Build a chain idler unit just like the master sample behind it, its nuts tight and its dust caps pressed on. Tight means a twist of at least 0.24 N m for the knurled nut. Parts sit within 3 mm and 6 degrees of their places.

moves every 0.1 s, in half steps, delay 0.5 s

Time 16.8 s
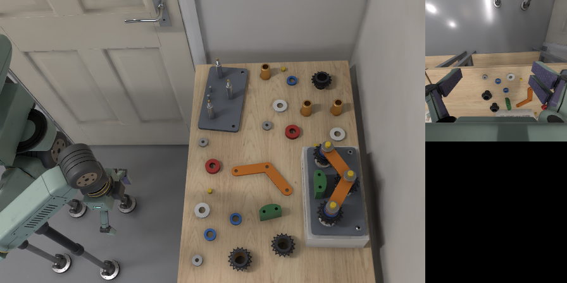C562 R413746332500600500508500600120e340722295

hold
B503502500
B510508500
B520517500
B531525500
B539531500
B545536500
B547538499
B548539499
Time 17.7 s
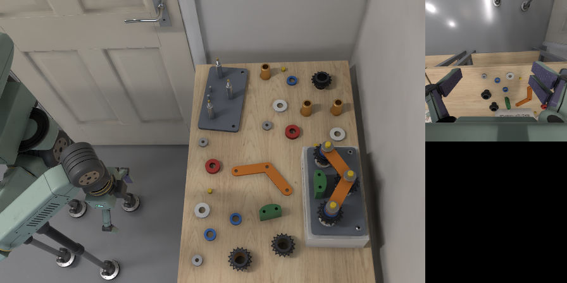C562 R415746334500600500509500600120e341722296

B546537500
B542533500
B536529500
B527522500
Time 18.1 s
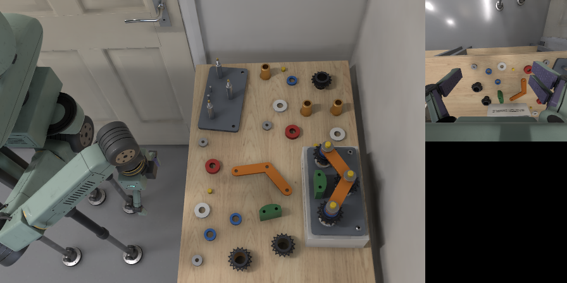C562 R433746346500600500508500600120e358722307

B517514500
B507505500
hold
hold
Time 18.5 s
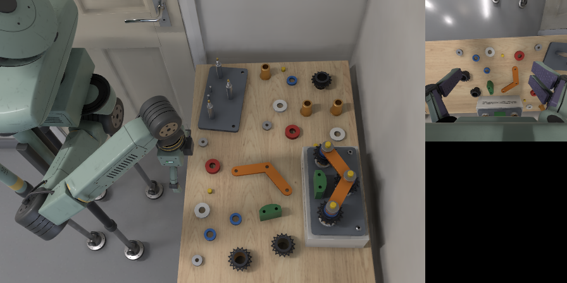C562 R454746360500600500509500600120e379722321

hold
hold
hold
R512504503500502498500e493482507
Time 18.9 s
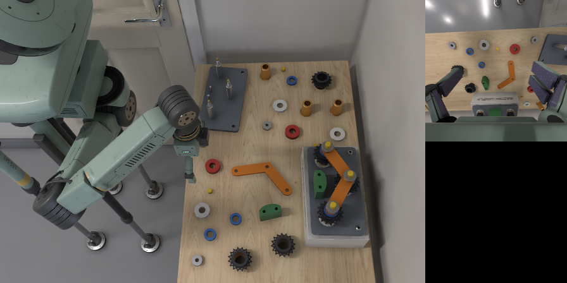C562 R460746364500600500509500600120e387722327

R526510506498506494500e491466513
R543516511497510490500
R557520515495512488500e526482506
R565520515495514486500e540494501
R567518515495514484500
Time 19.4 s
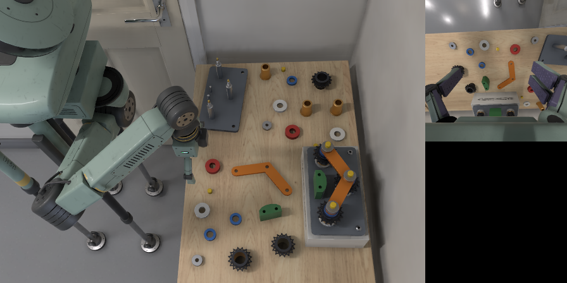C562 R460746364500600500509500600120e387722326

R569518518495516484500
R571522518495516484500
R571522520495514484500
R573520520495514482500e556506502
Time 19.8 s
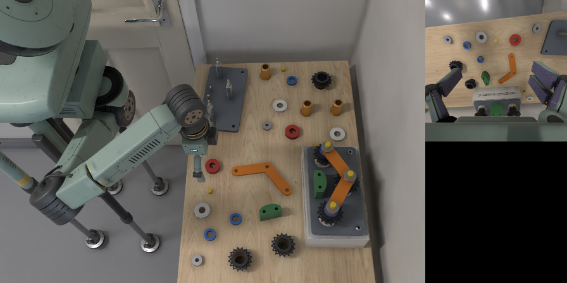C562 R469750366506600498515501599120e389717328

R575520518493516481500e564518499
R575522516493516483500e570532498
R575522516495516484500
R573522518495516482500
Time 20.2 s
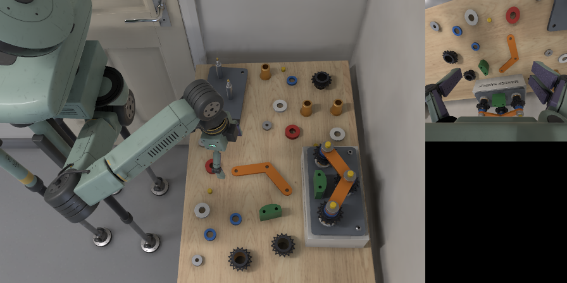C562 R483754369516599493527503596120e399715329

R573522520495516482500
R572522522495514484500e565516513
R567520519495514486500e567534509
R557518517495512486500
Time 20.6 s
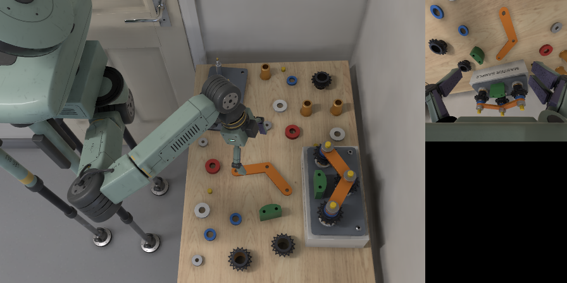C562 R498758373525596486537503593120e412718329

R539512509497508490500
R524506506498504494500
R512504503498502496500
hold
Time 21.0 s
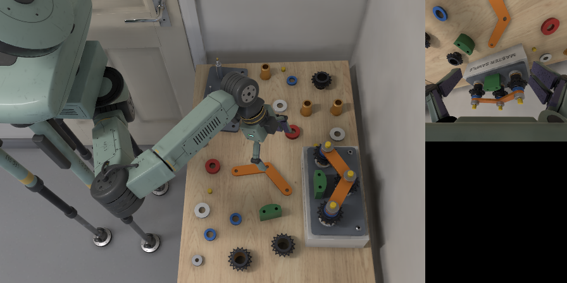C562 R514763377534592480548502588120e424719332

R500500500
hold
hold
R503500516502498502492
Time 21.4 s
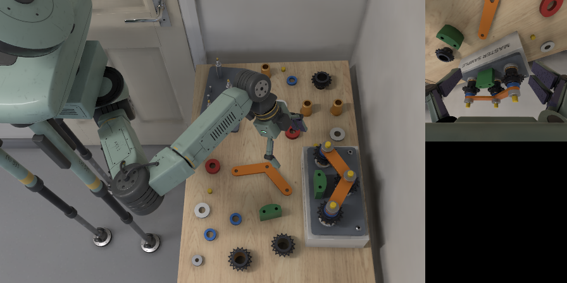C562 R523766379539589475554500584120e433722334

R507502533504494506483
R516506555505488512500
R523512570509484517481
R526514580509482519500
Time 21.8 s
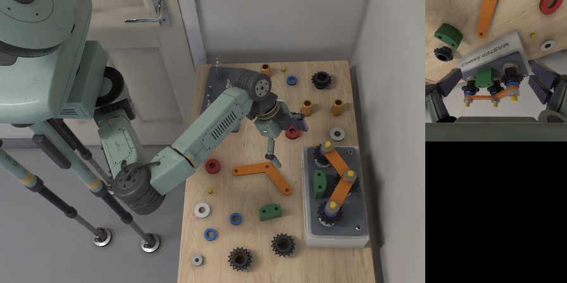C562 R523766379539588475554500584120e433722334

R528516578510480521490e571520542
R531522569510480521500
R534528555511480519488
R535528541509482517500
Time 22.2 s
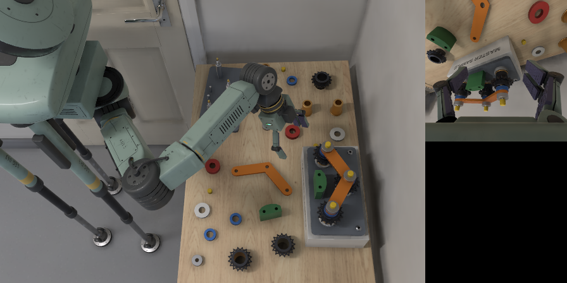C562 R525767388535591479549501587100e438722337

R536526531507484515487
R542528523503484512500
R549532518501486510488
R553538514501488510500
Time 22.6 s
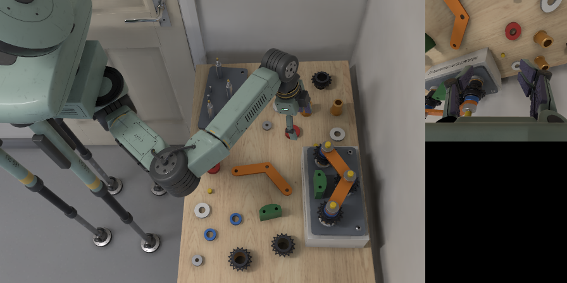C562 R532771403523597490536501593085e452725345

R557542513503488508500
R563546511503488508500
R566544507501488508500
R564544505499488508500
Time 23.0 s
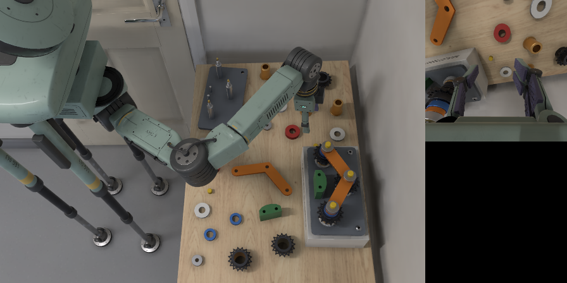C562 R540777409512599496524500597067e463730353

R558540501500490504500
R542530497500494502500
R528518496500496502500
R514508497500498500500
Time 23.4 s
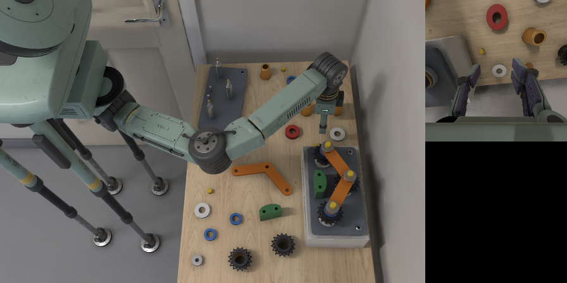C562 R553786412505600499516500599060e472736364

hold
R500500500
hold
hold
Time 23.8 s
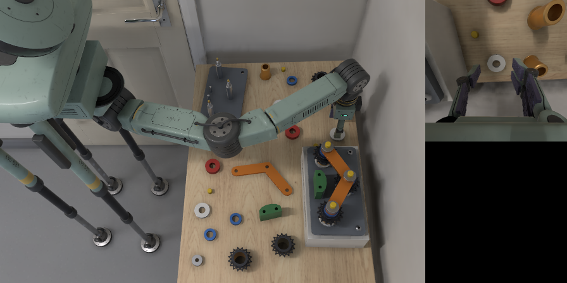C562 R563794412500600500509500600060e480741377

hold
hold
hold
hold
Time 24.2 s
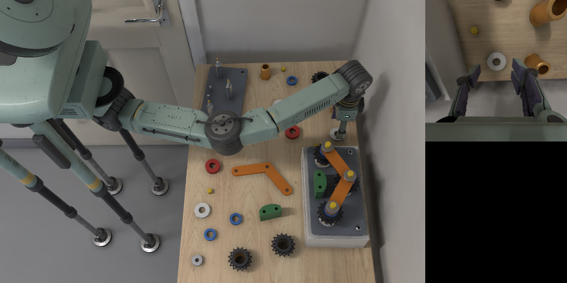C562 R564794412500600500509500600060e481742379

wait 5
R502508498
R502516498
R502526500
R504530500
R506534500
R504536502
R500534502
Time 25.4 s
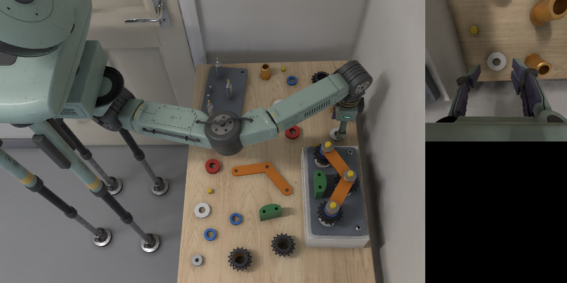C562 R565795411500600500509500600060e481742379

R500528502
R500520500
R500514500
hold
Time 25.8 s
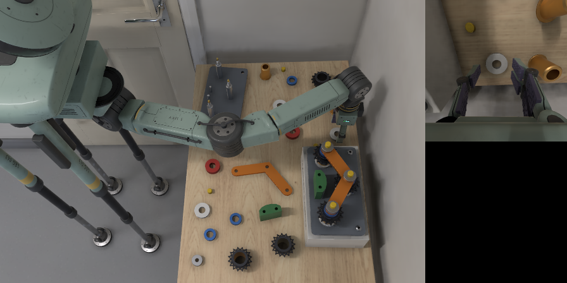C562 R565802412500600500509500600060e481745379

hold
R500502500500500500476
hold
hold
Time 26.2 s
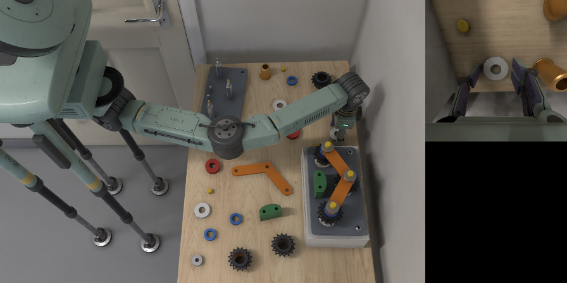C562 R565807412500600500509500600060e481748379

hold
hold
hold
hold
hold
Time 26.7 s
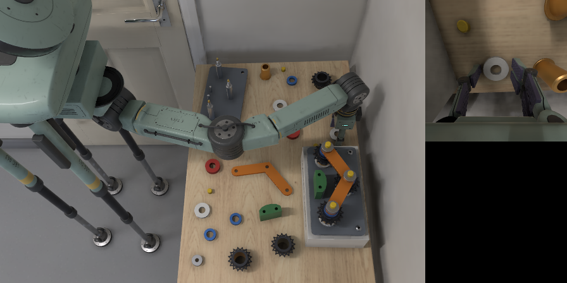C562 R565807412500600500509500600054e481748379

hold
hold
hold
hold
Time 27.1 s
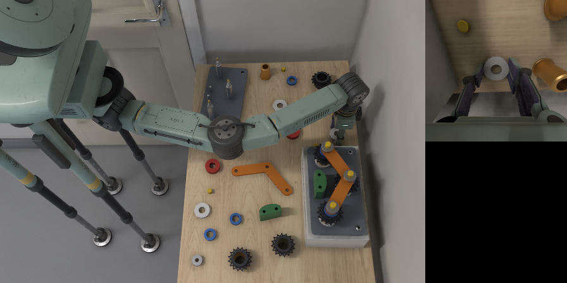C562 R565807412500600500509500600046e481748379

R498492500
R496476502
R492454503
R486442505
R479438508
R473442510
R465446515
R456450521
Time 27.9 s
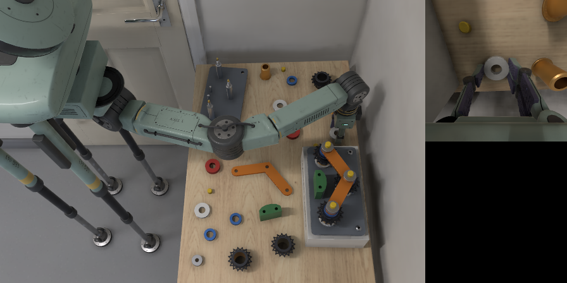C562 R565805412500600500509500600045e481747379

R448452526
R443456532
R437458533
R437462531
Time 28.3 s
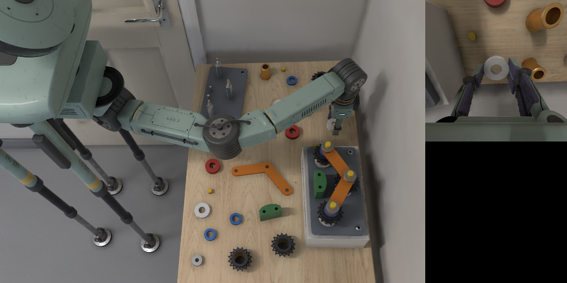C562 R561793414501600500509500600045e479741376

R433466535
R431470537
R433478533
R435484529
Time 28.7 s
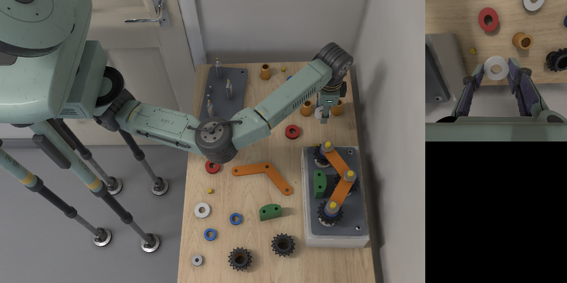C562 R550783419501600500509500600045e475735370

R436488527
R436488527
R434488529
R436490527
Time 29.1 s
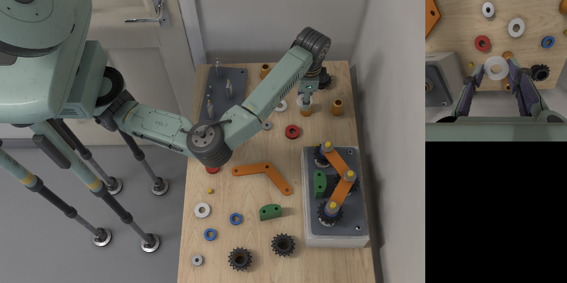C562 R536775426501600500509500600045e471730365

R436490527
R437490529
R437490529
R434490529
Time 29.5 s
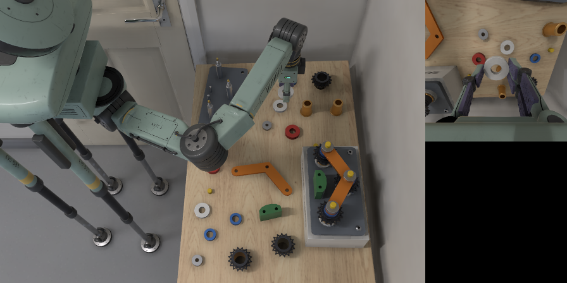C562 R522772432501600500509500600045e468728362

R431490531500500502500
R429492532
R427496534
R427500532
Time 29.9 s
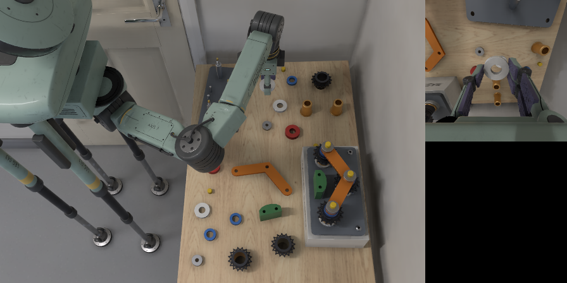C562 R509770438501600500509500600045e466725360

R436500527
R446498520
R461498513
R475500508
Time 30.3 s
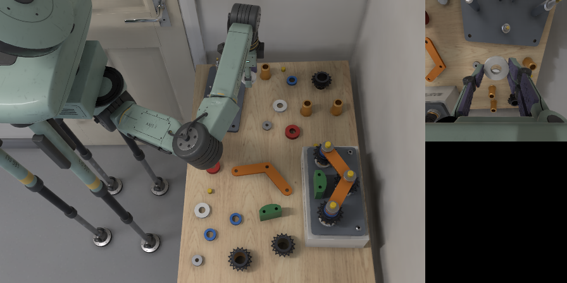C562 R494768445500600499509501600045e466722361

hold
R498500502
hold
hold
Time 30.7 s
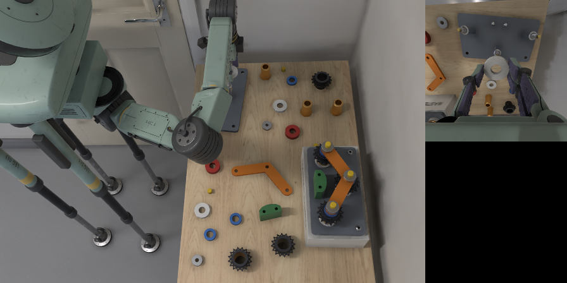C562 R481768451500600499509501600045e466720363

hold
R502506498
R504512498
R506522498
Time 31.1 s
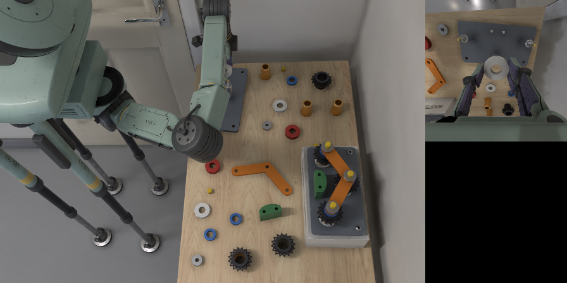C562 R477768452500600500509500600045e466719363

R508528499
R506534498
R504534498
R502536498
R502536498
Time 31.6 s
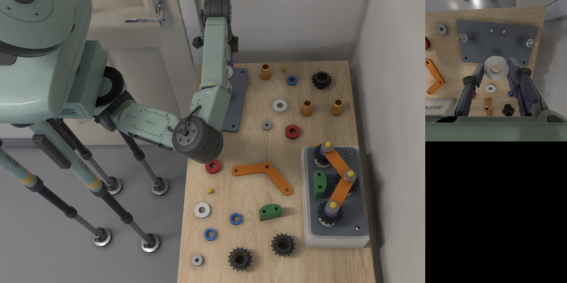C562 R478770452500600500509500600045e466720363

R500532498
R500526500
R498518500
R500512500
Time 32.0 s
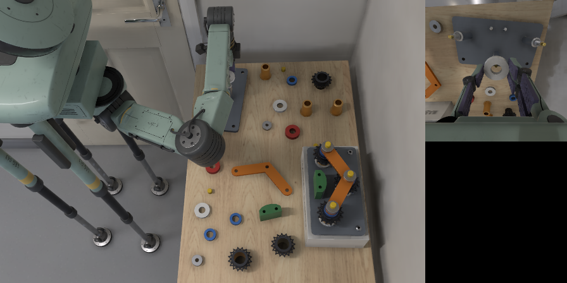C562 R479777451500600500509500600045e467723363

R500506500
hold
hold
hold
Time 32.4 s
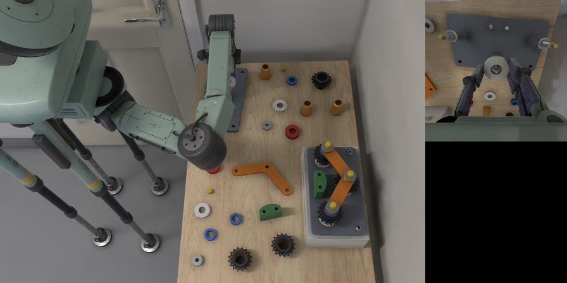C562 R479783451500600500509500600045e468726362

hold
R502502500
R502504500
R502508500
R500510500
R500512498
R500512498
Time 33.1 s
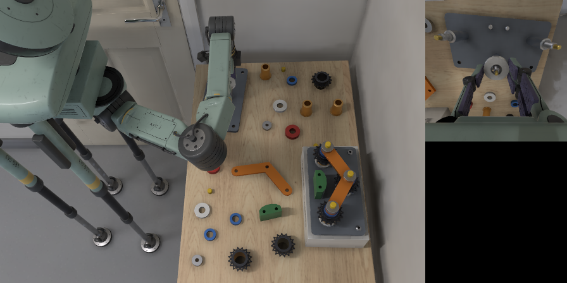C562 R479784451500600500509500600045e468727362

R500510500
R500512500
R498512500
R498512500
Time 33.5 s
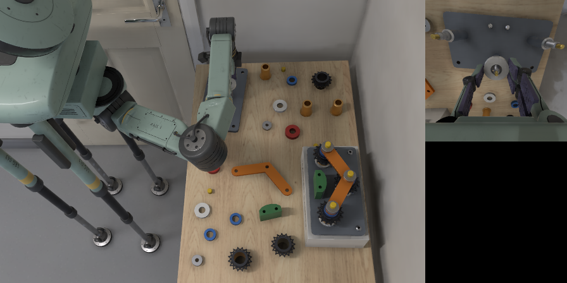C562 R480786451500600500509500600045e468728362

R500512500
R500512500
R500512500
R500512502
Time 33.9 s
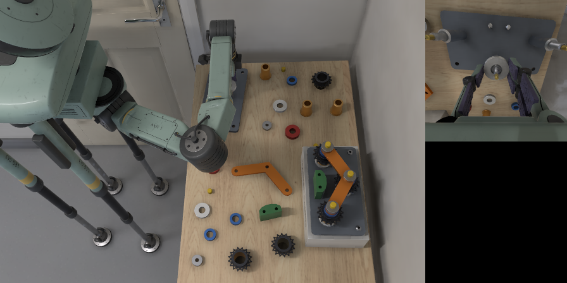C562 R479788451500600500509500600045e469729362

R500512502
R500510500
R500510500
R500510500
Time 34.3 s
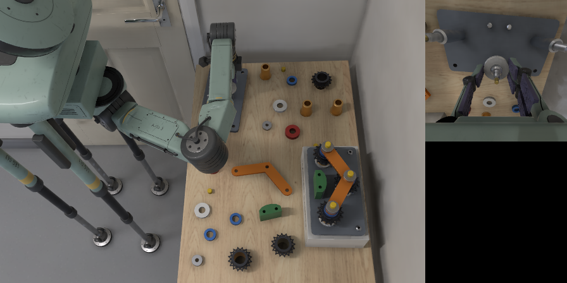C562 R479791451500600500509500600045e469730362

R500512500
R498512500
R498512500
R498512500
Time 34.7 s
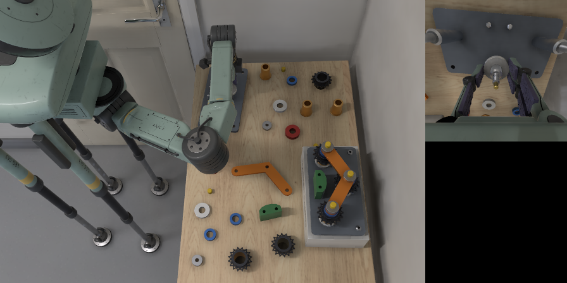C562 R479793451500600500509500600045e469731362

R498512500
R498512500
R498512500
R498512500
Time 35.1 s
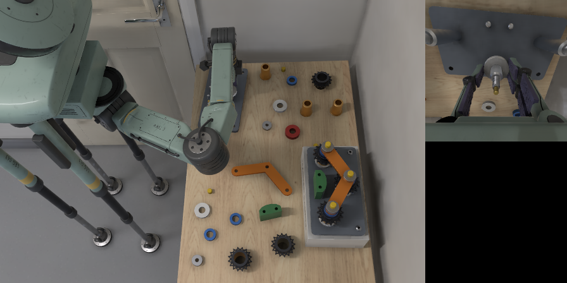C562 R479796451500600500509500600045e470732362

R496512500
R496512500
R496512498
R496512498
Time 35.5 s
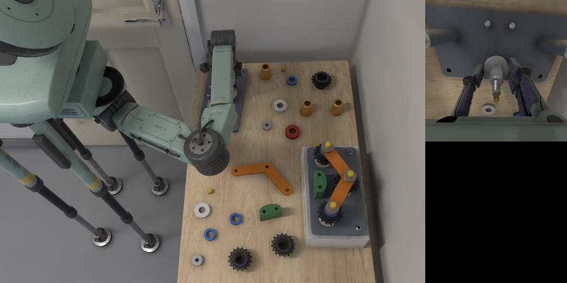C562 R479798451500600500509500600045e470733362

R496512500
R498514500
R498514500
R498510500
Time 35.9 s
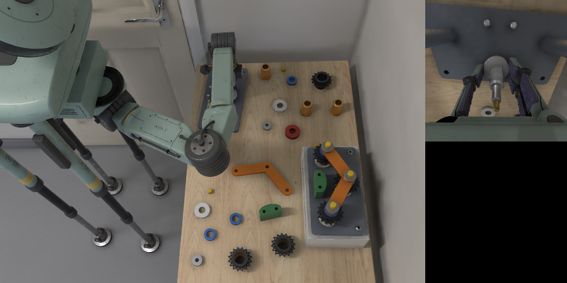C562 R479801451500600500509500600045e470734362

hold
hold
R500500500500500500500
hold
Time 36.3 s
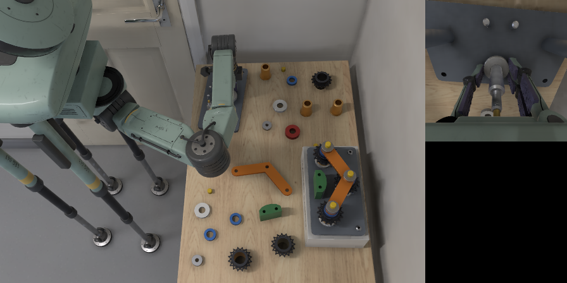C562 R479803451500600500509500600045e470735362

hold
hold
R500500500500500500515
hold
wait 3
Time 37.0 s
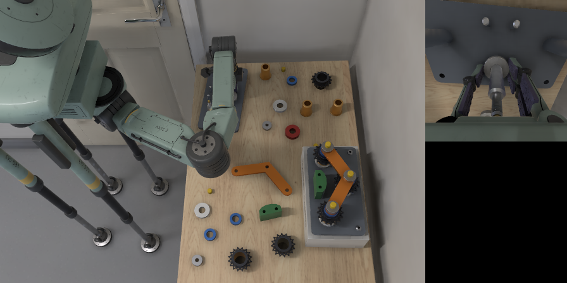C562 R479804451500600500509500600045e470736361

hold
R500484500
R500464500
R500440500
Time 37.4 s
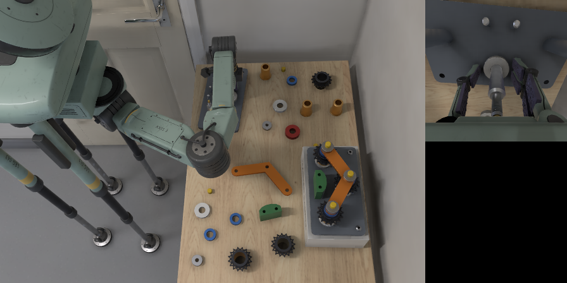C562 R479804451500600500509500600060e470736361

R500426500
R500424500
R502430500
R502444500
R504458498
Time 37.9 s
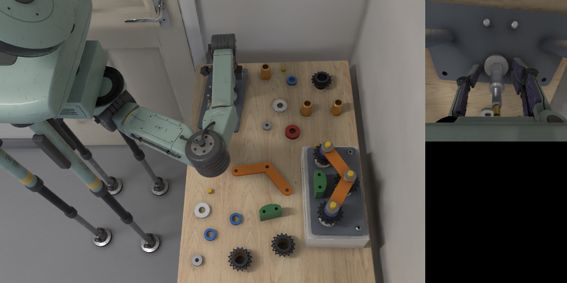C562 R479801451500600500509500600060e470734361

R518472495
R541480491
R563490487
R580496484
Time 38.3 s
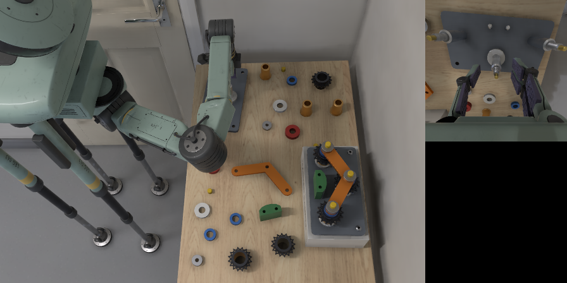C562 R479785451500600500508500600060e468727361

R581498484
R575500486
R574510482
R572524480
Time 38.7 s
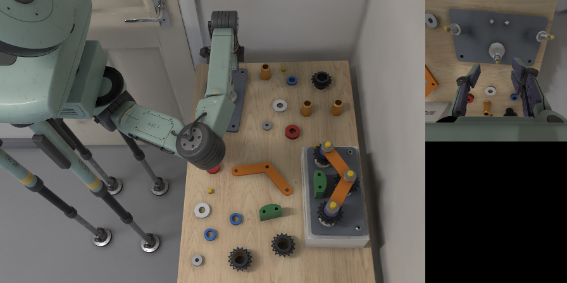C562 R484778450500600500509500600060e467725362

R568538483
R563548487
R555556488
R545560492
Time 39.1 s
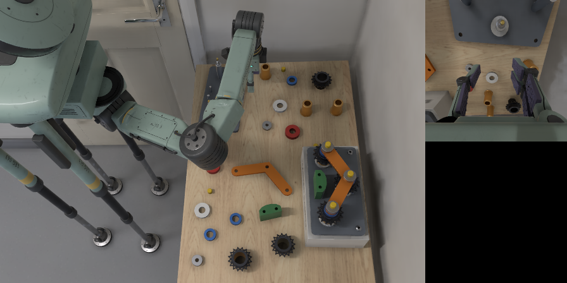C562 R500777447499600500509500600060e469727363

R528562496
R514564501
R504560502
R500556502
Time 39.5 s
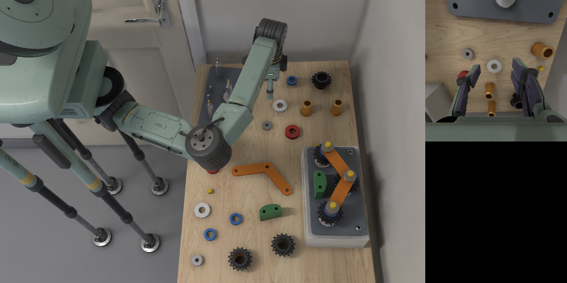C562 R514784443499600500509500600060e471732364

R502542500
R500526498
R500512498
hold
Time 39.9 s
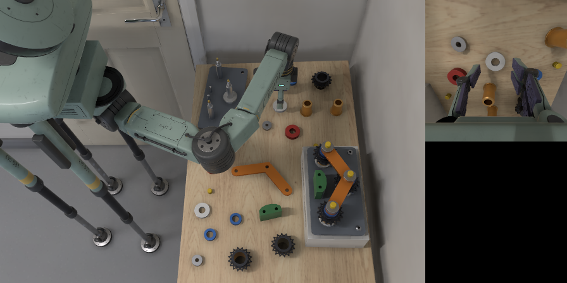C562 R521797442500600500509500600060e474739365

hold
R500500500500500500476
hold
hold
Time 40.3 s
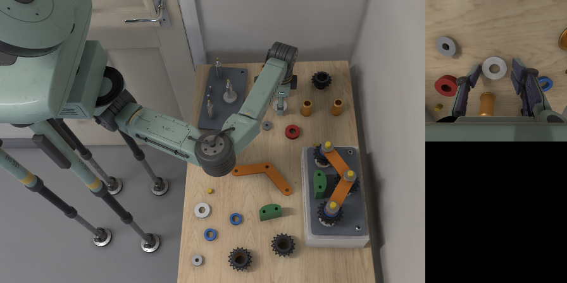C562 R521807442500600500509500600060e474743365

hold
hold
hold
hold
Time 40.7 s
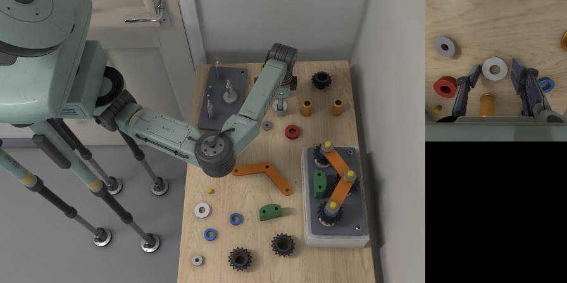C562 R521807442500600500509500600059e474744365

hold
hold
hold
hold
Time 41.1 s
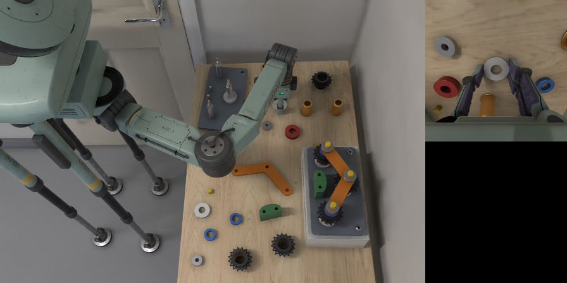C562 R521807442500600500509500600046e474744365

hold
R500484500
R498468500
R496450502
R494442504
R489440509
R483444513
R474444520
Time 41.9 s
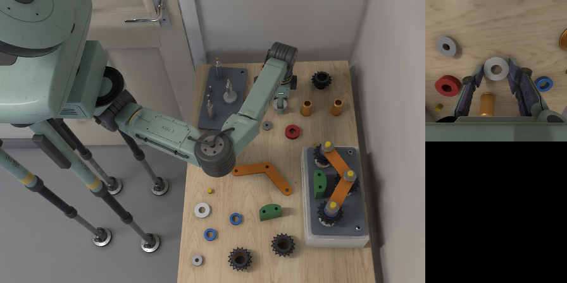C562 R521805442500600500509500600046e474743365

R468446526
R459448533
R451450536
R443454540
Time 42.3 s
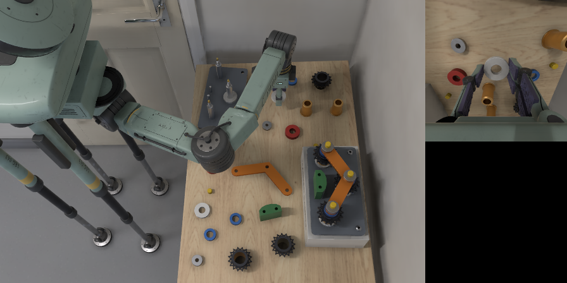C562 R519793443500600500509500600046e473737365

R439458541
R436466543
R436474545
R439482541
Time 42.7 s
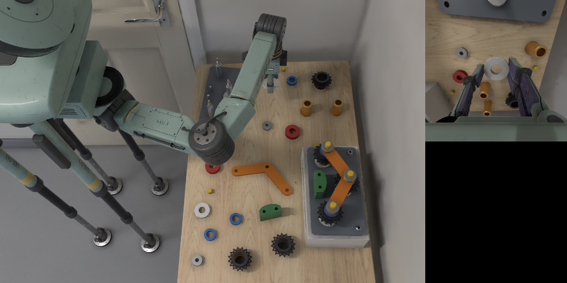C562 R512782449501600500509500600046e473731367

R439488541
R431498539
R427504538
R423508538
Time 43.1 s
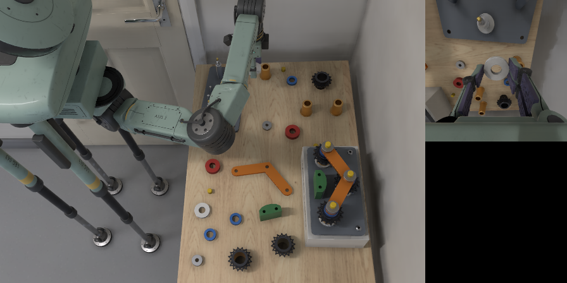C562 R499774458501600500509500600046e473725372

R429512536
R446518526
R467524515
R483538509
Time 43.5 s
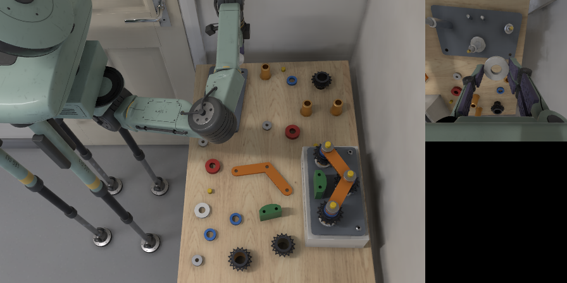C562 R485772467501600500509500600046e474721377

R492548503
R496544502
R500530500
R500514500
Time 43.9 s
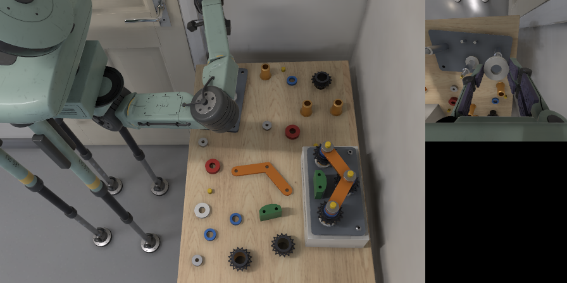C562 R472775473501600500509500600046e476719383

hold
hold
hold
hold
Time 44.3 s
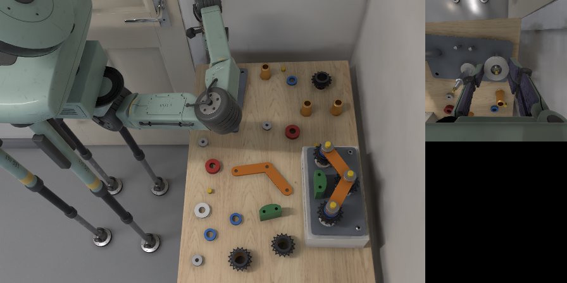C562 R470784474500600500509500600046e478723384

R502500498
R504504498
R504508500
R502510500
R500510500
R500512498
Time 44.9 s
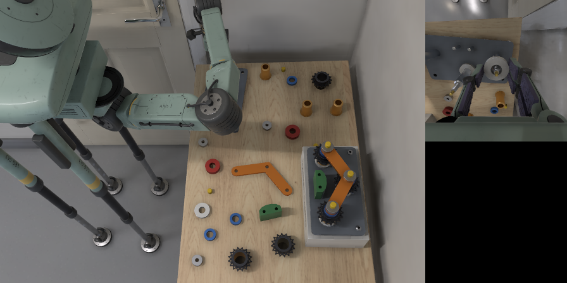C562 R470785474500600500509500600046e478723384

R502516498
R504516498
R504514498
R504518498
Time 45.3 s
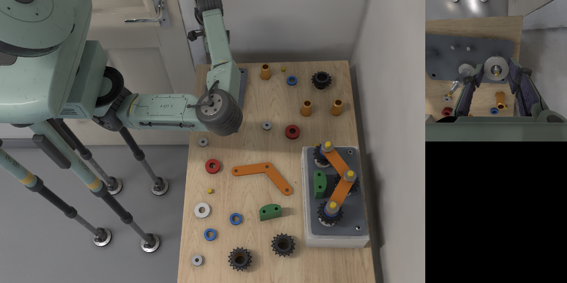C562 R470786474500600500509500600046e478724384

R504518498
R506516498
R506514498
R506514498
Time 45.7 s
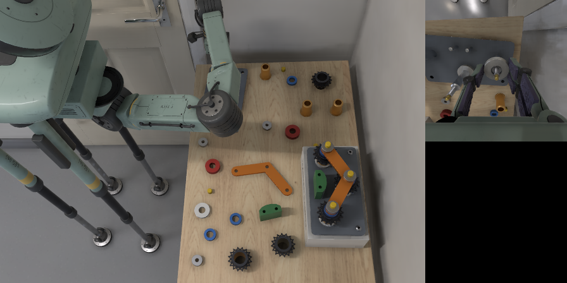C562 R470788474500600500508500600046e478725384

R506514498
R506512498
R504512498
R504512498
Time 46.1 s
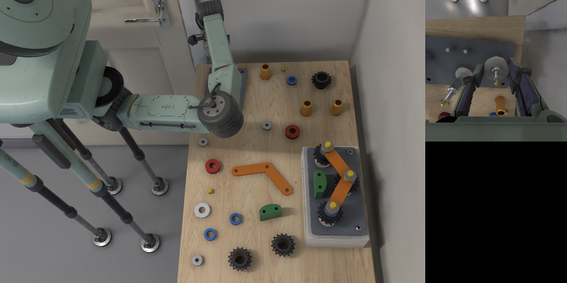C562 R470791474500600500508500600046e479727384

R504512498
R506512498
R506512498
R506514498
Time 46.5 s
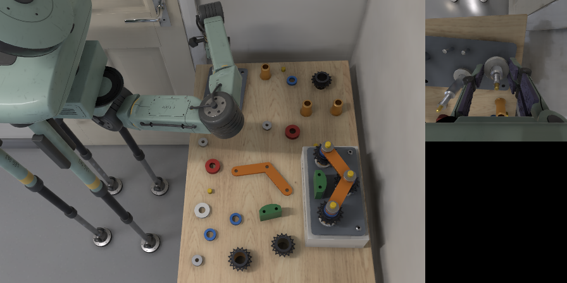C562 R470794474500600500508500600046e479728384

R504514498
R504514498
R504514498
R504514498
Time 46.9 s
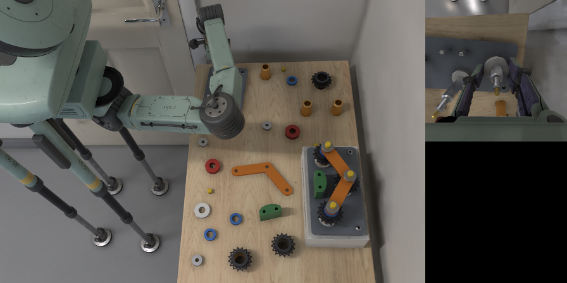C562 R470796474500600500508500600046e480729384

R504512498
R504512498
R504512498
R506514498
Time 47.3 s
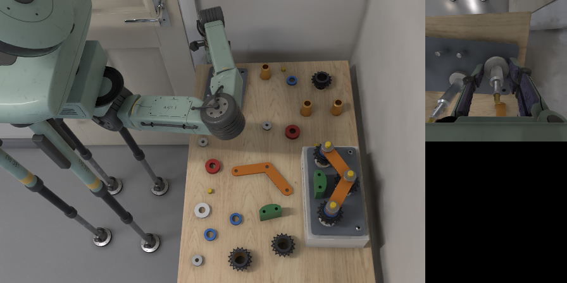C562 R470799474500600500508500600046e480730384

R506514496
R506512496
R506510496
hold
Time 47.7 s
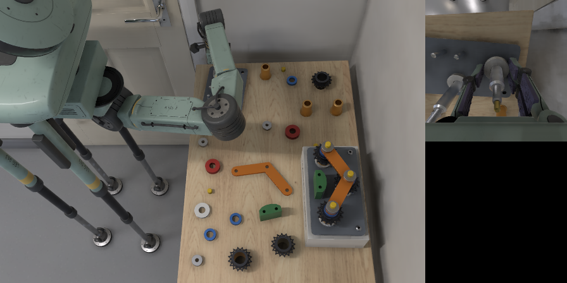C562 R470801474500600500508500600046e480731384

hold
hold
R500500500500500500500
hold
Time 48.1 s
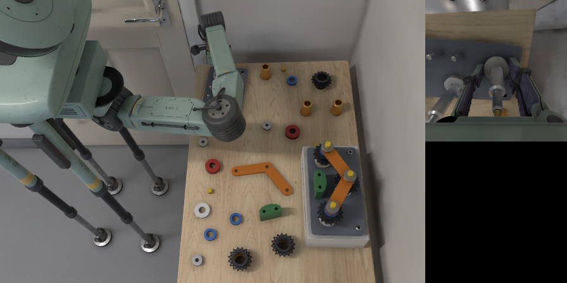C562 R470803474499600500508500600046e481732384

hold
hold
R500500500
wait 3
R500500500500500500515
R500500500500500500514
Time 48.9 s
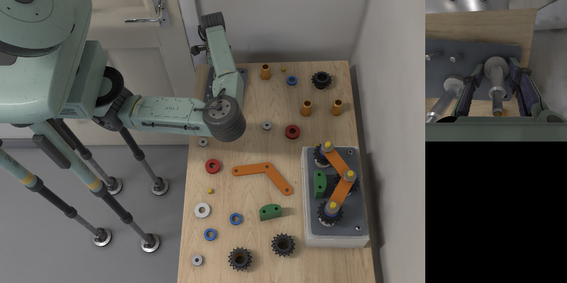C562 R470804474499600501508500600046e481732384

hold
hold
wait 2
R502486500
R502468500
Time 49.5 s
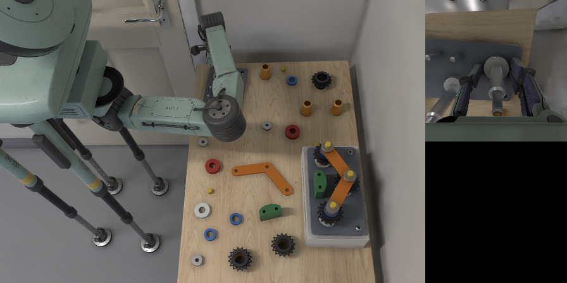C562 R470804474499600500508500600059e481732384

R502444500
R500426500
R500422498498500500500
R500426498
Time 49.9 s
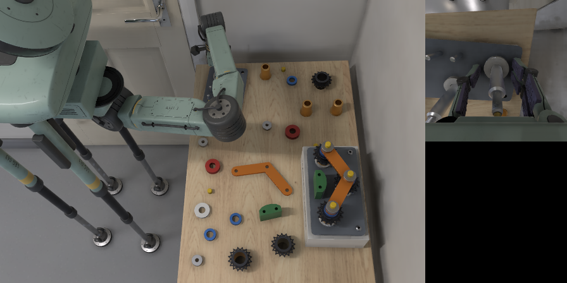C562 R470803474499600500508500600060e481732385

R500436498
R500448496
R501458482
R505466462
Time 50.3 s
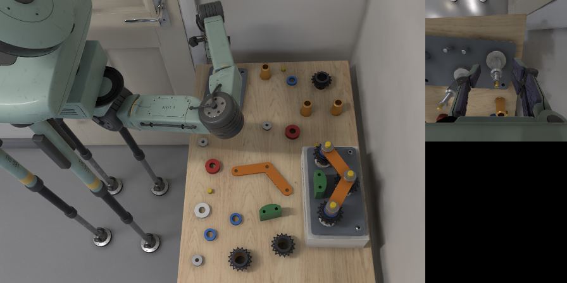C562 R470791474500600501508499600060e479727384

R511472439
R516476421
R517482415
R517488417
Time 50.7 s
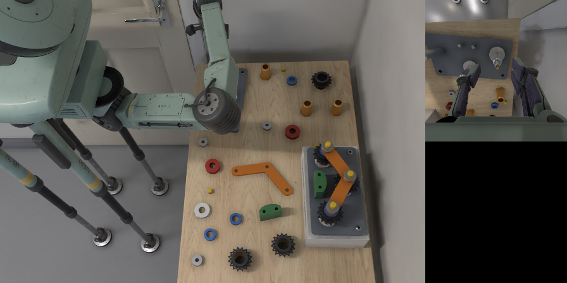C562 R470778473500600500508500600060e477721383

R512496421
R508502426
R508504426
R510504423
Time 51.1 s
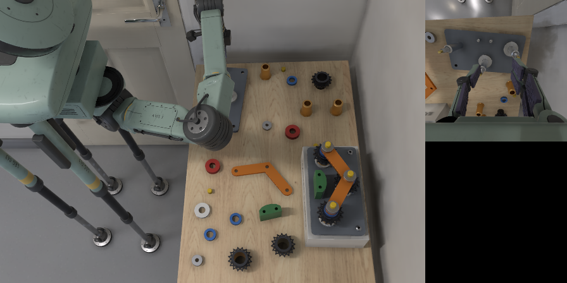C562 R473772459500600500508500600060e472721372

R510506423e443512439
R508506422e428488442
R506504424
R504502422
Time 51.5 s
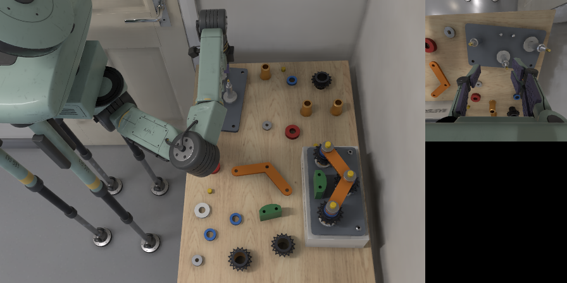C562 R475771443500600500508500600060e463725356

R504504424e436512453
R502504426e423486460
R498506424
R496510425e431510464
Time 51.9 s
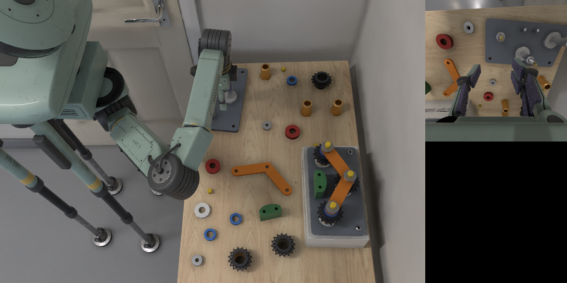C562 R477772426500600500508500600060e451728343

R496512427e424494470
R494512427e422490476
R486512425
R480514420e420522476
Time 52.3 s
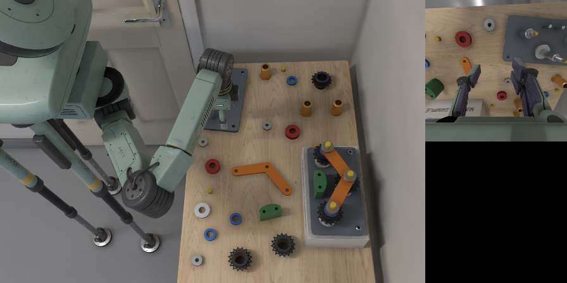C562 R477773410500600500508500600060e436729333

R476514418e407498485
R475516414e403498488
R471518411
R467522413
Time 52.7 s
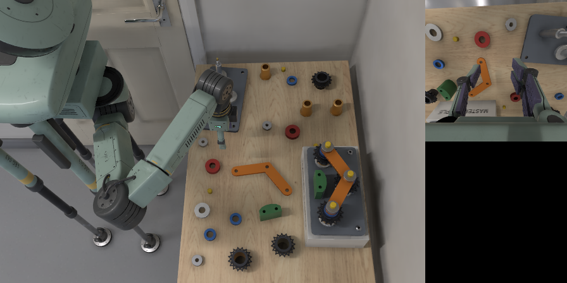C562 R476775394500600500508500600060e420729327

R466528419
R468532425
R467536431e431532505
R469538441
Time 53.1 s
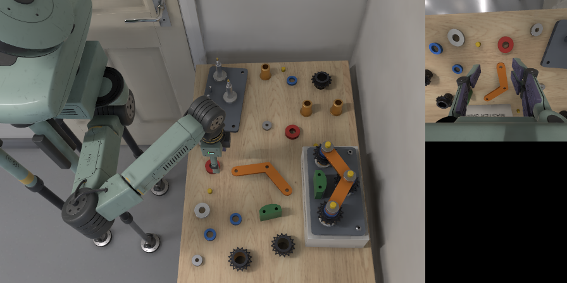C562 R470779377500600500508500600060e401731323

R472540452
R479540466
R487542481
R493548491
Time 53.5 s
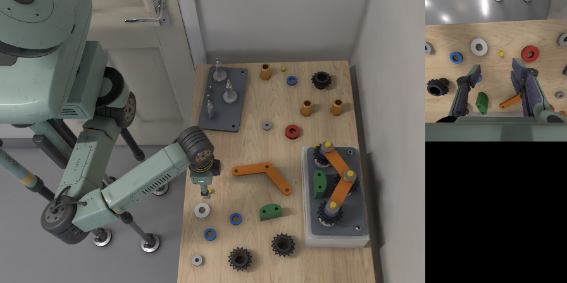C562 R463785360500600500508500600060e385740322

R496554500
R498556502
R498544502
R500530500
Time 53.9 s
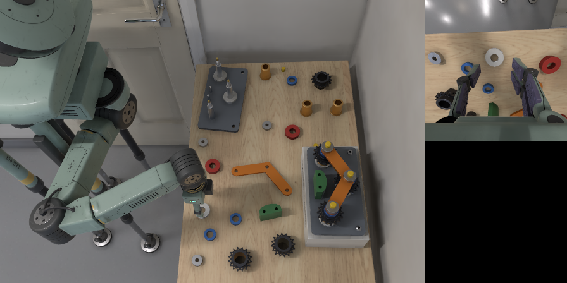C562 R458793351500600500508500600060e374747324

R500514500
hold
hold
R500498500500500500476
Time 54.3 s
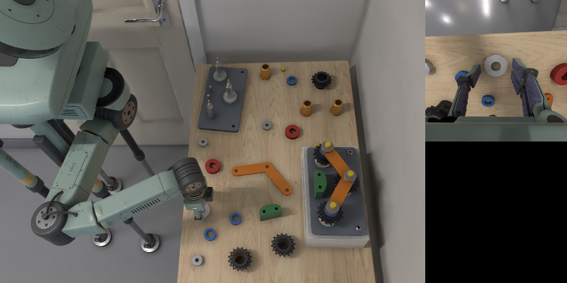C562 R457805350499600500508500600060e372752324

hold
R500500500
hold
hold
hold
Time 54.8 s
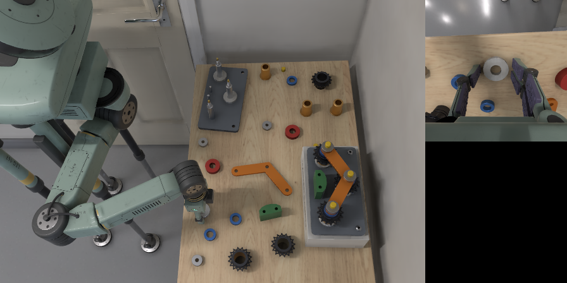C562 R457807350500600500508500600060e371754324

hold
hold
hold
hold
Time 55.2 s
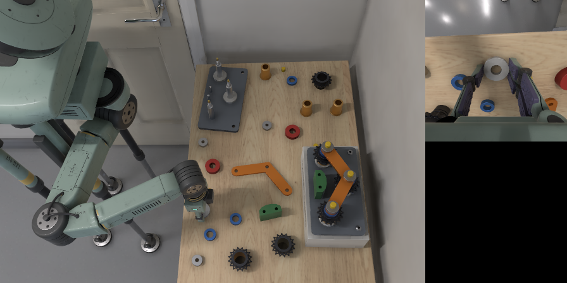C562 R457807350500600500508500600046e371754324

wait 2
R502488500
R504472500
R508454505
R513442511
R515444515
R515450519
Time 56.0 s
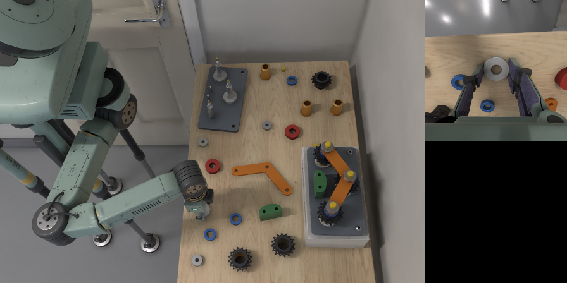C562 R457807350500600500508500600045e371754324

R514454529
R515456537
R516460547
R516462555
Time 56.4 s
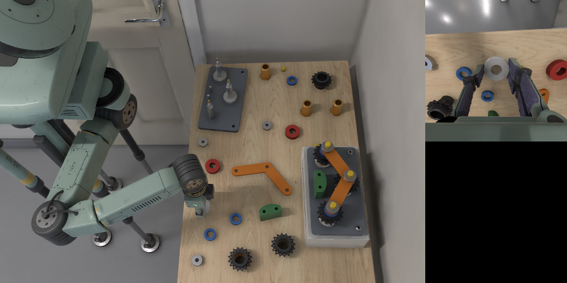C562 R459798351500600500508500600045e374749324

R515466561
R515468567
R516470574
R516470578
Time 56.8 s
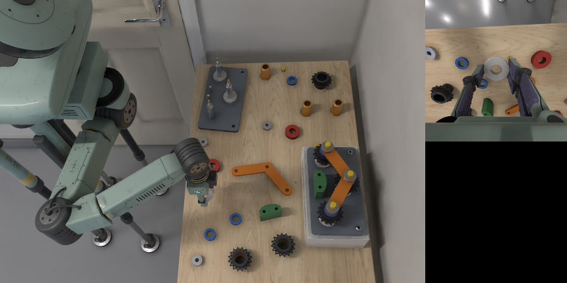C562 R462788357500600500508500600045e380743323

R518476578e563458511
R518482578
R514484579
R508484579
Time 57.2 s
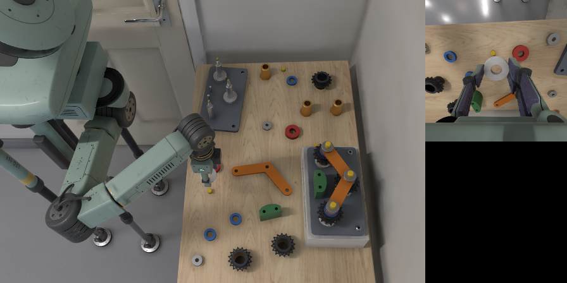C562 R465780370500600499508501600045e390736323

R506488579
R504492577e558466527
R498498580e568484525
R489502583e576502526
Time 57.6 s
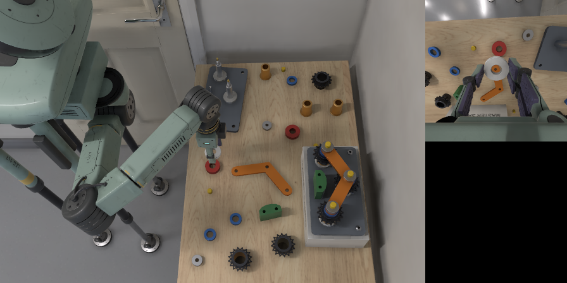C562 R469775386499600499508501600045e405727325

R483506587e588514529
R479508589e589512537
R478506580502500498500
R478506569e561498537
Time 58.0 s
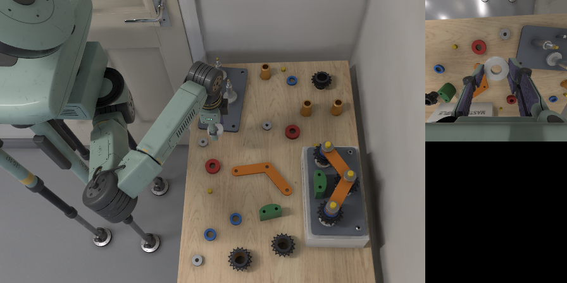C562 R470773403500600499508501600045e418719330

R485506543e548514524
R492514523e537524513
R495532508
R496546504
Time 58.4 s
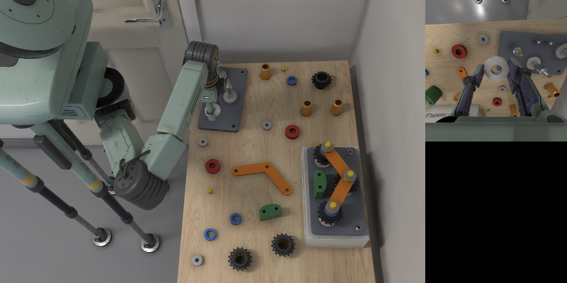C562 R467774421500600499508501600045e436720337

R498544500
R500530500
R500514500
R500504500
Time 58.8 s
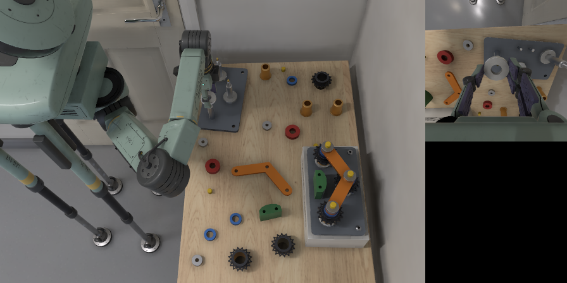C562 R464776432501600500508500600045e447722343

hold
hold
hold
R500502500
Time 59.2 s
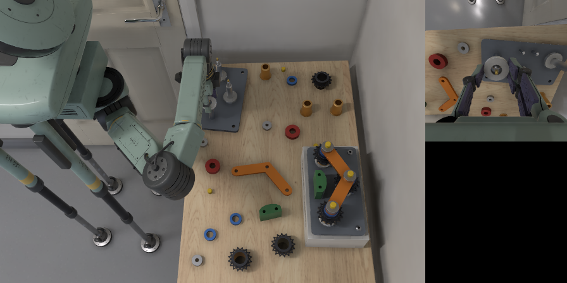C562 R463784432500600500508500600045e449725343

R502504500
R502508500
R502510500
R500512500
R500512500
R500512500
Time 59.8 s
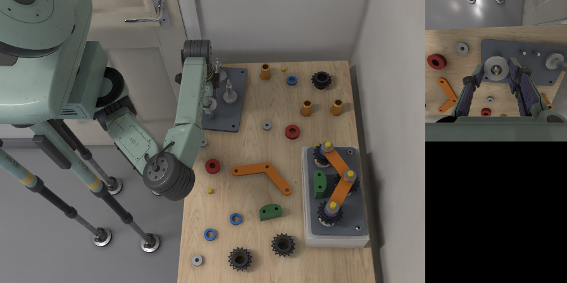C562 R463785432500600500508500600045e449725343

R500510500
R500510500
R500512500
R500512500
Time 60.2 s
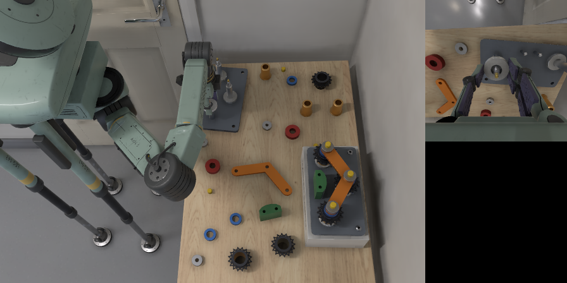C562 R464787432500600500508500600045e449726343

R500512500
R500512500
R500512500
R500512500
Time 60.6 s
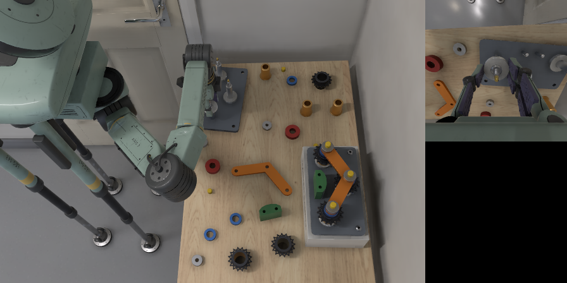C562 R464789432500600500508500600045e450727343

R500512500
R500510500
R500510500
R500512500
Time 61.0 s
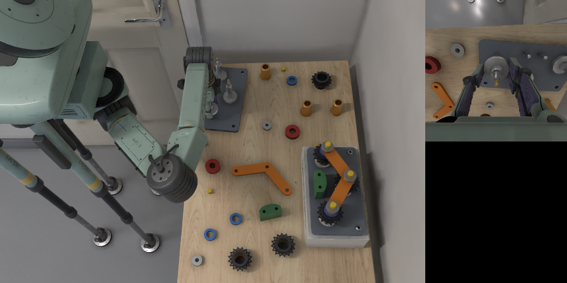C562 R464792432500600500508500600045e450728343

R500512500
R500512500
R500512500
R500512500
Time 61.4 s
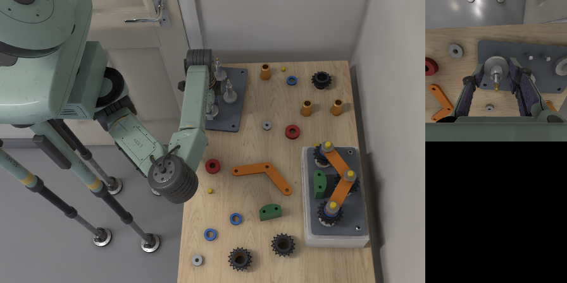C562 R464794432500600500508500600045e451729343

R500512500
R500510500
R500510500
R500512500
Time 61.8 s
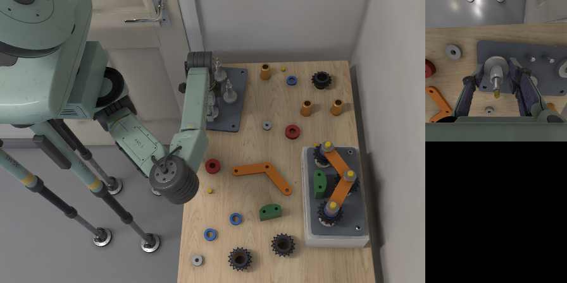C562 R464797432500600500508500600045e451730343

R500512500
R500512500
R500512500
R500512500
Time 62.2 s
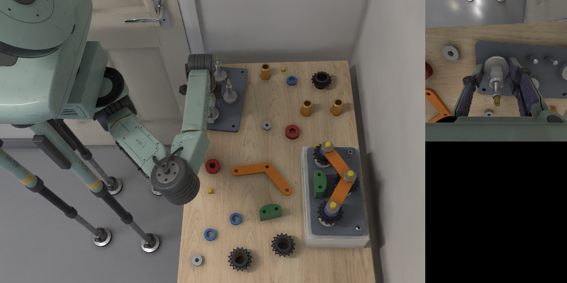C562 R464799432500600500508500600045e452731343

R500512500
R500508500
hold
hold
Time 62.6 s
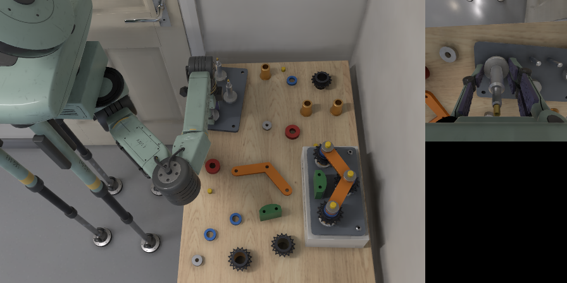C562 R464802432500600500508500600045e452732343

R500500500500500500515
R500500500500500500511
hold
hold
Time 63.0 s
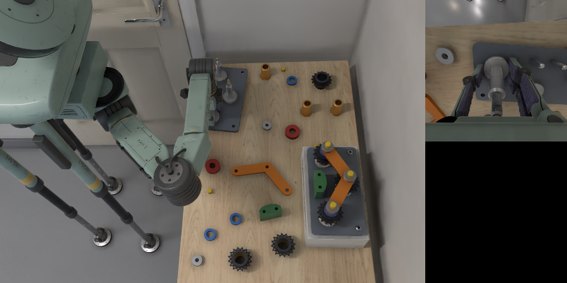C562 R464804432500600500508500600045e453734343

hold
hold
R498484500
R498464500
R498440500
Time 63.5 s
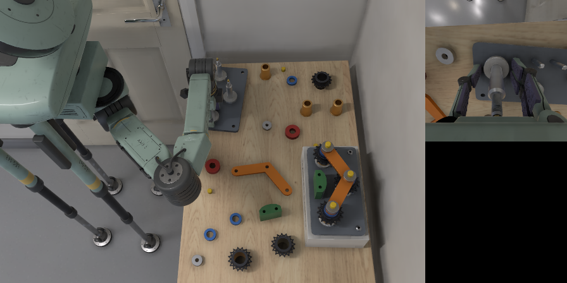C562 R464804432501600500508500600056e453734343

R498428500
R498424500
R498428500
R500442500
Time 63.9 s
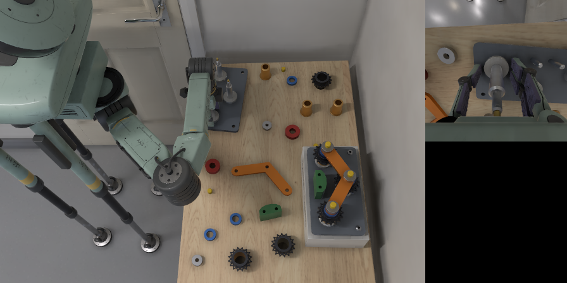C562 R463802432501600500508500600057e452733343

R504460500
R516476501
R530484500
R552490500
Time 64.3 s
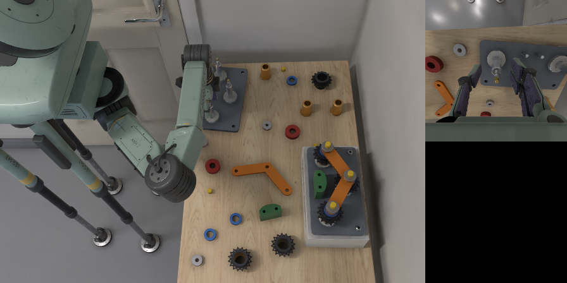C562 R463787432501600500508499600056e449727342

R570492504500500500503
R584494505
R590496505500500500496
R592498505
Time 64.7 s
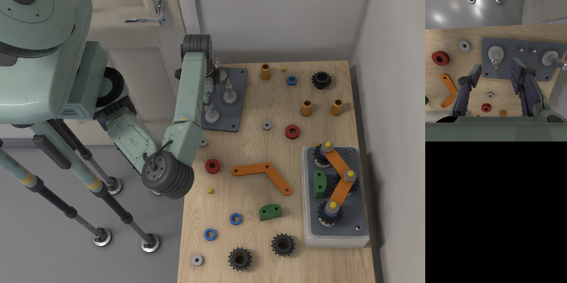C562 R465779432501600500508500600056e449724343

R590498505500500498492
R584498505
R580500502
R584504505
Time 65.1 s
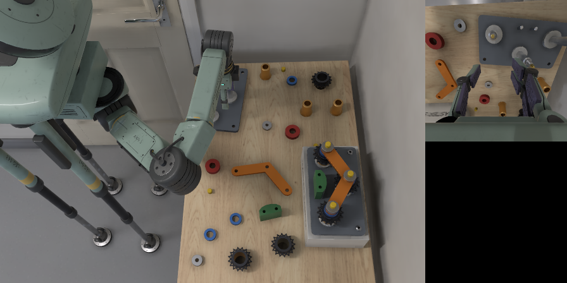C562 R480777433500600500508500600059e453725346

R590508505498500498496
R592512503
R594514503500500498500
R592518503
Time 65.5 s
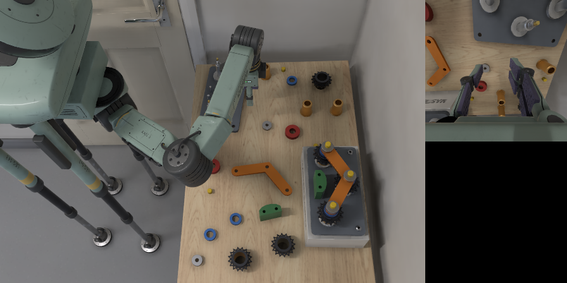C562 R499777433499600501508499600051e459727352

R586522507
R578526506
R568526505500500498503
R556528502
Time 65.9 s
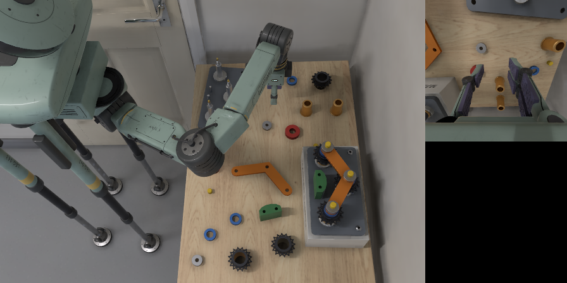C562 R518779434499600500508500600047e466729359

R540532503500500498497
R522538502
R510546501
R504554502
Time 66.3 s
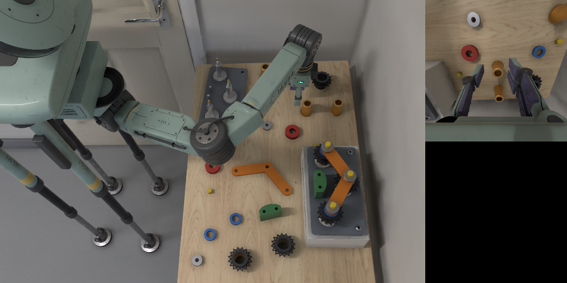C562 R535783435499600500508500600047e474732368

R502556502500500498500
R500546502
R500528500
R498512500
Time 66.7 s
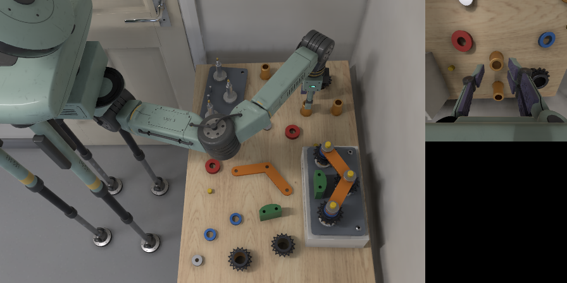C562 R542791435499600500508500600046e477736373

hold
R500500500
R500500500500500500474
hold
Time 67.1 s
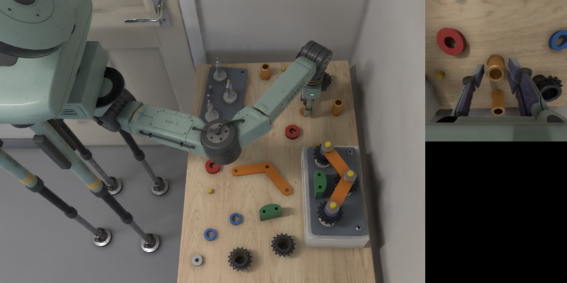C562 R543801435500600500508500600046e478742373

hold
hold
hold
hold
hold
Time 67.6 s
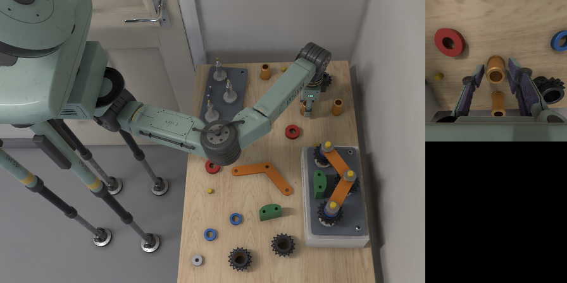C562 R543802435500600500508500600046e478742372

hold
hold
hold
hold
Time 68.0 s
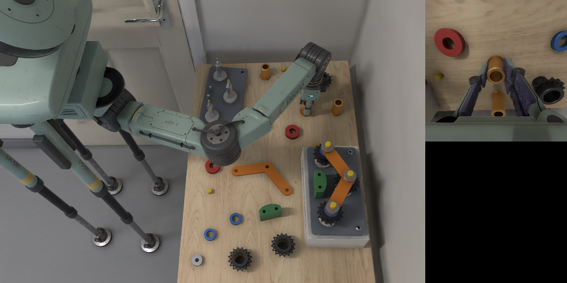C562 R543802435500600500508500600029e478742372

hold
R500486502
R500470502
R496448504
R490436505
R479432506
R469434508
R461438511
R453442512
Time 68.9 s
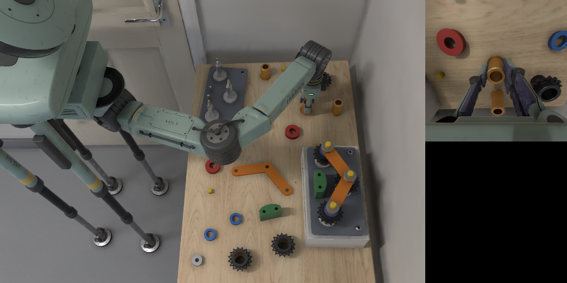C562 R543799436500600500508500600029e478741373

R443450515
R432456517
R426458518
R426456520
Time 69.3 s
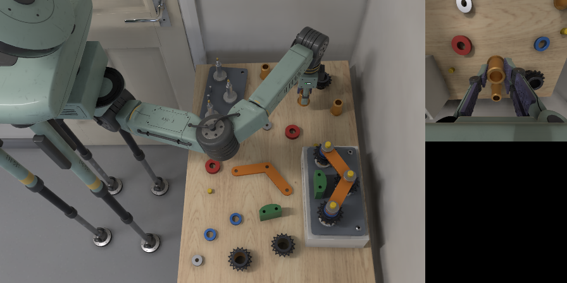C562 R539786437500600500508500600029e476734372

R424462522e481468490
R422468522
R424478518
R424488518
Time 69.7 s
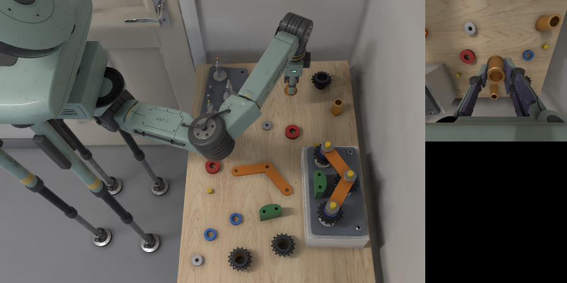C562 R527775440501600500508500600029e473728369

R420498516
R414504517
R410508517
R412510517
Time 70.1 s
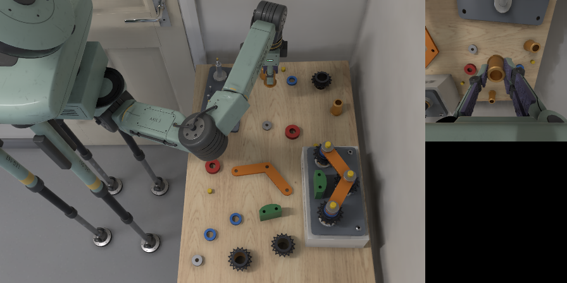C562 R511768445501600500508500600029e468722366

R437510511
R461514507
R482532505
R494546502
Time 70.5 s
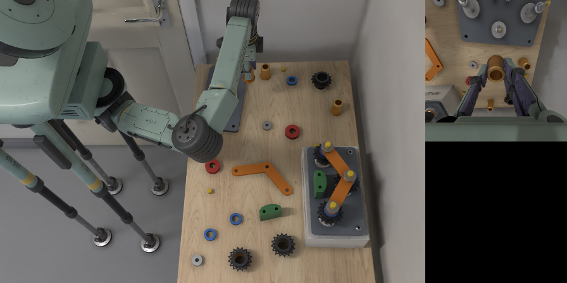C562 R494767448501600500508500600029e465719363

R500544500
R502530500
R500514500
R500504500
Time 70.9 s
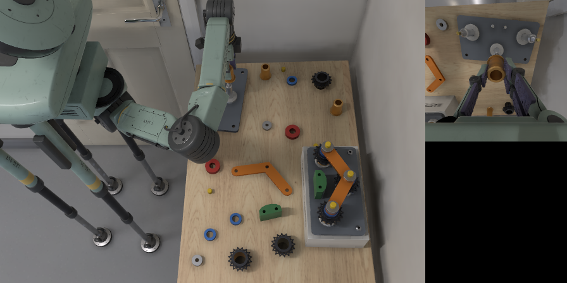C562 R480769451501600500508500600029e464718362

hold
hold
hold
R502500500
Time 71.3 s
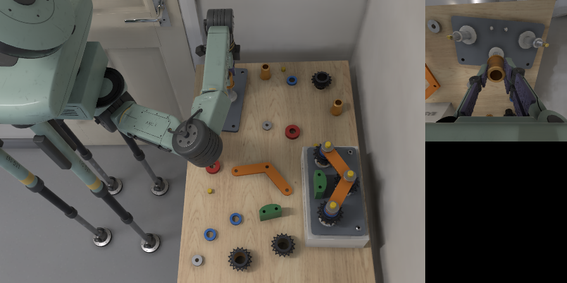C562 R479778451500600500508500600029e466722362

R502502502
R502506502
R500508502
R498510500
R500510500
R500510500
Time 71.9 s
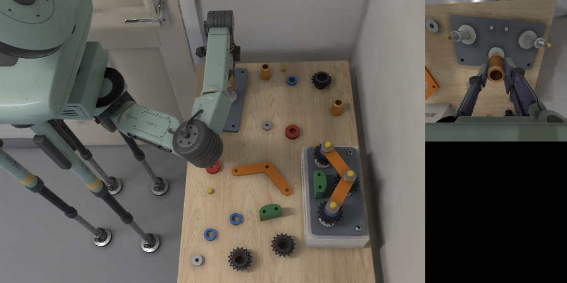C562 R479779451500600500508500600029e466722362

R500510500
R500510500
R500510500
R500510500
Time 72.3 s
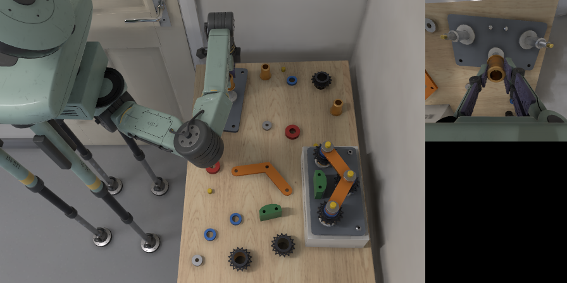C562 R479781451500600500508500600029e466723362

R500512500
R500512500
R500510500
R500508500
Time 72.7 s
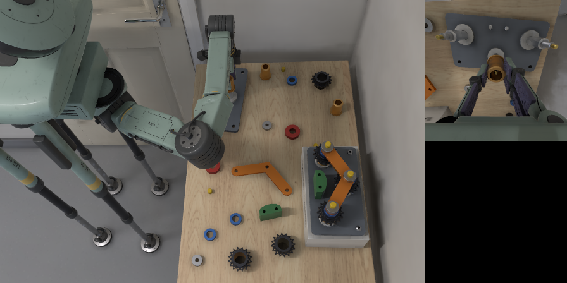C562 R479783451500600500508500600029e467724362

R500510500
R500510500
R500510500
R500510500
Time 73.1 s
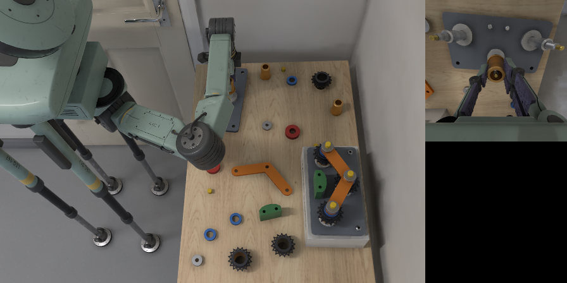C562 R479786451500600500508500600029e467725362

R500510500
R500510500
R500510500
R500510500
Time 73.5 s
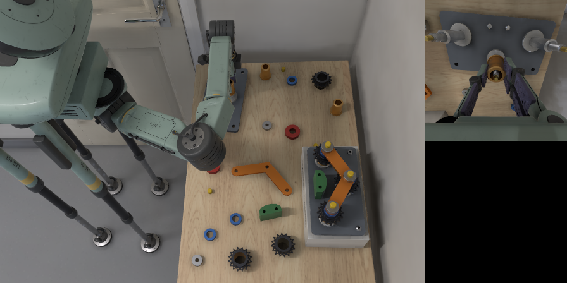C562 R479788451500600500508500600029e467726362

R500510500
R500510500
R500512500
R500512500
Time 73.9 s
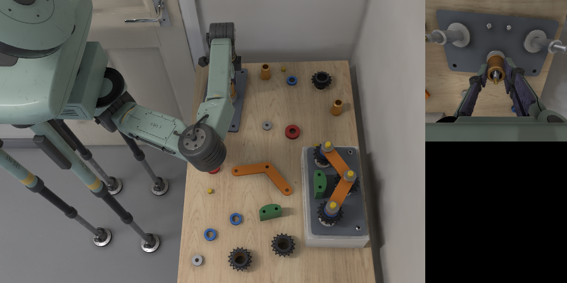C562 R479791451500600500508500600029e468727362

R500510500
R500506500
R500504500
hold
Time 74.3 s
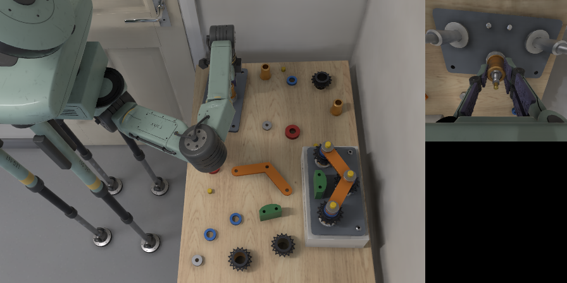C562 R479793451500600500508500600029e468728362

hold
R500498500
hold
hold
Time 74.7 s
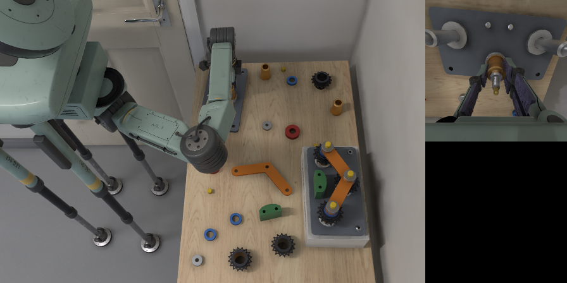C562 R479795451500600500508500600029e469729362

hold
R500500500500500500515
hold
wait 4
R500486500
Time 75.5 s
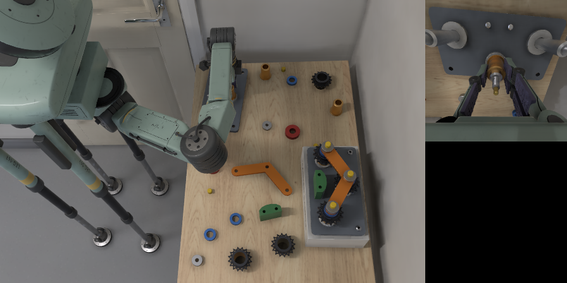C562 R479795451500600500508500600033e469729362

R502466500
R502444498
R502430498
R502436500
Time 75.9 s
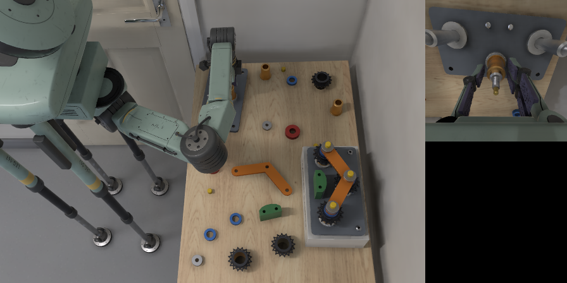C562 R479795451500600500508500600044e469729362

R504452502
R516472497
R535486493
R555490486
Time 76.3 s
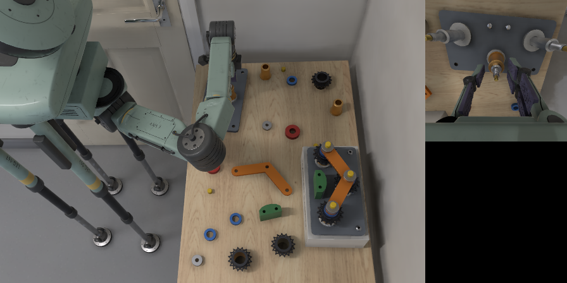C562 R479787451500600500508500600044e467727362

R572492484
R588494481
R592498481
R588500481
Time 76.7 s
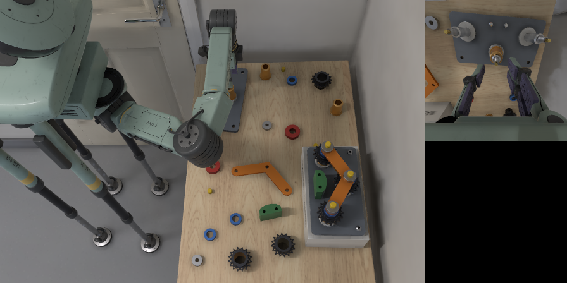C562 R482778451500600500508500600044e466723362

R586502479
R584502483
R585502489
R587504491
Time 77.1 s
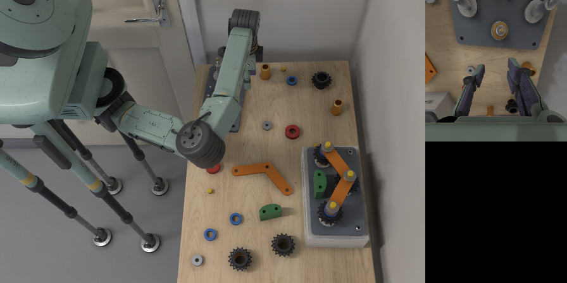C562 R498776447499600500508500600044e467725362

R591508487
R594512483
R596514482500500498504
R596516484
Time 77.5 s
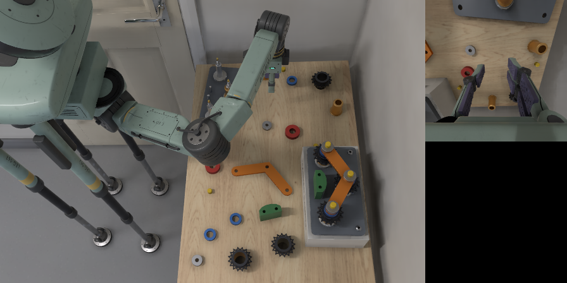C562 R516776443499600500508500600044e470727365

R593516485
R587516485500500496496
R577516486
R567518489
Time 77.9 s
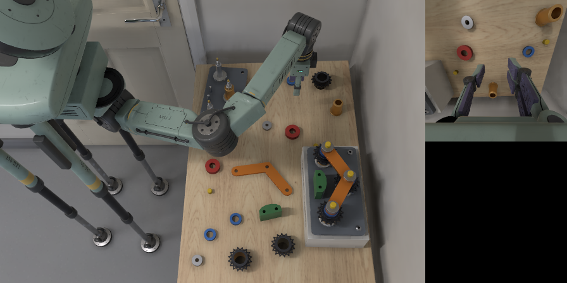C562 R535778440499600500508500600044e475730373

R559522493
R547526494498500498500
R532528497
R516538499
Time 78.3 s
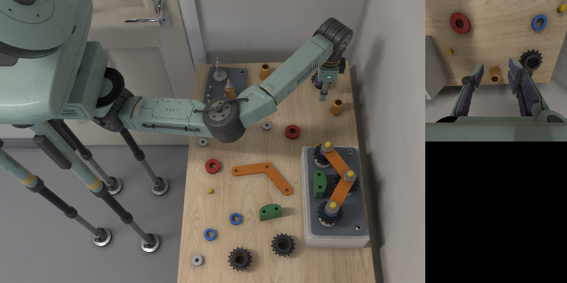C562 R554781436499600501508499600046e481734384

R506548498500500498504
R502556498
R502556500
R502546500500500500496
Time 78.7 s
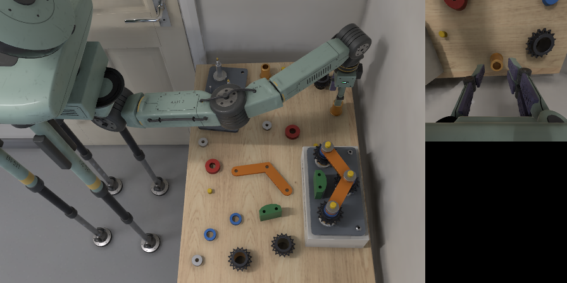C562 R565786434499600500508500600045e484737396

R502532500
R502514500
hold
R500500500
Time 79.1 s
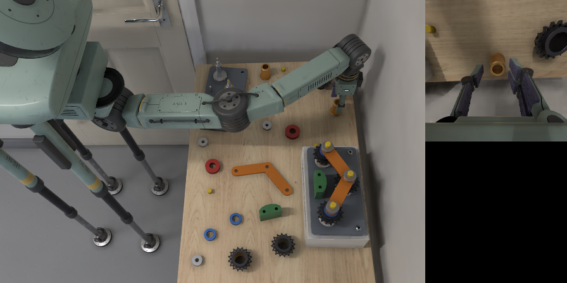C562 R567797434500600500508500600049e485742397

R500500500500500498470
hold
hold
hold
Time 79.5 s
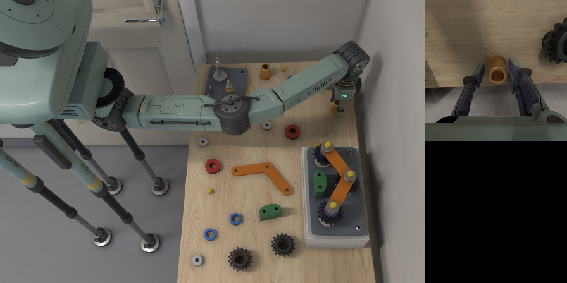C562 R567802434500600500508500600045e486745396

hold
hold
hold
hold
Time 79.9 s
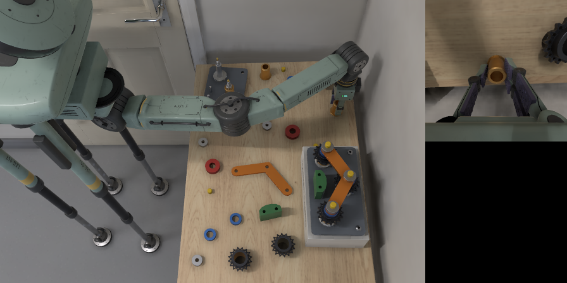C562 R567802434500600500508499600030e485745395

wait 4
R498490502
R496480502
R490462501
R484452501
R478450498
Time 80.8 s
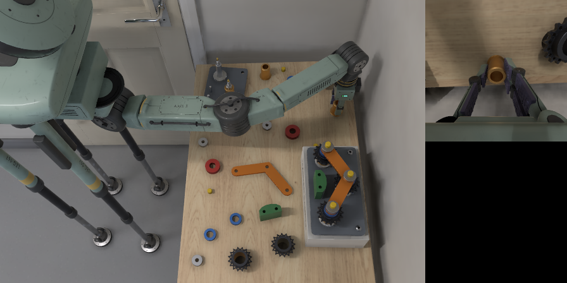C562 R567802434500600500508499600030e485745395

R474454496500500502500
R466458497
R458460497
R454460498
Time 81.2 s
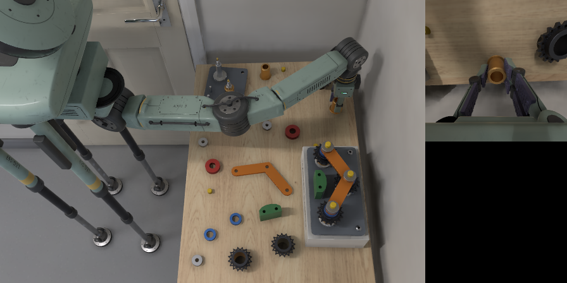C562 R566797435501600500508500600030e485743394

R450460498
R448460494
R447460490
R441464489
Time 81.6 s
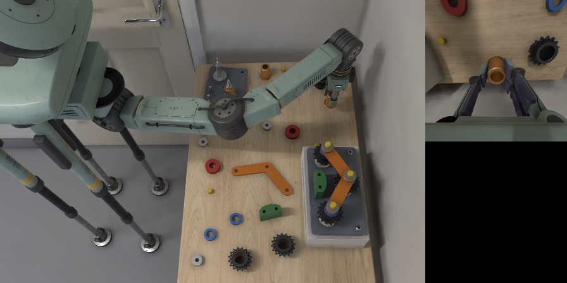C562 R559788434500600500508500600030e483738389

R436468493
R432472495
R430472496
R426474496
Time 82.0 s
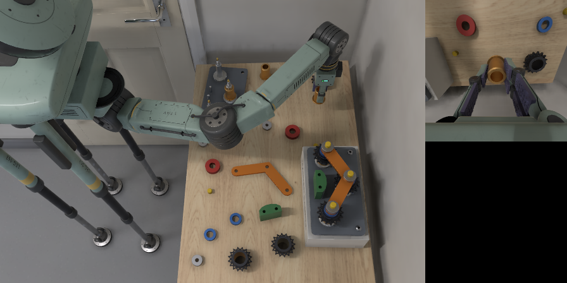C562 R549780433501600500508500600030e479733379

R426476496
R428480496
R430482496e470480470
R428482500
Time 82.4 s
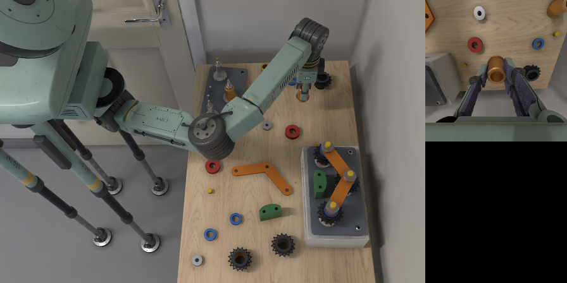C562 R535774432501600500508500600030e473729370

R428482500
R430486500
R432490499
R432492499
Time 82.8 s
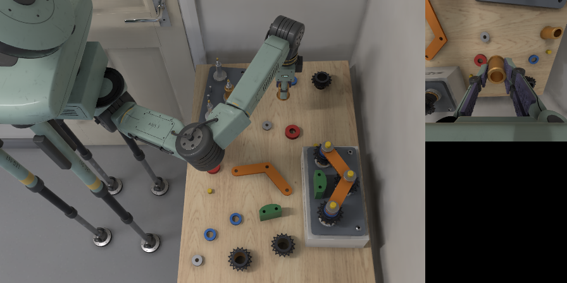C562 R520769431501600500508500600030e467725361

R430492498
R428496502
R423500506
R421504506
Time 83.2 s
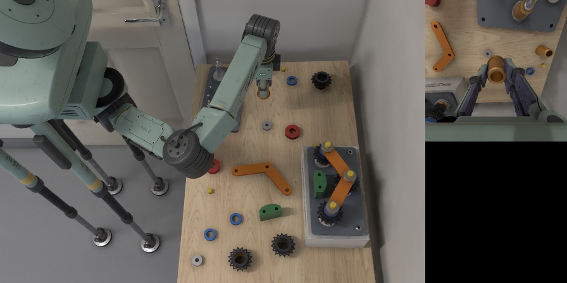C562 R505766431501600500508500600030e460722355

R419506504
R423504504e475490484
R430504502
R438502503
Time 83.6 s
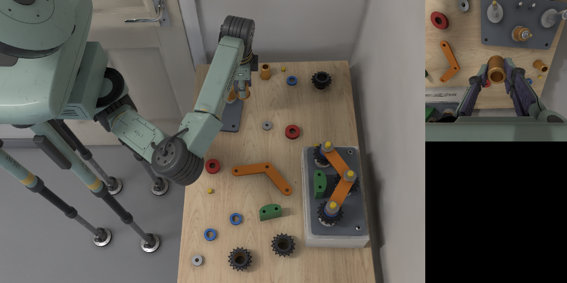C562 R490765431501600500508500600030e455720350

R452502500
R470510500
R486520501
R496536500
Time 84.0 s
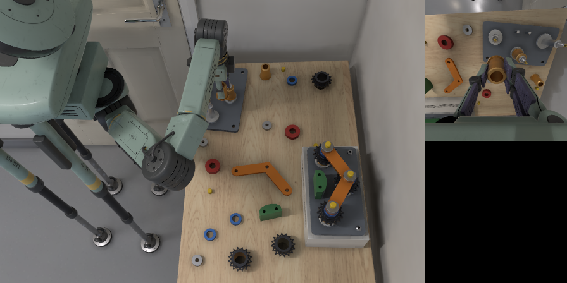C562 R473767432501600500508500600030e450719346

R500548498
R500542498
R498528500
R498512500
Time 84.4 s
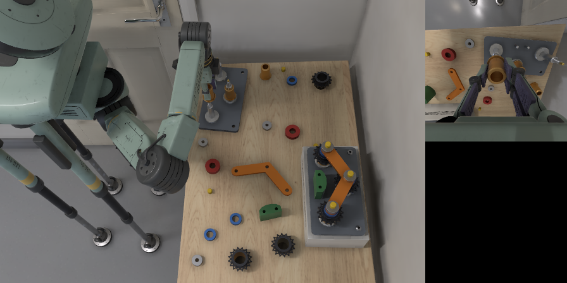C562 R464769432500600500508500600030e447719344

hold
hold
hold
hold
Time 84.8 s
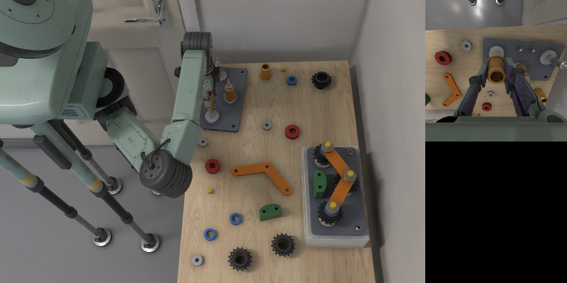C562 R464778432500600500508500600030e448722343

R500500502
R498502502
R498506502
R500508500
R500510500
R500510500
R500510500
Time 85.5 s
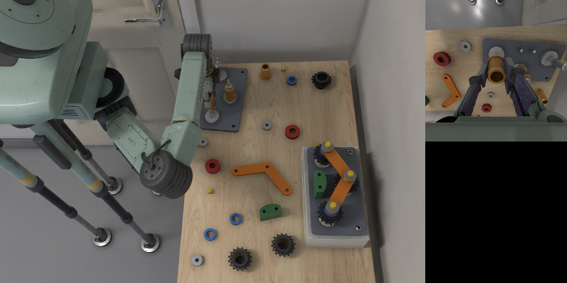C562 R464779432500600500508500600030e448723343

R500510500
R500510500
R500510500
R500510500
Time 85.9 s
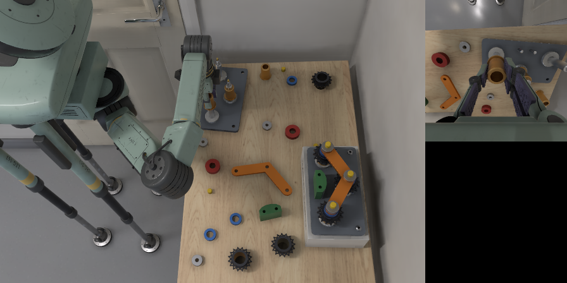C562 R464780432500600500508500600030e448724343

R500510500
R500510500
R500510500
R500510500
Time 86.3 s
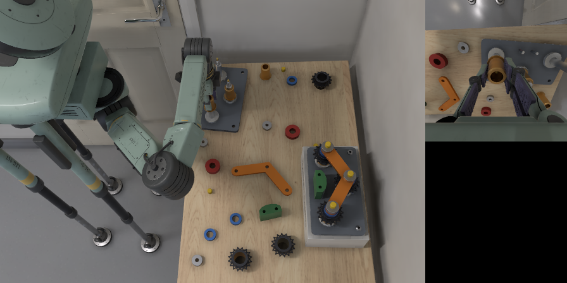C562 R464783432500600500508500600030e449725343

R500510500
R500510500
R500510500
R500510500
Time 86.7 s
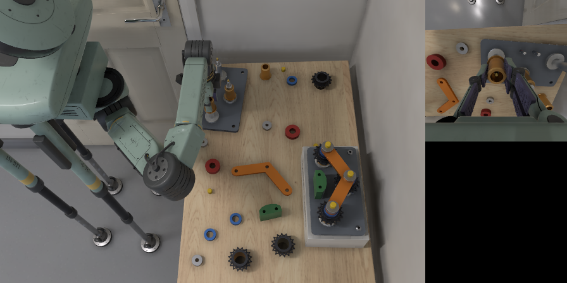C562 R464785432500600500508500600030e449726343

R500510500
R500510500
R500510500
R500510500
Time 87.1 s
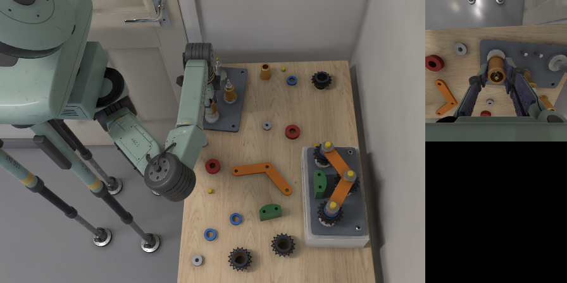C562 R464788432500600500508500600030e449727343

R500510500
R500510500
R500510500
R500510500
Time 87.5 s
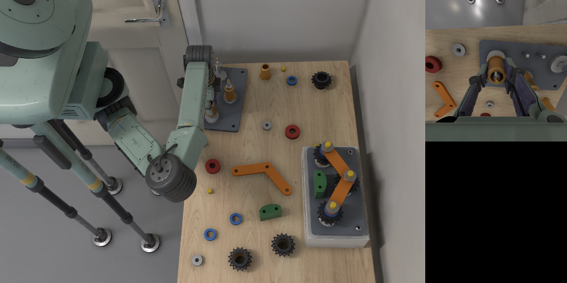C562 R464790432500600500508500600030e450728343

R500510500
R500510500
R500510500
R500510500
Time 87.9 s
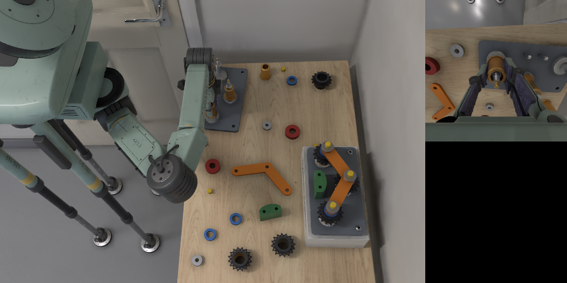C562 R464793432500600500508500600030e450729343

R500508500
hold
hold
R500500500
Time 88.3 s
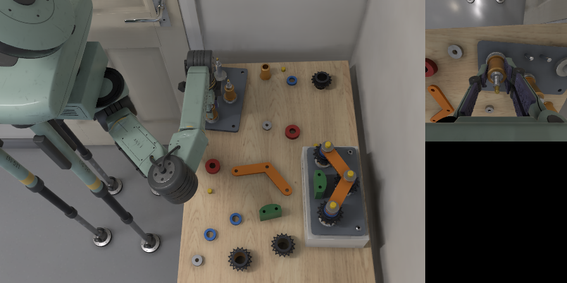C562 R464795432500600500508500600030e451730342

hold
hold
hold
R500498500
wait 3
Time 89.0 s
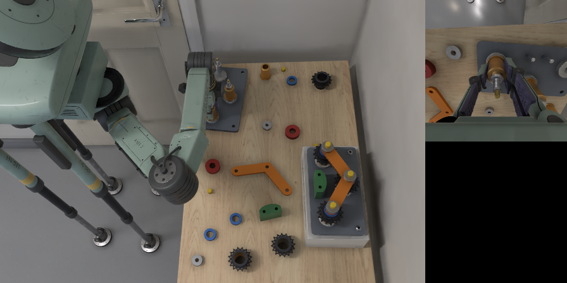C562 R464797432500600500508500600030e451730342

R500500500500500500514
hold
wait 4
R500486500
R500468502
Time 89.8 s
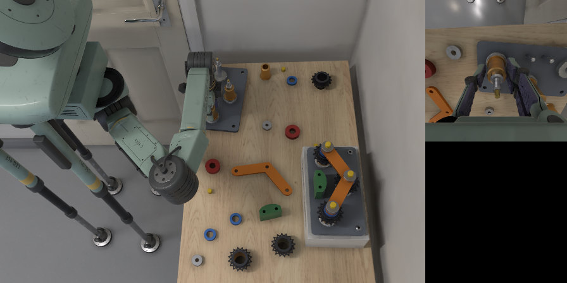C562 R464797432500600500508500600044e451730342

R500446500
R500428500
R500426500
R502436502
R506456506
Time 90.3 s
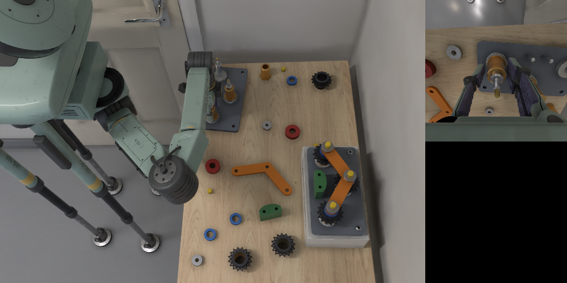C562 R464796432500600500508500600044e451730343

R511470513
R526480526
R541484541
R554488554
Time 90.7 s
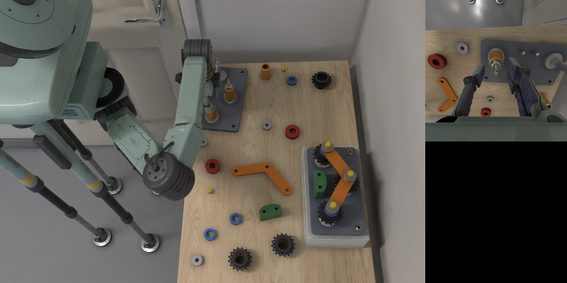C562 R464782432500600501508499600044e449725343

R561490561e565512563
R561492565
R557494563
R556498555
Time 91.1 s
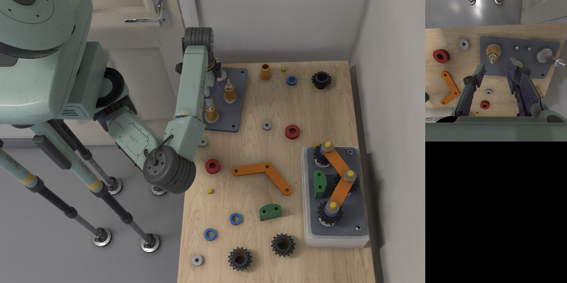C562 R466775435500600500508500600044e451721346

R558504551500500498504
R560512549
R560520551
R562530551502500498497
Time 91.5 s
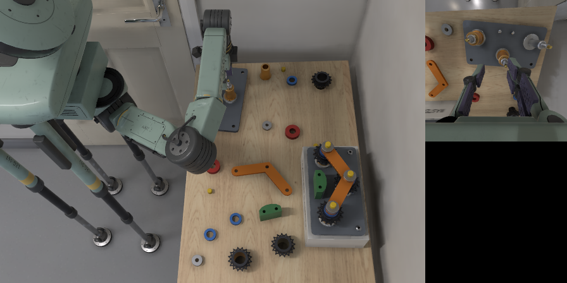C562 R479772448499600500508500600044e463722359

R562536549
R559540545
R551540542
R537542533500500498500
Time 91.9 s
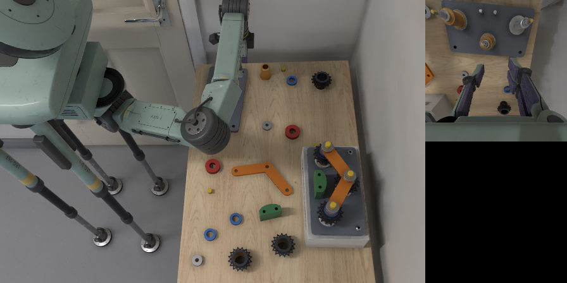C562 R491773459499600500508501600048e471721371

R528546524
R517552511
R508556503
R502558500
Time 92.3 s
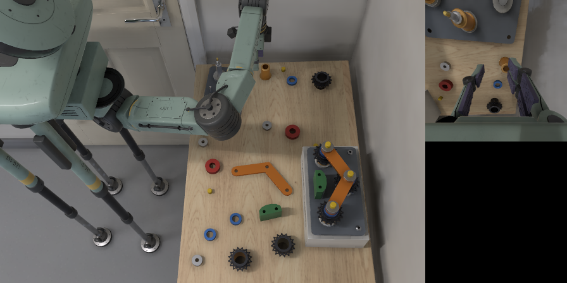C562 R504780469499600500508500600045e478726383

R498556500
R500544502
R500528500
R500514500
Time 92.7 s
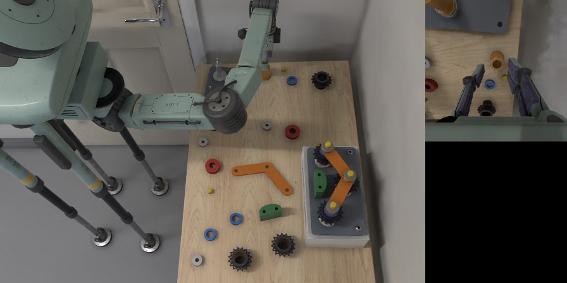C562 R510790474499600500508500600045e481731389

hold
hold
R500498500500500500470
hold
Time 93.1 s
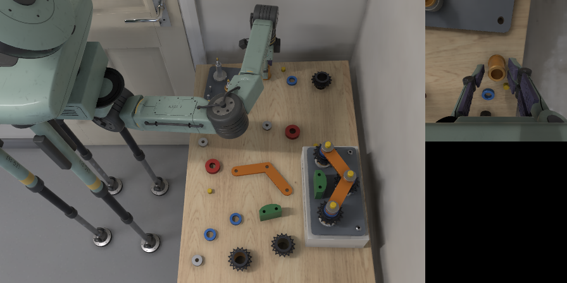C562 R510801474500600500508500600045e483736389

R500500500
hold
hold
hold
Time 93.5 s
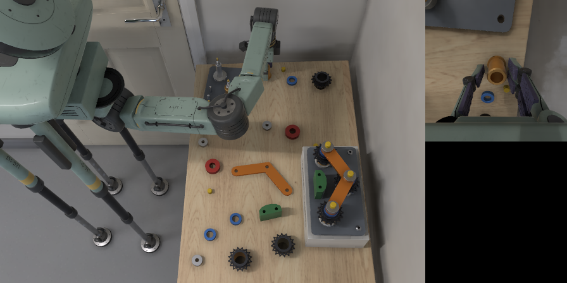C562 R510803475500600500508500600045e483737389

hold
hold
hold
hold
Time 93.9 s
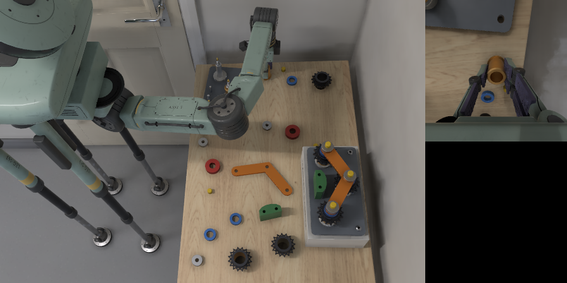C562 R510802475500600500508500600030e483737389

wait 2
R500490502
R500476502
R496458504
R492444503
R486438503
R482438503
R474432500
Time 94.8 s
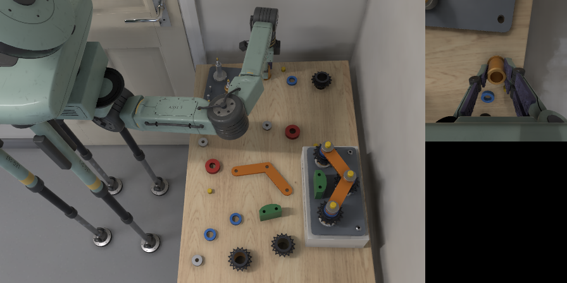C562 R510802475500600500508500600030e483737389

R468430499
R462432499
R458438497
R454444494
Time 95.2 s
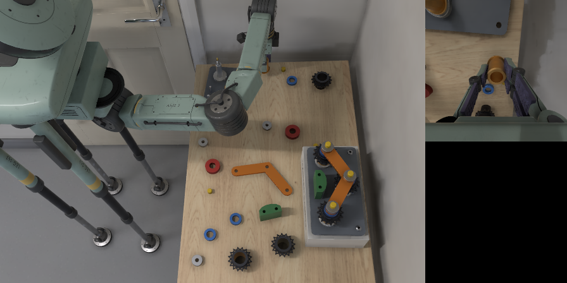C562 R509792475500600500508500600030e482732389

R448450496
R448466498
R446478500
R440490501
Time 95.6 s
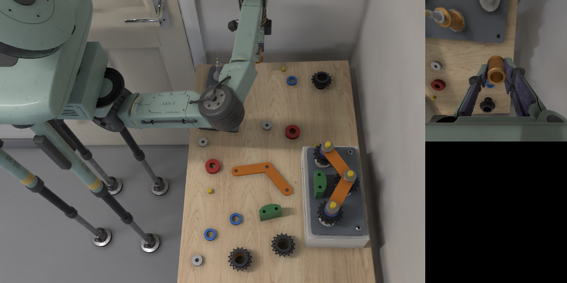C562 R502777475500600500508500600030e479724388

R432496501
R428504498e506516496
R430508498e512526501
R452514500
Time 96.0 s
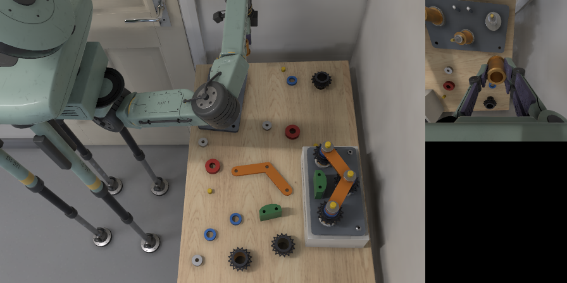C562 R491767474500600500508500600030e476719386

R474520500
R490534499
R496546500
R500540500
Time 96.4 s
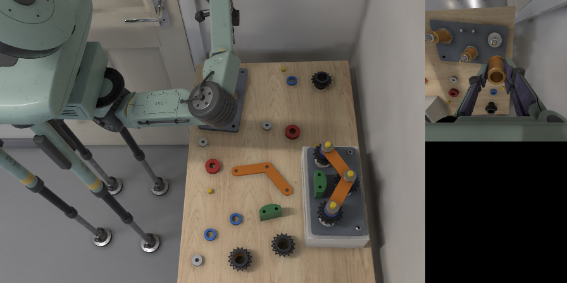C562 R477766475501600500508500600030e475718385

R500526500
R500512500
R500502500
hold
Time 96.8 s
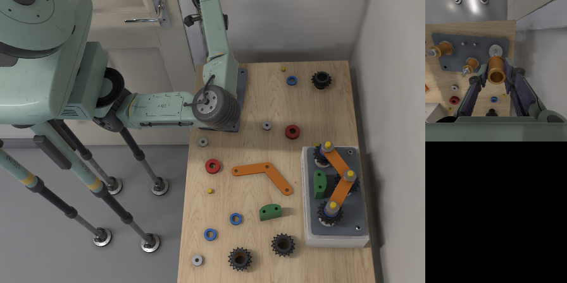C562 R470771475500600500508500600030e477721385

hold
hold
R500500498
R498504498
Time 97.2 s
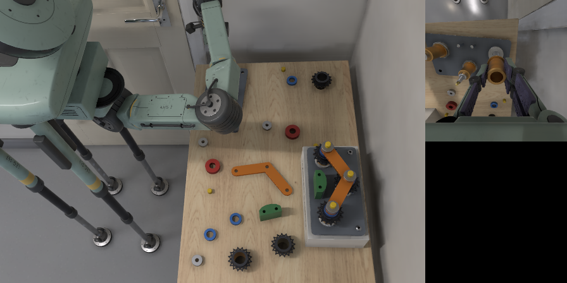C562 R470778474500600500508500600030e478724385

R498506498
R498508500
R500510500
R500510500
R500510500
R500510500
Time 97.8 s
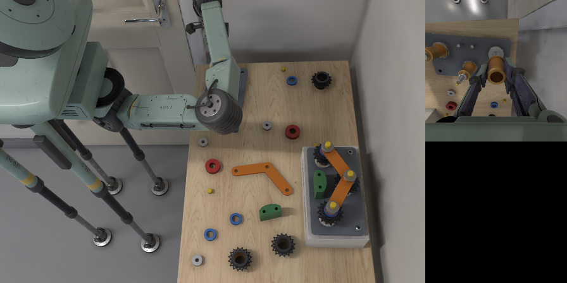C562 R470778474500600500508500600030e478724384

R500510500
R500510500
R500510500
R500512500
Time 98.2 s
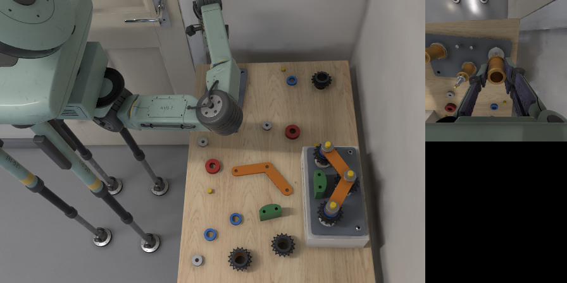C562 R470781474500600500508500600030e478725384

R500510500
R500510500
R500510500
R500510500
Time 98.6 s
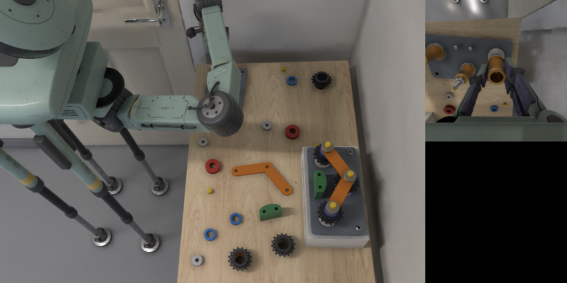C562 R470783474500600500508500600030e479726384

R500510500
R500510500
R500510500
R500510500
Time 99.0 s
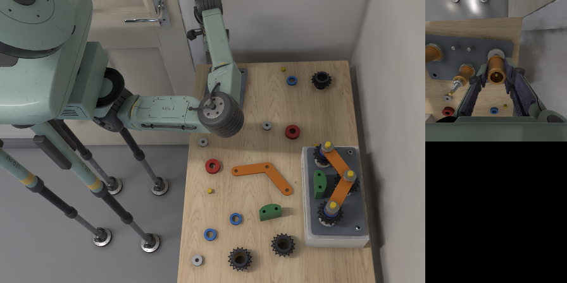C562 R470785474500600500508500600030e479727384

R500510500
R500510500
R500510500
R500512500
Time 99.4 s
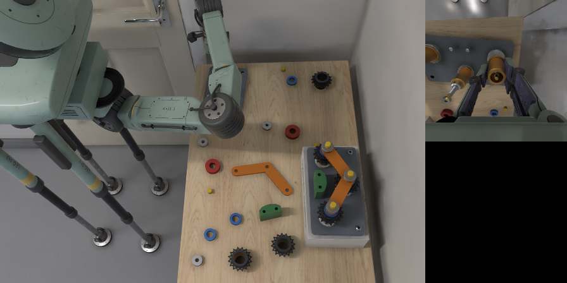C562 R470788474500600500508500600030e479729384

R500512500
R500510500
R500510500
R500510500
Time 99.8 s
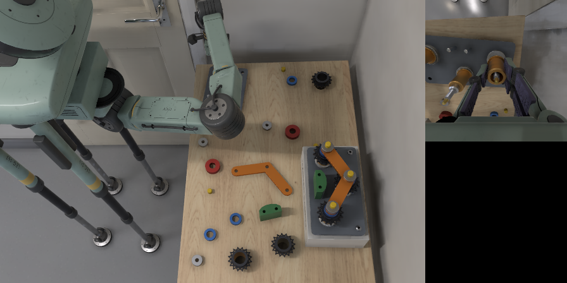C562 R470790474500600500508500600030e480730384

R500510500
R500510500
R500510500
R500510500
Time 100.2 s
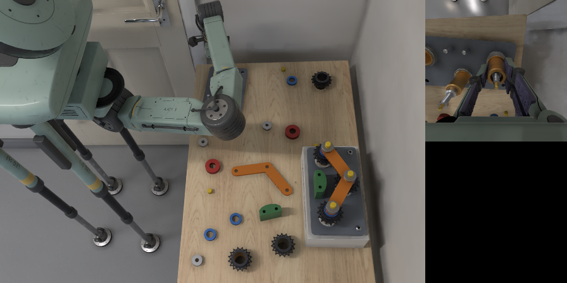C562 R470793474500600500508500600030e480731384

R500508500
hold
hold
R500498500
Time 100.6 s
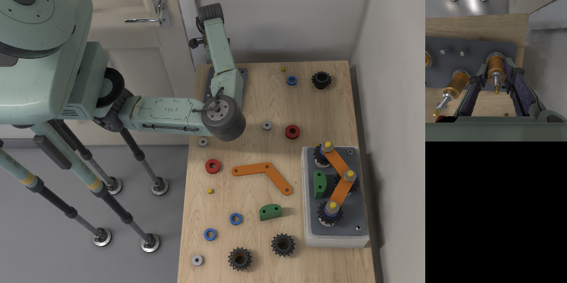C562 R470796474500600500508500600030e480732384

hold
hold
hold
R500500500500500500514
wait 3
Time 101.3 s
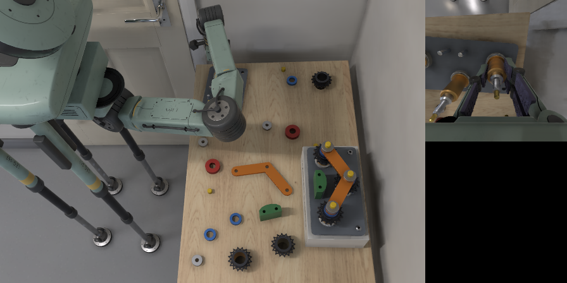C562 R470797474500600500508500600030e480733384

hold
hold
hold
hold
R500486502
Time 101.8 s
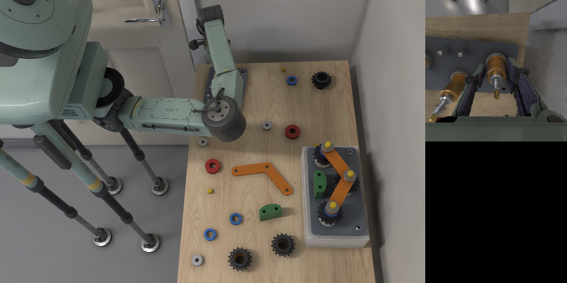C562 R470797474500600500508500600044e480733384

R500468502
R500446502
R500432502
R502428500
R504438498
R505452490
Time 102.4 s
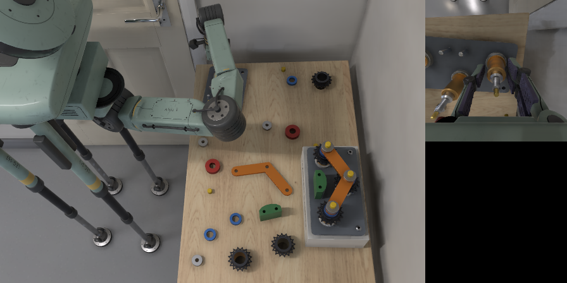C562 R470795474500600500508500600044e480732384

R510462479
R515472457
R521476435
R528480420
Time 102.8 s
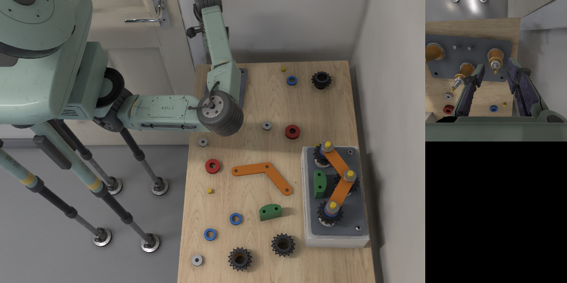C562 R470781474500600500508500600044e479726385

R531486414
R527492418
R520496427498498500500
R520500427498496500500
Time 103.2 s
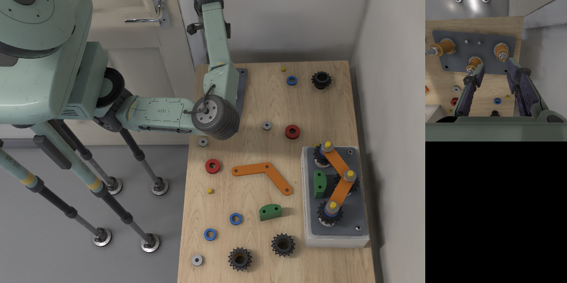C562 R473773468500600500508500600044e476724380

R524502426500496500500e453502440
R524504424500496500500e443488439
R522504422498496500500
R520504425498496500500
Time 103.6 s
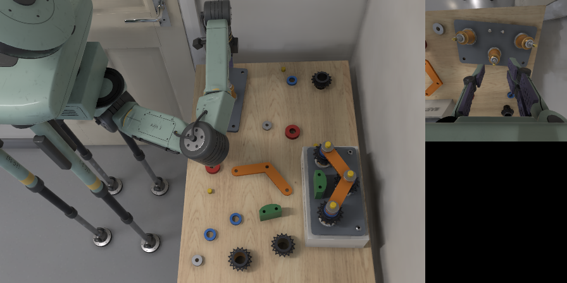C562 R478771451500600501508499600044e469727364

R522504426500496500500e448502454
R520502427500496500500e441484459
R518502427498496500500
R522504428498496498500
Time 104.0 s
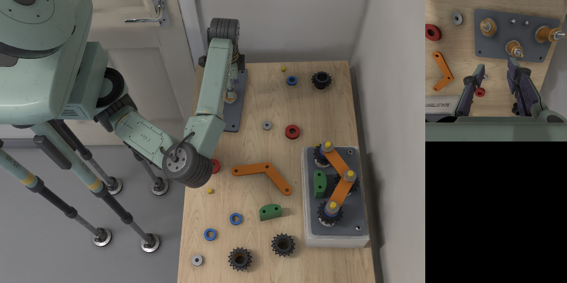C562 R483771435500600501505499600044e459728351

R526508428500496498500e452500470
R524506428500496500500e446482476
R520502427498496500500
R520502425498496500500
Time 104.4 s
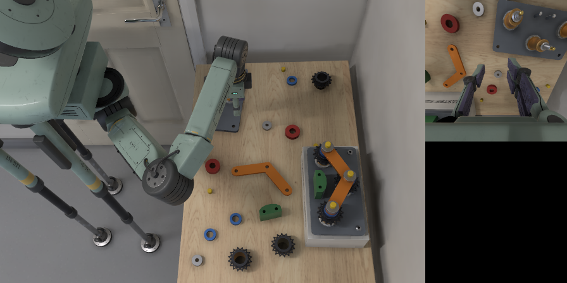C562 R487772419500600501502499600044e448729341

R522504428500496500500
R524506428500494500500e467504483
R526506426498494500500e463480489
R523506418498494500500
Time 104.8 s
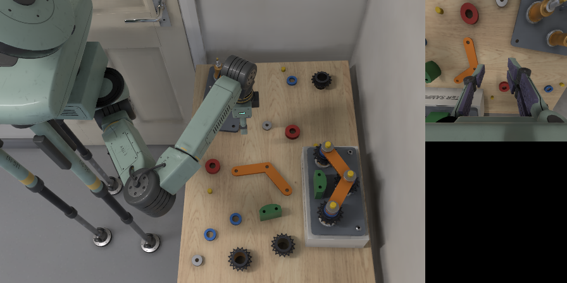C562 R492773403500600501499499600044e437729334

R521510411498494500500
R521516409500494498500e471518486
R525518410500494498500
R525520414498494500500
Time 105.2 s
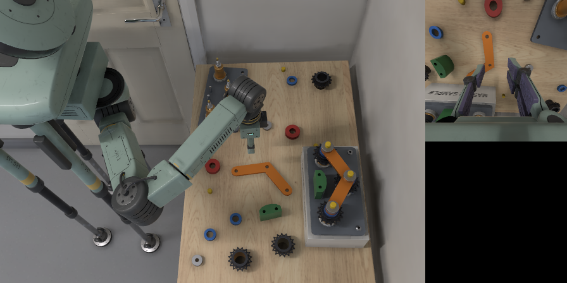C562 R496774388500600501495499600044e430731330

R525522418498494500500
R524524426
R521526439498496498500
R518530453498494500500
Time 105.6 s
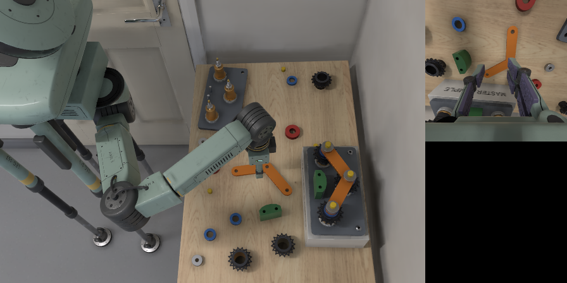C562 R501777369500600501490499600044e423732327

R515534467498494500500
R509542483500496500500
R505550492500496498500
R502558498
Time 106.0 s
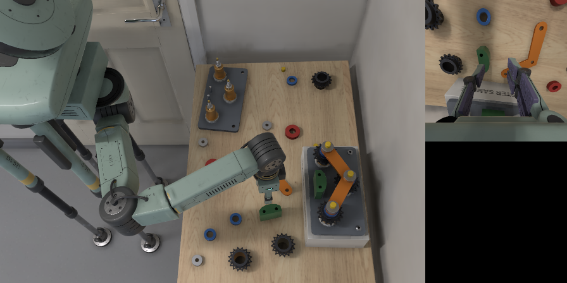C562 R506781352500600501487499599044e421736326

R500560500
R498548500
R498530500
R498514500
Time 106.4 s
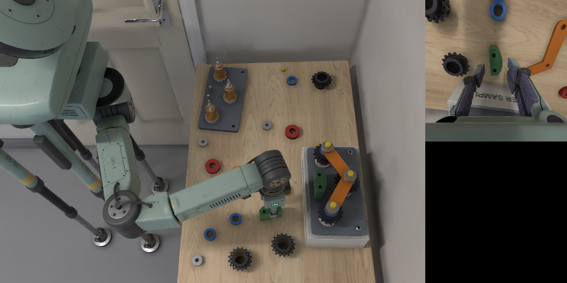C562 R509789346500600501483499599044e422740325

hold
R500500500
R500498502500500500468
hold
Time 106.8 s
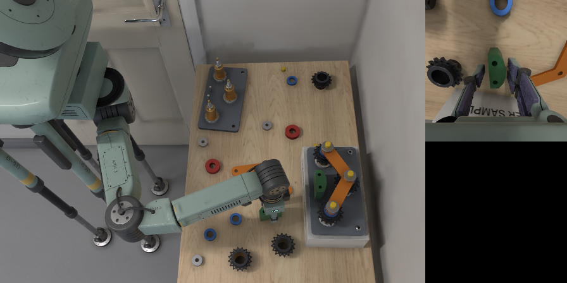C562 R509800346501600500482500598044e421746324

R500500500
hold
hold
hold
hold
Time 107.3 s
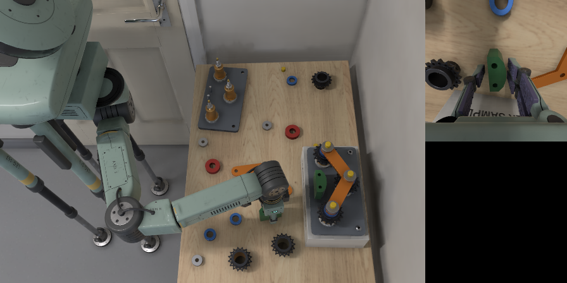C562 R508801346501600500482500598044e421747324

hold
hold
hold
hold
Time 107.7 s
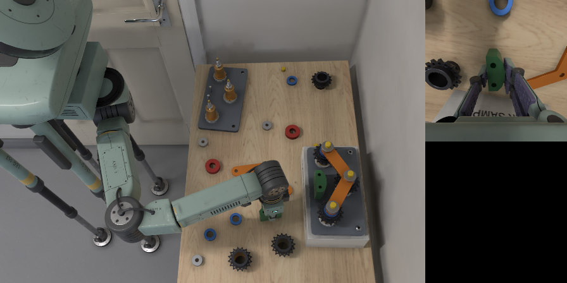C562 R508801346501600500482500598028e421747324

hold
R500486500500502500500
R500468500500504500500
R498448506500506500500
R493438509500508502500
R493444513500516502500
R495454518500524500500
R492464525500528500500
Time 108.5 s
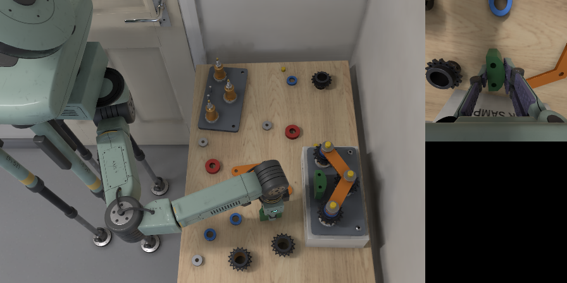C562 R508800346501600500483500599027e421747324

R489466533500530500500
R484466545500532500500
R477468556500532500500
R473468564502532500500
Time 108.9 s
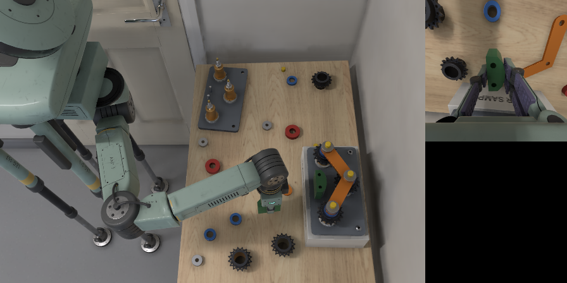C562 R507788348500600500492500600027e421740325

R473468568502532502500
R472472570502532502500
R472474574500532500500
R470476578500532500500
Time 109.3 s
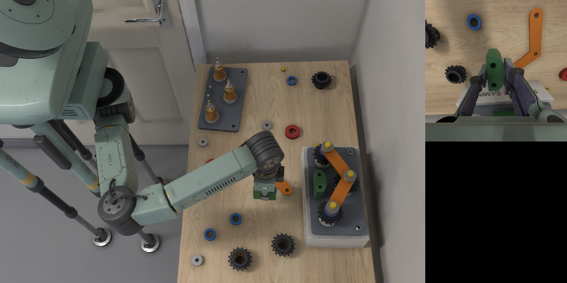C562 R505781356501600500515500599027e421735326

R467478584502532500500
R467484586502532500500
R469488586502532502500
R469490586502532502500e531482518
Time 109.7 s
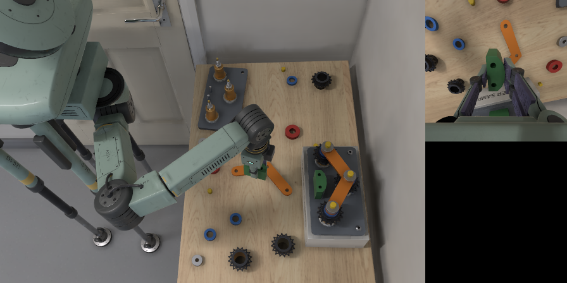C562 R499775371500600500538500593027e421729327

R469490584502534500500e535490517
R472492580500534500500e537492519
R472494576500532500500e545498520
R472496572502532500500e545504520
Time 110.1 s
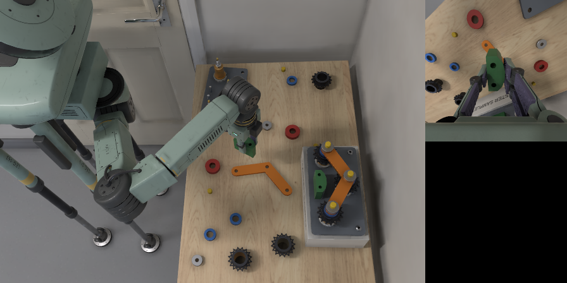C562 R492770389501600499558500581027e423722331

R472498572502534500500e548508522
R468498574502534500500e546498530
R462498579500534500500e553500534
R457502585500536500500e565506541
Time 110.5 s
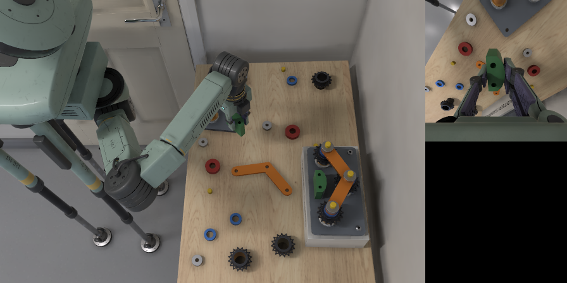C562 R486769406500600499576500565027e430718335

R457504589502536500500e566500549
R459500587502534502500e562494557
R461494583502534502500e561494563
R464496573502534500500e557504561
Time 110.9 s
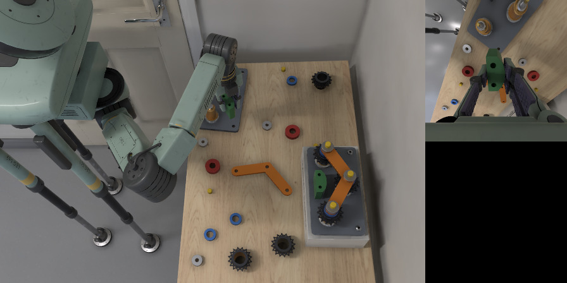C562 R479768422501600499590500544027e439718340

R467498564502536500500e546498554
R470502548502536500500e535500545
R477500534500534500500e525504534
R486506519500526500500
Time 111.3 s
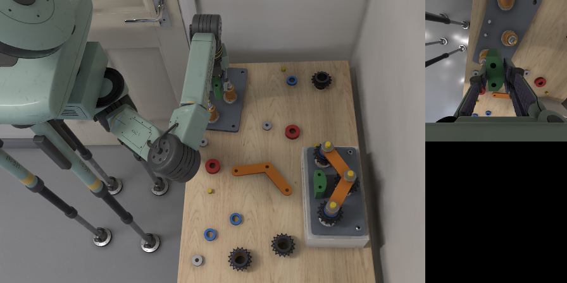C562 R470768440500600499598500520027e453717350

R495516510502518500500
R500540502
R500564500
R498576500500500500500
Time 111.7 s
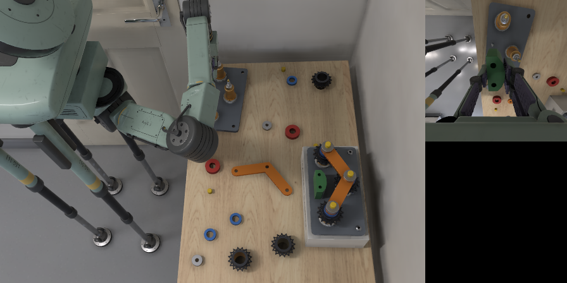C562 R464768453500600500600500495027e463717362

R496572500
R498552500
R498534500
R500516500
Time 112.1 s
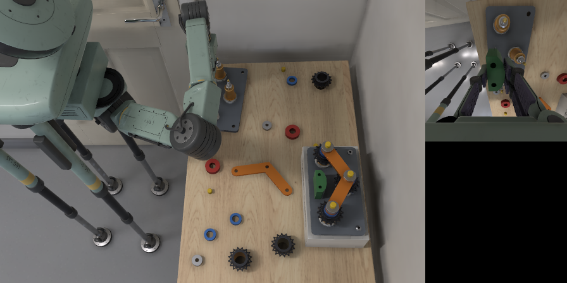C562 R463774454500600500599500484027e465718364

hold
hold
hold
hold
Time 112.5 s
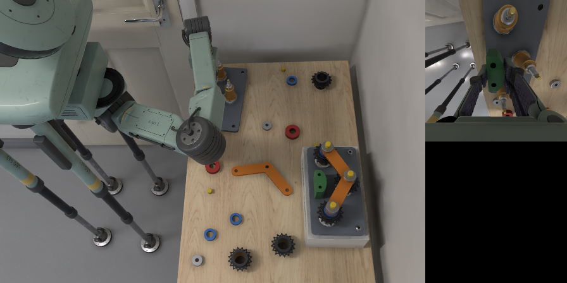C562 R462788454500600500599500484027e467723364

hold
R500500498
R500502496
R500502494
R500502496
R500504498
R500506500
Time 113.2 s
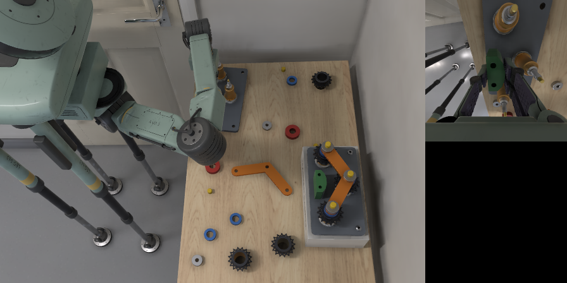C562 R462789454500600500599500484027e468724364

R500506500
R500506500
R500504500
R500506500
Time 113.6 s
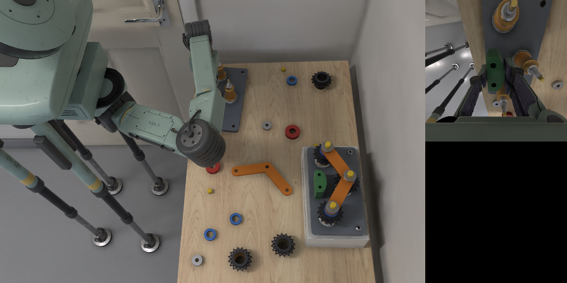C562 R462790454500600500599500484027e467724363

R500510500
R500512500
R500512500
R500510500
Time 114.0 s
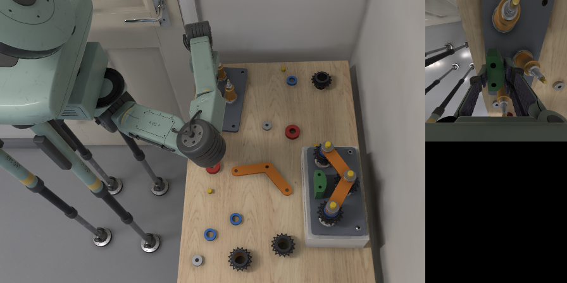C562 R462791453500600500599500484027e467725363

R500510500
R500510500
R500510500
R502510500
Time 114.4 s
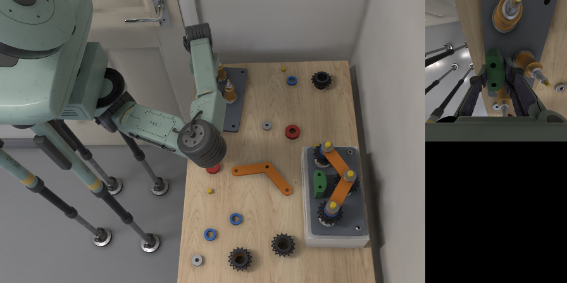C562 R462793453500600500599500484027e468725363

R500510500
R500510500
R500512500
R500508500
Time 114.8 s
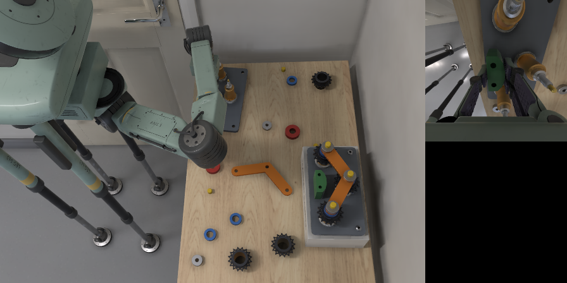C562 R462795453500600500599500484027e468726363

hold
hold
R500500500500500500514
R500500500500500500510
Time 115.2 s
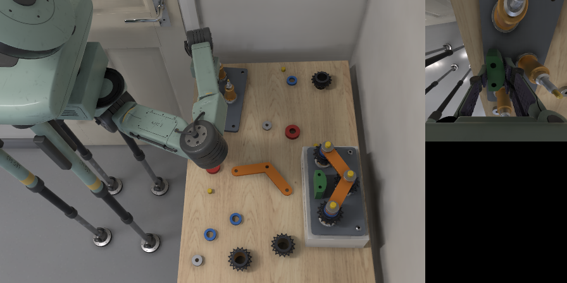C562 R462798454500600500599500484027e469727364

hold
hold
hold
hold
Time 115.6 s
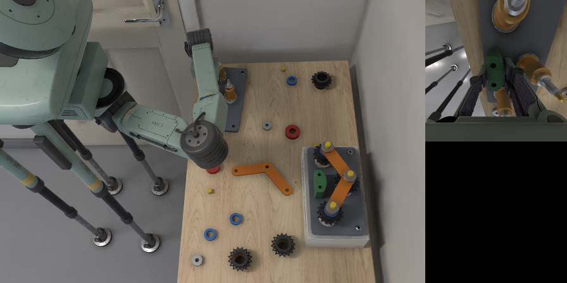C562 R462798454500600500599500484028e469727364

R500484500e500486502
R500464500
R500444502
R502432502
R504430504
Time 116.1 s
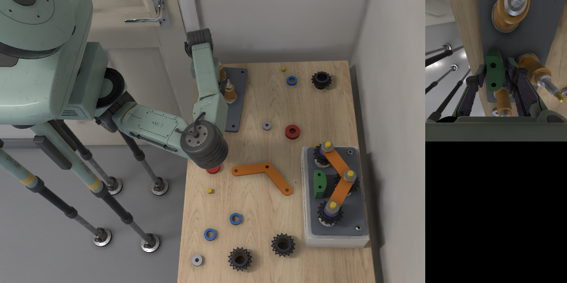C562 R462798454500600500599500484038e469727364

R502434504e500492504
R504448498498496502500
R507468489498492502500
R516478469500488500500
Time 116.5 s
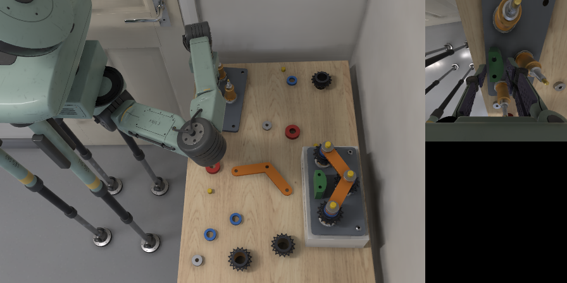C562 R462789454500600500599500484038e468724363

R524482452500486500500
R531482434500484500500
R536482421500484500505
R539484413500484500500e443522433
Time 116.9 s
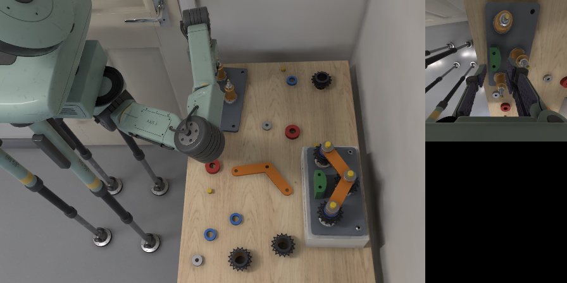C562 R463777454500600500599500486038e467721364

R539488411498484500500e435506437
R535494418498484500500e438500449
R530500426498484500500e439492457
R530502428498482500500
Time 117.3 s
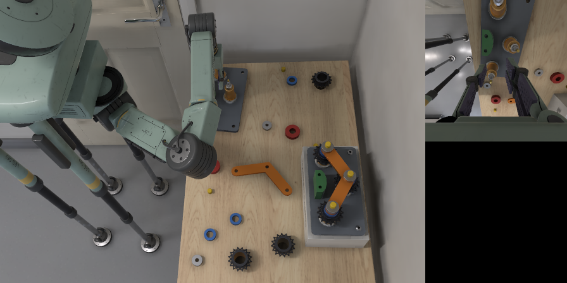C562 R468773442500600500600500496038e462724355

R529502432498482500504e456510468
R528500430500482500500e448498472
R526498426500484500505e446494474
R526500426498484500500e450498476
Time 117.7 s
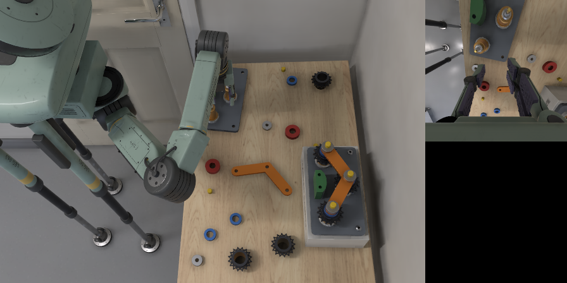C562 R476771424500600500600500508043e449728342

R526504428498482500500e451490482
R524504428498482498500
R522500428500482498504e461506483
R522502429500482500500e459492487
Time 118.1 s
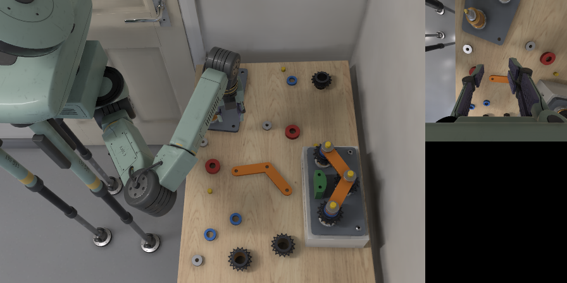C562 R482771409500600500598500521048e438728334

R522504431498484500500e463486491
R522506428498482500500
R522508426500482500504
R522510426500482500500e479510490
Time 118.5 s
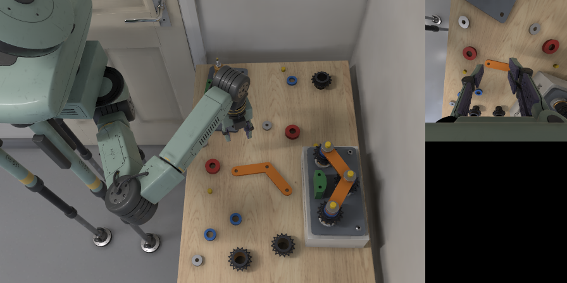C562 R487771394500600500594500533050e427728330

R522508429498484498500e474484498
R524504430498484498500
R526502430498482500504
R528504430500482500500
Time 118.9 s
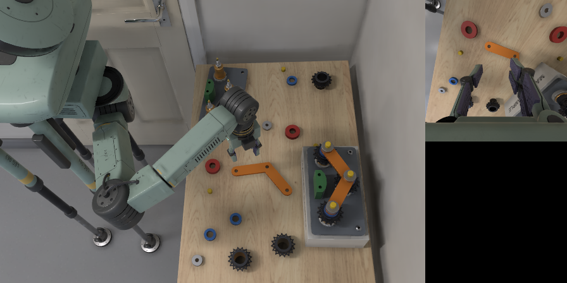C562 R491772378500600500589500546054e420728327

R527506434500482500500
R527508438498482500500
R527510440498484500500
R531512436498484498500
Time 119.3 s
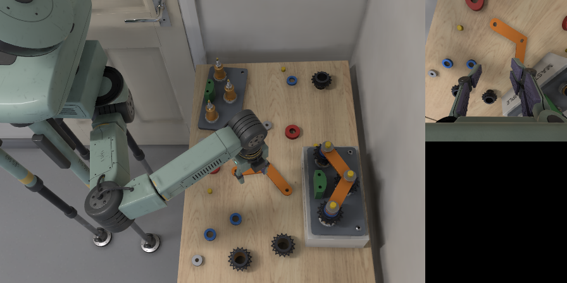C562 R496774363500600500583500556058e416728326

R536516431498486498500
R538522427498486500500
R538524427498486500500
R536530431500486498500
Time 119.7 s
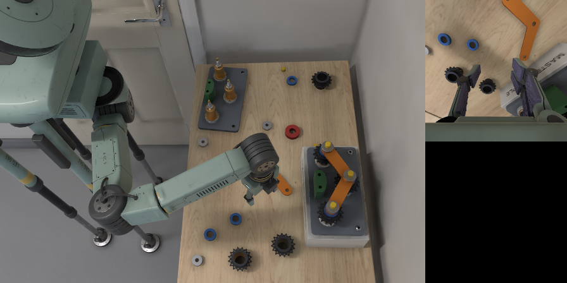C562 R502775349499600500574500567060e417732325

R533536438498486498500
R524542456498486500500
R516548471498488500500
R509552489
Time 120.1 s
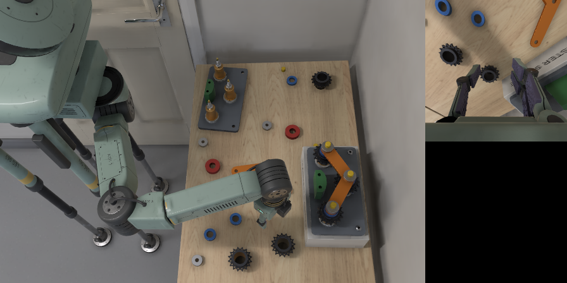C562 R509779334499600500567500575060e421735326

R504552498
R502544500
R500528500
R500514500
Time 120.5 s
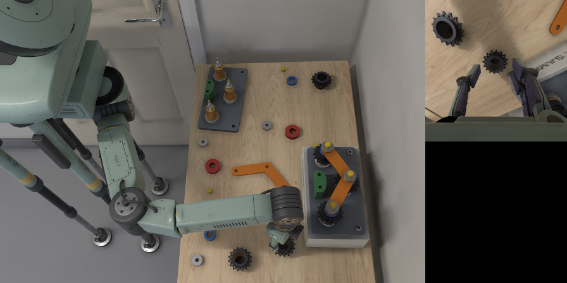C562 R515787322499600500558500581060e426739327

hold
hold
R500500500500498500470
hold
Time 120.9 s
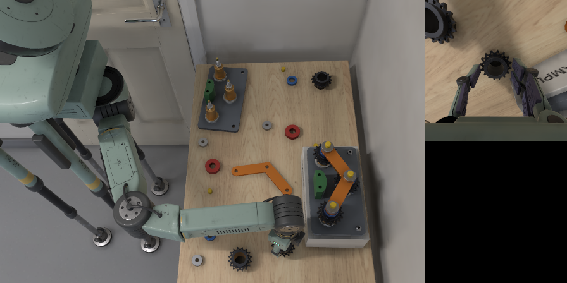C562 R516797321500600500557500582060e426744326

hold
hold
hold
hold
hold
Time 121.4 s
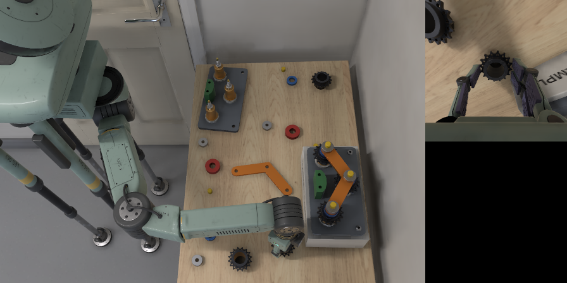C562 R516798322500600500557500582060e426745326

hold
hold
hold
hold
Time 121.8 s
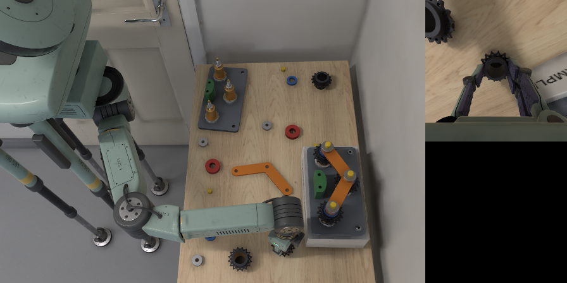C562 R516798321500600500557500582045e426745326

hold
R498488502
R496476504
R494456506
R491444509
R489446513
R489454515500498500500
R487464517500496500500
R484470523500496500500
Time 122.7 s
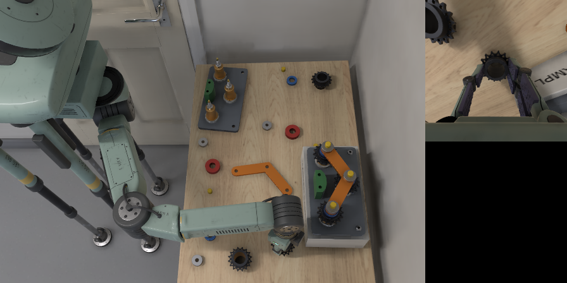C562 R516796322500600500557500582045e426744326

R484474531500494500500
R485472537502494500500
R484472545502494500500
R484472551500494500500
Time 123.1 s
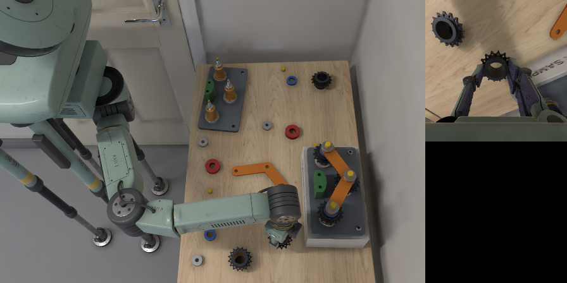C562 R513785324500600500556500583045e424739326

R481474557500494500500e487460507
R481474559500494500500e487452509
R481474565500494502500
R483474567502494502500
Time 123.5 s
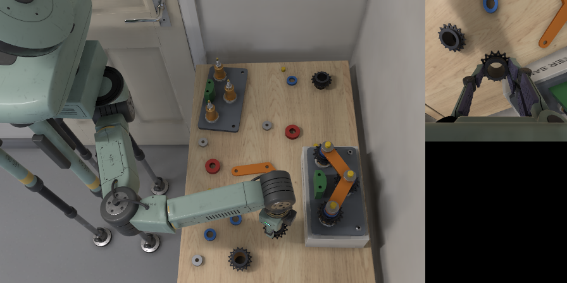C562 R510780331500600500553500585045e422736326

R480478569502494500500
R480480569502494500500
R480482575502494500500
R482484579500494500500
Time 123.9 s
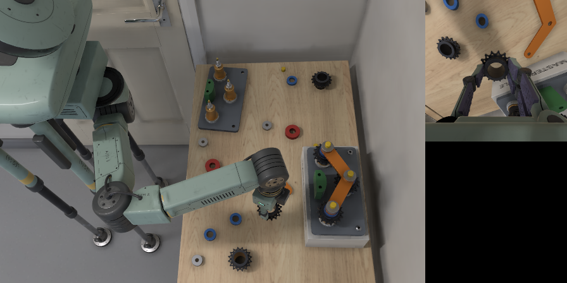C562 R507774342501600499549500587045e419729327

R482486579500494500500
R482486577500494500500
R482490571502494500500e515482511
R483492567502494500500e521496508
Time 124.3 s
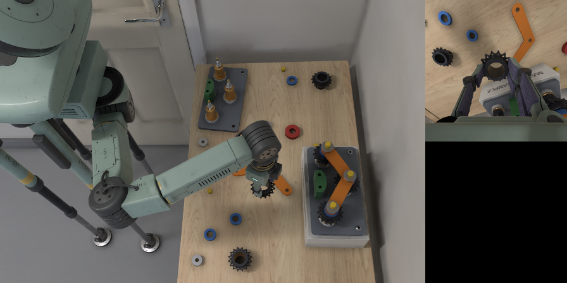C562 R503770357500600500545500589045e419725328

R484490569502494500500
R484490571500494502500
R484492571500494502500
R484496569500494500500
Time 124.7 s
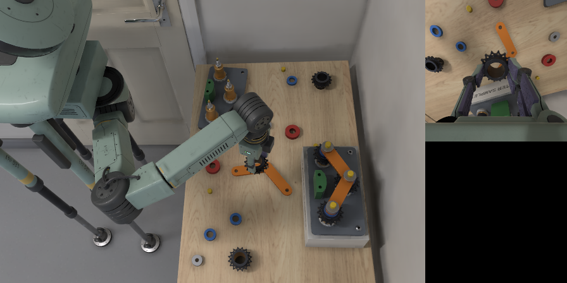C562 R499767373501600499541500591045e421722330

R485498565502494500500
R483496565502494500500
R480496569500492500500
R480496573500490500500
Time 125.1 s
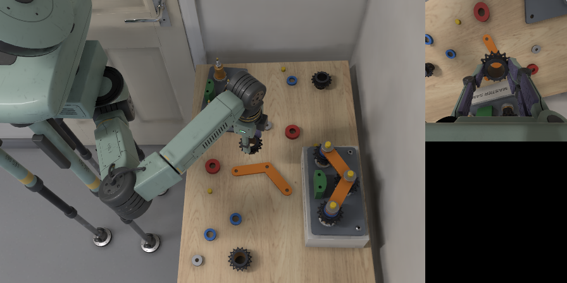C562 R495765388500600500537500593045e427720332

R478496576500490500500
R478498578502492500500e546494532
R478500580502492500500
R478504578500490500500e559512537
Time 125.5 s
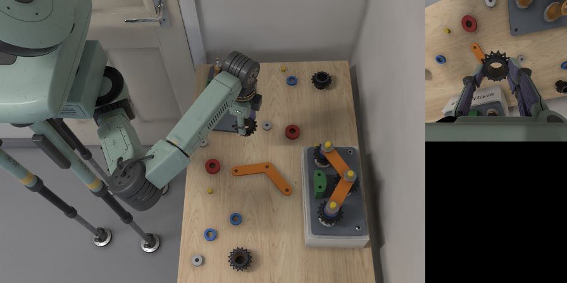C562 R492765402500600500533500594045e433718336

R478504576500490500500e565522541
R480502577502492500500
R480500571502492500500
R483498565500490500500
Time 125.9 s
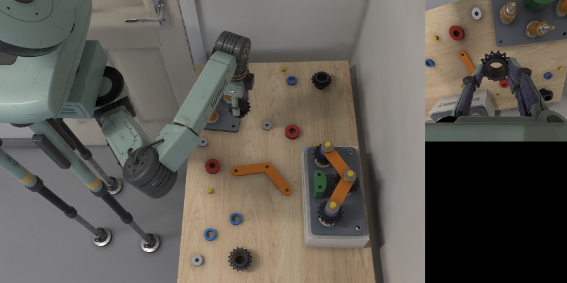C562 R488764419500600499527500596045e442715342

R485498557500490500500
R486500547502492500500e535510537
R489500535502492500500e534524527
R492502525502490500500e528524522
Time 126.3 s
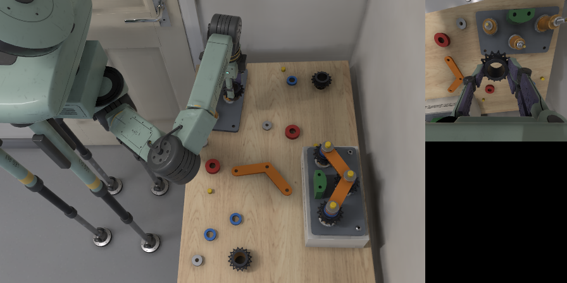C562 R483765435500600500520500598045e454717351

R497510516
R499522508500496500500
R502538504
R500548502
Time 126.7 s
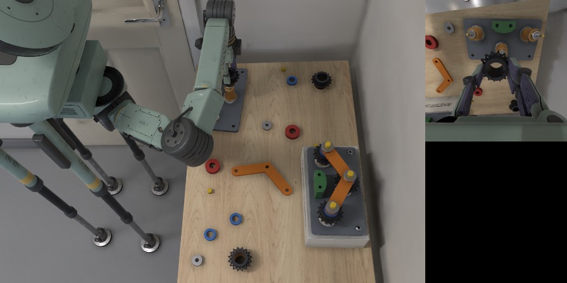C562 R480766448500600500514500599045e462716360

R500542500
R500526500
R500510498
hold
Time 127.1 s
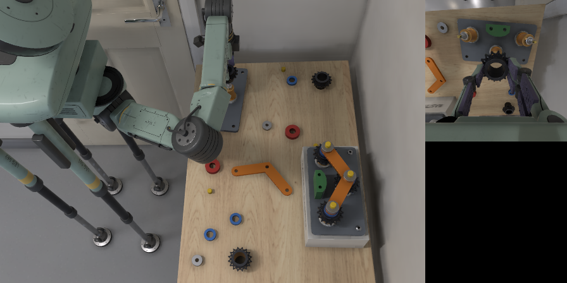C562 R479768451500600500509500600045e466720363

hold
R500498500
hold
hold
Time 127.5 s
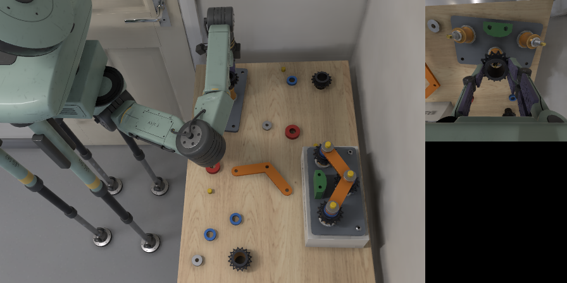C562 R479777452500600500508500600045e467724363

R500500500
R498502500
R498506500
R498508498
R500510498
R500510500
R500510502
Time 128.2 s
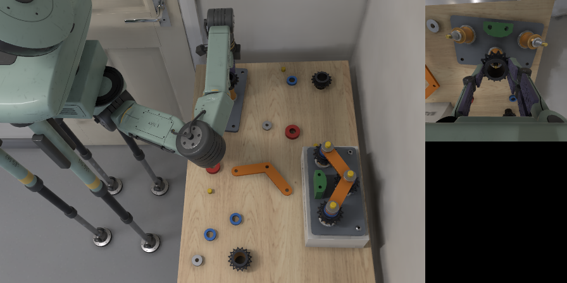C562 R479777452500600500508500600045e467724362

R500510500
R500510500
R500510500
R500510500
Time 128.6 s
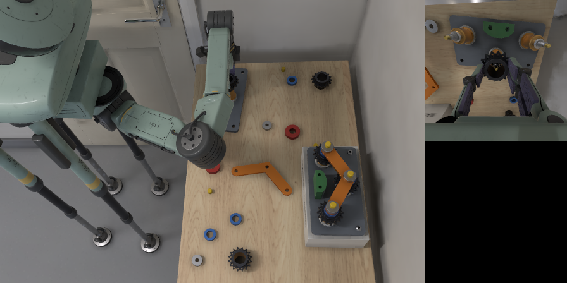C562 R479779451500600500508500600045e467725362

R500510500
R500510500
R498508500
R498508500
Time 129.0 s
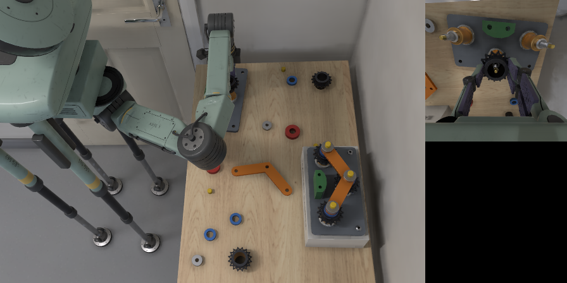C562 R479782451500600500508500600045e468726362

R500510500
R502510500
R500510500
R500510500
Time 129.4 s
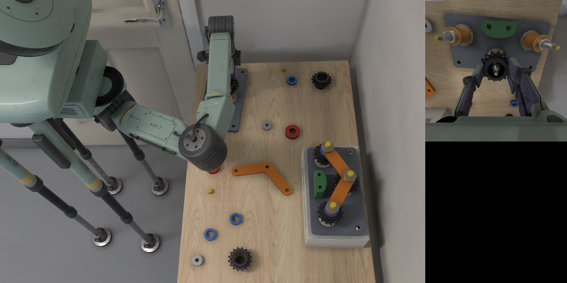C562 R479784451500600500508500600045e468727362

R500510500
R500510500
R498510500
R500510500
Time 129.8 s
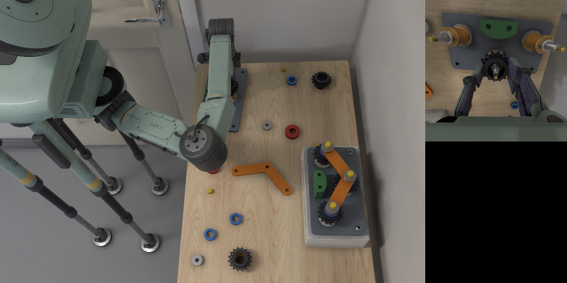C562 R479787452500600500508500600045e468728362

R500508500
R500508500
R500508500
hold
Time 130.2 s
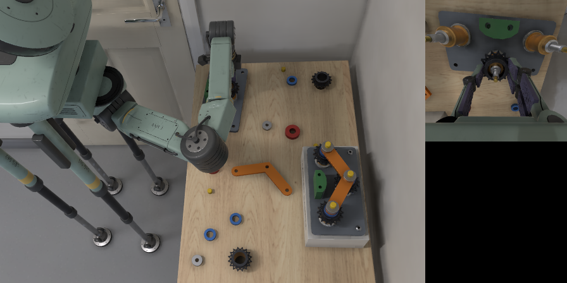C562 R479789452500600500508500600045e469729362

R500498500
hold
hold
hold
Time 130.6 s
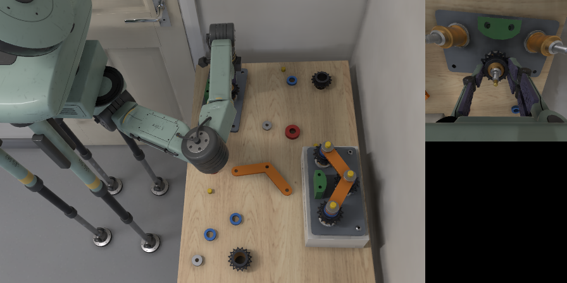C562 R479791452500600500508500600045e469730362

hold
R500500500500500500514
R500500500500500500513
hold
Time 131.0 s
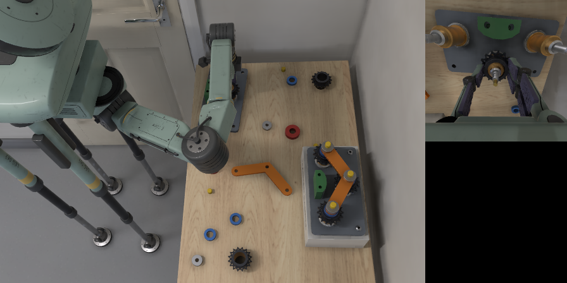C562 R479791452500600500508500600045e469730362

hold
hold
hold
R500484500
R498464500
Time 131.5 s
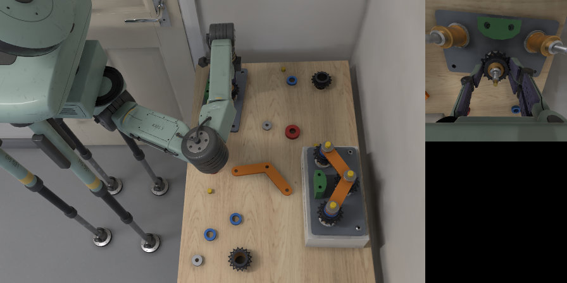C562 R479791452500600500508500600055e469730362

R500444500
R502434500
R504444498500502500500
R501462492500504500500
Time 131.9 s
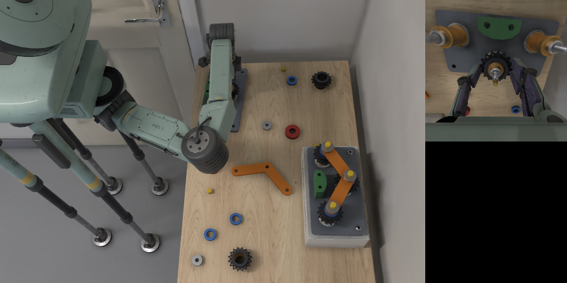C562 R479791452500600500508500600058e469730362

R504476476500506500500
R507484458498508500500
R511490437498508500500
R514494421500508500500
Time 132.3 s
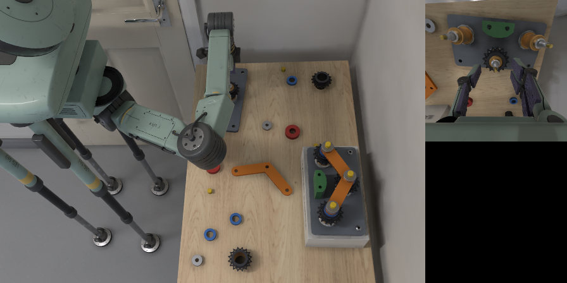C562 R479779452500600500508500600058e468726362

R515496411500508500500
R513498407500508502500
R511498409500510502500
R509500414498510500500
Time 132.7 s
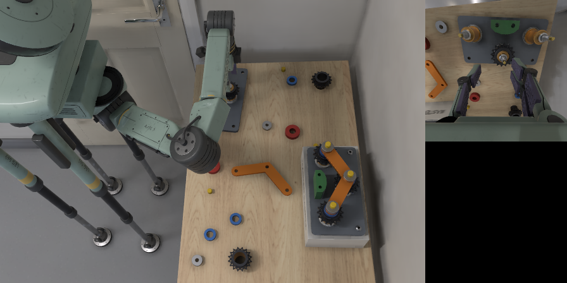C562 R480774445500600500513500599058e464723358

R506500422498508500500e437498457
R506498424498508500500e429476464
R506498424498508500500
R504498424498508500500e440502469
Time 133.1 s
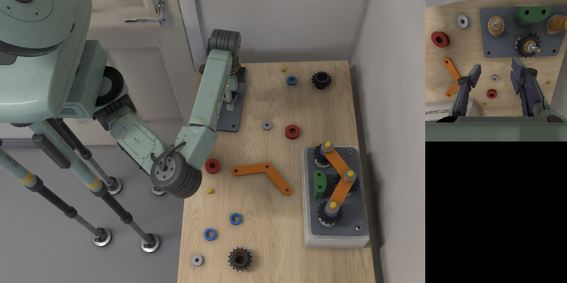C562 R483773426500600501519499598058e453728345

R502500424500510500500
R502502428500510500500
R504502428500508500500e447502480
R506502426498508500500e441478487
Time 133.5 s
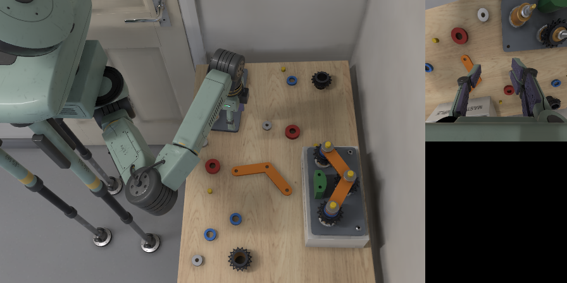C562 R484773409500600500526500597058e439728335

R506502424498508500500
R506502426500508500504e453500488
R506502426500508500500
R502504426498510500500
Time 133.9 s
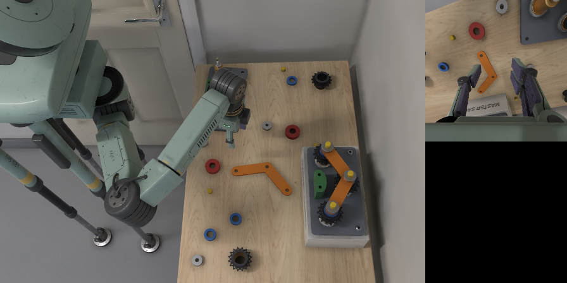C562 R485773394500600501532499595058e426730329

R498504426498510500497
R498504426498508500500
R500504426500508500500e460484501
R504504426500508500500e463472505
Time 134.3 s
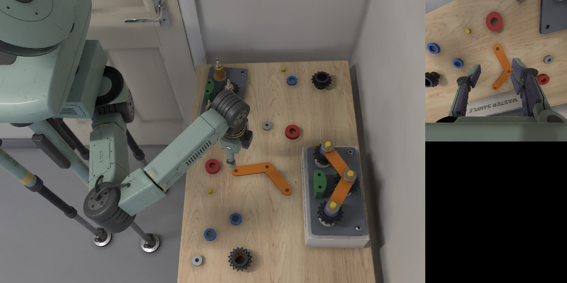C562 R486774378500600501537499593062e415729326

R502502424498508500500
R500502424498508500500
R500506426500510500500
R502510426500510500500
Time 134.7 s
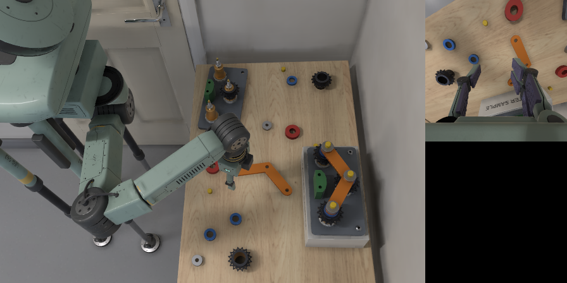C562 R486775362500600500543500590059e407731324

R502512428498508500500
R500512428498506500500
R498516420498504500500
R499522416498504500500
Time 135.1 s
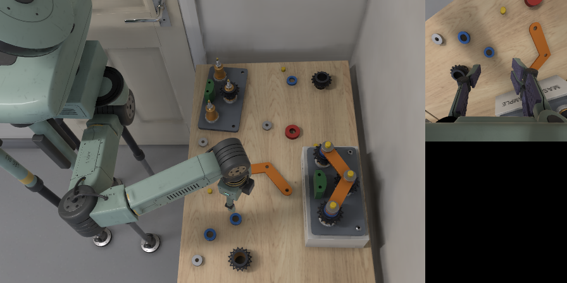C562 R486775346500600500549500587059e400729324

R499530416500504500500
R500538424500504500500
R500542448498504498500
R500546472498504498500
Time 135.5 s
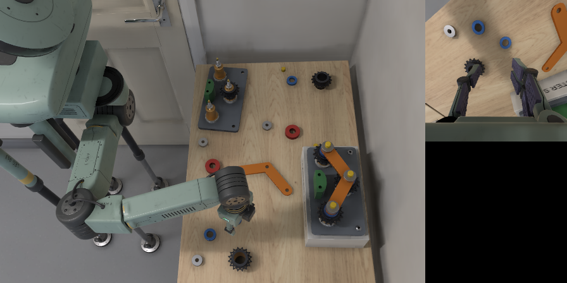C562 R486778330500600500553500585059e398731323

R501550490
R502550500
R502538502498500500500
R500526502
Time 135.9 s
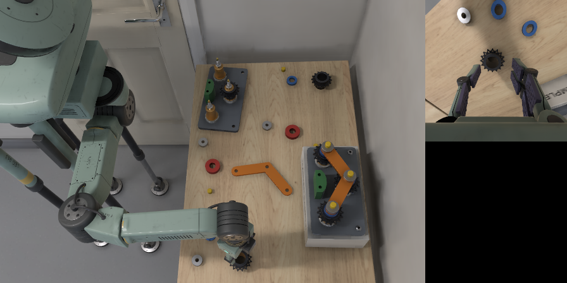C562 R486785313499600501556500583059e397736322

R500512500
hold
hold
R500500500500500500471
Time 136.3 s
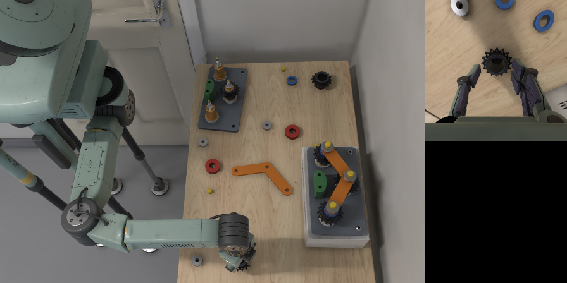C562 R486795311500600500557500582059e396741321

hold
hold
hold
hold
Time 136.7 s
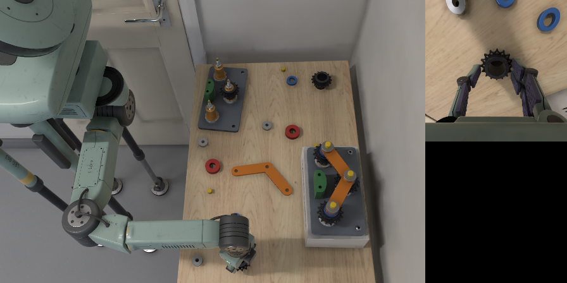C562 R486797311500600500557500582059e396743321

hold
hold
hold
hold
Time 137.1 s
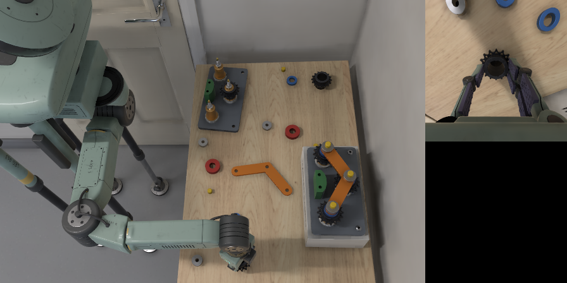C562 R486797311500600500557500582046e396743321

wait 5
R500502500
hold
hold
R500502500500500500515
R500502500500500500507
hold
hold
R500502500
R500504502
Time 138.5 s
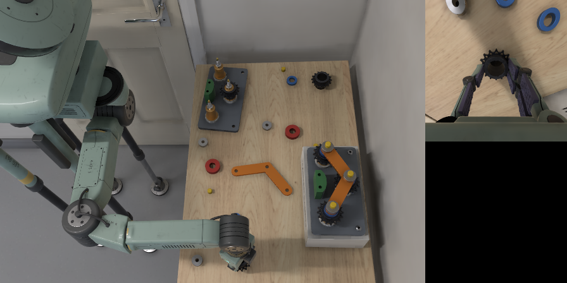C562 R486797311500600500557500582045e396743321

R498504502
R498504502
R500504502
hold
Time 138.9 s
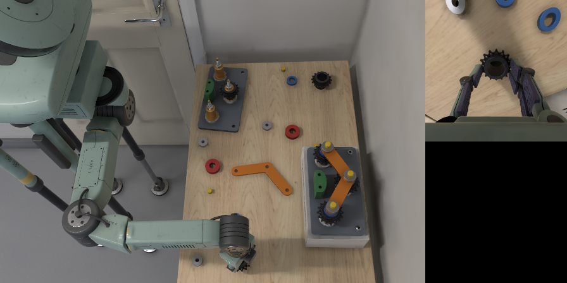C562 R486798311500600500557500582052e396743321

hold
R500502500500500500478
hold
hold
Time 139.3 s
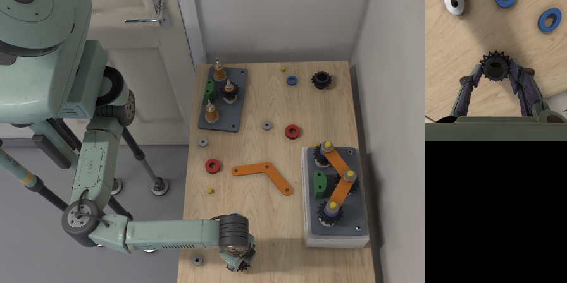C562 R485798312500600500557500582052e396743321

hold
hold
hold
hold
R500502500
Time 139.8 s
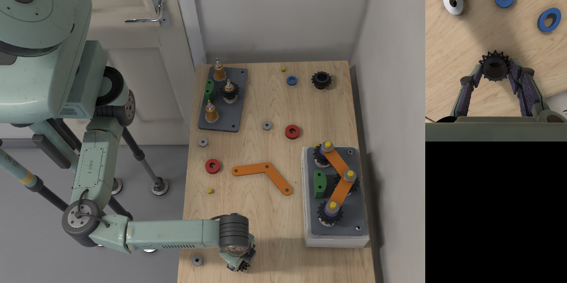C562 R486798312500600500557500582048e396743321

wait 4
R500490502
R500476504
R500454506
R497440510
R497442516500498500500
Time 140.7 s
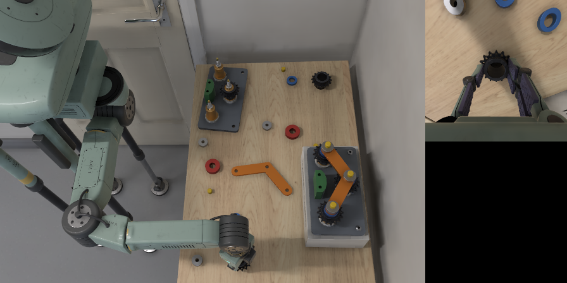C562 R486798312500600500557500582045e396743321

R496452520
R496462526502496500500
R494466530502494500500
R493470536500492500500
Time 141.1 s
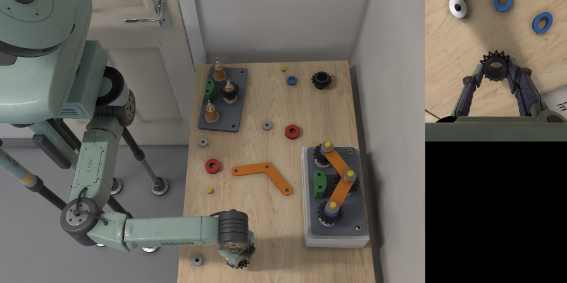C562 R485792313500600500557500582045e396741321

R495474542500492500500
R494476548500492500500
R492476554500492500500
R489476559500492500500
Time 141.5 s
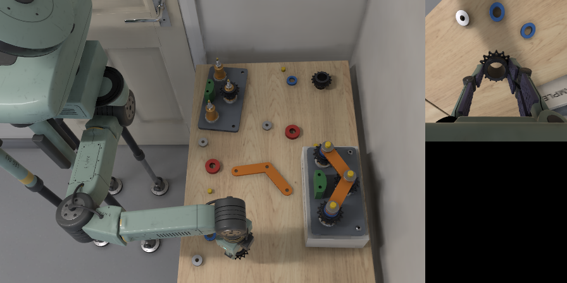C562 R485783317500600500555500583045e395736322

R489478563502494502500
R491480563502494502500
R491480567502492500500
R488478573500492500500e504478504
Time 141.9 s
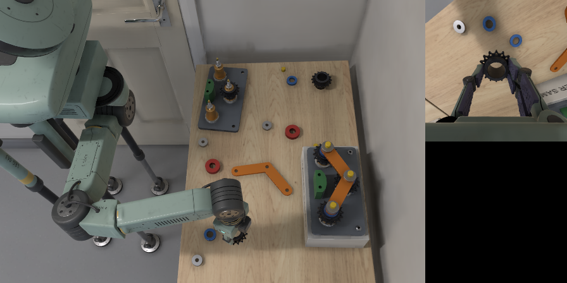C562 R483778326501600499550500587045e394733323

R488478573500492500500
R490480575502492500500
R490482577502492500500
R490482577502494500500
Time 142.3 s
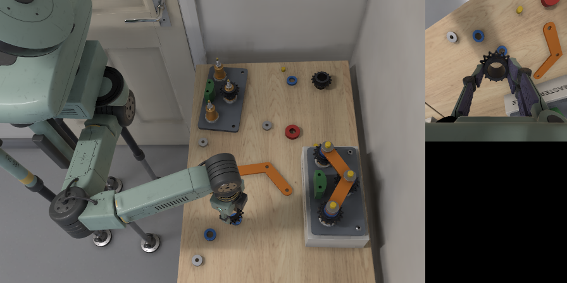C562 R481773340500600500546500589045e394730324

R490484577502494500500e521476510
R490488579502492500500
R488490577500492500500
R488492573500492500500
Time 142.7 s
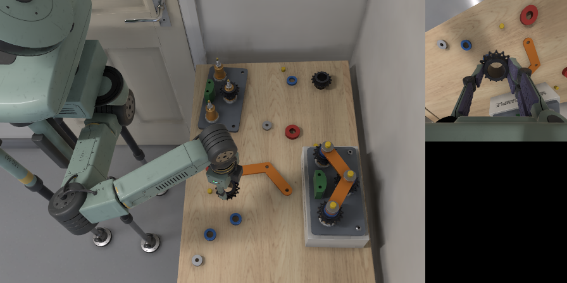C562 R479769356500600500540500592045e395726325

R488496571502492502500
R486496569502492502500
R487494565502494500500e527478512
R485494567500492498500
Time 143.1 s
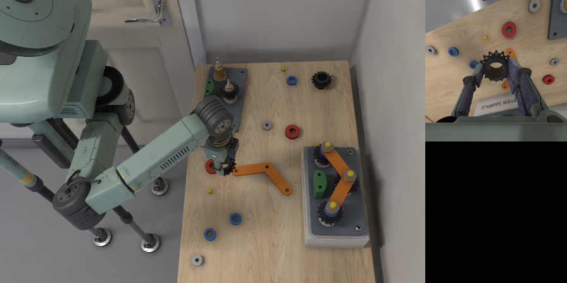C562 R477767372500600500536500593045e400721326

R485498567500492500500e543498509
R484500575502492500500e561514509
R484500581502490500500
R481500583500490500500e566490523
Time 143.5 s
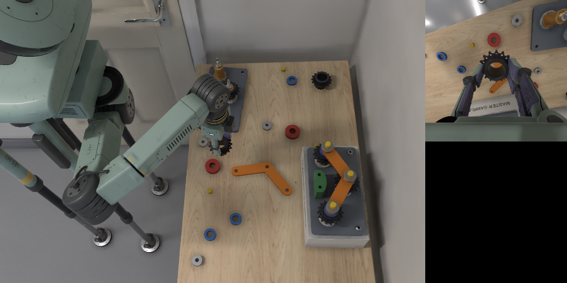C562 R474766388499600500530500595045e407718328

R483500585500490500500e580502528
R486498581502490500500
R484498577502490500500e579504536
R480498569502492500500e576512534
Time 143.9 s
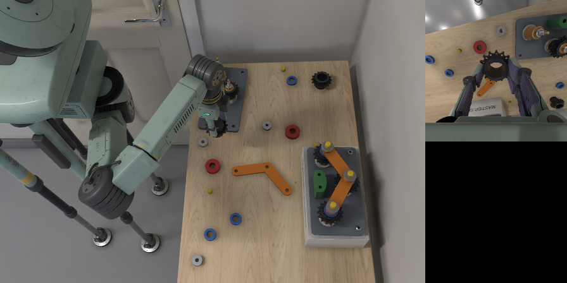C562 R471766403500600500525500597045e416717330

R481500561502490500500
R486500545500490500500
R489500531500492500500
R495512516500494500500
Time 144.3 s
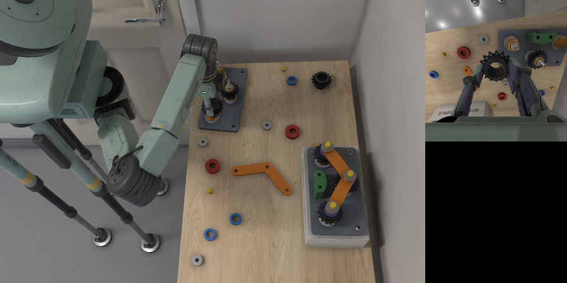C562 R468766420500600500517500598045e431715336

R498526504
R500544500
R502552500
R500544500
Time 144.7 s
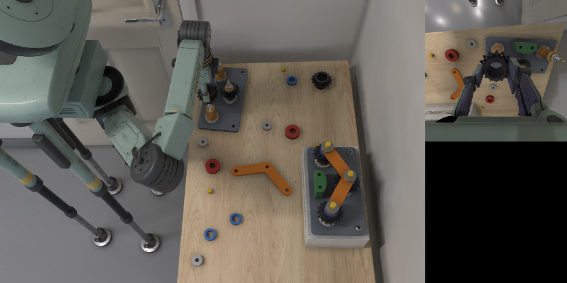C562 R464766432500600500510500599045e444715343

R500528500502500500500
R500512500
R500502500
hold
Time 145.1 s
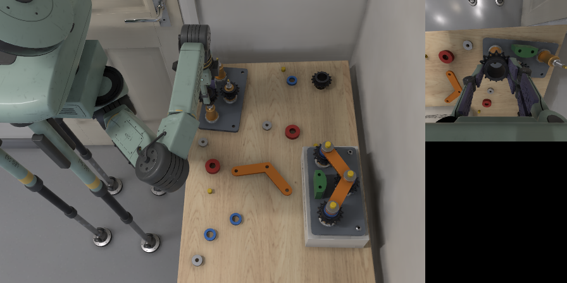C562 R464773433500600500509500600045e447717345

hold
hold
hold
R500500498
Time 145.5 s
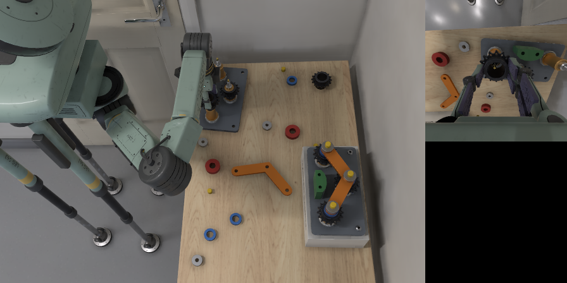C562 R464779433500600501509499600045e448720344

R500500496
R498502496
R498502498
R500504500
R500508500
R500510500
R500510500
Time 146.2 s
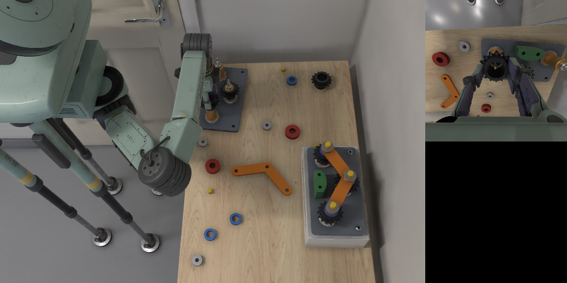C562 R464779432500600501509499600045e447720343

R500510500
R500510500
R500510500
R500510500
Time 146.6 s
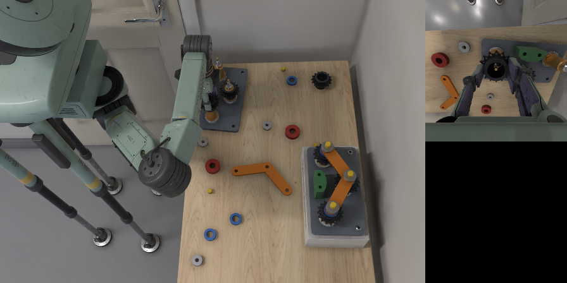C562 R464780432500600501509499600045e447721343

R500510500
R500508500
R500508500
R500510500
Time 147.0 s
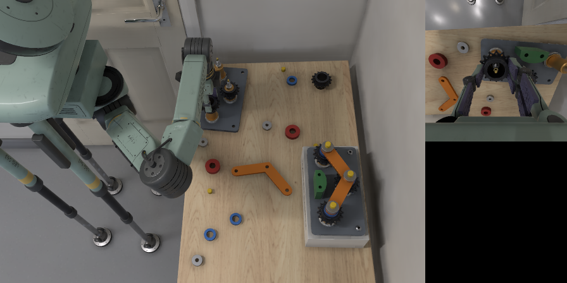C562 R464783432500600500509500600045e448722343

R500510500
R500510500
R500510500
R500510500
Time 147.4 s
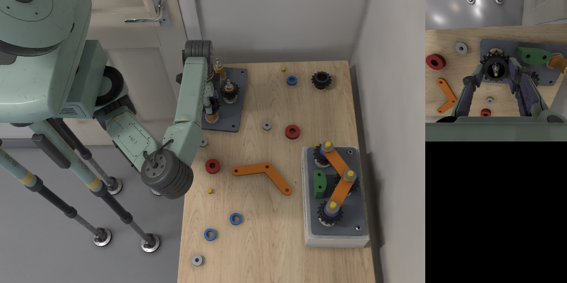C562 R464785432500600501509500600045e448723343

R500510500
R500510500
R498510500
R498510500
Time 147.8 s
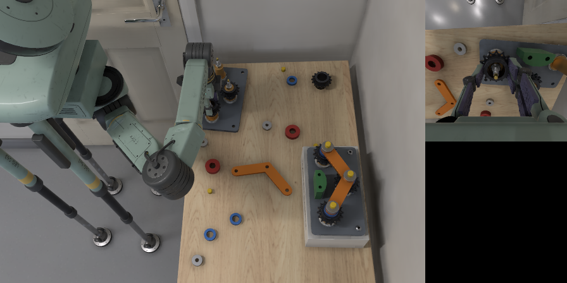C562 R464788432500600500509500600045e449723343

R500508500
R500504500
R500500500
hold
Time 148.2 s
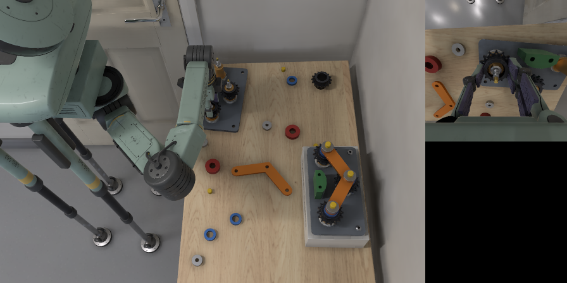C562 R464790432500600500509500600045e449724343

hold
R500502500500500500515
R500502500500500500513
hold
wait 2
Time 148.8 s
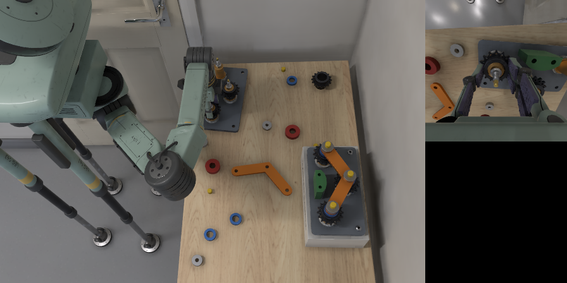C562 R464792432500600500509500600045e450725343

hold
R500484500
R502464500
R502444500
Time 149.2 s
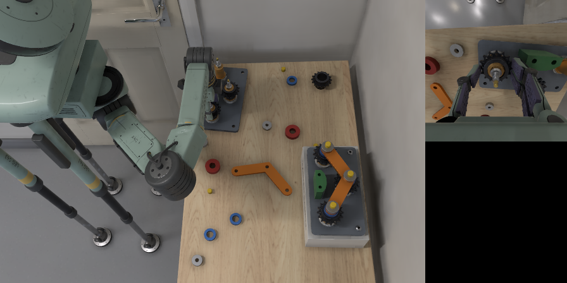C562 R464792432500600500509500600058e450725343

R502434500
R502442500
R504458502
R516472505
R531484509
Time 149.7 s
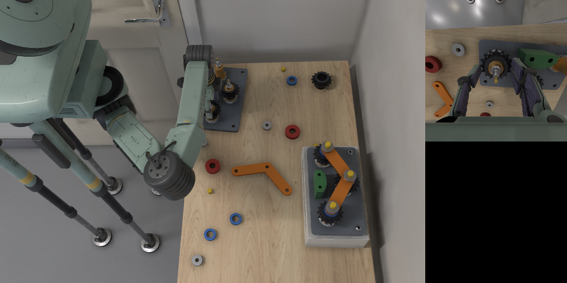C562 R464789432500600500509500600058e449724343

R553492514
R571494520
R584492523
R588494523
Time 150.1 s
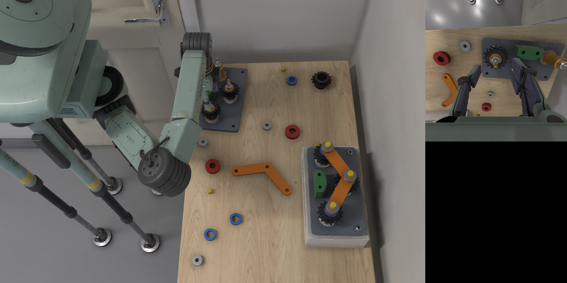C562 R464777433500600501509499600058e447720343

R586496525e537496541
R586498527
R578498524
R572498522
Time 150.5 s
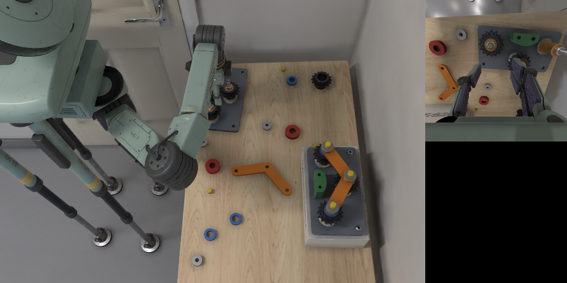C562 R475774435500600500509500600058e452719348

R574502522
R578506526500500498504
R582508529
R584508529
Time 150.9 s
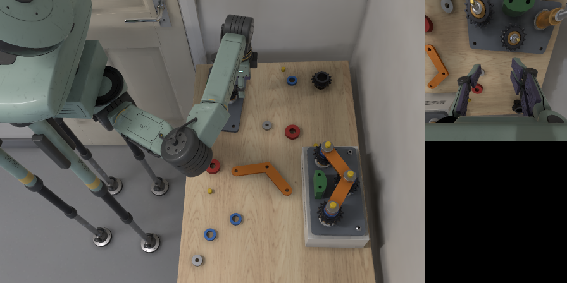C562 R493773440499600500509500600058e461719356

R586510529500500498496
R586512529
R586518531
R584522529
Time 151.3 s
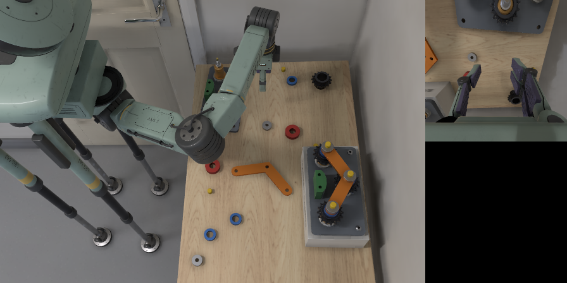C562 R509773445499600500509500600058e468721365

R578522526
R576522526
R566524525
R558526523
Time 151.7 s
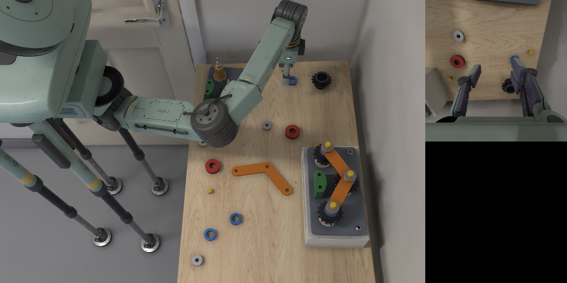C562 R527775451499600500509500600059e476724378

R549530520
R537530515498498498504
R525532510
R515536507500500498500
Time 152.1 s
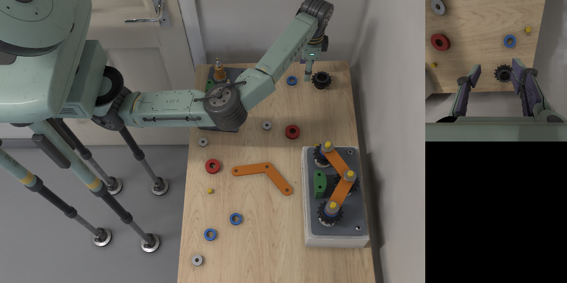C562 R544780457499600500509500600059e482729393

R510546503500500498497
R508552501500500498500
R504542500
R502526500
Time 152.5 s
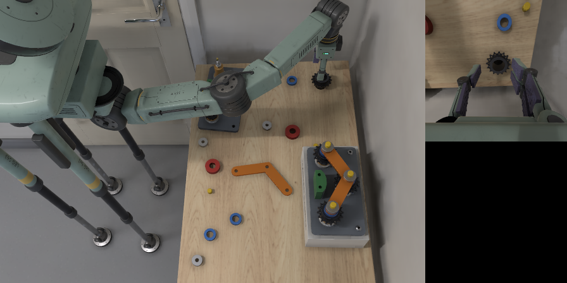C562 R555786461499600500508500600059e485734405

R500512502
hold
hold
R500498498500500500470
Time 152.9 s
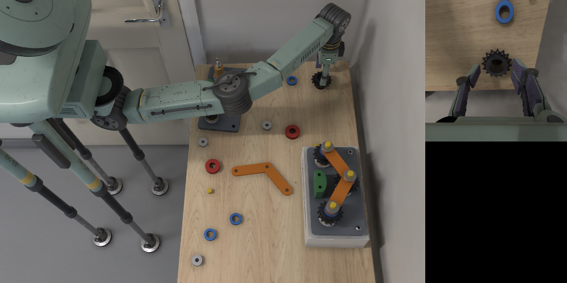C562 R557795462499600499508501600060e486739407

hold
R500500500
hold
hold
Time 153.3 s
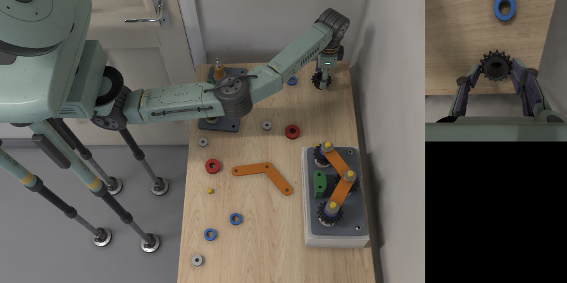C562 R557799462500600499508501600060e486740407

hold
hold
hold
hold
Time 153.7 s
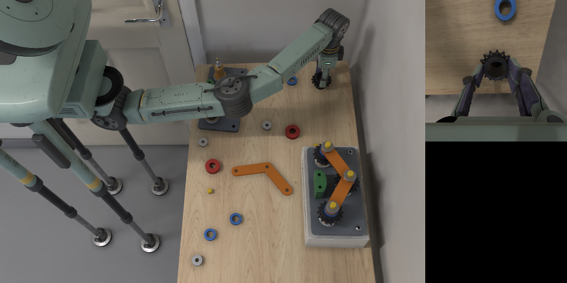C562 R557798462500600499508501600045e486740406

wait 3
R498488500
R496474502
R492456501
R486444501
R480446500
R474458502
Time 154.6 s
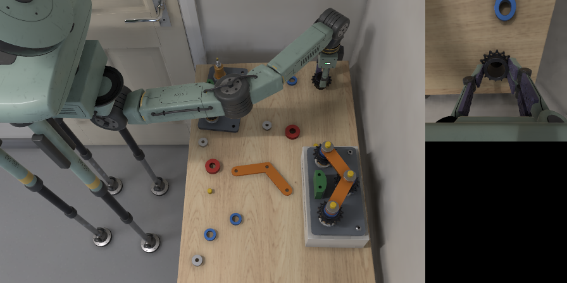C562 R557798462500600499508501600045e486740407

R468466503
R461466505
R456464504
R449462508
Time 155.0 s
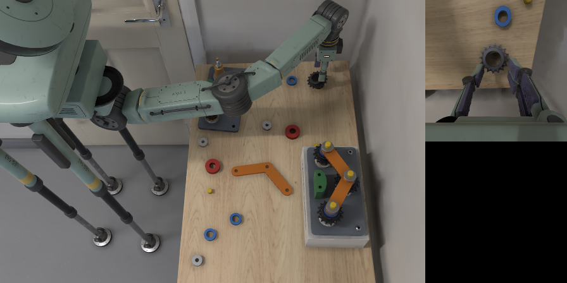C562 R555789462500600500508500600047e486736406

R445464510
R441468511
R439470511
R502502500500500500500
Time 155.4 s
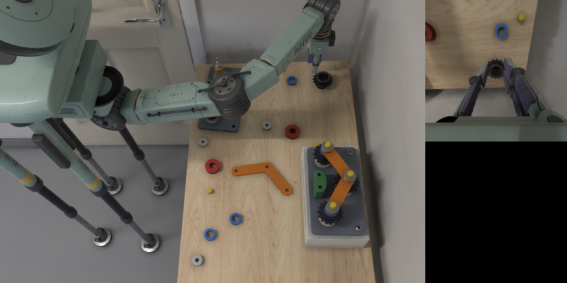C562 R548781463500600499508501600030e484731401

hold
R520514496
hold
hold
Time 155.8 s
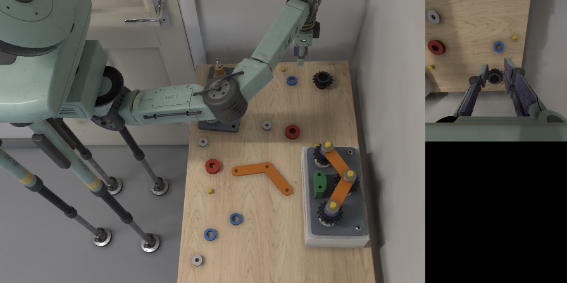C562 R536774465501600499508501600030e482726395

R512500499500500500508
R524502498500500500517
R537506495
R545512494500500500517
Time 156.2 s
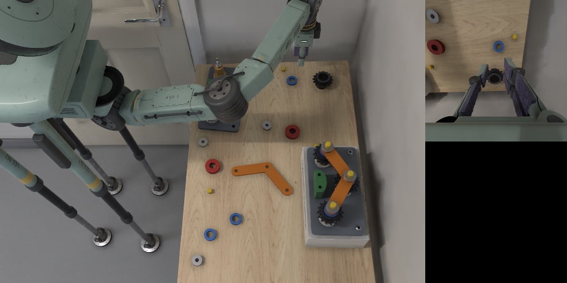C562 R538775465500600499508500600030e482726395

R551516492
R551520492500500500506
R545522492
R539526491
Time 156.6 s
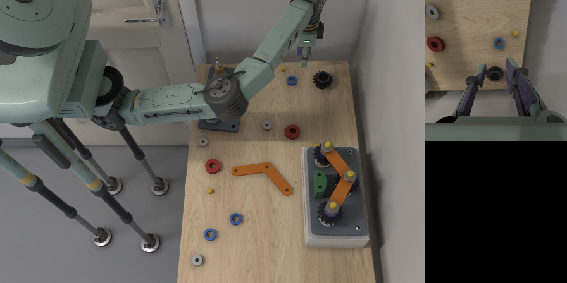C562 R541775464500600500508500600043e482726396

R531528494
R522528496
R512530499
R506532500
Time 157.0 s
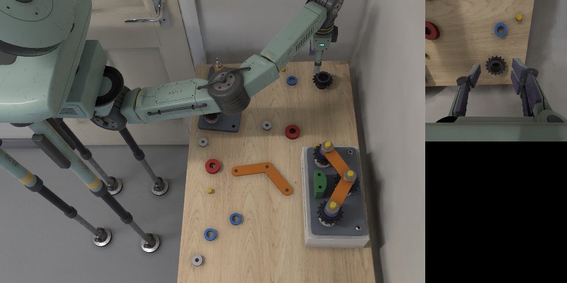C562 R551778462500600499508501600060e484729403

R504538502
R504540500
R502542498
R500536496
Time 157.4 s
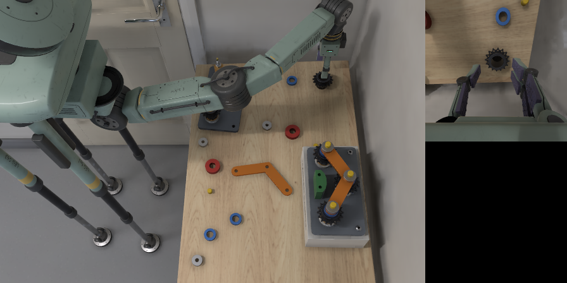C562 R557784461500600499508501600060e485733408

R498526498
R498518502
R500510502
hold
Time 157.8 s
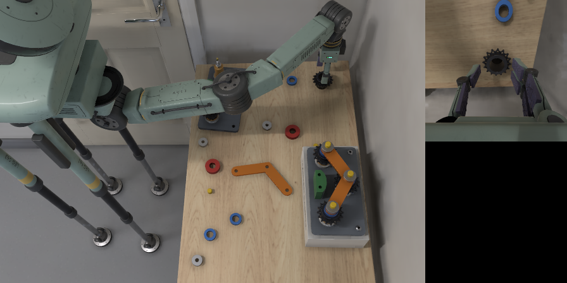C562 R558792461500600499508501600060e486737408

hold
R500498500502500500470
hold
R500500500
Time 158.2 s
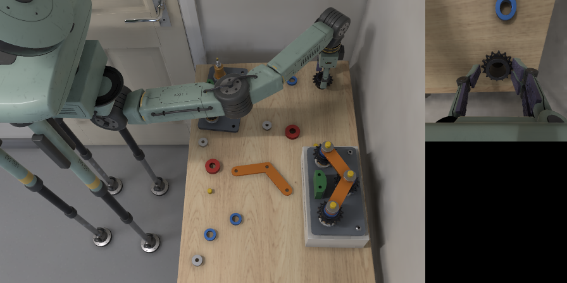C562 R558797461500600499508501600060e486740406

hold
hold
hold
hold
hold
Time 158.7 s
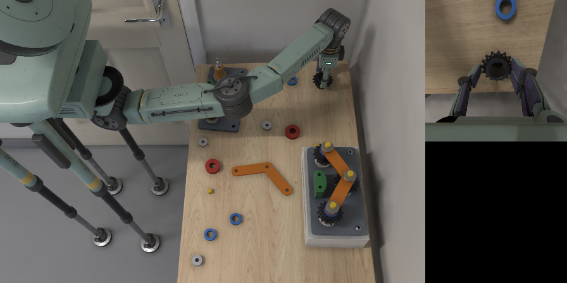C562 R558797461500600500508500600053e486740406

hold
hold
hold
hold
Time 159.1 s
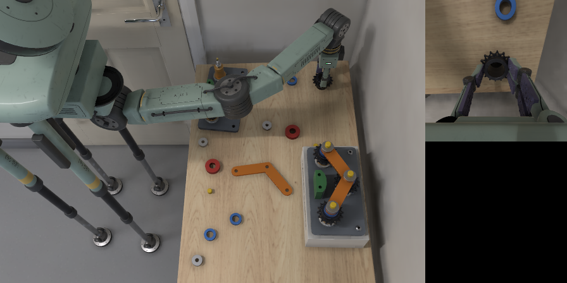C562 R558797461500600500508500600045e486740406

hold
hold
R500502500
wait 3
R502500500
R502496502
R502494502
R500490502
R500488500
R500488500
R500488500
R500486500
R500486500
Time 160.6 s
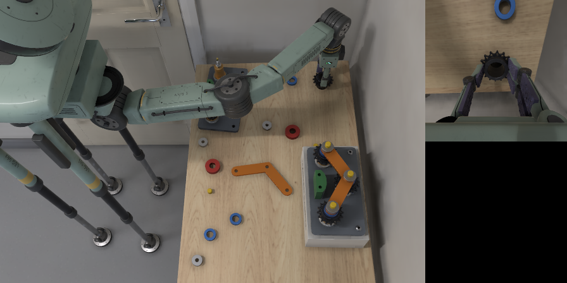C562 R558797461500600500508500600045e486740407

R500490500
R498494500
R498496500
hold
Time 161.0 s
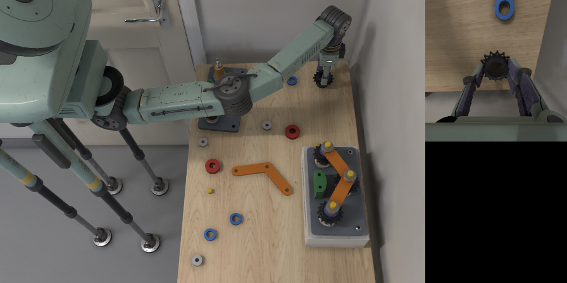C562 R558795461500600500508500600045e486739407

hold
hold
hold
hold
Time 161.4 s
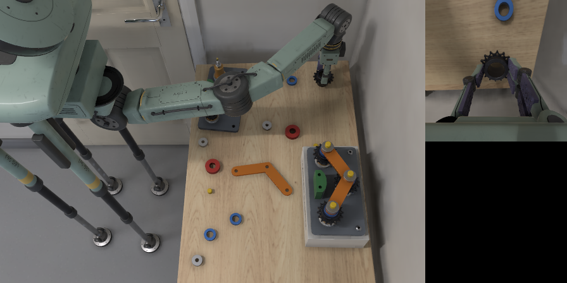C562 R558793461500600500508500600045e486738407

hold
R498496502
R494492502
R490488501
R486484501
R480480504
R477476506
R471474506
R465472507
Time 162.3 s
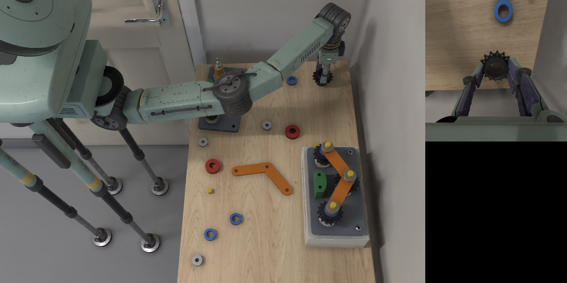C562 R557793462500600500508500600045e486738407

R461468507
R459464507
R456464504
R450464504
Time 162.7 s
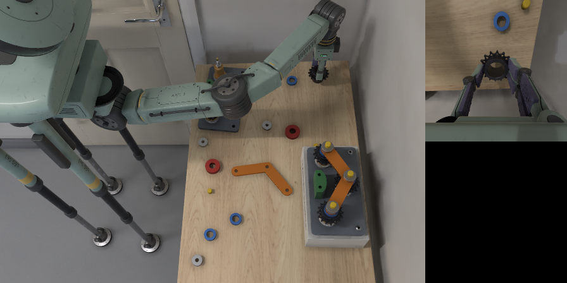C562 R553789463500600500508500600045e485735403

R445464506
R445466508
R449468506
R449468506
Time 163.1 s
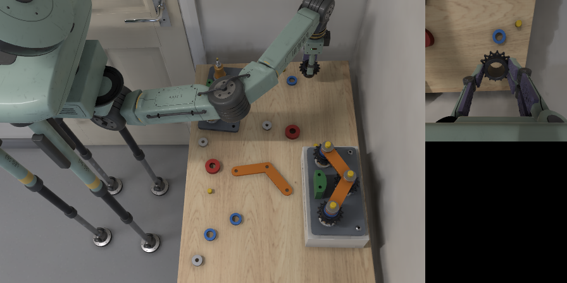C562 R545782464501600500508500600045e484731398

R448472504
R447476506
R445478506
R445476508
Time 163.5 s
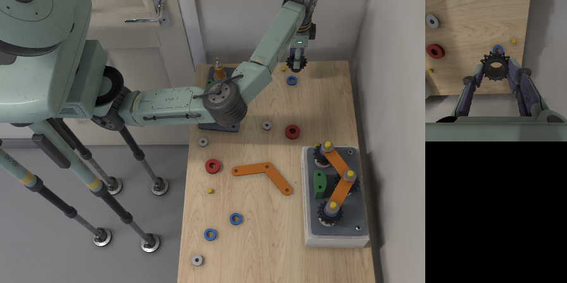C562 R533775465501600500508500600045e482727393

R447478508
R447484508
R445488508
R445490508
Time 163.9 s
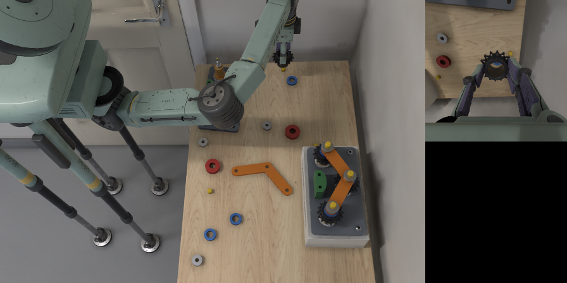C562 R522770467501600500508500600045e479723389

R445490508
R441492509e490482495
R437494509
R429496508
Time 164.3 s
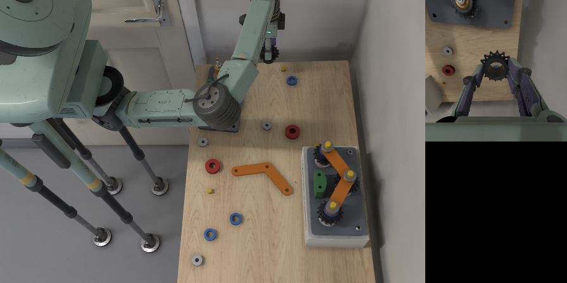C562 R511766468500600500508500600045e477719386

R427498508e504512498
R427500508e510520503
R427500510
R429498510
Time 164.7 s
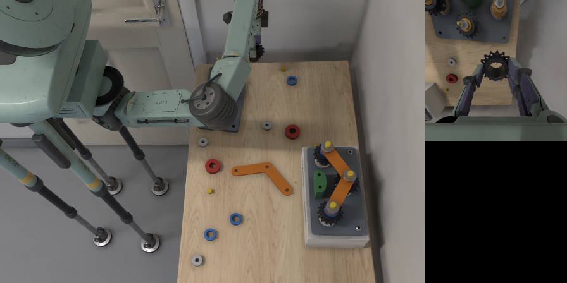C562 R499765470500600500508500600045e475717384

R437496509
R449498508
R465500505
R480504502
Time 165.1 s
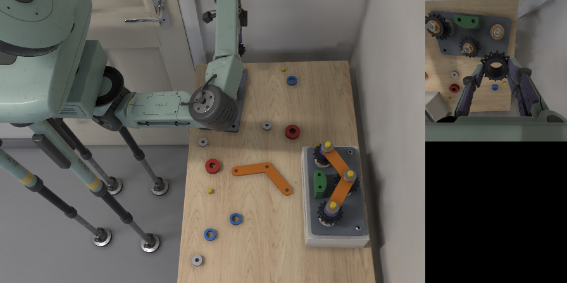C562 R484765472501600500508500600045e475717383

R492520499
R500536500
R504544500
R500542500
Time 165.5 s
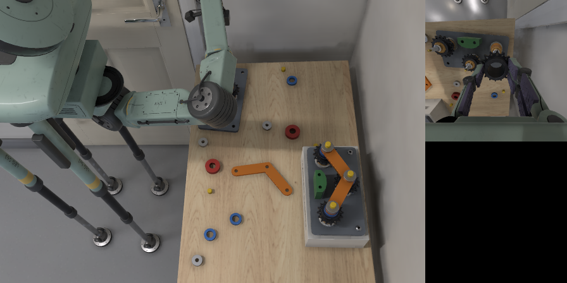C562 R471765474500600500508500600045e475715384

R500532502
R500518502
hold
R500500500
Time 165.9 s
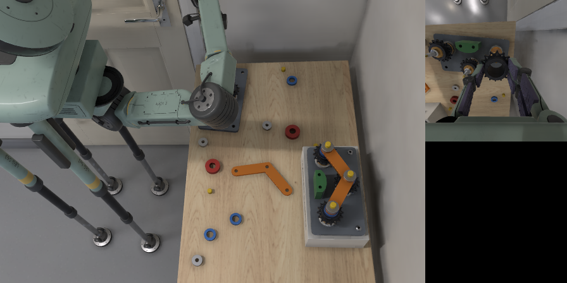C562 R470770474500600500508500600045e475717384

hold
hold
hold
R500500500
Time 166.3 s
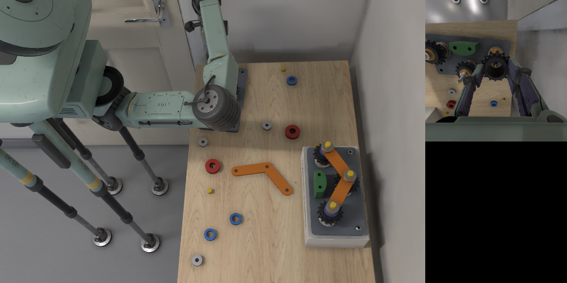C562 R470776475500600500508500600045e477720384

R500500498
R500500498
R500500498
R500504498
R500506498
R500506500
R500508500
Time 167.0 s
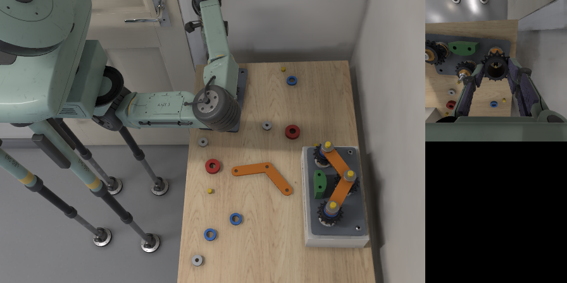C562 R470777474500600500508500600045e477720384

R500510500
R500510500
R500510500
R500510500
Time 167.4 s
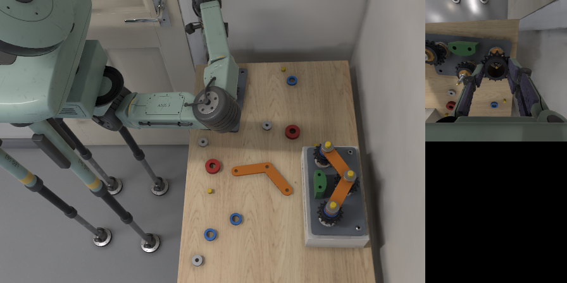C562 R470778474500600500508500600045e477721384

R500510500
R500510500
R500508500
R500508500
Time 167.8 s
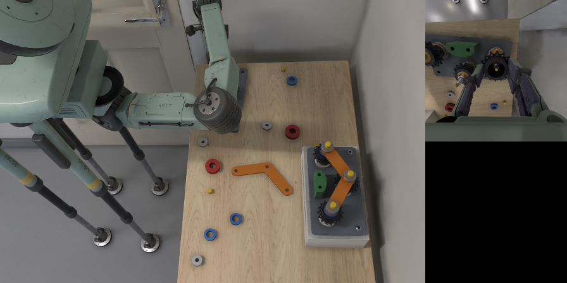C562 R470780474500600500508500600045e477722384

R500510500
R500512500
R500510500
R498510500
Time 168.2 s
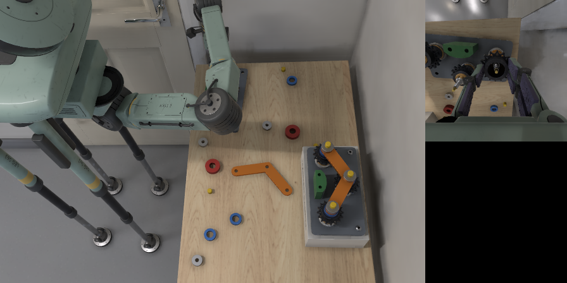C562 R470783474500600500508500600045e478723384

R498510500
R500510500
R502508500
R500508500
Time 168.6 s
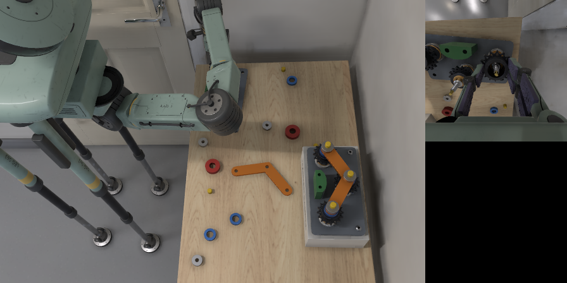C562 R470785474500600500508500600045e478724384

R500510500
R500510500
R500510500
R498510500
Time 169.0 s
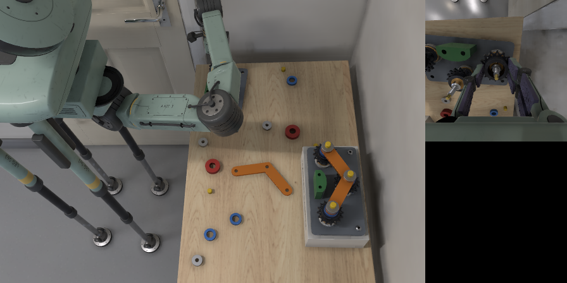C562 R470788474500600500508500600045e479725384

R498510500
hold
R500498500
hold
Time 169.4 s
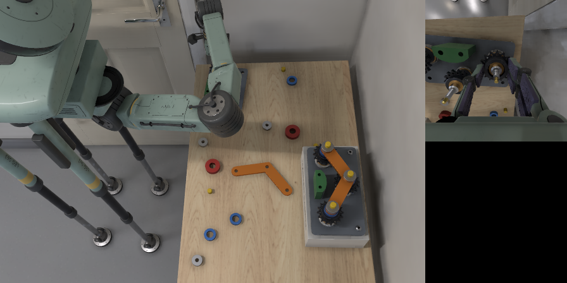C562 R470790474500600500508500600045e479726384

hold
hold
hold
R500500500500500500514
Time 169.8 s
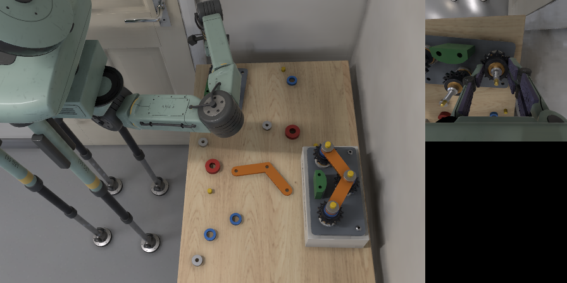C562 R470791474500600500508500600045e479726384

R500500500500500500513
hold
hold
hold
hold
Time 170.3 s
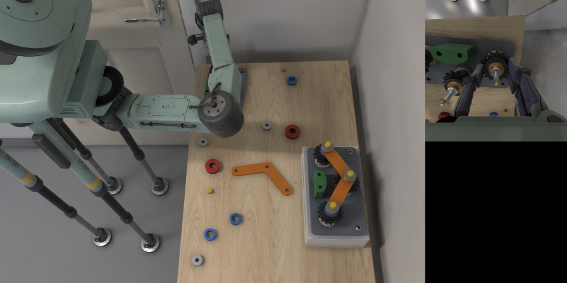C562 R470791474500600500508500600045e479726384

hold
hold
R500496500
R500492500
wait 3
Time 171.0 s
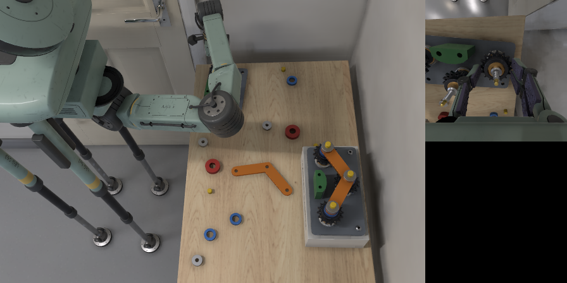C562 R470791474500600500508500600058e479726384

R500486500
R502470500
R500450498
R500438498
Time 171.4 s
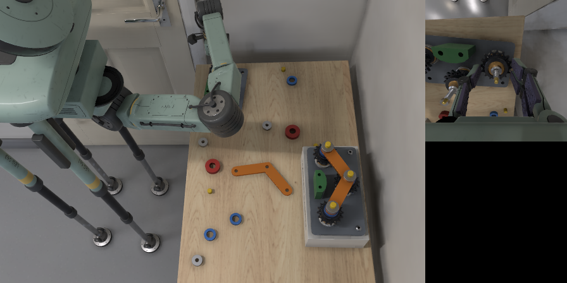C562 R470790474500600500508500600058e479726384

R502450498
R508468501
R528488498
R550498496500500500503
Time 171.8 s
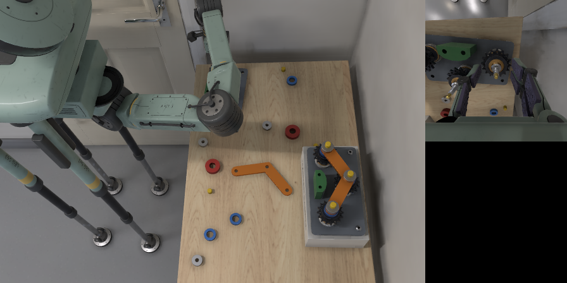C562 R470786474500600500508500600058e479725384

R571502492500500500503
R585500489500500500495
R589498487
R591500489500500498493
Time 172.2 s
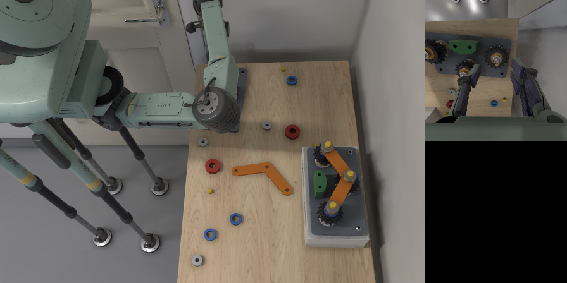C562 R472776474500600501508499600058e477721383

R585504491
R581508492
R581516494
R579524496500500498497
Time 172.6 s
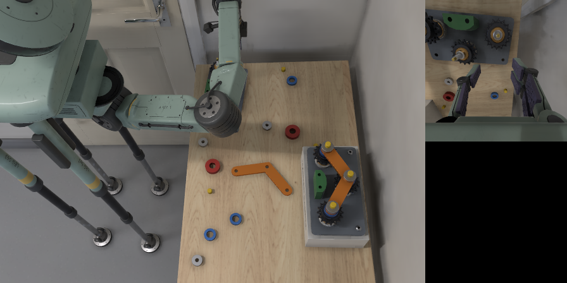C562 R487776472499600501508500600056e477723382

R577532496500500498507
R573538496
R571542496
R567546493
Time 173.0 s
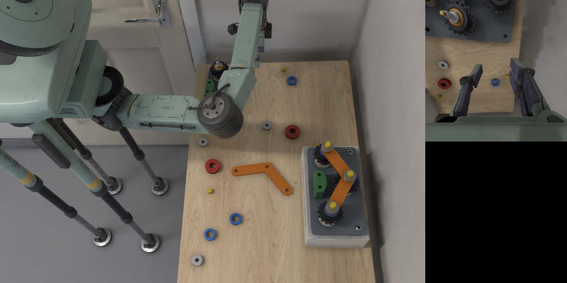C562 R505777470500600501508499600053e479726383

R554550496
R543554495498502498503
R526556498
R514554497500500498495
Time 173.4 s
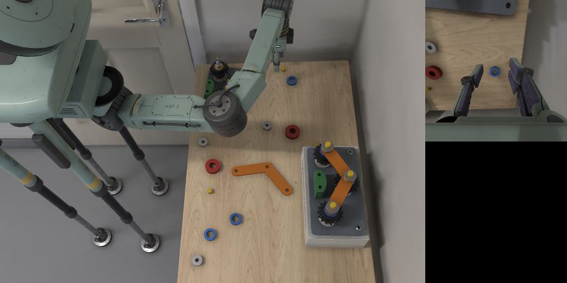C562 R521784469500600501508499600050e481731387

R506550498
R504546500
R500534502
R498522500
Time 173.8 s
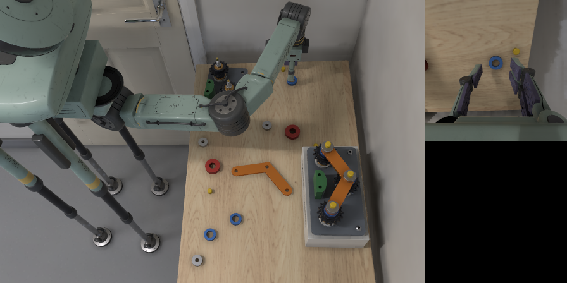C562 R532795467500600500509500600053e484737391

hold
R500502498
hold
R500500500500500500474
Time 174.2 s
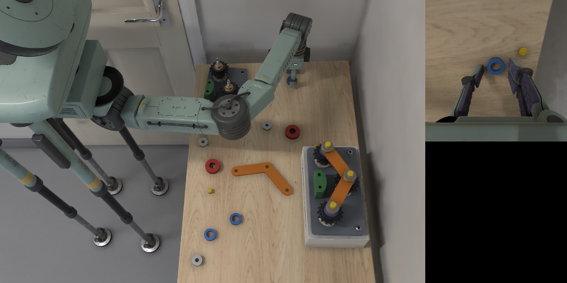C562 R533806467500600500508500600048e484742391

hold
hold
hold
hold
hold
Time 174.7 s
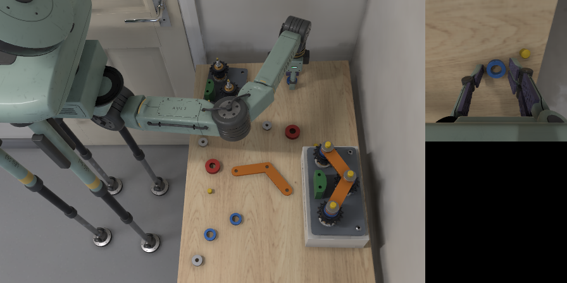C562 R533807467500600500508500600048e484744391

hold
hold
hold
hold
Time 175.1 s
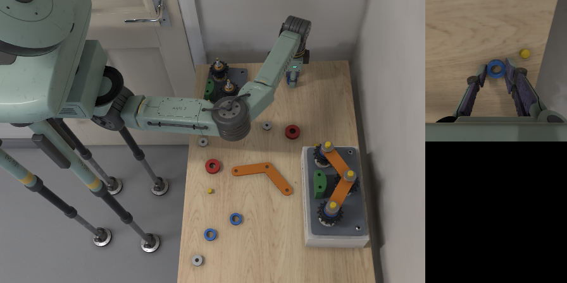C562 R533807467500600500508500600034e484744391

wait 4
R500504500
R500506500
hold
hold
R500498500
R502490500
R500478498
R498466498
R496460500
R492460501
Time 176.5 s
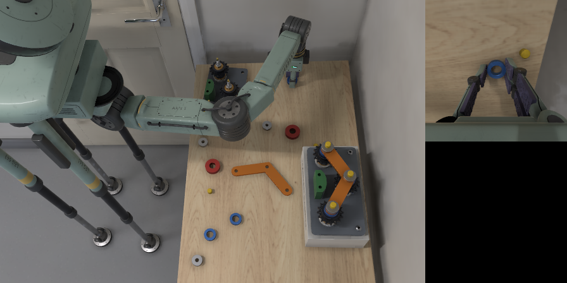C562 R533807467501600500508500600033e484744391

R484456501
R474450500
R462448503
R454448504
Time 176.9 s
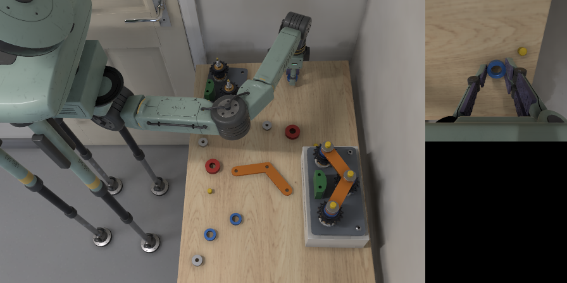C562 R533802467501600500508500600033e484741390

R445454506
R437456507
R433460507
R429462506
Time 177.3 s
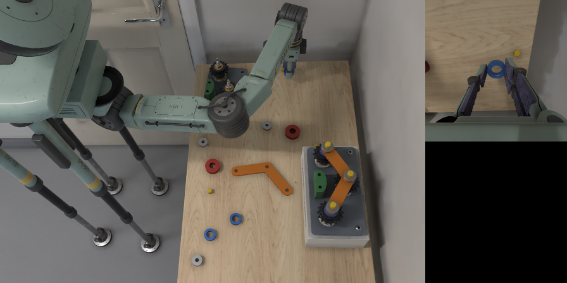C562 R529792467501600500508500600033e483737389

R427468508
R427472510
R429480508
R431488507
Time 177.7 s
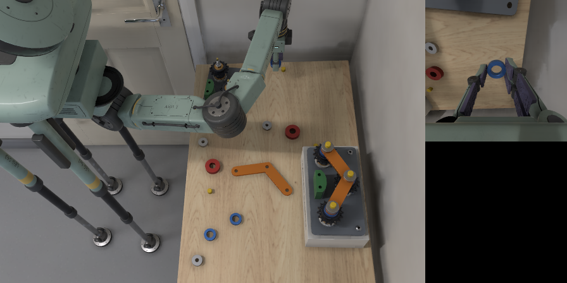C562 R517782468501600500508500600033e481731386

R431494509
R427498510
R419500512
R417500511
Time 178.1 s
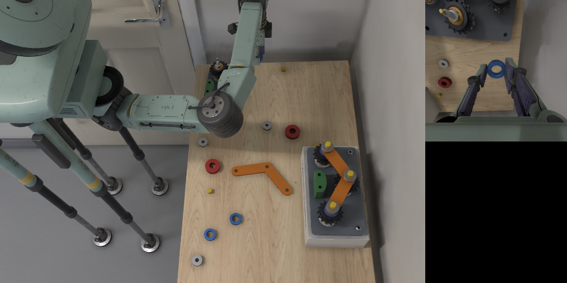C562 R501776470501600500508500600033e479726383

R423502512
R437504509
R461510505
R482518501
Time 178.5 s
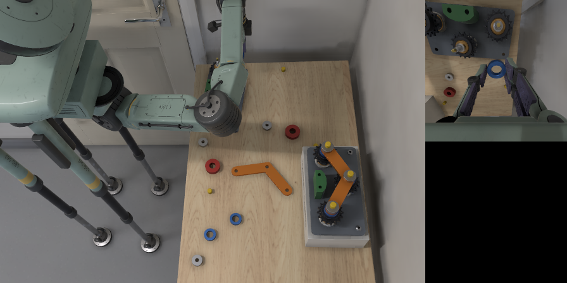C562 R486775472501600500509500600033e477723383

R494534500
R496544498
R498536500
R498524500
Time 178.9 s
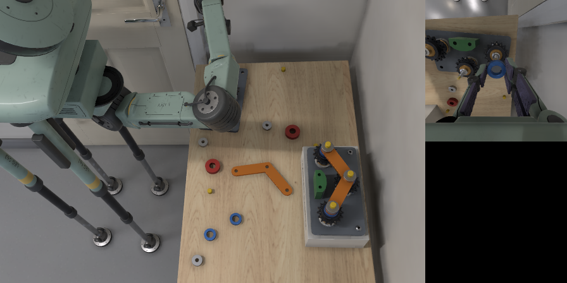C562 R471775474501600500508500600033e477720384

hold
hold
R502500500
hold
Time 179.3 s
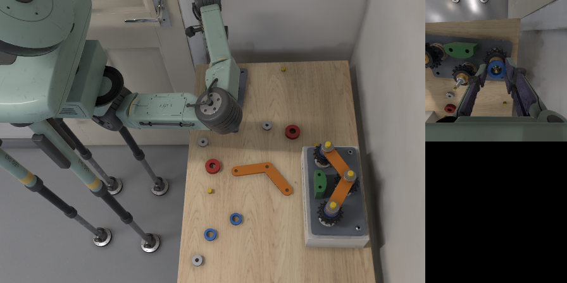C562 R470783474500600500508500600033e478723384

hold
hold
hold
R500502498
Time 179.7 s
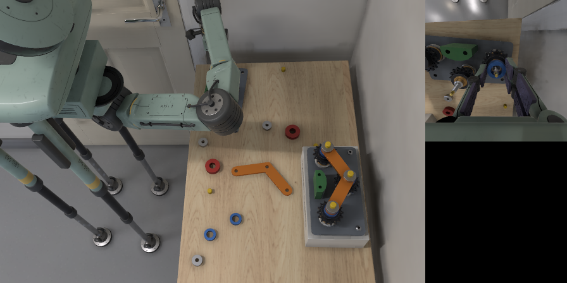C562 R469785474500600500508500600033e478724384

R500504498
R502508500
R502508500
R500508500
R500508500
R500508500
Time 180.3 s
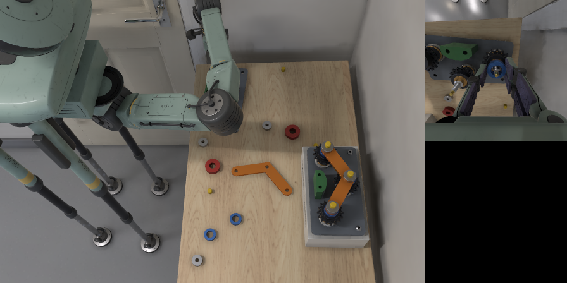C562 R470785474500600500508500600033e478724384

R500508500
R500508500
R498506500
R498504500
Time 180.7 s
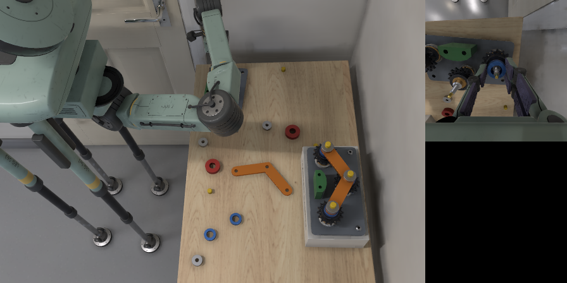C562 R470787474500600500509500600033e479725384

hold
hold
R500502500500500500515
hold
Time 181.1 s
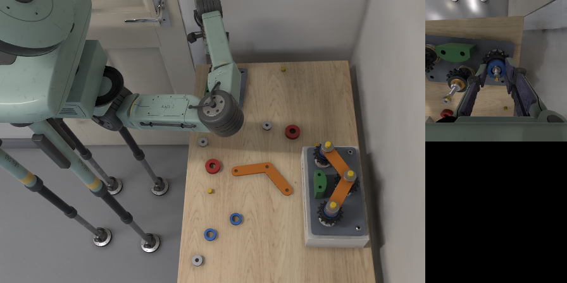C562 R470788474500600500509500600033e479726384

hold
hold
hold
hold
hold
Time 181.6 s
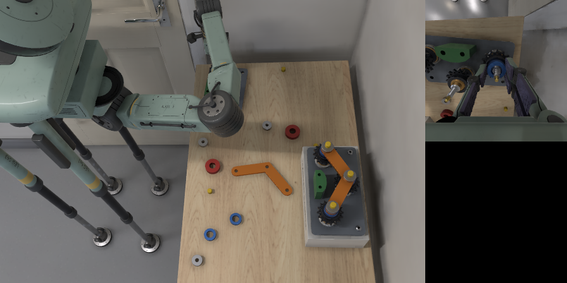C562 R470789474501600500509500600036e479726384

hold
R500486500
R500470500
R498450498
R498440498
R500448496500502502500
R505464490
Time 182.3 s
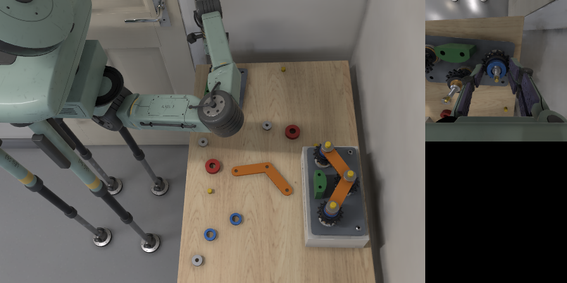C562 R470789474501600500509500600049e479726384

R516478469500504500500
R526486448500506500500
R530490428500506500500
R529492418500506500500
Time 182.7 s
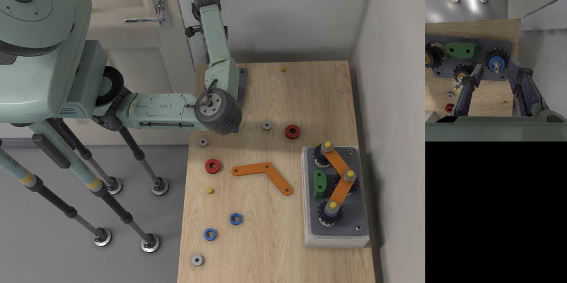C562 R470779474501600500509500600049e477722384

R527496416498506500500
R522498422498506500500
R518500425498506500500
R514502429500506500500
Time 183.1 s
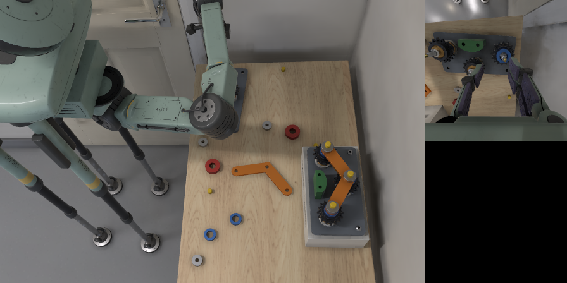C562 R473774468500600501512499599049e475721377

R512504429500506500500
R510504427498506502500
R508506426498506502500
R508504426498506500500e446510448
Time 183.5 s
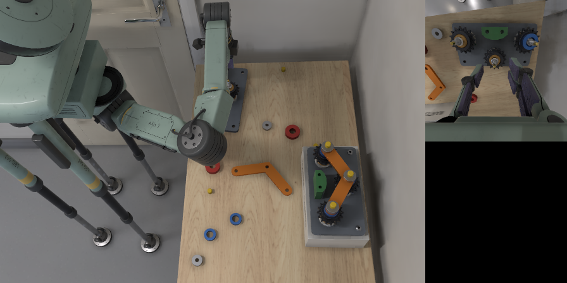C562 R478772451500600500516499599049e467724361

R506504428500506500500e434486451
R504504428500506500500e429482454
R506506428498504500500
R508510426498504500500
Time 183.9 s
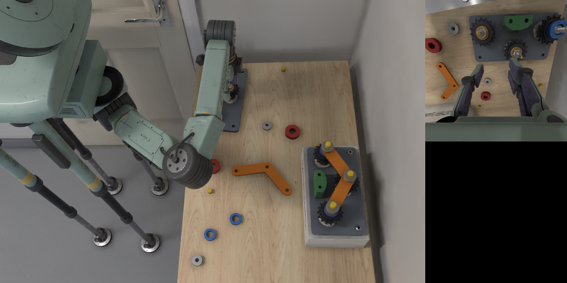C562 R480773435500600501520499598049e458729349

R506508426500506500500
R500508428500506500500e434498467
R502506428498506500500e430478474
R504506428498506500500
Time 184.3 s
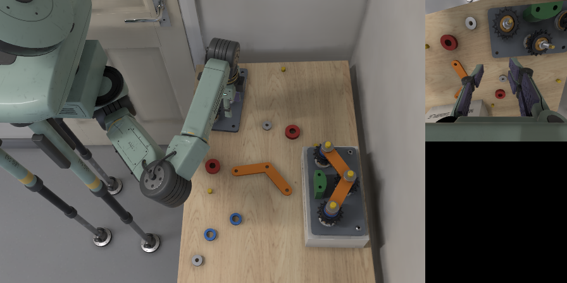C562 R482774420500600501524499597049e445728338

R506508430500506500500
R501510432500506500500
R500510428498506500500
R500512422498506500500e445508486
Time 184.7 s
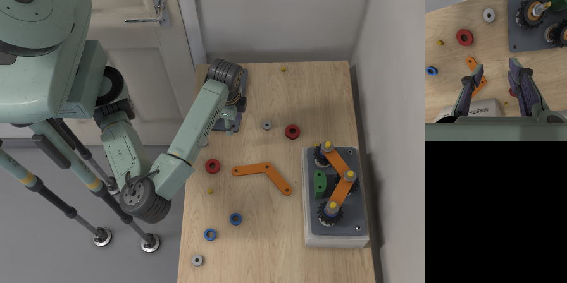C562 R482776404500600501528499596049e432731331

R500512420e439484491
R499510418500504500500e440482493
R499516416500504500500
R501526416498504500500
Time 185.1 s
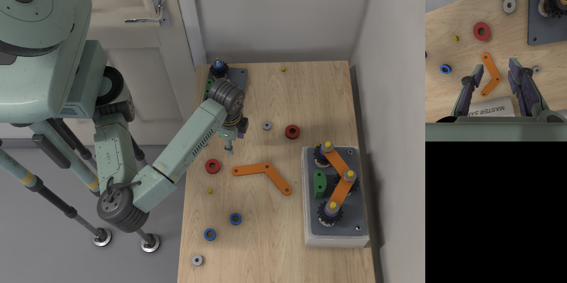C562 R483777389500600501532499595049e420732326

R501534418498504500500
R500534426498506500500
R497534434
R497534440500504500500
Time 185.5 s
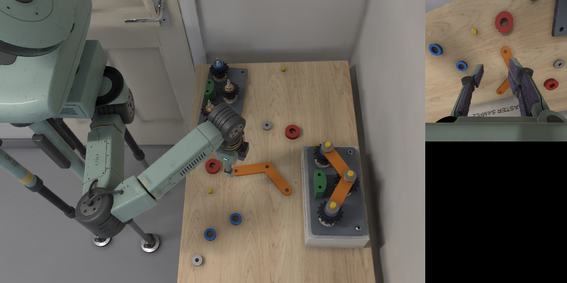C562 R483780372500600501535499594049e408732324

R498534452500506500500
R501536468
R502544480498502500500
R501552488498502500500
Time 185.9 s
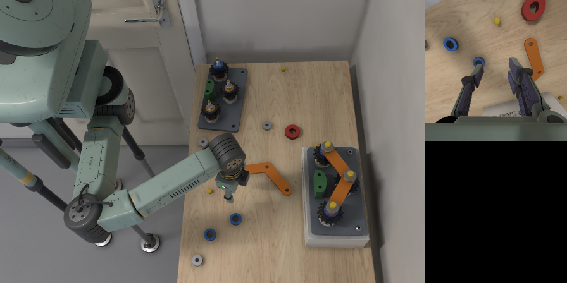C562 R483786355500600501538500592049e400737322

R502554494
R502548498
R502534502
R502520502
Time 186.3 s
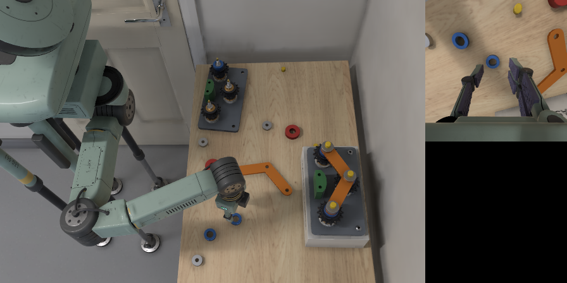C562 R482794345499600501541499591049e396742321

R500510500
hold
hold
R500500500500500500473
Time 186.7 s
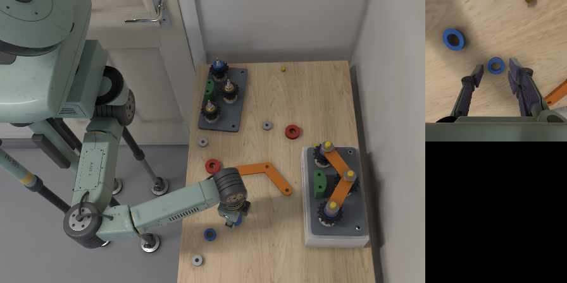C562 R482805343499600500542500591049e395747321

hold
hold
hold
hold
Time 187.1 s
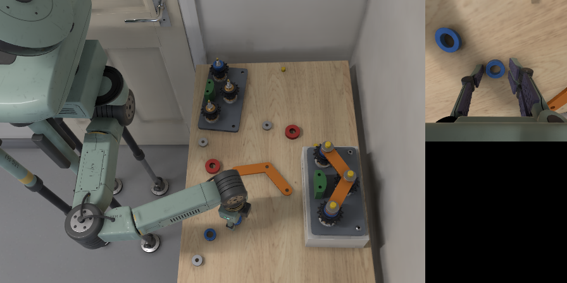C562 R483807343500600500542500591049e395748321

hold
hold
hold
hold
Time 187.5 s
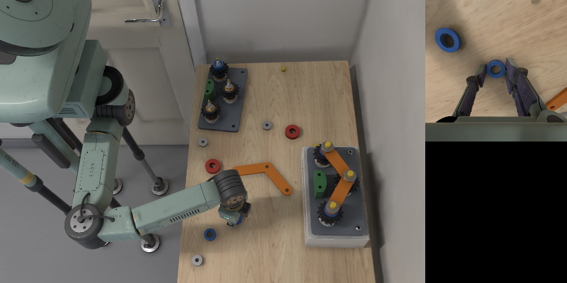C562 R483807343500600500542500591034e395748321

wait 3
R500494500
R500486500
R500474502
R500466504
R502462506
R501462510500498500500
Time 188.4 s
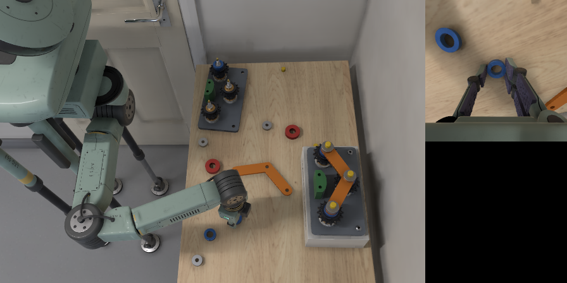C562 R483807343500600500542500591033e395748321

R501462518500496500500
R500464526500494500500
R499466534500494500500
R497466542502494500500
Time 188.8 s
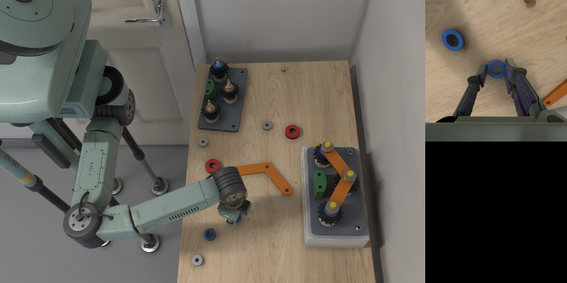C562 R483802343500600500542500591033e395746321

R500466548500494500500
R504466554500494500500
R503468562500494500500
R501472568502494500500
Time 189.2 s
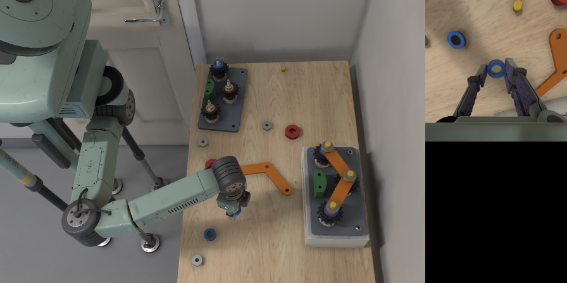C562 R483794347500600500540500592033e397742321

R500476572502492500500
R500478576500492500500
R498480578500494500500
R498480578502494500500
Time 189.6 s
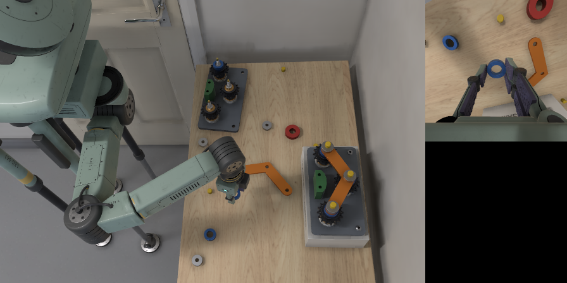C562 R483787357500600500536500593033e400737322

R500482580502494500500
R501484584502494500500
R499486582500494500500e556470525
R497486582500494500500
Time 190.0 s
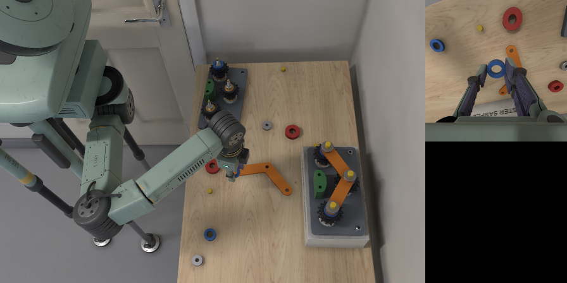C562 R483781372500600500531500595033e408733323

R493488582502494500500
R493492582502494500500
R496494580502492500500
R498496578
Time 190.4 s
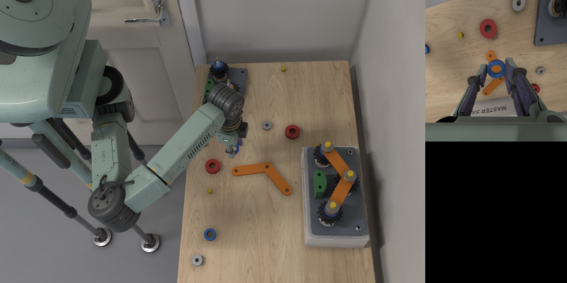C562 R483778389500600500527500596033e419728327

R494496578502494500500
R492496580500494500500e563494543
R491498584500492500500e572510548
R493500588
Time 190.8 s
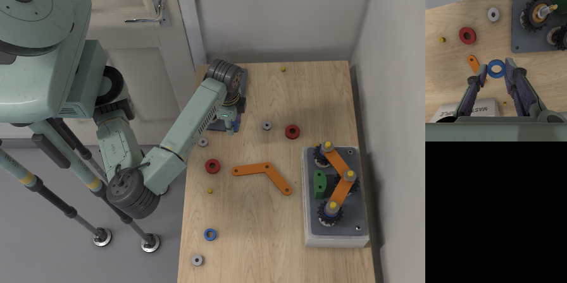C562 R482775407500600500522500598033e431722333

R493502586502494500500
R492500580502492500500e562504559
R492500570502492500500e562522555
R495502558500494500500
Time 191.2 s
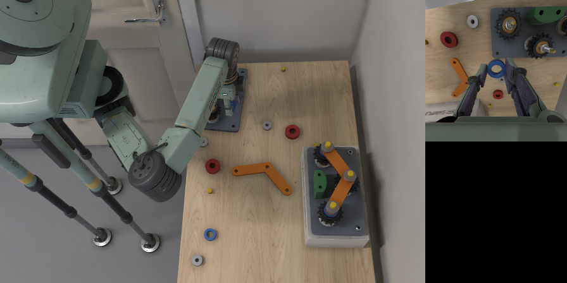C562 R481774424500600500518500598033e444719342

R497508538500496500500
R499514518500496500500
R499530508
R498542504
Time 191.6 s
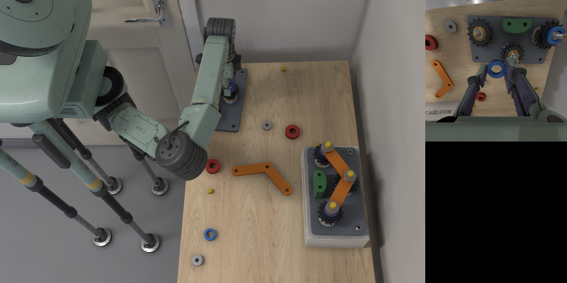C562 R479774442500600500513500599033e459719354

R500538502
R502524500502500498500
R500510500
hold
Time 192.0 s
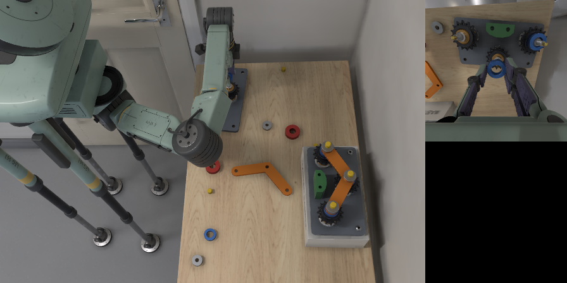C562 R479776451500600500509500600033e466721362

hold
hold
hold
R502502500
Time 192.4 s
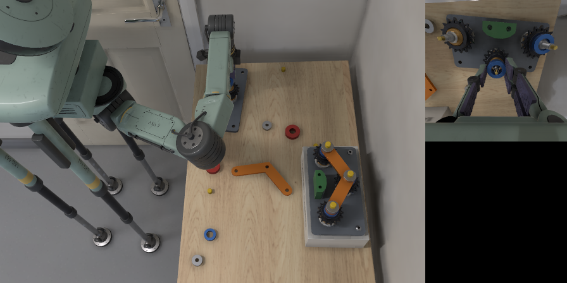C562 R479783451500600500508500600033e467725362

R502504500
R502506500
R502506500
R500508500
R500508500
R500508500
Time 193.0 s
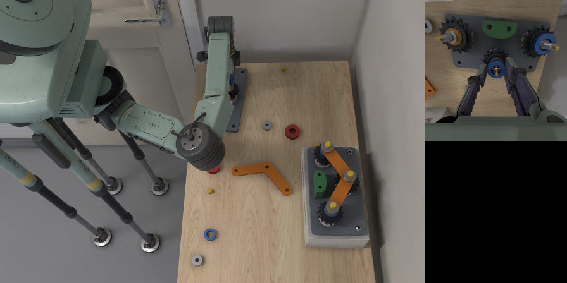C562 R479784451500600501508499600033e467725361

R500508500
R500508500
R500508500
R500508500
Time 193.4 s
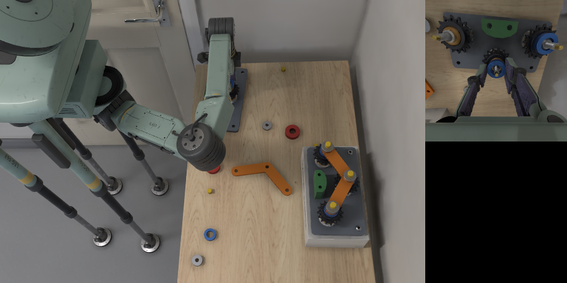C562 R479785451500600500508500600033e467725361

R500508500
hold
hold
hold
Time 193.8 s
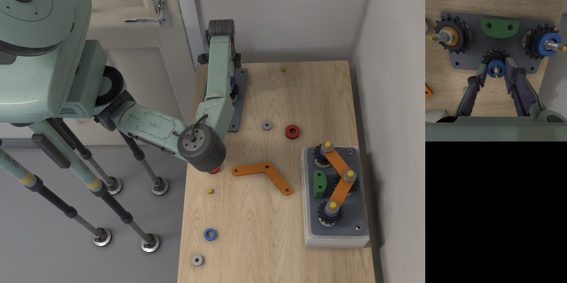C562 R479787451500600501508499600033e468726361

R500500500500500500515
hold
hold
hold
hold
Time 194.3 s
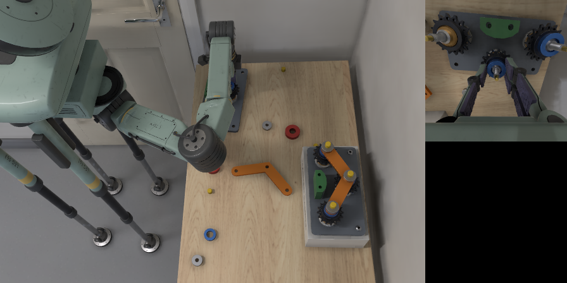C562 R479788451500600501508499600033e468727361

hold
R500486500
R500470500
R500450500
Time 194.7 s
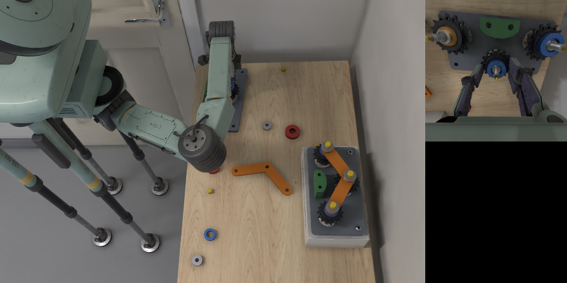C562 R479788451500600501508499600049e468727361

R502440502
R502452498498502500500
R501468490498504500500
R503482468500506502500
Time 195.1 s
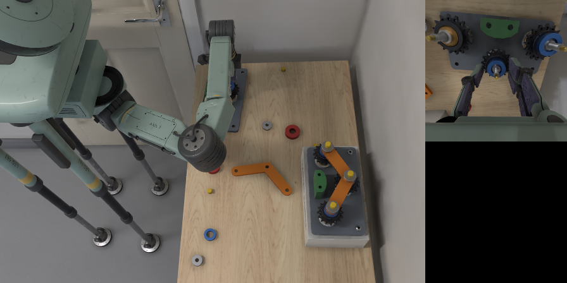C562 R479786451500600501508499600049e468727361

R504488448500506500500
R502494428500506500500
R499496414500508500500
R499494406500508502500
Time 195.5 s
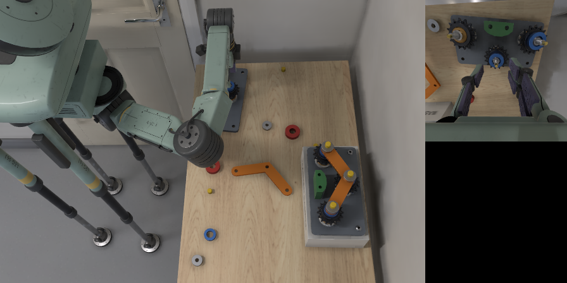C562 R479776451501600500509500600049e466722362

R502492404498508502500
R499496414498506500500
R496502421498506500500
R494504427498508500500
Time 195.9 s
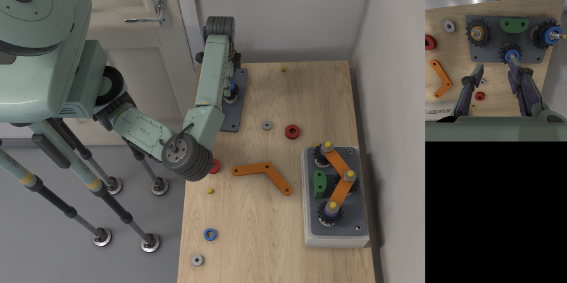C562 R480774439500600500514500599049e460723353

R494502425498508500500e427494462
R494502423500506500500e416480465
R492504421500506502500
R490508423500508502500
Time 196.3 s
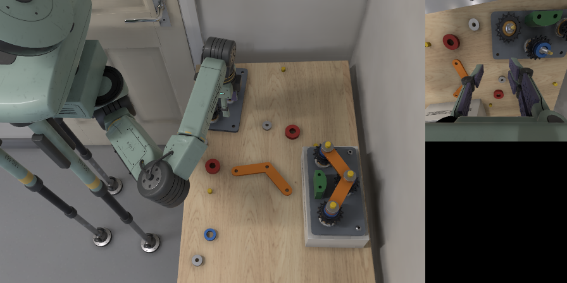C562 R479773420500600501519499598049e446727339

R490510427498508500500e432516475
R490510429498508500500e425488484
R492508427498508500500e425482488
R492506425500506500500
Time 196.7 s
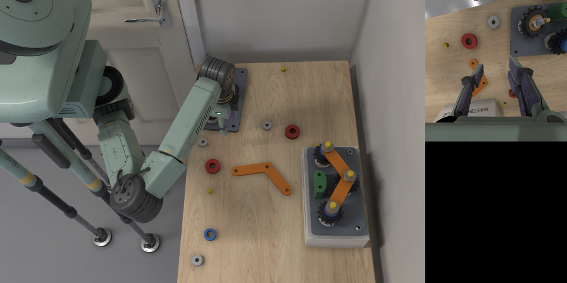C562 R478773404500600500524500597049e430728331

R490508425500506500500
R488510427500506500500
R486512425498506500500e436498497
R482514420e429482504
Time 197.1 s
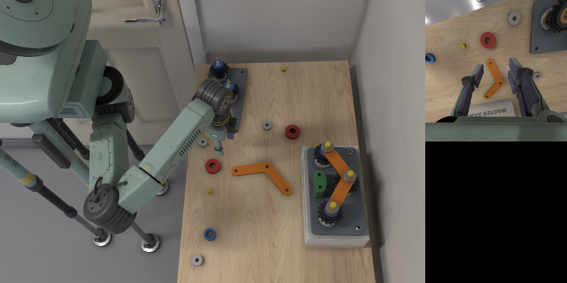C562 R476775388500600500530500595049e414730325

R480514418498504500500
R479520416500504500500
R480524418500504500500
R480528418498504500500e452522502
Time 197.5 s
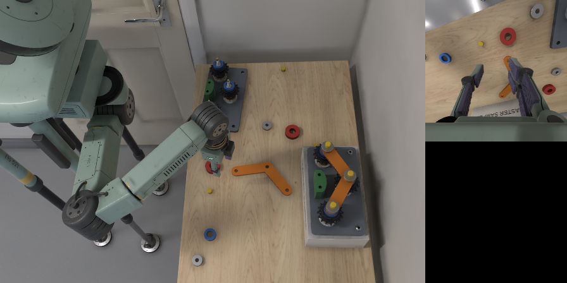C562 R473777372500600501534499594049e401733323

R482528424498504500500
R481532430498504500500
R485534437498504500500
R488538451500504500500
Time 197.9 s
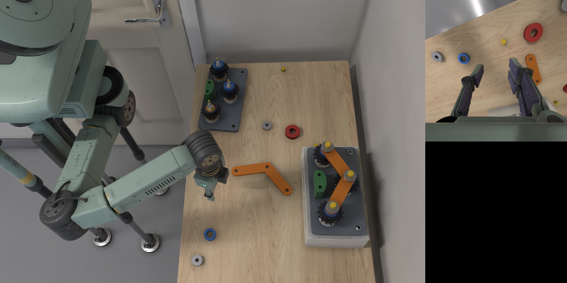C562 R469781355500600501537499593049e387733323

R491544461500504500500
R496550476498504500500
R499554488
R500554496
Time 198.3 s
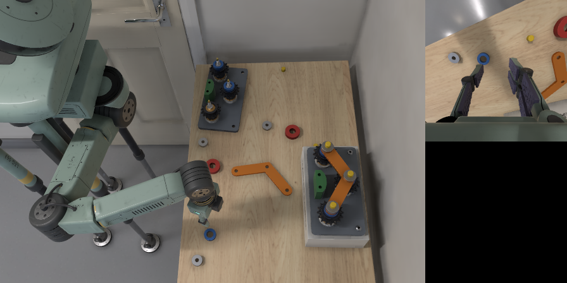C562 R465787339500600500539500592049e377739324

R502548500
R502534500
R500520500
hold
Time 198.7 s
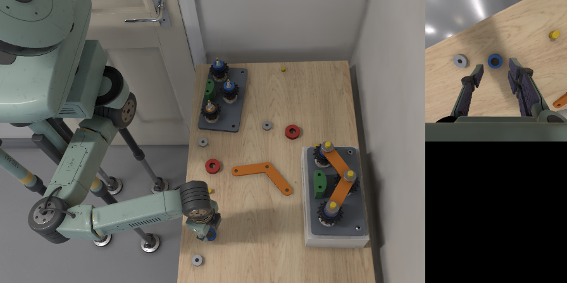C562 R463797332500600500542500591049e374744324

hold
hold
R500500500500500500473
hold
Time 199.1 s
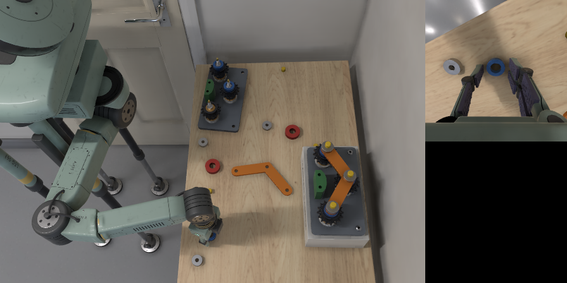C562 R464806331500600500542500591049e374749324

hold
hold
hold
hold
hold
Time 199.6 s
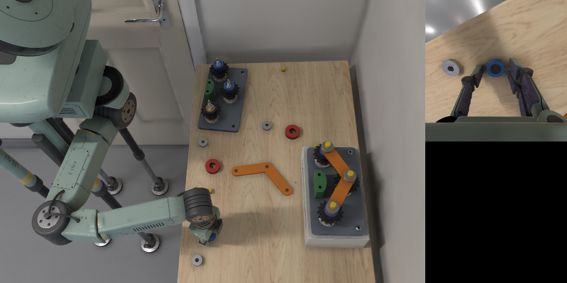C562 R464807331500600500542500591047e374749324

hold
hold
hold
hold
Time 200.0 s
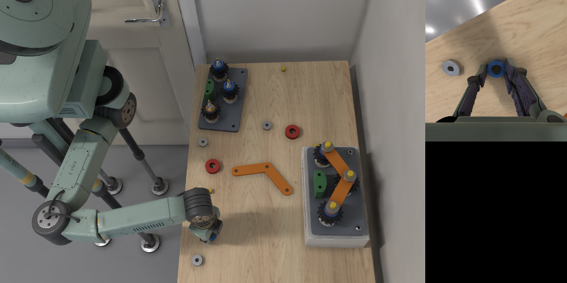C562 R464807331500600500542500591034e374749324

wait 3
R500494500
R500486500
R500476500
R502470502
R502466506
R499462510500498500500
R501462518500496500500
R500464524500494500500
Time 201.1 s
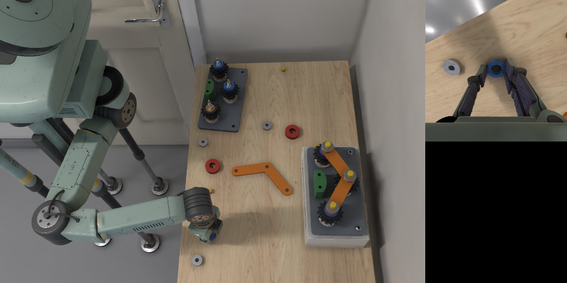C562 R464805331500600500542500591033e374749324

R501464534500494502500
R502462544502492502500
R506466551502492500500
R510466555500494500500
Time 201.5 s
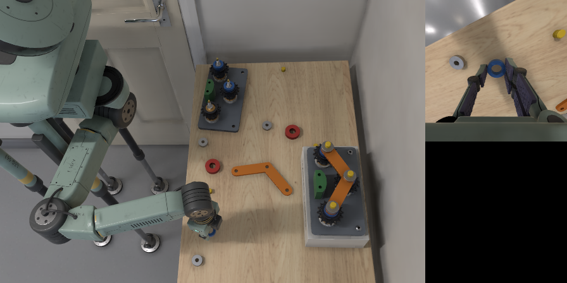C562 R464798333500600500542500591033e374745324

R507470559500494500500
R503472562502494500500
R503474566502494500500
R504478571502494500500
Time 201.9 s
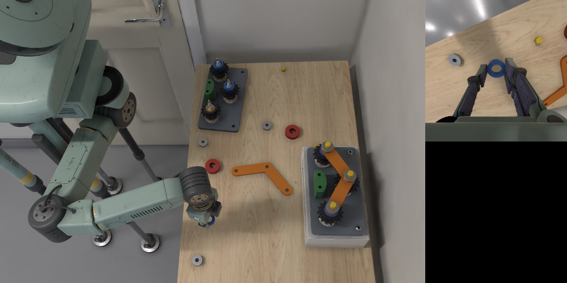C562 R464790340500600500537500593033e376741324

R506480573500492500500
R508480577500492500500
R508480579502494500500
R506484579502494500500e550470506
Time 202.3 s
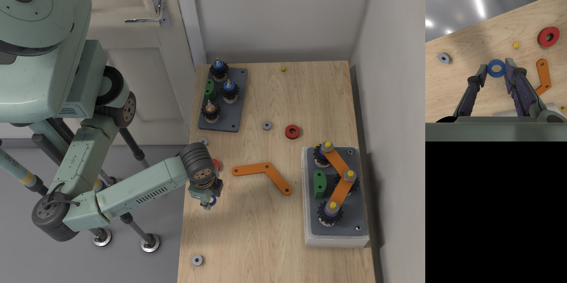C562 R465784352500600499533500594033e381736323

R506488579502494500500
R506492579500494500500
R506492577502492500500
R508492575502492500500
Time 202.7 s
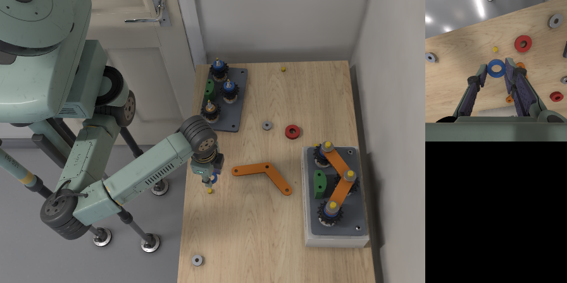C562 R467779368500600499528501596033e389731323

R508494573502494500500
R506496571500494500500e560470523
R500498574502494500500e562482523
R496498576502494500500e577504520
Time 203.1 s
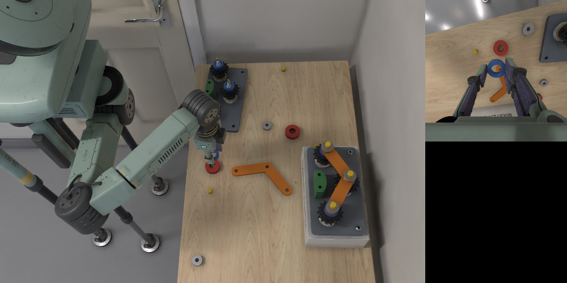C562 R468776384500600499524501597033e401725325

R490502581502494500500
R486504581500494500500e582506531
R480504579500494500500e584514535
R478502572502494500500
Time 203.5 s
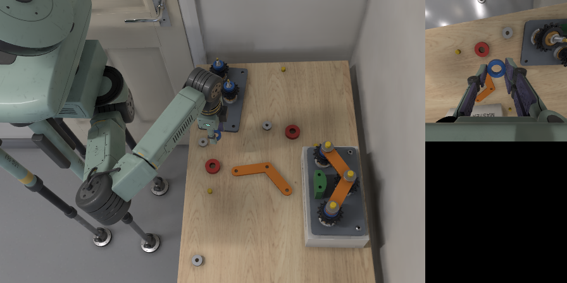C562 R470775400500600499519501598033e415719329

R479500561502494500500
R482500551500494500500e550502532
R489508531500496500500e545524520
R497516514502496500500
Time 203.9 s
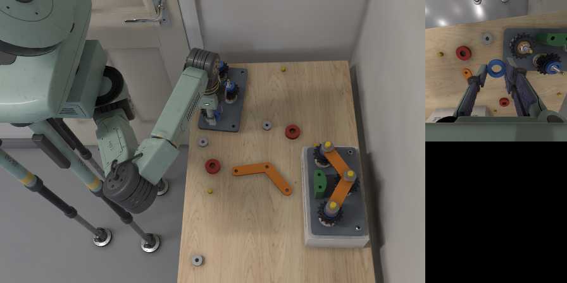C562 R468775417500600499515501599033e431719335

R498528506e516524499
R500536504
R502532502
R502522500
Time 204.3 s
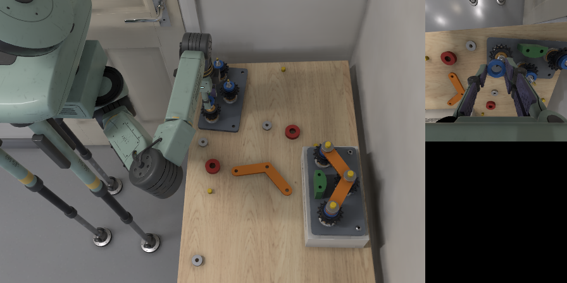C562 R464775430500600499510501599033e445719342

R500510500
hold
hold
hold
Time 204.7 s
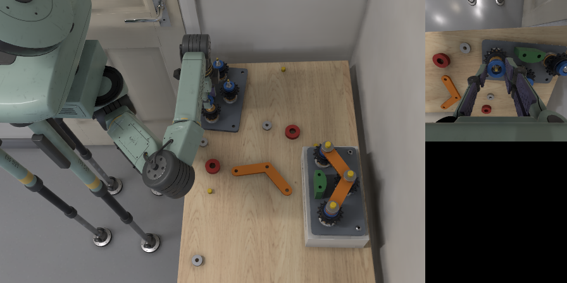C562 R463781432500600500508500600033e449724343

hold
hold
R500502498
R502504496
hold
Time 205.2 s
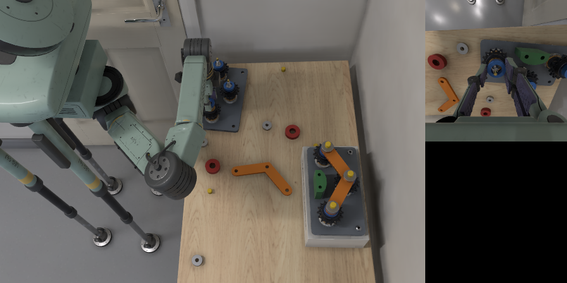C562 R463784433500600500508500600033e450725343

R500504498
R500506500
R500508500
R500508500
R500508500
R500508500
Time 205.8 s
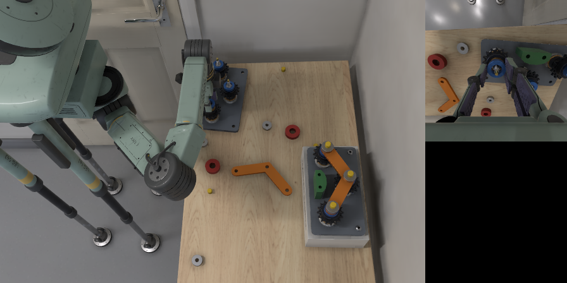C562 R464784432500600500508500600033e450725343

R500508500
R500508500
R500506500
R500504500
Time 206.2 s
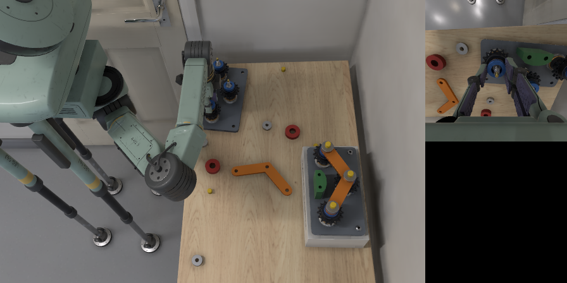C562 R464786432500600500508500600033e450726343

hold
hold
R500502500500500500514
hold
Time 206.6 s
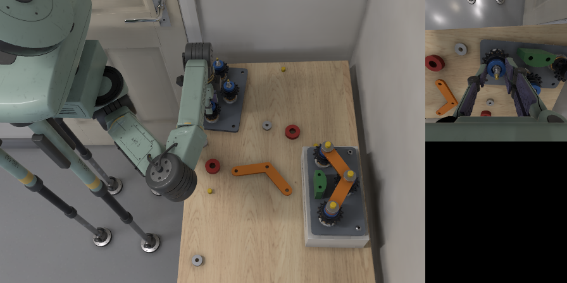C562 R464788432500600500508500600033e450727343

hold
hold
hold
hold
hold
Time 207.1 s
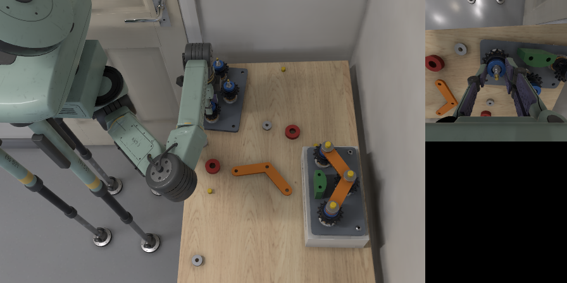C562 R464788432500600500508500600036e450727343

hold
R498486500
R498468500500500500504
R500450502
R500442502
R504458498500502500497
R511480491500506500500
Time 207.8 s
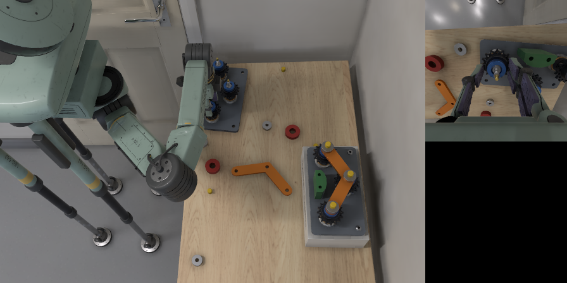C562 R464788432500600500508500600048e450727343

R526496478500508502500
R541498465500510502500
R554502452500510500500
R559508442498510500500
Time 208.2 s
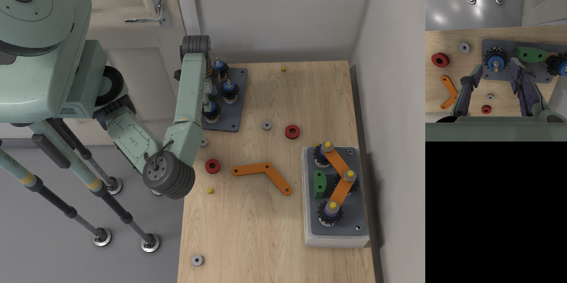C562 R463779432500600500508500600052e449723343

R563510437498510500500
R563512437500510498504
R557510440500510498500
R553510442498510500500
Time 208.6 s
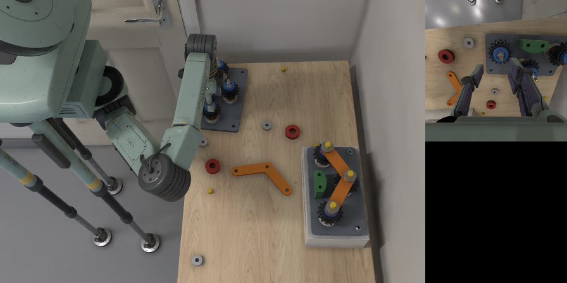C562 R468776428500600500514500599049e446724341

R553512444498510500500
R555516442498510498500e485508491
R553522438500510498500
R551526440500510498500
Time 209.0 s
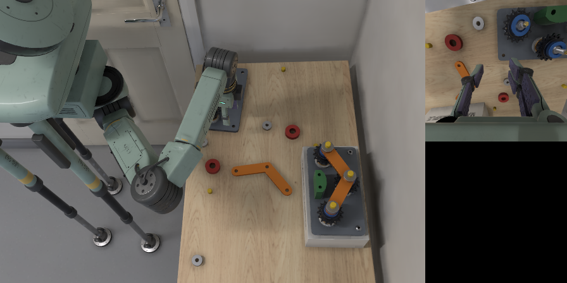C562 R481778415500600500521500598049e441729335

R547530444498510498500
R544534447498510500500
R538538455498510500500
R533542463500510498500
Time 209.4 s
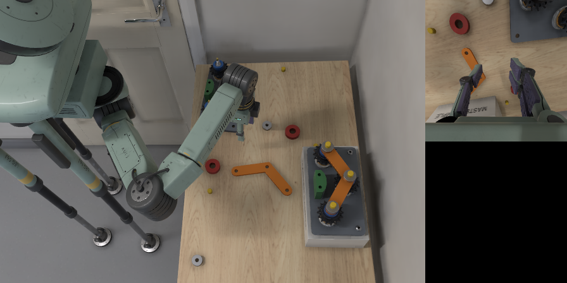C562 R492781403499600500528500596053e437732333

R520546476500508498500
R509548485
R502546496498502498500
R500542500500502500504
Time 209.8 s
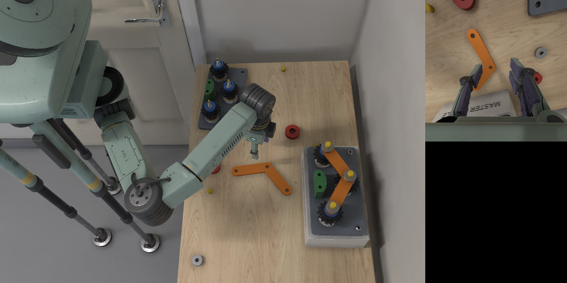C562 R502787390499600500535500594053e436737331

R500530500
R500520500
R498508500498500498497
hold
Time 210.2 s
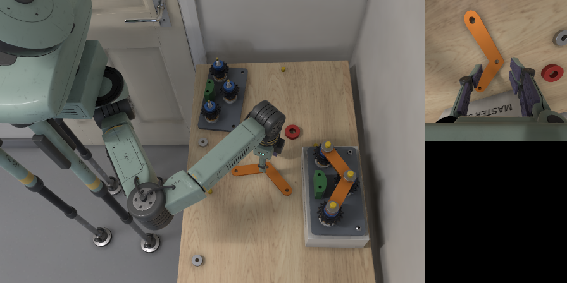C562 R507797384500600500540500591053e436742330

R500500500500500500500
hold
hold
hold
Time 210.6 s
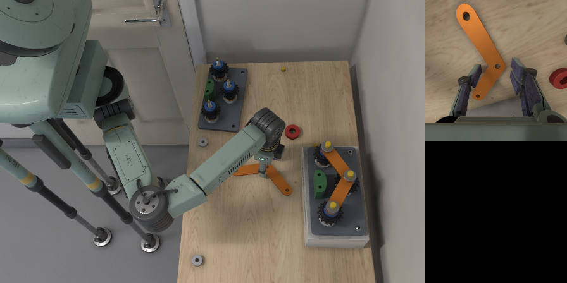C562 R507803384499600500541500591057e436745330

R500502500
R500506500
R502510500
R502510500
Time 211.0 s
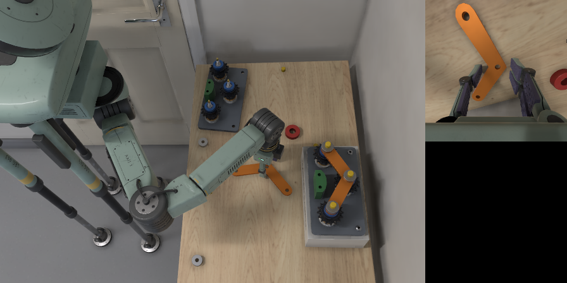C562 R507804384500600500541500591054e435745330

R502508500
R502508500
R502506500
R502504500
hold
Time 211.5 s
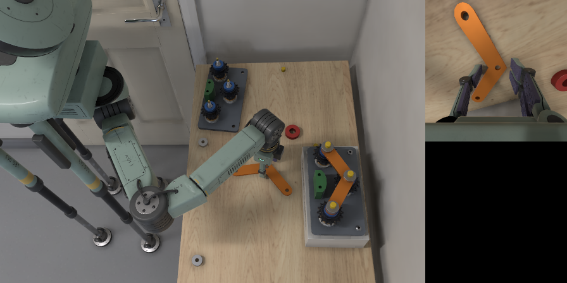C562 R507805384500600500541500591054e436746330

R500502500
R500502500500500500472
R500500500
hold
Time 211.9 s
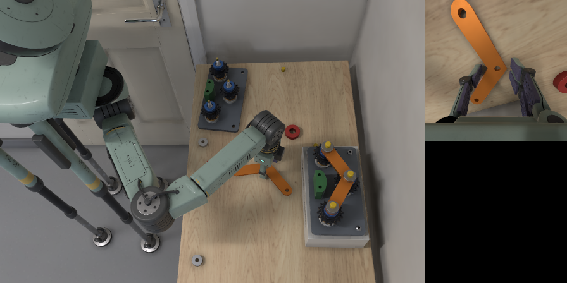C562 R508807384500600500541500591054e436746330

hold
hold
hold
hold
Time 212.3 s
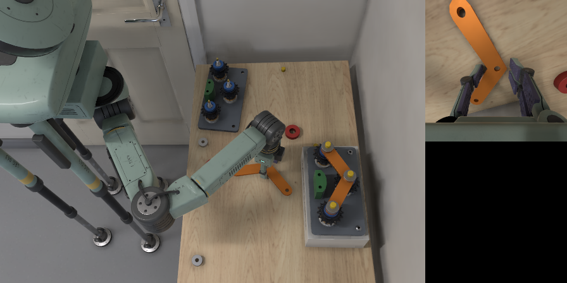C562 R508807384500600500541500591047e436747330

hold
hold
hold
hold
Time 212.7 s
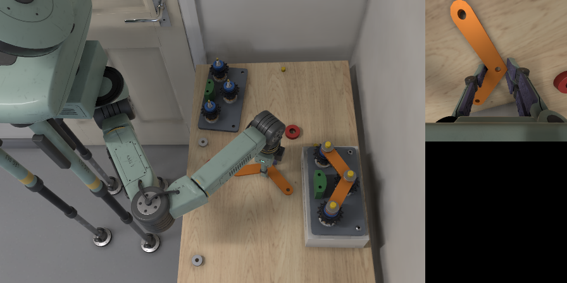C562 R508807384500600500541500591040e436746330

hold
R500496500
R500492500
R500484500
R498478500
R498470500
R498466502500502500500
R498460504500508500500
R497456510500514500500
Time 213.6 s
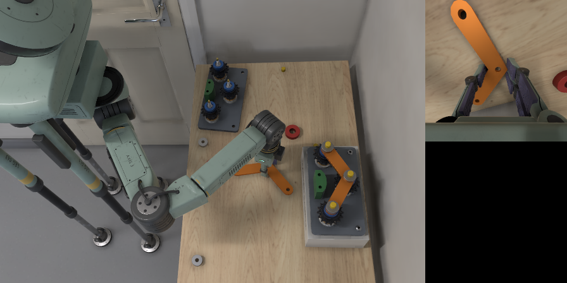C562 R508806384500600500541500591040e436746330

R492450519500516500500
R488444529500518500500
R483444539500518502500
R482450547500520502500
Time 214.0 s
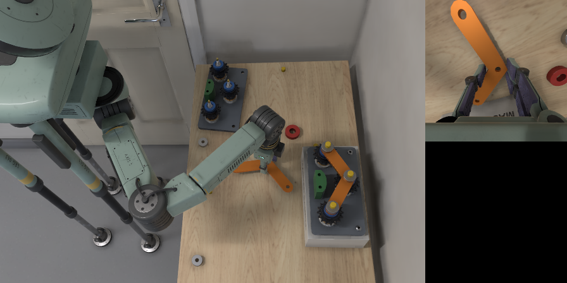C562 R508800385500600500542500591040e436743330

R480456549500520500500
R478460548500518500500
R480466547500518500500
R480474547500520500500
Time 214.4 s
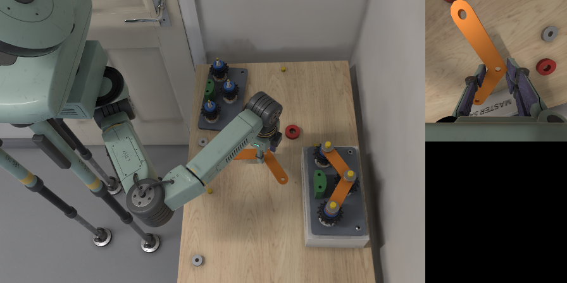C562 R506789389500600500553500585040e436737331

R478480548500524500500
R474486548500526502500
R472488552502528502500
R473488558502528500500
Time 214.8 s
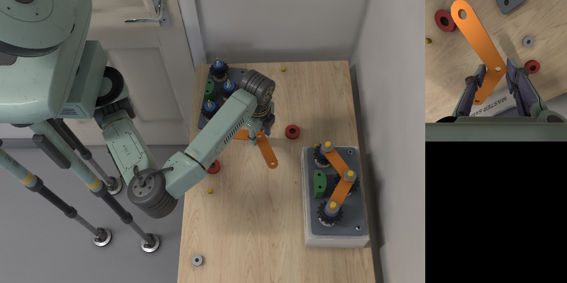C562 R501780399500600500565500576040e439730334

R473488564500530500500
R473488566500530500500
R471490566500528500500e538496529
R469490566502528500500e542506529
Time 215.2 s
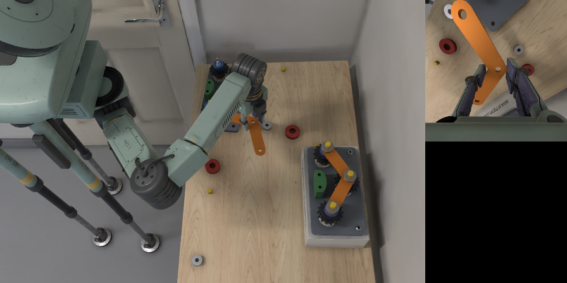C562 R497776410500600499577501564039e442725338

R473494562502528500500e538502531
R473492562500530500500e541506535
R475492560500530500500
R475492558500530502500e531486541
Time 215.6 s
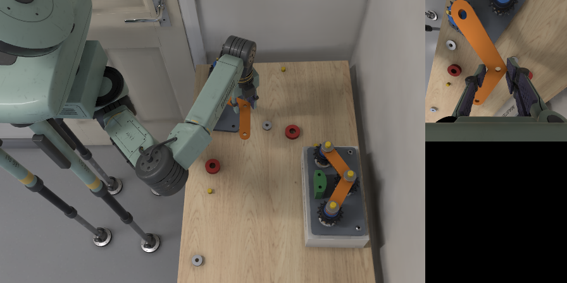C562 R491774423500600499589500545039e446718344

R478492552500530502500e529492536
R480494547502530500500e532506533
R483496539502528500500
R485498533500528500500e522506526
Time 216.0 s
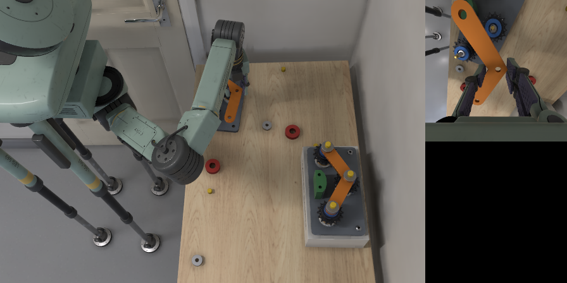C562 R485772437500600500597500525039e455719350

R490498523500528500500e522518520
R493500513500526500500
R496512504
R498524500500504500500
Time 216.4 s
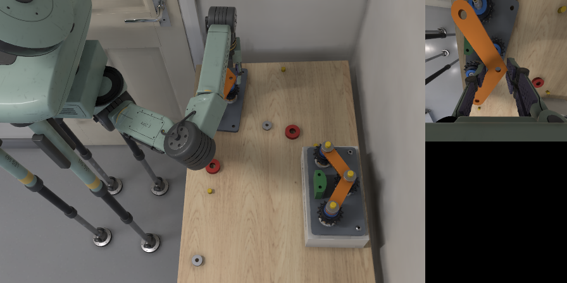C562 R481771447500600500600500503039e462718358

R500524500
R500518500
R500508502
hold
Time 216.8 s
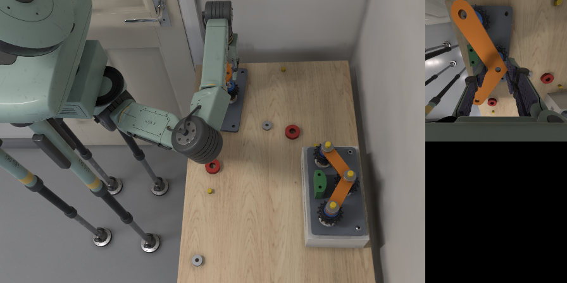C562 R479771452500600500599500484039e466719363

R500500500
hold
hold
hold
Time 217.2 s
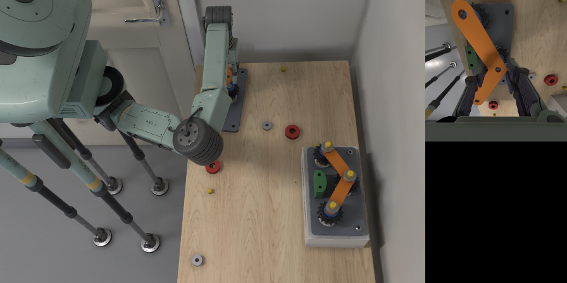C562 R478776452500600500599500484039e466721362

hold
R500500498
R500502498
R500504498
R500504500
R500506500
R498506500
R498506500
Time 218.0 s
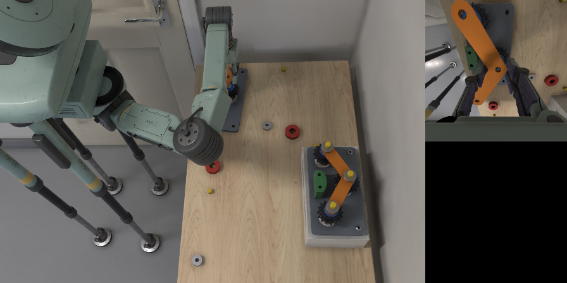C562 R478776452500600500599500484039e466721362

R500506500
R500508502
R500506502
R500504500
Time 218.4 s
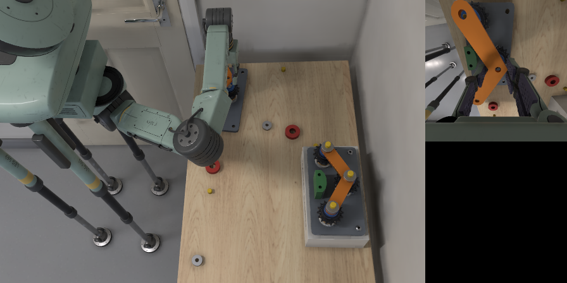C562 R478777452500600500599500484039e466721362

R500502500
R500502500
hold
hold
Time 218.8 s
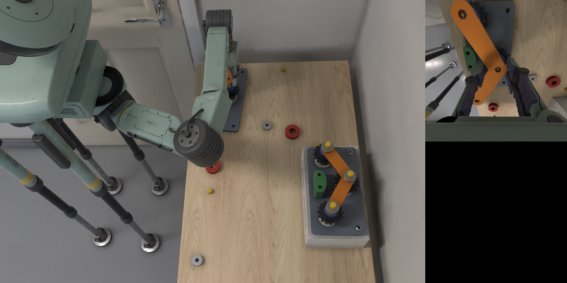C562 R478779452500600500599500484039e466722362

hold
hold
hold
R500500500
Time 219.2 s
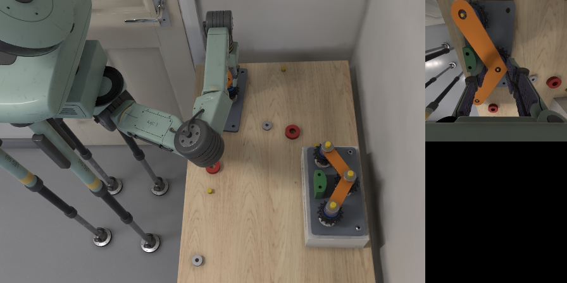C562 R478780452500600500599500484039e467722362

R500502498
R500504498
R500504500
R500504500
R500506500
R500506500
R500506500
R500506500
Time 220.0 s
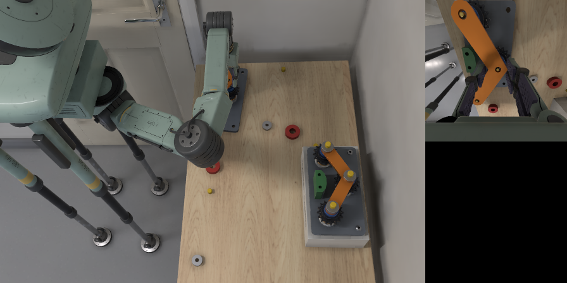C562 R478780451500600500599500484039e467723362

R500508500
R500508500
R500508500
R500506500
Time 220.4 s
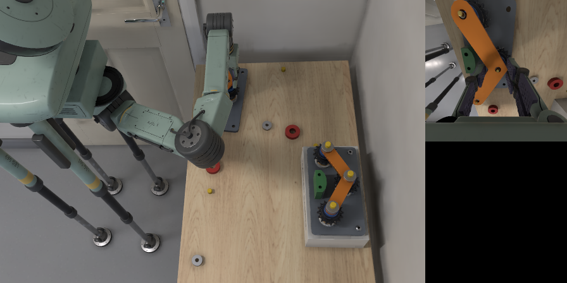C562 R478782451500600500599500484039e467723362

R500506500
R500506500
R500504500
R500502500
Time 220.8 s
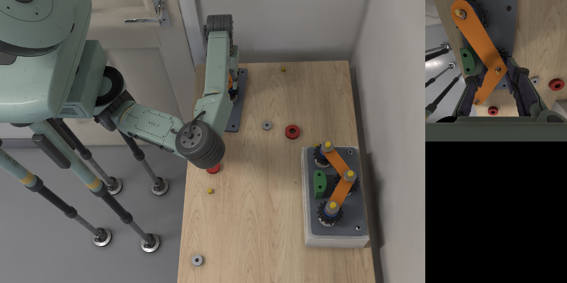C562 R478783451500600500599500484039e467724362

R500502500
hold
hold
R500500500
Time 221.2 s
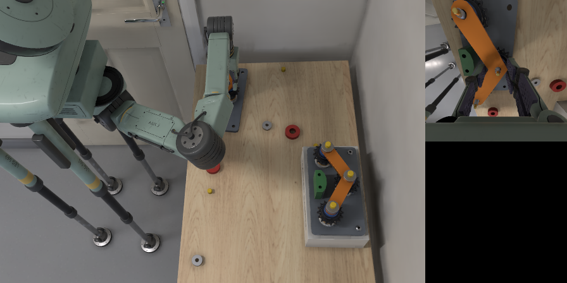C562 R478785451500600500599500484039e467724362

R500502500500500500515
R500502500500500500512
hold
hold
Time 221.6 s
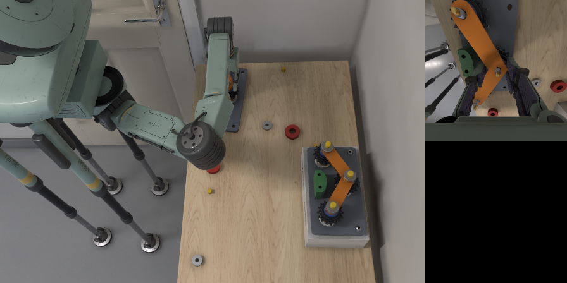C562 R478785451500600500599500484039e467725362

hold
hold
R500486500
R500472500
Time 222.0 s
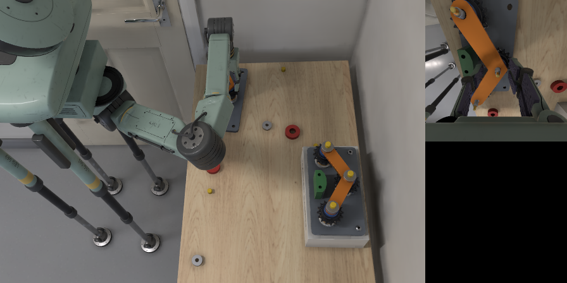C562 R478786451500600500599500484052e467725362

R498454500
R496450500500498500500
R500466498500488500500
R506488494500476500503
R517502487500470500500
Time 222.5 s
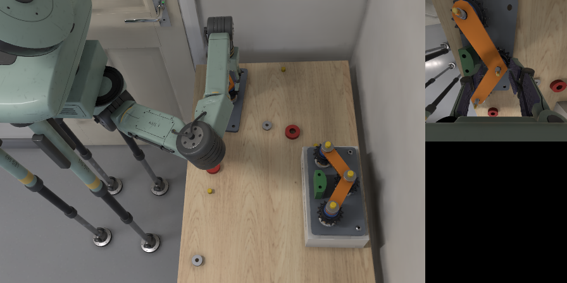C562 R478784452500600500599500484052e467724362

R523502484500468500497
R526502478500468500500
R528502474500466500495
R532502472500466500500
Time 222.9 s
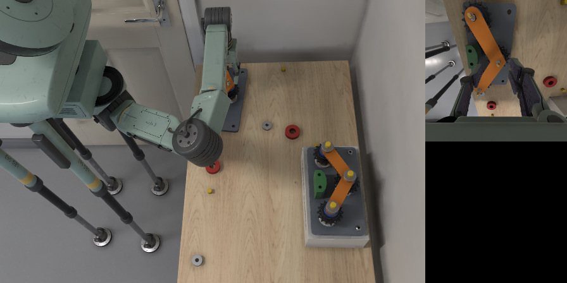C562 R478776451500600500599500490052e466721362

R534502473500466500500
R534504473500466500500
R536504471498466500500
R532504472498468500500e491502487
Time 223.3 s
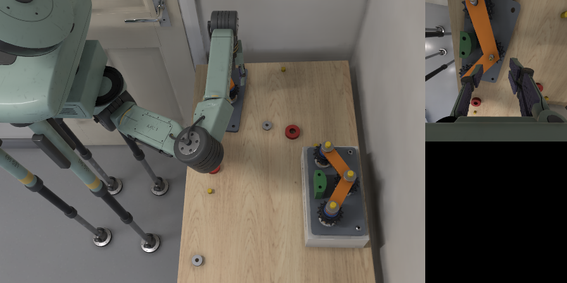C562 R483776447500600500599500513050e466725359

R530504472500468500500e485486487
R530506470500466498500
R533512468500466498503
R532518470500468500500
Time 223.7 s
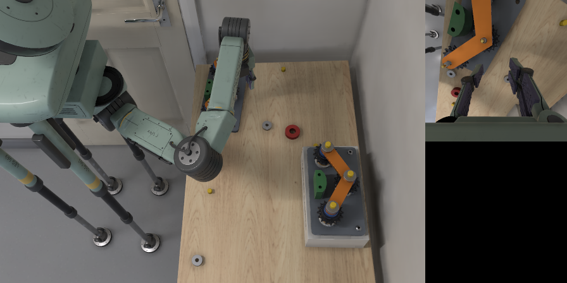C562 R490777441500600501593500538050e465731356

R535522469500466500500
R530528470500466500495
R530534470498466500500
R526538474498468500500
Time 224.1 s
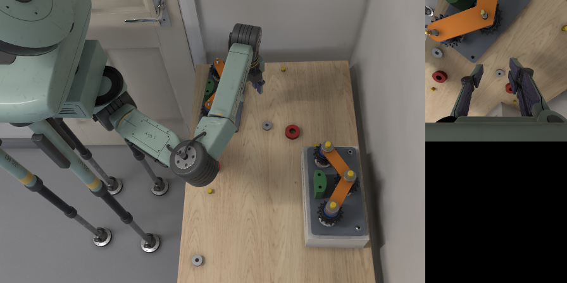C562 R497778435500600500581500559050e463731353

R524538478500468498500
R520542481500468498500
R517546483500468498500
R511550491500476500500
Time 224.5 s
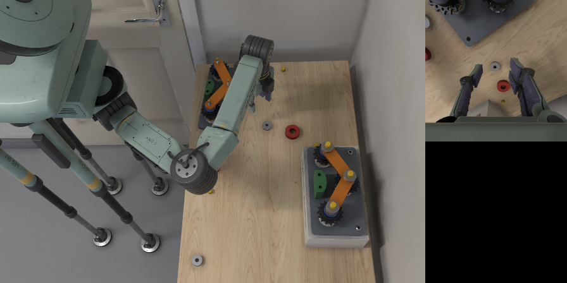C562 R504783429499600501563500577049e462737350

R506552494500486500503
R502552498500492500500
R500546498500498498497
R498532498
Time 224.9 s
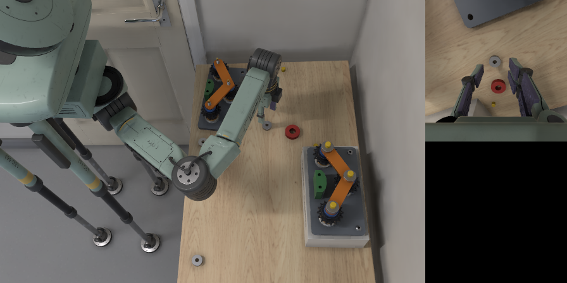C562 R508792424500600500543500590048e461743348

R498520500500500500500
R498508502
hold
R500500500
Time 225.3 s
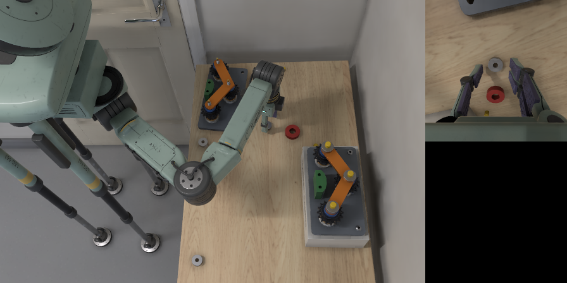C562 R510803423500600500534500594051e461749347

R500500500500500500472
hold
R500500500
hold
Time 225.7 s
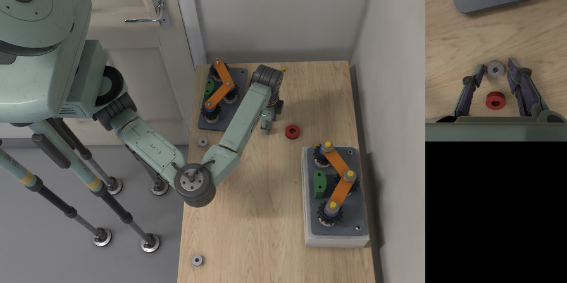C562 R509807423500600500534500594046e461751347

hold
hold
hold
hold
hold
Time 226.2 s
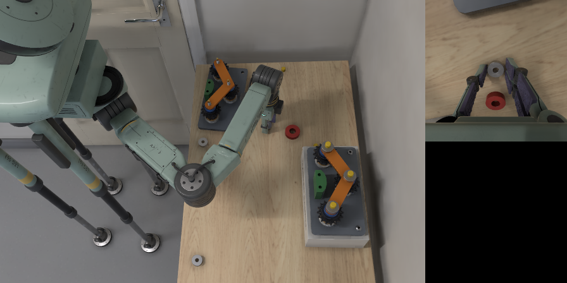C562 R509807423500600500534500594031e461751347

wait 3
R500494500
R500488500
R498478500
R498470502
R498462504
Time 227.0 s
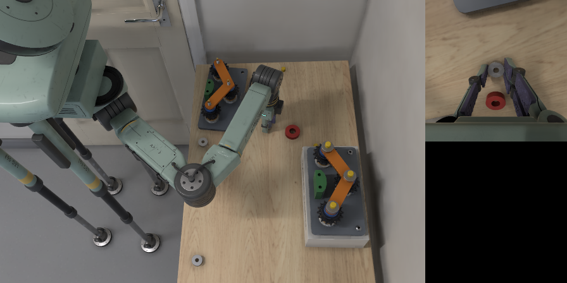C562 R509807423500600500534500594030e461751347

R498454506500498500500
R489446509500494500500
R479442516500490500500
R472442522500490500500e503460510
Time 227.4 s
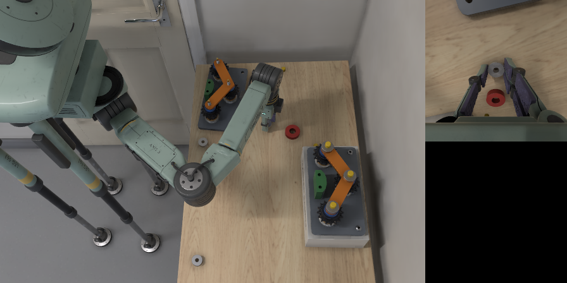C562 R509803423500600500534500594030e460750347

R470442528500490500500e499438512
R465442533500490502500
R461444537500490502500
R459452539500490500500
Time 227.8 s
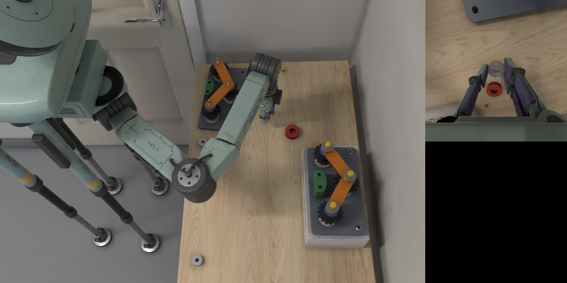C562 R508793424500600500531500595030e461745348

R459464539500490500500
R459476537500490502500
R459484539500490502500
R452490548500492500500
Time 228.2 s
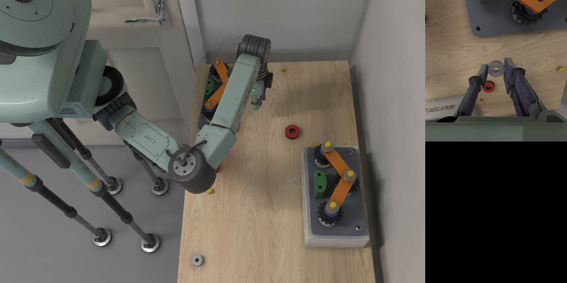C562 R501781431500600500524500597030e461734350

R448496552500492500500
R448498550502492500500
R455500541502492502500
R472506524
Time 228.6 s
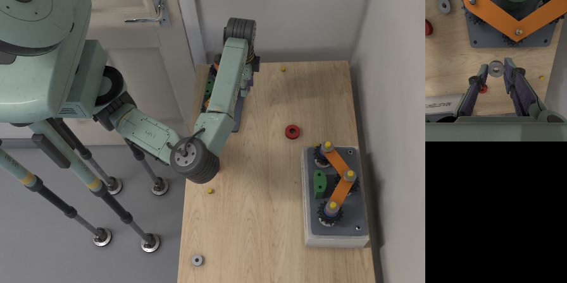C562 R492774439500600500516500599030e463729354

R489514509500498500500
R498518502500498500500
R500516500
R502508500
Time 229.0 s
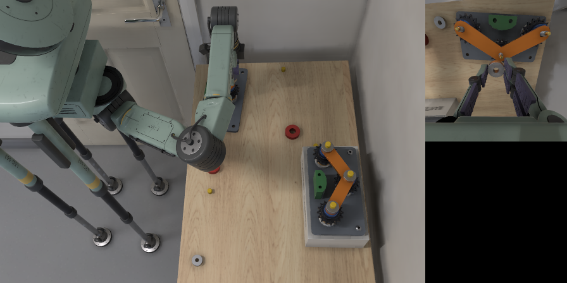C562 R481773449500600500511500599030e467726361

hold
hold
hold
hold
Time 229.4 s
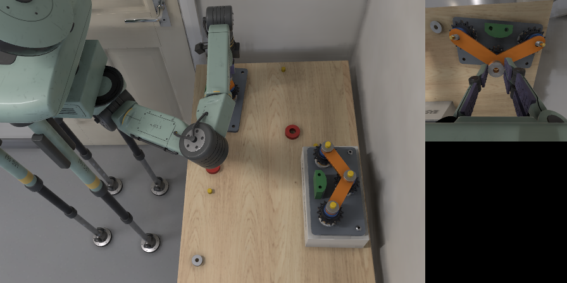C562 R479776451500600500508500600030e469727363

R500502500
R500504502
R500506502
R500506500
R500506498
R500506500
hold
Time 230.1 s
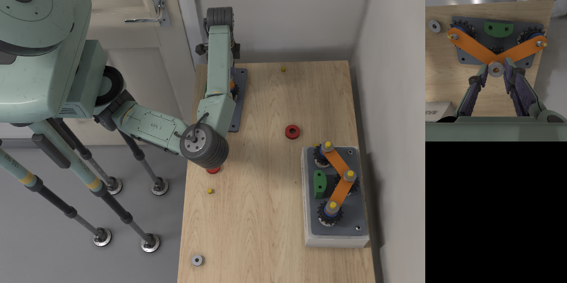C562 R479776451500600500508500600030e469727363

R500502502
R500502500
hold
R500502500
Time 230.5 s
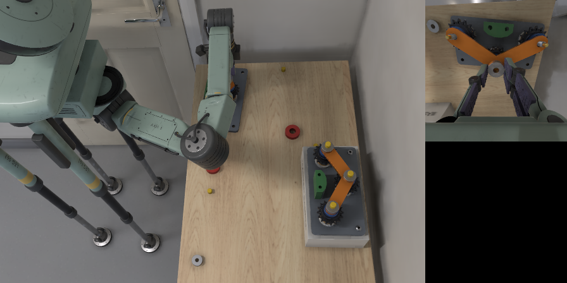C562 R479778451500600500508500600030e469728363

R500502500
R500502500
R500502500
R500504500
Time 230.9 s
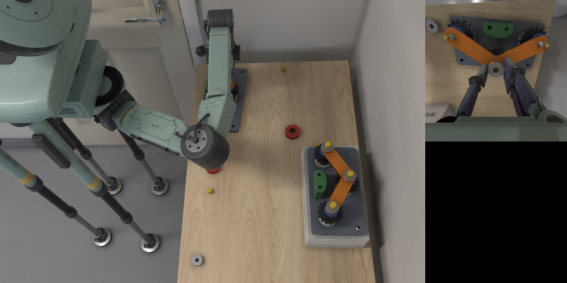C562 R479779452500600500508500600030e469728363

R500504500
hold
R500502500
R498504500
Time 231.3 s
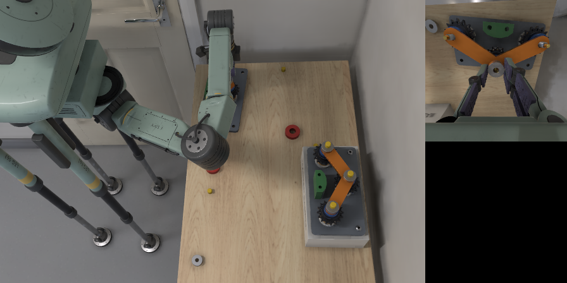C562 R479779452500600500508500600030e469728363

R498506500
R500500500
R500492500
hold
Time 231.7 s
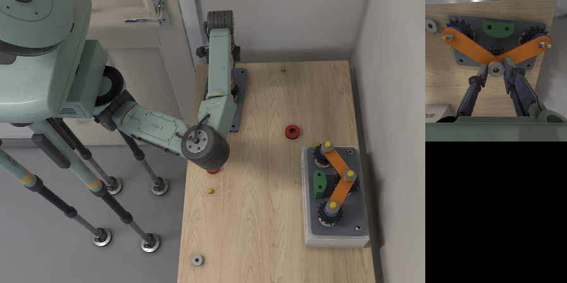C562 R479780452500600500508500600030e469729363

R500498500
hold
hold
hold
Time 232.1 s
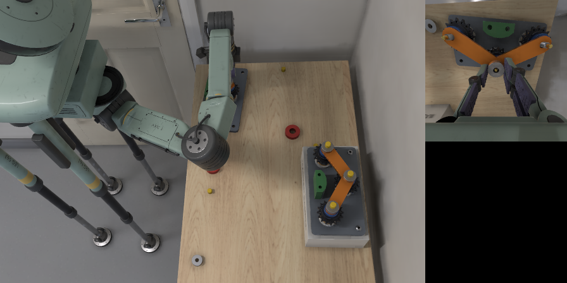C562 R479780452500600500508500600030e469729362

hold
R500502498500504500500
R500504498500534500500
R500504500500570500500
R500502500500590500500
R500502500500592498500
R500502500500594498500
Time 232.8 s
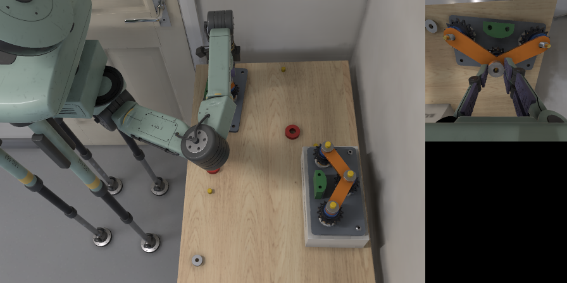C562 R479779452500600500509500600030e469729362

R500502500502592500500
R500502500502592500500
R500502500500594500500
R500502500500592500500
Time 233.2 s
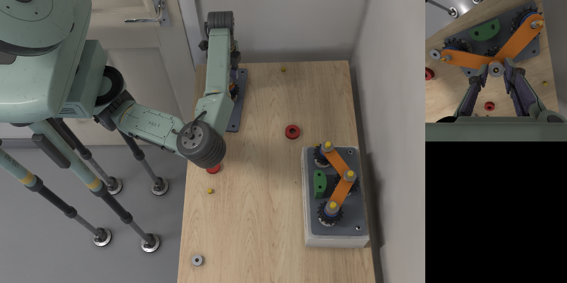C562 R479780451500600500556500583030e468724362

R500502500500594500500
R500502500500596500500
R500504500500594500500
R500504500498594498500
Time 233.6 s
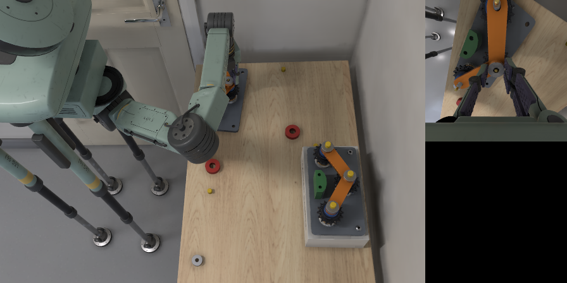C562 R479781451500600500596500529030e464716362

R500504500498594500500
R500504500500594500500
R500502500500592500500
R500502500500594500500
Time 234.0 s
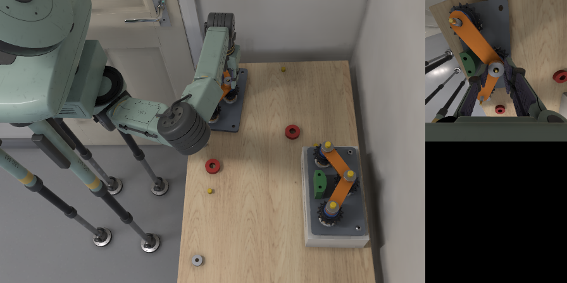C562 R479781451500600500593500462030e460707364

R500502500500594500500
R500502500500594500500
R500502500500594500500
R500502500498592500500
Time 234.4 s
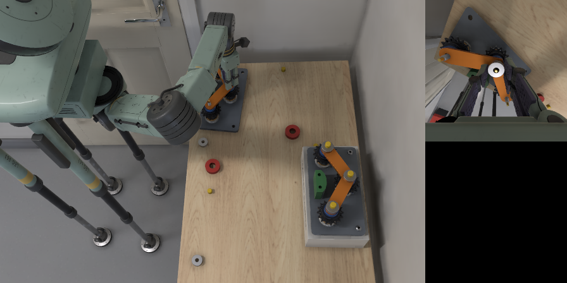C562 R479781451500600500548500412030e456700367

R500502500498592500500
R500502500500592500500
R500502500500590500500
R500502500500560500500
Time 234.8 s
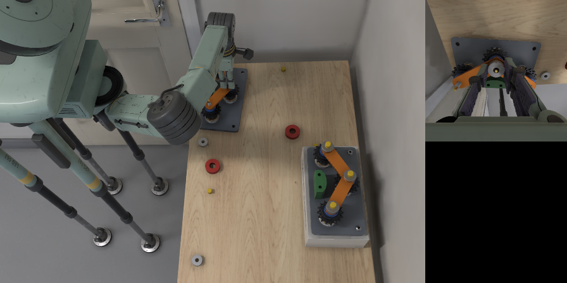C562 R479781451500600500482500402030e456700367

R500502500500522500500
R500502500500504500500
hold
hold
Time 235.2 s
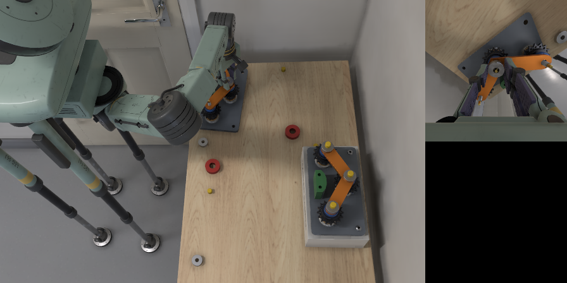C562 R479781451499600500424499435030e456700367

hold
hold
hold
hold
hold
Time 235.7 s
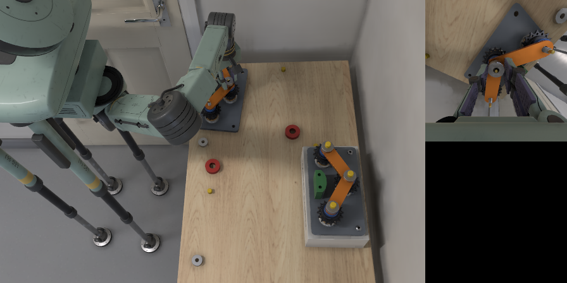C562 R479781451499600499413499450030e456700367

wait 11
R500500500500500500517
hold
hold
hold
hold
hold
hold
hold
hold
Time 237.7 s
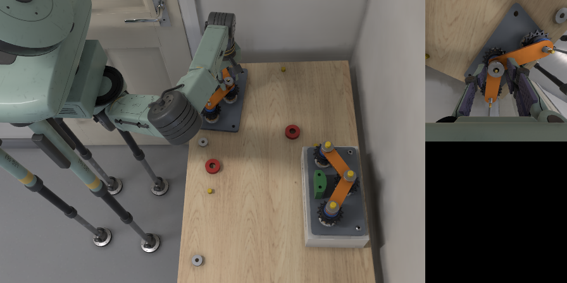C562 R479781451499600499413499450045e456700367

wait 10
R500494500e502508496
R500490500
hold
hold
hold
R500500500500492500500
R500500500500470500500
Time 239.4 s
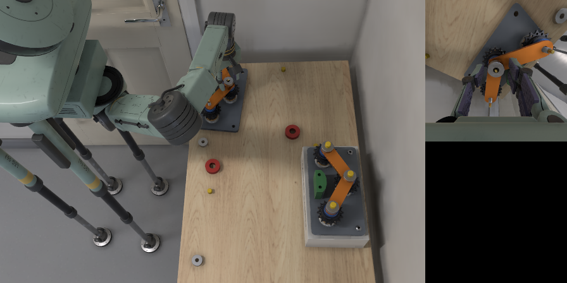C562 R479781451499600499413499450047e456700367

R500500500500448500500
R500502500500438500500
R500500500500436500500
R500500500500434500500
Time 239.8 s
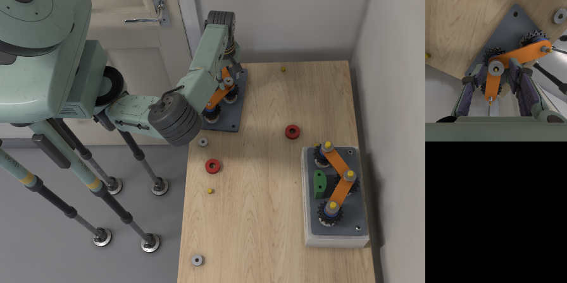C562 R479780451499600499413499450047e456701366

R500500500500438500500
R500500502500438502500
R500500502500436500500
R500502500500436500500
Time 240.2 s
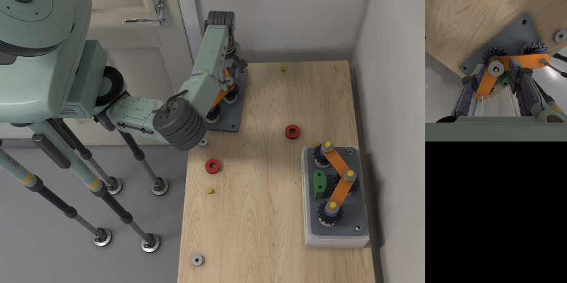C562 R479780451500600499433499426047e458705365

R500502498500438500500
R500500500500438500500
R500500500500438502500
R500500500500436502500
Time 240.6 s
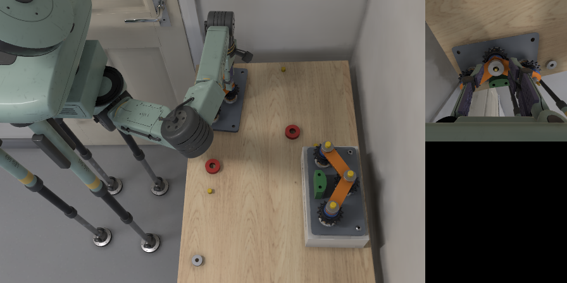C562 R479780451499600499474499403047e462711364

R500500500500436500500
R500500502500438500500
R500500500500436500500
R502500500500438500500
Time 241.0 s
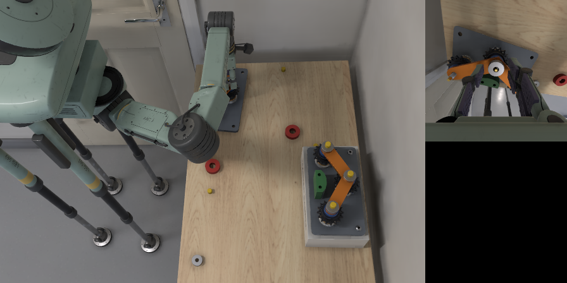C562 R479780451500600499520499402047e465717363

R500500500500438500500
R500500500500436500500
R500500500500438500500
R500500500500438502500
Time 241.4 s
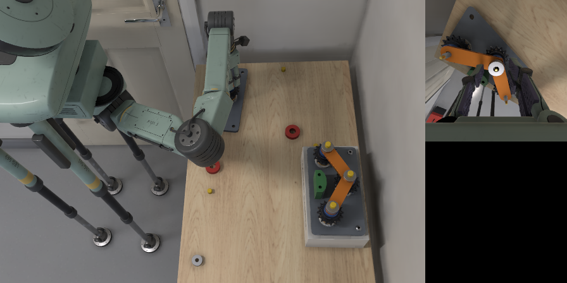C562 R479780452499600499562500422047e467723363

R500500500500438502500
R500500500502438500500
R500500498500438500500
R500500500500438500500
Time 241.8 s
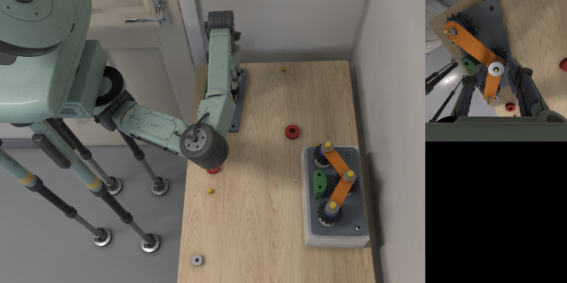C562 R479780451500600499591500458047e469728363

R500502500500436500500
R498502500500444500500
R498500500500468500500
hold
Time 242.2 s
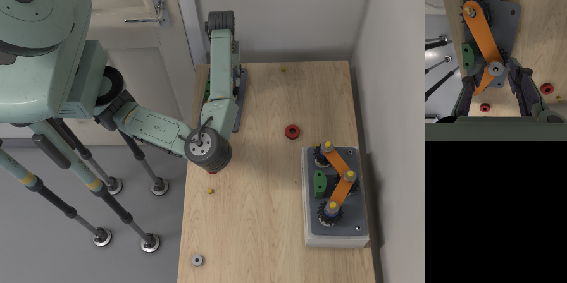C562 R479780452500600500600500503047e471733363

hold
hold
hold
hold
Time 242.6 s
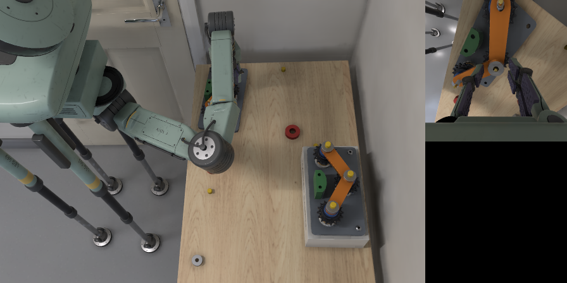C562 R479780451500600500589500546047e472738363

R502500502
hold
R500500500
hold
R500500500500500500460
R500500500500500500460
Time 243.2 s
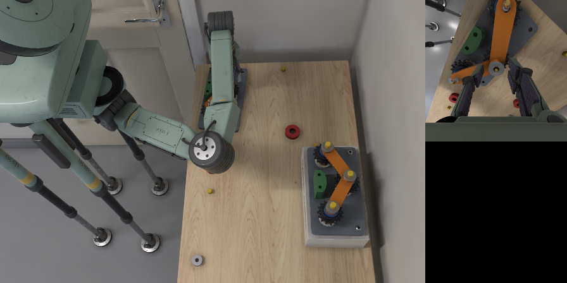C562 R479780451500600499587500550047e472738364

R500500500500500500460
R500500500500500500460
hold
hold
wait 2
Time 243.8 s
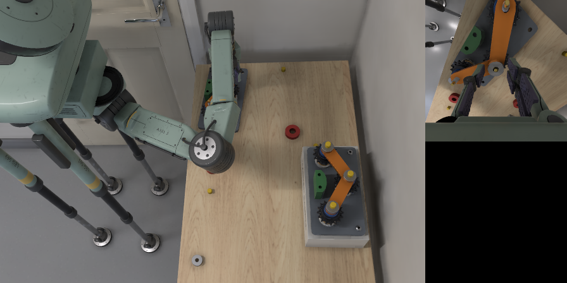C562 R479780452500600499587500550040e472738364

hold
R500500500
hold
hold
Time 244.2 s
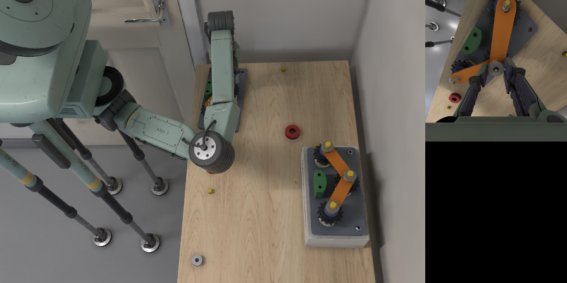C562 R479780451500600499587501550030e472738364

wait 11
R500500500500504500500
R500500500500516500500
R500500500500526500500
R500500500500530500500
R500500500500532500500
R500500500500532500500
R500500500500532500500
R500500500500530500500
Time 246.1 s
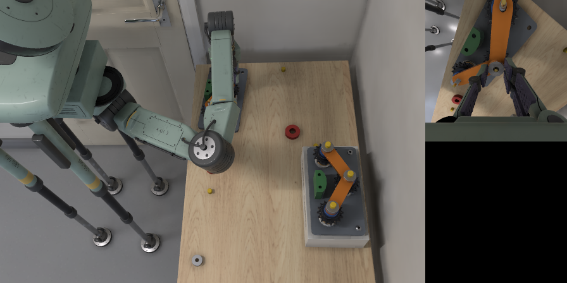C562 R479780451500600499590500543030e472737364

R500500500500532500500
R500500500500532500500
R500500500500532500500
R500500500500532500500
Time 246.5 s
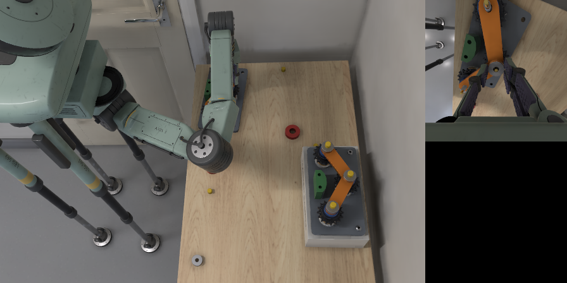C562 R479780451500600500598500521030e471735363

R500500500498530500500
R500500500498530500500
R500500500500532500500
R500500500500532500500
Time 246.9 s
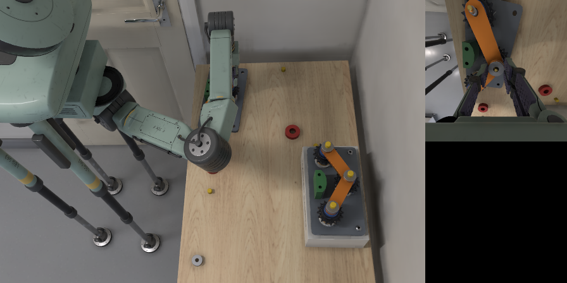C562 R479780451500600500600500498030e470732363

R500500500500532500500
R500500500500532500500
R500500500500528500500
hold
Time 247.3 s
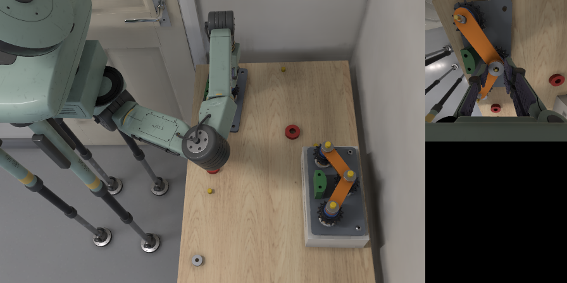C562 R479780452499600499597500475030e470729363

R500500500500504500500
hold
hold
R500500500500510500500
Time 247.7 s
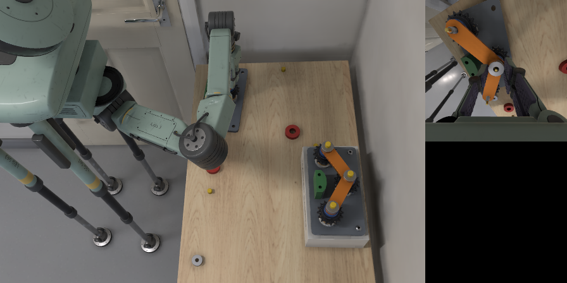C562 R479780452499600499588500453030e469727362

R500500500500540500500
R500500500500568500500
R500500500498582498500
R500500500498582498500
R500500500500582500500
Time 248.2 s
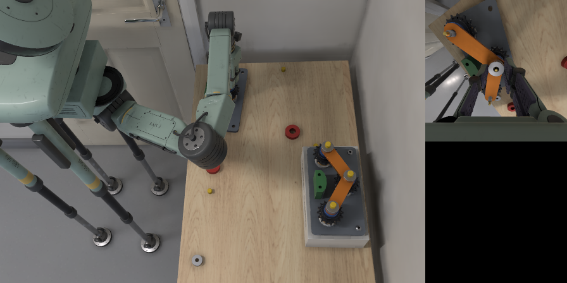C562 R479780452499600499586500449030e468726362

R500500500500582500500
R500500500498582500500
R500500500498582500500
R500500500498582500500
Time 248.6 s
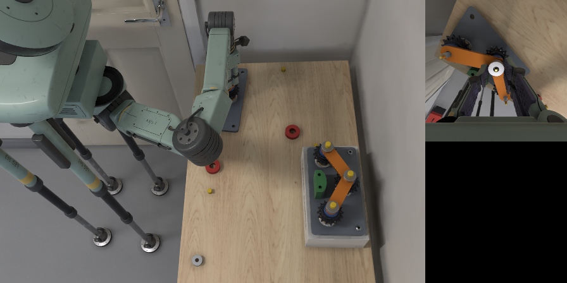C562 R479780451500600499552500415030e466720362

R500500500498582498500
R500500500498582500500
R500500500500582500500
R500500500500582500500
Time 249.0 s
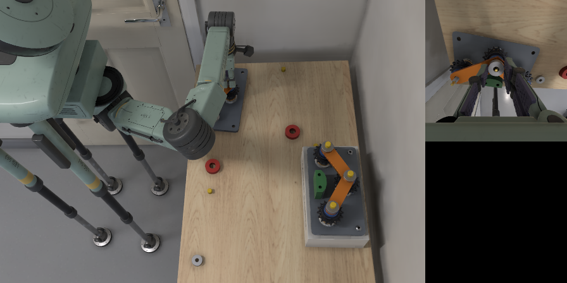C562 R479780451499600500494499400030e462712363

R500500500498582500500
R500500500498572500500
R500500500500542500500
hold
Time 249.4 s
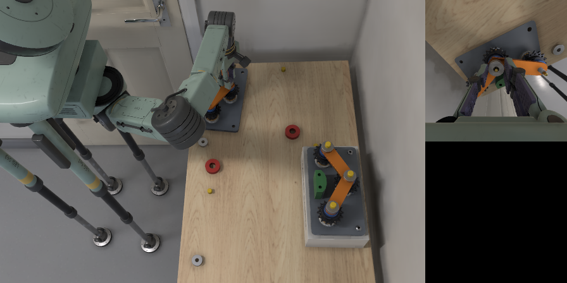C562 R479780451499600500439499421030e457703366

hold
R500500500500500500517
hold
hold
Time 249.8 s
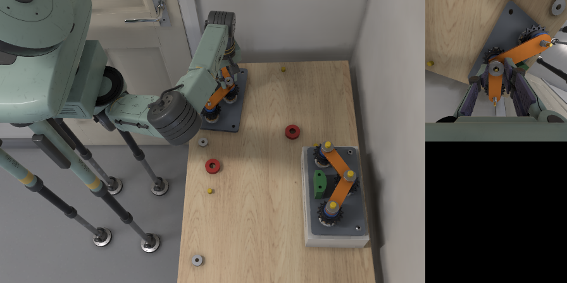C562 R479780451499600499407499464030e456700367

hold
hold
hold
hold
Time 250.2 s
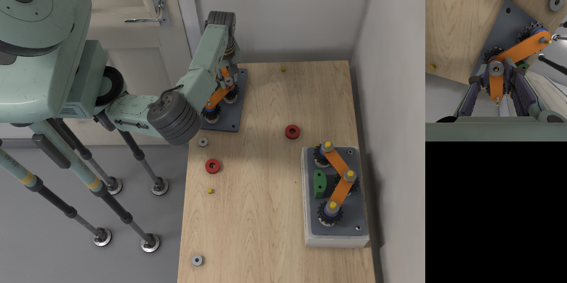C562 R479780451499600500406499466033e456700367

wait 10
R500498500500492500500
R500498500500470500500
R500498500500448500500
R500500500500438500500
R500500500500436500500
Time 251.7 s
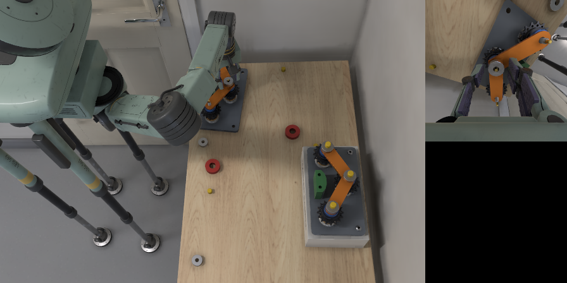C562 R479780451499600500406499466048e456700367

R500500502500436500500
R500500500500438500500
R500500500500438502500
R500500500500438502500
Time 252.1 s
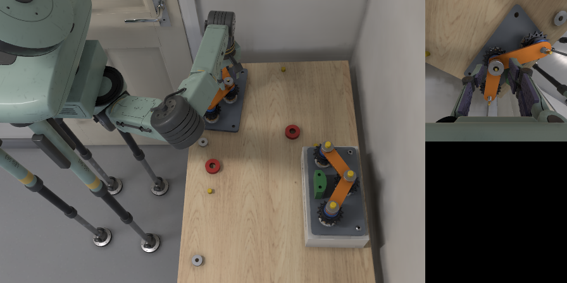C562 R479780451499600499418499443047e457703366

R500502500500438500500
R500502500500436500500
R498500500500436500500
R500500500502436500500
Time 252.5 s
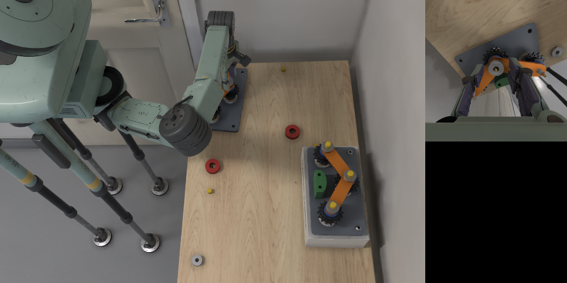C562 R479780451499600499453499412048e460709364

R500500500500438500500
R500500500500438500500
R500500502500438500500
R500500500500438502500
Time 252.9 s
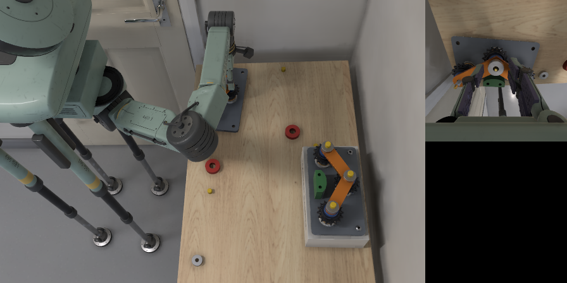C562 R479780451499600499498499400047e464715363

R502500500500436500500
R502500500500436500500
R500500500500438500500
R498500500500436500500
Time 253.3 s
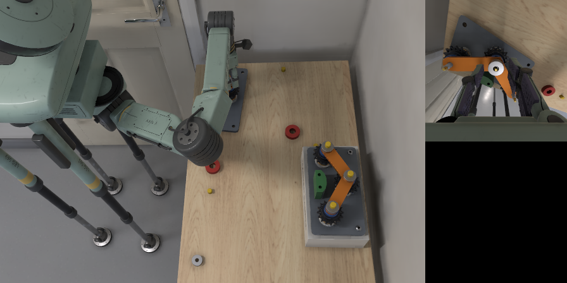C562 R479780451500600499542500409047e466721362

R500500500500436500500
R500502500500438500500
R500500500500438502500
R500500500500438502500
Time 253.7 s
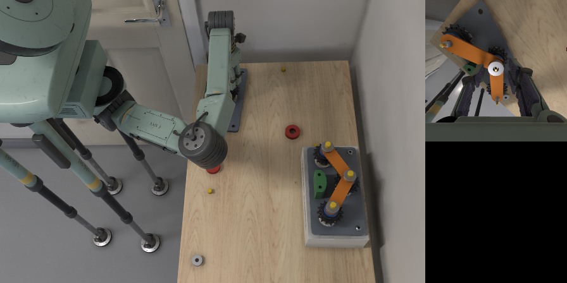C562 R479780452500600499579500438047e468726362

R500500500500436500500
R500500500500438500500
R500500500500444500500
R500500500500468500500
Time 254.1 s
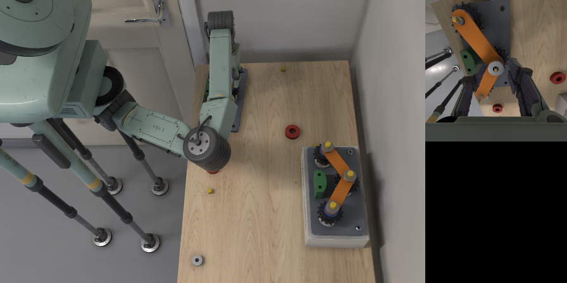C562 R479780451500600499598500480048e470731363

R500500500500490500500
hold
hold
hold
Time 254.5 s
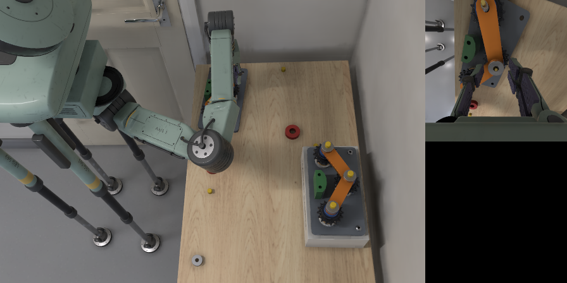C562 R479780451500600499597501526047e472736363

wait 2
R498500500500500500460
R498500500500500500460
R500500500500500500460
R500500500500500500462
hold
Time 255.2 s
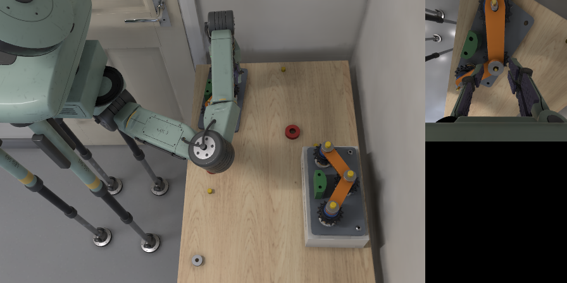C562 R479780451500600499594501534047e472737364

hold
hold
hold
hold
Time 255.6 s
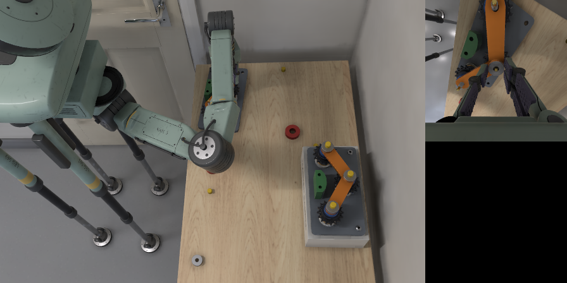C562 R479780451500600499594501534031e472737364

hold
hold
hold
hold
hold
R500500500
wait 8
R500500500500510500500
R500500500500540500500
R500500500500568500500
R500500500500580500500
R500500500498582500500
R500500500498582500500
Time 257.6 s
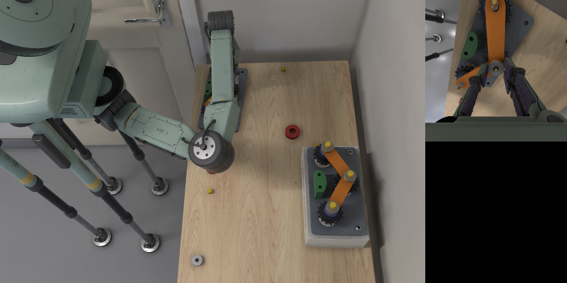C562 R479780451500600499594500534030e472737364

R500500500500582498500
R500500500500580498500
R500500500498580500500
R500500500498582500500
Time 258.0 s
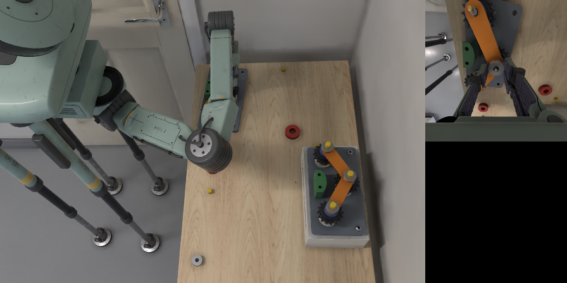C562 R479780451499600499600500494030e471733363

R500500500498582498500
R500500500500580498500
R500500500500582500500
R500500500498582500500
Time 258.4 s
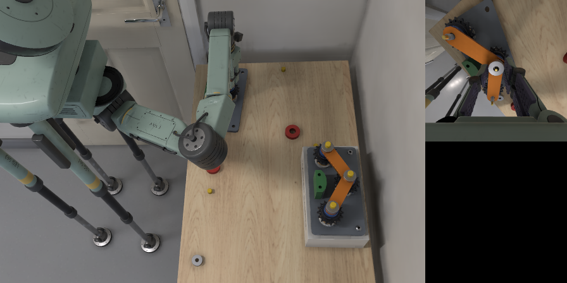C562 R479780451500600500579500438030e468725362

R500500500498582500500
R500500500500580500500
R500500500500582500500
R500500500498582500500
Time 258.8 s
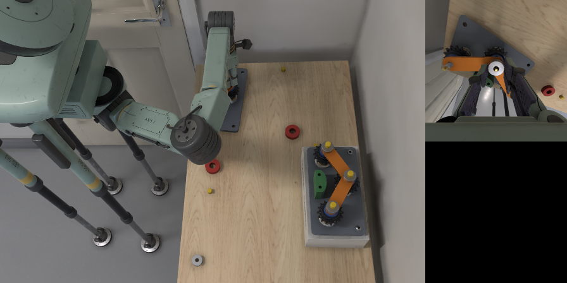C562 R479780451499600499531500405030e465718363

R500500500498582500500
R500500500498582500500
R500500500498582500500
R500500500500572500500
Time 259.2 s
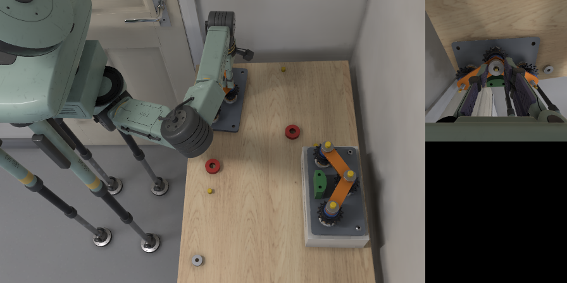C562 R479780451499600500472499404030e461709364

R500500500500542500500
hold
hold
R500500500500500500517
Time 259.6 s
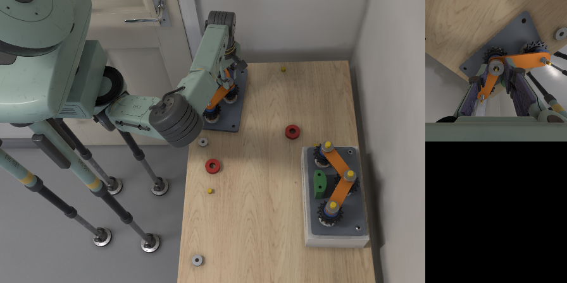C562 R479780451499600500422499437030e456701366

hold
hold
hold
hold
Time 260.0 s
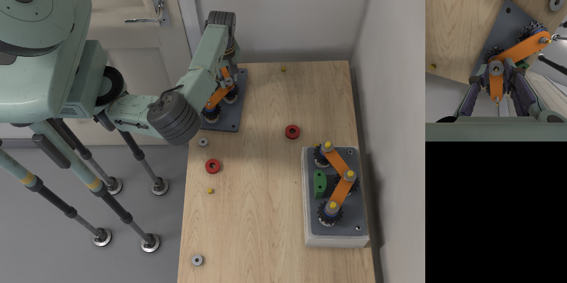C562 R479780451499600500406499466030e456700367

hold
hold
hold
hold
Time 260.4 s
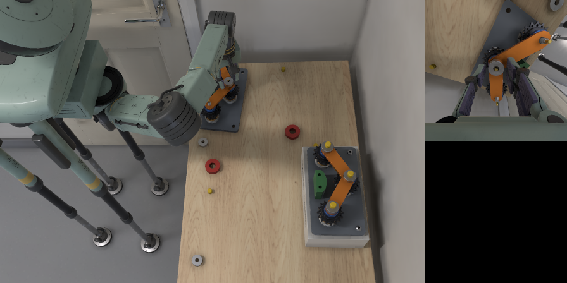C562 R479780451499600500406499466045e456700367

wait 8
R500498500500492500500
R500498500500470500500
R500498500500448500500
R500500500500438500500
R500500500500438500500
R500500500500436500500
R500500500500436502500
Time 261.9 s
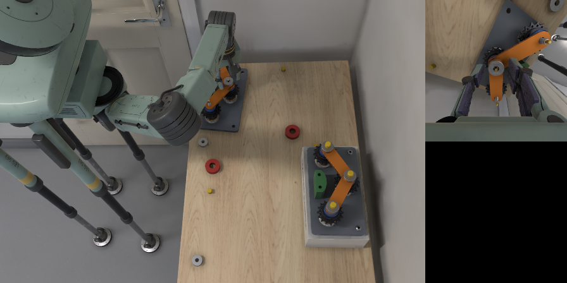C562 R479780451499600500407499464048e456700366

R500500500500436502500
R500500502500438500500
R498502502500438500500
R498502500500436500500
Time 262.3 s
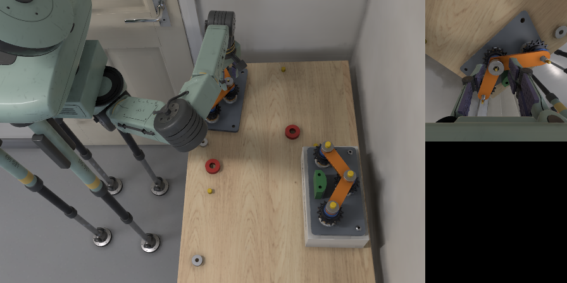C562 R479780451499600499429499429047e459706365

R500500500502438500500
R500500500502438500500
R500500500500436500500
R500500500500436500500
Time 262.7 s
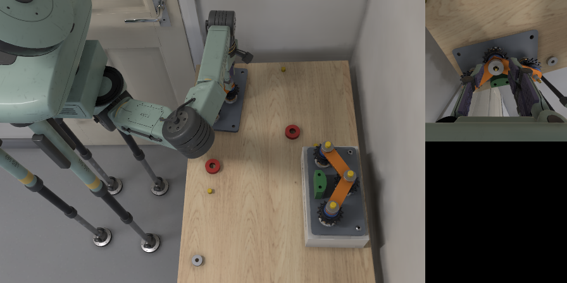C562 R479780451499600499468499405047e462712364

R502500500500438500500
R500500500500438500500
R500500500500436500500
R500500500500436500500
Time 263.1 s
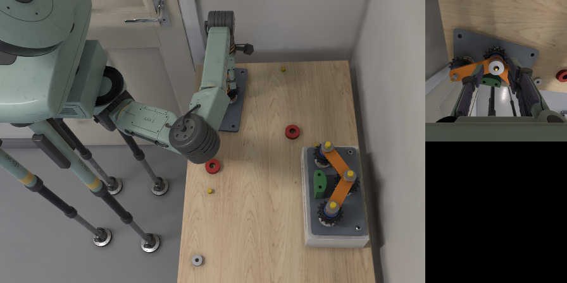C562 R479780451499600500514500401047e465718362

R500500500500438500500
R500500500500438500500
R500500500500436500500
R500502500500436500500
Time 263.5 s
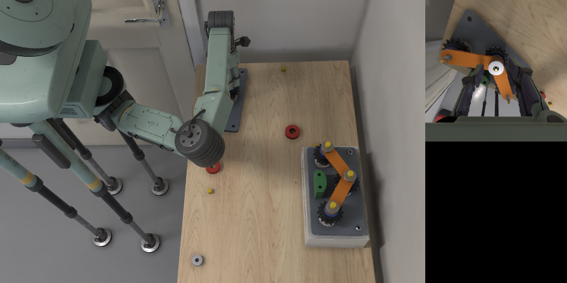C562 R479780452499600499557500418048e467723362

R500500500500436500500
R500500500500436502500
R500500500500438500500
R500502500500436500500
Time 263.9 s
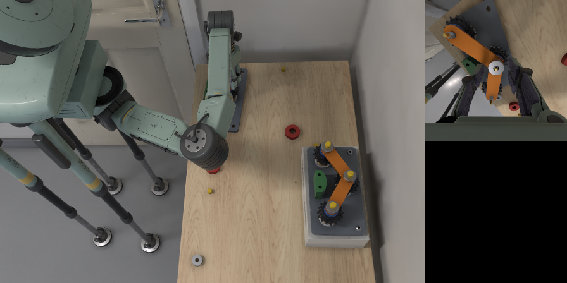C562 R479780451500600499588500452047e469728362

R500500500498444500500
R500500500500468500500
R500500500500490500500
hold
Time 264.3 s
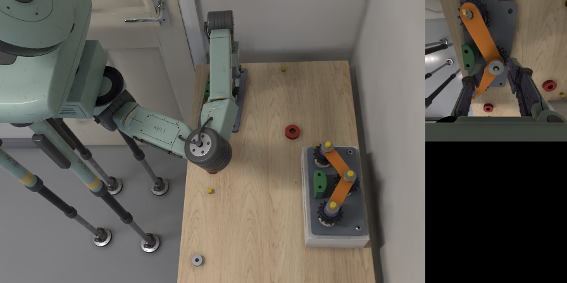C562 R479780451500600499600500497047e471733363

hold
hold
hold
hold
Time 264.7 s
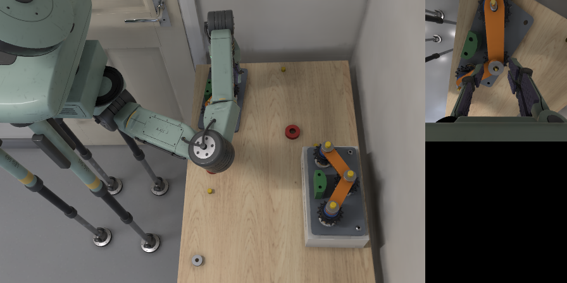C562 R479780452500600499594500534047e472737364

R500500500500500500460
R500500500500500500460
R500500500500500500460
R500500500500500500460
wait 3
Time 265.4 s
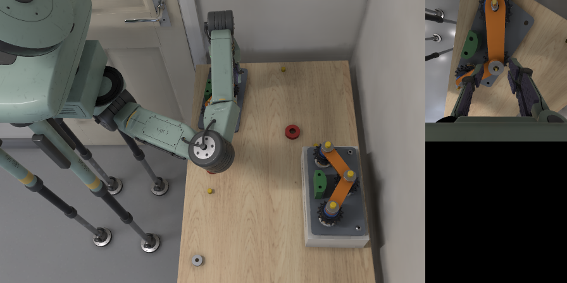C562 R479780451500600499594500534047e472737364

R500500500
hold
R502500500500500500500
hold
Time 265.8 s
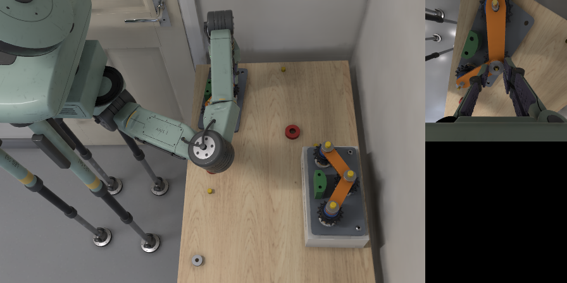C562 R479780451500600499594500534028e472737364

hold
hold
hold
R500500500500500500540
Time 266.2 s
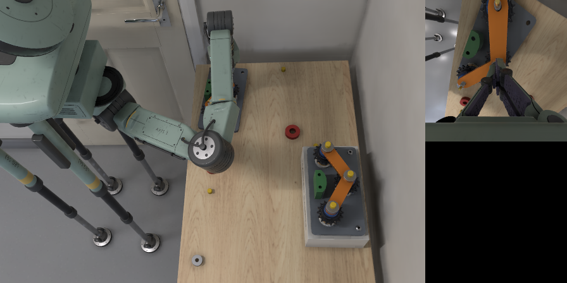C562 R478780451499600499594501534000e472737364

R500500500500500500540
R500500500500500500540
R500500500500500500540
R502502500500500500535
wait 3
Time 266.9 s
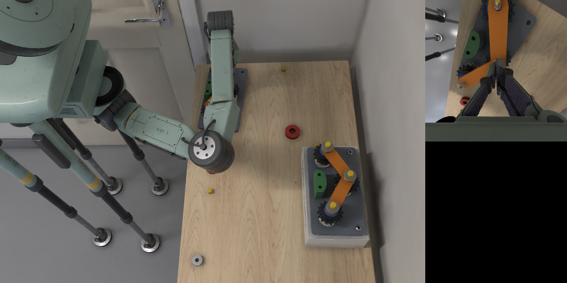C562 R478780451499600498594502535003e472737364

hold
hold
hold
hold
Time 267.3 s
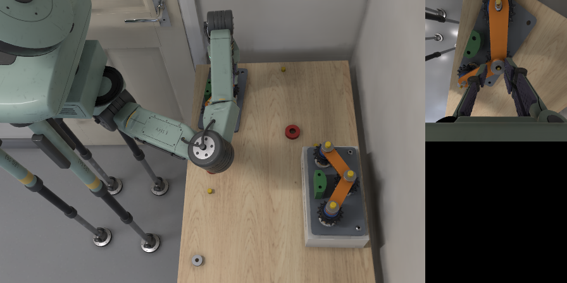C562 R478779451499600499594502535039e472737364

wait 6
Re498492498
hold
R500502500e494482498
hold
R500502498e492482495
hold
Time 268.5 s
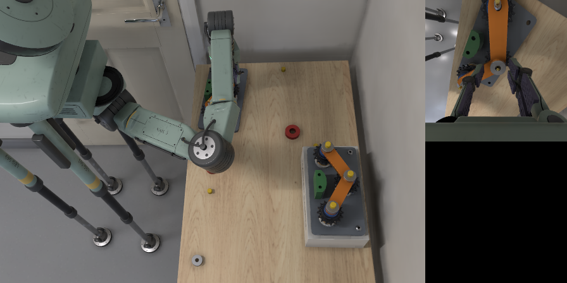C562 R478780451499600499594502535047e472737364

hold
hold
hold
hold
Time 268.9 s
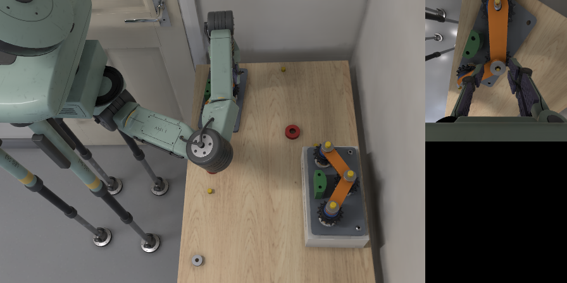C562 R478780451499600498594502535047e471734363

R500502500
R500504502
hold
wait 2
R500500498500500500460
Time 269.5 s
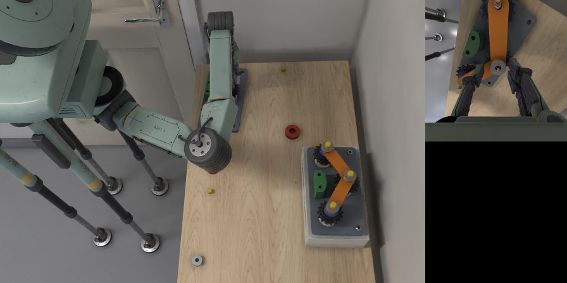C562 R478780451499600499594502535047e471733363

R500500500500500500460
R500500500500500500460
R500500500500500500461
hold
R496500498
R498500500
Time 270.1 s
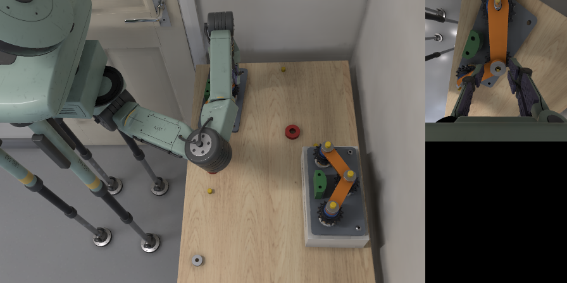C562 R478781451499600499594502535046e471733363

hold
R498500500500500500500
R500500500
hold
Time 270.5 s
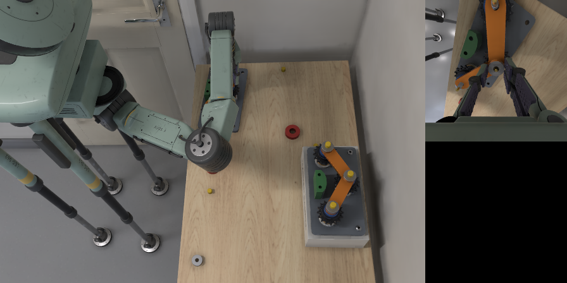C562 R479781451499600499594501534031e471733363

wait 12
R500500500500512500500
R500500500500542500500
R500500500500570500500
R500500500500580500500
R500500500498580500500
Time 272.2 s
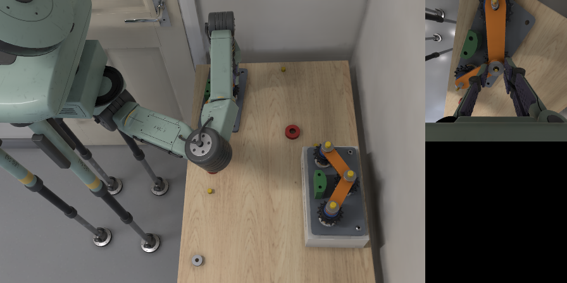C562 R479781451499600499594501534030e471733363

R500500500498582500500
R500500500498582498500
R500500500500580498500
R500500500500582498500
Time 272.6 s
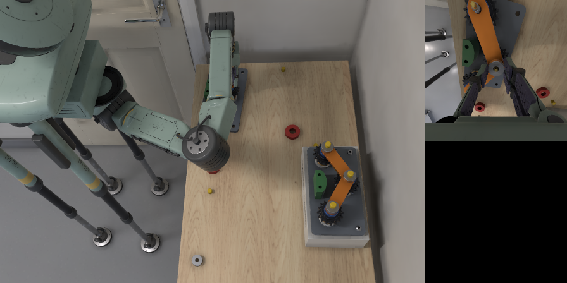C562 R479781451499600499600501500030e470730362

R500500500498582500500
R500500500498580500500
R500500500498580498500
R500500500500582498500
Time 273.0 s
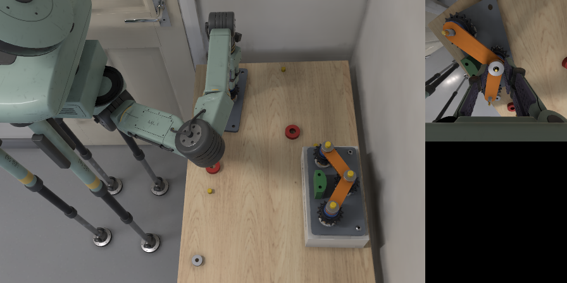C562 R479781451499600499583500444030e467723362

R500500500500582500500
R500500500498582500500
R500500500498582500500
R500500500498584500500
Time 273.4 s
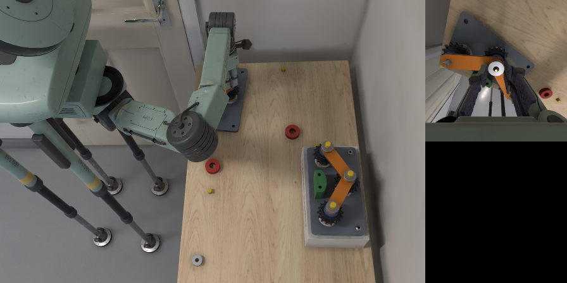C562 R479781451498600500537500407030e464715363

R500500500498582500500
R500500500498582500500
R500500500498582500500
R500500500498580500500
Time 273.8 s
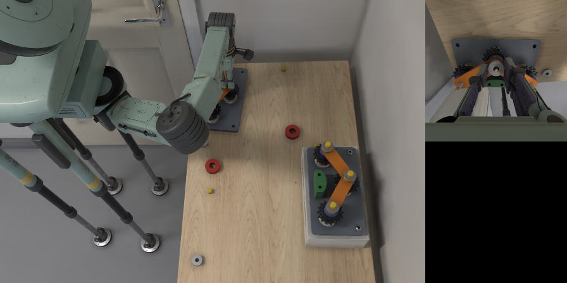C562 R479781451499600500478500403030e459707364

R500500500500570500500
R500500500500538500500
hold
hold
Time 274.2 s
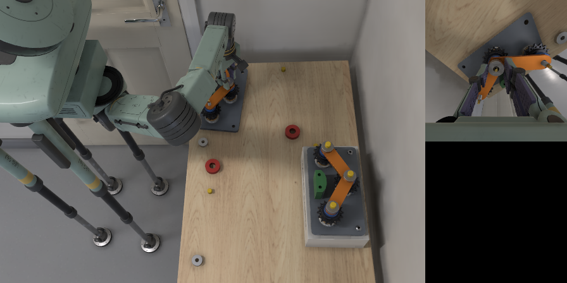C562 R479781452499600500427500432030e456700366

R500500500500500500517
hold
hold
hold
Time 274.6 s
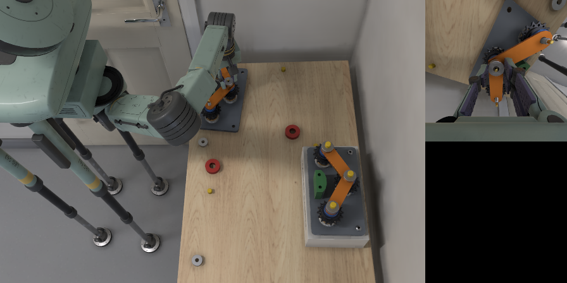C562 R479781452499600500406500465030e456700366

hold
hold
hold
hold
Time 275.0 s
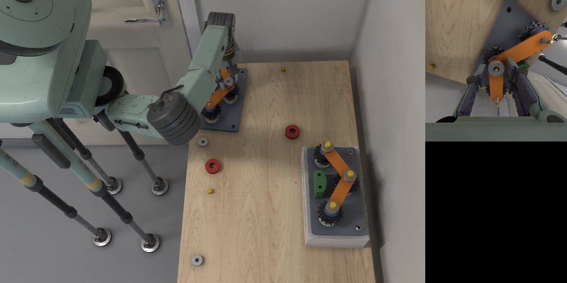C562 R479781452499600500406500466041e456700366

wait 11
R500496500e504508496
R500494500
hold
hold
R500500500500498500500
R500500500500480500500
R500500498500454500500
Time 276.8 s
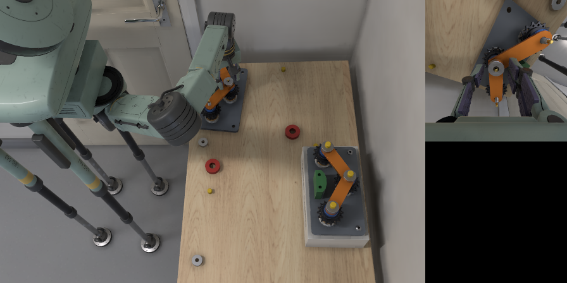C562 R479781452499600500406500465047e456701366

R500500498500440500500
R500500500500438500500
R500500502500438500500
R502500500500438500500
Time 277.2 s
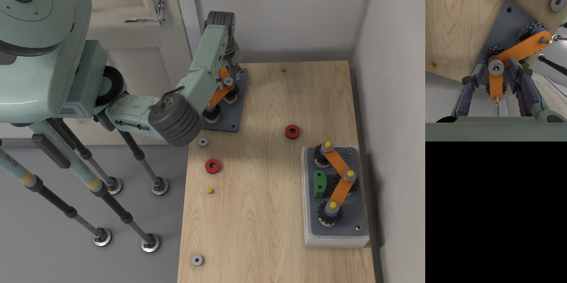C562 R479780452500600500407500464047e456701366

R500500500500438502500
R500500500500436500500
R500500500500436500500
R500500500500436500500
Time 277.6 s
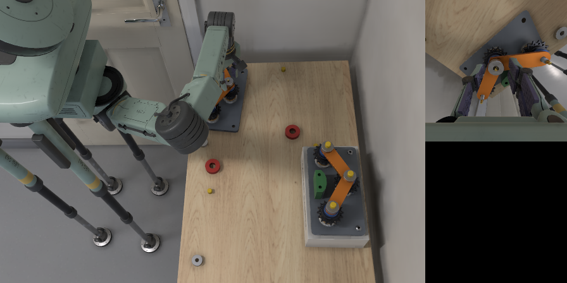C562 R479780451499600500431500428047e459706364

R500500500500436500500
R500500502500438500500
R500500500500438502500
R500502500500436502500
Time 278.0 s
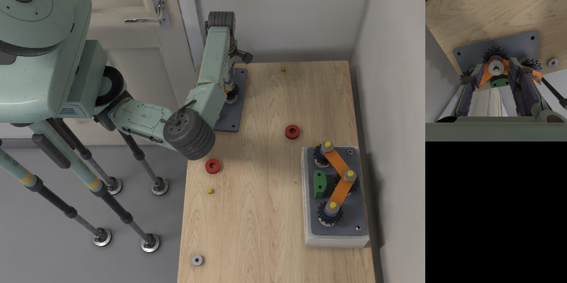C562 R479780451499600500470500405047e462712363

R500502500500438500500
R500500500500438500500
R500500500500436500500
R500500500500438500500
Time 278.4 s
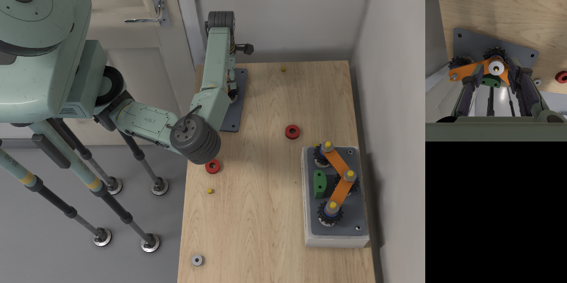C562 R479780452499600500517500401047e465718363

R500500500500438500500
R500500500500438500500
R500500500502436500500
R500500500500436502500
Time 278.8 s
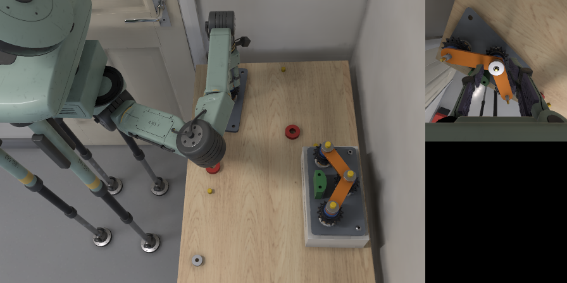C562 R479780452499600499559500419047e468724363

R500500500500438502500
R500500500500438500500
R500500500500438500500
R500500500500436500500
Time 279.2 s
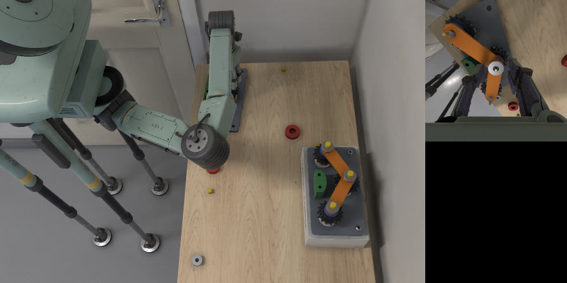C562 R479780452499600499589500454047e469729363

R500500500500438500500
R498502500500458500500
hold
R500500500
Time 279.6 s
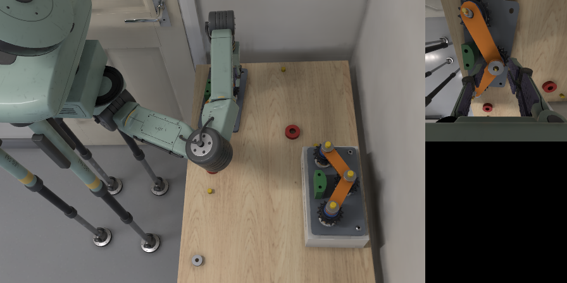C562 R479780451499600499600501498047e471734363

R500500500500500500500
hold
hold
hold
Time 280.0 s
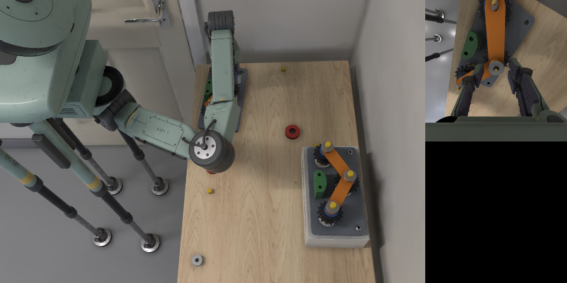C562 R479780451500600499594501534047e472737364

R502500500500500500460
R502498500500500500460
R500500500500500500460
R500500500500500500460
R500500500
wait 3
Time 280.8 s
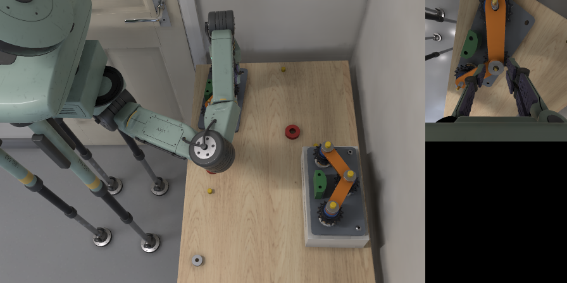C562 R479780451500600499594501535036e473738364

R504500502
R502500500500500500500
hold
hold
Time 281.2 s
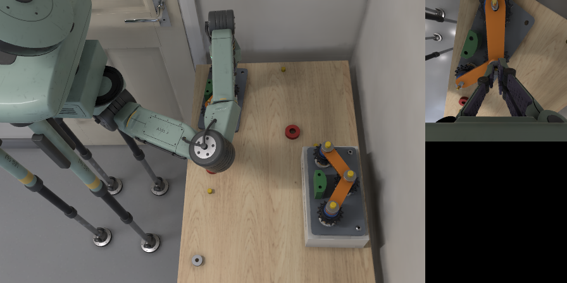C562 R479780451499600498594501535004e473737364

hold
hold
R500500500500500500540
R500500500500500500540
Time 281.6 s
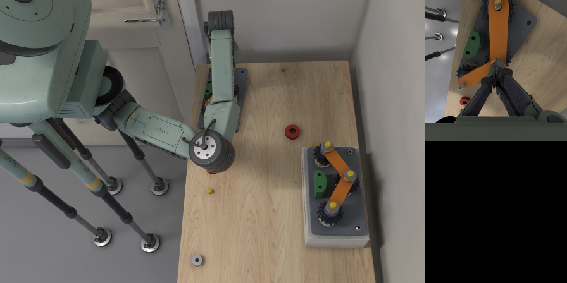C562 R478780451498600498594502535000e472737364

R500500500500500500540
R502502500500500500539
hold
hold
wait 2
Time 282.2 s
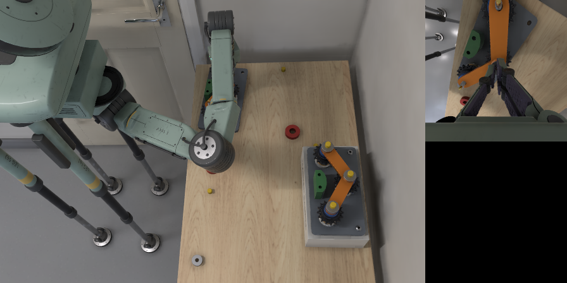C562 R478780451498600498594502535008e472737364

hold
hold
hold
hold
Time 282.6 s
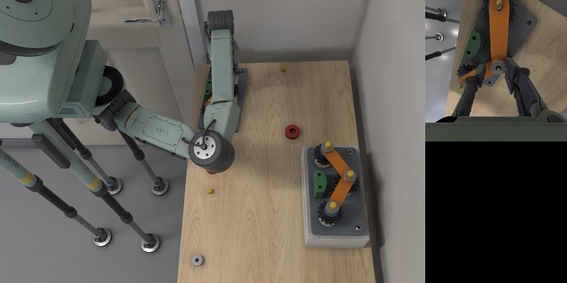C562 R478780451498600498594502535045e472737364

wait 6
Re498490498
hold
Re494482498
hold
Re494482498
R500502500
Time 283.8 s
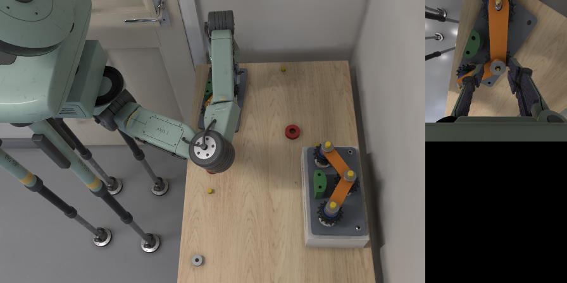C562 R478780451498600498594502535047e472738364

hold
hold
hold
hold
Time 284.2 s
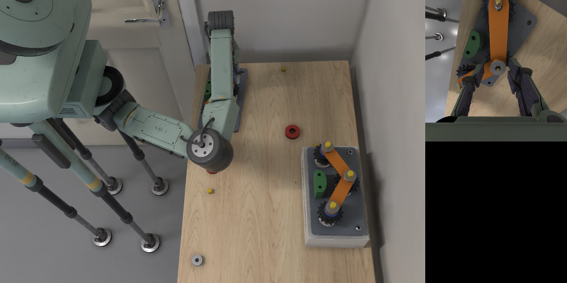C562 R478780451498600498594502535047e472735363

hold
R500502500
hold
R500502500
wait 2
R500500500500500500460
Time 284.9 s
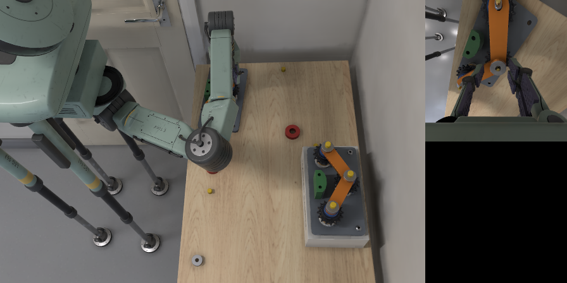C562 R478780451498600498594502535047e471733363

R500500500500500500460
R500500500500500500460
R498500500500500500463
R496500500
R496500500
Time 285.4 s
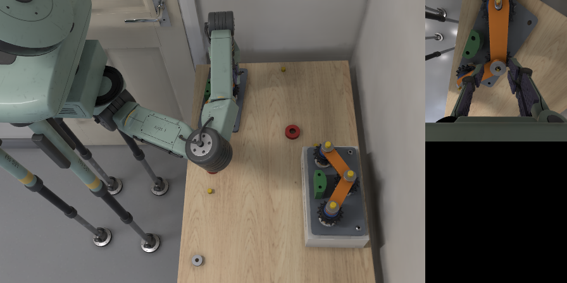C562 R478781451498600498594502535047e471733363

R498500500
hold
R498500500
R500500500500500500500
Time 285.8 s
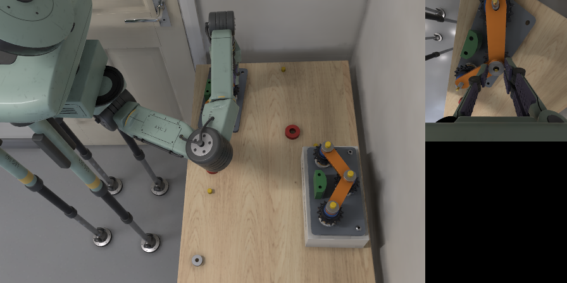C562 R479781451499600499594501535031e471733363

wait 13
R500500500500514500500
R500500500500542500500
R500500500500566500500
R500500500500574500500
R500500500498576500500
R500500500498576500500
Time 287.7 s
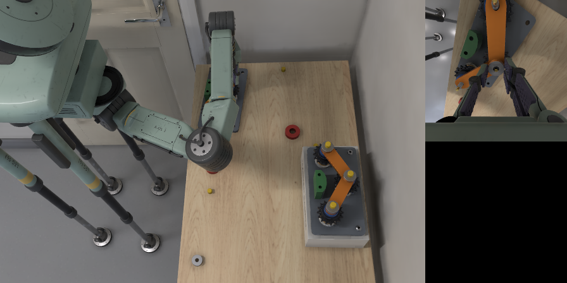C562 R479781451499600498594502535030e471733363

R500500500498576498500
R500500500500574498500
R500500500500576498500
R500500500500576500500
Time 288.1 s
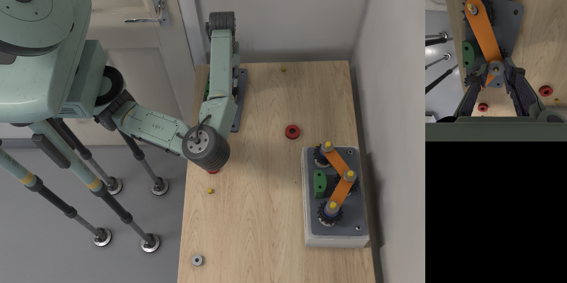C562 R479781451498600499600502495030e469729363

R500500500498576500500
R500500500498576500500
R500500500500576500500
R500500500500574498500
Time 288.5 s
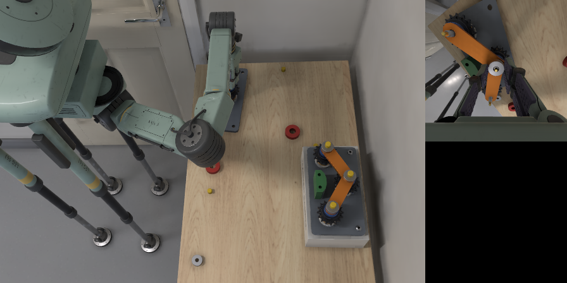C562 R479781451498600499582501443030e467722362

R500500500498574500500
R500500500498576500500
R500500500498576500500
R500500500498574498500
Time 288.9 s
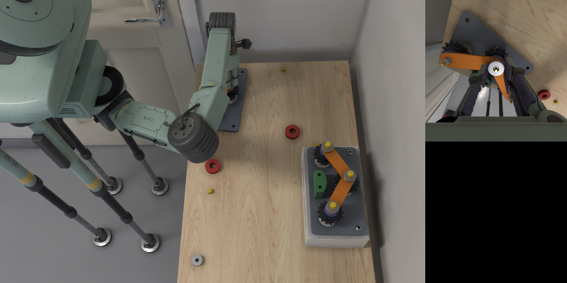C562 R479781451498600500540501408030e464715363

R500500500498576500500
R500500500500576500500
R500500500500574500500
R500500500498560500500
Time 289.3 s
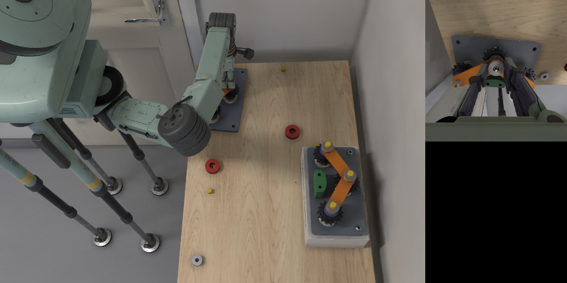C562 R479781451498600501486500401030e459707364

R500500500498532500500
hold
hold
R500500500500500500517e506512494
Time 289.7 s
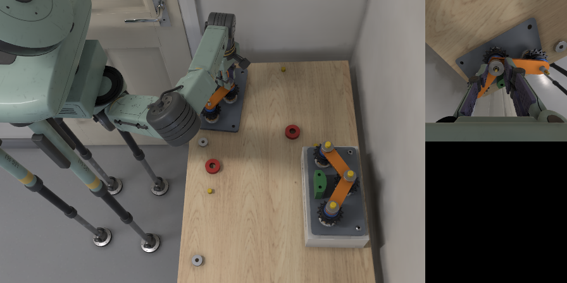C562 R479781451499600501436500423030e455700366

hold
hold
hold
hold
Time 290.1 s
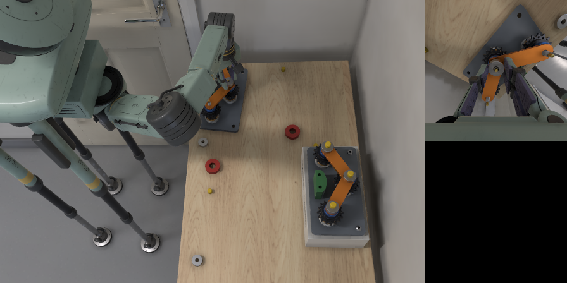C562 R479781451500600500417500444030e455700366

hold
hold
hold
hold
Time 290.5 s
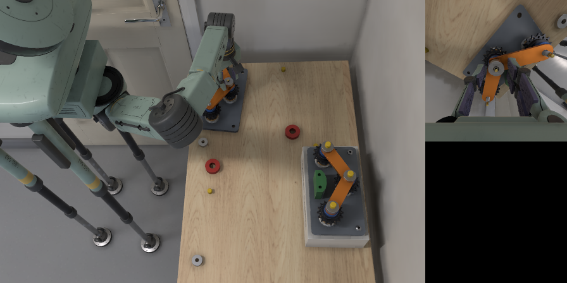C562 R479781451500600501417500444047e456701366

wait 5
R500502500e504510496
R500504498e511518493
R500506498e513522491
R500506500e513522493
hold
hold
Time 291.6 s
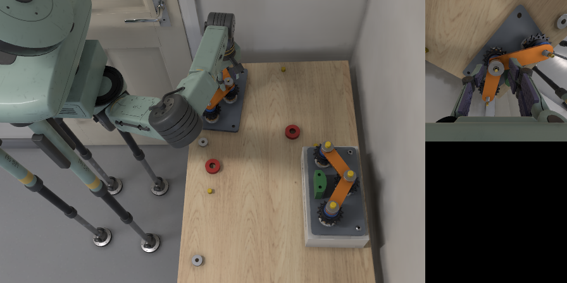C562 R479781451500600500417500444047e456701366

hold
R500500500500500500460
R500500500500500500460
R500500500500500500460
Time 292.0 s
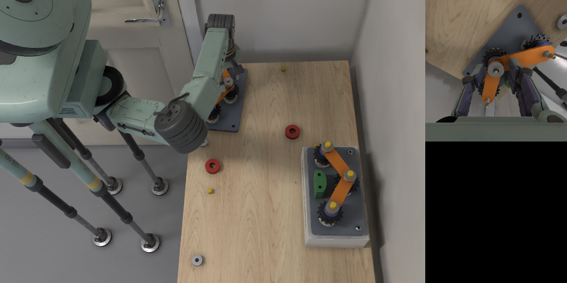C562 R479782451500600500417500444047e459706364

R500500500500500500462
hold
hold
hold
hold
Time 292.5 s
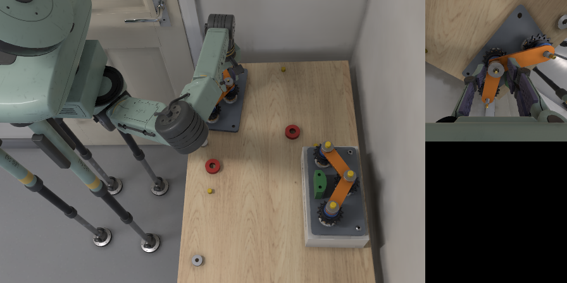C562 R479782451500600500417500444038e459706364

hold
hold
hold
hold
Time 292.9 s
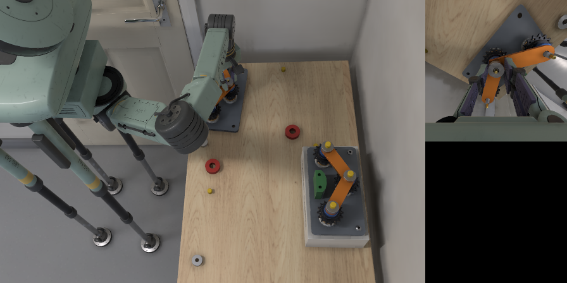C562 R479782451500600500417500444030e459706364

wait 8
R500500500500500500517
hold
hold
hold
hold
hold
hold
hold
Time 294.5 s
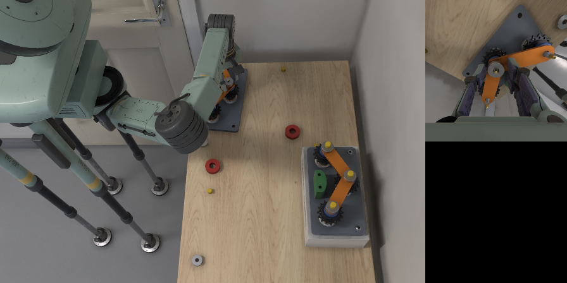C562 R479782451500600500417500444046e459706364

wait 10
R500498500
R500494500
R500494500
R500496500
hold
hold
R500500500500496500500
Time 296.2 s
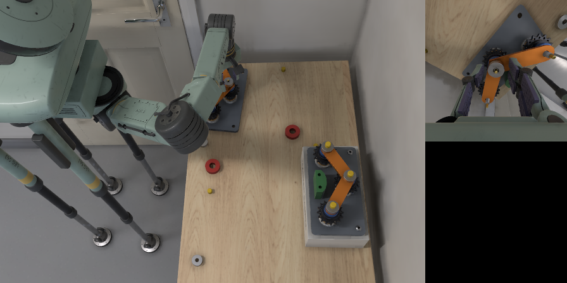C562 R479782451500600500417500444048e459706364

R500500500500474500500
R500500500500450500500
R500500500500440500500
R500502500500436500500
R500500500500436500500
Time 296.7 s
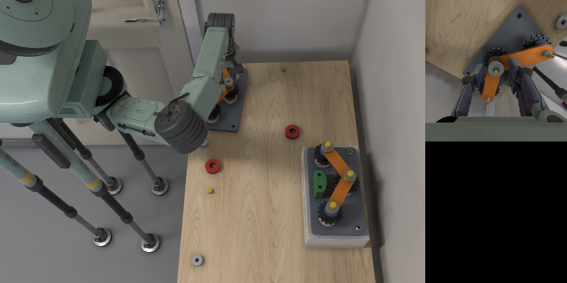C562 R479781451500600500417500444048e459706364

R500500500500438500500
R500500500500438498500
R500502500500438498500
R500500500500436500500
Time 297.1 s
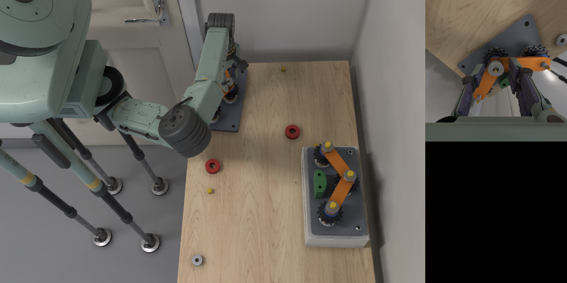C562 R479781451500600501437500422048e461710363

R500500502500438500500
R500500500500436500500
R498500500500438500500
R500500500500436500500
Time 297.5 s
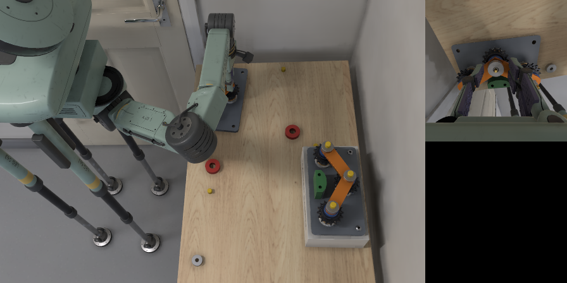C562 R479781451500600500479500402048e463715362

R500500500500438500500
R500500500500436500500
R500500500500438500500
R500500500500438500500
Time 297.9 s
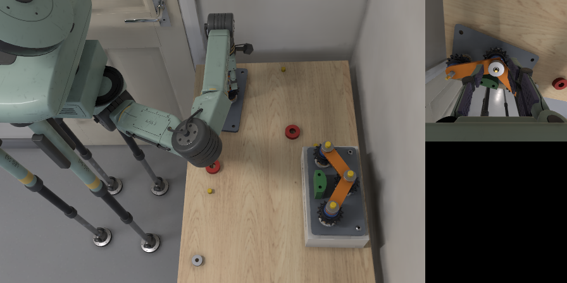C562 R479781451500600501525501403048e466721361

R500500502500436500500
R500500500500436498500
R500502500500436500500
R500502500500438500500
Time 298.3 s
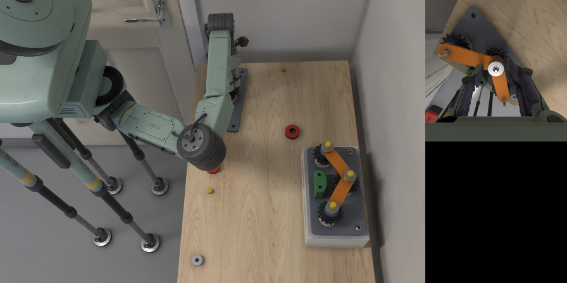C562 R479781451500600501566501425048e468726361

R502500502500438500500
R500500500500438500500
R500500500500438500500
R500500498500438500500
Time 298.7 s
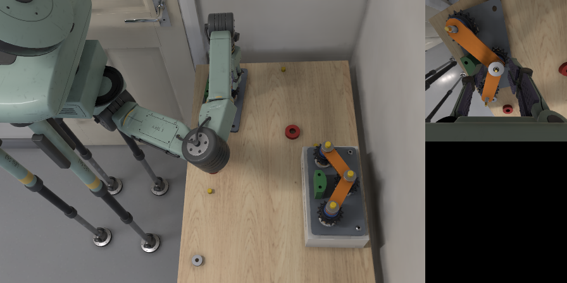C562 R479781451500600501593500463048e470731362

R500500498500436498500
R500500500500440498500
R500500500500462500500
hold
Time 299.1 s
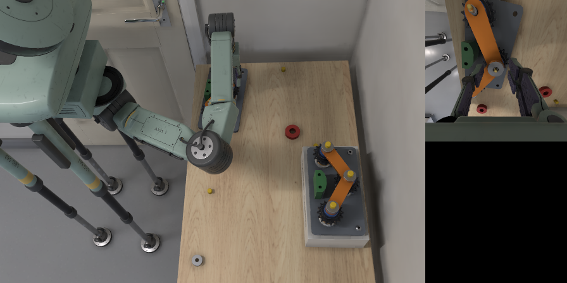C562 R479781452499600501600500508048e471736362

R500500500500498500500
hold
hold
hold
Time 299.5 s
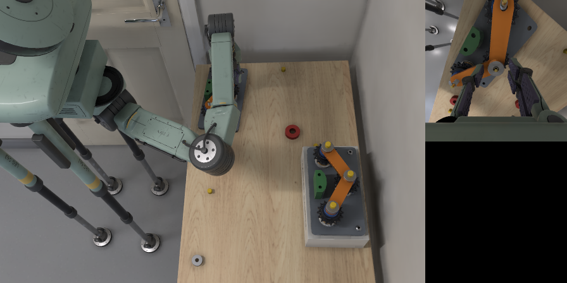C562 R479781451500600501586500551048e472740363

hold
R500500502500500500460
R500500502500500500460
R500500500500500500460
R500500500500500500460
R500500500500500500467
hold
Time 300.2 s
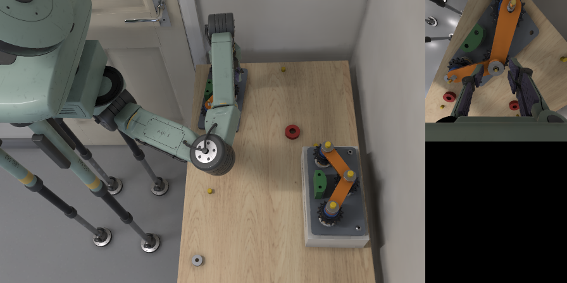C562 R479781451500600501583500556048e473741363

hold
R500500500
hold
hold
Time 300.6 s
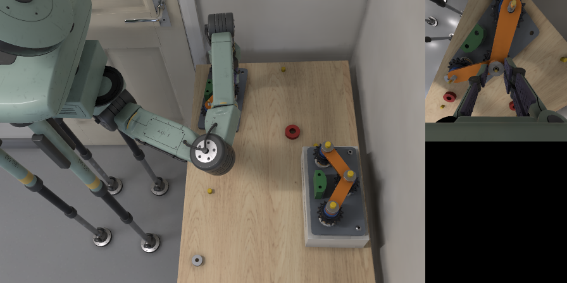C562 R479781451500600501583500556031e473741363

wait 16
R500500500500508500500
R500500500500520500500
R500500500500528500500
R500500500500530500500
R500500500500532500500
R500500500500532500500
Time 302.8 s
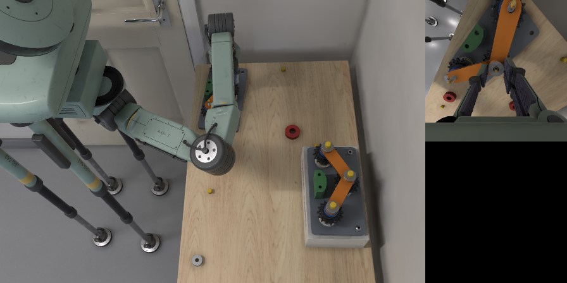C562 R479781451500600501583500556030e473741363

R500500500500532500500
R500500500500532500500
R500500500500532500500
R500500500500532500500
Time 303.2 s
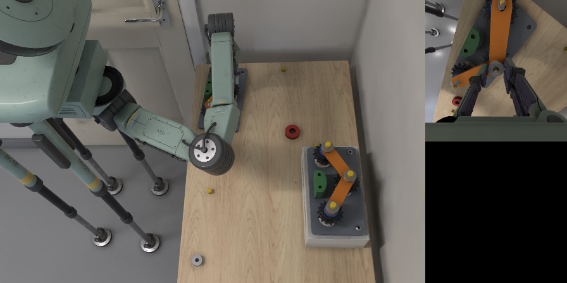C562 R479781451500600501591500541030e472739363

R500500500500530500500
R502500500500530500500
R502500500500532500500
R502500500500532500500
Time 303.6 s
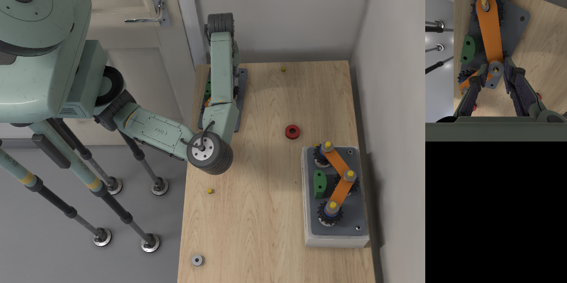C562 R479781451500600501598500518030e471736362

R500500500500532500500
R500500500500532500500
R500500500500530502500
R500500500500532502500
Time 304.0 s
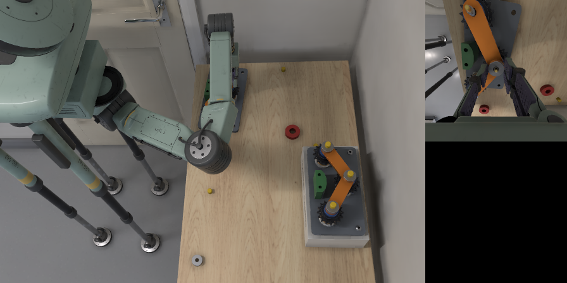C562 R479781451500600501600500496030e470734362

R500500500500526500500
hold
hold
hold
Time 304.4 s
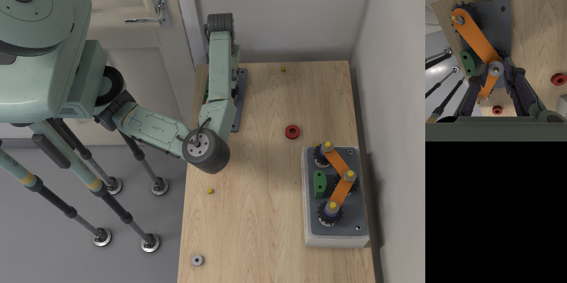C562 R479781451500600501596500472030e470731362

R500500500500518500500
R500500500500550500500
R500500500500574500500
R500500500500582500500
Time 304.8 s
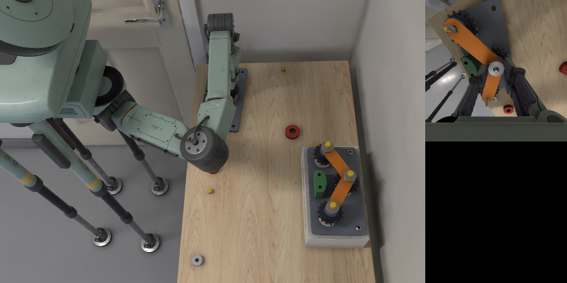C562 R479781451500600501590500457030e469729362

R500500500500584502500
R500500500500582502500
R500500500500582500500
R500500500500584500500
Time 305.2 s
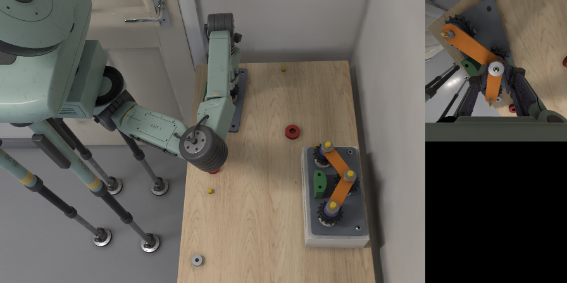C562 R479781451500600501582500442030e468727361

R500500500500584500500
R500500500500584500500
R500500500500582500500
R500500500500582500500
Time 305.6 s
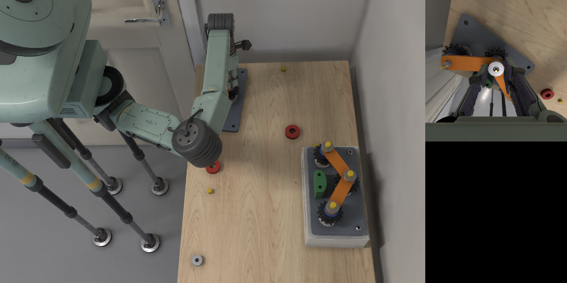C562 R479781451500600501535501406030e465720362

R500500500500582502500
R500500500500580502500
R500500500498582500500
R500500500498564500500
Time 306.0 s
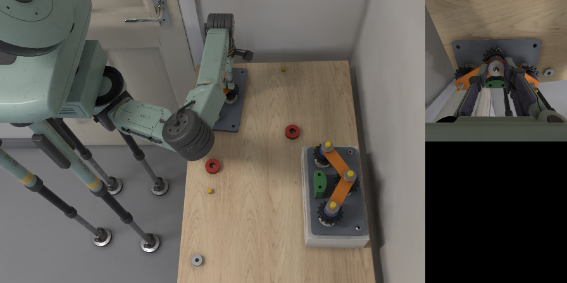C562 R479781451500600501475501403030e461711363

R500500500500532500500
R500500500500508502500
hold
R500500500500500500500
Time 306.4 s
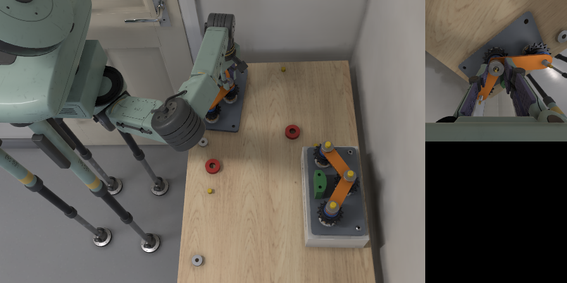C562 R479781451500600501425500434030e457702365

R500500500500500500517
hold
hold
hold
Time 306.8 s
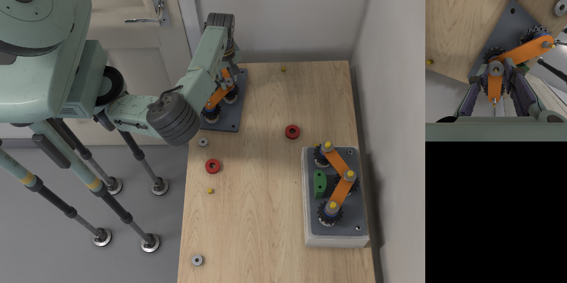C562 R479781451500600501409500459030e455700366

hold
hold
hold
hold
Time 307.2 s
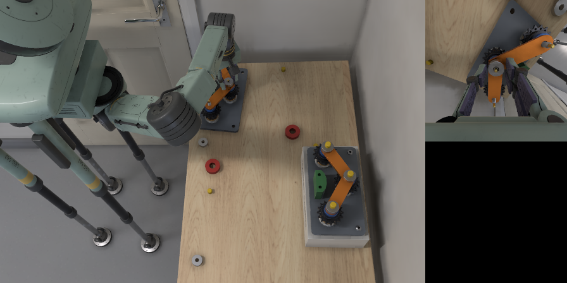C562 R479781451500600500409500459041e455700366

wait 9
R500496500500486500500
R500496500500462500500
R500498500500444500500
R500502500500436500500
R500502500500436500500
R500500500500438500500
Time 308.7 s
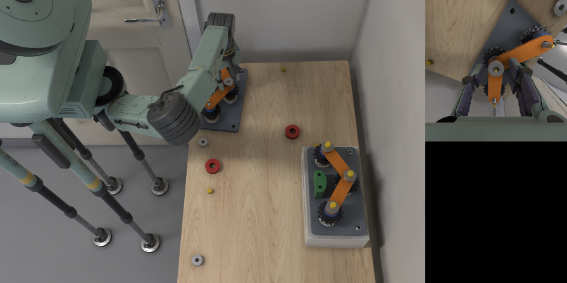C562 R479781451500600500409500459047e456700366

R500500500500436500500
R500500500500436500500
R500500500500436498500
R500500500502438500500
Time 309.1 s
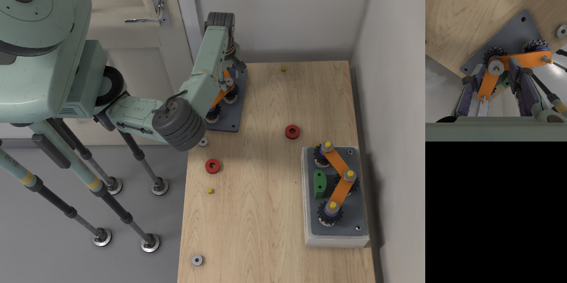C562 R479781451500600500429500430047e458705365

R500500500500438500500
R502500500500438500500
R500500500500436500500
R500500500500438500500
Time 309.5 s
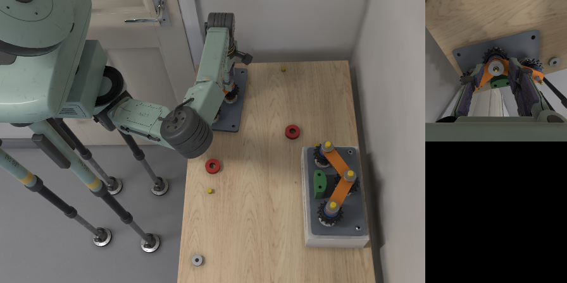C562 R479781451500600500469500405047e461711363

R500500500500436498500
R500500500500438500500
R498500500500438500500
R500502500500438500500
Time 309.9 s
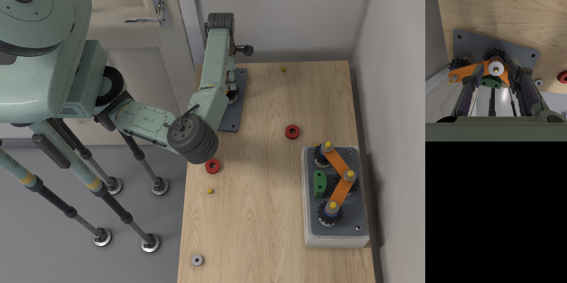C562 R479781451500600501514501401047e464717362

R500502500500438500500
R500500500500436500500
R500500500500436498500
R500500500500436500500
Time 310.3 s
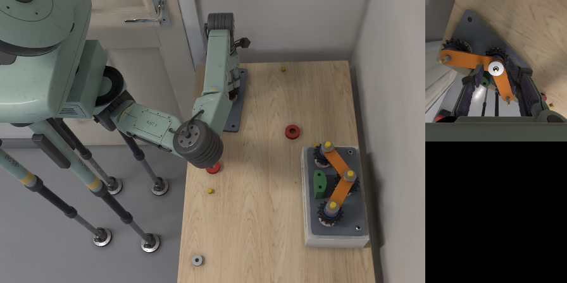C562 R479781451500600501557501418047e466723361

R500500500500438500500
R500500500500438500500
R500500500500436500500
R500500502500436500500
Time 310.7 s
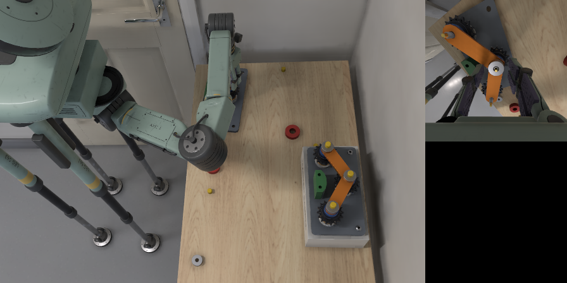C562 R479781451499600501588501452047e468728362

R500500500500438500500
R500500500500452500500
R500500500500476500500
hold
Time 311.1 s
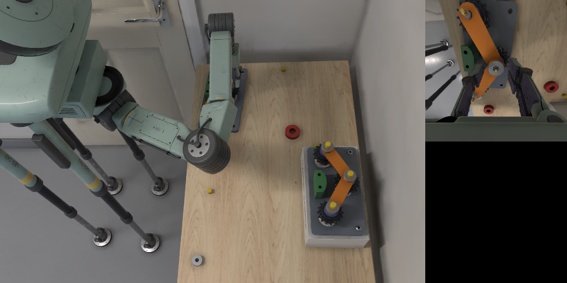C562 R479781451500600501600500496047e470733362

hold
hold
hold
hold
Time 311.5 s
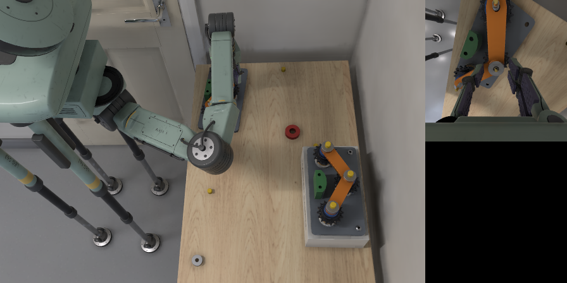C562 R479781451499600501592500539047e472737363

hold
R500500500500500500460
R500500500500500500460
R500500500500500500460
R500500500500500500461
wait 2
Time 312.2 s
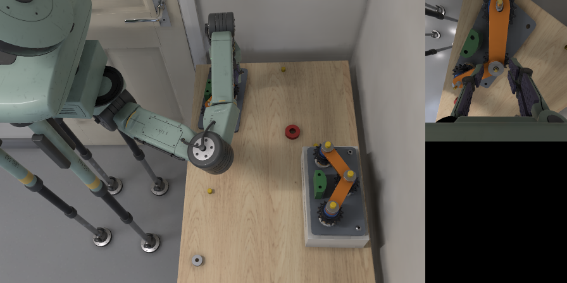C562 R479781452499600501591500541047e472737363

hold
hold
hold
hold
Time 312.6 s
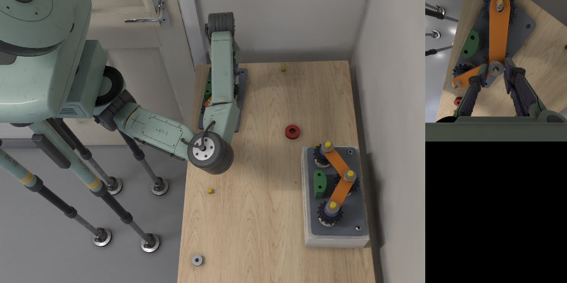C562 R479781451499600501591500541031e472737363

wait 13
R500500500500518500500
R500500500500550500500
R500500500500574500500
R500500500500580500500
R500500500500580500500
R500500500500582500500
R500500500498582500500
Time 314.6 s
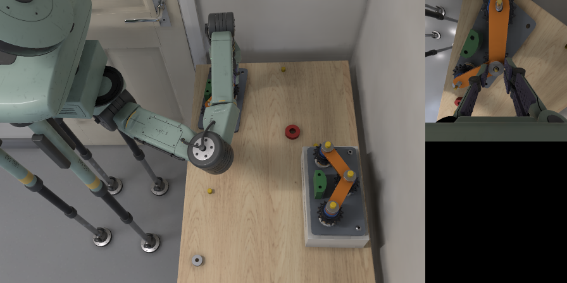C562 R479781451499600501593500537030e472737363

R500500500498582502500
R500500498500580502500
R500500498500580500500
R500500500500582500500
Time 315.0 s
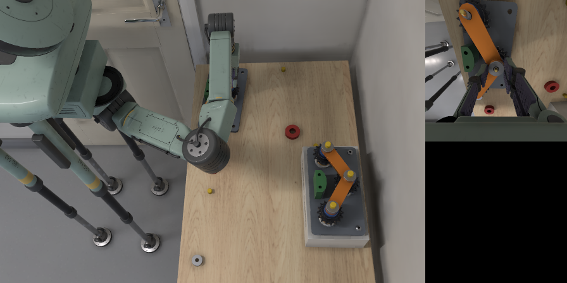C562 R479781451500600501598500482030e469731362

R500500500500582500500
R500500500500582500500
R500500500498580500500
R500500500498582500500
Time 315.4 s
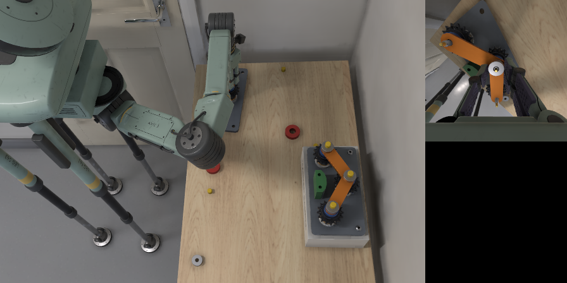C562 R479781451499600501571501430030e467723362

R500500500500582500500
R500500500500582500500
R500500500500582502500
R500500500500580502500
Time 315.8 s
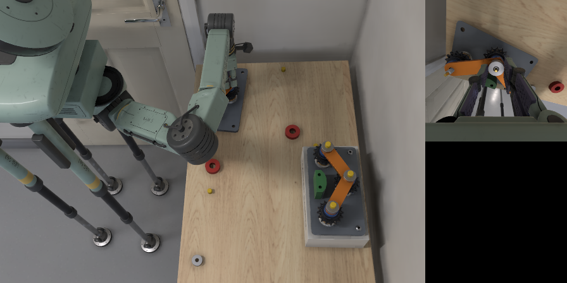C562 R479781451500600501519501402030e463715362

R500500500498582500500
R500500500498582500500
R500500500500562500500
R500500500500532502500
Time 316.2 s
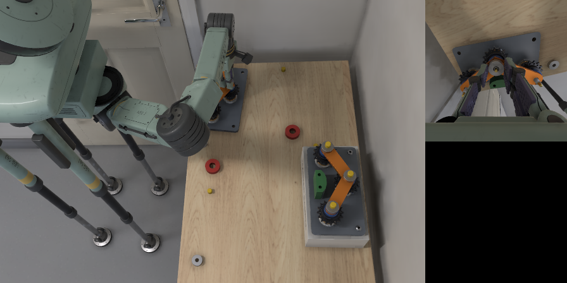C562 R479781451500600501460501408030e459706364

hold
hold
R500500500500500500517
hold
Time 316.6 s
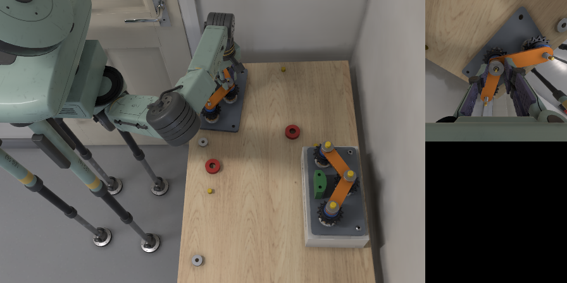C562 R479781451500600500415500447030e455700366

hold
hold
hold
hold
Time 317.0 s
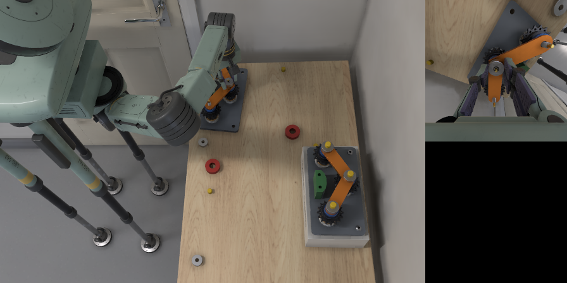C562 R479781451500600500409500459030e455700366

hold
hold
hold
hold
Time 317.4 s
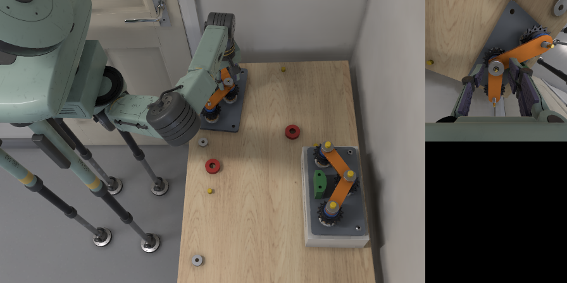C562 R479781451500600500409500459048e455700366

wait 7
R500496500500486500500
R500496500500462500500
R500498500500444500500
R500502500500438500500
R500502500500438500500
R500500500500436500500
R500500500500436500500
R500500500500436500500
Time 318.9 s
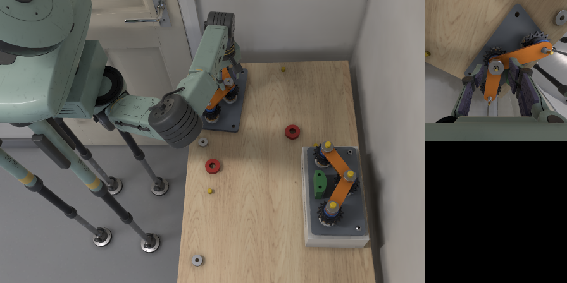C562 R479780451500600500418500443048e456701366

R500500500500436498500
R500500502500436498500
R500500500500438500500
R500500500500438500500
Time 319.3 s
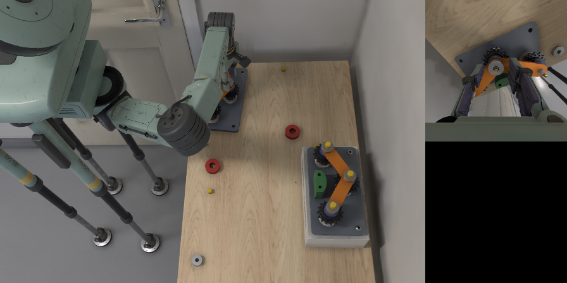C562 R479780451500600500452500412048e460708364

R500500500500438500500
R500500500500438500500
R500502500500438500500
R500502500500438500500
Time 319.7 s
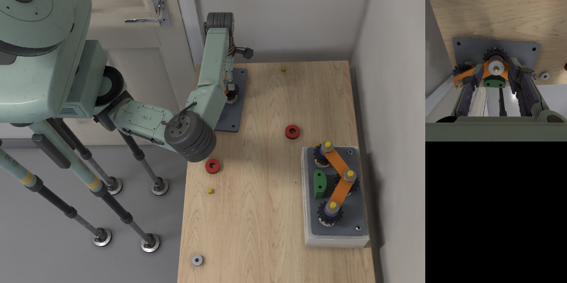C562 R479780452500600500497500400048e463714362

R500500500500436500500
R500500500500438500500
R500500500500438500500
R500500500500438500500
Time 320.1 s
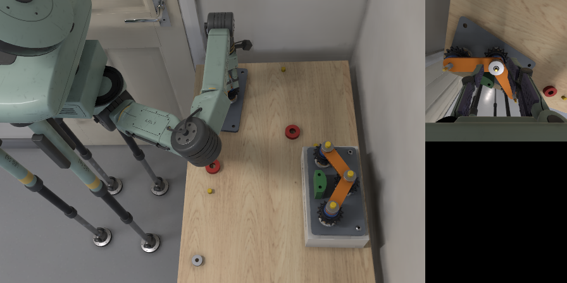C562 R479780451500600501541501409048e465720362

R500500500500436500500
R500500500500436500500
R500500500500436498500
R500500500500438498500
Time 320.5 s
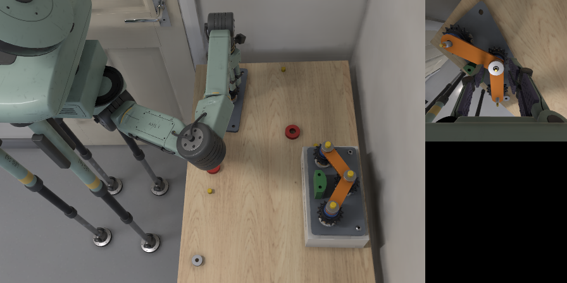C562 R479781451500600501578501437048e467725361

R498500500500438500500
R500500502500436500500
R500500500500436500500
R500500500500450500500
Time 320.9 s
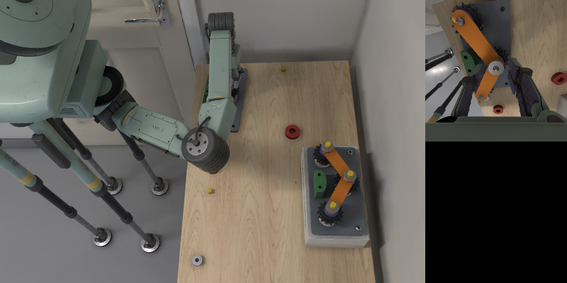C562 R479780451500600501598501479048e469730362

R500500500500476500500
hold
hold
hold
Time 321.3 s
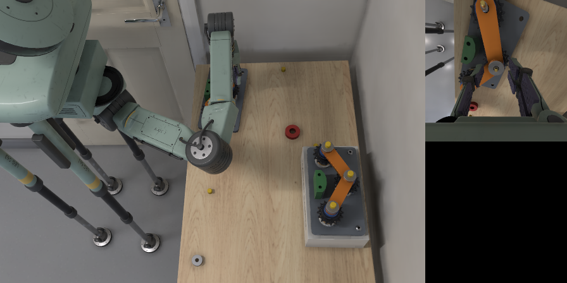C562 R479780452500600501597500525048e471735362

hold
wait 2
R500500500500500500460
R500500500500500500460
R500500500500500500460
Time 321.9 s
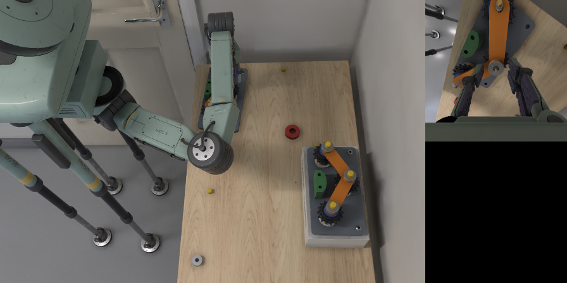C562 R479780452500600501591500541048e472737363

R500500500500500500460
hold
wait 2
R500500500
hold
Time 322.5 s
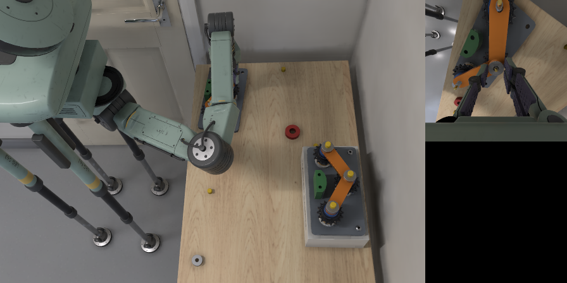C562 R479780452500600501591500541030e472737363

R504498500
R502500500
hold
R502500500500500500500
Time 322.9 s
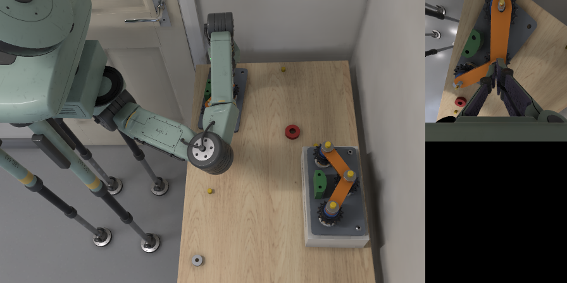C562 R478781451499600500591501541000e472737363

hold
R500500500
hold
hold
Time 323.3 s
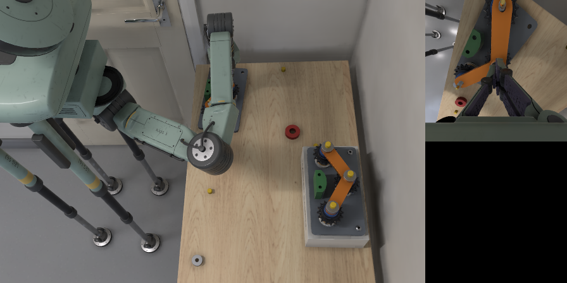C562 R478781451499600501591500541000e471737362

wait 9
R500500500500500500540
R500500500500500500540
R500500500500500500540
R502502500500500500539
hold
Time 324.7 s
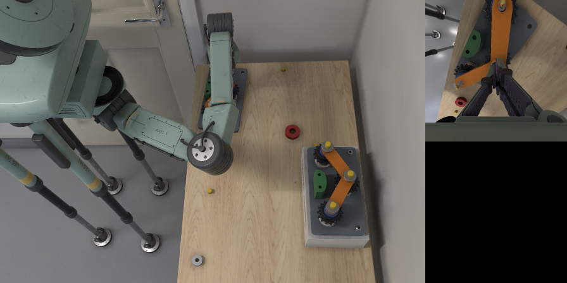C562 R478781451499600501591500541000e471737362

hold
hold
hold
hold
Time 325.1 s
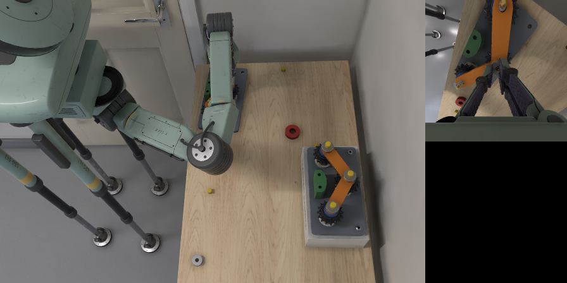C562 R478780451499600500591500541016e471737362

hold
hold
hold
hold
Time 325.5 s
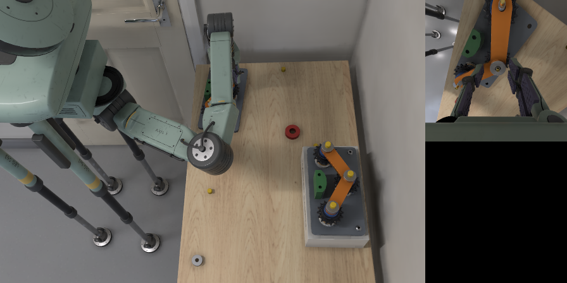C562 R478781451499600500591501541047e471737362

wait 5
Re498490500
R498498502
Re494480498
R498502500
R500504500e494482498
hold
hold
hold
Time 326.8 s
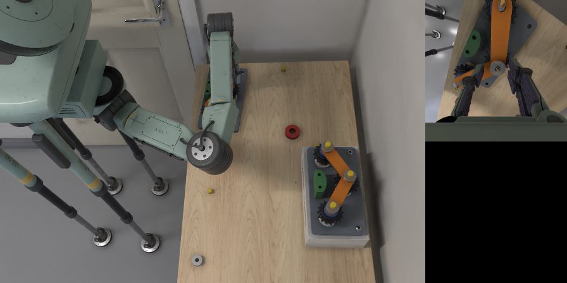C562 R478781451499600500591500541047e471736362

hold
hold
R500504500
hold
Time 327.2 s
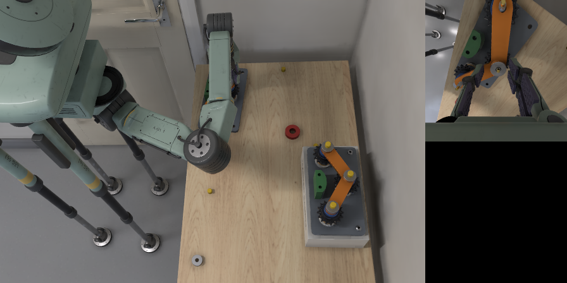C562 R478781451499600500591501541047e470732362

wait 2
R500500500500500500460
R500500500500500500460
R500500500500500500460
R500500500500500500460
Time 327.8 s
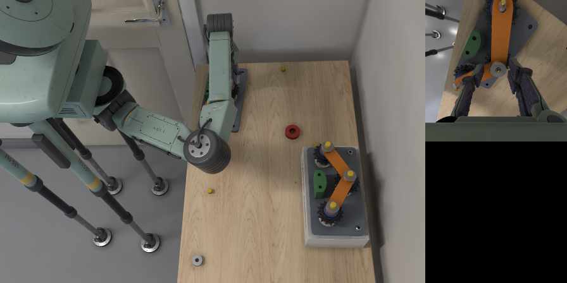C562 R478781451499600500591501541047e470733362

hold
R494500498
R496500500
R498500500
hold
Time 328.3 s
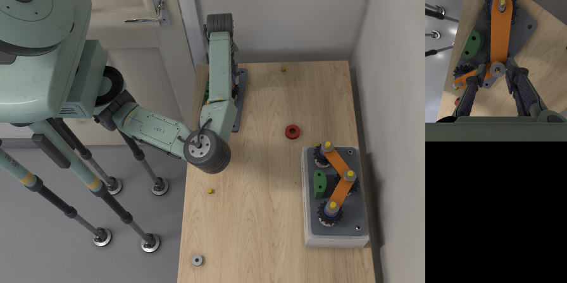C562 R478781451500600501591500541036e470733362

R498500500500500500500
hold
hold
R500500500
hold
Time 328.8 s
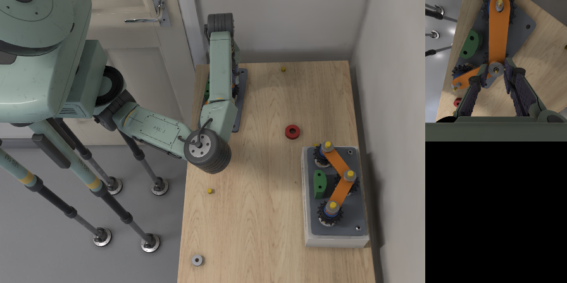C562 R479781452500600501591500541031e470733362

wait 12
R500500500500518500500
R500500500500550500500
R500500500500572500500
R500500500500580500500
R500500500500582500500
R500500500500582502500
R500500500500582502500
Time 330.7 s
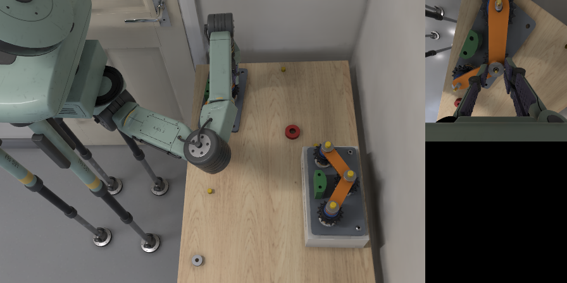C562 R479781452500600501593500536031e470732362

R500500500500580500500
R500500500500582500500
R500500500500582500500
R500500500500582502500
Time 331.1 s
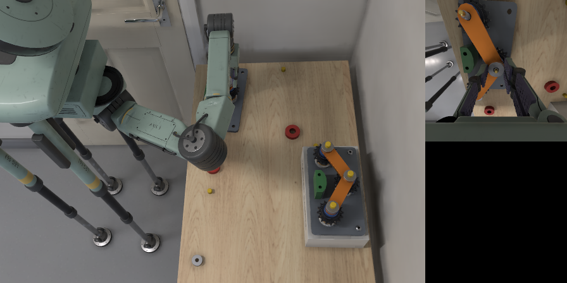C562 R479782452501600501598500482031e468726362

R500500500500582502500
R500500500500582500500
R500500500500582500500
R500500500500580500500
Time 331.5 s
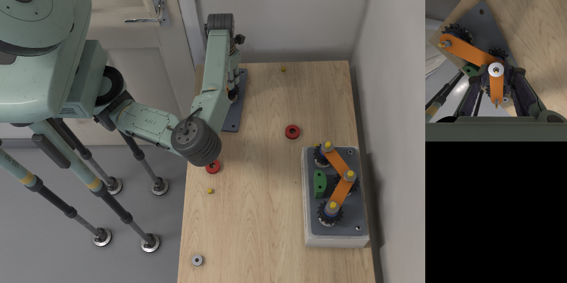C562 R479782452500600501571500430031e465718362

R500500500500580502500
R500500500498582500500
R500500500498582500500
R500500500500580500500
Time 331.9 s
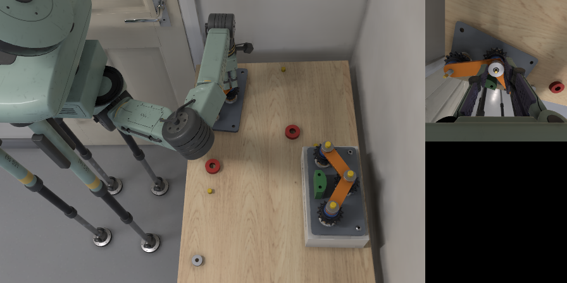C562 R479782451500600500518500402031e461710363

R498500500500582502500
R498500500500582502500
R500500500500564500500
R500500500500532500500
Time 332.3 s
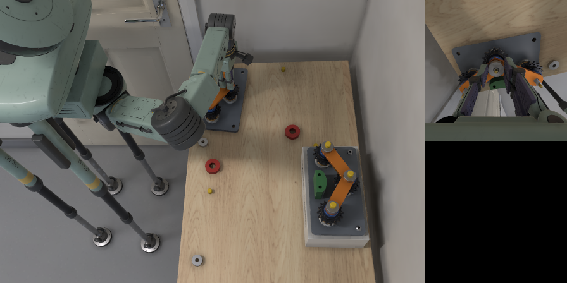C562 R479782451500600500460500408031e457702366

hold
hold
R500500500500500500517
hold
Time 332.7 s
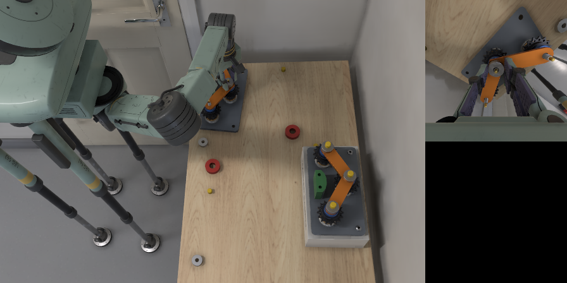C562 R479782451499600500415500447031e456700366

hold
hold
hold
hold
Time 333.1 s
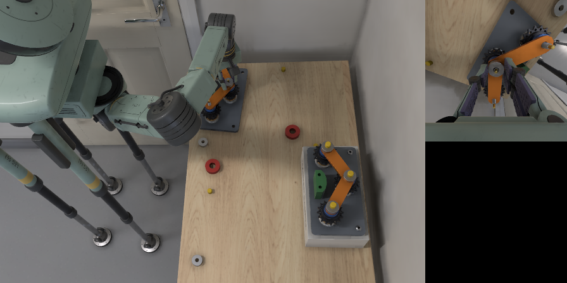C562 R479782451500600500409500459030e456700366

hold
hold
hold
hold
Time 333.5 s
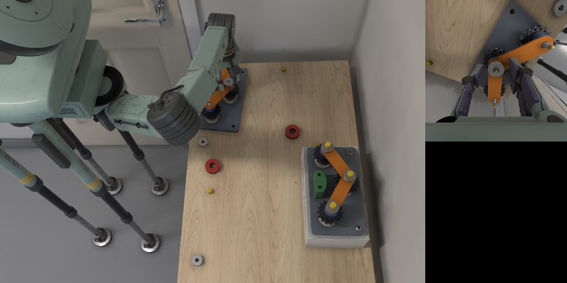C562 R479782451500600500409500459048e456700366

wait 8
R500498500
R500494500e504508496
R500492500
hold
hold
hold
R500500500500486500500
R500500500500462500500
R500500500500444500500
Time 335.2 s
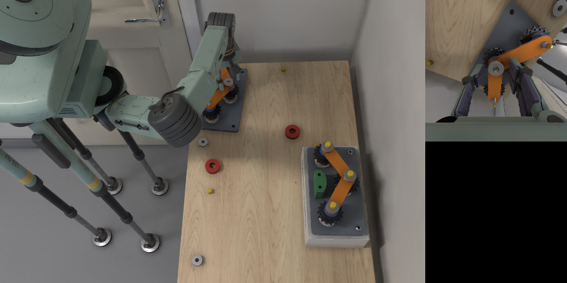C562 R479781451500600500409500459048e456701366

R500500502500436500500
R500500502500436500500
R500500500500438500500
R500502500500438500500
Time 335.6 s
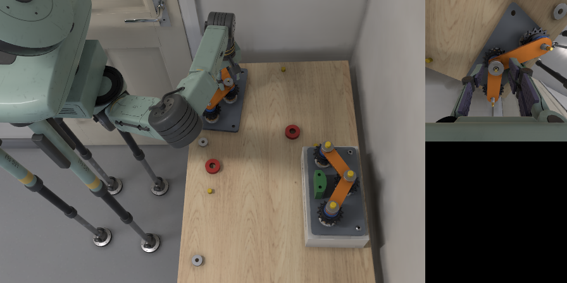C562 R479781451500600500412500453048e456701366

R500502500500436498500
R500500502500436498500
R498500500500436500500
R498500500500438500500
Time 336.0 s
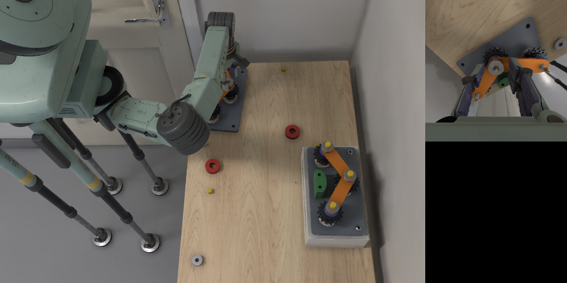C562 R479780451500600500442500419048e460707364

R500500500500438500500
R500500502500438500500
R500500500500438500500
R500500500500438500500
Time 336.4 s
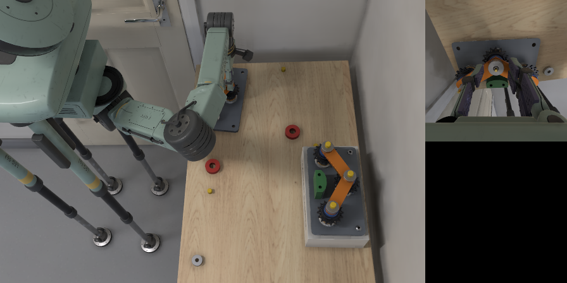C562 R479781451500600500485500401048e462713363

R500500500500436500500
R500500500500436500500
R500502500500438500500
R500500500500436500500
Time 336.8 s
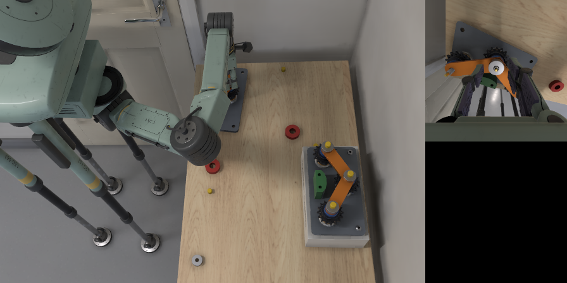C562 R479781452500600500531500405048e465719362

R500500500500438500500
R500500500500438498500
R500500500500436500500
R500500500500438500500
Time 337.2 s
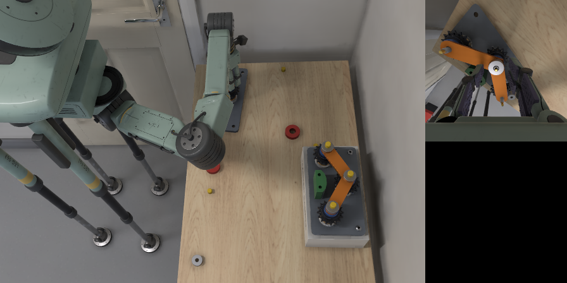C562 R479781451500600501570500429048e467724362

R502500500500436500500
R500500500500436500500
R500500500500436500500
R500500500500438500500
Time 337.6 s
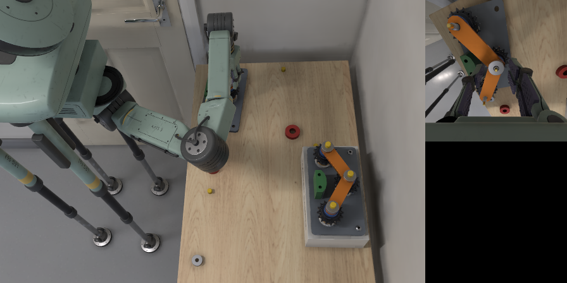C562 R479781451500600501595500468048e469730362

R500502500500452500500
R500500500500476500500
R500500500
hold
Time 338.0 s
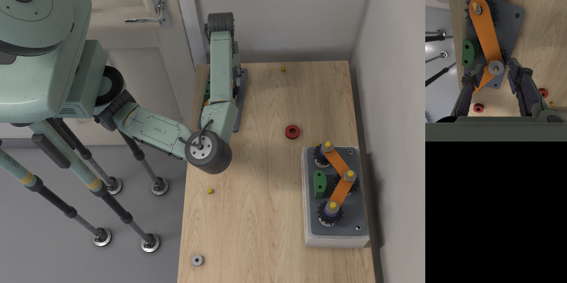C562 R479781451500600501599500514048e471734362

hold
hold
hold
hold
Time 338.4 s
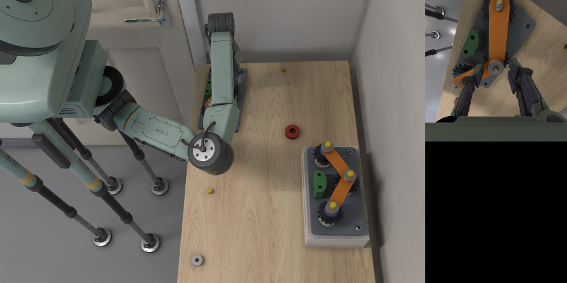C562 R479781451500600501591500541048e472738363

R500500500500500500460
R500500500500500500460
R500500500500500500460
R500500500500500500460
R500500500500500500467
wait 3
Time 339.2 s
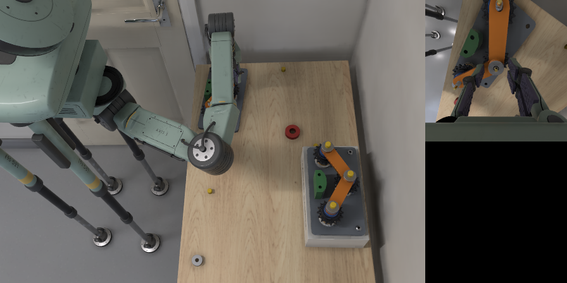C562 R479781451500600501591500541042e472738363

hold
R504498502
R502498502
hold
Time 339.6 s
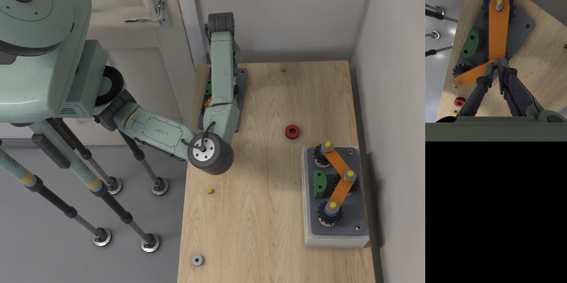C562 R479781451499600501591500541006e472738363

R502498500
R500500500
hold
hold
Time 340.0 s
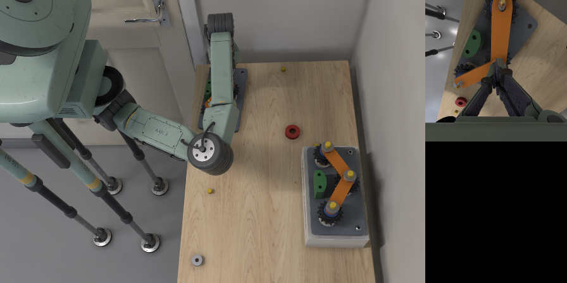C562 R478781451499600501591501541000e472738362

hold
hold
hold
hold
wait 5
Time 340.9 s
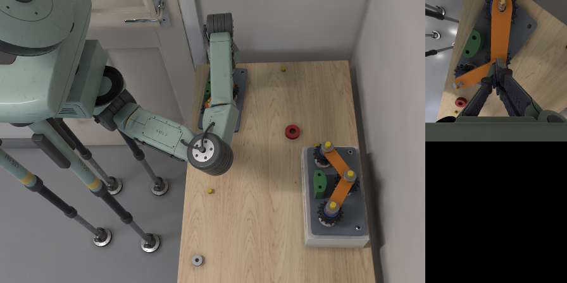C562 R478781451499600501591500541000e471738362

hold
hold
hold
hold
R500500500500500500540
R500500500500500500540
R500500500500500500540
R500500500500500500540
R500502500500500500535
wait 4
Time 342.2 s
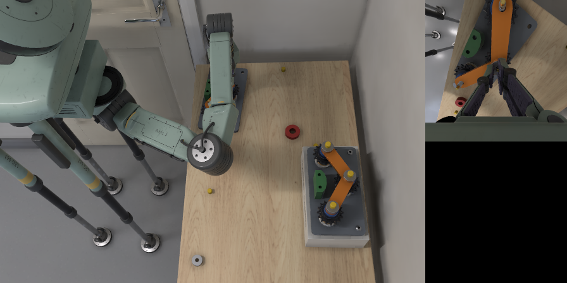C562 R478781451500600501591500541012e471738362

hold
hold
hold
hold
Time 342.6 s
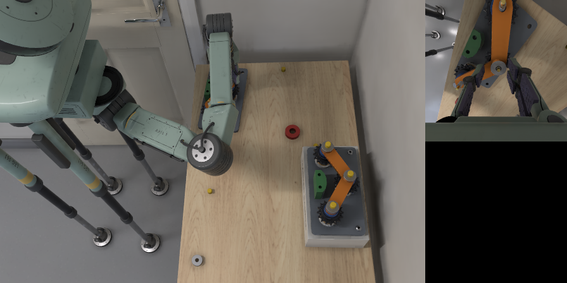C562 R478781451500600501591500541049e471738362

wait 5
R500498500e498490500
Re496482498
hold
R500502500e494484498
hold
Re496486498
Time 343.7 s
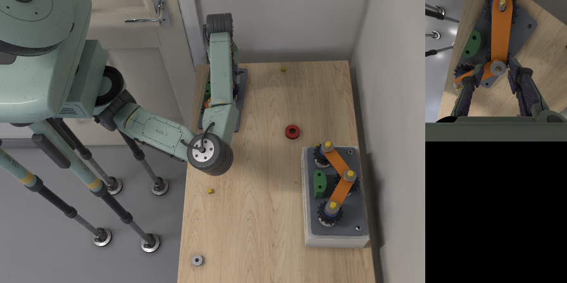C562 R478781451500600501591500541048e471738362

hold
hold
hold
hold
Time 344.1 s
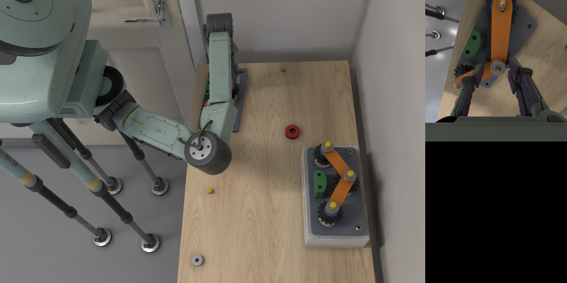C562 R478781451500600501591500541048e470735362

R500502502
R500504502
R500504500
hold
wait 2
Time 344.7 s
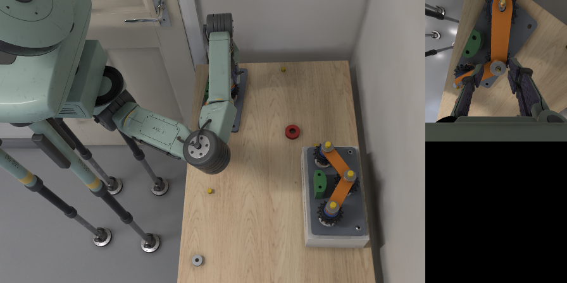C562 R478781451500600501591500541048e470733361

R500500500500500500460
R500500500500500500460
R500500500500500500460
R500500500500500500460
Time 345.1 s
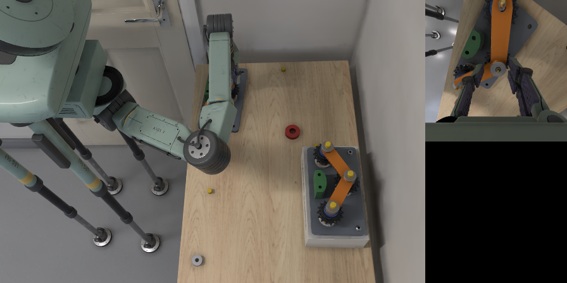C562 R478781451500600501591500541048e470733361

R498500500500500500464
hold
R496500500
R498500500
hold
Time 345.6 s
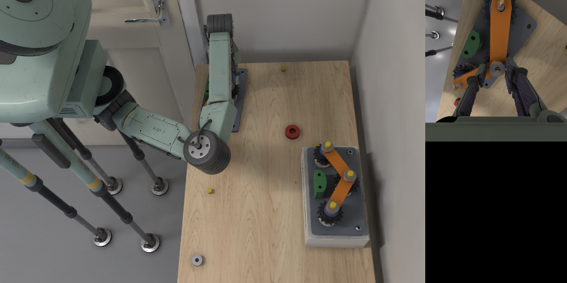C562 R479781451500600501591499540033e470733361

hold
R498500500
hold
R500500500
hold
R500500500500500500500
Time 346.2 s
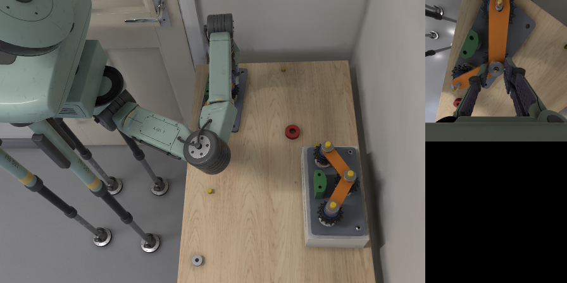C562 R479781451500600501591499540030e470733361

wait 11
R500500500500512500500
R500500500500542500500
R500500500500570500500
R500500500500582500500
R500500500500582500500
R500500500500582500500
R500500500500582502500
R500500500500582502500
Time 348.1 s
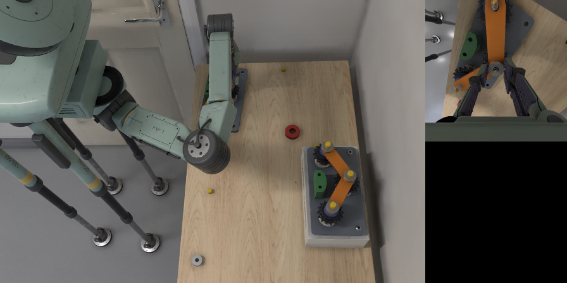C562 R479782451500600501596499529030e470732361

R500500500500582500500
R500500500500582500500
R500500500500580500500
R500500500500582502500
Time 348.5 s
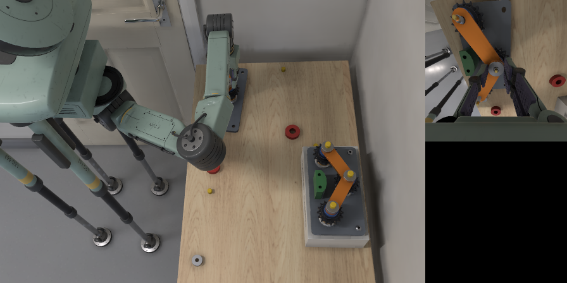C562 R479782452501600501595499470030e467725361

R500500500500582502500
R500500500500582500500
R500500500498580500500
R500500500498580500500
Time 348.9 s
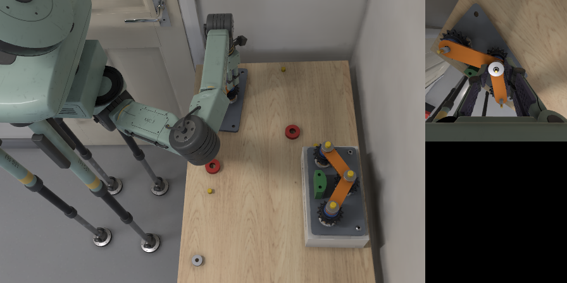C562 R479782452501600500562500422030e464717362

R500500500500580500500
R500500500500582500500
R500500500500582500500
R500500500500582502500
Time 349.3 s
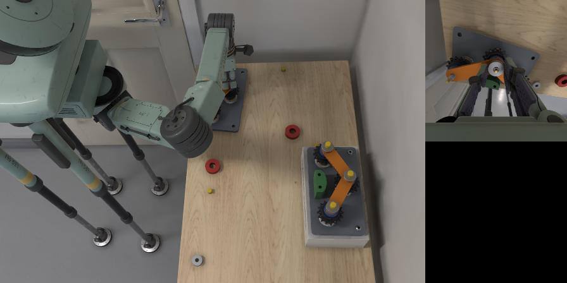C562 R479782451500600500506500400030e460709364

R500500500500582502500
R500500500500570502500
R500500500500540500500
hold
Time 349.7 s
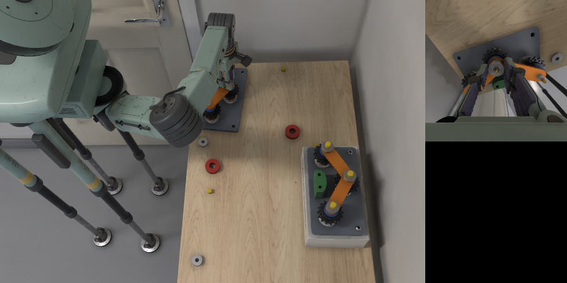C562 R479782451500600500449500414030e456700366

hold
R500500500500500500517e508512497
hold
hold
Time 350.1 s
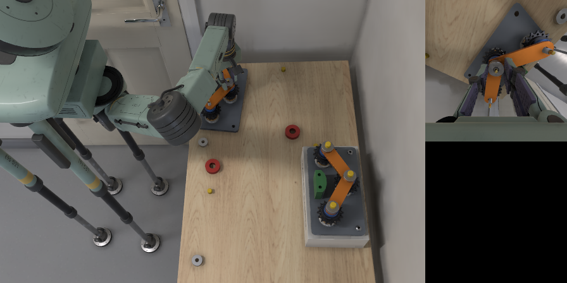C562 R479782451499600500411499454030e456700367

hold
hold
hold
hold
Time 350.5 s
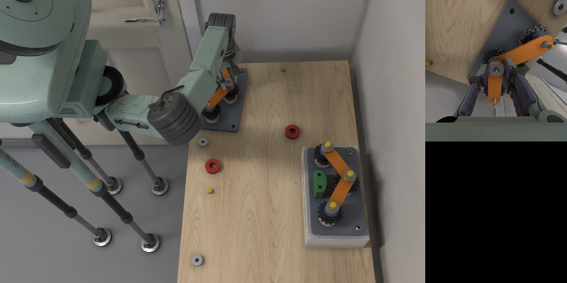C562 R479782451499600500409499460031e456701366

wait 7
R500502500e506508498
R500504500e512518497
R502506500e514522495
Re512522495
R500502500
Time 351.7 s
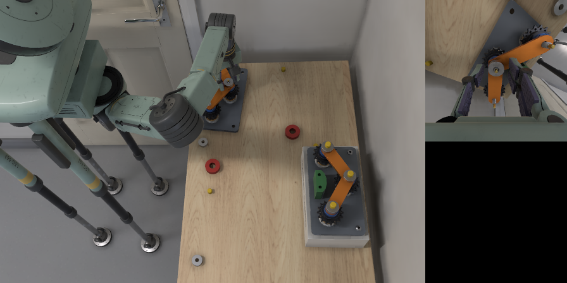C562 R479782451499600500409499460048e457701366

hold
hold
hold
R500500500500500500460
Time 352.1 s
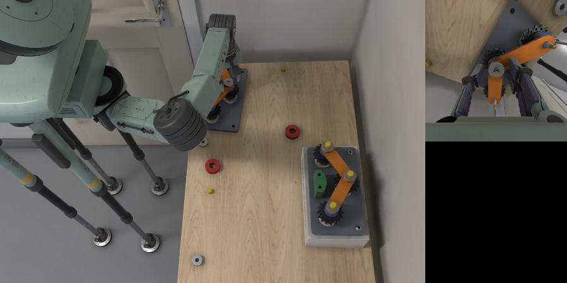C562 R479783451499600500409499459048e458704365

R500500500500500500460
R500500500500500500460
R500500500500500500464
hold
hold
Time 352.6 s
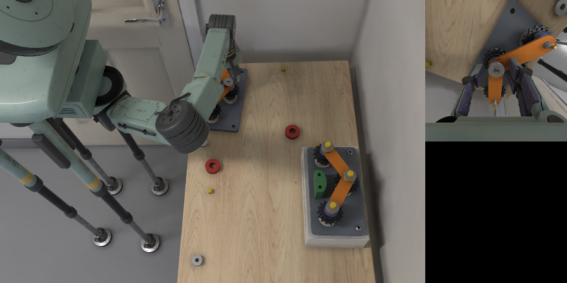C562 R479783451499600500409499460047e459706365

hold
hold
hold
hold
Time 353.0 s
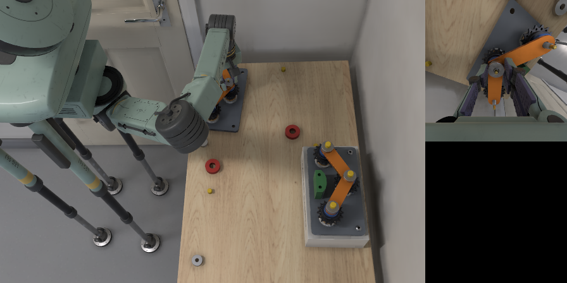C562 R479783451499600500409499459031e459706364

R500500500
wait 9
R500500500500500500517
hold
hold
hold
hold
hold
hold
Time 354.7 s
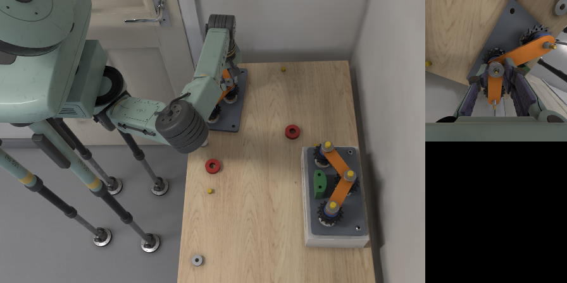C562 R479783451499600500409499459034e459706364

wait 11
R500498500
R500492500
R500492500
hold
hold
R500500500500498500500
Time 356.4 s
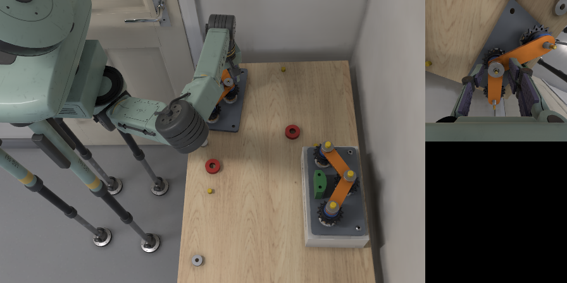C562 R479783451499600500409499459048e459706364

R500500500500480500500
R500500500500454500500
R500500500500440500500
R500500500500438500500
R500500500500438500500
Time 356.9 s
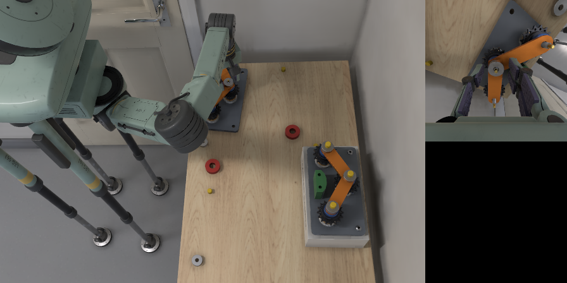C562 R479782451499600500409499459048e459706364

R500500500502436500500
R500500500502436500500
R500500500500436500500
R500500502500438500500
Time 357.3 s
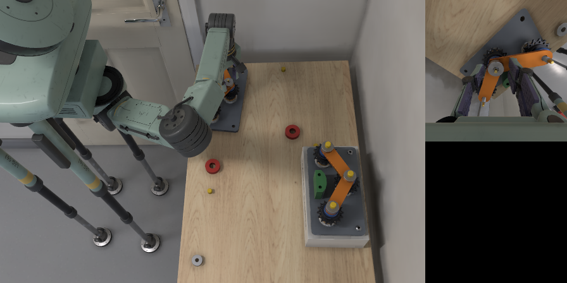C562 R479781451499600500427499432048e460709363

R500500502500438500500
R500500500500438500500
R500500500500436500500
R500502500500436500500
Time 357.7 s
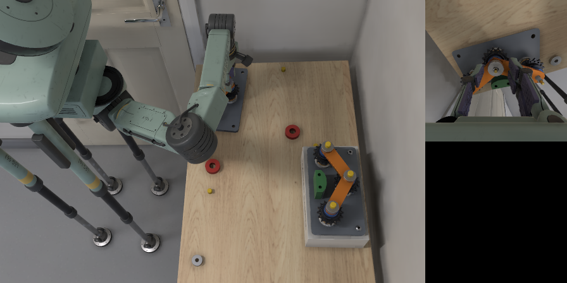C562 R479781451499600501465500406048e463715362

R502500500500436500500
R500500498500438500500
R500500500500438500500
R500500500500438502500
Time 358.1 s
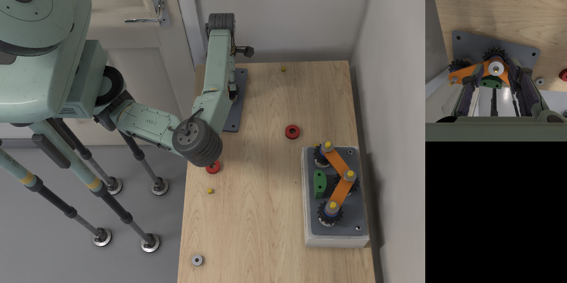C562 R479781451499600500511500401048e466720362

R500500500500438502500
R500500500500436500500
R500500500502436500500
R498500500502438500500
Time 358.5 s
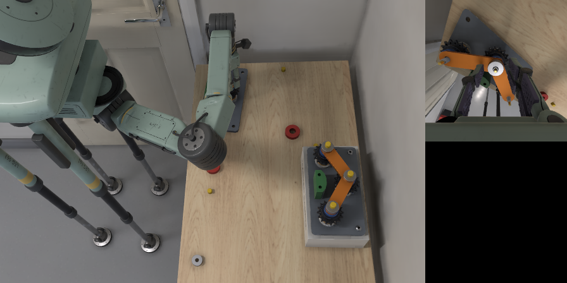C562 R479781451499600500555500416048e468726362

R500500500500438500500
R500500500500436500500
R500500500500438500500
R500502500500436500500
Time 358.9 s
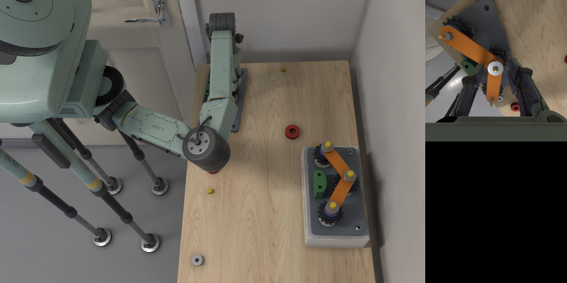C562 R479781451499600499587501450048e470731362

R500502500500436500500
R500500502500438500500
R500500500500458500500
R500500500
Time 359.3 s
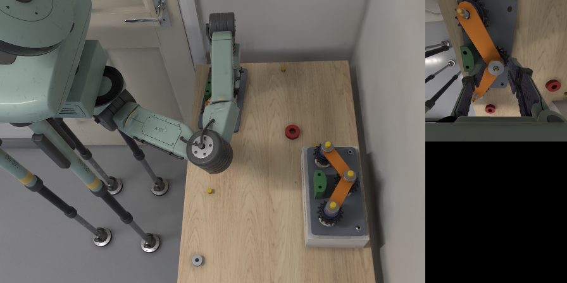C562 R479781451499600499600501493048e471735363

hold
R500500500500500500500
hold
hold
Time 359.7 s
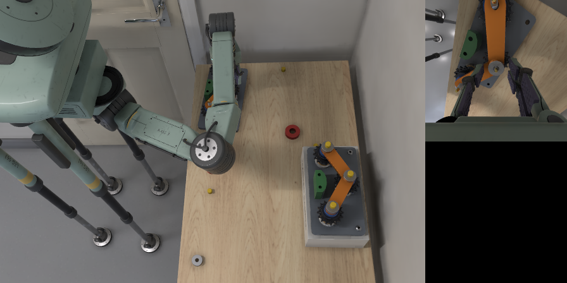C562 R479782451499600499593501538048e473740364

hold
R500500500500500500460
R500500500500500500460
R500500500500500500460
R500500500500500500461
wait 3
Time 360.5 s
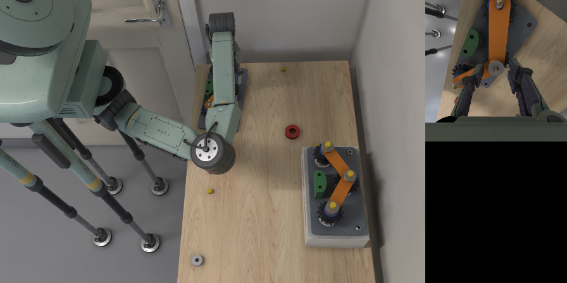C562 R479782451499600499591501541047e473740364

hold
hold
hold
hold
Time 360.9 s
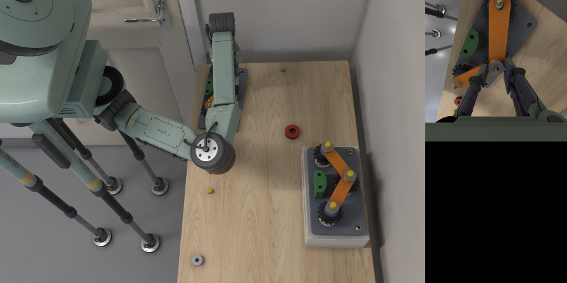C562 R479782451499600499591501541031e473740364

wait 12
R500500500500504500500
R500500500500516500500
R500500500500528500500
R500500500500532500500
R500500500500532500500
R500500500500532500500
R500500500500532500500
R500500500500532500500
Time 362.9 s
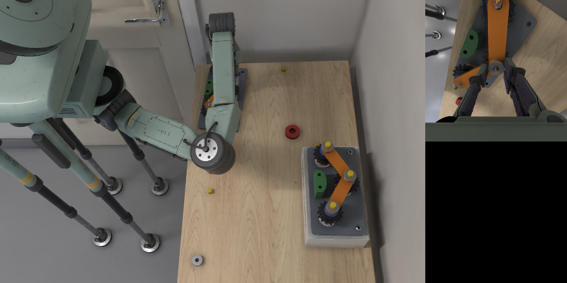C562 R479782451499600499593501536030e473740364

R500500500500530500500
R500500500500530500500
R500500500500532500500
R500500500498532500500
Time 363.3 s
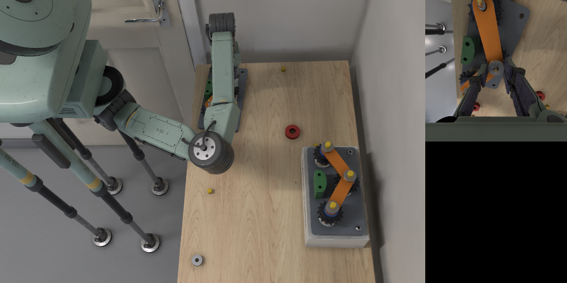C562 R479782451499600499599501513030e472737363

R500500502498530500500
R500500500500530500500
R500500500500532500500
R500500500500532500500
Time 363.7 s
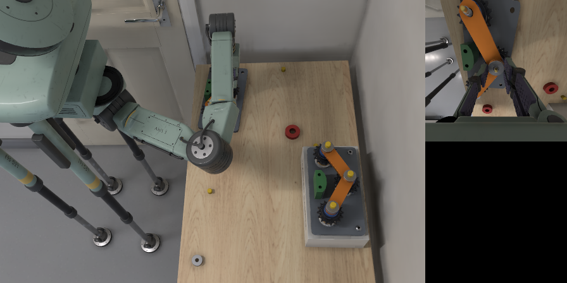C562 R479782451499600500600501490030e471735363

R500500500500532500500
R500500500500532500500
R500500500500526500500
R500500502500514500500
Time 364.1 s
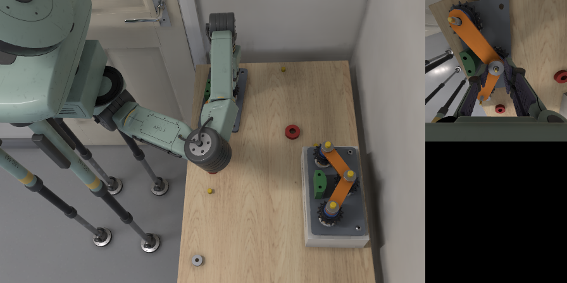C562 R479782451499600499595501468030e470732362

hold
hold
R500500500500502500500
R500500500500526500500
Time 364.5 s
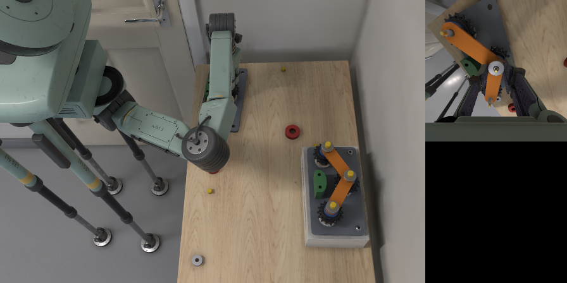C562 R479782451498600500584501447030e469730362

R500500500500554500500
R500500502498572500500
R500500502498576500500
R500500502498576498500
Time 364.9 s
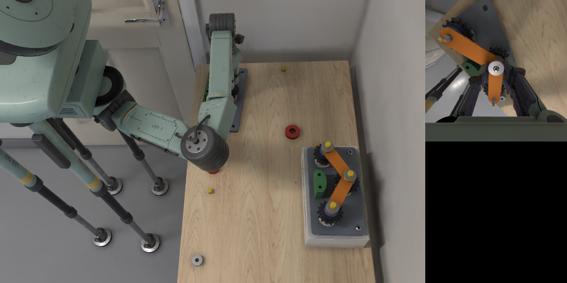C562 R479782451498600500581501441030e469729362

R500500500500576498500
R500500500500576500500
R500500500498576500500
R500500500498576500500
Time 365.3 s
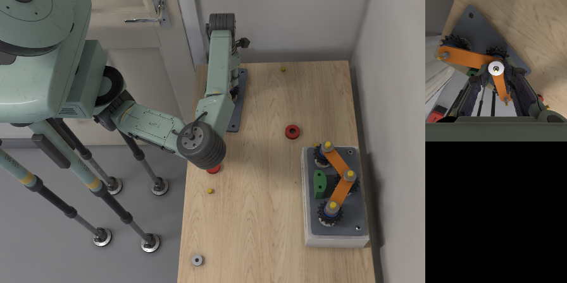C562 R479782451498600500551501414030e468725362

R500500500498578500500
R500500500498574500500
R500500500498576500500
R500500500498574500500
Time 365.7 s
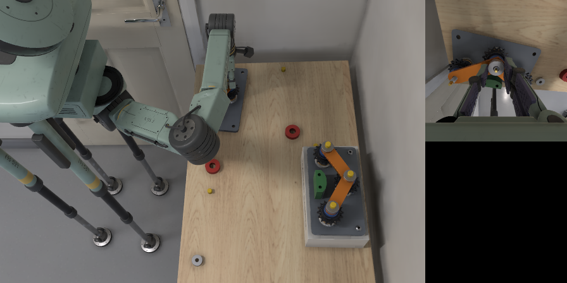C562 R479782451498600500499500400030e464717362

R500498500498576500500
R500498500498574500500
R500498500498552500500
R500498500500520500500
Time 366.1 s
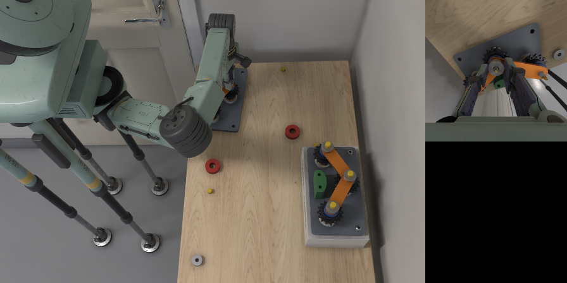C562 R479782452499600501446500416030e461709363

hold
hold
R500500500500500500517
hold
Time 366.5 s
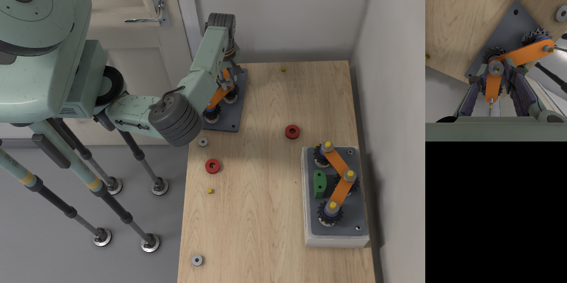C562 R479782452499600500410500456030e456701366

hold
hold
hold
hold
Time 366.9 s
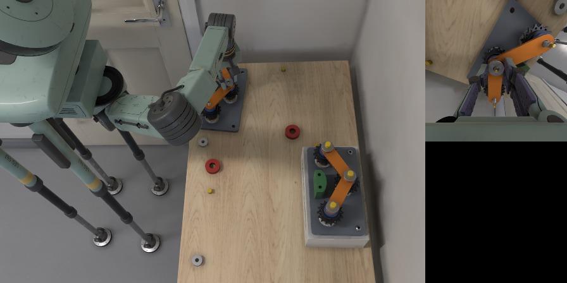C562 R479782452499600501409499459030e456700366

hold
hold
hold
hold
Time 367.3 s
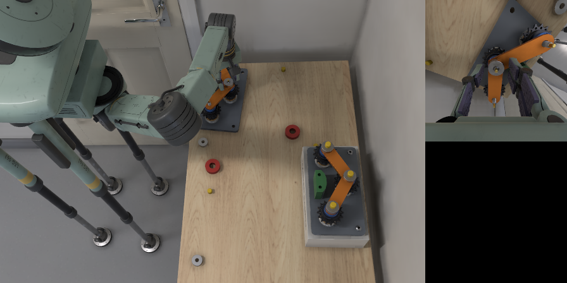C562 R479782452499600501409499459047e456700366

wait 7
R500496500500490500500
R500496500500466500500
R500498500500446500500
R500500500500438500500
R500500500500436500500
R500500500500436500500
R502500500502438500500
R500500500502438500500
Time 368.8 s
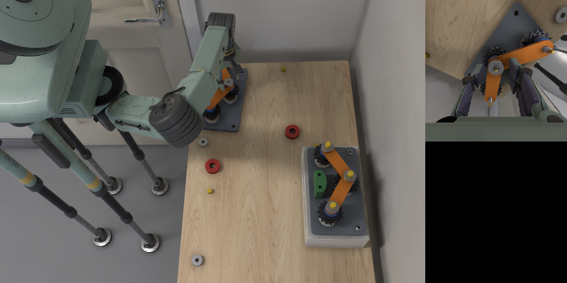C562 R479781452499600500416499445047e456701366

R500500500500438500500
R500500500500438500500
R500500500500438500500
R500500498500438500500
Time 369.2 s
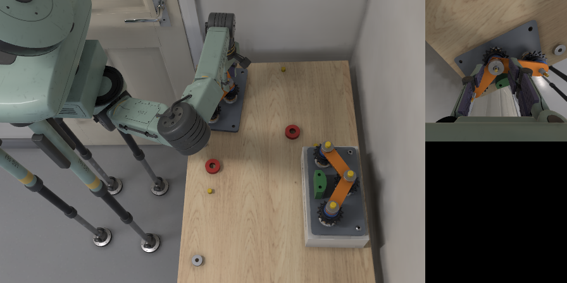C562 R479781451499600500450500413047e460708364

R500500500500436500500
R502500500500438500500
R502500500500438500500
R500500500500436500500
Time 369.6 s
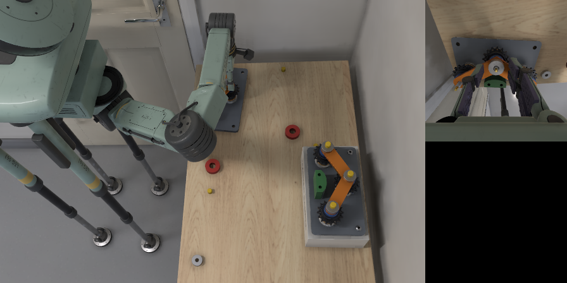C562 R479781451499600500494500400047e463714363

R498502502500438500500
R498500500500438500500
R500500500500438500500
R500500500500436502500
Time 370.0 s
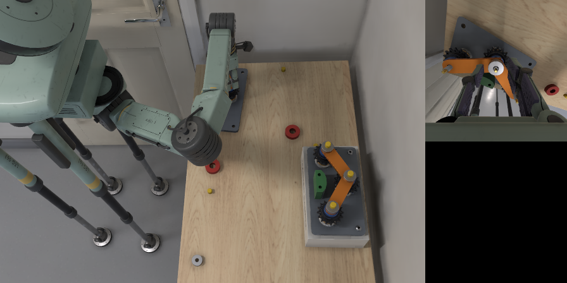C562 R479781451499600500539500408047e465719362

R500500500500436502500
R500500500502438500500
R500500500502438500500
R500500500500436500500
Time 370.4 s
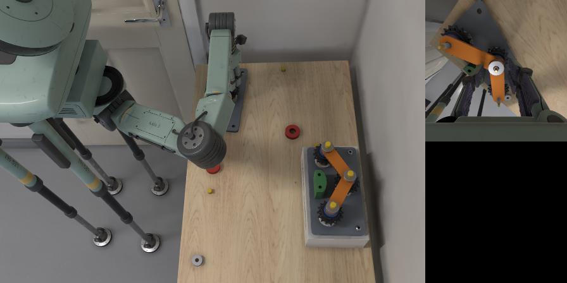C562 R479781451499600499576501435047e468725362

R500500502500438500500
R500502500500436500500
R500502500500436500500
R500500500500448500500
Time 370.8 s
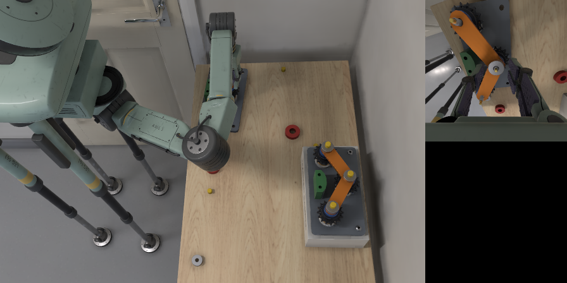C562 R479781451498600500597501477047e470730362

R500500500500470500500
hold
hold
hold
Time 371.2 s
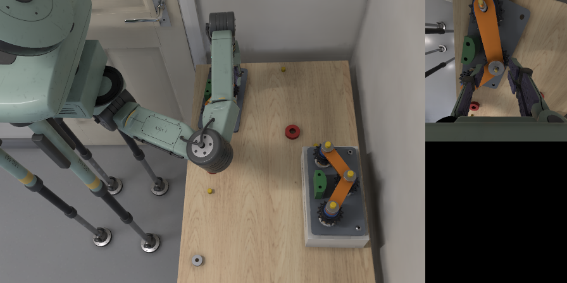C562 R479781451499600499597501523047e471735363

hold
hold
hold
R500500500500500500460
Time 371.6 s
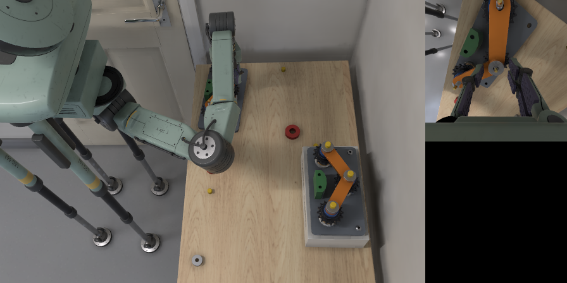C562 R479781451499600499591501541047e472737364

R500500500500500500460
R500500500500500500460
R500500500500500500460
hold
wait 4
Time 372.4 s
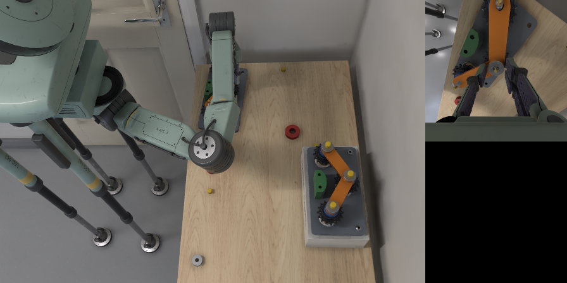C562 R479781451499600499591501541031e472737364

R502502500
R504500500
hold
R504498500
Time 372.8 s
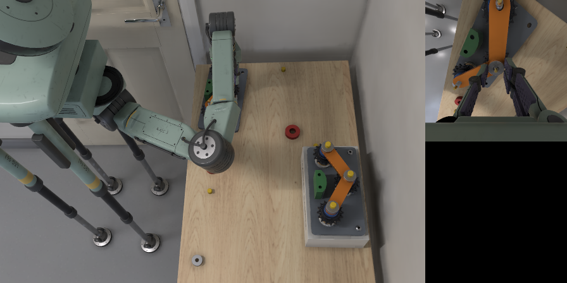C562 R479781452499600499591501540028e472737364

R500500500500500500500
hold
hold
hold
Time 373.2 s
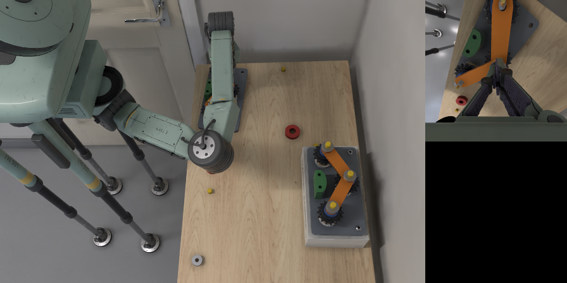C562 R478781451498600498591502541000e472737364

hold
R500500500500500500540
R500500500500500500540
R500500500500500500540
R502502500500500500540
R502502500500500500534
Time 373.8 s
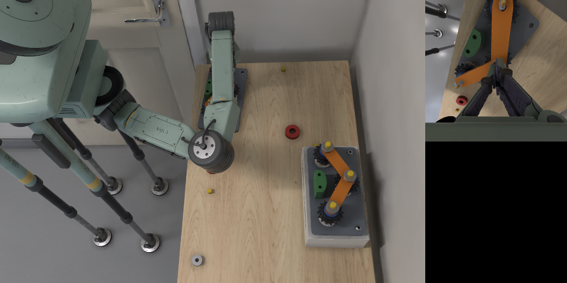C562 R478781451498600498591502541000e472737364

hold
hold
R500502500
hold
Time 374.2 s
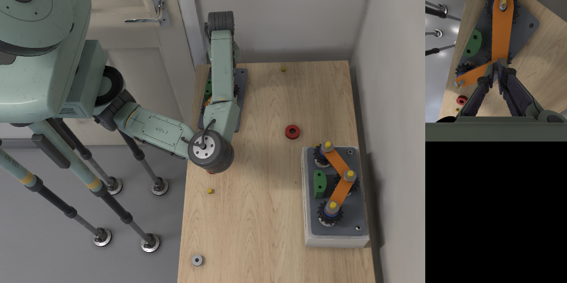C562 R478781451498600498591502541013e472737364

hold
hold
hold
hold
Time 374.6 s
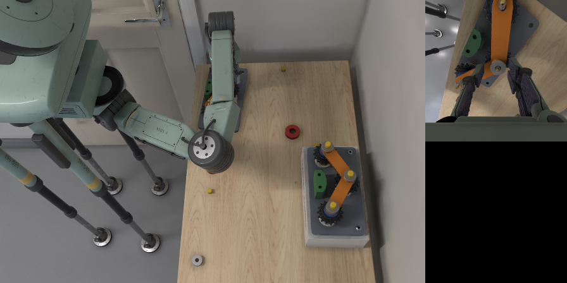C562 R478781451498600498591502541048e472737364

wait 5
R500498500e498490500
Re496482498
hold
Re494484498
R500502500
R500502500e494484498
hold
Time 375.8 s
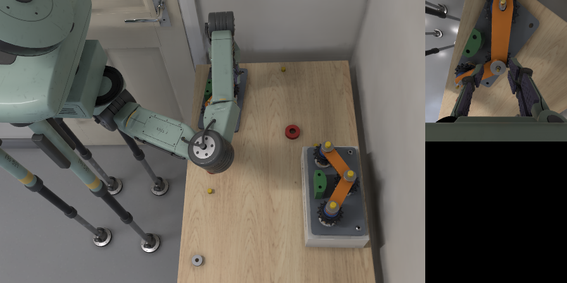C562 R478781451498600498591502541048e472736363

hold
hold
hold
R500502500
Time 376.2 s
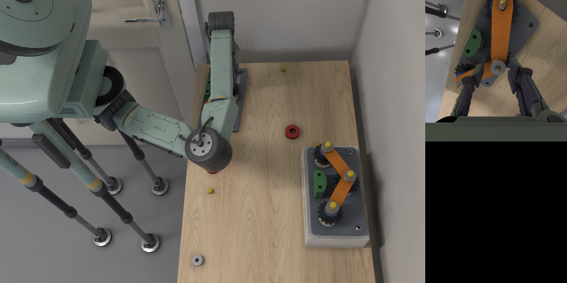C562 R478781451498600498591502541048e471733363

R500504500
R500504500
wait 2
R500500500500500500460
R500500500500500500460
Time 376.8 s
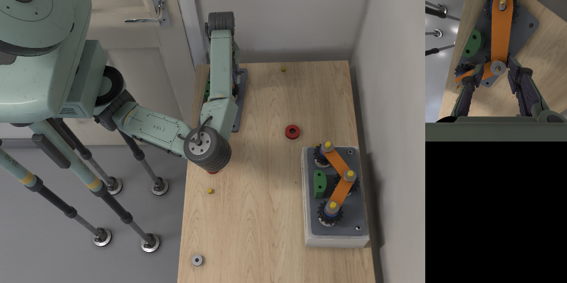C562 R478781451498600498591502541048e470732363

R500500500500500500460
R500500500500500500460
R498500500500500500465
hold
R496500500
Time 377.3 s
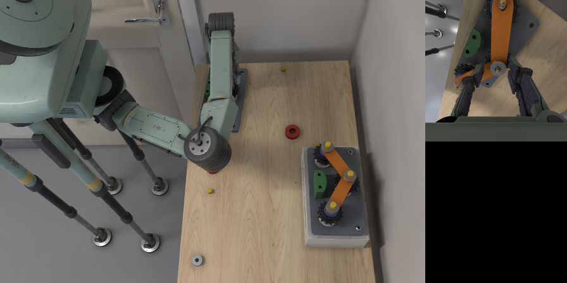C562 R478782451498600498591502541048e471732363

R498500500
hold
R500500500
hold
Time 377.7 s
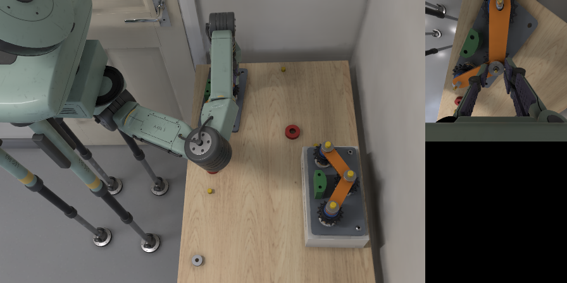C562 R479782451499600499591502541031e471732363

hold
hold
R500500500500500500500
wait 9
R500500500500510500500
R500500500500540500500
R500500500500568500500
R500500500498580500500
R500500500498582500500
R500500500498580500500
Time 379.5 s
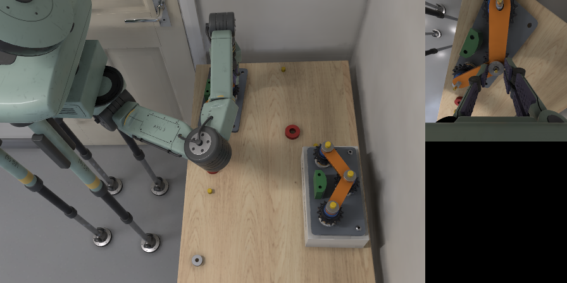C562 R479782451499600499591502541030e471732363

R500500500500576498500
R500500500500556498500
R500500500500538500500
R500500500500528500500
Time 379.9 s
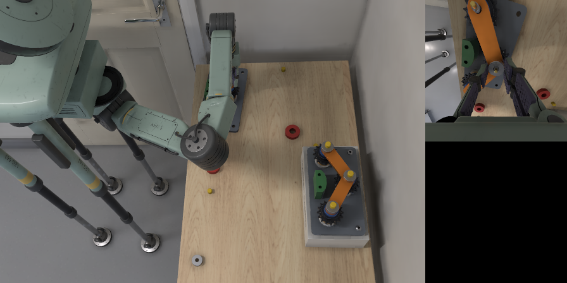C562 R479782451498600499600502500031e469727363

R500500500500528500500
R500500500500530500500
R500500500500528500500
R500500500500528500500
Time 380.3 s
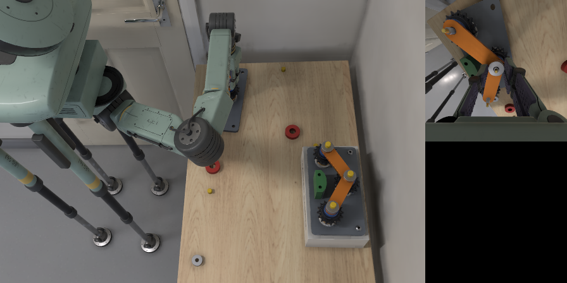C562 R479782452499600499587501451031e466721363

R500500500500528500500
R500500500500492500500
hold
hold
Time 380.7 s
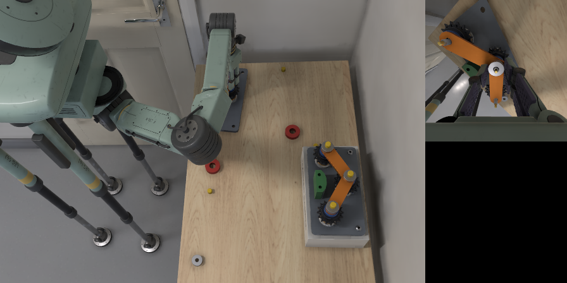C562 R479782452498600499576501435031e465718363

hold
hold
R500500500500500500517
hold
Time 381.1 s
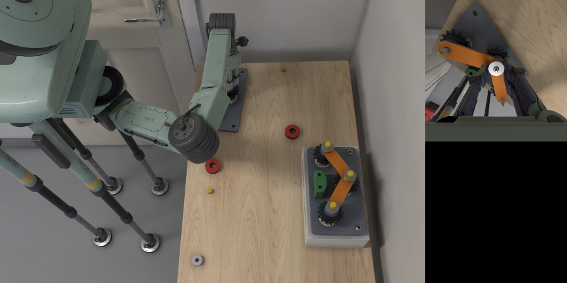C562 R479782451498600500568501427031e464717363

hold
hold
hold
hold
hold
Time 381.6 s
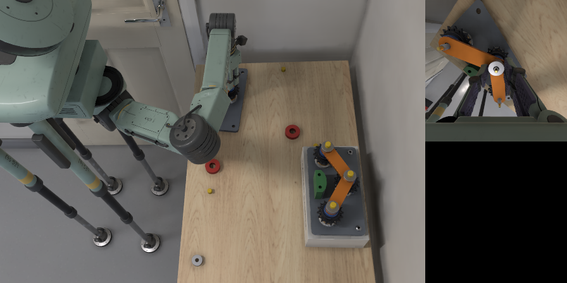C562 R479782451498600500571501430033e465717363

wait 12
R500494500
R500492500
R500494500
hold
hold
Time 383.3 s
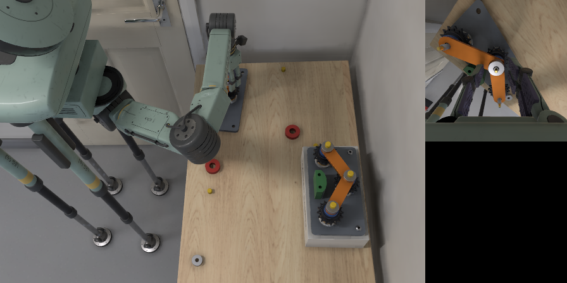C562 R479782451498600500571501430048e465718363

R500500500500496500500
R500500500500474500500
R500500500500450500500
R500500500500440500500
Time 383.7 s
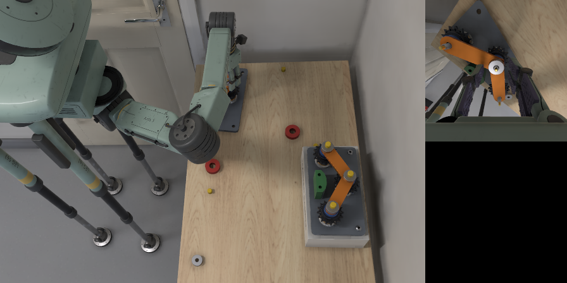C562 R479781451498600500571501430048e465717363

R500500500500438500500
R500500502502436500500
R500500500500442500500
R500502500500462500500
hold
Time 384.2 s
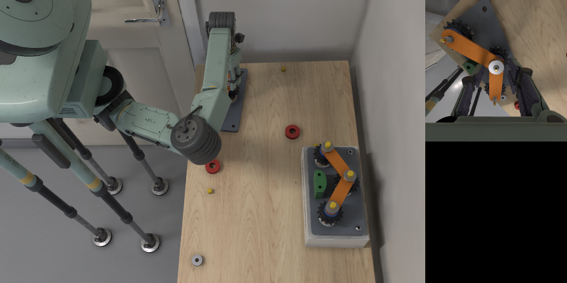C562 R479781451498600499583501444047e466719362

R500500500
hold
hold
R502500500
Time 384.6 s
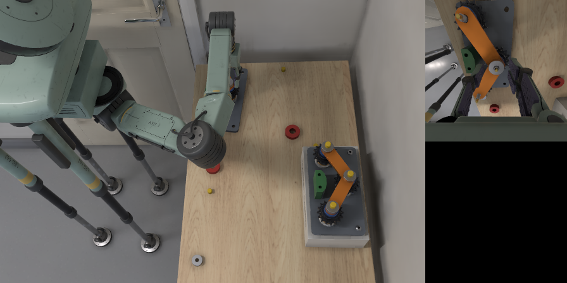C562 R479780451499600499599501486047e468725362

hold
hold
hold
R500500500500500500460
R500500500500500500460
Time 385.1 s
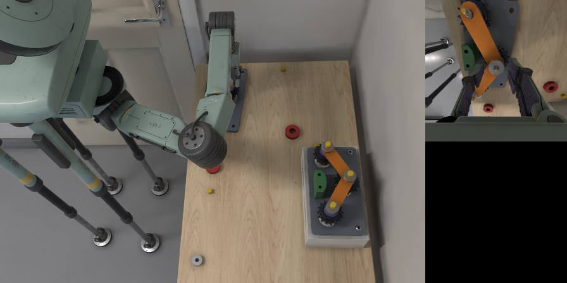C562 R479781451499600499600501492048e468725362

R500500500500500500460
R500500500500500500460
hold
hold
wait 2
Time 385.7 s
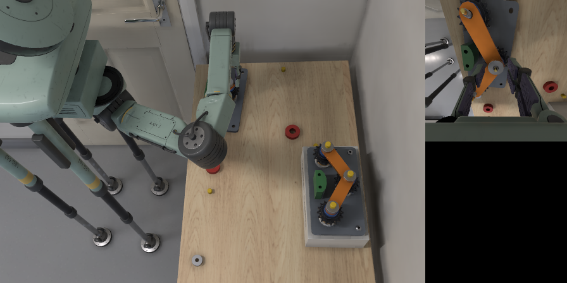C562 R479781451499600499600501492041e468725363

hold
R504500500
hold
R502500500
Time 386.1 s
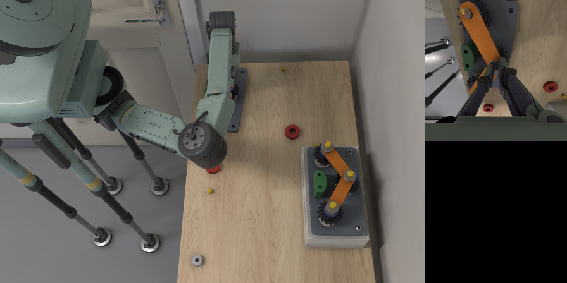C562 R479781452498600499600501492006e468725363

R502500500500500500500
hold
hold
hold
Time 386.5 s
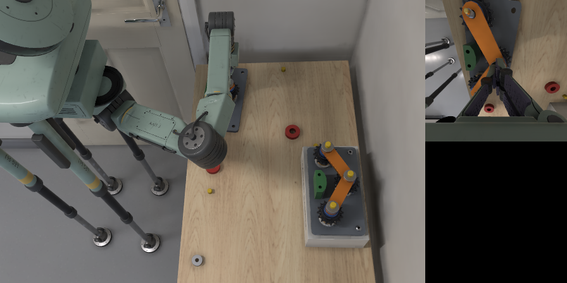C562 R478781452498600499600502492000e468726363

R500500500
hold
hold
hold
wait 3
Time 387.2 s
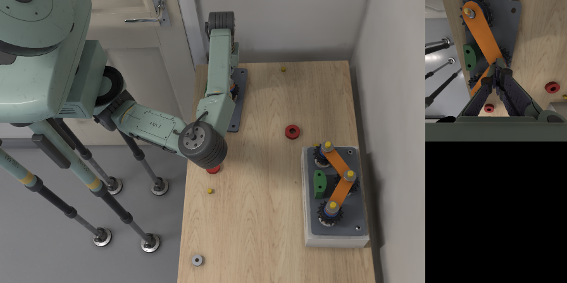C562 R478781452498600499600502492000e468726363

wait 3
R500500500500500500540
R500500500500500500540
R500500500500500500540
R502502500500500500540
R500502500500500500531
hold
hold
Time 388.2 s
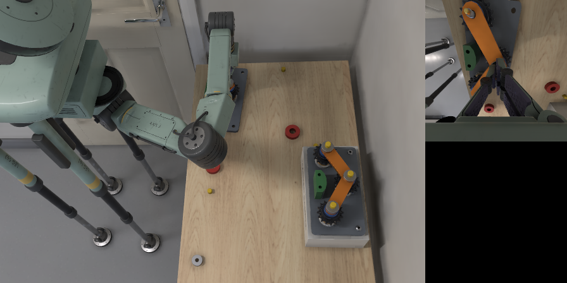C562 R478781452498600499600502492002e468726363

hold
hold
hold
hold
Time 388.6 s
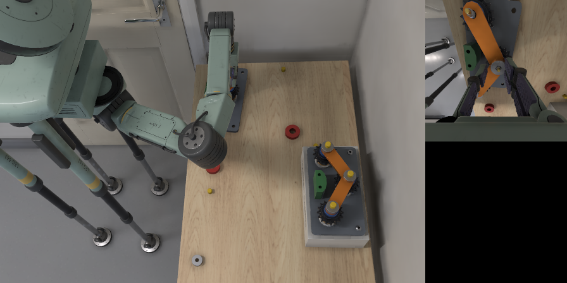C562 R478781452498600499600502492038e468725363

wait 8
R500498500
hold
R502500500
hold
hold
hold
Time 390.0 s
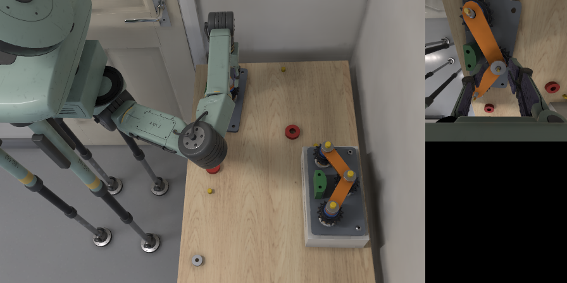C562 R478781452498600499600502492048e468726363

hold
R500502500
R500504500
R500504500
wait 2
R500500500500500500460
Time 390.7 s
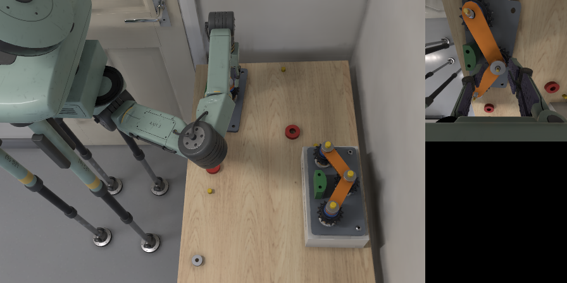C562 R478781452498600499600502492048e468726363

R500500500500500500460
R500500500500500500460
R500500500500500500462
hold
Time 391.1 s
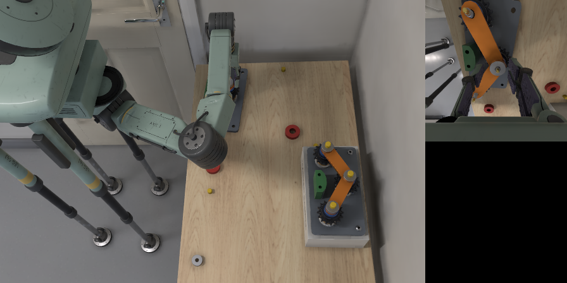C562 R478781452498600499600502492048e468726363

hold
R498500500
hold
hold
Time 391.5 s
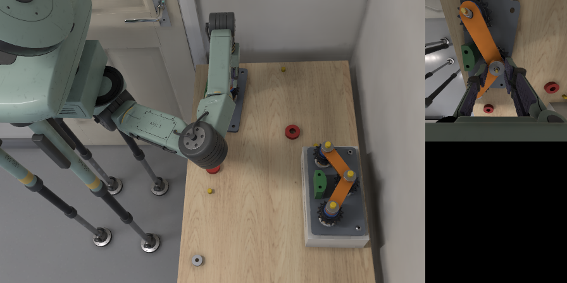C562 R479781452498600499600501492031e468726363

hold
R500500500
hold
R500500500500500500500
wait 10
R500500500500504500500
R500500500500512500500
R500500500500520500500
R500500500500520500500
R500500500500516500500
R500500500500512500500
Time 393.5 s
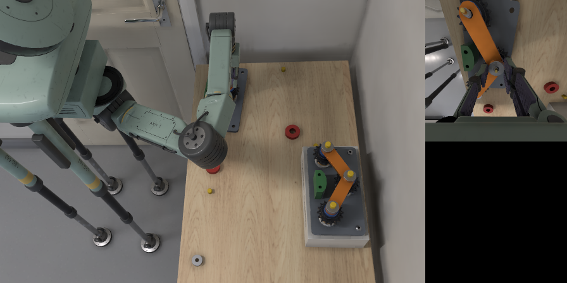C562 R479781452498600499600501492030e468726363

R500500500500510500500
R500500500500508500500
R500500500500508500500
R500500500500510500500
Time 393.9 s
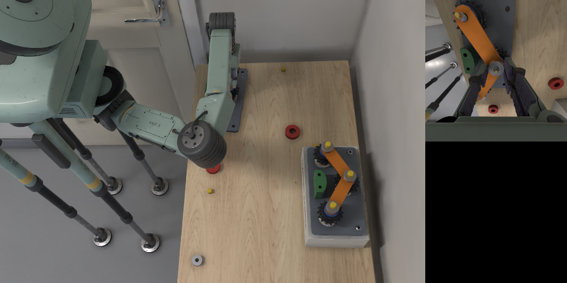C562 R479781452499600499598501482031e468725363

R500500500500510500500
R500500500500508500500
R500500502500510500500
R500500502500516500500
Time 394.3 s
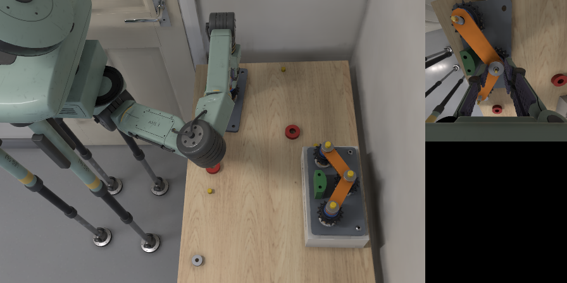C562 R479781452499600499597501476031e468724363

R500500500500522500500
R500500500500520500500
R500500500500514500500
R500500500500510500500
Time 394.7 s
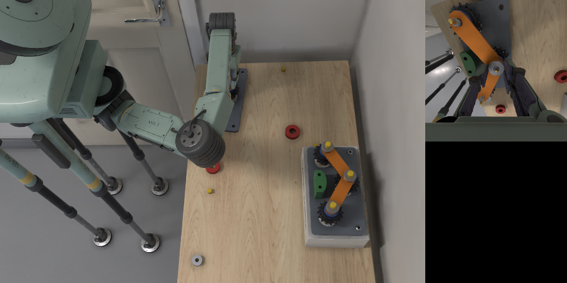C562 R479781451498600499595501469030e467723362

R500500500500510500500
R500500500500510500500
R500500500500508500500
R500500500500508500500
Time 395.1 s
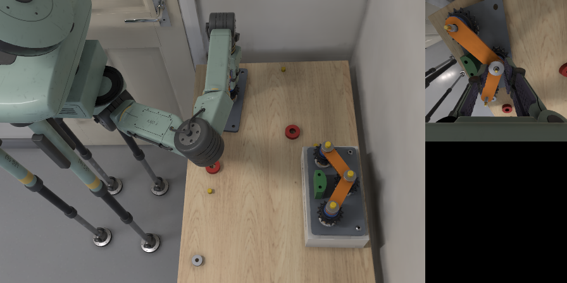C562 R479781452498600499591501458030e467721362

R500500500500508500500
R500500500500508500500
R500500500500510500500
R500500500500516500500
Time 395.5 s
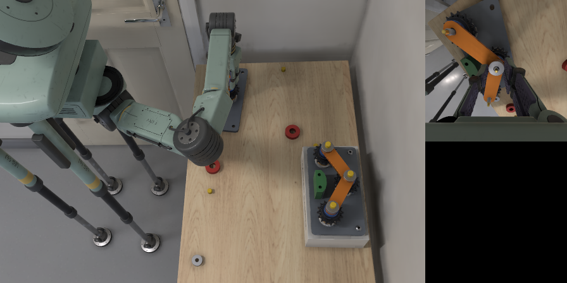C562 R479781452498600499588501452030e466721363

R500500500500522500500
R500500500500524500500
R498500500500524500500
R500500500500522500500
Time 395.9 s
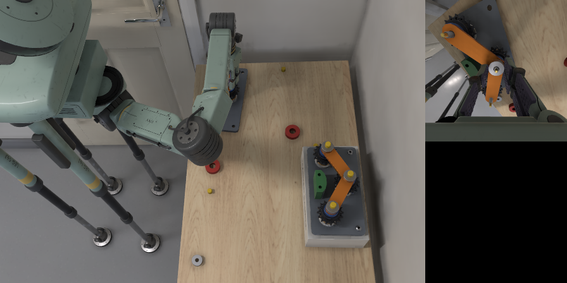C562 R479781452498600499585501448030e466720362

R500500500500522500500
R500500500500524500500
R500500500500524500500
R500500500500492500500
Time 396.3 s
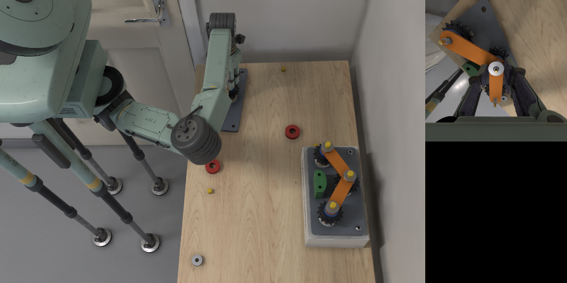C562 R479782452498600500577501437031e465718363

hold
hold
hold
hold
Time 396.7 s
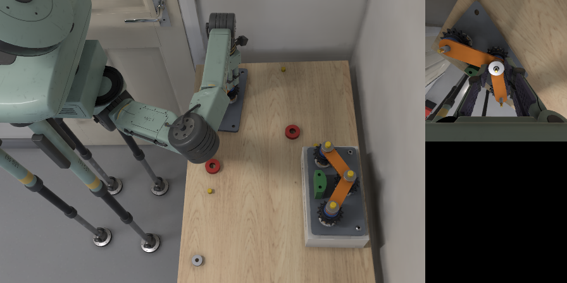C562 R479782451498600500566501425031e464716363

R500500500500498500517
hold
hold
R500500500500500500500
hold
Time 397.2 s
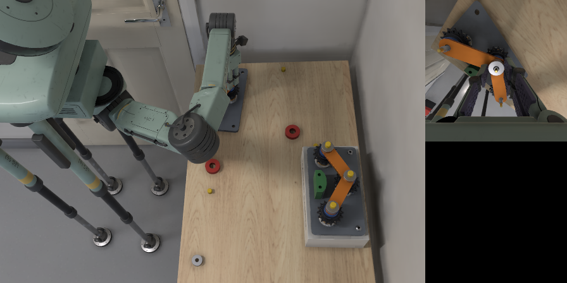C562 R479782451498600500568501427030e464716363

hold
hold
hold
hold
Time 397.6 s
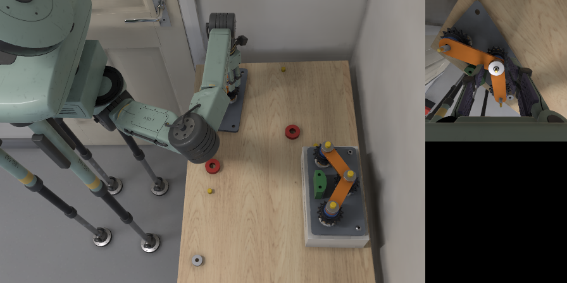C562 R479782451498600500569501428048e464717363

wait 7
R500494500
R500492500
hold
hold
hold
R500494500500498500500e504510498
R500486500500492500500e508520499
R502476500500486498500e512526499
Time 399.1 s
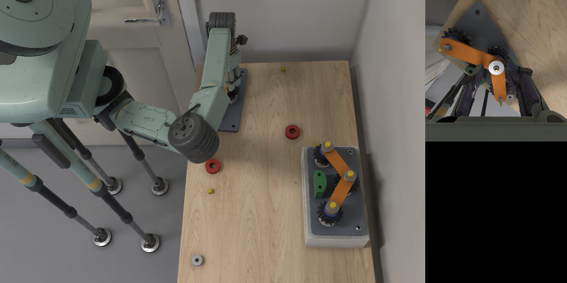C562 R479781451498600500569501428047e464716363

R500470502500484498500
R500472502500484498500
R500478502500486498500
R500486500500490500500
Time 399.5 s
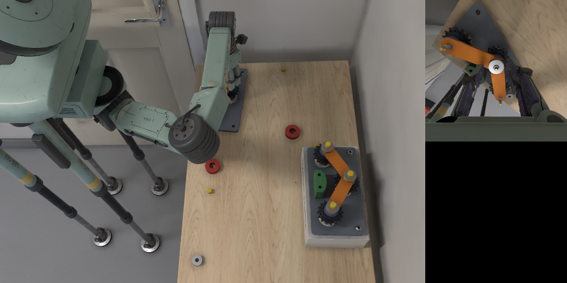C562 R479780451498600500570501428047e464717362

R502490500500494500500
hold
hold
hold
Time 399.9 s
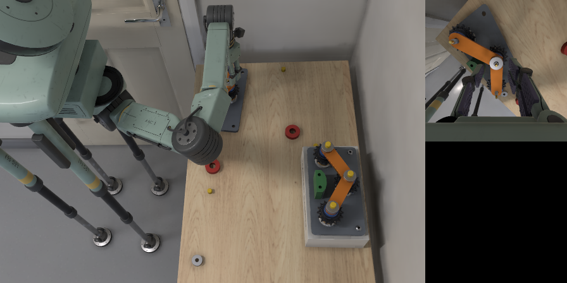C562 R479774452500600500578500437047e466720362

hold
hold
R500504498
hold
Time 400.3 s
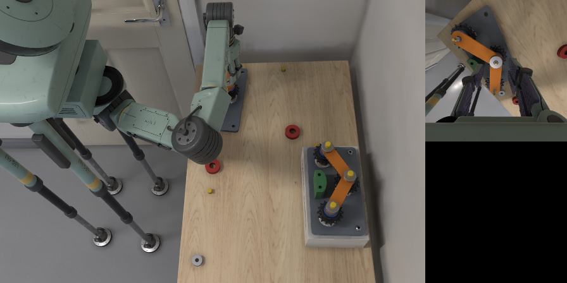C562 R479772452500600500580500440047e466719363

R500502500
hold
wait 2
B493500500
B480500500
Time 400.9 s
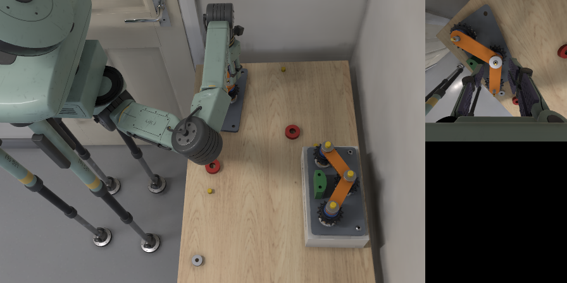C562 R479773452500600500580500440047e466720362

B468500499
B468500499
B479500500
hold
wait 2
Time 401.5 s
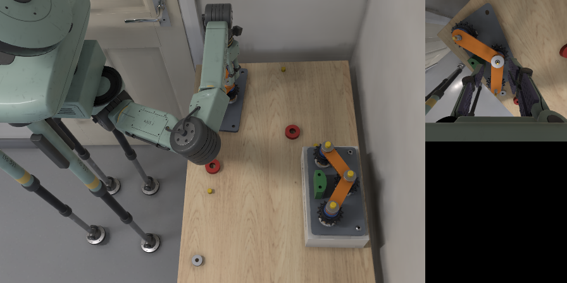C562 R477773452500600500580500440047e462720363

hold
R498500500
hold
hold
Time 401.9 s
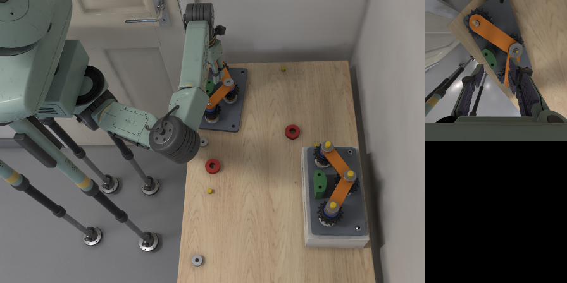C562 R466772453500600500580500440047e453719363

hold
R498496494500496500500
R497494488500490500500
R494496479500480500500
R494500471500474500500
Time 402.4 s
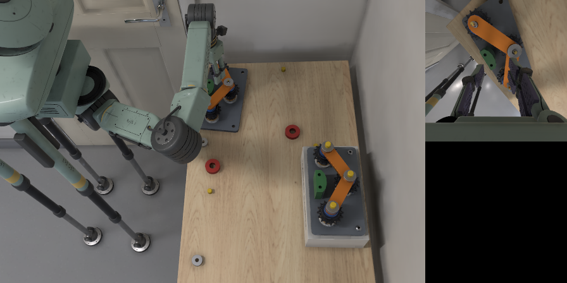C562 R467773452500600500580500440047e453720363

R495502467500470500500
R493502465500466500500
R491500465500466500500
R491500465500466500500
R491500465498466500500
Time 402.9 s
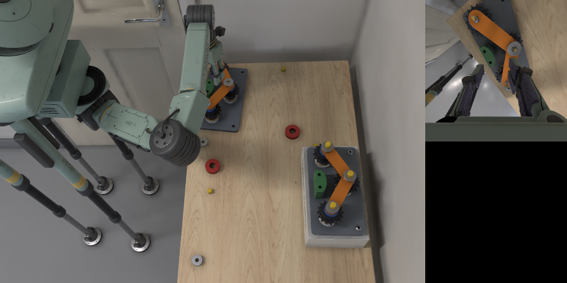C562 R466772450500600500584500446047e452721361

R493500465498466500500e476506472
R493498463498466502500e466492471
R491498465500466502500e468496471
R493498467500466500500e470498474
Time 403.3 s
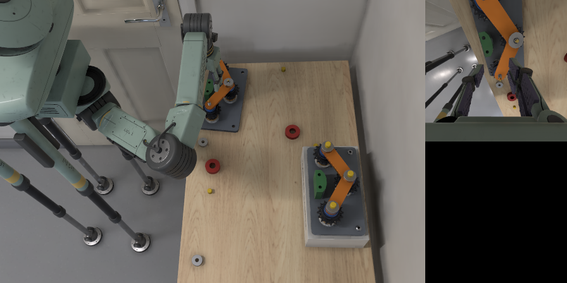C562 R465772443500600501594500467047e449726355

R492500469500466500500e468492473
R492502469500466500500
R492502471500466500500e478514478
R492502471500466500500e473504480
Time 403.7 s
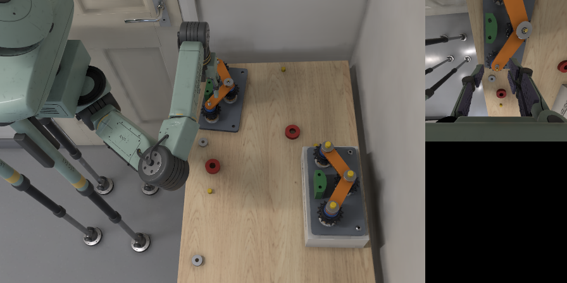C562 R463772435500600500600500492047e444728348

R494500471498468500500e469492482
R494498473498468500500e473496484
R494498475500466500500e473496484
R496500476500466502500e469492484
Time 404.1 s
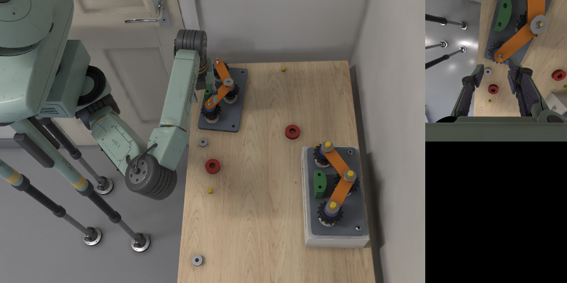C562 R461772429500600500599500517047e437728343

R496502476500468500500
R496508476500466500500e473502484
R494514473500466500500e467496483
R492522473498466500500
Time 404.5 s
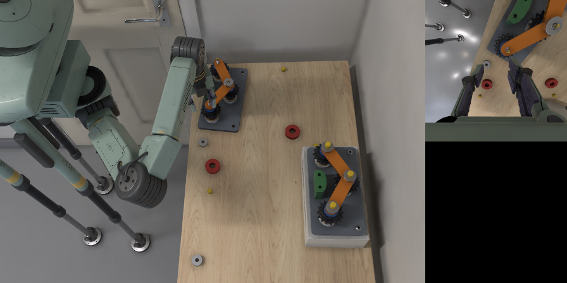C562 R460772423501600500591500541047e431728339

R492528473500466500500
R494534475500466500500e481538482
R496540478500466500500e477520484
R495544484500466500500e475506488
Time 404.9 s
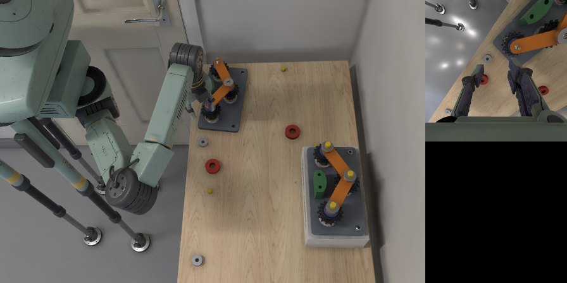C562 R459772418500600501578499562047e425729335

R497546488500466500500
R497550490500470500500
R496552494500476500500
R496558498
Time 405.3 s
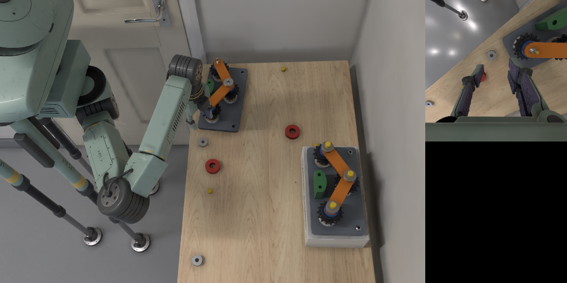C562 R457778412500600500560500580047e420734331

R498560500
R500558500
R500548500500500500503
R500534500500500500503
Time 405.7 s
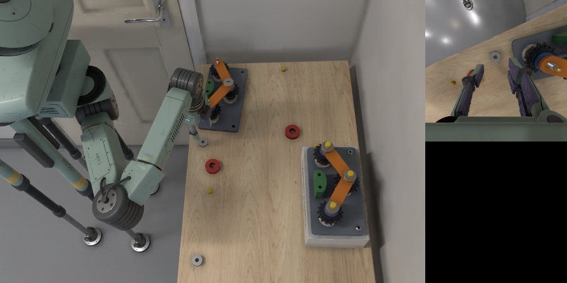C562 R456788409500600500540500592047e416738329

R502522500500500498497
R502510500
hold
hold
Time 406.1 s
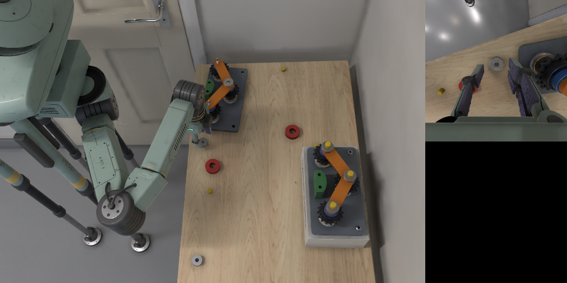C562 R456801409500600500534500594047e416745328

R500500500500500500472
hold
hold
hold
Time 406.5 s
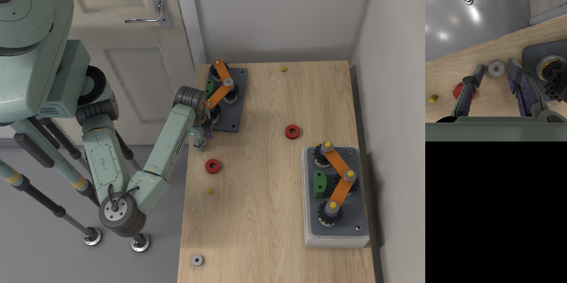C562 R456806409500600500534500594046e416748327

hold
hold
hold
hold
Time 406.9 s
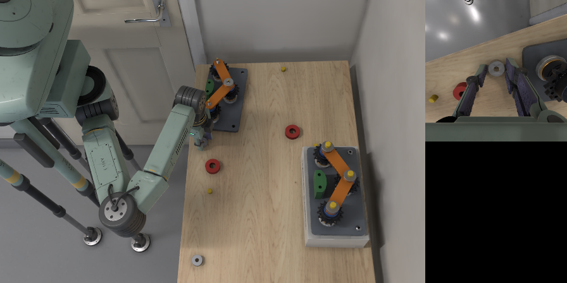C562 R456806409500600500534500594032e416748327

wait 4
R498494500
R498488500
R500480500
R502472500
R502460500
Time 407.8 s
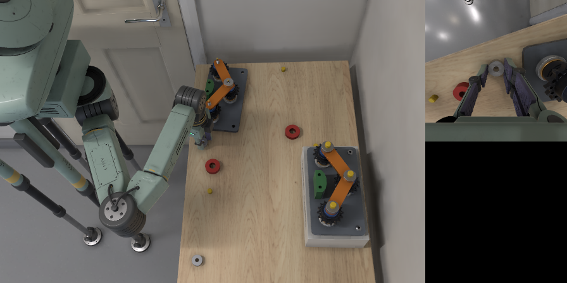C562 R456806409500600500534500594030e416748327

R504450500500498502500
R504436504500490500500
R503428508500482500500
R503424514500480500500
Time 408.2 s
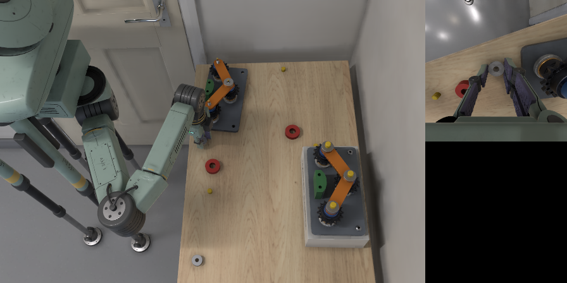C562 R456803409500600500534499594030e416747327

R502424520500478502500
R502434526498476502500e522446522
R506450529500476500500e516436523
R509466537500476500500
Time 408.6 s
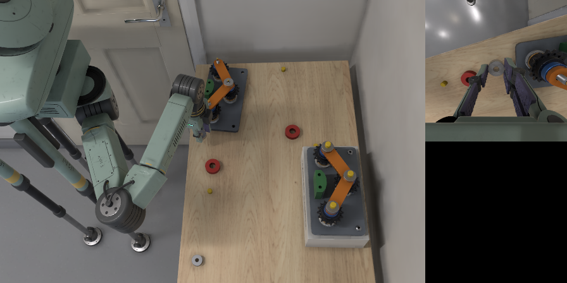C562 R457791409501600500530499595030e417741328

R514476547500474500500
R520486556500472500500
R521488560500472500500
R520492556502472500500e553488542
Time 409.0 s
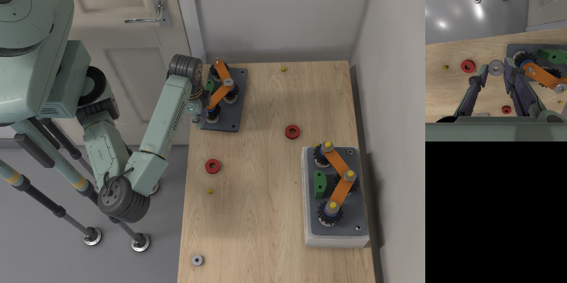C562 R457777414500600500514500599030e421733332

R518498546502474498500
R512508525502482498500
R505516508500490500500
R500520502
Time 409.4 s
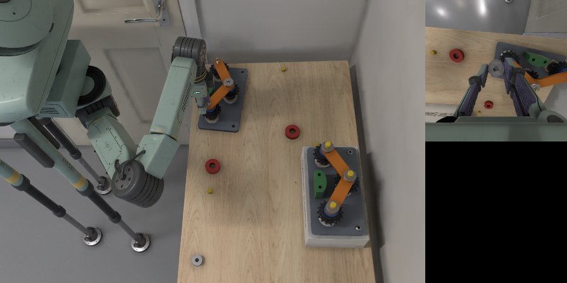C562 R461772424500600500494500600030e430726339

R500518500
hold
hold
R500500500
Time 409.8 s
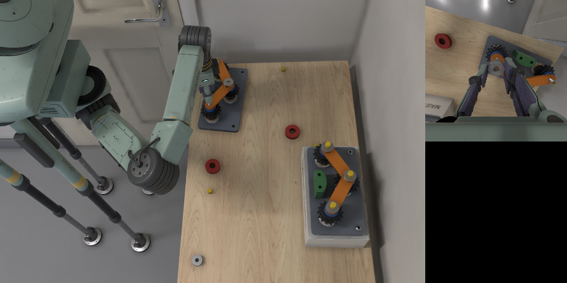C562 R464772432500600500478500598030e440725346

hold
hold
hold
hold
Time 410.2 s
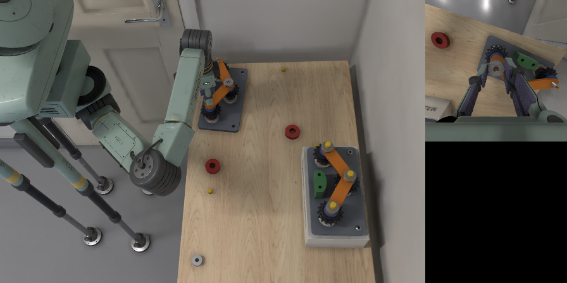C562 R464775432500600500477500597030e440726346

R500502502
R500504502
R500506502
R500508502
R500508500
R500508500
R500508500
R500508500
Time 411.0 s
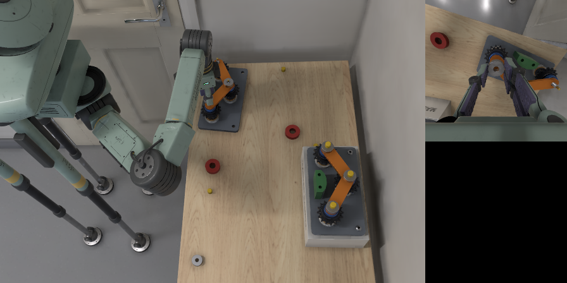C562 R464776432500600500477500597030e441727346

R500508500
R500506500
R500504500
R500502500
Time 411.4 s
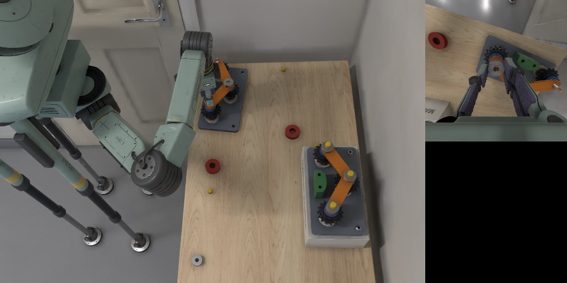C562 R464778432500600500477500597030e441727346

R500502500
R500504500
hold
R500502500
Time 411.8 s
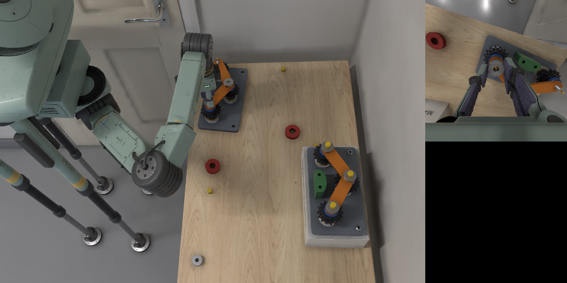C562 R464779432500600500477500597030e441728346

R500502500
R500502500
R500502500
R500502500
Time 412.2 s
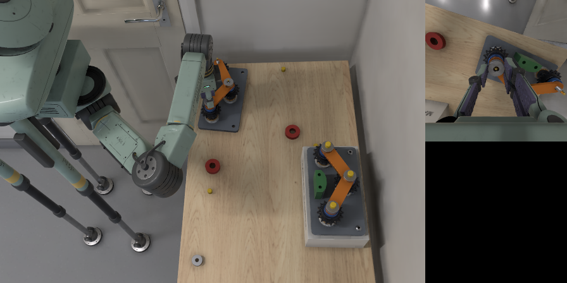C562 R464780432500600500477500597030e441728346

R500504500
hold
R500500500
hold
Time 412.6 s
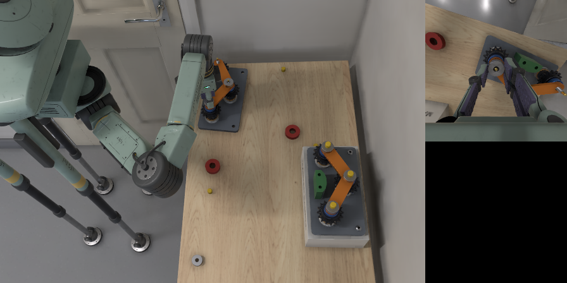C562 R464780432500600500477500597030e441729346

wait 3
R500496500500514500500
R500496500500538500500
R500498500500566500500
R500500500500584500500
R500502500500594500500
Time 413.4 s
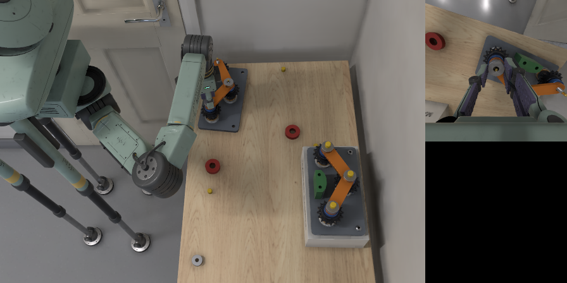C562 R464781432500600500477500597030e441729346

R500504502500594500500
R500506502498596500500
R500504502498596500500
R500504502500596498500
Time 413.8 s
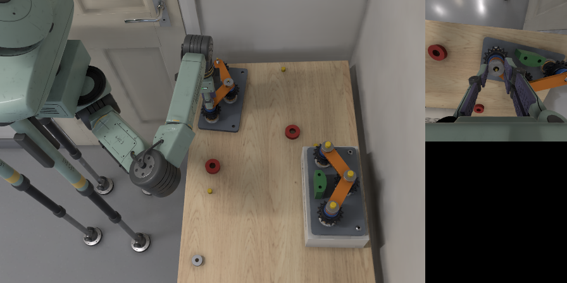C562 R464781432500600500503500600030e440726346

R502502502500598498500
R502502502500598498500
R502502502500598498500
R502502502500598498500
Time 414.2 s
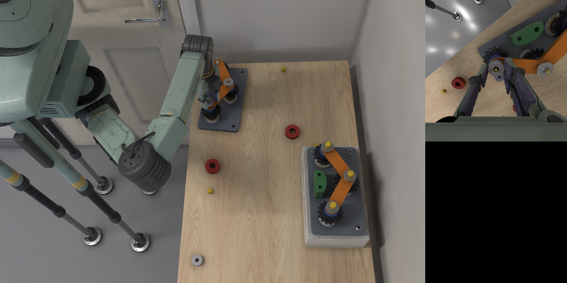C562 R464781432499600499567501574030e436716347

R504502502500598498500
R504502502500596498500
R504502502500600498500
R504500502500598498500
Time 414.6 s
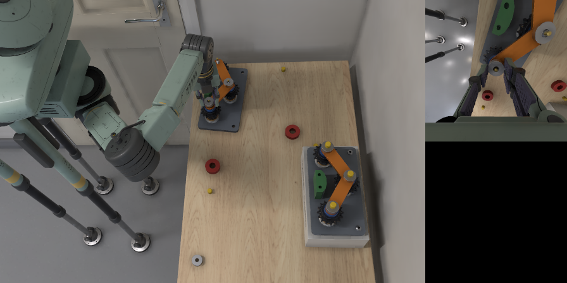C562 R463781432499600499599501513030e431706349

R504502502500596498500
R504502502498594498500
R506500500498596498500
R506500500500596498500
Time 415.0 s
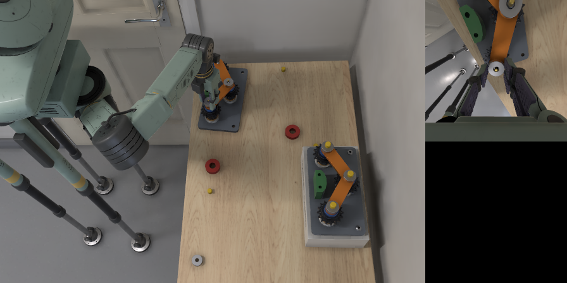C562 R463781432499600499584500445030e427699352

R504502500500600498500
R504502500498590498500
R504502500498572498500
R504502498500548498500
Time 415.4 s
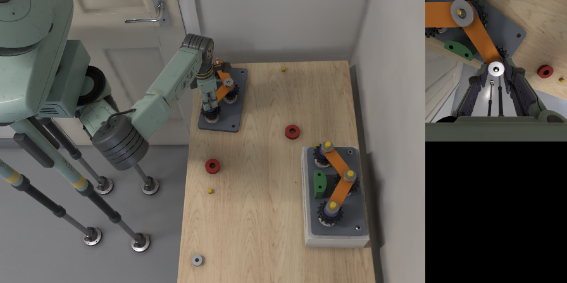C562 R463781432499600500527500404030e427699352

R504502498500522500500
hold
hold
R500500500500500500500
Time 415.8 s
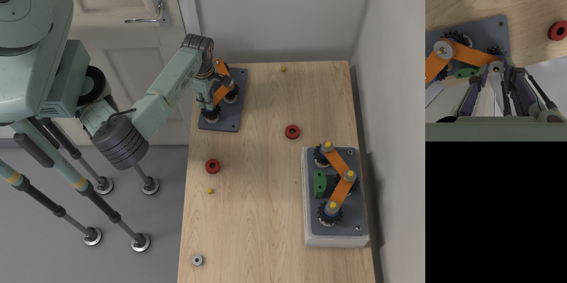C562 R463781432499600500460499408030e427699353

hold
hold
hold
R500500500500498500515
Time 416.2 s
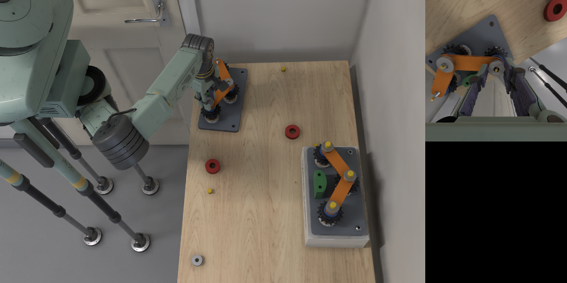C562 R463781433499600500440499420030e427699352

R500500500500500500511
R500500500500500500500
hold
hold
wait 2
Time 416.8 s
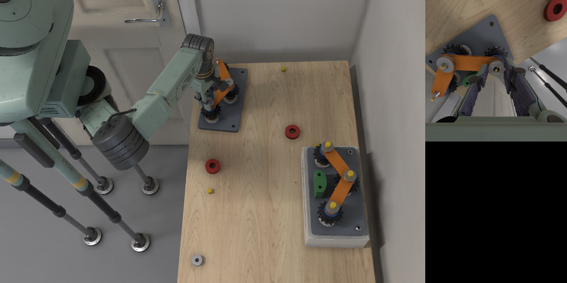C562 R463781433499600500441499420034e427699352

R502502500e506508496
R502506498498498498500e511516493
R502508498e513522491
R500506500e513522491
R498504500e513522491
R498504500
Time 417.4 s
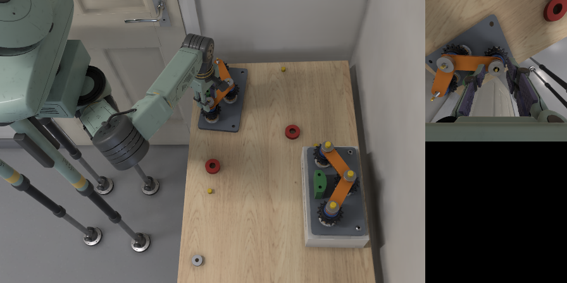C562 R463781433499600500441499420041e427699352

Re506514494
hold
hold
hold
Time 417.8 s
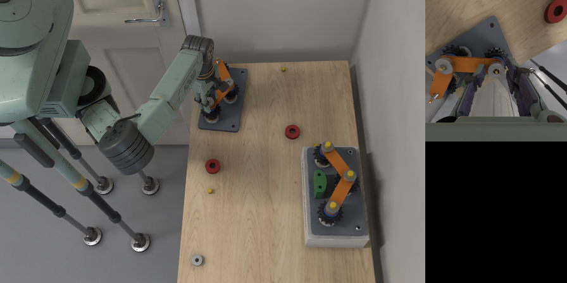C562 R464782432500600499441499419041e430703351

R500500502500500500481e506508498
hold
R500500502e508514497
R500500502
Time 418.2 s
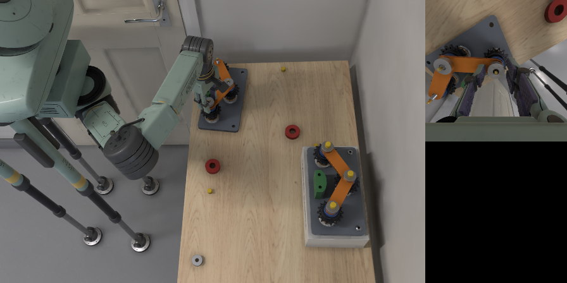C562 R464783432500600499441499419041e431706350

hold
hold
hold
hold
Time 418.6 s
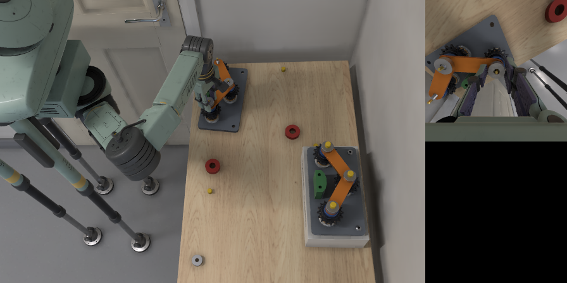C562 R464783432500600499441499419031e432707349

R500500502502500500490
hold
R500500500
hold
R500500500500500500500
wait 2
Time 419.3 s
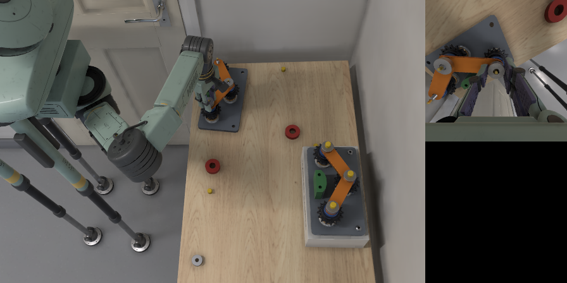C562 R464783432500600499441499419030e432709349

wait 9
R500500500500506500500
R500500500500520500500
R500500500500530500500
R500500500500532500500
R500500500500532500500
R500500500500532500500
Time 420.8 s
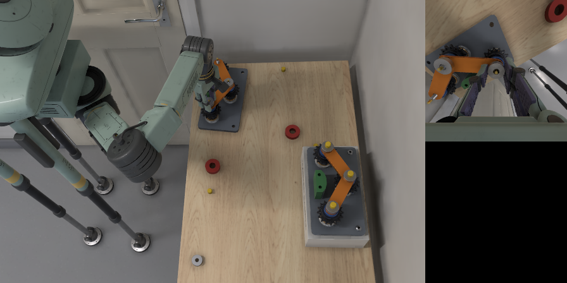C562 R464783432499600499441499419030e432709349

R500500500500532500500
R500500500500530500500
R500500500500530500500
R500500500500532500500
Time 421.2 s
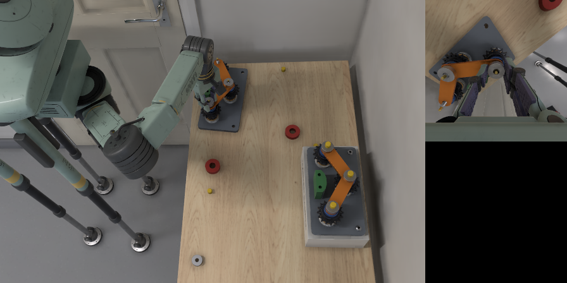C562 R464783432499600500426499433030e431706350

R500500500500532500500
R500500500500532500500
R500500500500524500500
hold
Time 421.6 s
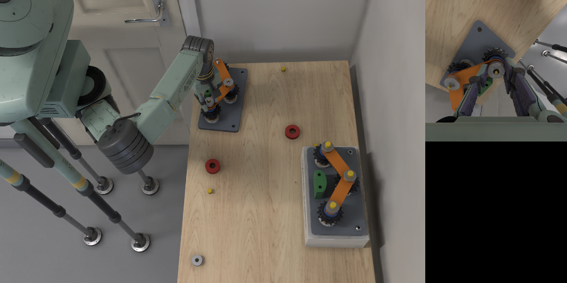C562 R464783432499600500412499452030e429702351

hold
R500500500500500500500
hold
R500500500500500500517
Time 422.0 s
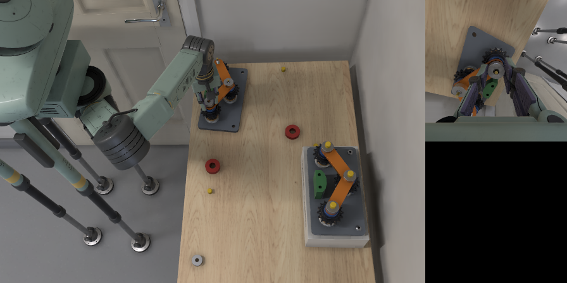C562 R464783432499600500404499473030e428699353

hold
hold
hold
hold
hold
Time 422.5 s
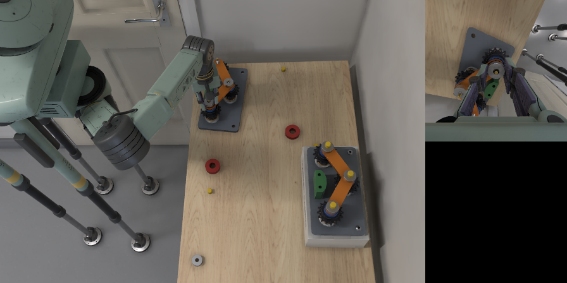C562 R464783432499600500403499476031e428699353

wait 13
R500494500e502508494
R500492500
R500494500
hold
hold
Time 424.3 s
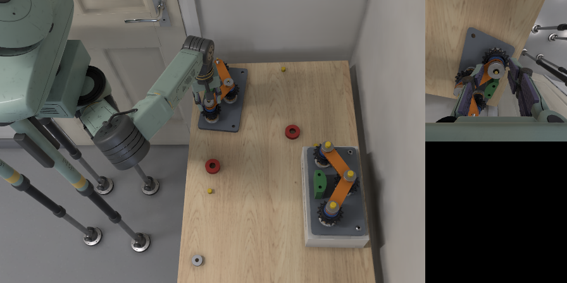C562 R464783432499600500403499476047e428699353

R500500500500498500500
R500500500500478500500
R500500500500454500500
R500502500500440500500
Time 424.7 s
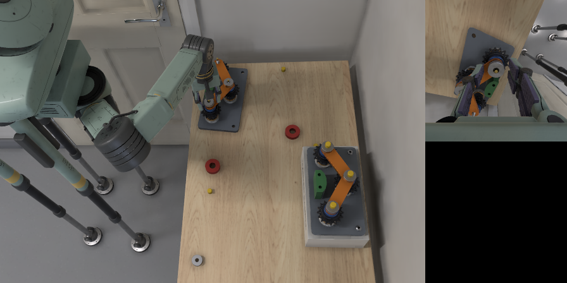C562 R463782432499600500403499476047e428700352

R500500500500438500500
R500500500500438500500
R500500500500438500500
R500500500500436500500
R500500500500436500500
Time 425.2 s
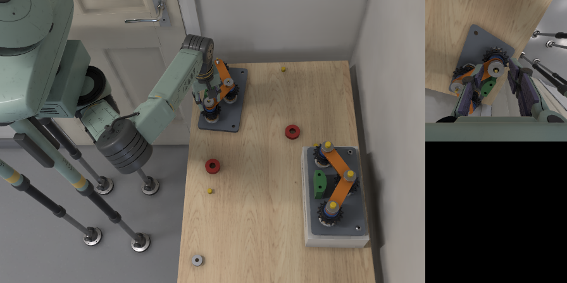C562 R463782432499600500408499460047e429703351

R500500500500438500500
R500500500500436500500
R500502500500436502500
R500502500500438500500
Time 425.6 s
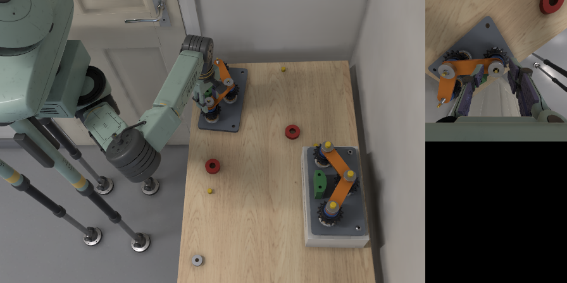C562 R464782432499600500435499424047e432709349

R500500500500438500500
R500498500500436500500
R500500500500436500500
R500502500500436500500
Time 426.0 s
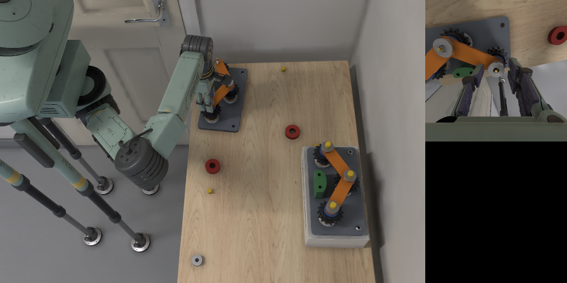C562 R463781432499600500477499403047e435716347

R500500500500438500500
R500500500500438500500
R500500500500438500500
R498500500500438502500
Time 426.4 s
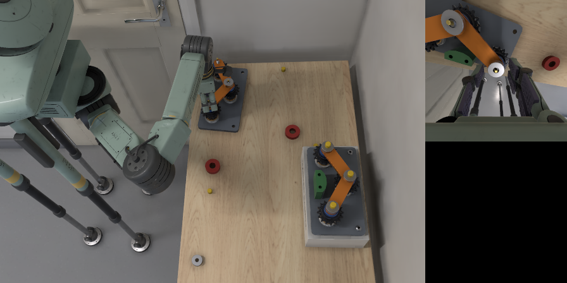C562 R463782432499600499523499403047e438722346

R498500502500438502500
R500500500500438500500
R502500500500438500500
R500500500500436500500
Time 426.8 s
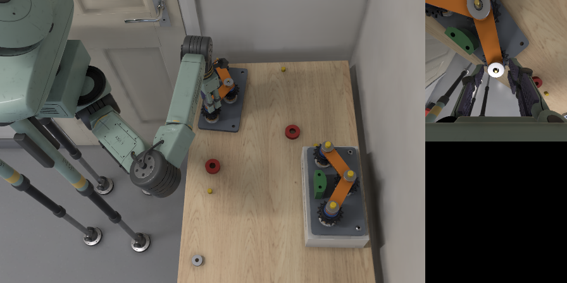C562 R464782432500600499564500423047e441728345

R500500500500438500500
R500500500500438500500
R500500500500438500500
R500502500500456500500
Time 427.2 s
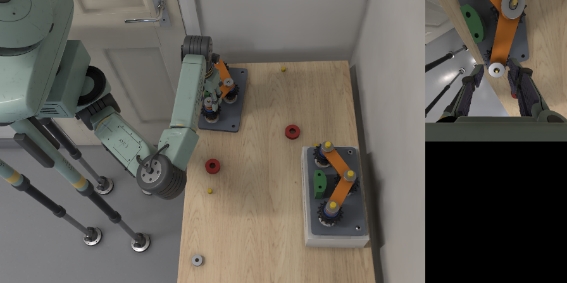C562 R463782432499600499592500460047e443733346

hold
R500500500
hold
hold
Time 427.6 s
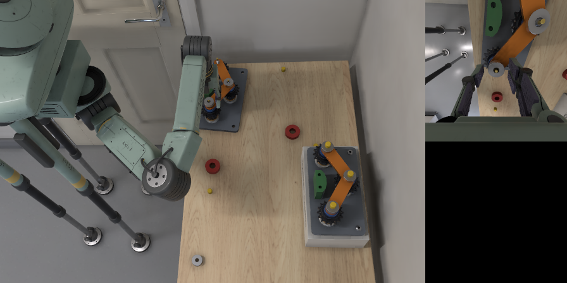C562 R463782432500600499600500505047e445739346

hold
hold
R500500500500500500460
R500500500500500500460
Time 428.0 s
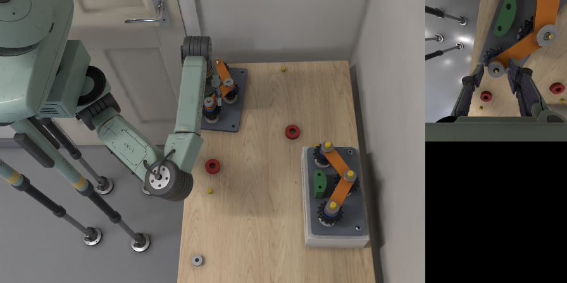C562 R463782432500600499597500525047e446741346

R500500500500500500460
R500500500500500500464
hold
hold
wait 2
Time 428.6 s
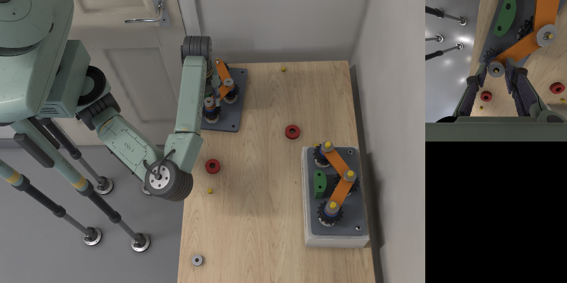C562 R463782432500600499597500524031e446741346

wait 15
R500500500500512500500
R500500500500542500500
R500500500500570500500
R500500500500582500500
R500500500500580500500
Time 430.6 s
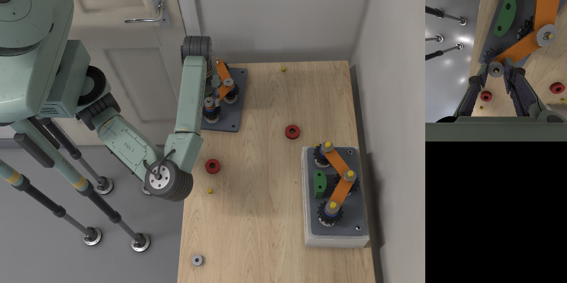C562 R463782432500600499597500524030e446741346

R500500500498582500500
R500500500498582500500
R500500500500582500500
R500500500500580498500
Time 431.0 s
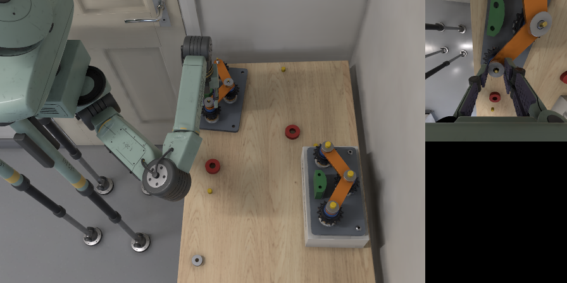C562 R463782432500600499600500497030e444737346

R500500500498582498500
R500500500498582500500
R500500500500582500500
R500500500500582500500
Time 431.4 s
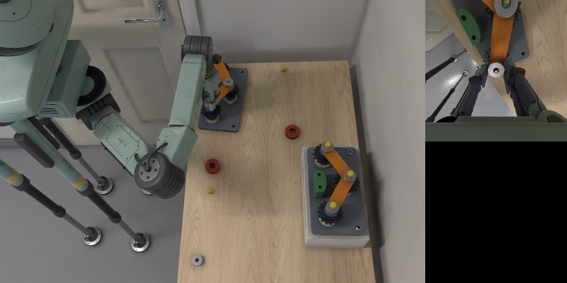C562 R463782432499600499581500441030e442730346

R500500500498580500500
R500500500498582500500
R500500500498580500500
R500500500500582500500
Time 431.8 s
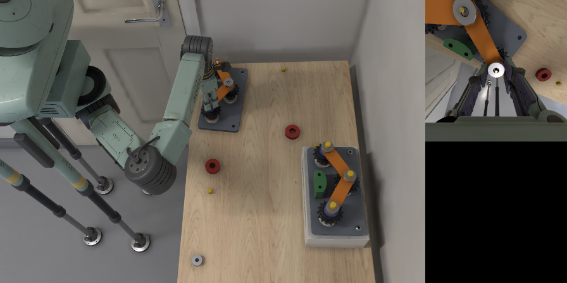C562 R463782432499600499534500406030e438721346

R500500500500582500500
R500500500498582500500
R500500500498580500500
R500500500498582500500
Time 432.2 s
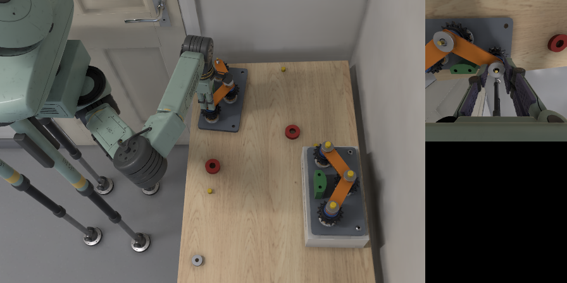C562 R464782432499600500475500403030e434713348

R500500500500570500500
R500500500500538500500
hold
hold
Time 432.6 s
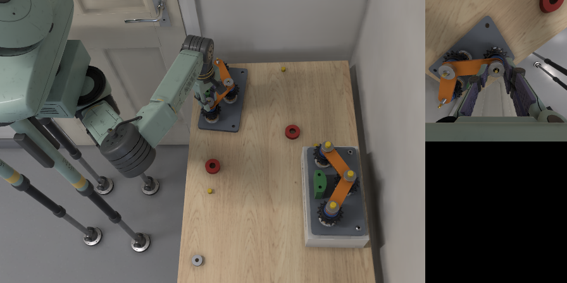C562 R464782432499600500425499434030e429703351

R500500500500500500517
hold
hold
hold
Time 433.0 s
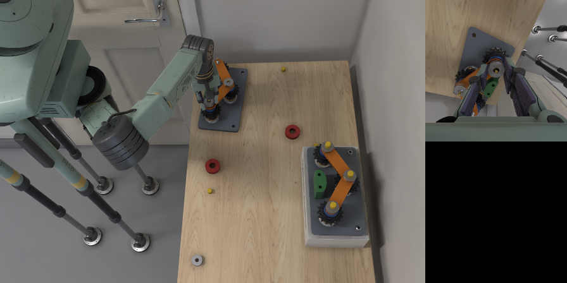C562 R464782432499600500403499475030e427699352

hold
hold
hold
hold
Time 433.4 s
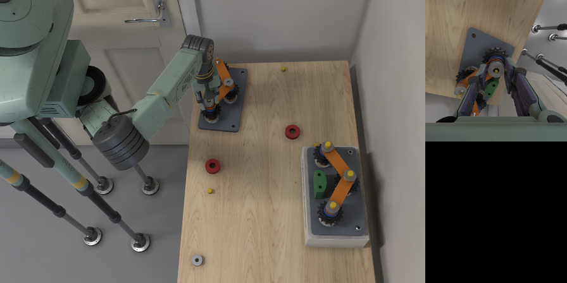C562 R464782432499600500403499476037e427699352

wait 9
R500496500500490500500
R500496500500466500500
R500498500500446500500
R500500500500438500500
R500500500500438500500
R500500500500438500500
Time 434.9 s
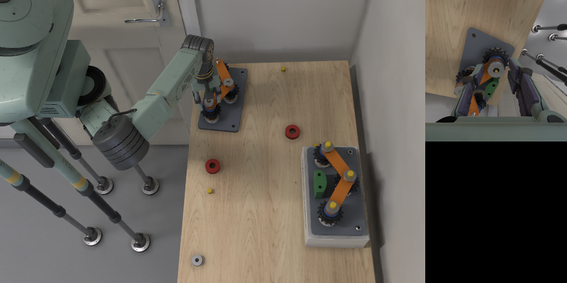C562 R464782432499600500403499476047e427699352

R500500500500436500500
R500500500500436500500
R500500500500438502500
R500502502500436500500
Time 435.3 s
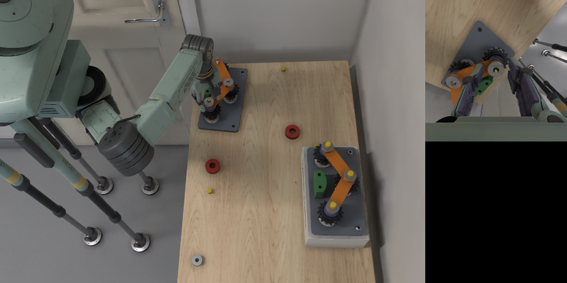C562 R464781432499600500416499445047e430704350

R500502500500436500500
R498500500500438500500
R500500500500438500500
R500500500500438500500
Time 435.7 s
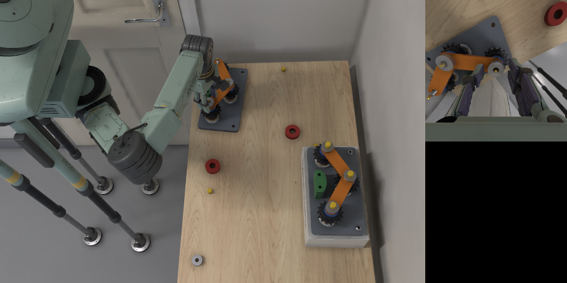C562 R464781432499600500450499413047e433711348

R500500500500436502500
R500500500500438502500
R500500500500438500500
R500500500500436500500
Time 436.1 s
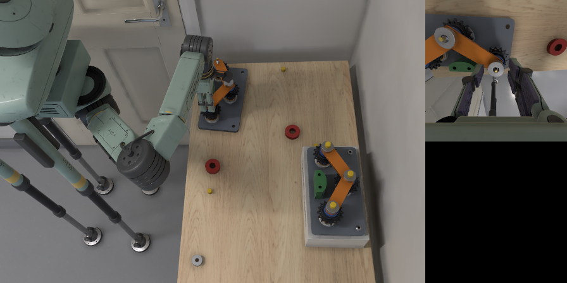C562 R463781432499600500494500400047e436717347

R500500500500438500500
R502500500500438500500
R500500500500436500500
R500500500500438500500
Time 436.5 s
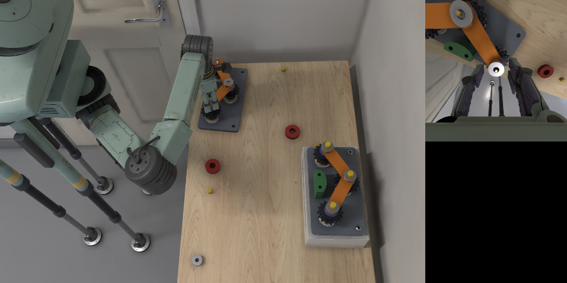C562 R463781432499600499539500408047e439723346

R500500500500438500500
R500500500500438500500
R500502500500436500500
R500502500500436502500
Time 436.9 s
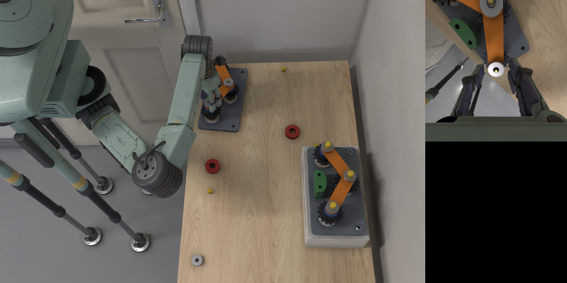C562 R464781432499600499577500436047e441729346

R500500500500436502500
R500500502500448500500
R500500500500470500500
R500500500
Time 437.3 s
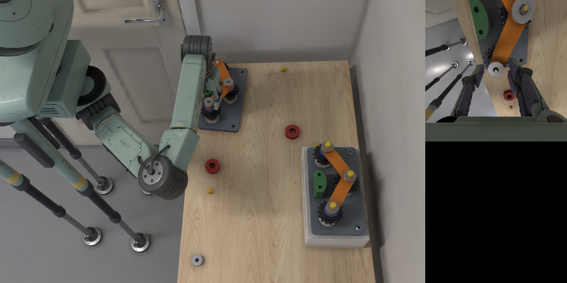C562 R464781432500600499597500477047e443735346

hold
hold
hold
hold
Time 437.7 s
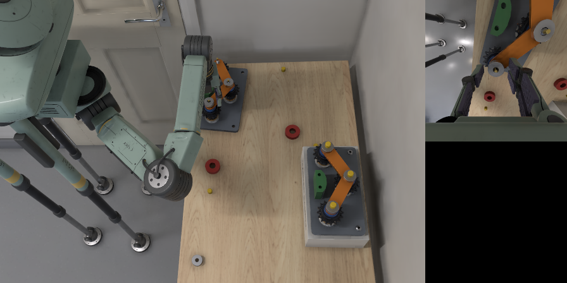C562 R463781432500600499598501521047e446740347

hold
R500500500500500500460
R500500500500500500460
R500500500500500500460
R500500500500500500460
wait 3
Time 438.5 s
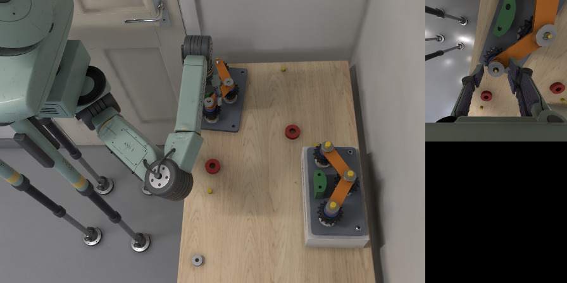C562 R463781432499600499597501524047e446740347

hold
hold
hold
hold
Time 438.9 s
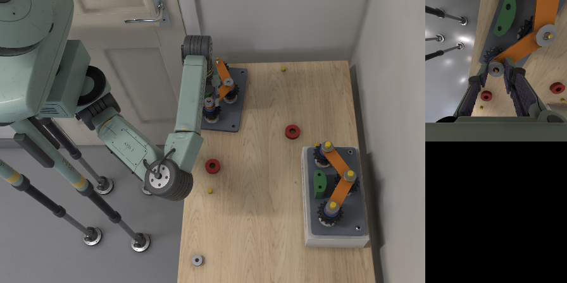C562 R463781432499600499597501525031e446740347

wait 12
R500500500500512500500
R500500500500544500500
R500500500500570498500
R500500500500580498500
R500500500500580500500
R500500500500582500500
R500500500498580500500
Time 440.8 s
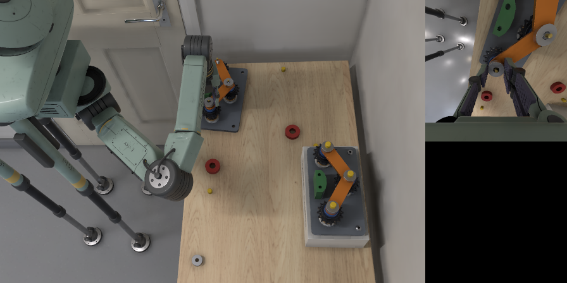C562 R463781432499600499598501521030e446740347

R500500500498582500500
R500500500500582500500
R500500500500582498500
R500500500498580500500
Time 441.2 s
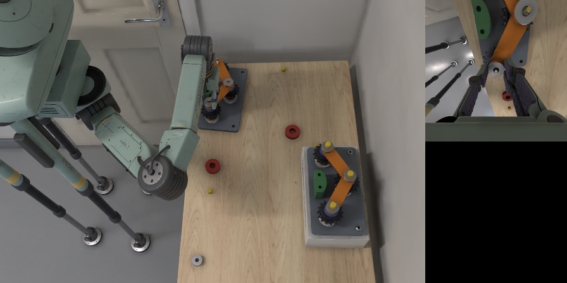C562 R463781432499600500594501467030e443733346

R500500500498582500500
R500500500498582500500
R500500500498580500500
R500500500498582500500
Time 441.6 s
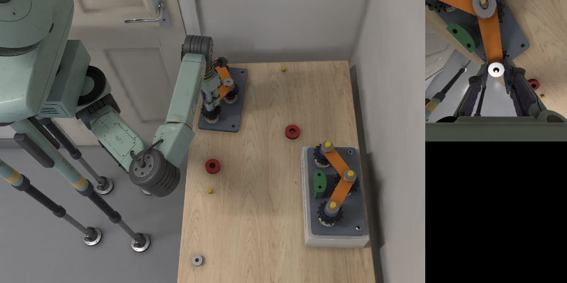C562 R464781432499600500559501419030e439725346

R500500500498584500500
R500500500498582500500
R500500500498580500500
R500500500500582500500
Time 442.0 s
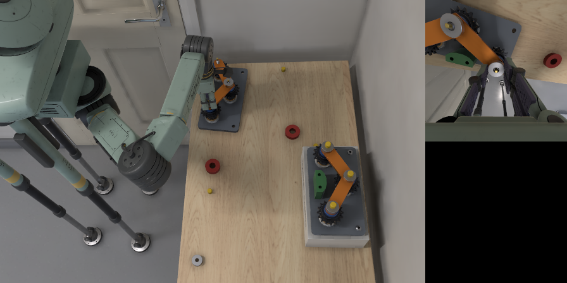C562 R464781432499600500505500400030e436717347

R500500500500582500500
R500500500498580500500
R500500500498568500500
R500500500500538500500
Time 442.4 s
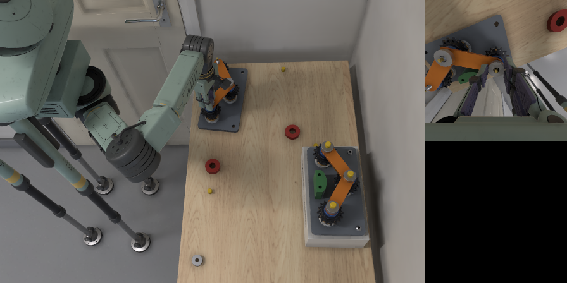C562 R464781432499600500447499415030e431707349

hold
hold
R500500500500500500516
hold
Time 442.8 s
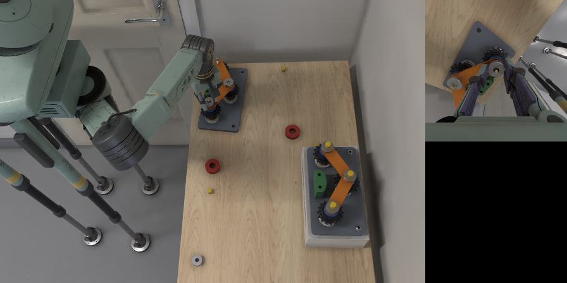C562 R464782432499600500408499460030e427699352

hold
hold
hold
hold
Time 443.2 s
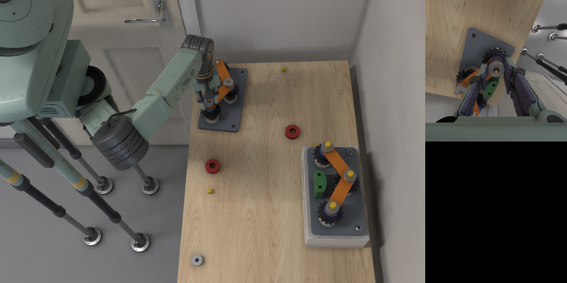C562 R464782432499600500403499476030e427699352

hold
hold
hold
hold
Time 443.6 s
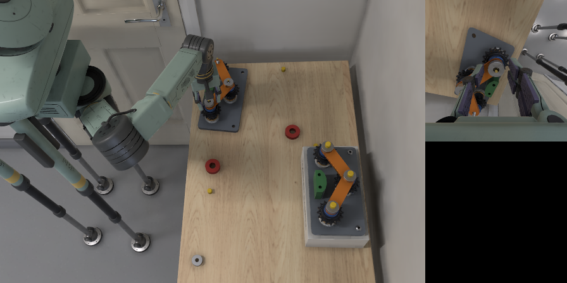C562 R464782432499600500403499476046e427699352

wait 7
R500496500500490500500
R500496500500466500500
R500498500500446500500
R500500500500438500500
R500500502500438500500
R500500500500438500500
R500500500500436500500
R500500500500438500500
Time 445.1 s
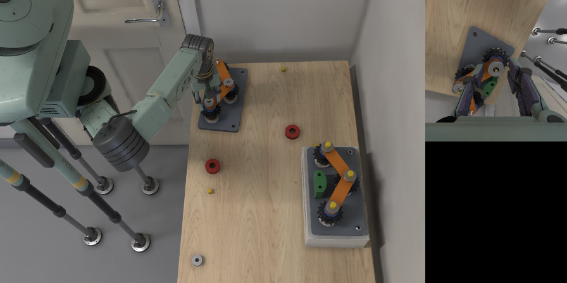C562 R464781432499600500406499466046e428701352

R500500502500436502500
R500502502500436502500
R500502500500438500500
R498500498500438500500
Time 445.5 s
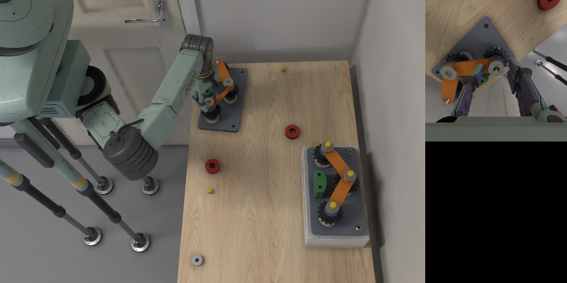C562 R463781432499600500431499427046e431707349

R498500500500438500500
R500500500500436500500
R502500500500438500500
R502500500500436500500
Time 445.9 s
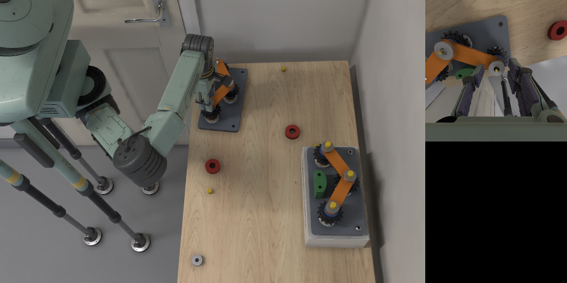C562 R464781433499600500471499404046e435714347

R500500500500438500500
R500500500500438500500
R500500500500438502500
R500500500500436502500
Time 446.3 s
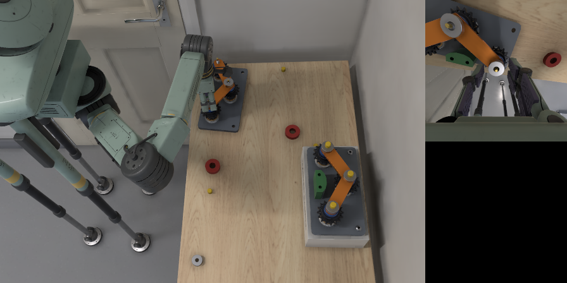C562 R463781432499600499517499401046e438720346

R500500500500436500500
R500500500500436500500
R500500500500438500500
R500500500500438500500
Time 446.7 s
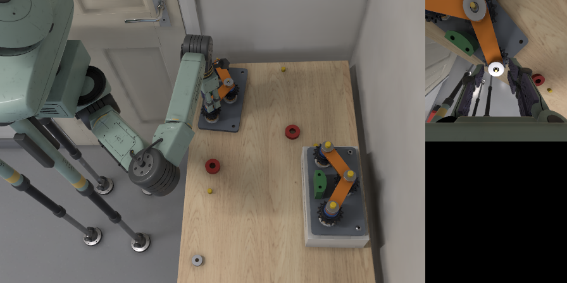C562 R464781432499600499559500419046e440726346

R500502500500438500500
R500502500500438500500
R500500500500438500500
R500500500500448500500
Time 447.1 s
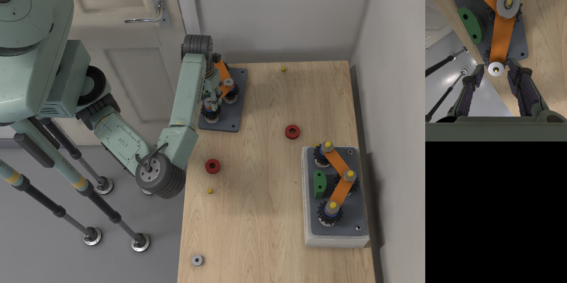C562 R463781432499600499589500455046e443732346

R500500500500470502500
hold
R500500500500500500500
hold
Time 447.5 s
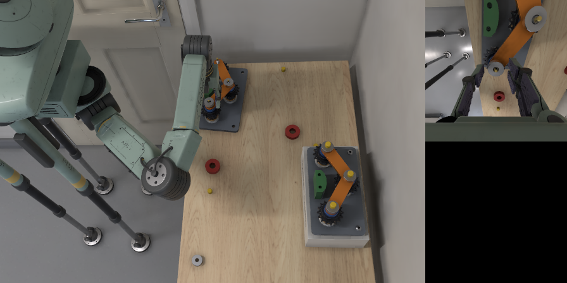C562 R464781432500600499600500500046e445738346

hold
hold
hold
R500500500500500500460
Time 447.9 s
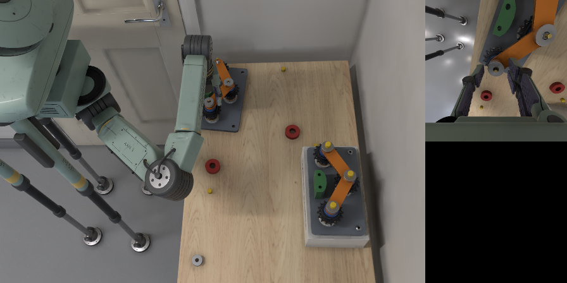C562 R464781432499600499597501524046e446740347

R500500500500500500460
R500500500500500500460
R500500500500500500460
hold
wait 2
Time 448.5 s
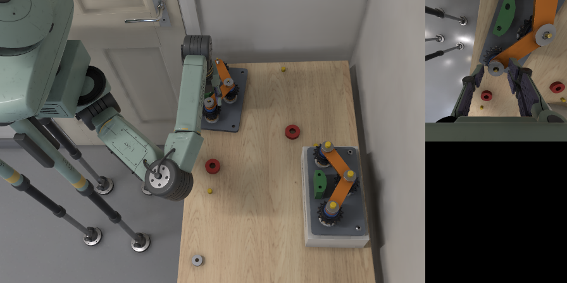C562 R463781432500600499597501524046e446740347

hold
hold
hold
hold
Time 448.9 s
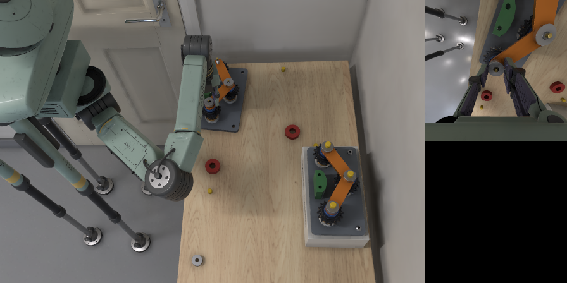C562 R463781432500600499597501524031e446740347

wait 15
R500500500500512500500
R500500500500542500500
R500500500500570500500
R500500500500580500500
R500500500500582500500
R500500500498582500500
R500500500498582500500
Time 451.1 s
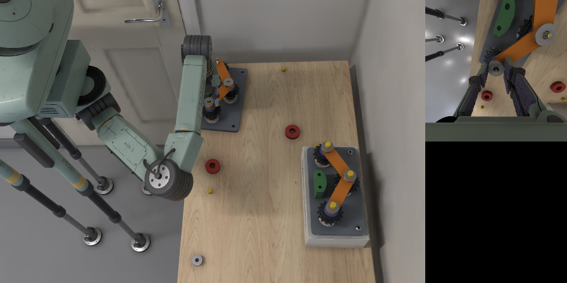C562 R463781432500600499598501521030e446740347

R500500500500582500500
R500500500500580498500
R500500502498580498500
R500500502498582500500
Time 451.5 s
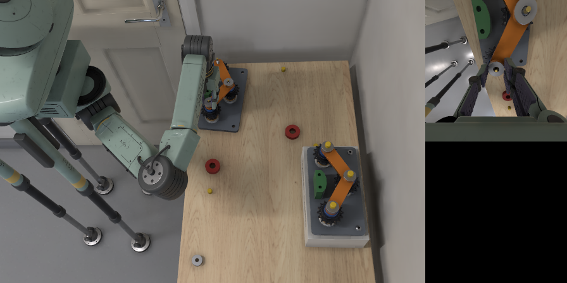C562 R463781432499600499594501467030e443733346

R500500500500580500500
R500500500500582500500
R500500500498580500500
R500500500498580500500
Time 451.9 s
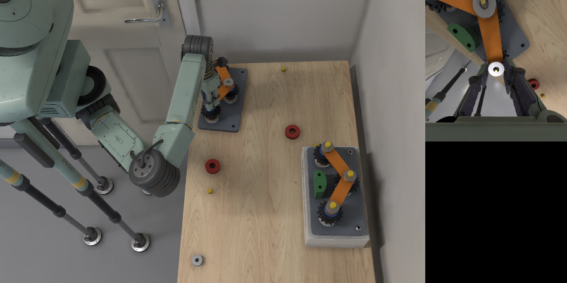C562 R463781432499600500560500420030e439725346

R500500500498582500500
R500500500500582500500
R500500500500582500500
R500500500498580500500
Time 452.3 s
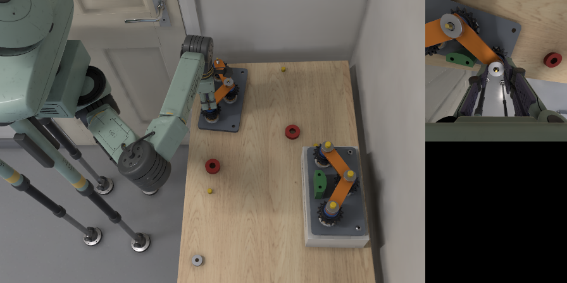C562 R463781432499600500504500400030e436716347

R500500500498580500500
R500500500498582500500
R500500500500568500500
R500500500500540500500
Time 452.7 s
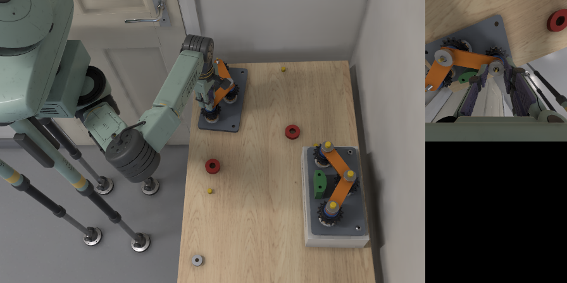C562 R464781432499600500447500415030e431707349

hold
hold
R500500500500500500517
hold
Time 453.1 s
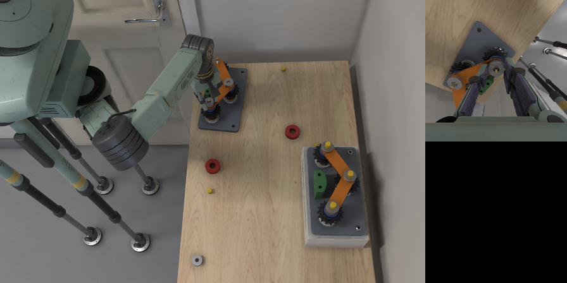C562 R464781432499600500409500460030e427699352

hold
hold
hold
hold
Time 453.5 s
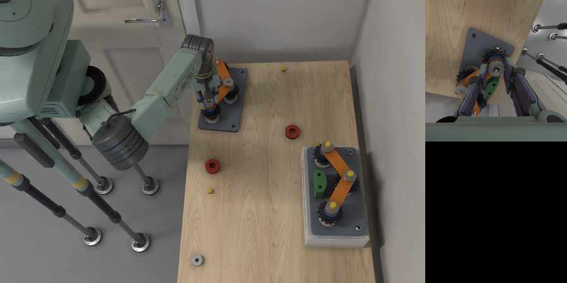C562 R464781432500600500403500476030e427699352

hold
hold
hold
hold
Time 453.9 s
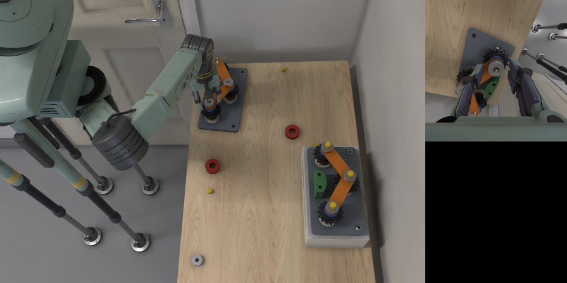C562 R464781432500600500403500476047e427699352

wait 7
R500496500500490500500
R500496500500466500500
R500498500500446500500
R500500500500438500500
R500500500500438500500
R500500500500438500500
R500500500500438500500
R500500500500436500500
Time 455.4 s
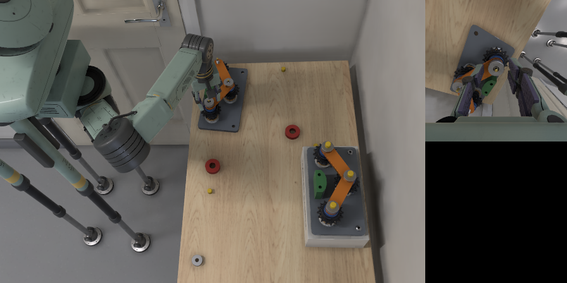C562 R464781432500600500408500461047e428701351

R500500500500438502500
R500502502500436502500
R500502502500438500500
R500500500500436500500
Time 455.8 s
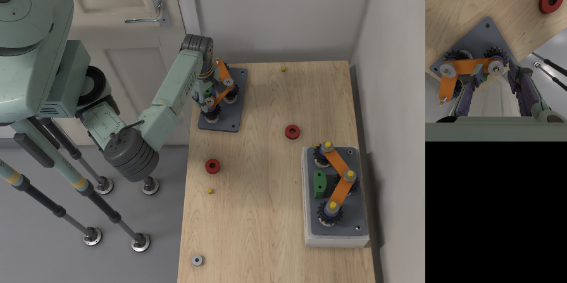C562 R463781432499600500435500424047e431707349

R500500500500436500500
R500500500500436500500
R498500500500436500500
R498500500502438500500
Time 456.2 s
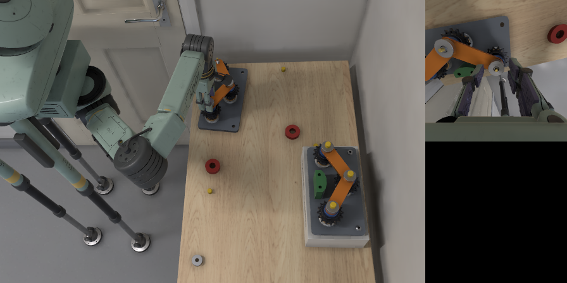C562 R464781432499600500476499403047e435714347

R500500500500438500500
R502500500500438500500
R502500500500436500500
R500500500500438500500
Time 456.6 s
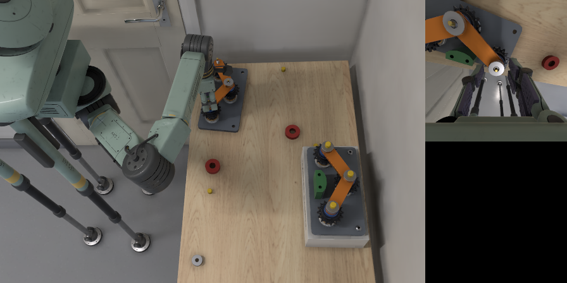C562 R463781432499600499522500403047e438720346

R500500500500436500500
R500500500500438500500
R500500500500436502500
R500500500500436502500
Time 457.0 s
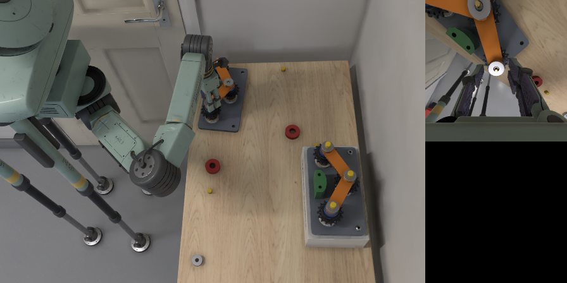C562 R464781432499600500563500423047e440727346

R500502500500438500500
R500502498500438500500
R500500500500438500500
R500500500500448500500
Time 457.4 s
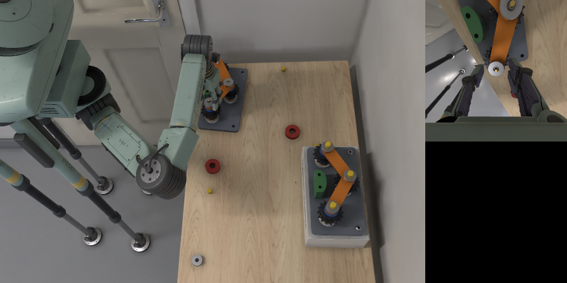C562 R463781432499600499592500460047e443732346

R500500500500470500500
hold
hold
hold
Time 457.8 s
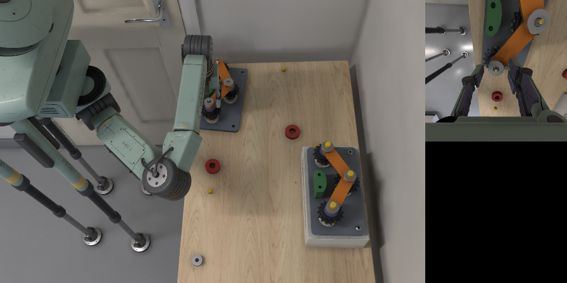C562 R464781432499600499600501505047e445738346

hold
hold
hold
R498500500500500500460
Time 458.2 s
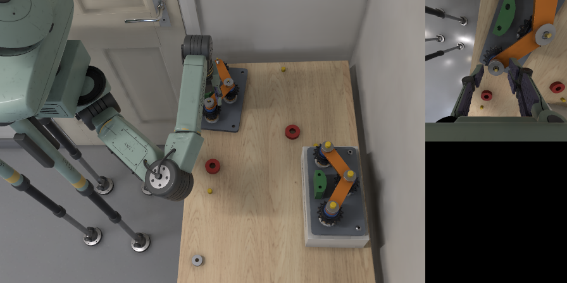C562 R464781432499600499597501524047e446741347

R498500500500500500460
R500500500500500500460
R500500500500500500463
R500500500
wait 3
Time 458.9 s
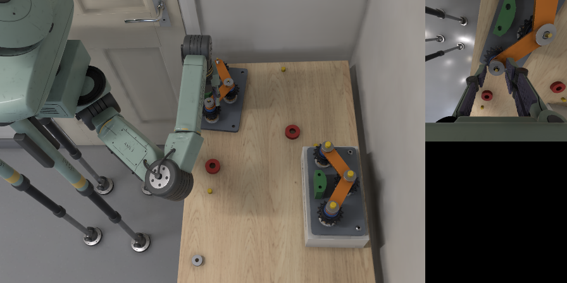C562 R463781432499600499597501524032e446740347

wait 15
R500500500500512500500
R500500500500542500500
R500500500500570500500
R500500500500582500500
R500500500498580500500
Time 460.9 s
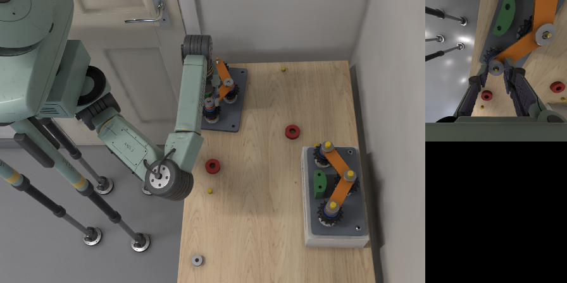C562 R463781432499600499597501524030e446740347

R500500500498580500500
R500500500500580500500
R500500500500582498500
R500500500498582498500
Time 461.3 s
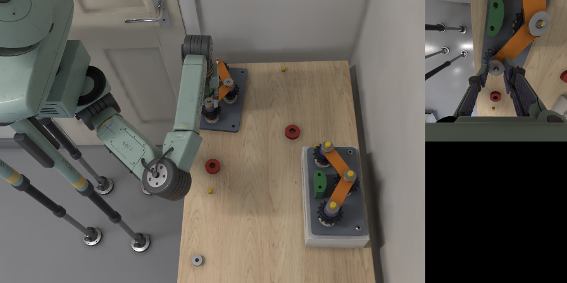C562 R463781432499600499600501496030e444737346

R500500500498580500500
R500500500498582500500
R500500500500582500500
R500500500500582500500
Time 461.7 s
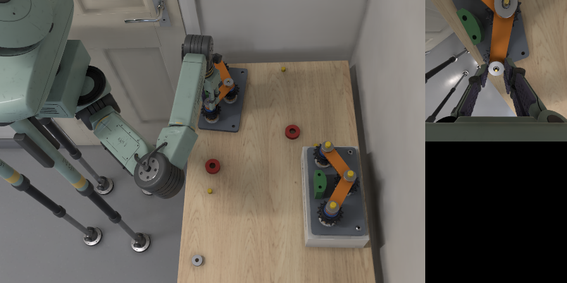C562 R463781432499600500581501441030e441730346

R500500500498582500500
R500500500498582500500
R500500500498584500500
R500500500498582500500
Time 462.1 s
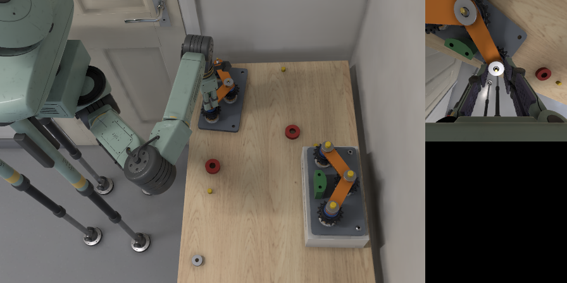C562 R463781432499600500533500406030e438721346

R500500500498580500500
R500500500498582500500
R500500500498582500500
R500500500498582500500
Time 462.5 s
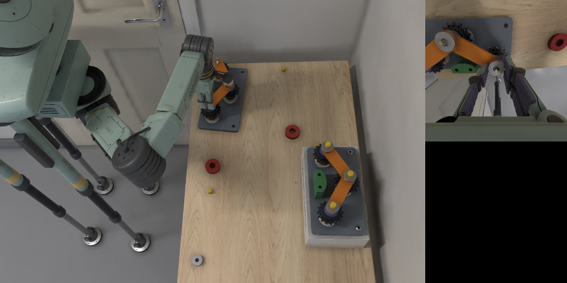C562 R463781432499600500474500403030e433712347

R500500500500568500500
R500500500500538500500
R500500500500512500500
hold
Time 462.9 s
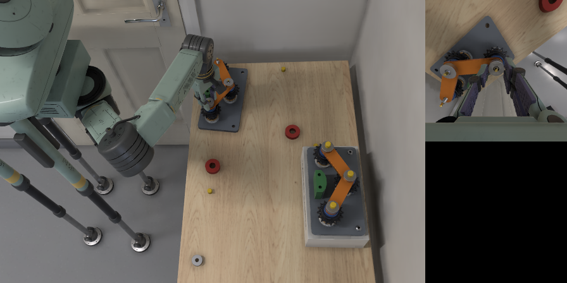C562 R464781432499600501424500435030e428702351

hold
R500500500500500500517
hold
hold
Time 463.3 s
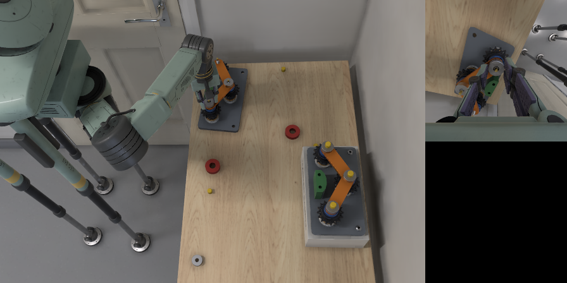C562 R464781432500600500403500476030e427699352

hold
hold
hold
hold
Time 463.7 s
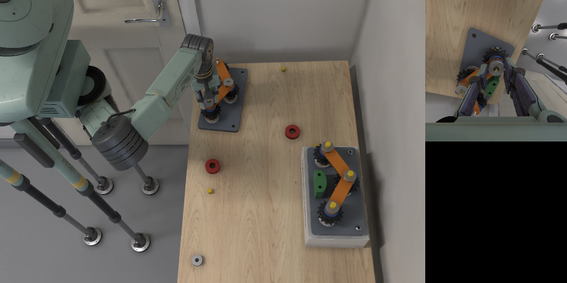C562 R464781432500600500403500477033e427699352

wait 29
R500498500e509516493
R500496500e522542480
Re534564475
Re538574477
Re540580481
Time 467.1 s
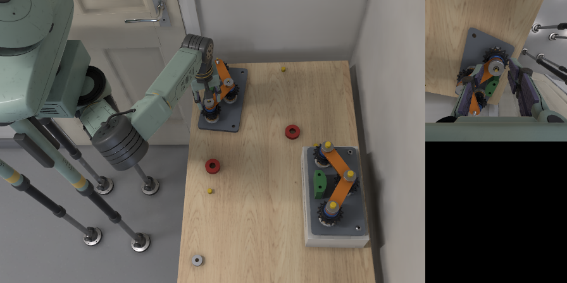C562 R464781432500600500403500477047e427699352

Re537580487
Re537580491
Re538582497
Re538582503
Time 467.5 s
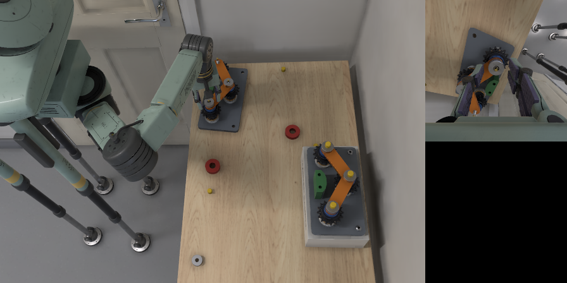C562 R464780432500600501403500477047e431707349

Re534582507
Re533580513
Re521554512
hold
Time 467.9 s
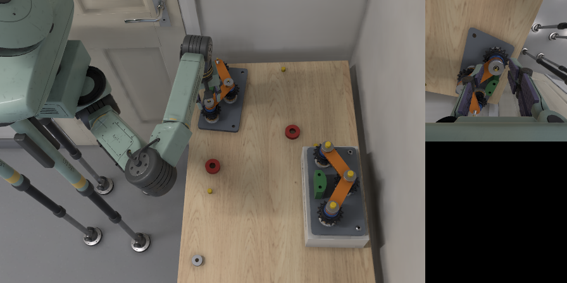C562 R464780432500600501403500477047e438724345

hold
hold
hold
hold
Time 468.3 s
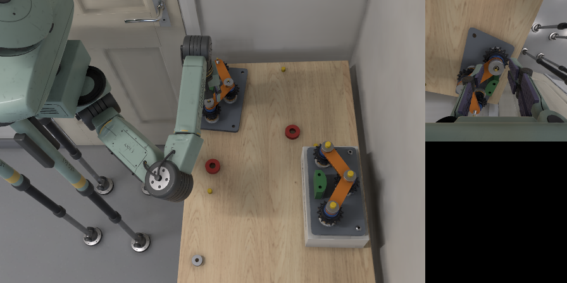C562 R464780432500600501403500477047e445742346

R500500500500482500500
R500500500500456500500
R500500500500440500500
R500500500500438500500
R500500500500438500500
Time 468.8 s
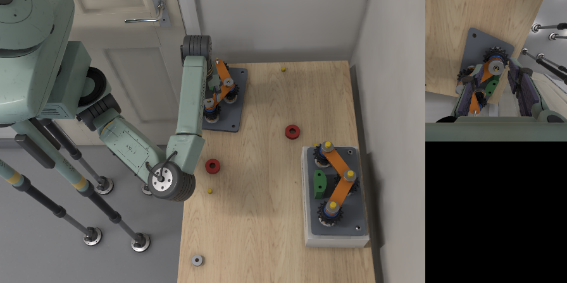C562 R464780432500600500403500477047e447744347

R500500500500436500500
R500500500500436500500
R500500500500436500500
R500500500500438500500
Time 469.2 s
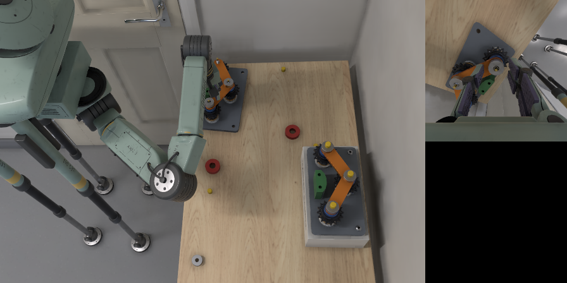C562 R464780432500600500412500452047e447747348

R500500500500438500500
R500500500500438500500
R500500500500438500500
R500500500500438502500
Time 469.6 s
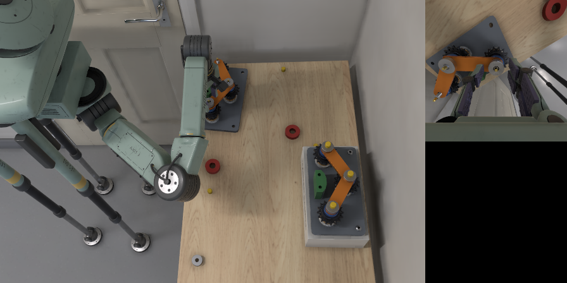C562 R464780432499600500443500418047e449751349

R500500500500438502500
R500500500500438500500
R498500500500436500500
R498502500500436500500
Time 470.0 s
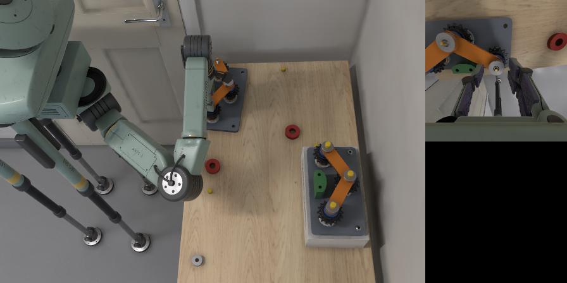C562 R464780432499600500486500401047e450755350

R500502500500436500500
R500500502500438500500
R500500500500438500500
R500500500500436500500
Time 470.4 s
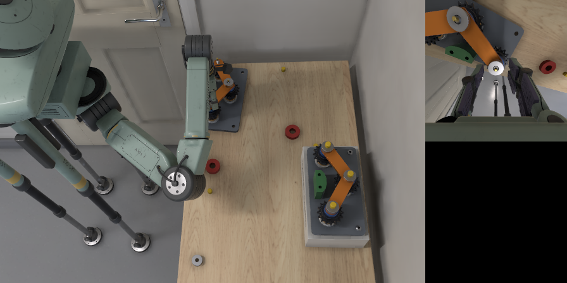C562 R464780432499600500531500405047e452758352

R500500500500438500500
R502500500500438500500
R502500500502436500500
R500500500502436500500
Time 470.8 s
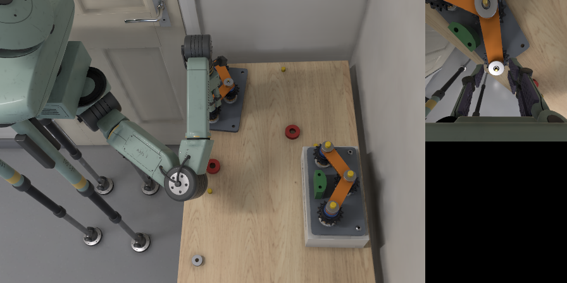C562 R463780432499600499571500430047e453760353

R500500500500438500500
R500500500500438500500
R500500500500456500500
R500500498500480500500
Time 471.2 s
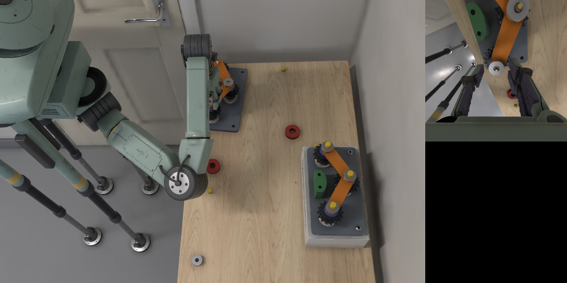C562 R463780432499600499595500469047e453760353

hold
hold
R498500500
hold
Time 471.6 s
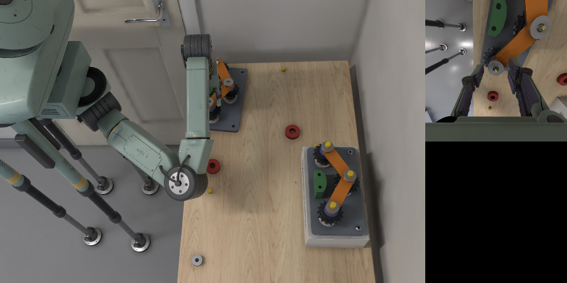C562 R464780433500600499599501515047e453760353

hold
hold
R500500500500500500460
R500500500500500500460
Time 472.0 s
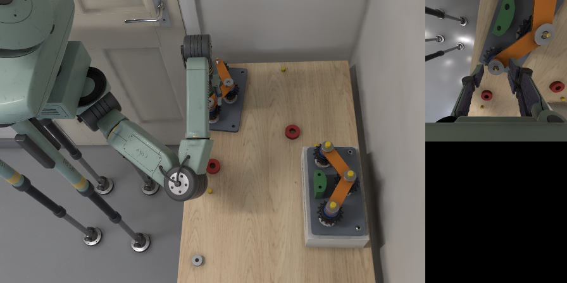C562 R464780432500600499597501523047e453760353

R500500500500500500460
R500500500500500500460
hold
R500500500
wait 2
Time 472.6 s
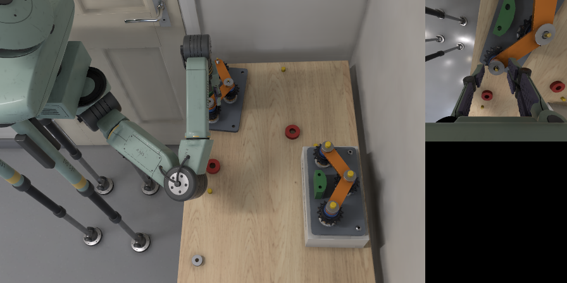C562 R463780432500600499597501523040e453760353

hold
R504500500
R502500500500500500500
hold
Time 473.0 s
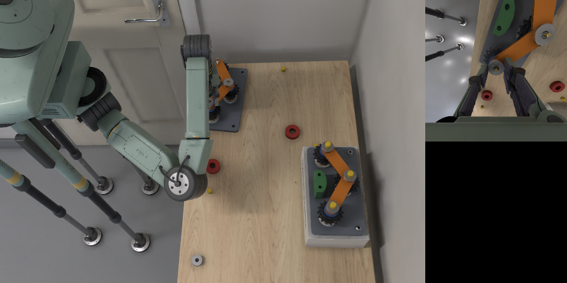C562 R463780432500600499597500523030e453760353

hold
hold
hold
R500500500500500500540
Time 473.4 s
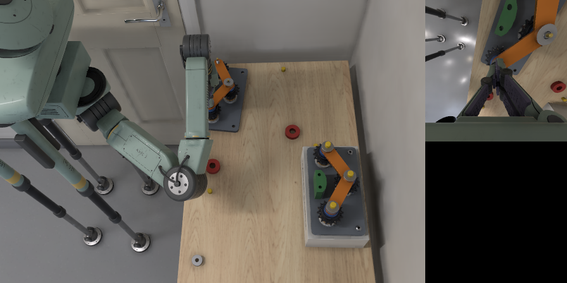C562 R463780432499600499597501524000e452760353

R500500500500500500540
R500500500500500500540
R500500500500500500540
R502502500500500500533
R502502500
hold
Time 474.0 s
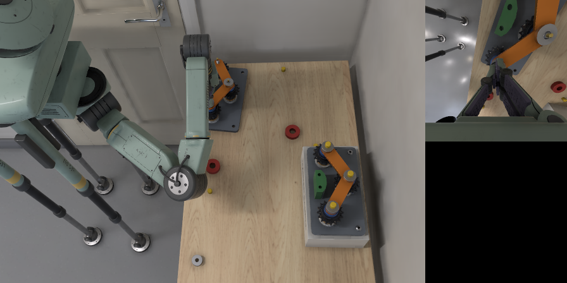C562 R463780432499600499597502524000e453760353

hold
hold
hold
hold
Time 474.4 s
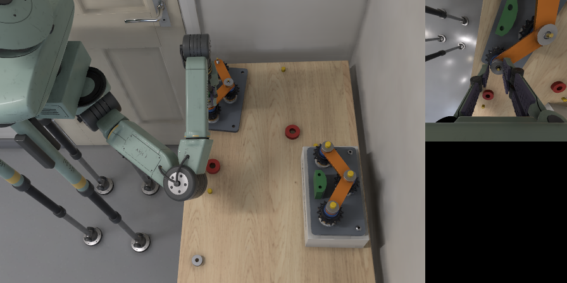C562 R462780432499600499597502524032e452760353

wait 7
R500502500e498494496
hold
R500502500e494486494
R500500502
R500504500e493484491
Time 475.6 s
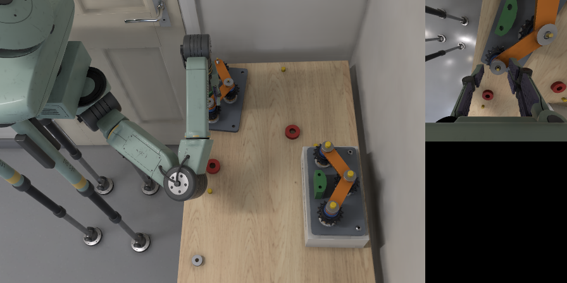C562 R463780432499600499597502524047e452760353

hold
hold
hold
R500500500500500500460
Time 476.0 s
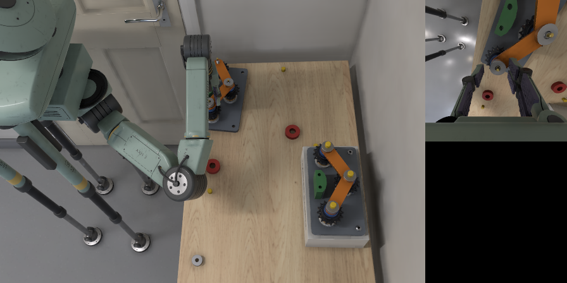C562 R463780432498600499597502524047e452758352

R500500500500500500460
R500500500500500500460
R500500500500500500461
hold
hold
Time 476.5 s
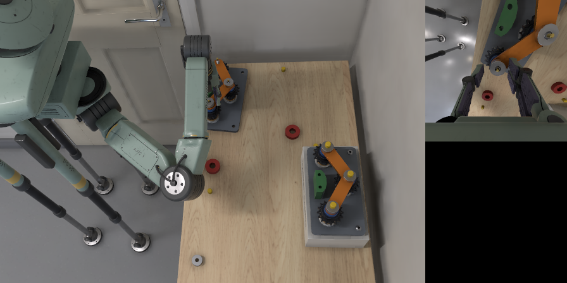C562 R463781432499600499597502524047e451756351

R498500500
hold
R498500500500500500500
R500500500
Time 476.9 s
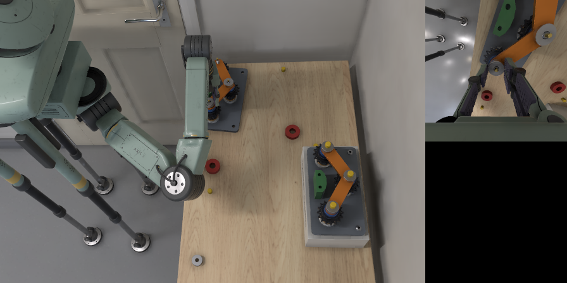C562 R463781432499600499597501524031e451756351

hold
hold
hold
hold
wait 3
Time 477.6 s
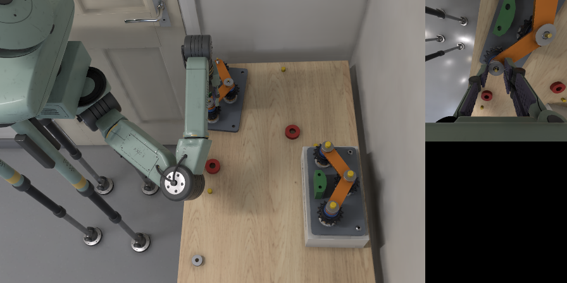C562 R463781432499600499597501524030e451756351

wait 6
R500500500500510500500
R500500500500536500500
R500500500500556500500
R500500500500566500500
R500500500498566500500
R500500500498566500500
R500500500500558500500
R500500500500530500500
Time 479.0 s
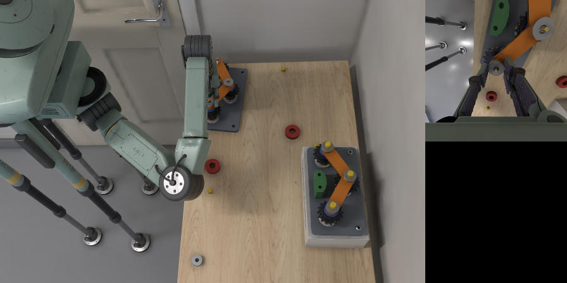C562 R463781432499600499600501507030e451755351

hold
hold
R500500500500500500516e492482495
hold
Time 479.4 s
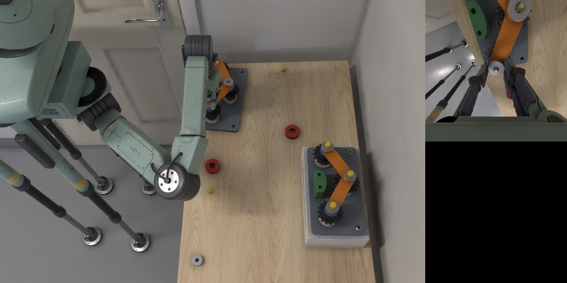C562 R463781432498600499592501460030e449749349

hold
hold
hold
hold
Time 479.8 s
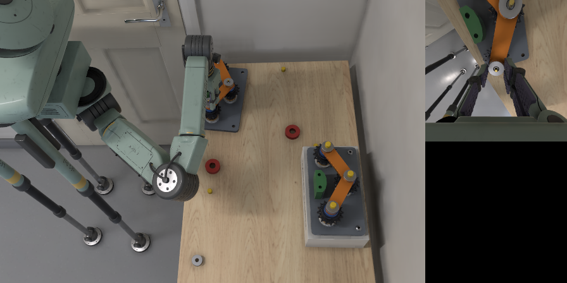C562 R463781432498600499588501453030e448748348

hold
hold
hold
hold
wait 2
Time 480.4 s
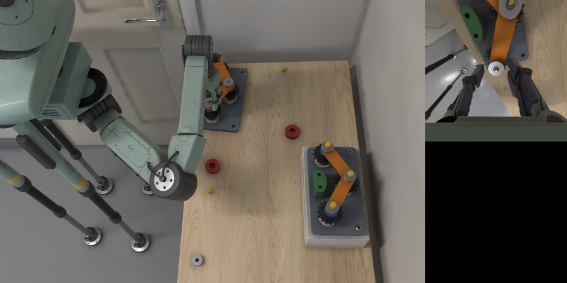C562 R463781432498600499588501453046e447746348

hold
hold
R500502500500500498496e494492496
R498504500e491482493
R498504500e489478491
R500504500e489478493
R500506500502500498500e487480493
R500506500e489482491
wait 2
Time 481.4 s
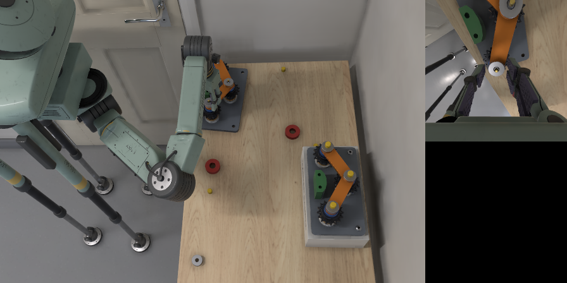C562 R463781432499600499588500453043e446744347

hold
hold
R498498500500500500460
R500500500500500500460
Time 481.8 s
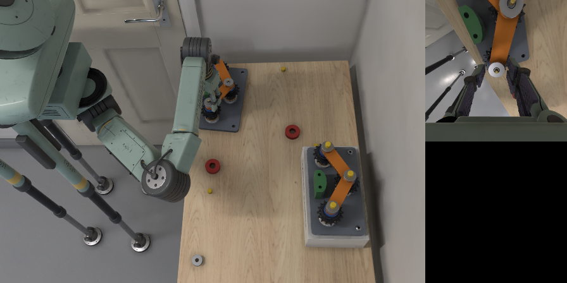C562 R463783432500600500588500453042e444739346

R500500500500500500460
hold
hold
hold
R500500500500500500465
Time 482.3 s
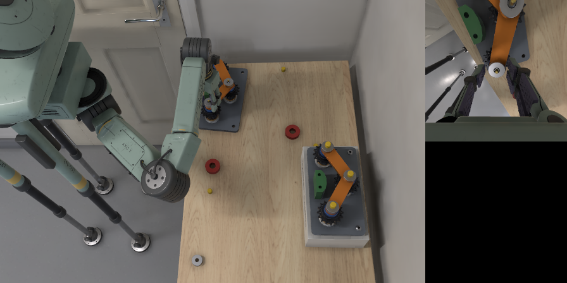C562 R463783432500600500588500453042e444739346

hold
hold
hold
R500500500
hold
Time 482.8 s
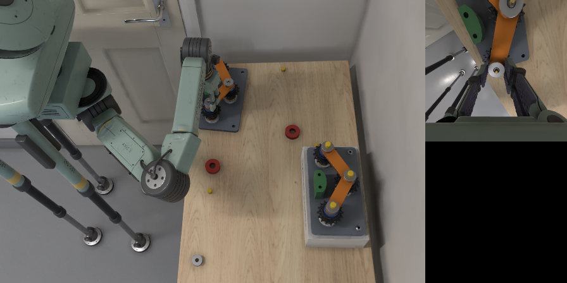C562 R463783432500600500588500452031e444739346

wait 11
R500500500500508500500
R500500500500520500500
R500500500500528500500
R500500500500530500500
R500500500500532500500
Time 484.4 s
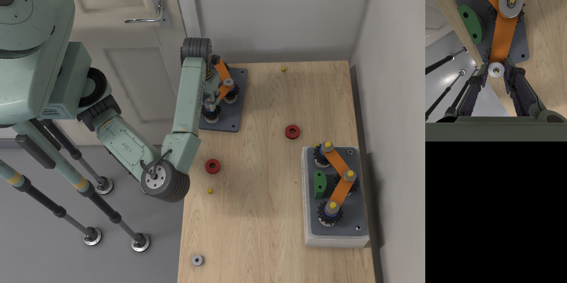C562 R463783432500600500588500453030e444739346

R500500500500532500500
R500500500500532500500
R500500500500532500500
R500500500500532500500
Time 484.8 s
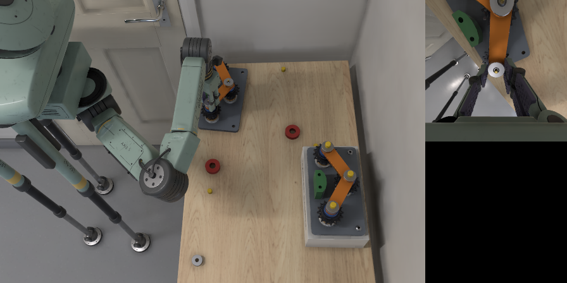C562 R463783432500600500580500440030e443738345

R500500500500532500500
R500500500500532500500
R500500500500532500500
R500500500500532500500
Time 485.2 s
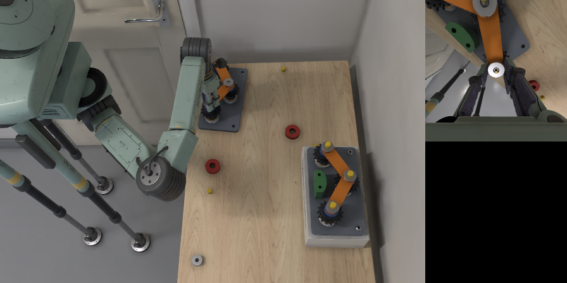C562 R463783432500600500564500423030e442734345

R500500500500530500500
R500500500500530500500
R500500500500532500500
R500500500500532500500
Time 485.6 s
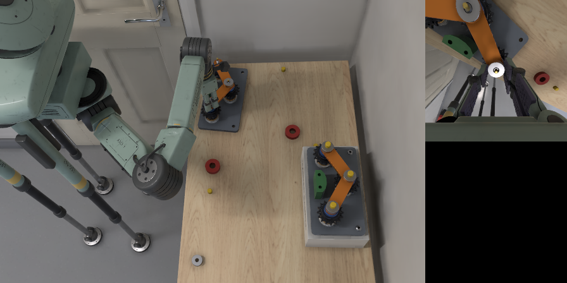C562 R463783432500600500544500410030e441731345

R500500500500532500500
R500500500500526500500
hold
hold
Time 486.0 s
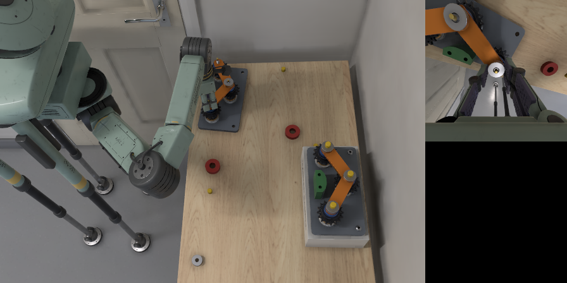C562 R463783432500600500523500403030e439728345

hold
R500500500502514500500
R500500500502538500500
R500500500500556500500
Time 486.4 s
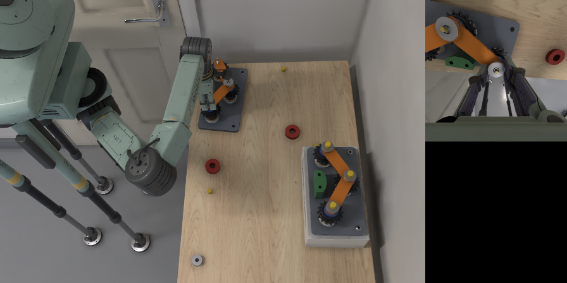C562 R463783432500600500503500400030e438725346

R500500500500562500500
R500500500500564500500
R500500500500564500500
R500500500500564500500
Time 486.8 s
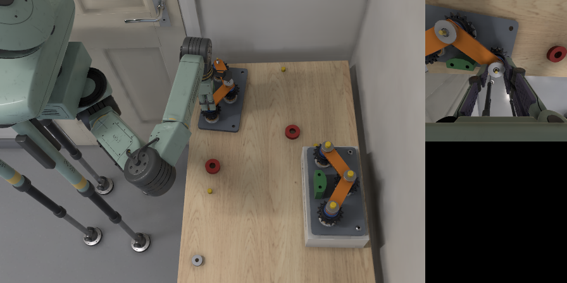C562 R463783432500600500495500400030e438724346

R500500500500564500500
R500500500500564500500
R500500500500564500500
R500500500500562500500
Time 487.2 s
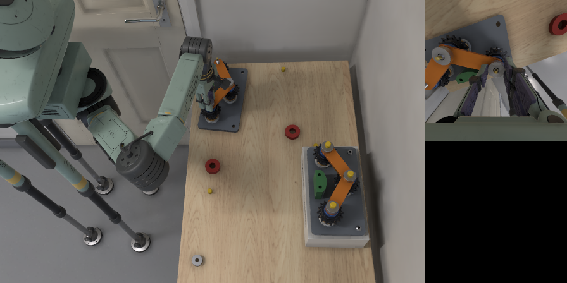C562 R463783432500600500452500412030e435718347

R500500500500564500500
R500500500500548500500
R500500500500524500500
hold
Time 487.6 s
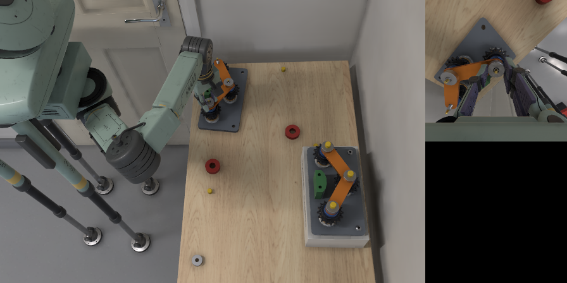C562 R463783432500600500418500443030e431710349

hold
R500500500500500500517
hold
hold
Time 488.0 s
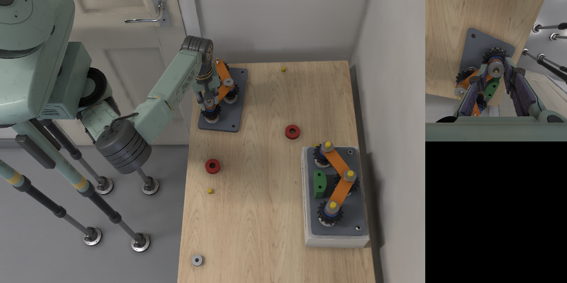C562 R464783432500600500402500479030e428703352

hold
hold
hold
hold
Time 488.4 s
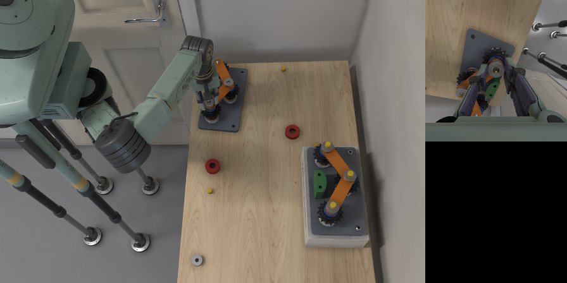C562 R463783432500600500402500480034e428702352

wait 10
R500500500500486500500
R500500500500462500500
R500500500500444500500
R500500500500438500500
R500500498500436500500
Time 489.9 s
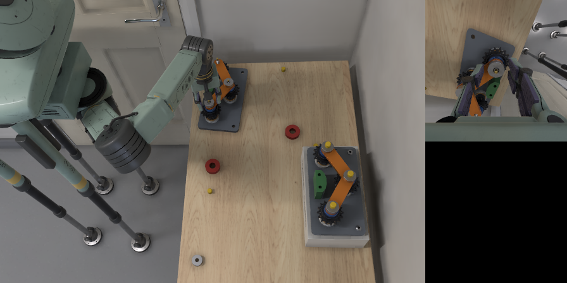C562 R464783432500600500402500480047e428702352

R500500498500436500500
R500500500500438500500
R500500500498438500500
R500502500498436500500
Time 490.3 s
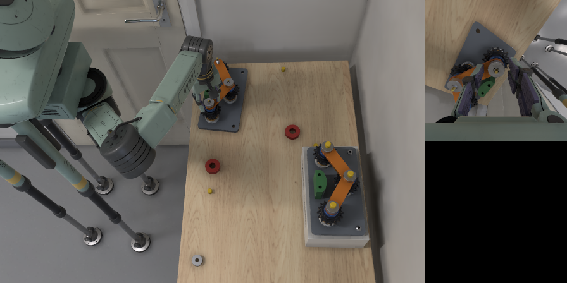C562 R464783432500600500412500452047e429706350

R500502500500438500500
R500500500500438500500
R500500500500438500500
R500500502500436500500
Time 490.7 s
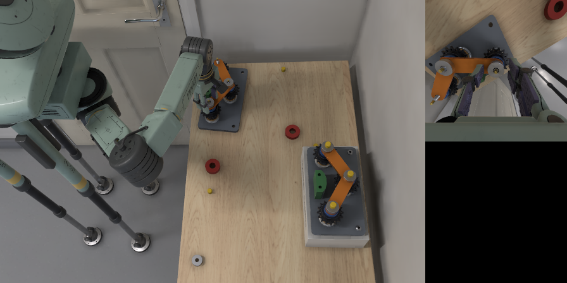C562 R463783432500600500443500418047e432713348

R500500502500438500500
R500500500500438500500
R500500500500436500500
R500500500500436500500
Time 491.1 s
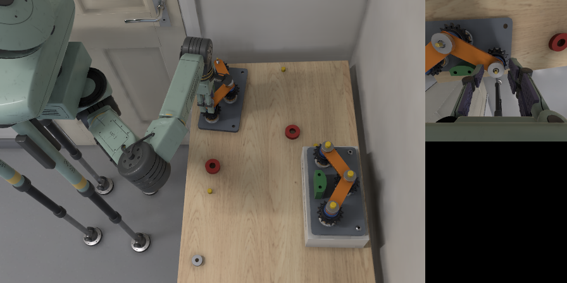C562 R464783432500600500486500401047e436719346

R500500500500436500500
R500500498500438498500
R500500500500438498500
R500500500498436500500
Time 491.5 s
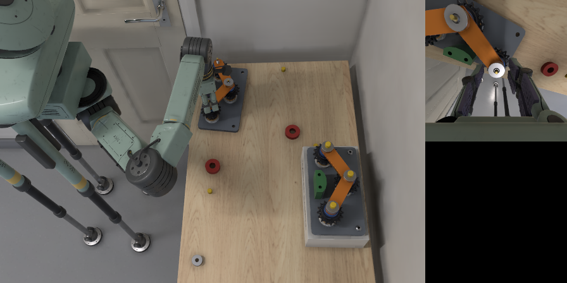C562 R464783432500600500532500405047e438725346

R500502500498438500500
R500502500500436500500
R500500500500436500500
R500500500500436500500
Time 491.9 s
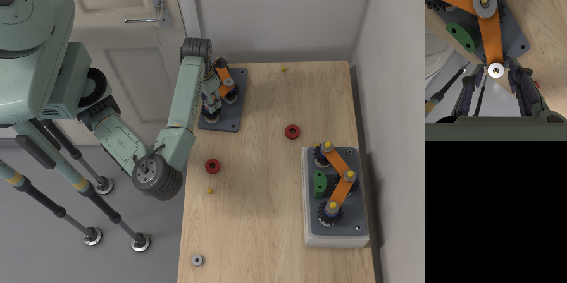C562 R464783432501600501571500430047e441731345

R500500500500438500500
R500500500498438500500
R500500500498450500500
R500500500500476500500
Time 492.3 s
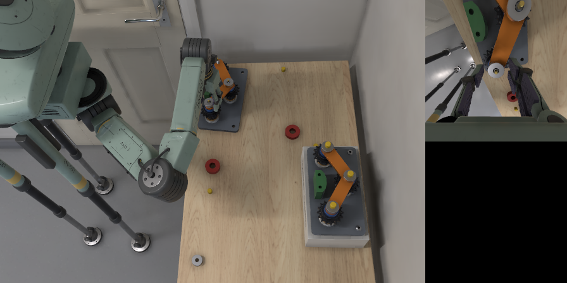C562 R463783432501600500595499469047e443737345

hold
R498500500500500500500
hold
R500500500
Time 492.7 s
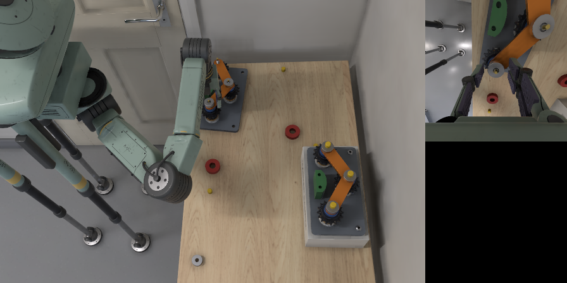C562 R463783432501600500599499514047e445742346

hold
hold
hold
R500500500500500500460
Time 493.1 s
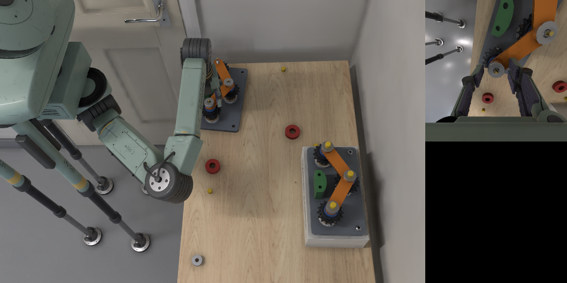C562 R463783432501600500598499520047e445743346

R500500500500500500460
R500500500500500500460
R500500500500500500460
hold
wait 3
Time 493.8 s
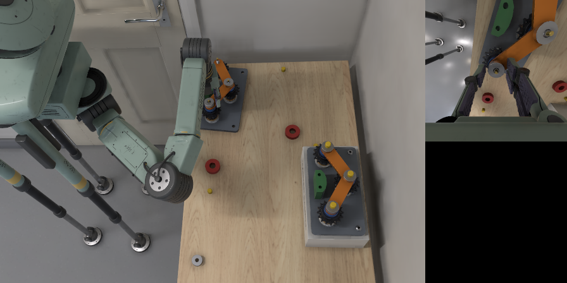C562 R463783432501600500598499520036e445743346

hold
hold
hold
hold
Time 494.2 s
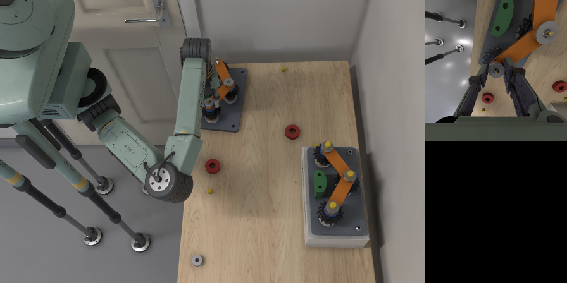C562 R463783432501600500598499520030e445743346

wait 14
R500500500500518500500
R500500500500550500500
R500500500500572500500
R500500500500580500500
R500500500500582500500
R500500500500582500500
R500500500500582500500
R500500500502582500500
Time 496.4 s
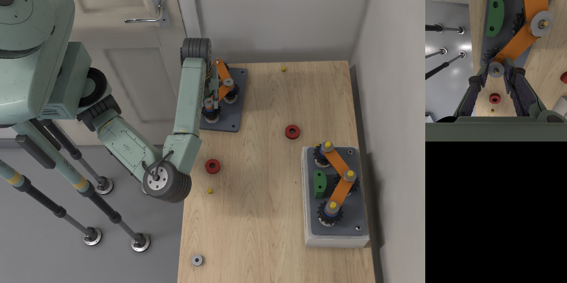C562 R463783432501600500600499497030e444741346

R500500500502582500500
R500500500500582500500
R500500500500582502500
R500500500500580500500
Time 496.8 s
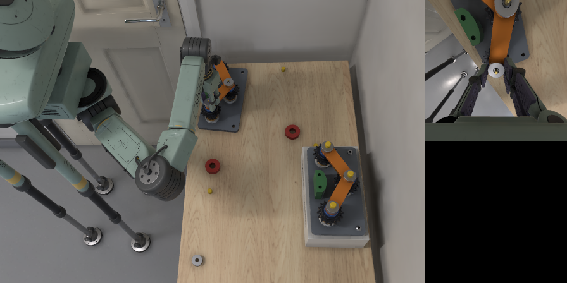C562 R463783432501600500581499441030e442733345

R500500500500580500500
R500500500500582500500
R500500500500582500500
R500500500500580500500
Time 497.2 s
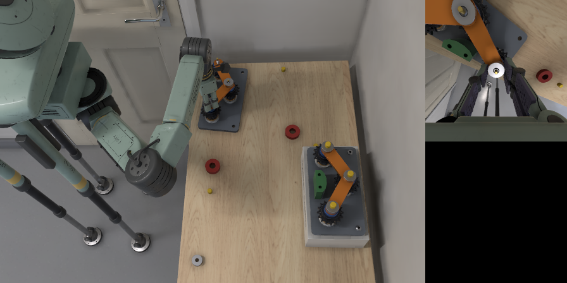C562 R463783432501600500533500406030e438725345

R500500500500580500500
R500500500500582500500
R500500500502582500500
R500500500502582500500
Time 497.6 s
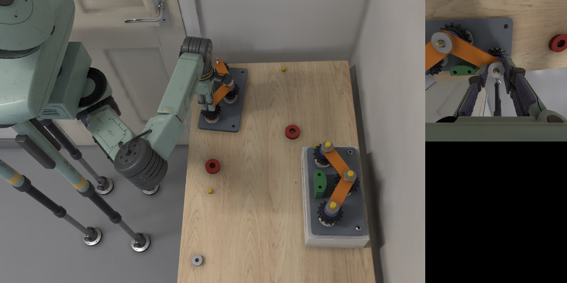C562 R464783432500600500474500403030e434716347

R500500500500500500500
hold
hold
hold
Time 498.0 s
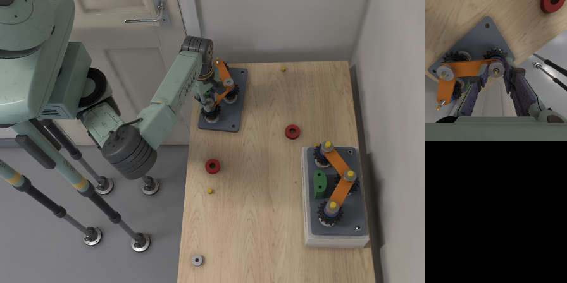C562 R464783432500600500424500434030e430707350

hold
R500500500500500500517
hold
hold
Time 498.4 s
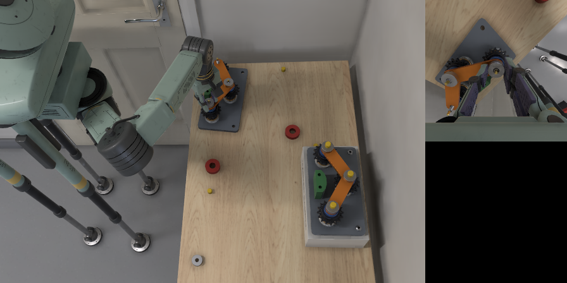C562 R464783432500600500419500441030e428704351

hold
hold
hold
hold
hold
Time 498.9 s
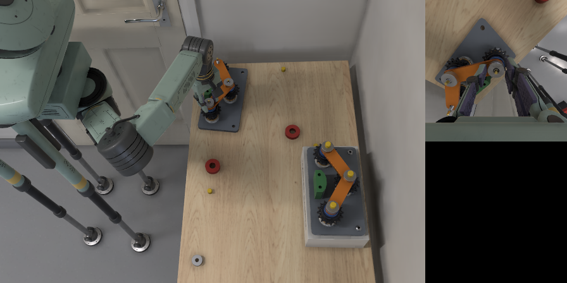C562 R464783432500600500419500441041e428704351

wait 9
Re504506496
Re517534487
Re530560478
Re538576477
Re537578483
Re537580489
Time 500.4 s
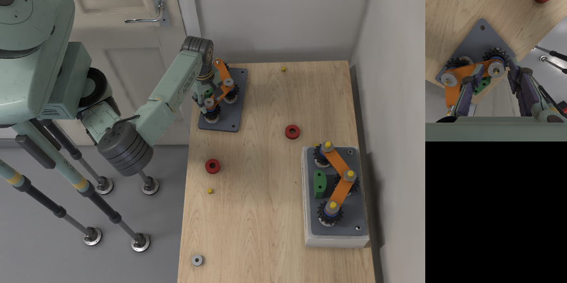C562 R464783432500600500419500441047e428704351

Re537582493
Re536582499
Re536582505
Re535584509
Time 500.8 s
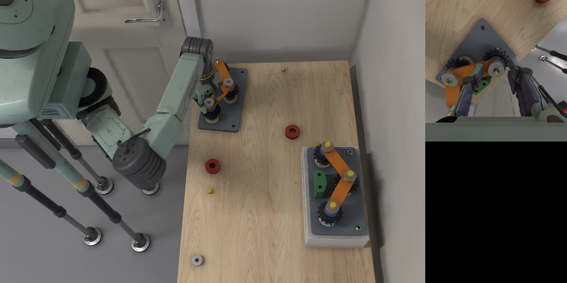C562 R464783432500600500419500441047e434715347

Re533582515
Re525568516
hold
hold
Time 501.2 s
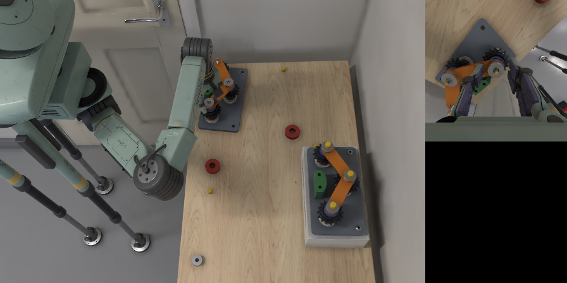C562 R464783432500600500419500441047e441732345

hold
hold
hold
R500500500500492500500
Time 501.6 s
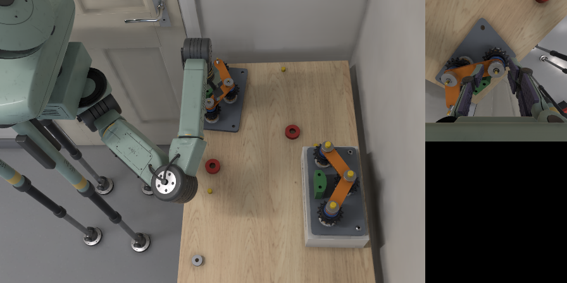C562 R464783432500600500419500441047e447749347

R500500500500470500500
R500500500500450500500
R500500500500444500500
R500500500500442500500
R500500500500442500500
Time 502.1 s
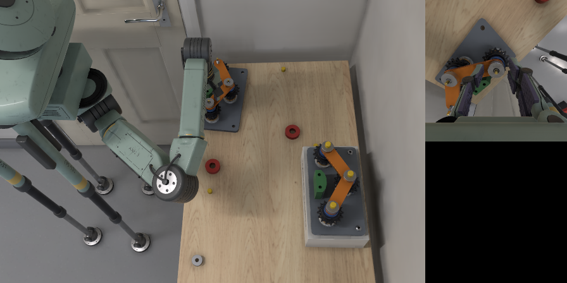C562 R464783432500600500419500441047e448750348

R500500500500444500500
R500500500500444500500
R500500500500444500500
R500500500498442500500
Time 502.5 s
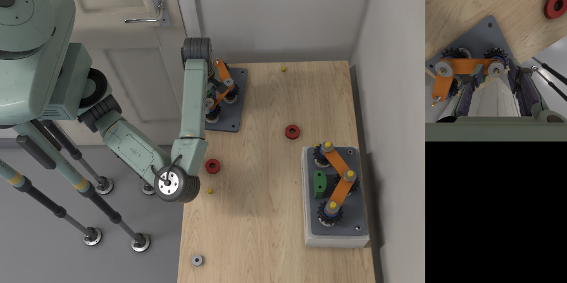C562 R464783432500600500441500420047e449752349

R500500500498444500500
R500500500500442500500
R500500500500444500500
R500502500500444500500
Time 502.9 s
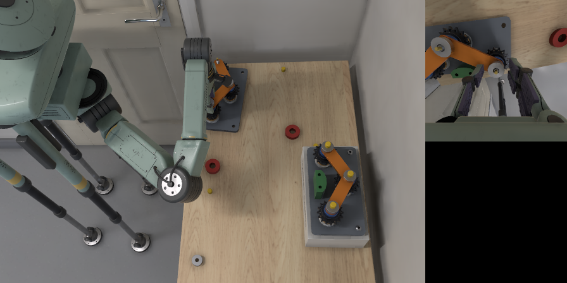C562 R464783432500600500479500402047e450756350

R500502502500444500500
R500500500500442500500
R498498500500442500500
R498500500500442500500
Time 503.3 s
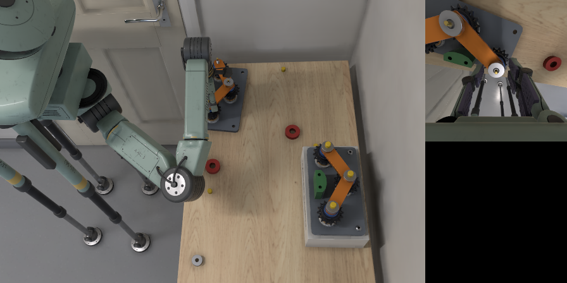C562 R464783432500600500521500402047e451759351

R500502500500444500500
R500500500500444500500
R500500500500444500500
R500500500500444500500
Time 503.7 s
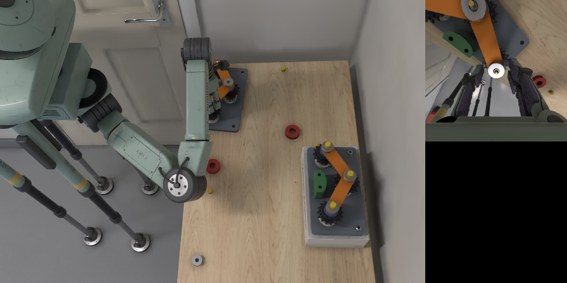C562 R464783432500600500559500419047e452762352

R500500498500442500500
R500500498500444500500
R500500500500444498500
R502500500500444498500
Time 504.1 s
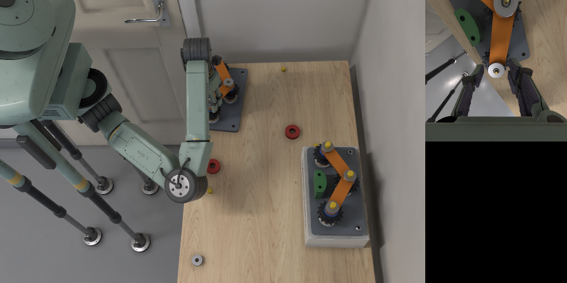C562 R463783432500600500587500451047e452764353

R502500500500444500500
R500500500500442500500
R500500502500442500500
R500500502500444500500
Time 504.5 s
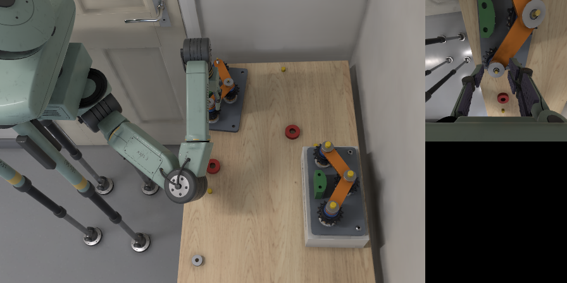C562 R463783432500600500600500490047e452764353

R500500500498452500500
R500500500498474500500
R500500500500492500500
hold
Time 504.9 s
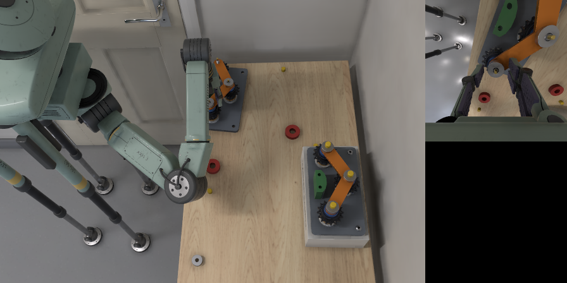C562 R464783432501600501595499532047e452764353

R500500498
hold
hold
hold
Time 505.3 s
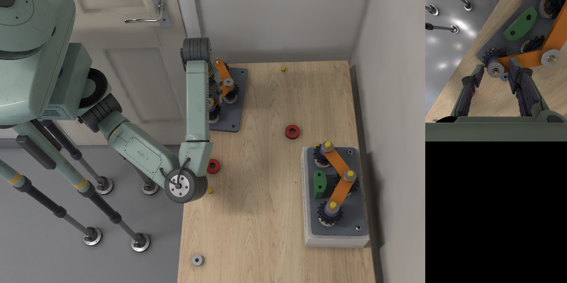C562 R463783432501600500579499561047e452763353

R498500500500500500460
R498500500500500500460
R500500500500500500460
R500500500500500500461
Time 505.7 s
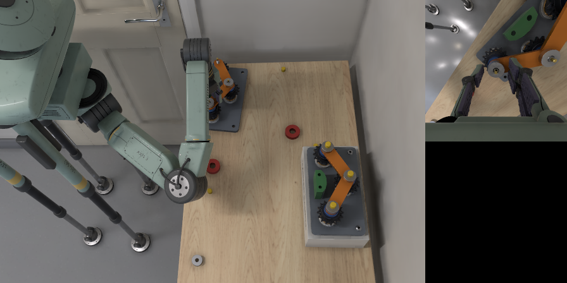C562 R464783432501600500579499561047e452764353

R500500500
hold
hold
hold
hold
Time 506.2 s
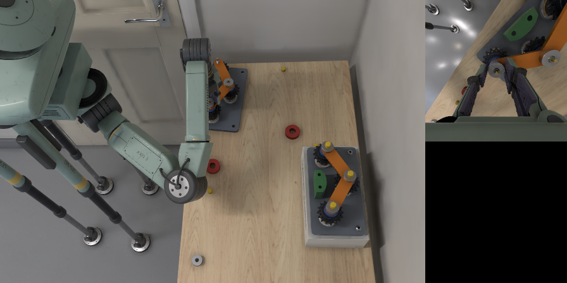C562 R463783432501600501579499561031e452764353

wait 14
R500500500500512500500
R500500500500544500500
R500500500500570500500
R500500500500580500500
R500500500500582500500
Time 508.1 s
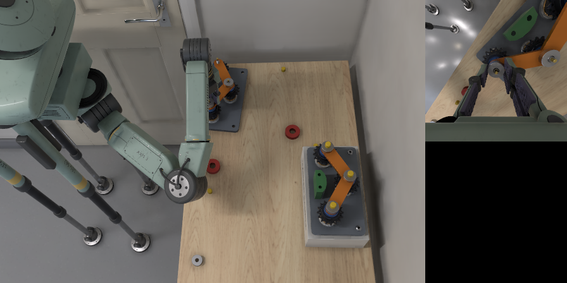C562 R463783432501600500579499561030e452764353

R500500500500582500500
R500500500500582500500
R500500500502582500500
R500500500502582500500
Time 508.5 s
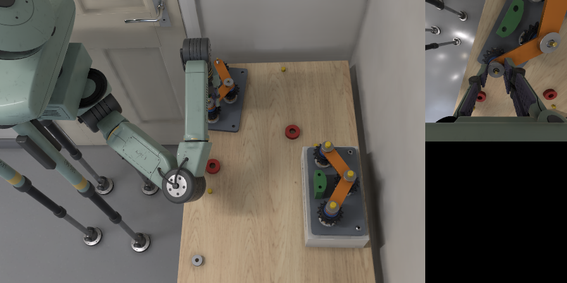C562 R463783432501600500595499530030e451761352

R500500500500584500500
R500500500500580500500
R500500500500582500500
R500500500500582500500
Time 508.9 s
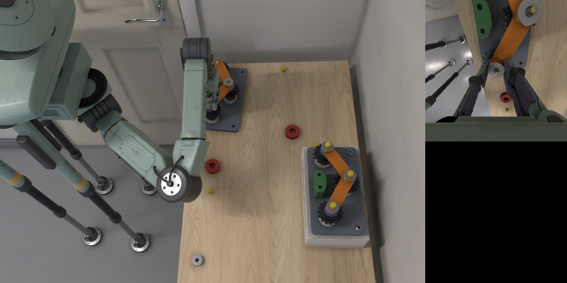C562 R463783432501600500596499471030e449754349

R500500500500582500500
R500500500500582500500
R500500500502582500500
R500500500502582500500
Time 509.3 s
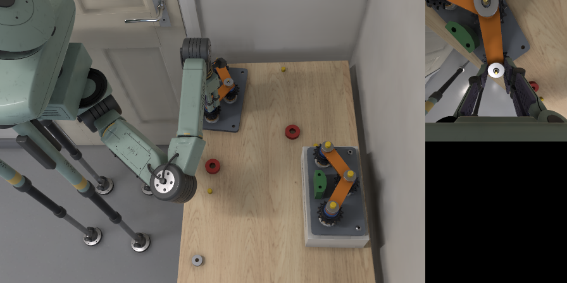C562 R463783432501600500562499422030e447748347

R500500500502582500500
R500500500500580500500
R500500500500582500500
R500500500502582500500
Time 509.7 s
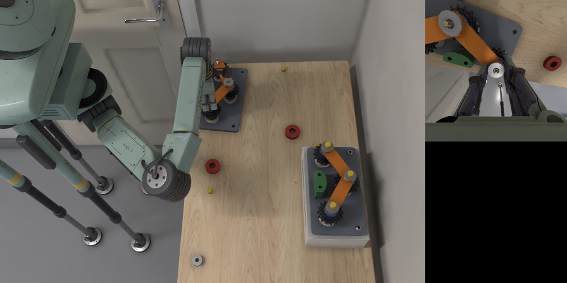C562 R463783432501600499508499400030e444740346

R500500500502580500500
R500500500500582500500
R500500500500582500500
R500500500500568500500
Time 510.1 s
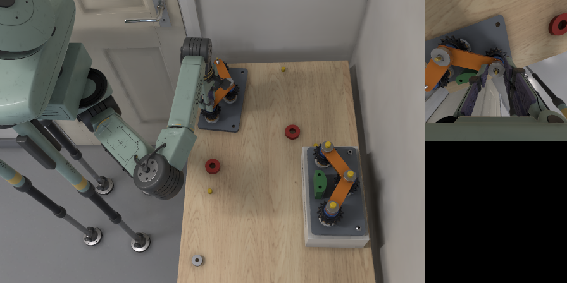C562 R464783432500600499450500414030e441732346

R500500500500536500500
R500500500500512500500
hold
hold
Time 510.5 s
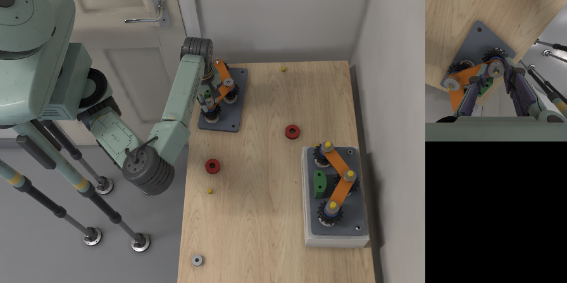C562 R464783432500600500410500457030e437723346

R500500500500500500517
hold
hold
hold
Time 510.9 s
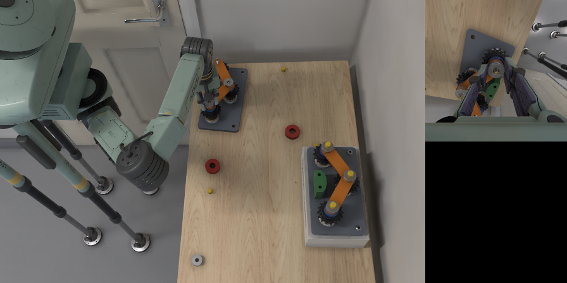C562 R464783432500600500402500480030e435718347

hold
hold
hold
hold
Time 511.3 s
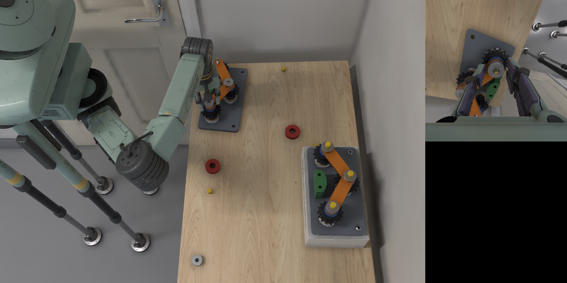C562 R464783432500600500402500480046e435718347

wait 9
R500500500500490500500
R500500500500466500500
R500500500500446500500
R500500500500438500500
R500500500500438500500
R500500500500436500500
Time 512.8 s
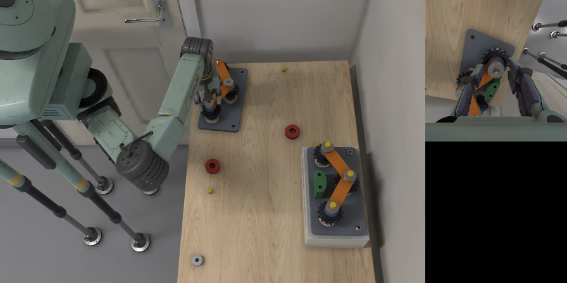C562 R464783432500600500402500479047e435718347

R500500500500436500500
R500500500498438500500
R500500500498438500500
R500502500500436500500
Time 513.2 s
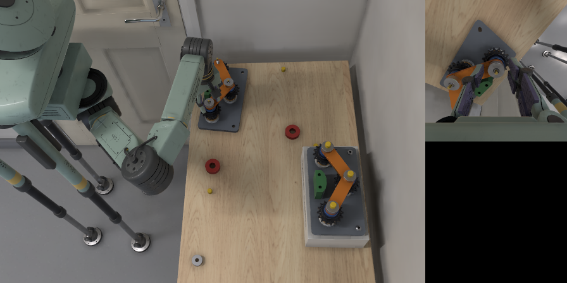C562 R464783432500600500417500444047e437722346

R500502500500438500500
R500500500500438500500
R500498502500438500500
R500500500500436500500
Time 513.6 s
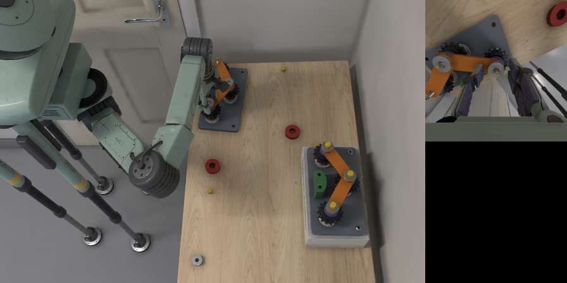C562 R464783432500600499451499413047e439728346

R500502500500438500500
R498500500500436500500
R500500500500436498500
R500500500500436498500
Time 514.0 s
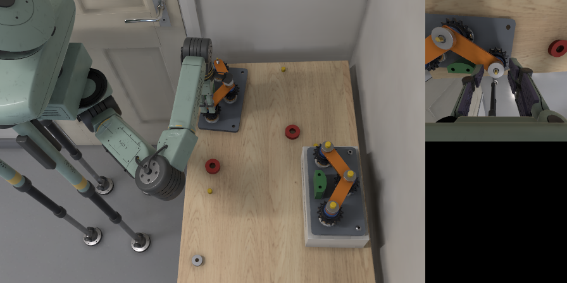C562 R464783432500600500495500400047e442734346

R500500500500438500500
R500500500498438500500
R500500500498438500500
R500500500500436500500
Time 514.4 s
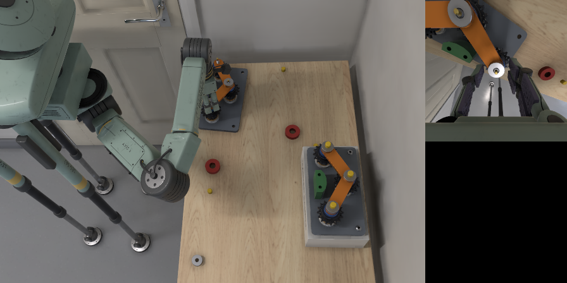C562 R463783432500600500541500409047e444739346

R500500500500438500500
R500500500500436500500
R500500500498438500500
R500500500500438500500
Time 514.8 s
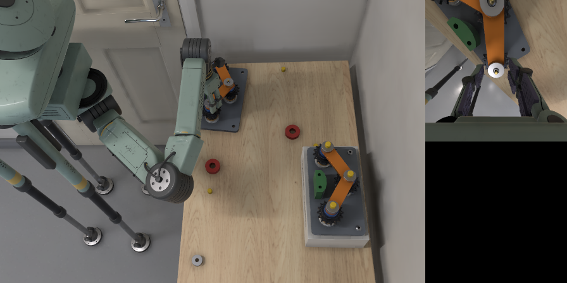C562 R463783432501600500577499437047e445744346

R500500500500436500500
R500502500500446500500
R500502500498472500500
hold
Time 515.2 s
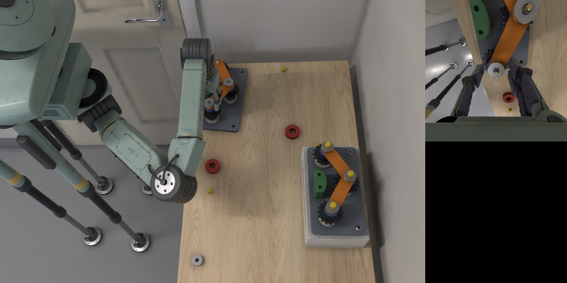C562 R463783432501600500598499478047e447749347

R500500502500500500500
hold
R500500500
hold
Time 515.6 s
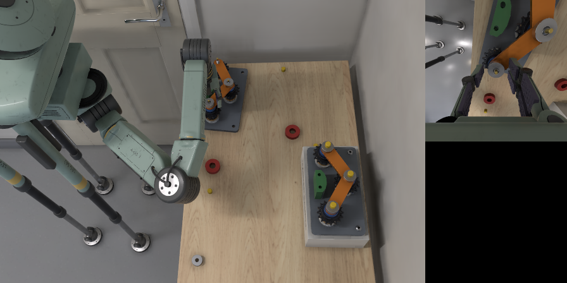C562 R463783432501600501598499519047e448753348

hold
R500500500500500500460
R500500500500500500460
R500500500500500500460
R500500500500500500460
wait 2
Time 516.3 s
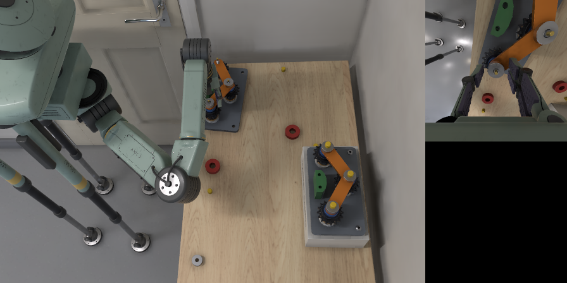C562 R463783432501600500598499520047e449753349

hold
hold
hold
hold
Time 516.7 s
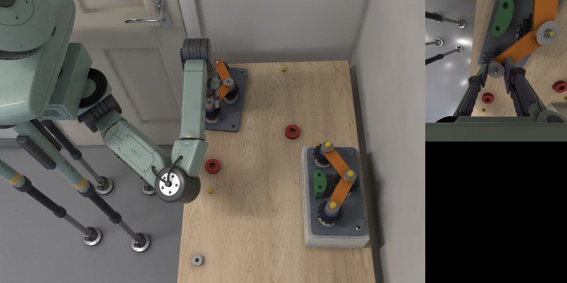C562 R463783432501600500598499520031e449753349

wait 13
R500500500500512500500
R500500500500542500500
R500500500500570500500
R500500500500580500500
R500500500500582500500
R500500500500582500500
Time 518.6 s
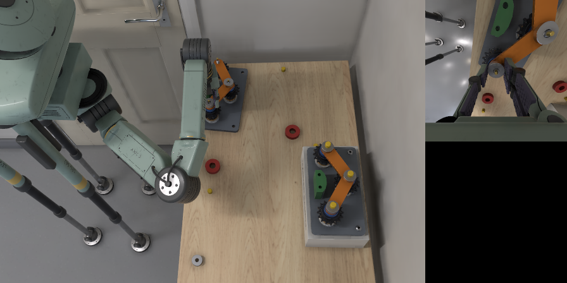C562 R463783432501600500598499520030e449753349

R500500500500580500500
R500500500500582500500
R500500500502582500500
R500500500502582500500
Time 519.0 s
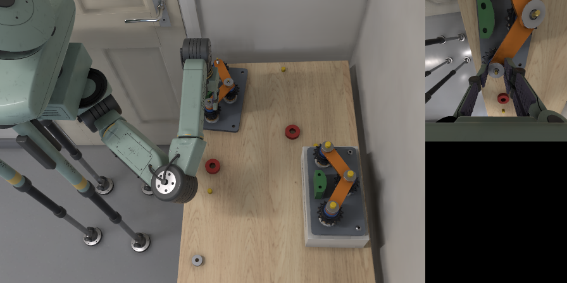C562 R463783432501600500598499478030e447748347

R500500500500582500500
R500500500500582500500
R500500500500582500500
R500500500500582500500
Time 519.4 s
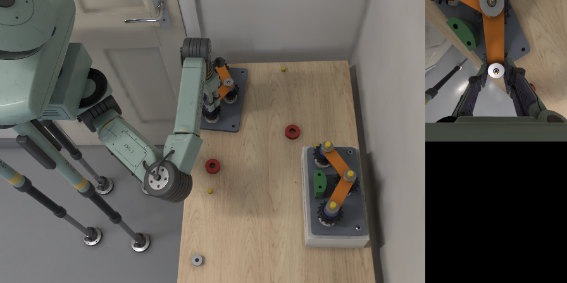C562 R464783432501600499568499427030e445741346

R500500500502580500500
R500500500502582500500
R500500500500582500500
R500500500500582500500
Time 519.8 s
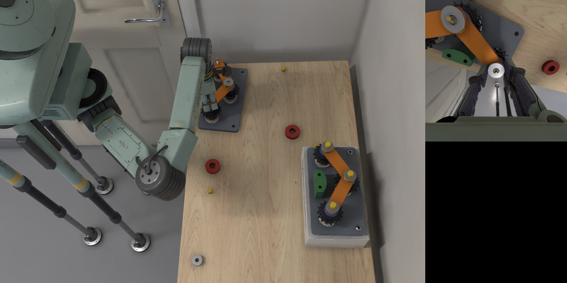C562 R464783432501600499515499401030e441733346

R500500500500580500500
R500500500500580500500
R500500500500582500500
R500500500500568500500
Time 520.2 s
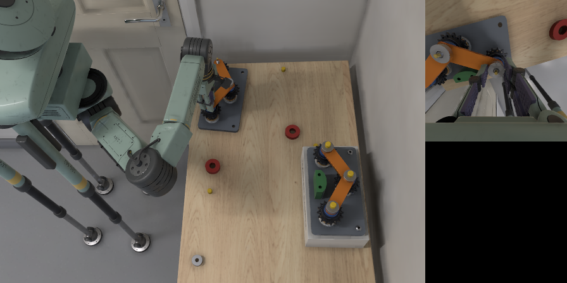C562 R464783432500600500456500410030e438724346

R500500500500538500500
hold
hold
R500500500500500500517
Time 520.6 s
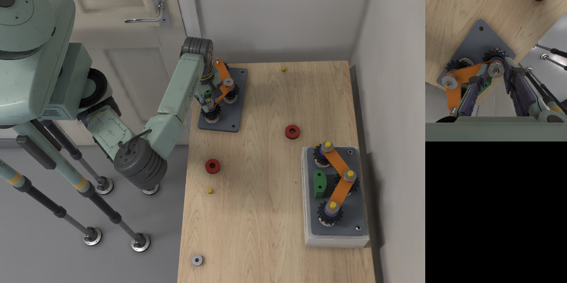C562 R464783432500600500413500450030e433715348

hold
hold
hold
hold
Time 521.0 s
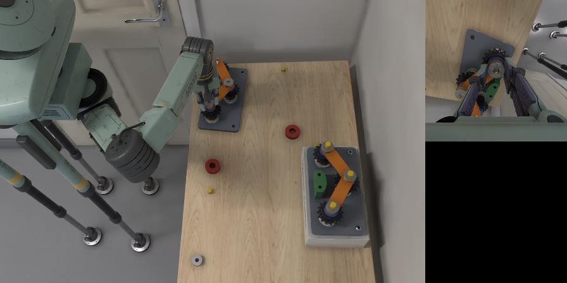C562 R464783432500600500402500480030e431710349

hold
hold
hold
hold
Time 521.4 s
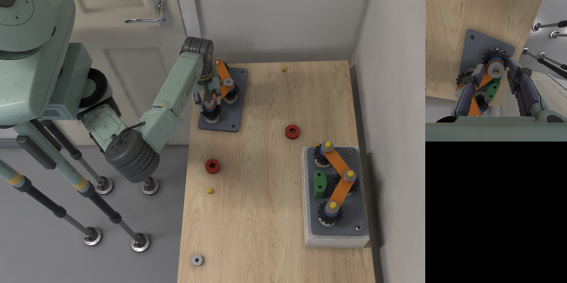C562 R464783432500600500402500480048e431710349

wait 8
R500500500500490500500
R500500500500466500500
R500500500500446500500
R500500500500438500500
R500500502500436500500
R500500500498438500500
R500500500500436500500
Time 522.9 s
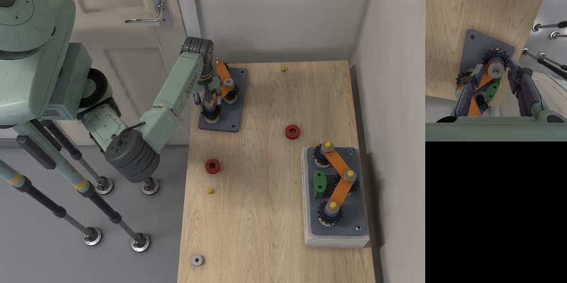C562 R464783432500600500403500478048e431710349

R500500500500438500500
R500500500500438500500
R498502500500438500500
R498502500500436500500
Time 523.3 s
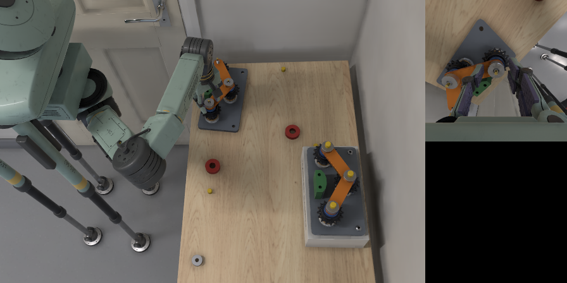C562 R464783432500600500420500439048e434716347

R500500500500438500500
R500500500498436500500
R500500500498438500500
R500500500500438500500
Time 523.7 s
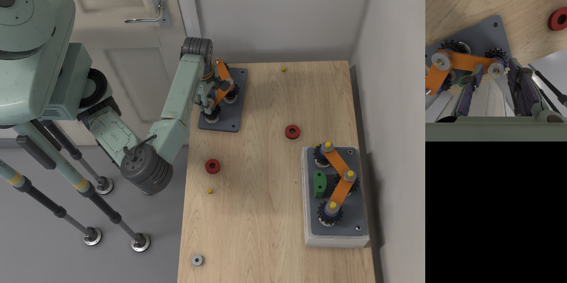C562 R464783432500600500456500410047e437722346

R500500500500438500500
R500500500500436500500
R500500502500436500500
R500500500500436500500
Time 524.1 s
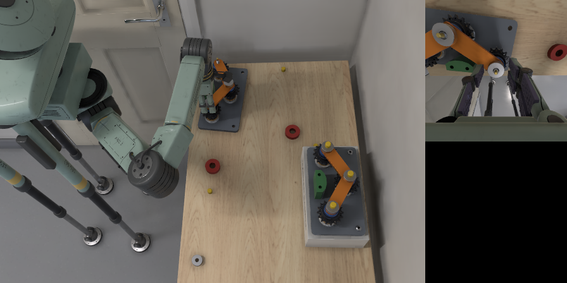C562 R463783432500600500502500400047e439728345

R500500500500438500500
R500500500500436500500
R500500500500436500500
R500500500500438500500
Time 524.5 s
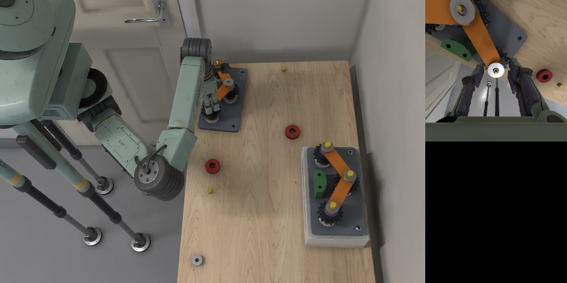C562 R463783432501600500546499411048e442734345

R500502500500436500500
R500502500500438498500
R500500500500438498500
R500500500498436500500
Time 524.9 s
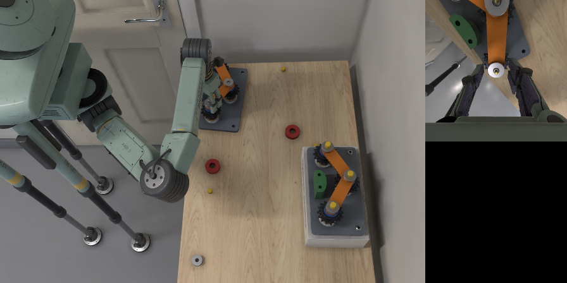C562 R463783432501600500581500442047e444739346

R500500500498446500500
R500500500500470500500
hold
hold
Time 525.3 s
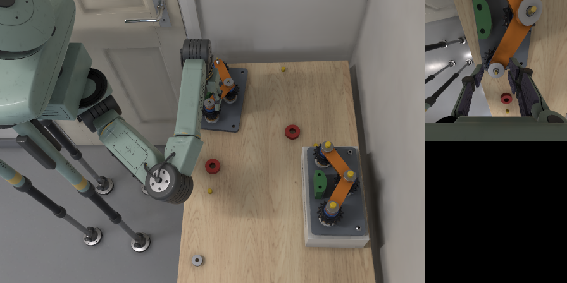C562 R463784432501600501599499484047e445745346

hold
hold
hold
hold
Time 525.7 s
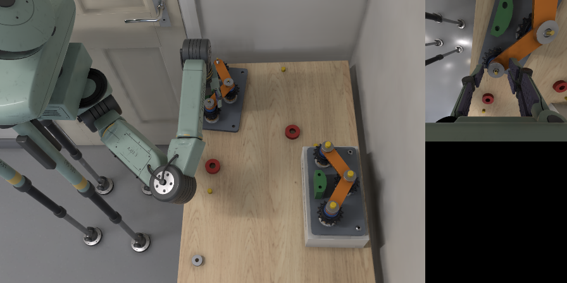C562 R463783432501600501598499520048e447748347

R500500502500500500460
R500500500500500500460
R500500500500500500460
R500500500500500500464
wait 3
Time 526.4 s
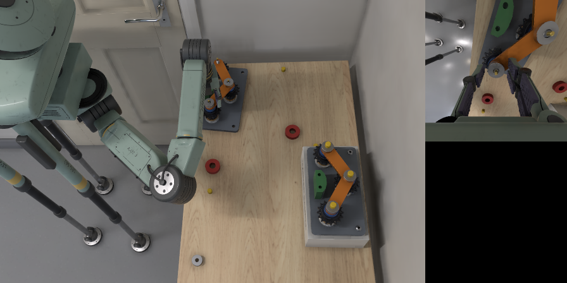C562 R463783432501600501598499520041e447748347

hold
hold
hold
hold
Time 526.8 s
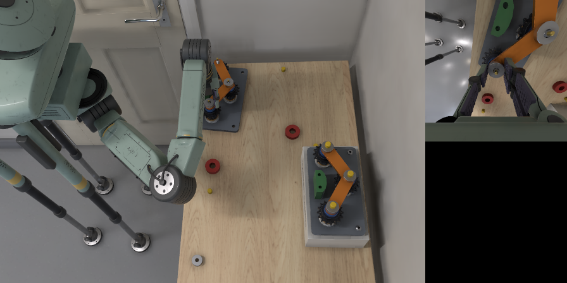C562 R463783432501600501598499520030e447748347

hold
hold
R500500500
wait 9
R500500500500512500500
R500500500500542500500
R500500500500570500500
R500500500500580500500
R500500500500580500500
R500500500500582500500
R500500500500582500500
R500500500500582500500
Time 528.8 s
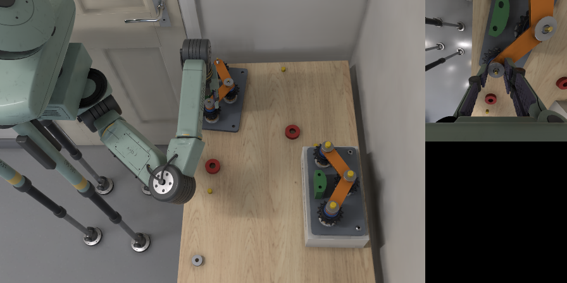C562 R463783432501600501600499507030e446747346

R500500500502582500500
R500500500502582500500
R500500500500582500500
R500500500500582502500
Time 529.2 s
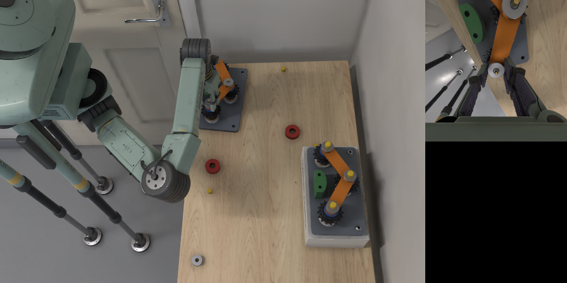C562 R463783432501600500586499450030e444739346

R500500500500582500500
R500500500500584500500
R500500500500584500500
R500500500500574500500
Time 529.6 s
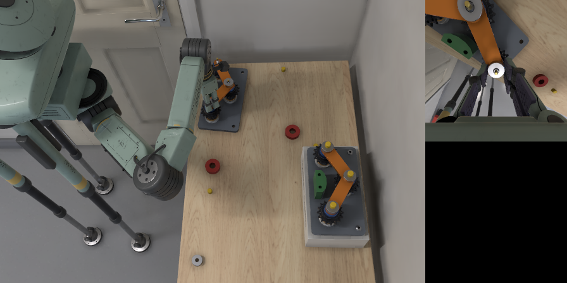C562 R463784432501600500544499410030e440731345

R500500500500554500500
R500500500500536500500
R500500500500528500500
R500500500500528500500
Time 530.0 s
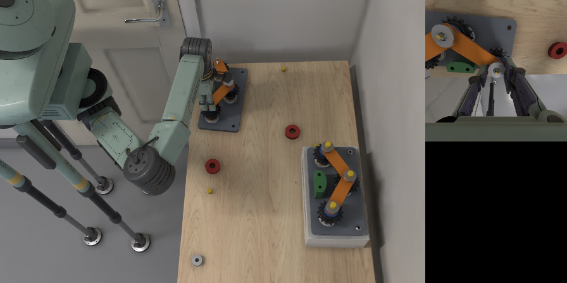C562 R463784432501600499485499401031e437722346

R500500500500528500500
R500500500500528500500
R500500500500528500500
R500500500500528500500
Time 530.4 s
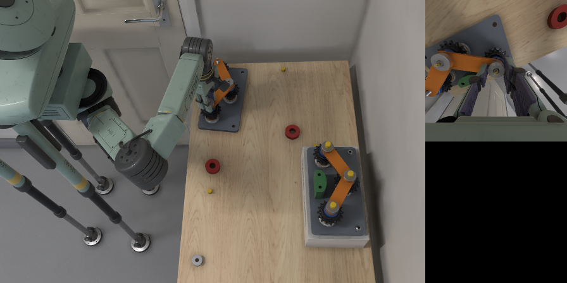C562 R463784432500600499447499415031e434716347

R500500500500492500500
hold
hold
hold
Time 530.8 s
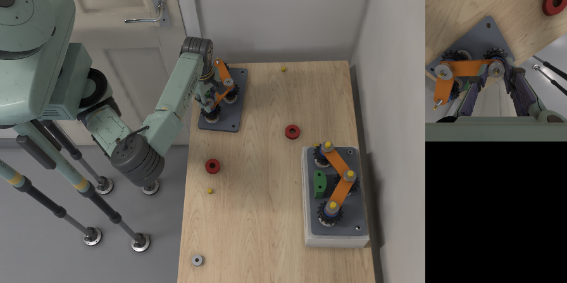C562 R464784432500600499431500428031e433713348

hold
R500500500500500500517
hold
hold
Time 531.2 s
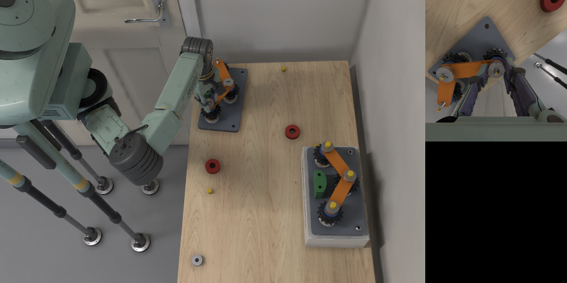C562 R464784432500600499429500429030e432712348

hold
hold
hold
hold
hold
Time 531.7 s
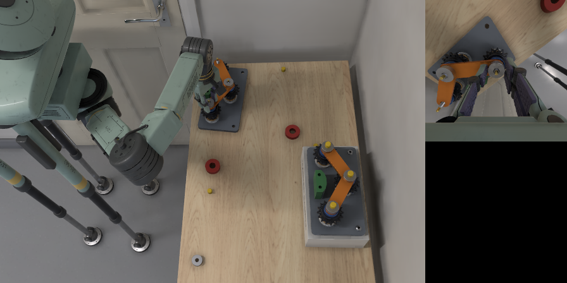C562 R464784432500600499429500429037e432712348

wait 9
R500500500500490500500
R500500500500466500500
R500500500500446500500
R500500500500438500500
R500500500500438500500
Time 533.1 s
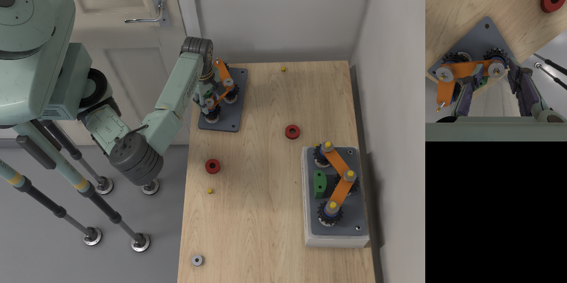C562 R464784432500600499429500429047e433712348

R500500500500436500500
R500500500500446500500
R498500500498470500500
hold
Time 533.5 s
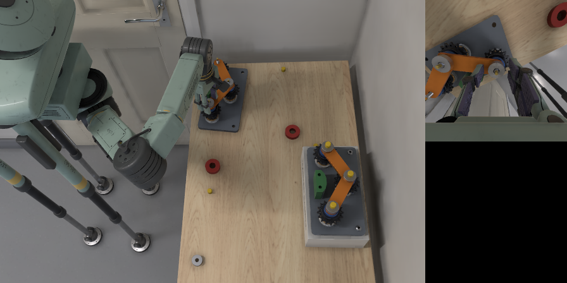C562 R464784432501600499451500413047e434716347

R500500500500500500500
hold
hold
hold
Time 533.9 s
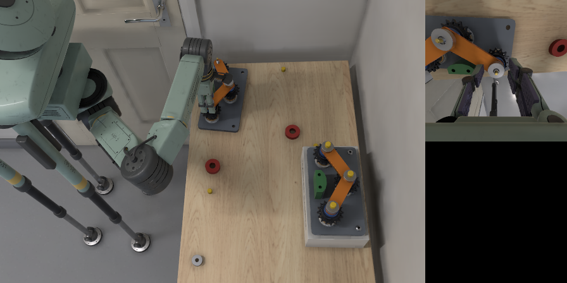C562 R464784432501600500490500400047e436722346

hold
R500500500500500500460
R500500500500500500460
R500500500500500500460
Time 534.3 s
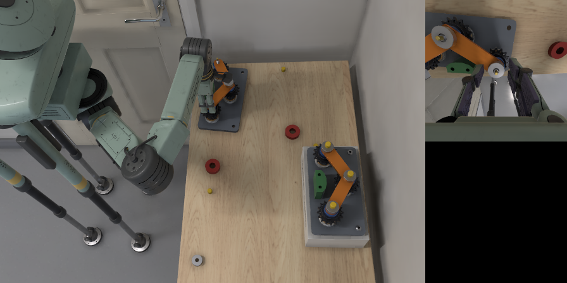C562 R464784432501600500491500400047e437722346

R500500500500500500460
hold
hold
hold
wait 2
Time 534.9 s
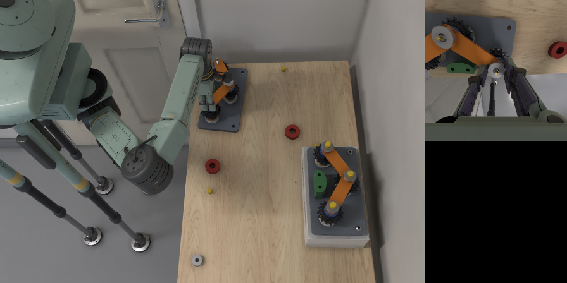C562 R464784432501600500491500400031e437722346

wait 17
R500500500500504500500
R500500500500512500500
R500500500500520500500
R500500498500520500500
R500500498500516500500
R500500498500512500500
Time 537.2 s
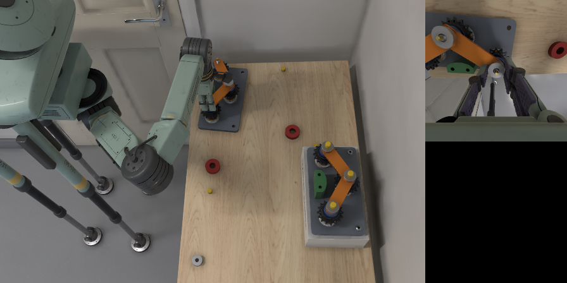C562 R464784432501600500491500400030e437722346

R500500500500510500500
R500500500500508500500
R500500500498508500500
R500500500500508500500
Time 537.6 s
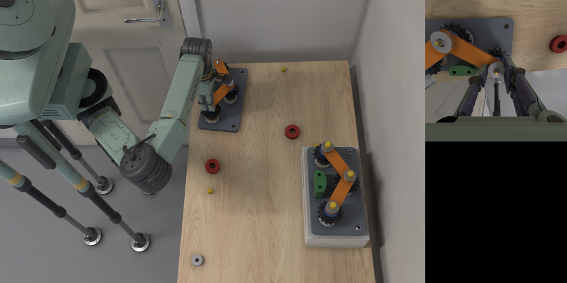C562 R464784432501600500481500402030e436720346

R500500500500508500500
R500500500500510500500
R500500500500498500500
hold
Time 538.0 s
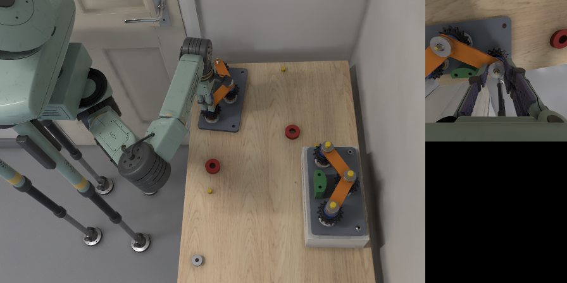C562 R464784432501600500475500403030e435720346

hold
hold
hold
R500500500500498500517
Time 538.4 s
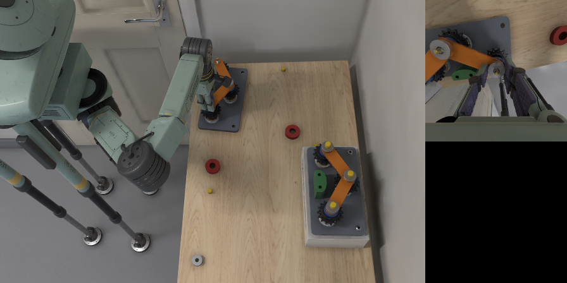C562 R464784432501600499469500405030e435719347

hold
hold
hold
hold
hold
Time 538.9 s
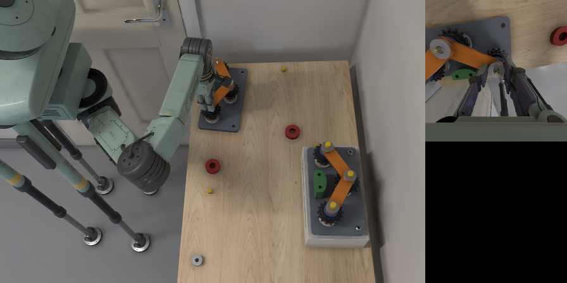C562 R464784432501600500471500404030e435719347

hold
hold
hold
hold
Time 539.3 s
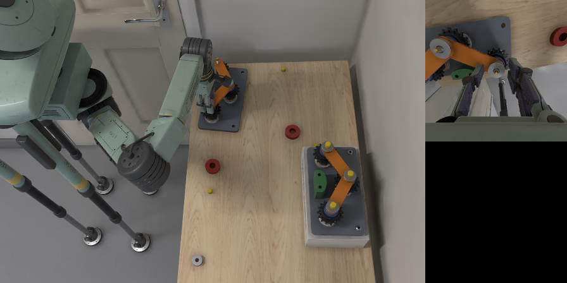C562 R464784432501600500472500404047e435719347

hold
hold
hold
hold
R500498500500500500465e504510498
Re508520497
R500498500e512524497
Re510522497
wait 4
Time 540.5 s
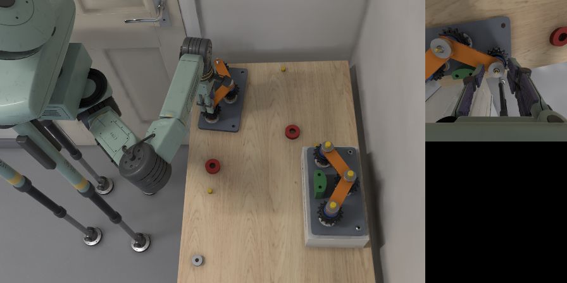C562 R464783432501600500472500404040e436721346

hold
hold
hold
R500498500500502500500
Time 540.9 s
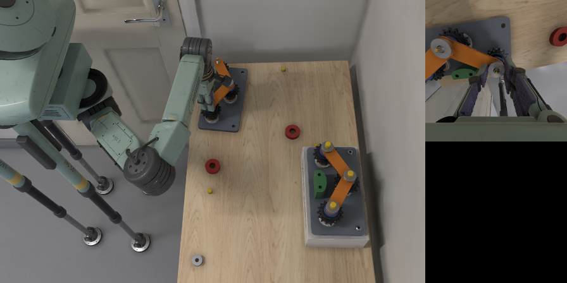C562 R464783432501600500472500404030e437724346

R500498500500506500500
R500500500500508500500
R500500500500506500500
R500500500500504500500
R500500500500504500500
R500500500500504500500
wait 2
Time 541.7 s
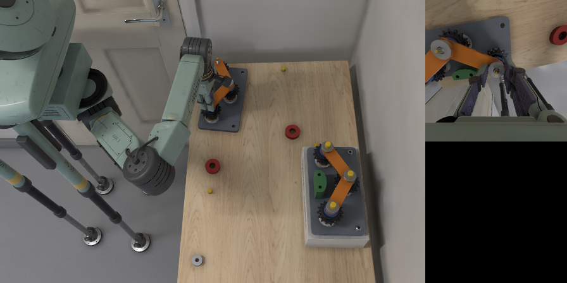C562 R464783432501600500470500405030e437723346

R500500500500504500500
hold
hold
R500500500500502500500
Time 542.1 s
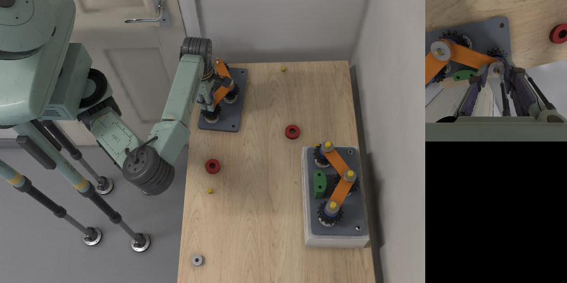C562 R464783432501600500468500405030e437723346

R500500500500504500500
hold
R500500500500504500500
R500500500500504500500
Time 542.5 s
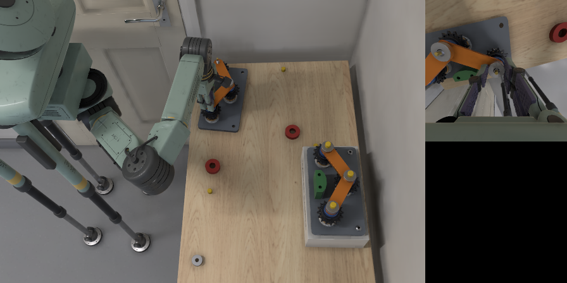C562 R464783432501600500466500406030e437723346

R500500500500506500500
R500500500500506500500
R500500500500506500500
R500500500500506500500
hold
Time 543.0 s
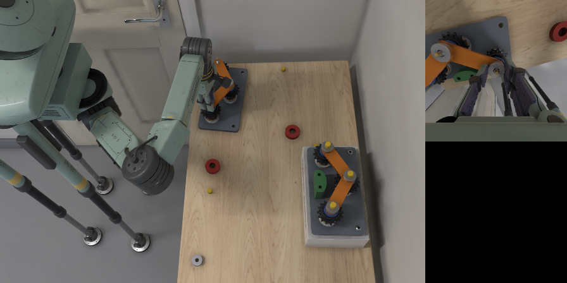C562 R464783432501600500465500406030e437723346

R500498500500504500500
hold
hold
R498498500500502500500
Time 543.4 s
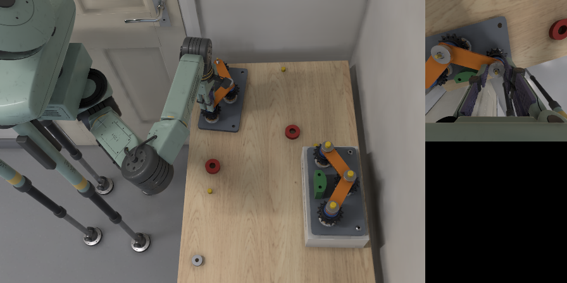C562 R464783432501600499462500408030e437722346

R498500500500504500500e504512496
R498500500500506500500e508522497
R500500500500508502500e510524497
Re510520497
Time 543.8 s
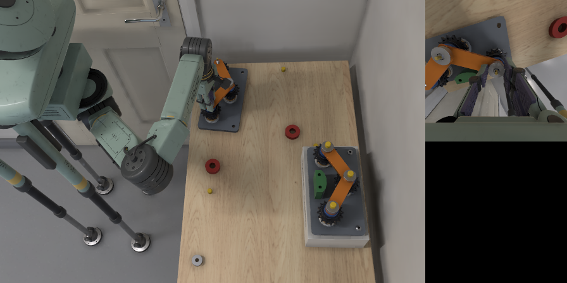C562 R464783432501600499460500408030e437722346

R500500500500506500500
R500500500500506500500
R500500500500506500500
hold
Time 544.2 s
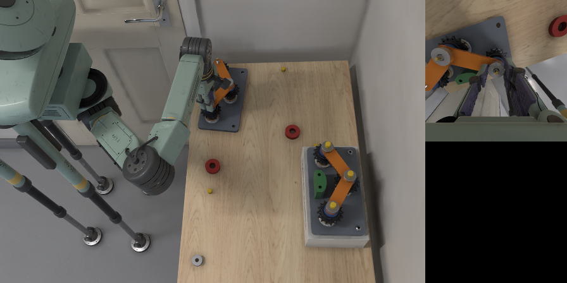C562 R464783432501600499458500409030e437724346

R500500500500504500500
hold
R500500500500504500500
hold
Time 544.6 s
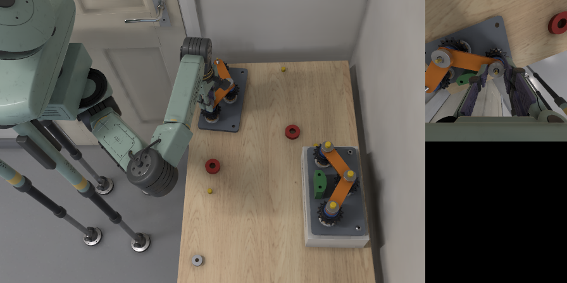C562 R464783432501600499454500411030e439726346

R500500500500504500500
hold
R500500500500504500500
hold
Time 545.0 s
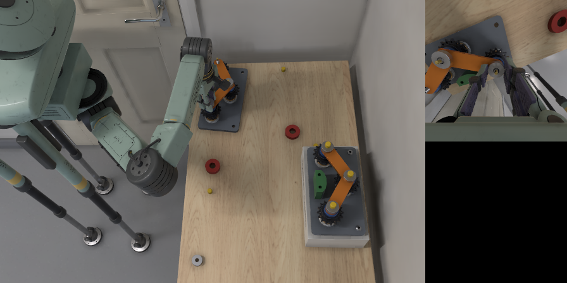C562 R464783432501600499453500412030e439726346

R500500500500504500500
hold
R500500500500504500500
hold
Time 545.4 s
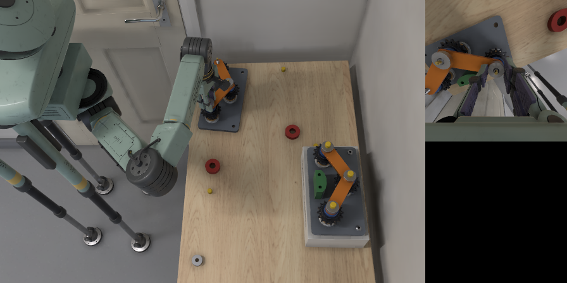C562 R464783432501600499452500412030e438726346

R500500500500504500500
hold
R500500500500504500500
hold
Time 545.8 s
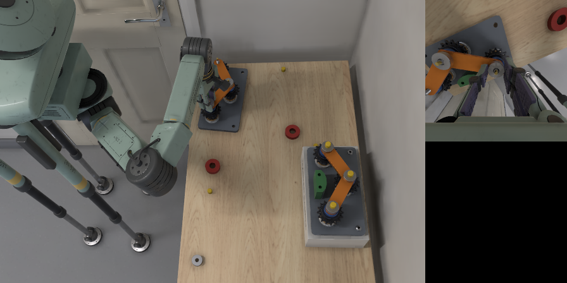C562 R464783432501600499451500413030e438725346

R500500500500506500500
R500500500500508500500
R500500500500508500500
R500500502500506500500
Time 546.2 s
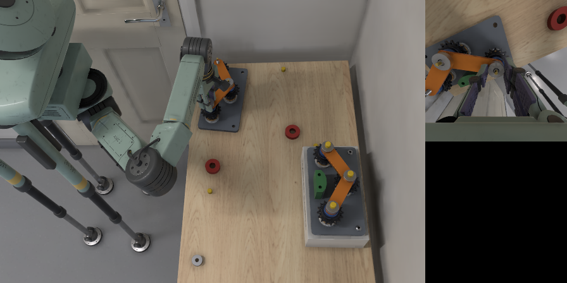C562 R464783432501600499450500413030e438725346

R500500502500506500500
hold
R500500502502504500500
R500500502502504500500
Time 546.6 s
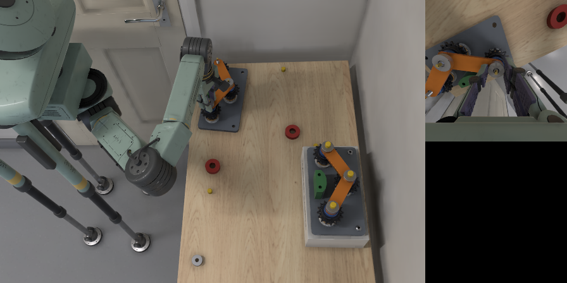C562 R464783432501600499447500415030e438725346

hold
R500502502500504500500
hold
R500502502500504500500
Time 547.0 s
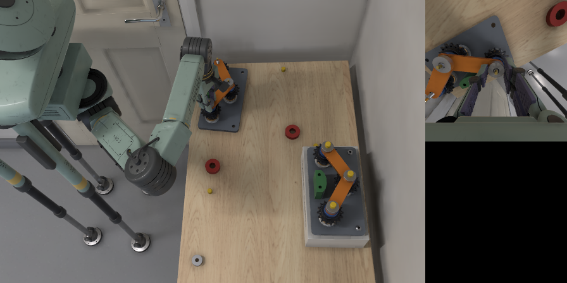C562 R464783432501600499445500416030e438724346

hold
R500500502500504500500
hold
R500500500502504500500
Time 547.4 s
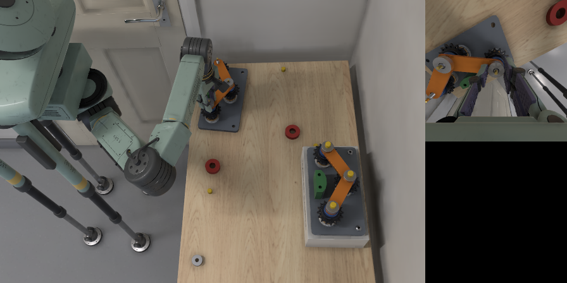C562 R464783432501600499444500417030e438724346

R500500502502506500500
R500500502500508500500
R500500502500508500500
R500500500500506500500
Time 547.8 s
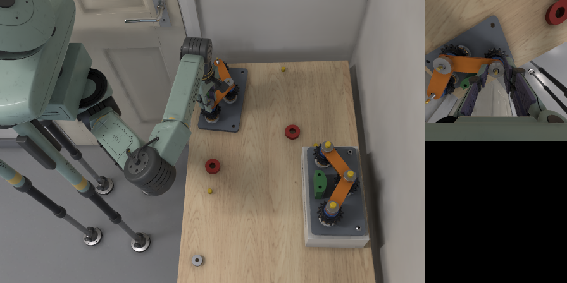C562 R464783432501600499443500418030e438724346

R500500500500506500500
R500500500500508500500
R500500500500508500500
R500500500500508500500
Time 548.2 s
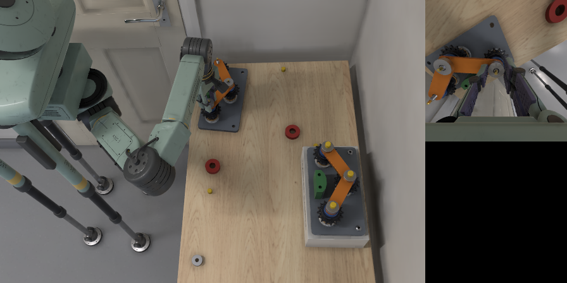C562 R464783432501600500441500420030e437724346

R502500502500508500500
R502500502500508500500
R500500500500500500500
hold
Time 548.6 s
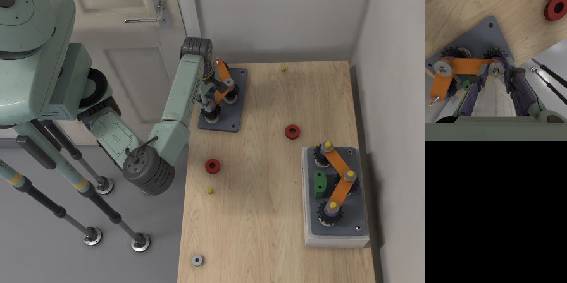C562 R464783432501600499438500422030e437723346

hold
hold
hold
R500500500500500500515
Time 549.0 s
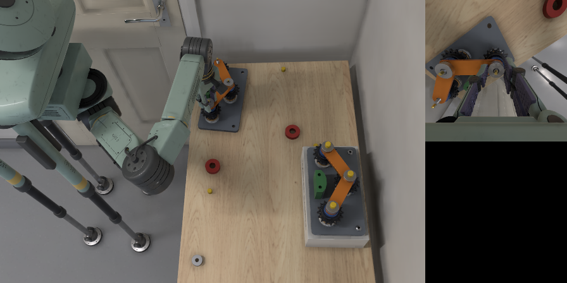C562 R464783432500600499435500424031e437722346

hold
hold
hold
hold
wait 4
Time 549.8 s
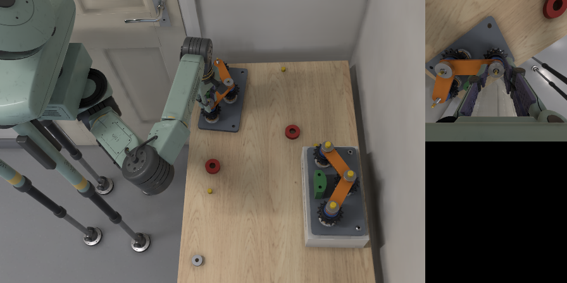C562 R464783432500600499435500424030e437723346

R500490500
R500480500
R500468500
R500460500500498500500
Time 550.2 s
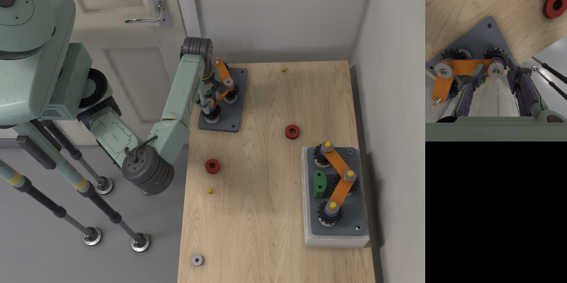C562 R464783432500600499435500424046e437723346

R498462494500488500500
R497472484500478500500
R497478468500472502500
R498482454500470502500
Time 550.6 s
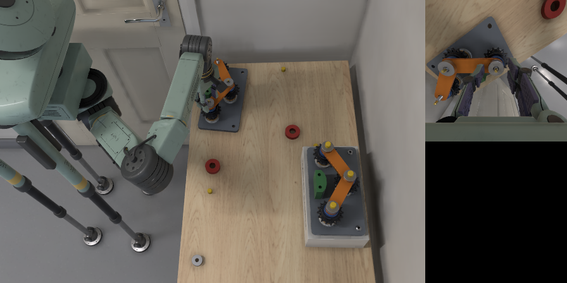C562 R464780432500600499435500424046e437722346

R498486444500468500500
R499490440500466500500
R499496442500468500500e461528465
R498500444500468502500e452512468
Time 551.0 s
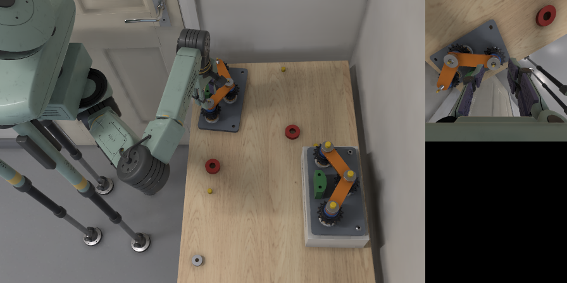C562 R463773430501600500444500417046e435720345

R496500446500468500500e448504474
R494502443500468500500e440498475
R495500441498468500500e438498477
R497500442498468500500e437492481
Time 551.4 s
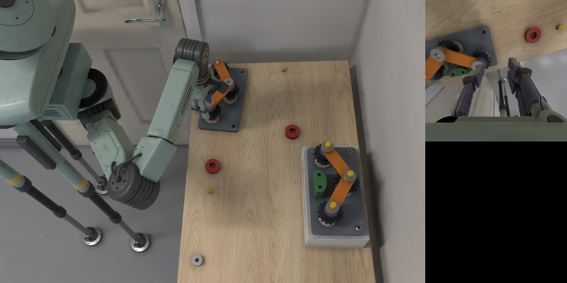C562 R463770418500600500465500406046e428727338

R497502438500468500500e437498481
R495506433500468500500e433496483
R493508433498468500500
R491508431498468500500e441512487
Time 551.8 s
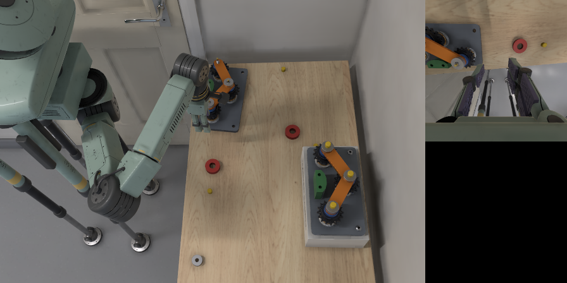C562 R462771406500600501488501401046e416729331

R494508429500468500500e437506491
R496510427500468500500e436496495
R498512428500468500500e444496498
R500514430498468500500
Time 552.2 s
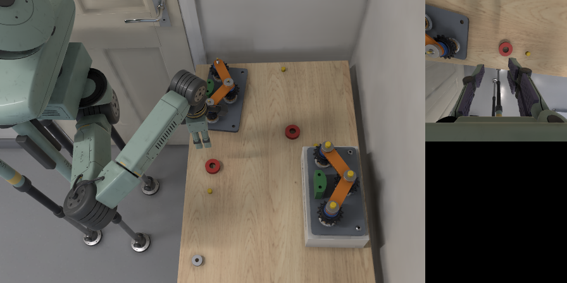C562 R461771393500600501512500401046e403729327

R498512430498468500500e456504501
R494510427498468500500e452500502
R492510427498468500500e454504502
R493516431500468500500e459498505
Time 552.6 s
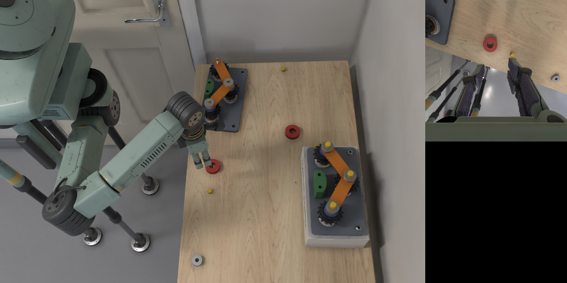C562 R459773378500600501535501406046e389731325

R495520431500468500500
R496518429498468500500
R498518430498468500500e478516498
R496518427498468500500e473492506
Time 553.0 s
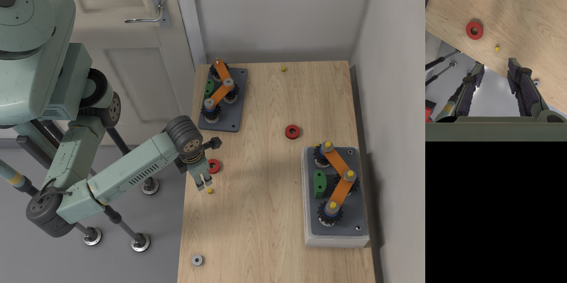C562 R458776362500600500556500417046e379732325

R494518429500468500500
R494520427500468500500e482512501
R495524431498470500500
R493528433498472500500
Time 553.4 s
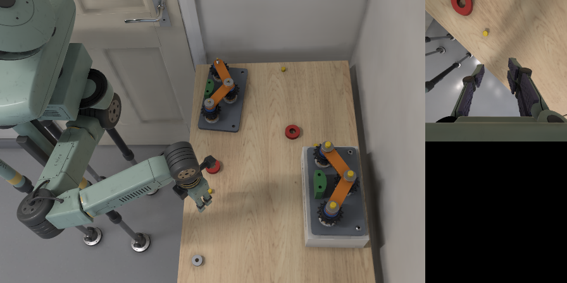C562 R457780347500600500574500432046e372735325

R493540435498474500500
R495552435500476500500
R496552446500480500500
R498544454498486500500
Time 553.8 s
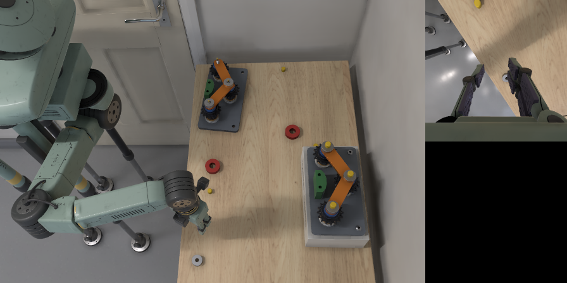C562 R456784332500600501587501451046e367736325

R499530468498490498500
R499518482498494498500
R499508492
R500502498
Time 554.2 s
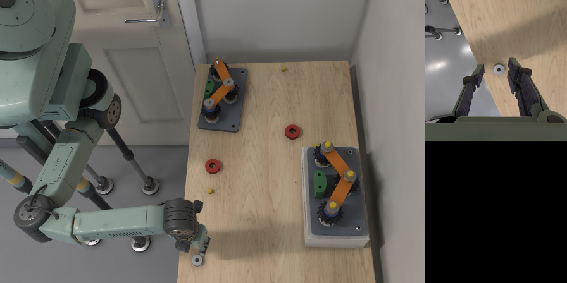C562 R455793318499600501595501468046e366742325

hold
hold
hold
R500502500
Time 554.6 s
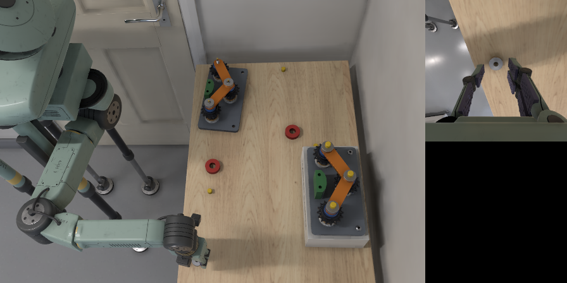C562 R454799312500600500597500475046e365746324

R500506500
R500512502
R500518502
R500520500
R500520500
R500518500
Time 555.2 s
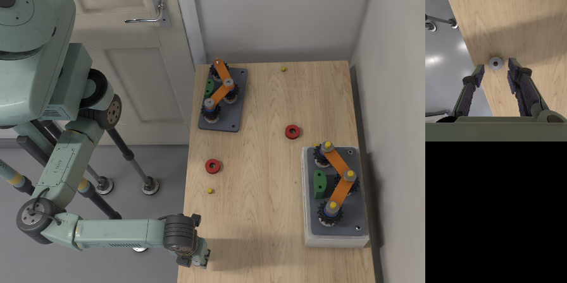C562 R454799312500600500597500474046e365746324

R498516500
R498512500
R500508500
R500504500
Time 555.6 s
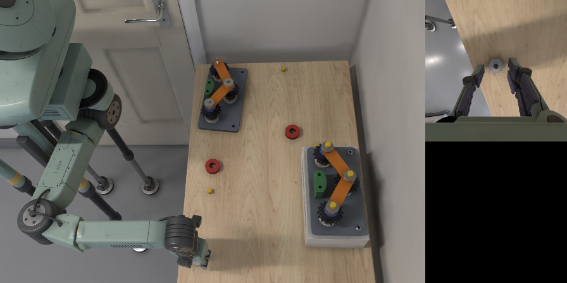C562 R454802313500600500597500474046e365748324

hold
R500500500500500500472
hold
hold
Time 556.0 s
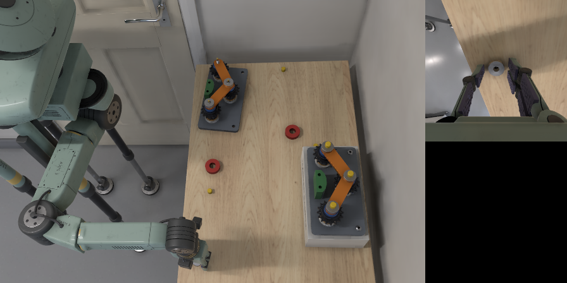C562 R454806313500600500597500474046e364750324

hold
hold
hold
hold
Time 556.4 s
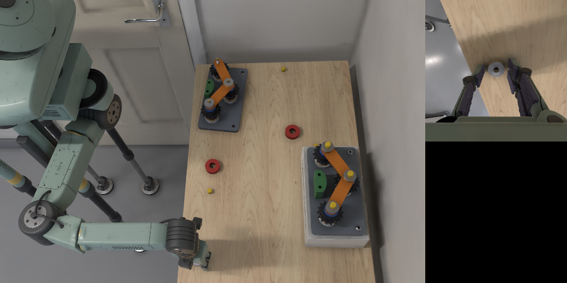C562 R454806312500600500597500474042e364750324

hold
hold
hold
R500492500
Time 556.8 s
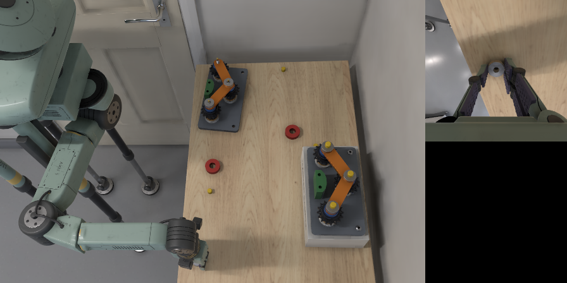C562 R454806312500600500597500474030e364750324

R500484500
R500474502500498500500
R502466504500496500500
R503458510500490500500
R504450520500486500500
R505444541500482502500
R504442556500480502500
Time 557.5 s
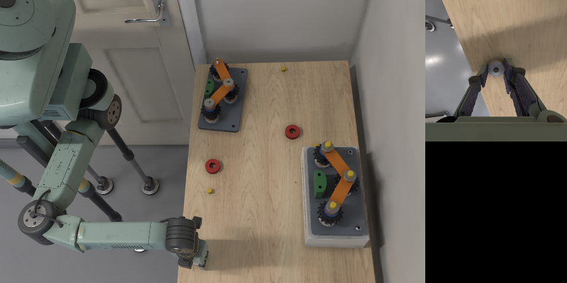C562 R454804313500600500597500475030e365749324

R505446567502480500500
R506452571502478500500
R507464569502476500500
R503474564500474500500e508462503
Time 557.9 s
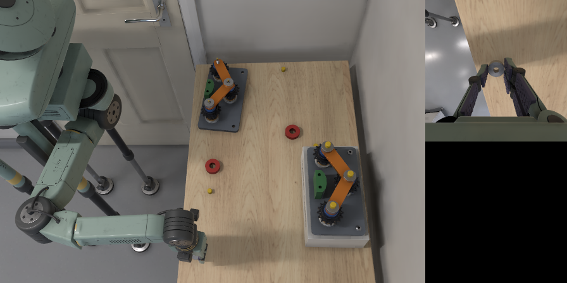C562 R455795316500600500598500482030e365745324

R501482560502474500500e504450506
R501484560502472500500
R501488564502470500500
R503484562500472500500
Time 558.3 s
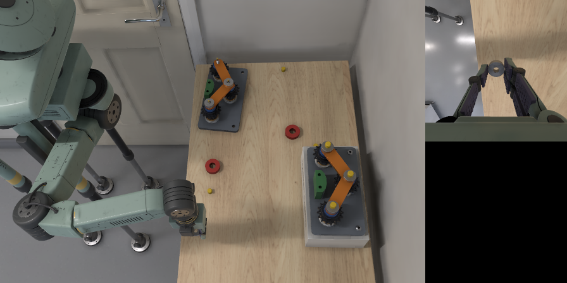C562 R456784330500600499600500498030e367739325

R505484565500472500500
R505486565502472502500
R505488567502470502500
R505486563500472500500
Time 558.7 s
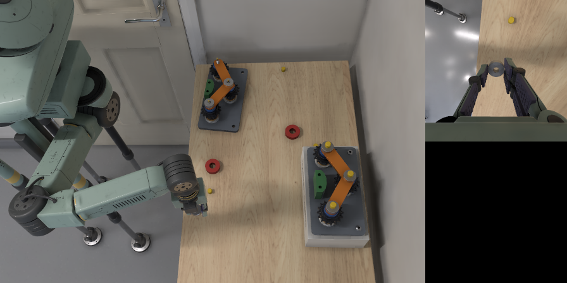C562 R457780343500600500598500518030e368731326

R505486563500472500500
R507486563502472500500
R509488567502472500500e542486505
R507490569500472500500
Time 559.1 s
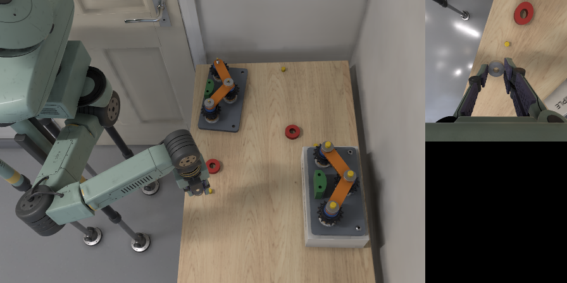C562 R458777357499600500592501539030e374730325

R505492569500470500500
R505492569502470500500
R503496566502472500500
R505496567500472500500
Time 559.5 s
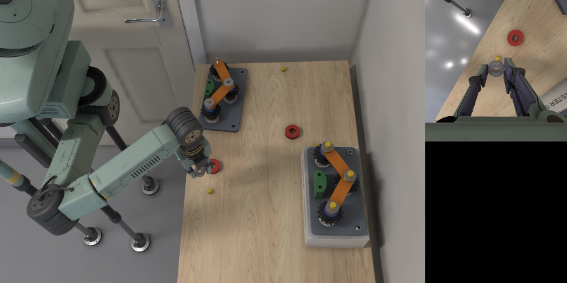C562 R459774371500600500582500557030e381728325

R507494569500472500500
R508494571502472500500
R509496569502472500500
R507496569502472500500e571502520
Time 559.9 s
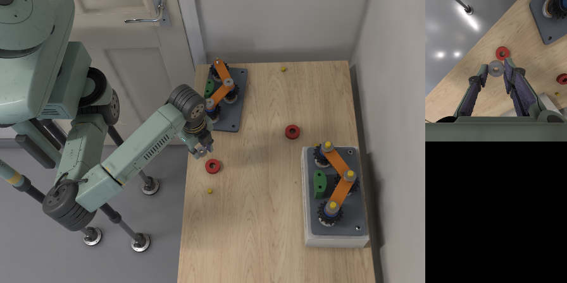C562 R460772385500600500568501573030e392725327

R507498569500472500500
R506500573500470498500
R506498571500472500500
R506496573502472500500
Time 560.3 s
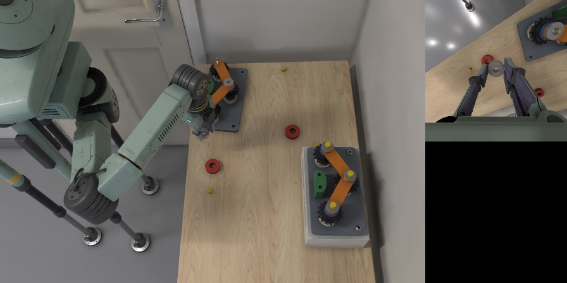C562 R462771400500600500551501586030e405723329

R506494573502474500500
R506494575502476500500
R506498575500478500500
R508502579500478498500
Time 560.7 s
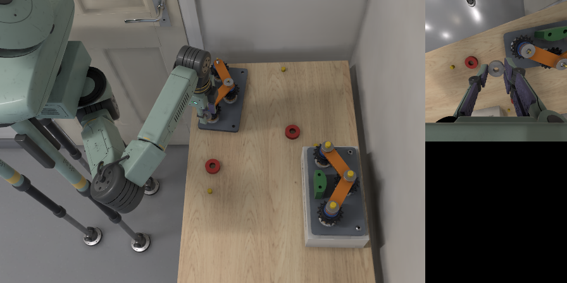C562 R463771415500600499532501595030e420722335

R508502579502478498500e553486560
R508500577502478500500
R508500577502478500500e559508565
R508500579500478500500
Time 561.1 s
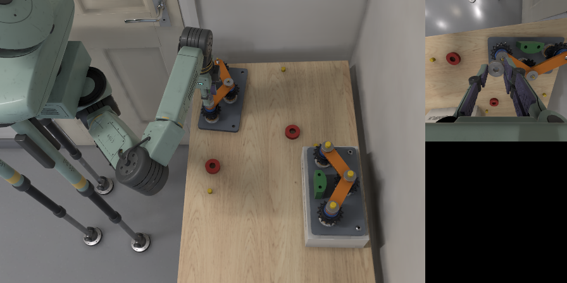C562 R465770430499600500514500599030e434720344

R508500579500476500500
R508500579502478498500
R508502579502480498500
R508506577502484498500
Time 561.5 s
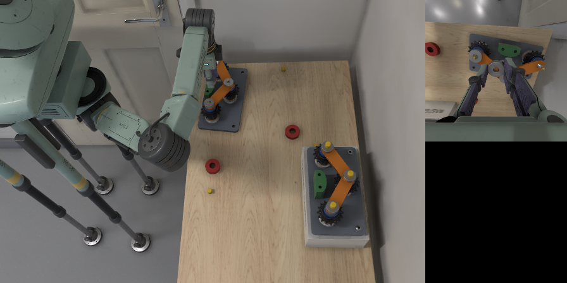C562 R466770447500600499498501600030e447717358

R506512557500488500500
R505518533
R505520512502498500500
R504518504
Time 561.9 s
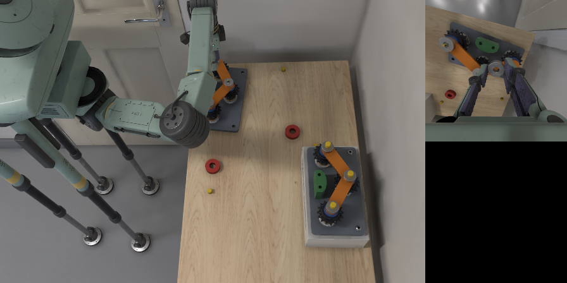C562 R468770464500600500481500598030e458718373

hold
hold
R500500500
hold
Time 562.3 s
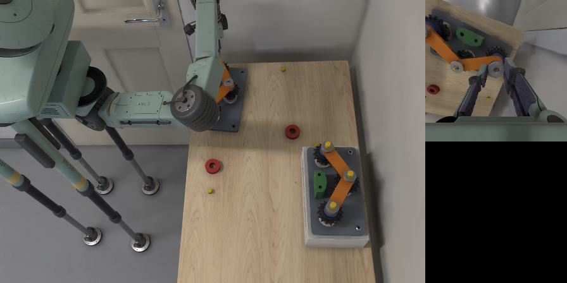C562 R470773474500600499474501597030e464719385

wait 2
R498500498
hold
R500502498
R502506498
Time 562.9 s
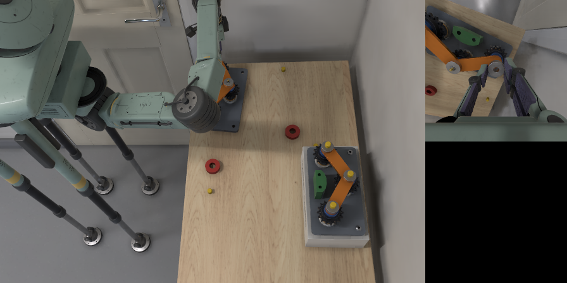C562 R470775475500600500474500597030e464721385

R500508498
R500508500
R498506500
R498508500
R498508498
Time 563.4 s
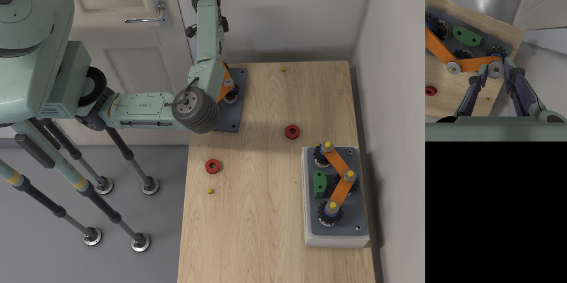C562 R470776474500600500474500597030e464721384

R500508500
R502506500
R502506500
R500504500
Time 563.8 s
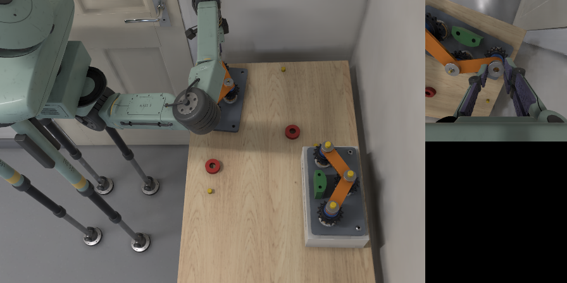C562 R470777474500600500474500597030e464722384

R500504500
R500506500
hold
R500504500
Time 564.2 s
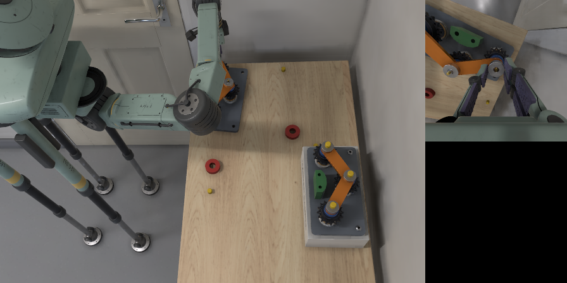C562 R470779474500600500474500597030e465722384

R500504500
R500506500
R500500500
hold
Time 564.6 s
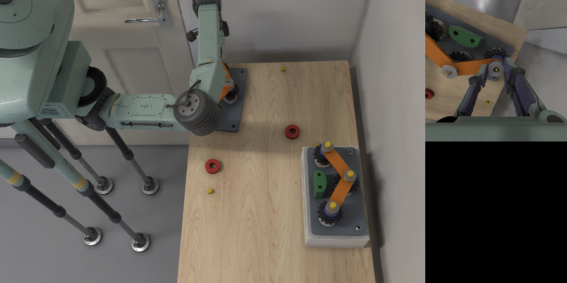C562 R470780474500600500474500597030e465723384

hold
hold
hold
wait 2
R500500500500514500500
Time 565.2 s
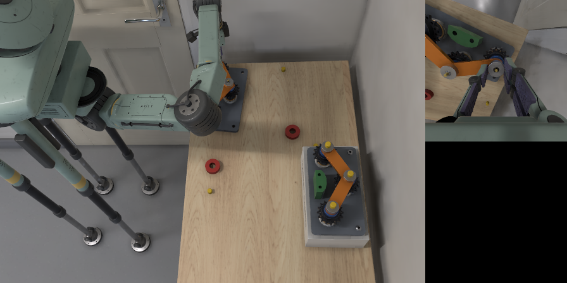C562 R470781474500600500474500597030e465723384

R500500498498534500500
R500502498498554500500
R500502498498568500500
R500504500498574500500
R500502500498576500500
R500502498500576500500
R500502498500576500500
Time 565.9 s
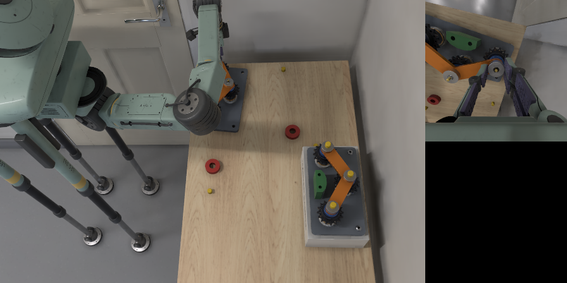C562 R470781474500600500490500600030e465722384

R500502498498576500500
R500502500498576500500
R500502500498576500500
R500502498500576500500
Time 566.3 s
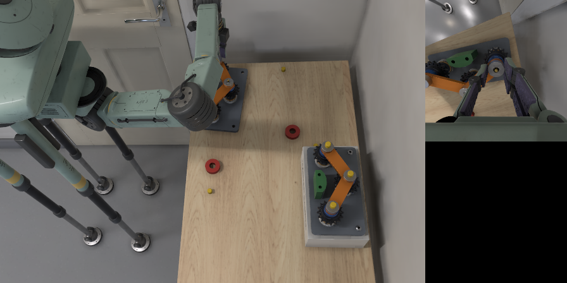C562 R470781474500600500543500590030e462717384

R500502498500576502500
R500502498498578502500
R500502500498576500500
R500502500498576500500
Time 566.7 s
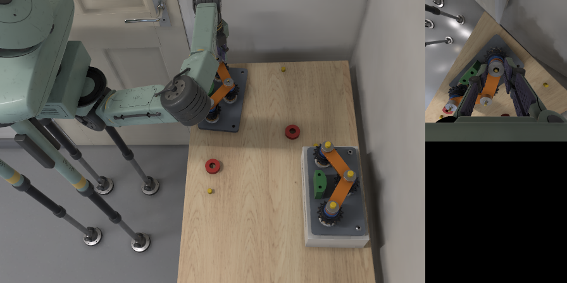C562 R470781474500600500584500554030e459711385

R500502498500578500500
R500502498500578500500
R500502498498574500500
R500502498498576502500
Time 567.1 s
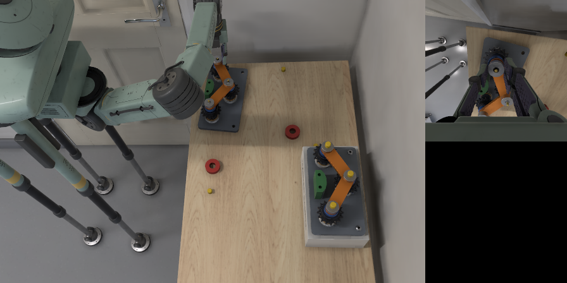C562 R470781474499600500600501501030e456704386

R500500498498576502500
R500502498500578500500
R500502498500578500500
R500500498498574500500
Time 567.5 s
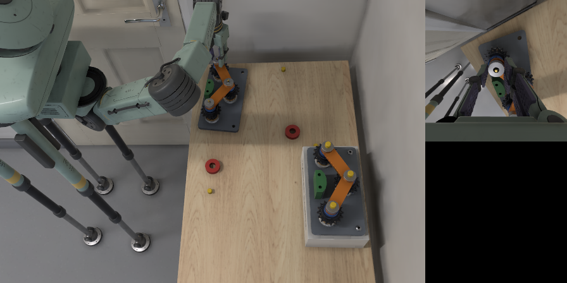C562 R470781474499600500585501447030e454702387

R500502498498576500500
R500502498498576500500
R500502498498568500500
R500500498500554500500
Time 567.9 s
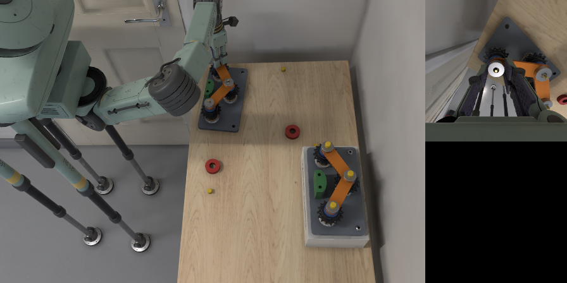C562 R470781474499600501544501410030e454702387

R500500498500532500500
hold
hold
R500502500498498500515e508512499
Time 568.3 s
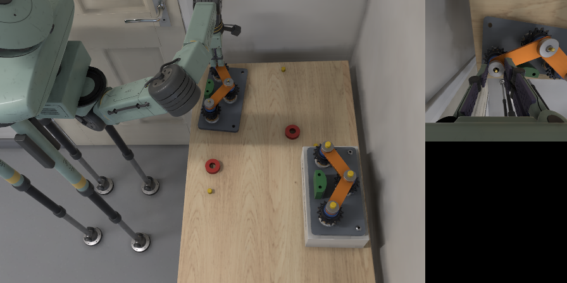C562 R470781474499600501490501400030e454702387

R500502500498498500511
hold
R500498500
hold
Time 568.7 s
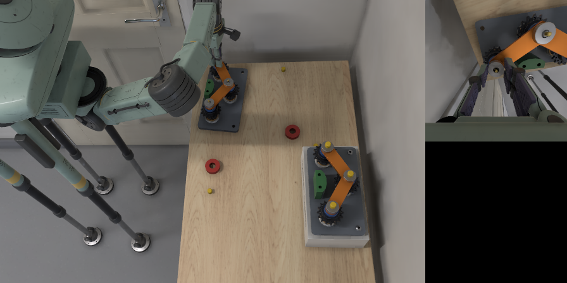C562 R470781474500600501471501404030e454702386

R500500500
R500504502e510514497
R498506502e514522495
R498506500e514522497
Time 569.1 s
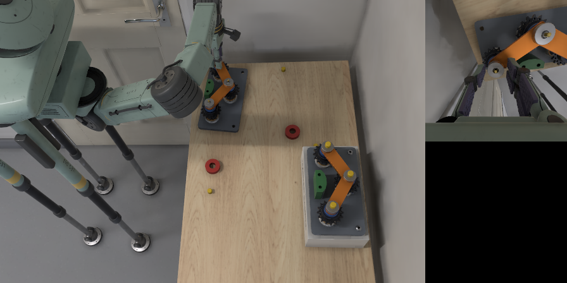C562 R470781474499600500471500404041e455703386

R500504500498500500500e512522499
R502504500e512520499
R502504500
hold
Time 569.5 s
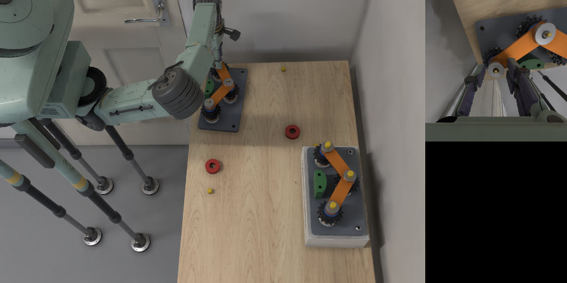C562 R470782474500600500472500404041e456704386

hold
R500500500500500500460
hold
hold
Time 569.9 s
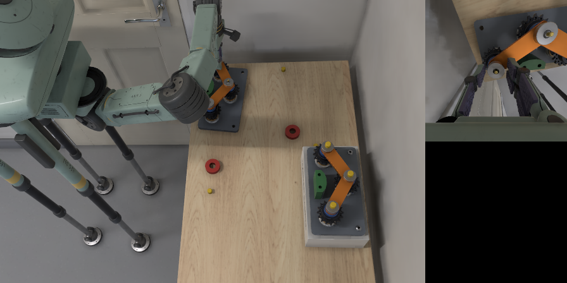C562 R470783474499600500472499404041e459709386

hold
hold
hold
hold
hold
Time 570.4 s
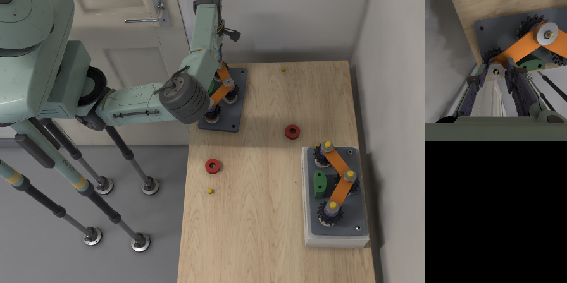C562 R470783474500600500472499404031e459709386

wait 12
R498500500500506500500
R498500500500518500500
R500500500500526500500
R500500500500532500500
R500500500500532500500
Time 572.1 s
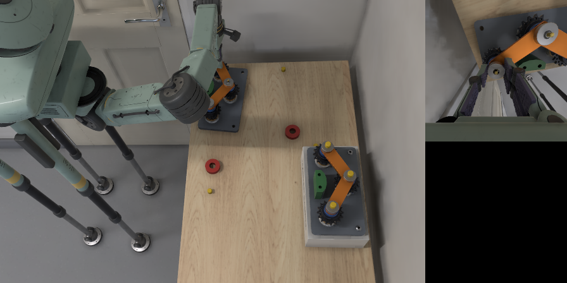C562 R470783474500600500472499404030e459709386

R500500500500532500500
R500500500500532500500
R500500500500532500500
R500500500500532500500
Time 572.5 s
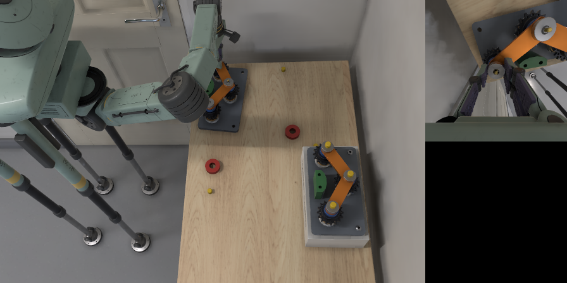C562 R470783474500600500461499408030e458708386

R500500500500530500500
R498500500500530500500
R498500500500532500500
R500500500500532500500
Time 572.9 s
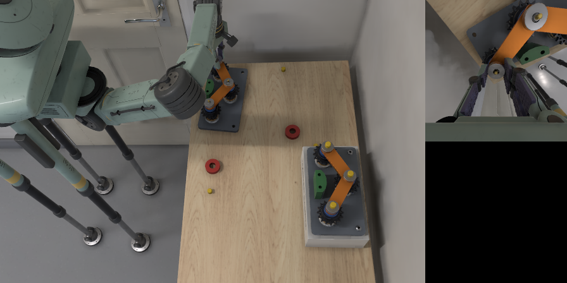C562 R470783474499600500441499419030e457705387

R500500500500532500500
R500500500500530500500
R500500500500526500500
R500500500500514500500
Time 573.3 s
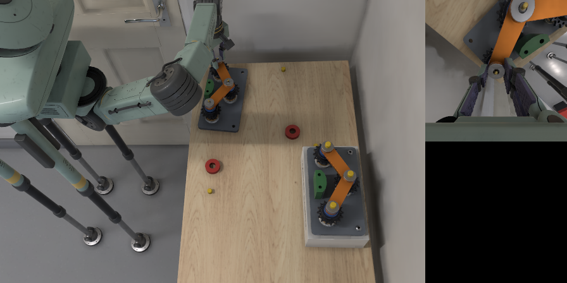C562 R470783474499600500424499435030e455702388

hold
hold
R500500500500500500517
hold
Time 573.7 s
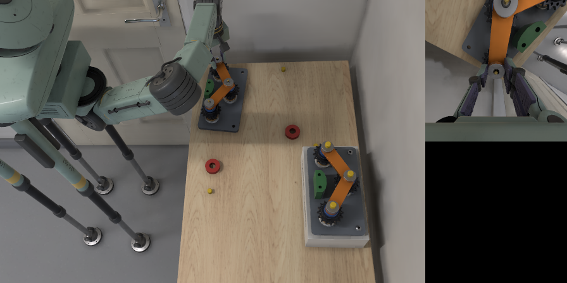C562 R470783474499600500411499455030e455702388

hold
hold
hold
hold
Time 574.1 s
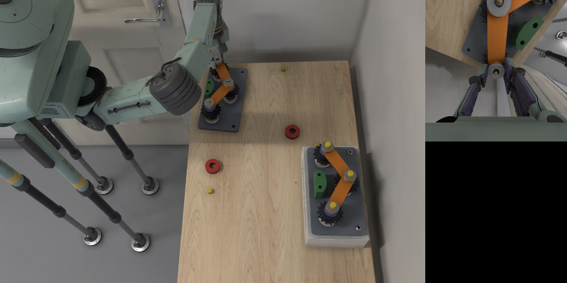C562 R470783474499600500408499460030e455702387

hold
hold
hold
hold
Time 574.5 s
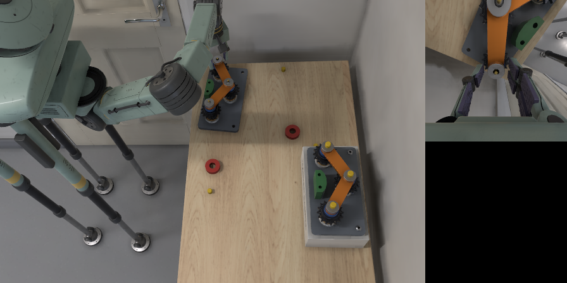C562 R470783474499600500408499460047e455702387

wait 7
R500500500500490500500
R500500500500466500500
R500500500500446500500
R500500500500438500500
R500500500500438500500
R500500500500436500500
R500500500500438500500
R500502500500436500500
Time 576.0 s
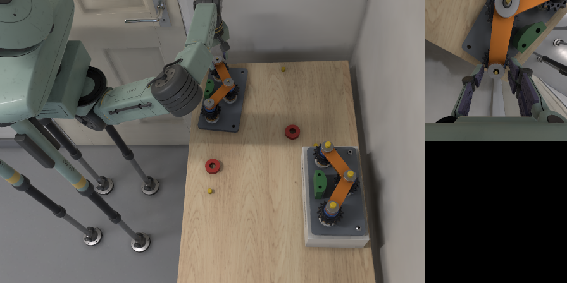C562 R470783474499600500416499446047e455703387

R498500502500436500500
R498500500500438500500
R500500500500438500500
R500500498500438502500
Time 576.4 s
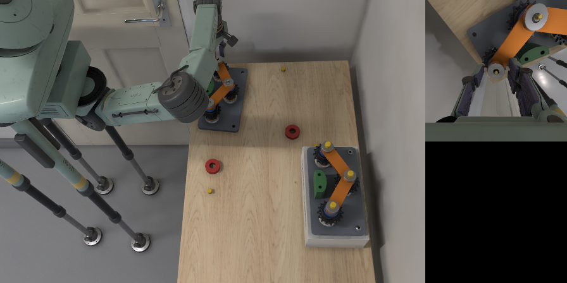C562 R470783474499600500449499414047e458708386

R500500500500436502500
R500502500500436500500
R500500502500436500500
R500500500500438500500
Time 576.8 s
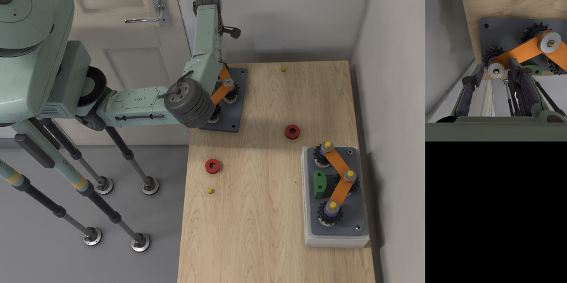C562 R470783474500600500493500400047e461713385

R500500500500438500500
R500500500500438500500
R500500502500436500500
R500500500500438500500
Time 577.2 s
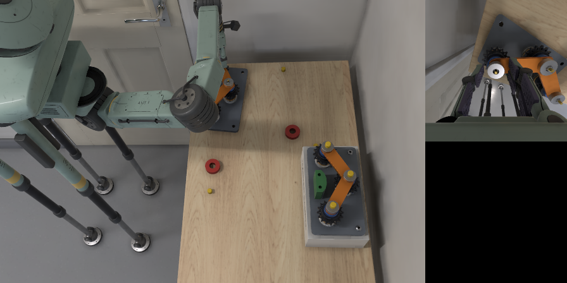C562 R470783474499600499539500408047e463719384

R500500500500438500500
R500500500500436500500
R500500500500436500500
R500502500500436500500
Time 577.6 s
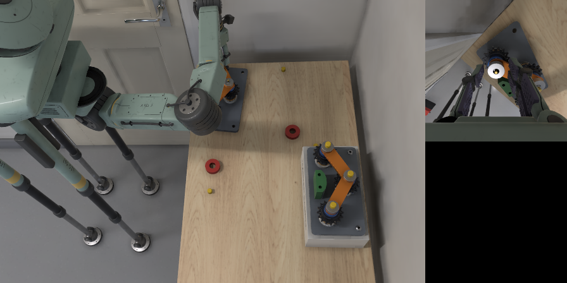C562 R470783474499600499576500435047e465723385

R500502498500438500500
R500500500500436500500
R500498500500436500500
R500500500500446500500
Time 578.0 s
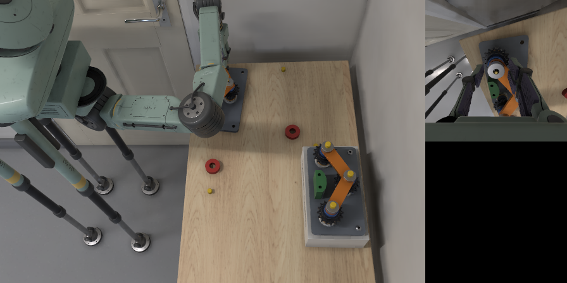C562 R470783474500600499597500476047e467727385

R500502500500470500500
hold
hold
hold
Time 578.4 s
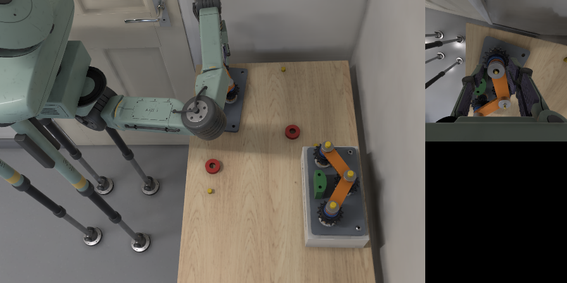C562 R470783474500600499598500522047e468731385

hold
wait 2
R500500500500500500460
R500500500500500500460
R500500500500500500460
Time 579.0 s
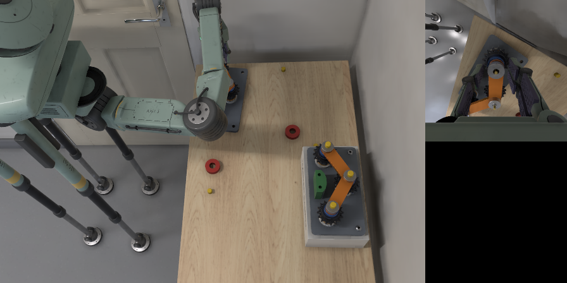C562 R470783474501600499592500540047e468733385

R500500500500500500464
hold
hold
hold
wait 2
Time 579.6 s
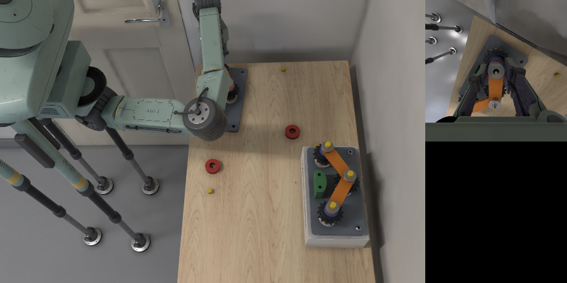C562 R470783474501600499592500540031e468733385

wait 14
R500500500500512500500
R500500500500542500500
R500500500500570500500
R500500500500580500500
R500500500500580500500
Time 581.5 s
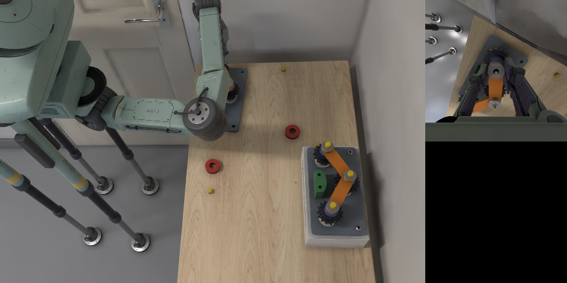C562 R470783474501600499592500540030e468733385

R500500500500580500500
R500500500500580500500
R500500500500582500500
R500500500500582500500
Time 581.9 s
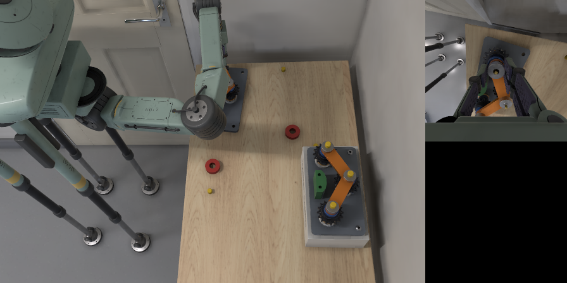C562 R470783474500600499600500505030e468730385

R500500500500582500500
R500500500500582500500
R500500500498582500500
R500500500498582500500
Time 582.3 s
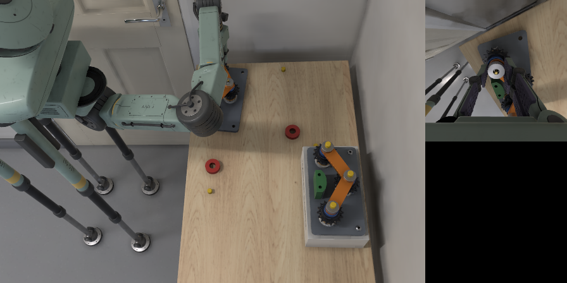C562 R470783474500600499586500449030e466725385

R500500500500582500500
R500500500500584498500
R500500500498582500500
R500500500500582500500
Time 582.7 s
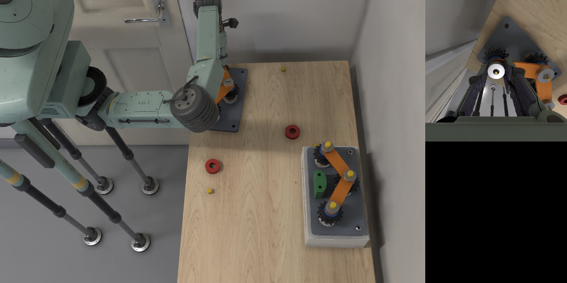C562 R470783474499600499542500409030e463719385

R500500500500580500500
R500500500498582500500
R500500500498582500500
R500500500500580500500
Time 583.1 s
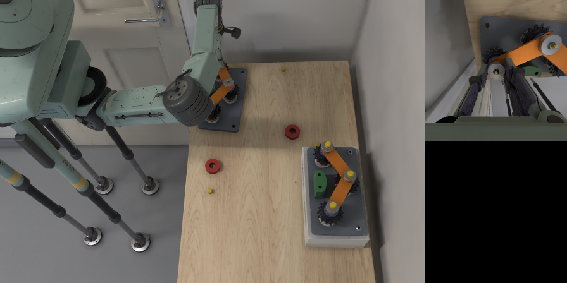C562 R470783474499600500483500402030e460712385

R500500500498568500500
R500500500498538500500
hold
hold
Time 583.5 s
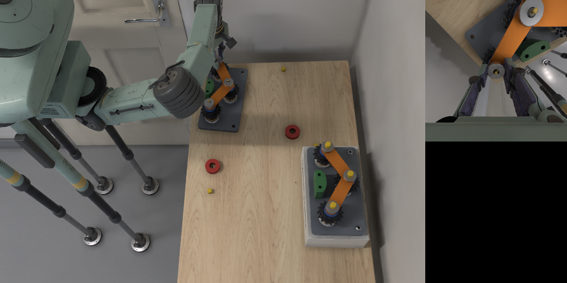C562 R470783474499600500430499428030e456704387

R500500500500500500517
hold
hold
hold
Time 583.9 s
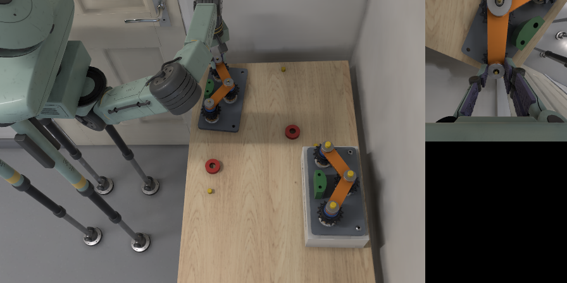C562 R470783474499600500408499460030e455702388

hold
hold
hold
hold
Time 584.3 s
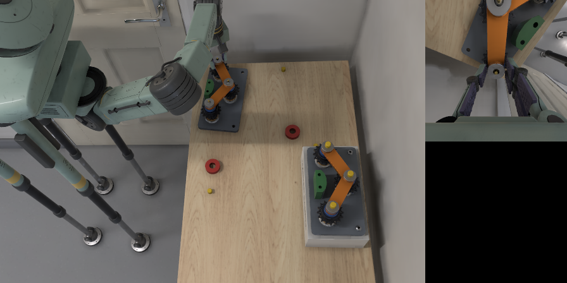C562 R470783474499600500408499460041e455702388

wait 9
R500500500500490500500
R500500500500466500500
R500500500500446500500
R500500500500438500500
R500500500500436500500
R500500500500436500500
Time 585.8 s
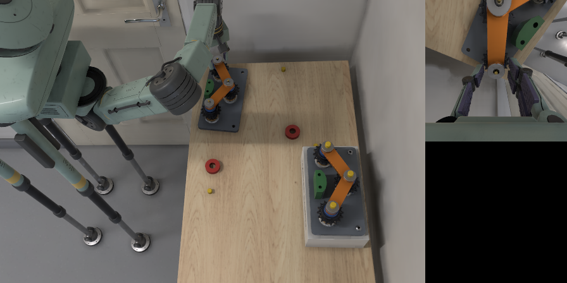C562 R470783474499600500408499460047e455702388

R500500500500436500500
R500500500500438500500
R500500500500438500500
R500500500500438500500
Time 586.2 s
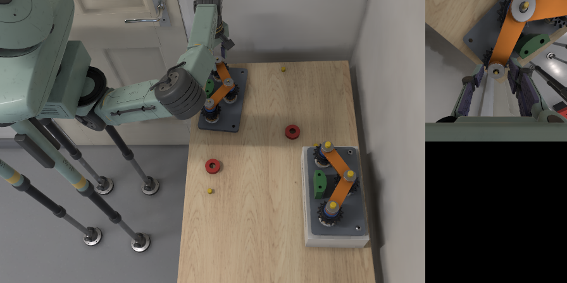C562 R470783474499600500430499428047e457706387

R500502500500438500500
R498502500500436502500
R498500500500436500500
R500500500500436500500
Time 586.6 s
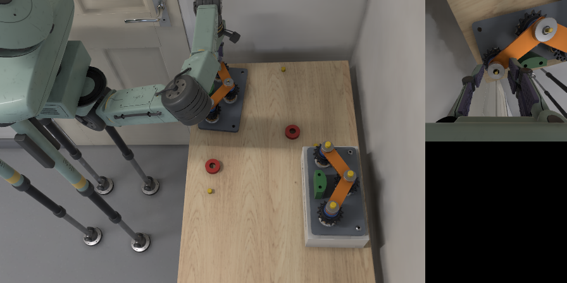C562 R470783474499600500470499405047e460711385

R500500500500438500500
R502500500500436500500
R500500500500436500500
R500500500500436500500
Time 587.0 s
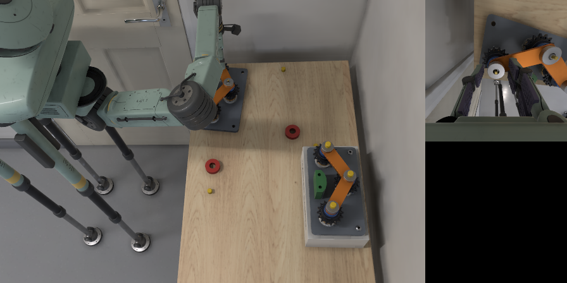C562 R470783474499600499516499401047e462716385

R500500500500438500500
R500500500500438500500
R498500500500438500500
R500500502500436500500
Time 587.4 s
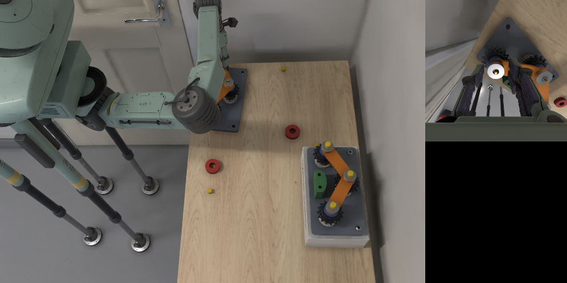C562 R470783474500600499559500419047e464721384

R500500500498436500500
R500502500498438500500
R500500500500438500500
R500500500500438502500
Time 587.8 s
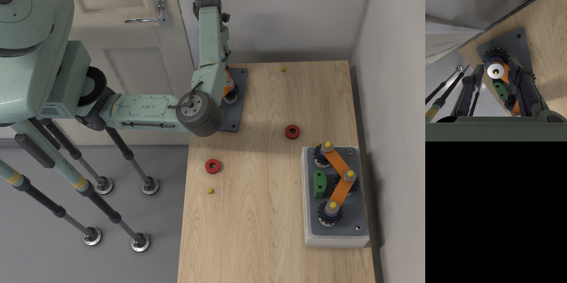C562 R470783474500600499589500454047e466725384

R502500500500438502500
R502500500500448500500
R500500500500470500500
hold
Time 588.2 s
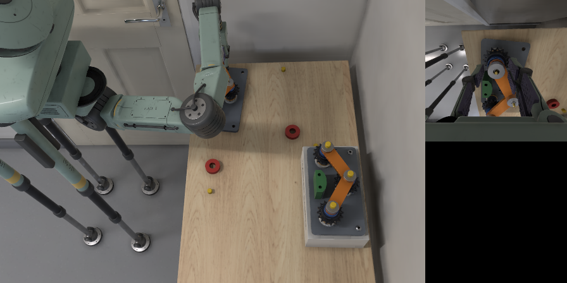C562 R470783474501600499600499499047e467729385

hold
hold
hold
R498500500
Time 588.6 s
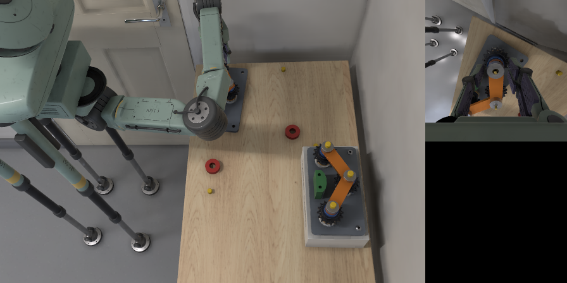C562 R470783474500600499592500539047e468733385

hold
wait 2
R500500500500500500460
R500500500500500500460
R500500500500500500460
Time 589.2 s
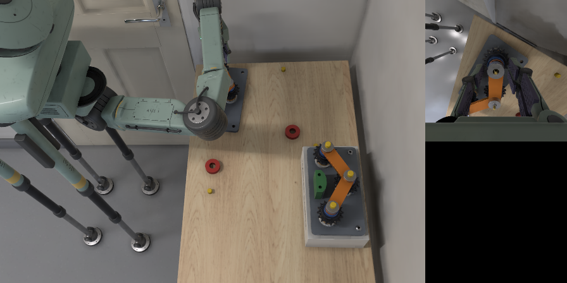C562 R470783474500600499592500540047e468733385

R500500500500500500464
hold
hold
hold
hold
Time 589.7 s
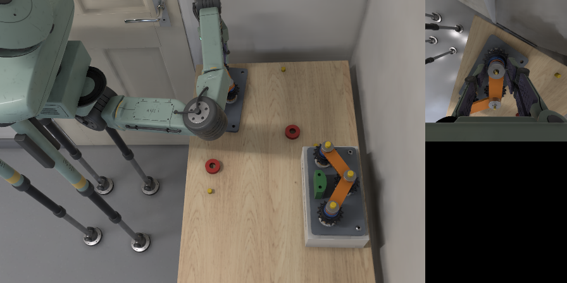C562 R470783474500600499592500540036e468733385

hold
hold
hold
hold
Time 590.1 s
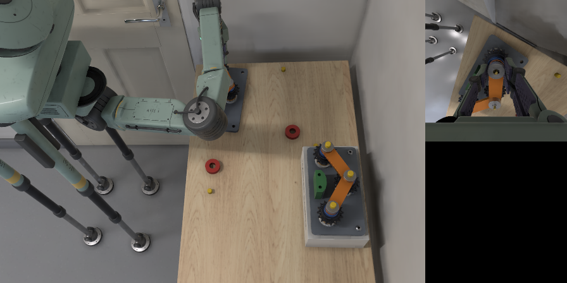C562 R470783474500600499592500540030e468733385

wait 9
R500500500
hold
hold
R500500500500512500500
R500500500500544500500
R500500500500570500500
R500500500500582498500
R500500500500582498500
R500500500500582500500
R500500500500582500500
R500500500500580500500
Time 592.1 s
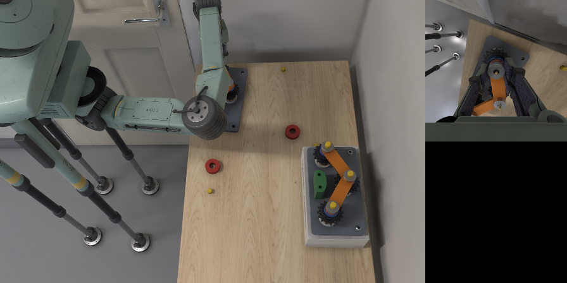C562 R470783474500600499598500520030e468732385

R500500500500580500500
R500500500500580498500
R500500500500582500500
R500500500498582500500
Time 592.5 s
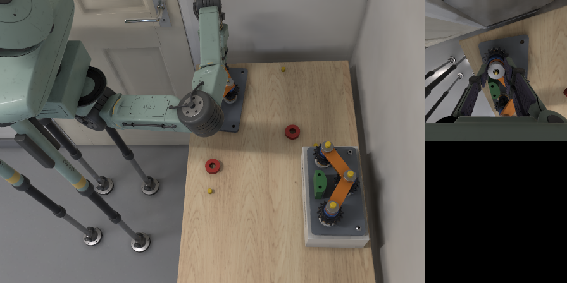C562 R470783474500600499592500461030e466726385

R500500500498582500500
R500500500500580500500
R500500500500580500500
R500500500500582500500
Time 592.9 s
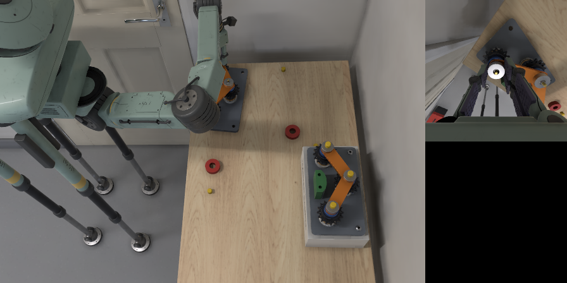C562 R470783474500600499555500416030e464720385

R500500500498580498500
R500500500498582498500
R500500500500582500500
R500500500500582500500
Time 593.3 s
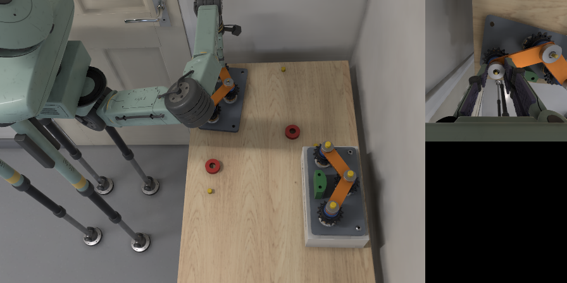C562 R470783474499600500498499400030e461713385

R500500500500582500500
R500500500500570500500
R500500500500540500500
hold
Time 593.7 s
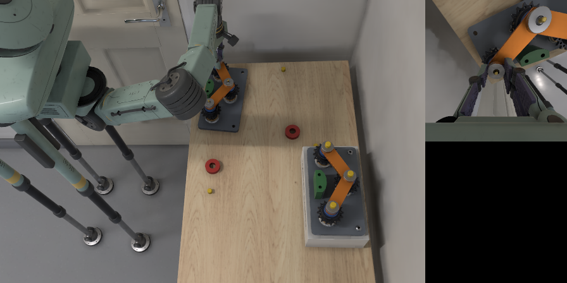C562 R470783474499600500443499418030e457706387

hold
R500500500500500500517
hold
hold
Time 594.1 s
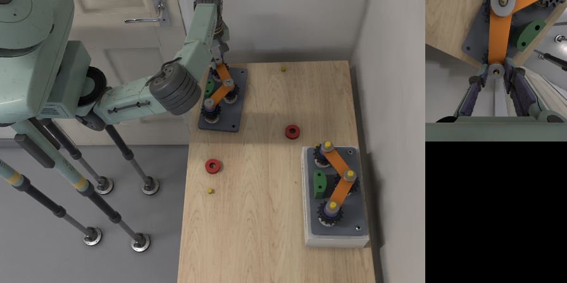C562 R470783474499600500409499459030e455702388

hold
hold
hold
hold
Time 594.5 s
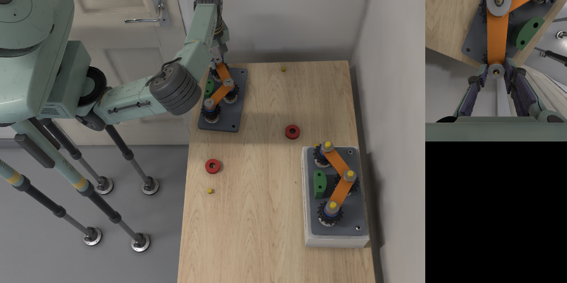C562 R470783474499600500408499460036e455702388

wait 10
R500500500500490500500
R500500500500466500500
R500500500500446500500
R500500500500438500500
R500500500500438500500
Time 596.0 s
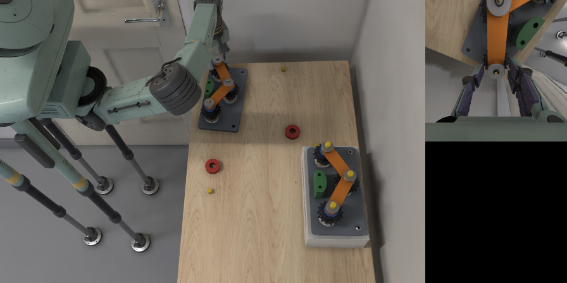C562 R470783474499600500408499460047e455702388

R500500500500436500500
R500500502500438500500
R500500500500438500500
R500500500500438500500
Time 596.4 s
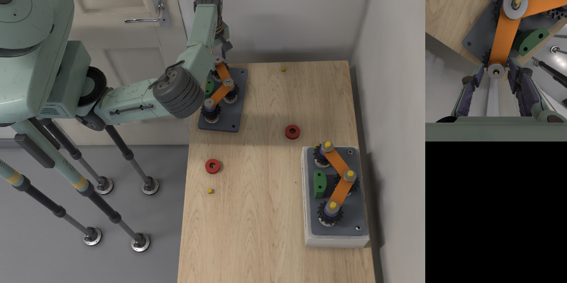C562 R470783474499600500423499437047e456704387

R498500500500436500500
R498502500500436502500
R500502500500436502500
R500500500500436500500
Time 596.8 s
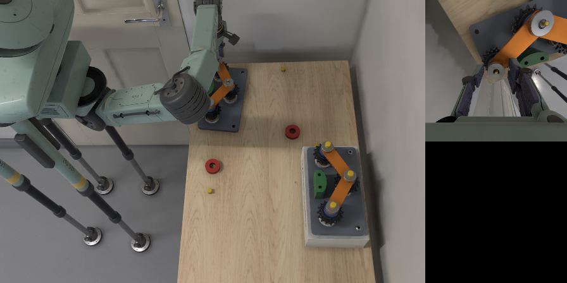C562 R470783474499600500459499409047e459710386

R500500500500438500500
R500500500500438500500
R500500500500438500500
R498500502500438500500
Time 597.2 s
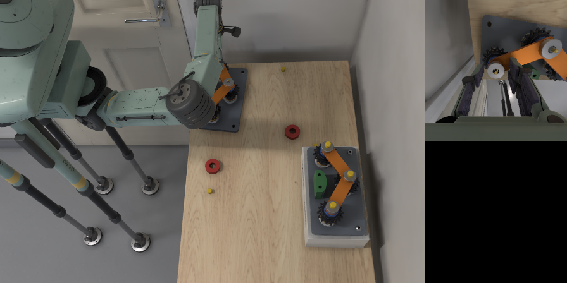C562 R470783474499600499505499400047e462715385

R498500500500436500500
R500500500500436500500
R502500500500438500500
R500500500500436500500
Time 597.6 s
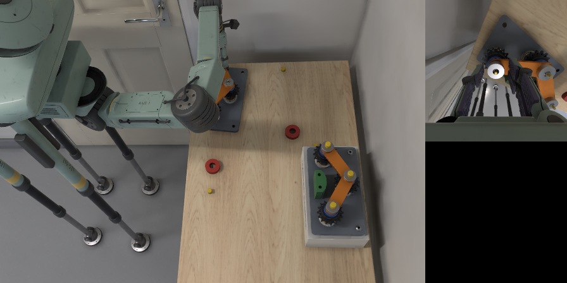C562 R470783474499600499548499413047e464720385

R500502500500436500500
R500500500500438500500
R500500502500438500500
R502500500500438500500
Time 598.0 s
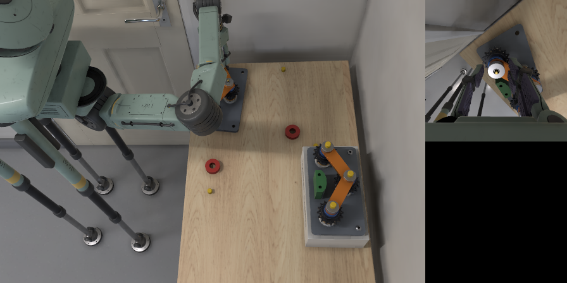C562 R470783474500600499583499444047e465724385

R502500500500436500500
R500500500500436500500
R500500500500446500500
R500500500500470500500
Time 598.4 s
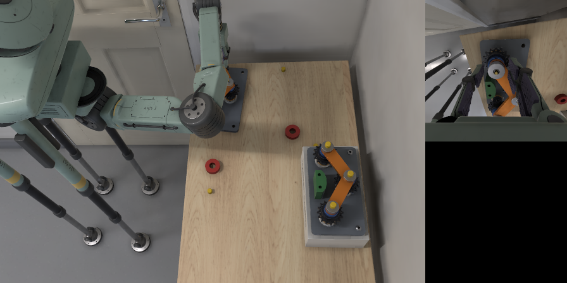C562 R470783474500600499599500487047e467728385

hold
R500500500
hold
hold
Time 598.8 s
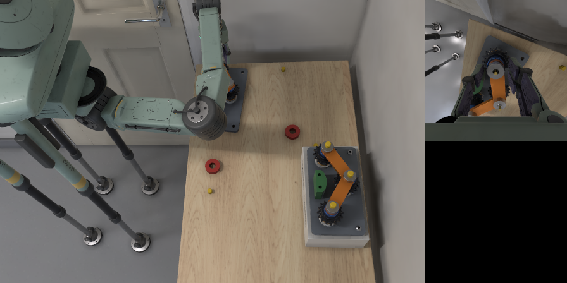C562 R470783474501600499595500532047e468732385

hold
hold
R500500498500500500460
R500500498500500500460
R500500500500500500460
R500500500500500500464
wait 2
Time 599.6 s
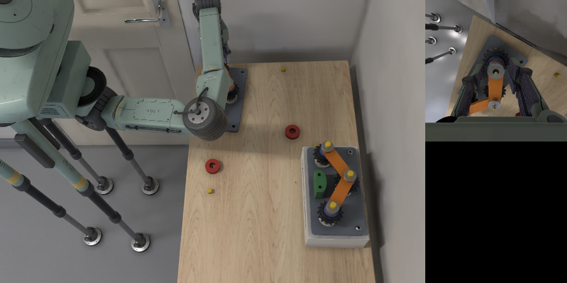C562 R470783474501600499592500540047e468733385

hold
hold
hold
hold
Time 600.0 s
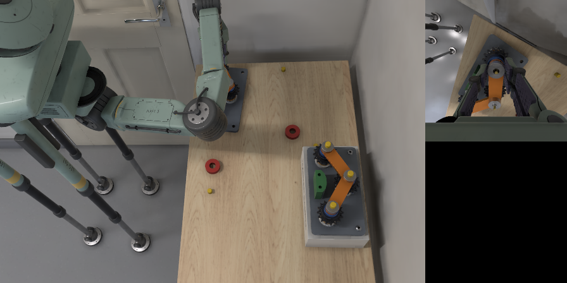C562 R470783474501600499592500540031e468733385

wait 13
R500500500500512500500
R500500500500544500500
R500500500500570500500
R500500502500578500500
R500500502500580500500
R500500502500582500500
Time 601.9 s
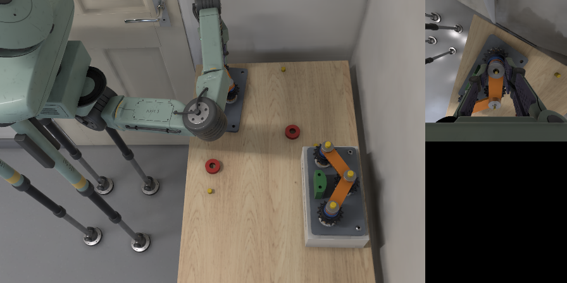C562 R470783474501600499592500540030e468733385

R500500500500582500500
R500500500500580500500
R500500500500582500500
R500500500500584500500
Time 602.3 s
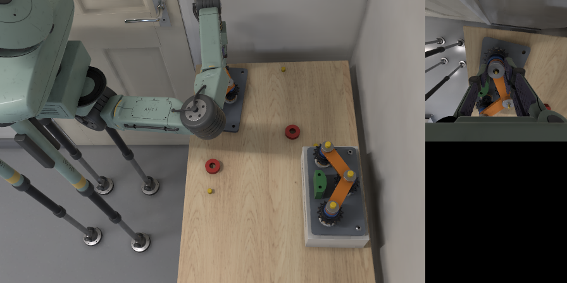C562 R470783474500600499600500499030e467729385

R500500500500582500500
R500500500500580500500
R500500500498580500500
R500500500498582500500
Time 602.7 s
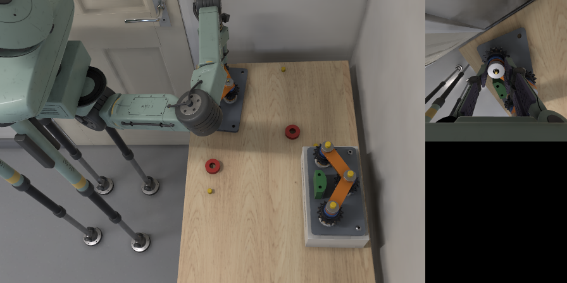C562 R470783474500600499582500443030e465723385

R500500500500582500500
R500500500500582498500
R500500500498582498500
R500500500500582500500
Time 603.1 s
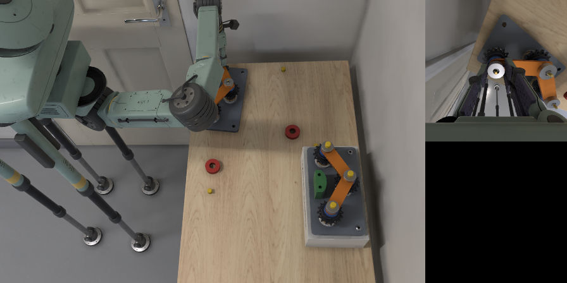C562 R470783474499600499535500406030e463717385

R500500500500582500500
R500500500498580500500
R500500500498580500500
R500500500500570500500
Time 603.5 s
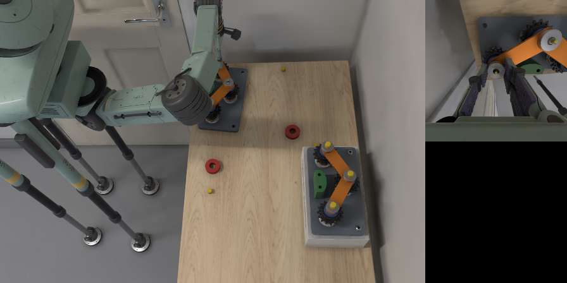C562 R470783474499600500476499403030e459710386

R500500500500540500500
hold
hold
R500500500500500500516
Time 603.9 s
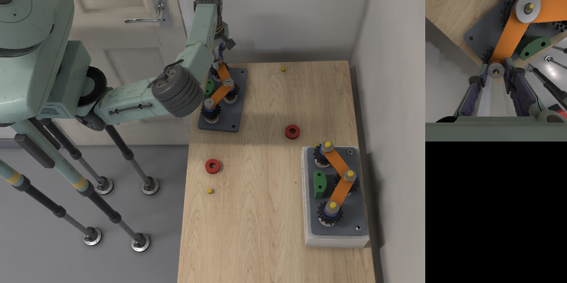C562 R470783474499600500426499433030e455703387

hold
hold
hold
hold
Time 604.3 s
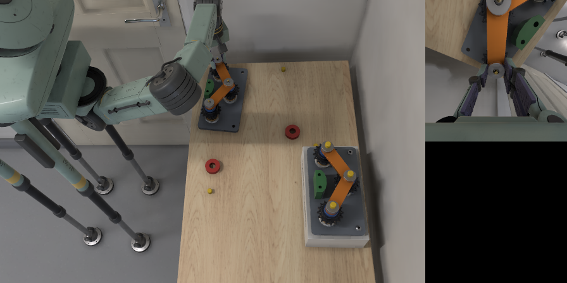C562 R470783474499600500408499461030e455702388

hold
hold
hold
hold
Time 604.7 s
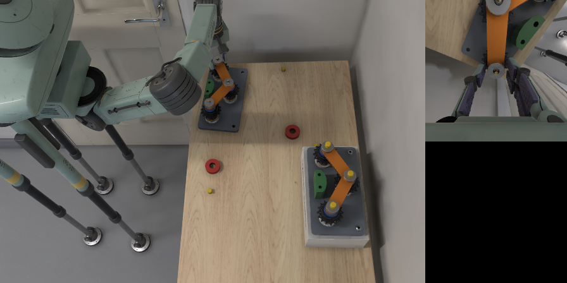C562 R470783474499600501408499461046e455702388

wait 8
R500500500500490500500
R500500500500466500500
R500500500500446500500
R500500500500438500500
R500500500500436500500
R500500500500438500500
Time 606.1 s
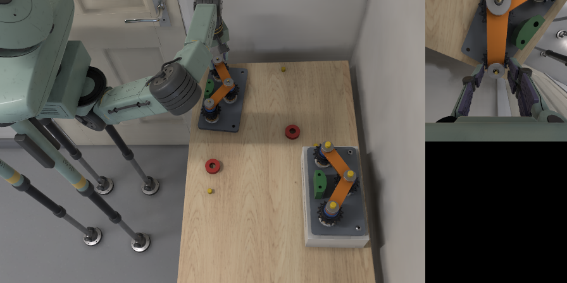C562 R470783474499600500408499460046e455702388

R500500500500438500500
R500500500500438500500
R500500500500438502500
R500500500500438500500
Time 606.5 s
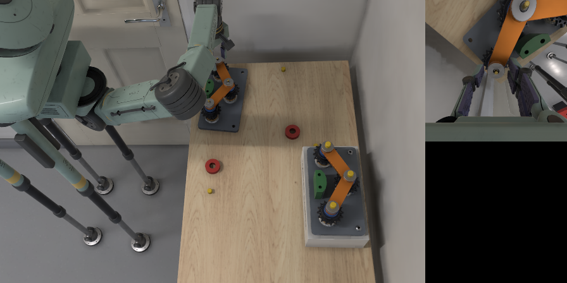C562 R470783474499600500430499428046e457706386

R500502500500438500500
R500502498500436500500
R500500500500436500500
R500500500500436500500
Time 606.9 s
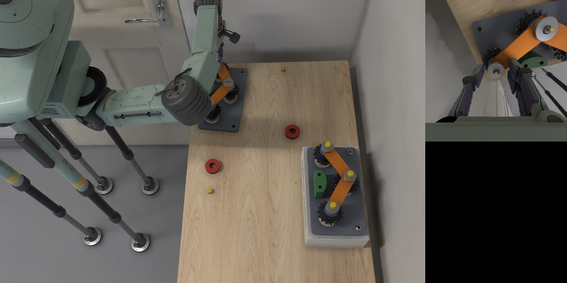C562 R470783474499600500470499405046e460711385

R500500500500436500500
R500500500500438500500
R498500502500438500500
R498500502500438500500
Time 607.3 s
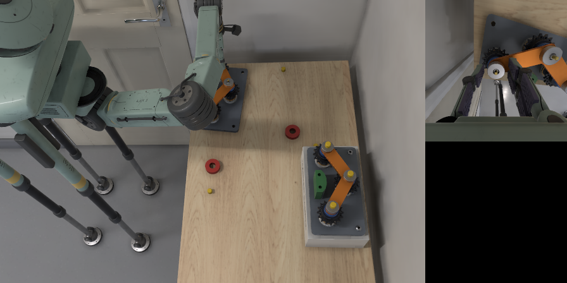C562 R470783474499600499515500401046e462716385

R500500500500436500500
R500500500500436500500
R500500498500438500500
R500500500500438500500
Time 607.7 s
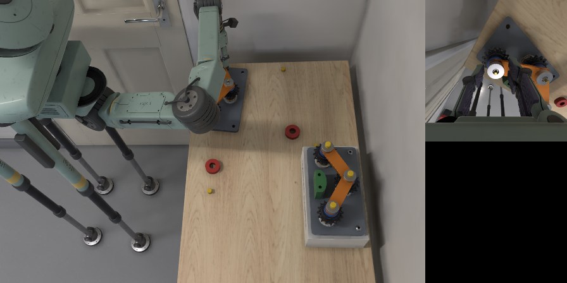C562 R470783474499600499558500419046e464721385

R502500500498438500500
R500500500498436500500
R500500500500438502500
R500500500500438502500
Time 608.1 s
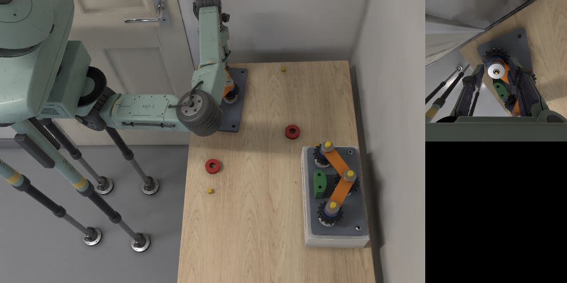C562 R470783474500600499589500454046e466725385

R502502500500438500500
R500500500500446500500
R498500500500470500500
hold
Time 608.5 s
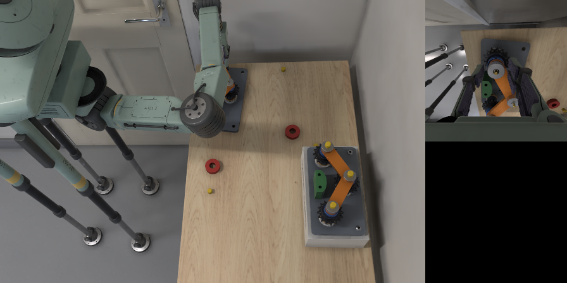C562 R470783474500600498600500499046e467729385

hold
hold
hold
hold
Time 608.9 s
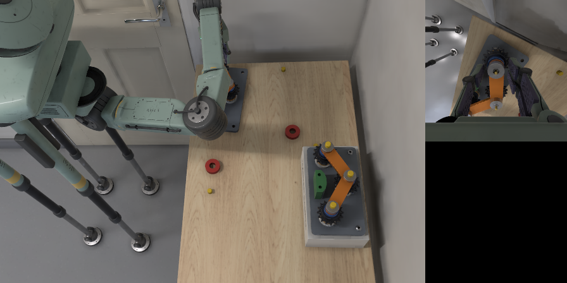C562 R470783474500600498592500539046e468732385

hold
R500500500500500500460
R500500500500500500460
R500500500500500500460
R500500500500500500461
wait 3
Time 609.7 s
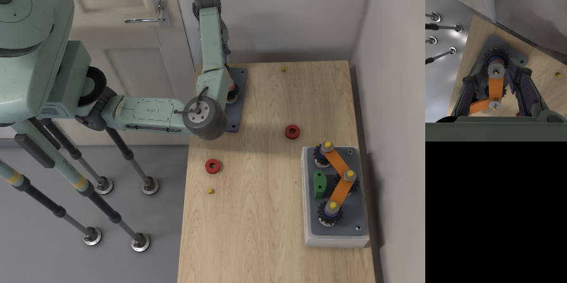C562 R470783474501600498592500539043e468733385

hold
hold
hold
hold
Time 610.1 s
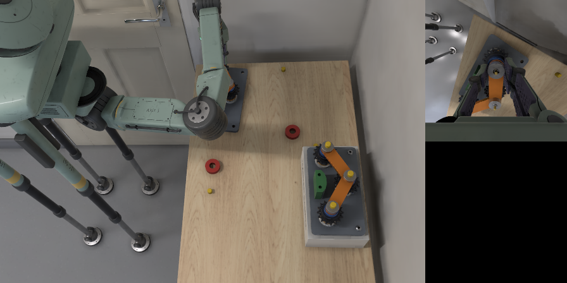C562 R470783474501600498592500539030e468733385

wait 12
R500500500500512500500
R500500500500542500500
R500500500500570500500
R500500500500580500500
R500500500500582500500
R500500500500580500500
R500500500500580500500
R500500500500582500500
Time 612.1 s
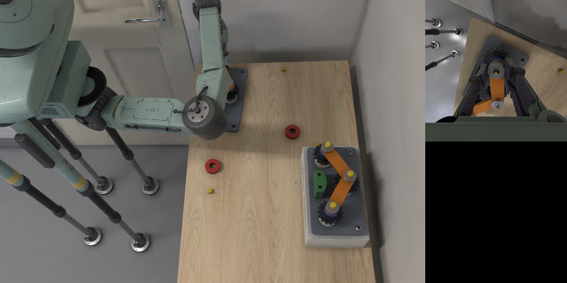C562 R470783474500600498596500527030e468731385

R500500500500582498500
R500500500500582498500
R500500500500580500500
R500500500498582500500
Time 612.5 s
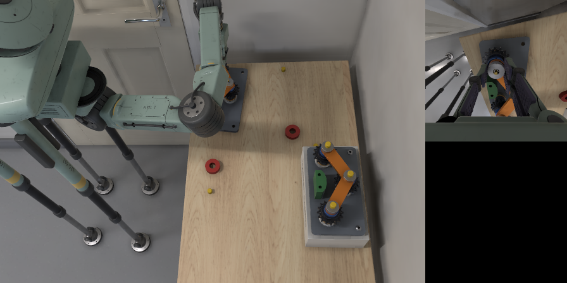C562 R470783474499600498595500469030e466726385

R500500500498580500500
R500500500500582500500
R500500500500582500500
R500500500498582500500
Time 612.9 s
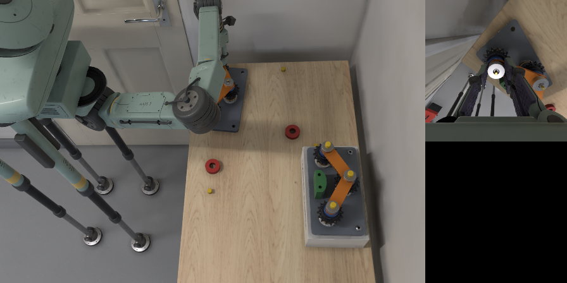C562 R470784474499600499561500421030e464720385

R500500500498582500500
R500500500498582500500
R500500500498582498500
R500500500498582498500
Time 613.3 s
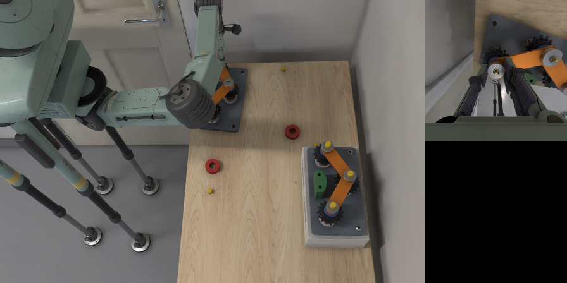C562 R470784474498600500506500400030e461714385

R500500500500582500500
R500500500500570500500
R500500500500540500500
hold
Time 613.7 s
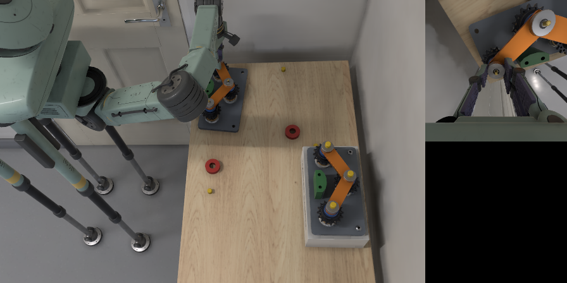C562 R470784474498600500448499414030e457706386

hold
R500500500500500500517
hold
hold
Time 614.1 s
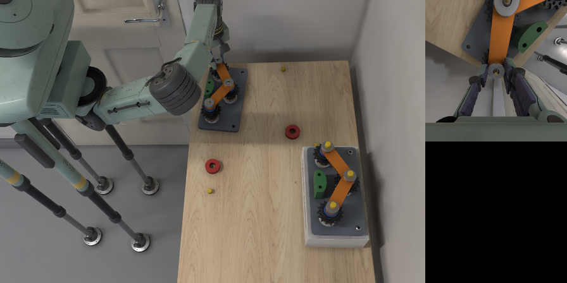C562 R470784474499600501410500456030e455702387

hold
hold
hold
hold
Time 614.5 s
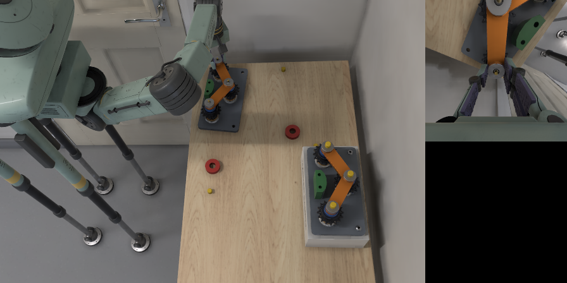C562 R470784474499600501408500461030e455702387

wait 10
R500500500500490500500
R500500500500466500500
R500500500500446500500
R500500500500438500500
R500500500500436500500
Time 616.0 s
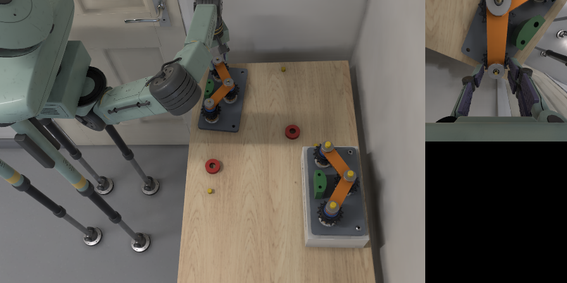C562 R470784474499600501408500461047e455702387

R500500500500438500500
R500500500500438500500
R500500500500436500500
R500502500500436502500
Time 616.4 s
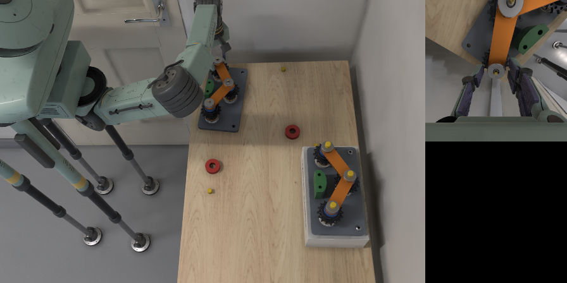C562 R470784474499600500419500442047e456704387

R500500502500438502500
R500500502500438500500
R498500500500438500500
R498500500500438500500
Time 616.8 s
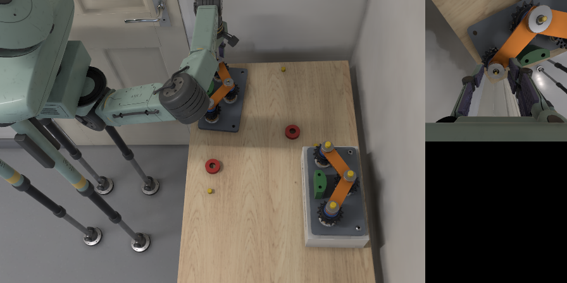C562 R470784474499600500453500412047e459710385

R500500500500438500500
R500502500500436500500
R500500500500438500500
R500500500500436500500
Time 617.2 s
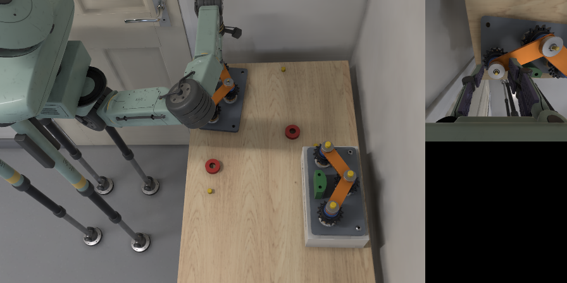C562 R470784474498600499499499400047e462715385

R500500500500436500500
R500502500500438500500
R500500500500438500500
R500500500500438500500
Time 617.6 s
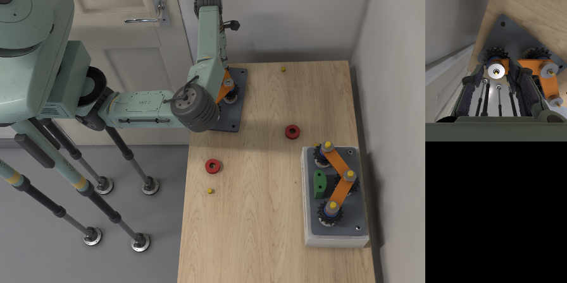C562 R470784474499600499543499410047e464720385

R500500500500436500500
R500500498500438500500
R500500498500438502500
R500500500500438500500
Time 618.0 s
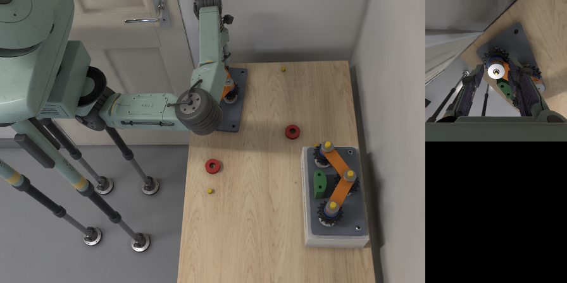C562 R470784474499600499579500439047e466724385

R500500502500436500500
R500500502500438500500
R502500500500448500500
R500500500500470500500
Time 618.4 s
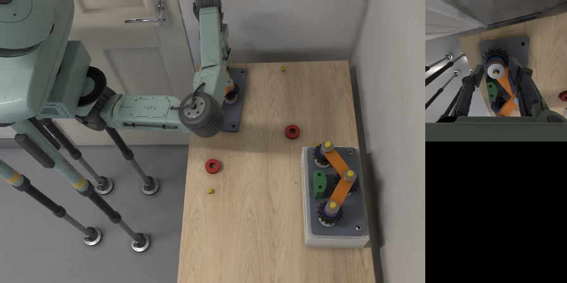C562 R470784474500600498598500481047e467728385

hold
R500500500
hold
hold
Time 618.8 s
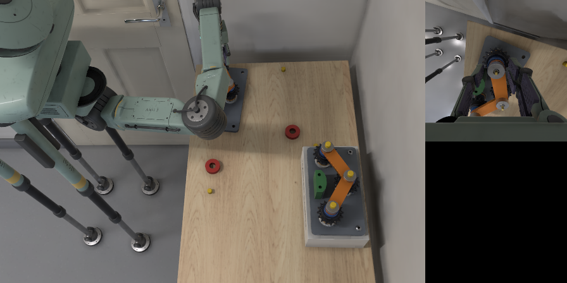C562 R470784474500600499596500527047e468732385

hold
hold
R500500500500500500460
R500500500500500500460
R500500500500500500460
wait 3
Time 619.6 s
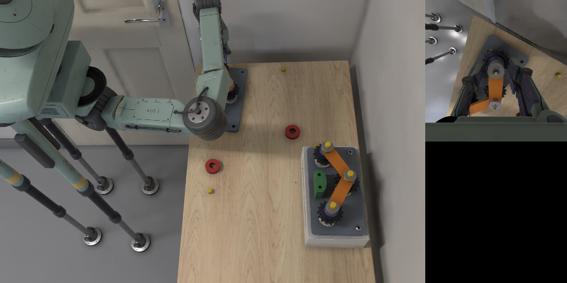C562 R470784474501600499592500539047e468733385

R500500500500500500460
R500500500500500500467
hold
hold
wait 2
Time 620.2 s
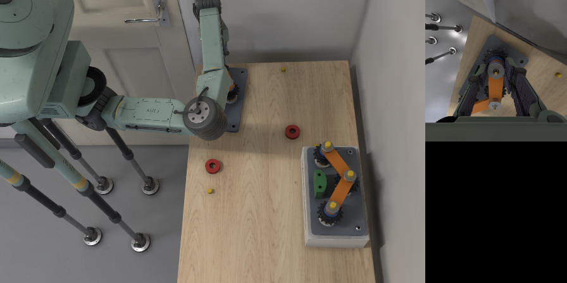C562 R470784474500600499592500539031e468733385

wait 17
R500500500500508500500
R500500500500526500500
R500500500500542500500
R500500500500550500500
R500500500500552500500
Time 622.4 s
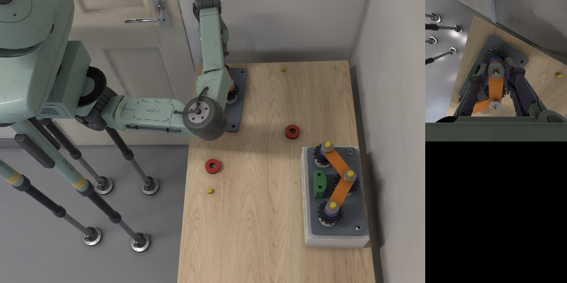C562 R470784474500600499592500539030e468733385

R500500500500550500500
R500500500500542500500
R500500500500522500500
hold
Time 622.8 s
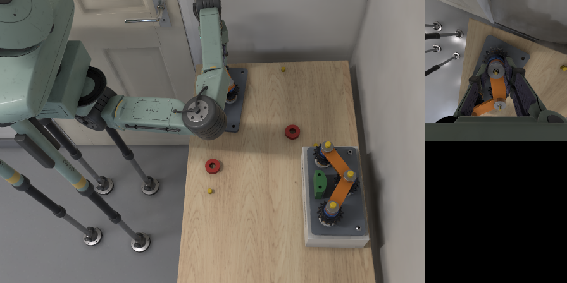C562 R470784474500600499597500523030e468731385

hold
R500500500500500500517e498488502
hold
hold
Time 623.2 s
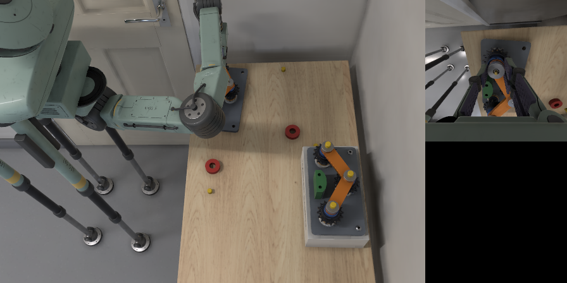C562 R470784474500600499599500487030e467728385

hold
hold
hold
hold
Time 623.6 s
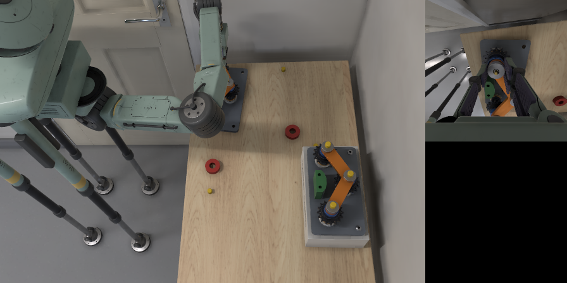C562 R470784474500600499599500485031e467727385

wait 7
R500498500500500500495
hold
R500498498
R500496500
R500496500502500498500
R500496500
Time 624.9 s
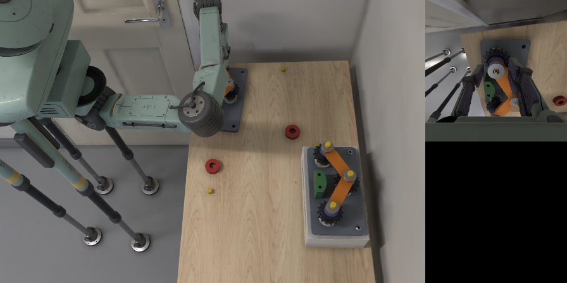C562 R470784474500600499599500485047e467726385

hold
hold
hold
R500500502500500500460
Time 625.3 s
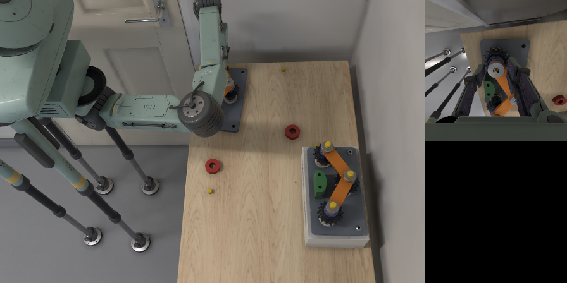C562 R470783474500600499599500485042e466726385

R500500500500500500460
R500500500500500500460
hold
hold
R500500500500500500460
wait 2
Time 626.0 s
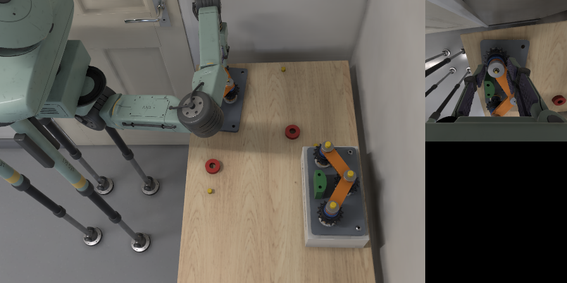C562 R470783474500600499599500485042e466726384

hold
hold
hold
hold
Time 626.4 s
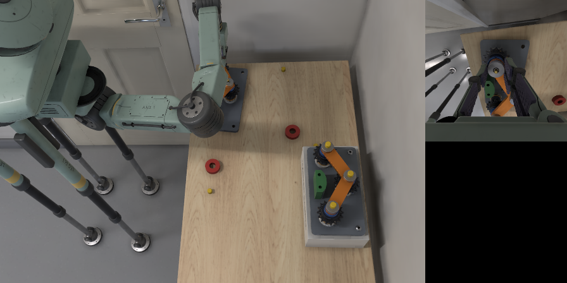C562 R470783474500600499599500485031e466726384

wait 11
R500500500500508500500
R500500500500520500500
R500500500500528500500
R500500500500530500500
R500500500500532500500
R500500500500532500500
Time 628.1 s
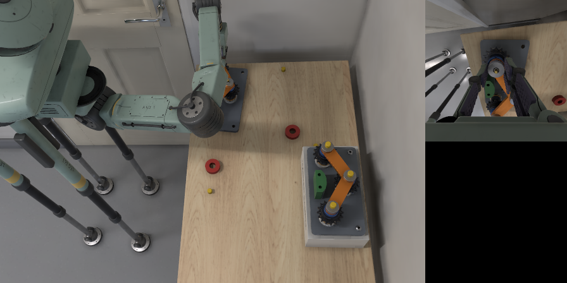C562 R470783474500600499599500485030e466726384

R500500500500532500500
R500500500500532500500
R500500500500532500500
R500500500500532500500
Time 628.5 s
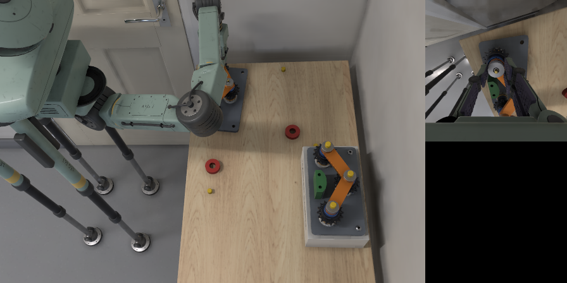C562 R470783474500600499595500467030e466724384

R500500500500530500500
R500500500500530500500
R500500500500530500500
R500500500500532500500
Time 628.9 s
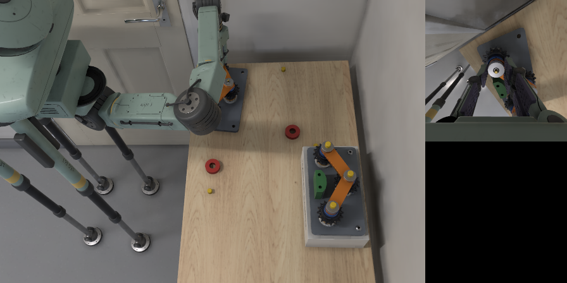C562 R470783474500600499584500446030e465722384

R500500500500532500500
R500500500500532500500
R500500500500532500500
R500500500500532500500
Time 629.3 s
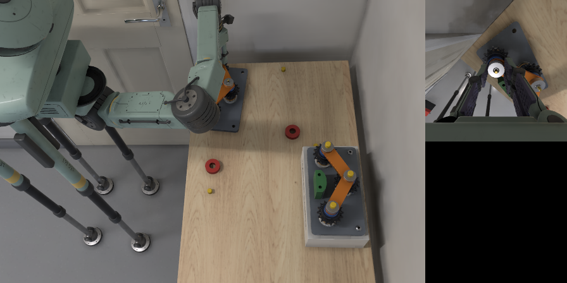C562 R470783474500600499570500428030e464719384

R500500500500524500500
hold
hold
hold
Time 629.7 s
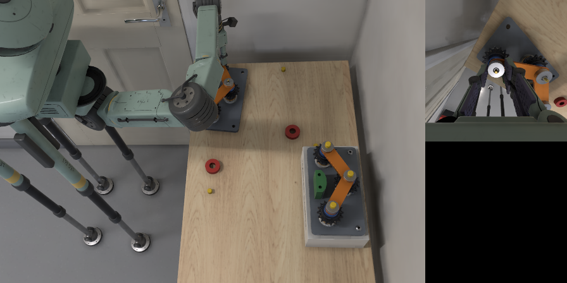C562 R470783474500600499551500414030e463717385

R500500500500514500500
R500500500500538500500
R500500500500558498500
R500500500500562498500
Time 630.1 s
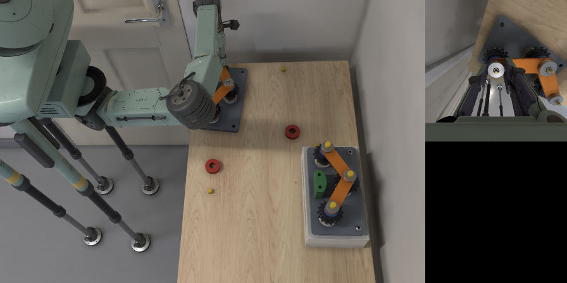C562 R470783474500600499536500407030e462715385

R500500500500564500500
R500500500500562500500
R500500500500564500500
R500500500500564500500
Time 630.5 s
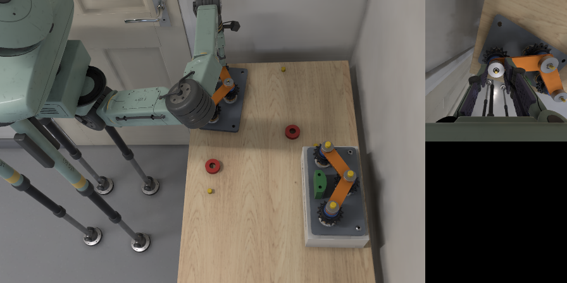C562 R470783474500600500524500403030e461713385

R500500500500564500500
R500500500500564500500
R500500500500562500500
R500500500500562500500
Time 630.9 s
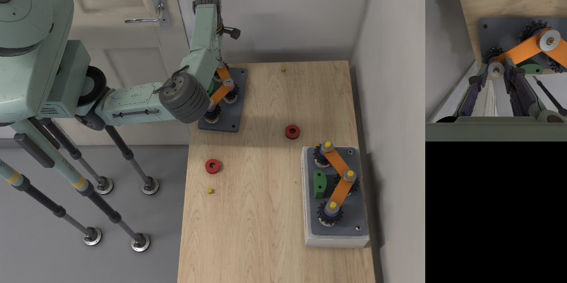C562 R470783474500600500478500402030e459708386

R500500500500548500500
R500500500500524500500
hold
hold
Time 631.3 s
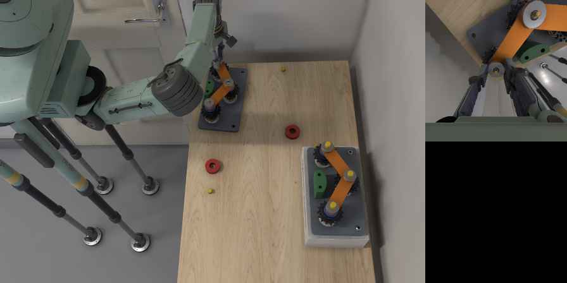C562 R470783474500600500436500423030e455702387

R500500500500500500517
hold
hold
hold
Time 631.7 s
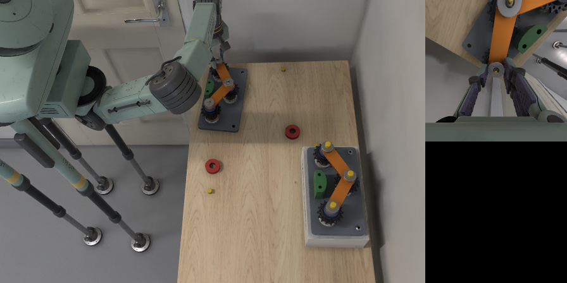C562 R470783474500600500414500448030e455701388

hold
hold
hold
hold
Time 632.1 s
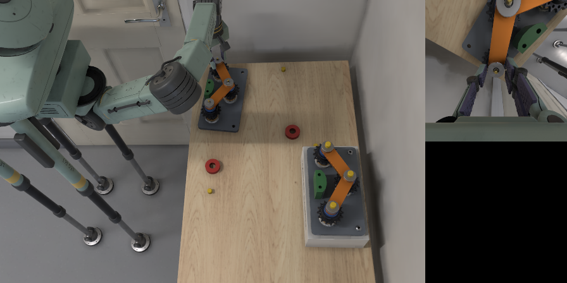C562 R470783474500600500414500449040e455701388

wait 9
R500498500500486500500
R500498500500462500500
R500498500500444500500
R500500500500438500500
R500500500500436500500
R500500498500436500500
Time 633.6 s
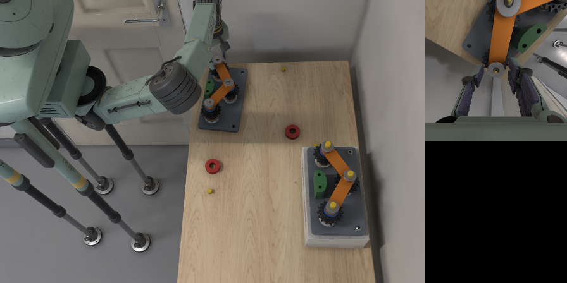C562 R470783474500600500414500449048e455701388

R500500500500438500500
R500502500500438500500
R500500502500438500500
R500500500498436500500
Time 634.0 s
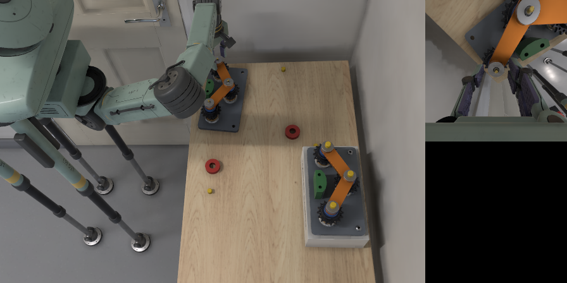C562 R470782474500600500437500422048e457705386

R500500500500436500500
R500500500500438500500
R500500500500436500500
R500500500500436500500
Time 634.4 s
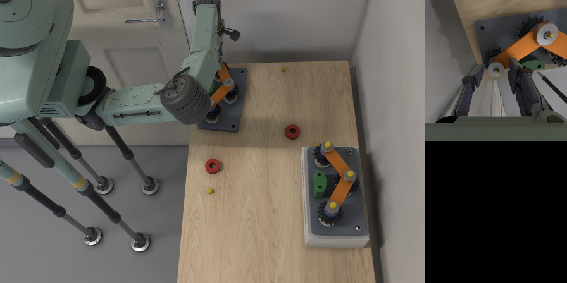C562 R470782474500600500479500402048e460710385

R500500500500436500500
R500500500500436500500
R498502500500436500500
R500502500498436500500
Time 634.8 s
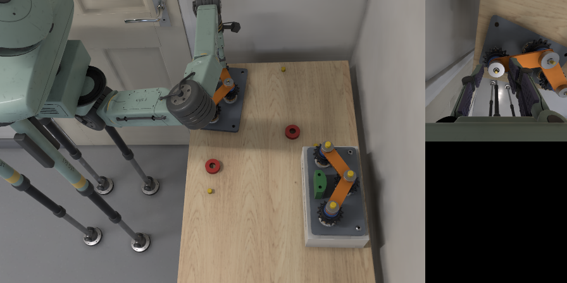C562 R470782474500600500525500403048e462715385

R500500500498438500500
R500498502500438500500
R500500500500438500500
R500502500500438500500
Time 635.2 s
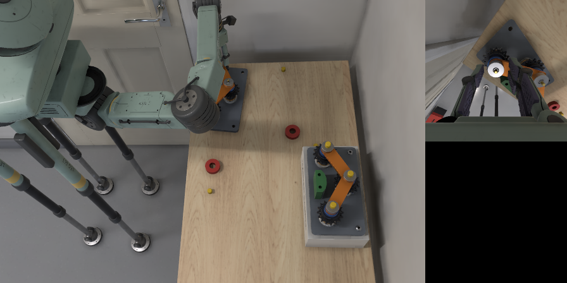C562 R470782474500600500566500425048e464720384

R500500500500438500500
R500500500500436502500
R500500500500438500500
R500500500500438500500
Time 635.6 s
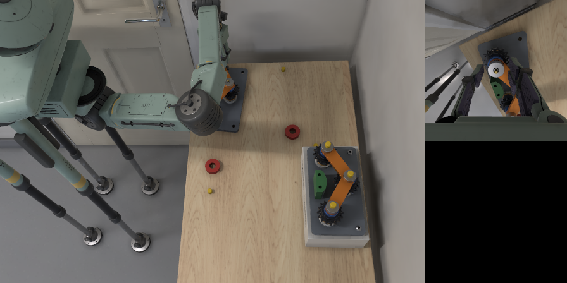C562 R470782474501600499593499463048e466724384

R500500500500436500500
R500500500500450500500
R500500500498476500500
R500500500
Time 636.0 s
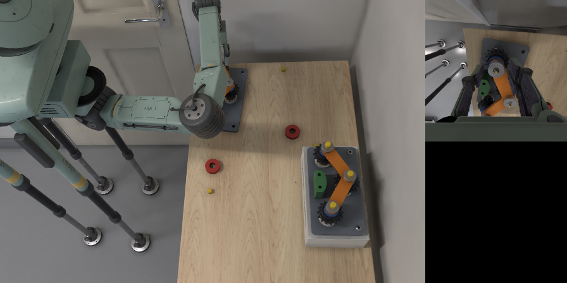C562 R470782474500600500600500508048e467729384

R500500500500500500500
hold
hold
hold
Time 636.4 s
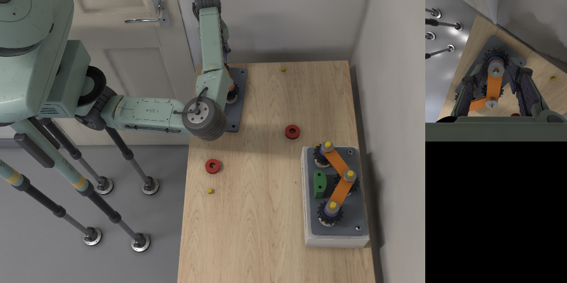C562 R470782474500600500587500549048e468732385

hold
R500500498500500500460
R500500500500500500460
R500500500500500500460
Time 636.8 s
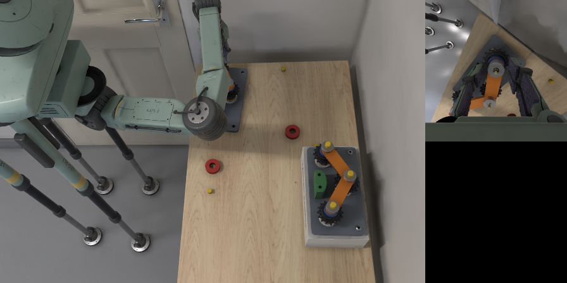C562 R470782474501600500586500552048e468732385

R500500500500500500460
hold
hold
hold
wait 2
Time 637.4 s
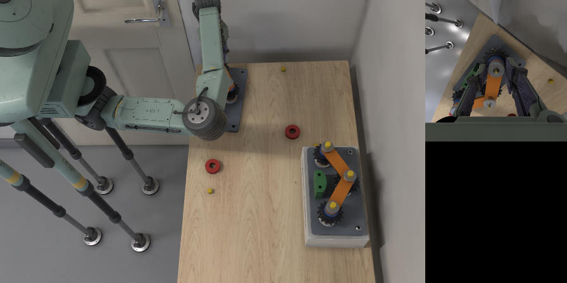C562 R470782474501600500586500551032e468732385

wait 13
R500500500
hold
hold
hold
R500500500500518500500
R500500500500550500500
R500500500500574500500
R500500500500580500500
R500500500500580500500
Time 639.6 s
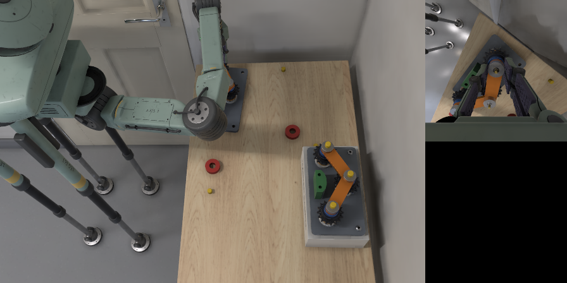C562 R470782474501600500586500551030e468732385

R500500500500582500500
R500500500500582500500
R500500500500582500500
R500500500500584500500
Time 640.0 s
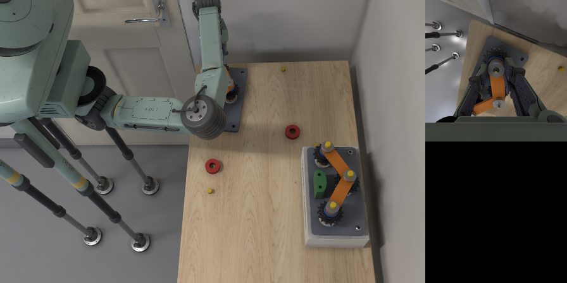C562 R470782474500600500598500522030e467729385

R500500500500582500500
R500500500500580500500
R500500500500580500500
R500500500500582500500
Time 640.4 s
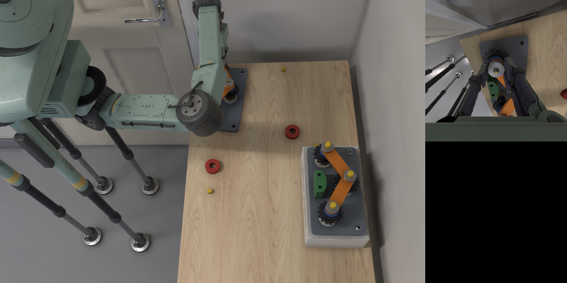C562 R470782474500600499594500465030e466724384

R500500500500582500500
R500500500500584500500
R500500500500582500500
R500500500500580500500
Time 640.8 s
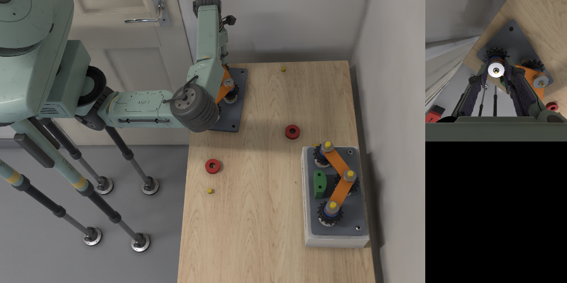C562 R470782474500600499557500418030e463718385

R500500500500580500500
R500500500500580500500
R500500500500582500500
R500500500498582500500
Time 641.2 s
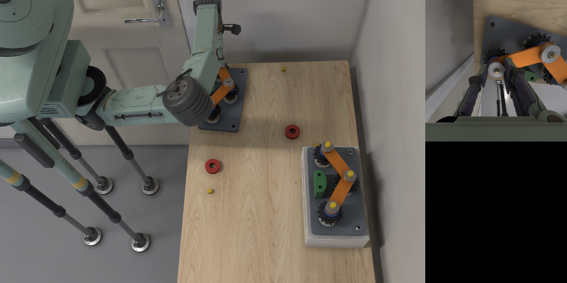C562 R470782474499600500500500400030e460711385

R500500500498564500500
R500500500500532500500
hold
hold
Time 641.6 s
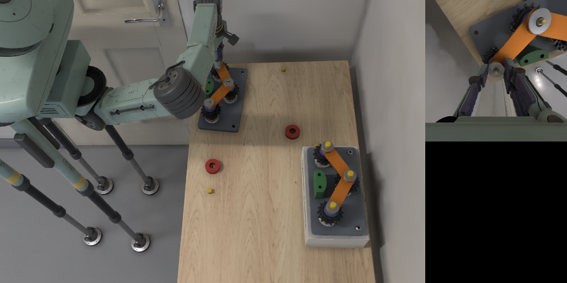C562 R470783474499600500444500417030e456703387

R500500500500500500517
hold
hold
hold
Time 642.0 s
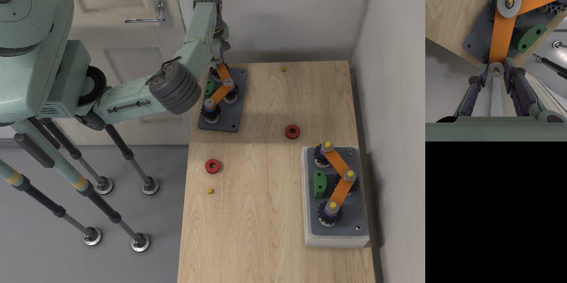C562 R470783474499600500414500449030e455701388

hold
hold
hold
hold
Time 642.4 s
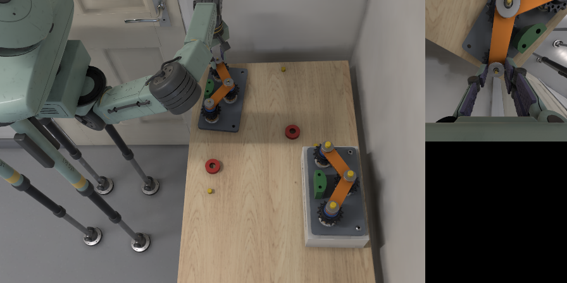C562 R470783474499600500414499449037e455701388

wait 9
R500498500500486500500
R500498500500462500500
R500498500500444500500
R500500500500438500500
R500500500500436500500
R500500500500436500500
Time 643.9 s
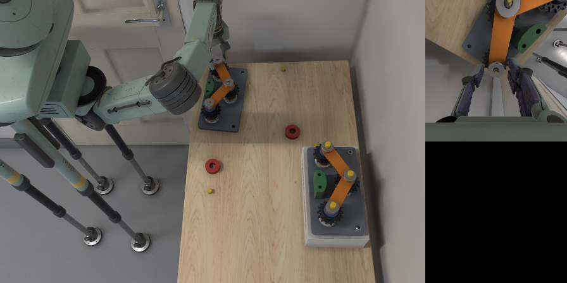C562 R470783474499600500414499449047e455701388

R500500500500438500500
R500502500500436500500
R498500500500436500500
R500500500498438500500
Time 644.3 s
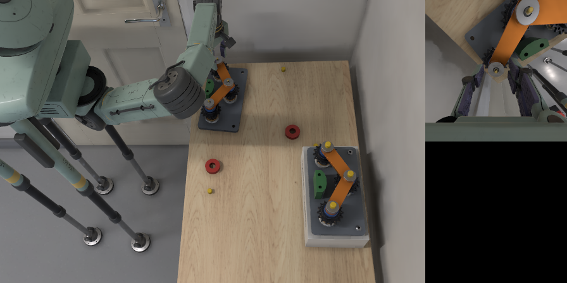C562 R470782474499600500437500423047e457705386

R500500500500436500500
R500500502500436500500
R500500500500438500500
R500500500500438500500
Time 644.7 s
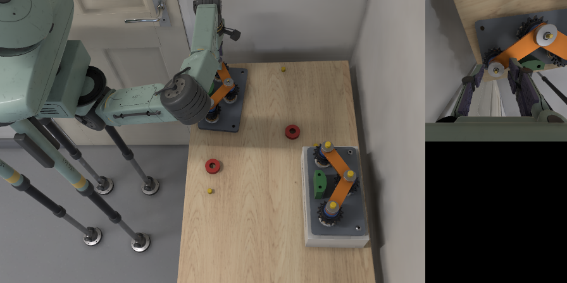C562 R470782474500600500479500402047e460711385

R500500500500438500500
R500500500500436500500
R498502500500436500500
R498502500498438500500
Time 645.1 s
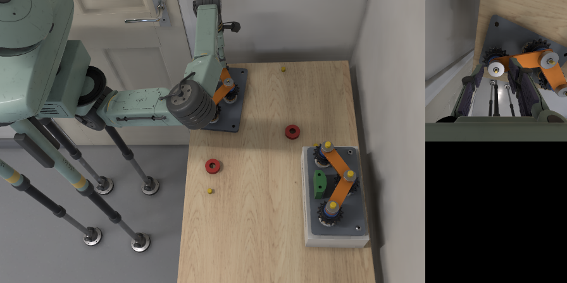C562 R470782474500600499526499403047e462715385

R500500500498438500500
R502500500500438500500
R500500500500438500500
R500500500500436500500
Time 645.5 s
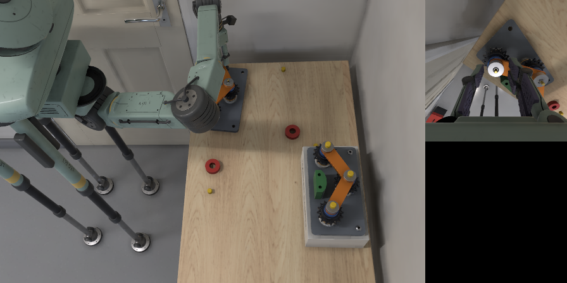C562 R470782474500600499566500425047e464720384

R500500500500438500500
R500500500500438502500
R500500500500436500500
R502500500500438500500
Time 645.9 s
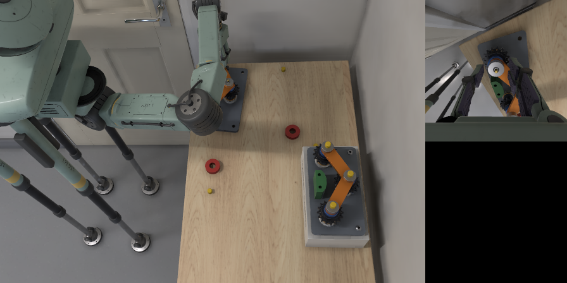C562 R470782474501600499592499462047e466724385

R502500500500436500500
R500500500500452500500
R498500500500476500500
R500500500498494500500
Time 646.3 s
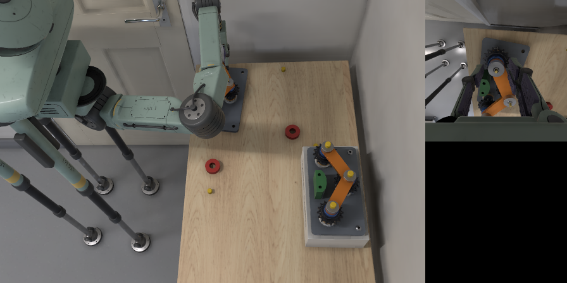C562 R470782474501600499600500508047e467729385

R500500500
R500500500500500500500
hold
hold
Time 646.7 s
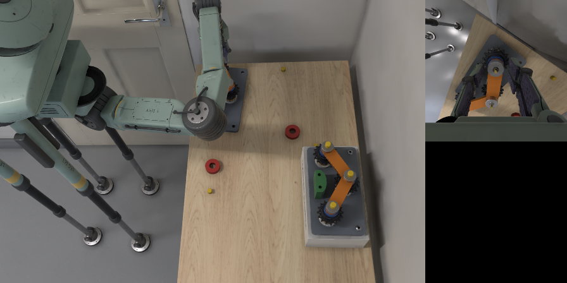C562 R470782474501600500587499549047e468732385

hold
R500500502500500500460
R500500500500500500460
R500500500500500500460
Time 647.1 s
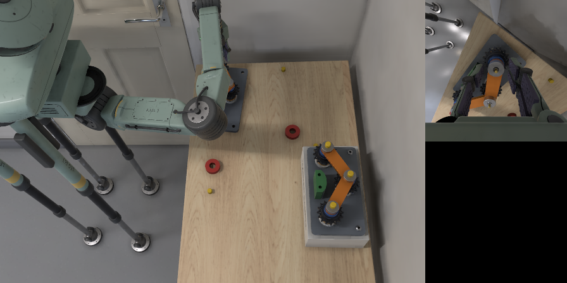C562 R470782474501600499586500551047e468732385

R500500500500500500463
hold
hold
hold
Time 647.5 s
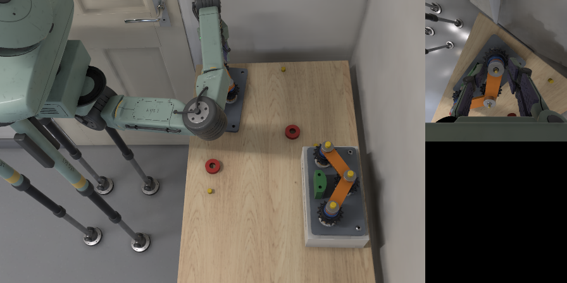C562 R470782474501600499586500551041e468732385

hold
hold
hold
hold
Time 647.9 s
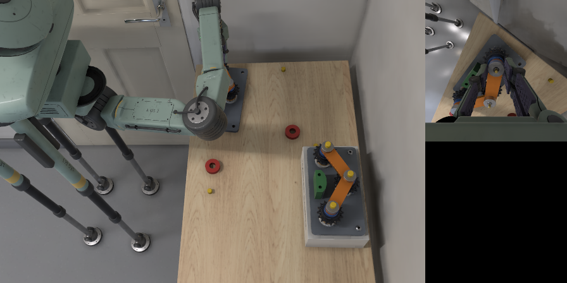C562 R470782474501600499586500551030e468732385

hold
R500500500
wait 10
R500500500500518500500
R500500500500550500500
R500500500500572500500
R500500500500582500500
R500500500500582500500
R500500500500582500500
R500500500500582500500
R500500500500582498500
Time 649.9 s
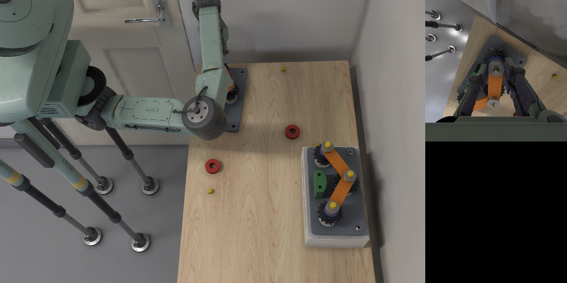C562 R470782474501600499593500537030e468731385

R500500500500582498500
R500500500500582500500
R500500500500580500500
R500500500500582500500
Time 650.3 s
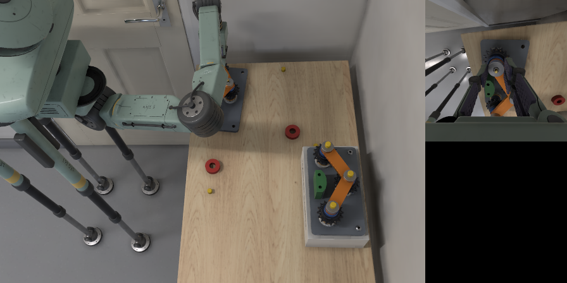C562 R470782474500600499598500478030e466725385

R500500500500582500500
R500500500500580500500
R500500500500582500500
R500500500500582500500
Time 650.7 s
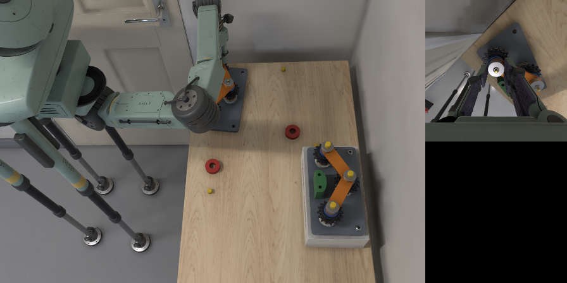C562 R470782474500600499568500427030e464719385

R500500500500580500500
R500500500500582500500
R500500500500582500500
R500500500498580500500
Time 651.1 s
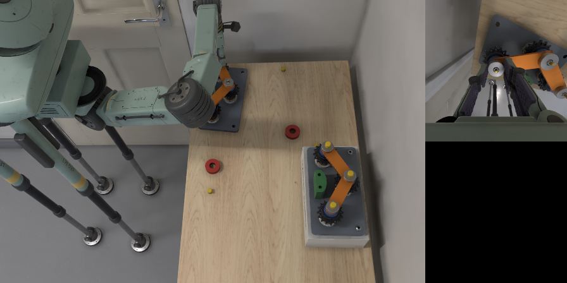C562 R470782474499600500515500401030e461712385

R500500500498582500500
R500500500500564500500
R500500500500532500500
hold
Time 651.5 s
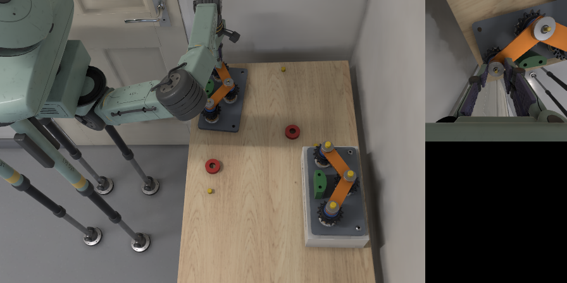C562 R470782474499600500456500410030e457705386

hold
R500500500500500500517
hold
hold
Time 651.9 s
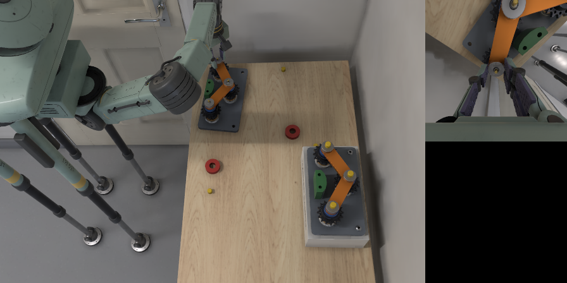C562 R470782474499600500416499446030e455701388

hold
hold
hold
hold
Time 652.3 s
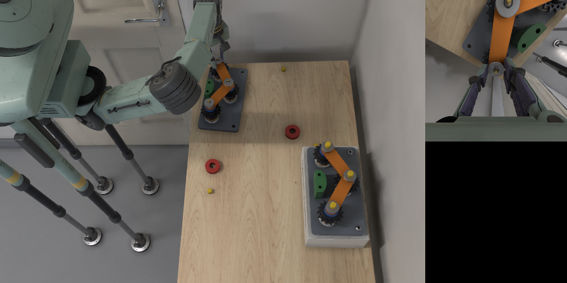C562 R470782474499600500414499449032e455701388

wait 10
R500498500500486500500
R500498500500462500500
R500498500500444500500
R500500500500436500500
R500500500500438500500
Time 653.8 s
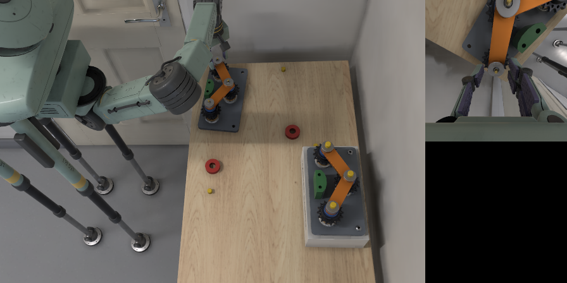C562 R470782474499600500414499449048e455701388

R500500500500436500500
R500500500500438500500
R500502500500438500500
R500500500500438500500
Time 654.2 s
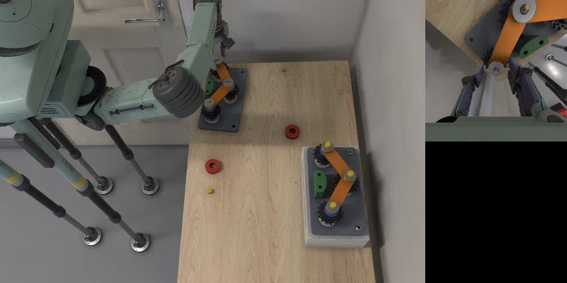C562 R470782474499600500432499426048e456704387

R500500500500436500500
R500500500500438500500
R498500500498438500500
R500502500498438500500
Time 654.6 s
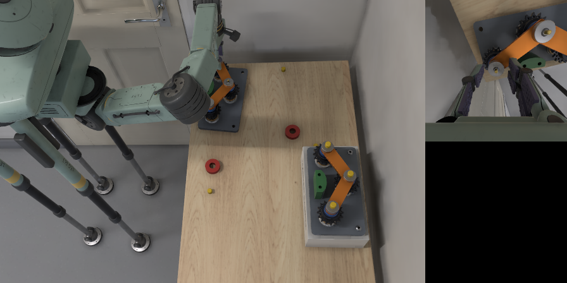C562 R470782474500600500473500404048e459709385

R500500500500438500500
R500500500500436500500
R500500500500436500500
R500502500500436500500
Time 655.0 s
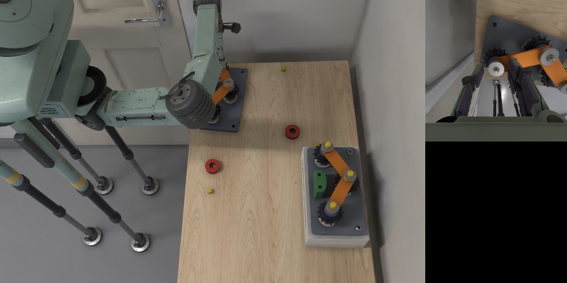C562 R470782474500600500519500402048e462714385

R500500500500436500500
R500500500500436500500
R500500500500438500500
R500500500500438500500
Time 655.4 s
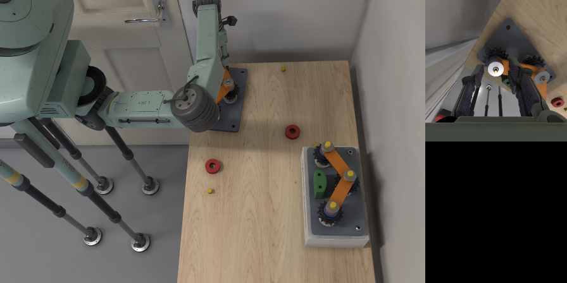C562 R470782474500600499561499421048e464719385

R500500500500436500500
R500500500498438500500
R500500500498438500500
R500500500500438500500
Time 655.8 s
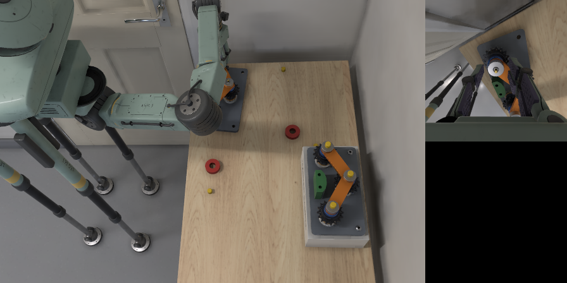C562 R470782474501600499590499457048e465723384

R500500500500436502500
R500500500500436500500
R500500500500450500500
hold
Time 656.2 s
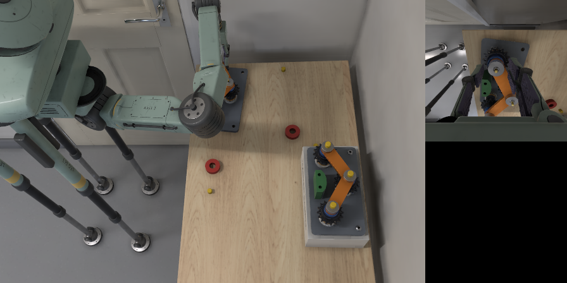C562 R470782474501600499600499501048e467727385

R500500500500494500500
R500500502
hold
R502500500
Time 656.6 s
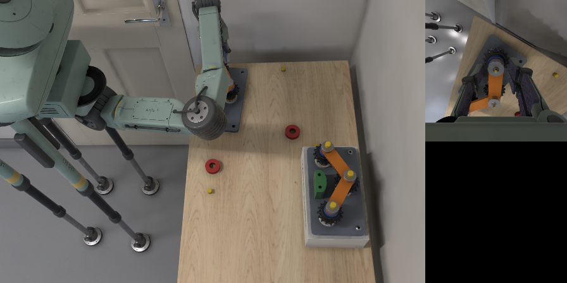C562 R470782474501600500589499546048e468731385

hold
hold
hold
R500500500500500500460
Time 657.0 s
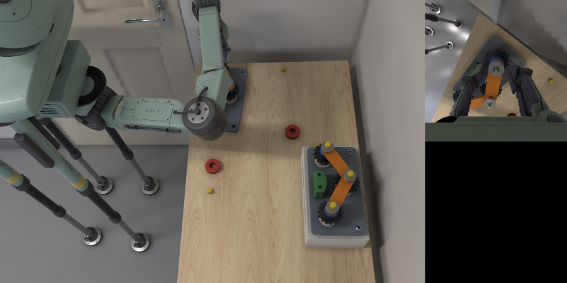C562 R470782474501600500586499551048e468732385

R500500500500500500460
R500500500500500500460
R500500500500500500462
hold
hold
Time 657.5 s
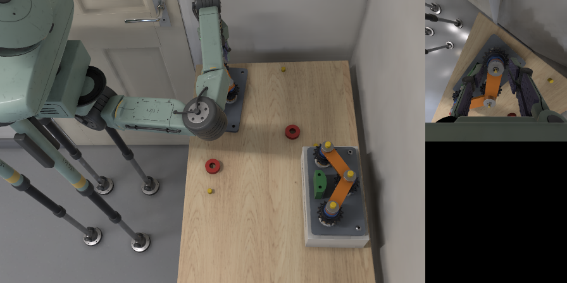C562 R470782474501600500586499551047e468732385

hold
R500500500
hold
hold
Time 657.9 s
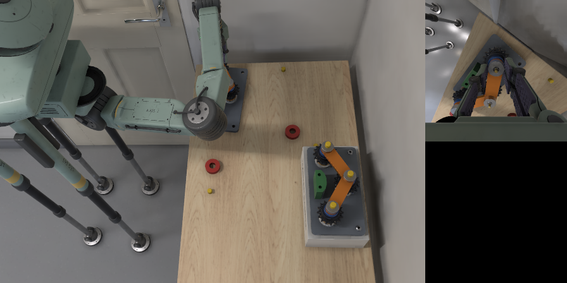C562 R470782474501600500586500551031e468732385

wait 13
R500500500500518500500
R500500500500550500500
R500500500500574500500
R500500500500580500500
R500500500500582500500
R500500500500582500500
R500500500500582500500
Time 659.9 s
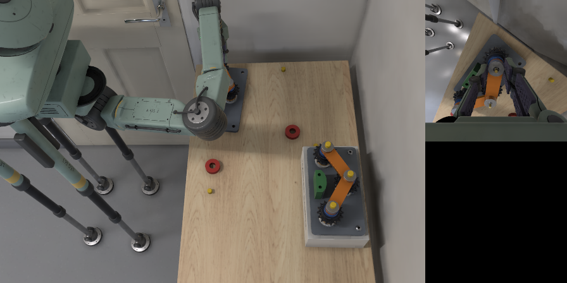C562 R470782474501600500588500547030e468732385

R500500502500582500500
R500500502500582500500
R500500500500582500500
R500500500500582500500
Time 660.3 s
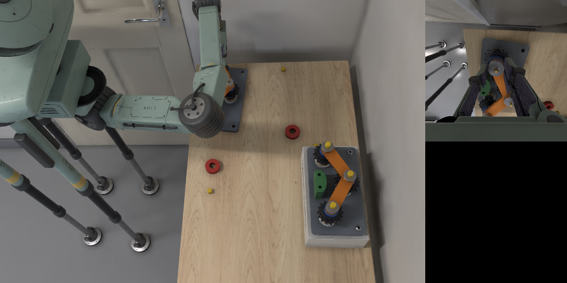C562 R470782474500600499600500492030e467727384

R500500500500582500500
R500500500500582500500
R500500500500582500500
R500500500500582500500
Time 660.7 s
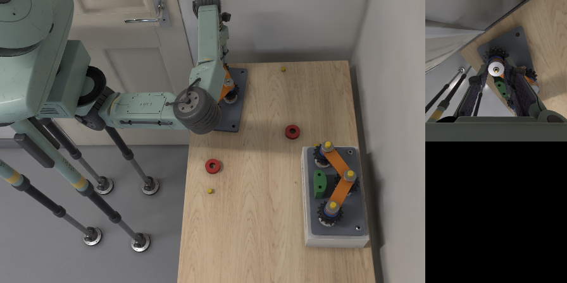C562 R470782474500600499578500438030e464721385

R500500500498582500500
R500500500498580500500
R500500500500580498500
R500500500500582498500
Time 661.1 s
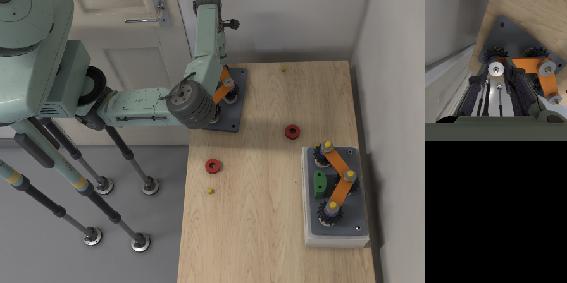C562 R470782474499600499530500404030e462714385

R500500500500582500500
R500500500500582500500
R500500500500564500500
R500500500500532500500
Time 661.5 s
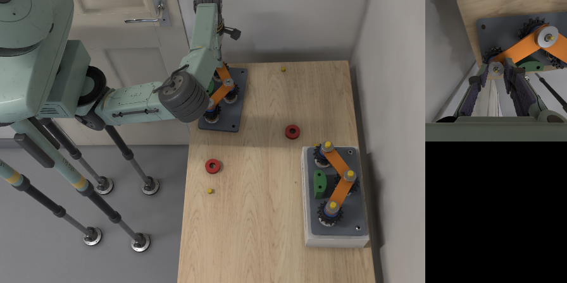C562 R470782474499600500470499404030e458707386

hold
hold
R500500500500500500517
hold
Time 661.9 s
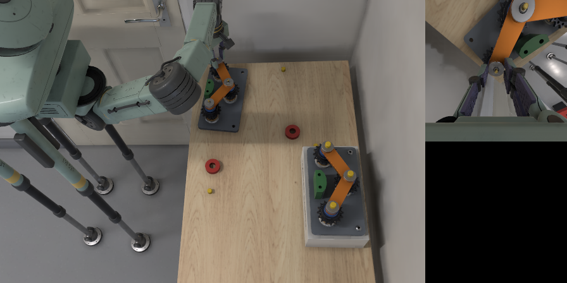C562 R470782474499600500422500437030e455701388

hold
hold
hold
hold
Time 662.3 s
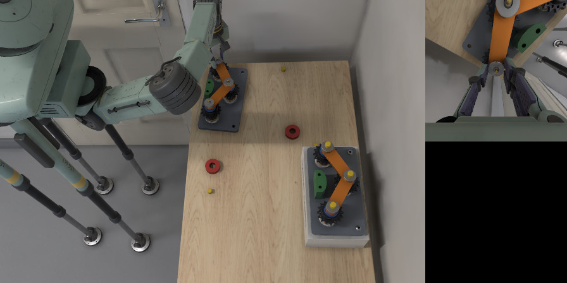C562 R470782474499600500414500449030e455701387

hold
hold
hold
hold
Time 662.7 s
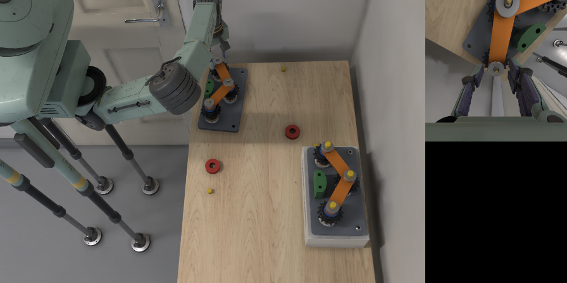C562 R470782474499600500414500449048e455701387

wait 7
R500498500500486500500
R500498500500462500500
R500498500500444500500
R500500500500436500500
R500500500500436500500
R500500500500438500500
R500500500500436500500
R500502500500436500500
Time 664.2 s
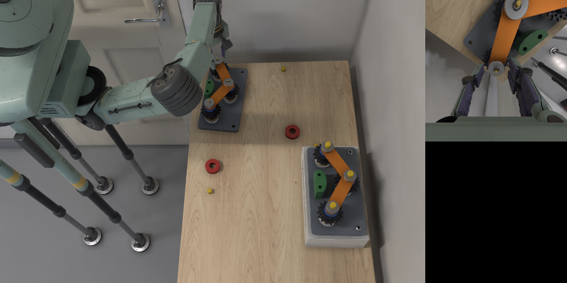C562 R470782474500600500424500435048e455702387

R500502500500438500500
R500500500498438500500
R500500500500436500500
R500500500500436500500
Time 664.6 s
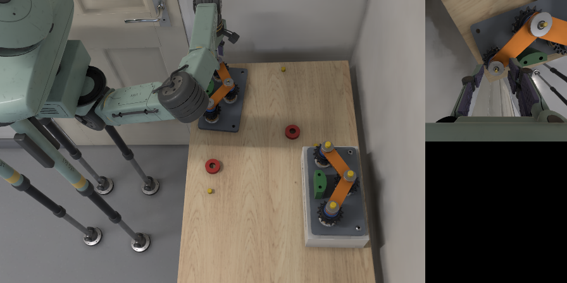C562 R470782474499600500462500408048e458708386

R500500498500436500500
R500500500500436500500
R498500500500438500500
R500500500498438500500
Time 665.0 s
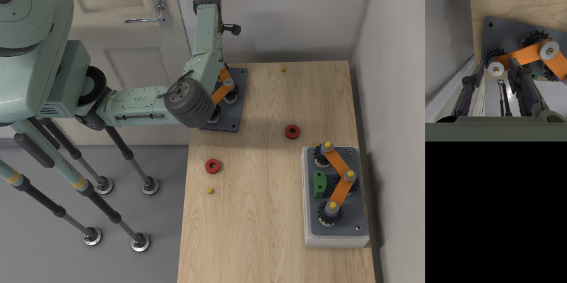C562 R470782474500600499507499400048e461713385

R500500500500438500500
R500500502500438500500
R500500500500438500500
R500500500500438500500
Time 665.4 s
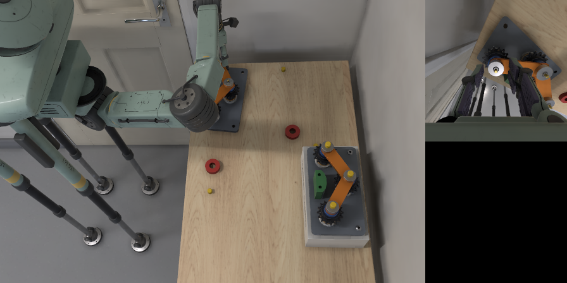C562 R470782474500600499552500414048e463718384

R500502500500436500500
R500500500500436500500
R500500500498436500500
R500500500498438500500
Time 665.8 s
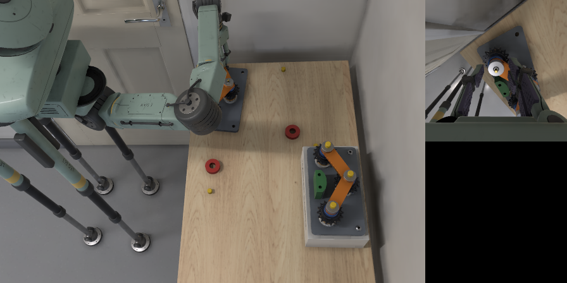C562 R470782474500600499585499447048e465722384

R500500500500438500500
R500500500500436500500
R500500500500436500500
R500500500500452500500
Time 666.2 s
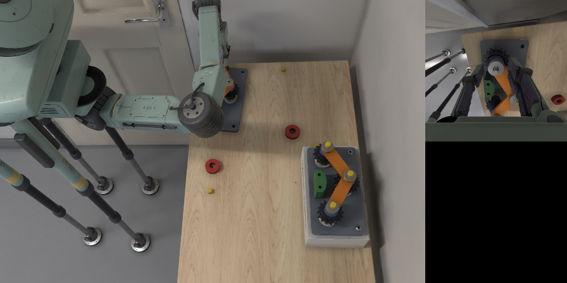C562 R470782474501600499600499490048e467727384

R500502500500474500500
hold
R500500500
hold
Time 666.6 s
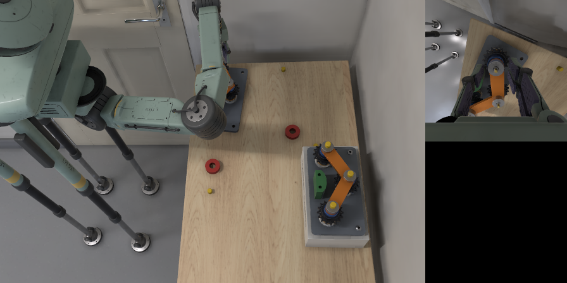C562 R470782474501600499593499536048e468730385

hold
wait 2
R500500500500500500460
R500500500500500500460
R500500500500500500460
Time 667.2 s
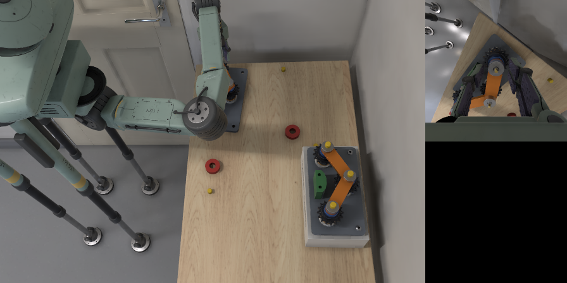C562 R470782474501600499586499551048e468732385

R500500500500500500464
hold
hold
hold
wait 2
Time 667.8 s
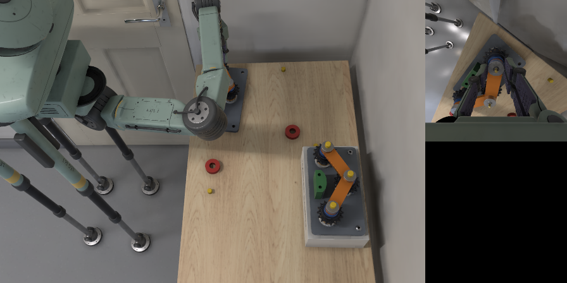C562 R470782474501600499586499551031e468732385

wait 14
R500500500500518500500
R500500500500550500500
R500500500500574500500
R500500500500582500500
R500500500500580500500
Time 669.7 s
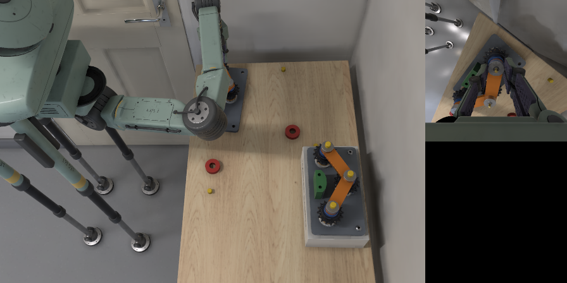C562 R470782474501600499586499551030e468732385

R500500500500582500500
R500500500500582500500
R500500500500582500500
R500500500500582500500
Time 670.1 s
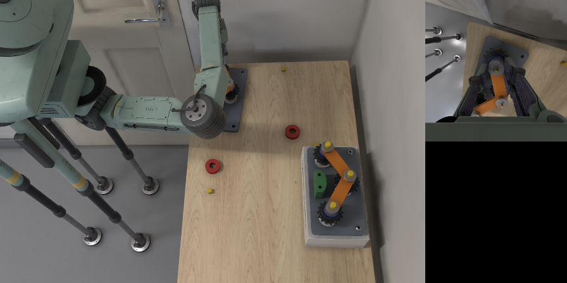C562 R470782474501600499599499515030e467729385

R500500500500580500500
R500500500500580500500
R500500500500582500500
R500500500500582500500
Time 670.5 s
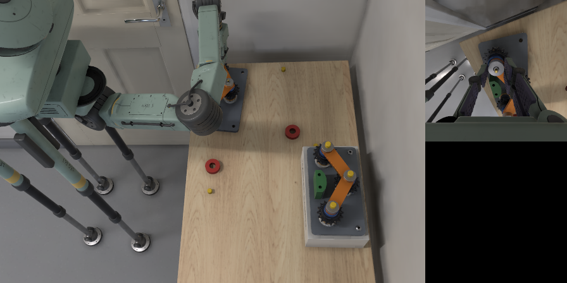C562 R470782474500600499590499456030e466724385

R500500500500582500500
R500500500500582500500
R500500500500584500500
R500500500500582500500
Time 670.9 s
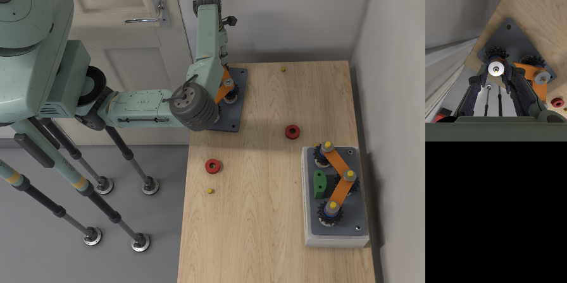C562 R470782474499600499551499414030e463718385

R500500500500584500500
R500500500500570500500
R500500500498550500500
R500500500498534500500
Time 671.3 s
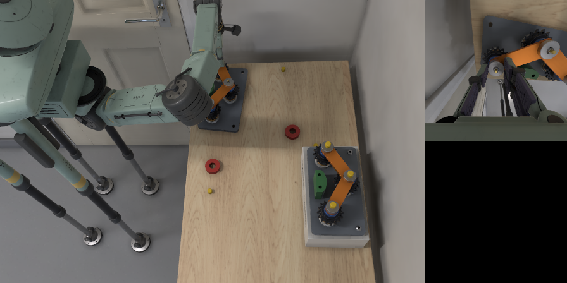C562 R470782474499600500493500400031e460711385

R500500500500528500500
R500500500500526500500
R500500500500528500500
R500500500500528500500
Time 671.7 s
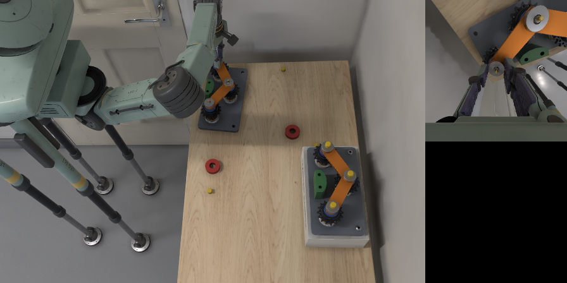C562 R470782474499600500443500418031e456704387

R500500500500528500500
R500500500500528500500
R500500500500522500500
hold
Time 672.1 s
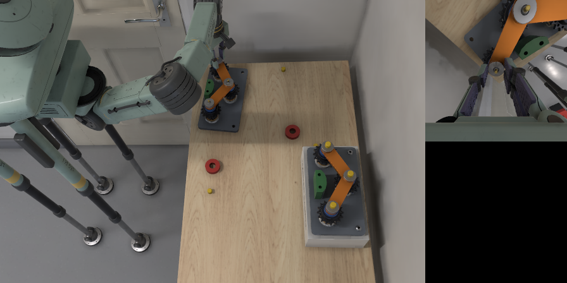C562 R470782474499600500428499431031e455701388

hold
R500500500500500500517
hold
hold
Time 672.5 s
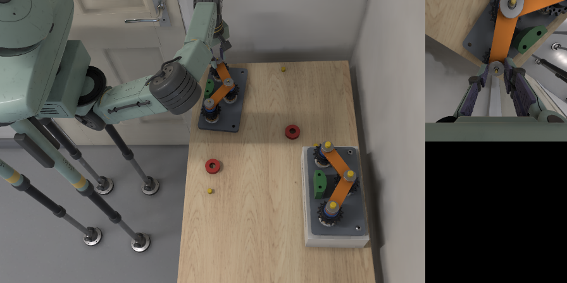C562 R470782474499600500415499447031e455701388

hold
hold
hold
hold
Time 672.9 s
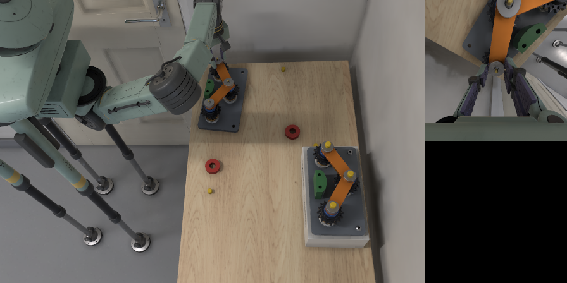C562 R470782474499600500414499449036e455701388

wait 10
R500498500500486500500
R500498500500462500500
R500498500500444500500
R500500498500438500500
R500500498500436500500
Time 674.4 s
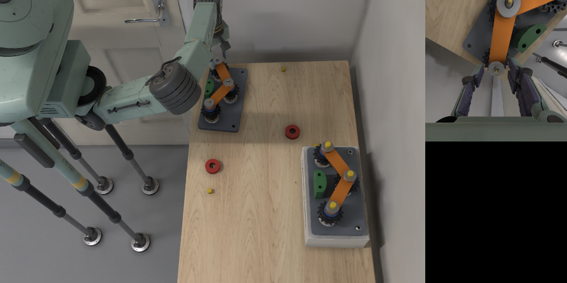C562 R470782474499600500414499449047e455701388

R500500500500436500500
R500500500500452500500
R500500500500476500500
hold
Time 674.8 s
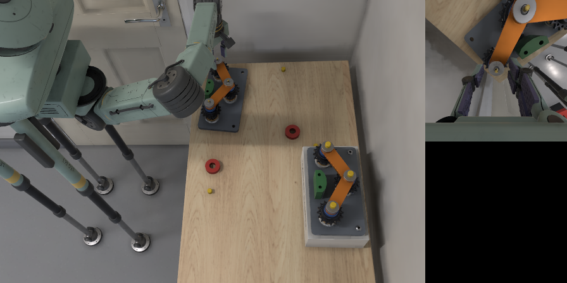C562 R470782474499600500433499426047e456704387

hold
hold
hold
hold
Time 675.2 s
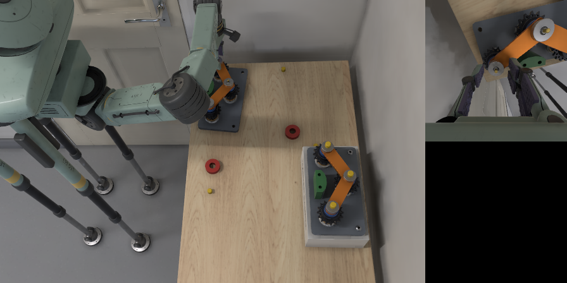C562 R470782474499600500467500406047e459709385

hold
R500500500500500500460
R500500500500500500460
R500500500500500500460
R500500500500500500463
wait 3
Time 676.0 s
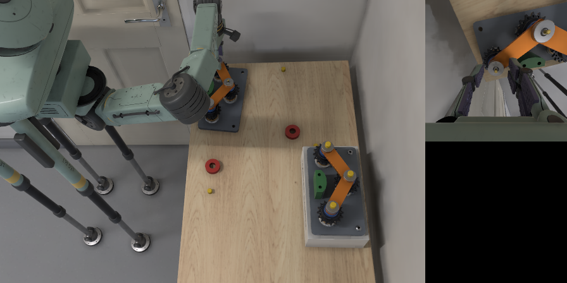C562 R470782474499600500467499406045e459709385

hold
hold
hold
hold
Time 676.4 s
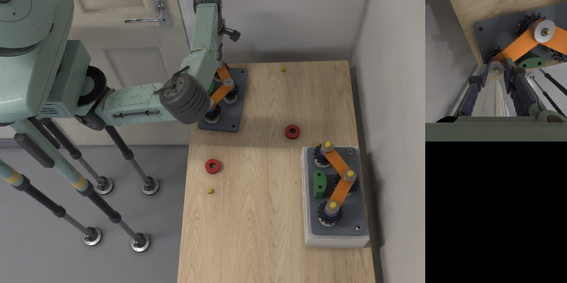C562 R470782474499600500467500406031e459709385

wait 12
R500500500500504500500
R500500500500512500500
R500500500500520500500
R500502500500522500500
R500500500498522500500
R500500498498522500500
R500500498500520500500
R500500500500514500500
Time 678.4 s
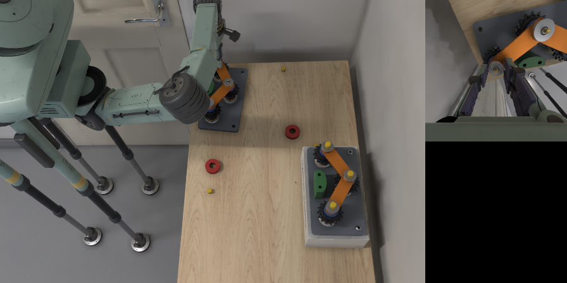C562 R470782474499600500464500407030e459709385

R500500500500510500500
R500500500500508500500
R500500500500508500500
R500500500500508500500
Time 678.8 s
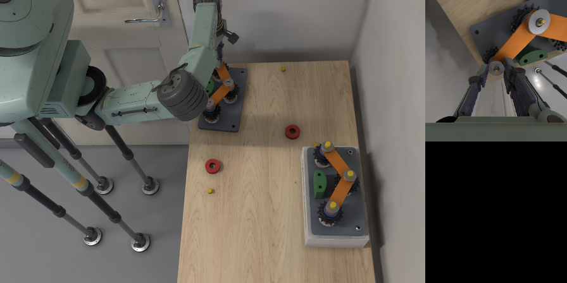C562 R470782474499600499450499413030e458707386

R500500500500508500500
R500500500500508500500
R500500500500508500500
R500500500500512500500
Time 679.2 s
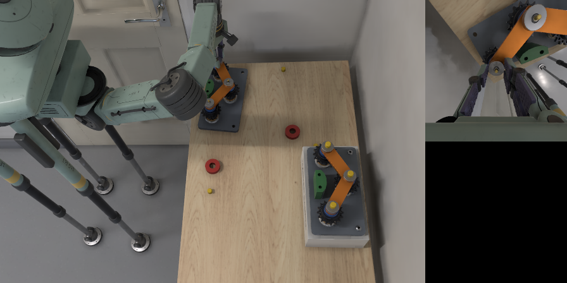C562 R470782474499600500443500418030e457706386

R500500500500518500500
R500500500500520500500
R500500500500522500500
R500500502500522500500
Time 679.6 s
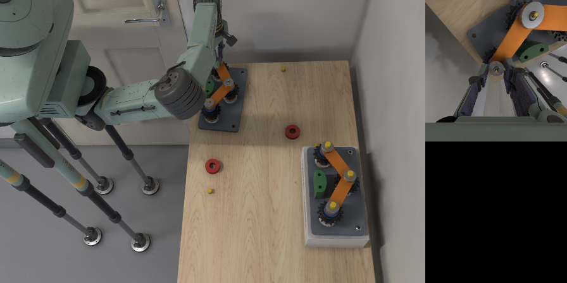C562 R470782474499600500439500421030e457705386

R500500502500522500500
R500500500500520500500
R500500500500514500500
R500500500500510500500
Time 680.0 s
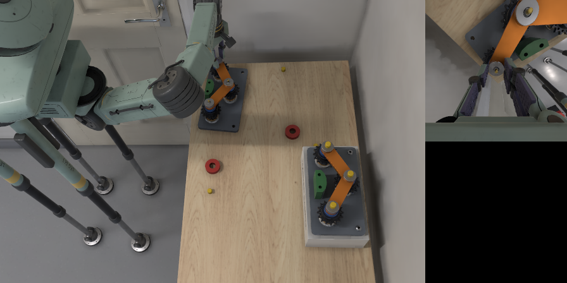C562 R470782474499600500431500427031e456704387

R500500500500508500500
R500500500500508500500
R500500500500508500500
R500500500500508500500
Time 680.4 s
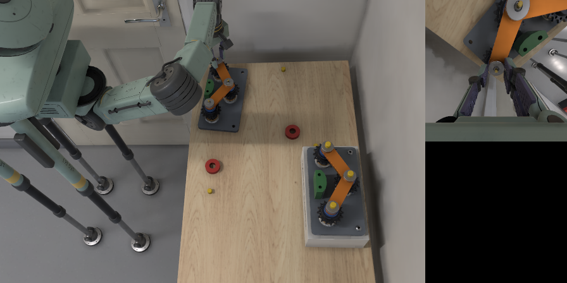C562 R470782474499600500421499438031e455702387

R500500500500508500500
R500500500500508500500
R500500500500506500500
R500500500500504500500
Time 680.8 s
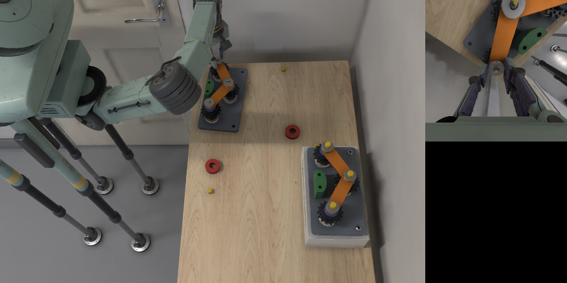C562 R470782474499600500418500443030e455701388

hold
hold
R500500500500500500517
hold
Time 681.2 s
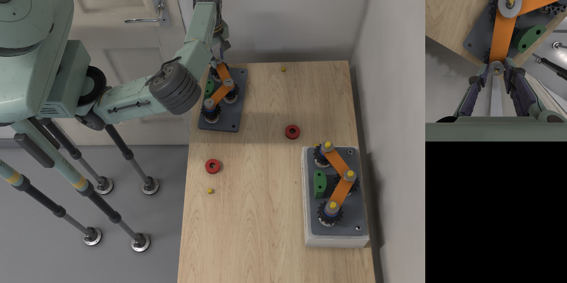C562 R470782474500600500415500447030e455701387

hold
hold
hold
hold
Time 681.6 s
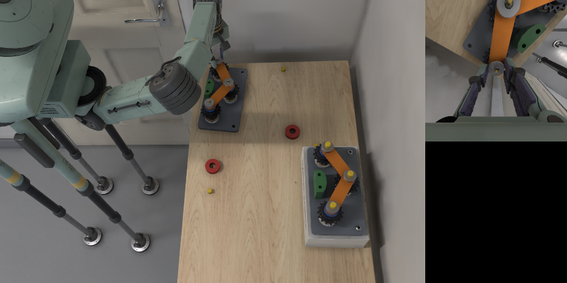C562 R470782474500600500414500448030e455701387

hold
hold
hold
hold
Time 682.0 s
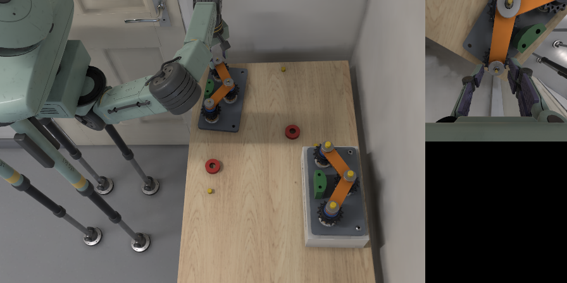C562 R470782474500600500414500448047e455701387

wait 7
R500498500500486500500
R500498500500462500500
R500498500500442500500
R502500500500438500500
R502500500500436500500
R500500500500438500500
R500502500500438500500
R500500500500438500500
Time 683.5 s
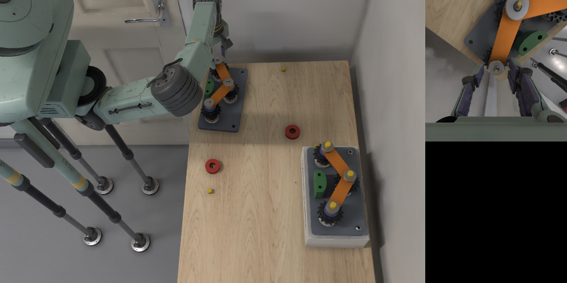C562 R470781474500600500425500434047e455702387

R500500500500438500500
R500500500500436500500
R500500500498436500500
R500500500500438500500
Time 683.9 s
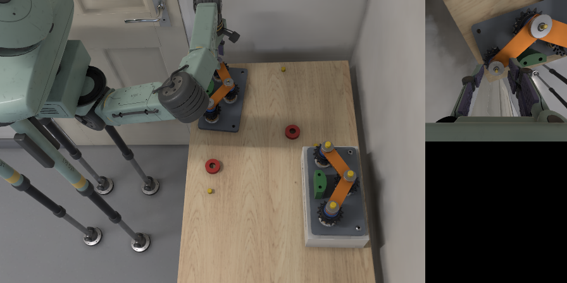C562 R470781474500600500463500407047e459708386

R500502500500438500500
R500500500500436500500
R500500500500438500500
R500500500500438500500
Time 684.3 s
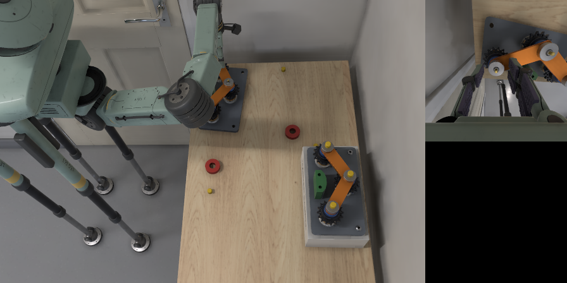C562 R470781474500600500509500400047e461713385

R498500500500436500500
R498500502500436500500
R500502502498438500500
R500500500498438500500
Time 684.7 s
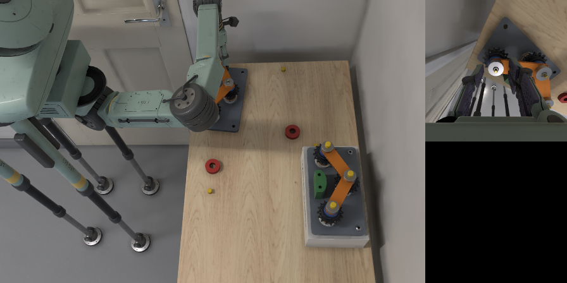C562 R470781474500600499553500415047e463718385

R500500500500438500500
R500500498500436500500
R500500498500438500500
R500500500500438500500
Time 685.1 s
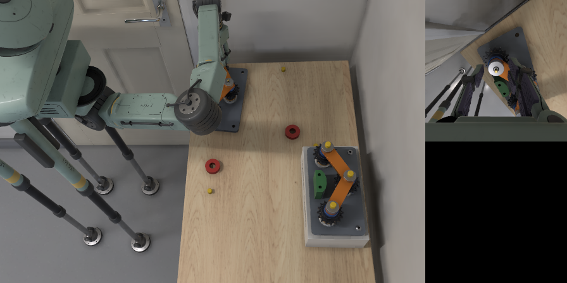C562 R470781475500600499585500448047e465723384

R500500500500438500500
R500500500500436500500
R502500500500438500500
R500500500498452500500
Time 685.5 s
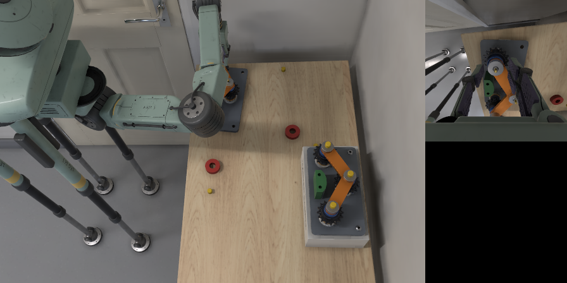C562 R470781474501600499600499492047e467727385

R500500500498476500500
hold
R500500500
hold
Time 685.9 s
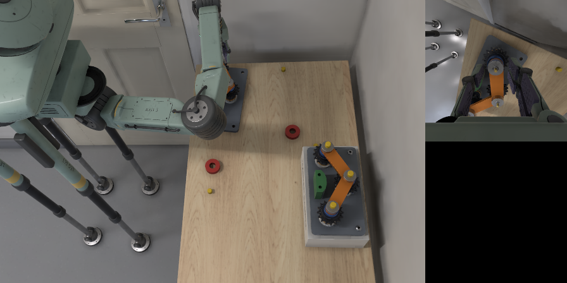C562 R470781474501600500593499537047e468731385

hold
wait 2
R500500502500500500460
R500500502500500500460
R500500500500500500460
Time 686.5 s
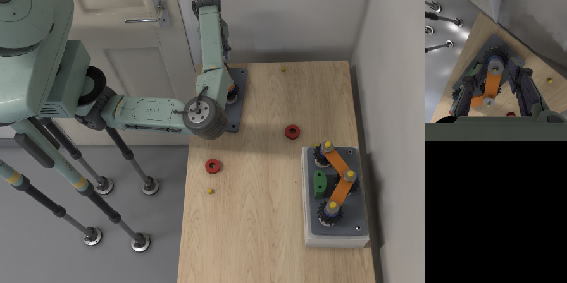C562 R470781474501600499585500552047e468732385

R500500500500500500462
R502500500
hold
R502500500
hold
R500500500
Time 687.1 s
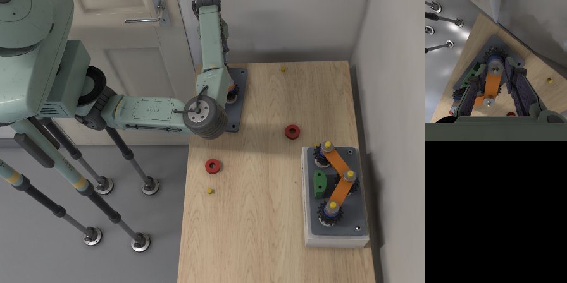C562 R470781474501600499585500552032e468732386

hold
hold
R502502500500500500500
hold
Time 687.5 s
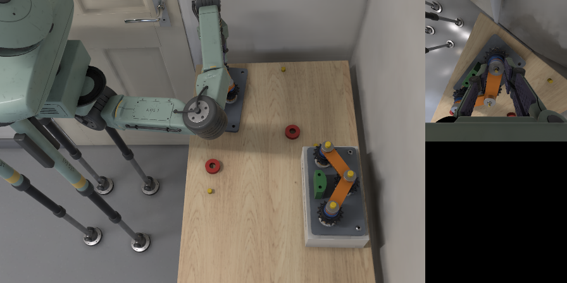C562 R470781474501600499585500552030e468732386

hold
hold
hold
R500500500500500500540
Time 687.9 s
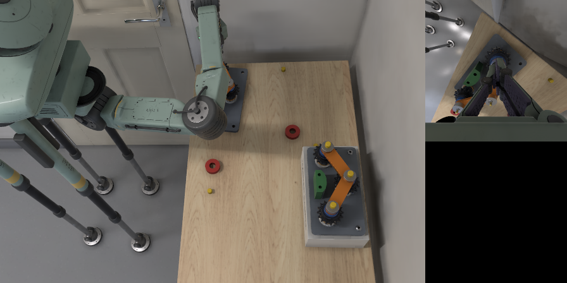C562 R469781474501600498585500552000e468732385

R500500500500500500540
R500500500500500500540
R504504502500500500538
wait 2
R500502500
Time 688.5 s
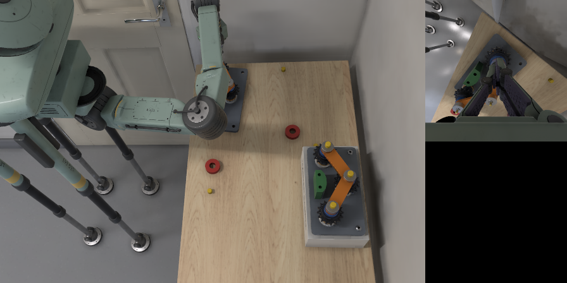C562 R469781474500600498585501552000e468732385

hold
hold
hold
hold
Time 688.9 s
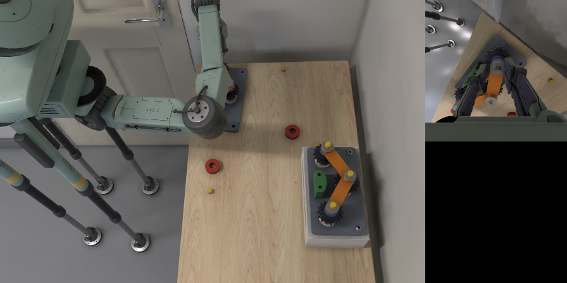C562 R469781474500600498585501552039e468732386

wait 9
R500502502
hold
R500502500
R500502498
hold
hold
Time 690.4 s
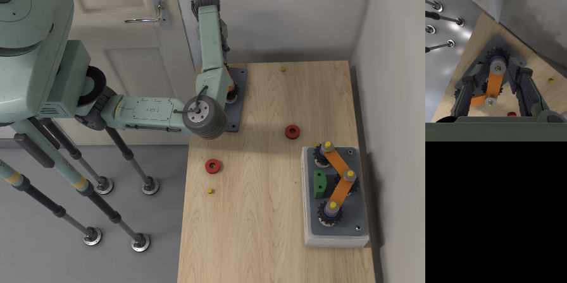C562 R469781474500600498585501552048e468732385

hold
hold
hold
R500502500
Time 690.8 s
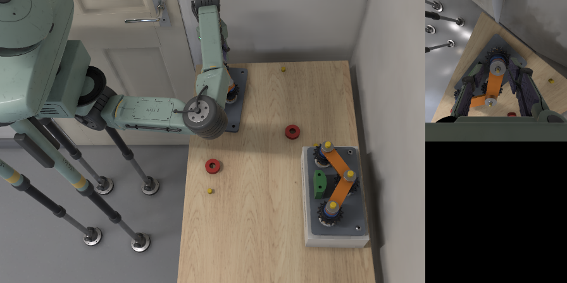C562 R469781474500600498585501552048e468732385

hold
R500502500
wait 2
R500500500500500500460
R500500500500500500460
R500500500500500500460
R500500500500500500460
R498500500500500500500
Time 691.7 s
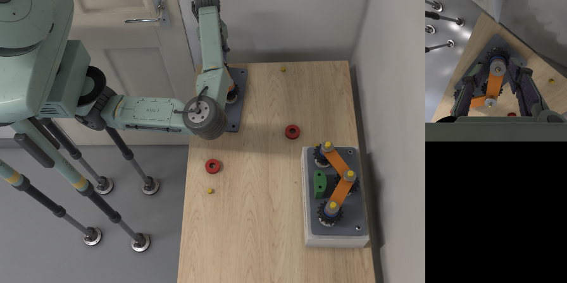C562 R469782474500600498585501552048e468732385

R496500498
R498500500
hold
hold
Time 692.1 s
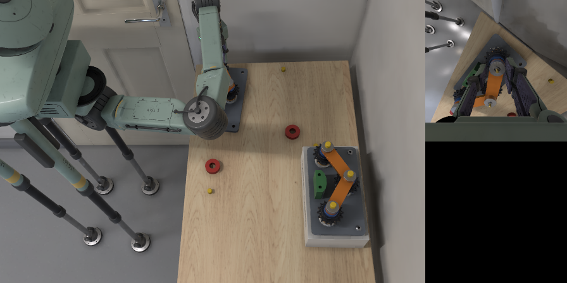C562 R470782474501600498585500552032e468732385

R500500500
hold
R500500500500500500500
hold
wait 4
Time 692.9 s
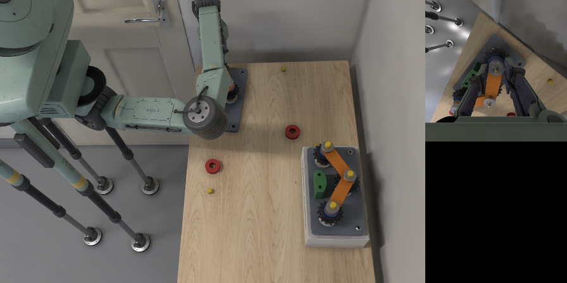C562 R470782474501600498585500552030e468732386

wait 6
R500500500500506500500
R500500500500532500500
R500500502500560500500
R500500502500566500500
R500500500500552500500
R500500500500536498500
R500500500500528500500
R500500502500524500500
R500500502500524500500
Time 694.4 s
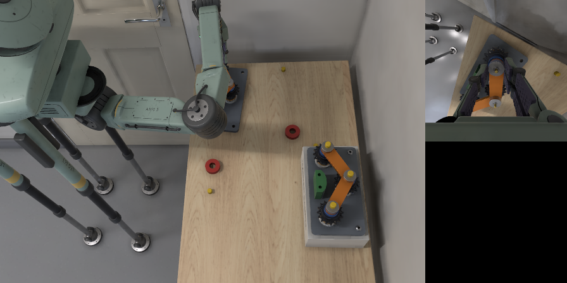C562 R470782474501600498595500533031e468730386

R500500500502524500500
R500500500502524500500
R500500500500524500500
R500500500500496500500
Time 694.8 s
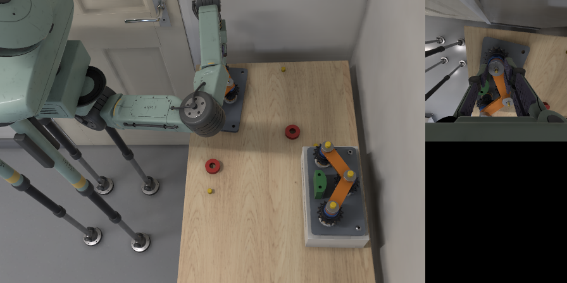C562 R470782474500600498600500504031e467728386

hold
hold
hold
hold
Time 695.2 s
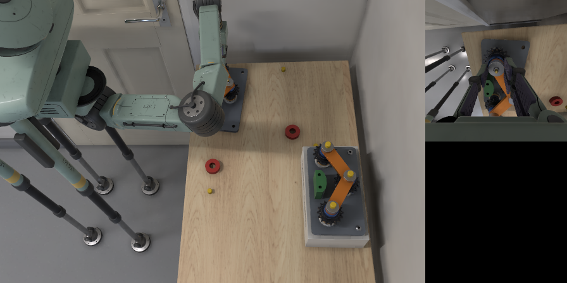C562 R470782475500600498599500486030e467726385

R500500500500500500517
hold
hold
hold
hold
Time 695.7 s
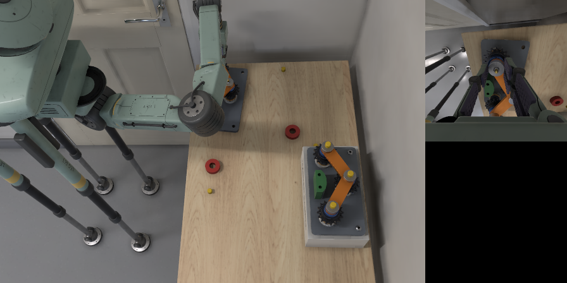C562 R470782475500600499599500488030e467726385

hold
hold
hold
hold
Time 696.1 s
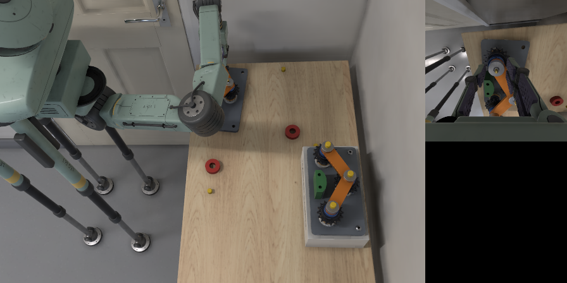C562 R470782475500600499599500488045e467726385

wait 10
R500496500
hold
hold
hold
R500500500500494500500
R500500500500474500500
R500500500500452500500
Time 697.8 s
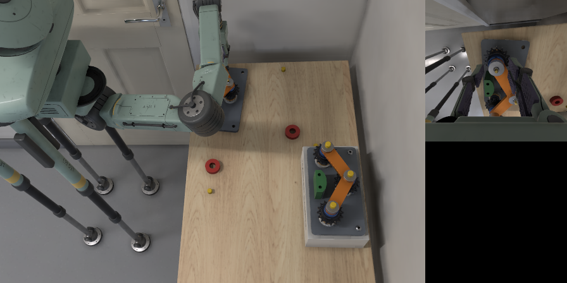C562 R470782475500600499599500488047e467726385

R500500498500442500500
R500500498500438500500
R500500500500440500500
R502500500500446500500
R502500500500468500500
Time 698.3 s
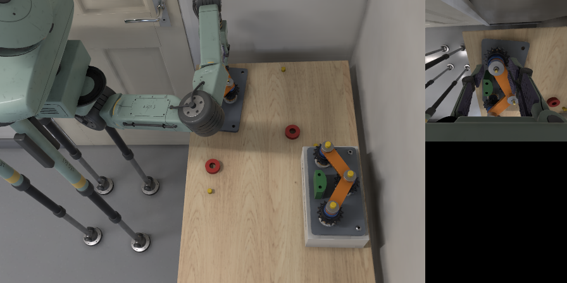C562 R470781475500600499600500496047e467727385

hold
hold
hold
hold
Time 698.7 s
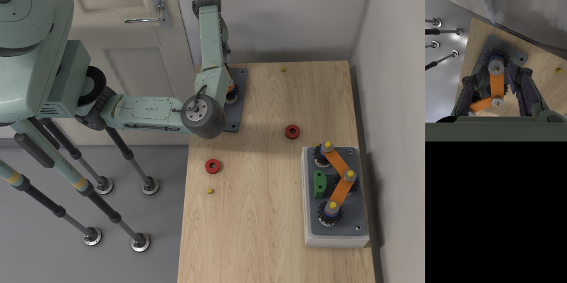C562 R470781474501600499592500538047e468730385

R498500500
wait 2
R500500500500500500460
R500500500500498500460
R500500500500500500460
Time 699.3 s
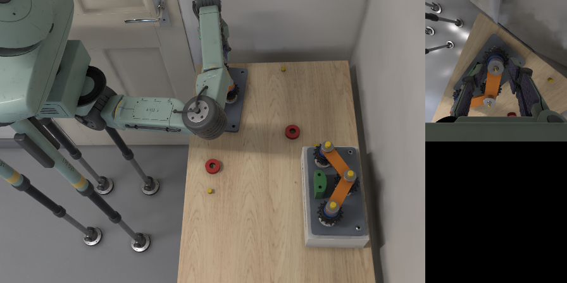C562 R470781474501600499586500551047e468732385

R500500500500500500463
hold
hold
hold
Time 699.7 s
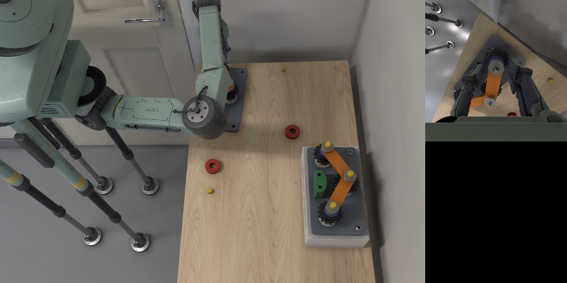C562 R470781474501600499586500551045e468732385

hold
hold
hold
hold
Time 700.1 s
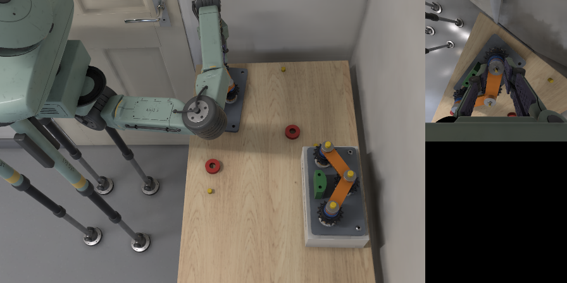C562 R470781474501600499586500551030e468732385

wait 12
R500500500500502500500
R500500500500510500500
R500500500500518500500
R500500500500522500500
R500500500500518500500
R500500500500512500500
R500500500500508500500
R500500500500508500500
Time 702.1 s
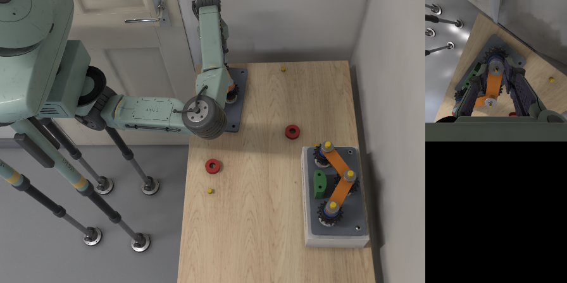C562 R470781474501600499588500548030e468731385

R500500500500508500500
R500500500500508500500
R500500500500508500500
R500500500498508500500
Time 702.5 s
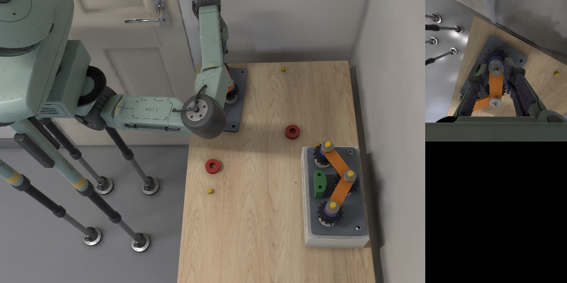C562 R470781474500600499592500538030e468730385

R500500500500498500500
hold
hold
hold
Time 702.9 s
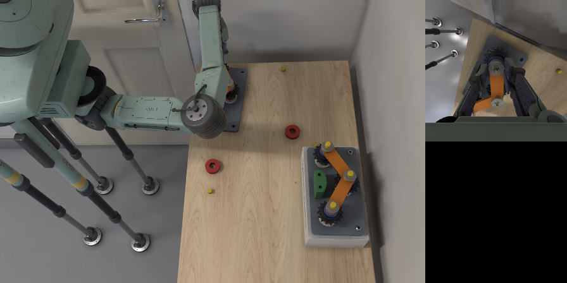C562 R470781474500600499594500533030e468730385

hold
R500500500500500500517
hold
hold
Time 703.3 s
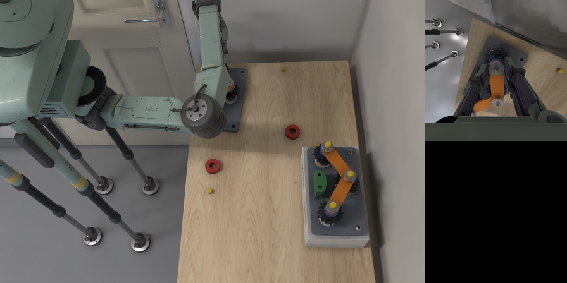C562 R470781474500600499594500533030e468730385

hold
hold
hold
hold
hold
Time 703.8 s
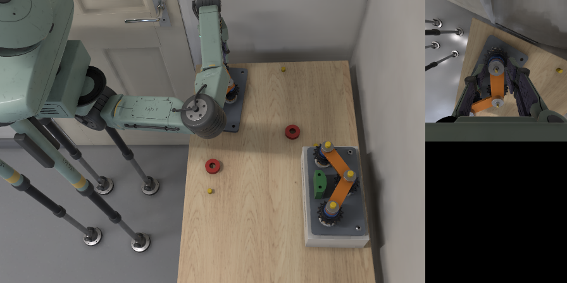C562 R470781474500600499594500533045e468730385

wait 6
R500500500500500500495
hold
R500502500
R502506502502500500500
R502506500
R500504500
R498502500
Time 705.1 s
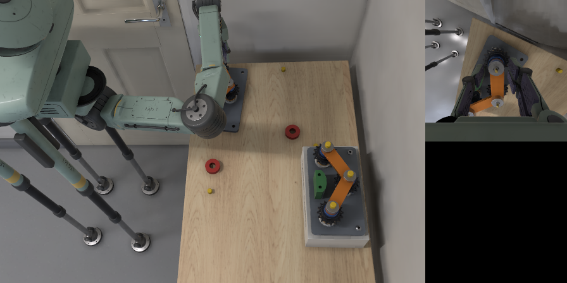C562 R470781474500600499594500533044e468730385

hold
hold
R500500500500500500470
hold
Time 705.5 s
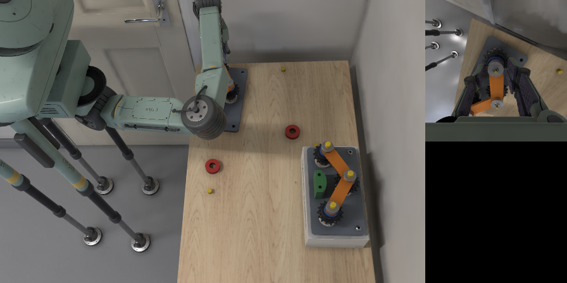C562 R470782475500600500594500533042e468730385

hold
hold
hold
hold
hold
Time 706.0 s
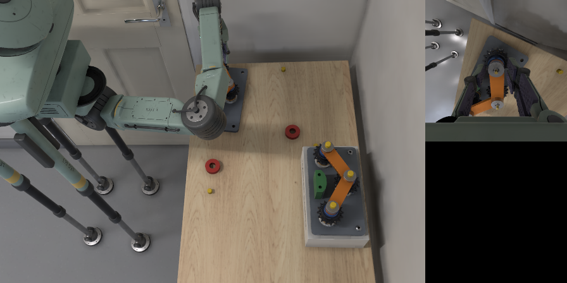C562 R470783475500600500594500533039e468731385

hold
hold
hold
hold
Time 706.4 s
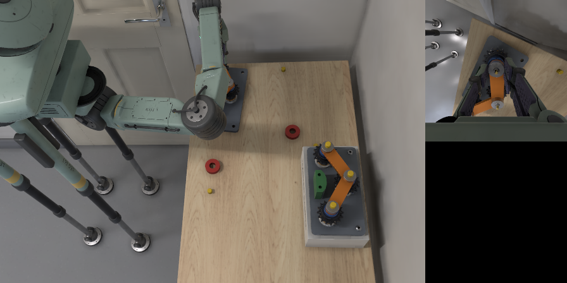C562 R470783475500600500594500533030e468731385

hold
R502502500
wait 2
R502502500500502500500
R500504500500504500500
R500504498500506500500
R502502498500506500500
R502502498500506500500
R502504498500506500500
R502504498500508500500
R500504498500508500500
R500502498500506500500
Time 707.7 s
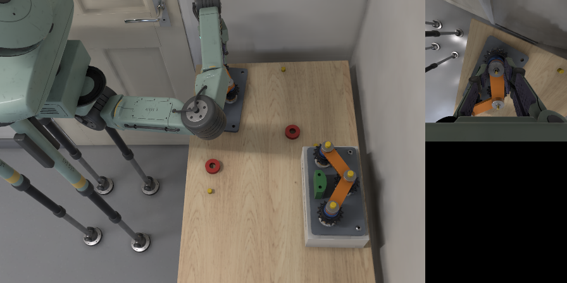C562 R470783475500600500595500531030e468730385

R500502498498506500500
R500502496498508500500
R500502498500508500500
hold
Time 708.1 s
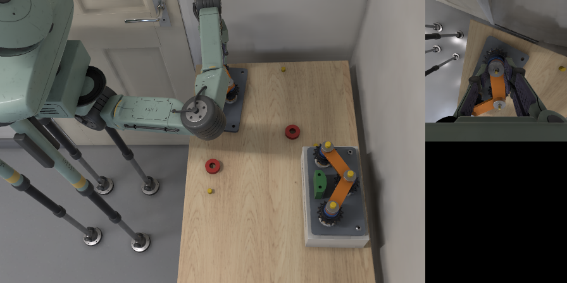C562 R470783474500600500596500528030e468730384

hold
R500502498498504500500
hold
hold
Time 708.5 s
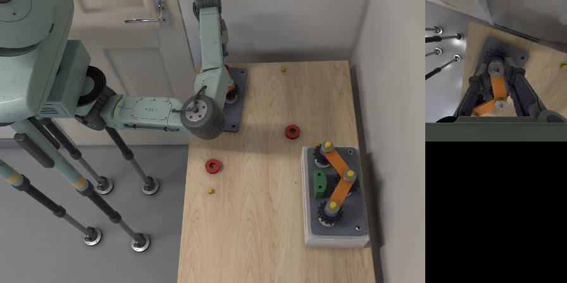C562 R470783474500600500597500524030e467730384

R500502498500504500500
hold
R500502498500504500500
R500502498498504500500
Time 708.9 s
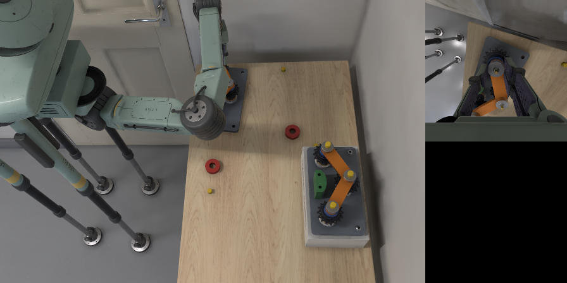C562 R470783474500600500598500522030e467730384

R500502498498504500500
hold
R500502498500504500500
hold
R500502498500504500500
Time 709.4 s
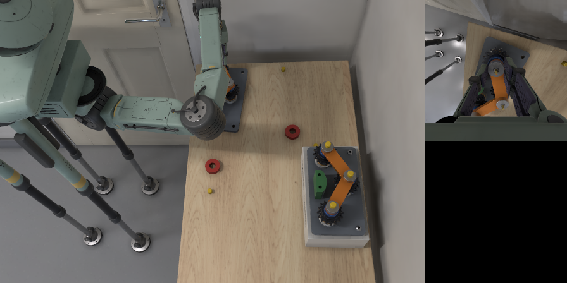C562 R470783474500600500598500520030e467730384

R500502498498504500500
R500502498498504500500
hold
R500502498500504500500
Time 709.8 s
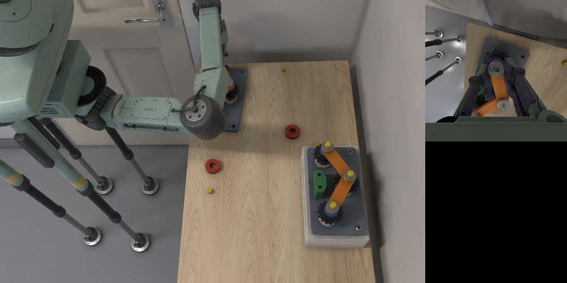C562 R470783474500600500598500519030e467729384

R500502498500504500500
R500502498500506500500
R500504500500506500500
R500504500500506500500
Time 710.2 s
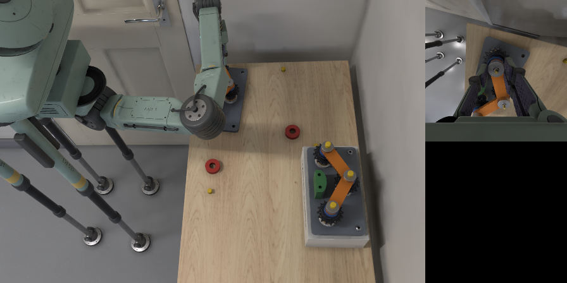C562 R470783474500600500599500517030e467729384

R500504500500506500500
R500504500500506500500
R500504500500506500500
hold
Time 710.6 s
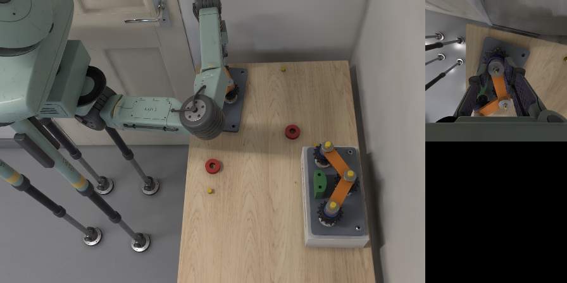C562 R470783474500600500599500514030e467729384

hold
R500504500498504500500
hold
hold
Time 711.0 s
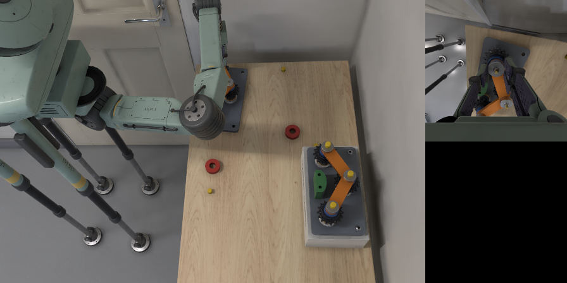C562 R470783474500600500599500511030e467729384

R500504500500504500500
R500502500500506500500
R500502500500508502500
hold
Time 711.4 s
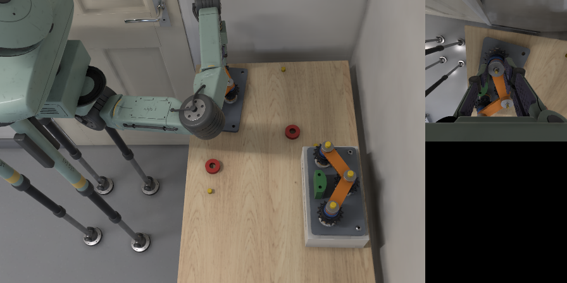C562 R470783474501600500600500509030e467729384

R500502500500504500500
R500502500500504500500
R500502500500504500500
hold
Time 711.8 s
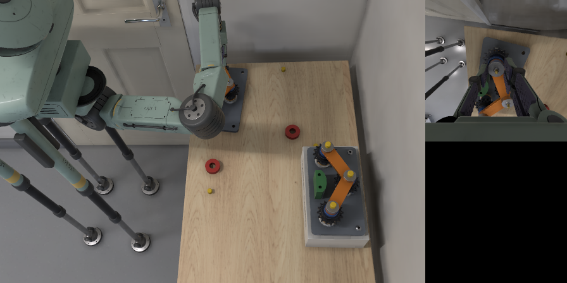C562 R470783474500600500600500507030e467728384

R500502502500504500500
hold
R500502500500504500500
R500502500500506500500
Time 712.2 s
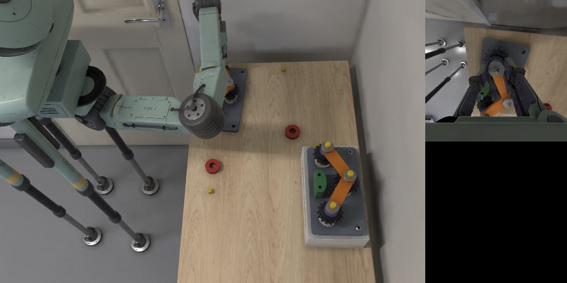C562 R470783474500600500600500504030e467728384

R500502500500506500500
R502502500500506500500
R502502500500508500500
R500502500500508500500
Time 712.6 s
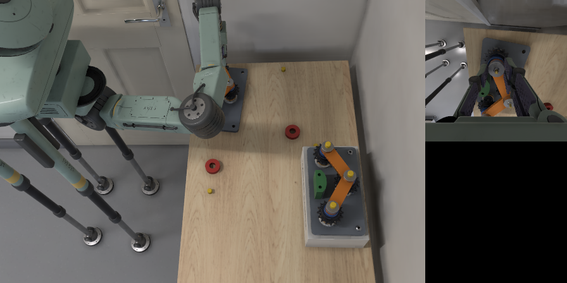C562 R470783474500600499600500502030e467728384

R500502500500506500500
R500502500500506500500
R500500500500506500500
R500500500500508500500
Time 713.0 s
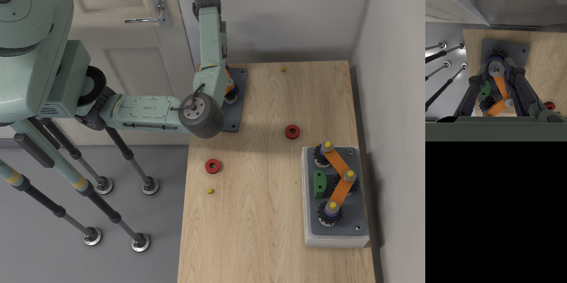C562 R470783474500600500600500499030e467728384

R500502500500508500500
R500502500500506500500
R500502500500506500500
R502502500500506500500
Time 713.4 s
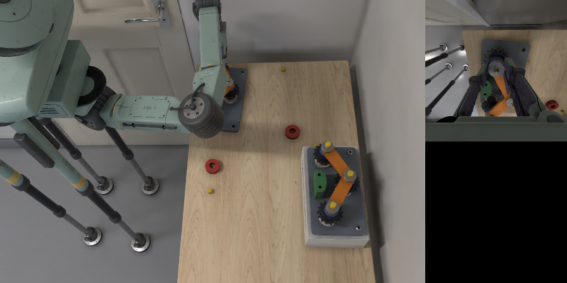C562 R470783474500600500600500495030e467727384

R502502500500508500500
R502500500500508500500
R502500500500506500500
R502500500500506500500
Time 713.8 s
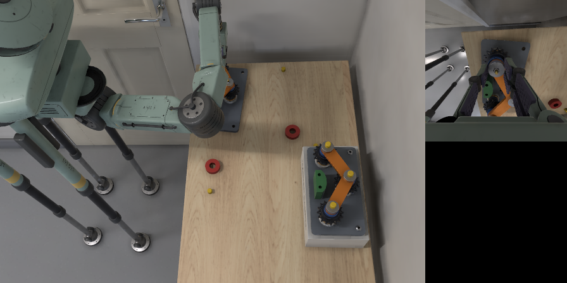C562 R470783474500600500600500491030e467727384

R502500500500506500500
R502500500500506500500
R502500500500508500500
R502500500500508498500
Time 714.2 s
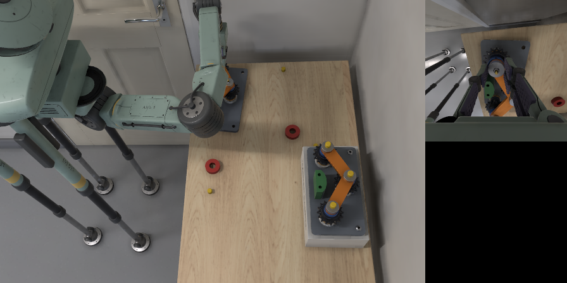C562 R470783474500600500599500486030e466726384

R502500498500506498500
R502500498500506500500
R502500498500506500500
hold
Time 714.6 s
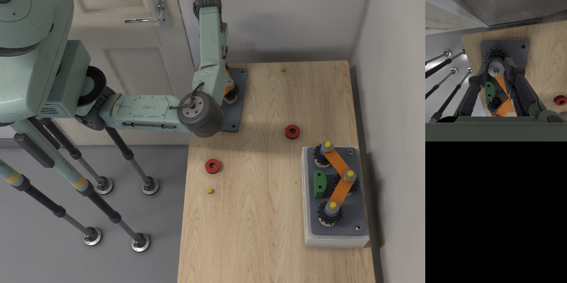C562 R470783475500600500598500483030e466726384

hold
hold
R500502500500504500500
hold
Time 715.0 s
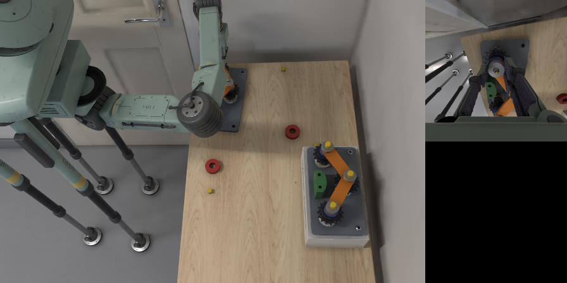C562 R470783475500600500598500479030e466726384

R502500498500504500500
R502500498500506500500
hold
R502500498498504500500
hold
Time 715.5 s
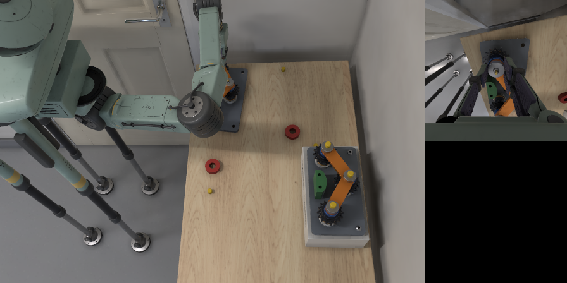C562 R470783475500600500597500477030e466726384

R502502498500504498500
hold
R502502498500504500500
R502502498498504500500
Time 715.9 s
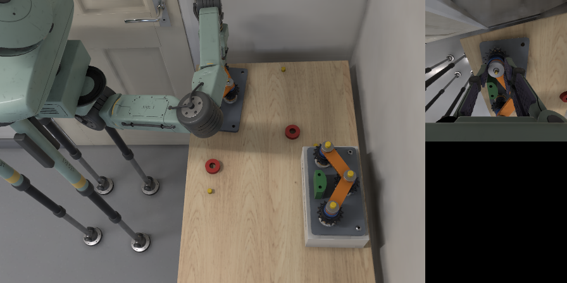C562 R470783474500600500597500475030e466726384

R502502498498506500500
hold
R502502498500506500500
R502502498500506500500
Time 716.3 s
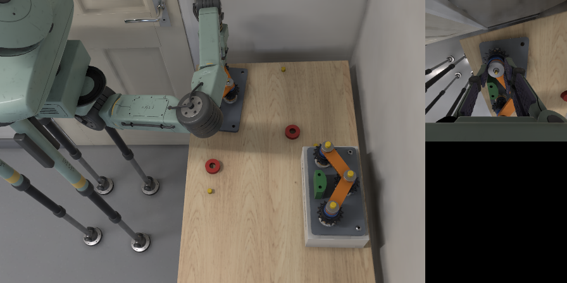C562 R470783474500600501596500473030e466725384

hold
R502502498498504498500
hold
R502502498500504500500
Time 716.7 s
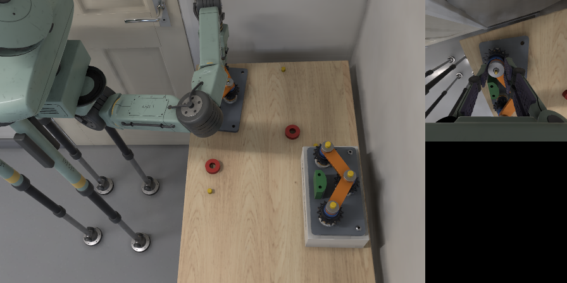C562 R470783474500600500596500470030e466725384

R502502498500504500500
hold
R500500498498504500500
hold
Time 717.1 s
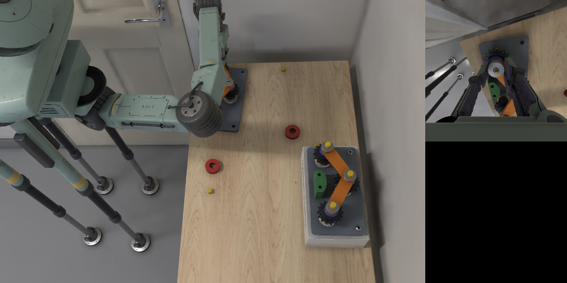C562 R470783474500600500595500468030e466725384

R500500498500504500500
hold
hold
R500500500498504500500
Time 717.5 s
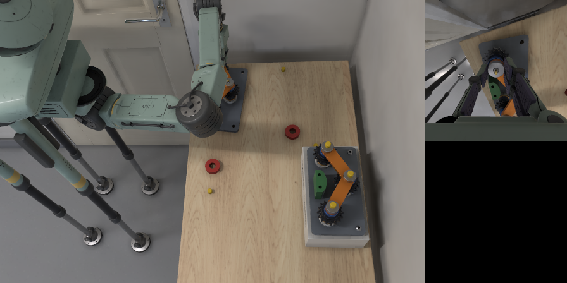C562 R470783474500600500594500467030e466725384

R500500500498506500500
R500500500500506500500
R500500502500506500500
R502500500500506500500
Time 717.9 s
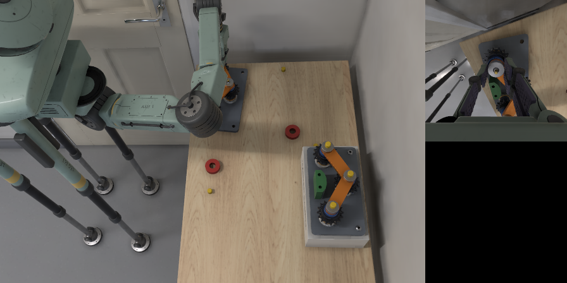C562 R470783474500600500594500465030e466725384

R502500500500506500500
R502500500500506498500
hold
R502500500500504500500
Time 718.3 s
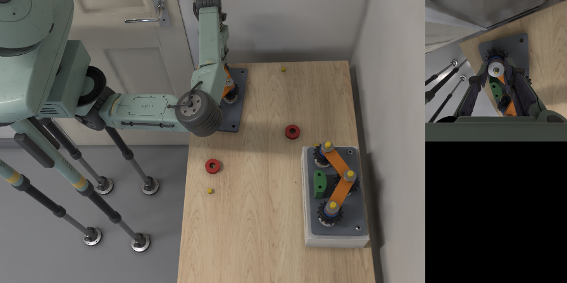C562 R470783474500600500593500462030e466724384

hold
hold
R502500500500504500500
R502500500500506500500
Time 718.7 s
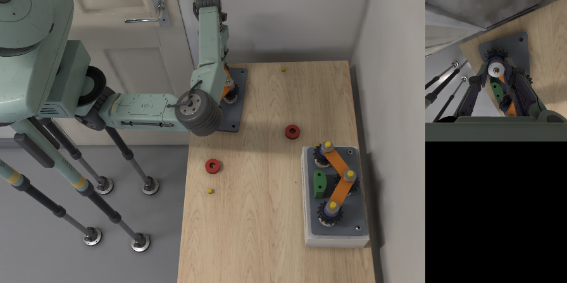C562 R470783474500600500591500459030e465724384

R502500500500506498500
hold
hold
R502500498500502500500
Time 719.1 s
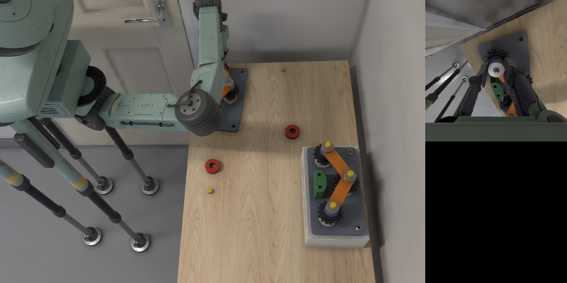C562 R470783474500600500591500458030e465724384

hold
hold
hold
hold
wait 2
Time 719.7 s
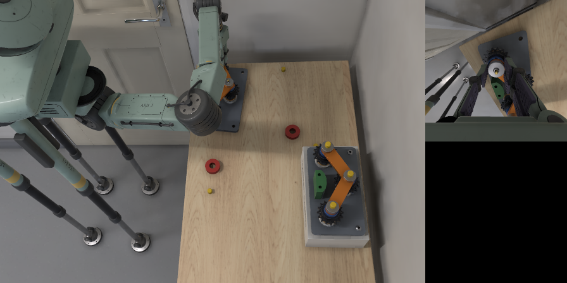C562 R470783474500600500590500456030e465723384

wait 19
R502500498500502500500
R500500498500506500500
R502500498500508500500
R502500498500506500500
R502500498500506500500
R502500498500506500500
R502500498500506498500
hold
R502500498500504500500
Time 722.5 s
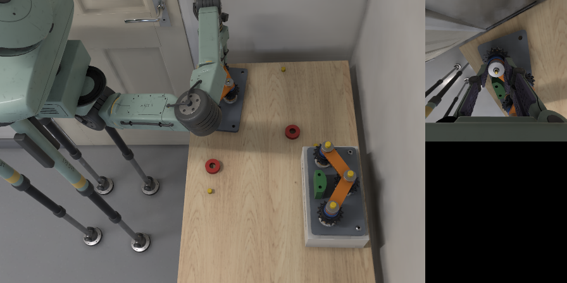C562 R470783474500600500588500453030e465723384

hold
R502500498498504500500
hold
R502500498500504500500
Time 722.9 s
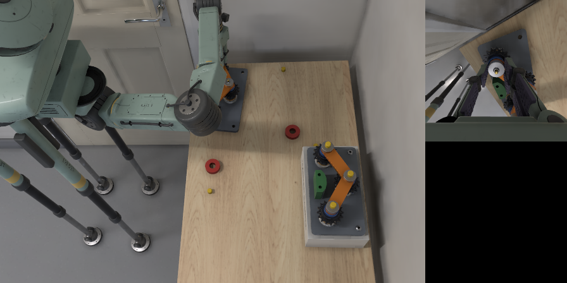C562 R470783474500600500587500451030e465723384

R500500498500506498500
R500500498500506498500
hold
R500500498500504500500
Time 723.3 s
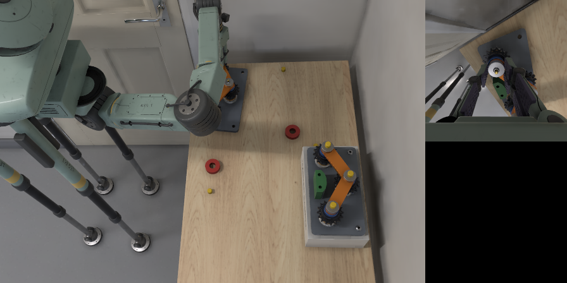C562 R470783474500600500586500449030e465723384

hold
hold
R500500498498502500500
R500500498498504500500
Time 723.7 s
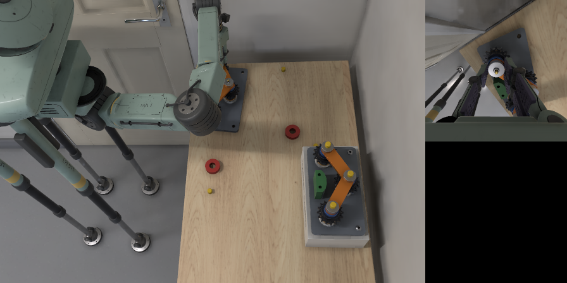C562 R470783474500600500585500447030e465722384

hold
R500500498500504500500
hold
hold
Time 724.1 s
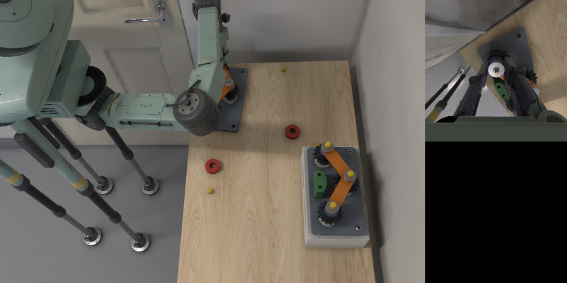C562 R470783474500600500584500446030e465722384

R502500498498504500500
hold
R500500498500506500500
R500500498500506500500
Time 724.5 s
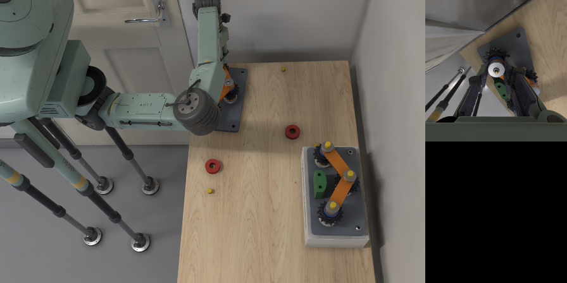C562 R470783474500600500583500444030e465722384

R500500498500508500500
hold
R500500498500506500500
R500500498500506500500
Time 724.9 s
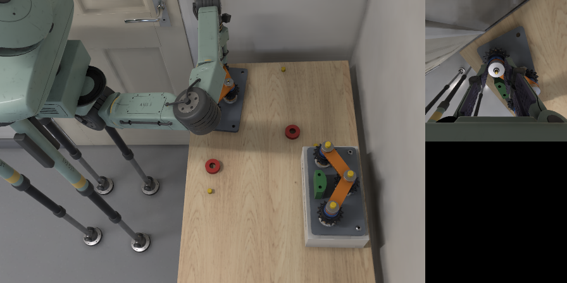C562 R470783474500600500582500443030e465722384

hold
R500500498498504500500
hold
hold
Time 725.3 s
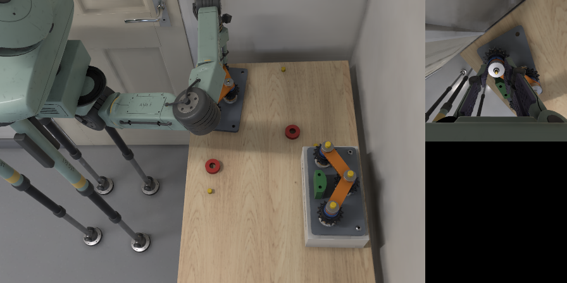C562 R470783474500600500580500440030e464721384

R500500498500504500500
hold
R500500498500506500500
R500500498500508500500
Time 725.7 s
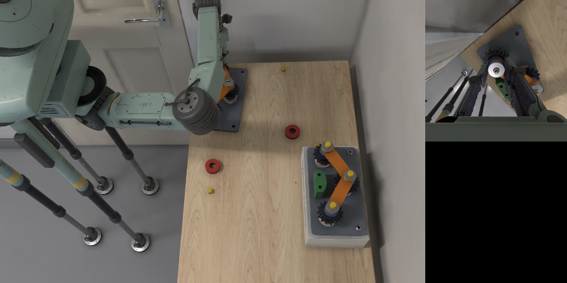C562 R470783474500600500578500438030e464721384

hold
R500500498498506500500
R500500498498508500500
hold
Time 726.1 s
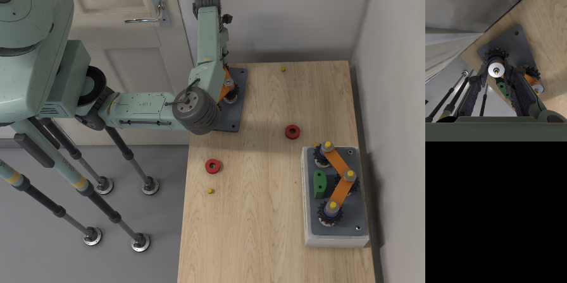C562 R470783474500600500578500437030e464721384

R500498498500504500500
hold
hold
R500498498500504500500
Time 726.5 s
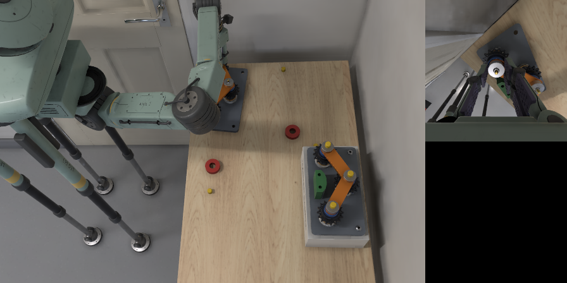C562 R470783474500600500575500434030e464720384

hold
R500500498500506500500
hold
R500500498498504500500e504506500
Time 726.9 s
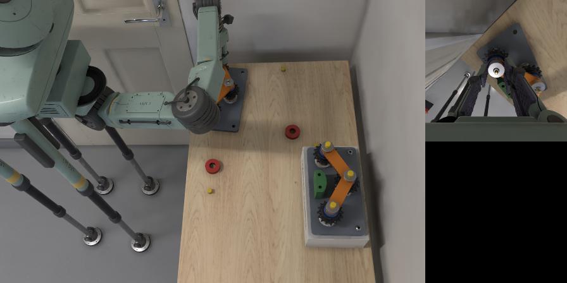C562 R470783474500600500573500432030e464720384

R500500498498504500500
hold
R500500498500504500500e502508500
hold
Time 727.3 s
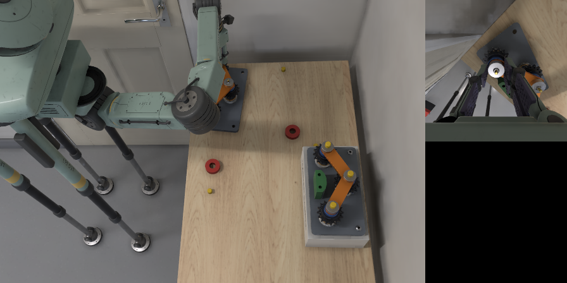C562 R470783474500600500572500430030e464720384

hold
R500500498500504500500e506514500
R500500498500506500500e508522501
R500500498500508502500
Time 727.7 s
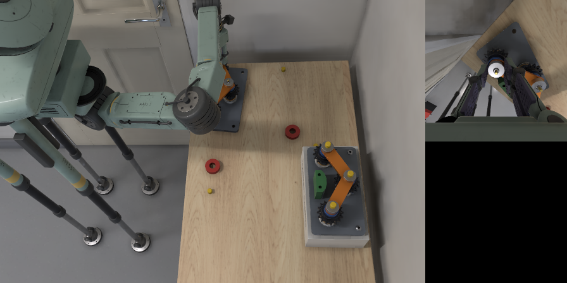C562 R470783474500600500571500429030e464721384

hold
R500498498498506500500
hold
R500498498500504500500
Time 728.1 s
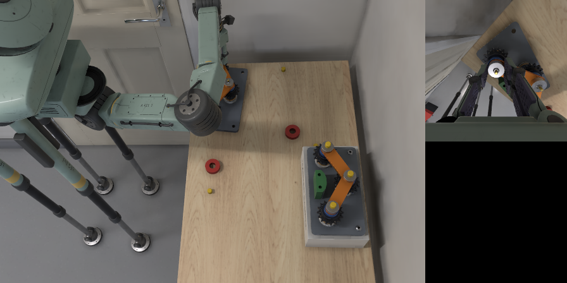C562 R470783474500600500569500428030e465723384

hold
hold
R500498498500504500500
hold
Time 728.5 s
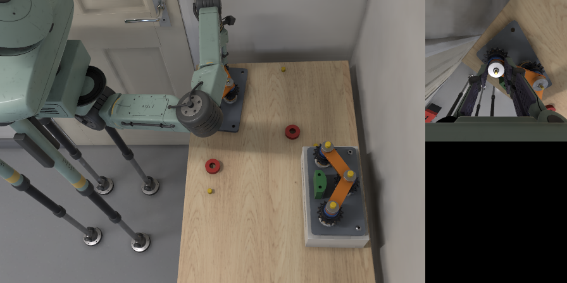C562 R470783474500600500567500425030e466725384

R500500500500500500500
hold
hold
hold
hold
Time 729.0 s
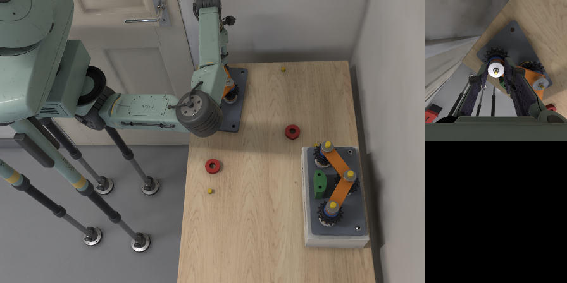C562 R470783474500600500566500425030e466724384

R500498500500502500500
R498496500500506500500
R498496500500510500500
R498496500500510500500
R498496500500508500500
hold
R500496500500504500500
hold
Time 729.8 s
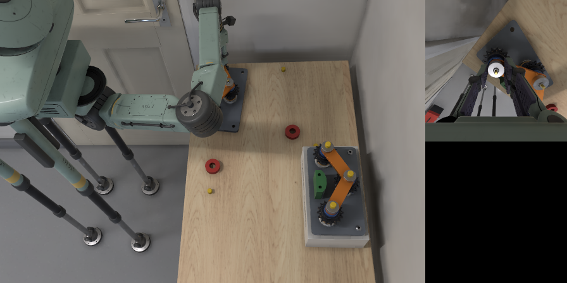C562 R470783474500600500564500423031e466724384

R500494500500504500500
R500494500500504500500
R500494500500506500500
R500494500500508500500
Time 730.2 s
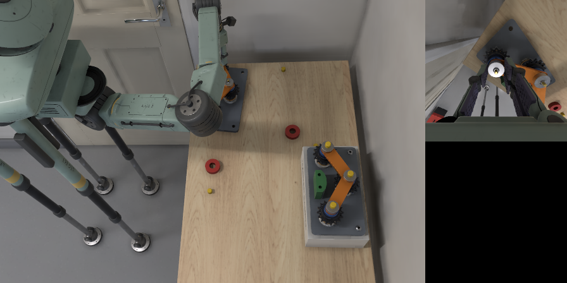C562 R470783474500600500561500421030e465724384

R500494500500510500500
R500496500500510500500
hold
R502496498
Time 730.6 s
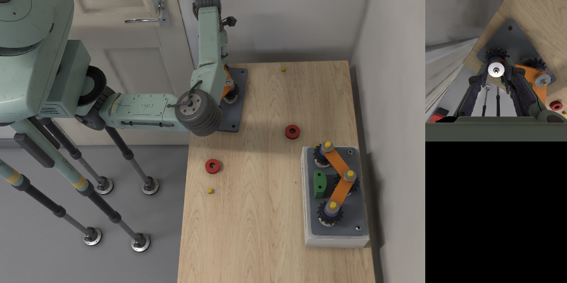C562 R470783474500600500559500419030e465723384

hold
hold
hold
hold
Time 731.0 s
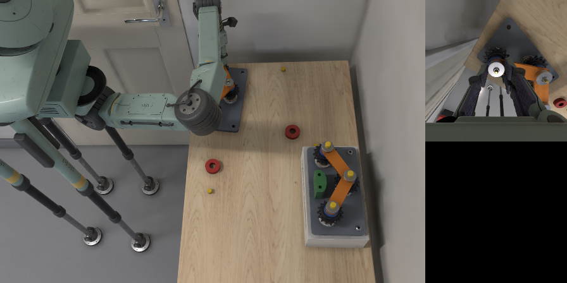C562 R470783474500600500554500416030e465723384

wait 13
R500496498500504500500
R500496498500508500500
R500498500500510498500
R500498500500510498500
R500498500500508500500
R500498500500508500500
R500498500500510500500
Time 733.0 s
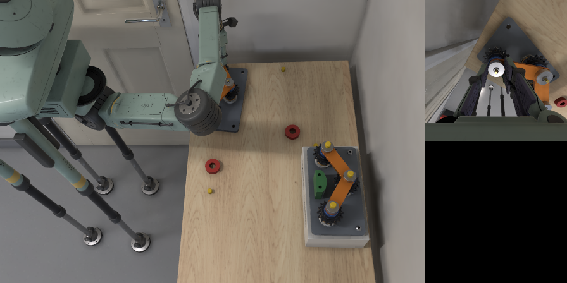C562 R470783474499600500553500415030e465723384

R500498500500510500500
R500498500500510500500
R500498500500508500500
R498498500500506500500
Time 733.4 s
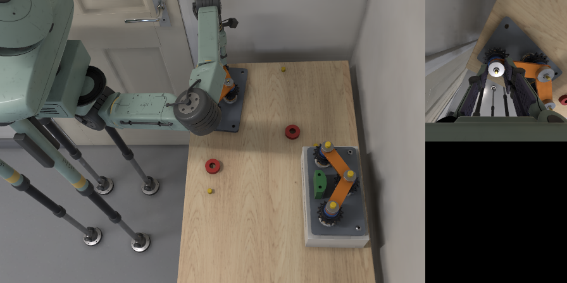C562 R470783474500600500548500412030e465722384

hold
hold
hold
hold
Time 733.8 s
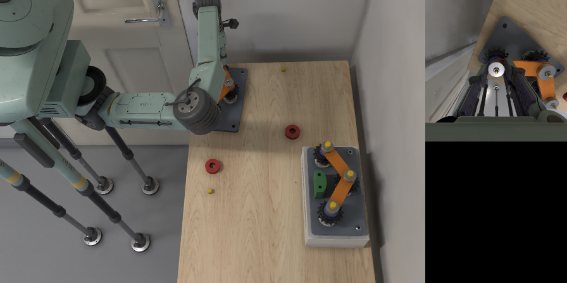C562 R470783474500600500542500409030e465721384

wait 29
R498498500500508500500
R498498500500516500500
R498500498500520500500e502506498
R498500498500520502500e504514498
R498500498500520502500e506518498
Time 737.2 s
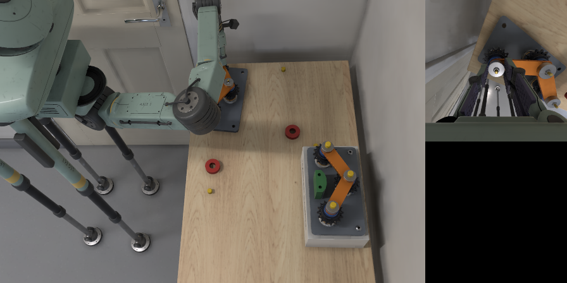C562 R470783474500600500541500409030e464721384

R498500498500520502500e506516500
R500500498500520500500
R500502498500520500500
R500502500500520500500
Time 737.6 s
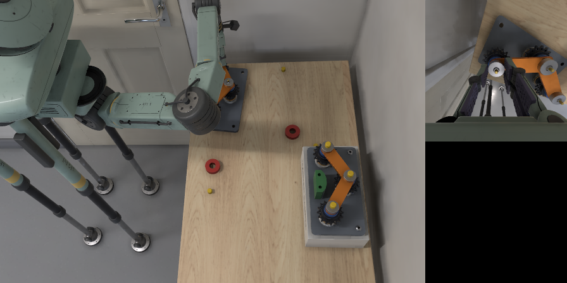C562 R470783474501600500531500405030e464721384

R500502500498522502500
R502502498498516500500
R502502498500510500500
R500502498500508500500
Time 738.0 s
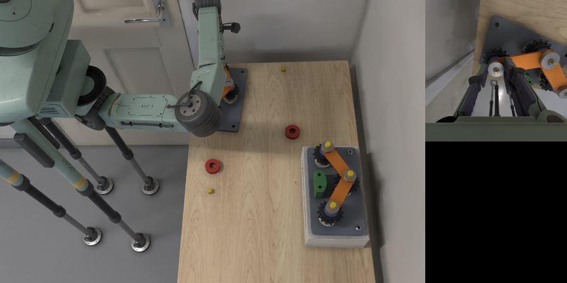C562 R470783474500600501518501402031e465723384

R500502498500508500500
R500502498500508500500
R500502498500508500500
R500502498498512500500
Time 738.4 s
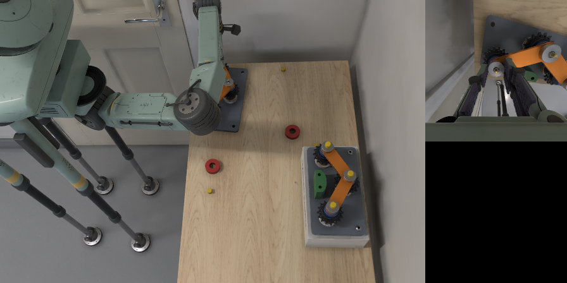C562 R470783474500600500506500400030e465722384

R502500498498518500500
R502500498500520500500
R500500498500520500500e500500500
R500500500500520500500e502508500
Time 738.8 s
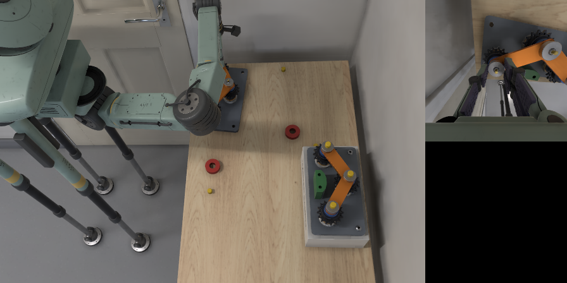C562 R470783474500600501501501400030e465722384

R500500500500520500500e504512500
R500500498500520500500e506516500
R498500498500520500500e506514500
R498500498500520500500
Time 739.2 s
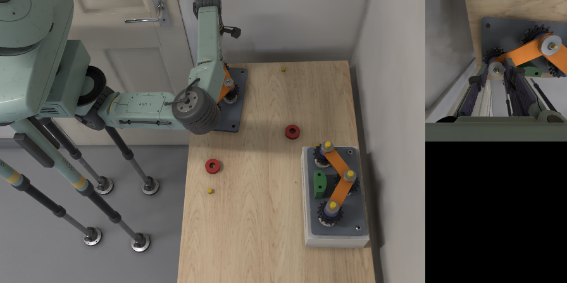C562 R470783474500600501489501401030e464721384

R500502498500520500500
R500502500498514500500
R500502500498510500500
R498500500500508502500
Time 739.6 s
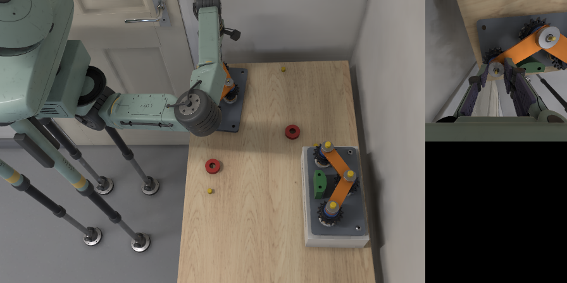C562 R470783474500600501476501403030e465723384

R498500500500508502500
R498500500500508500500
R498500500500508500500
R498500500500512500500
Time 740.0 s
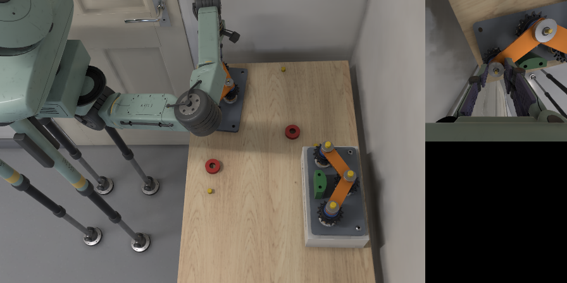C562 R470783474501600500465500406031e465723384

R498500498500516500500
R500500498500520500500
R500500498500520502500
R500500498500522502500
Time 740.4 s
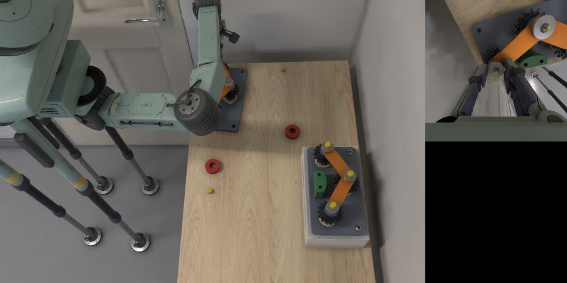C562 R470783474500600500460500408030e465722384

R498500498500520500500
R498500498
R498500498498504500500
hold
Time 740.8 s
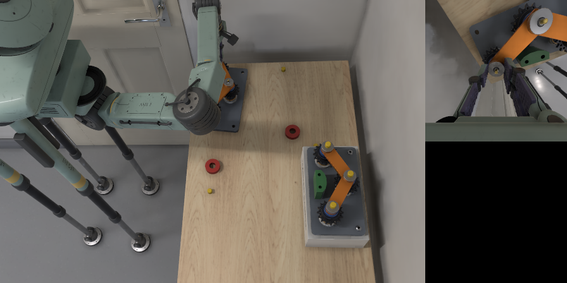C562 R470783474500600501450501413030e465721384

hold
R500500500500500500500
hold
hold
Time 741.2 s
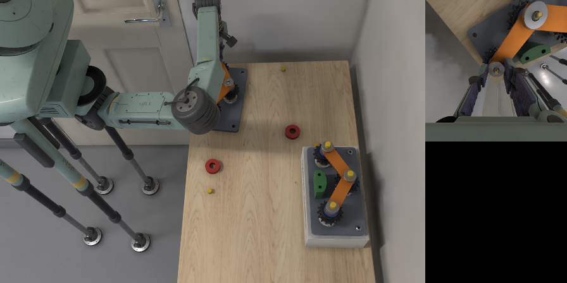C562 R470783474500600501442501419030e464720384

hold
R500500500500500500514
R500500500500500500511
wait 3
R500500498e504512500
R500500498500502502500e508522501
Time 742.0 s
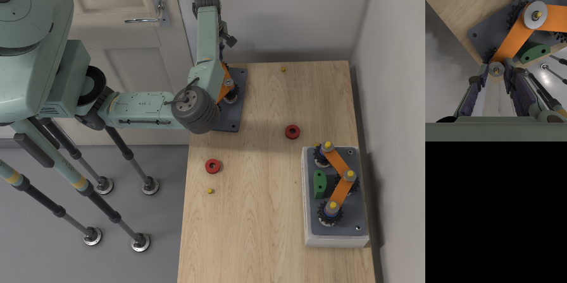C562 R470783474500600501442501419030e464720384

R500502500e510524503
R500502502e510520505
R500502502498500500500
R500502500
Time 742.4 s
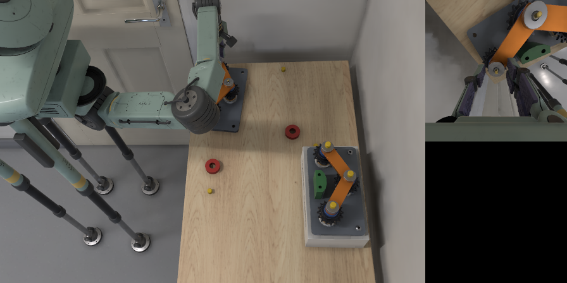C562 R470783474500600501442501419041e464720384

hold
hold
hold
hold
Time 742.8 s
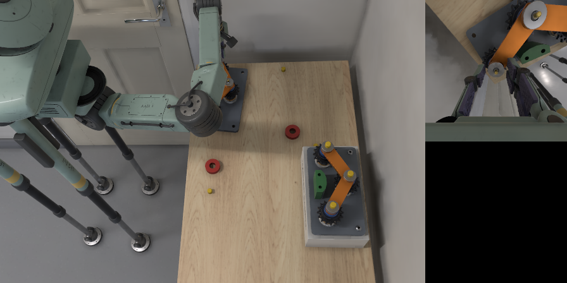C562 R470783474499600500441500419041e466724384

R500502500
hold
R500502500
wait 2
R500500500500500500471
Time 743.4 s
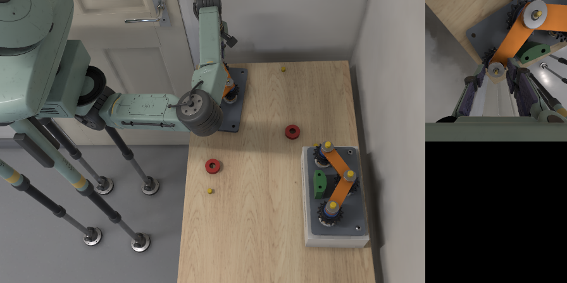C562 R470783474500600499441499419041e466724384

hold
R500498500
hold
R500498498
hold
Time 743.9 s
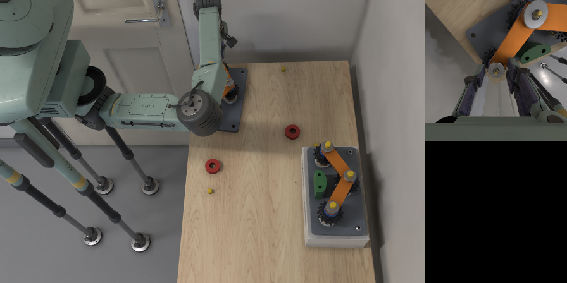C562 R470784474500600499441499419041e466724384

hold
hold
hold
hold
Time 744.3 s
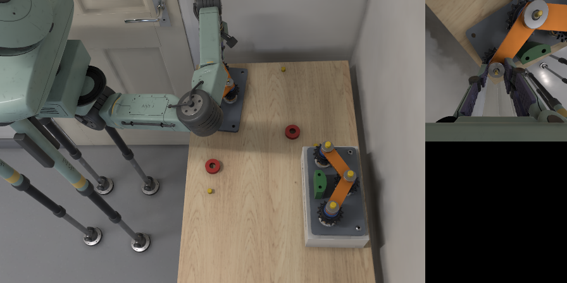C562 R470784474500600500441499419030e466724384

R500498500
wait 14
R500498500500504500500
R500498500500516500500
R500498500500528500500
R500498500500530500500
R498498500500522500500
R500498500500514500500
R500500502500512500500
R500500502500512500500
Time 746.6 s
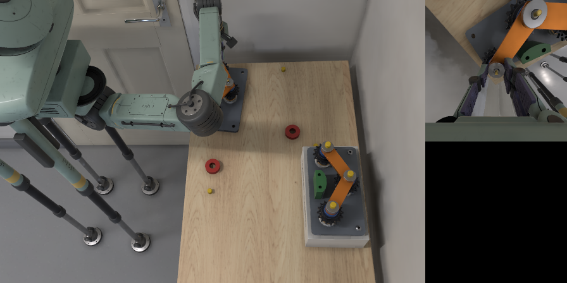C562 R470784474500600500437500422030e466724384

R500500502500512500500
R500500500500512500500
R500500500502512500500
R500500500500512500500
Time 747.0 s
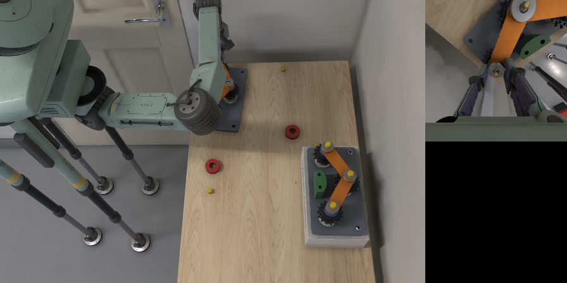C562 R470784474500600500426500433030e465722384

R500500500500512500500
R500500500500512500500
R500500498500512500500
R500500498500512500500
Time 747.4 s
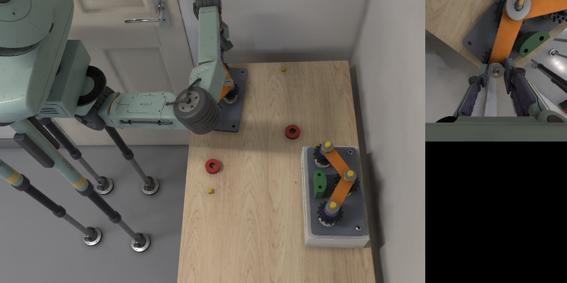C562 R470784474500600499421499439031e465721384

R500500500500512500500
R500500500500512500500
R500500500500512500500
R500500500500512500500
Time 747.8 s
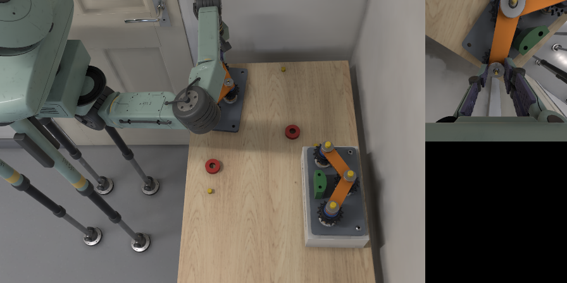C562 R470784474500600500416500445030e464720384

R500500500500512502500
R498500500500510502500
hold
hold
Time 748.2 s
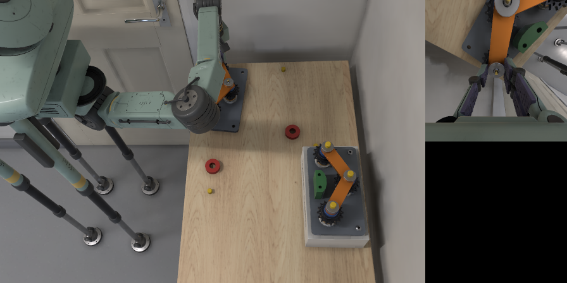C562 R470784474500600500412500452030e464720384

R500500500500500500517
hold
hold
hold
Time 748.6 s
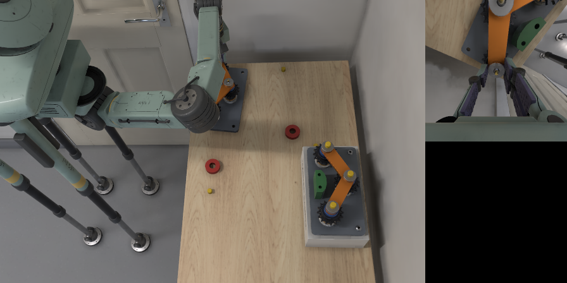C562 R470784474499600500409499459030e464719384

hold
hold
hold
hold
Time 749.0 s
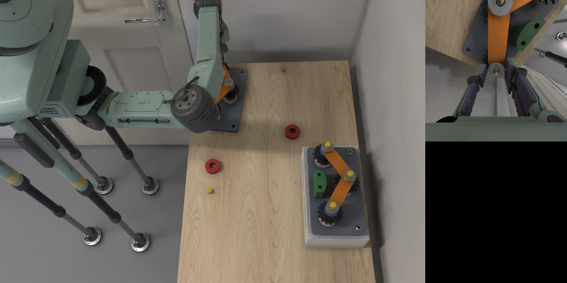C562 R470784474500600500409500459039e464719384

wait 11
R500494500
R500490500
hold
hold
hold
R500500500500496500500
R500500500500478500500
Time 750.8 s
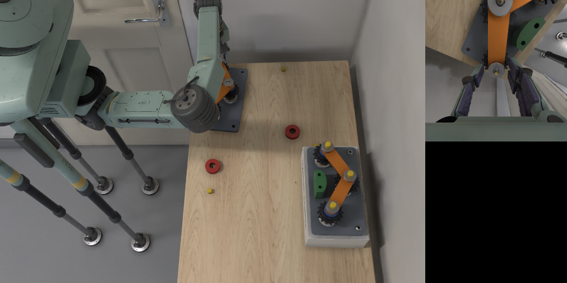C562 R470783474499600500409499459047e464719384

R500500500500462500500
R500500500500452500500
R498500502500452500500
R498500502500452500500
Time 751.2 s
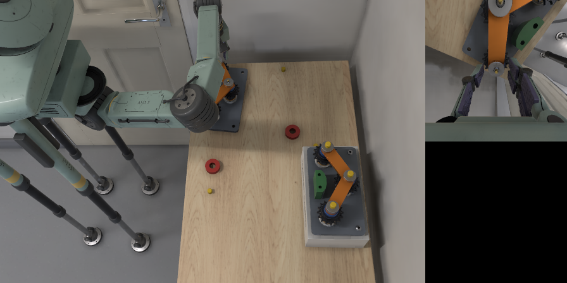C562 R470782474499600500409499459047e463718384

R500500500500452500500
R500500500500452500500
R500500500500452500500
R500500500500452500500
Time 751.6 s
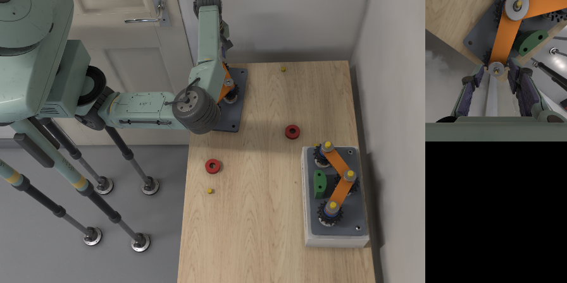C562 R470782474499600500424500436047e464720384

R500500500500452500500
R500500500500454500500
R500500500500458500500
R500500500500474500500
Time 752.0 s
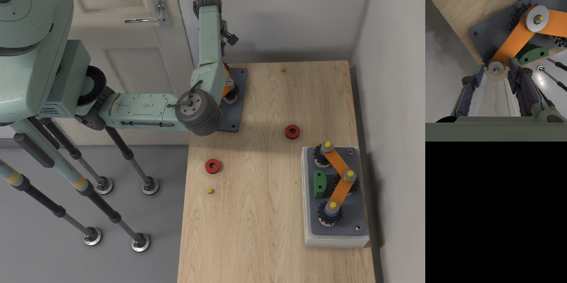C562 R470782474499600500451500413047e466723384

hold
hold
hold
hold
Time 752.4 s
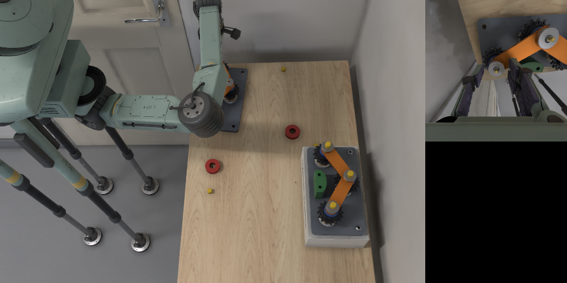C562 R470782474499600500484500401047e467726384

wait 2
R500500500500500500460
R500500500500500500460
R500500500500500500460
R500500500500500500460
hold
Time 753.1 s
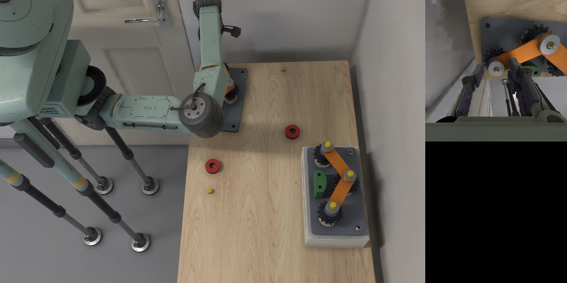C562 R470782474499600500491500400047e467727385

hold
hold
hold
hold
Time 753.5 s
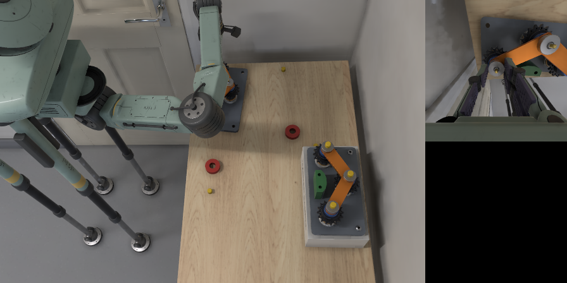C562 R470782474499600500491500400031e467727385

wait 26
R500500500500506500500
R500500500500528500500
R500500500500552500500
R500500500500560500500
R500500502500548500500
R500500502500530500500
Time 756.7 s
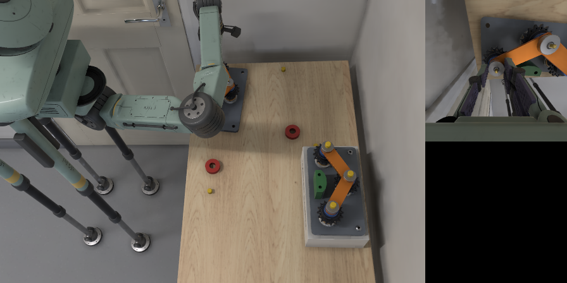C562 R470782474499600500491500400030e467727385

R500500500500522500500
R500500500500522500500
R500500500500522500500
R500500500500522500500
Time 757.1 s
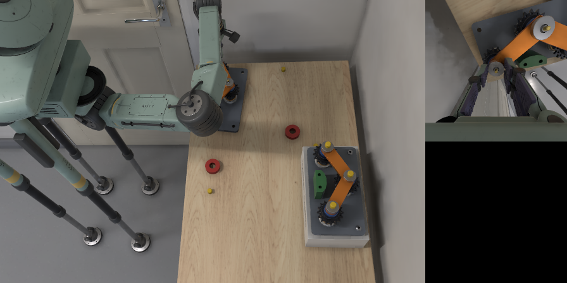C562 R470782474499600500458500409031e466724384

R500500500500522500500
R500500502500522500500
R500500502500522500500
R500500502500522500500
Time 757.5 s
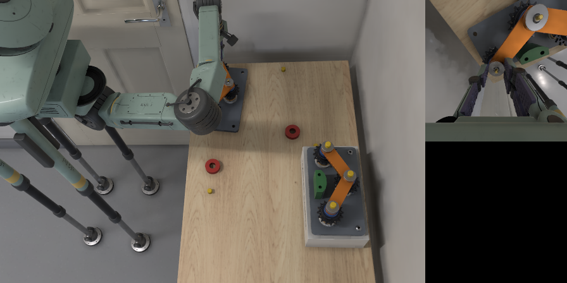C562 R470782474500600500443500418031e465722384

R500500500500522500500
R500500500500524500500
R500500500502524500500
R500500500502522500500
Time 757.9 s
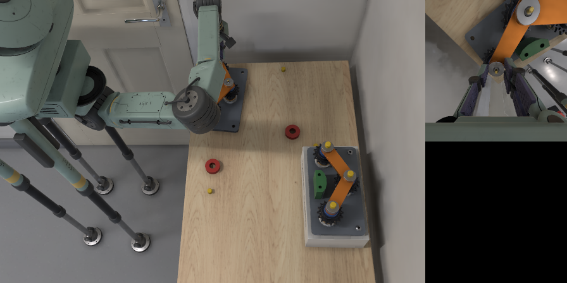C562 R470782474500600500431500427030e464720384

R500500500500522500500
R500500500498522500500
R500500500500522500500
R500500500500520500500
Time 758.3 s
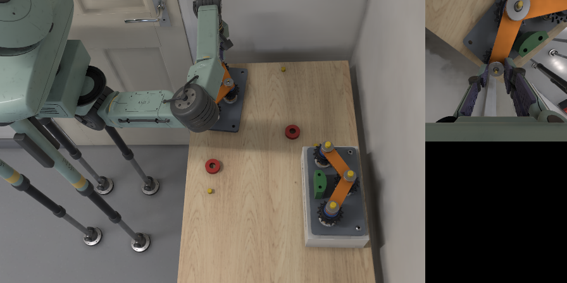C562 R470782474500600500421500439031e464718384

R500500500500514502500
hold
hold
R500500500500500500517
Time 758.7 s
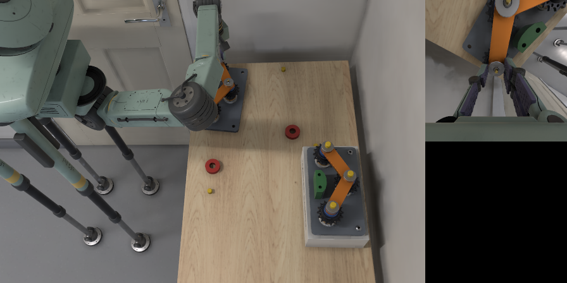C562 R470782474500600500412500452030e463717385

hold
hold
hold
hold
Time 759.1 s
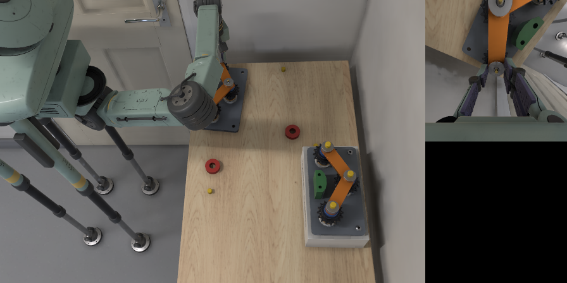C562 R470782474499600500409499459030e462716385

hold
hold
hold
hold
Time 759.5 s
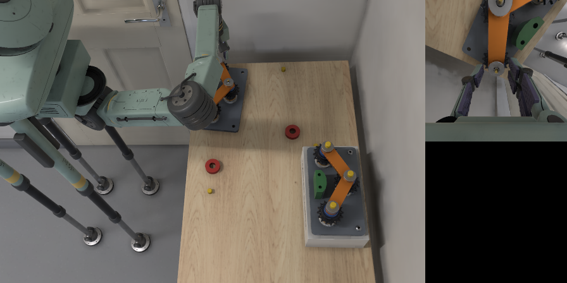C562 R470782474499600500409499459047e462716385

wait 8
R500496500500496500500
R500496500500478500500
R500498500500460500500
R500500500500454500500
R500498500500452500500
R500500500500452500500
R500500500500452500500
R500500500500452500500
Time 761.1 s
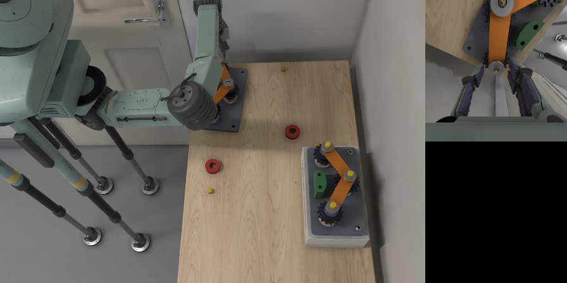C562 R470782474499600500412499453047e463716384

R498500500500452500500
R498500500500452500500
R500500500500452500500
R500500500500454500500
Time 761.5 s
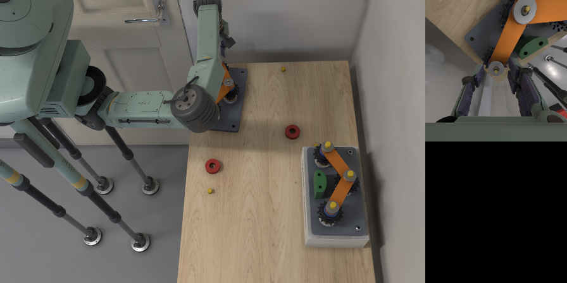C562 R470782474499600500433499426047e464719384

R500500500500458500500
R500500500500474500500
hold
hold
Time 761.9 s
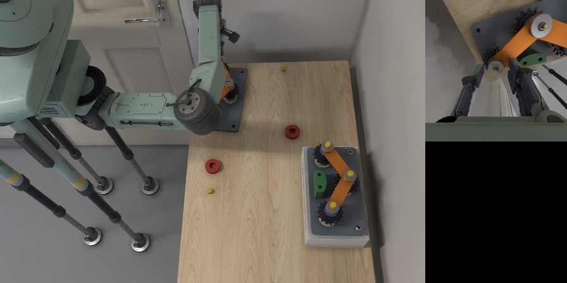C562 R470782474499600500463499407047e465722384

hold
hold
hold
hold
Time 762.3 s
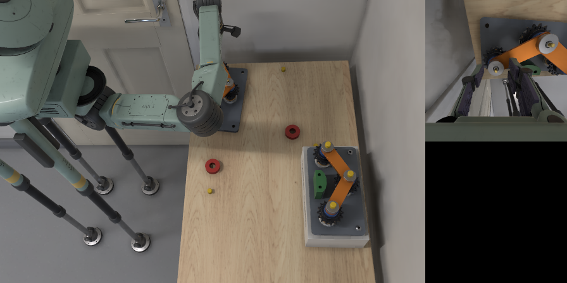C562 R470782474499600499491499400047e466725384

R500500500500500500460
R500500500500500500460
R500500500500500500460
R500500500500500500460
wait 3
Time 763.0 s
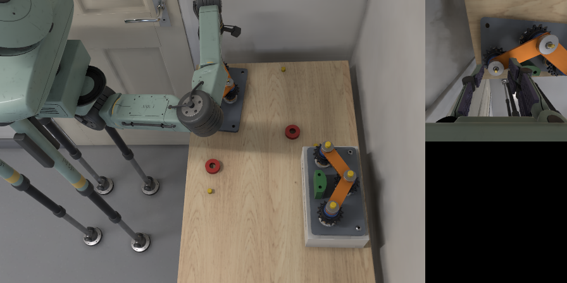C562 R470782474499600499491499400044e466725384

hold
R500500500
hold
hold
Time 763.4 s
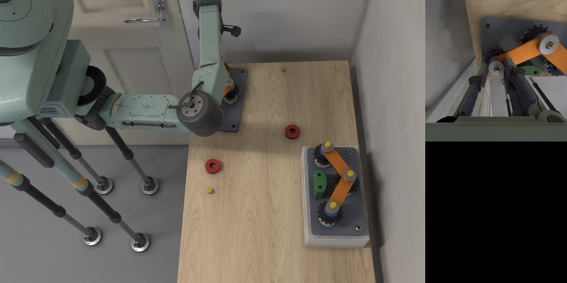C562 R470782474499600500491500400030e466725384

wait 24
R500500500500506500500
R500500500500534500500
R500500500500562500500
R500500500500568500500
R500500500500542500500
hold
hold
R500500500500502500516e496492500
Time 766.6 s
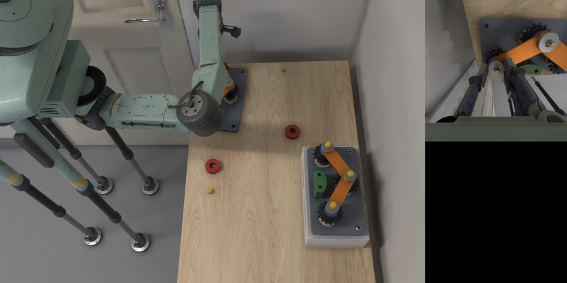C562 R470782474499600500481500402031e466724384

hold
hold
hold
hold
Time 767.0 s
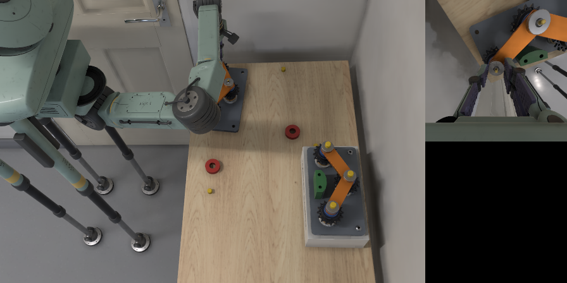C562 R470782474499600500452500412030e464721384

hold
hold
hold
hold
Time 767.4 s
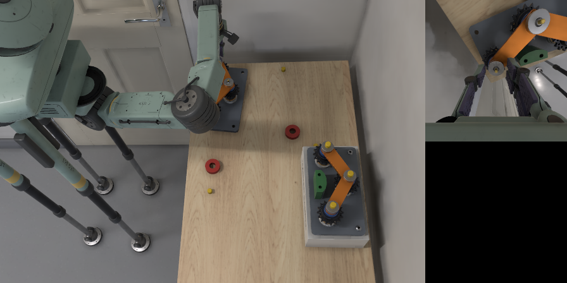C562 R470782474499600500451500413045e464720384

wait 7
R500502500
R500504500
R500504500
hold
hold
R500490500e502504500
R500478500e504510500
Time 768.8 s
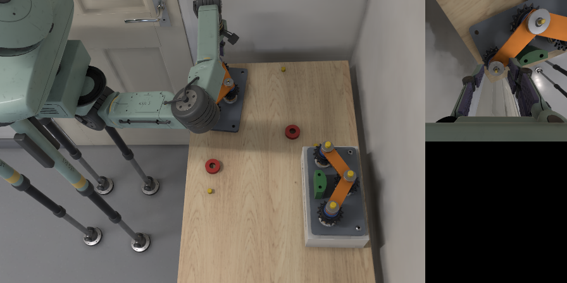C562 R470782474499600500451500413047e464720384

R498466500e506514502
R502462500500498500500
R522468500500492500500
R546480502500486500503
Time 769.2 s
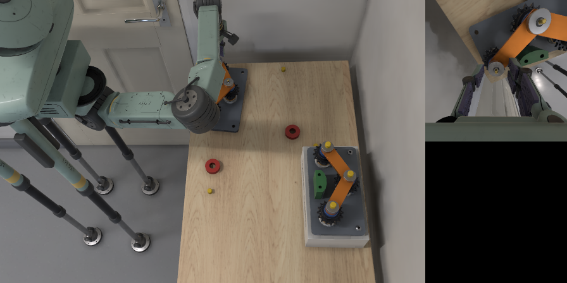C562 R470782474499600500451500413047e464720384

R568492503500482500500
R576498504500482500497
R576502504500484498500
R572508506500486498494
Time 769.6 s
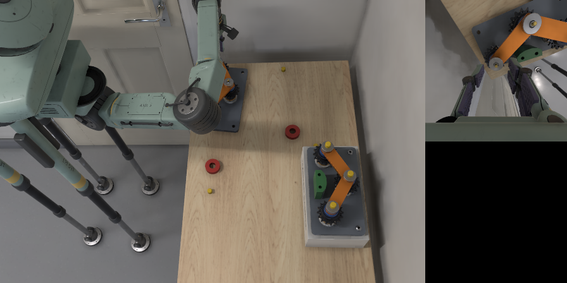C562 R471775474499600500452500412047e465721384

R570518507500486498500
R569528509500486498500
R568534507500486498500
R566538505500486498496e514534523
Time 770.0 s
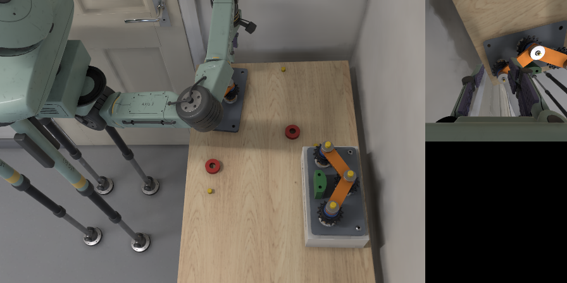C562 R485773475499600500463500407044e466723387

R564542507500486498500
R561544511500486500500
R559542511500486498500
R552540508500488498496
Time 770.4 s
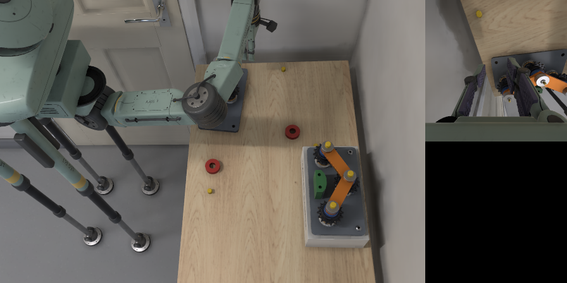C562 R499777476499600500473500404041e469727391

R548544506500492498500
R544548507500494498500
R536546507500494498500
R526538504
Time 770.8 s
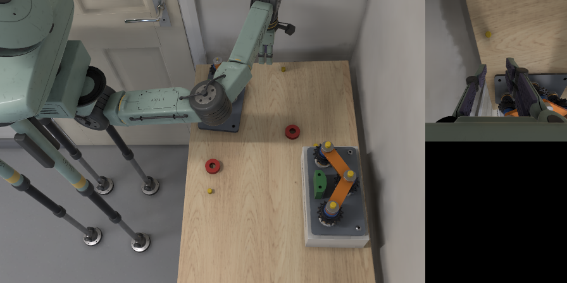C562 R513786478499600500484499401037e472733398

R518526501500498498500
R512516501502498498503
hold
R502500500500500500497
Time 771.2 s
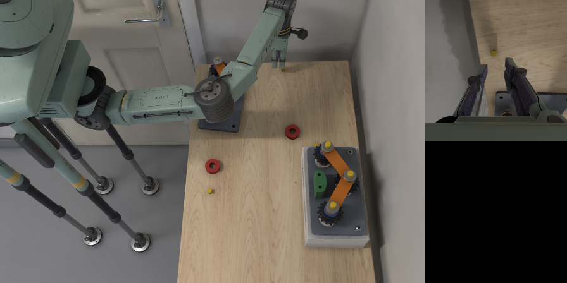C562 R523796479499600499490499401033e473739404

hold
R500500500
hold
hold
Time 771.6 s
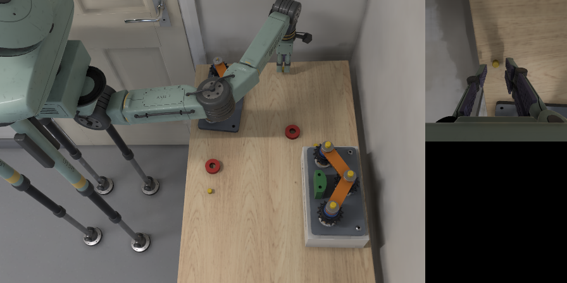C562 R526801480500600500492500400037e474742406

hold
R500502500
R500504500500500500496
R500510500
R502516500
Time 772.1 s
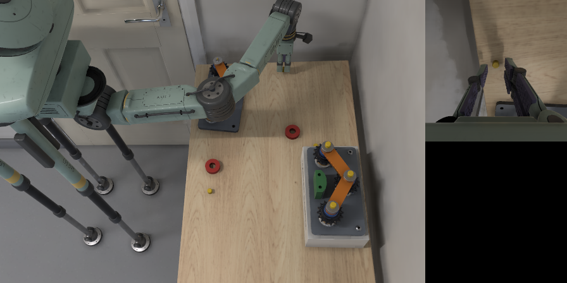C562 R526801480500600500492500400032e474742406

R502518500
R502518500500500500497
R500514500
R500510500
R500508500
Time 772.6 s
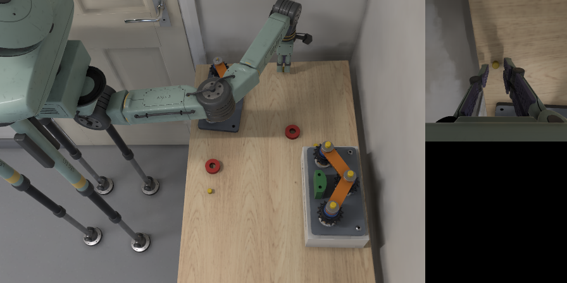C562 R526802480499600500492500400028e474743406

R500506500500500500507
hold
hold
hold
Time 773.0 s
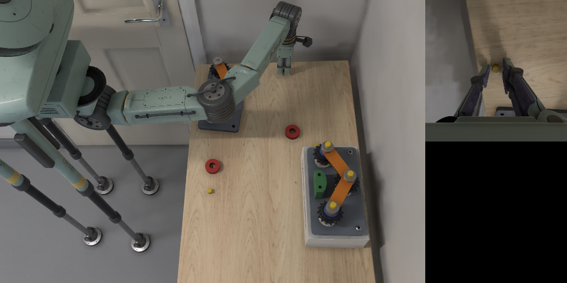C562 R526805480499600500492500400025e474744406

R498500500500500500468
hold
R500500498
hold
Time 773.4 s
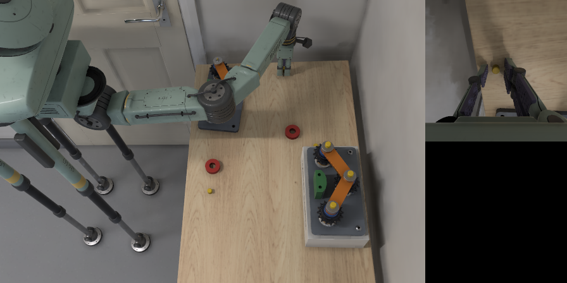C562 R526806480499600500492500400033e474745406

hold
hold
hold
hold
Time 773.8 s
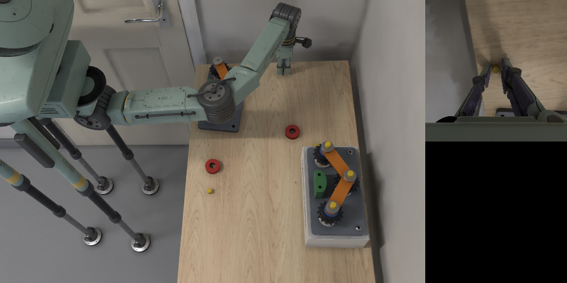C562 R526806480500600500492500400016e474745406

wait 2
R500496502
R500488502
R498478502
R498472502
R498462500500498500500
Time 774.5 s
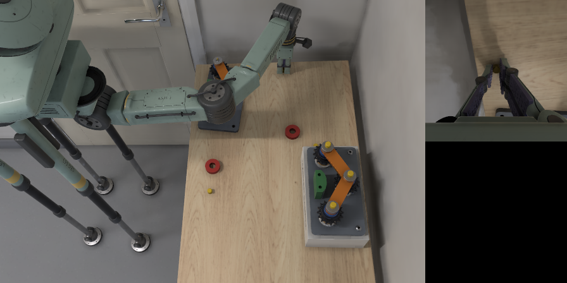C562 R526806479499600500492500400013e474745406

R496454498500496500500
R486442497500496500500
R476438496500496500500
R466438495500494500500
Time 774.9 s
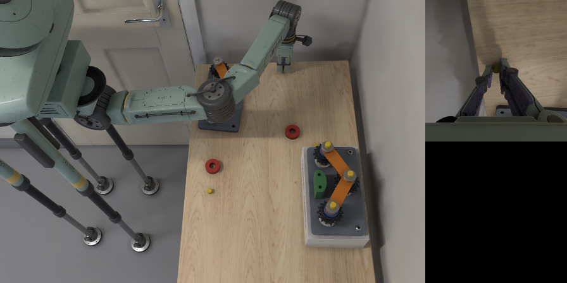C562 R526803480499600500492500400013e474744406

R458444495500494500500
R454454494500494500500
R452460494500492502500
R450464494500490502500
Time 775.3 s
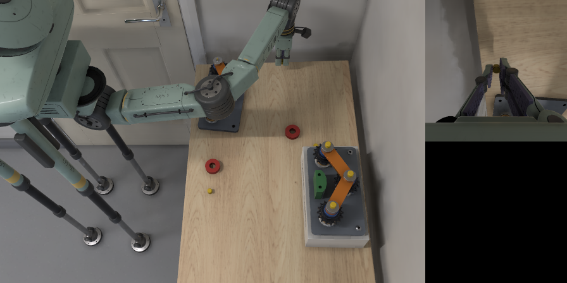C562 R524793479500600500494500400013e474739405

R448466494500490502500
R446466494500490502500
R446468494500488502500
R440472493500488502500
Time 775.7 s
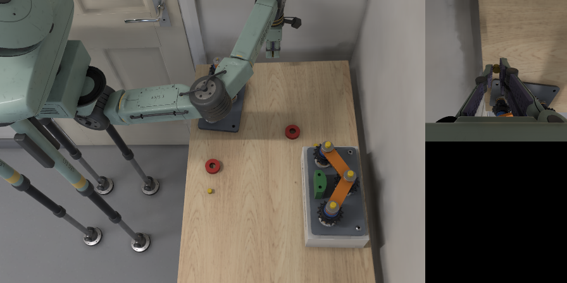C562 R515781478501600500499500400013e472732400

R436476493500488502500e494492477
R433480491500488500500
R432484493498488500500
R430492495498488502500
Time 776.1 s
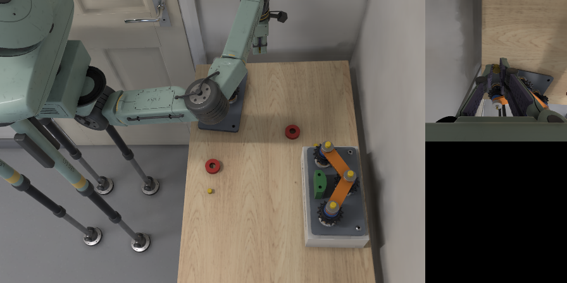C562 R504774477500600500506500400013e470728395

R428498496500488502500
R428504496500490502500
R428506496500490502500
R450504498500492502500
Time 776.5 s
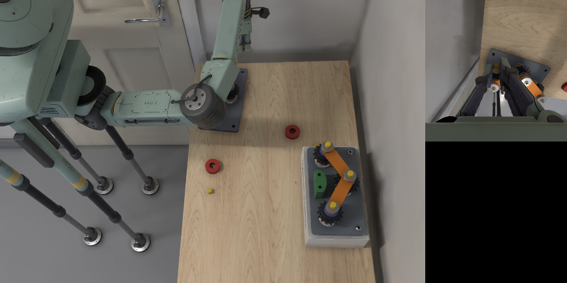C562 R491769475501600500515500401013e468725390

R474506500
R492510499500498502500
R498514500
R500510500
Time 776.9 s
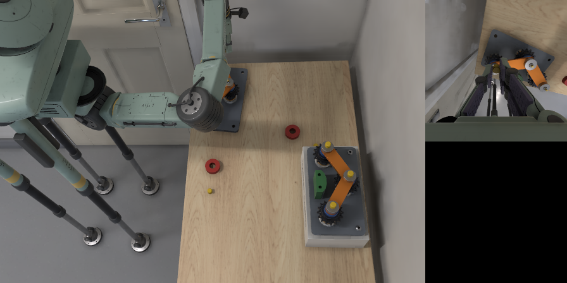C562 R475769475501600500523500403013e466723386

hold
hold
hold
hold
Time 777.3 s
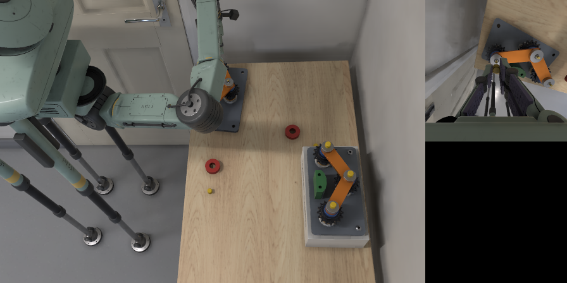C562 R470771474500600500526500404013e466724385

R500502500
R500506498
R500508498
R500510498
R500512498
R500514498
R500512500e504512498
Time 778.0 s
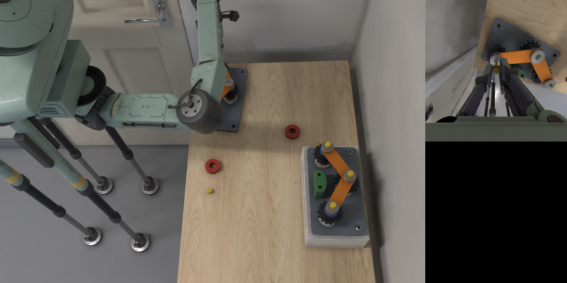C562 R470772474500600500526500404013e466724385

R500512502
R500510502
R500506500
R500504500
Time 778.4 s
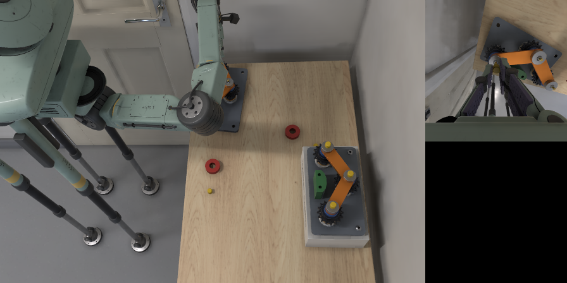C562 R470774474500600500526500404013e466725385

R502504500
R502504500
R502504500
R500504500
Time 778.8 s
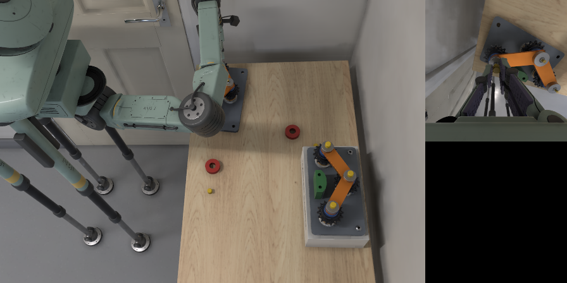C562 R470776474500600500526500404013e467727385

R500504502
R500506502
R500506500
R500504500
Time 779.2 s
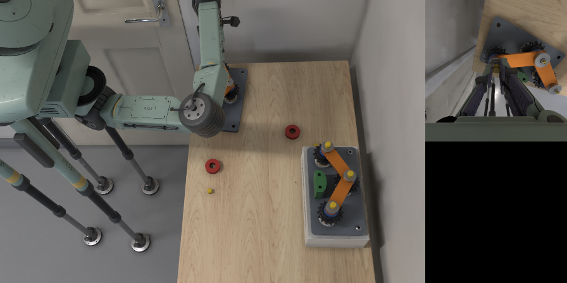C562 R470777474500600500526500404013e467727385

R500504498
R500506498
hold
R500504500
hold
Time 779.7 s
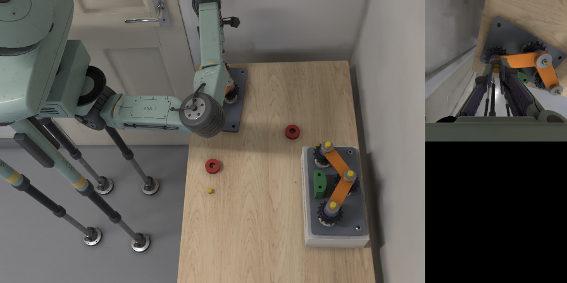C562 R470778474500600500526500404013e467728385

hold
hold
hold
R500502500
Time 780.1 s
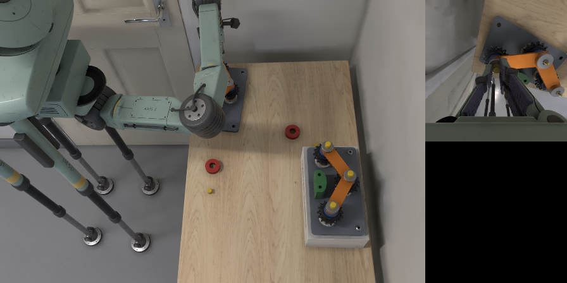C562 R470779474500600500526500404013e467728385

R500504498
hold
R500506500
hold
hold
R500508500
R500510500
hold
R500512500
hold
R502502500
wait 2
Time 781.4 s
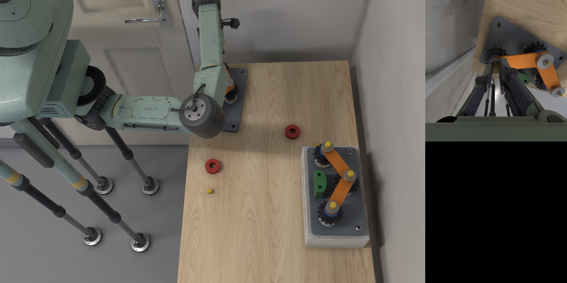C562 R470779474500600500526500404013e467728385

hold
hold
hold
R500500500
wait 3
R500500500500500500514
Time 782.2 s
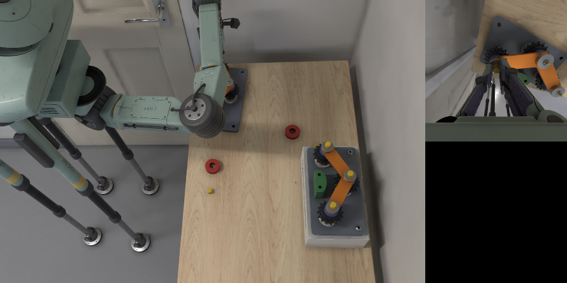C562 R470779474500600500526500404013e467728385

hold
hold
hold
hold
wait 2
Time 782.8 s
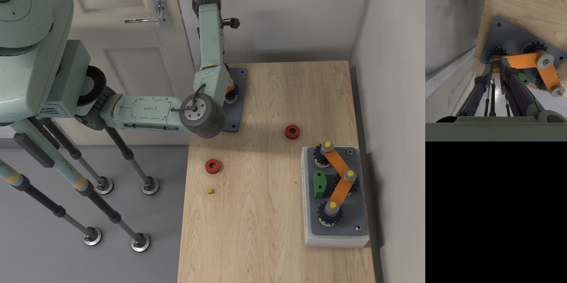C562 R470779474500600500526500404019e467728385

hold
R500494500
R500492500
R500494500
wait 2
R500498500
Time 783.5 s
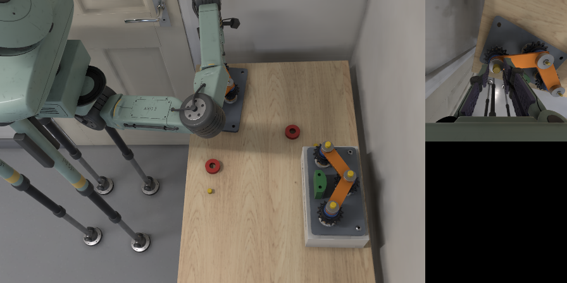C562 R470779474500600500526500404027e467728385

R500490500
R502480500
R504476500500494500500
R510478495500488500500
R534482481500482500500
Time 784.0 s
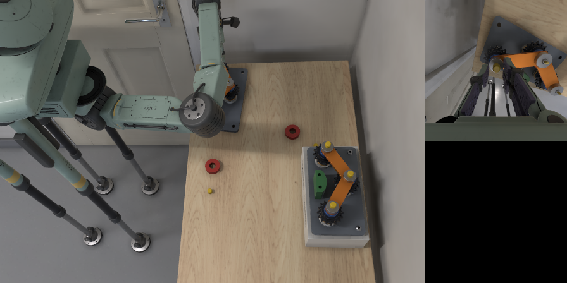C562 R470778474500600500526500404027e467728385

R557486464500476500500
R570490453500472500500
R574494450500470498500e489504467
R570498451500472498500e484488469
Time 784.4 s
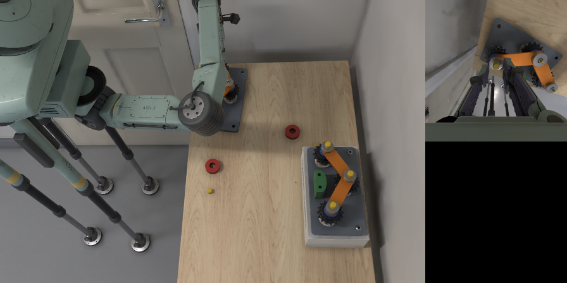C562 R470774474500600500529500404027e467726385

R566498451500472500500
R560500451500472500500
R560504449500472498500
R563506445500470498500
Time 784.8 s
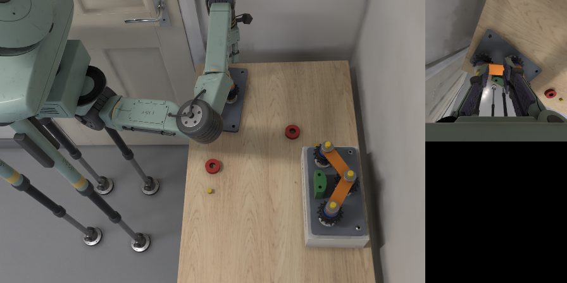C562 R482771466500600500546500411027e466728380

R563506445498470500500e489498481
R558508448498472500500e487484485
R558510448500472498500
R556512448500472498500
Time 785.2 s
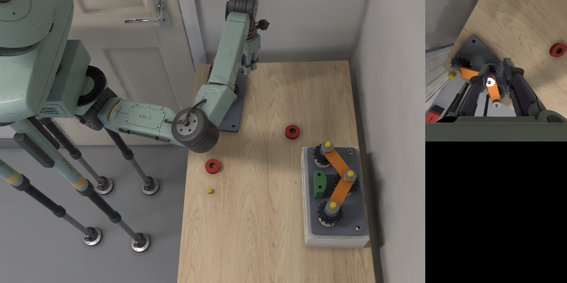C562 R496771456500600501563501423027e463728374

R554512446500472498500
R552510446500470498500
R552512446500470500500
R550516448498472500500
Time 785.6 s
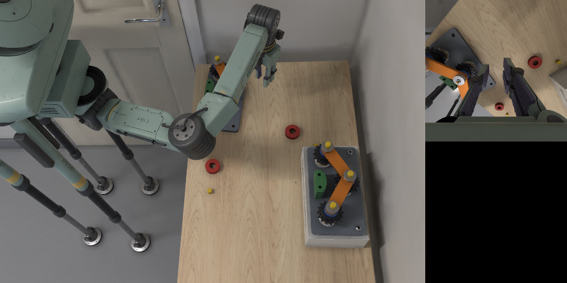C562 R509773444499600500579500438027e461729370

R550518446498472498500
R550520448500474498500
R550522446500476500500
R550528448500480500500
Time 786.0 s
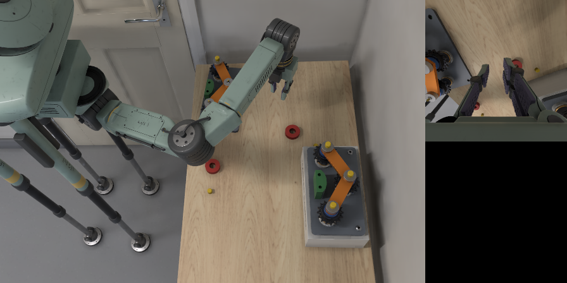C562 R520775433500600501590500456027e460731367

R548532448498486498500
R546536445498490498500
R546540445500490498500
R538544455500490498500
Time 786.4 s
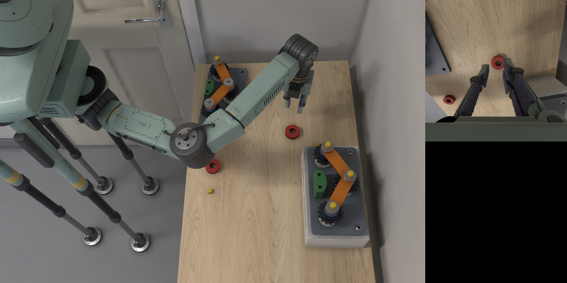C562 R531779421500600501597501475027e461734367

R529548466500490498500
R518546479
R511544487498496500500
R506534494
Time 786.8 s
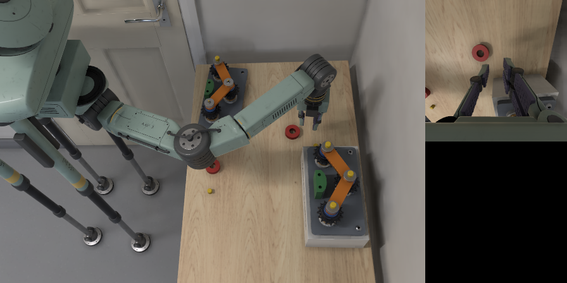C562 R541786410499600500599501485027e462738368

R502522498
R500508498500500498500
hold
R500500500
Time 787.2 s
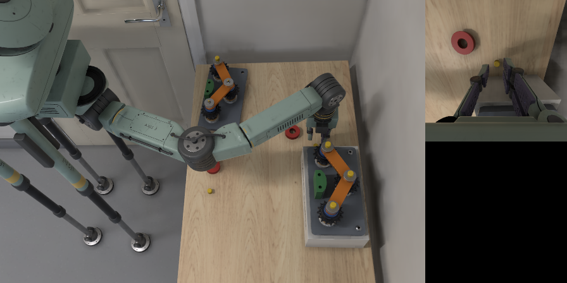C562 R547796403500600501600500490027e463743369

hold
hold
hold
hold
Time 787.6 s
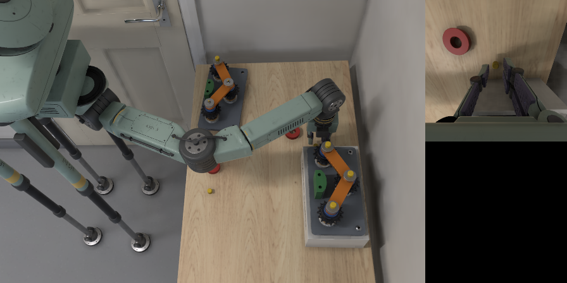C562 R547800402500600500600500492027e464746369

hold
R500504500
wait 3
R500504500
R500508498500500500503
R498512498
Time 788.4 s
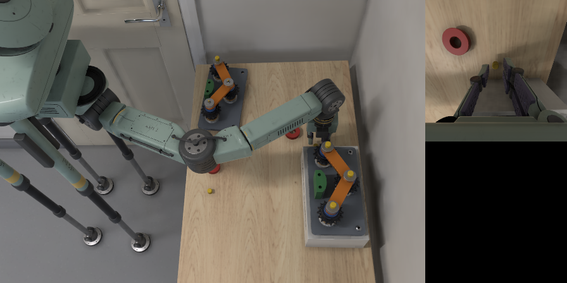C562 R547800402500600500600500492027e463746369

R498514498
R498518498500500500495
R498518496500500500495
R498516496
R498512498
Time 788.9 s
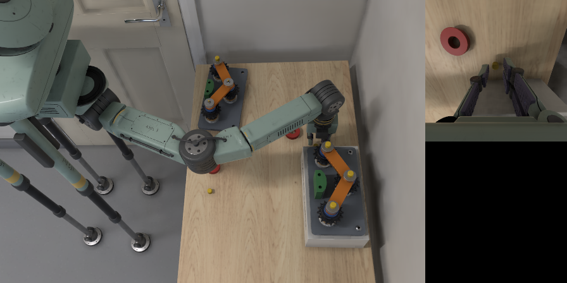C562 R547802402500600500600500492030e463746369

R498510500
R500506500
hold
hold
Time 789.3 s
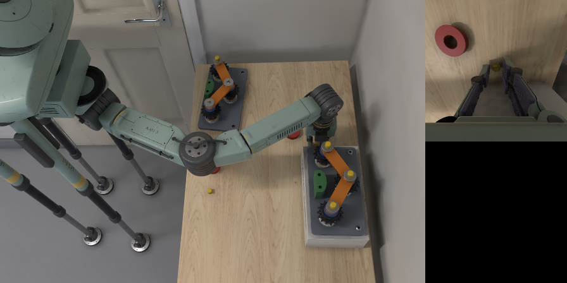C562 R547805402500600500600500492025e463748368

R500500500500500500475
hold
hold
hold
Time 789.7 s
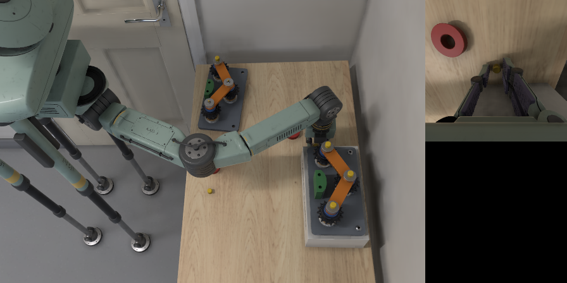C562 R547807401500600500600500491025e463749367

hold
hold
hold
hold
hold
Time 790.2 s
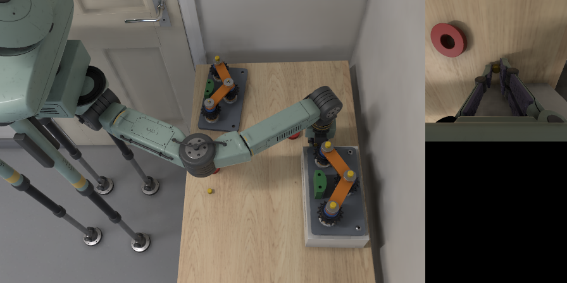C562 R547807401500600500600500492014e463749367

hold
R500494500
R500488500
R500478502
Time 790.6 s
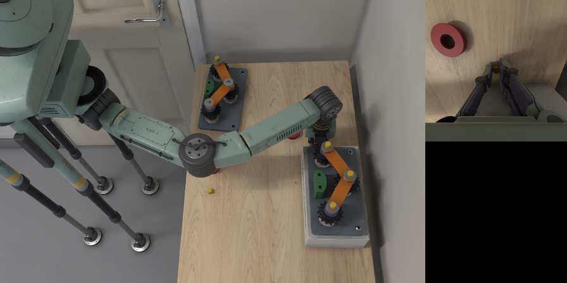C562 R547807401500600500600500492013e463749367

R498470504
R493460508
R489454511
R482448521
R476444530
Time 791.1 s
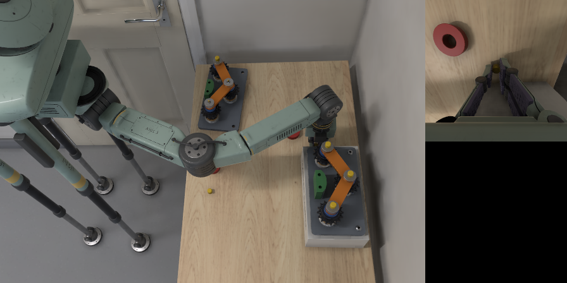C562 R547805401500600500600500492013e463748367

R467446536
R463450537
R463458535
R463464537
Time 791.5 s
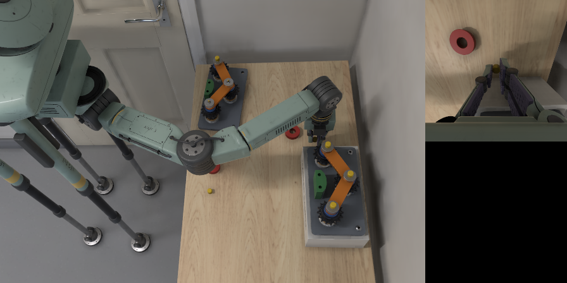C562 R545796403501600500600499492013e462744367

R459470537
R455474537
R453474534
R453476534
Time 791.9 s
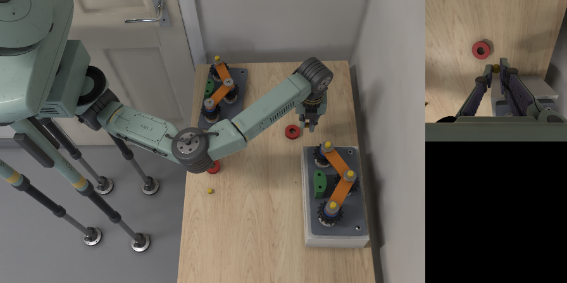C562 R538785411501600500600499492013e461739366

R449476536
R445476538e490476495
R443478540e486462497
R445482538
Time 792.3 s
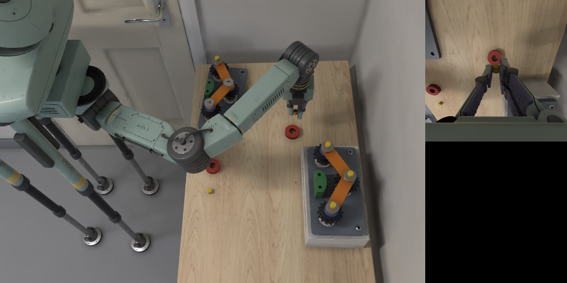C562 R529779419501600500600499492013e459735364

R445484538
R443486540
R441486541
R441486539
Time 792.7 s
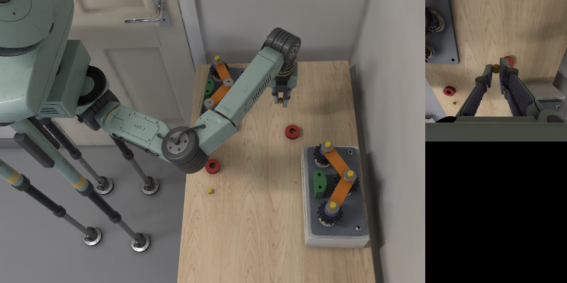C562 R518774427501600500600499492013e457731362

R443490540
R445496538
R441498539
R437500537
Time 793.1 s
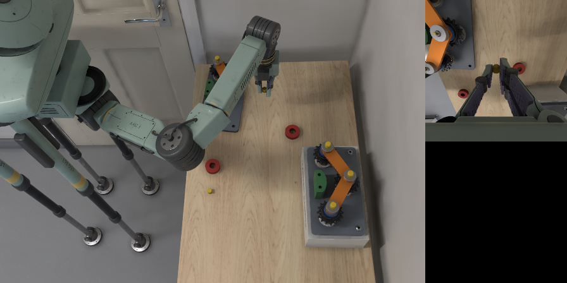C562 R506771435501600500600499491013e455726362

R435502537500500502500e509506509
R439504533
R460506523
R479508512
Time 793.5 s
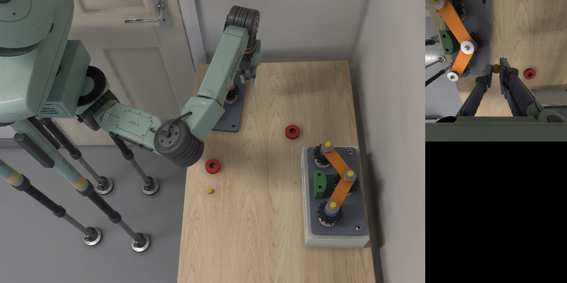C562 R494769443501600500600499491013e454723363

R492512505
R498514502
R500510500
hold
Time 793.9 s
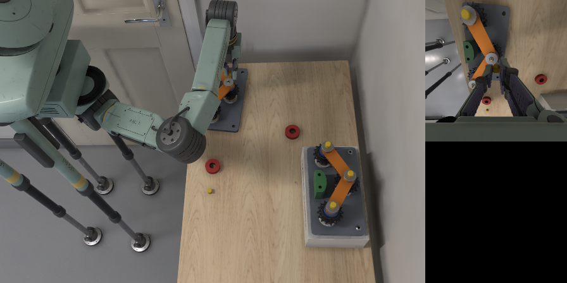C562 R481769451501600500600499492013e456722365

hold
hold
hold
R500500498
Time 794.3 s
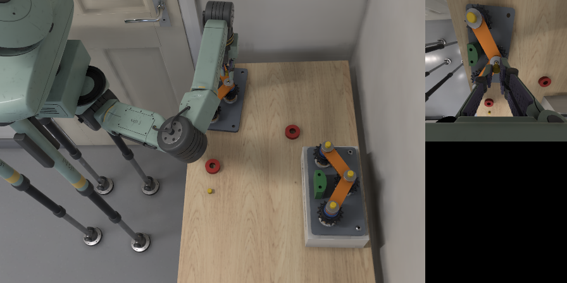C562 R479772452500600500600500491013e456723365

R500502496
R500502496
R500504496
R500504498
R500508498
R500510498
R500514500
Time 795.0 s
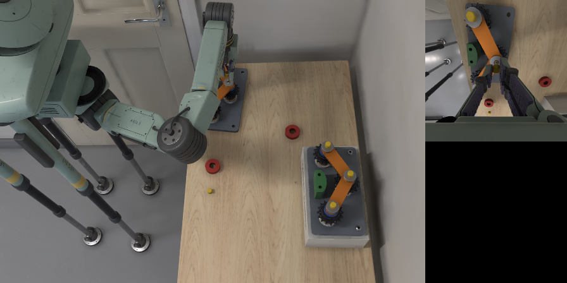C562 R479772452500600500600500491013e456723365

R500514500
R500512500
R500508500
hold
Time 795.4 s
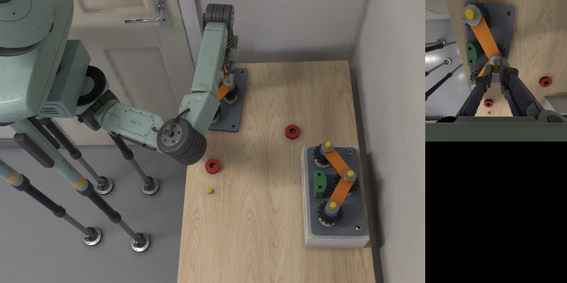C562 R479773451500600500600500492013e456724364

hold
hold
hold
hold
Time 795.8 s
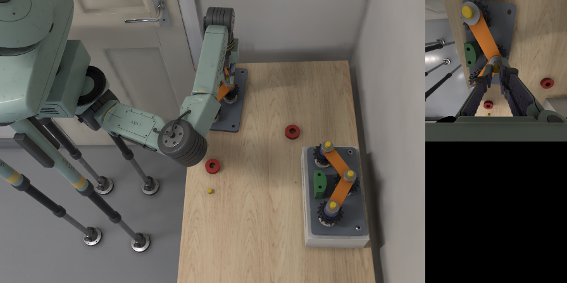C562 R479776451500600500600500492013e456725364

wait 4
R500500502
R500502502
hold
R500504500
hold
R500504500
hold
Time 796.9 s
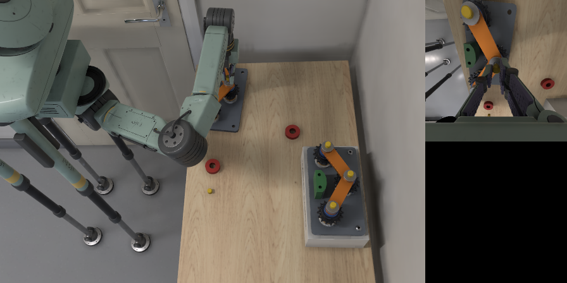C562 R479776451500600500600500492013e456725364

R500504500
R500504500
R500504500
R500504500
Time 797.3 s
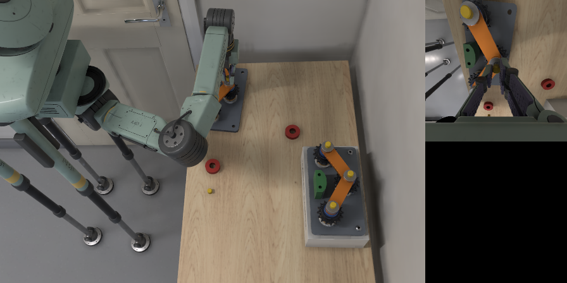C562 R479777451500600500600500491013e456725364

R500506500
hold
R500504500
R500504498
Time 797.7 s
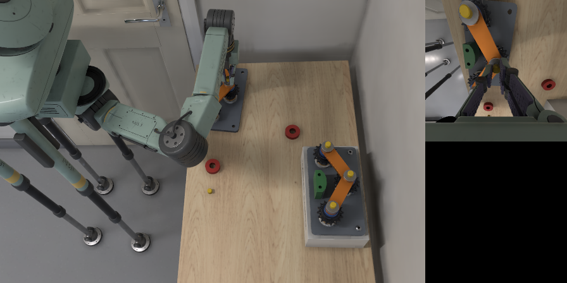C562 R479778451500600500600500492013e456726364

R500504498
R500504500
hold
hold
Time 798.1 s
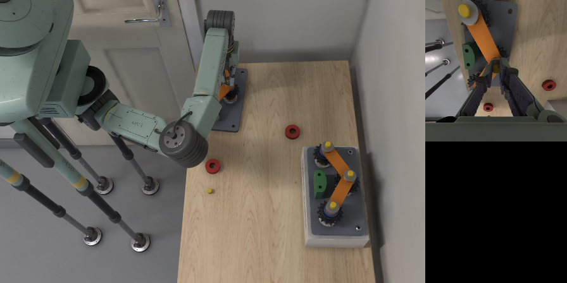C562 R479779451500600500600500492013e456726364

hold
hold
hold
R500502500
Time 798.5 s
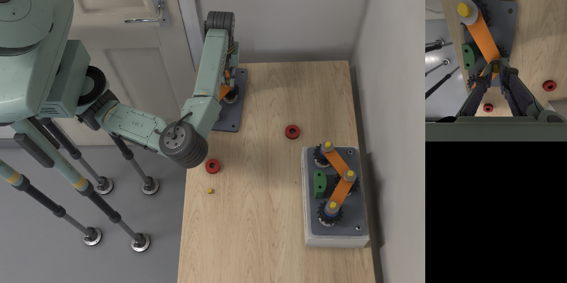C562 R479780451500600500600500492013e456727364

hold
R500504500
hold
R500504500
R500506500
hold
R500508500
hold
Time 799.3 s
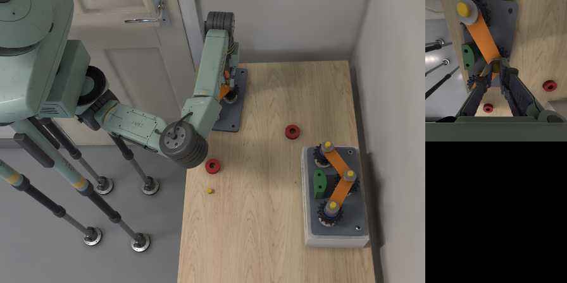C562 R479780451500600500600500492013e457727364

hold
R502508500
hold
R502510500
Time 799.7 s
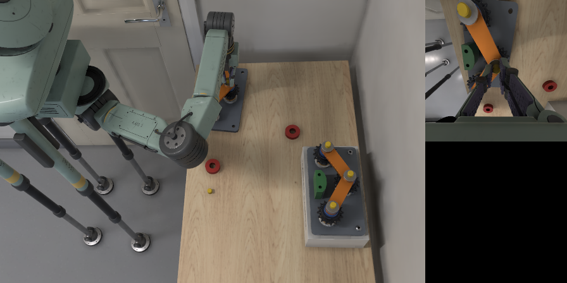C562 R479780451500600500600500492013e457727364

hold
hold
R502502500
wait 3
R502502500
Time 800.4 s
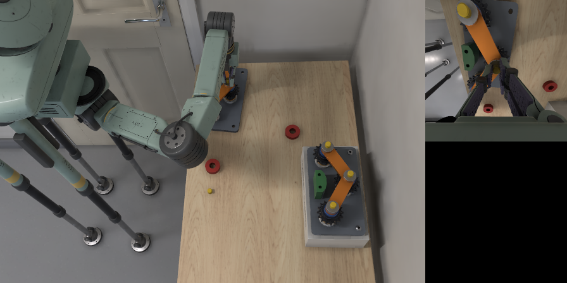C562 R479780451500600500600500491012e457727364

hold
R500500500
hold
hold
hold
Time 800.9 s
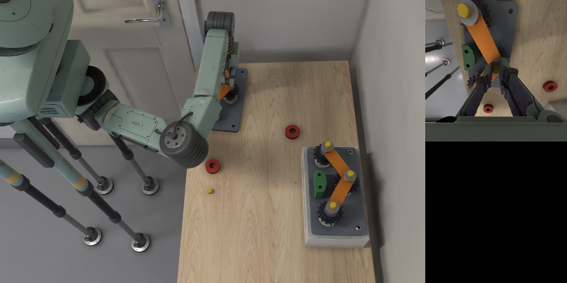C562 R479780451500600500600500492012e457727364

R500500500500500500514
hold
hold
hold
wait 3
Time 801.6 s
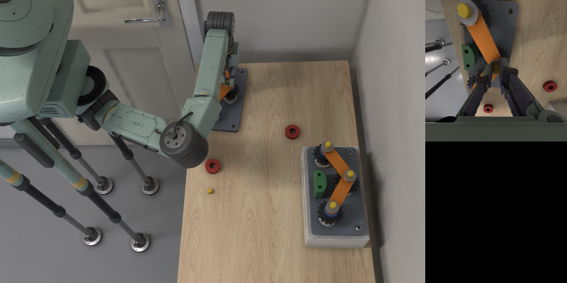C562 R479780451500600500600500491012e457727364

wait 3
R500494500
R500492500
hold
hold
R500490500
R500480500
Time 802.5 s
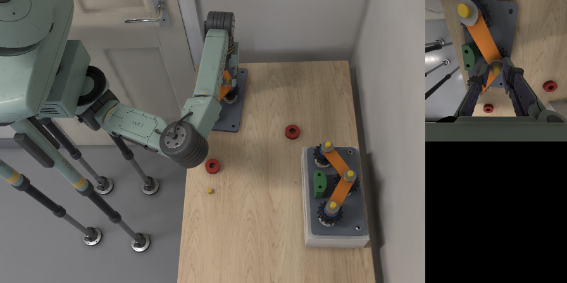C562 R479780451500600500600500491027e457727364

R500472498
R499472490
R493476465
R487478441
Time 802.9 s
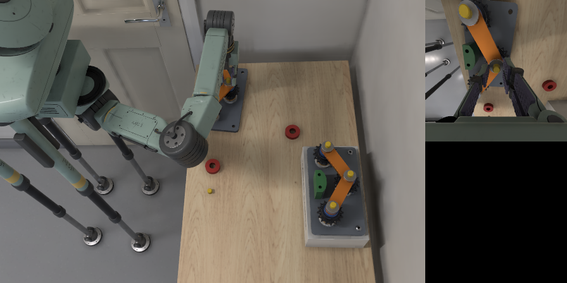C562 R479779451500600500600500491027e457726364

R484484421
R485490415
R483500416
R480506424
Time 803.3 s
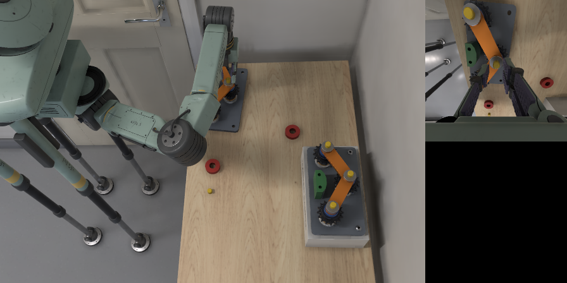C562 R479774451500600500600500491027e455724364

R484508426
R486508427e438506451
R488512429e429490456
R486516427
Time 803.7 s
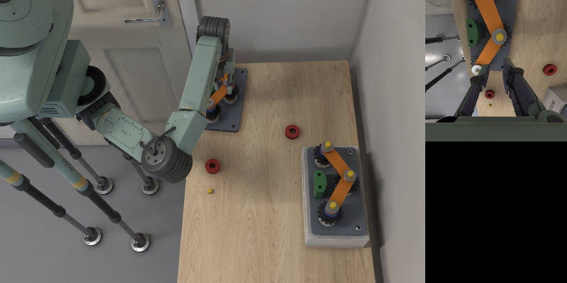C562 R476770435500600500600500491027e446725351

R486520429
R486526427e435526461
R488526427e424502468
R490524425e422494474
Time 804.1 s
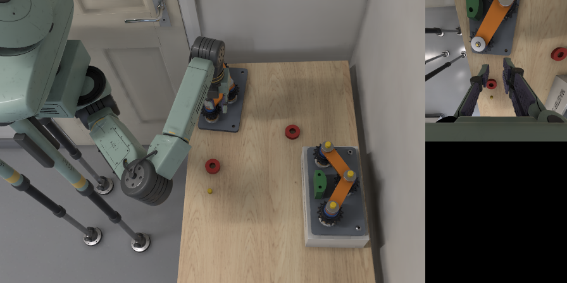C562 R472772420500600501600500491027e433729340

R492524429
R491528431
R491530435
R489532437
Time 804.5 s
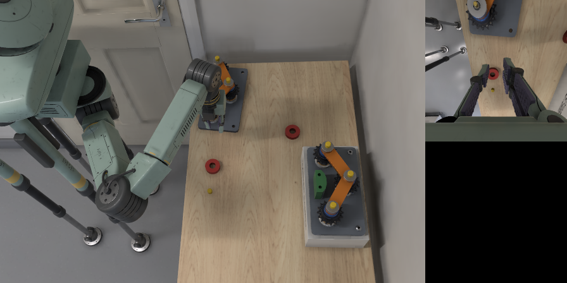C562 R469776404500600501600500492027e418731331

R489532441
R490534443
R492540445
R494546449
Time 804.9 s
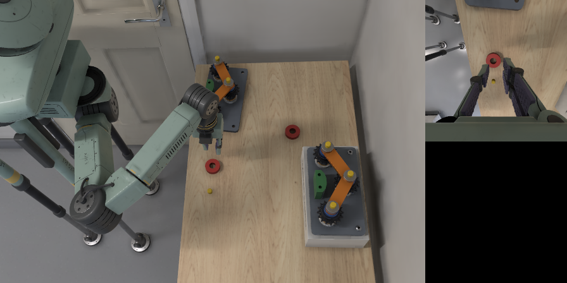C562 R467781389500600501600500492027e403734326

R493544457
R493536467
R496526478
R499516488
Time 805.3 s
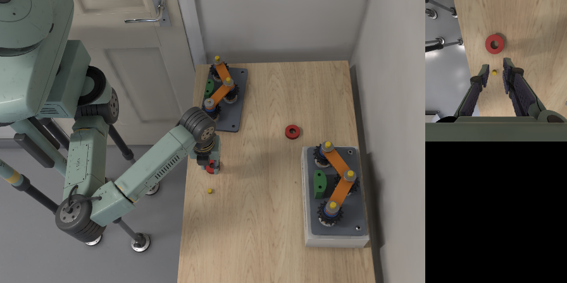C562 R464788376500600501600500491027e393740323

R500508494
hold
hold
hold
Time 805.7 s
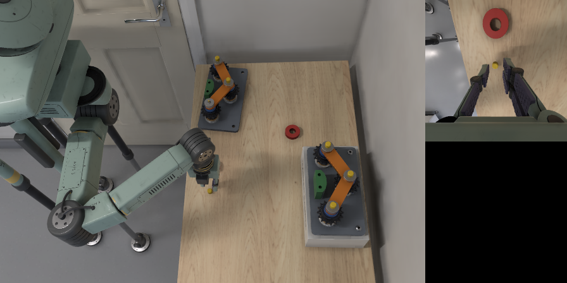C562 R463797367500600500600500491027e385746322

hold
hold
hold
R500502500
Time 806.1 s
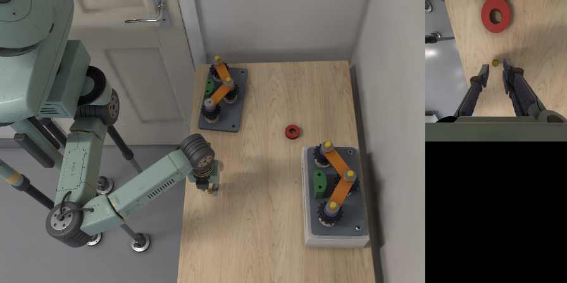C562 R463800365500600500600500491027e384747322

hold
R500502500
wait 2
R500504500
R500508502
R498512502
R498516502500500500503
R498518500
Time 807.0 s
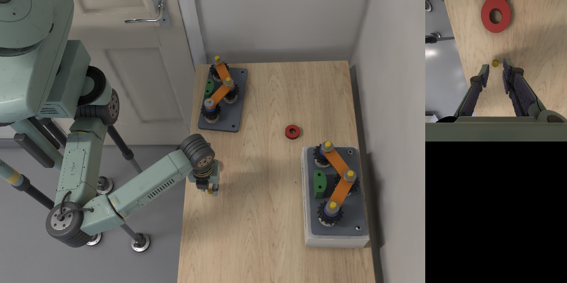C562 R463800365500600500600500491027e384747322

R498518500500500500496
R498518500
R500514500
R500510500
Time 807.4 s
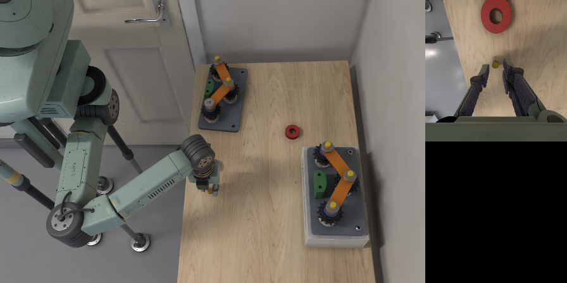C562 R463802366500600500600500491027e384748322

R500506502
hold
hold
R500500500500500500475
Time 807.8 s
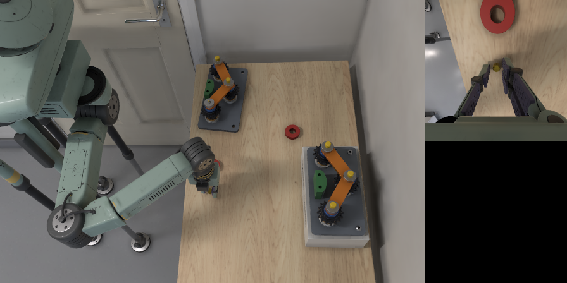C562 R462805366500600500600500492025e383750322

hold
hold
hold
hold
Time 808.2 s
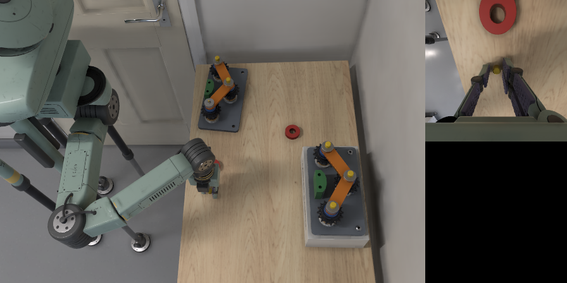C562 R462807366500600500600500491025e384751322

hold
hold
hold
hold
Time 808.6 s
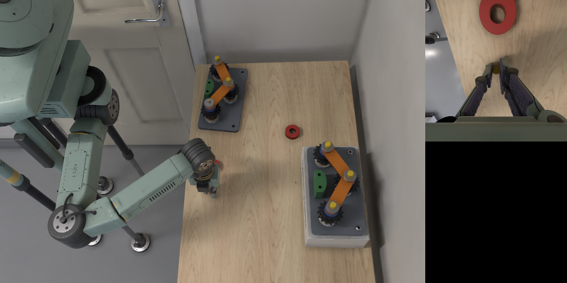C562 R462807366500600500600500491013e384751322

hold
R500494500
R500488498
R500480498
R500476500
R502468506
R499460512
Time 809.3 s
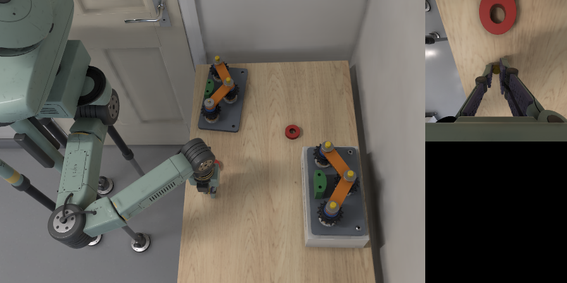C562 R462807366500600500600500491013e384751322

R498452522
R499446532
R501448540
R503452544
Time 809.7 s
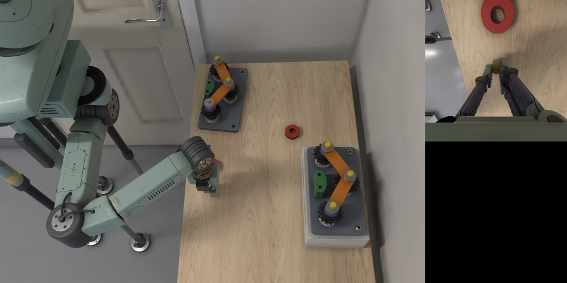C562 R462803366500600500600500491013e384749322

R502458548
R502464550
R502470552
R502474550
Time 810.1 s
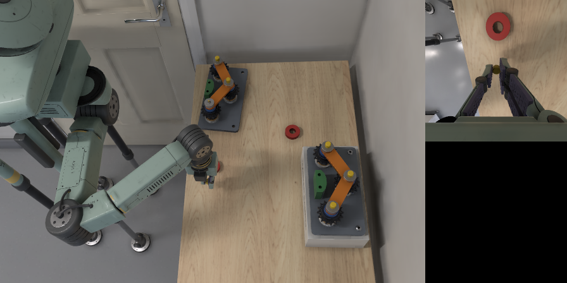C562 R462793370500600500600500491013e386743322

R504474550
R504474552
R503476558
R503480560
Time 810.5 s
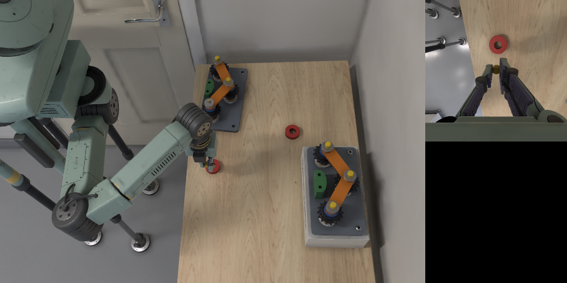C562 R463784380500600500600500491013e394736323

R503480560
R503480560
R499480560
R497484562
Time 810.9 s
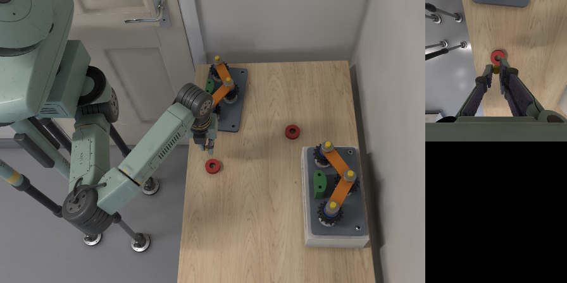C562 R463778391500600500600500491013e402731326

R497488562
R497492564
R499496564
R501498564e559498535
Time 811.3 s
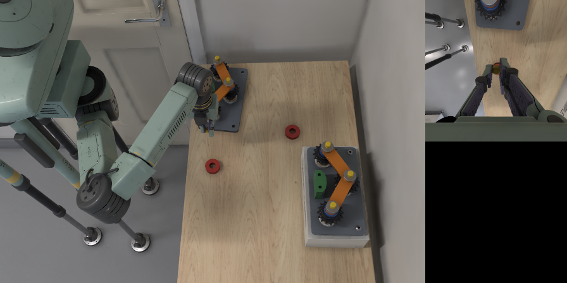C562 R464774404500600500600500491013e413724331

R501502564e567516535
R499508558
R499518534
R499522514
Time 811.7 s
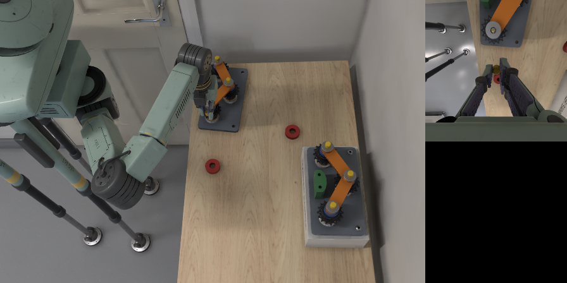C562 R464771417500600500600500491013e423719337

R500522502
R500516500
R500508500
hold
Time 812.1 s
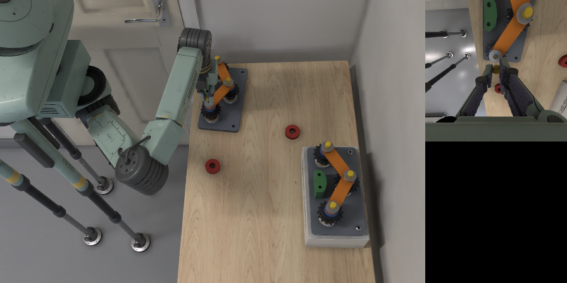C562 R464772431499600500600500491013e435719345

hold
hold
hold
R500502500
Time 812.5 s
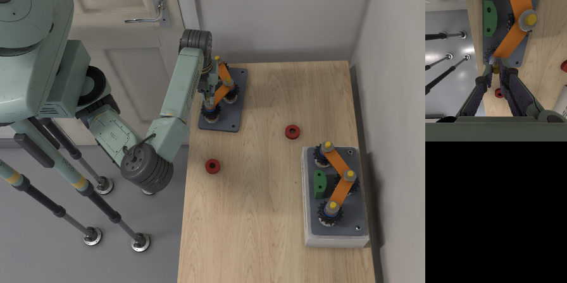C562 R464776432500600500600500491013e437720346

hold
R500504502
R500504502
R500506500
R500504500
R500504500
R500504500
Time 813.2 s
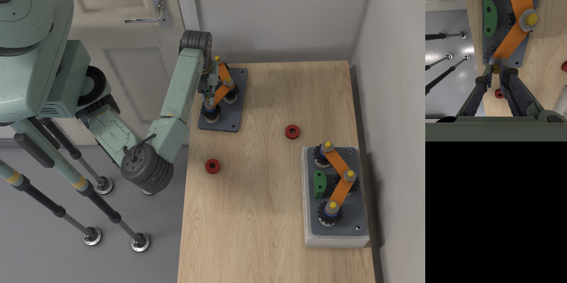C562 R464776432500600500600500491013e437720346

R500504500
hold
R502504500
R502506500
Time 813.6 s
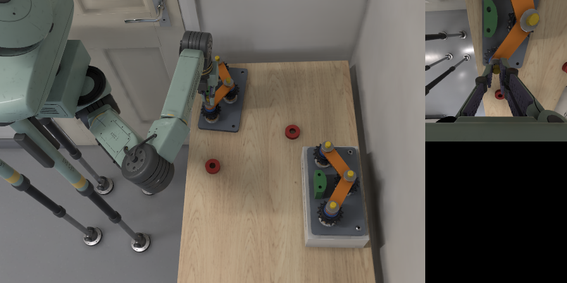C562 R464777433500600500600500491013e437720346

R500500500
R500498500
hold
hold
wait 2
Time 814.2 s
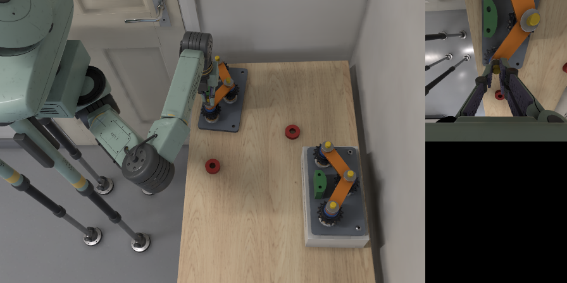C562 R464778433500600500600500491013e438721346

hold
R500498498
hold
R500498498
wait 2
R498502500
R498504500
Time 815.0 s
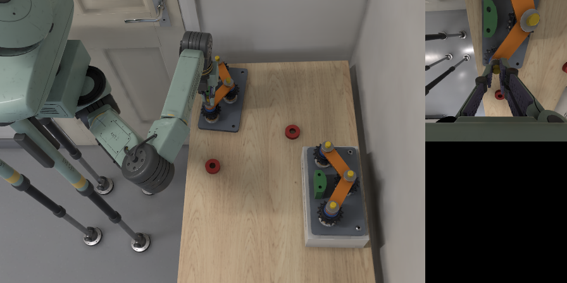C562 R464778432500600500600500491013e437720346

R500504500
R500504500
R500504500
R500504500
R502504500
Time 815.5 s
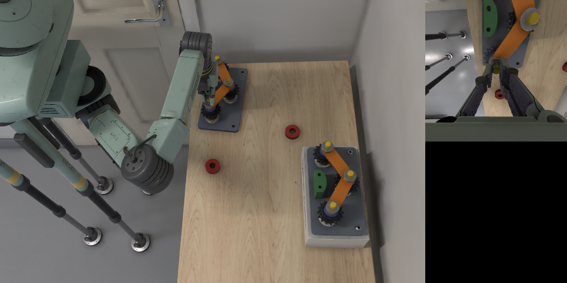C562 R463778432500600500600500491013e437721346

R502504500
hold
R500504500
R500504500
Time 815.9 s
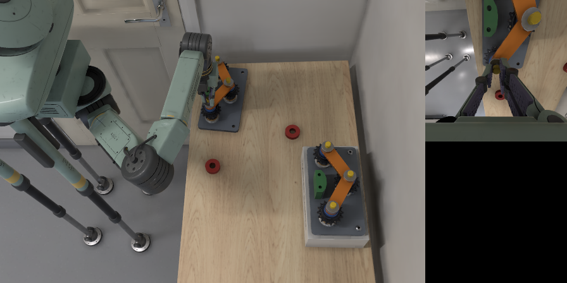C562 R463778432500600500600500491013e437721346

R502504500
R502504500
hold
hold
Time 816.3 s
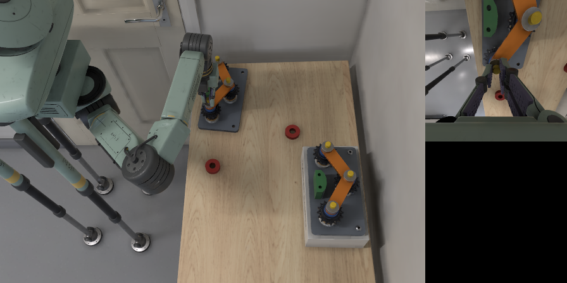C562 R463779432500600500600500491013e437721346

hold
hold
hold
R500502500
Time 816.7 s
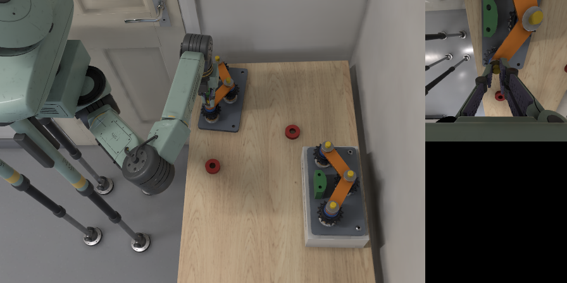C562 R463780432499600500600501491013e438721346

hold
R502504500
R500504500
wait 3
R502506498
hold
R502508498
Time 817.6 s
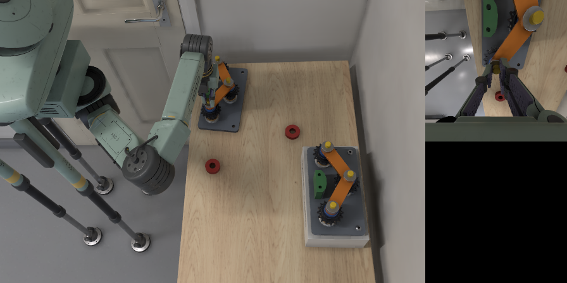C562 R463780432500600500600500491013e438722346

hold
R502510500
hold
R502500500
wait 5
R500500500
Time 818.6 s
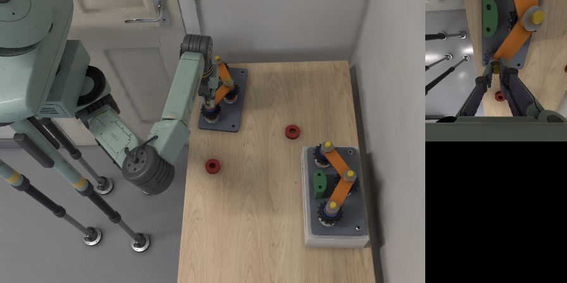C562 R463780432500600500600500492013e438722346

hold
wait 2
R502500500500500500517
hold
hold
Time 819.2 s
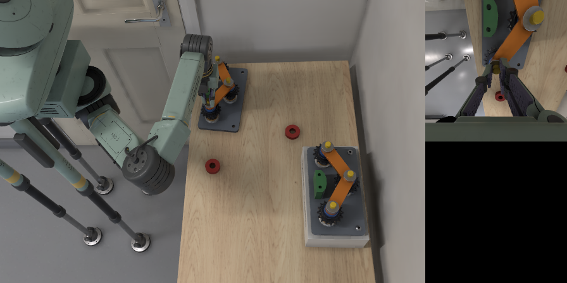C562 R463780432500600500600500491013e438722346

hold
hold
hold
hold
hold
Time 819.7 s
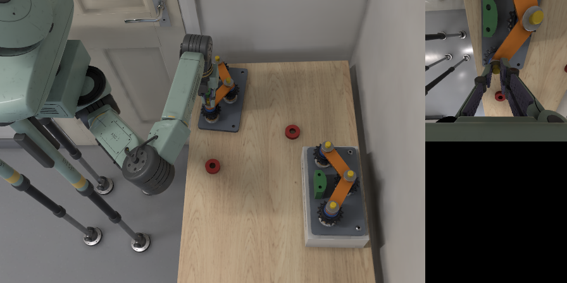C562 R464780432500600500600500491019e438721346

R498496500
R498494500
hold
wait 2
R500490500
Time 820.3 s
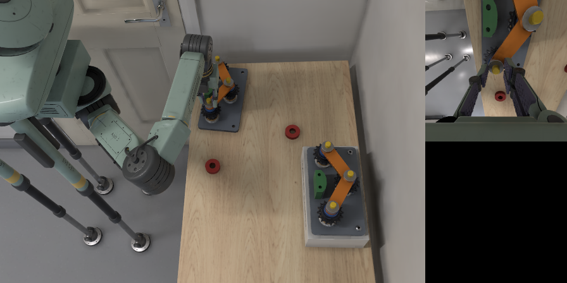C562 R464780432500600500600500491030e438721346

R500480500
R500470500
R498464498
R491462485
R484462469
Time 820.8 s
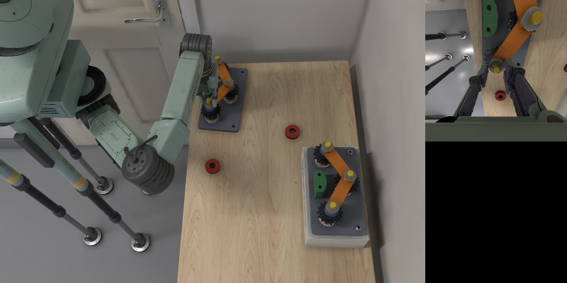C562 R463779432500600500600500491030e437721346

R474464450
R467468437500500500504
R467476433
R471484438498500502509
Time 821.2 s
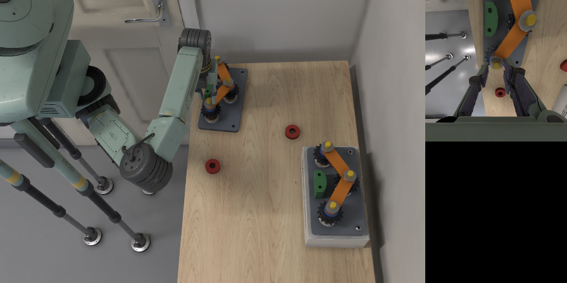C562 R463773432500600500600500492030e436719346

R473488440498500502500
R472488442500500502505
R471490440500500500500e418502471
R471492438498500500505e406490477
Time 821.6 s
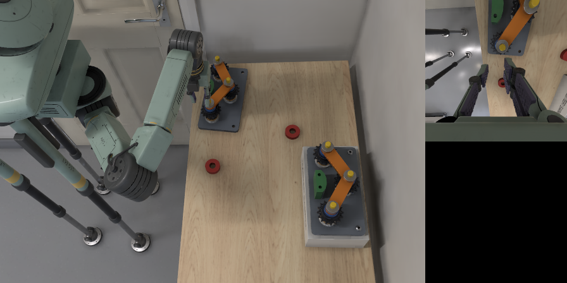C562 R458766423500600500600500491030e426719339

R471490438e401486484
R471492438500500502505e405494486
R469494439e402492494
R469496439500500500505e406498497
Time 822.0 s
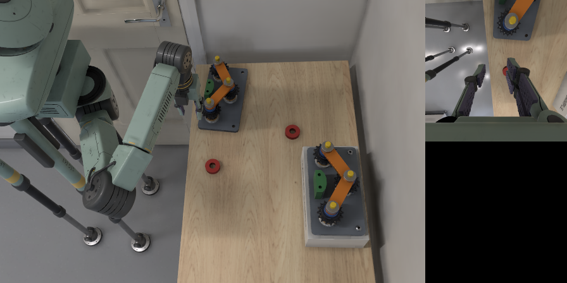C562 R452762410500600501600500491044e413725331

R469496437e401496504
R469496439498500502506e411500507
R472498450498500502500e425496512
R481498462500500500505e439490515
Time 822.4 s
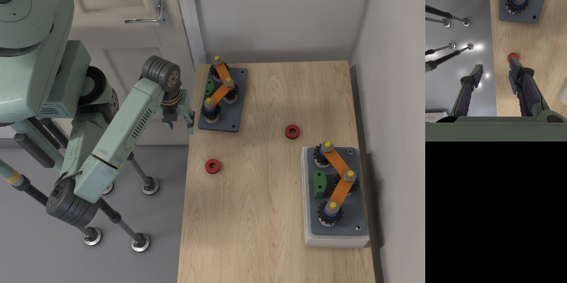C562 R445760396500600500600500491054e392723327

R488498473
R493500483
R497500492
hold
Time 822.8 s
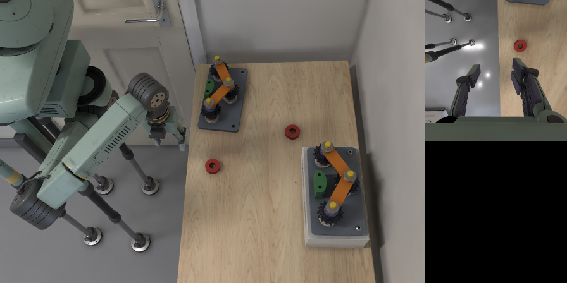C562 R439760383500600500600500491065e372723327

hold
hold
hold
hold
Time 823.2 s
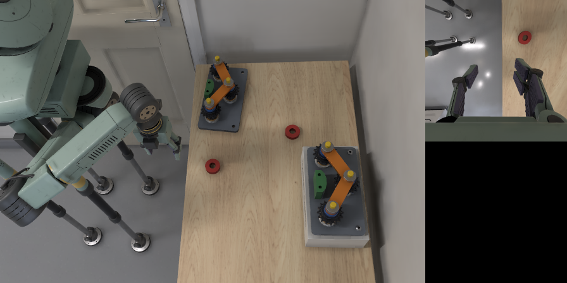C562 R435759377501600501600500491070e362723329

R500502500
R500504500
hold
hold
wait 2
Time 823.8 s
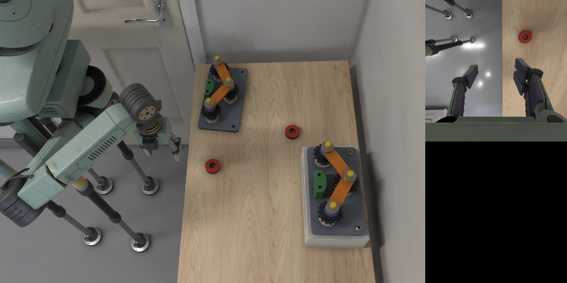C562 R435759377500600500600500491070e362723329

hold
hold
hold
hold
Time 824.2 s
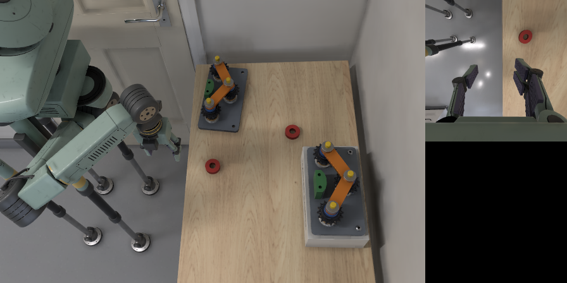C562 R435760377500600500600500491070e362723329

hold
hold
hold
hold
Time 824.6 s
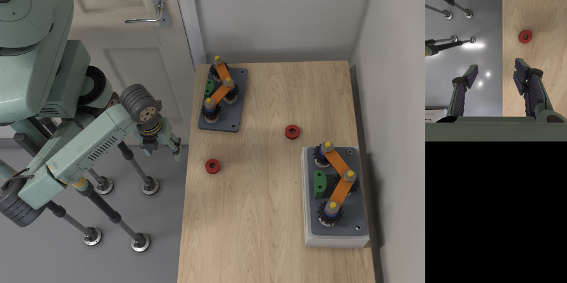C562 R435760377500600500600500491070e362723329

hold
hold
hold
hold
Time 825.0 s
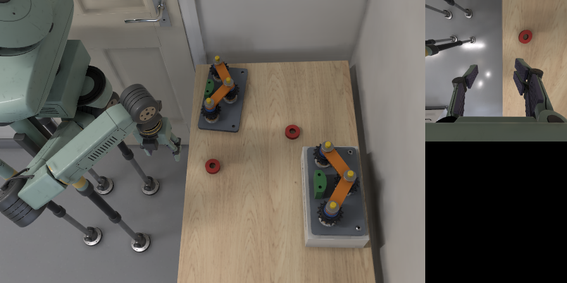C562 R435760377500600500600500491070e362723329

done
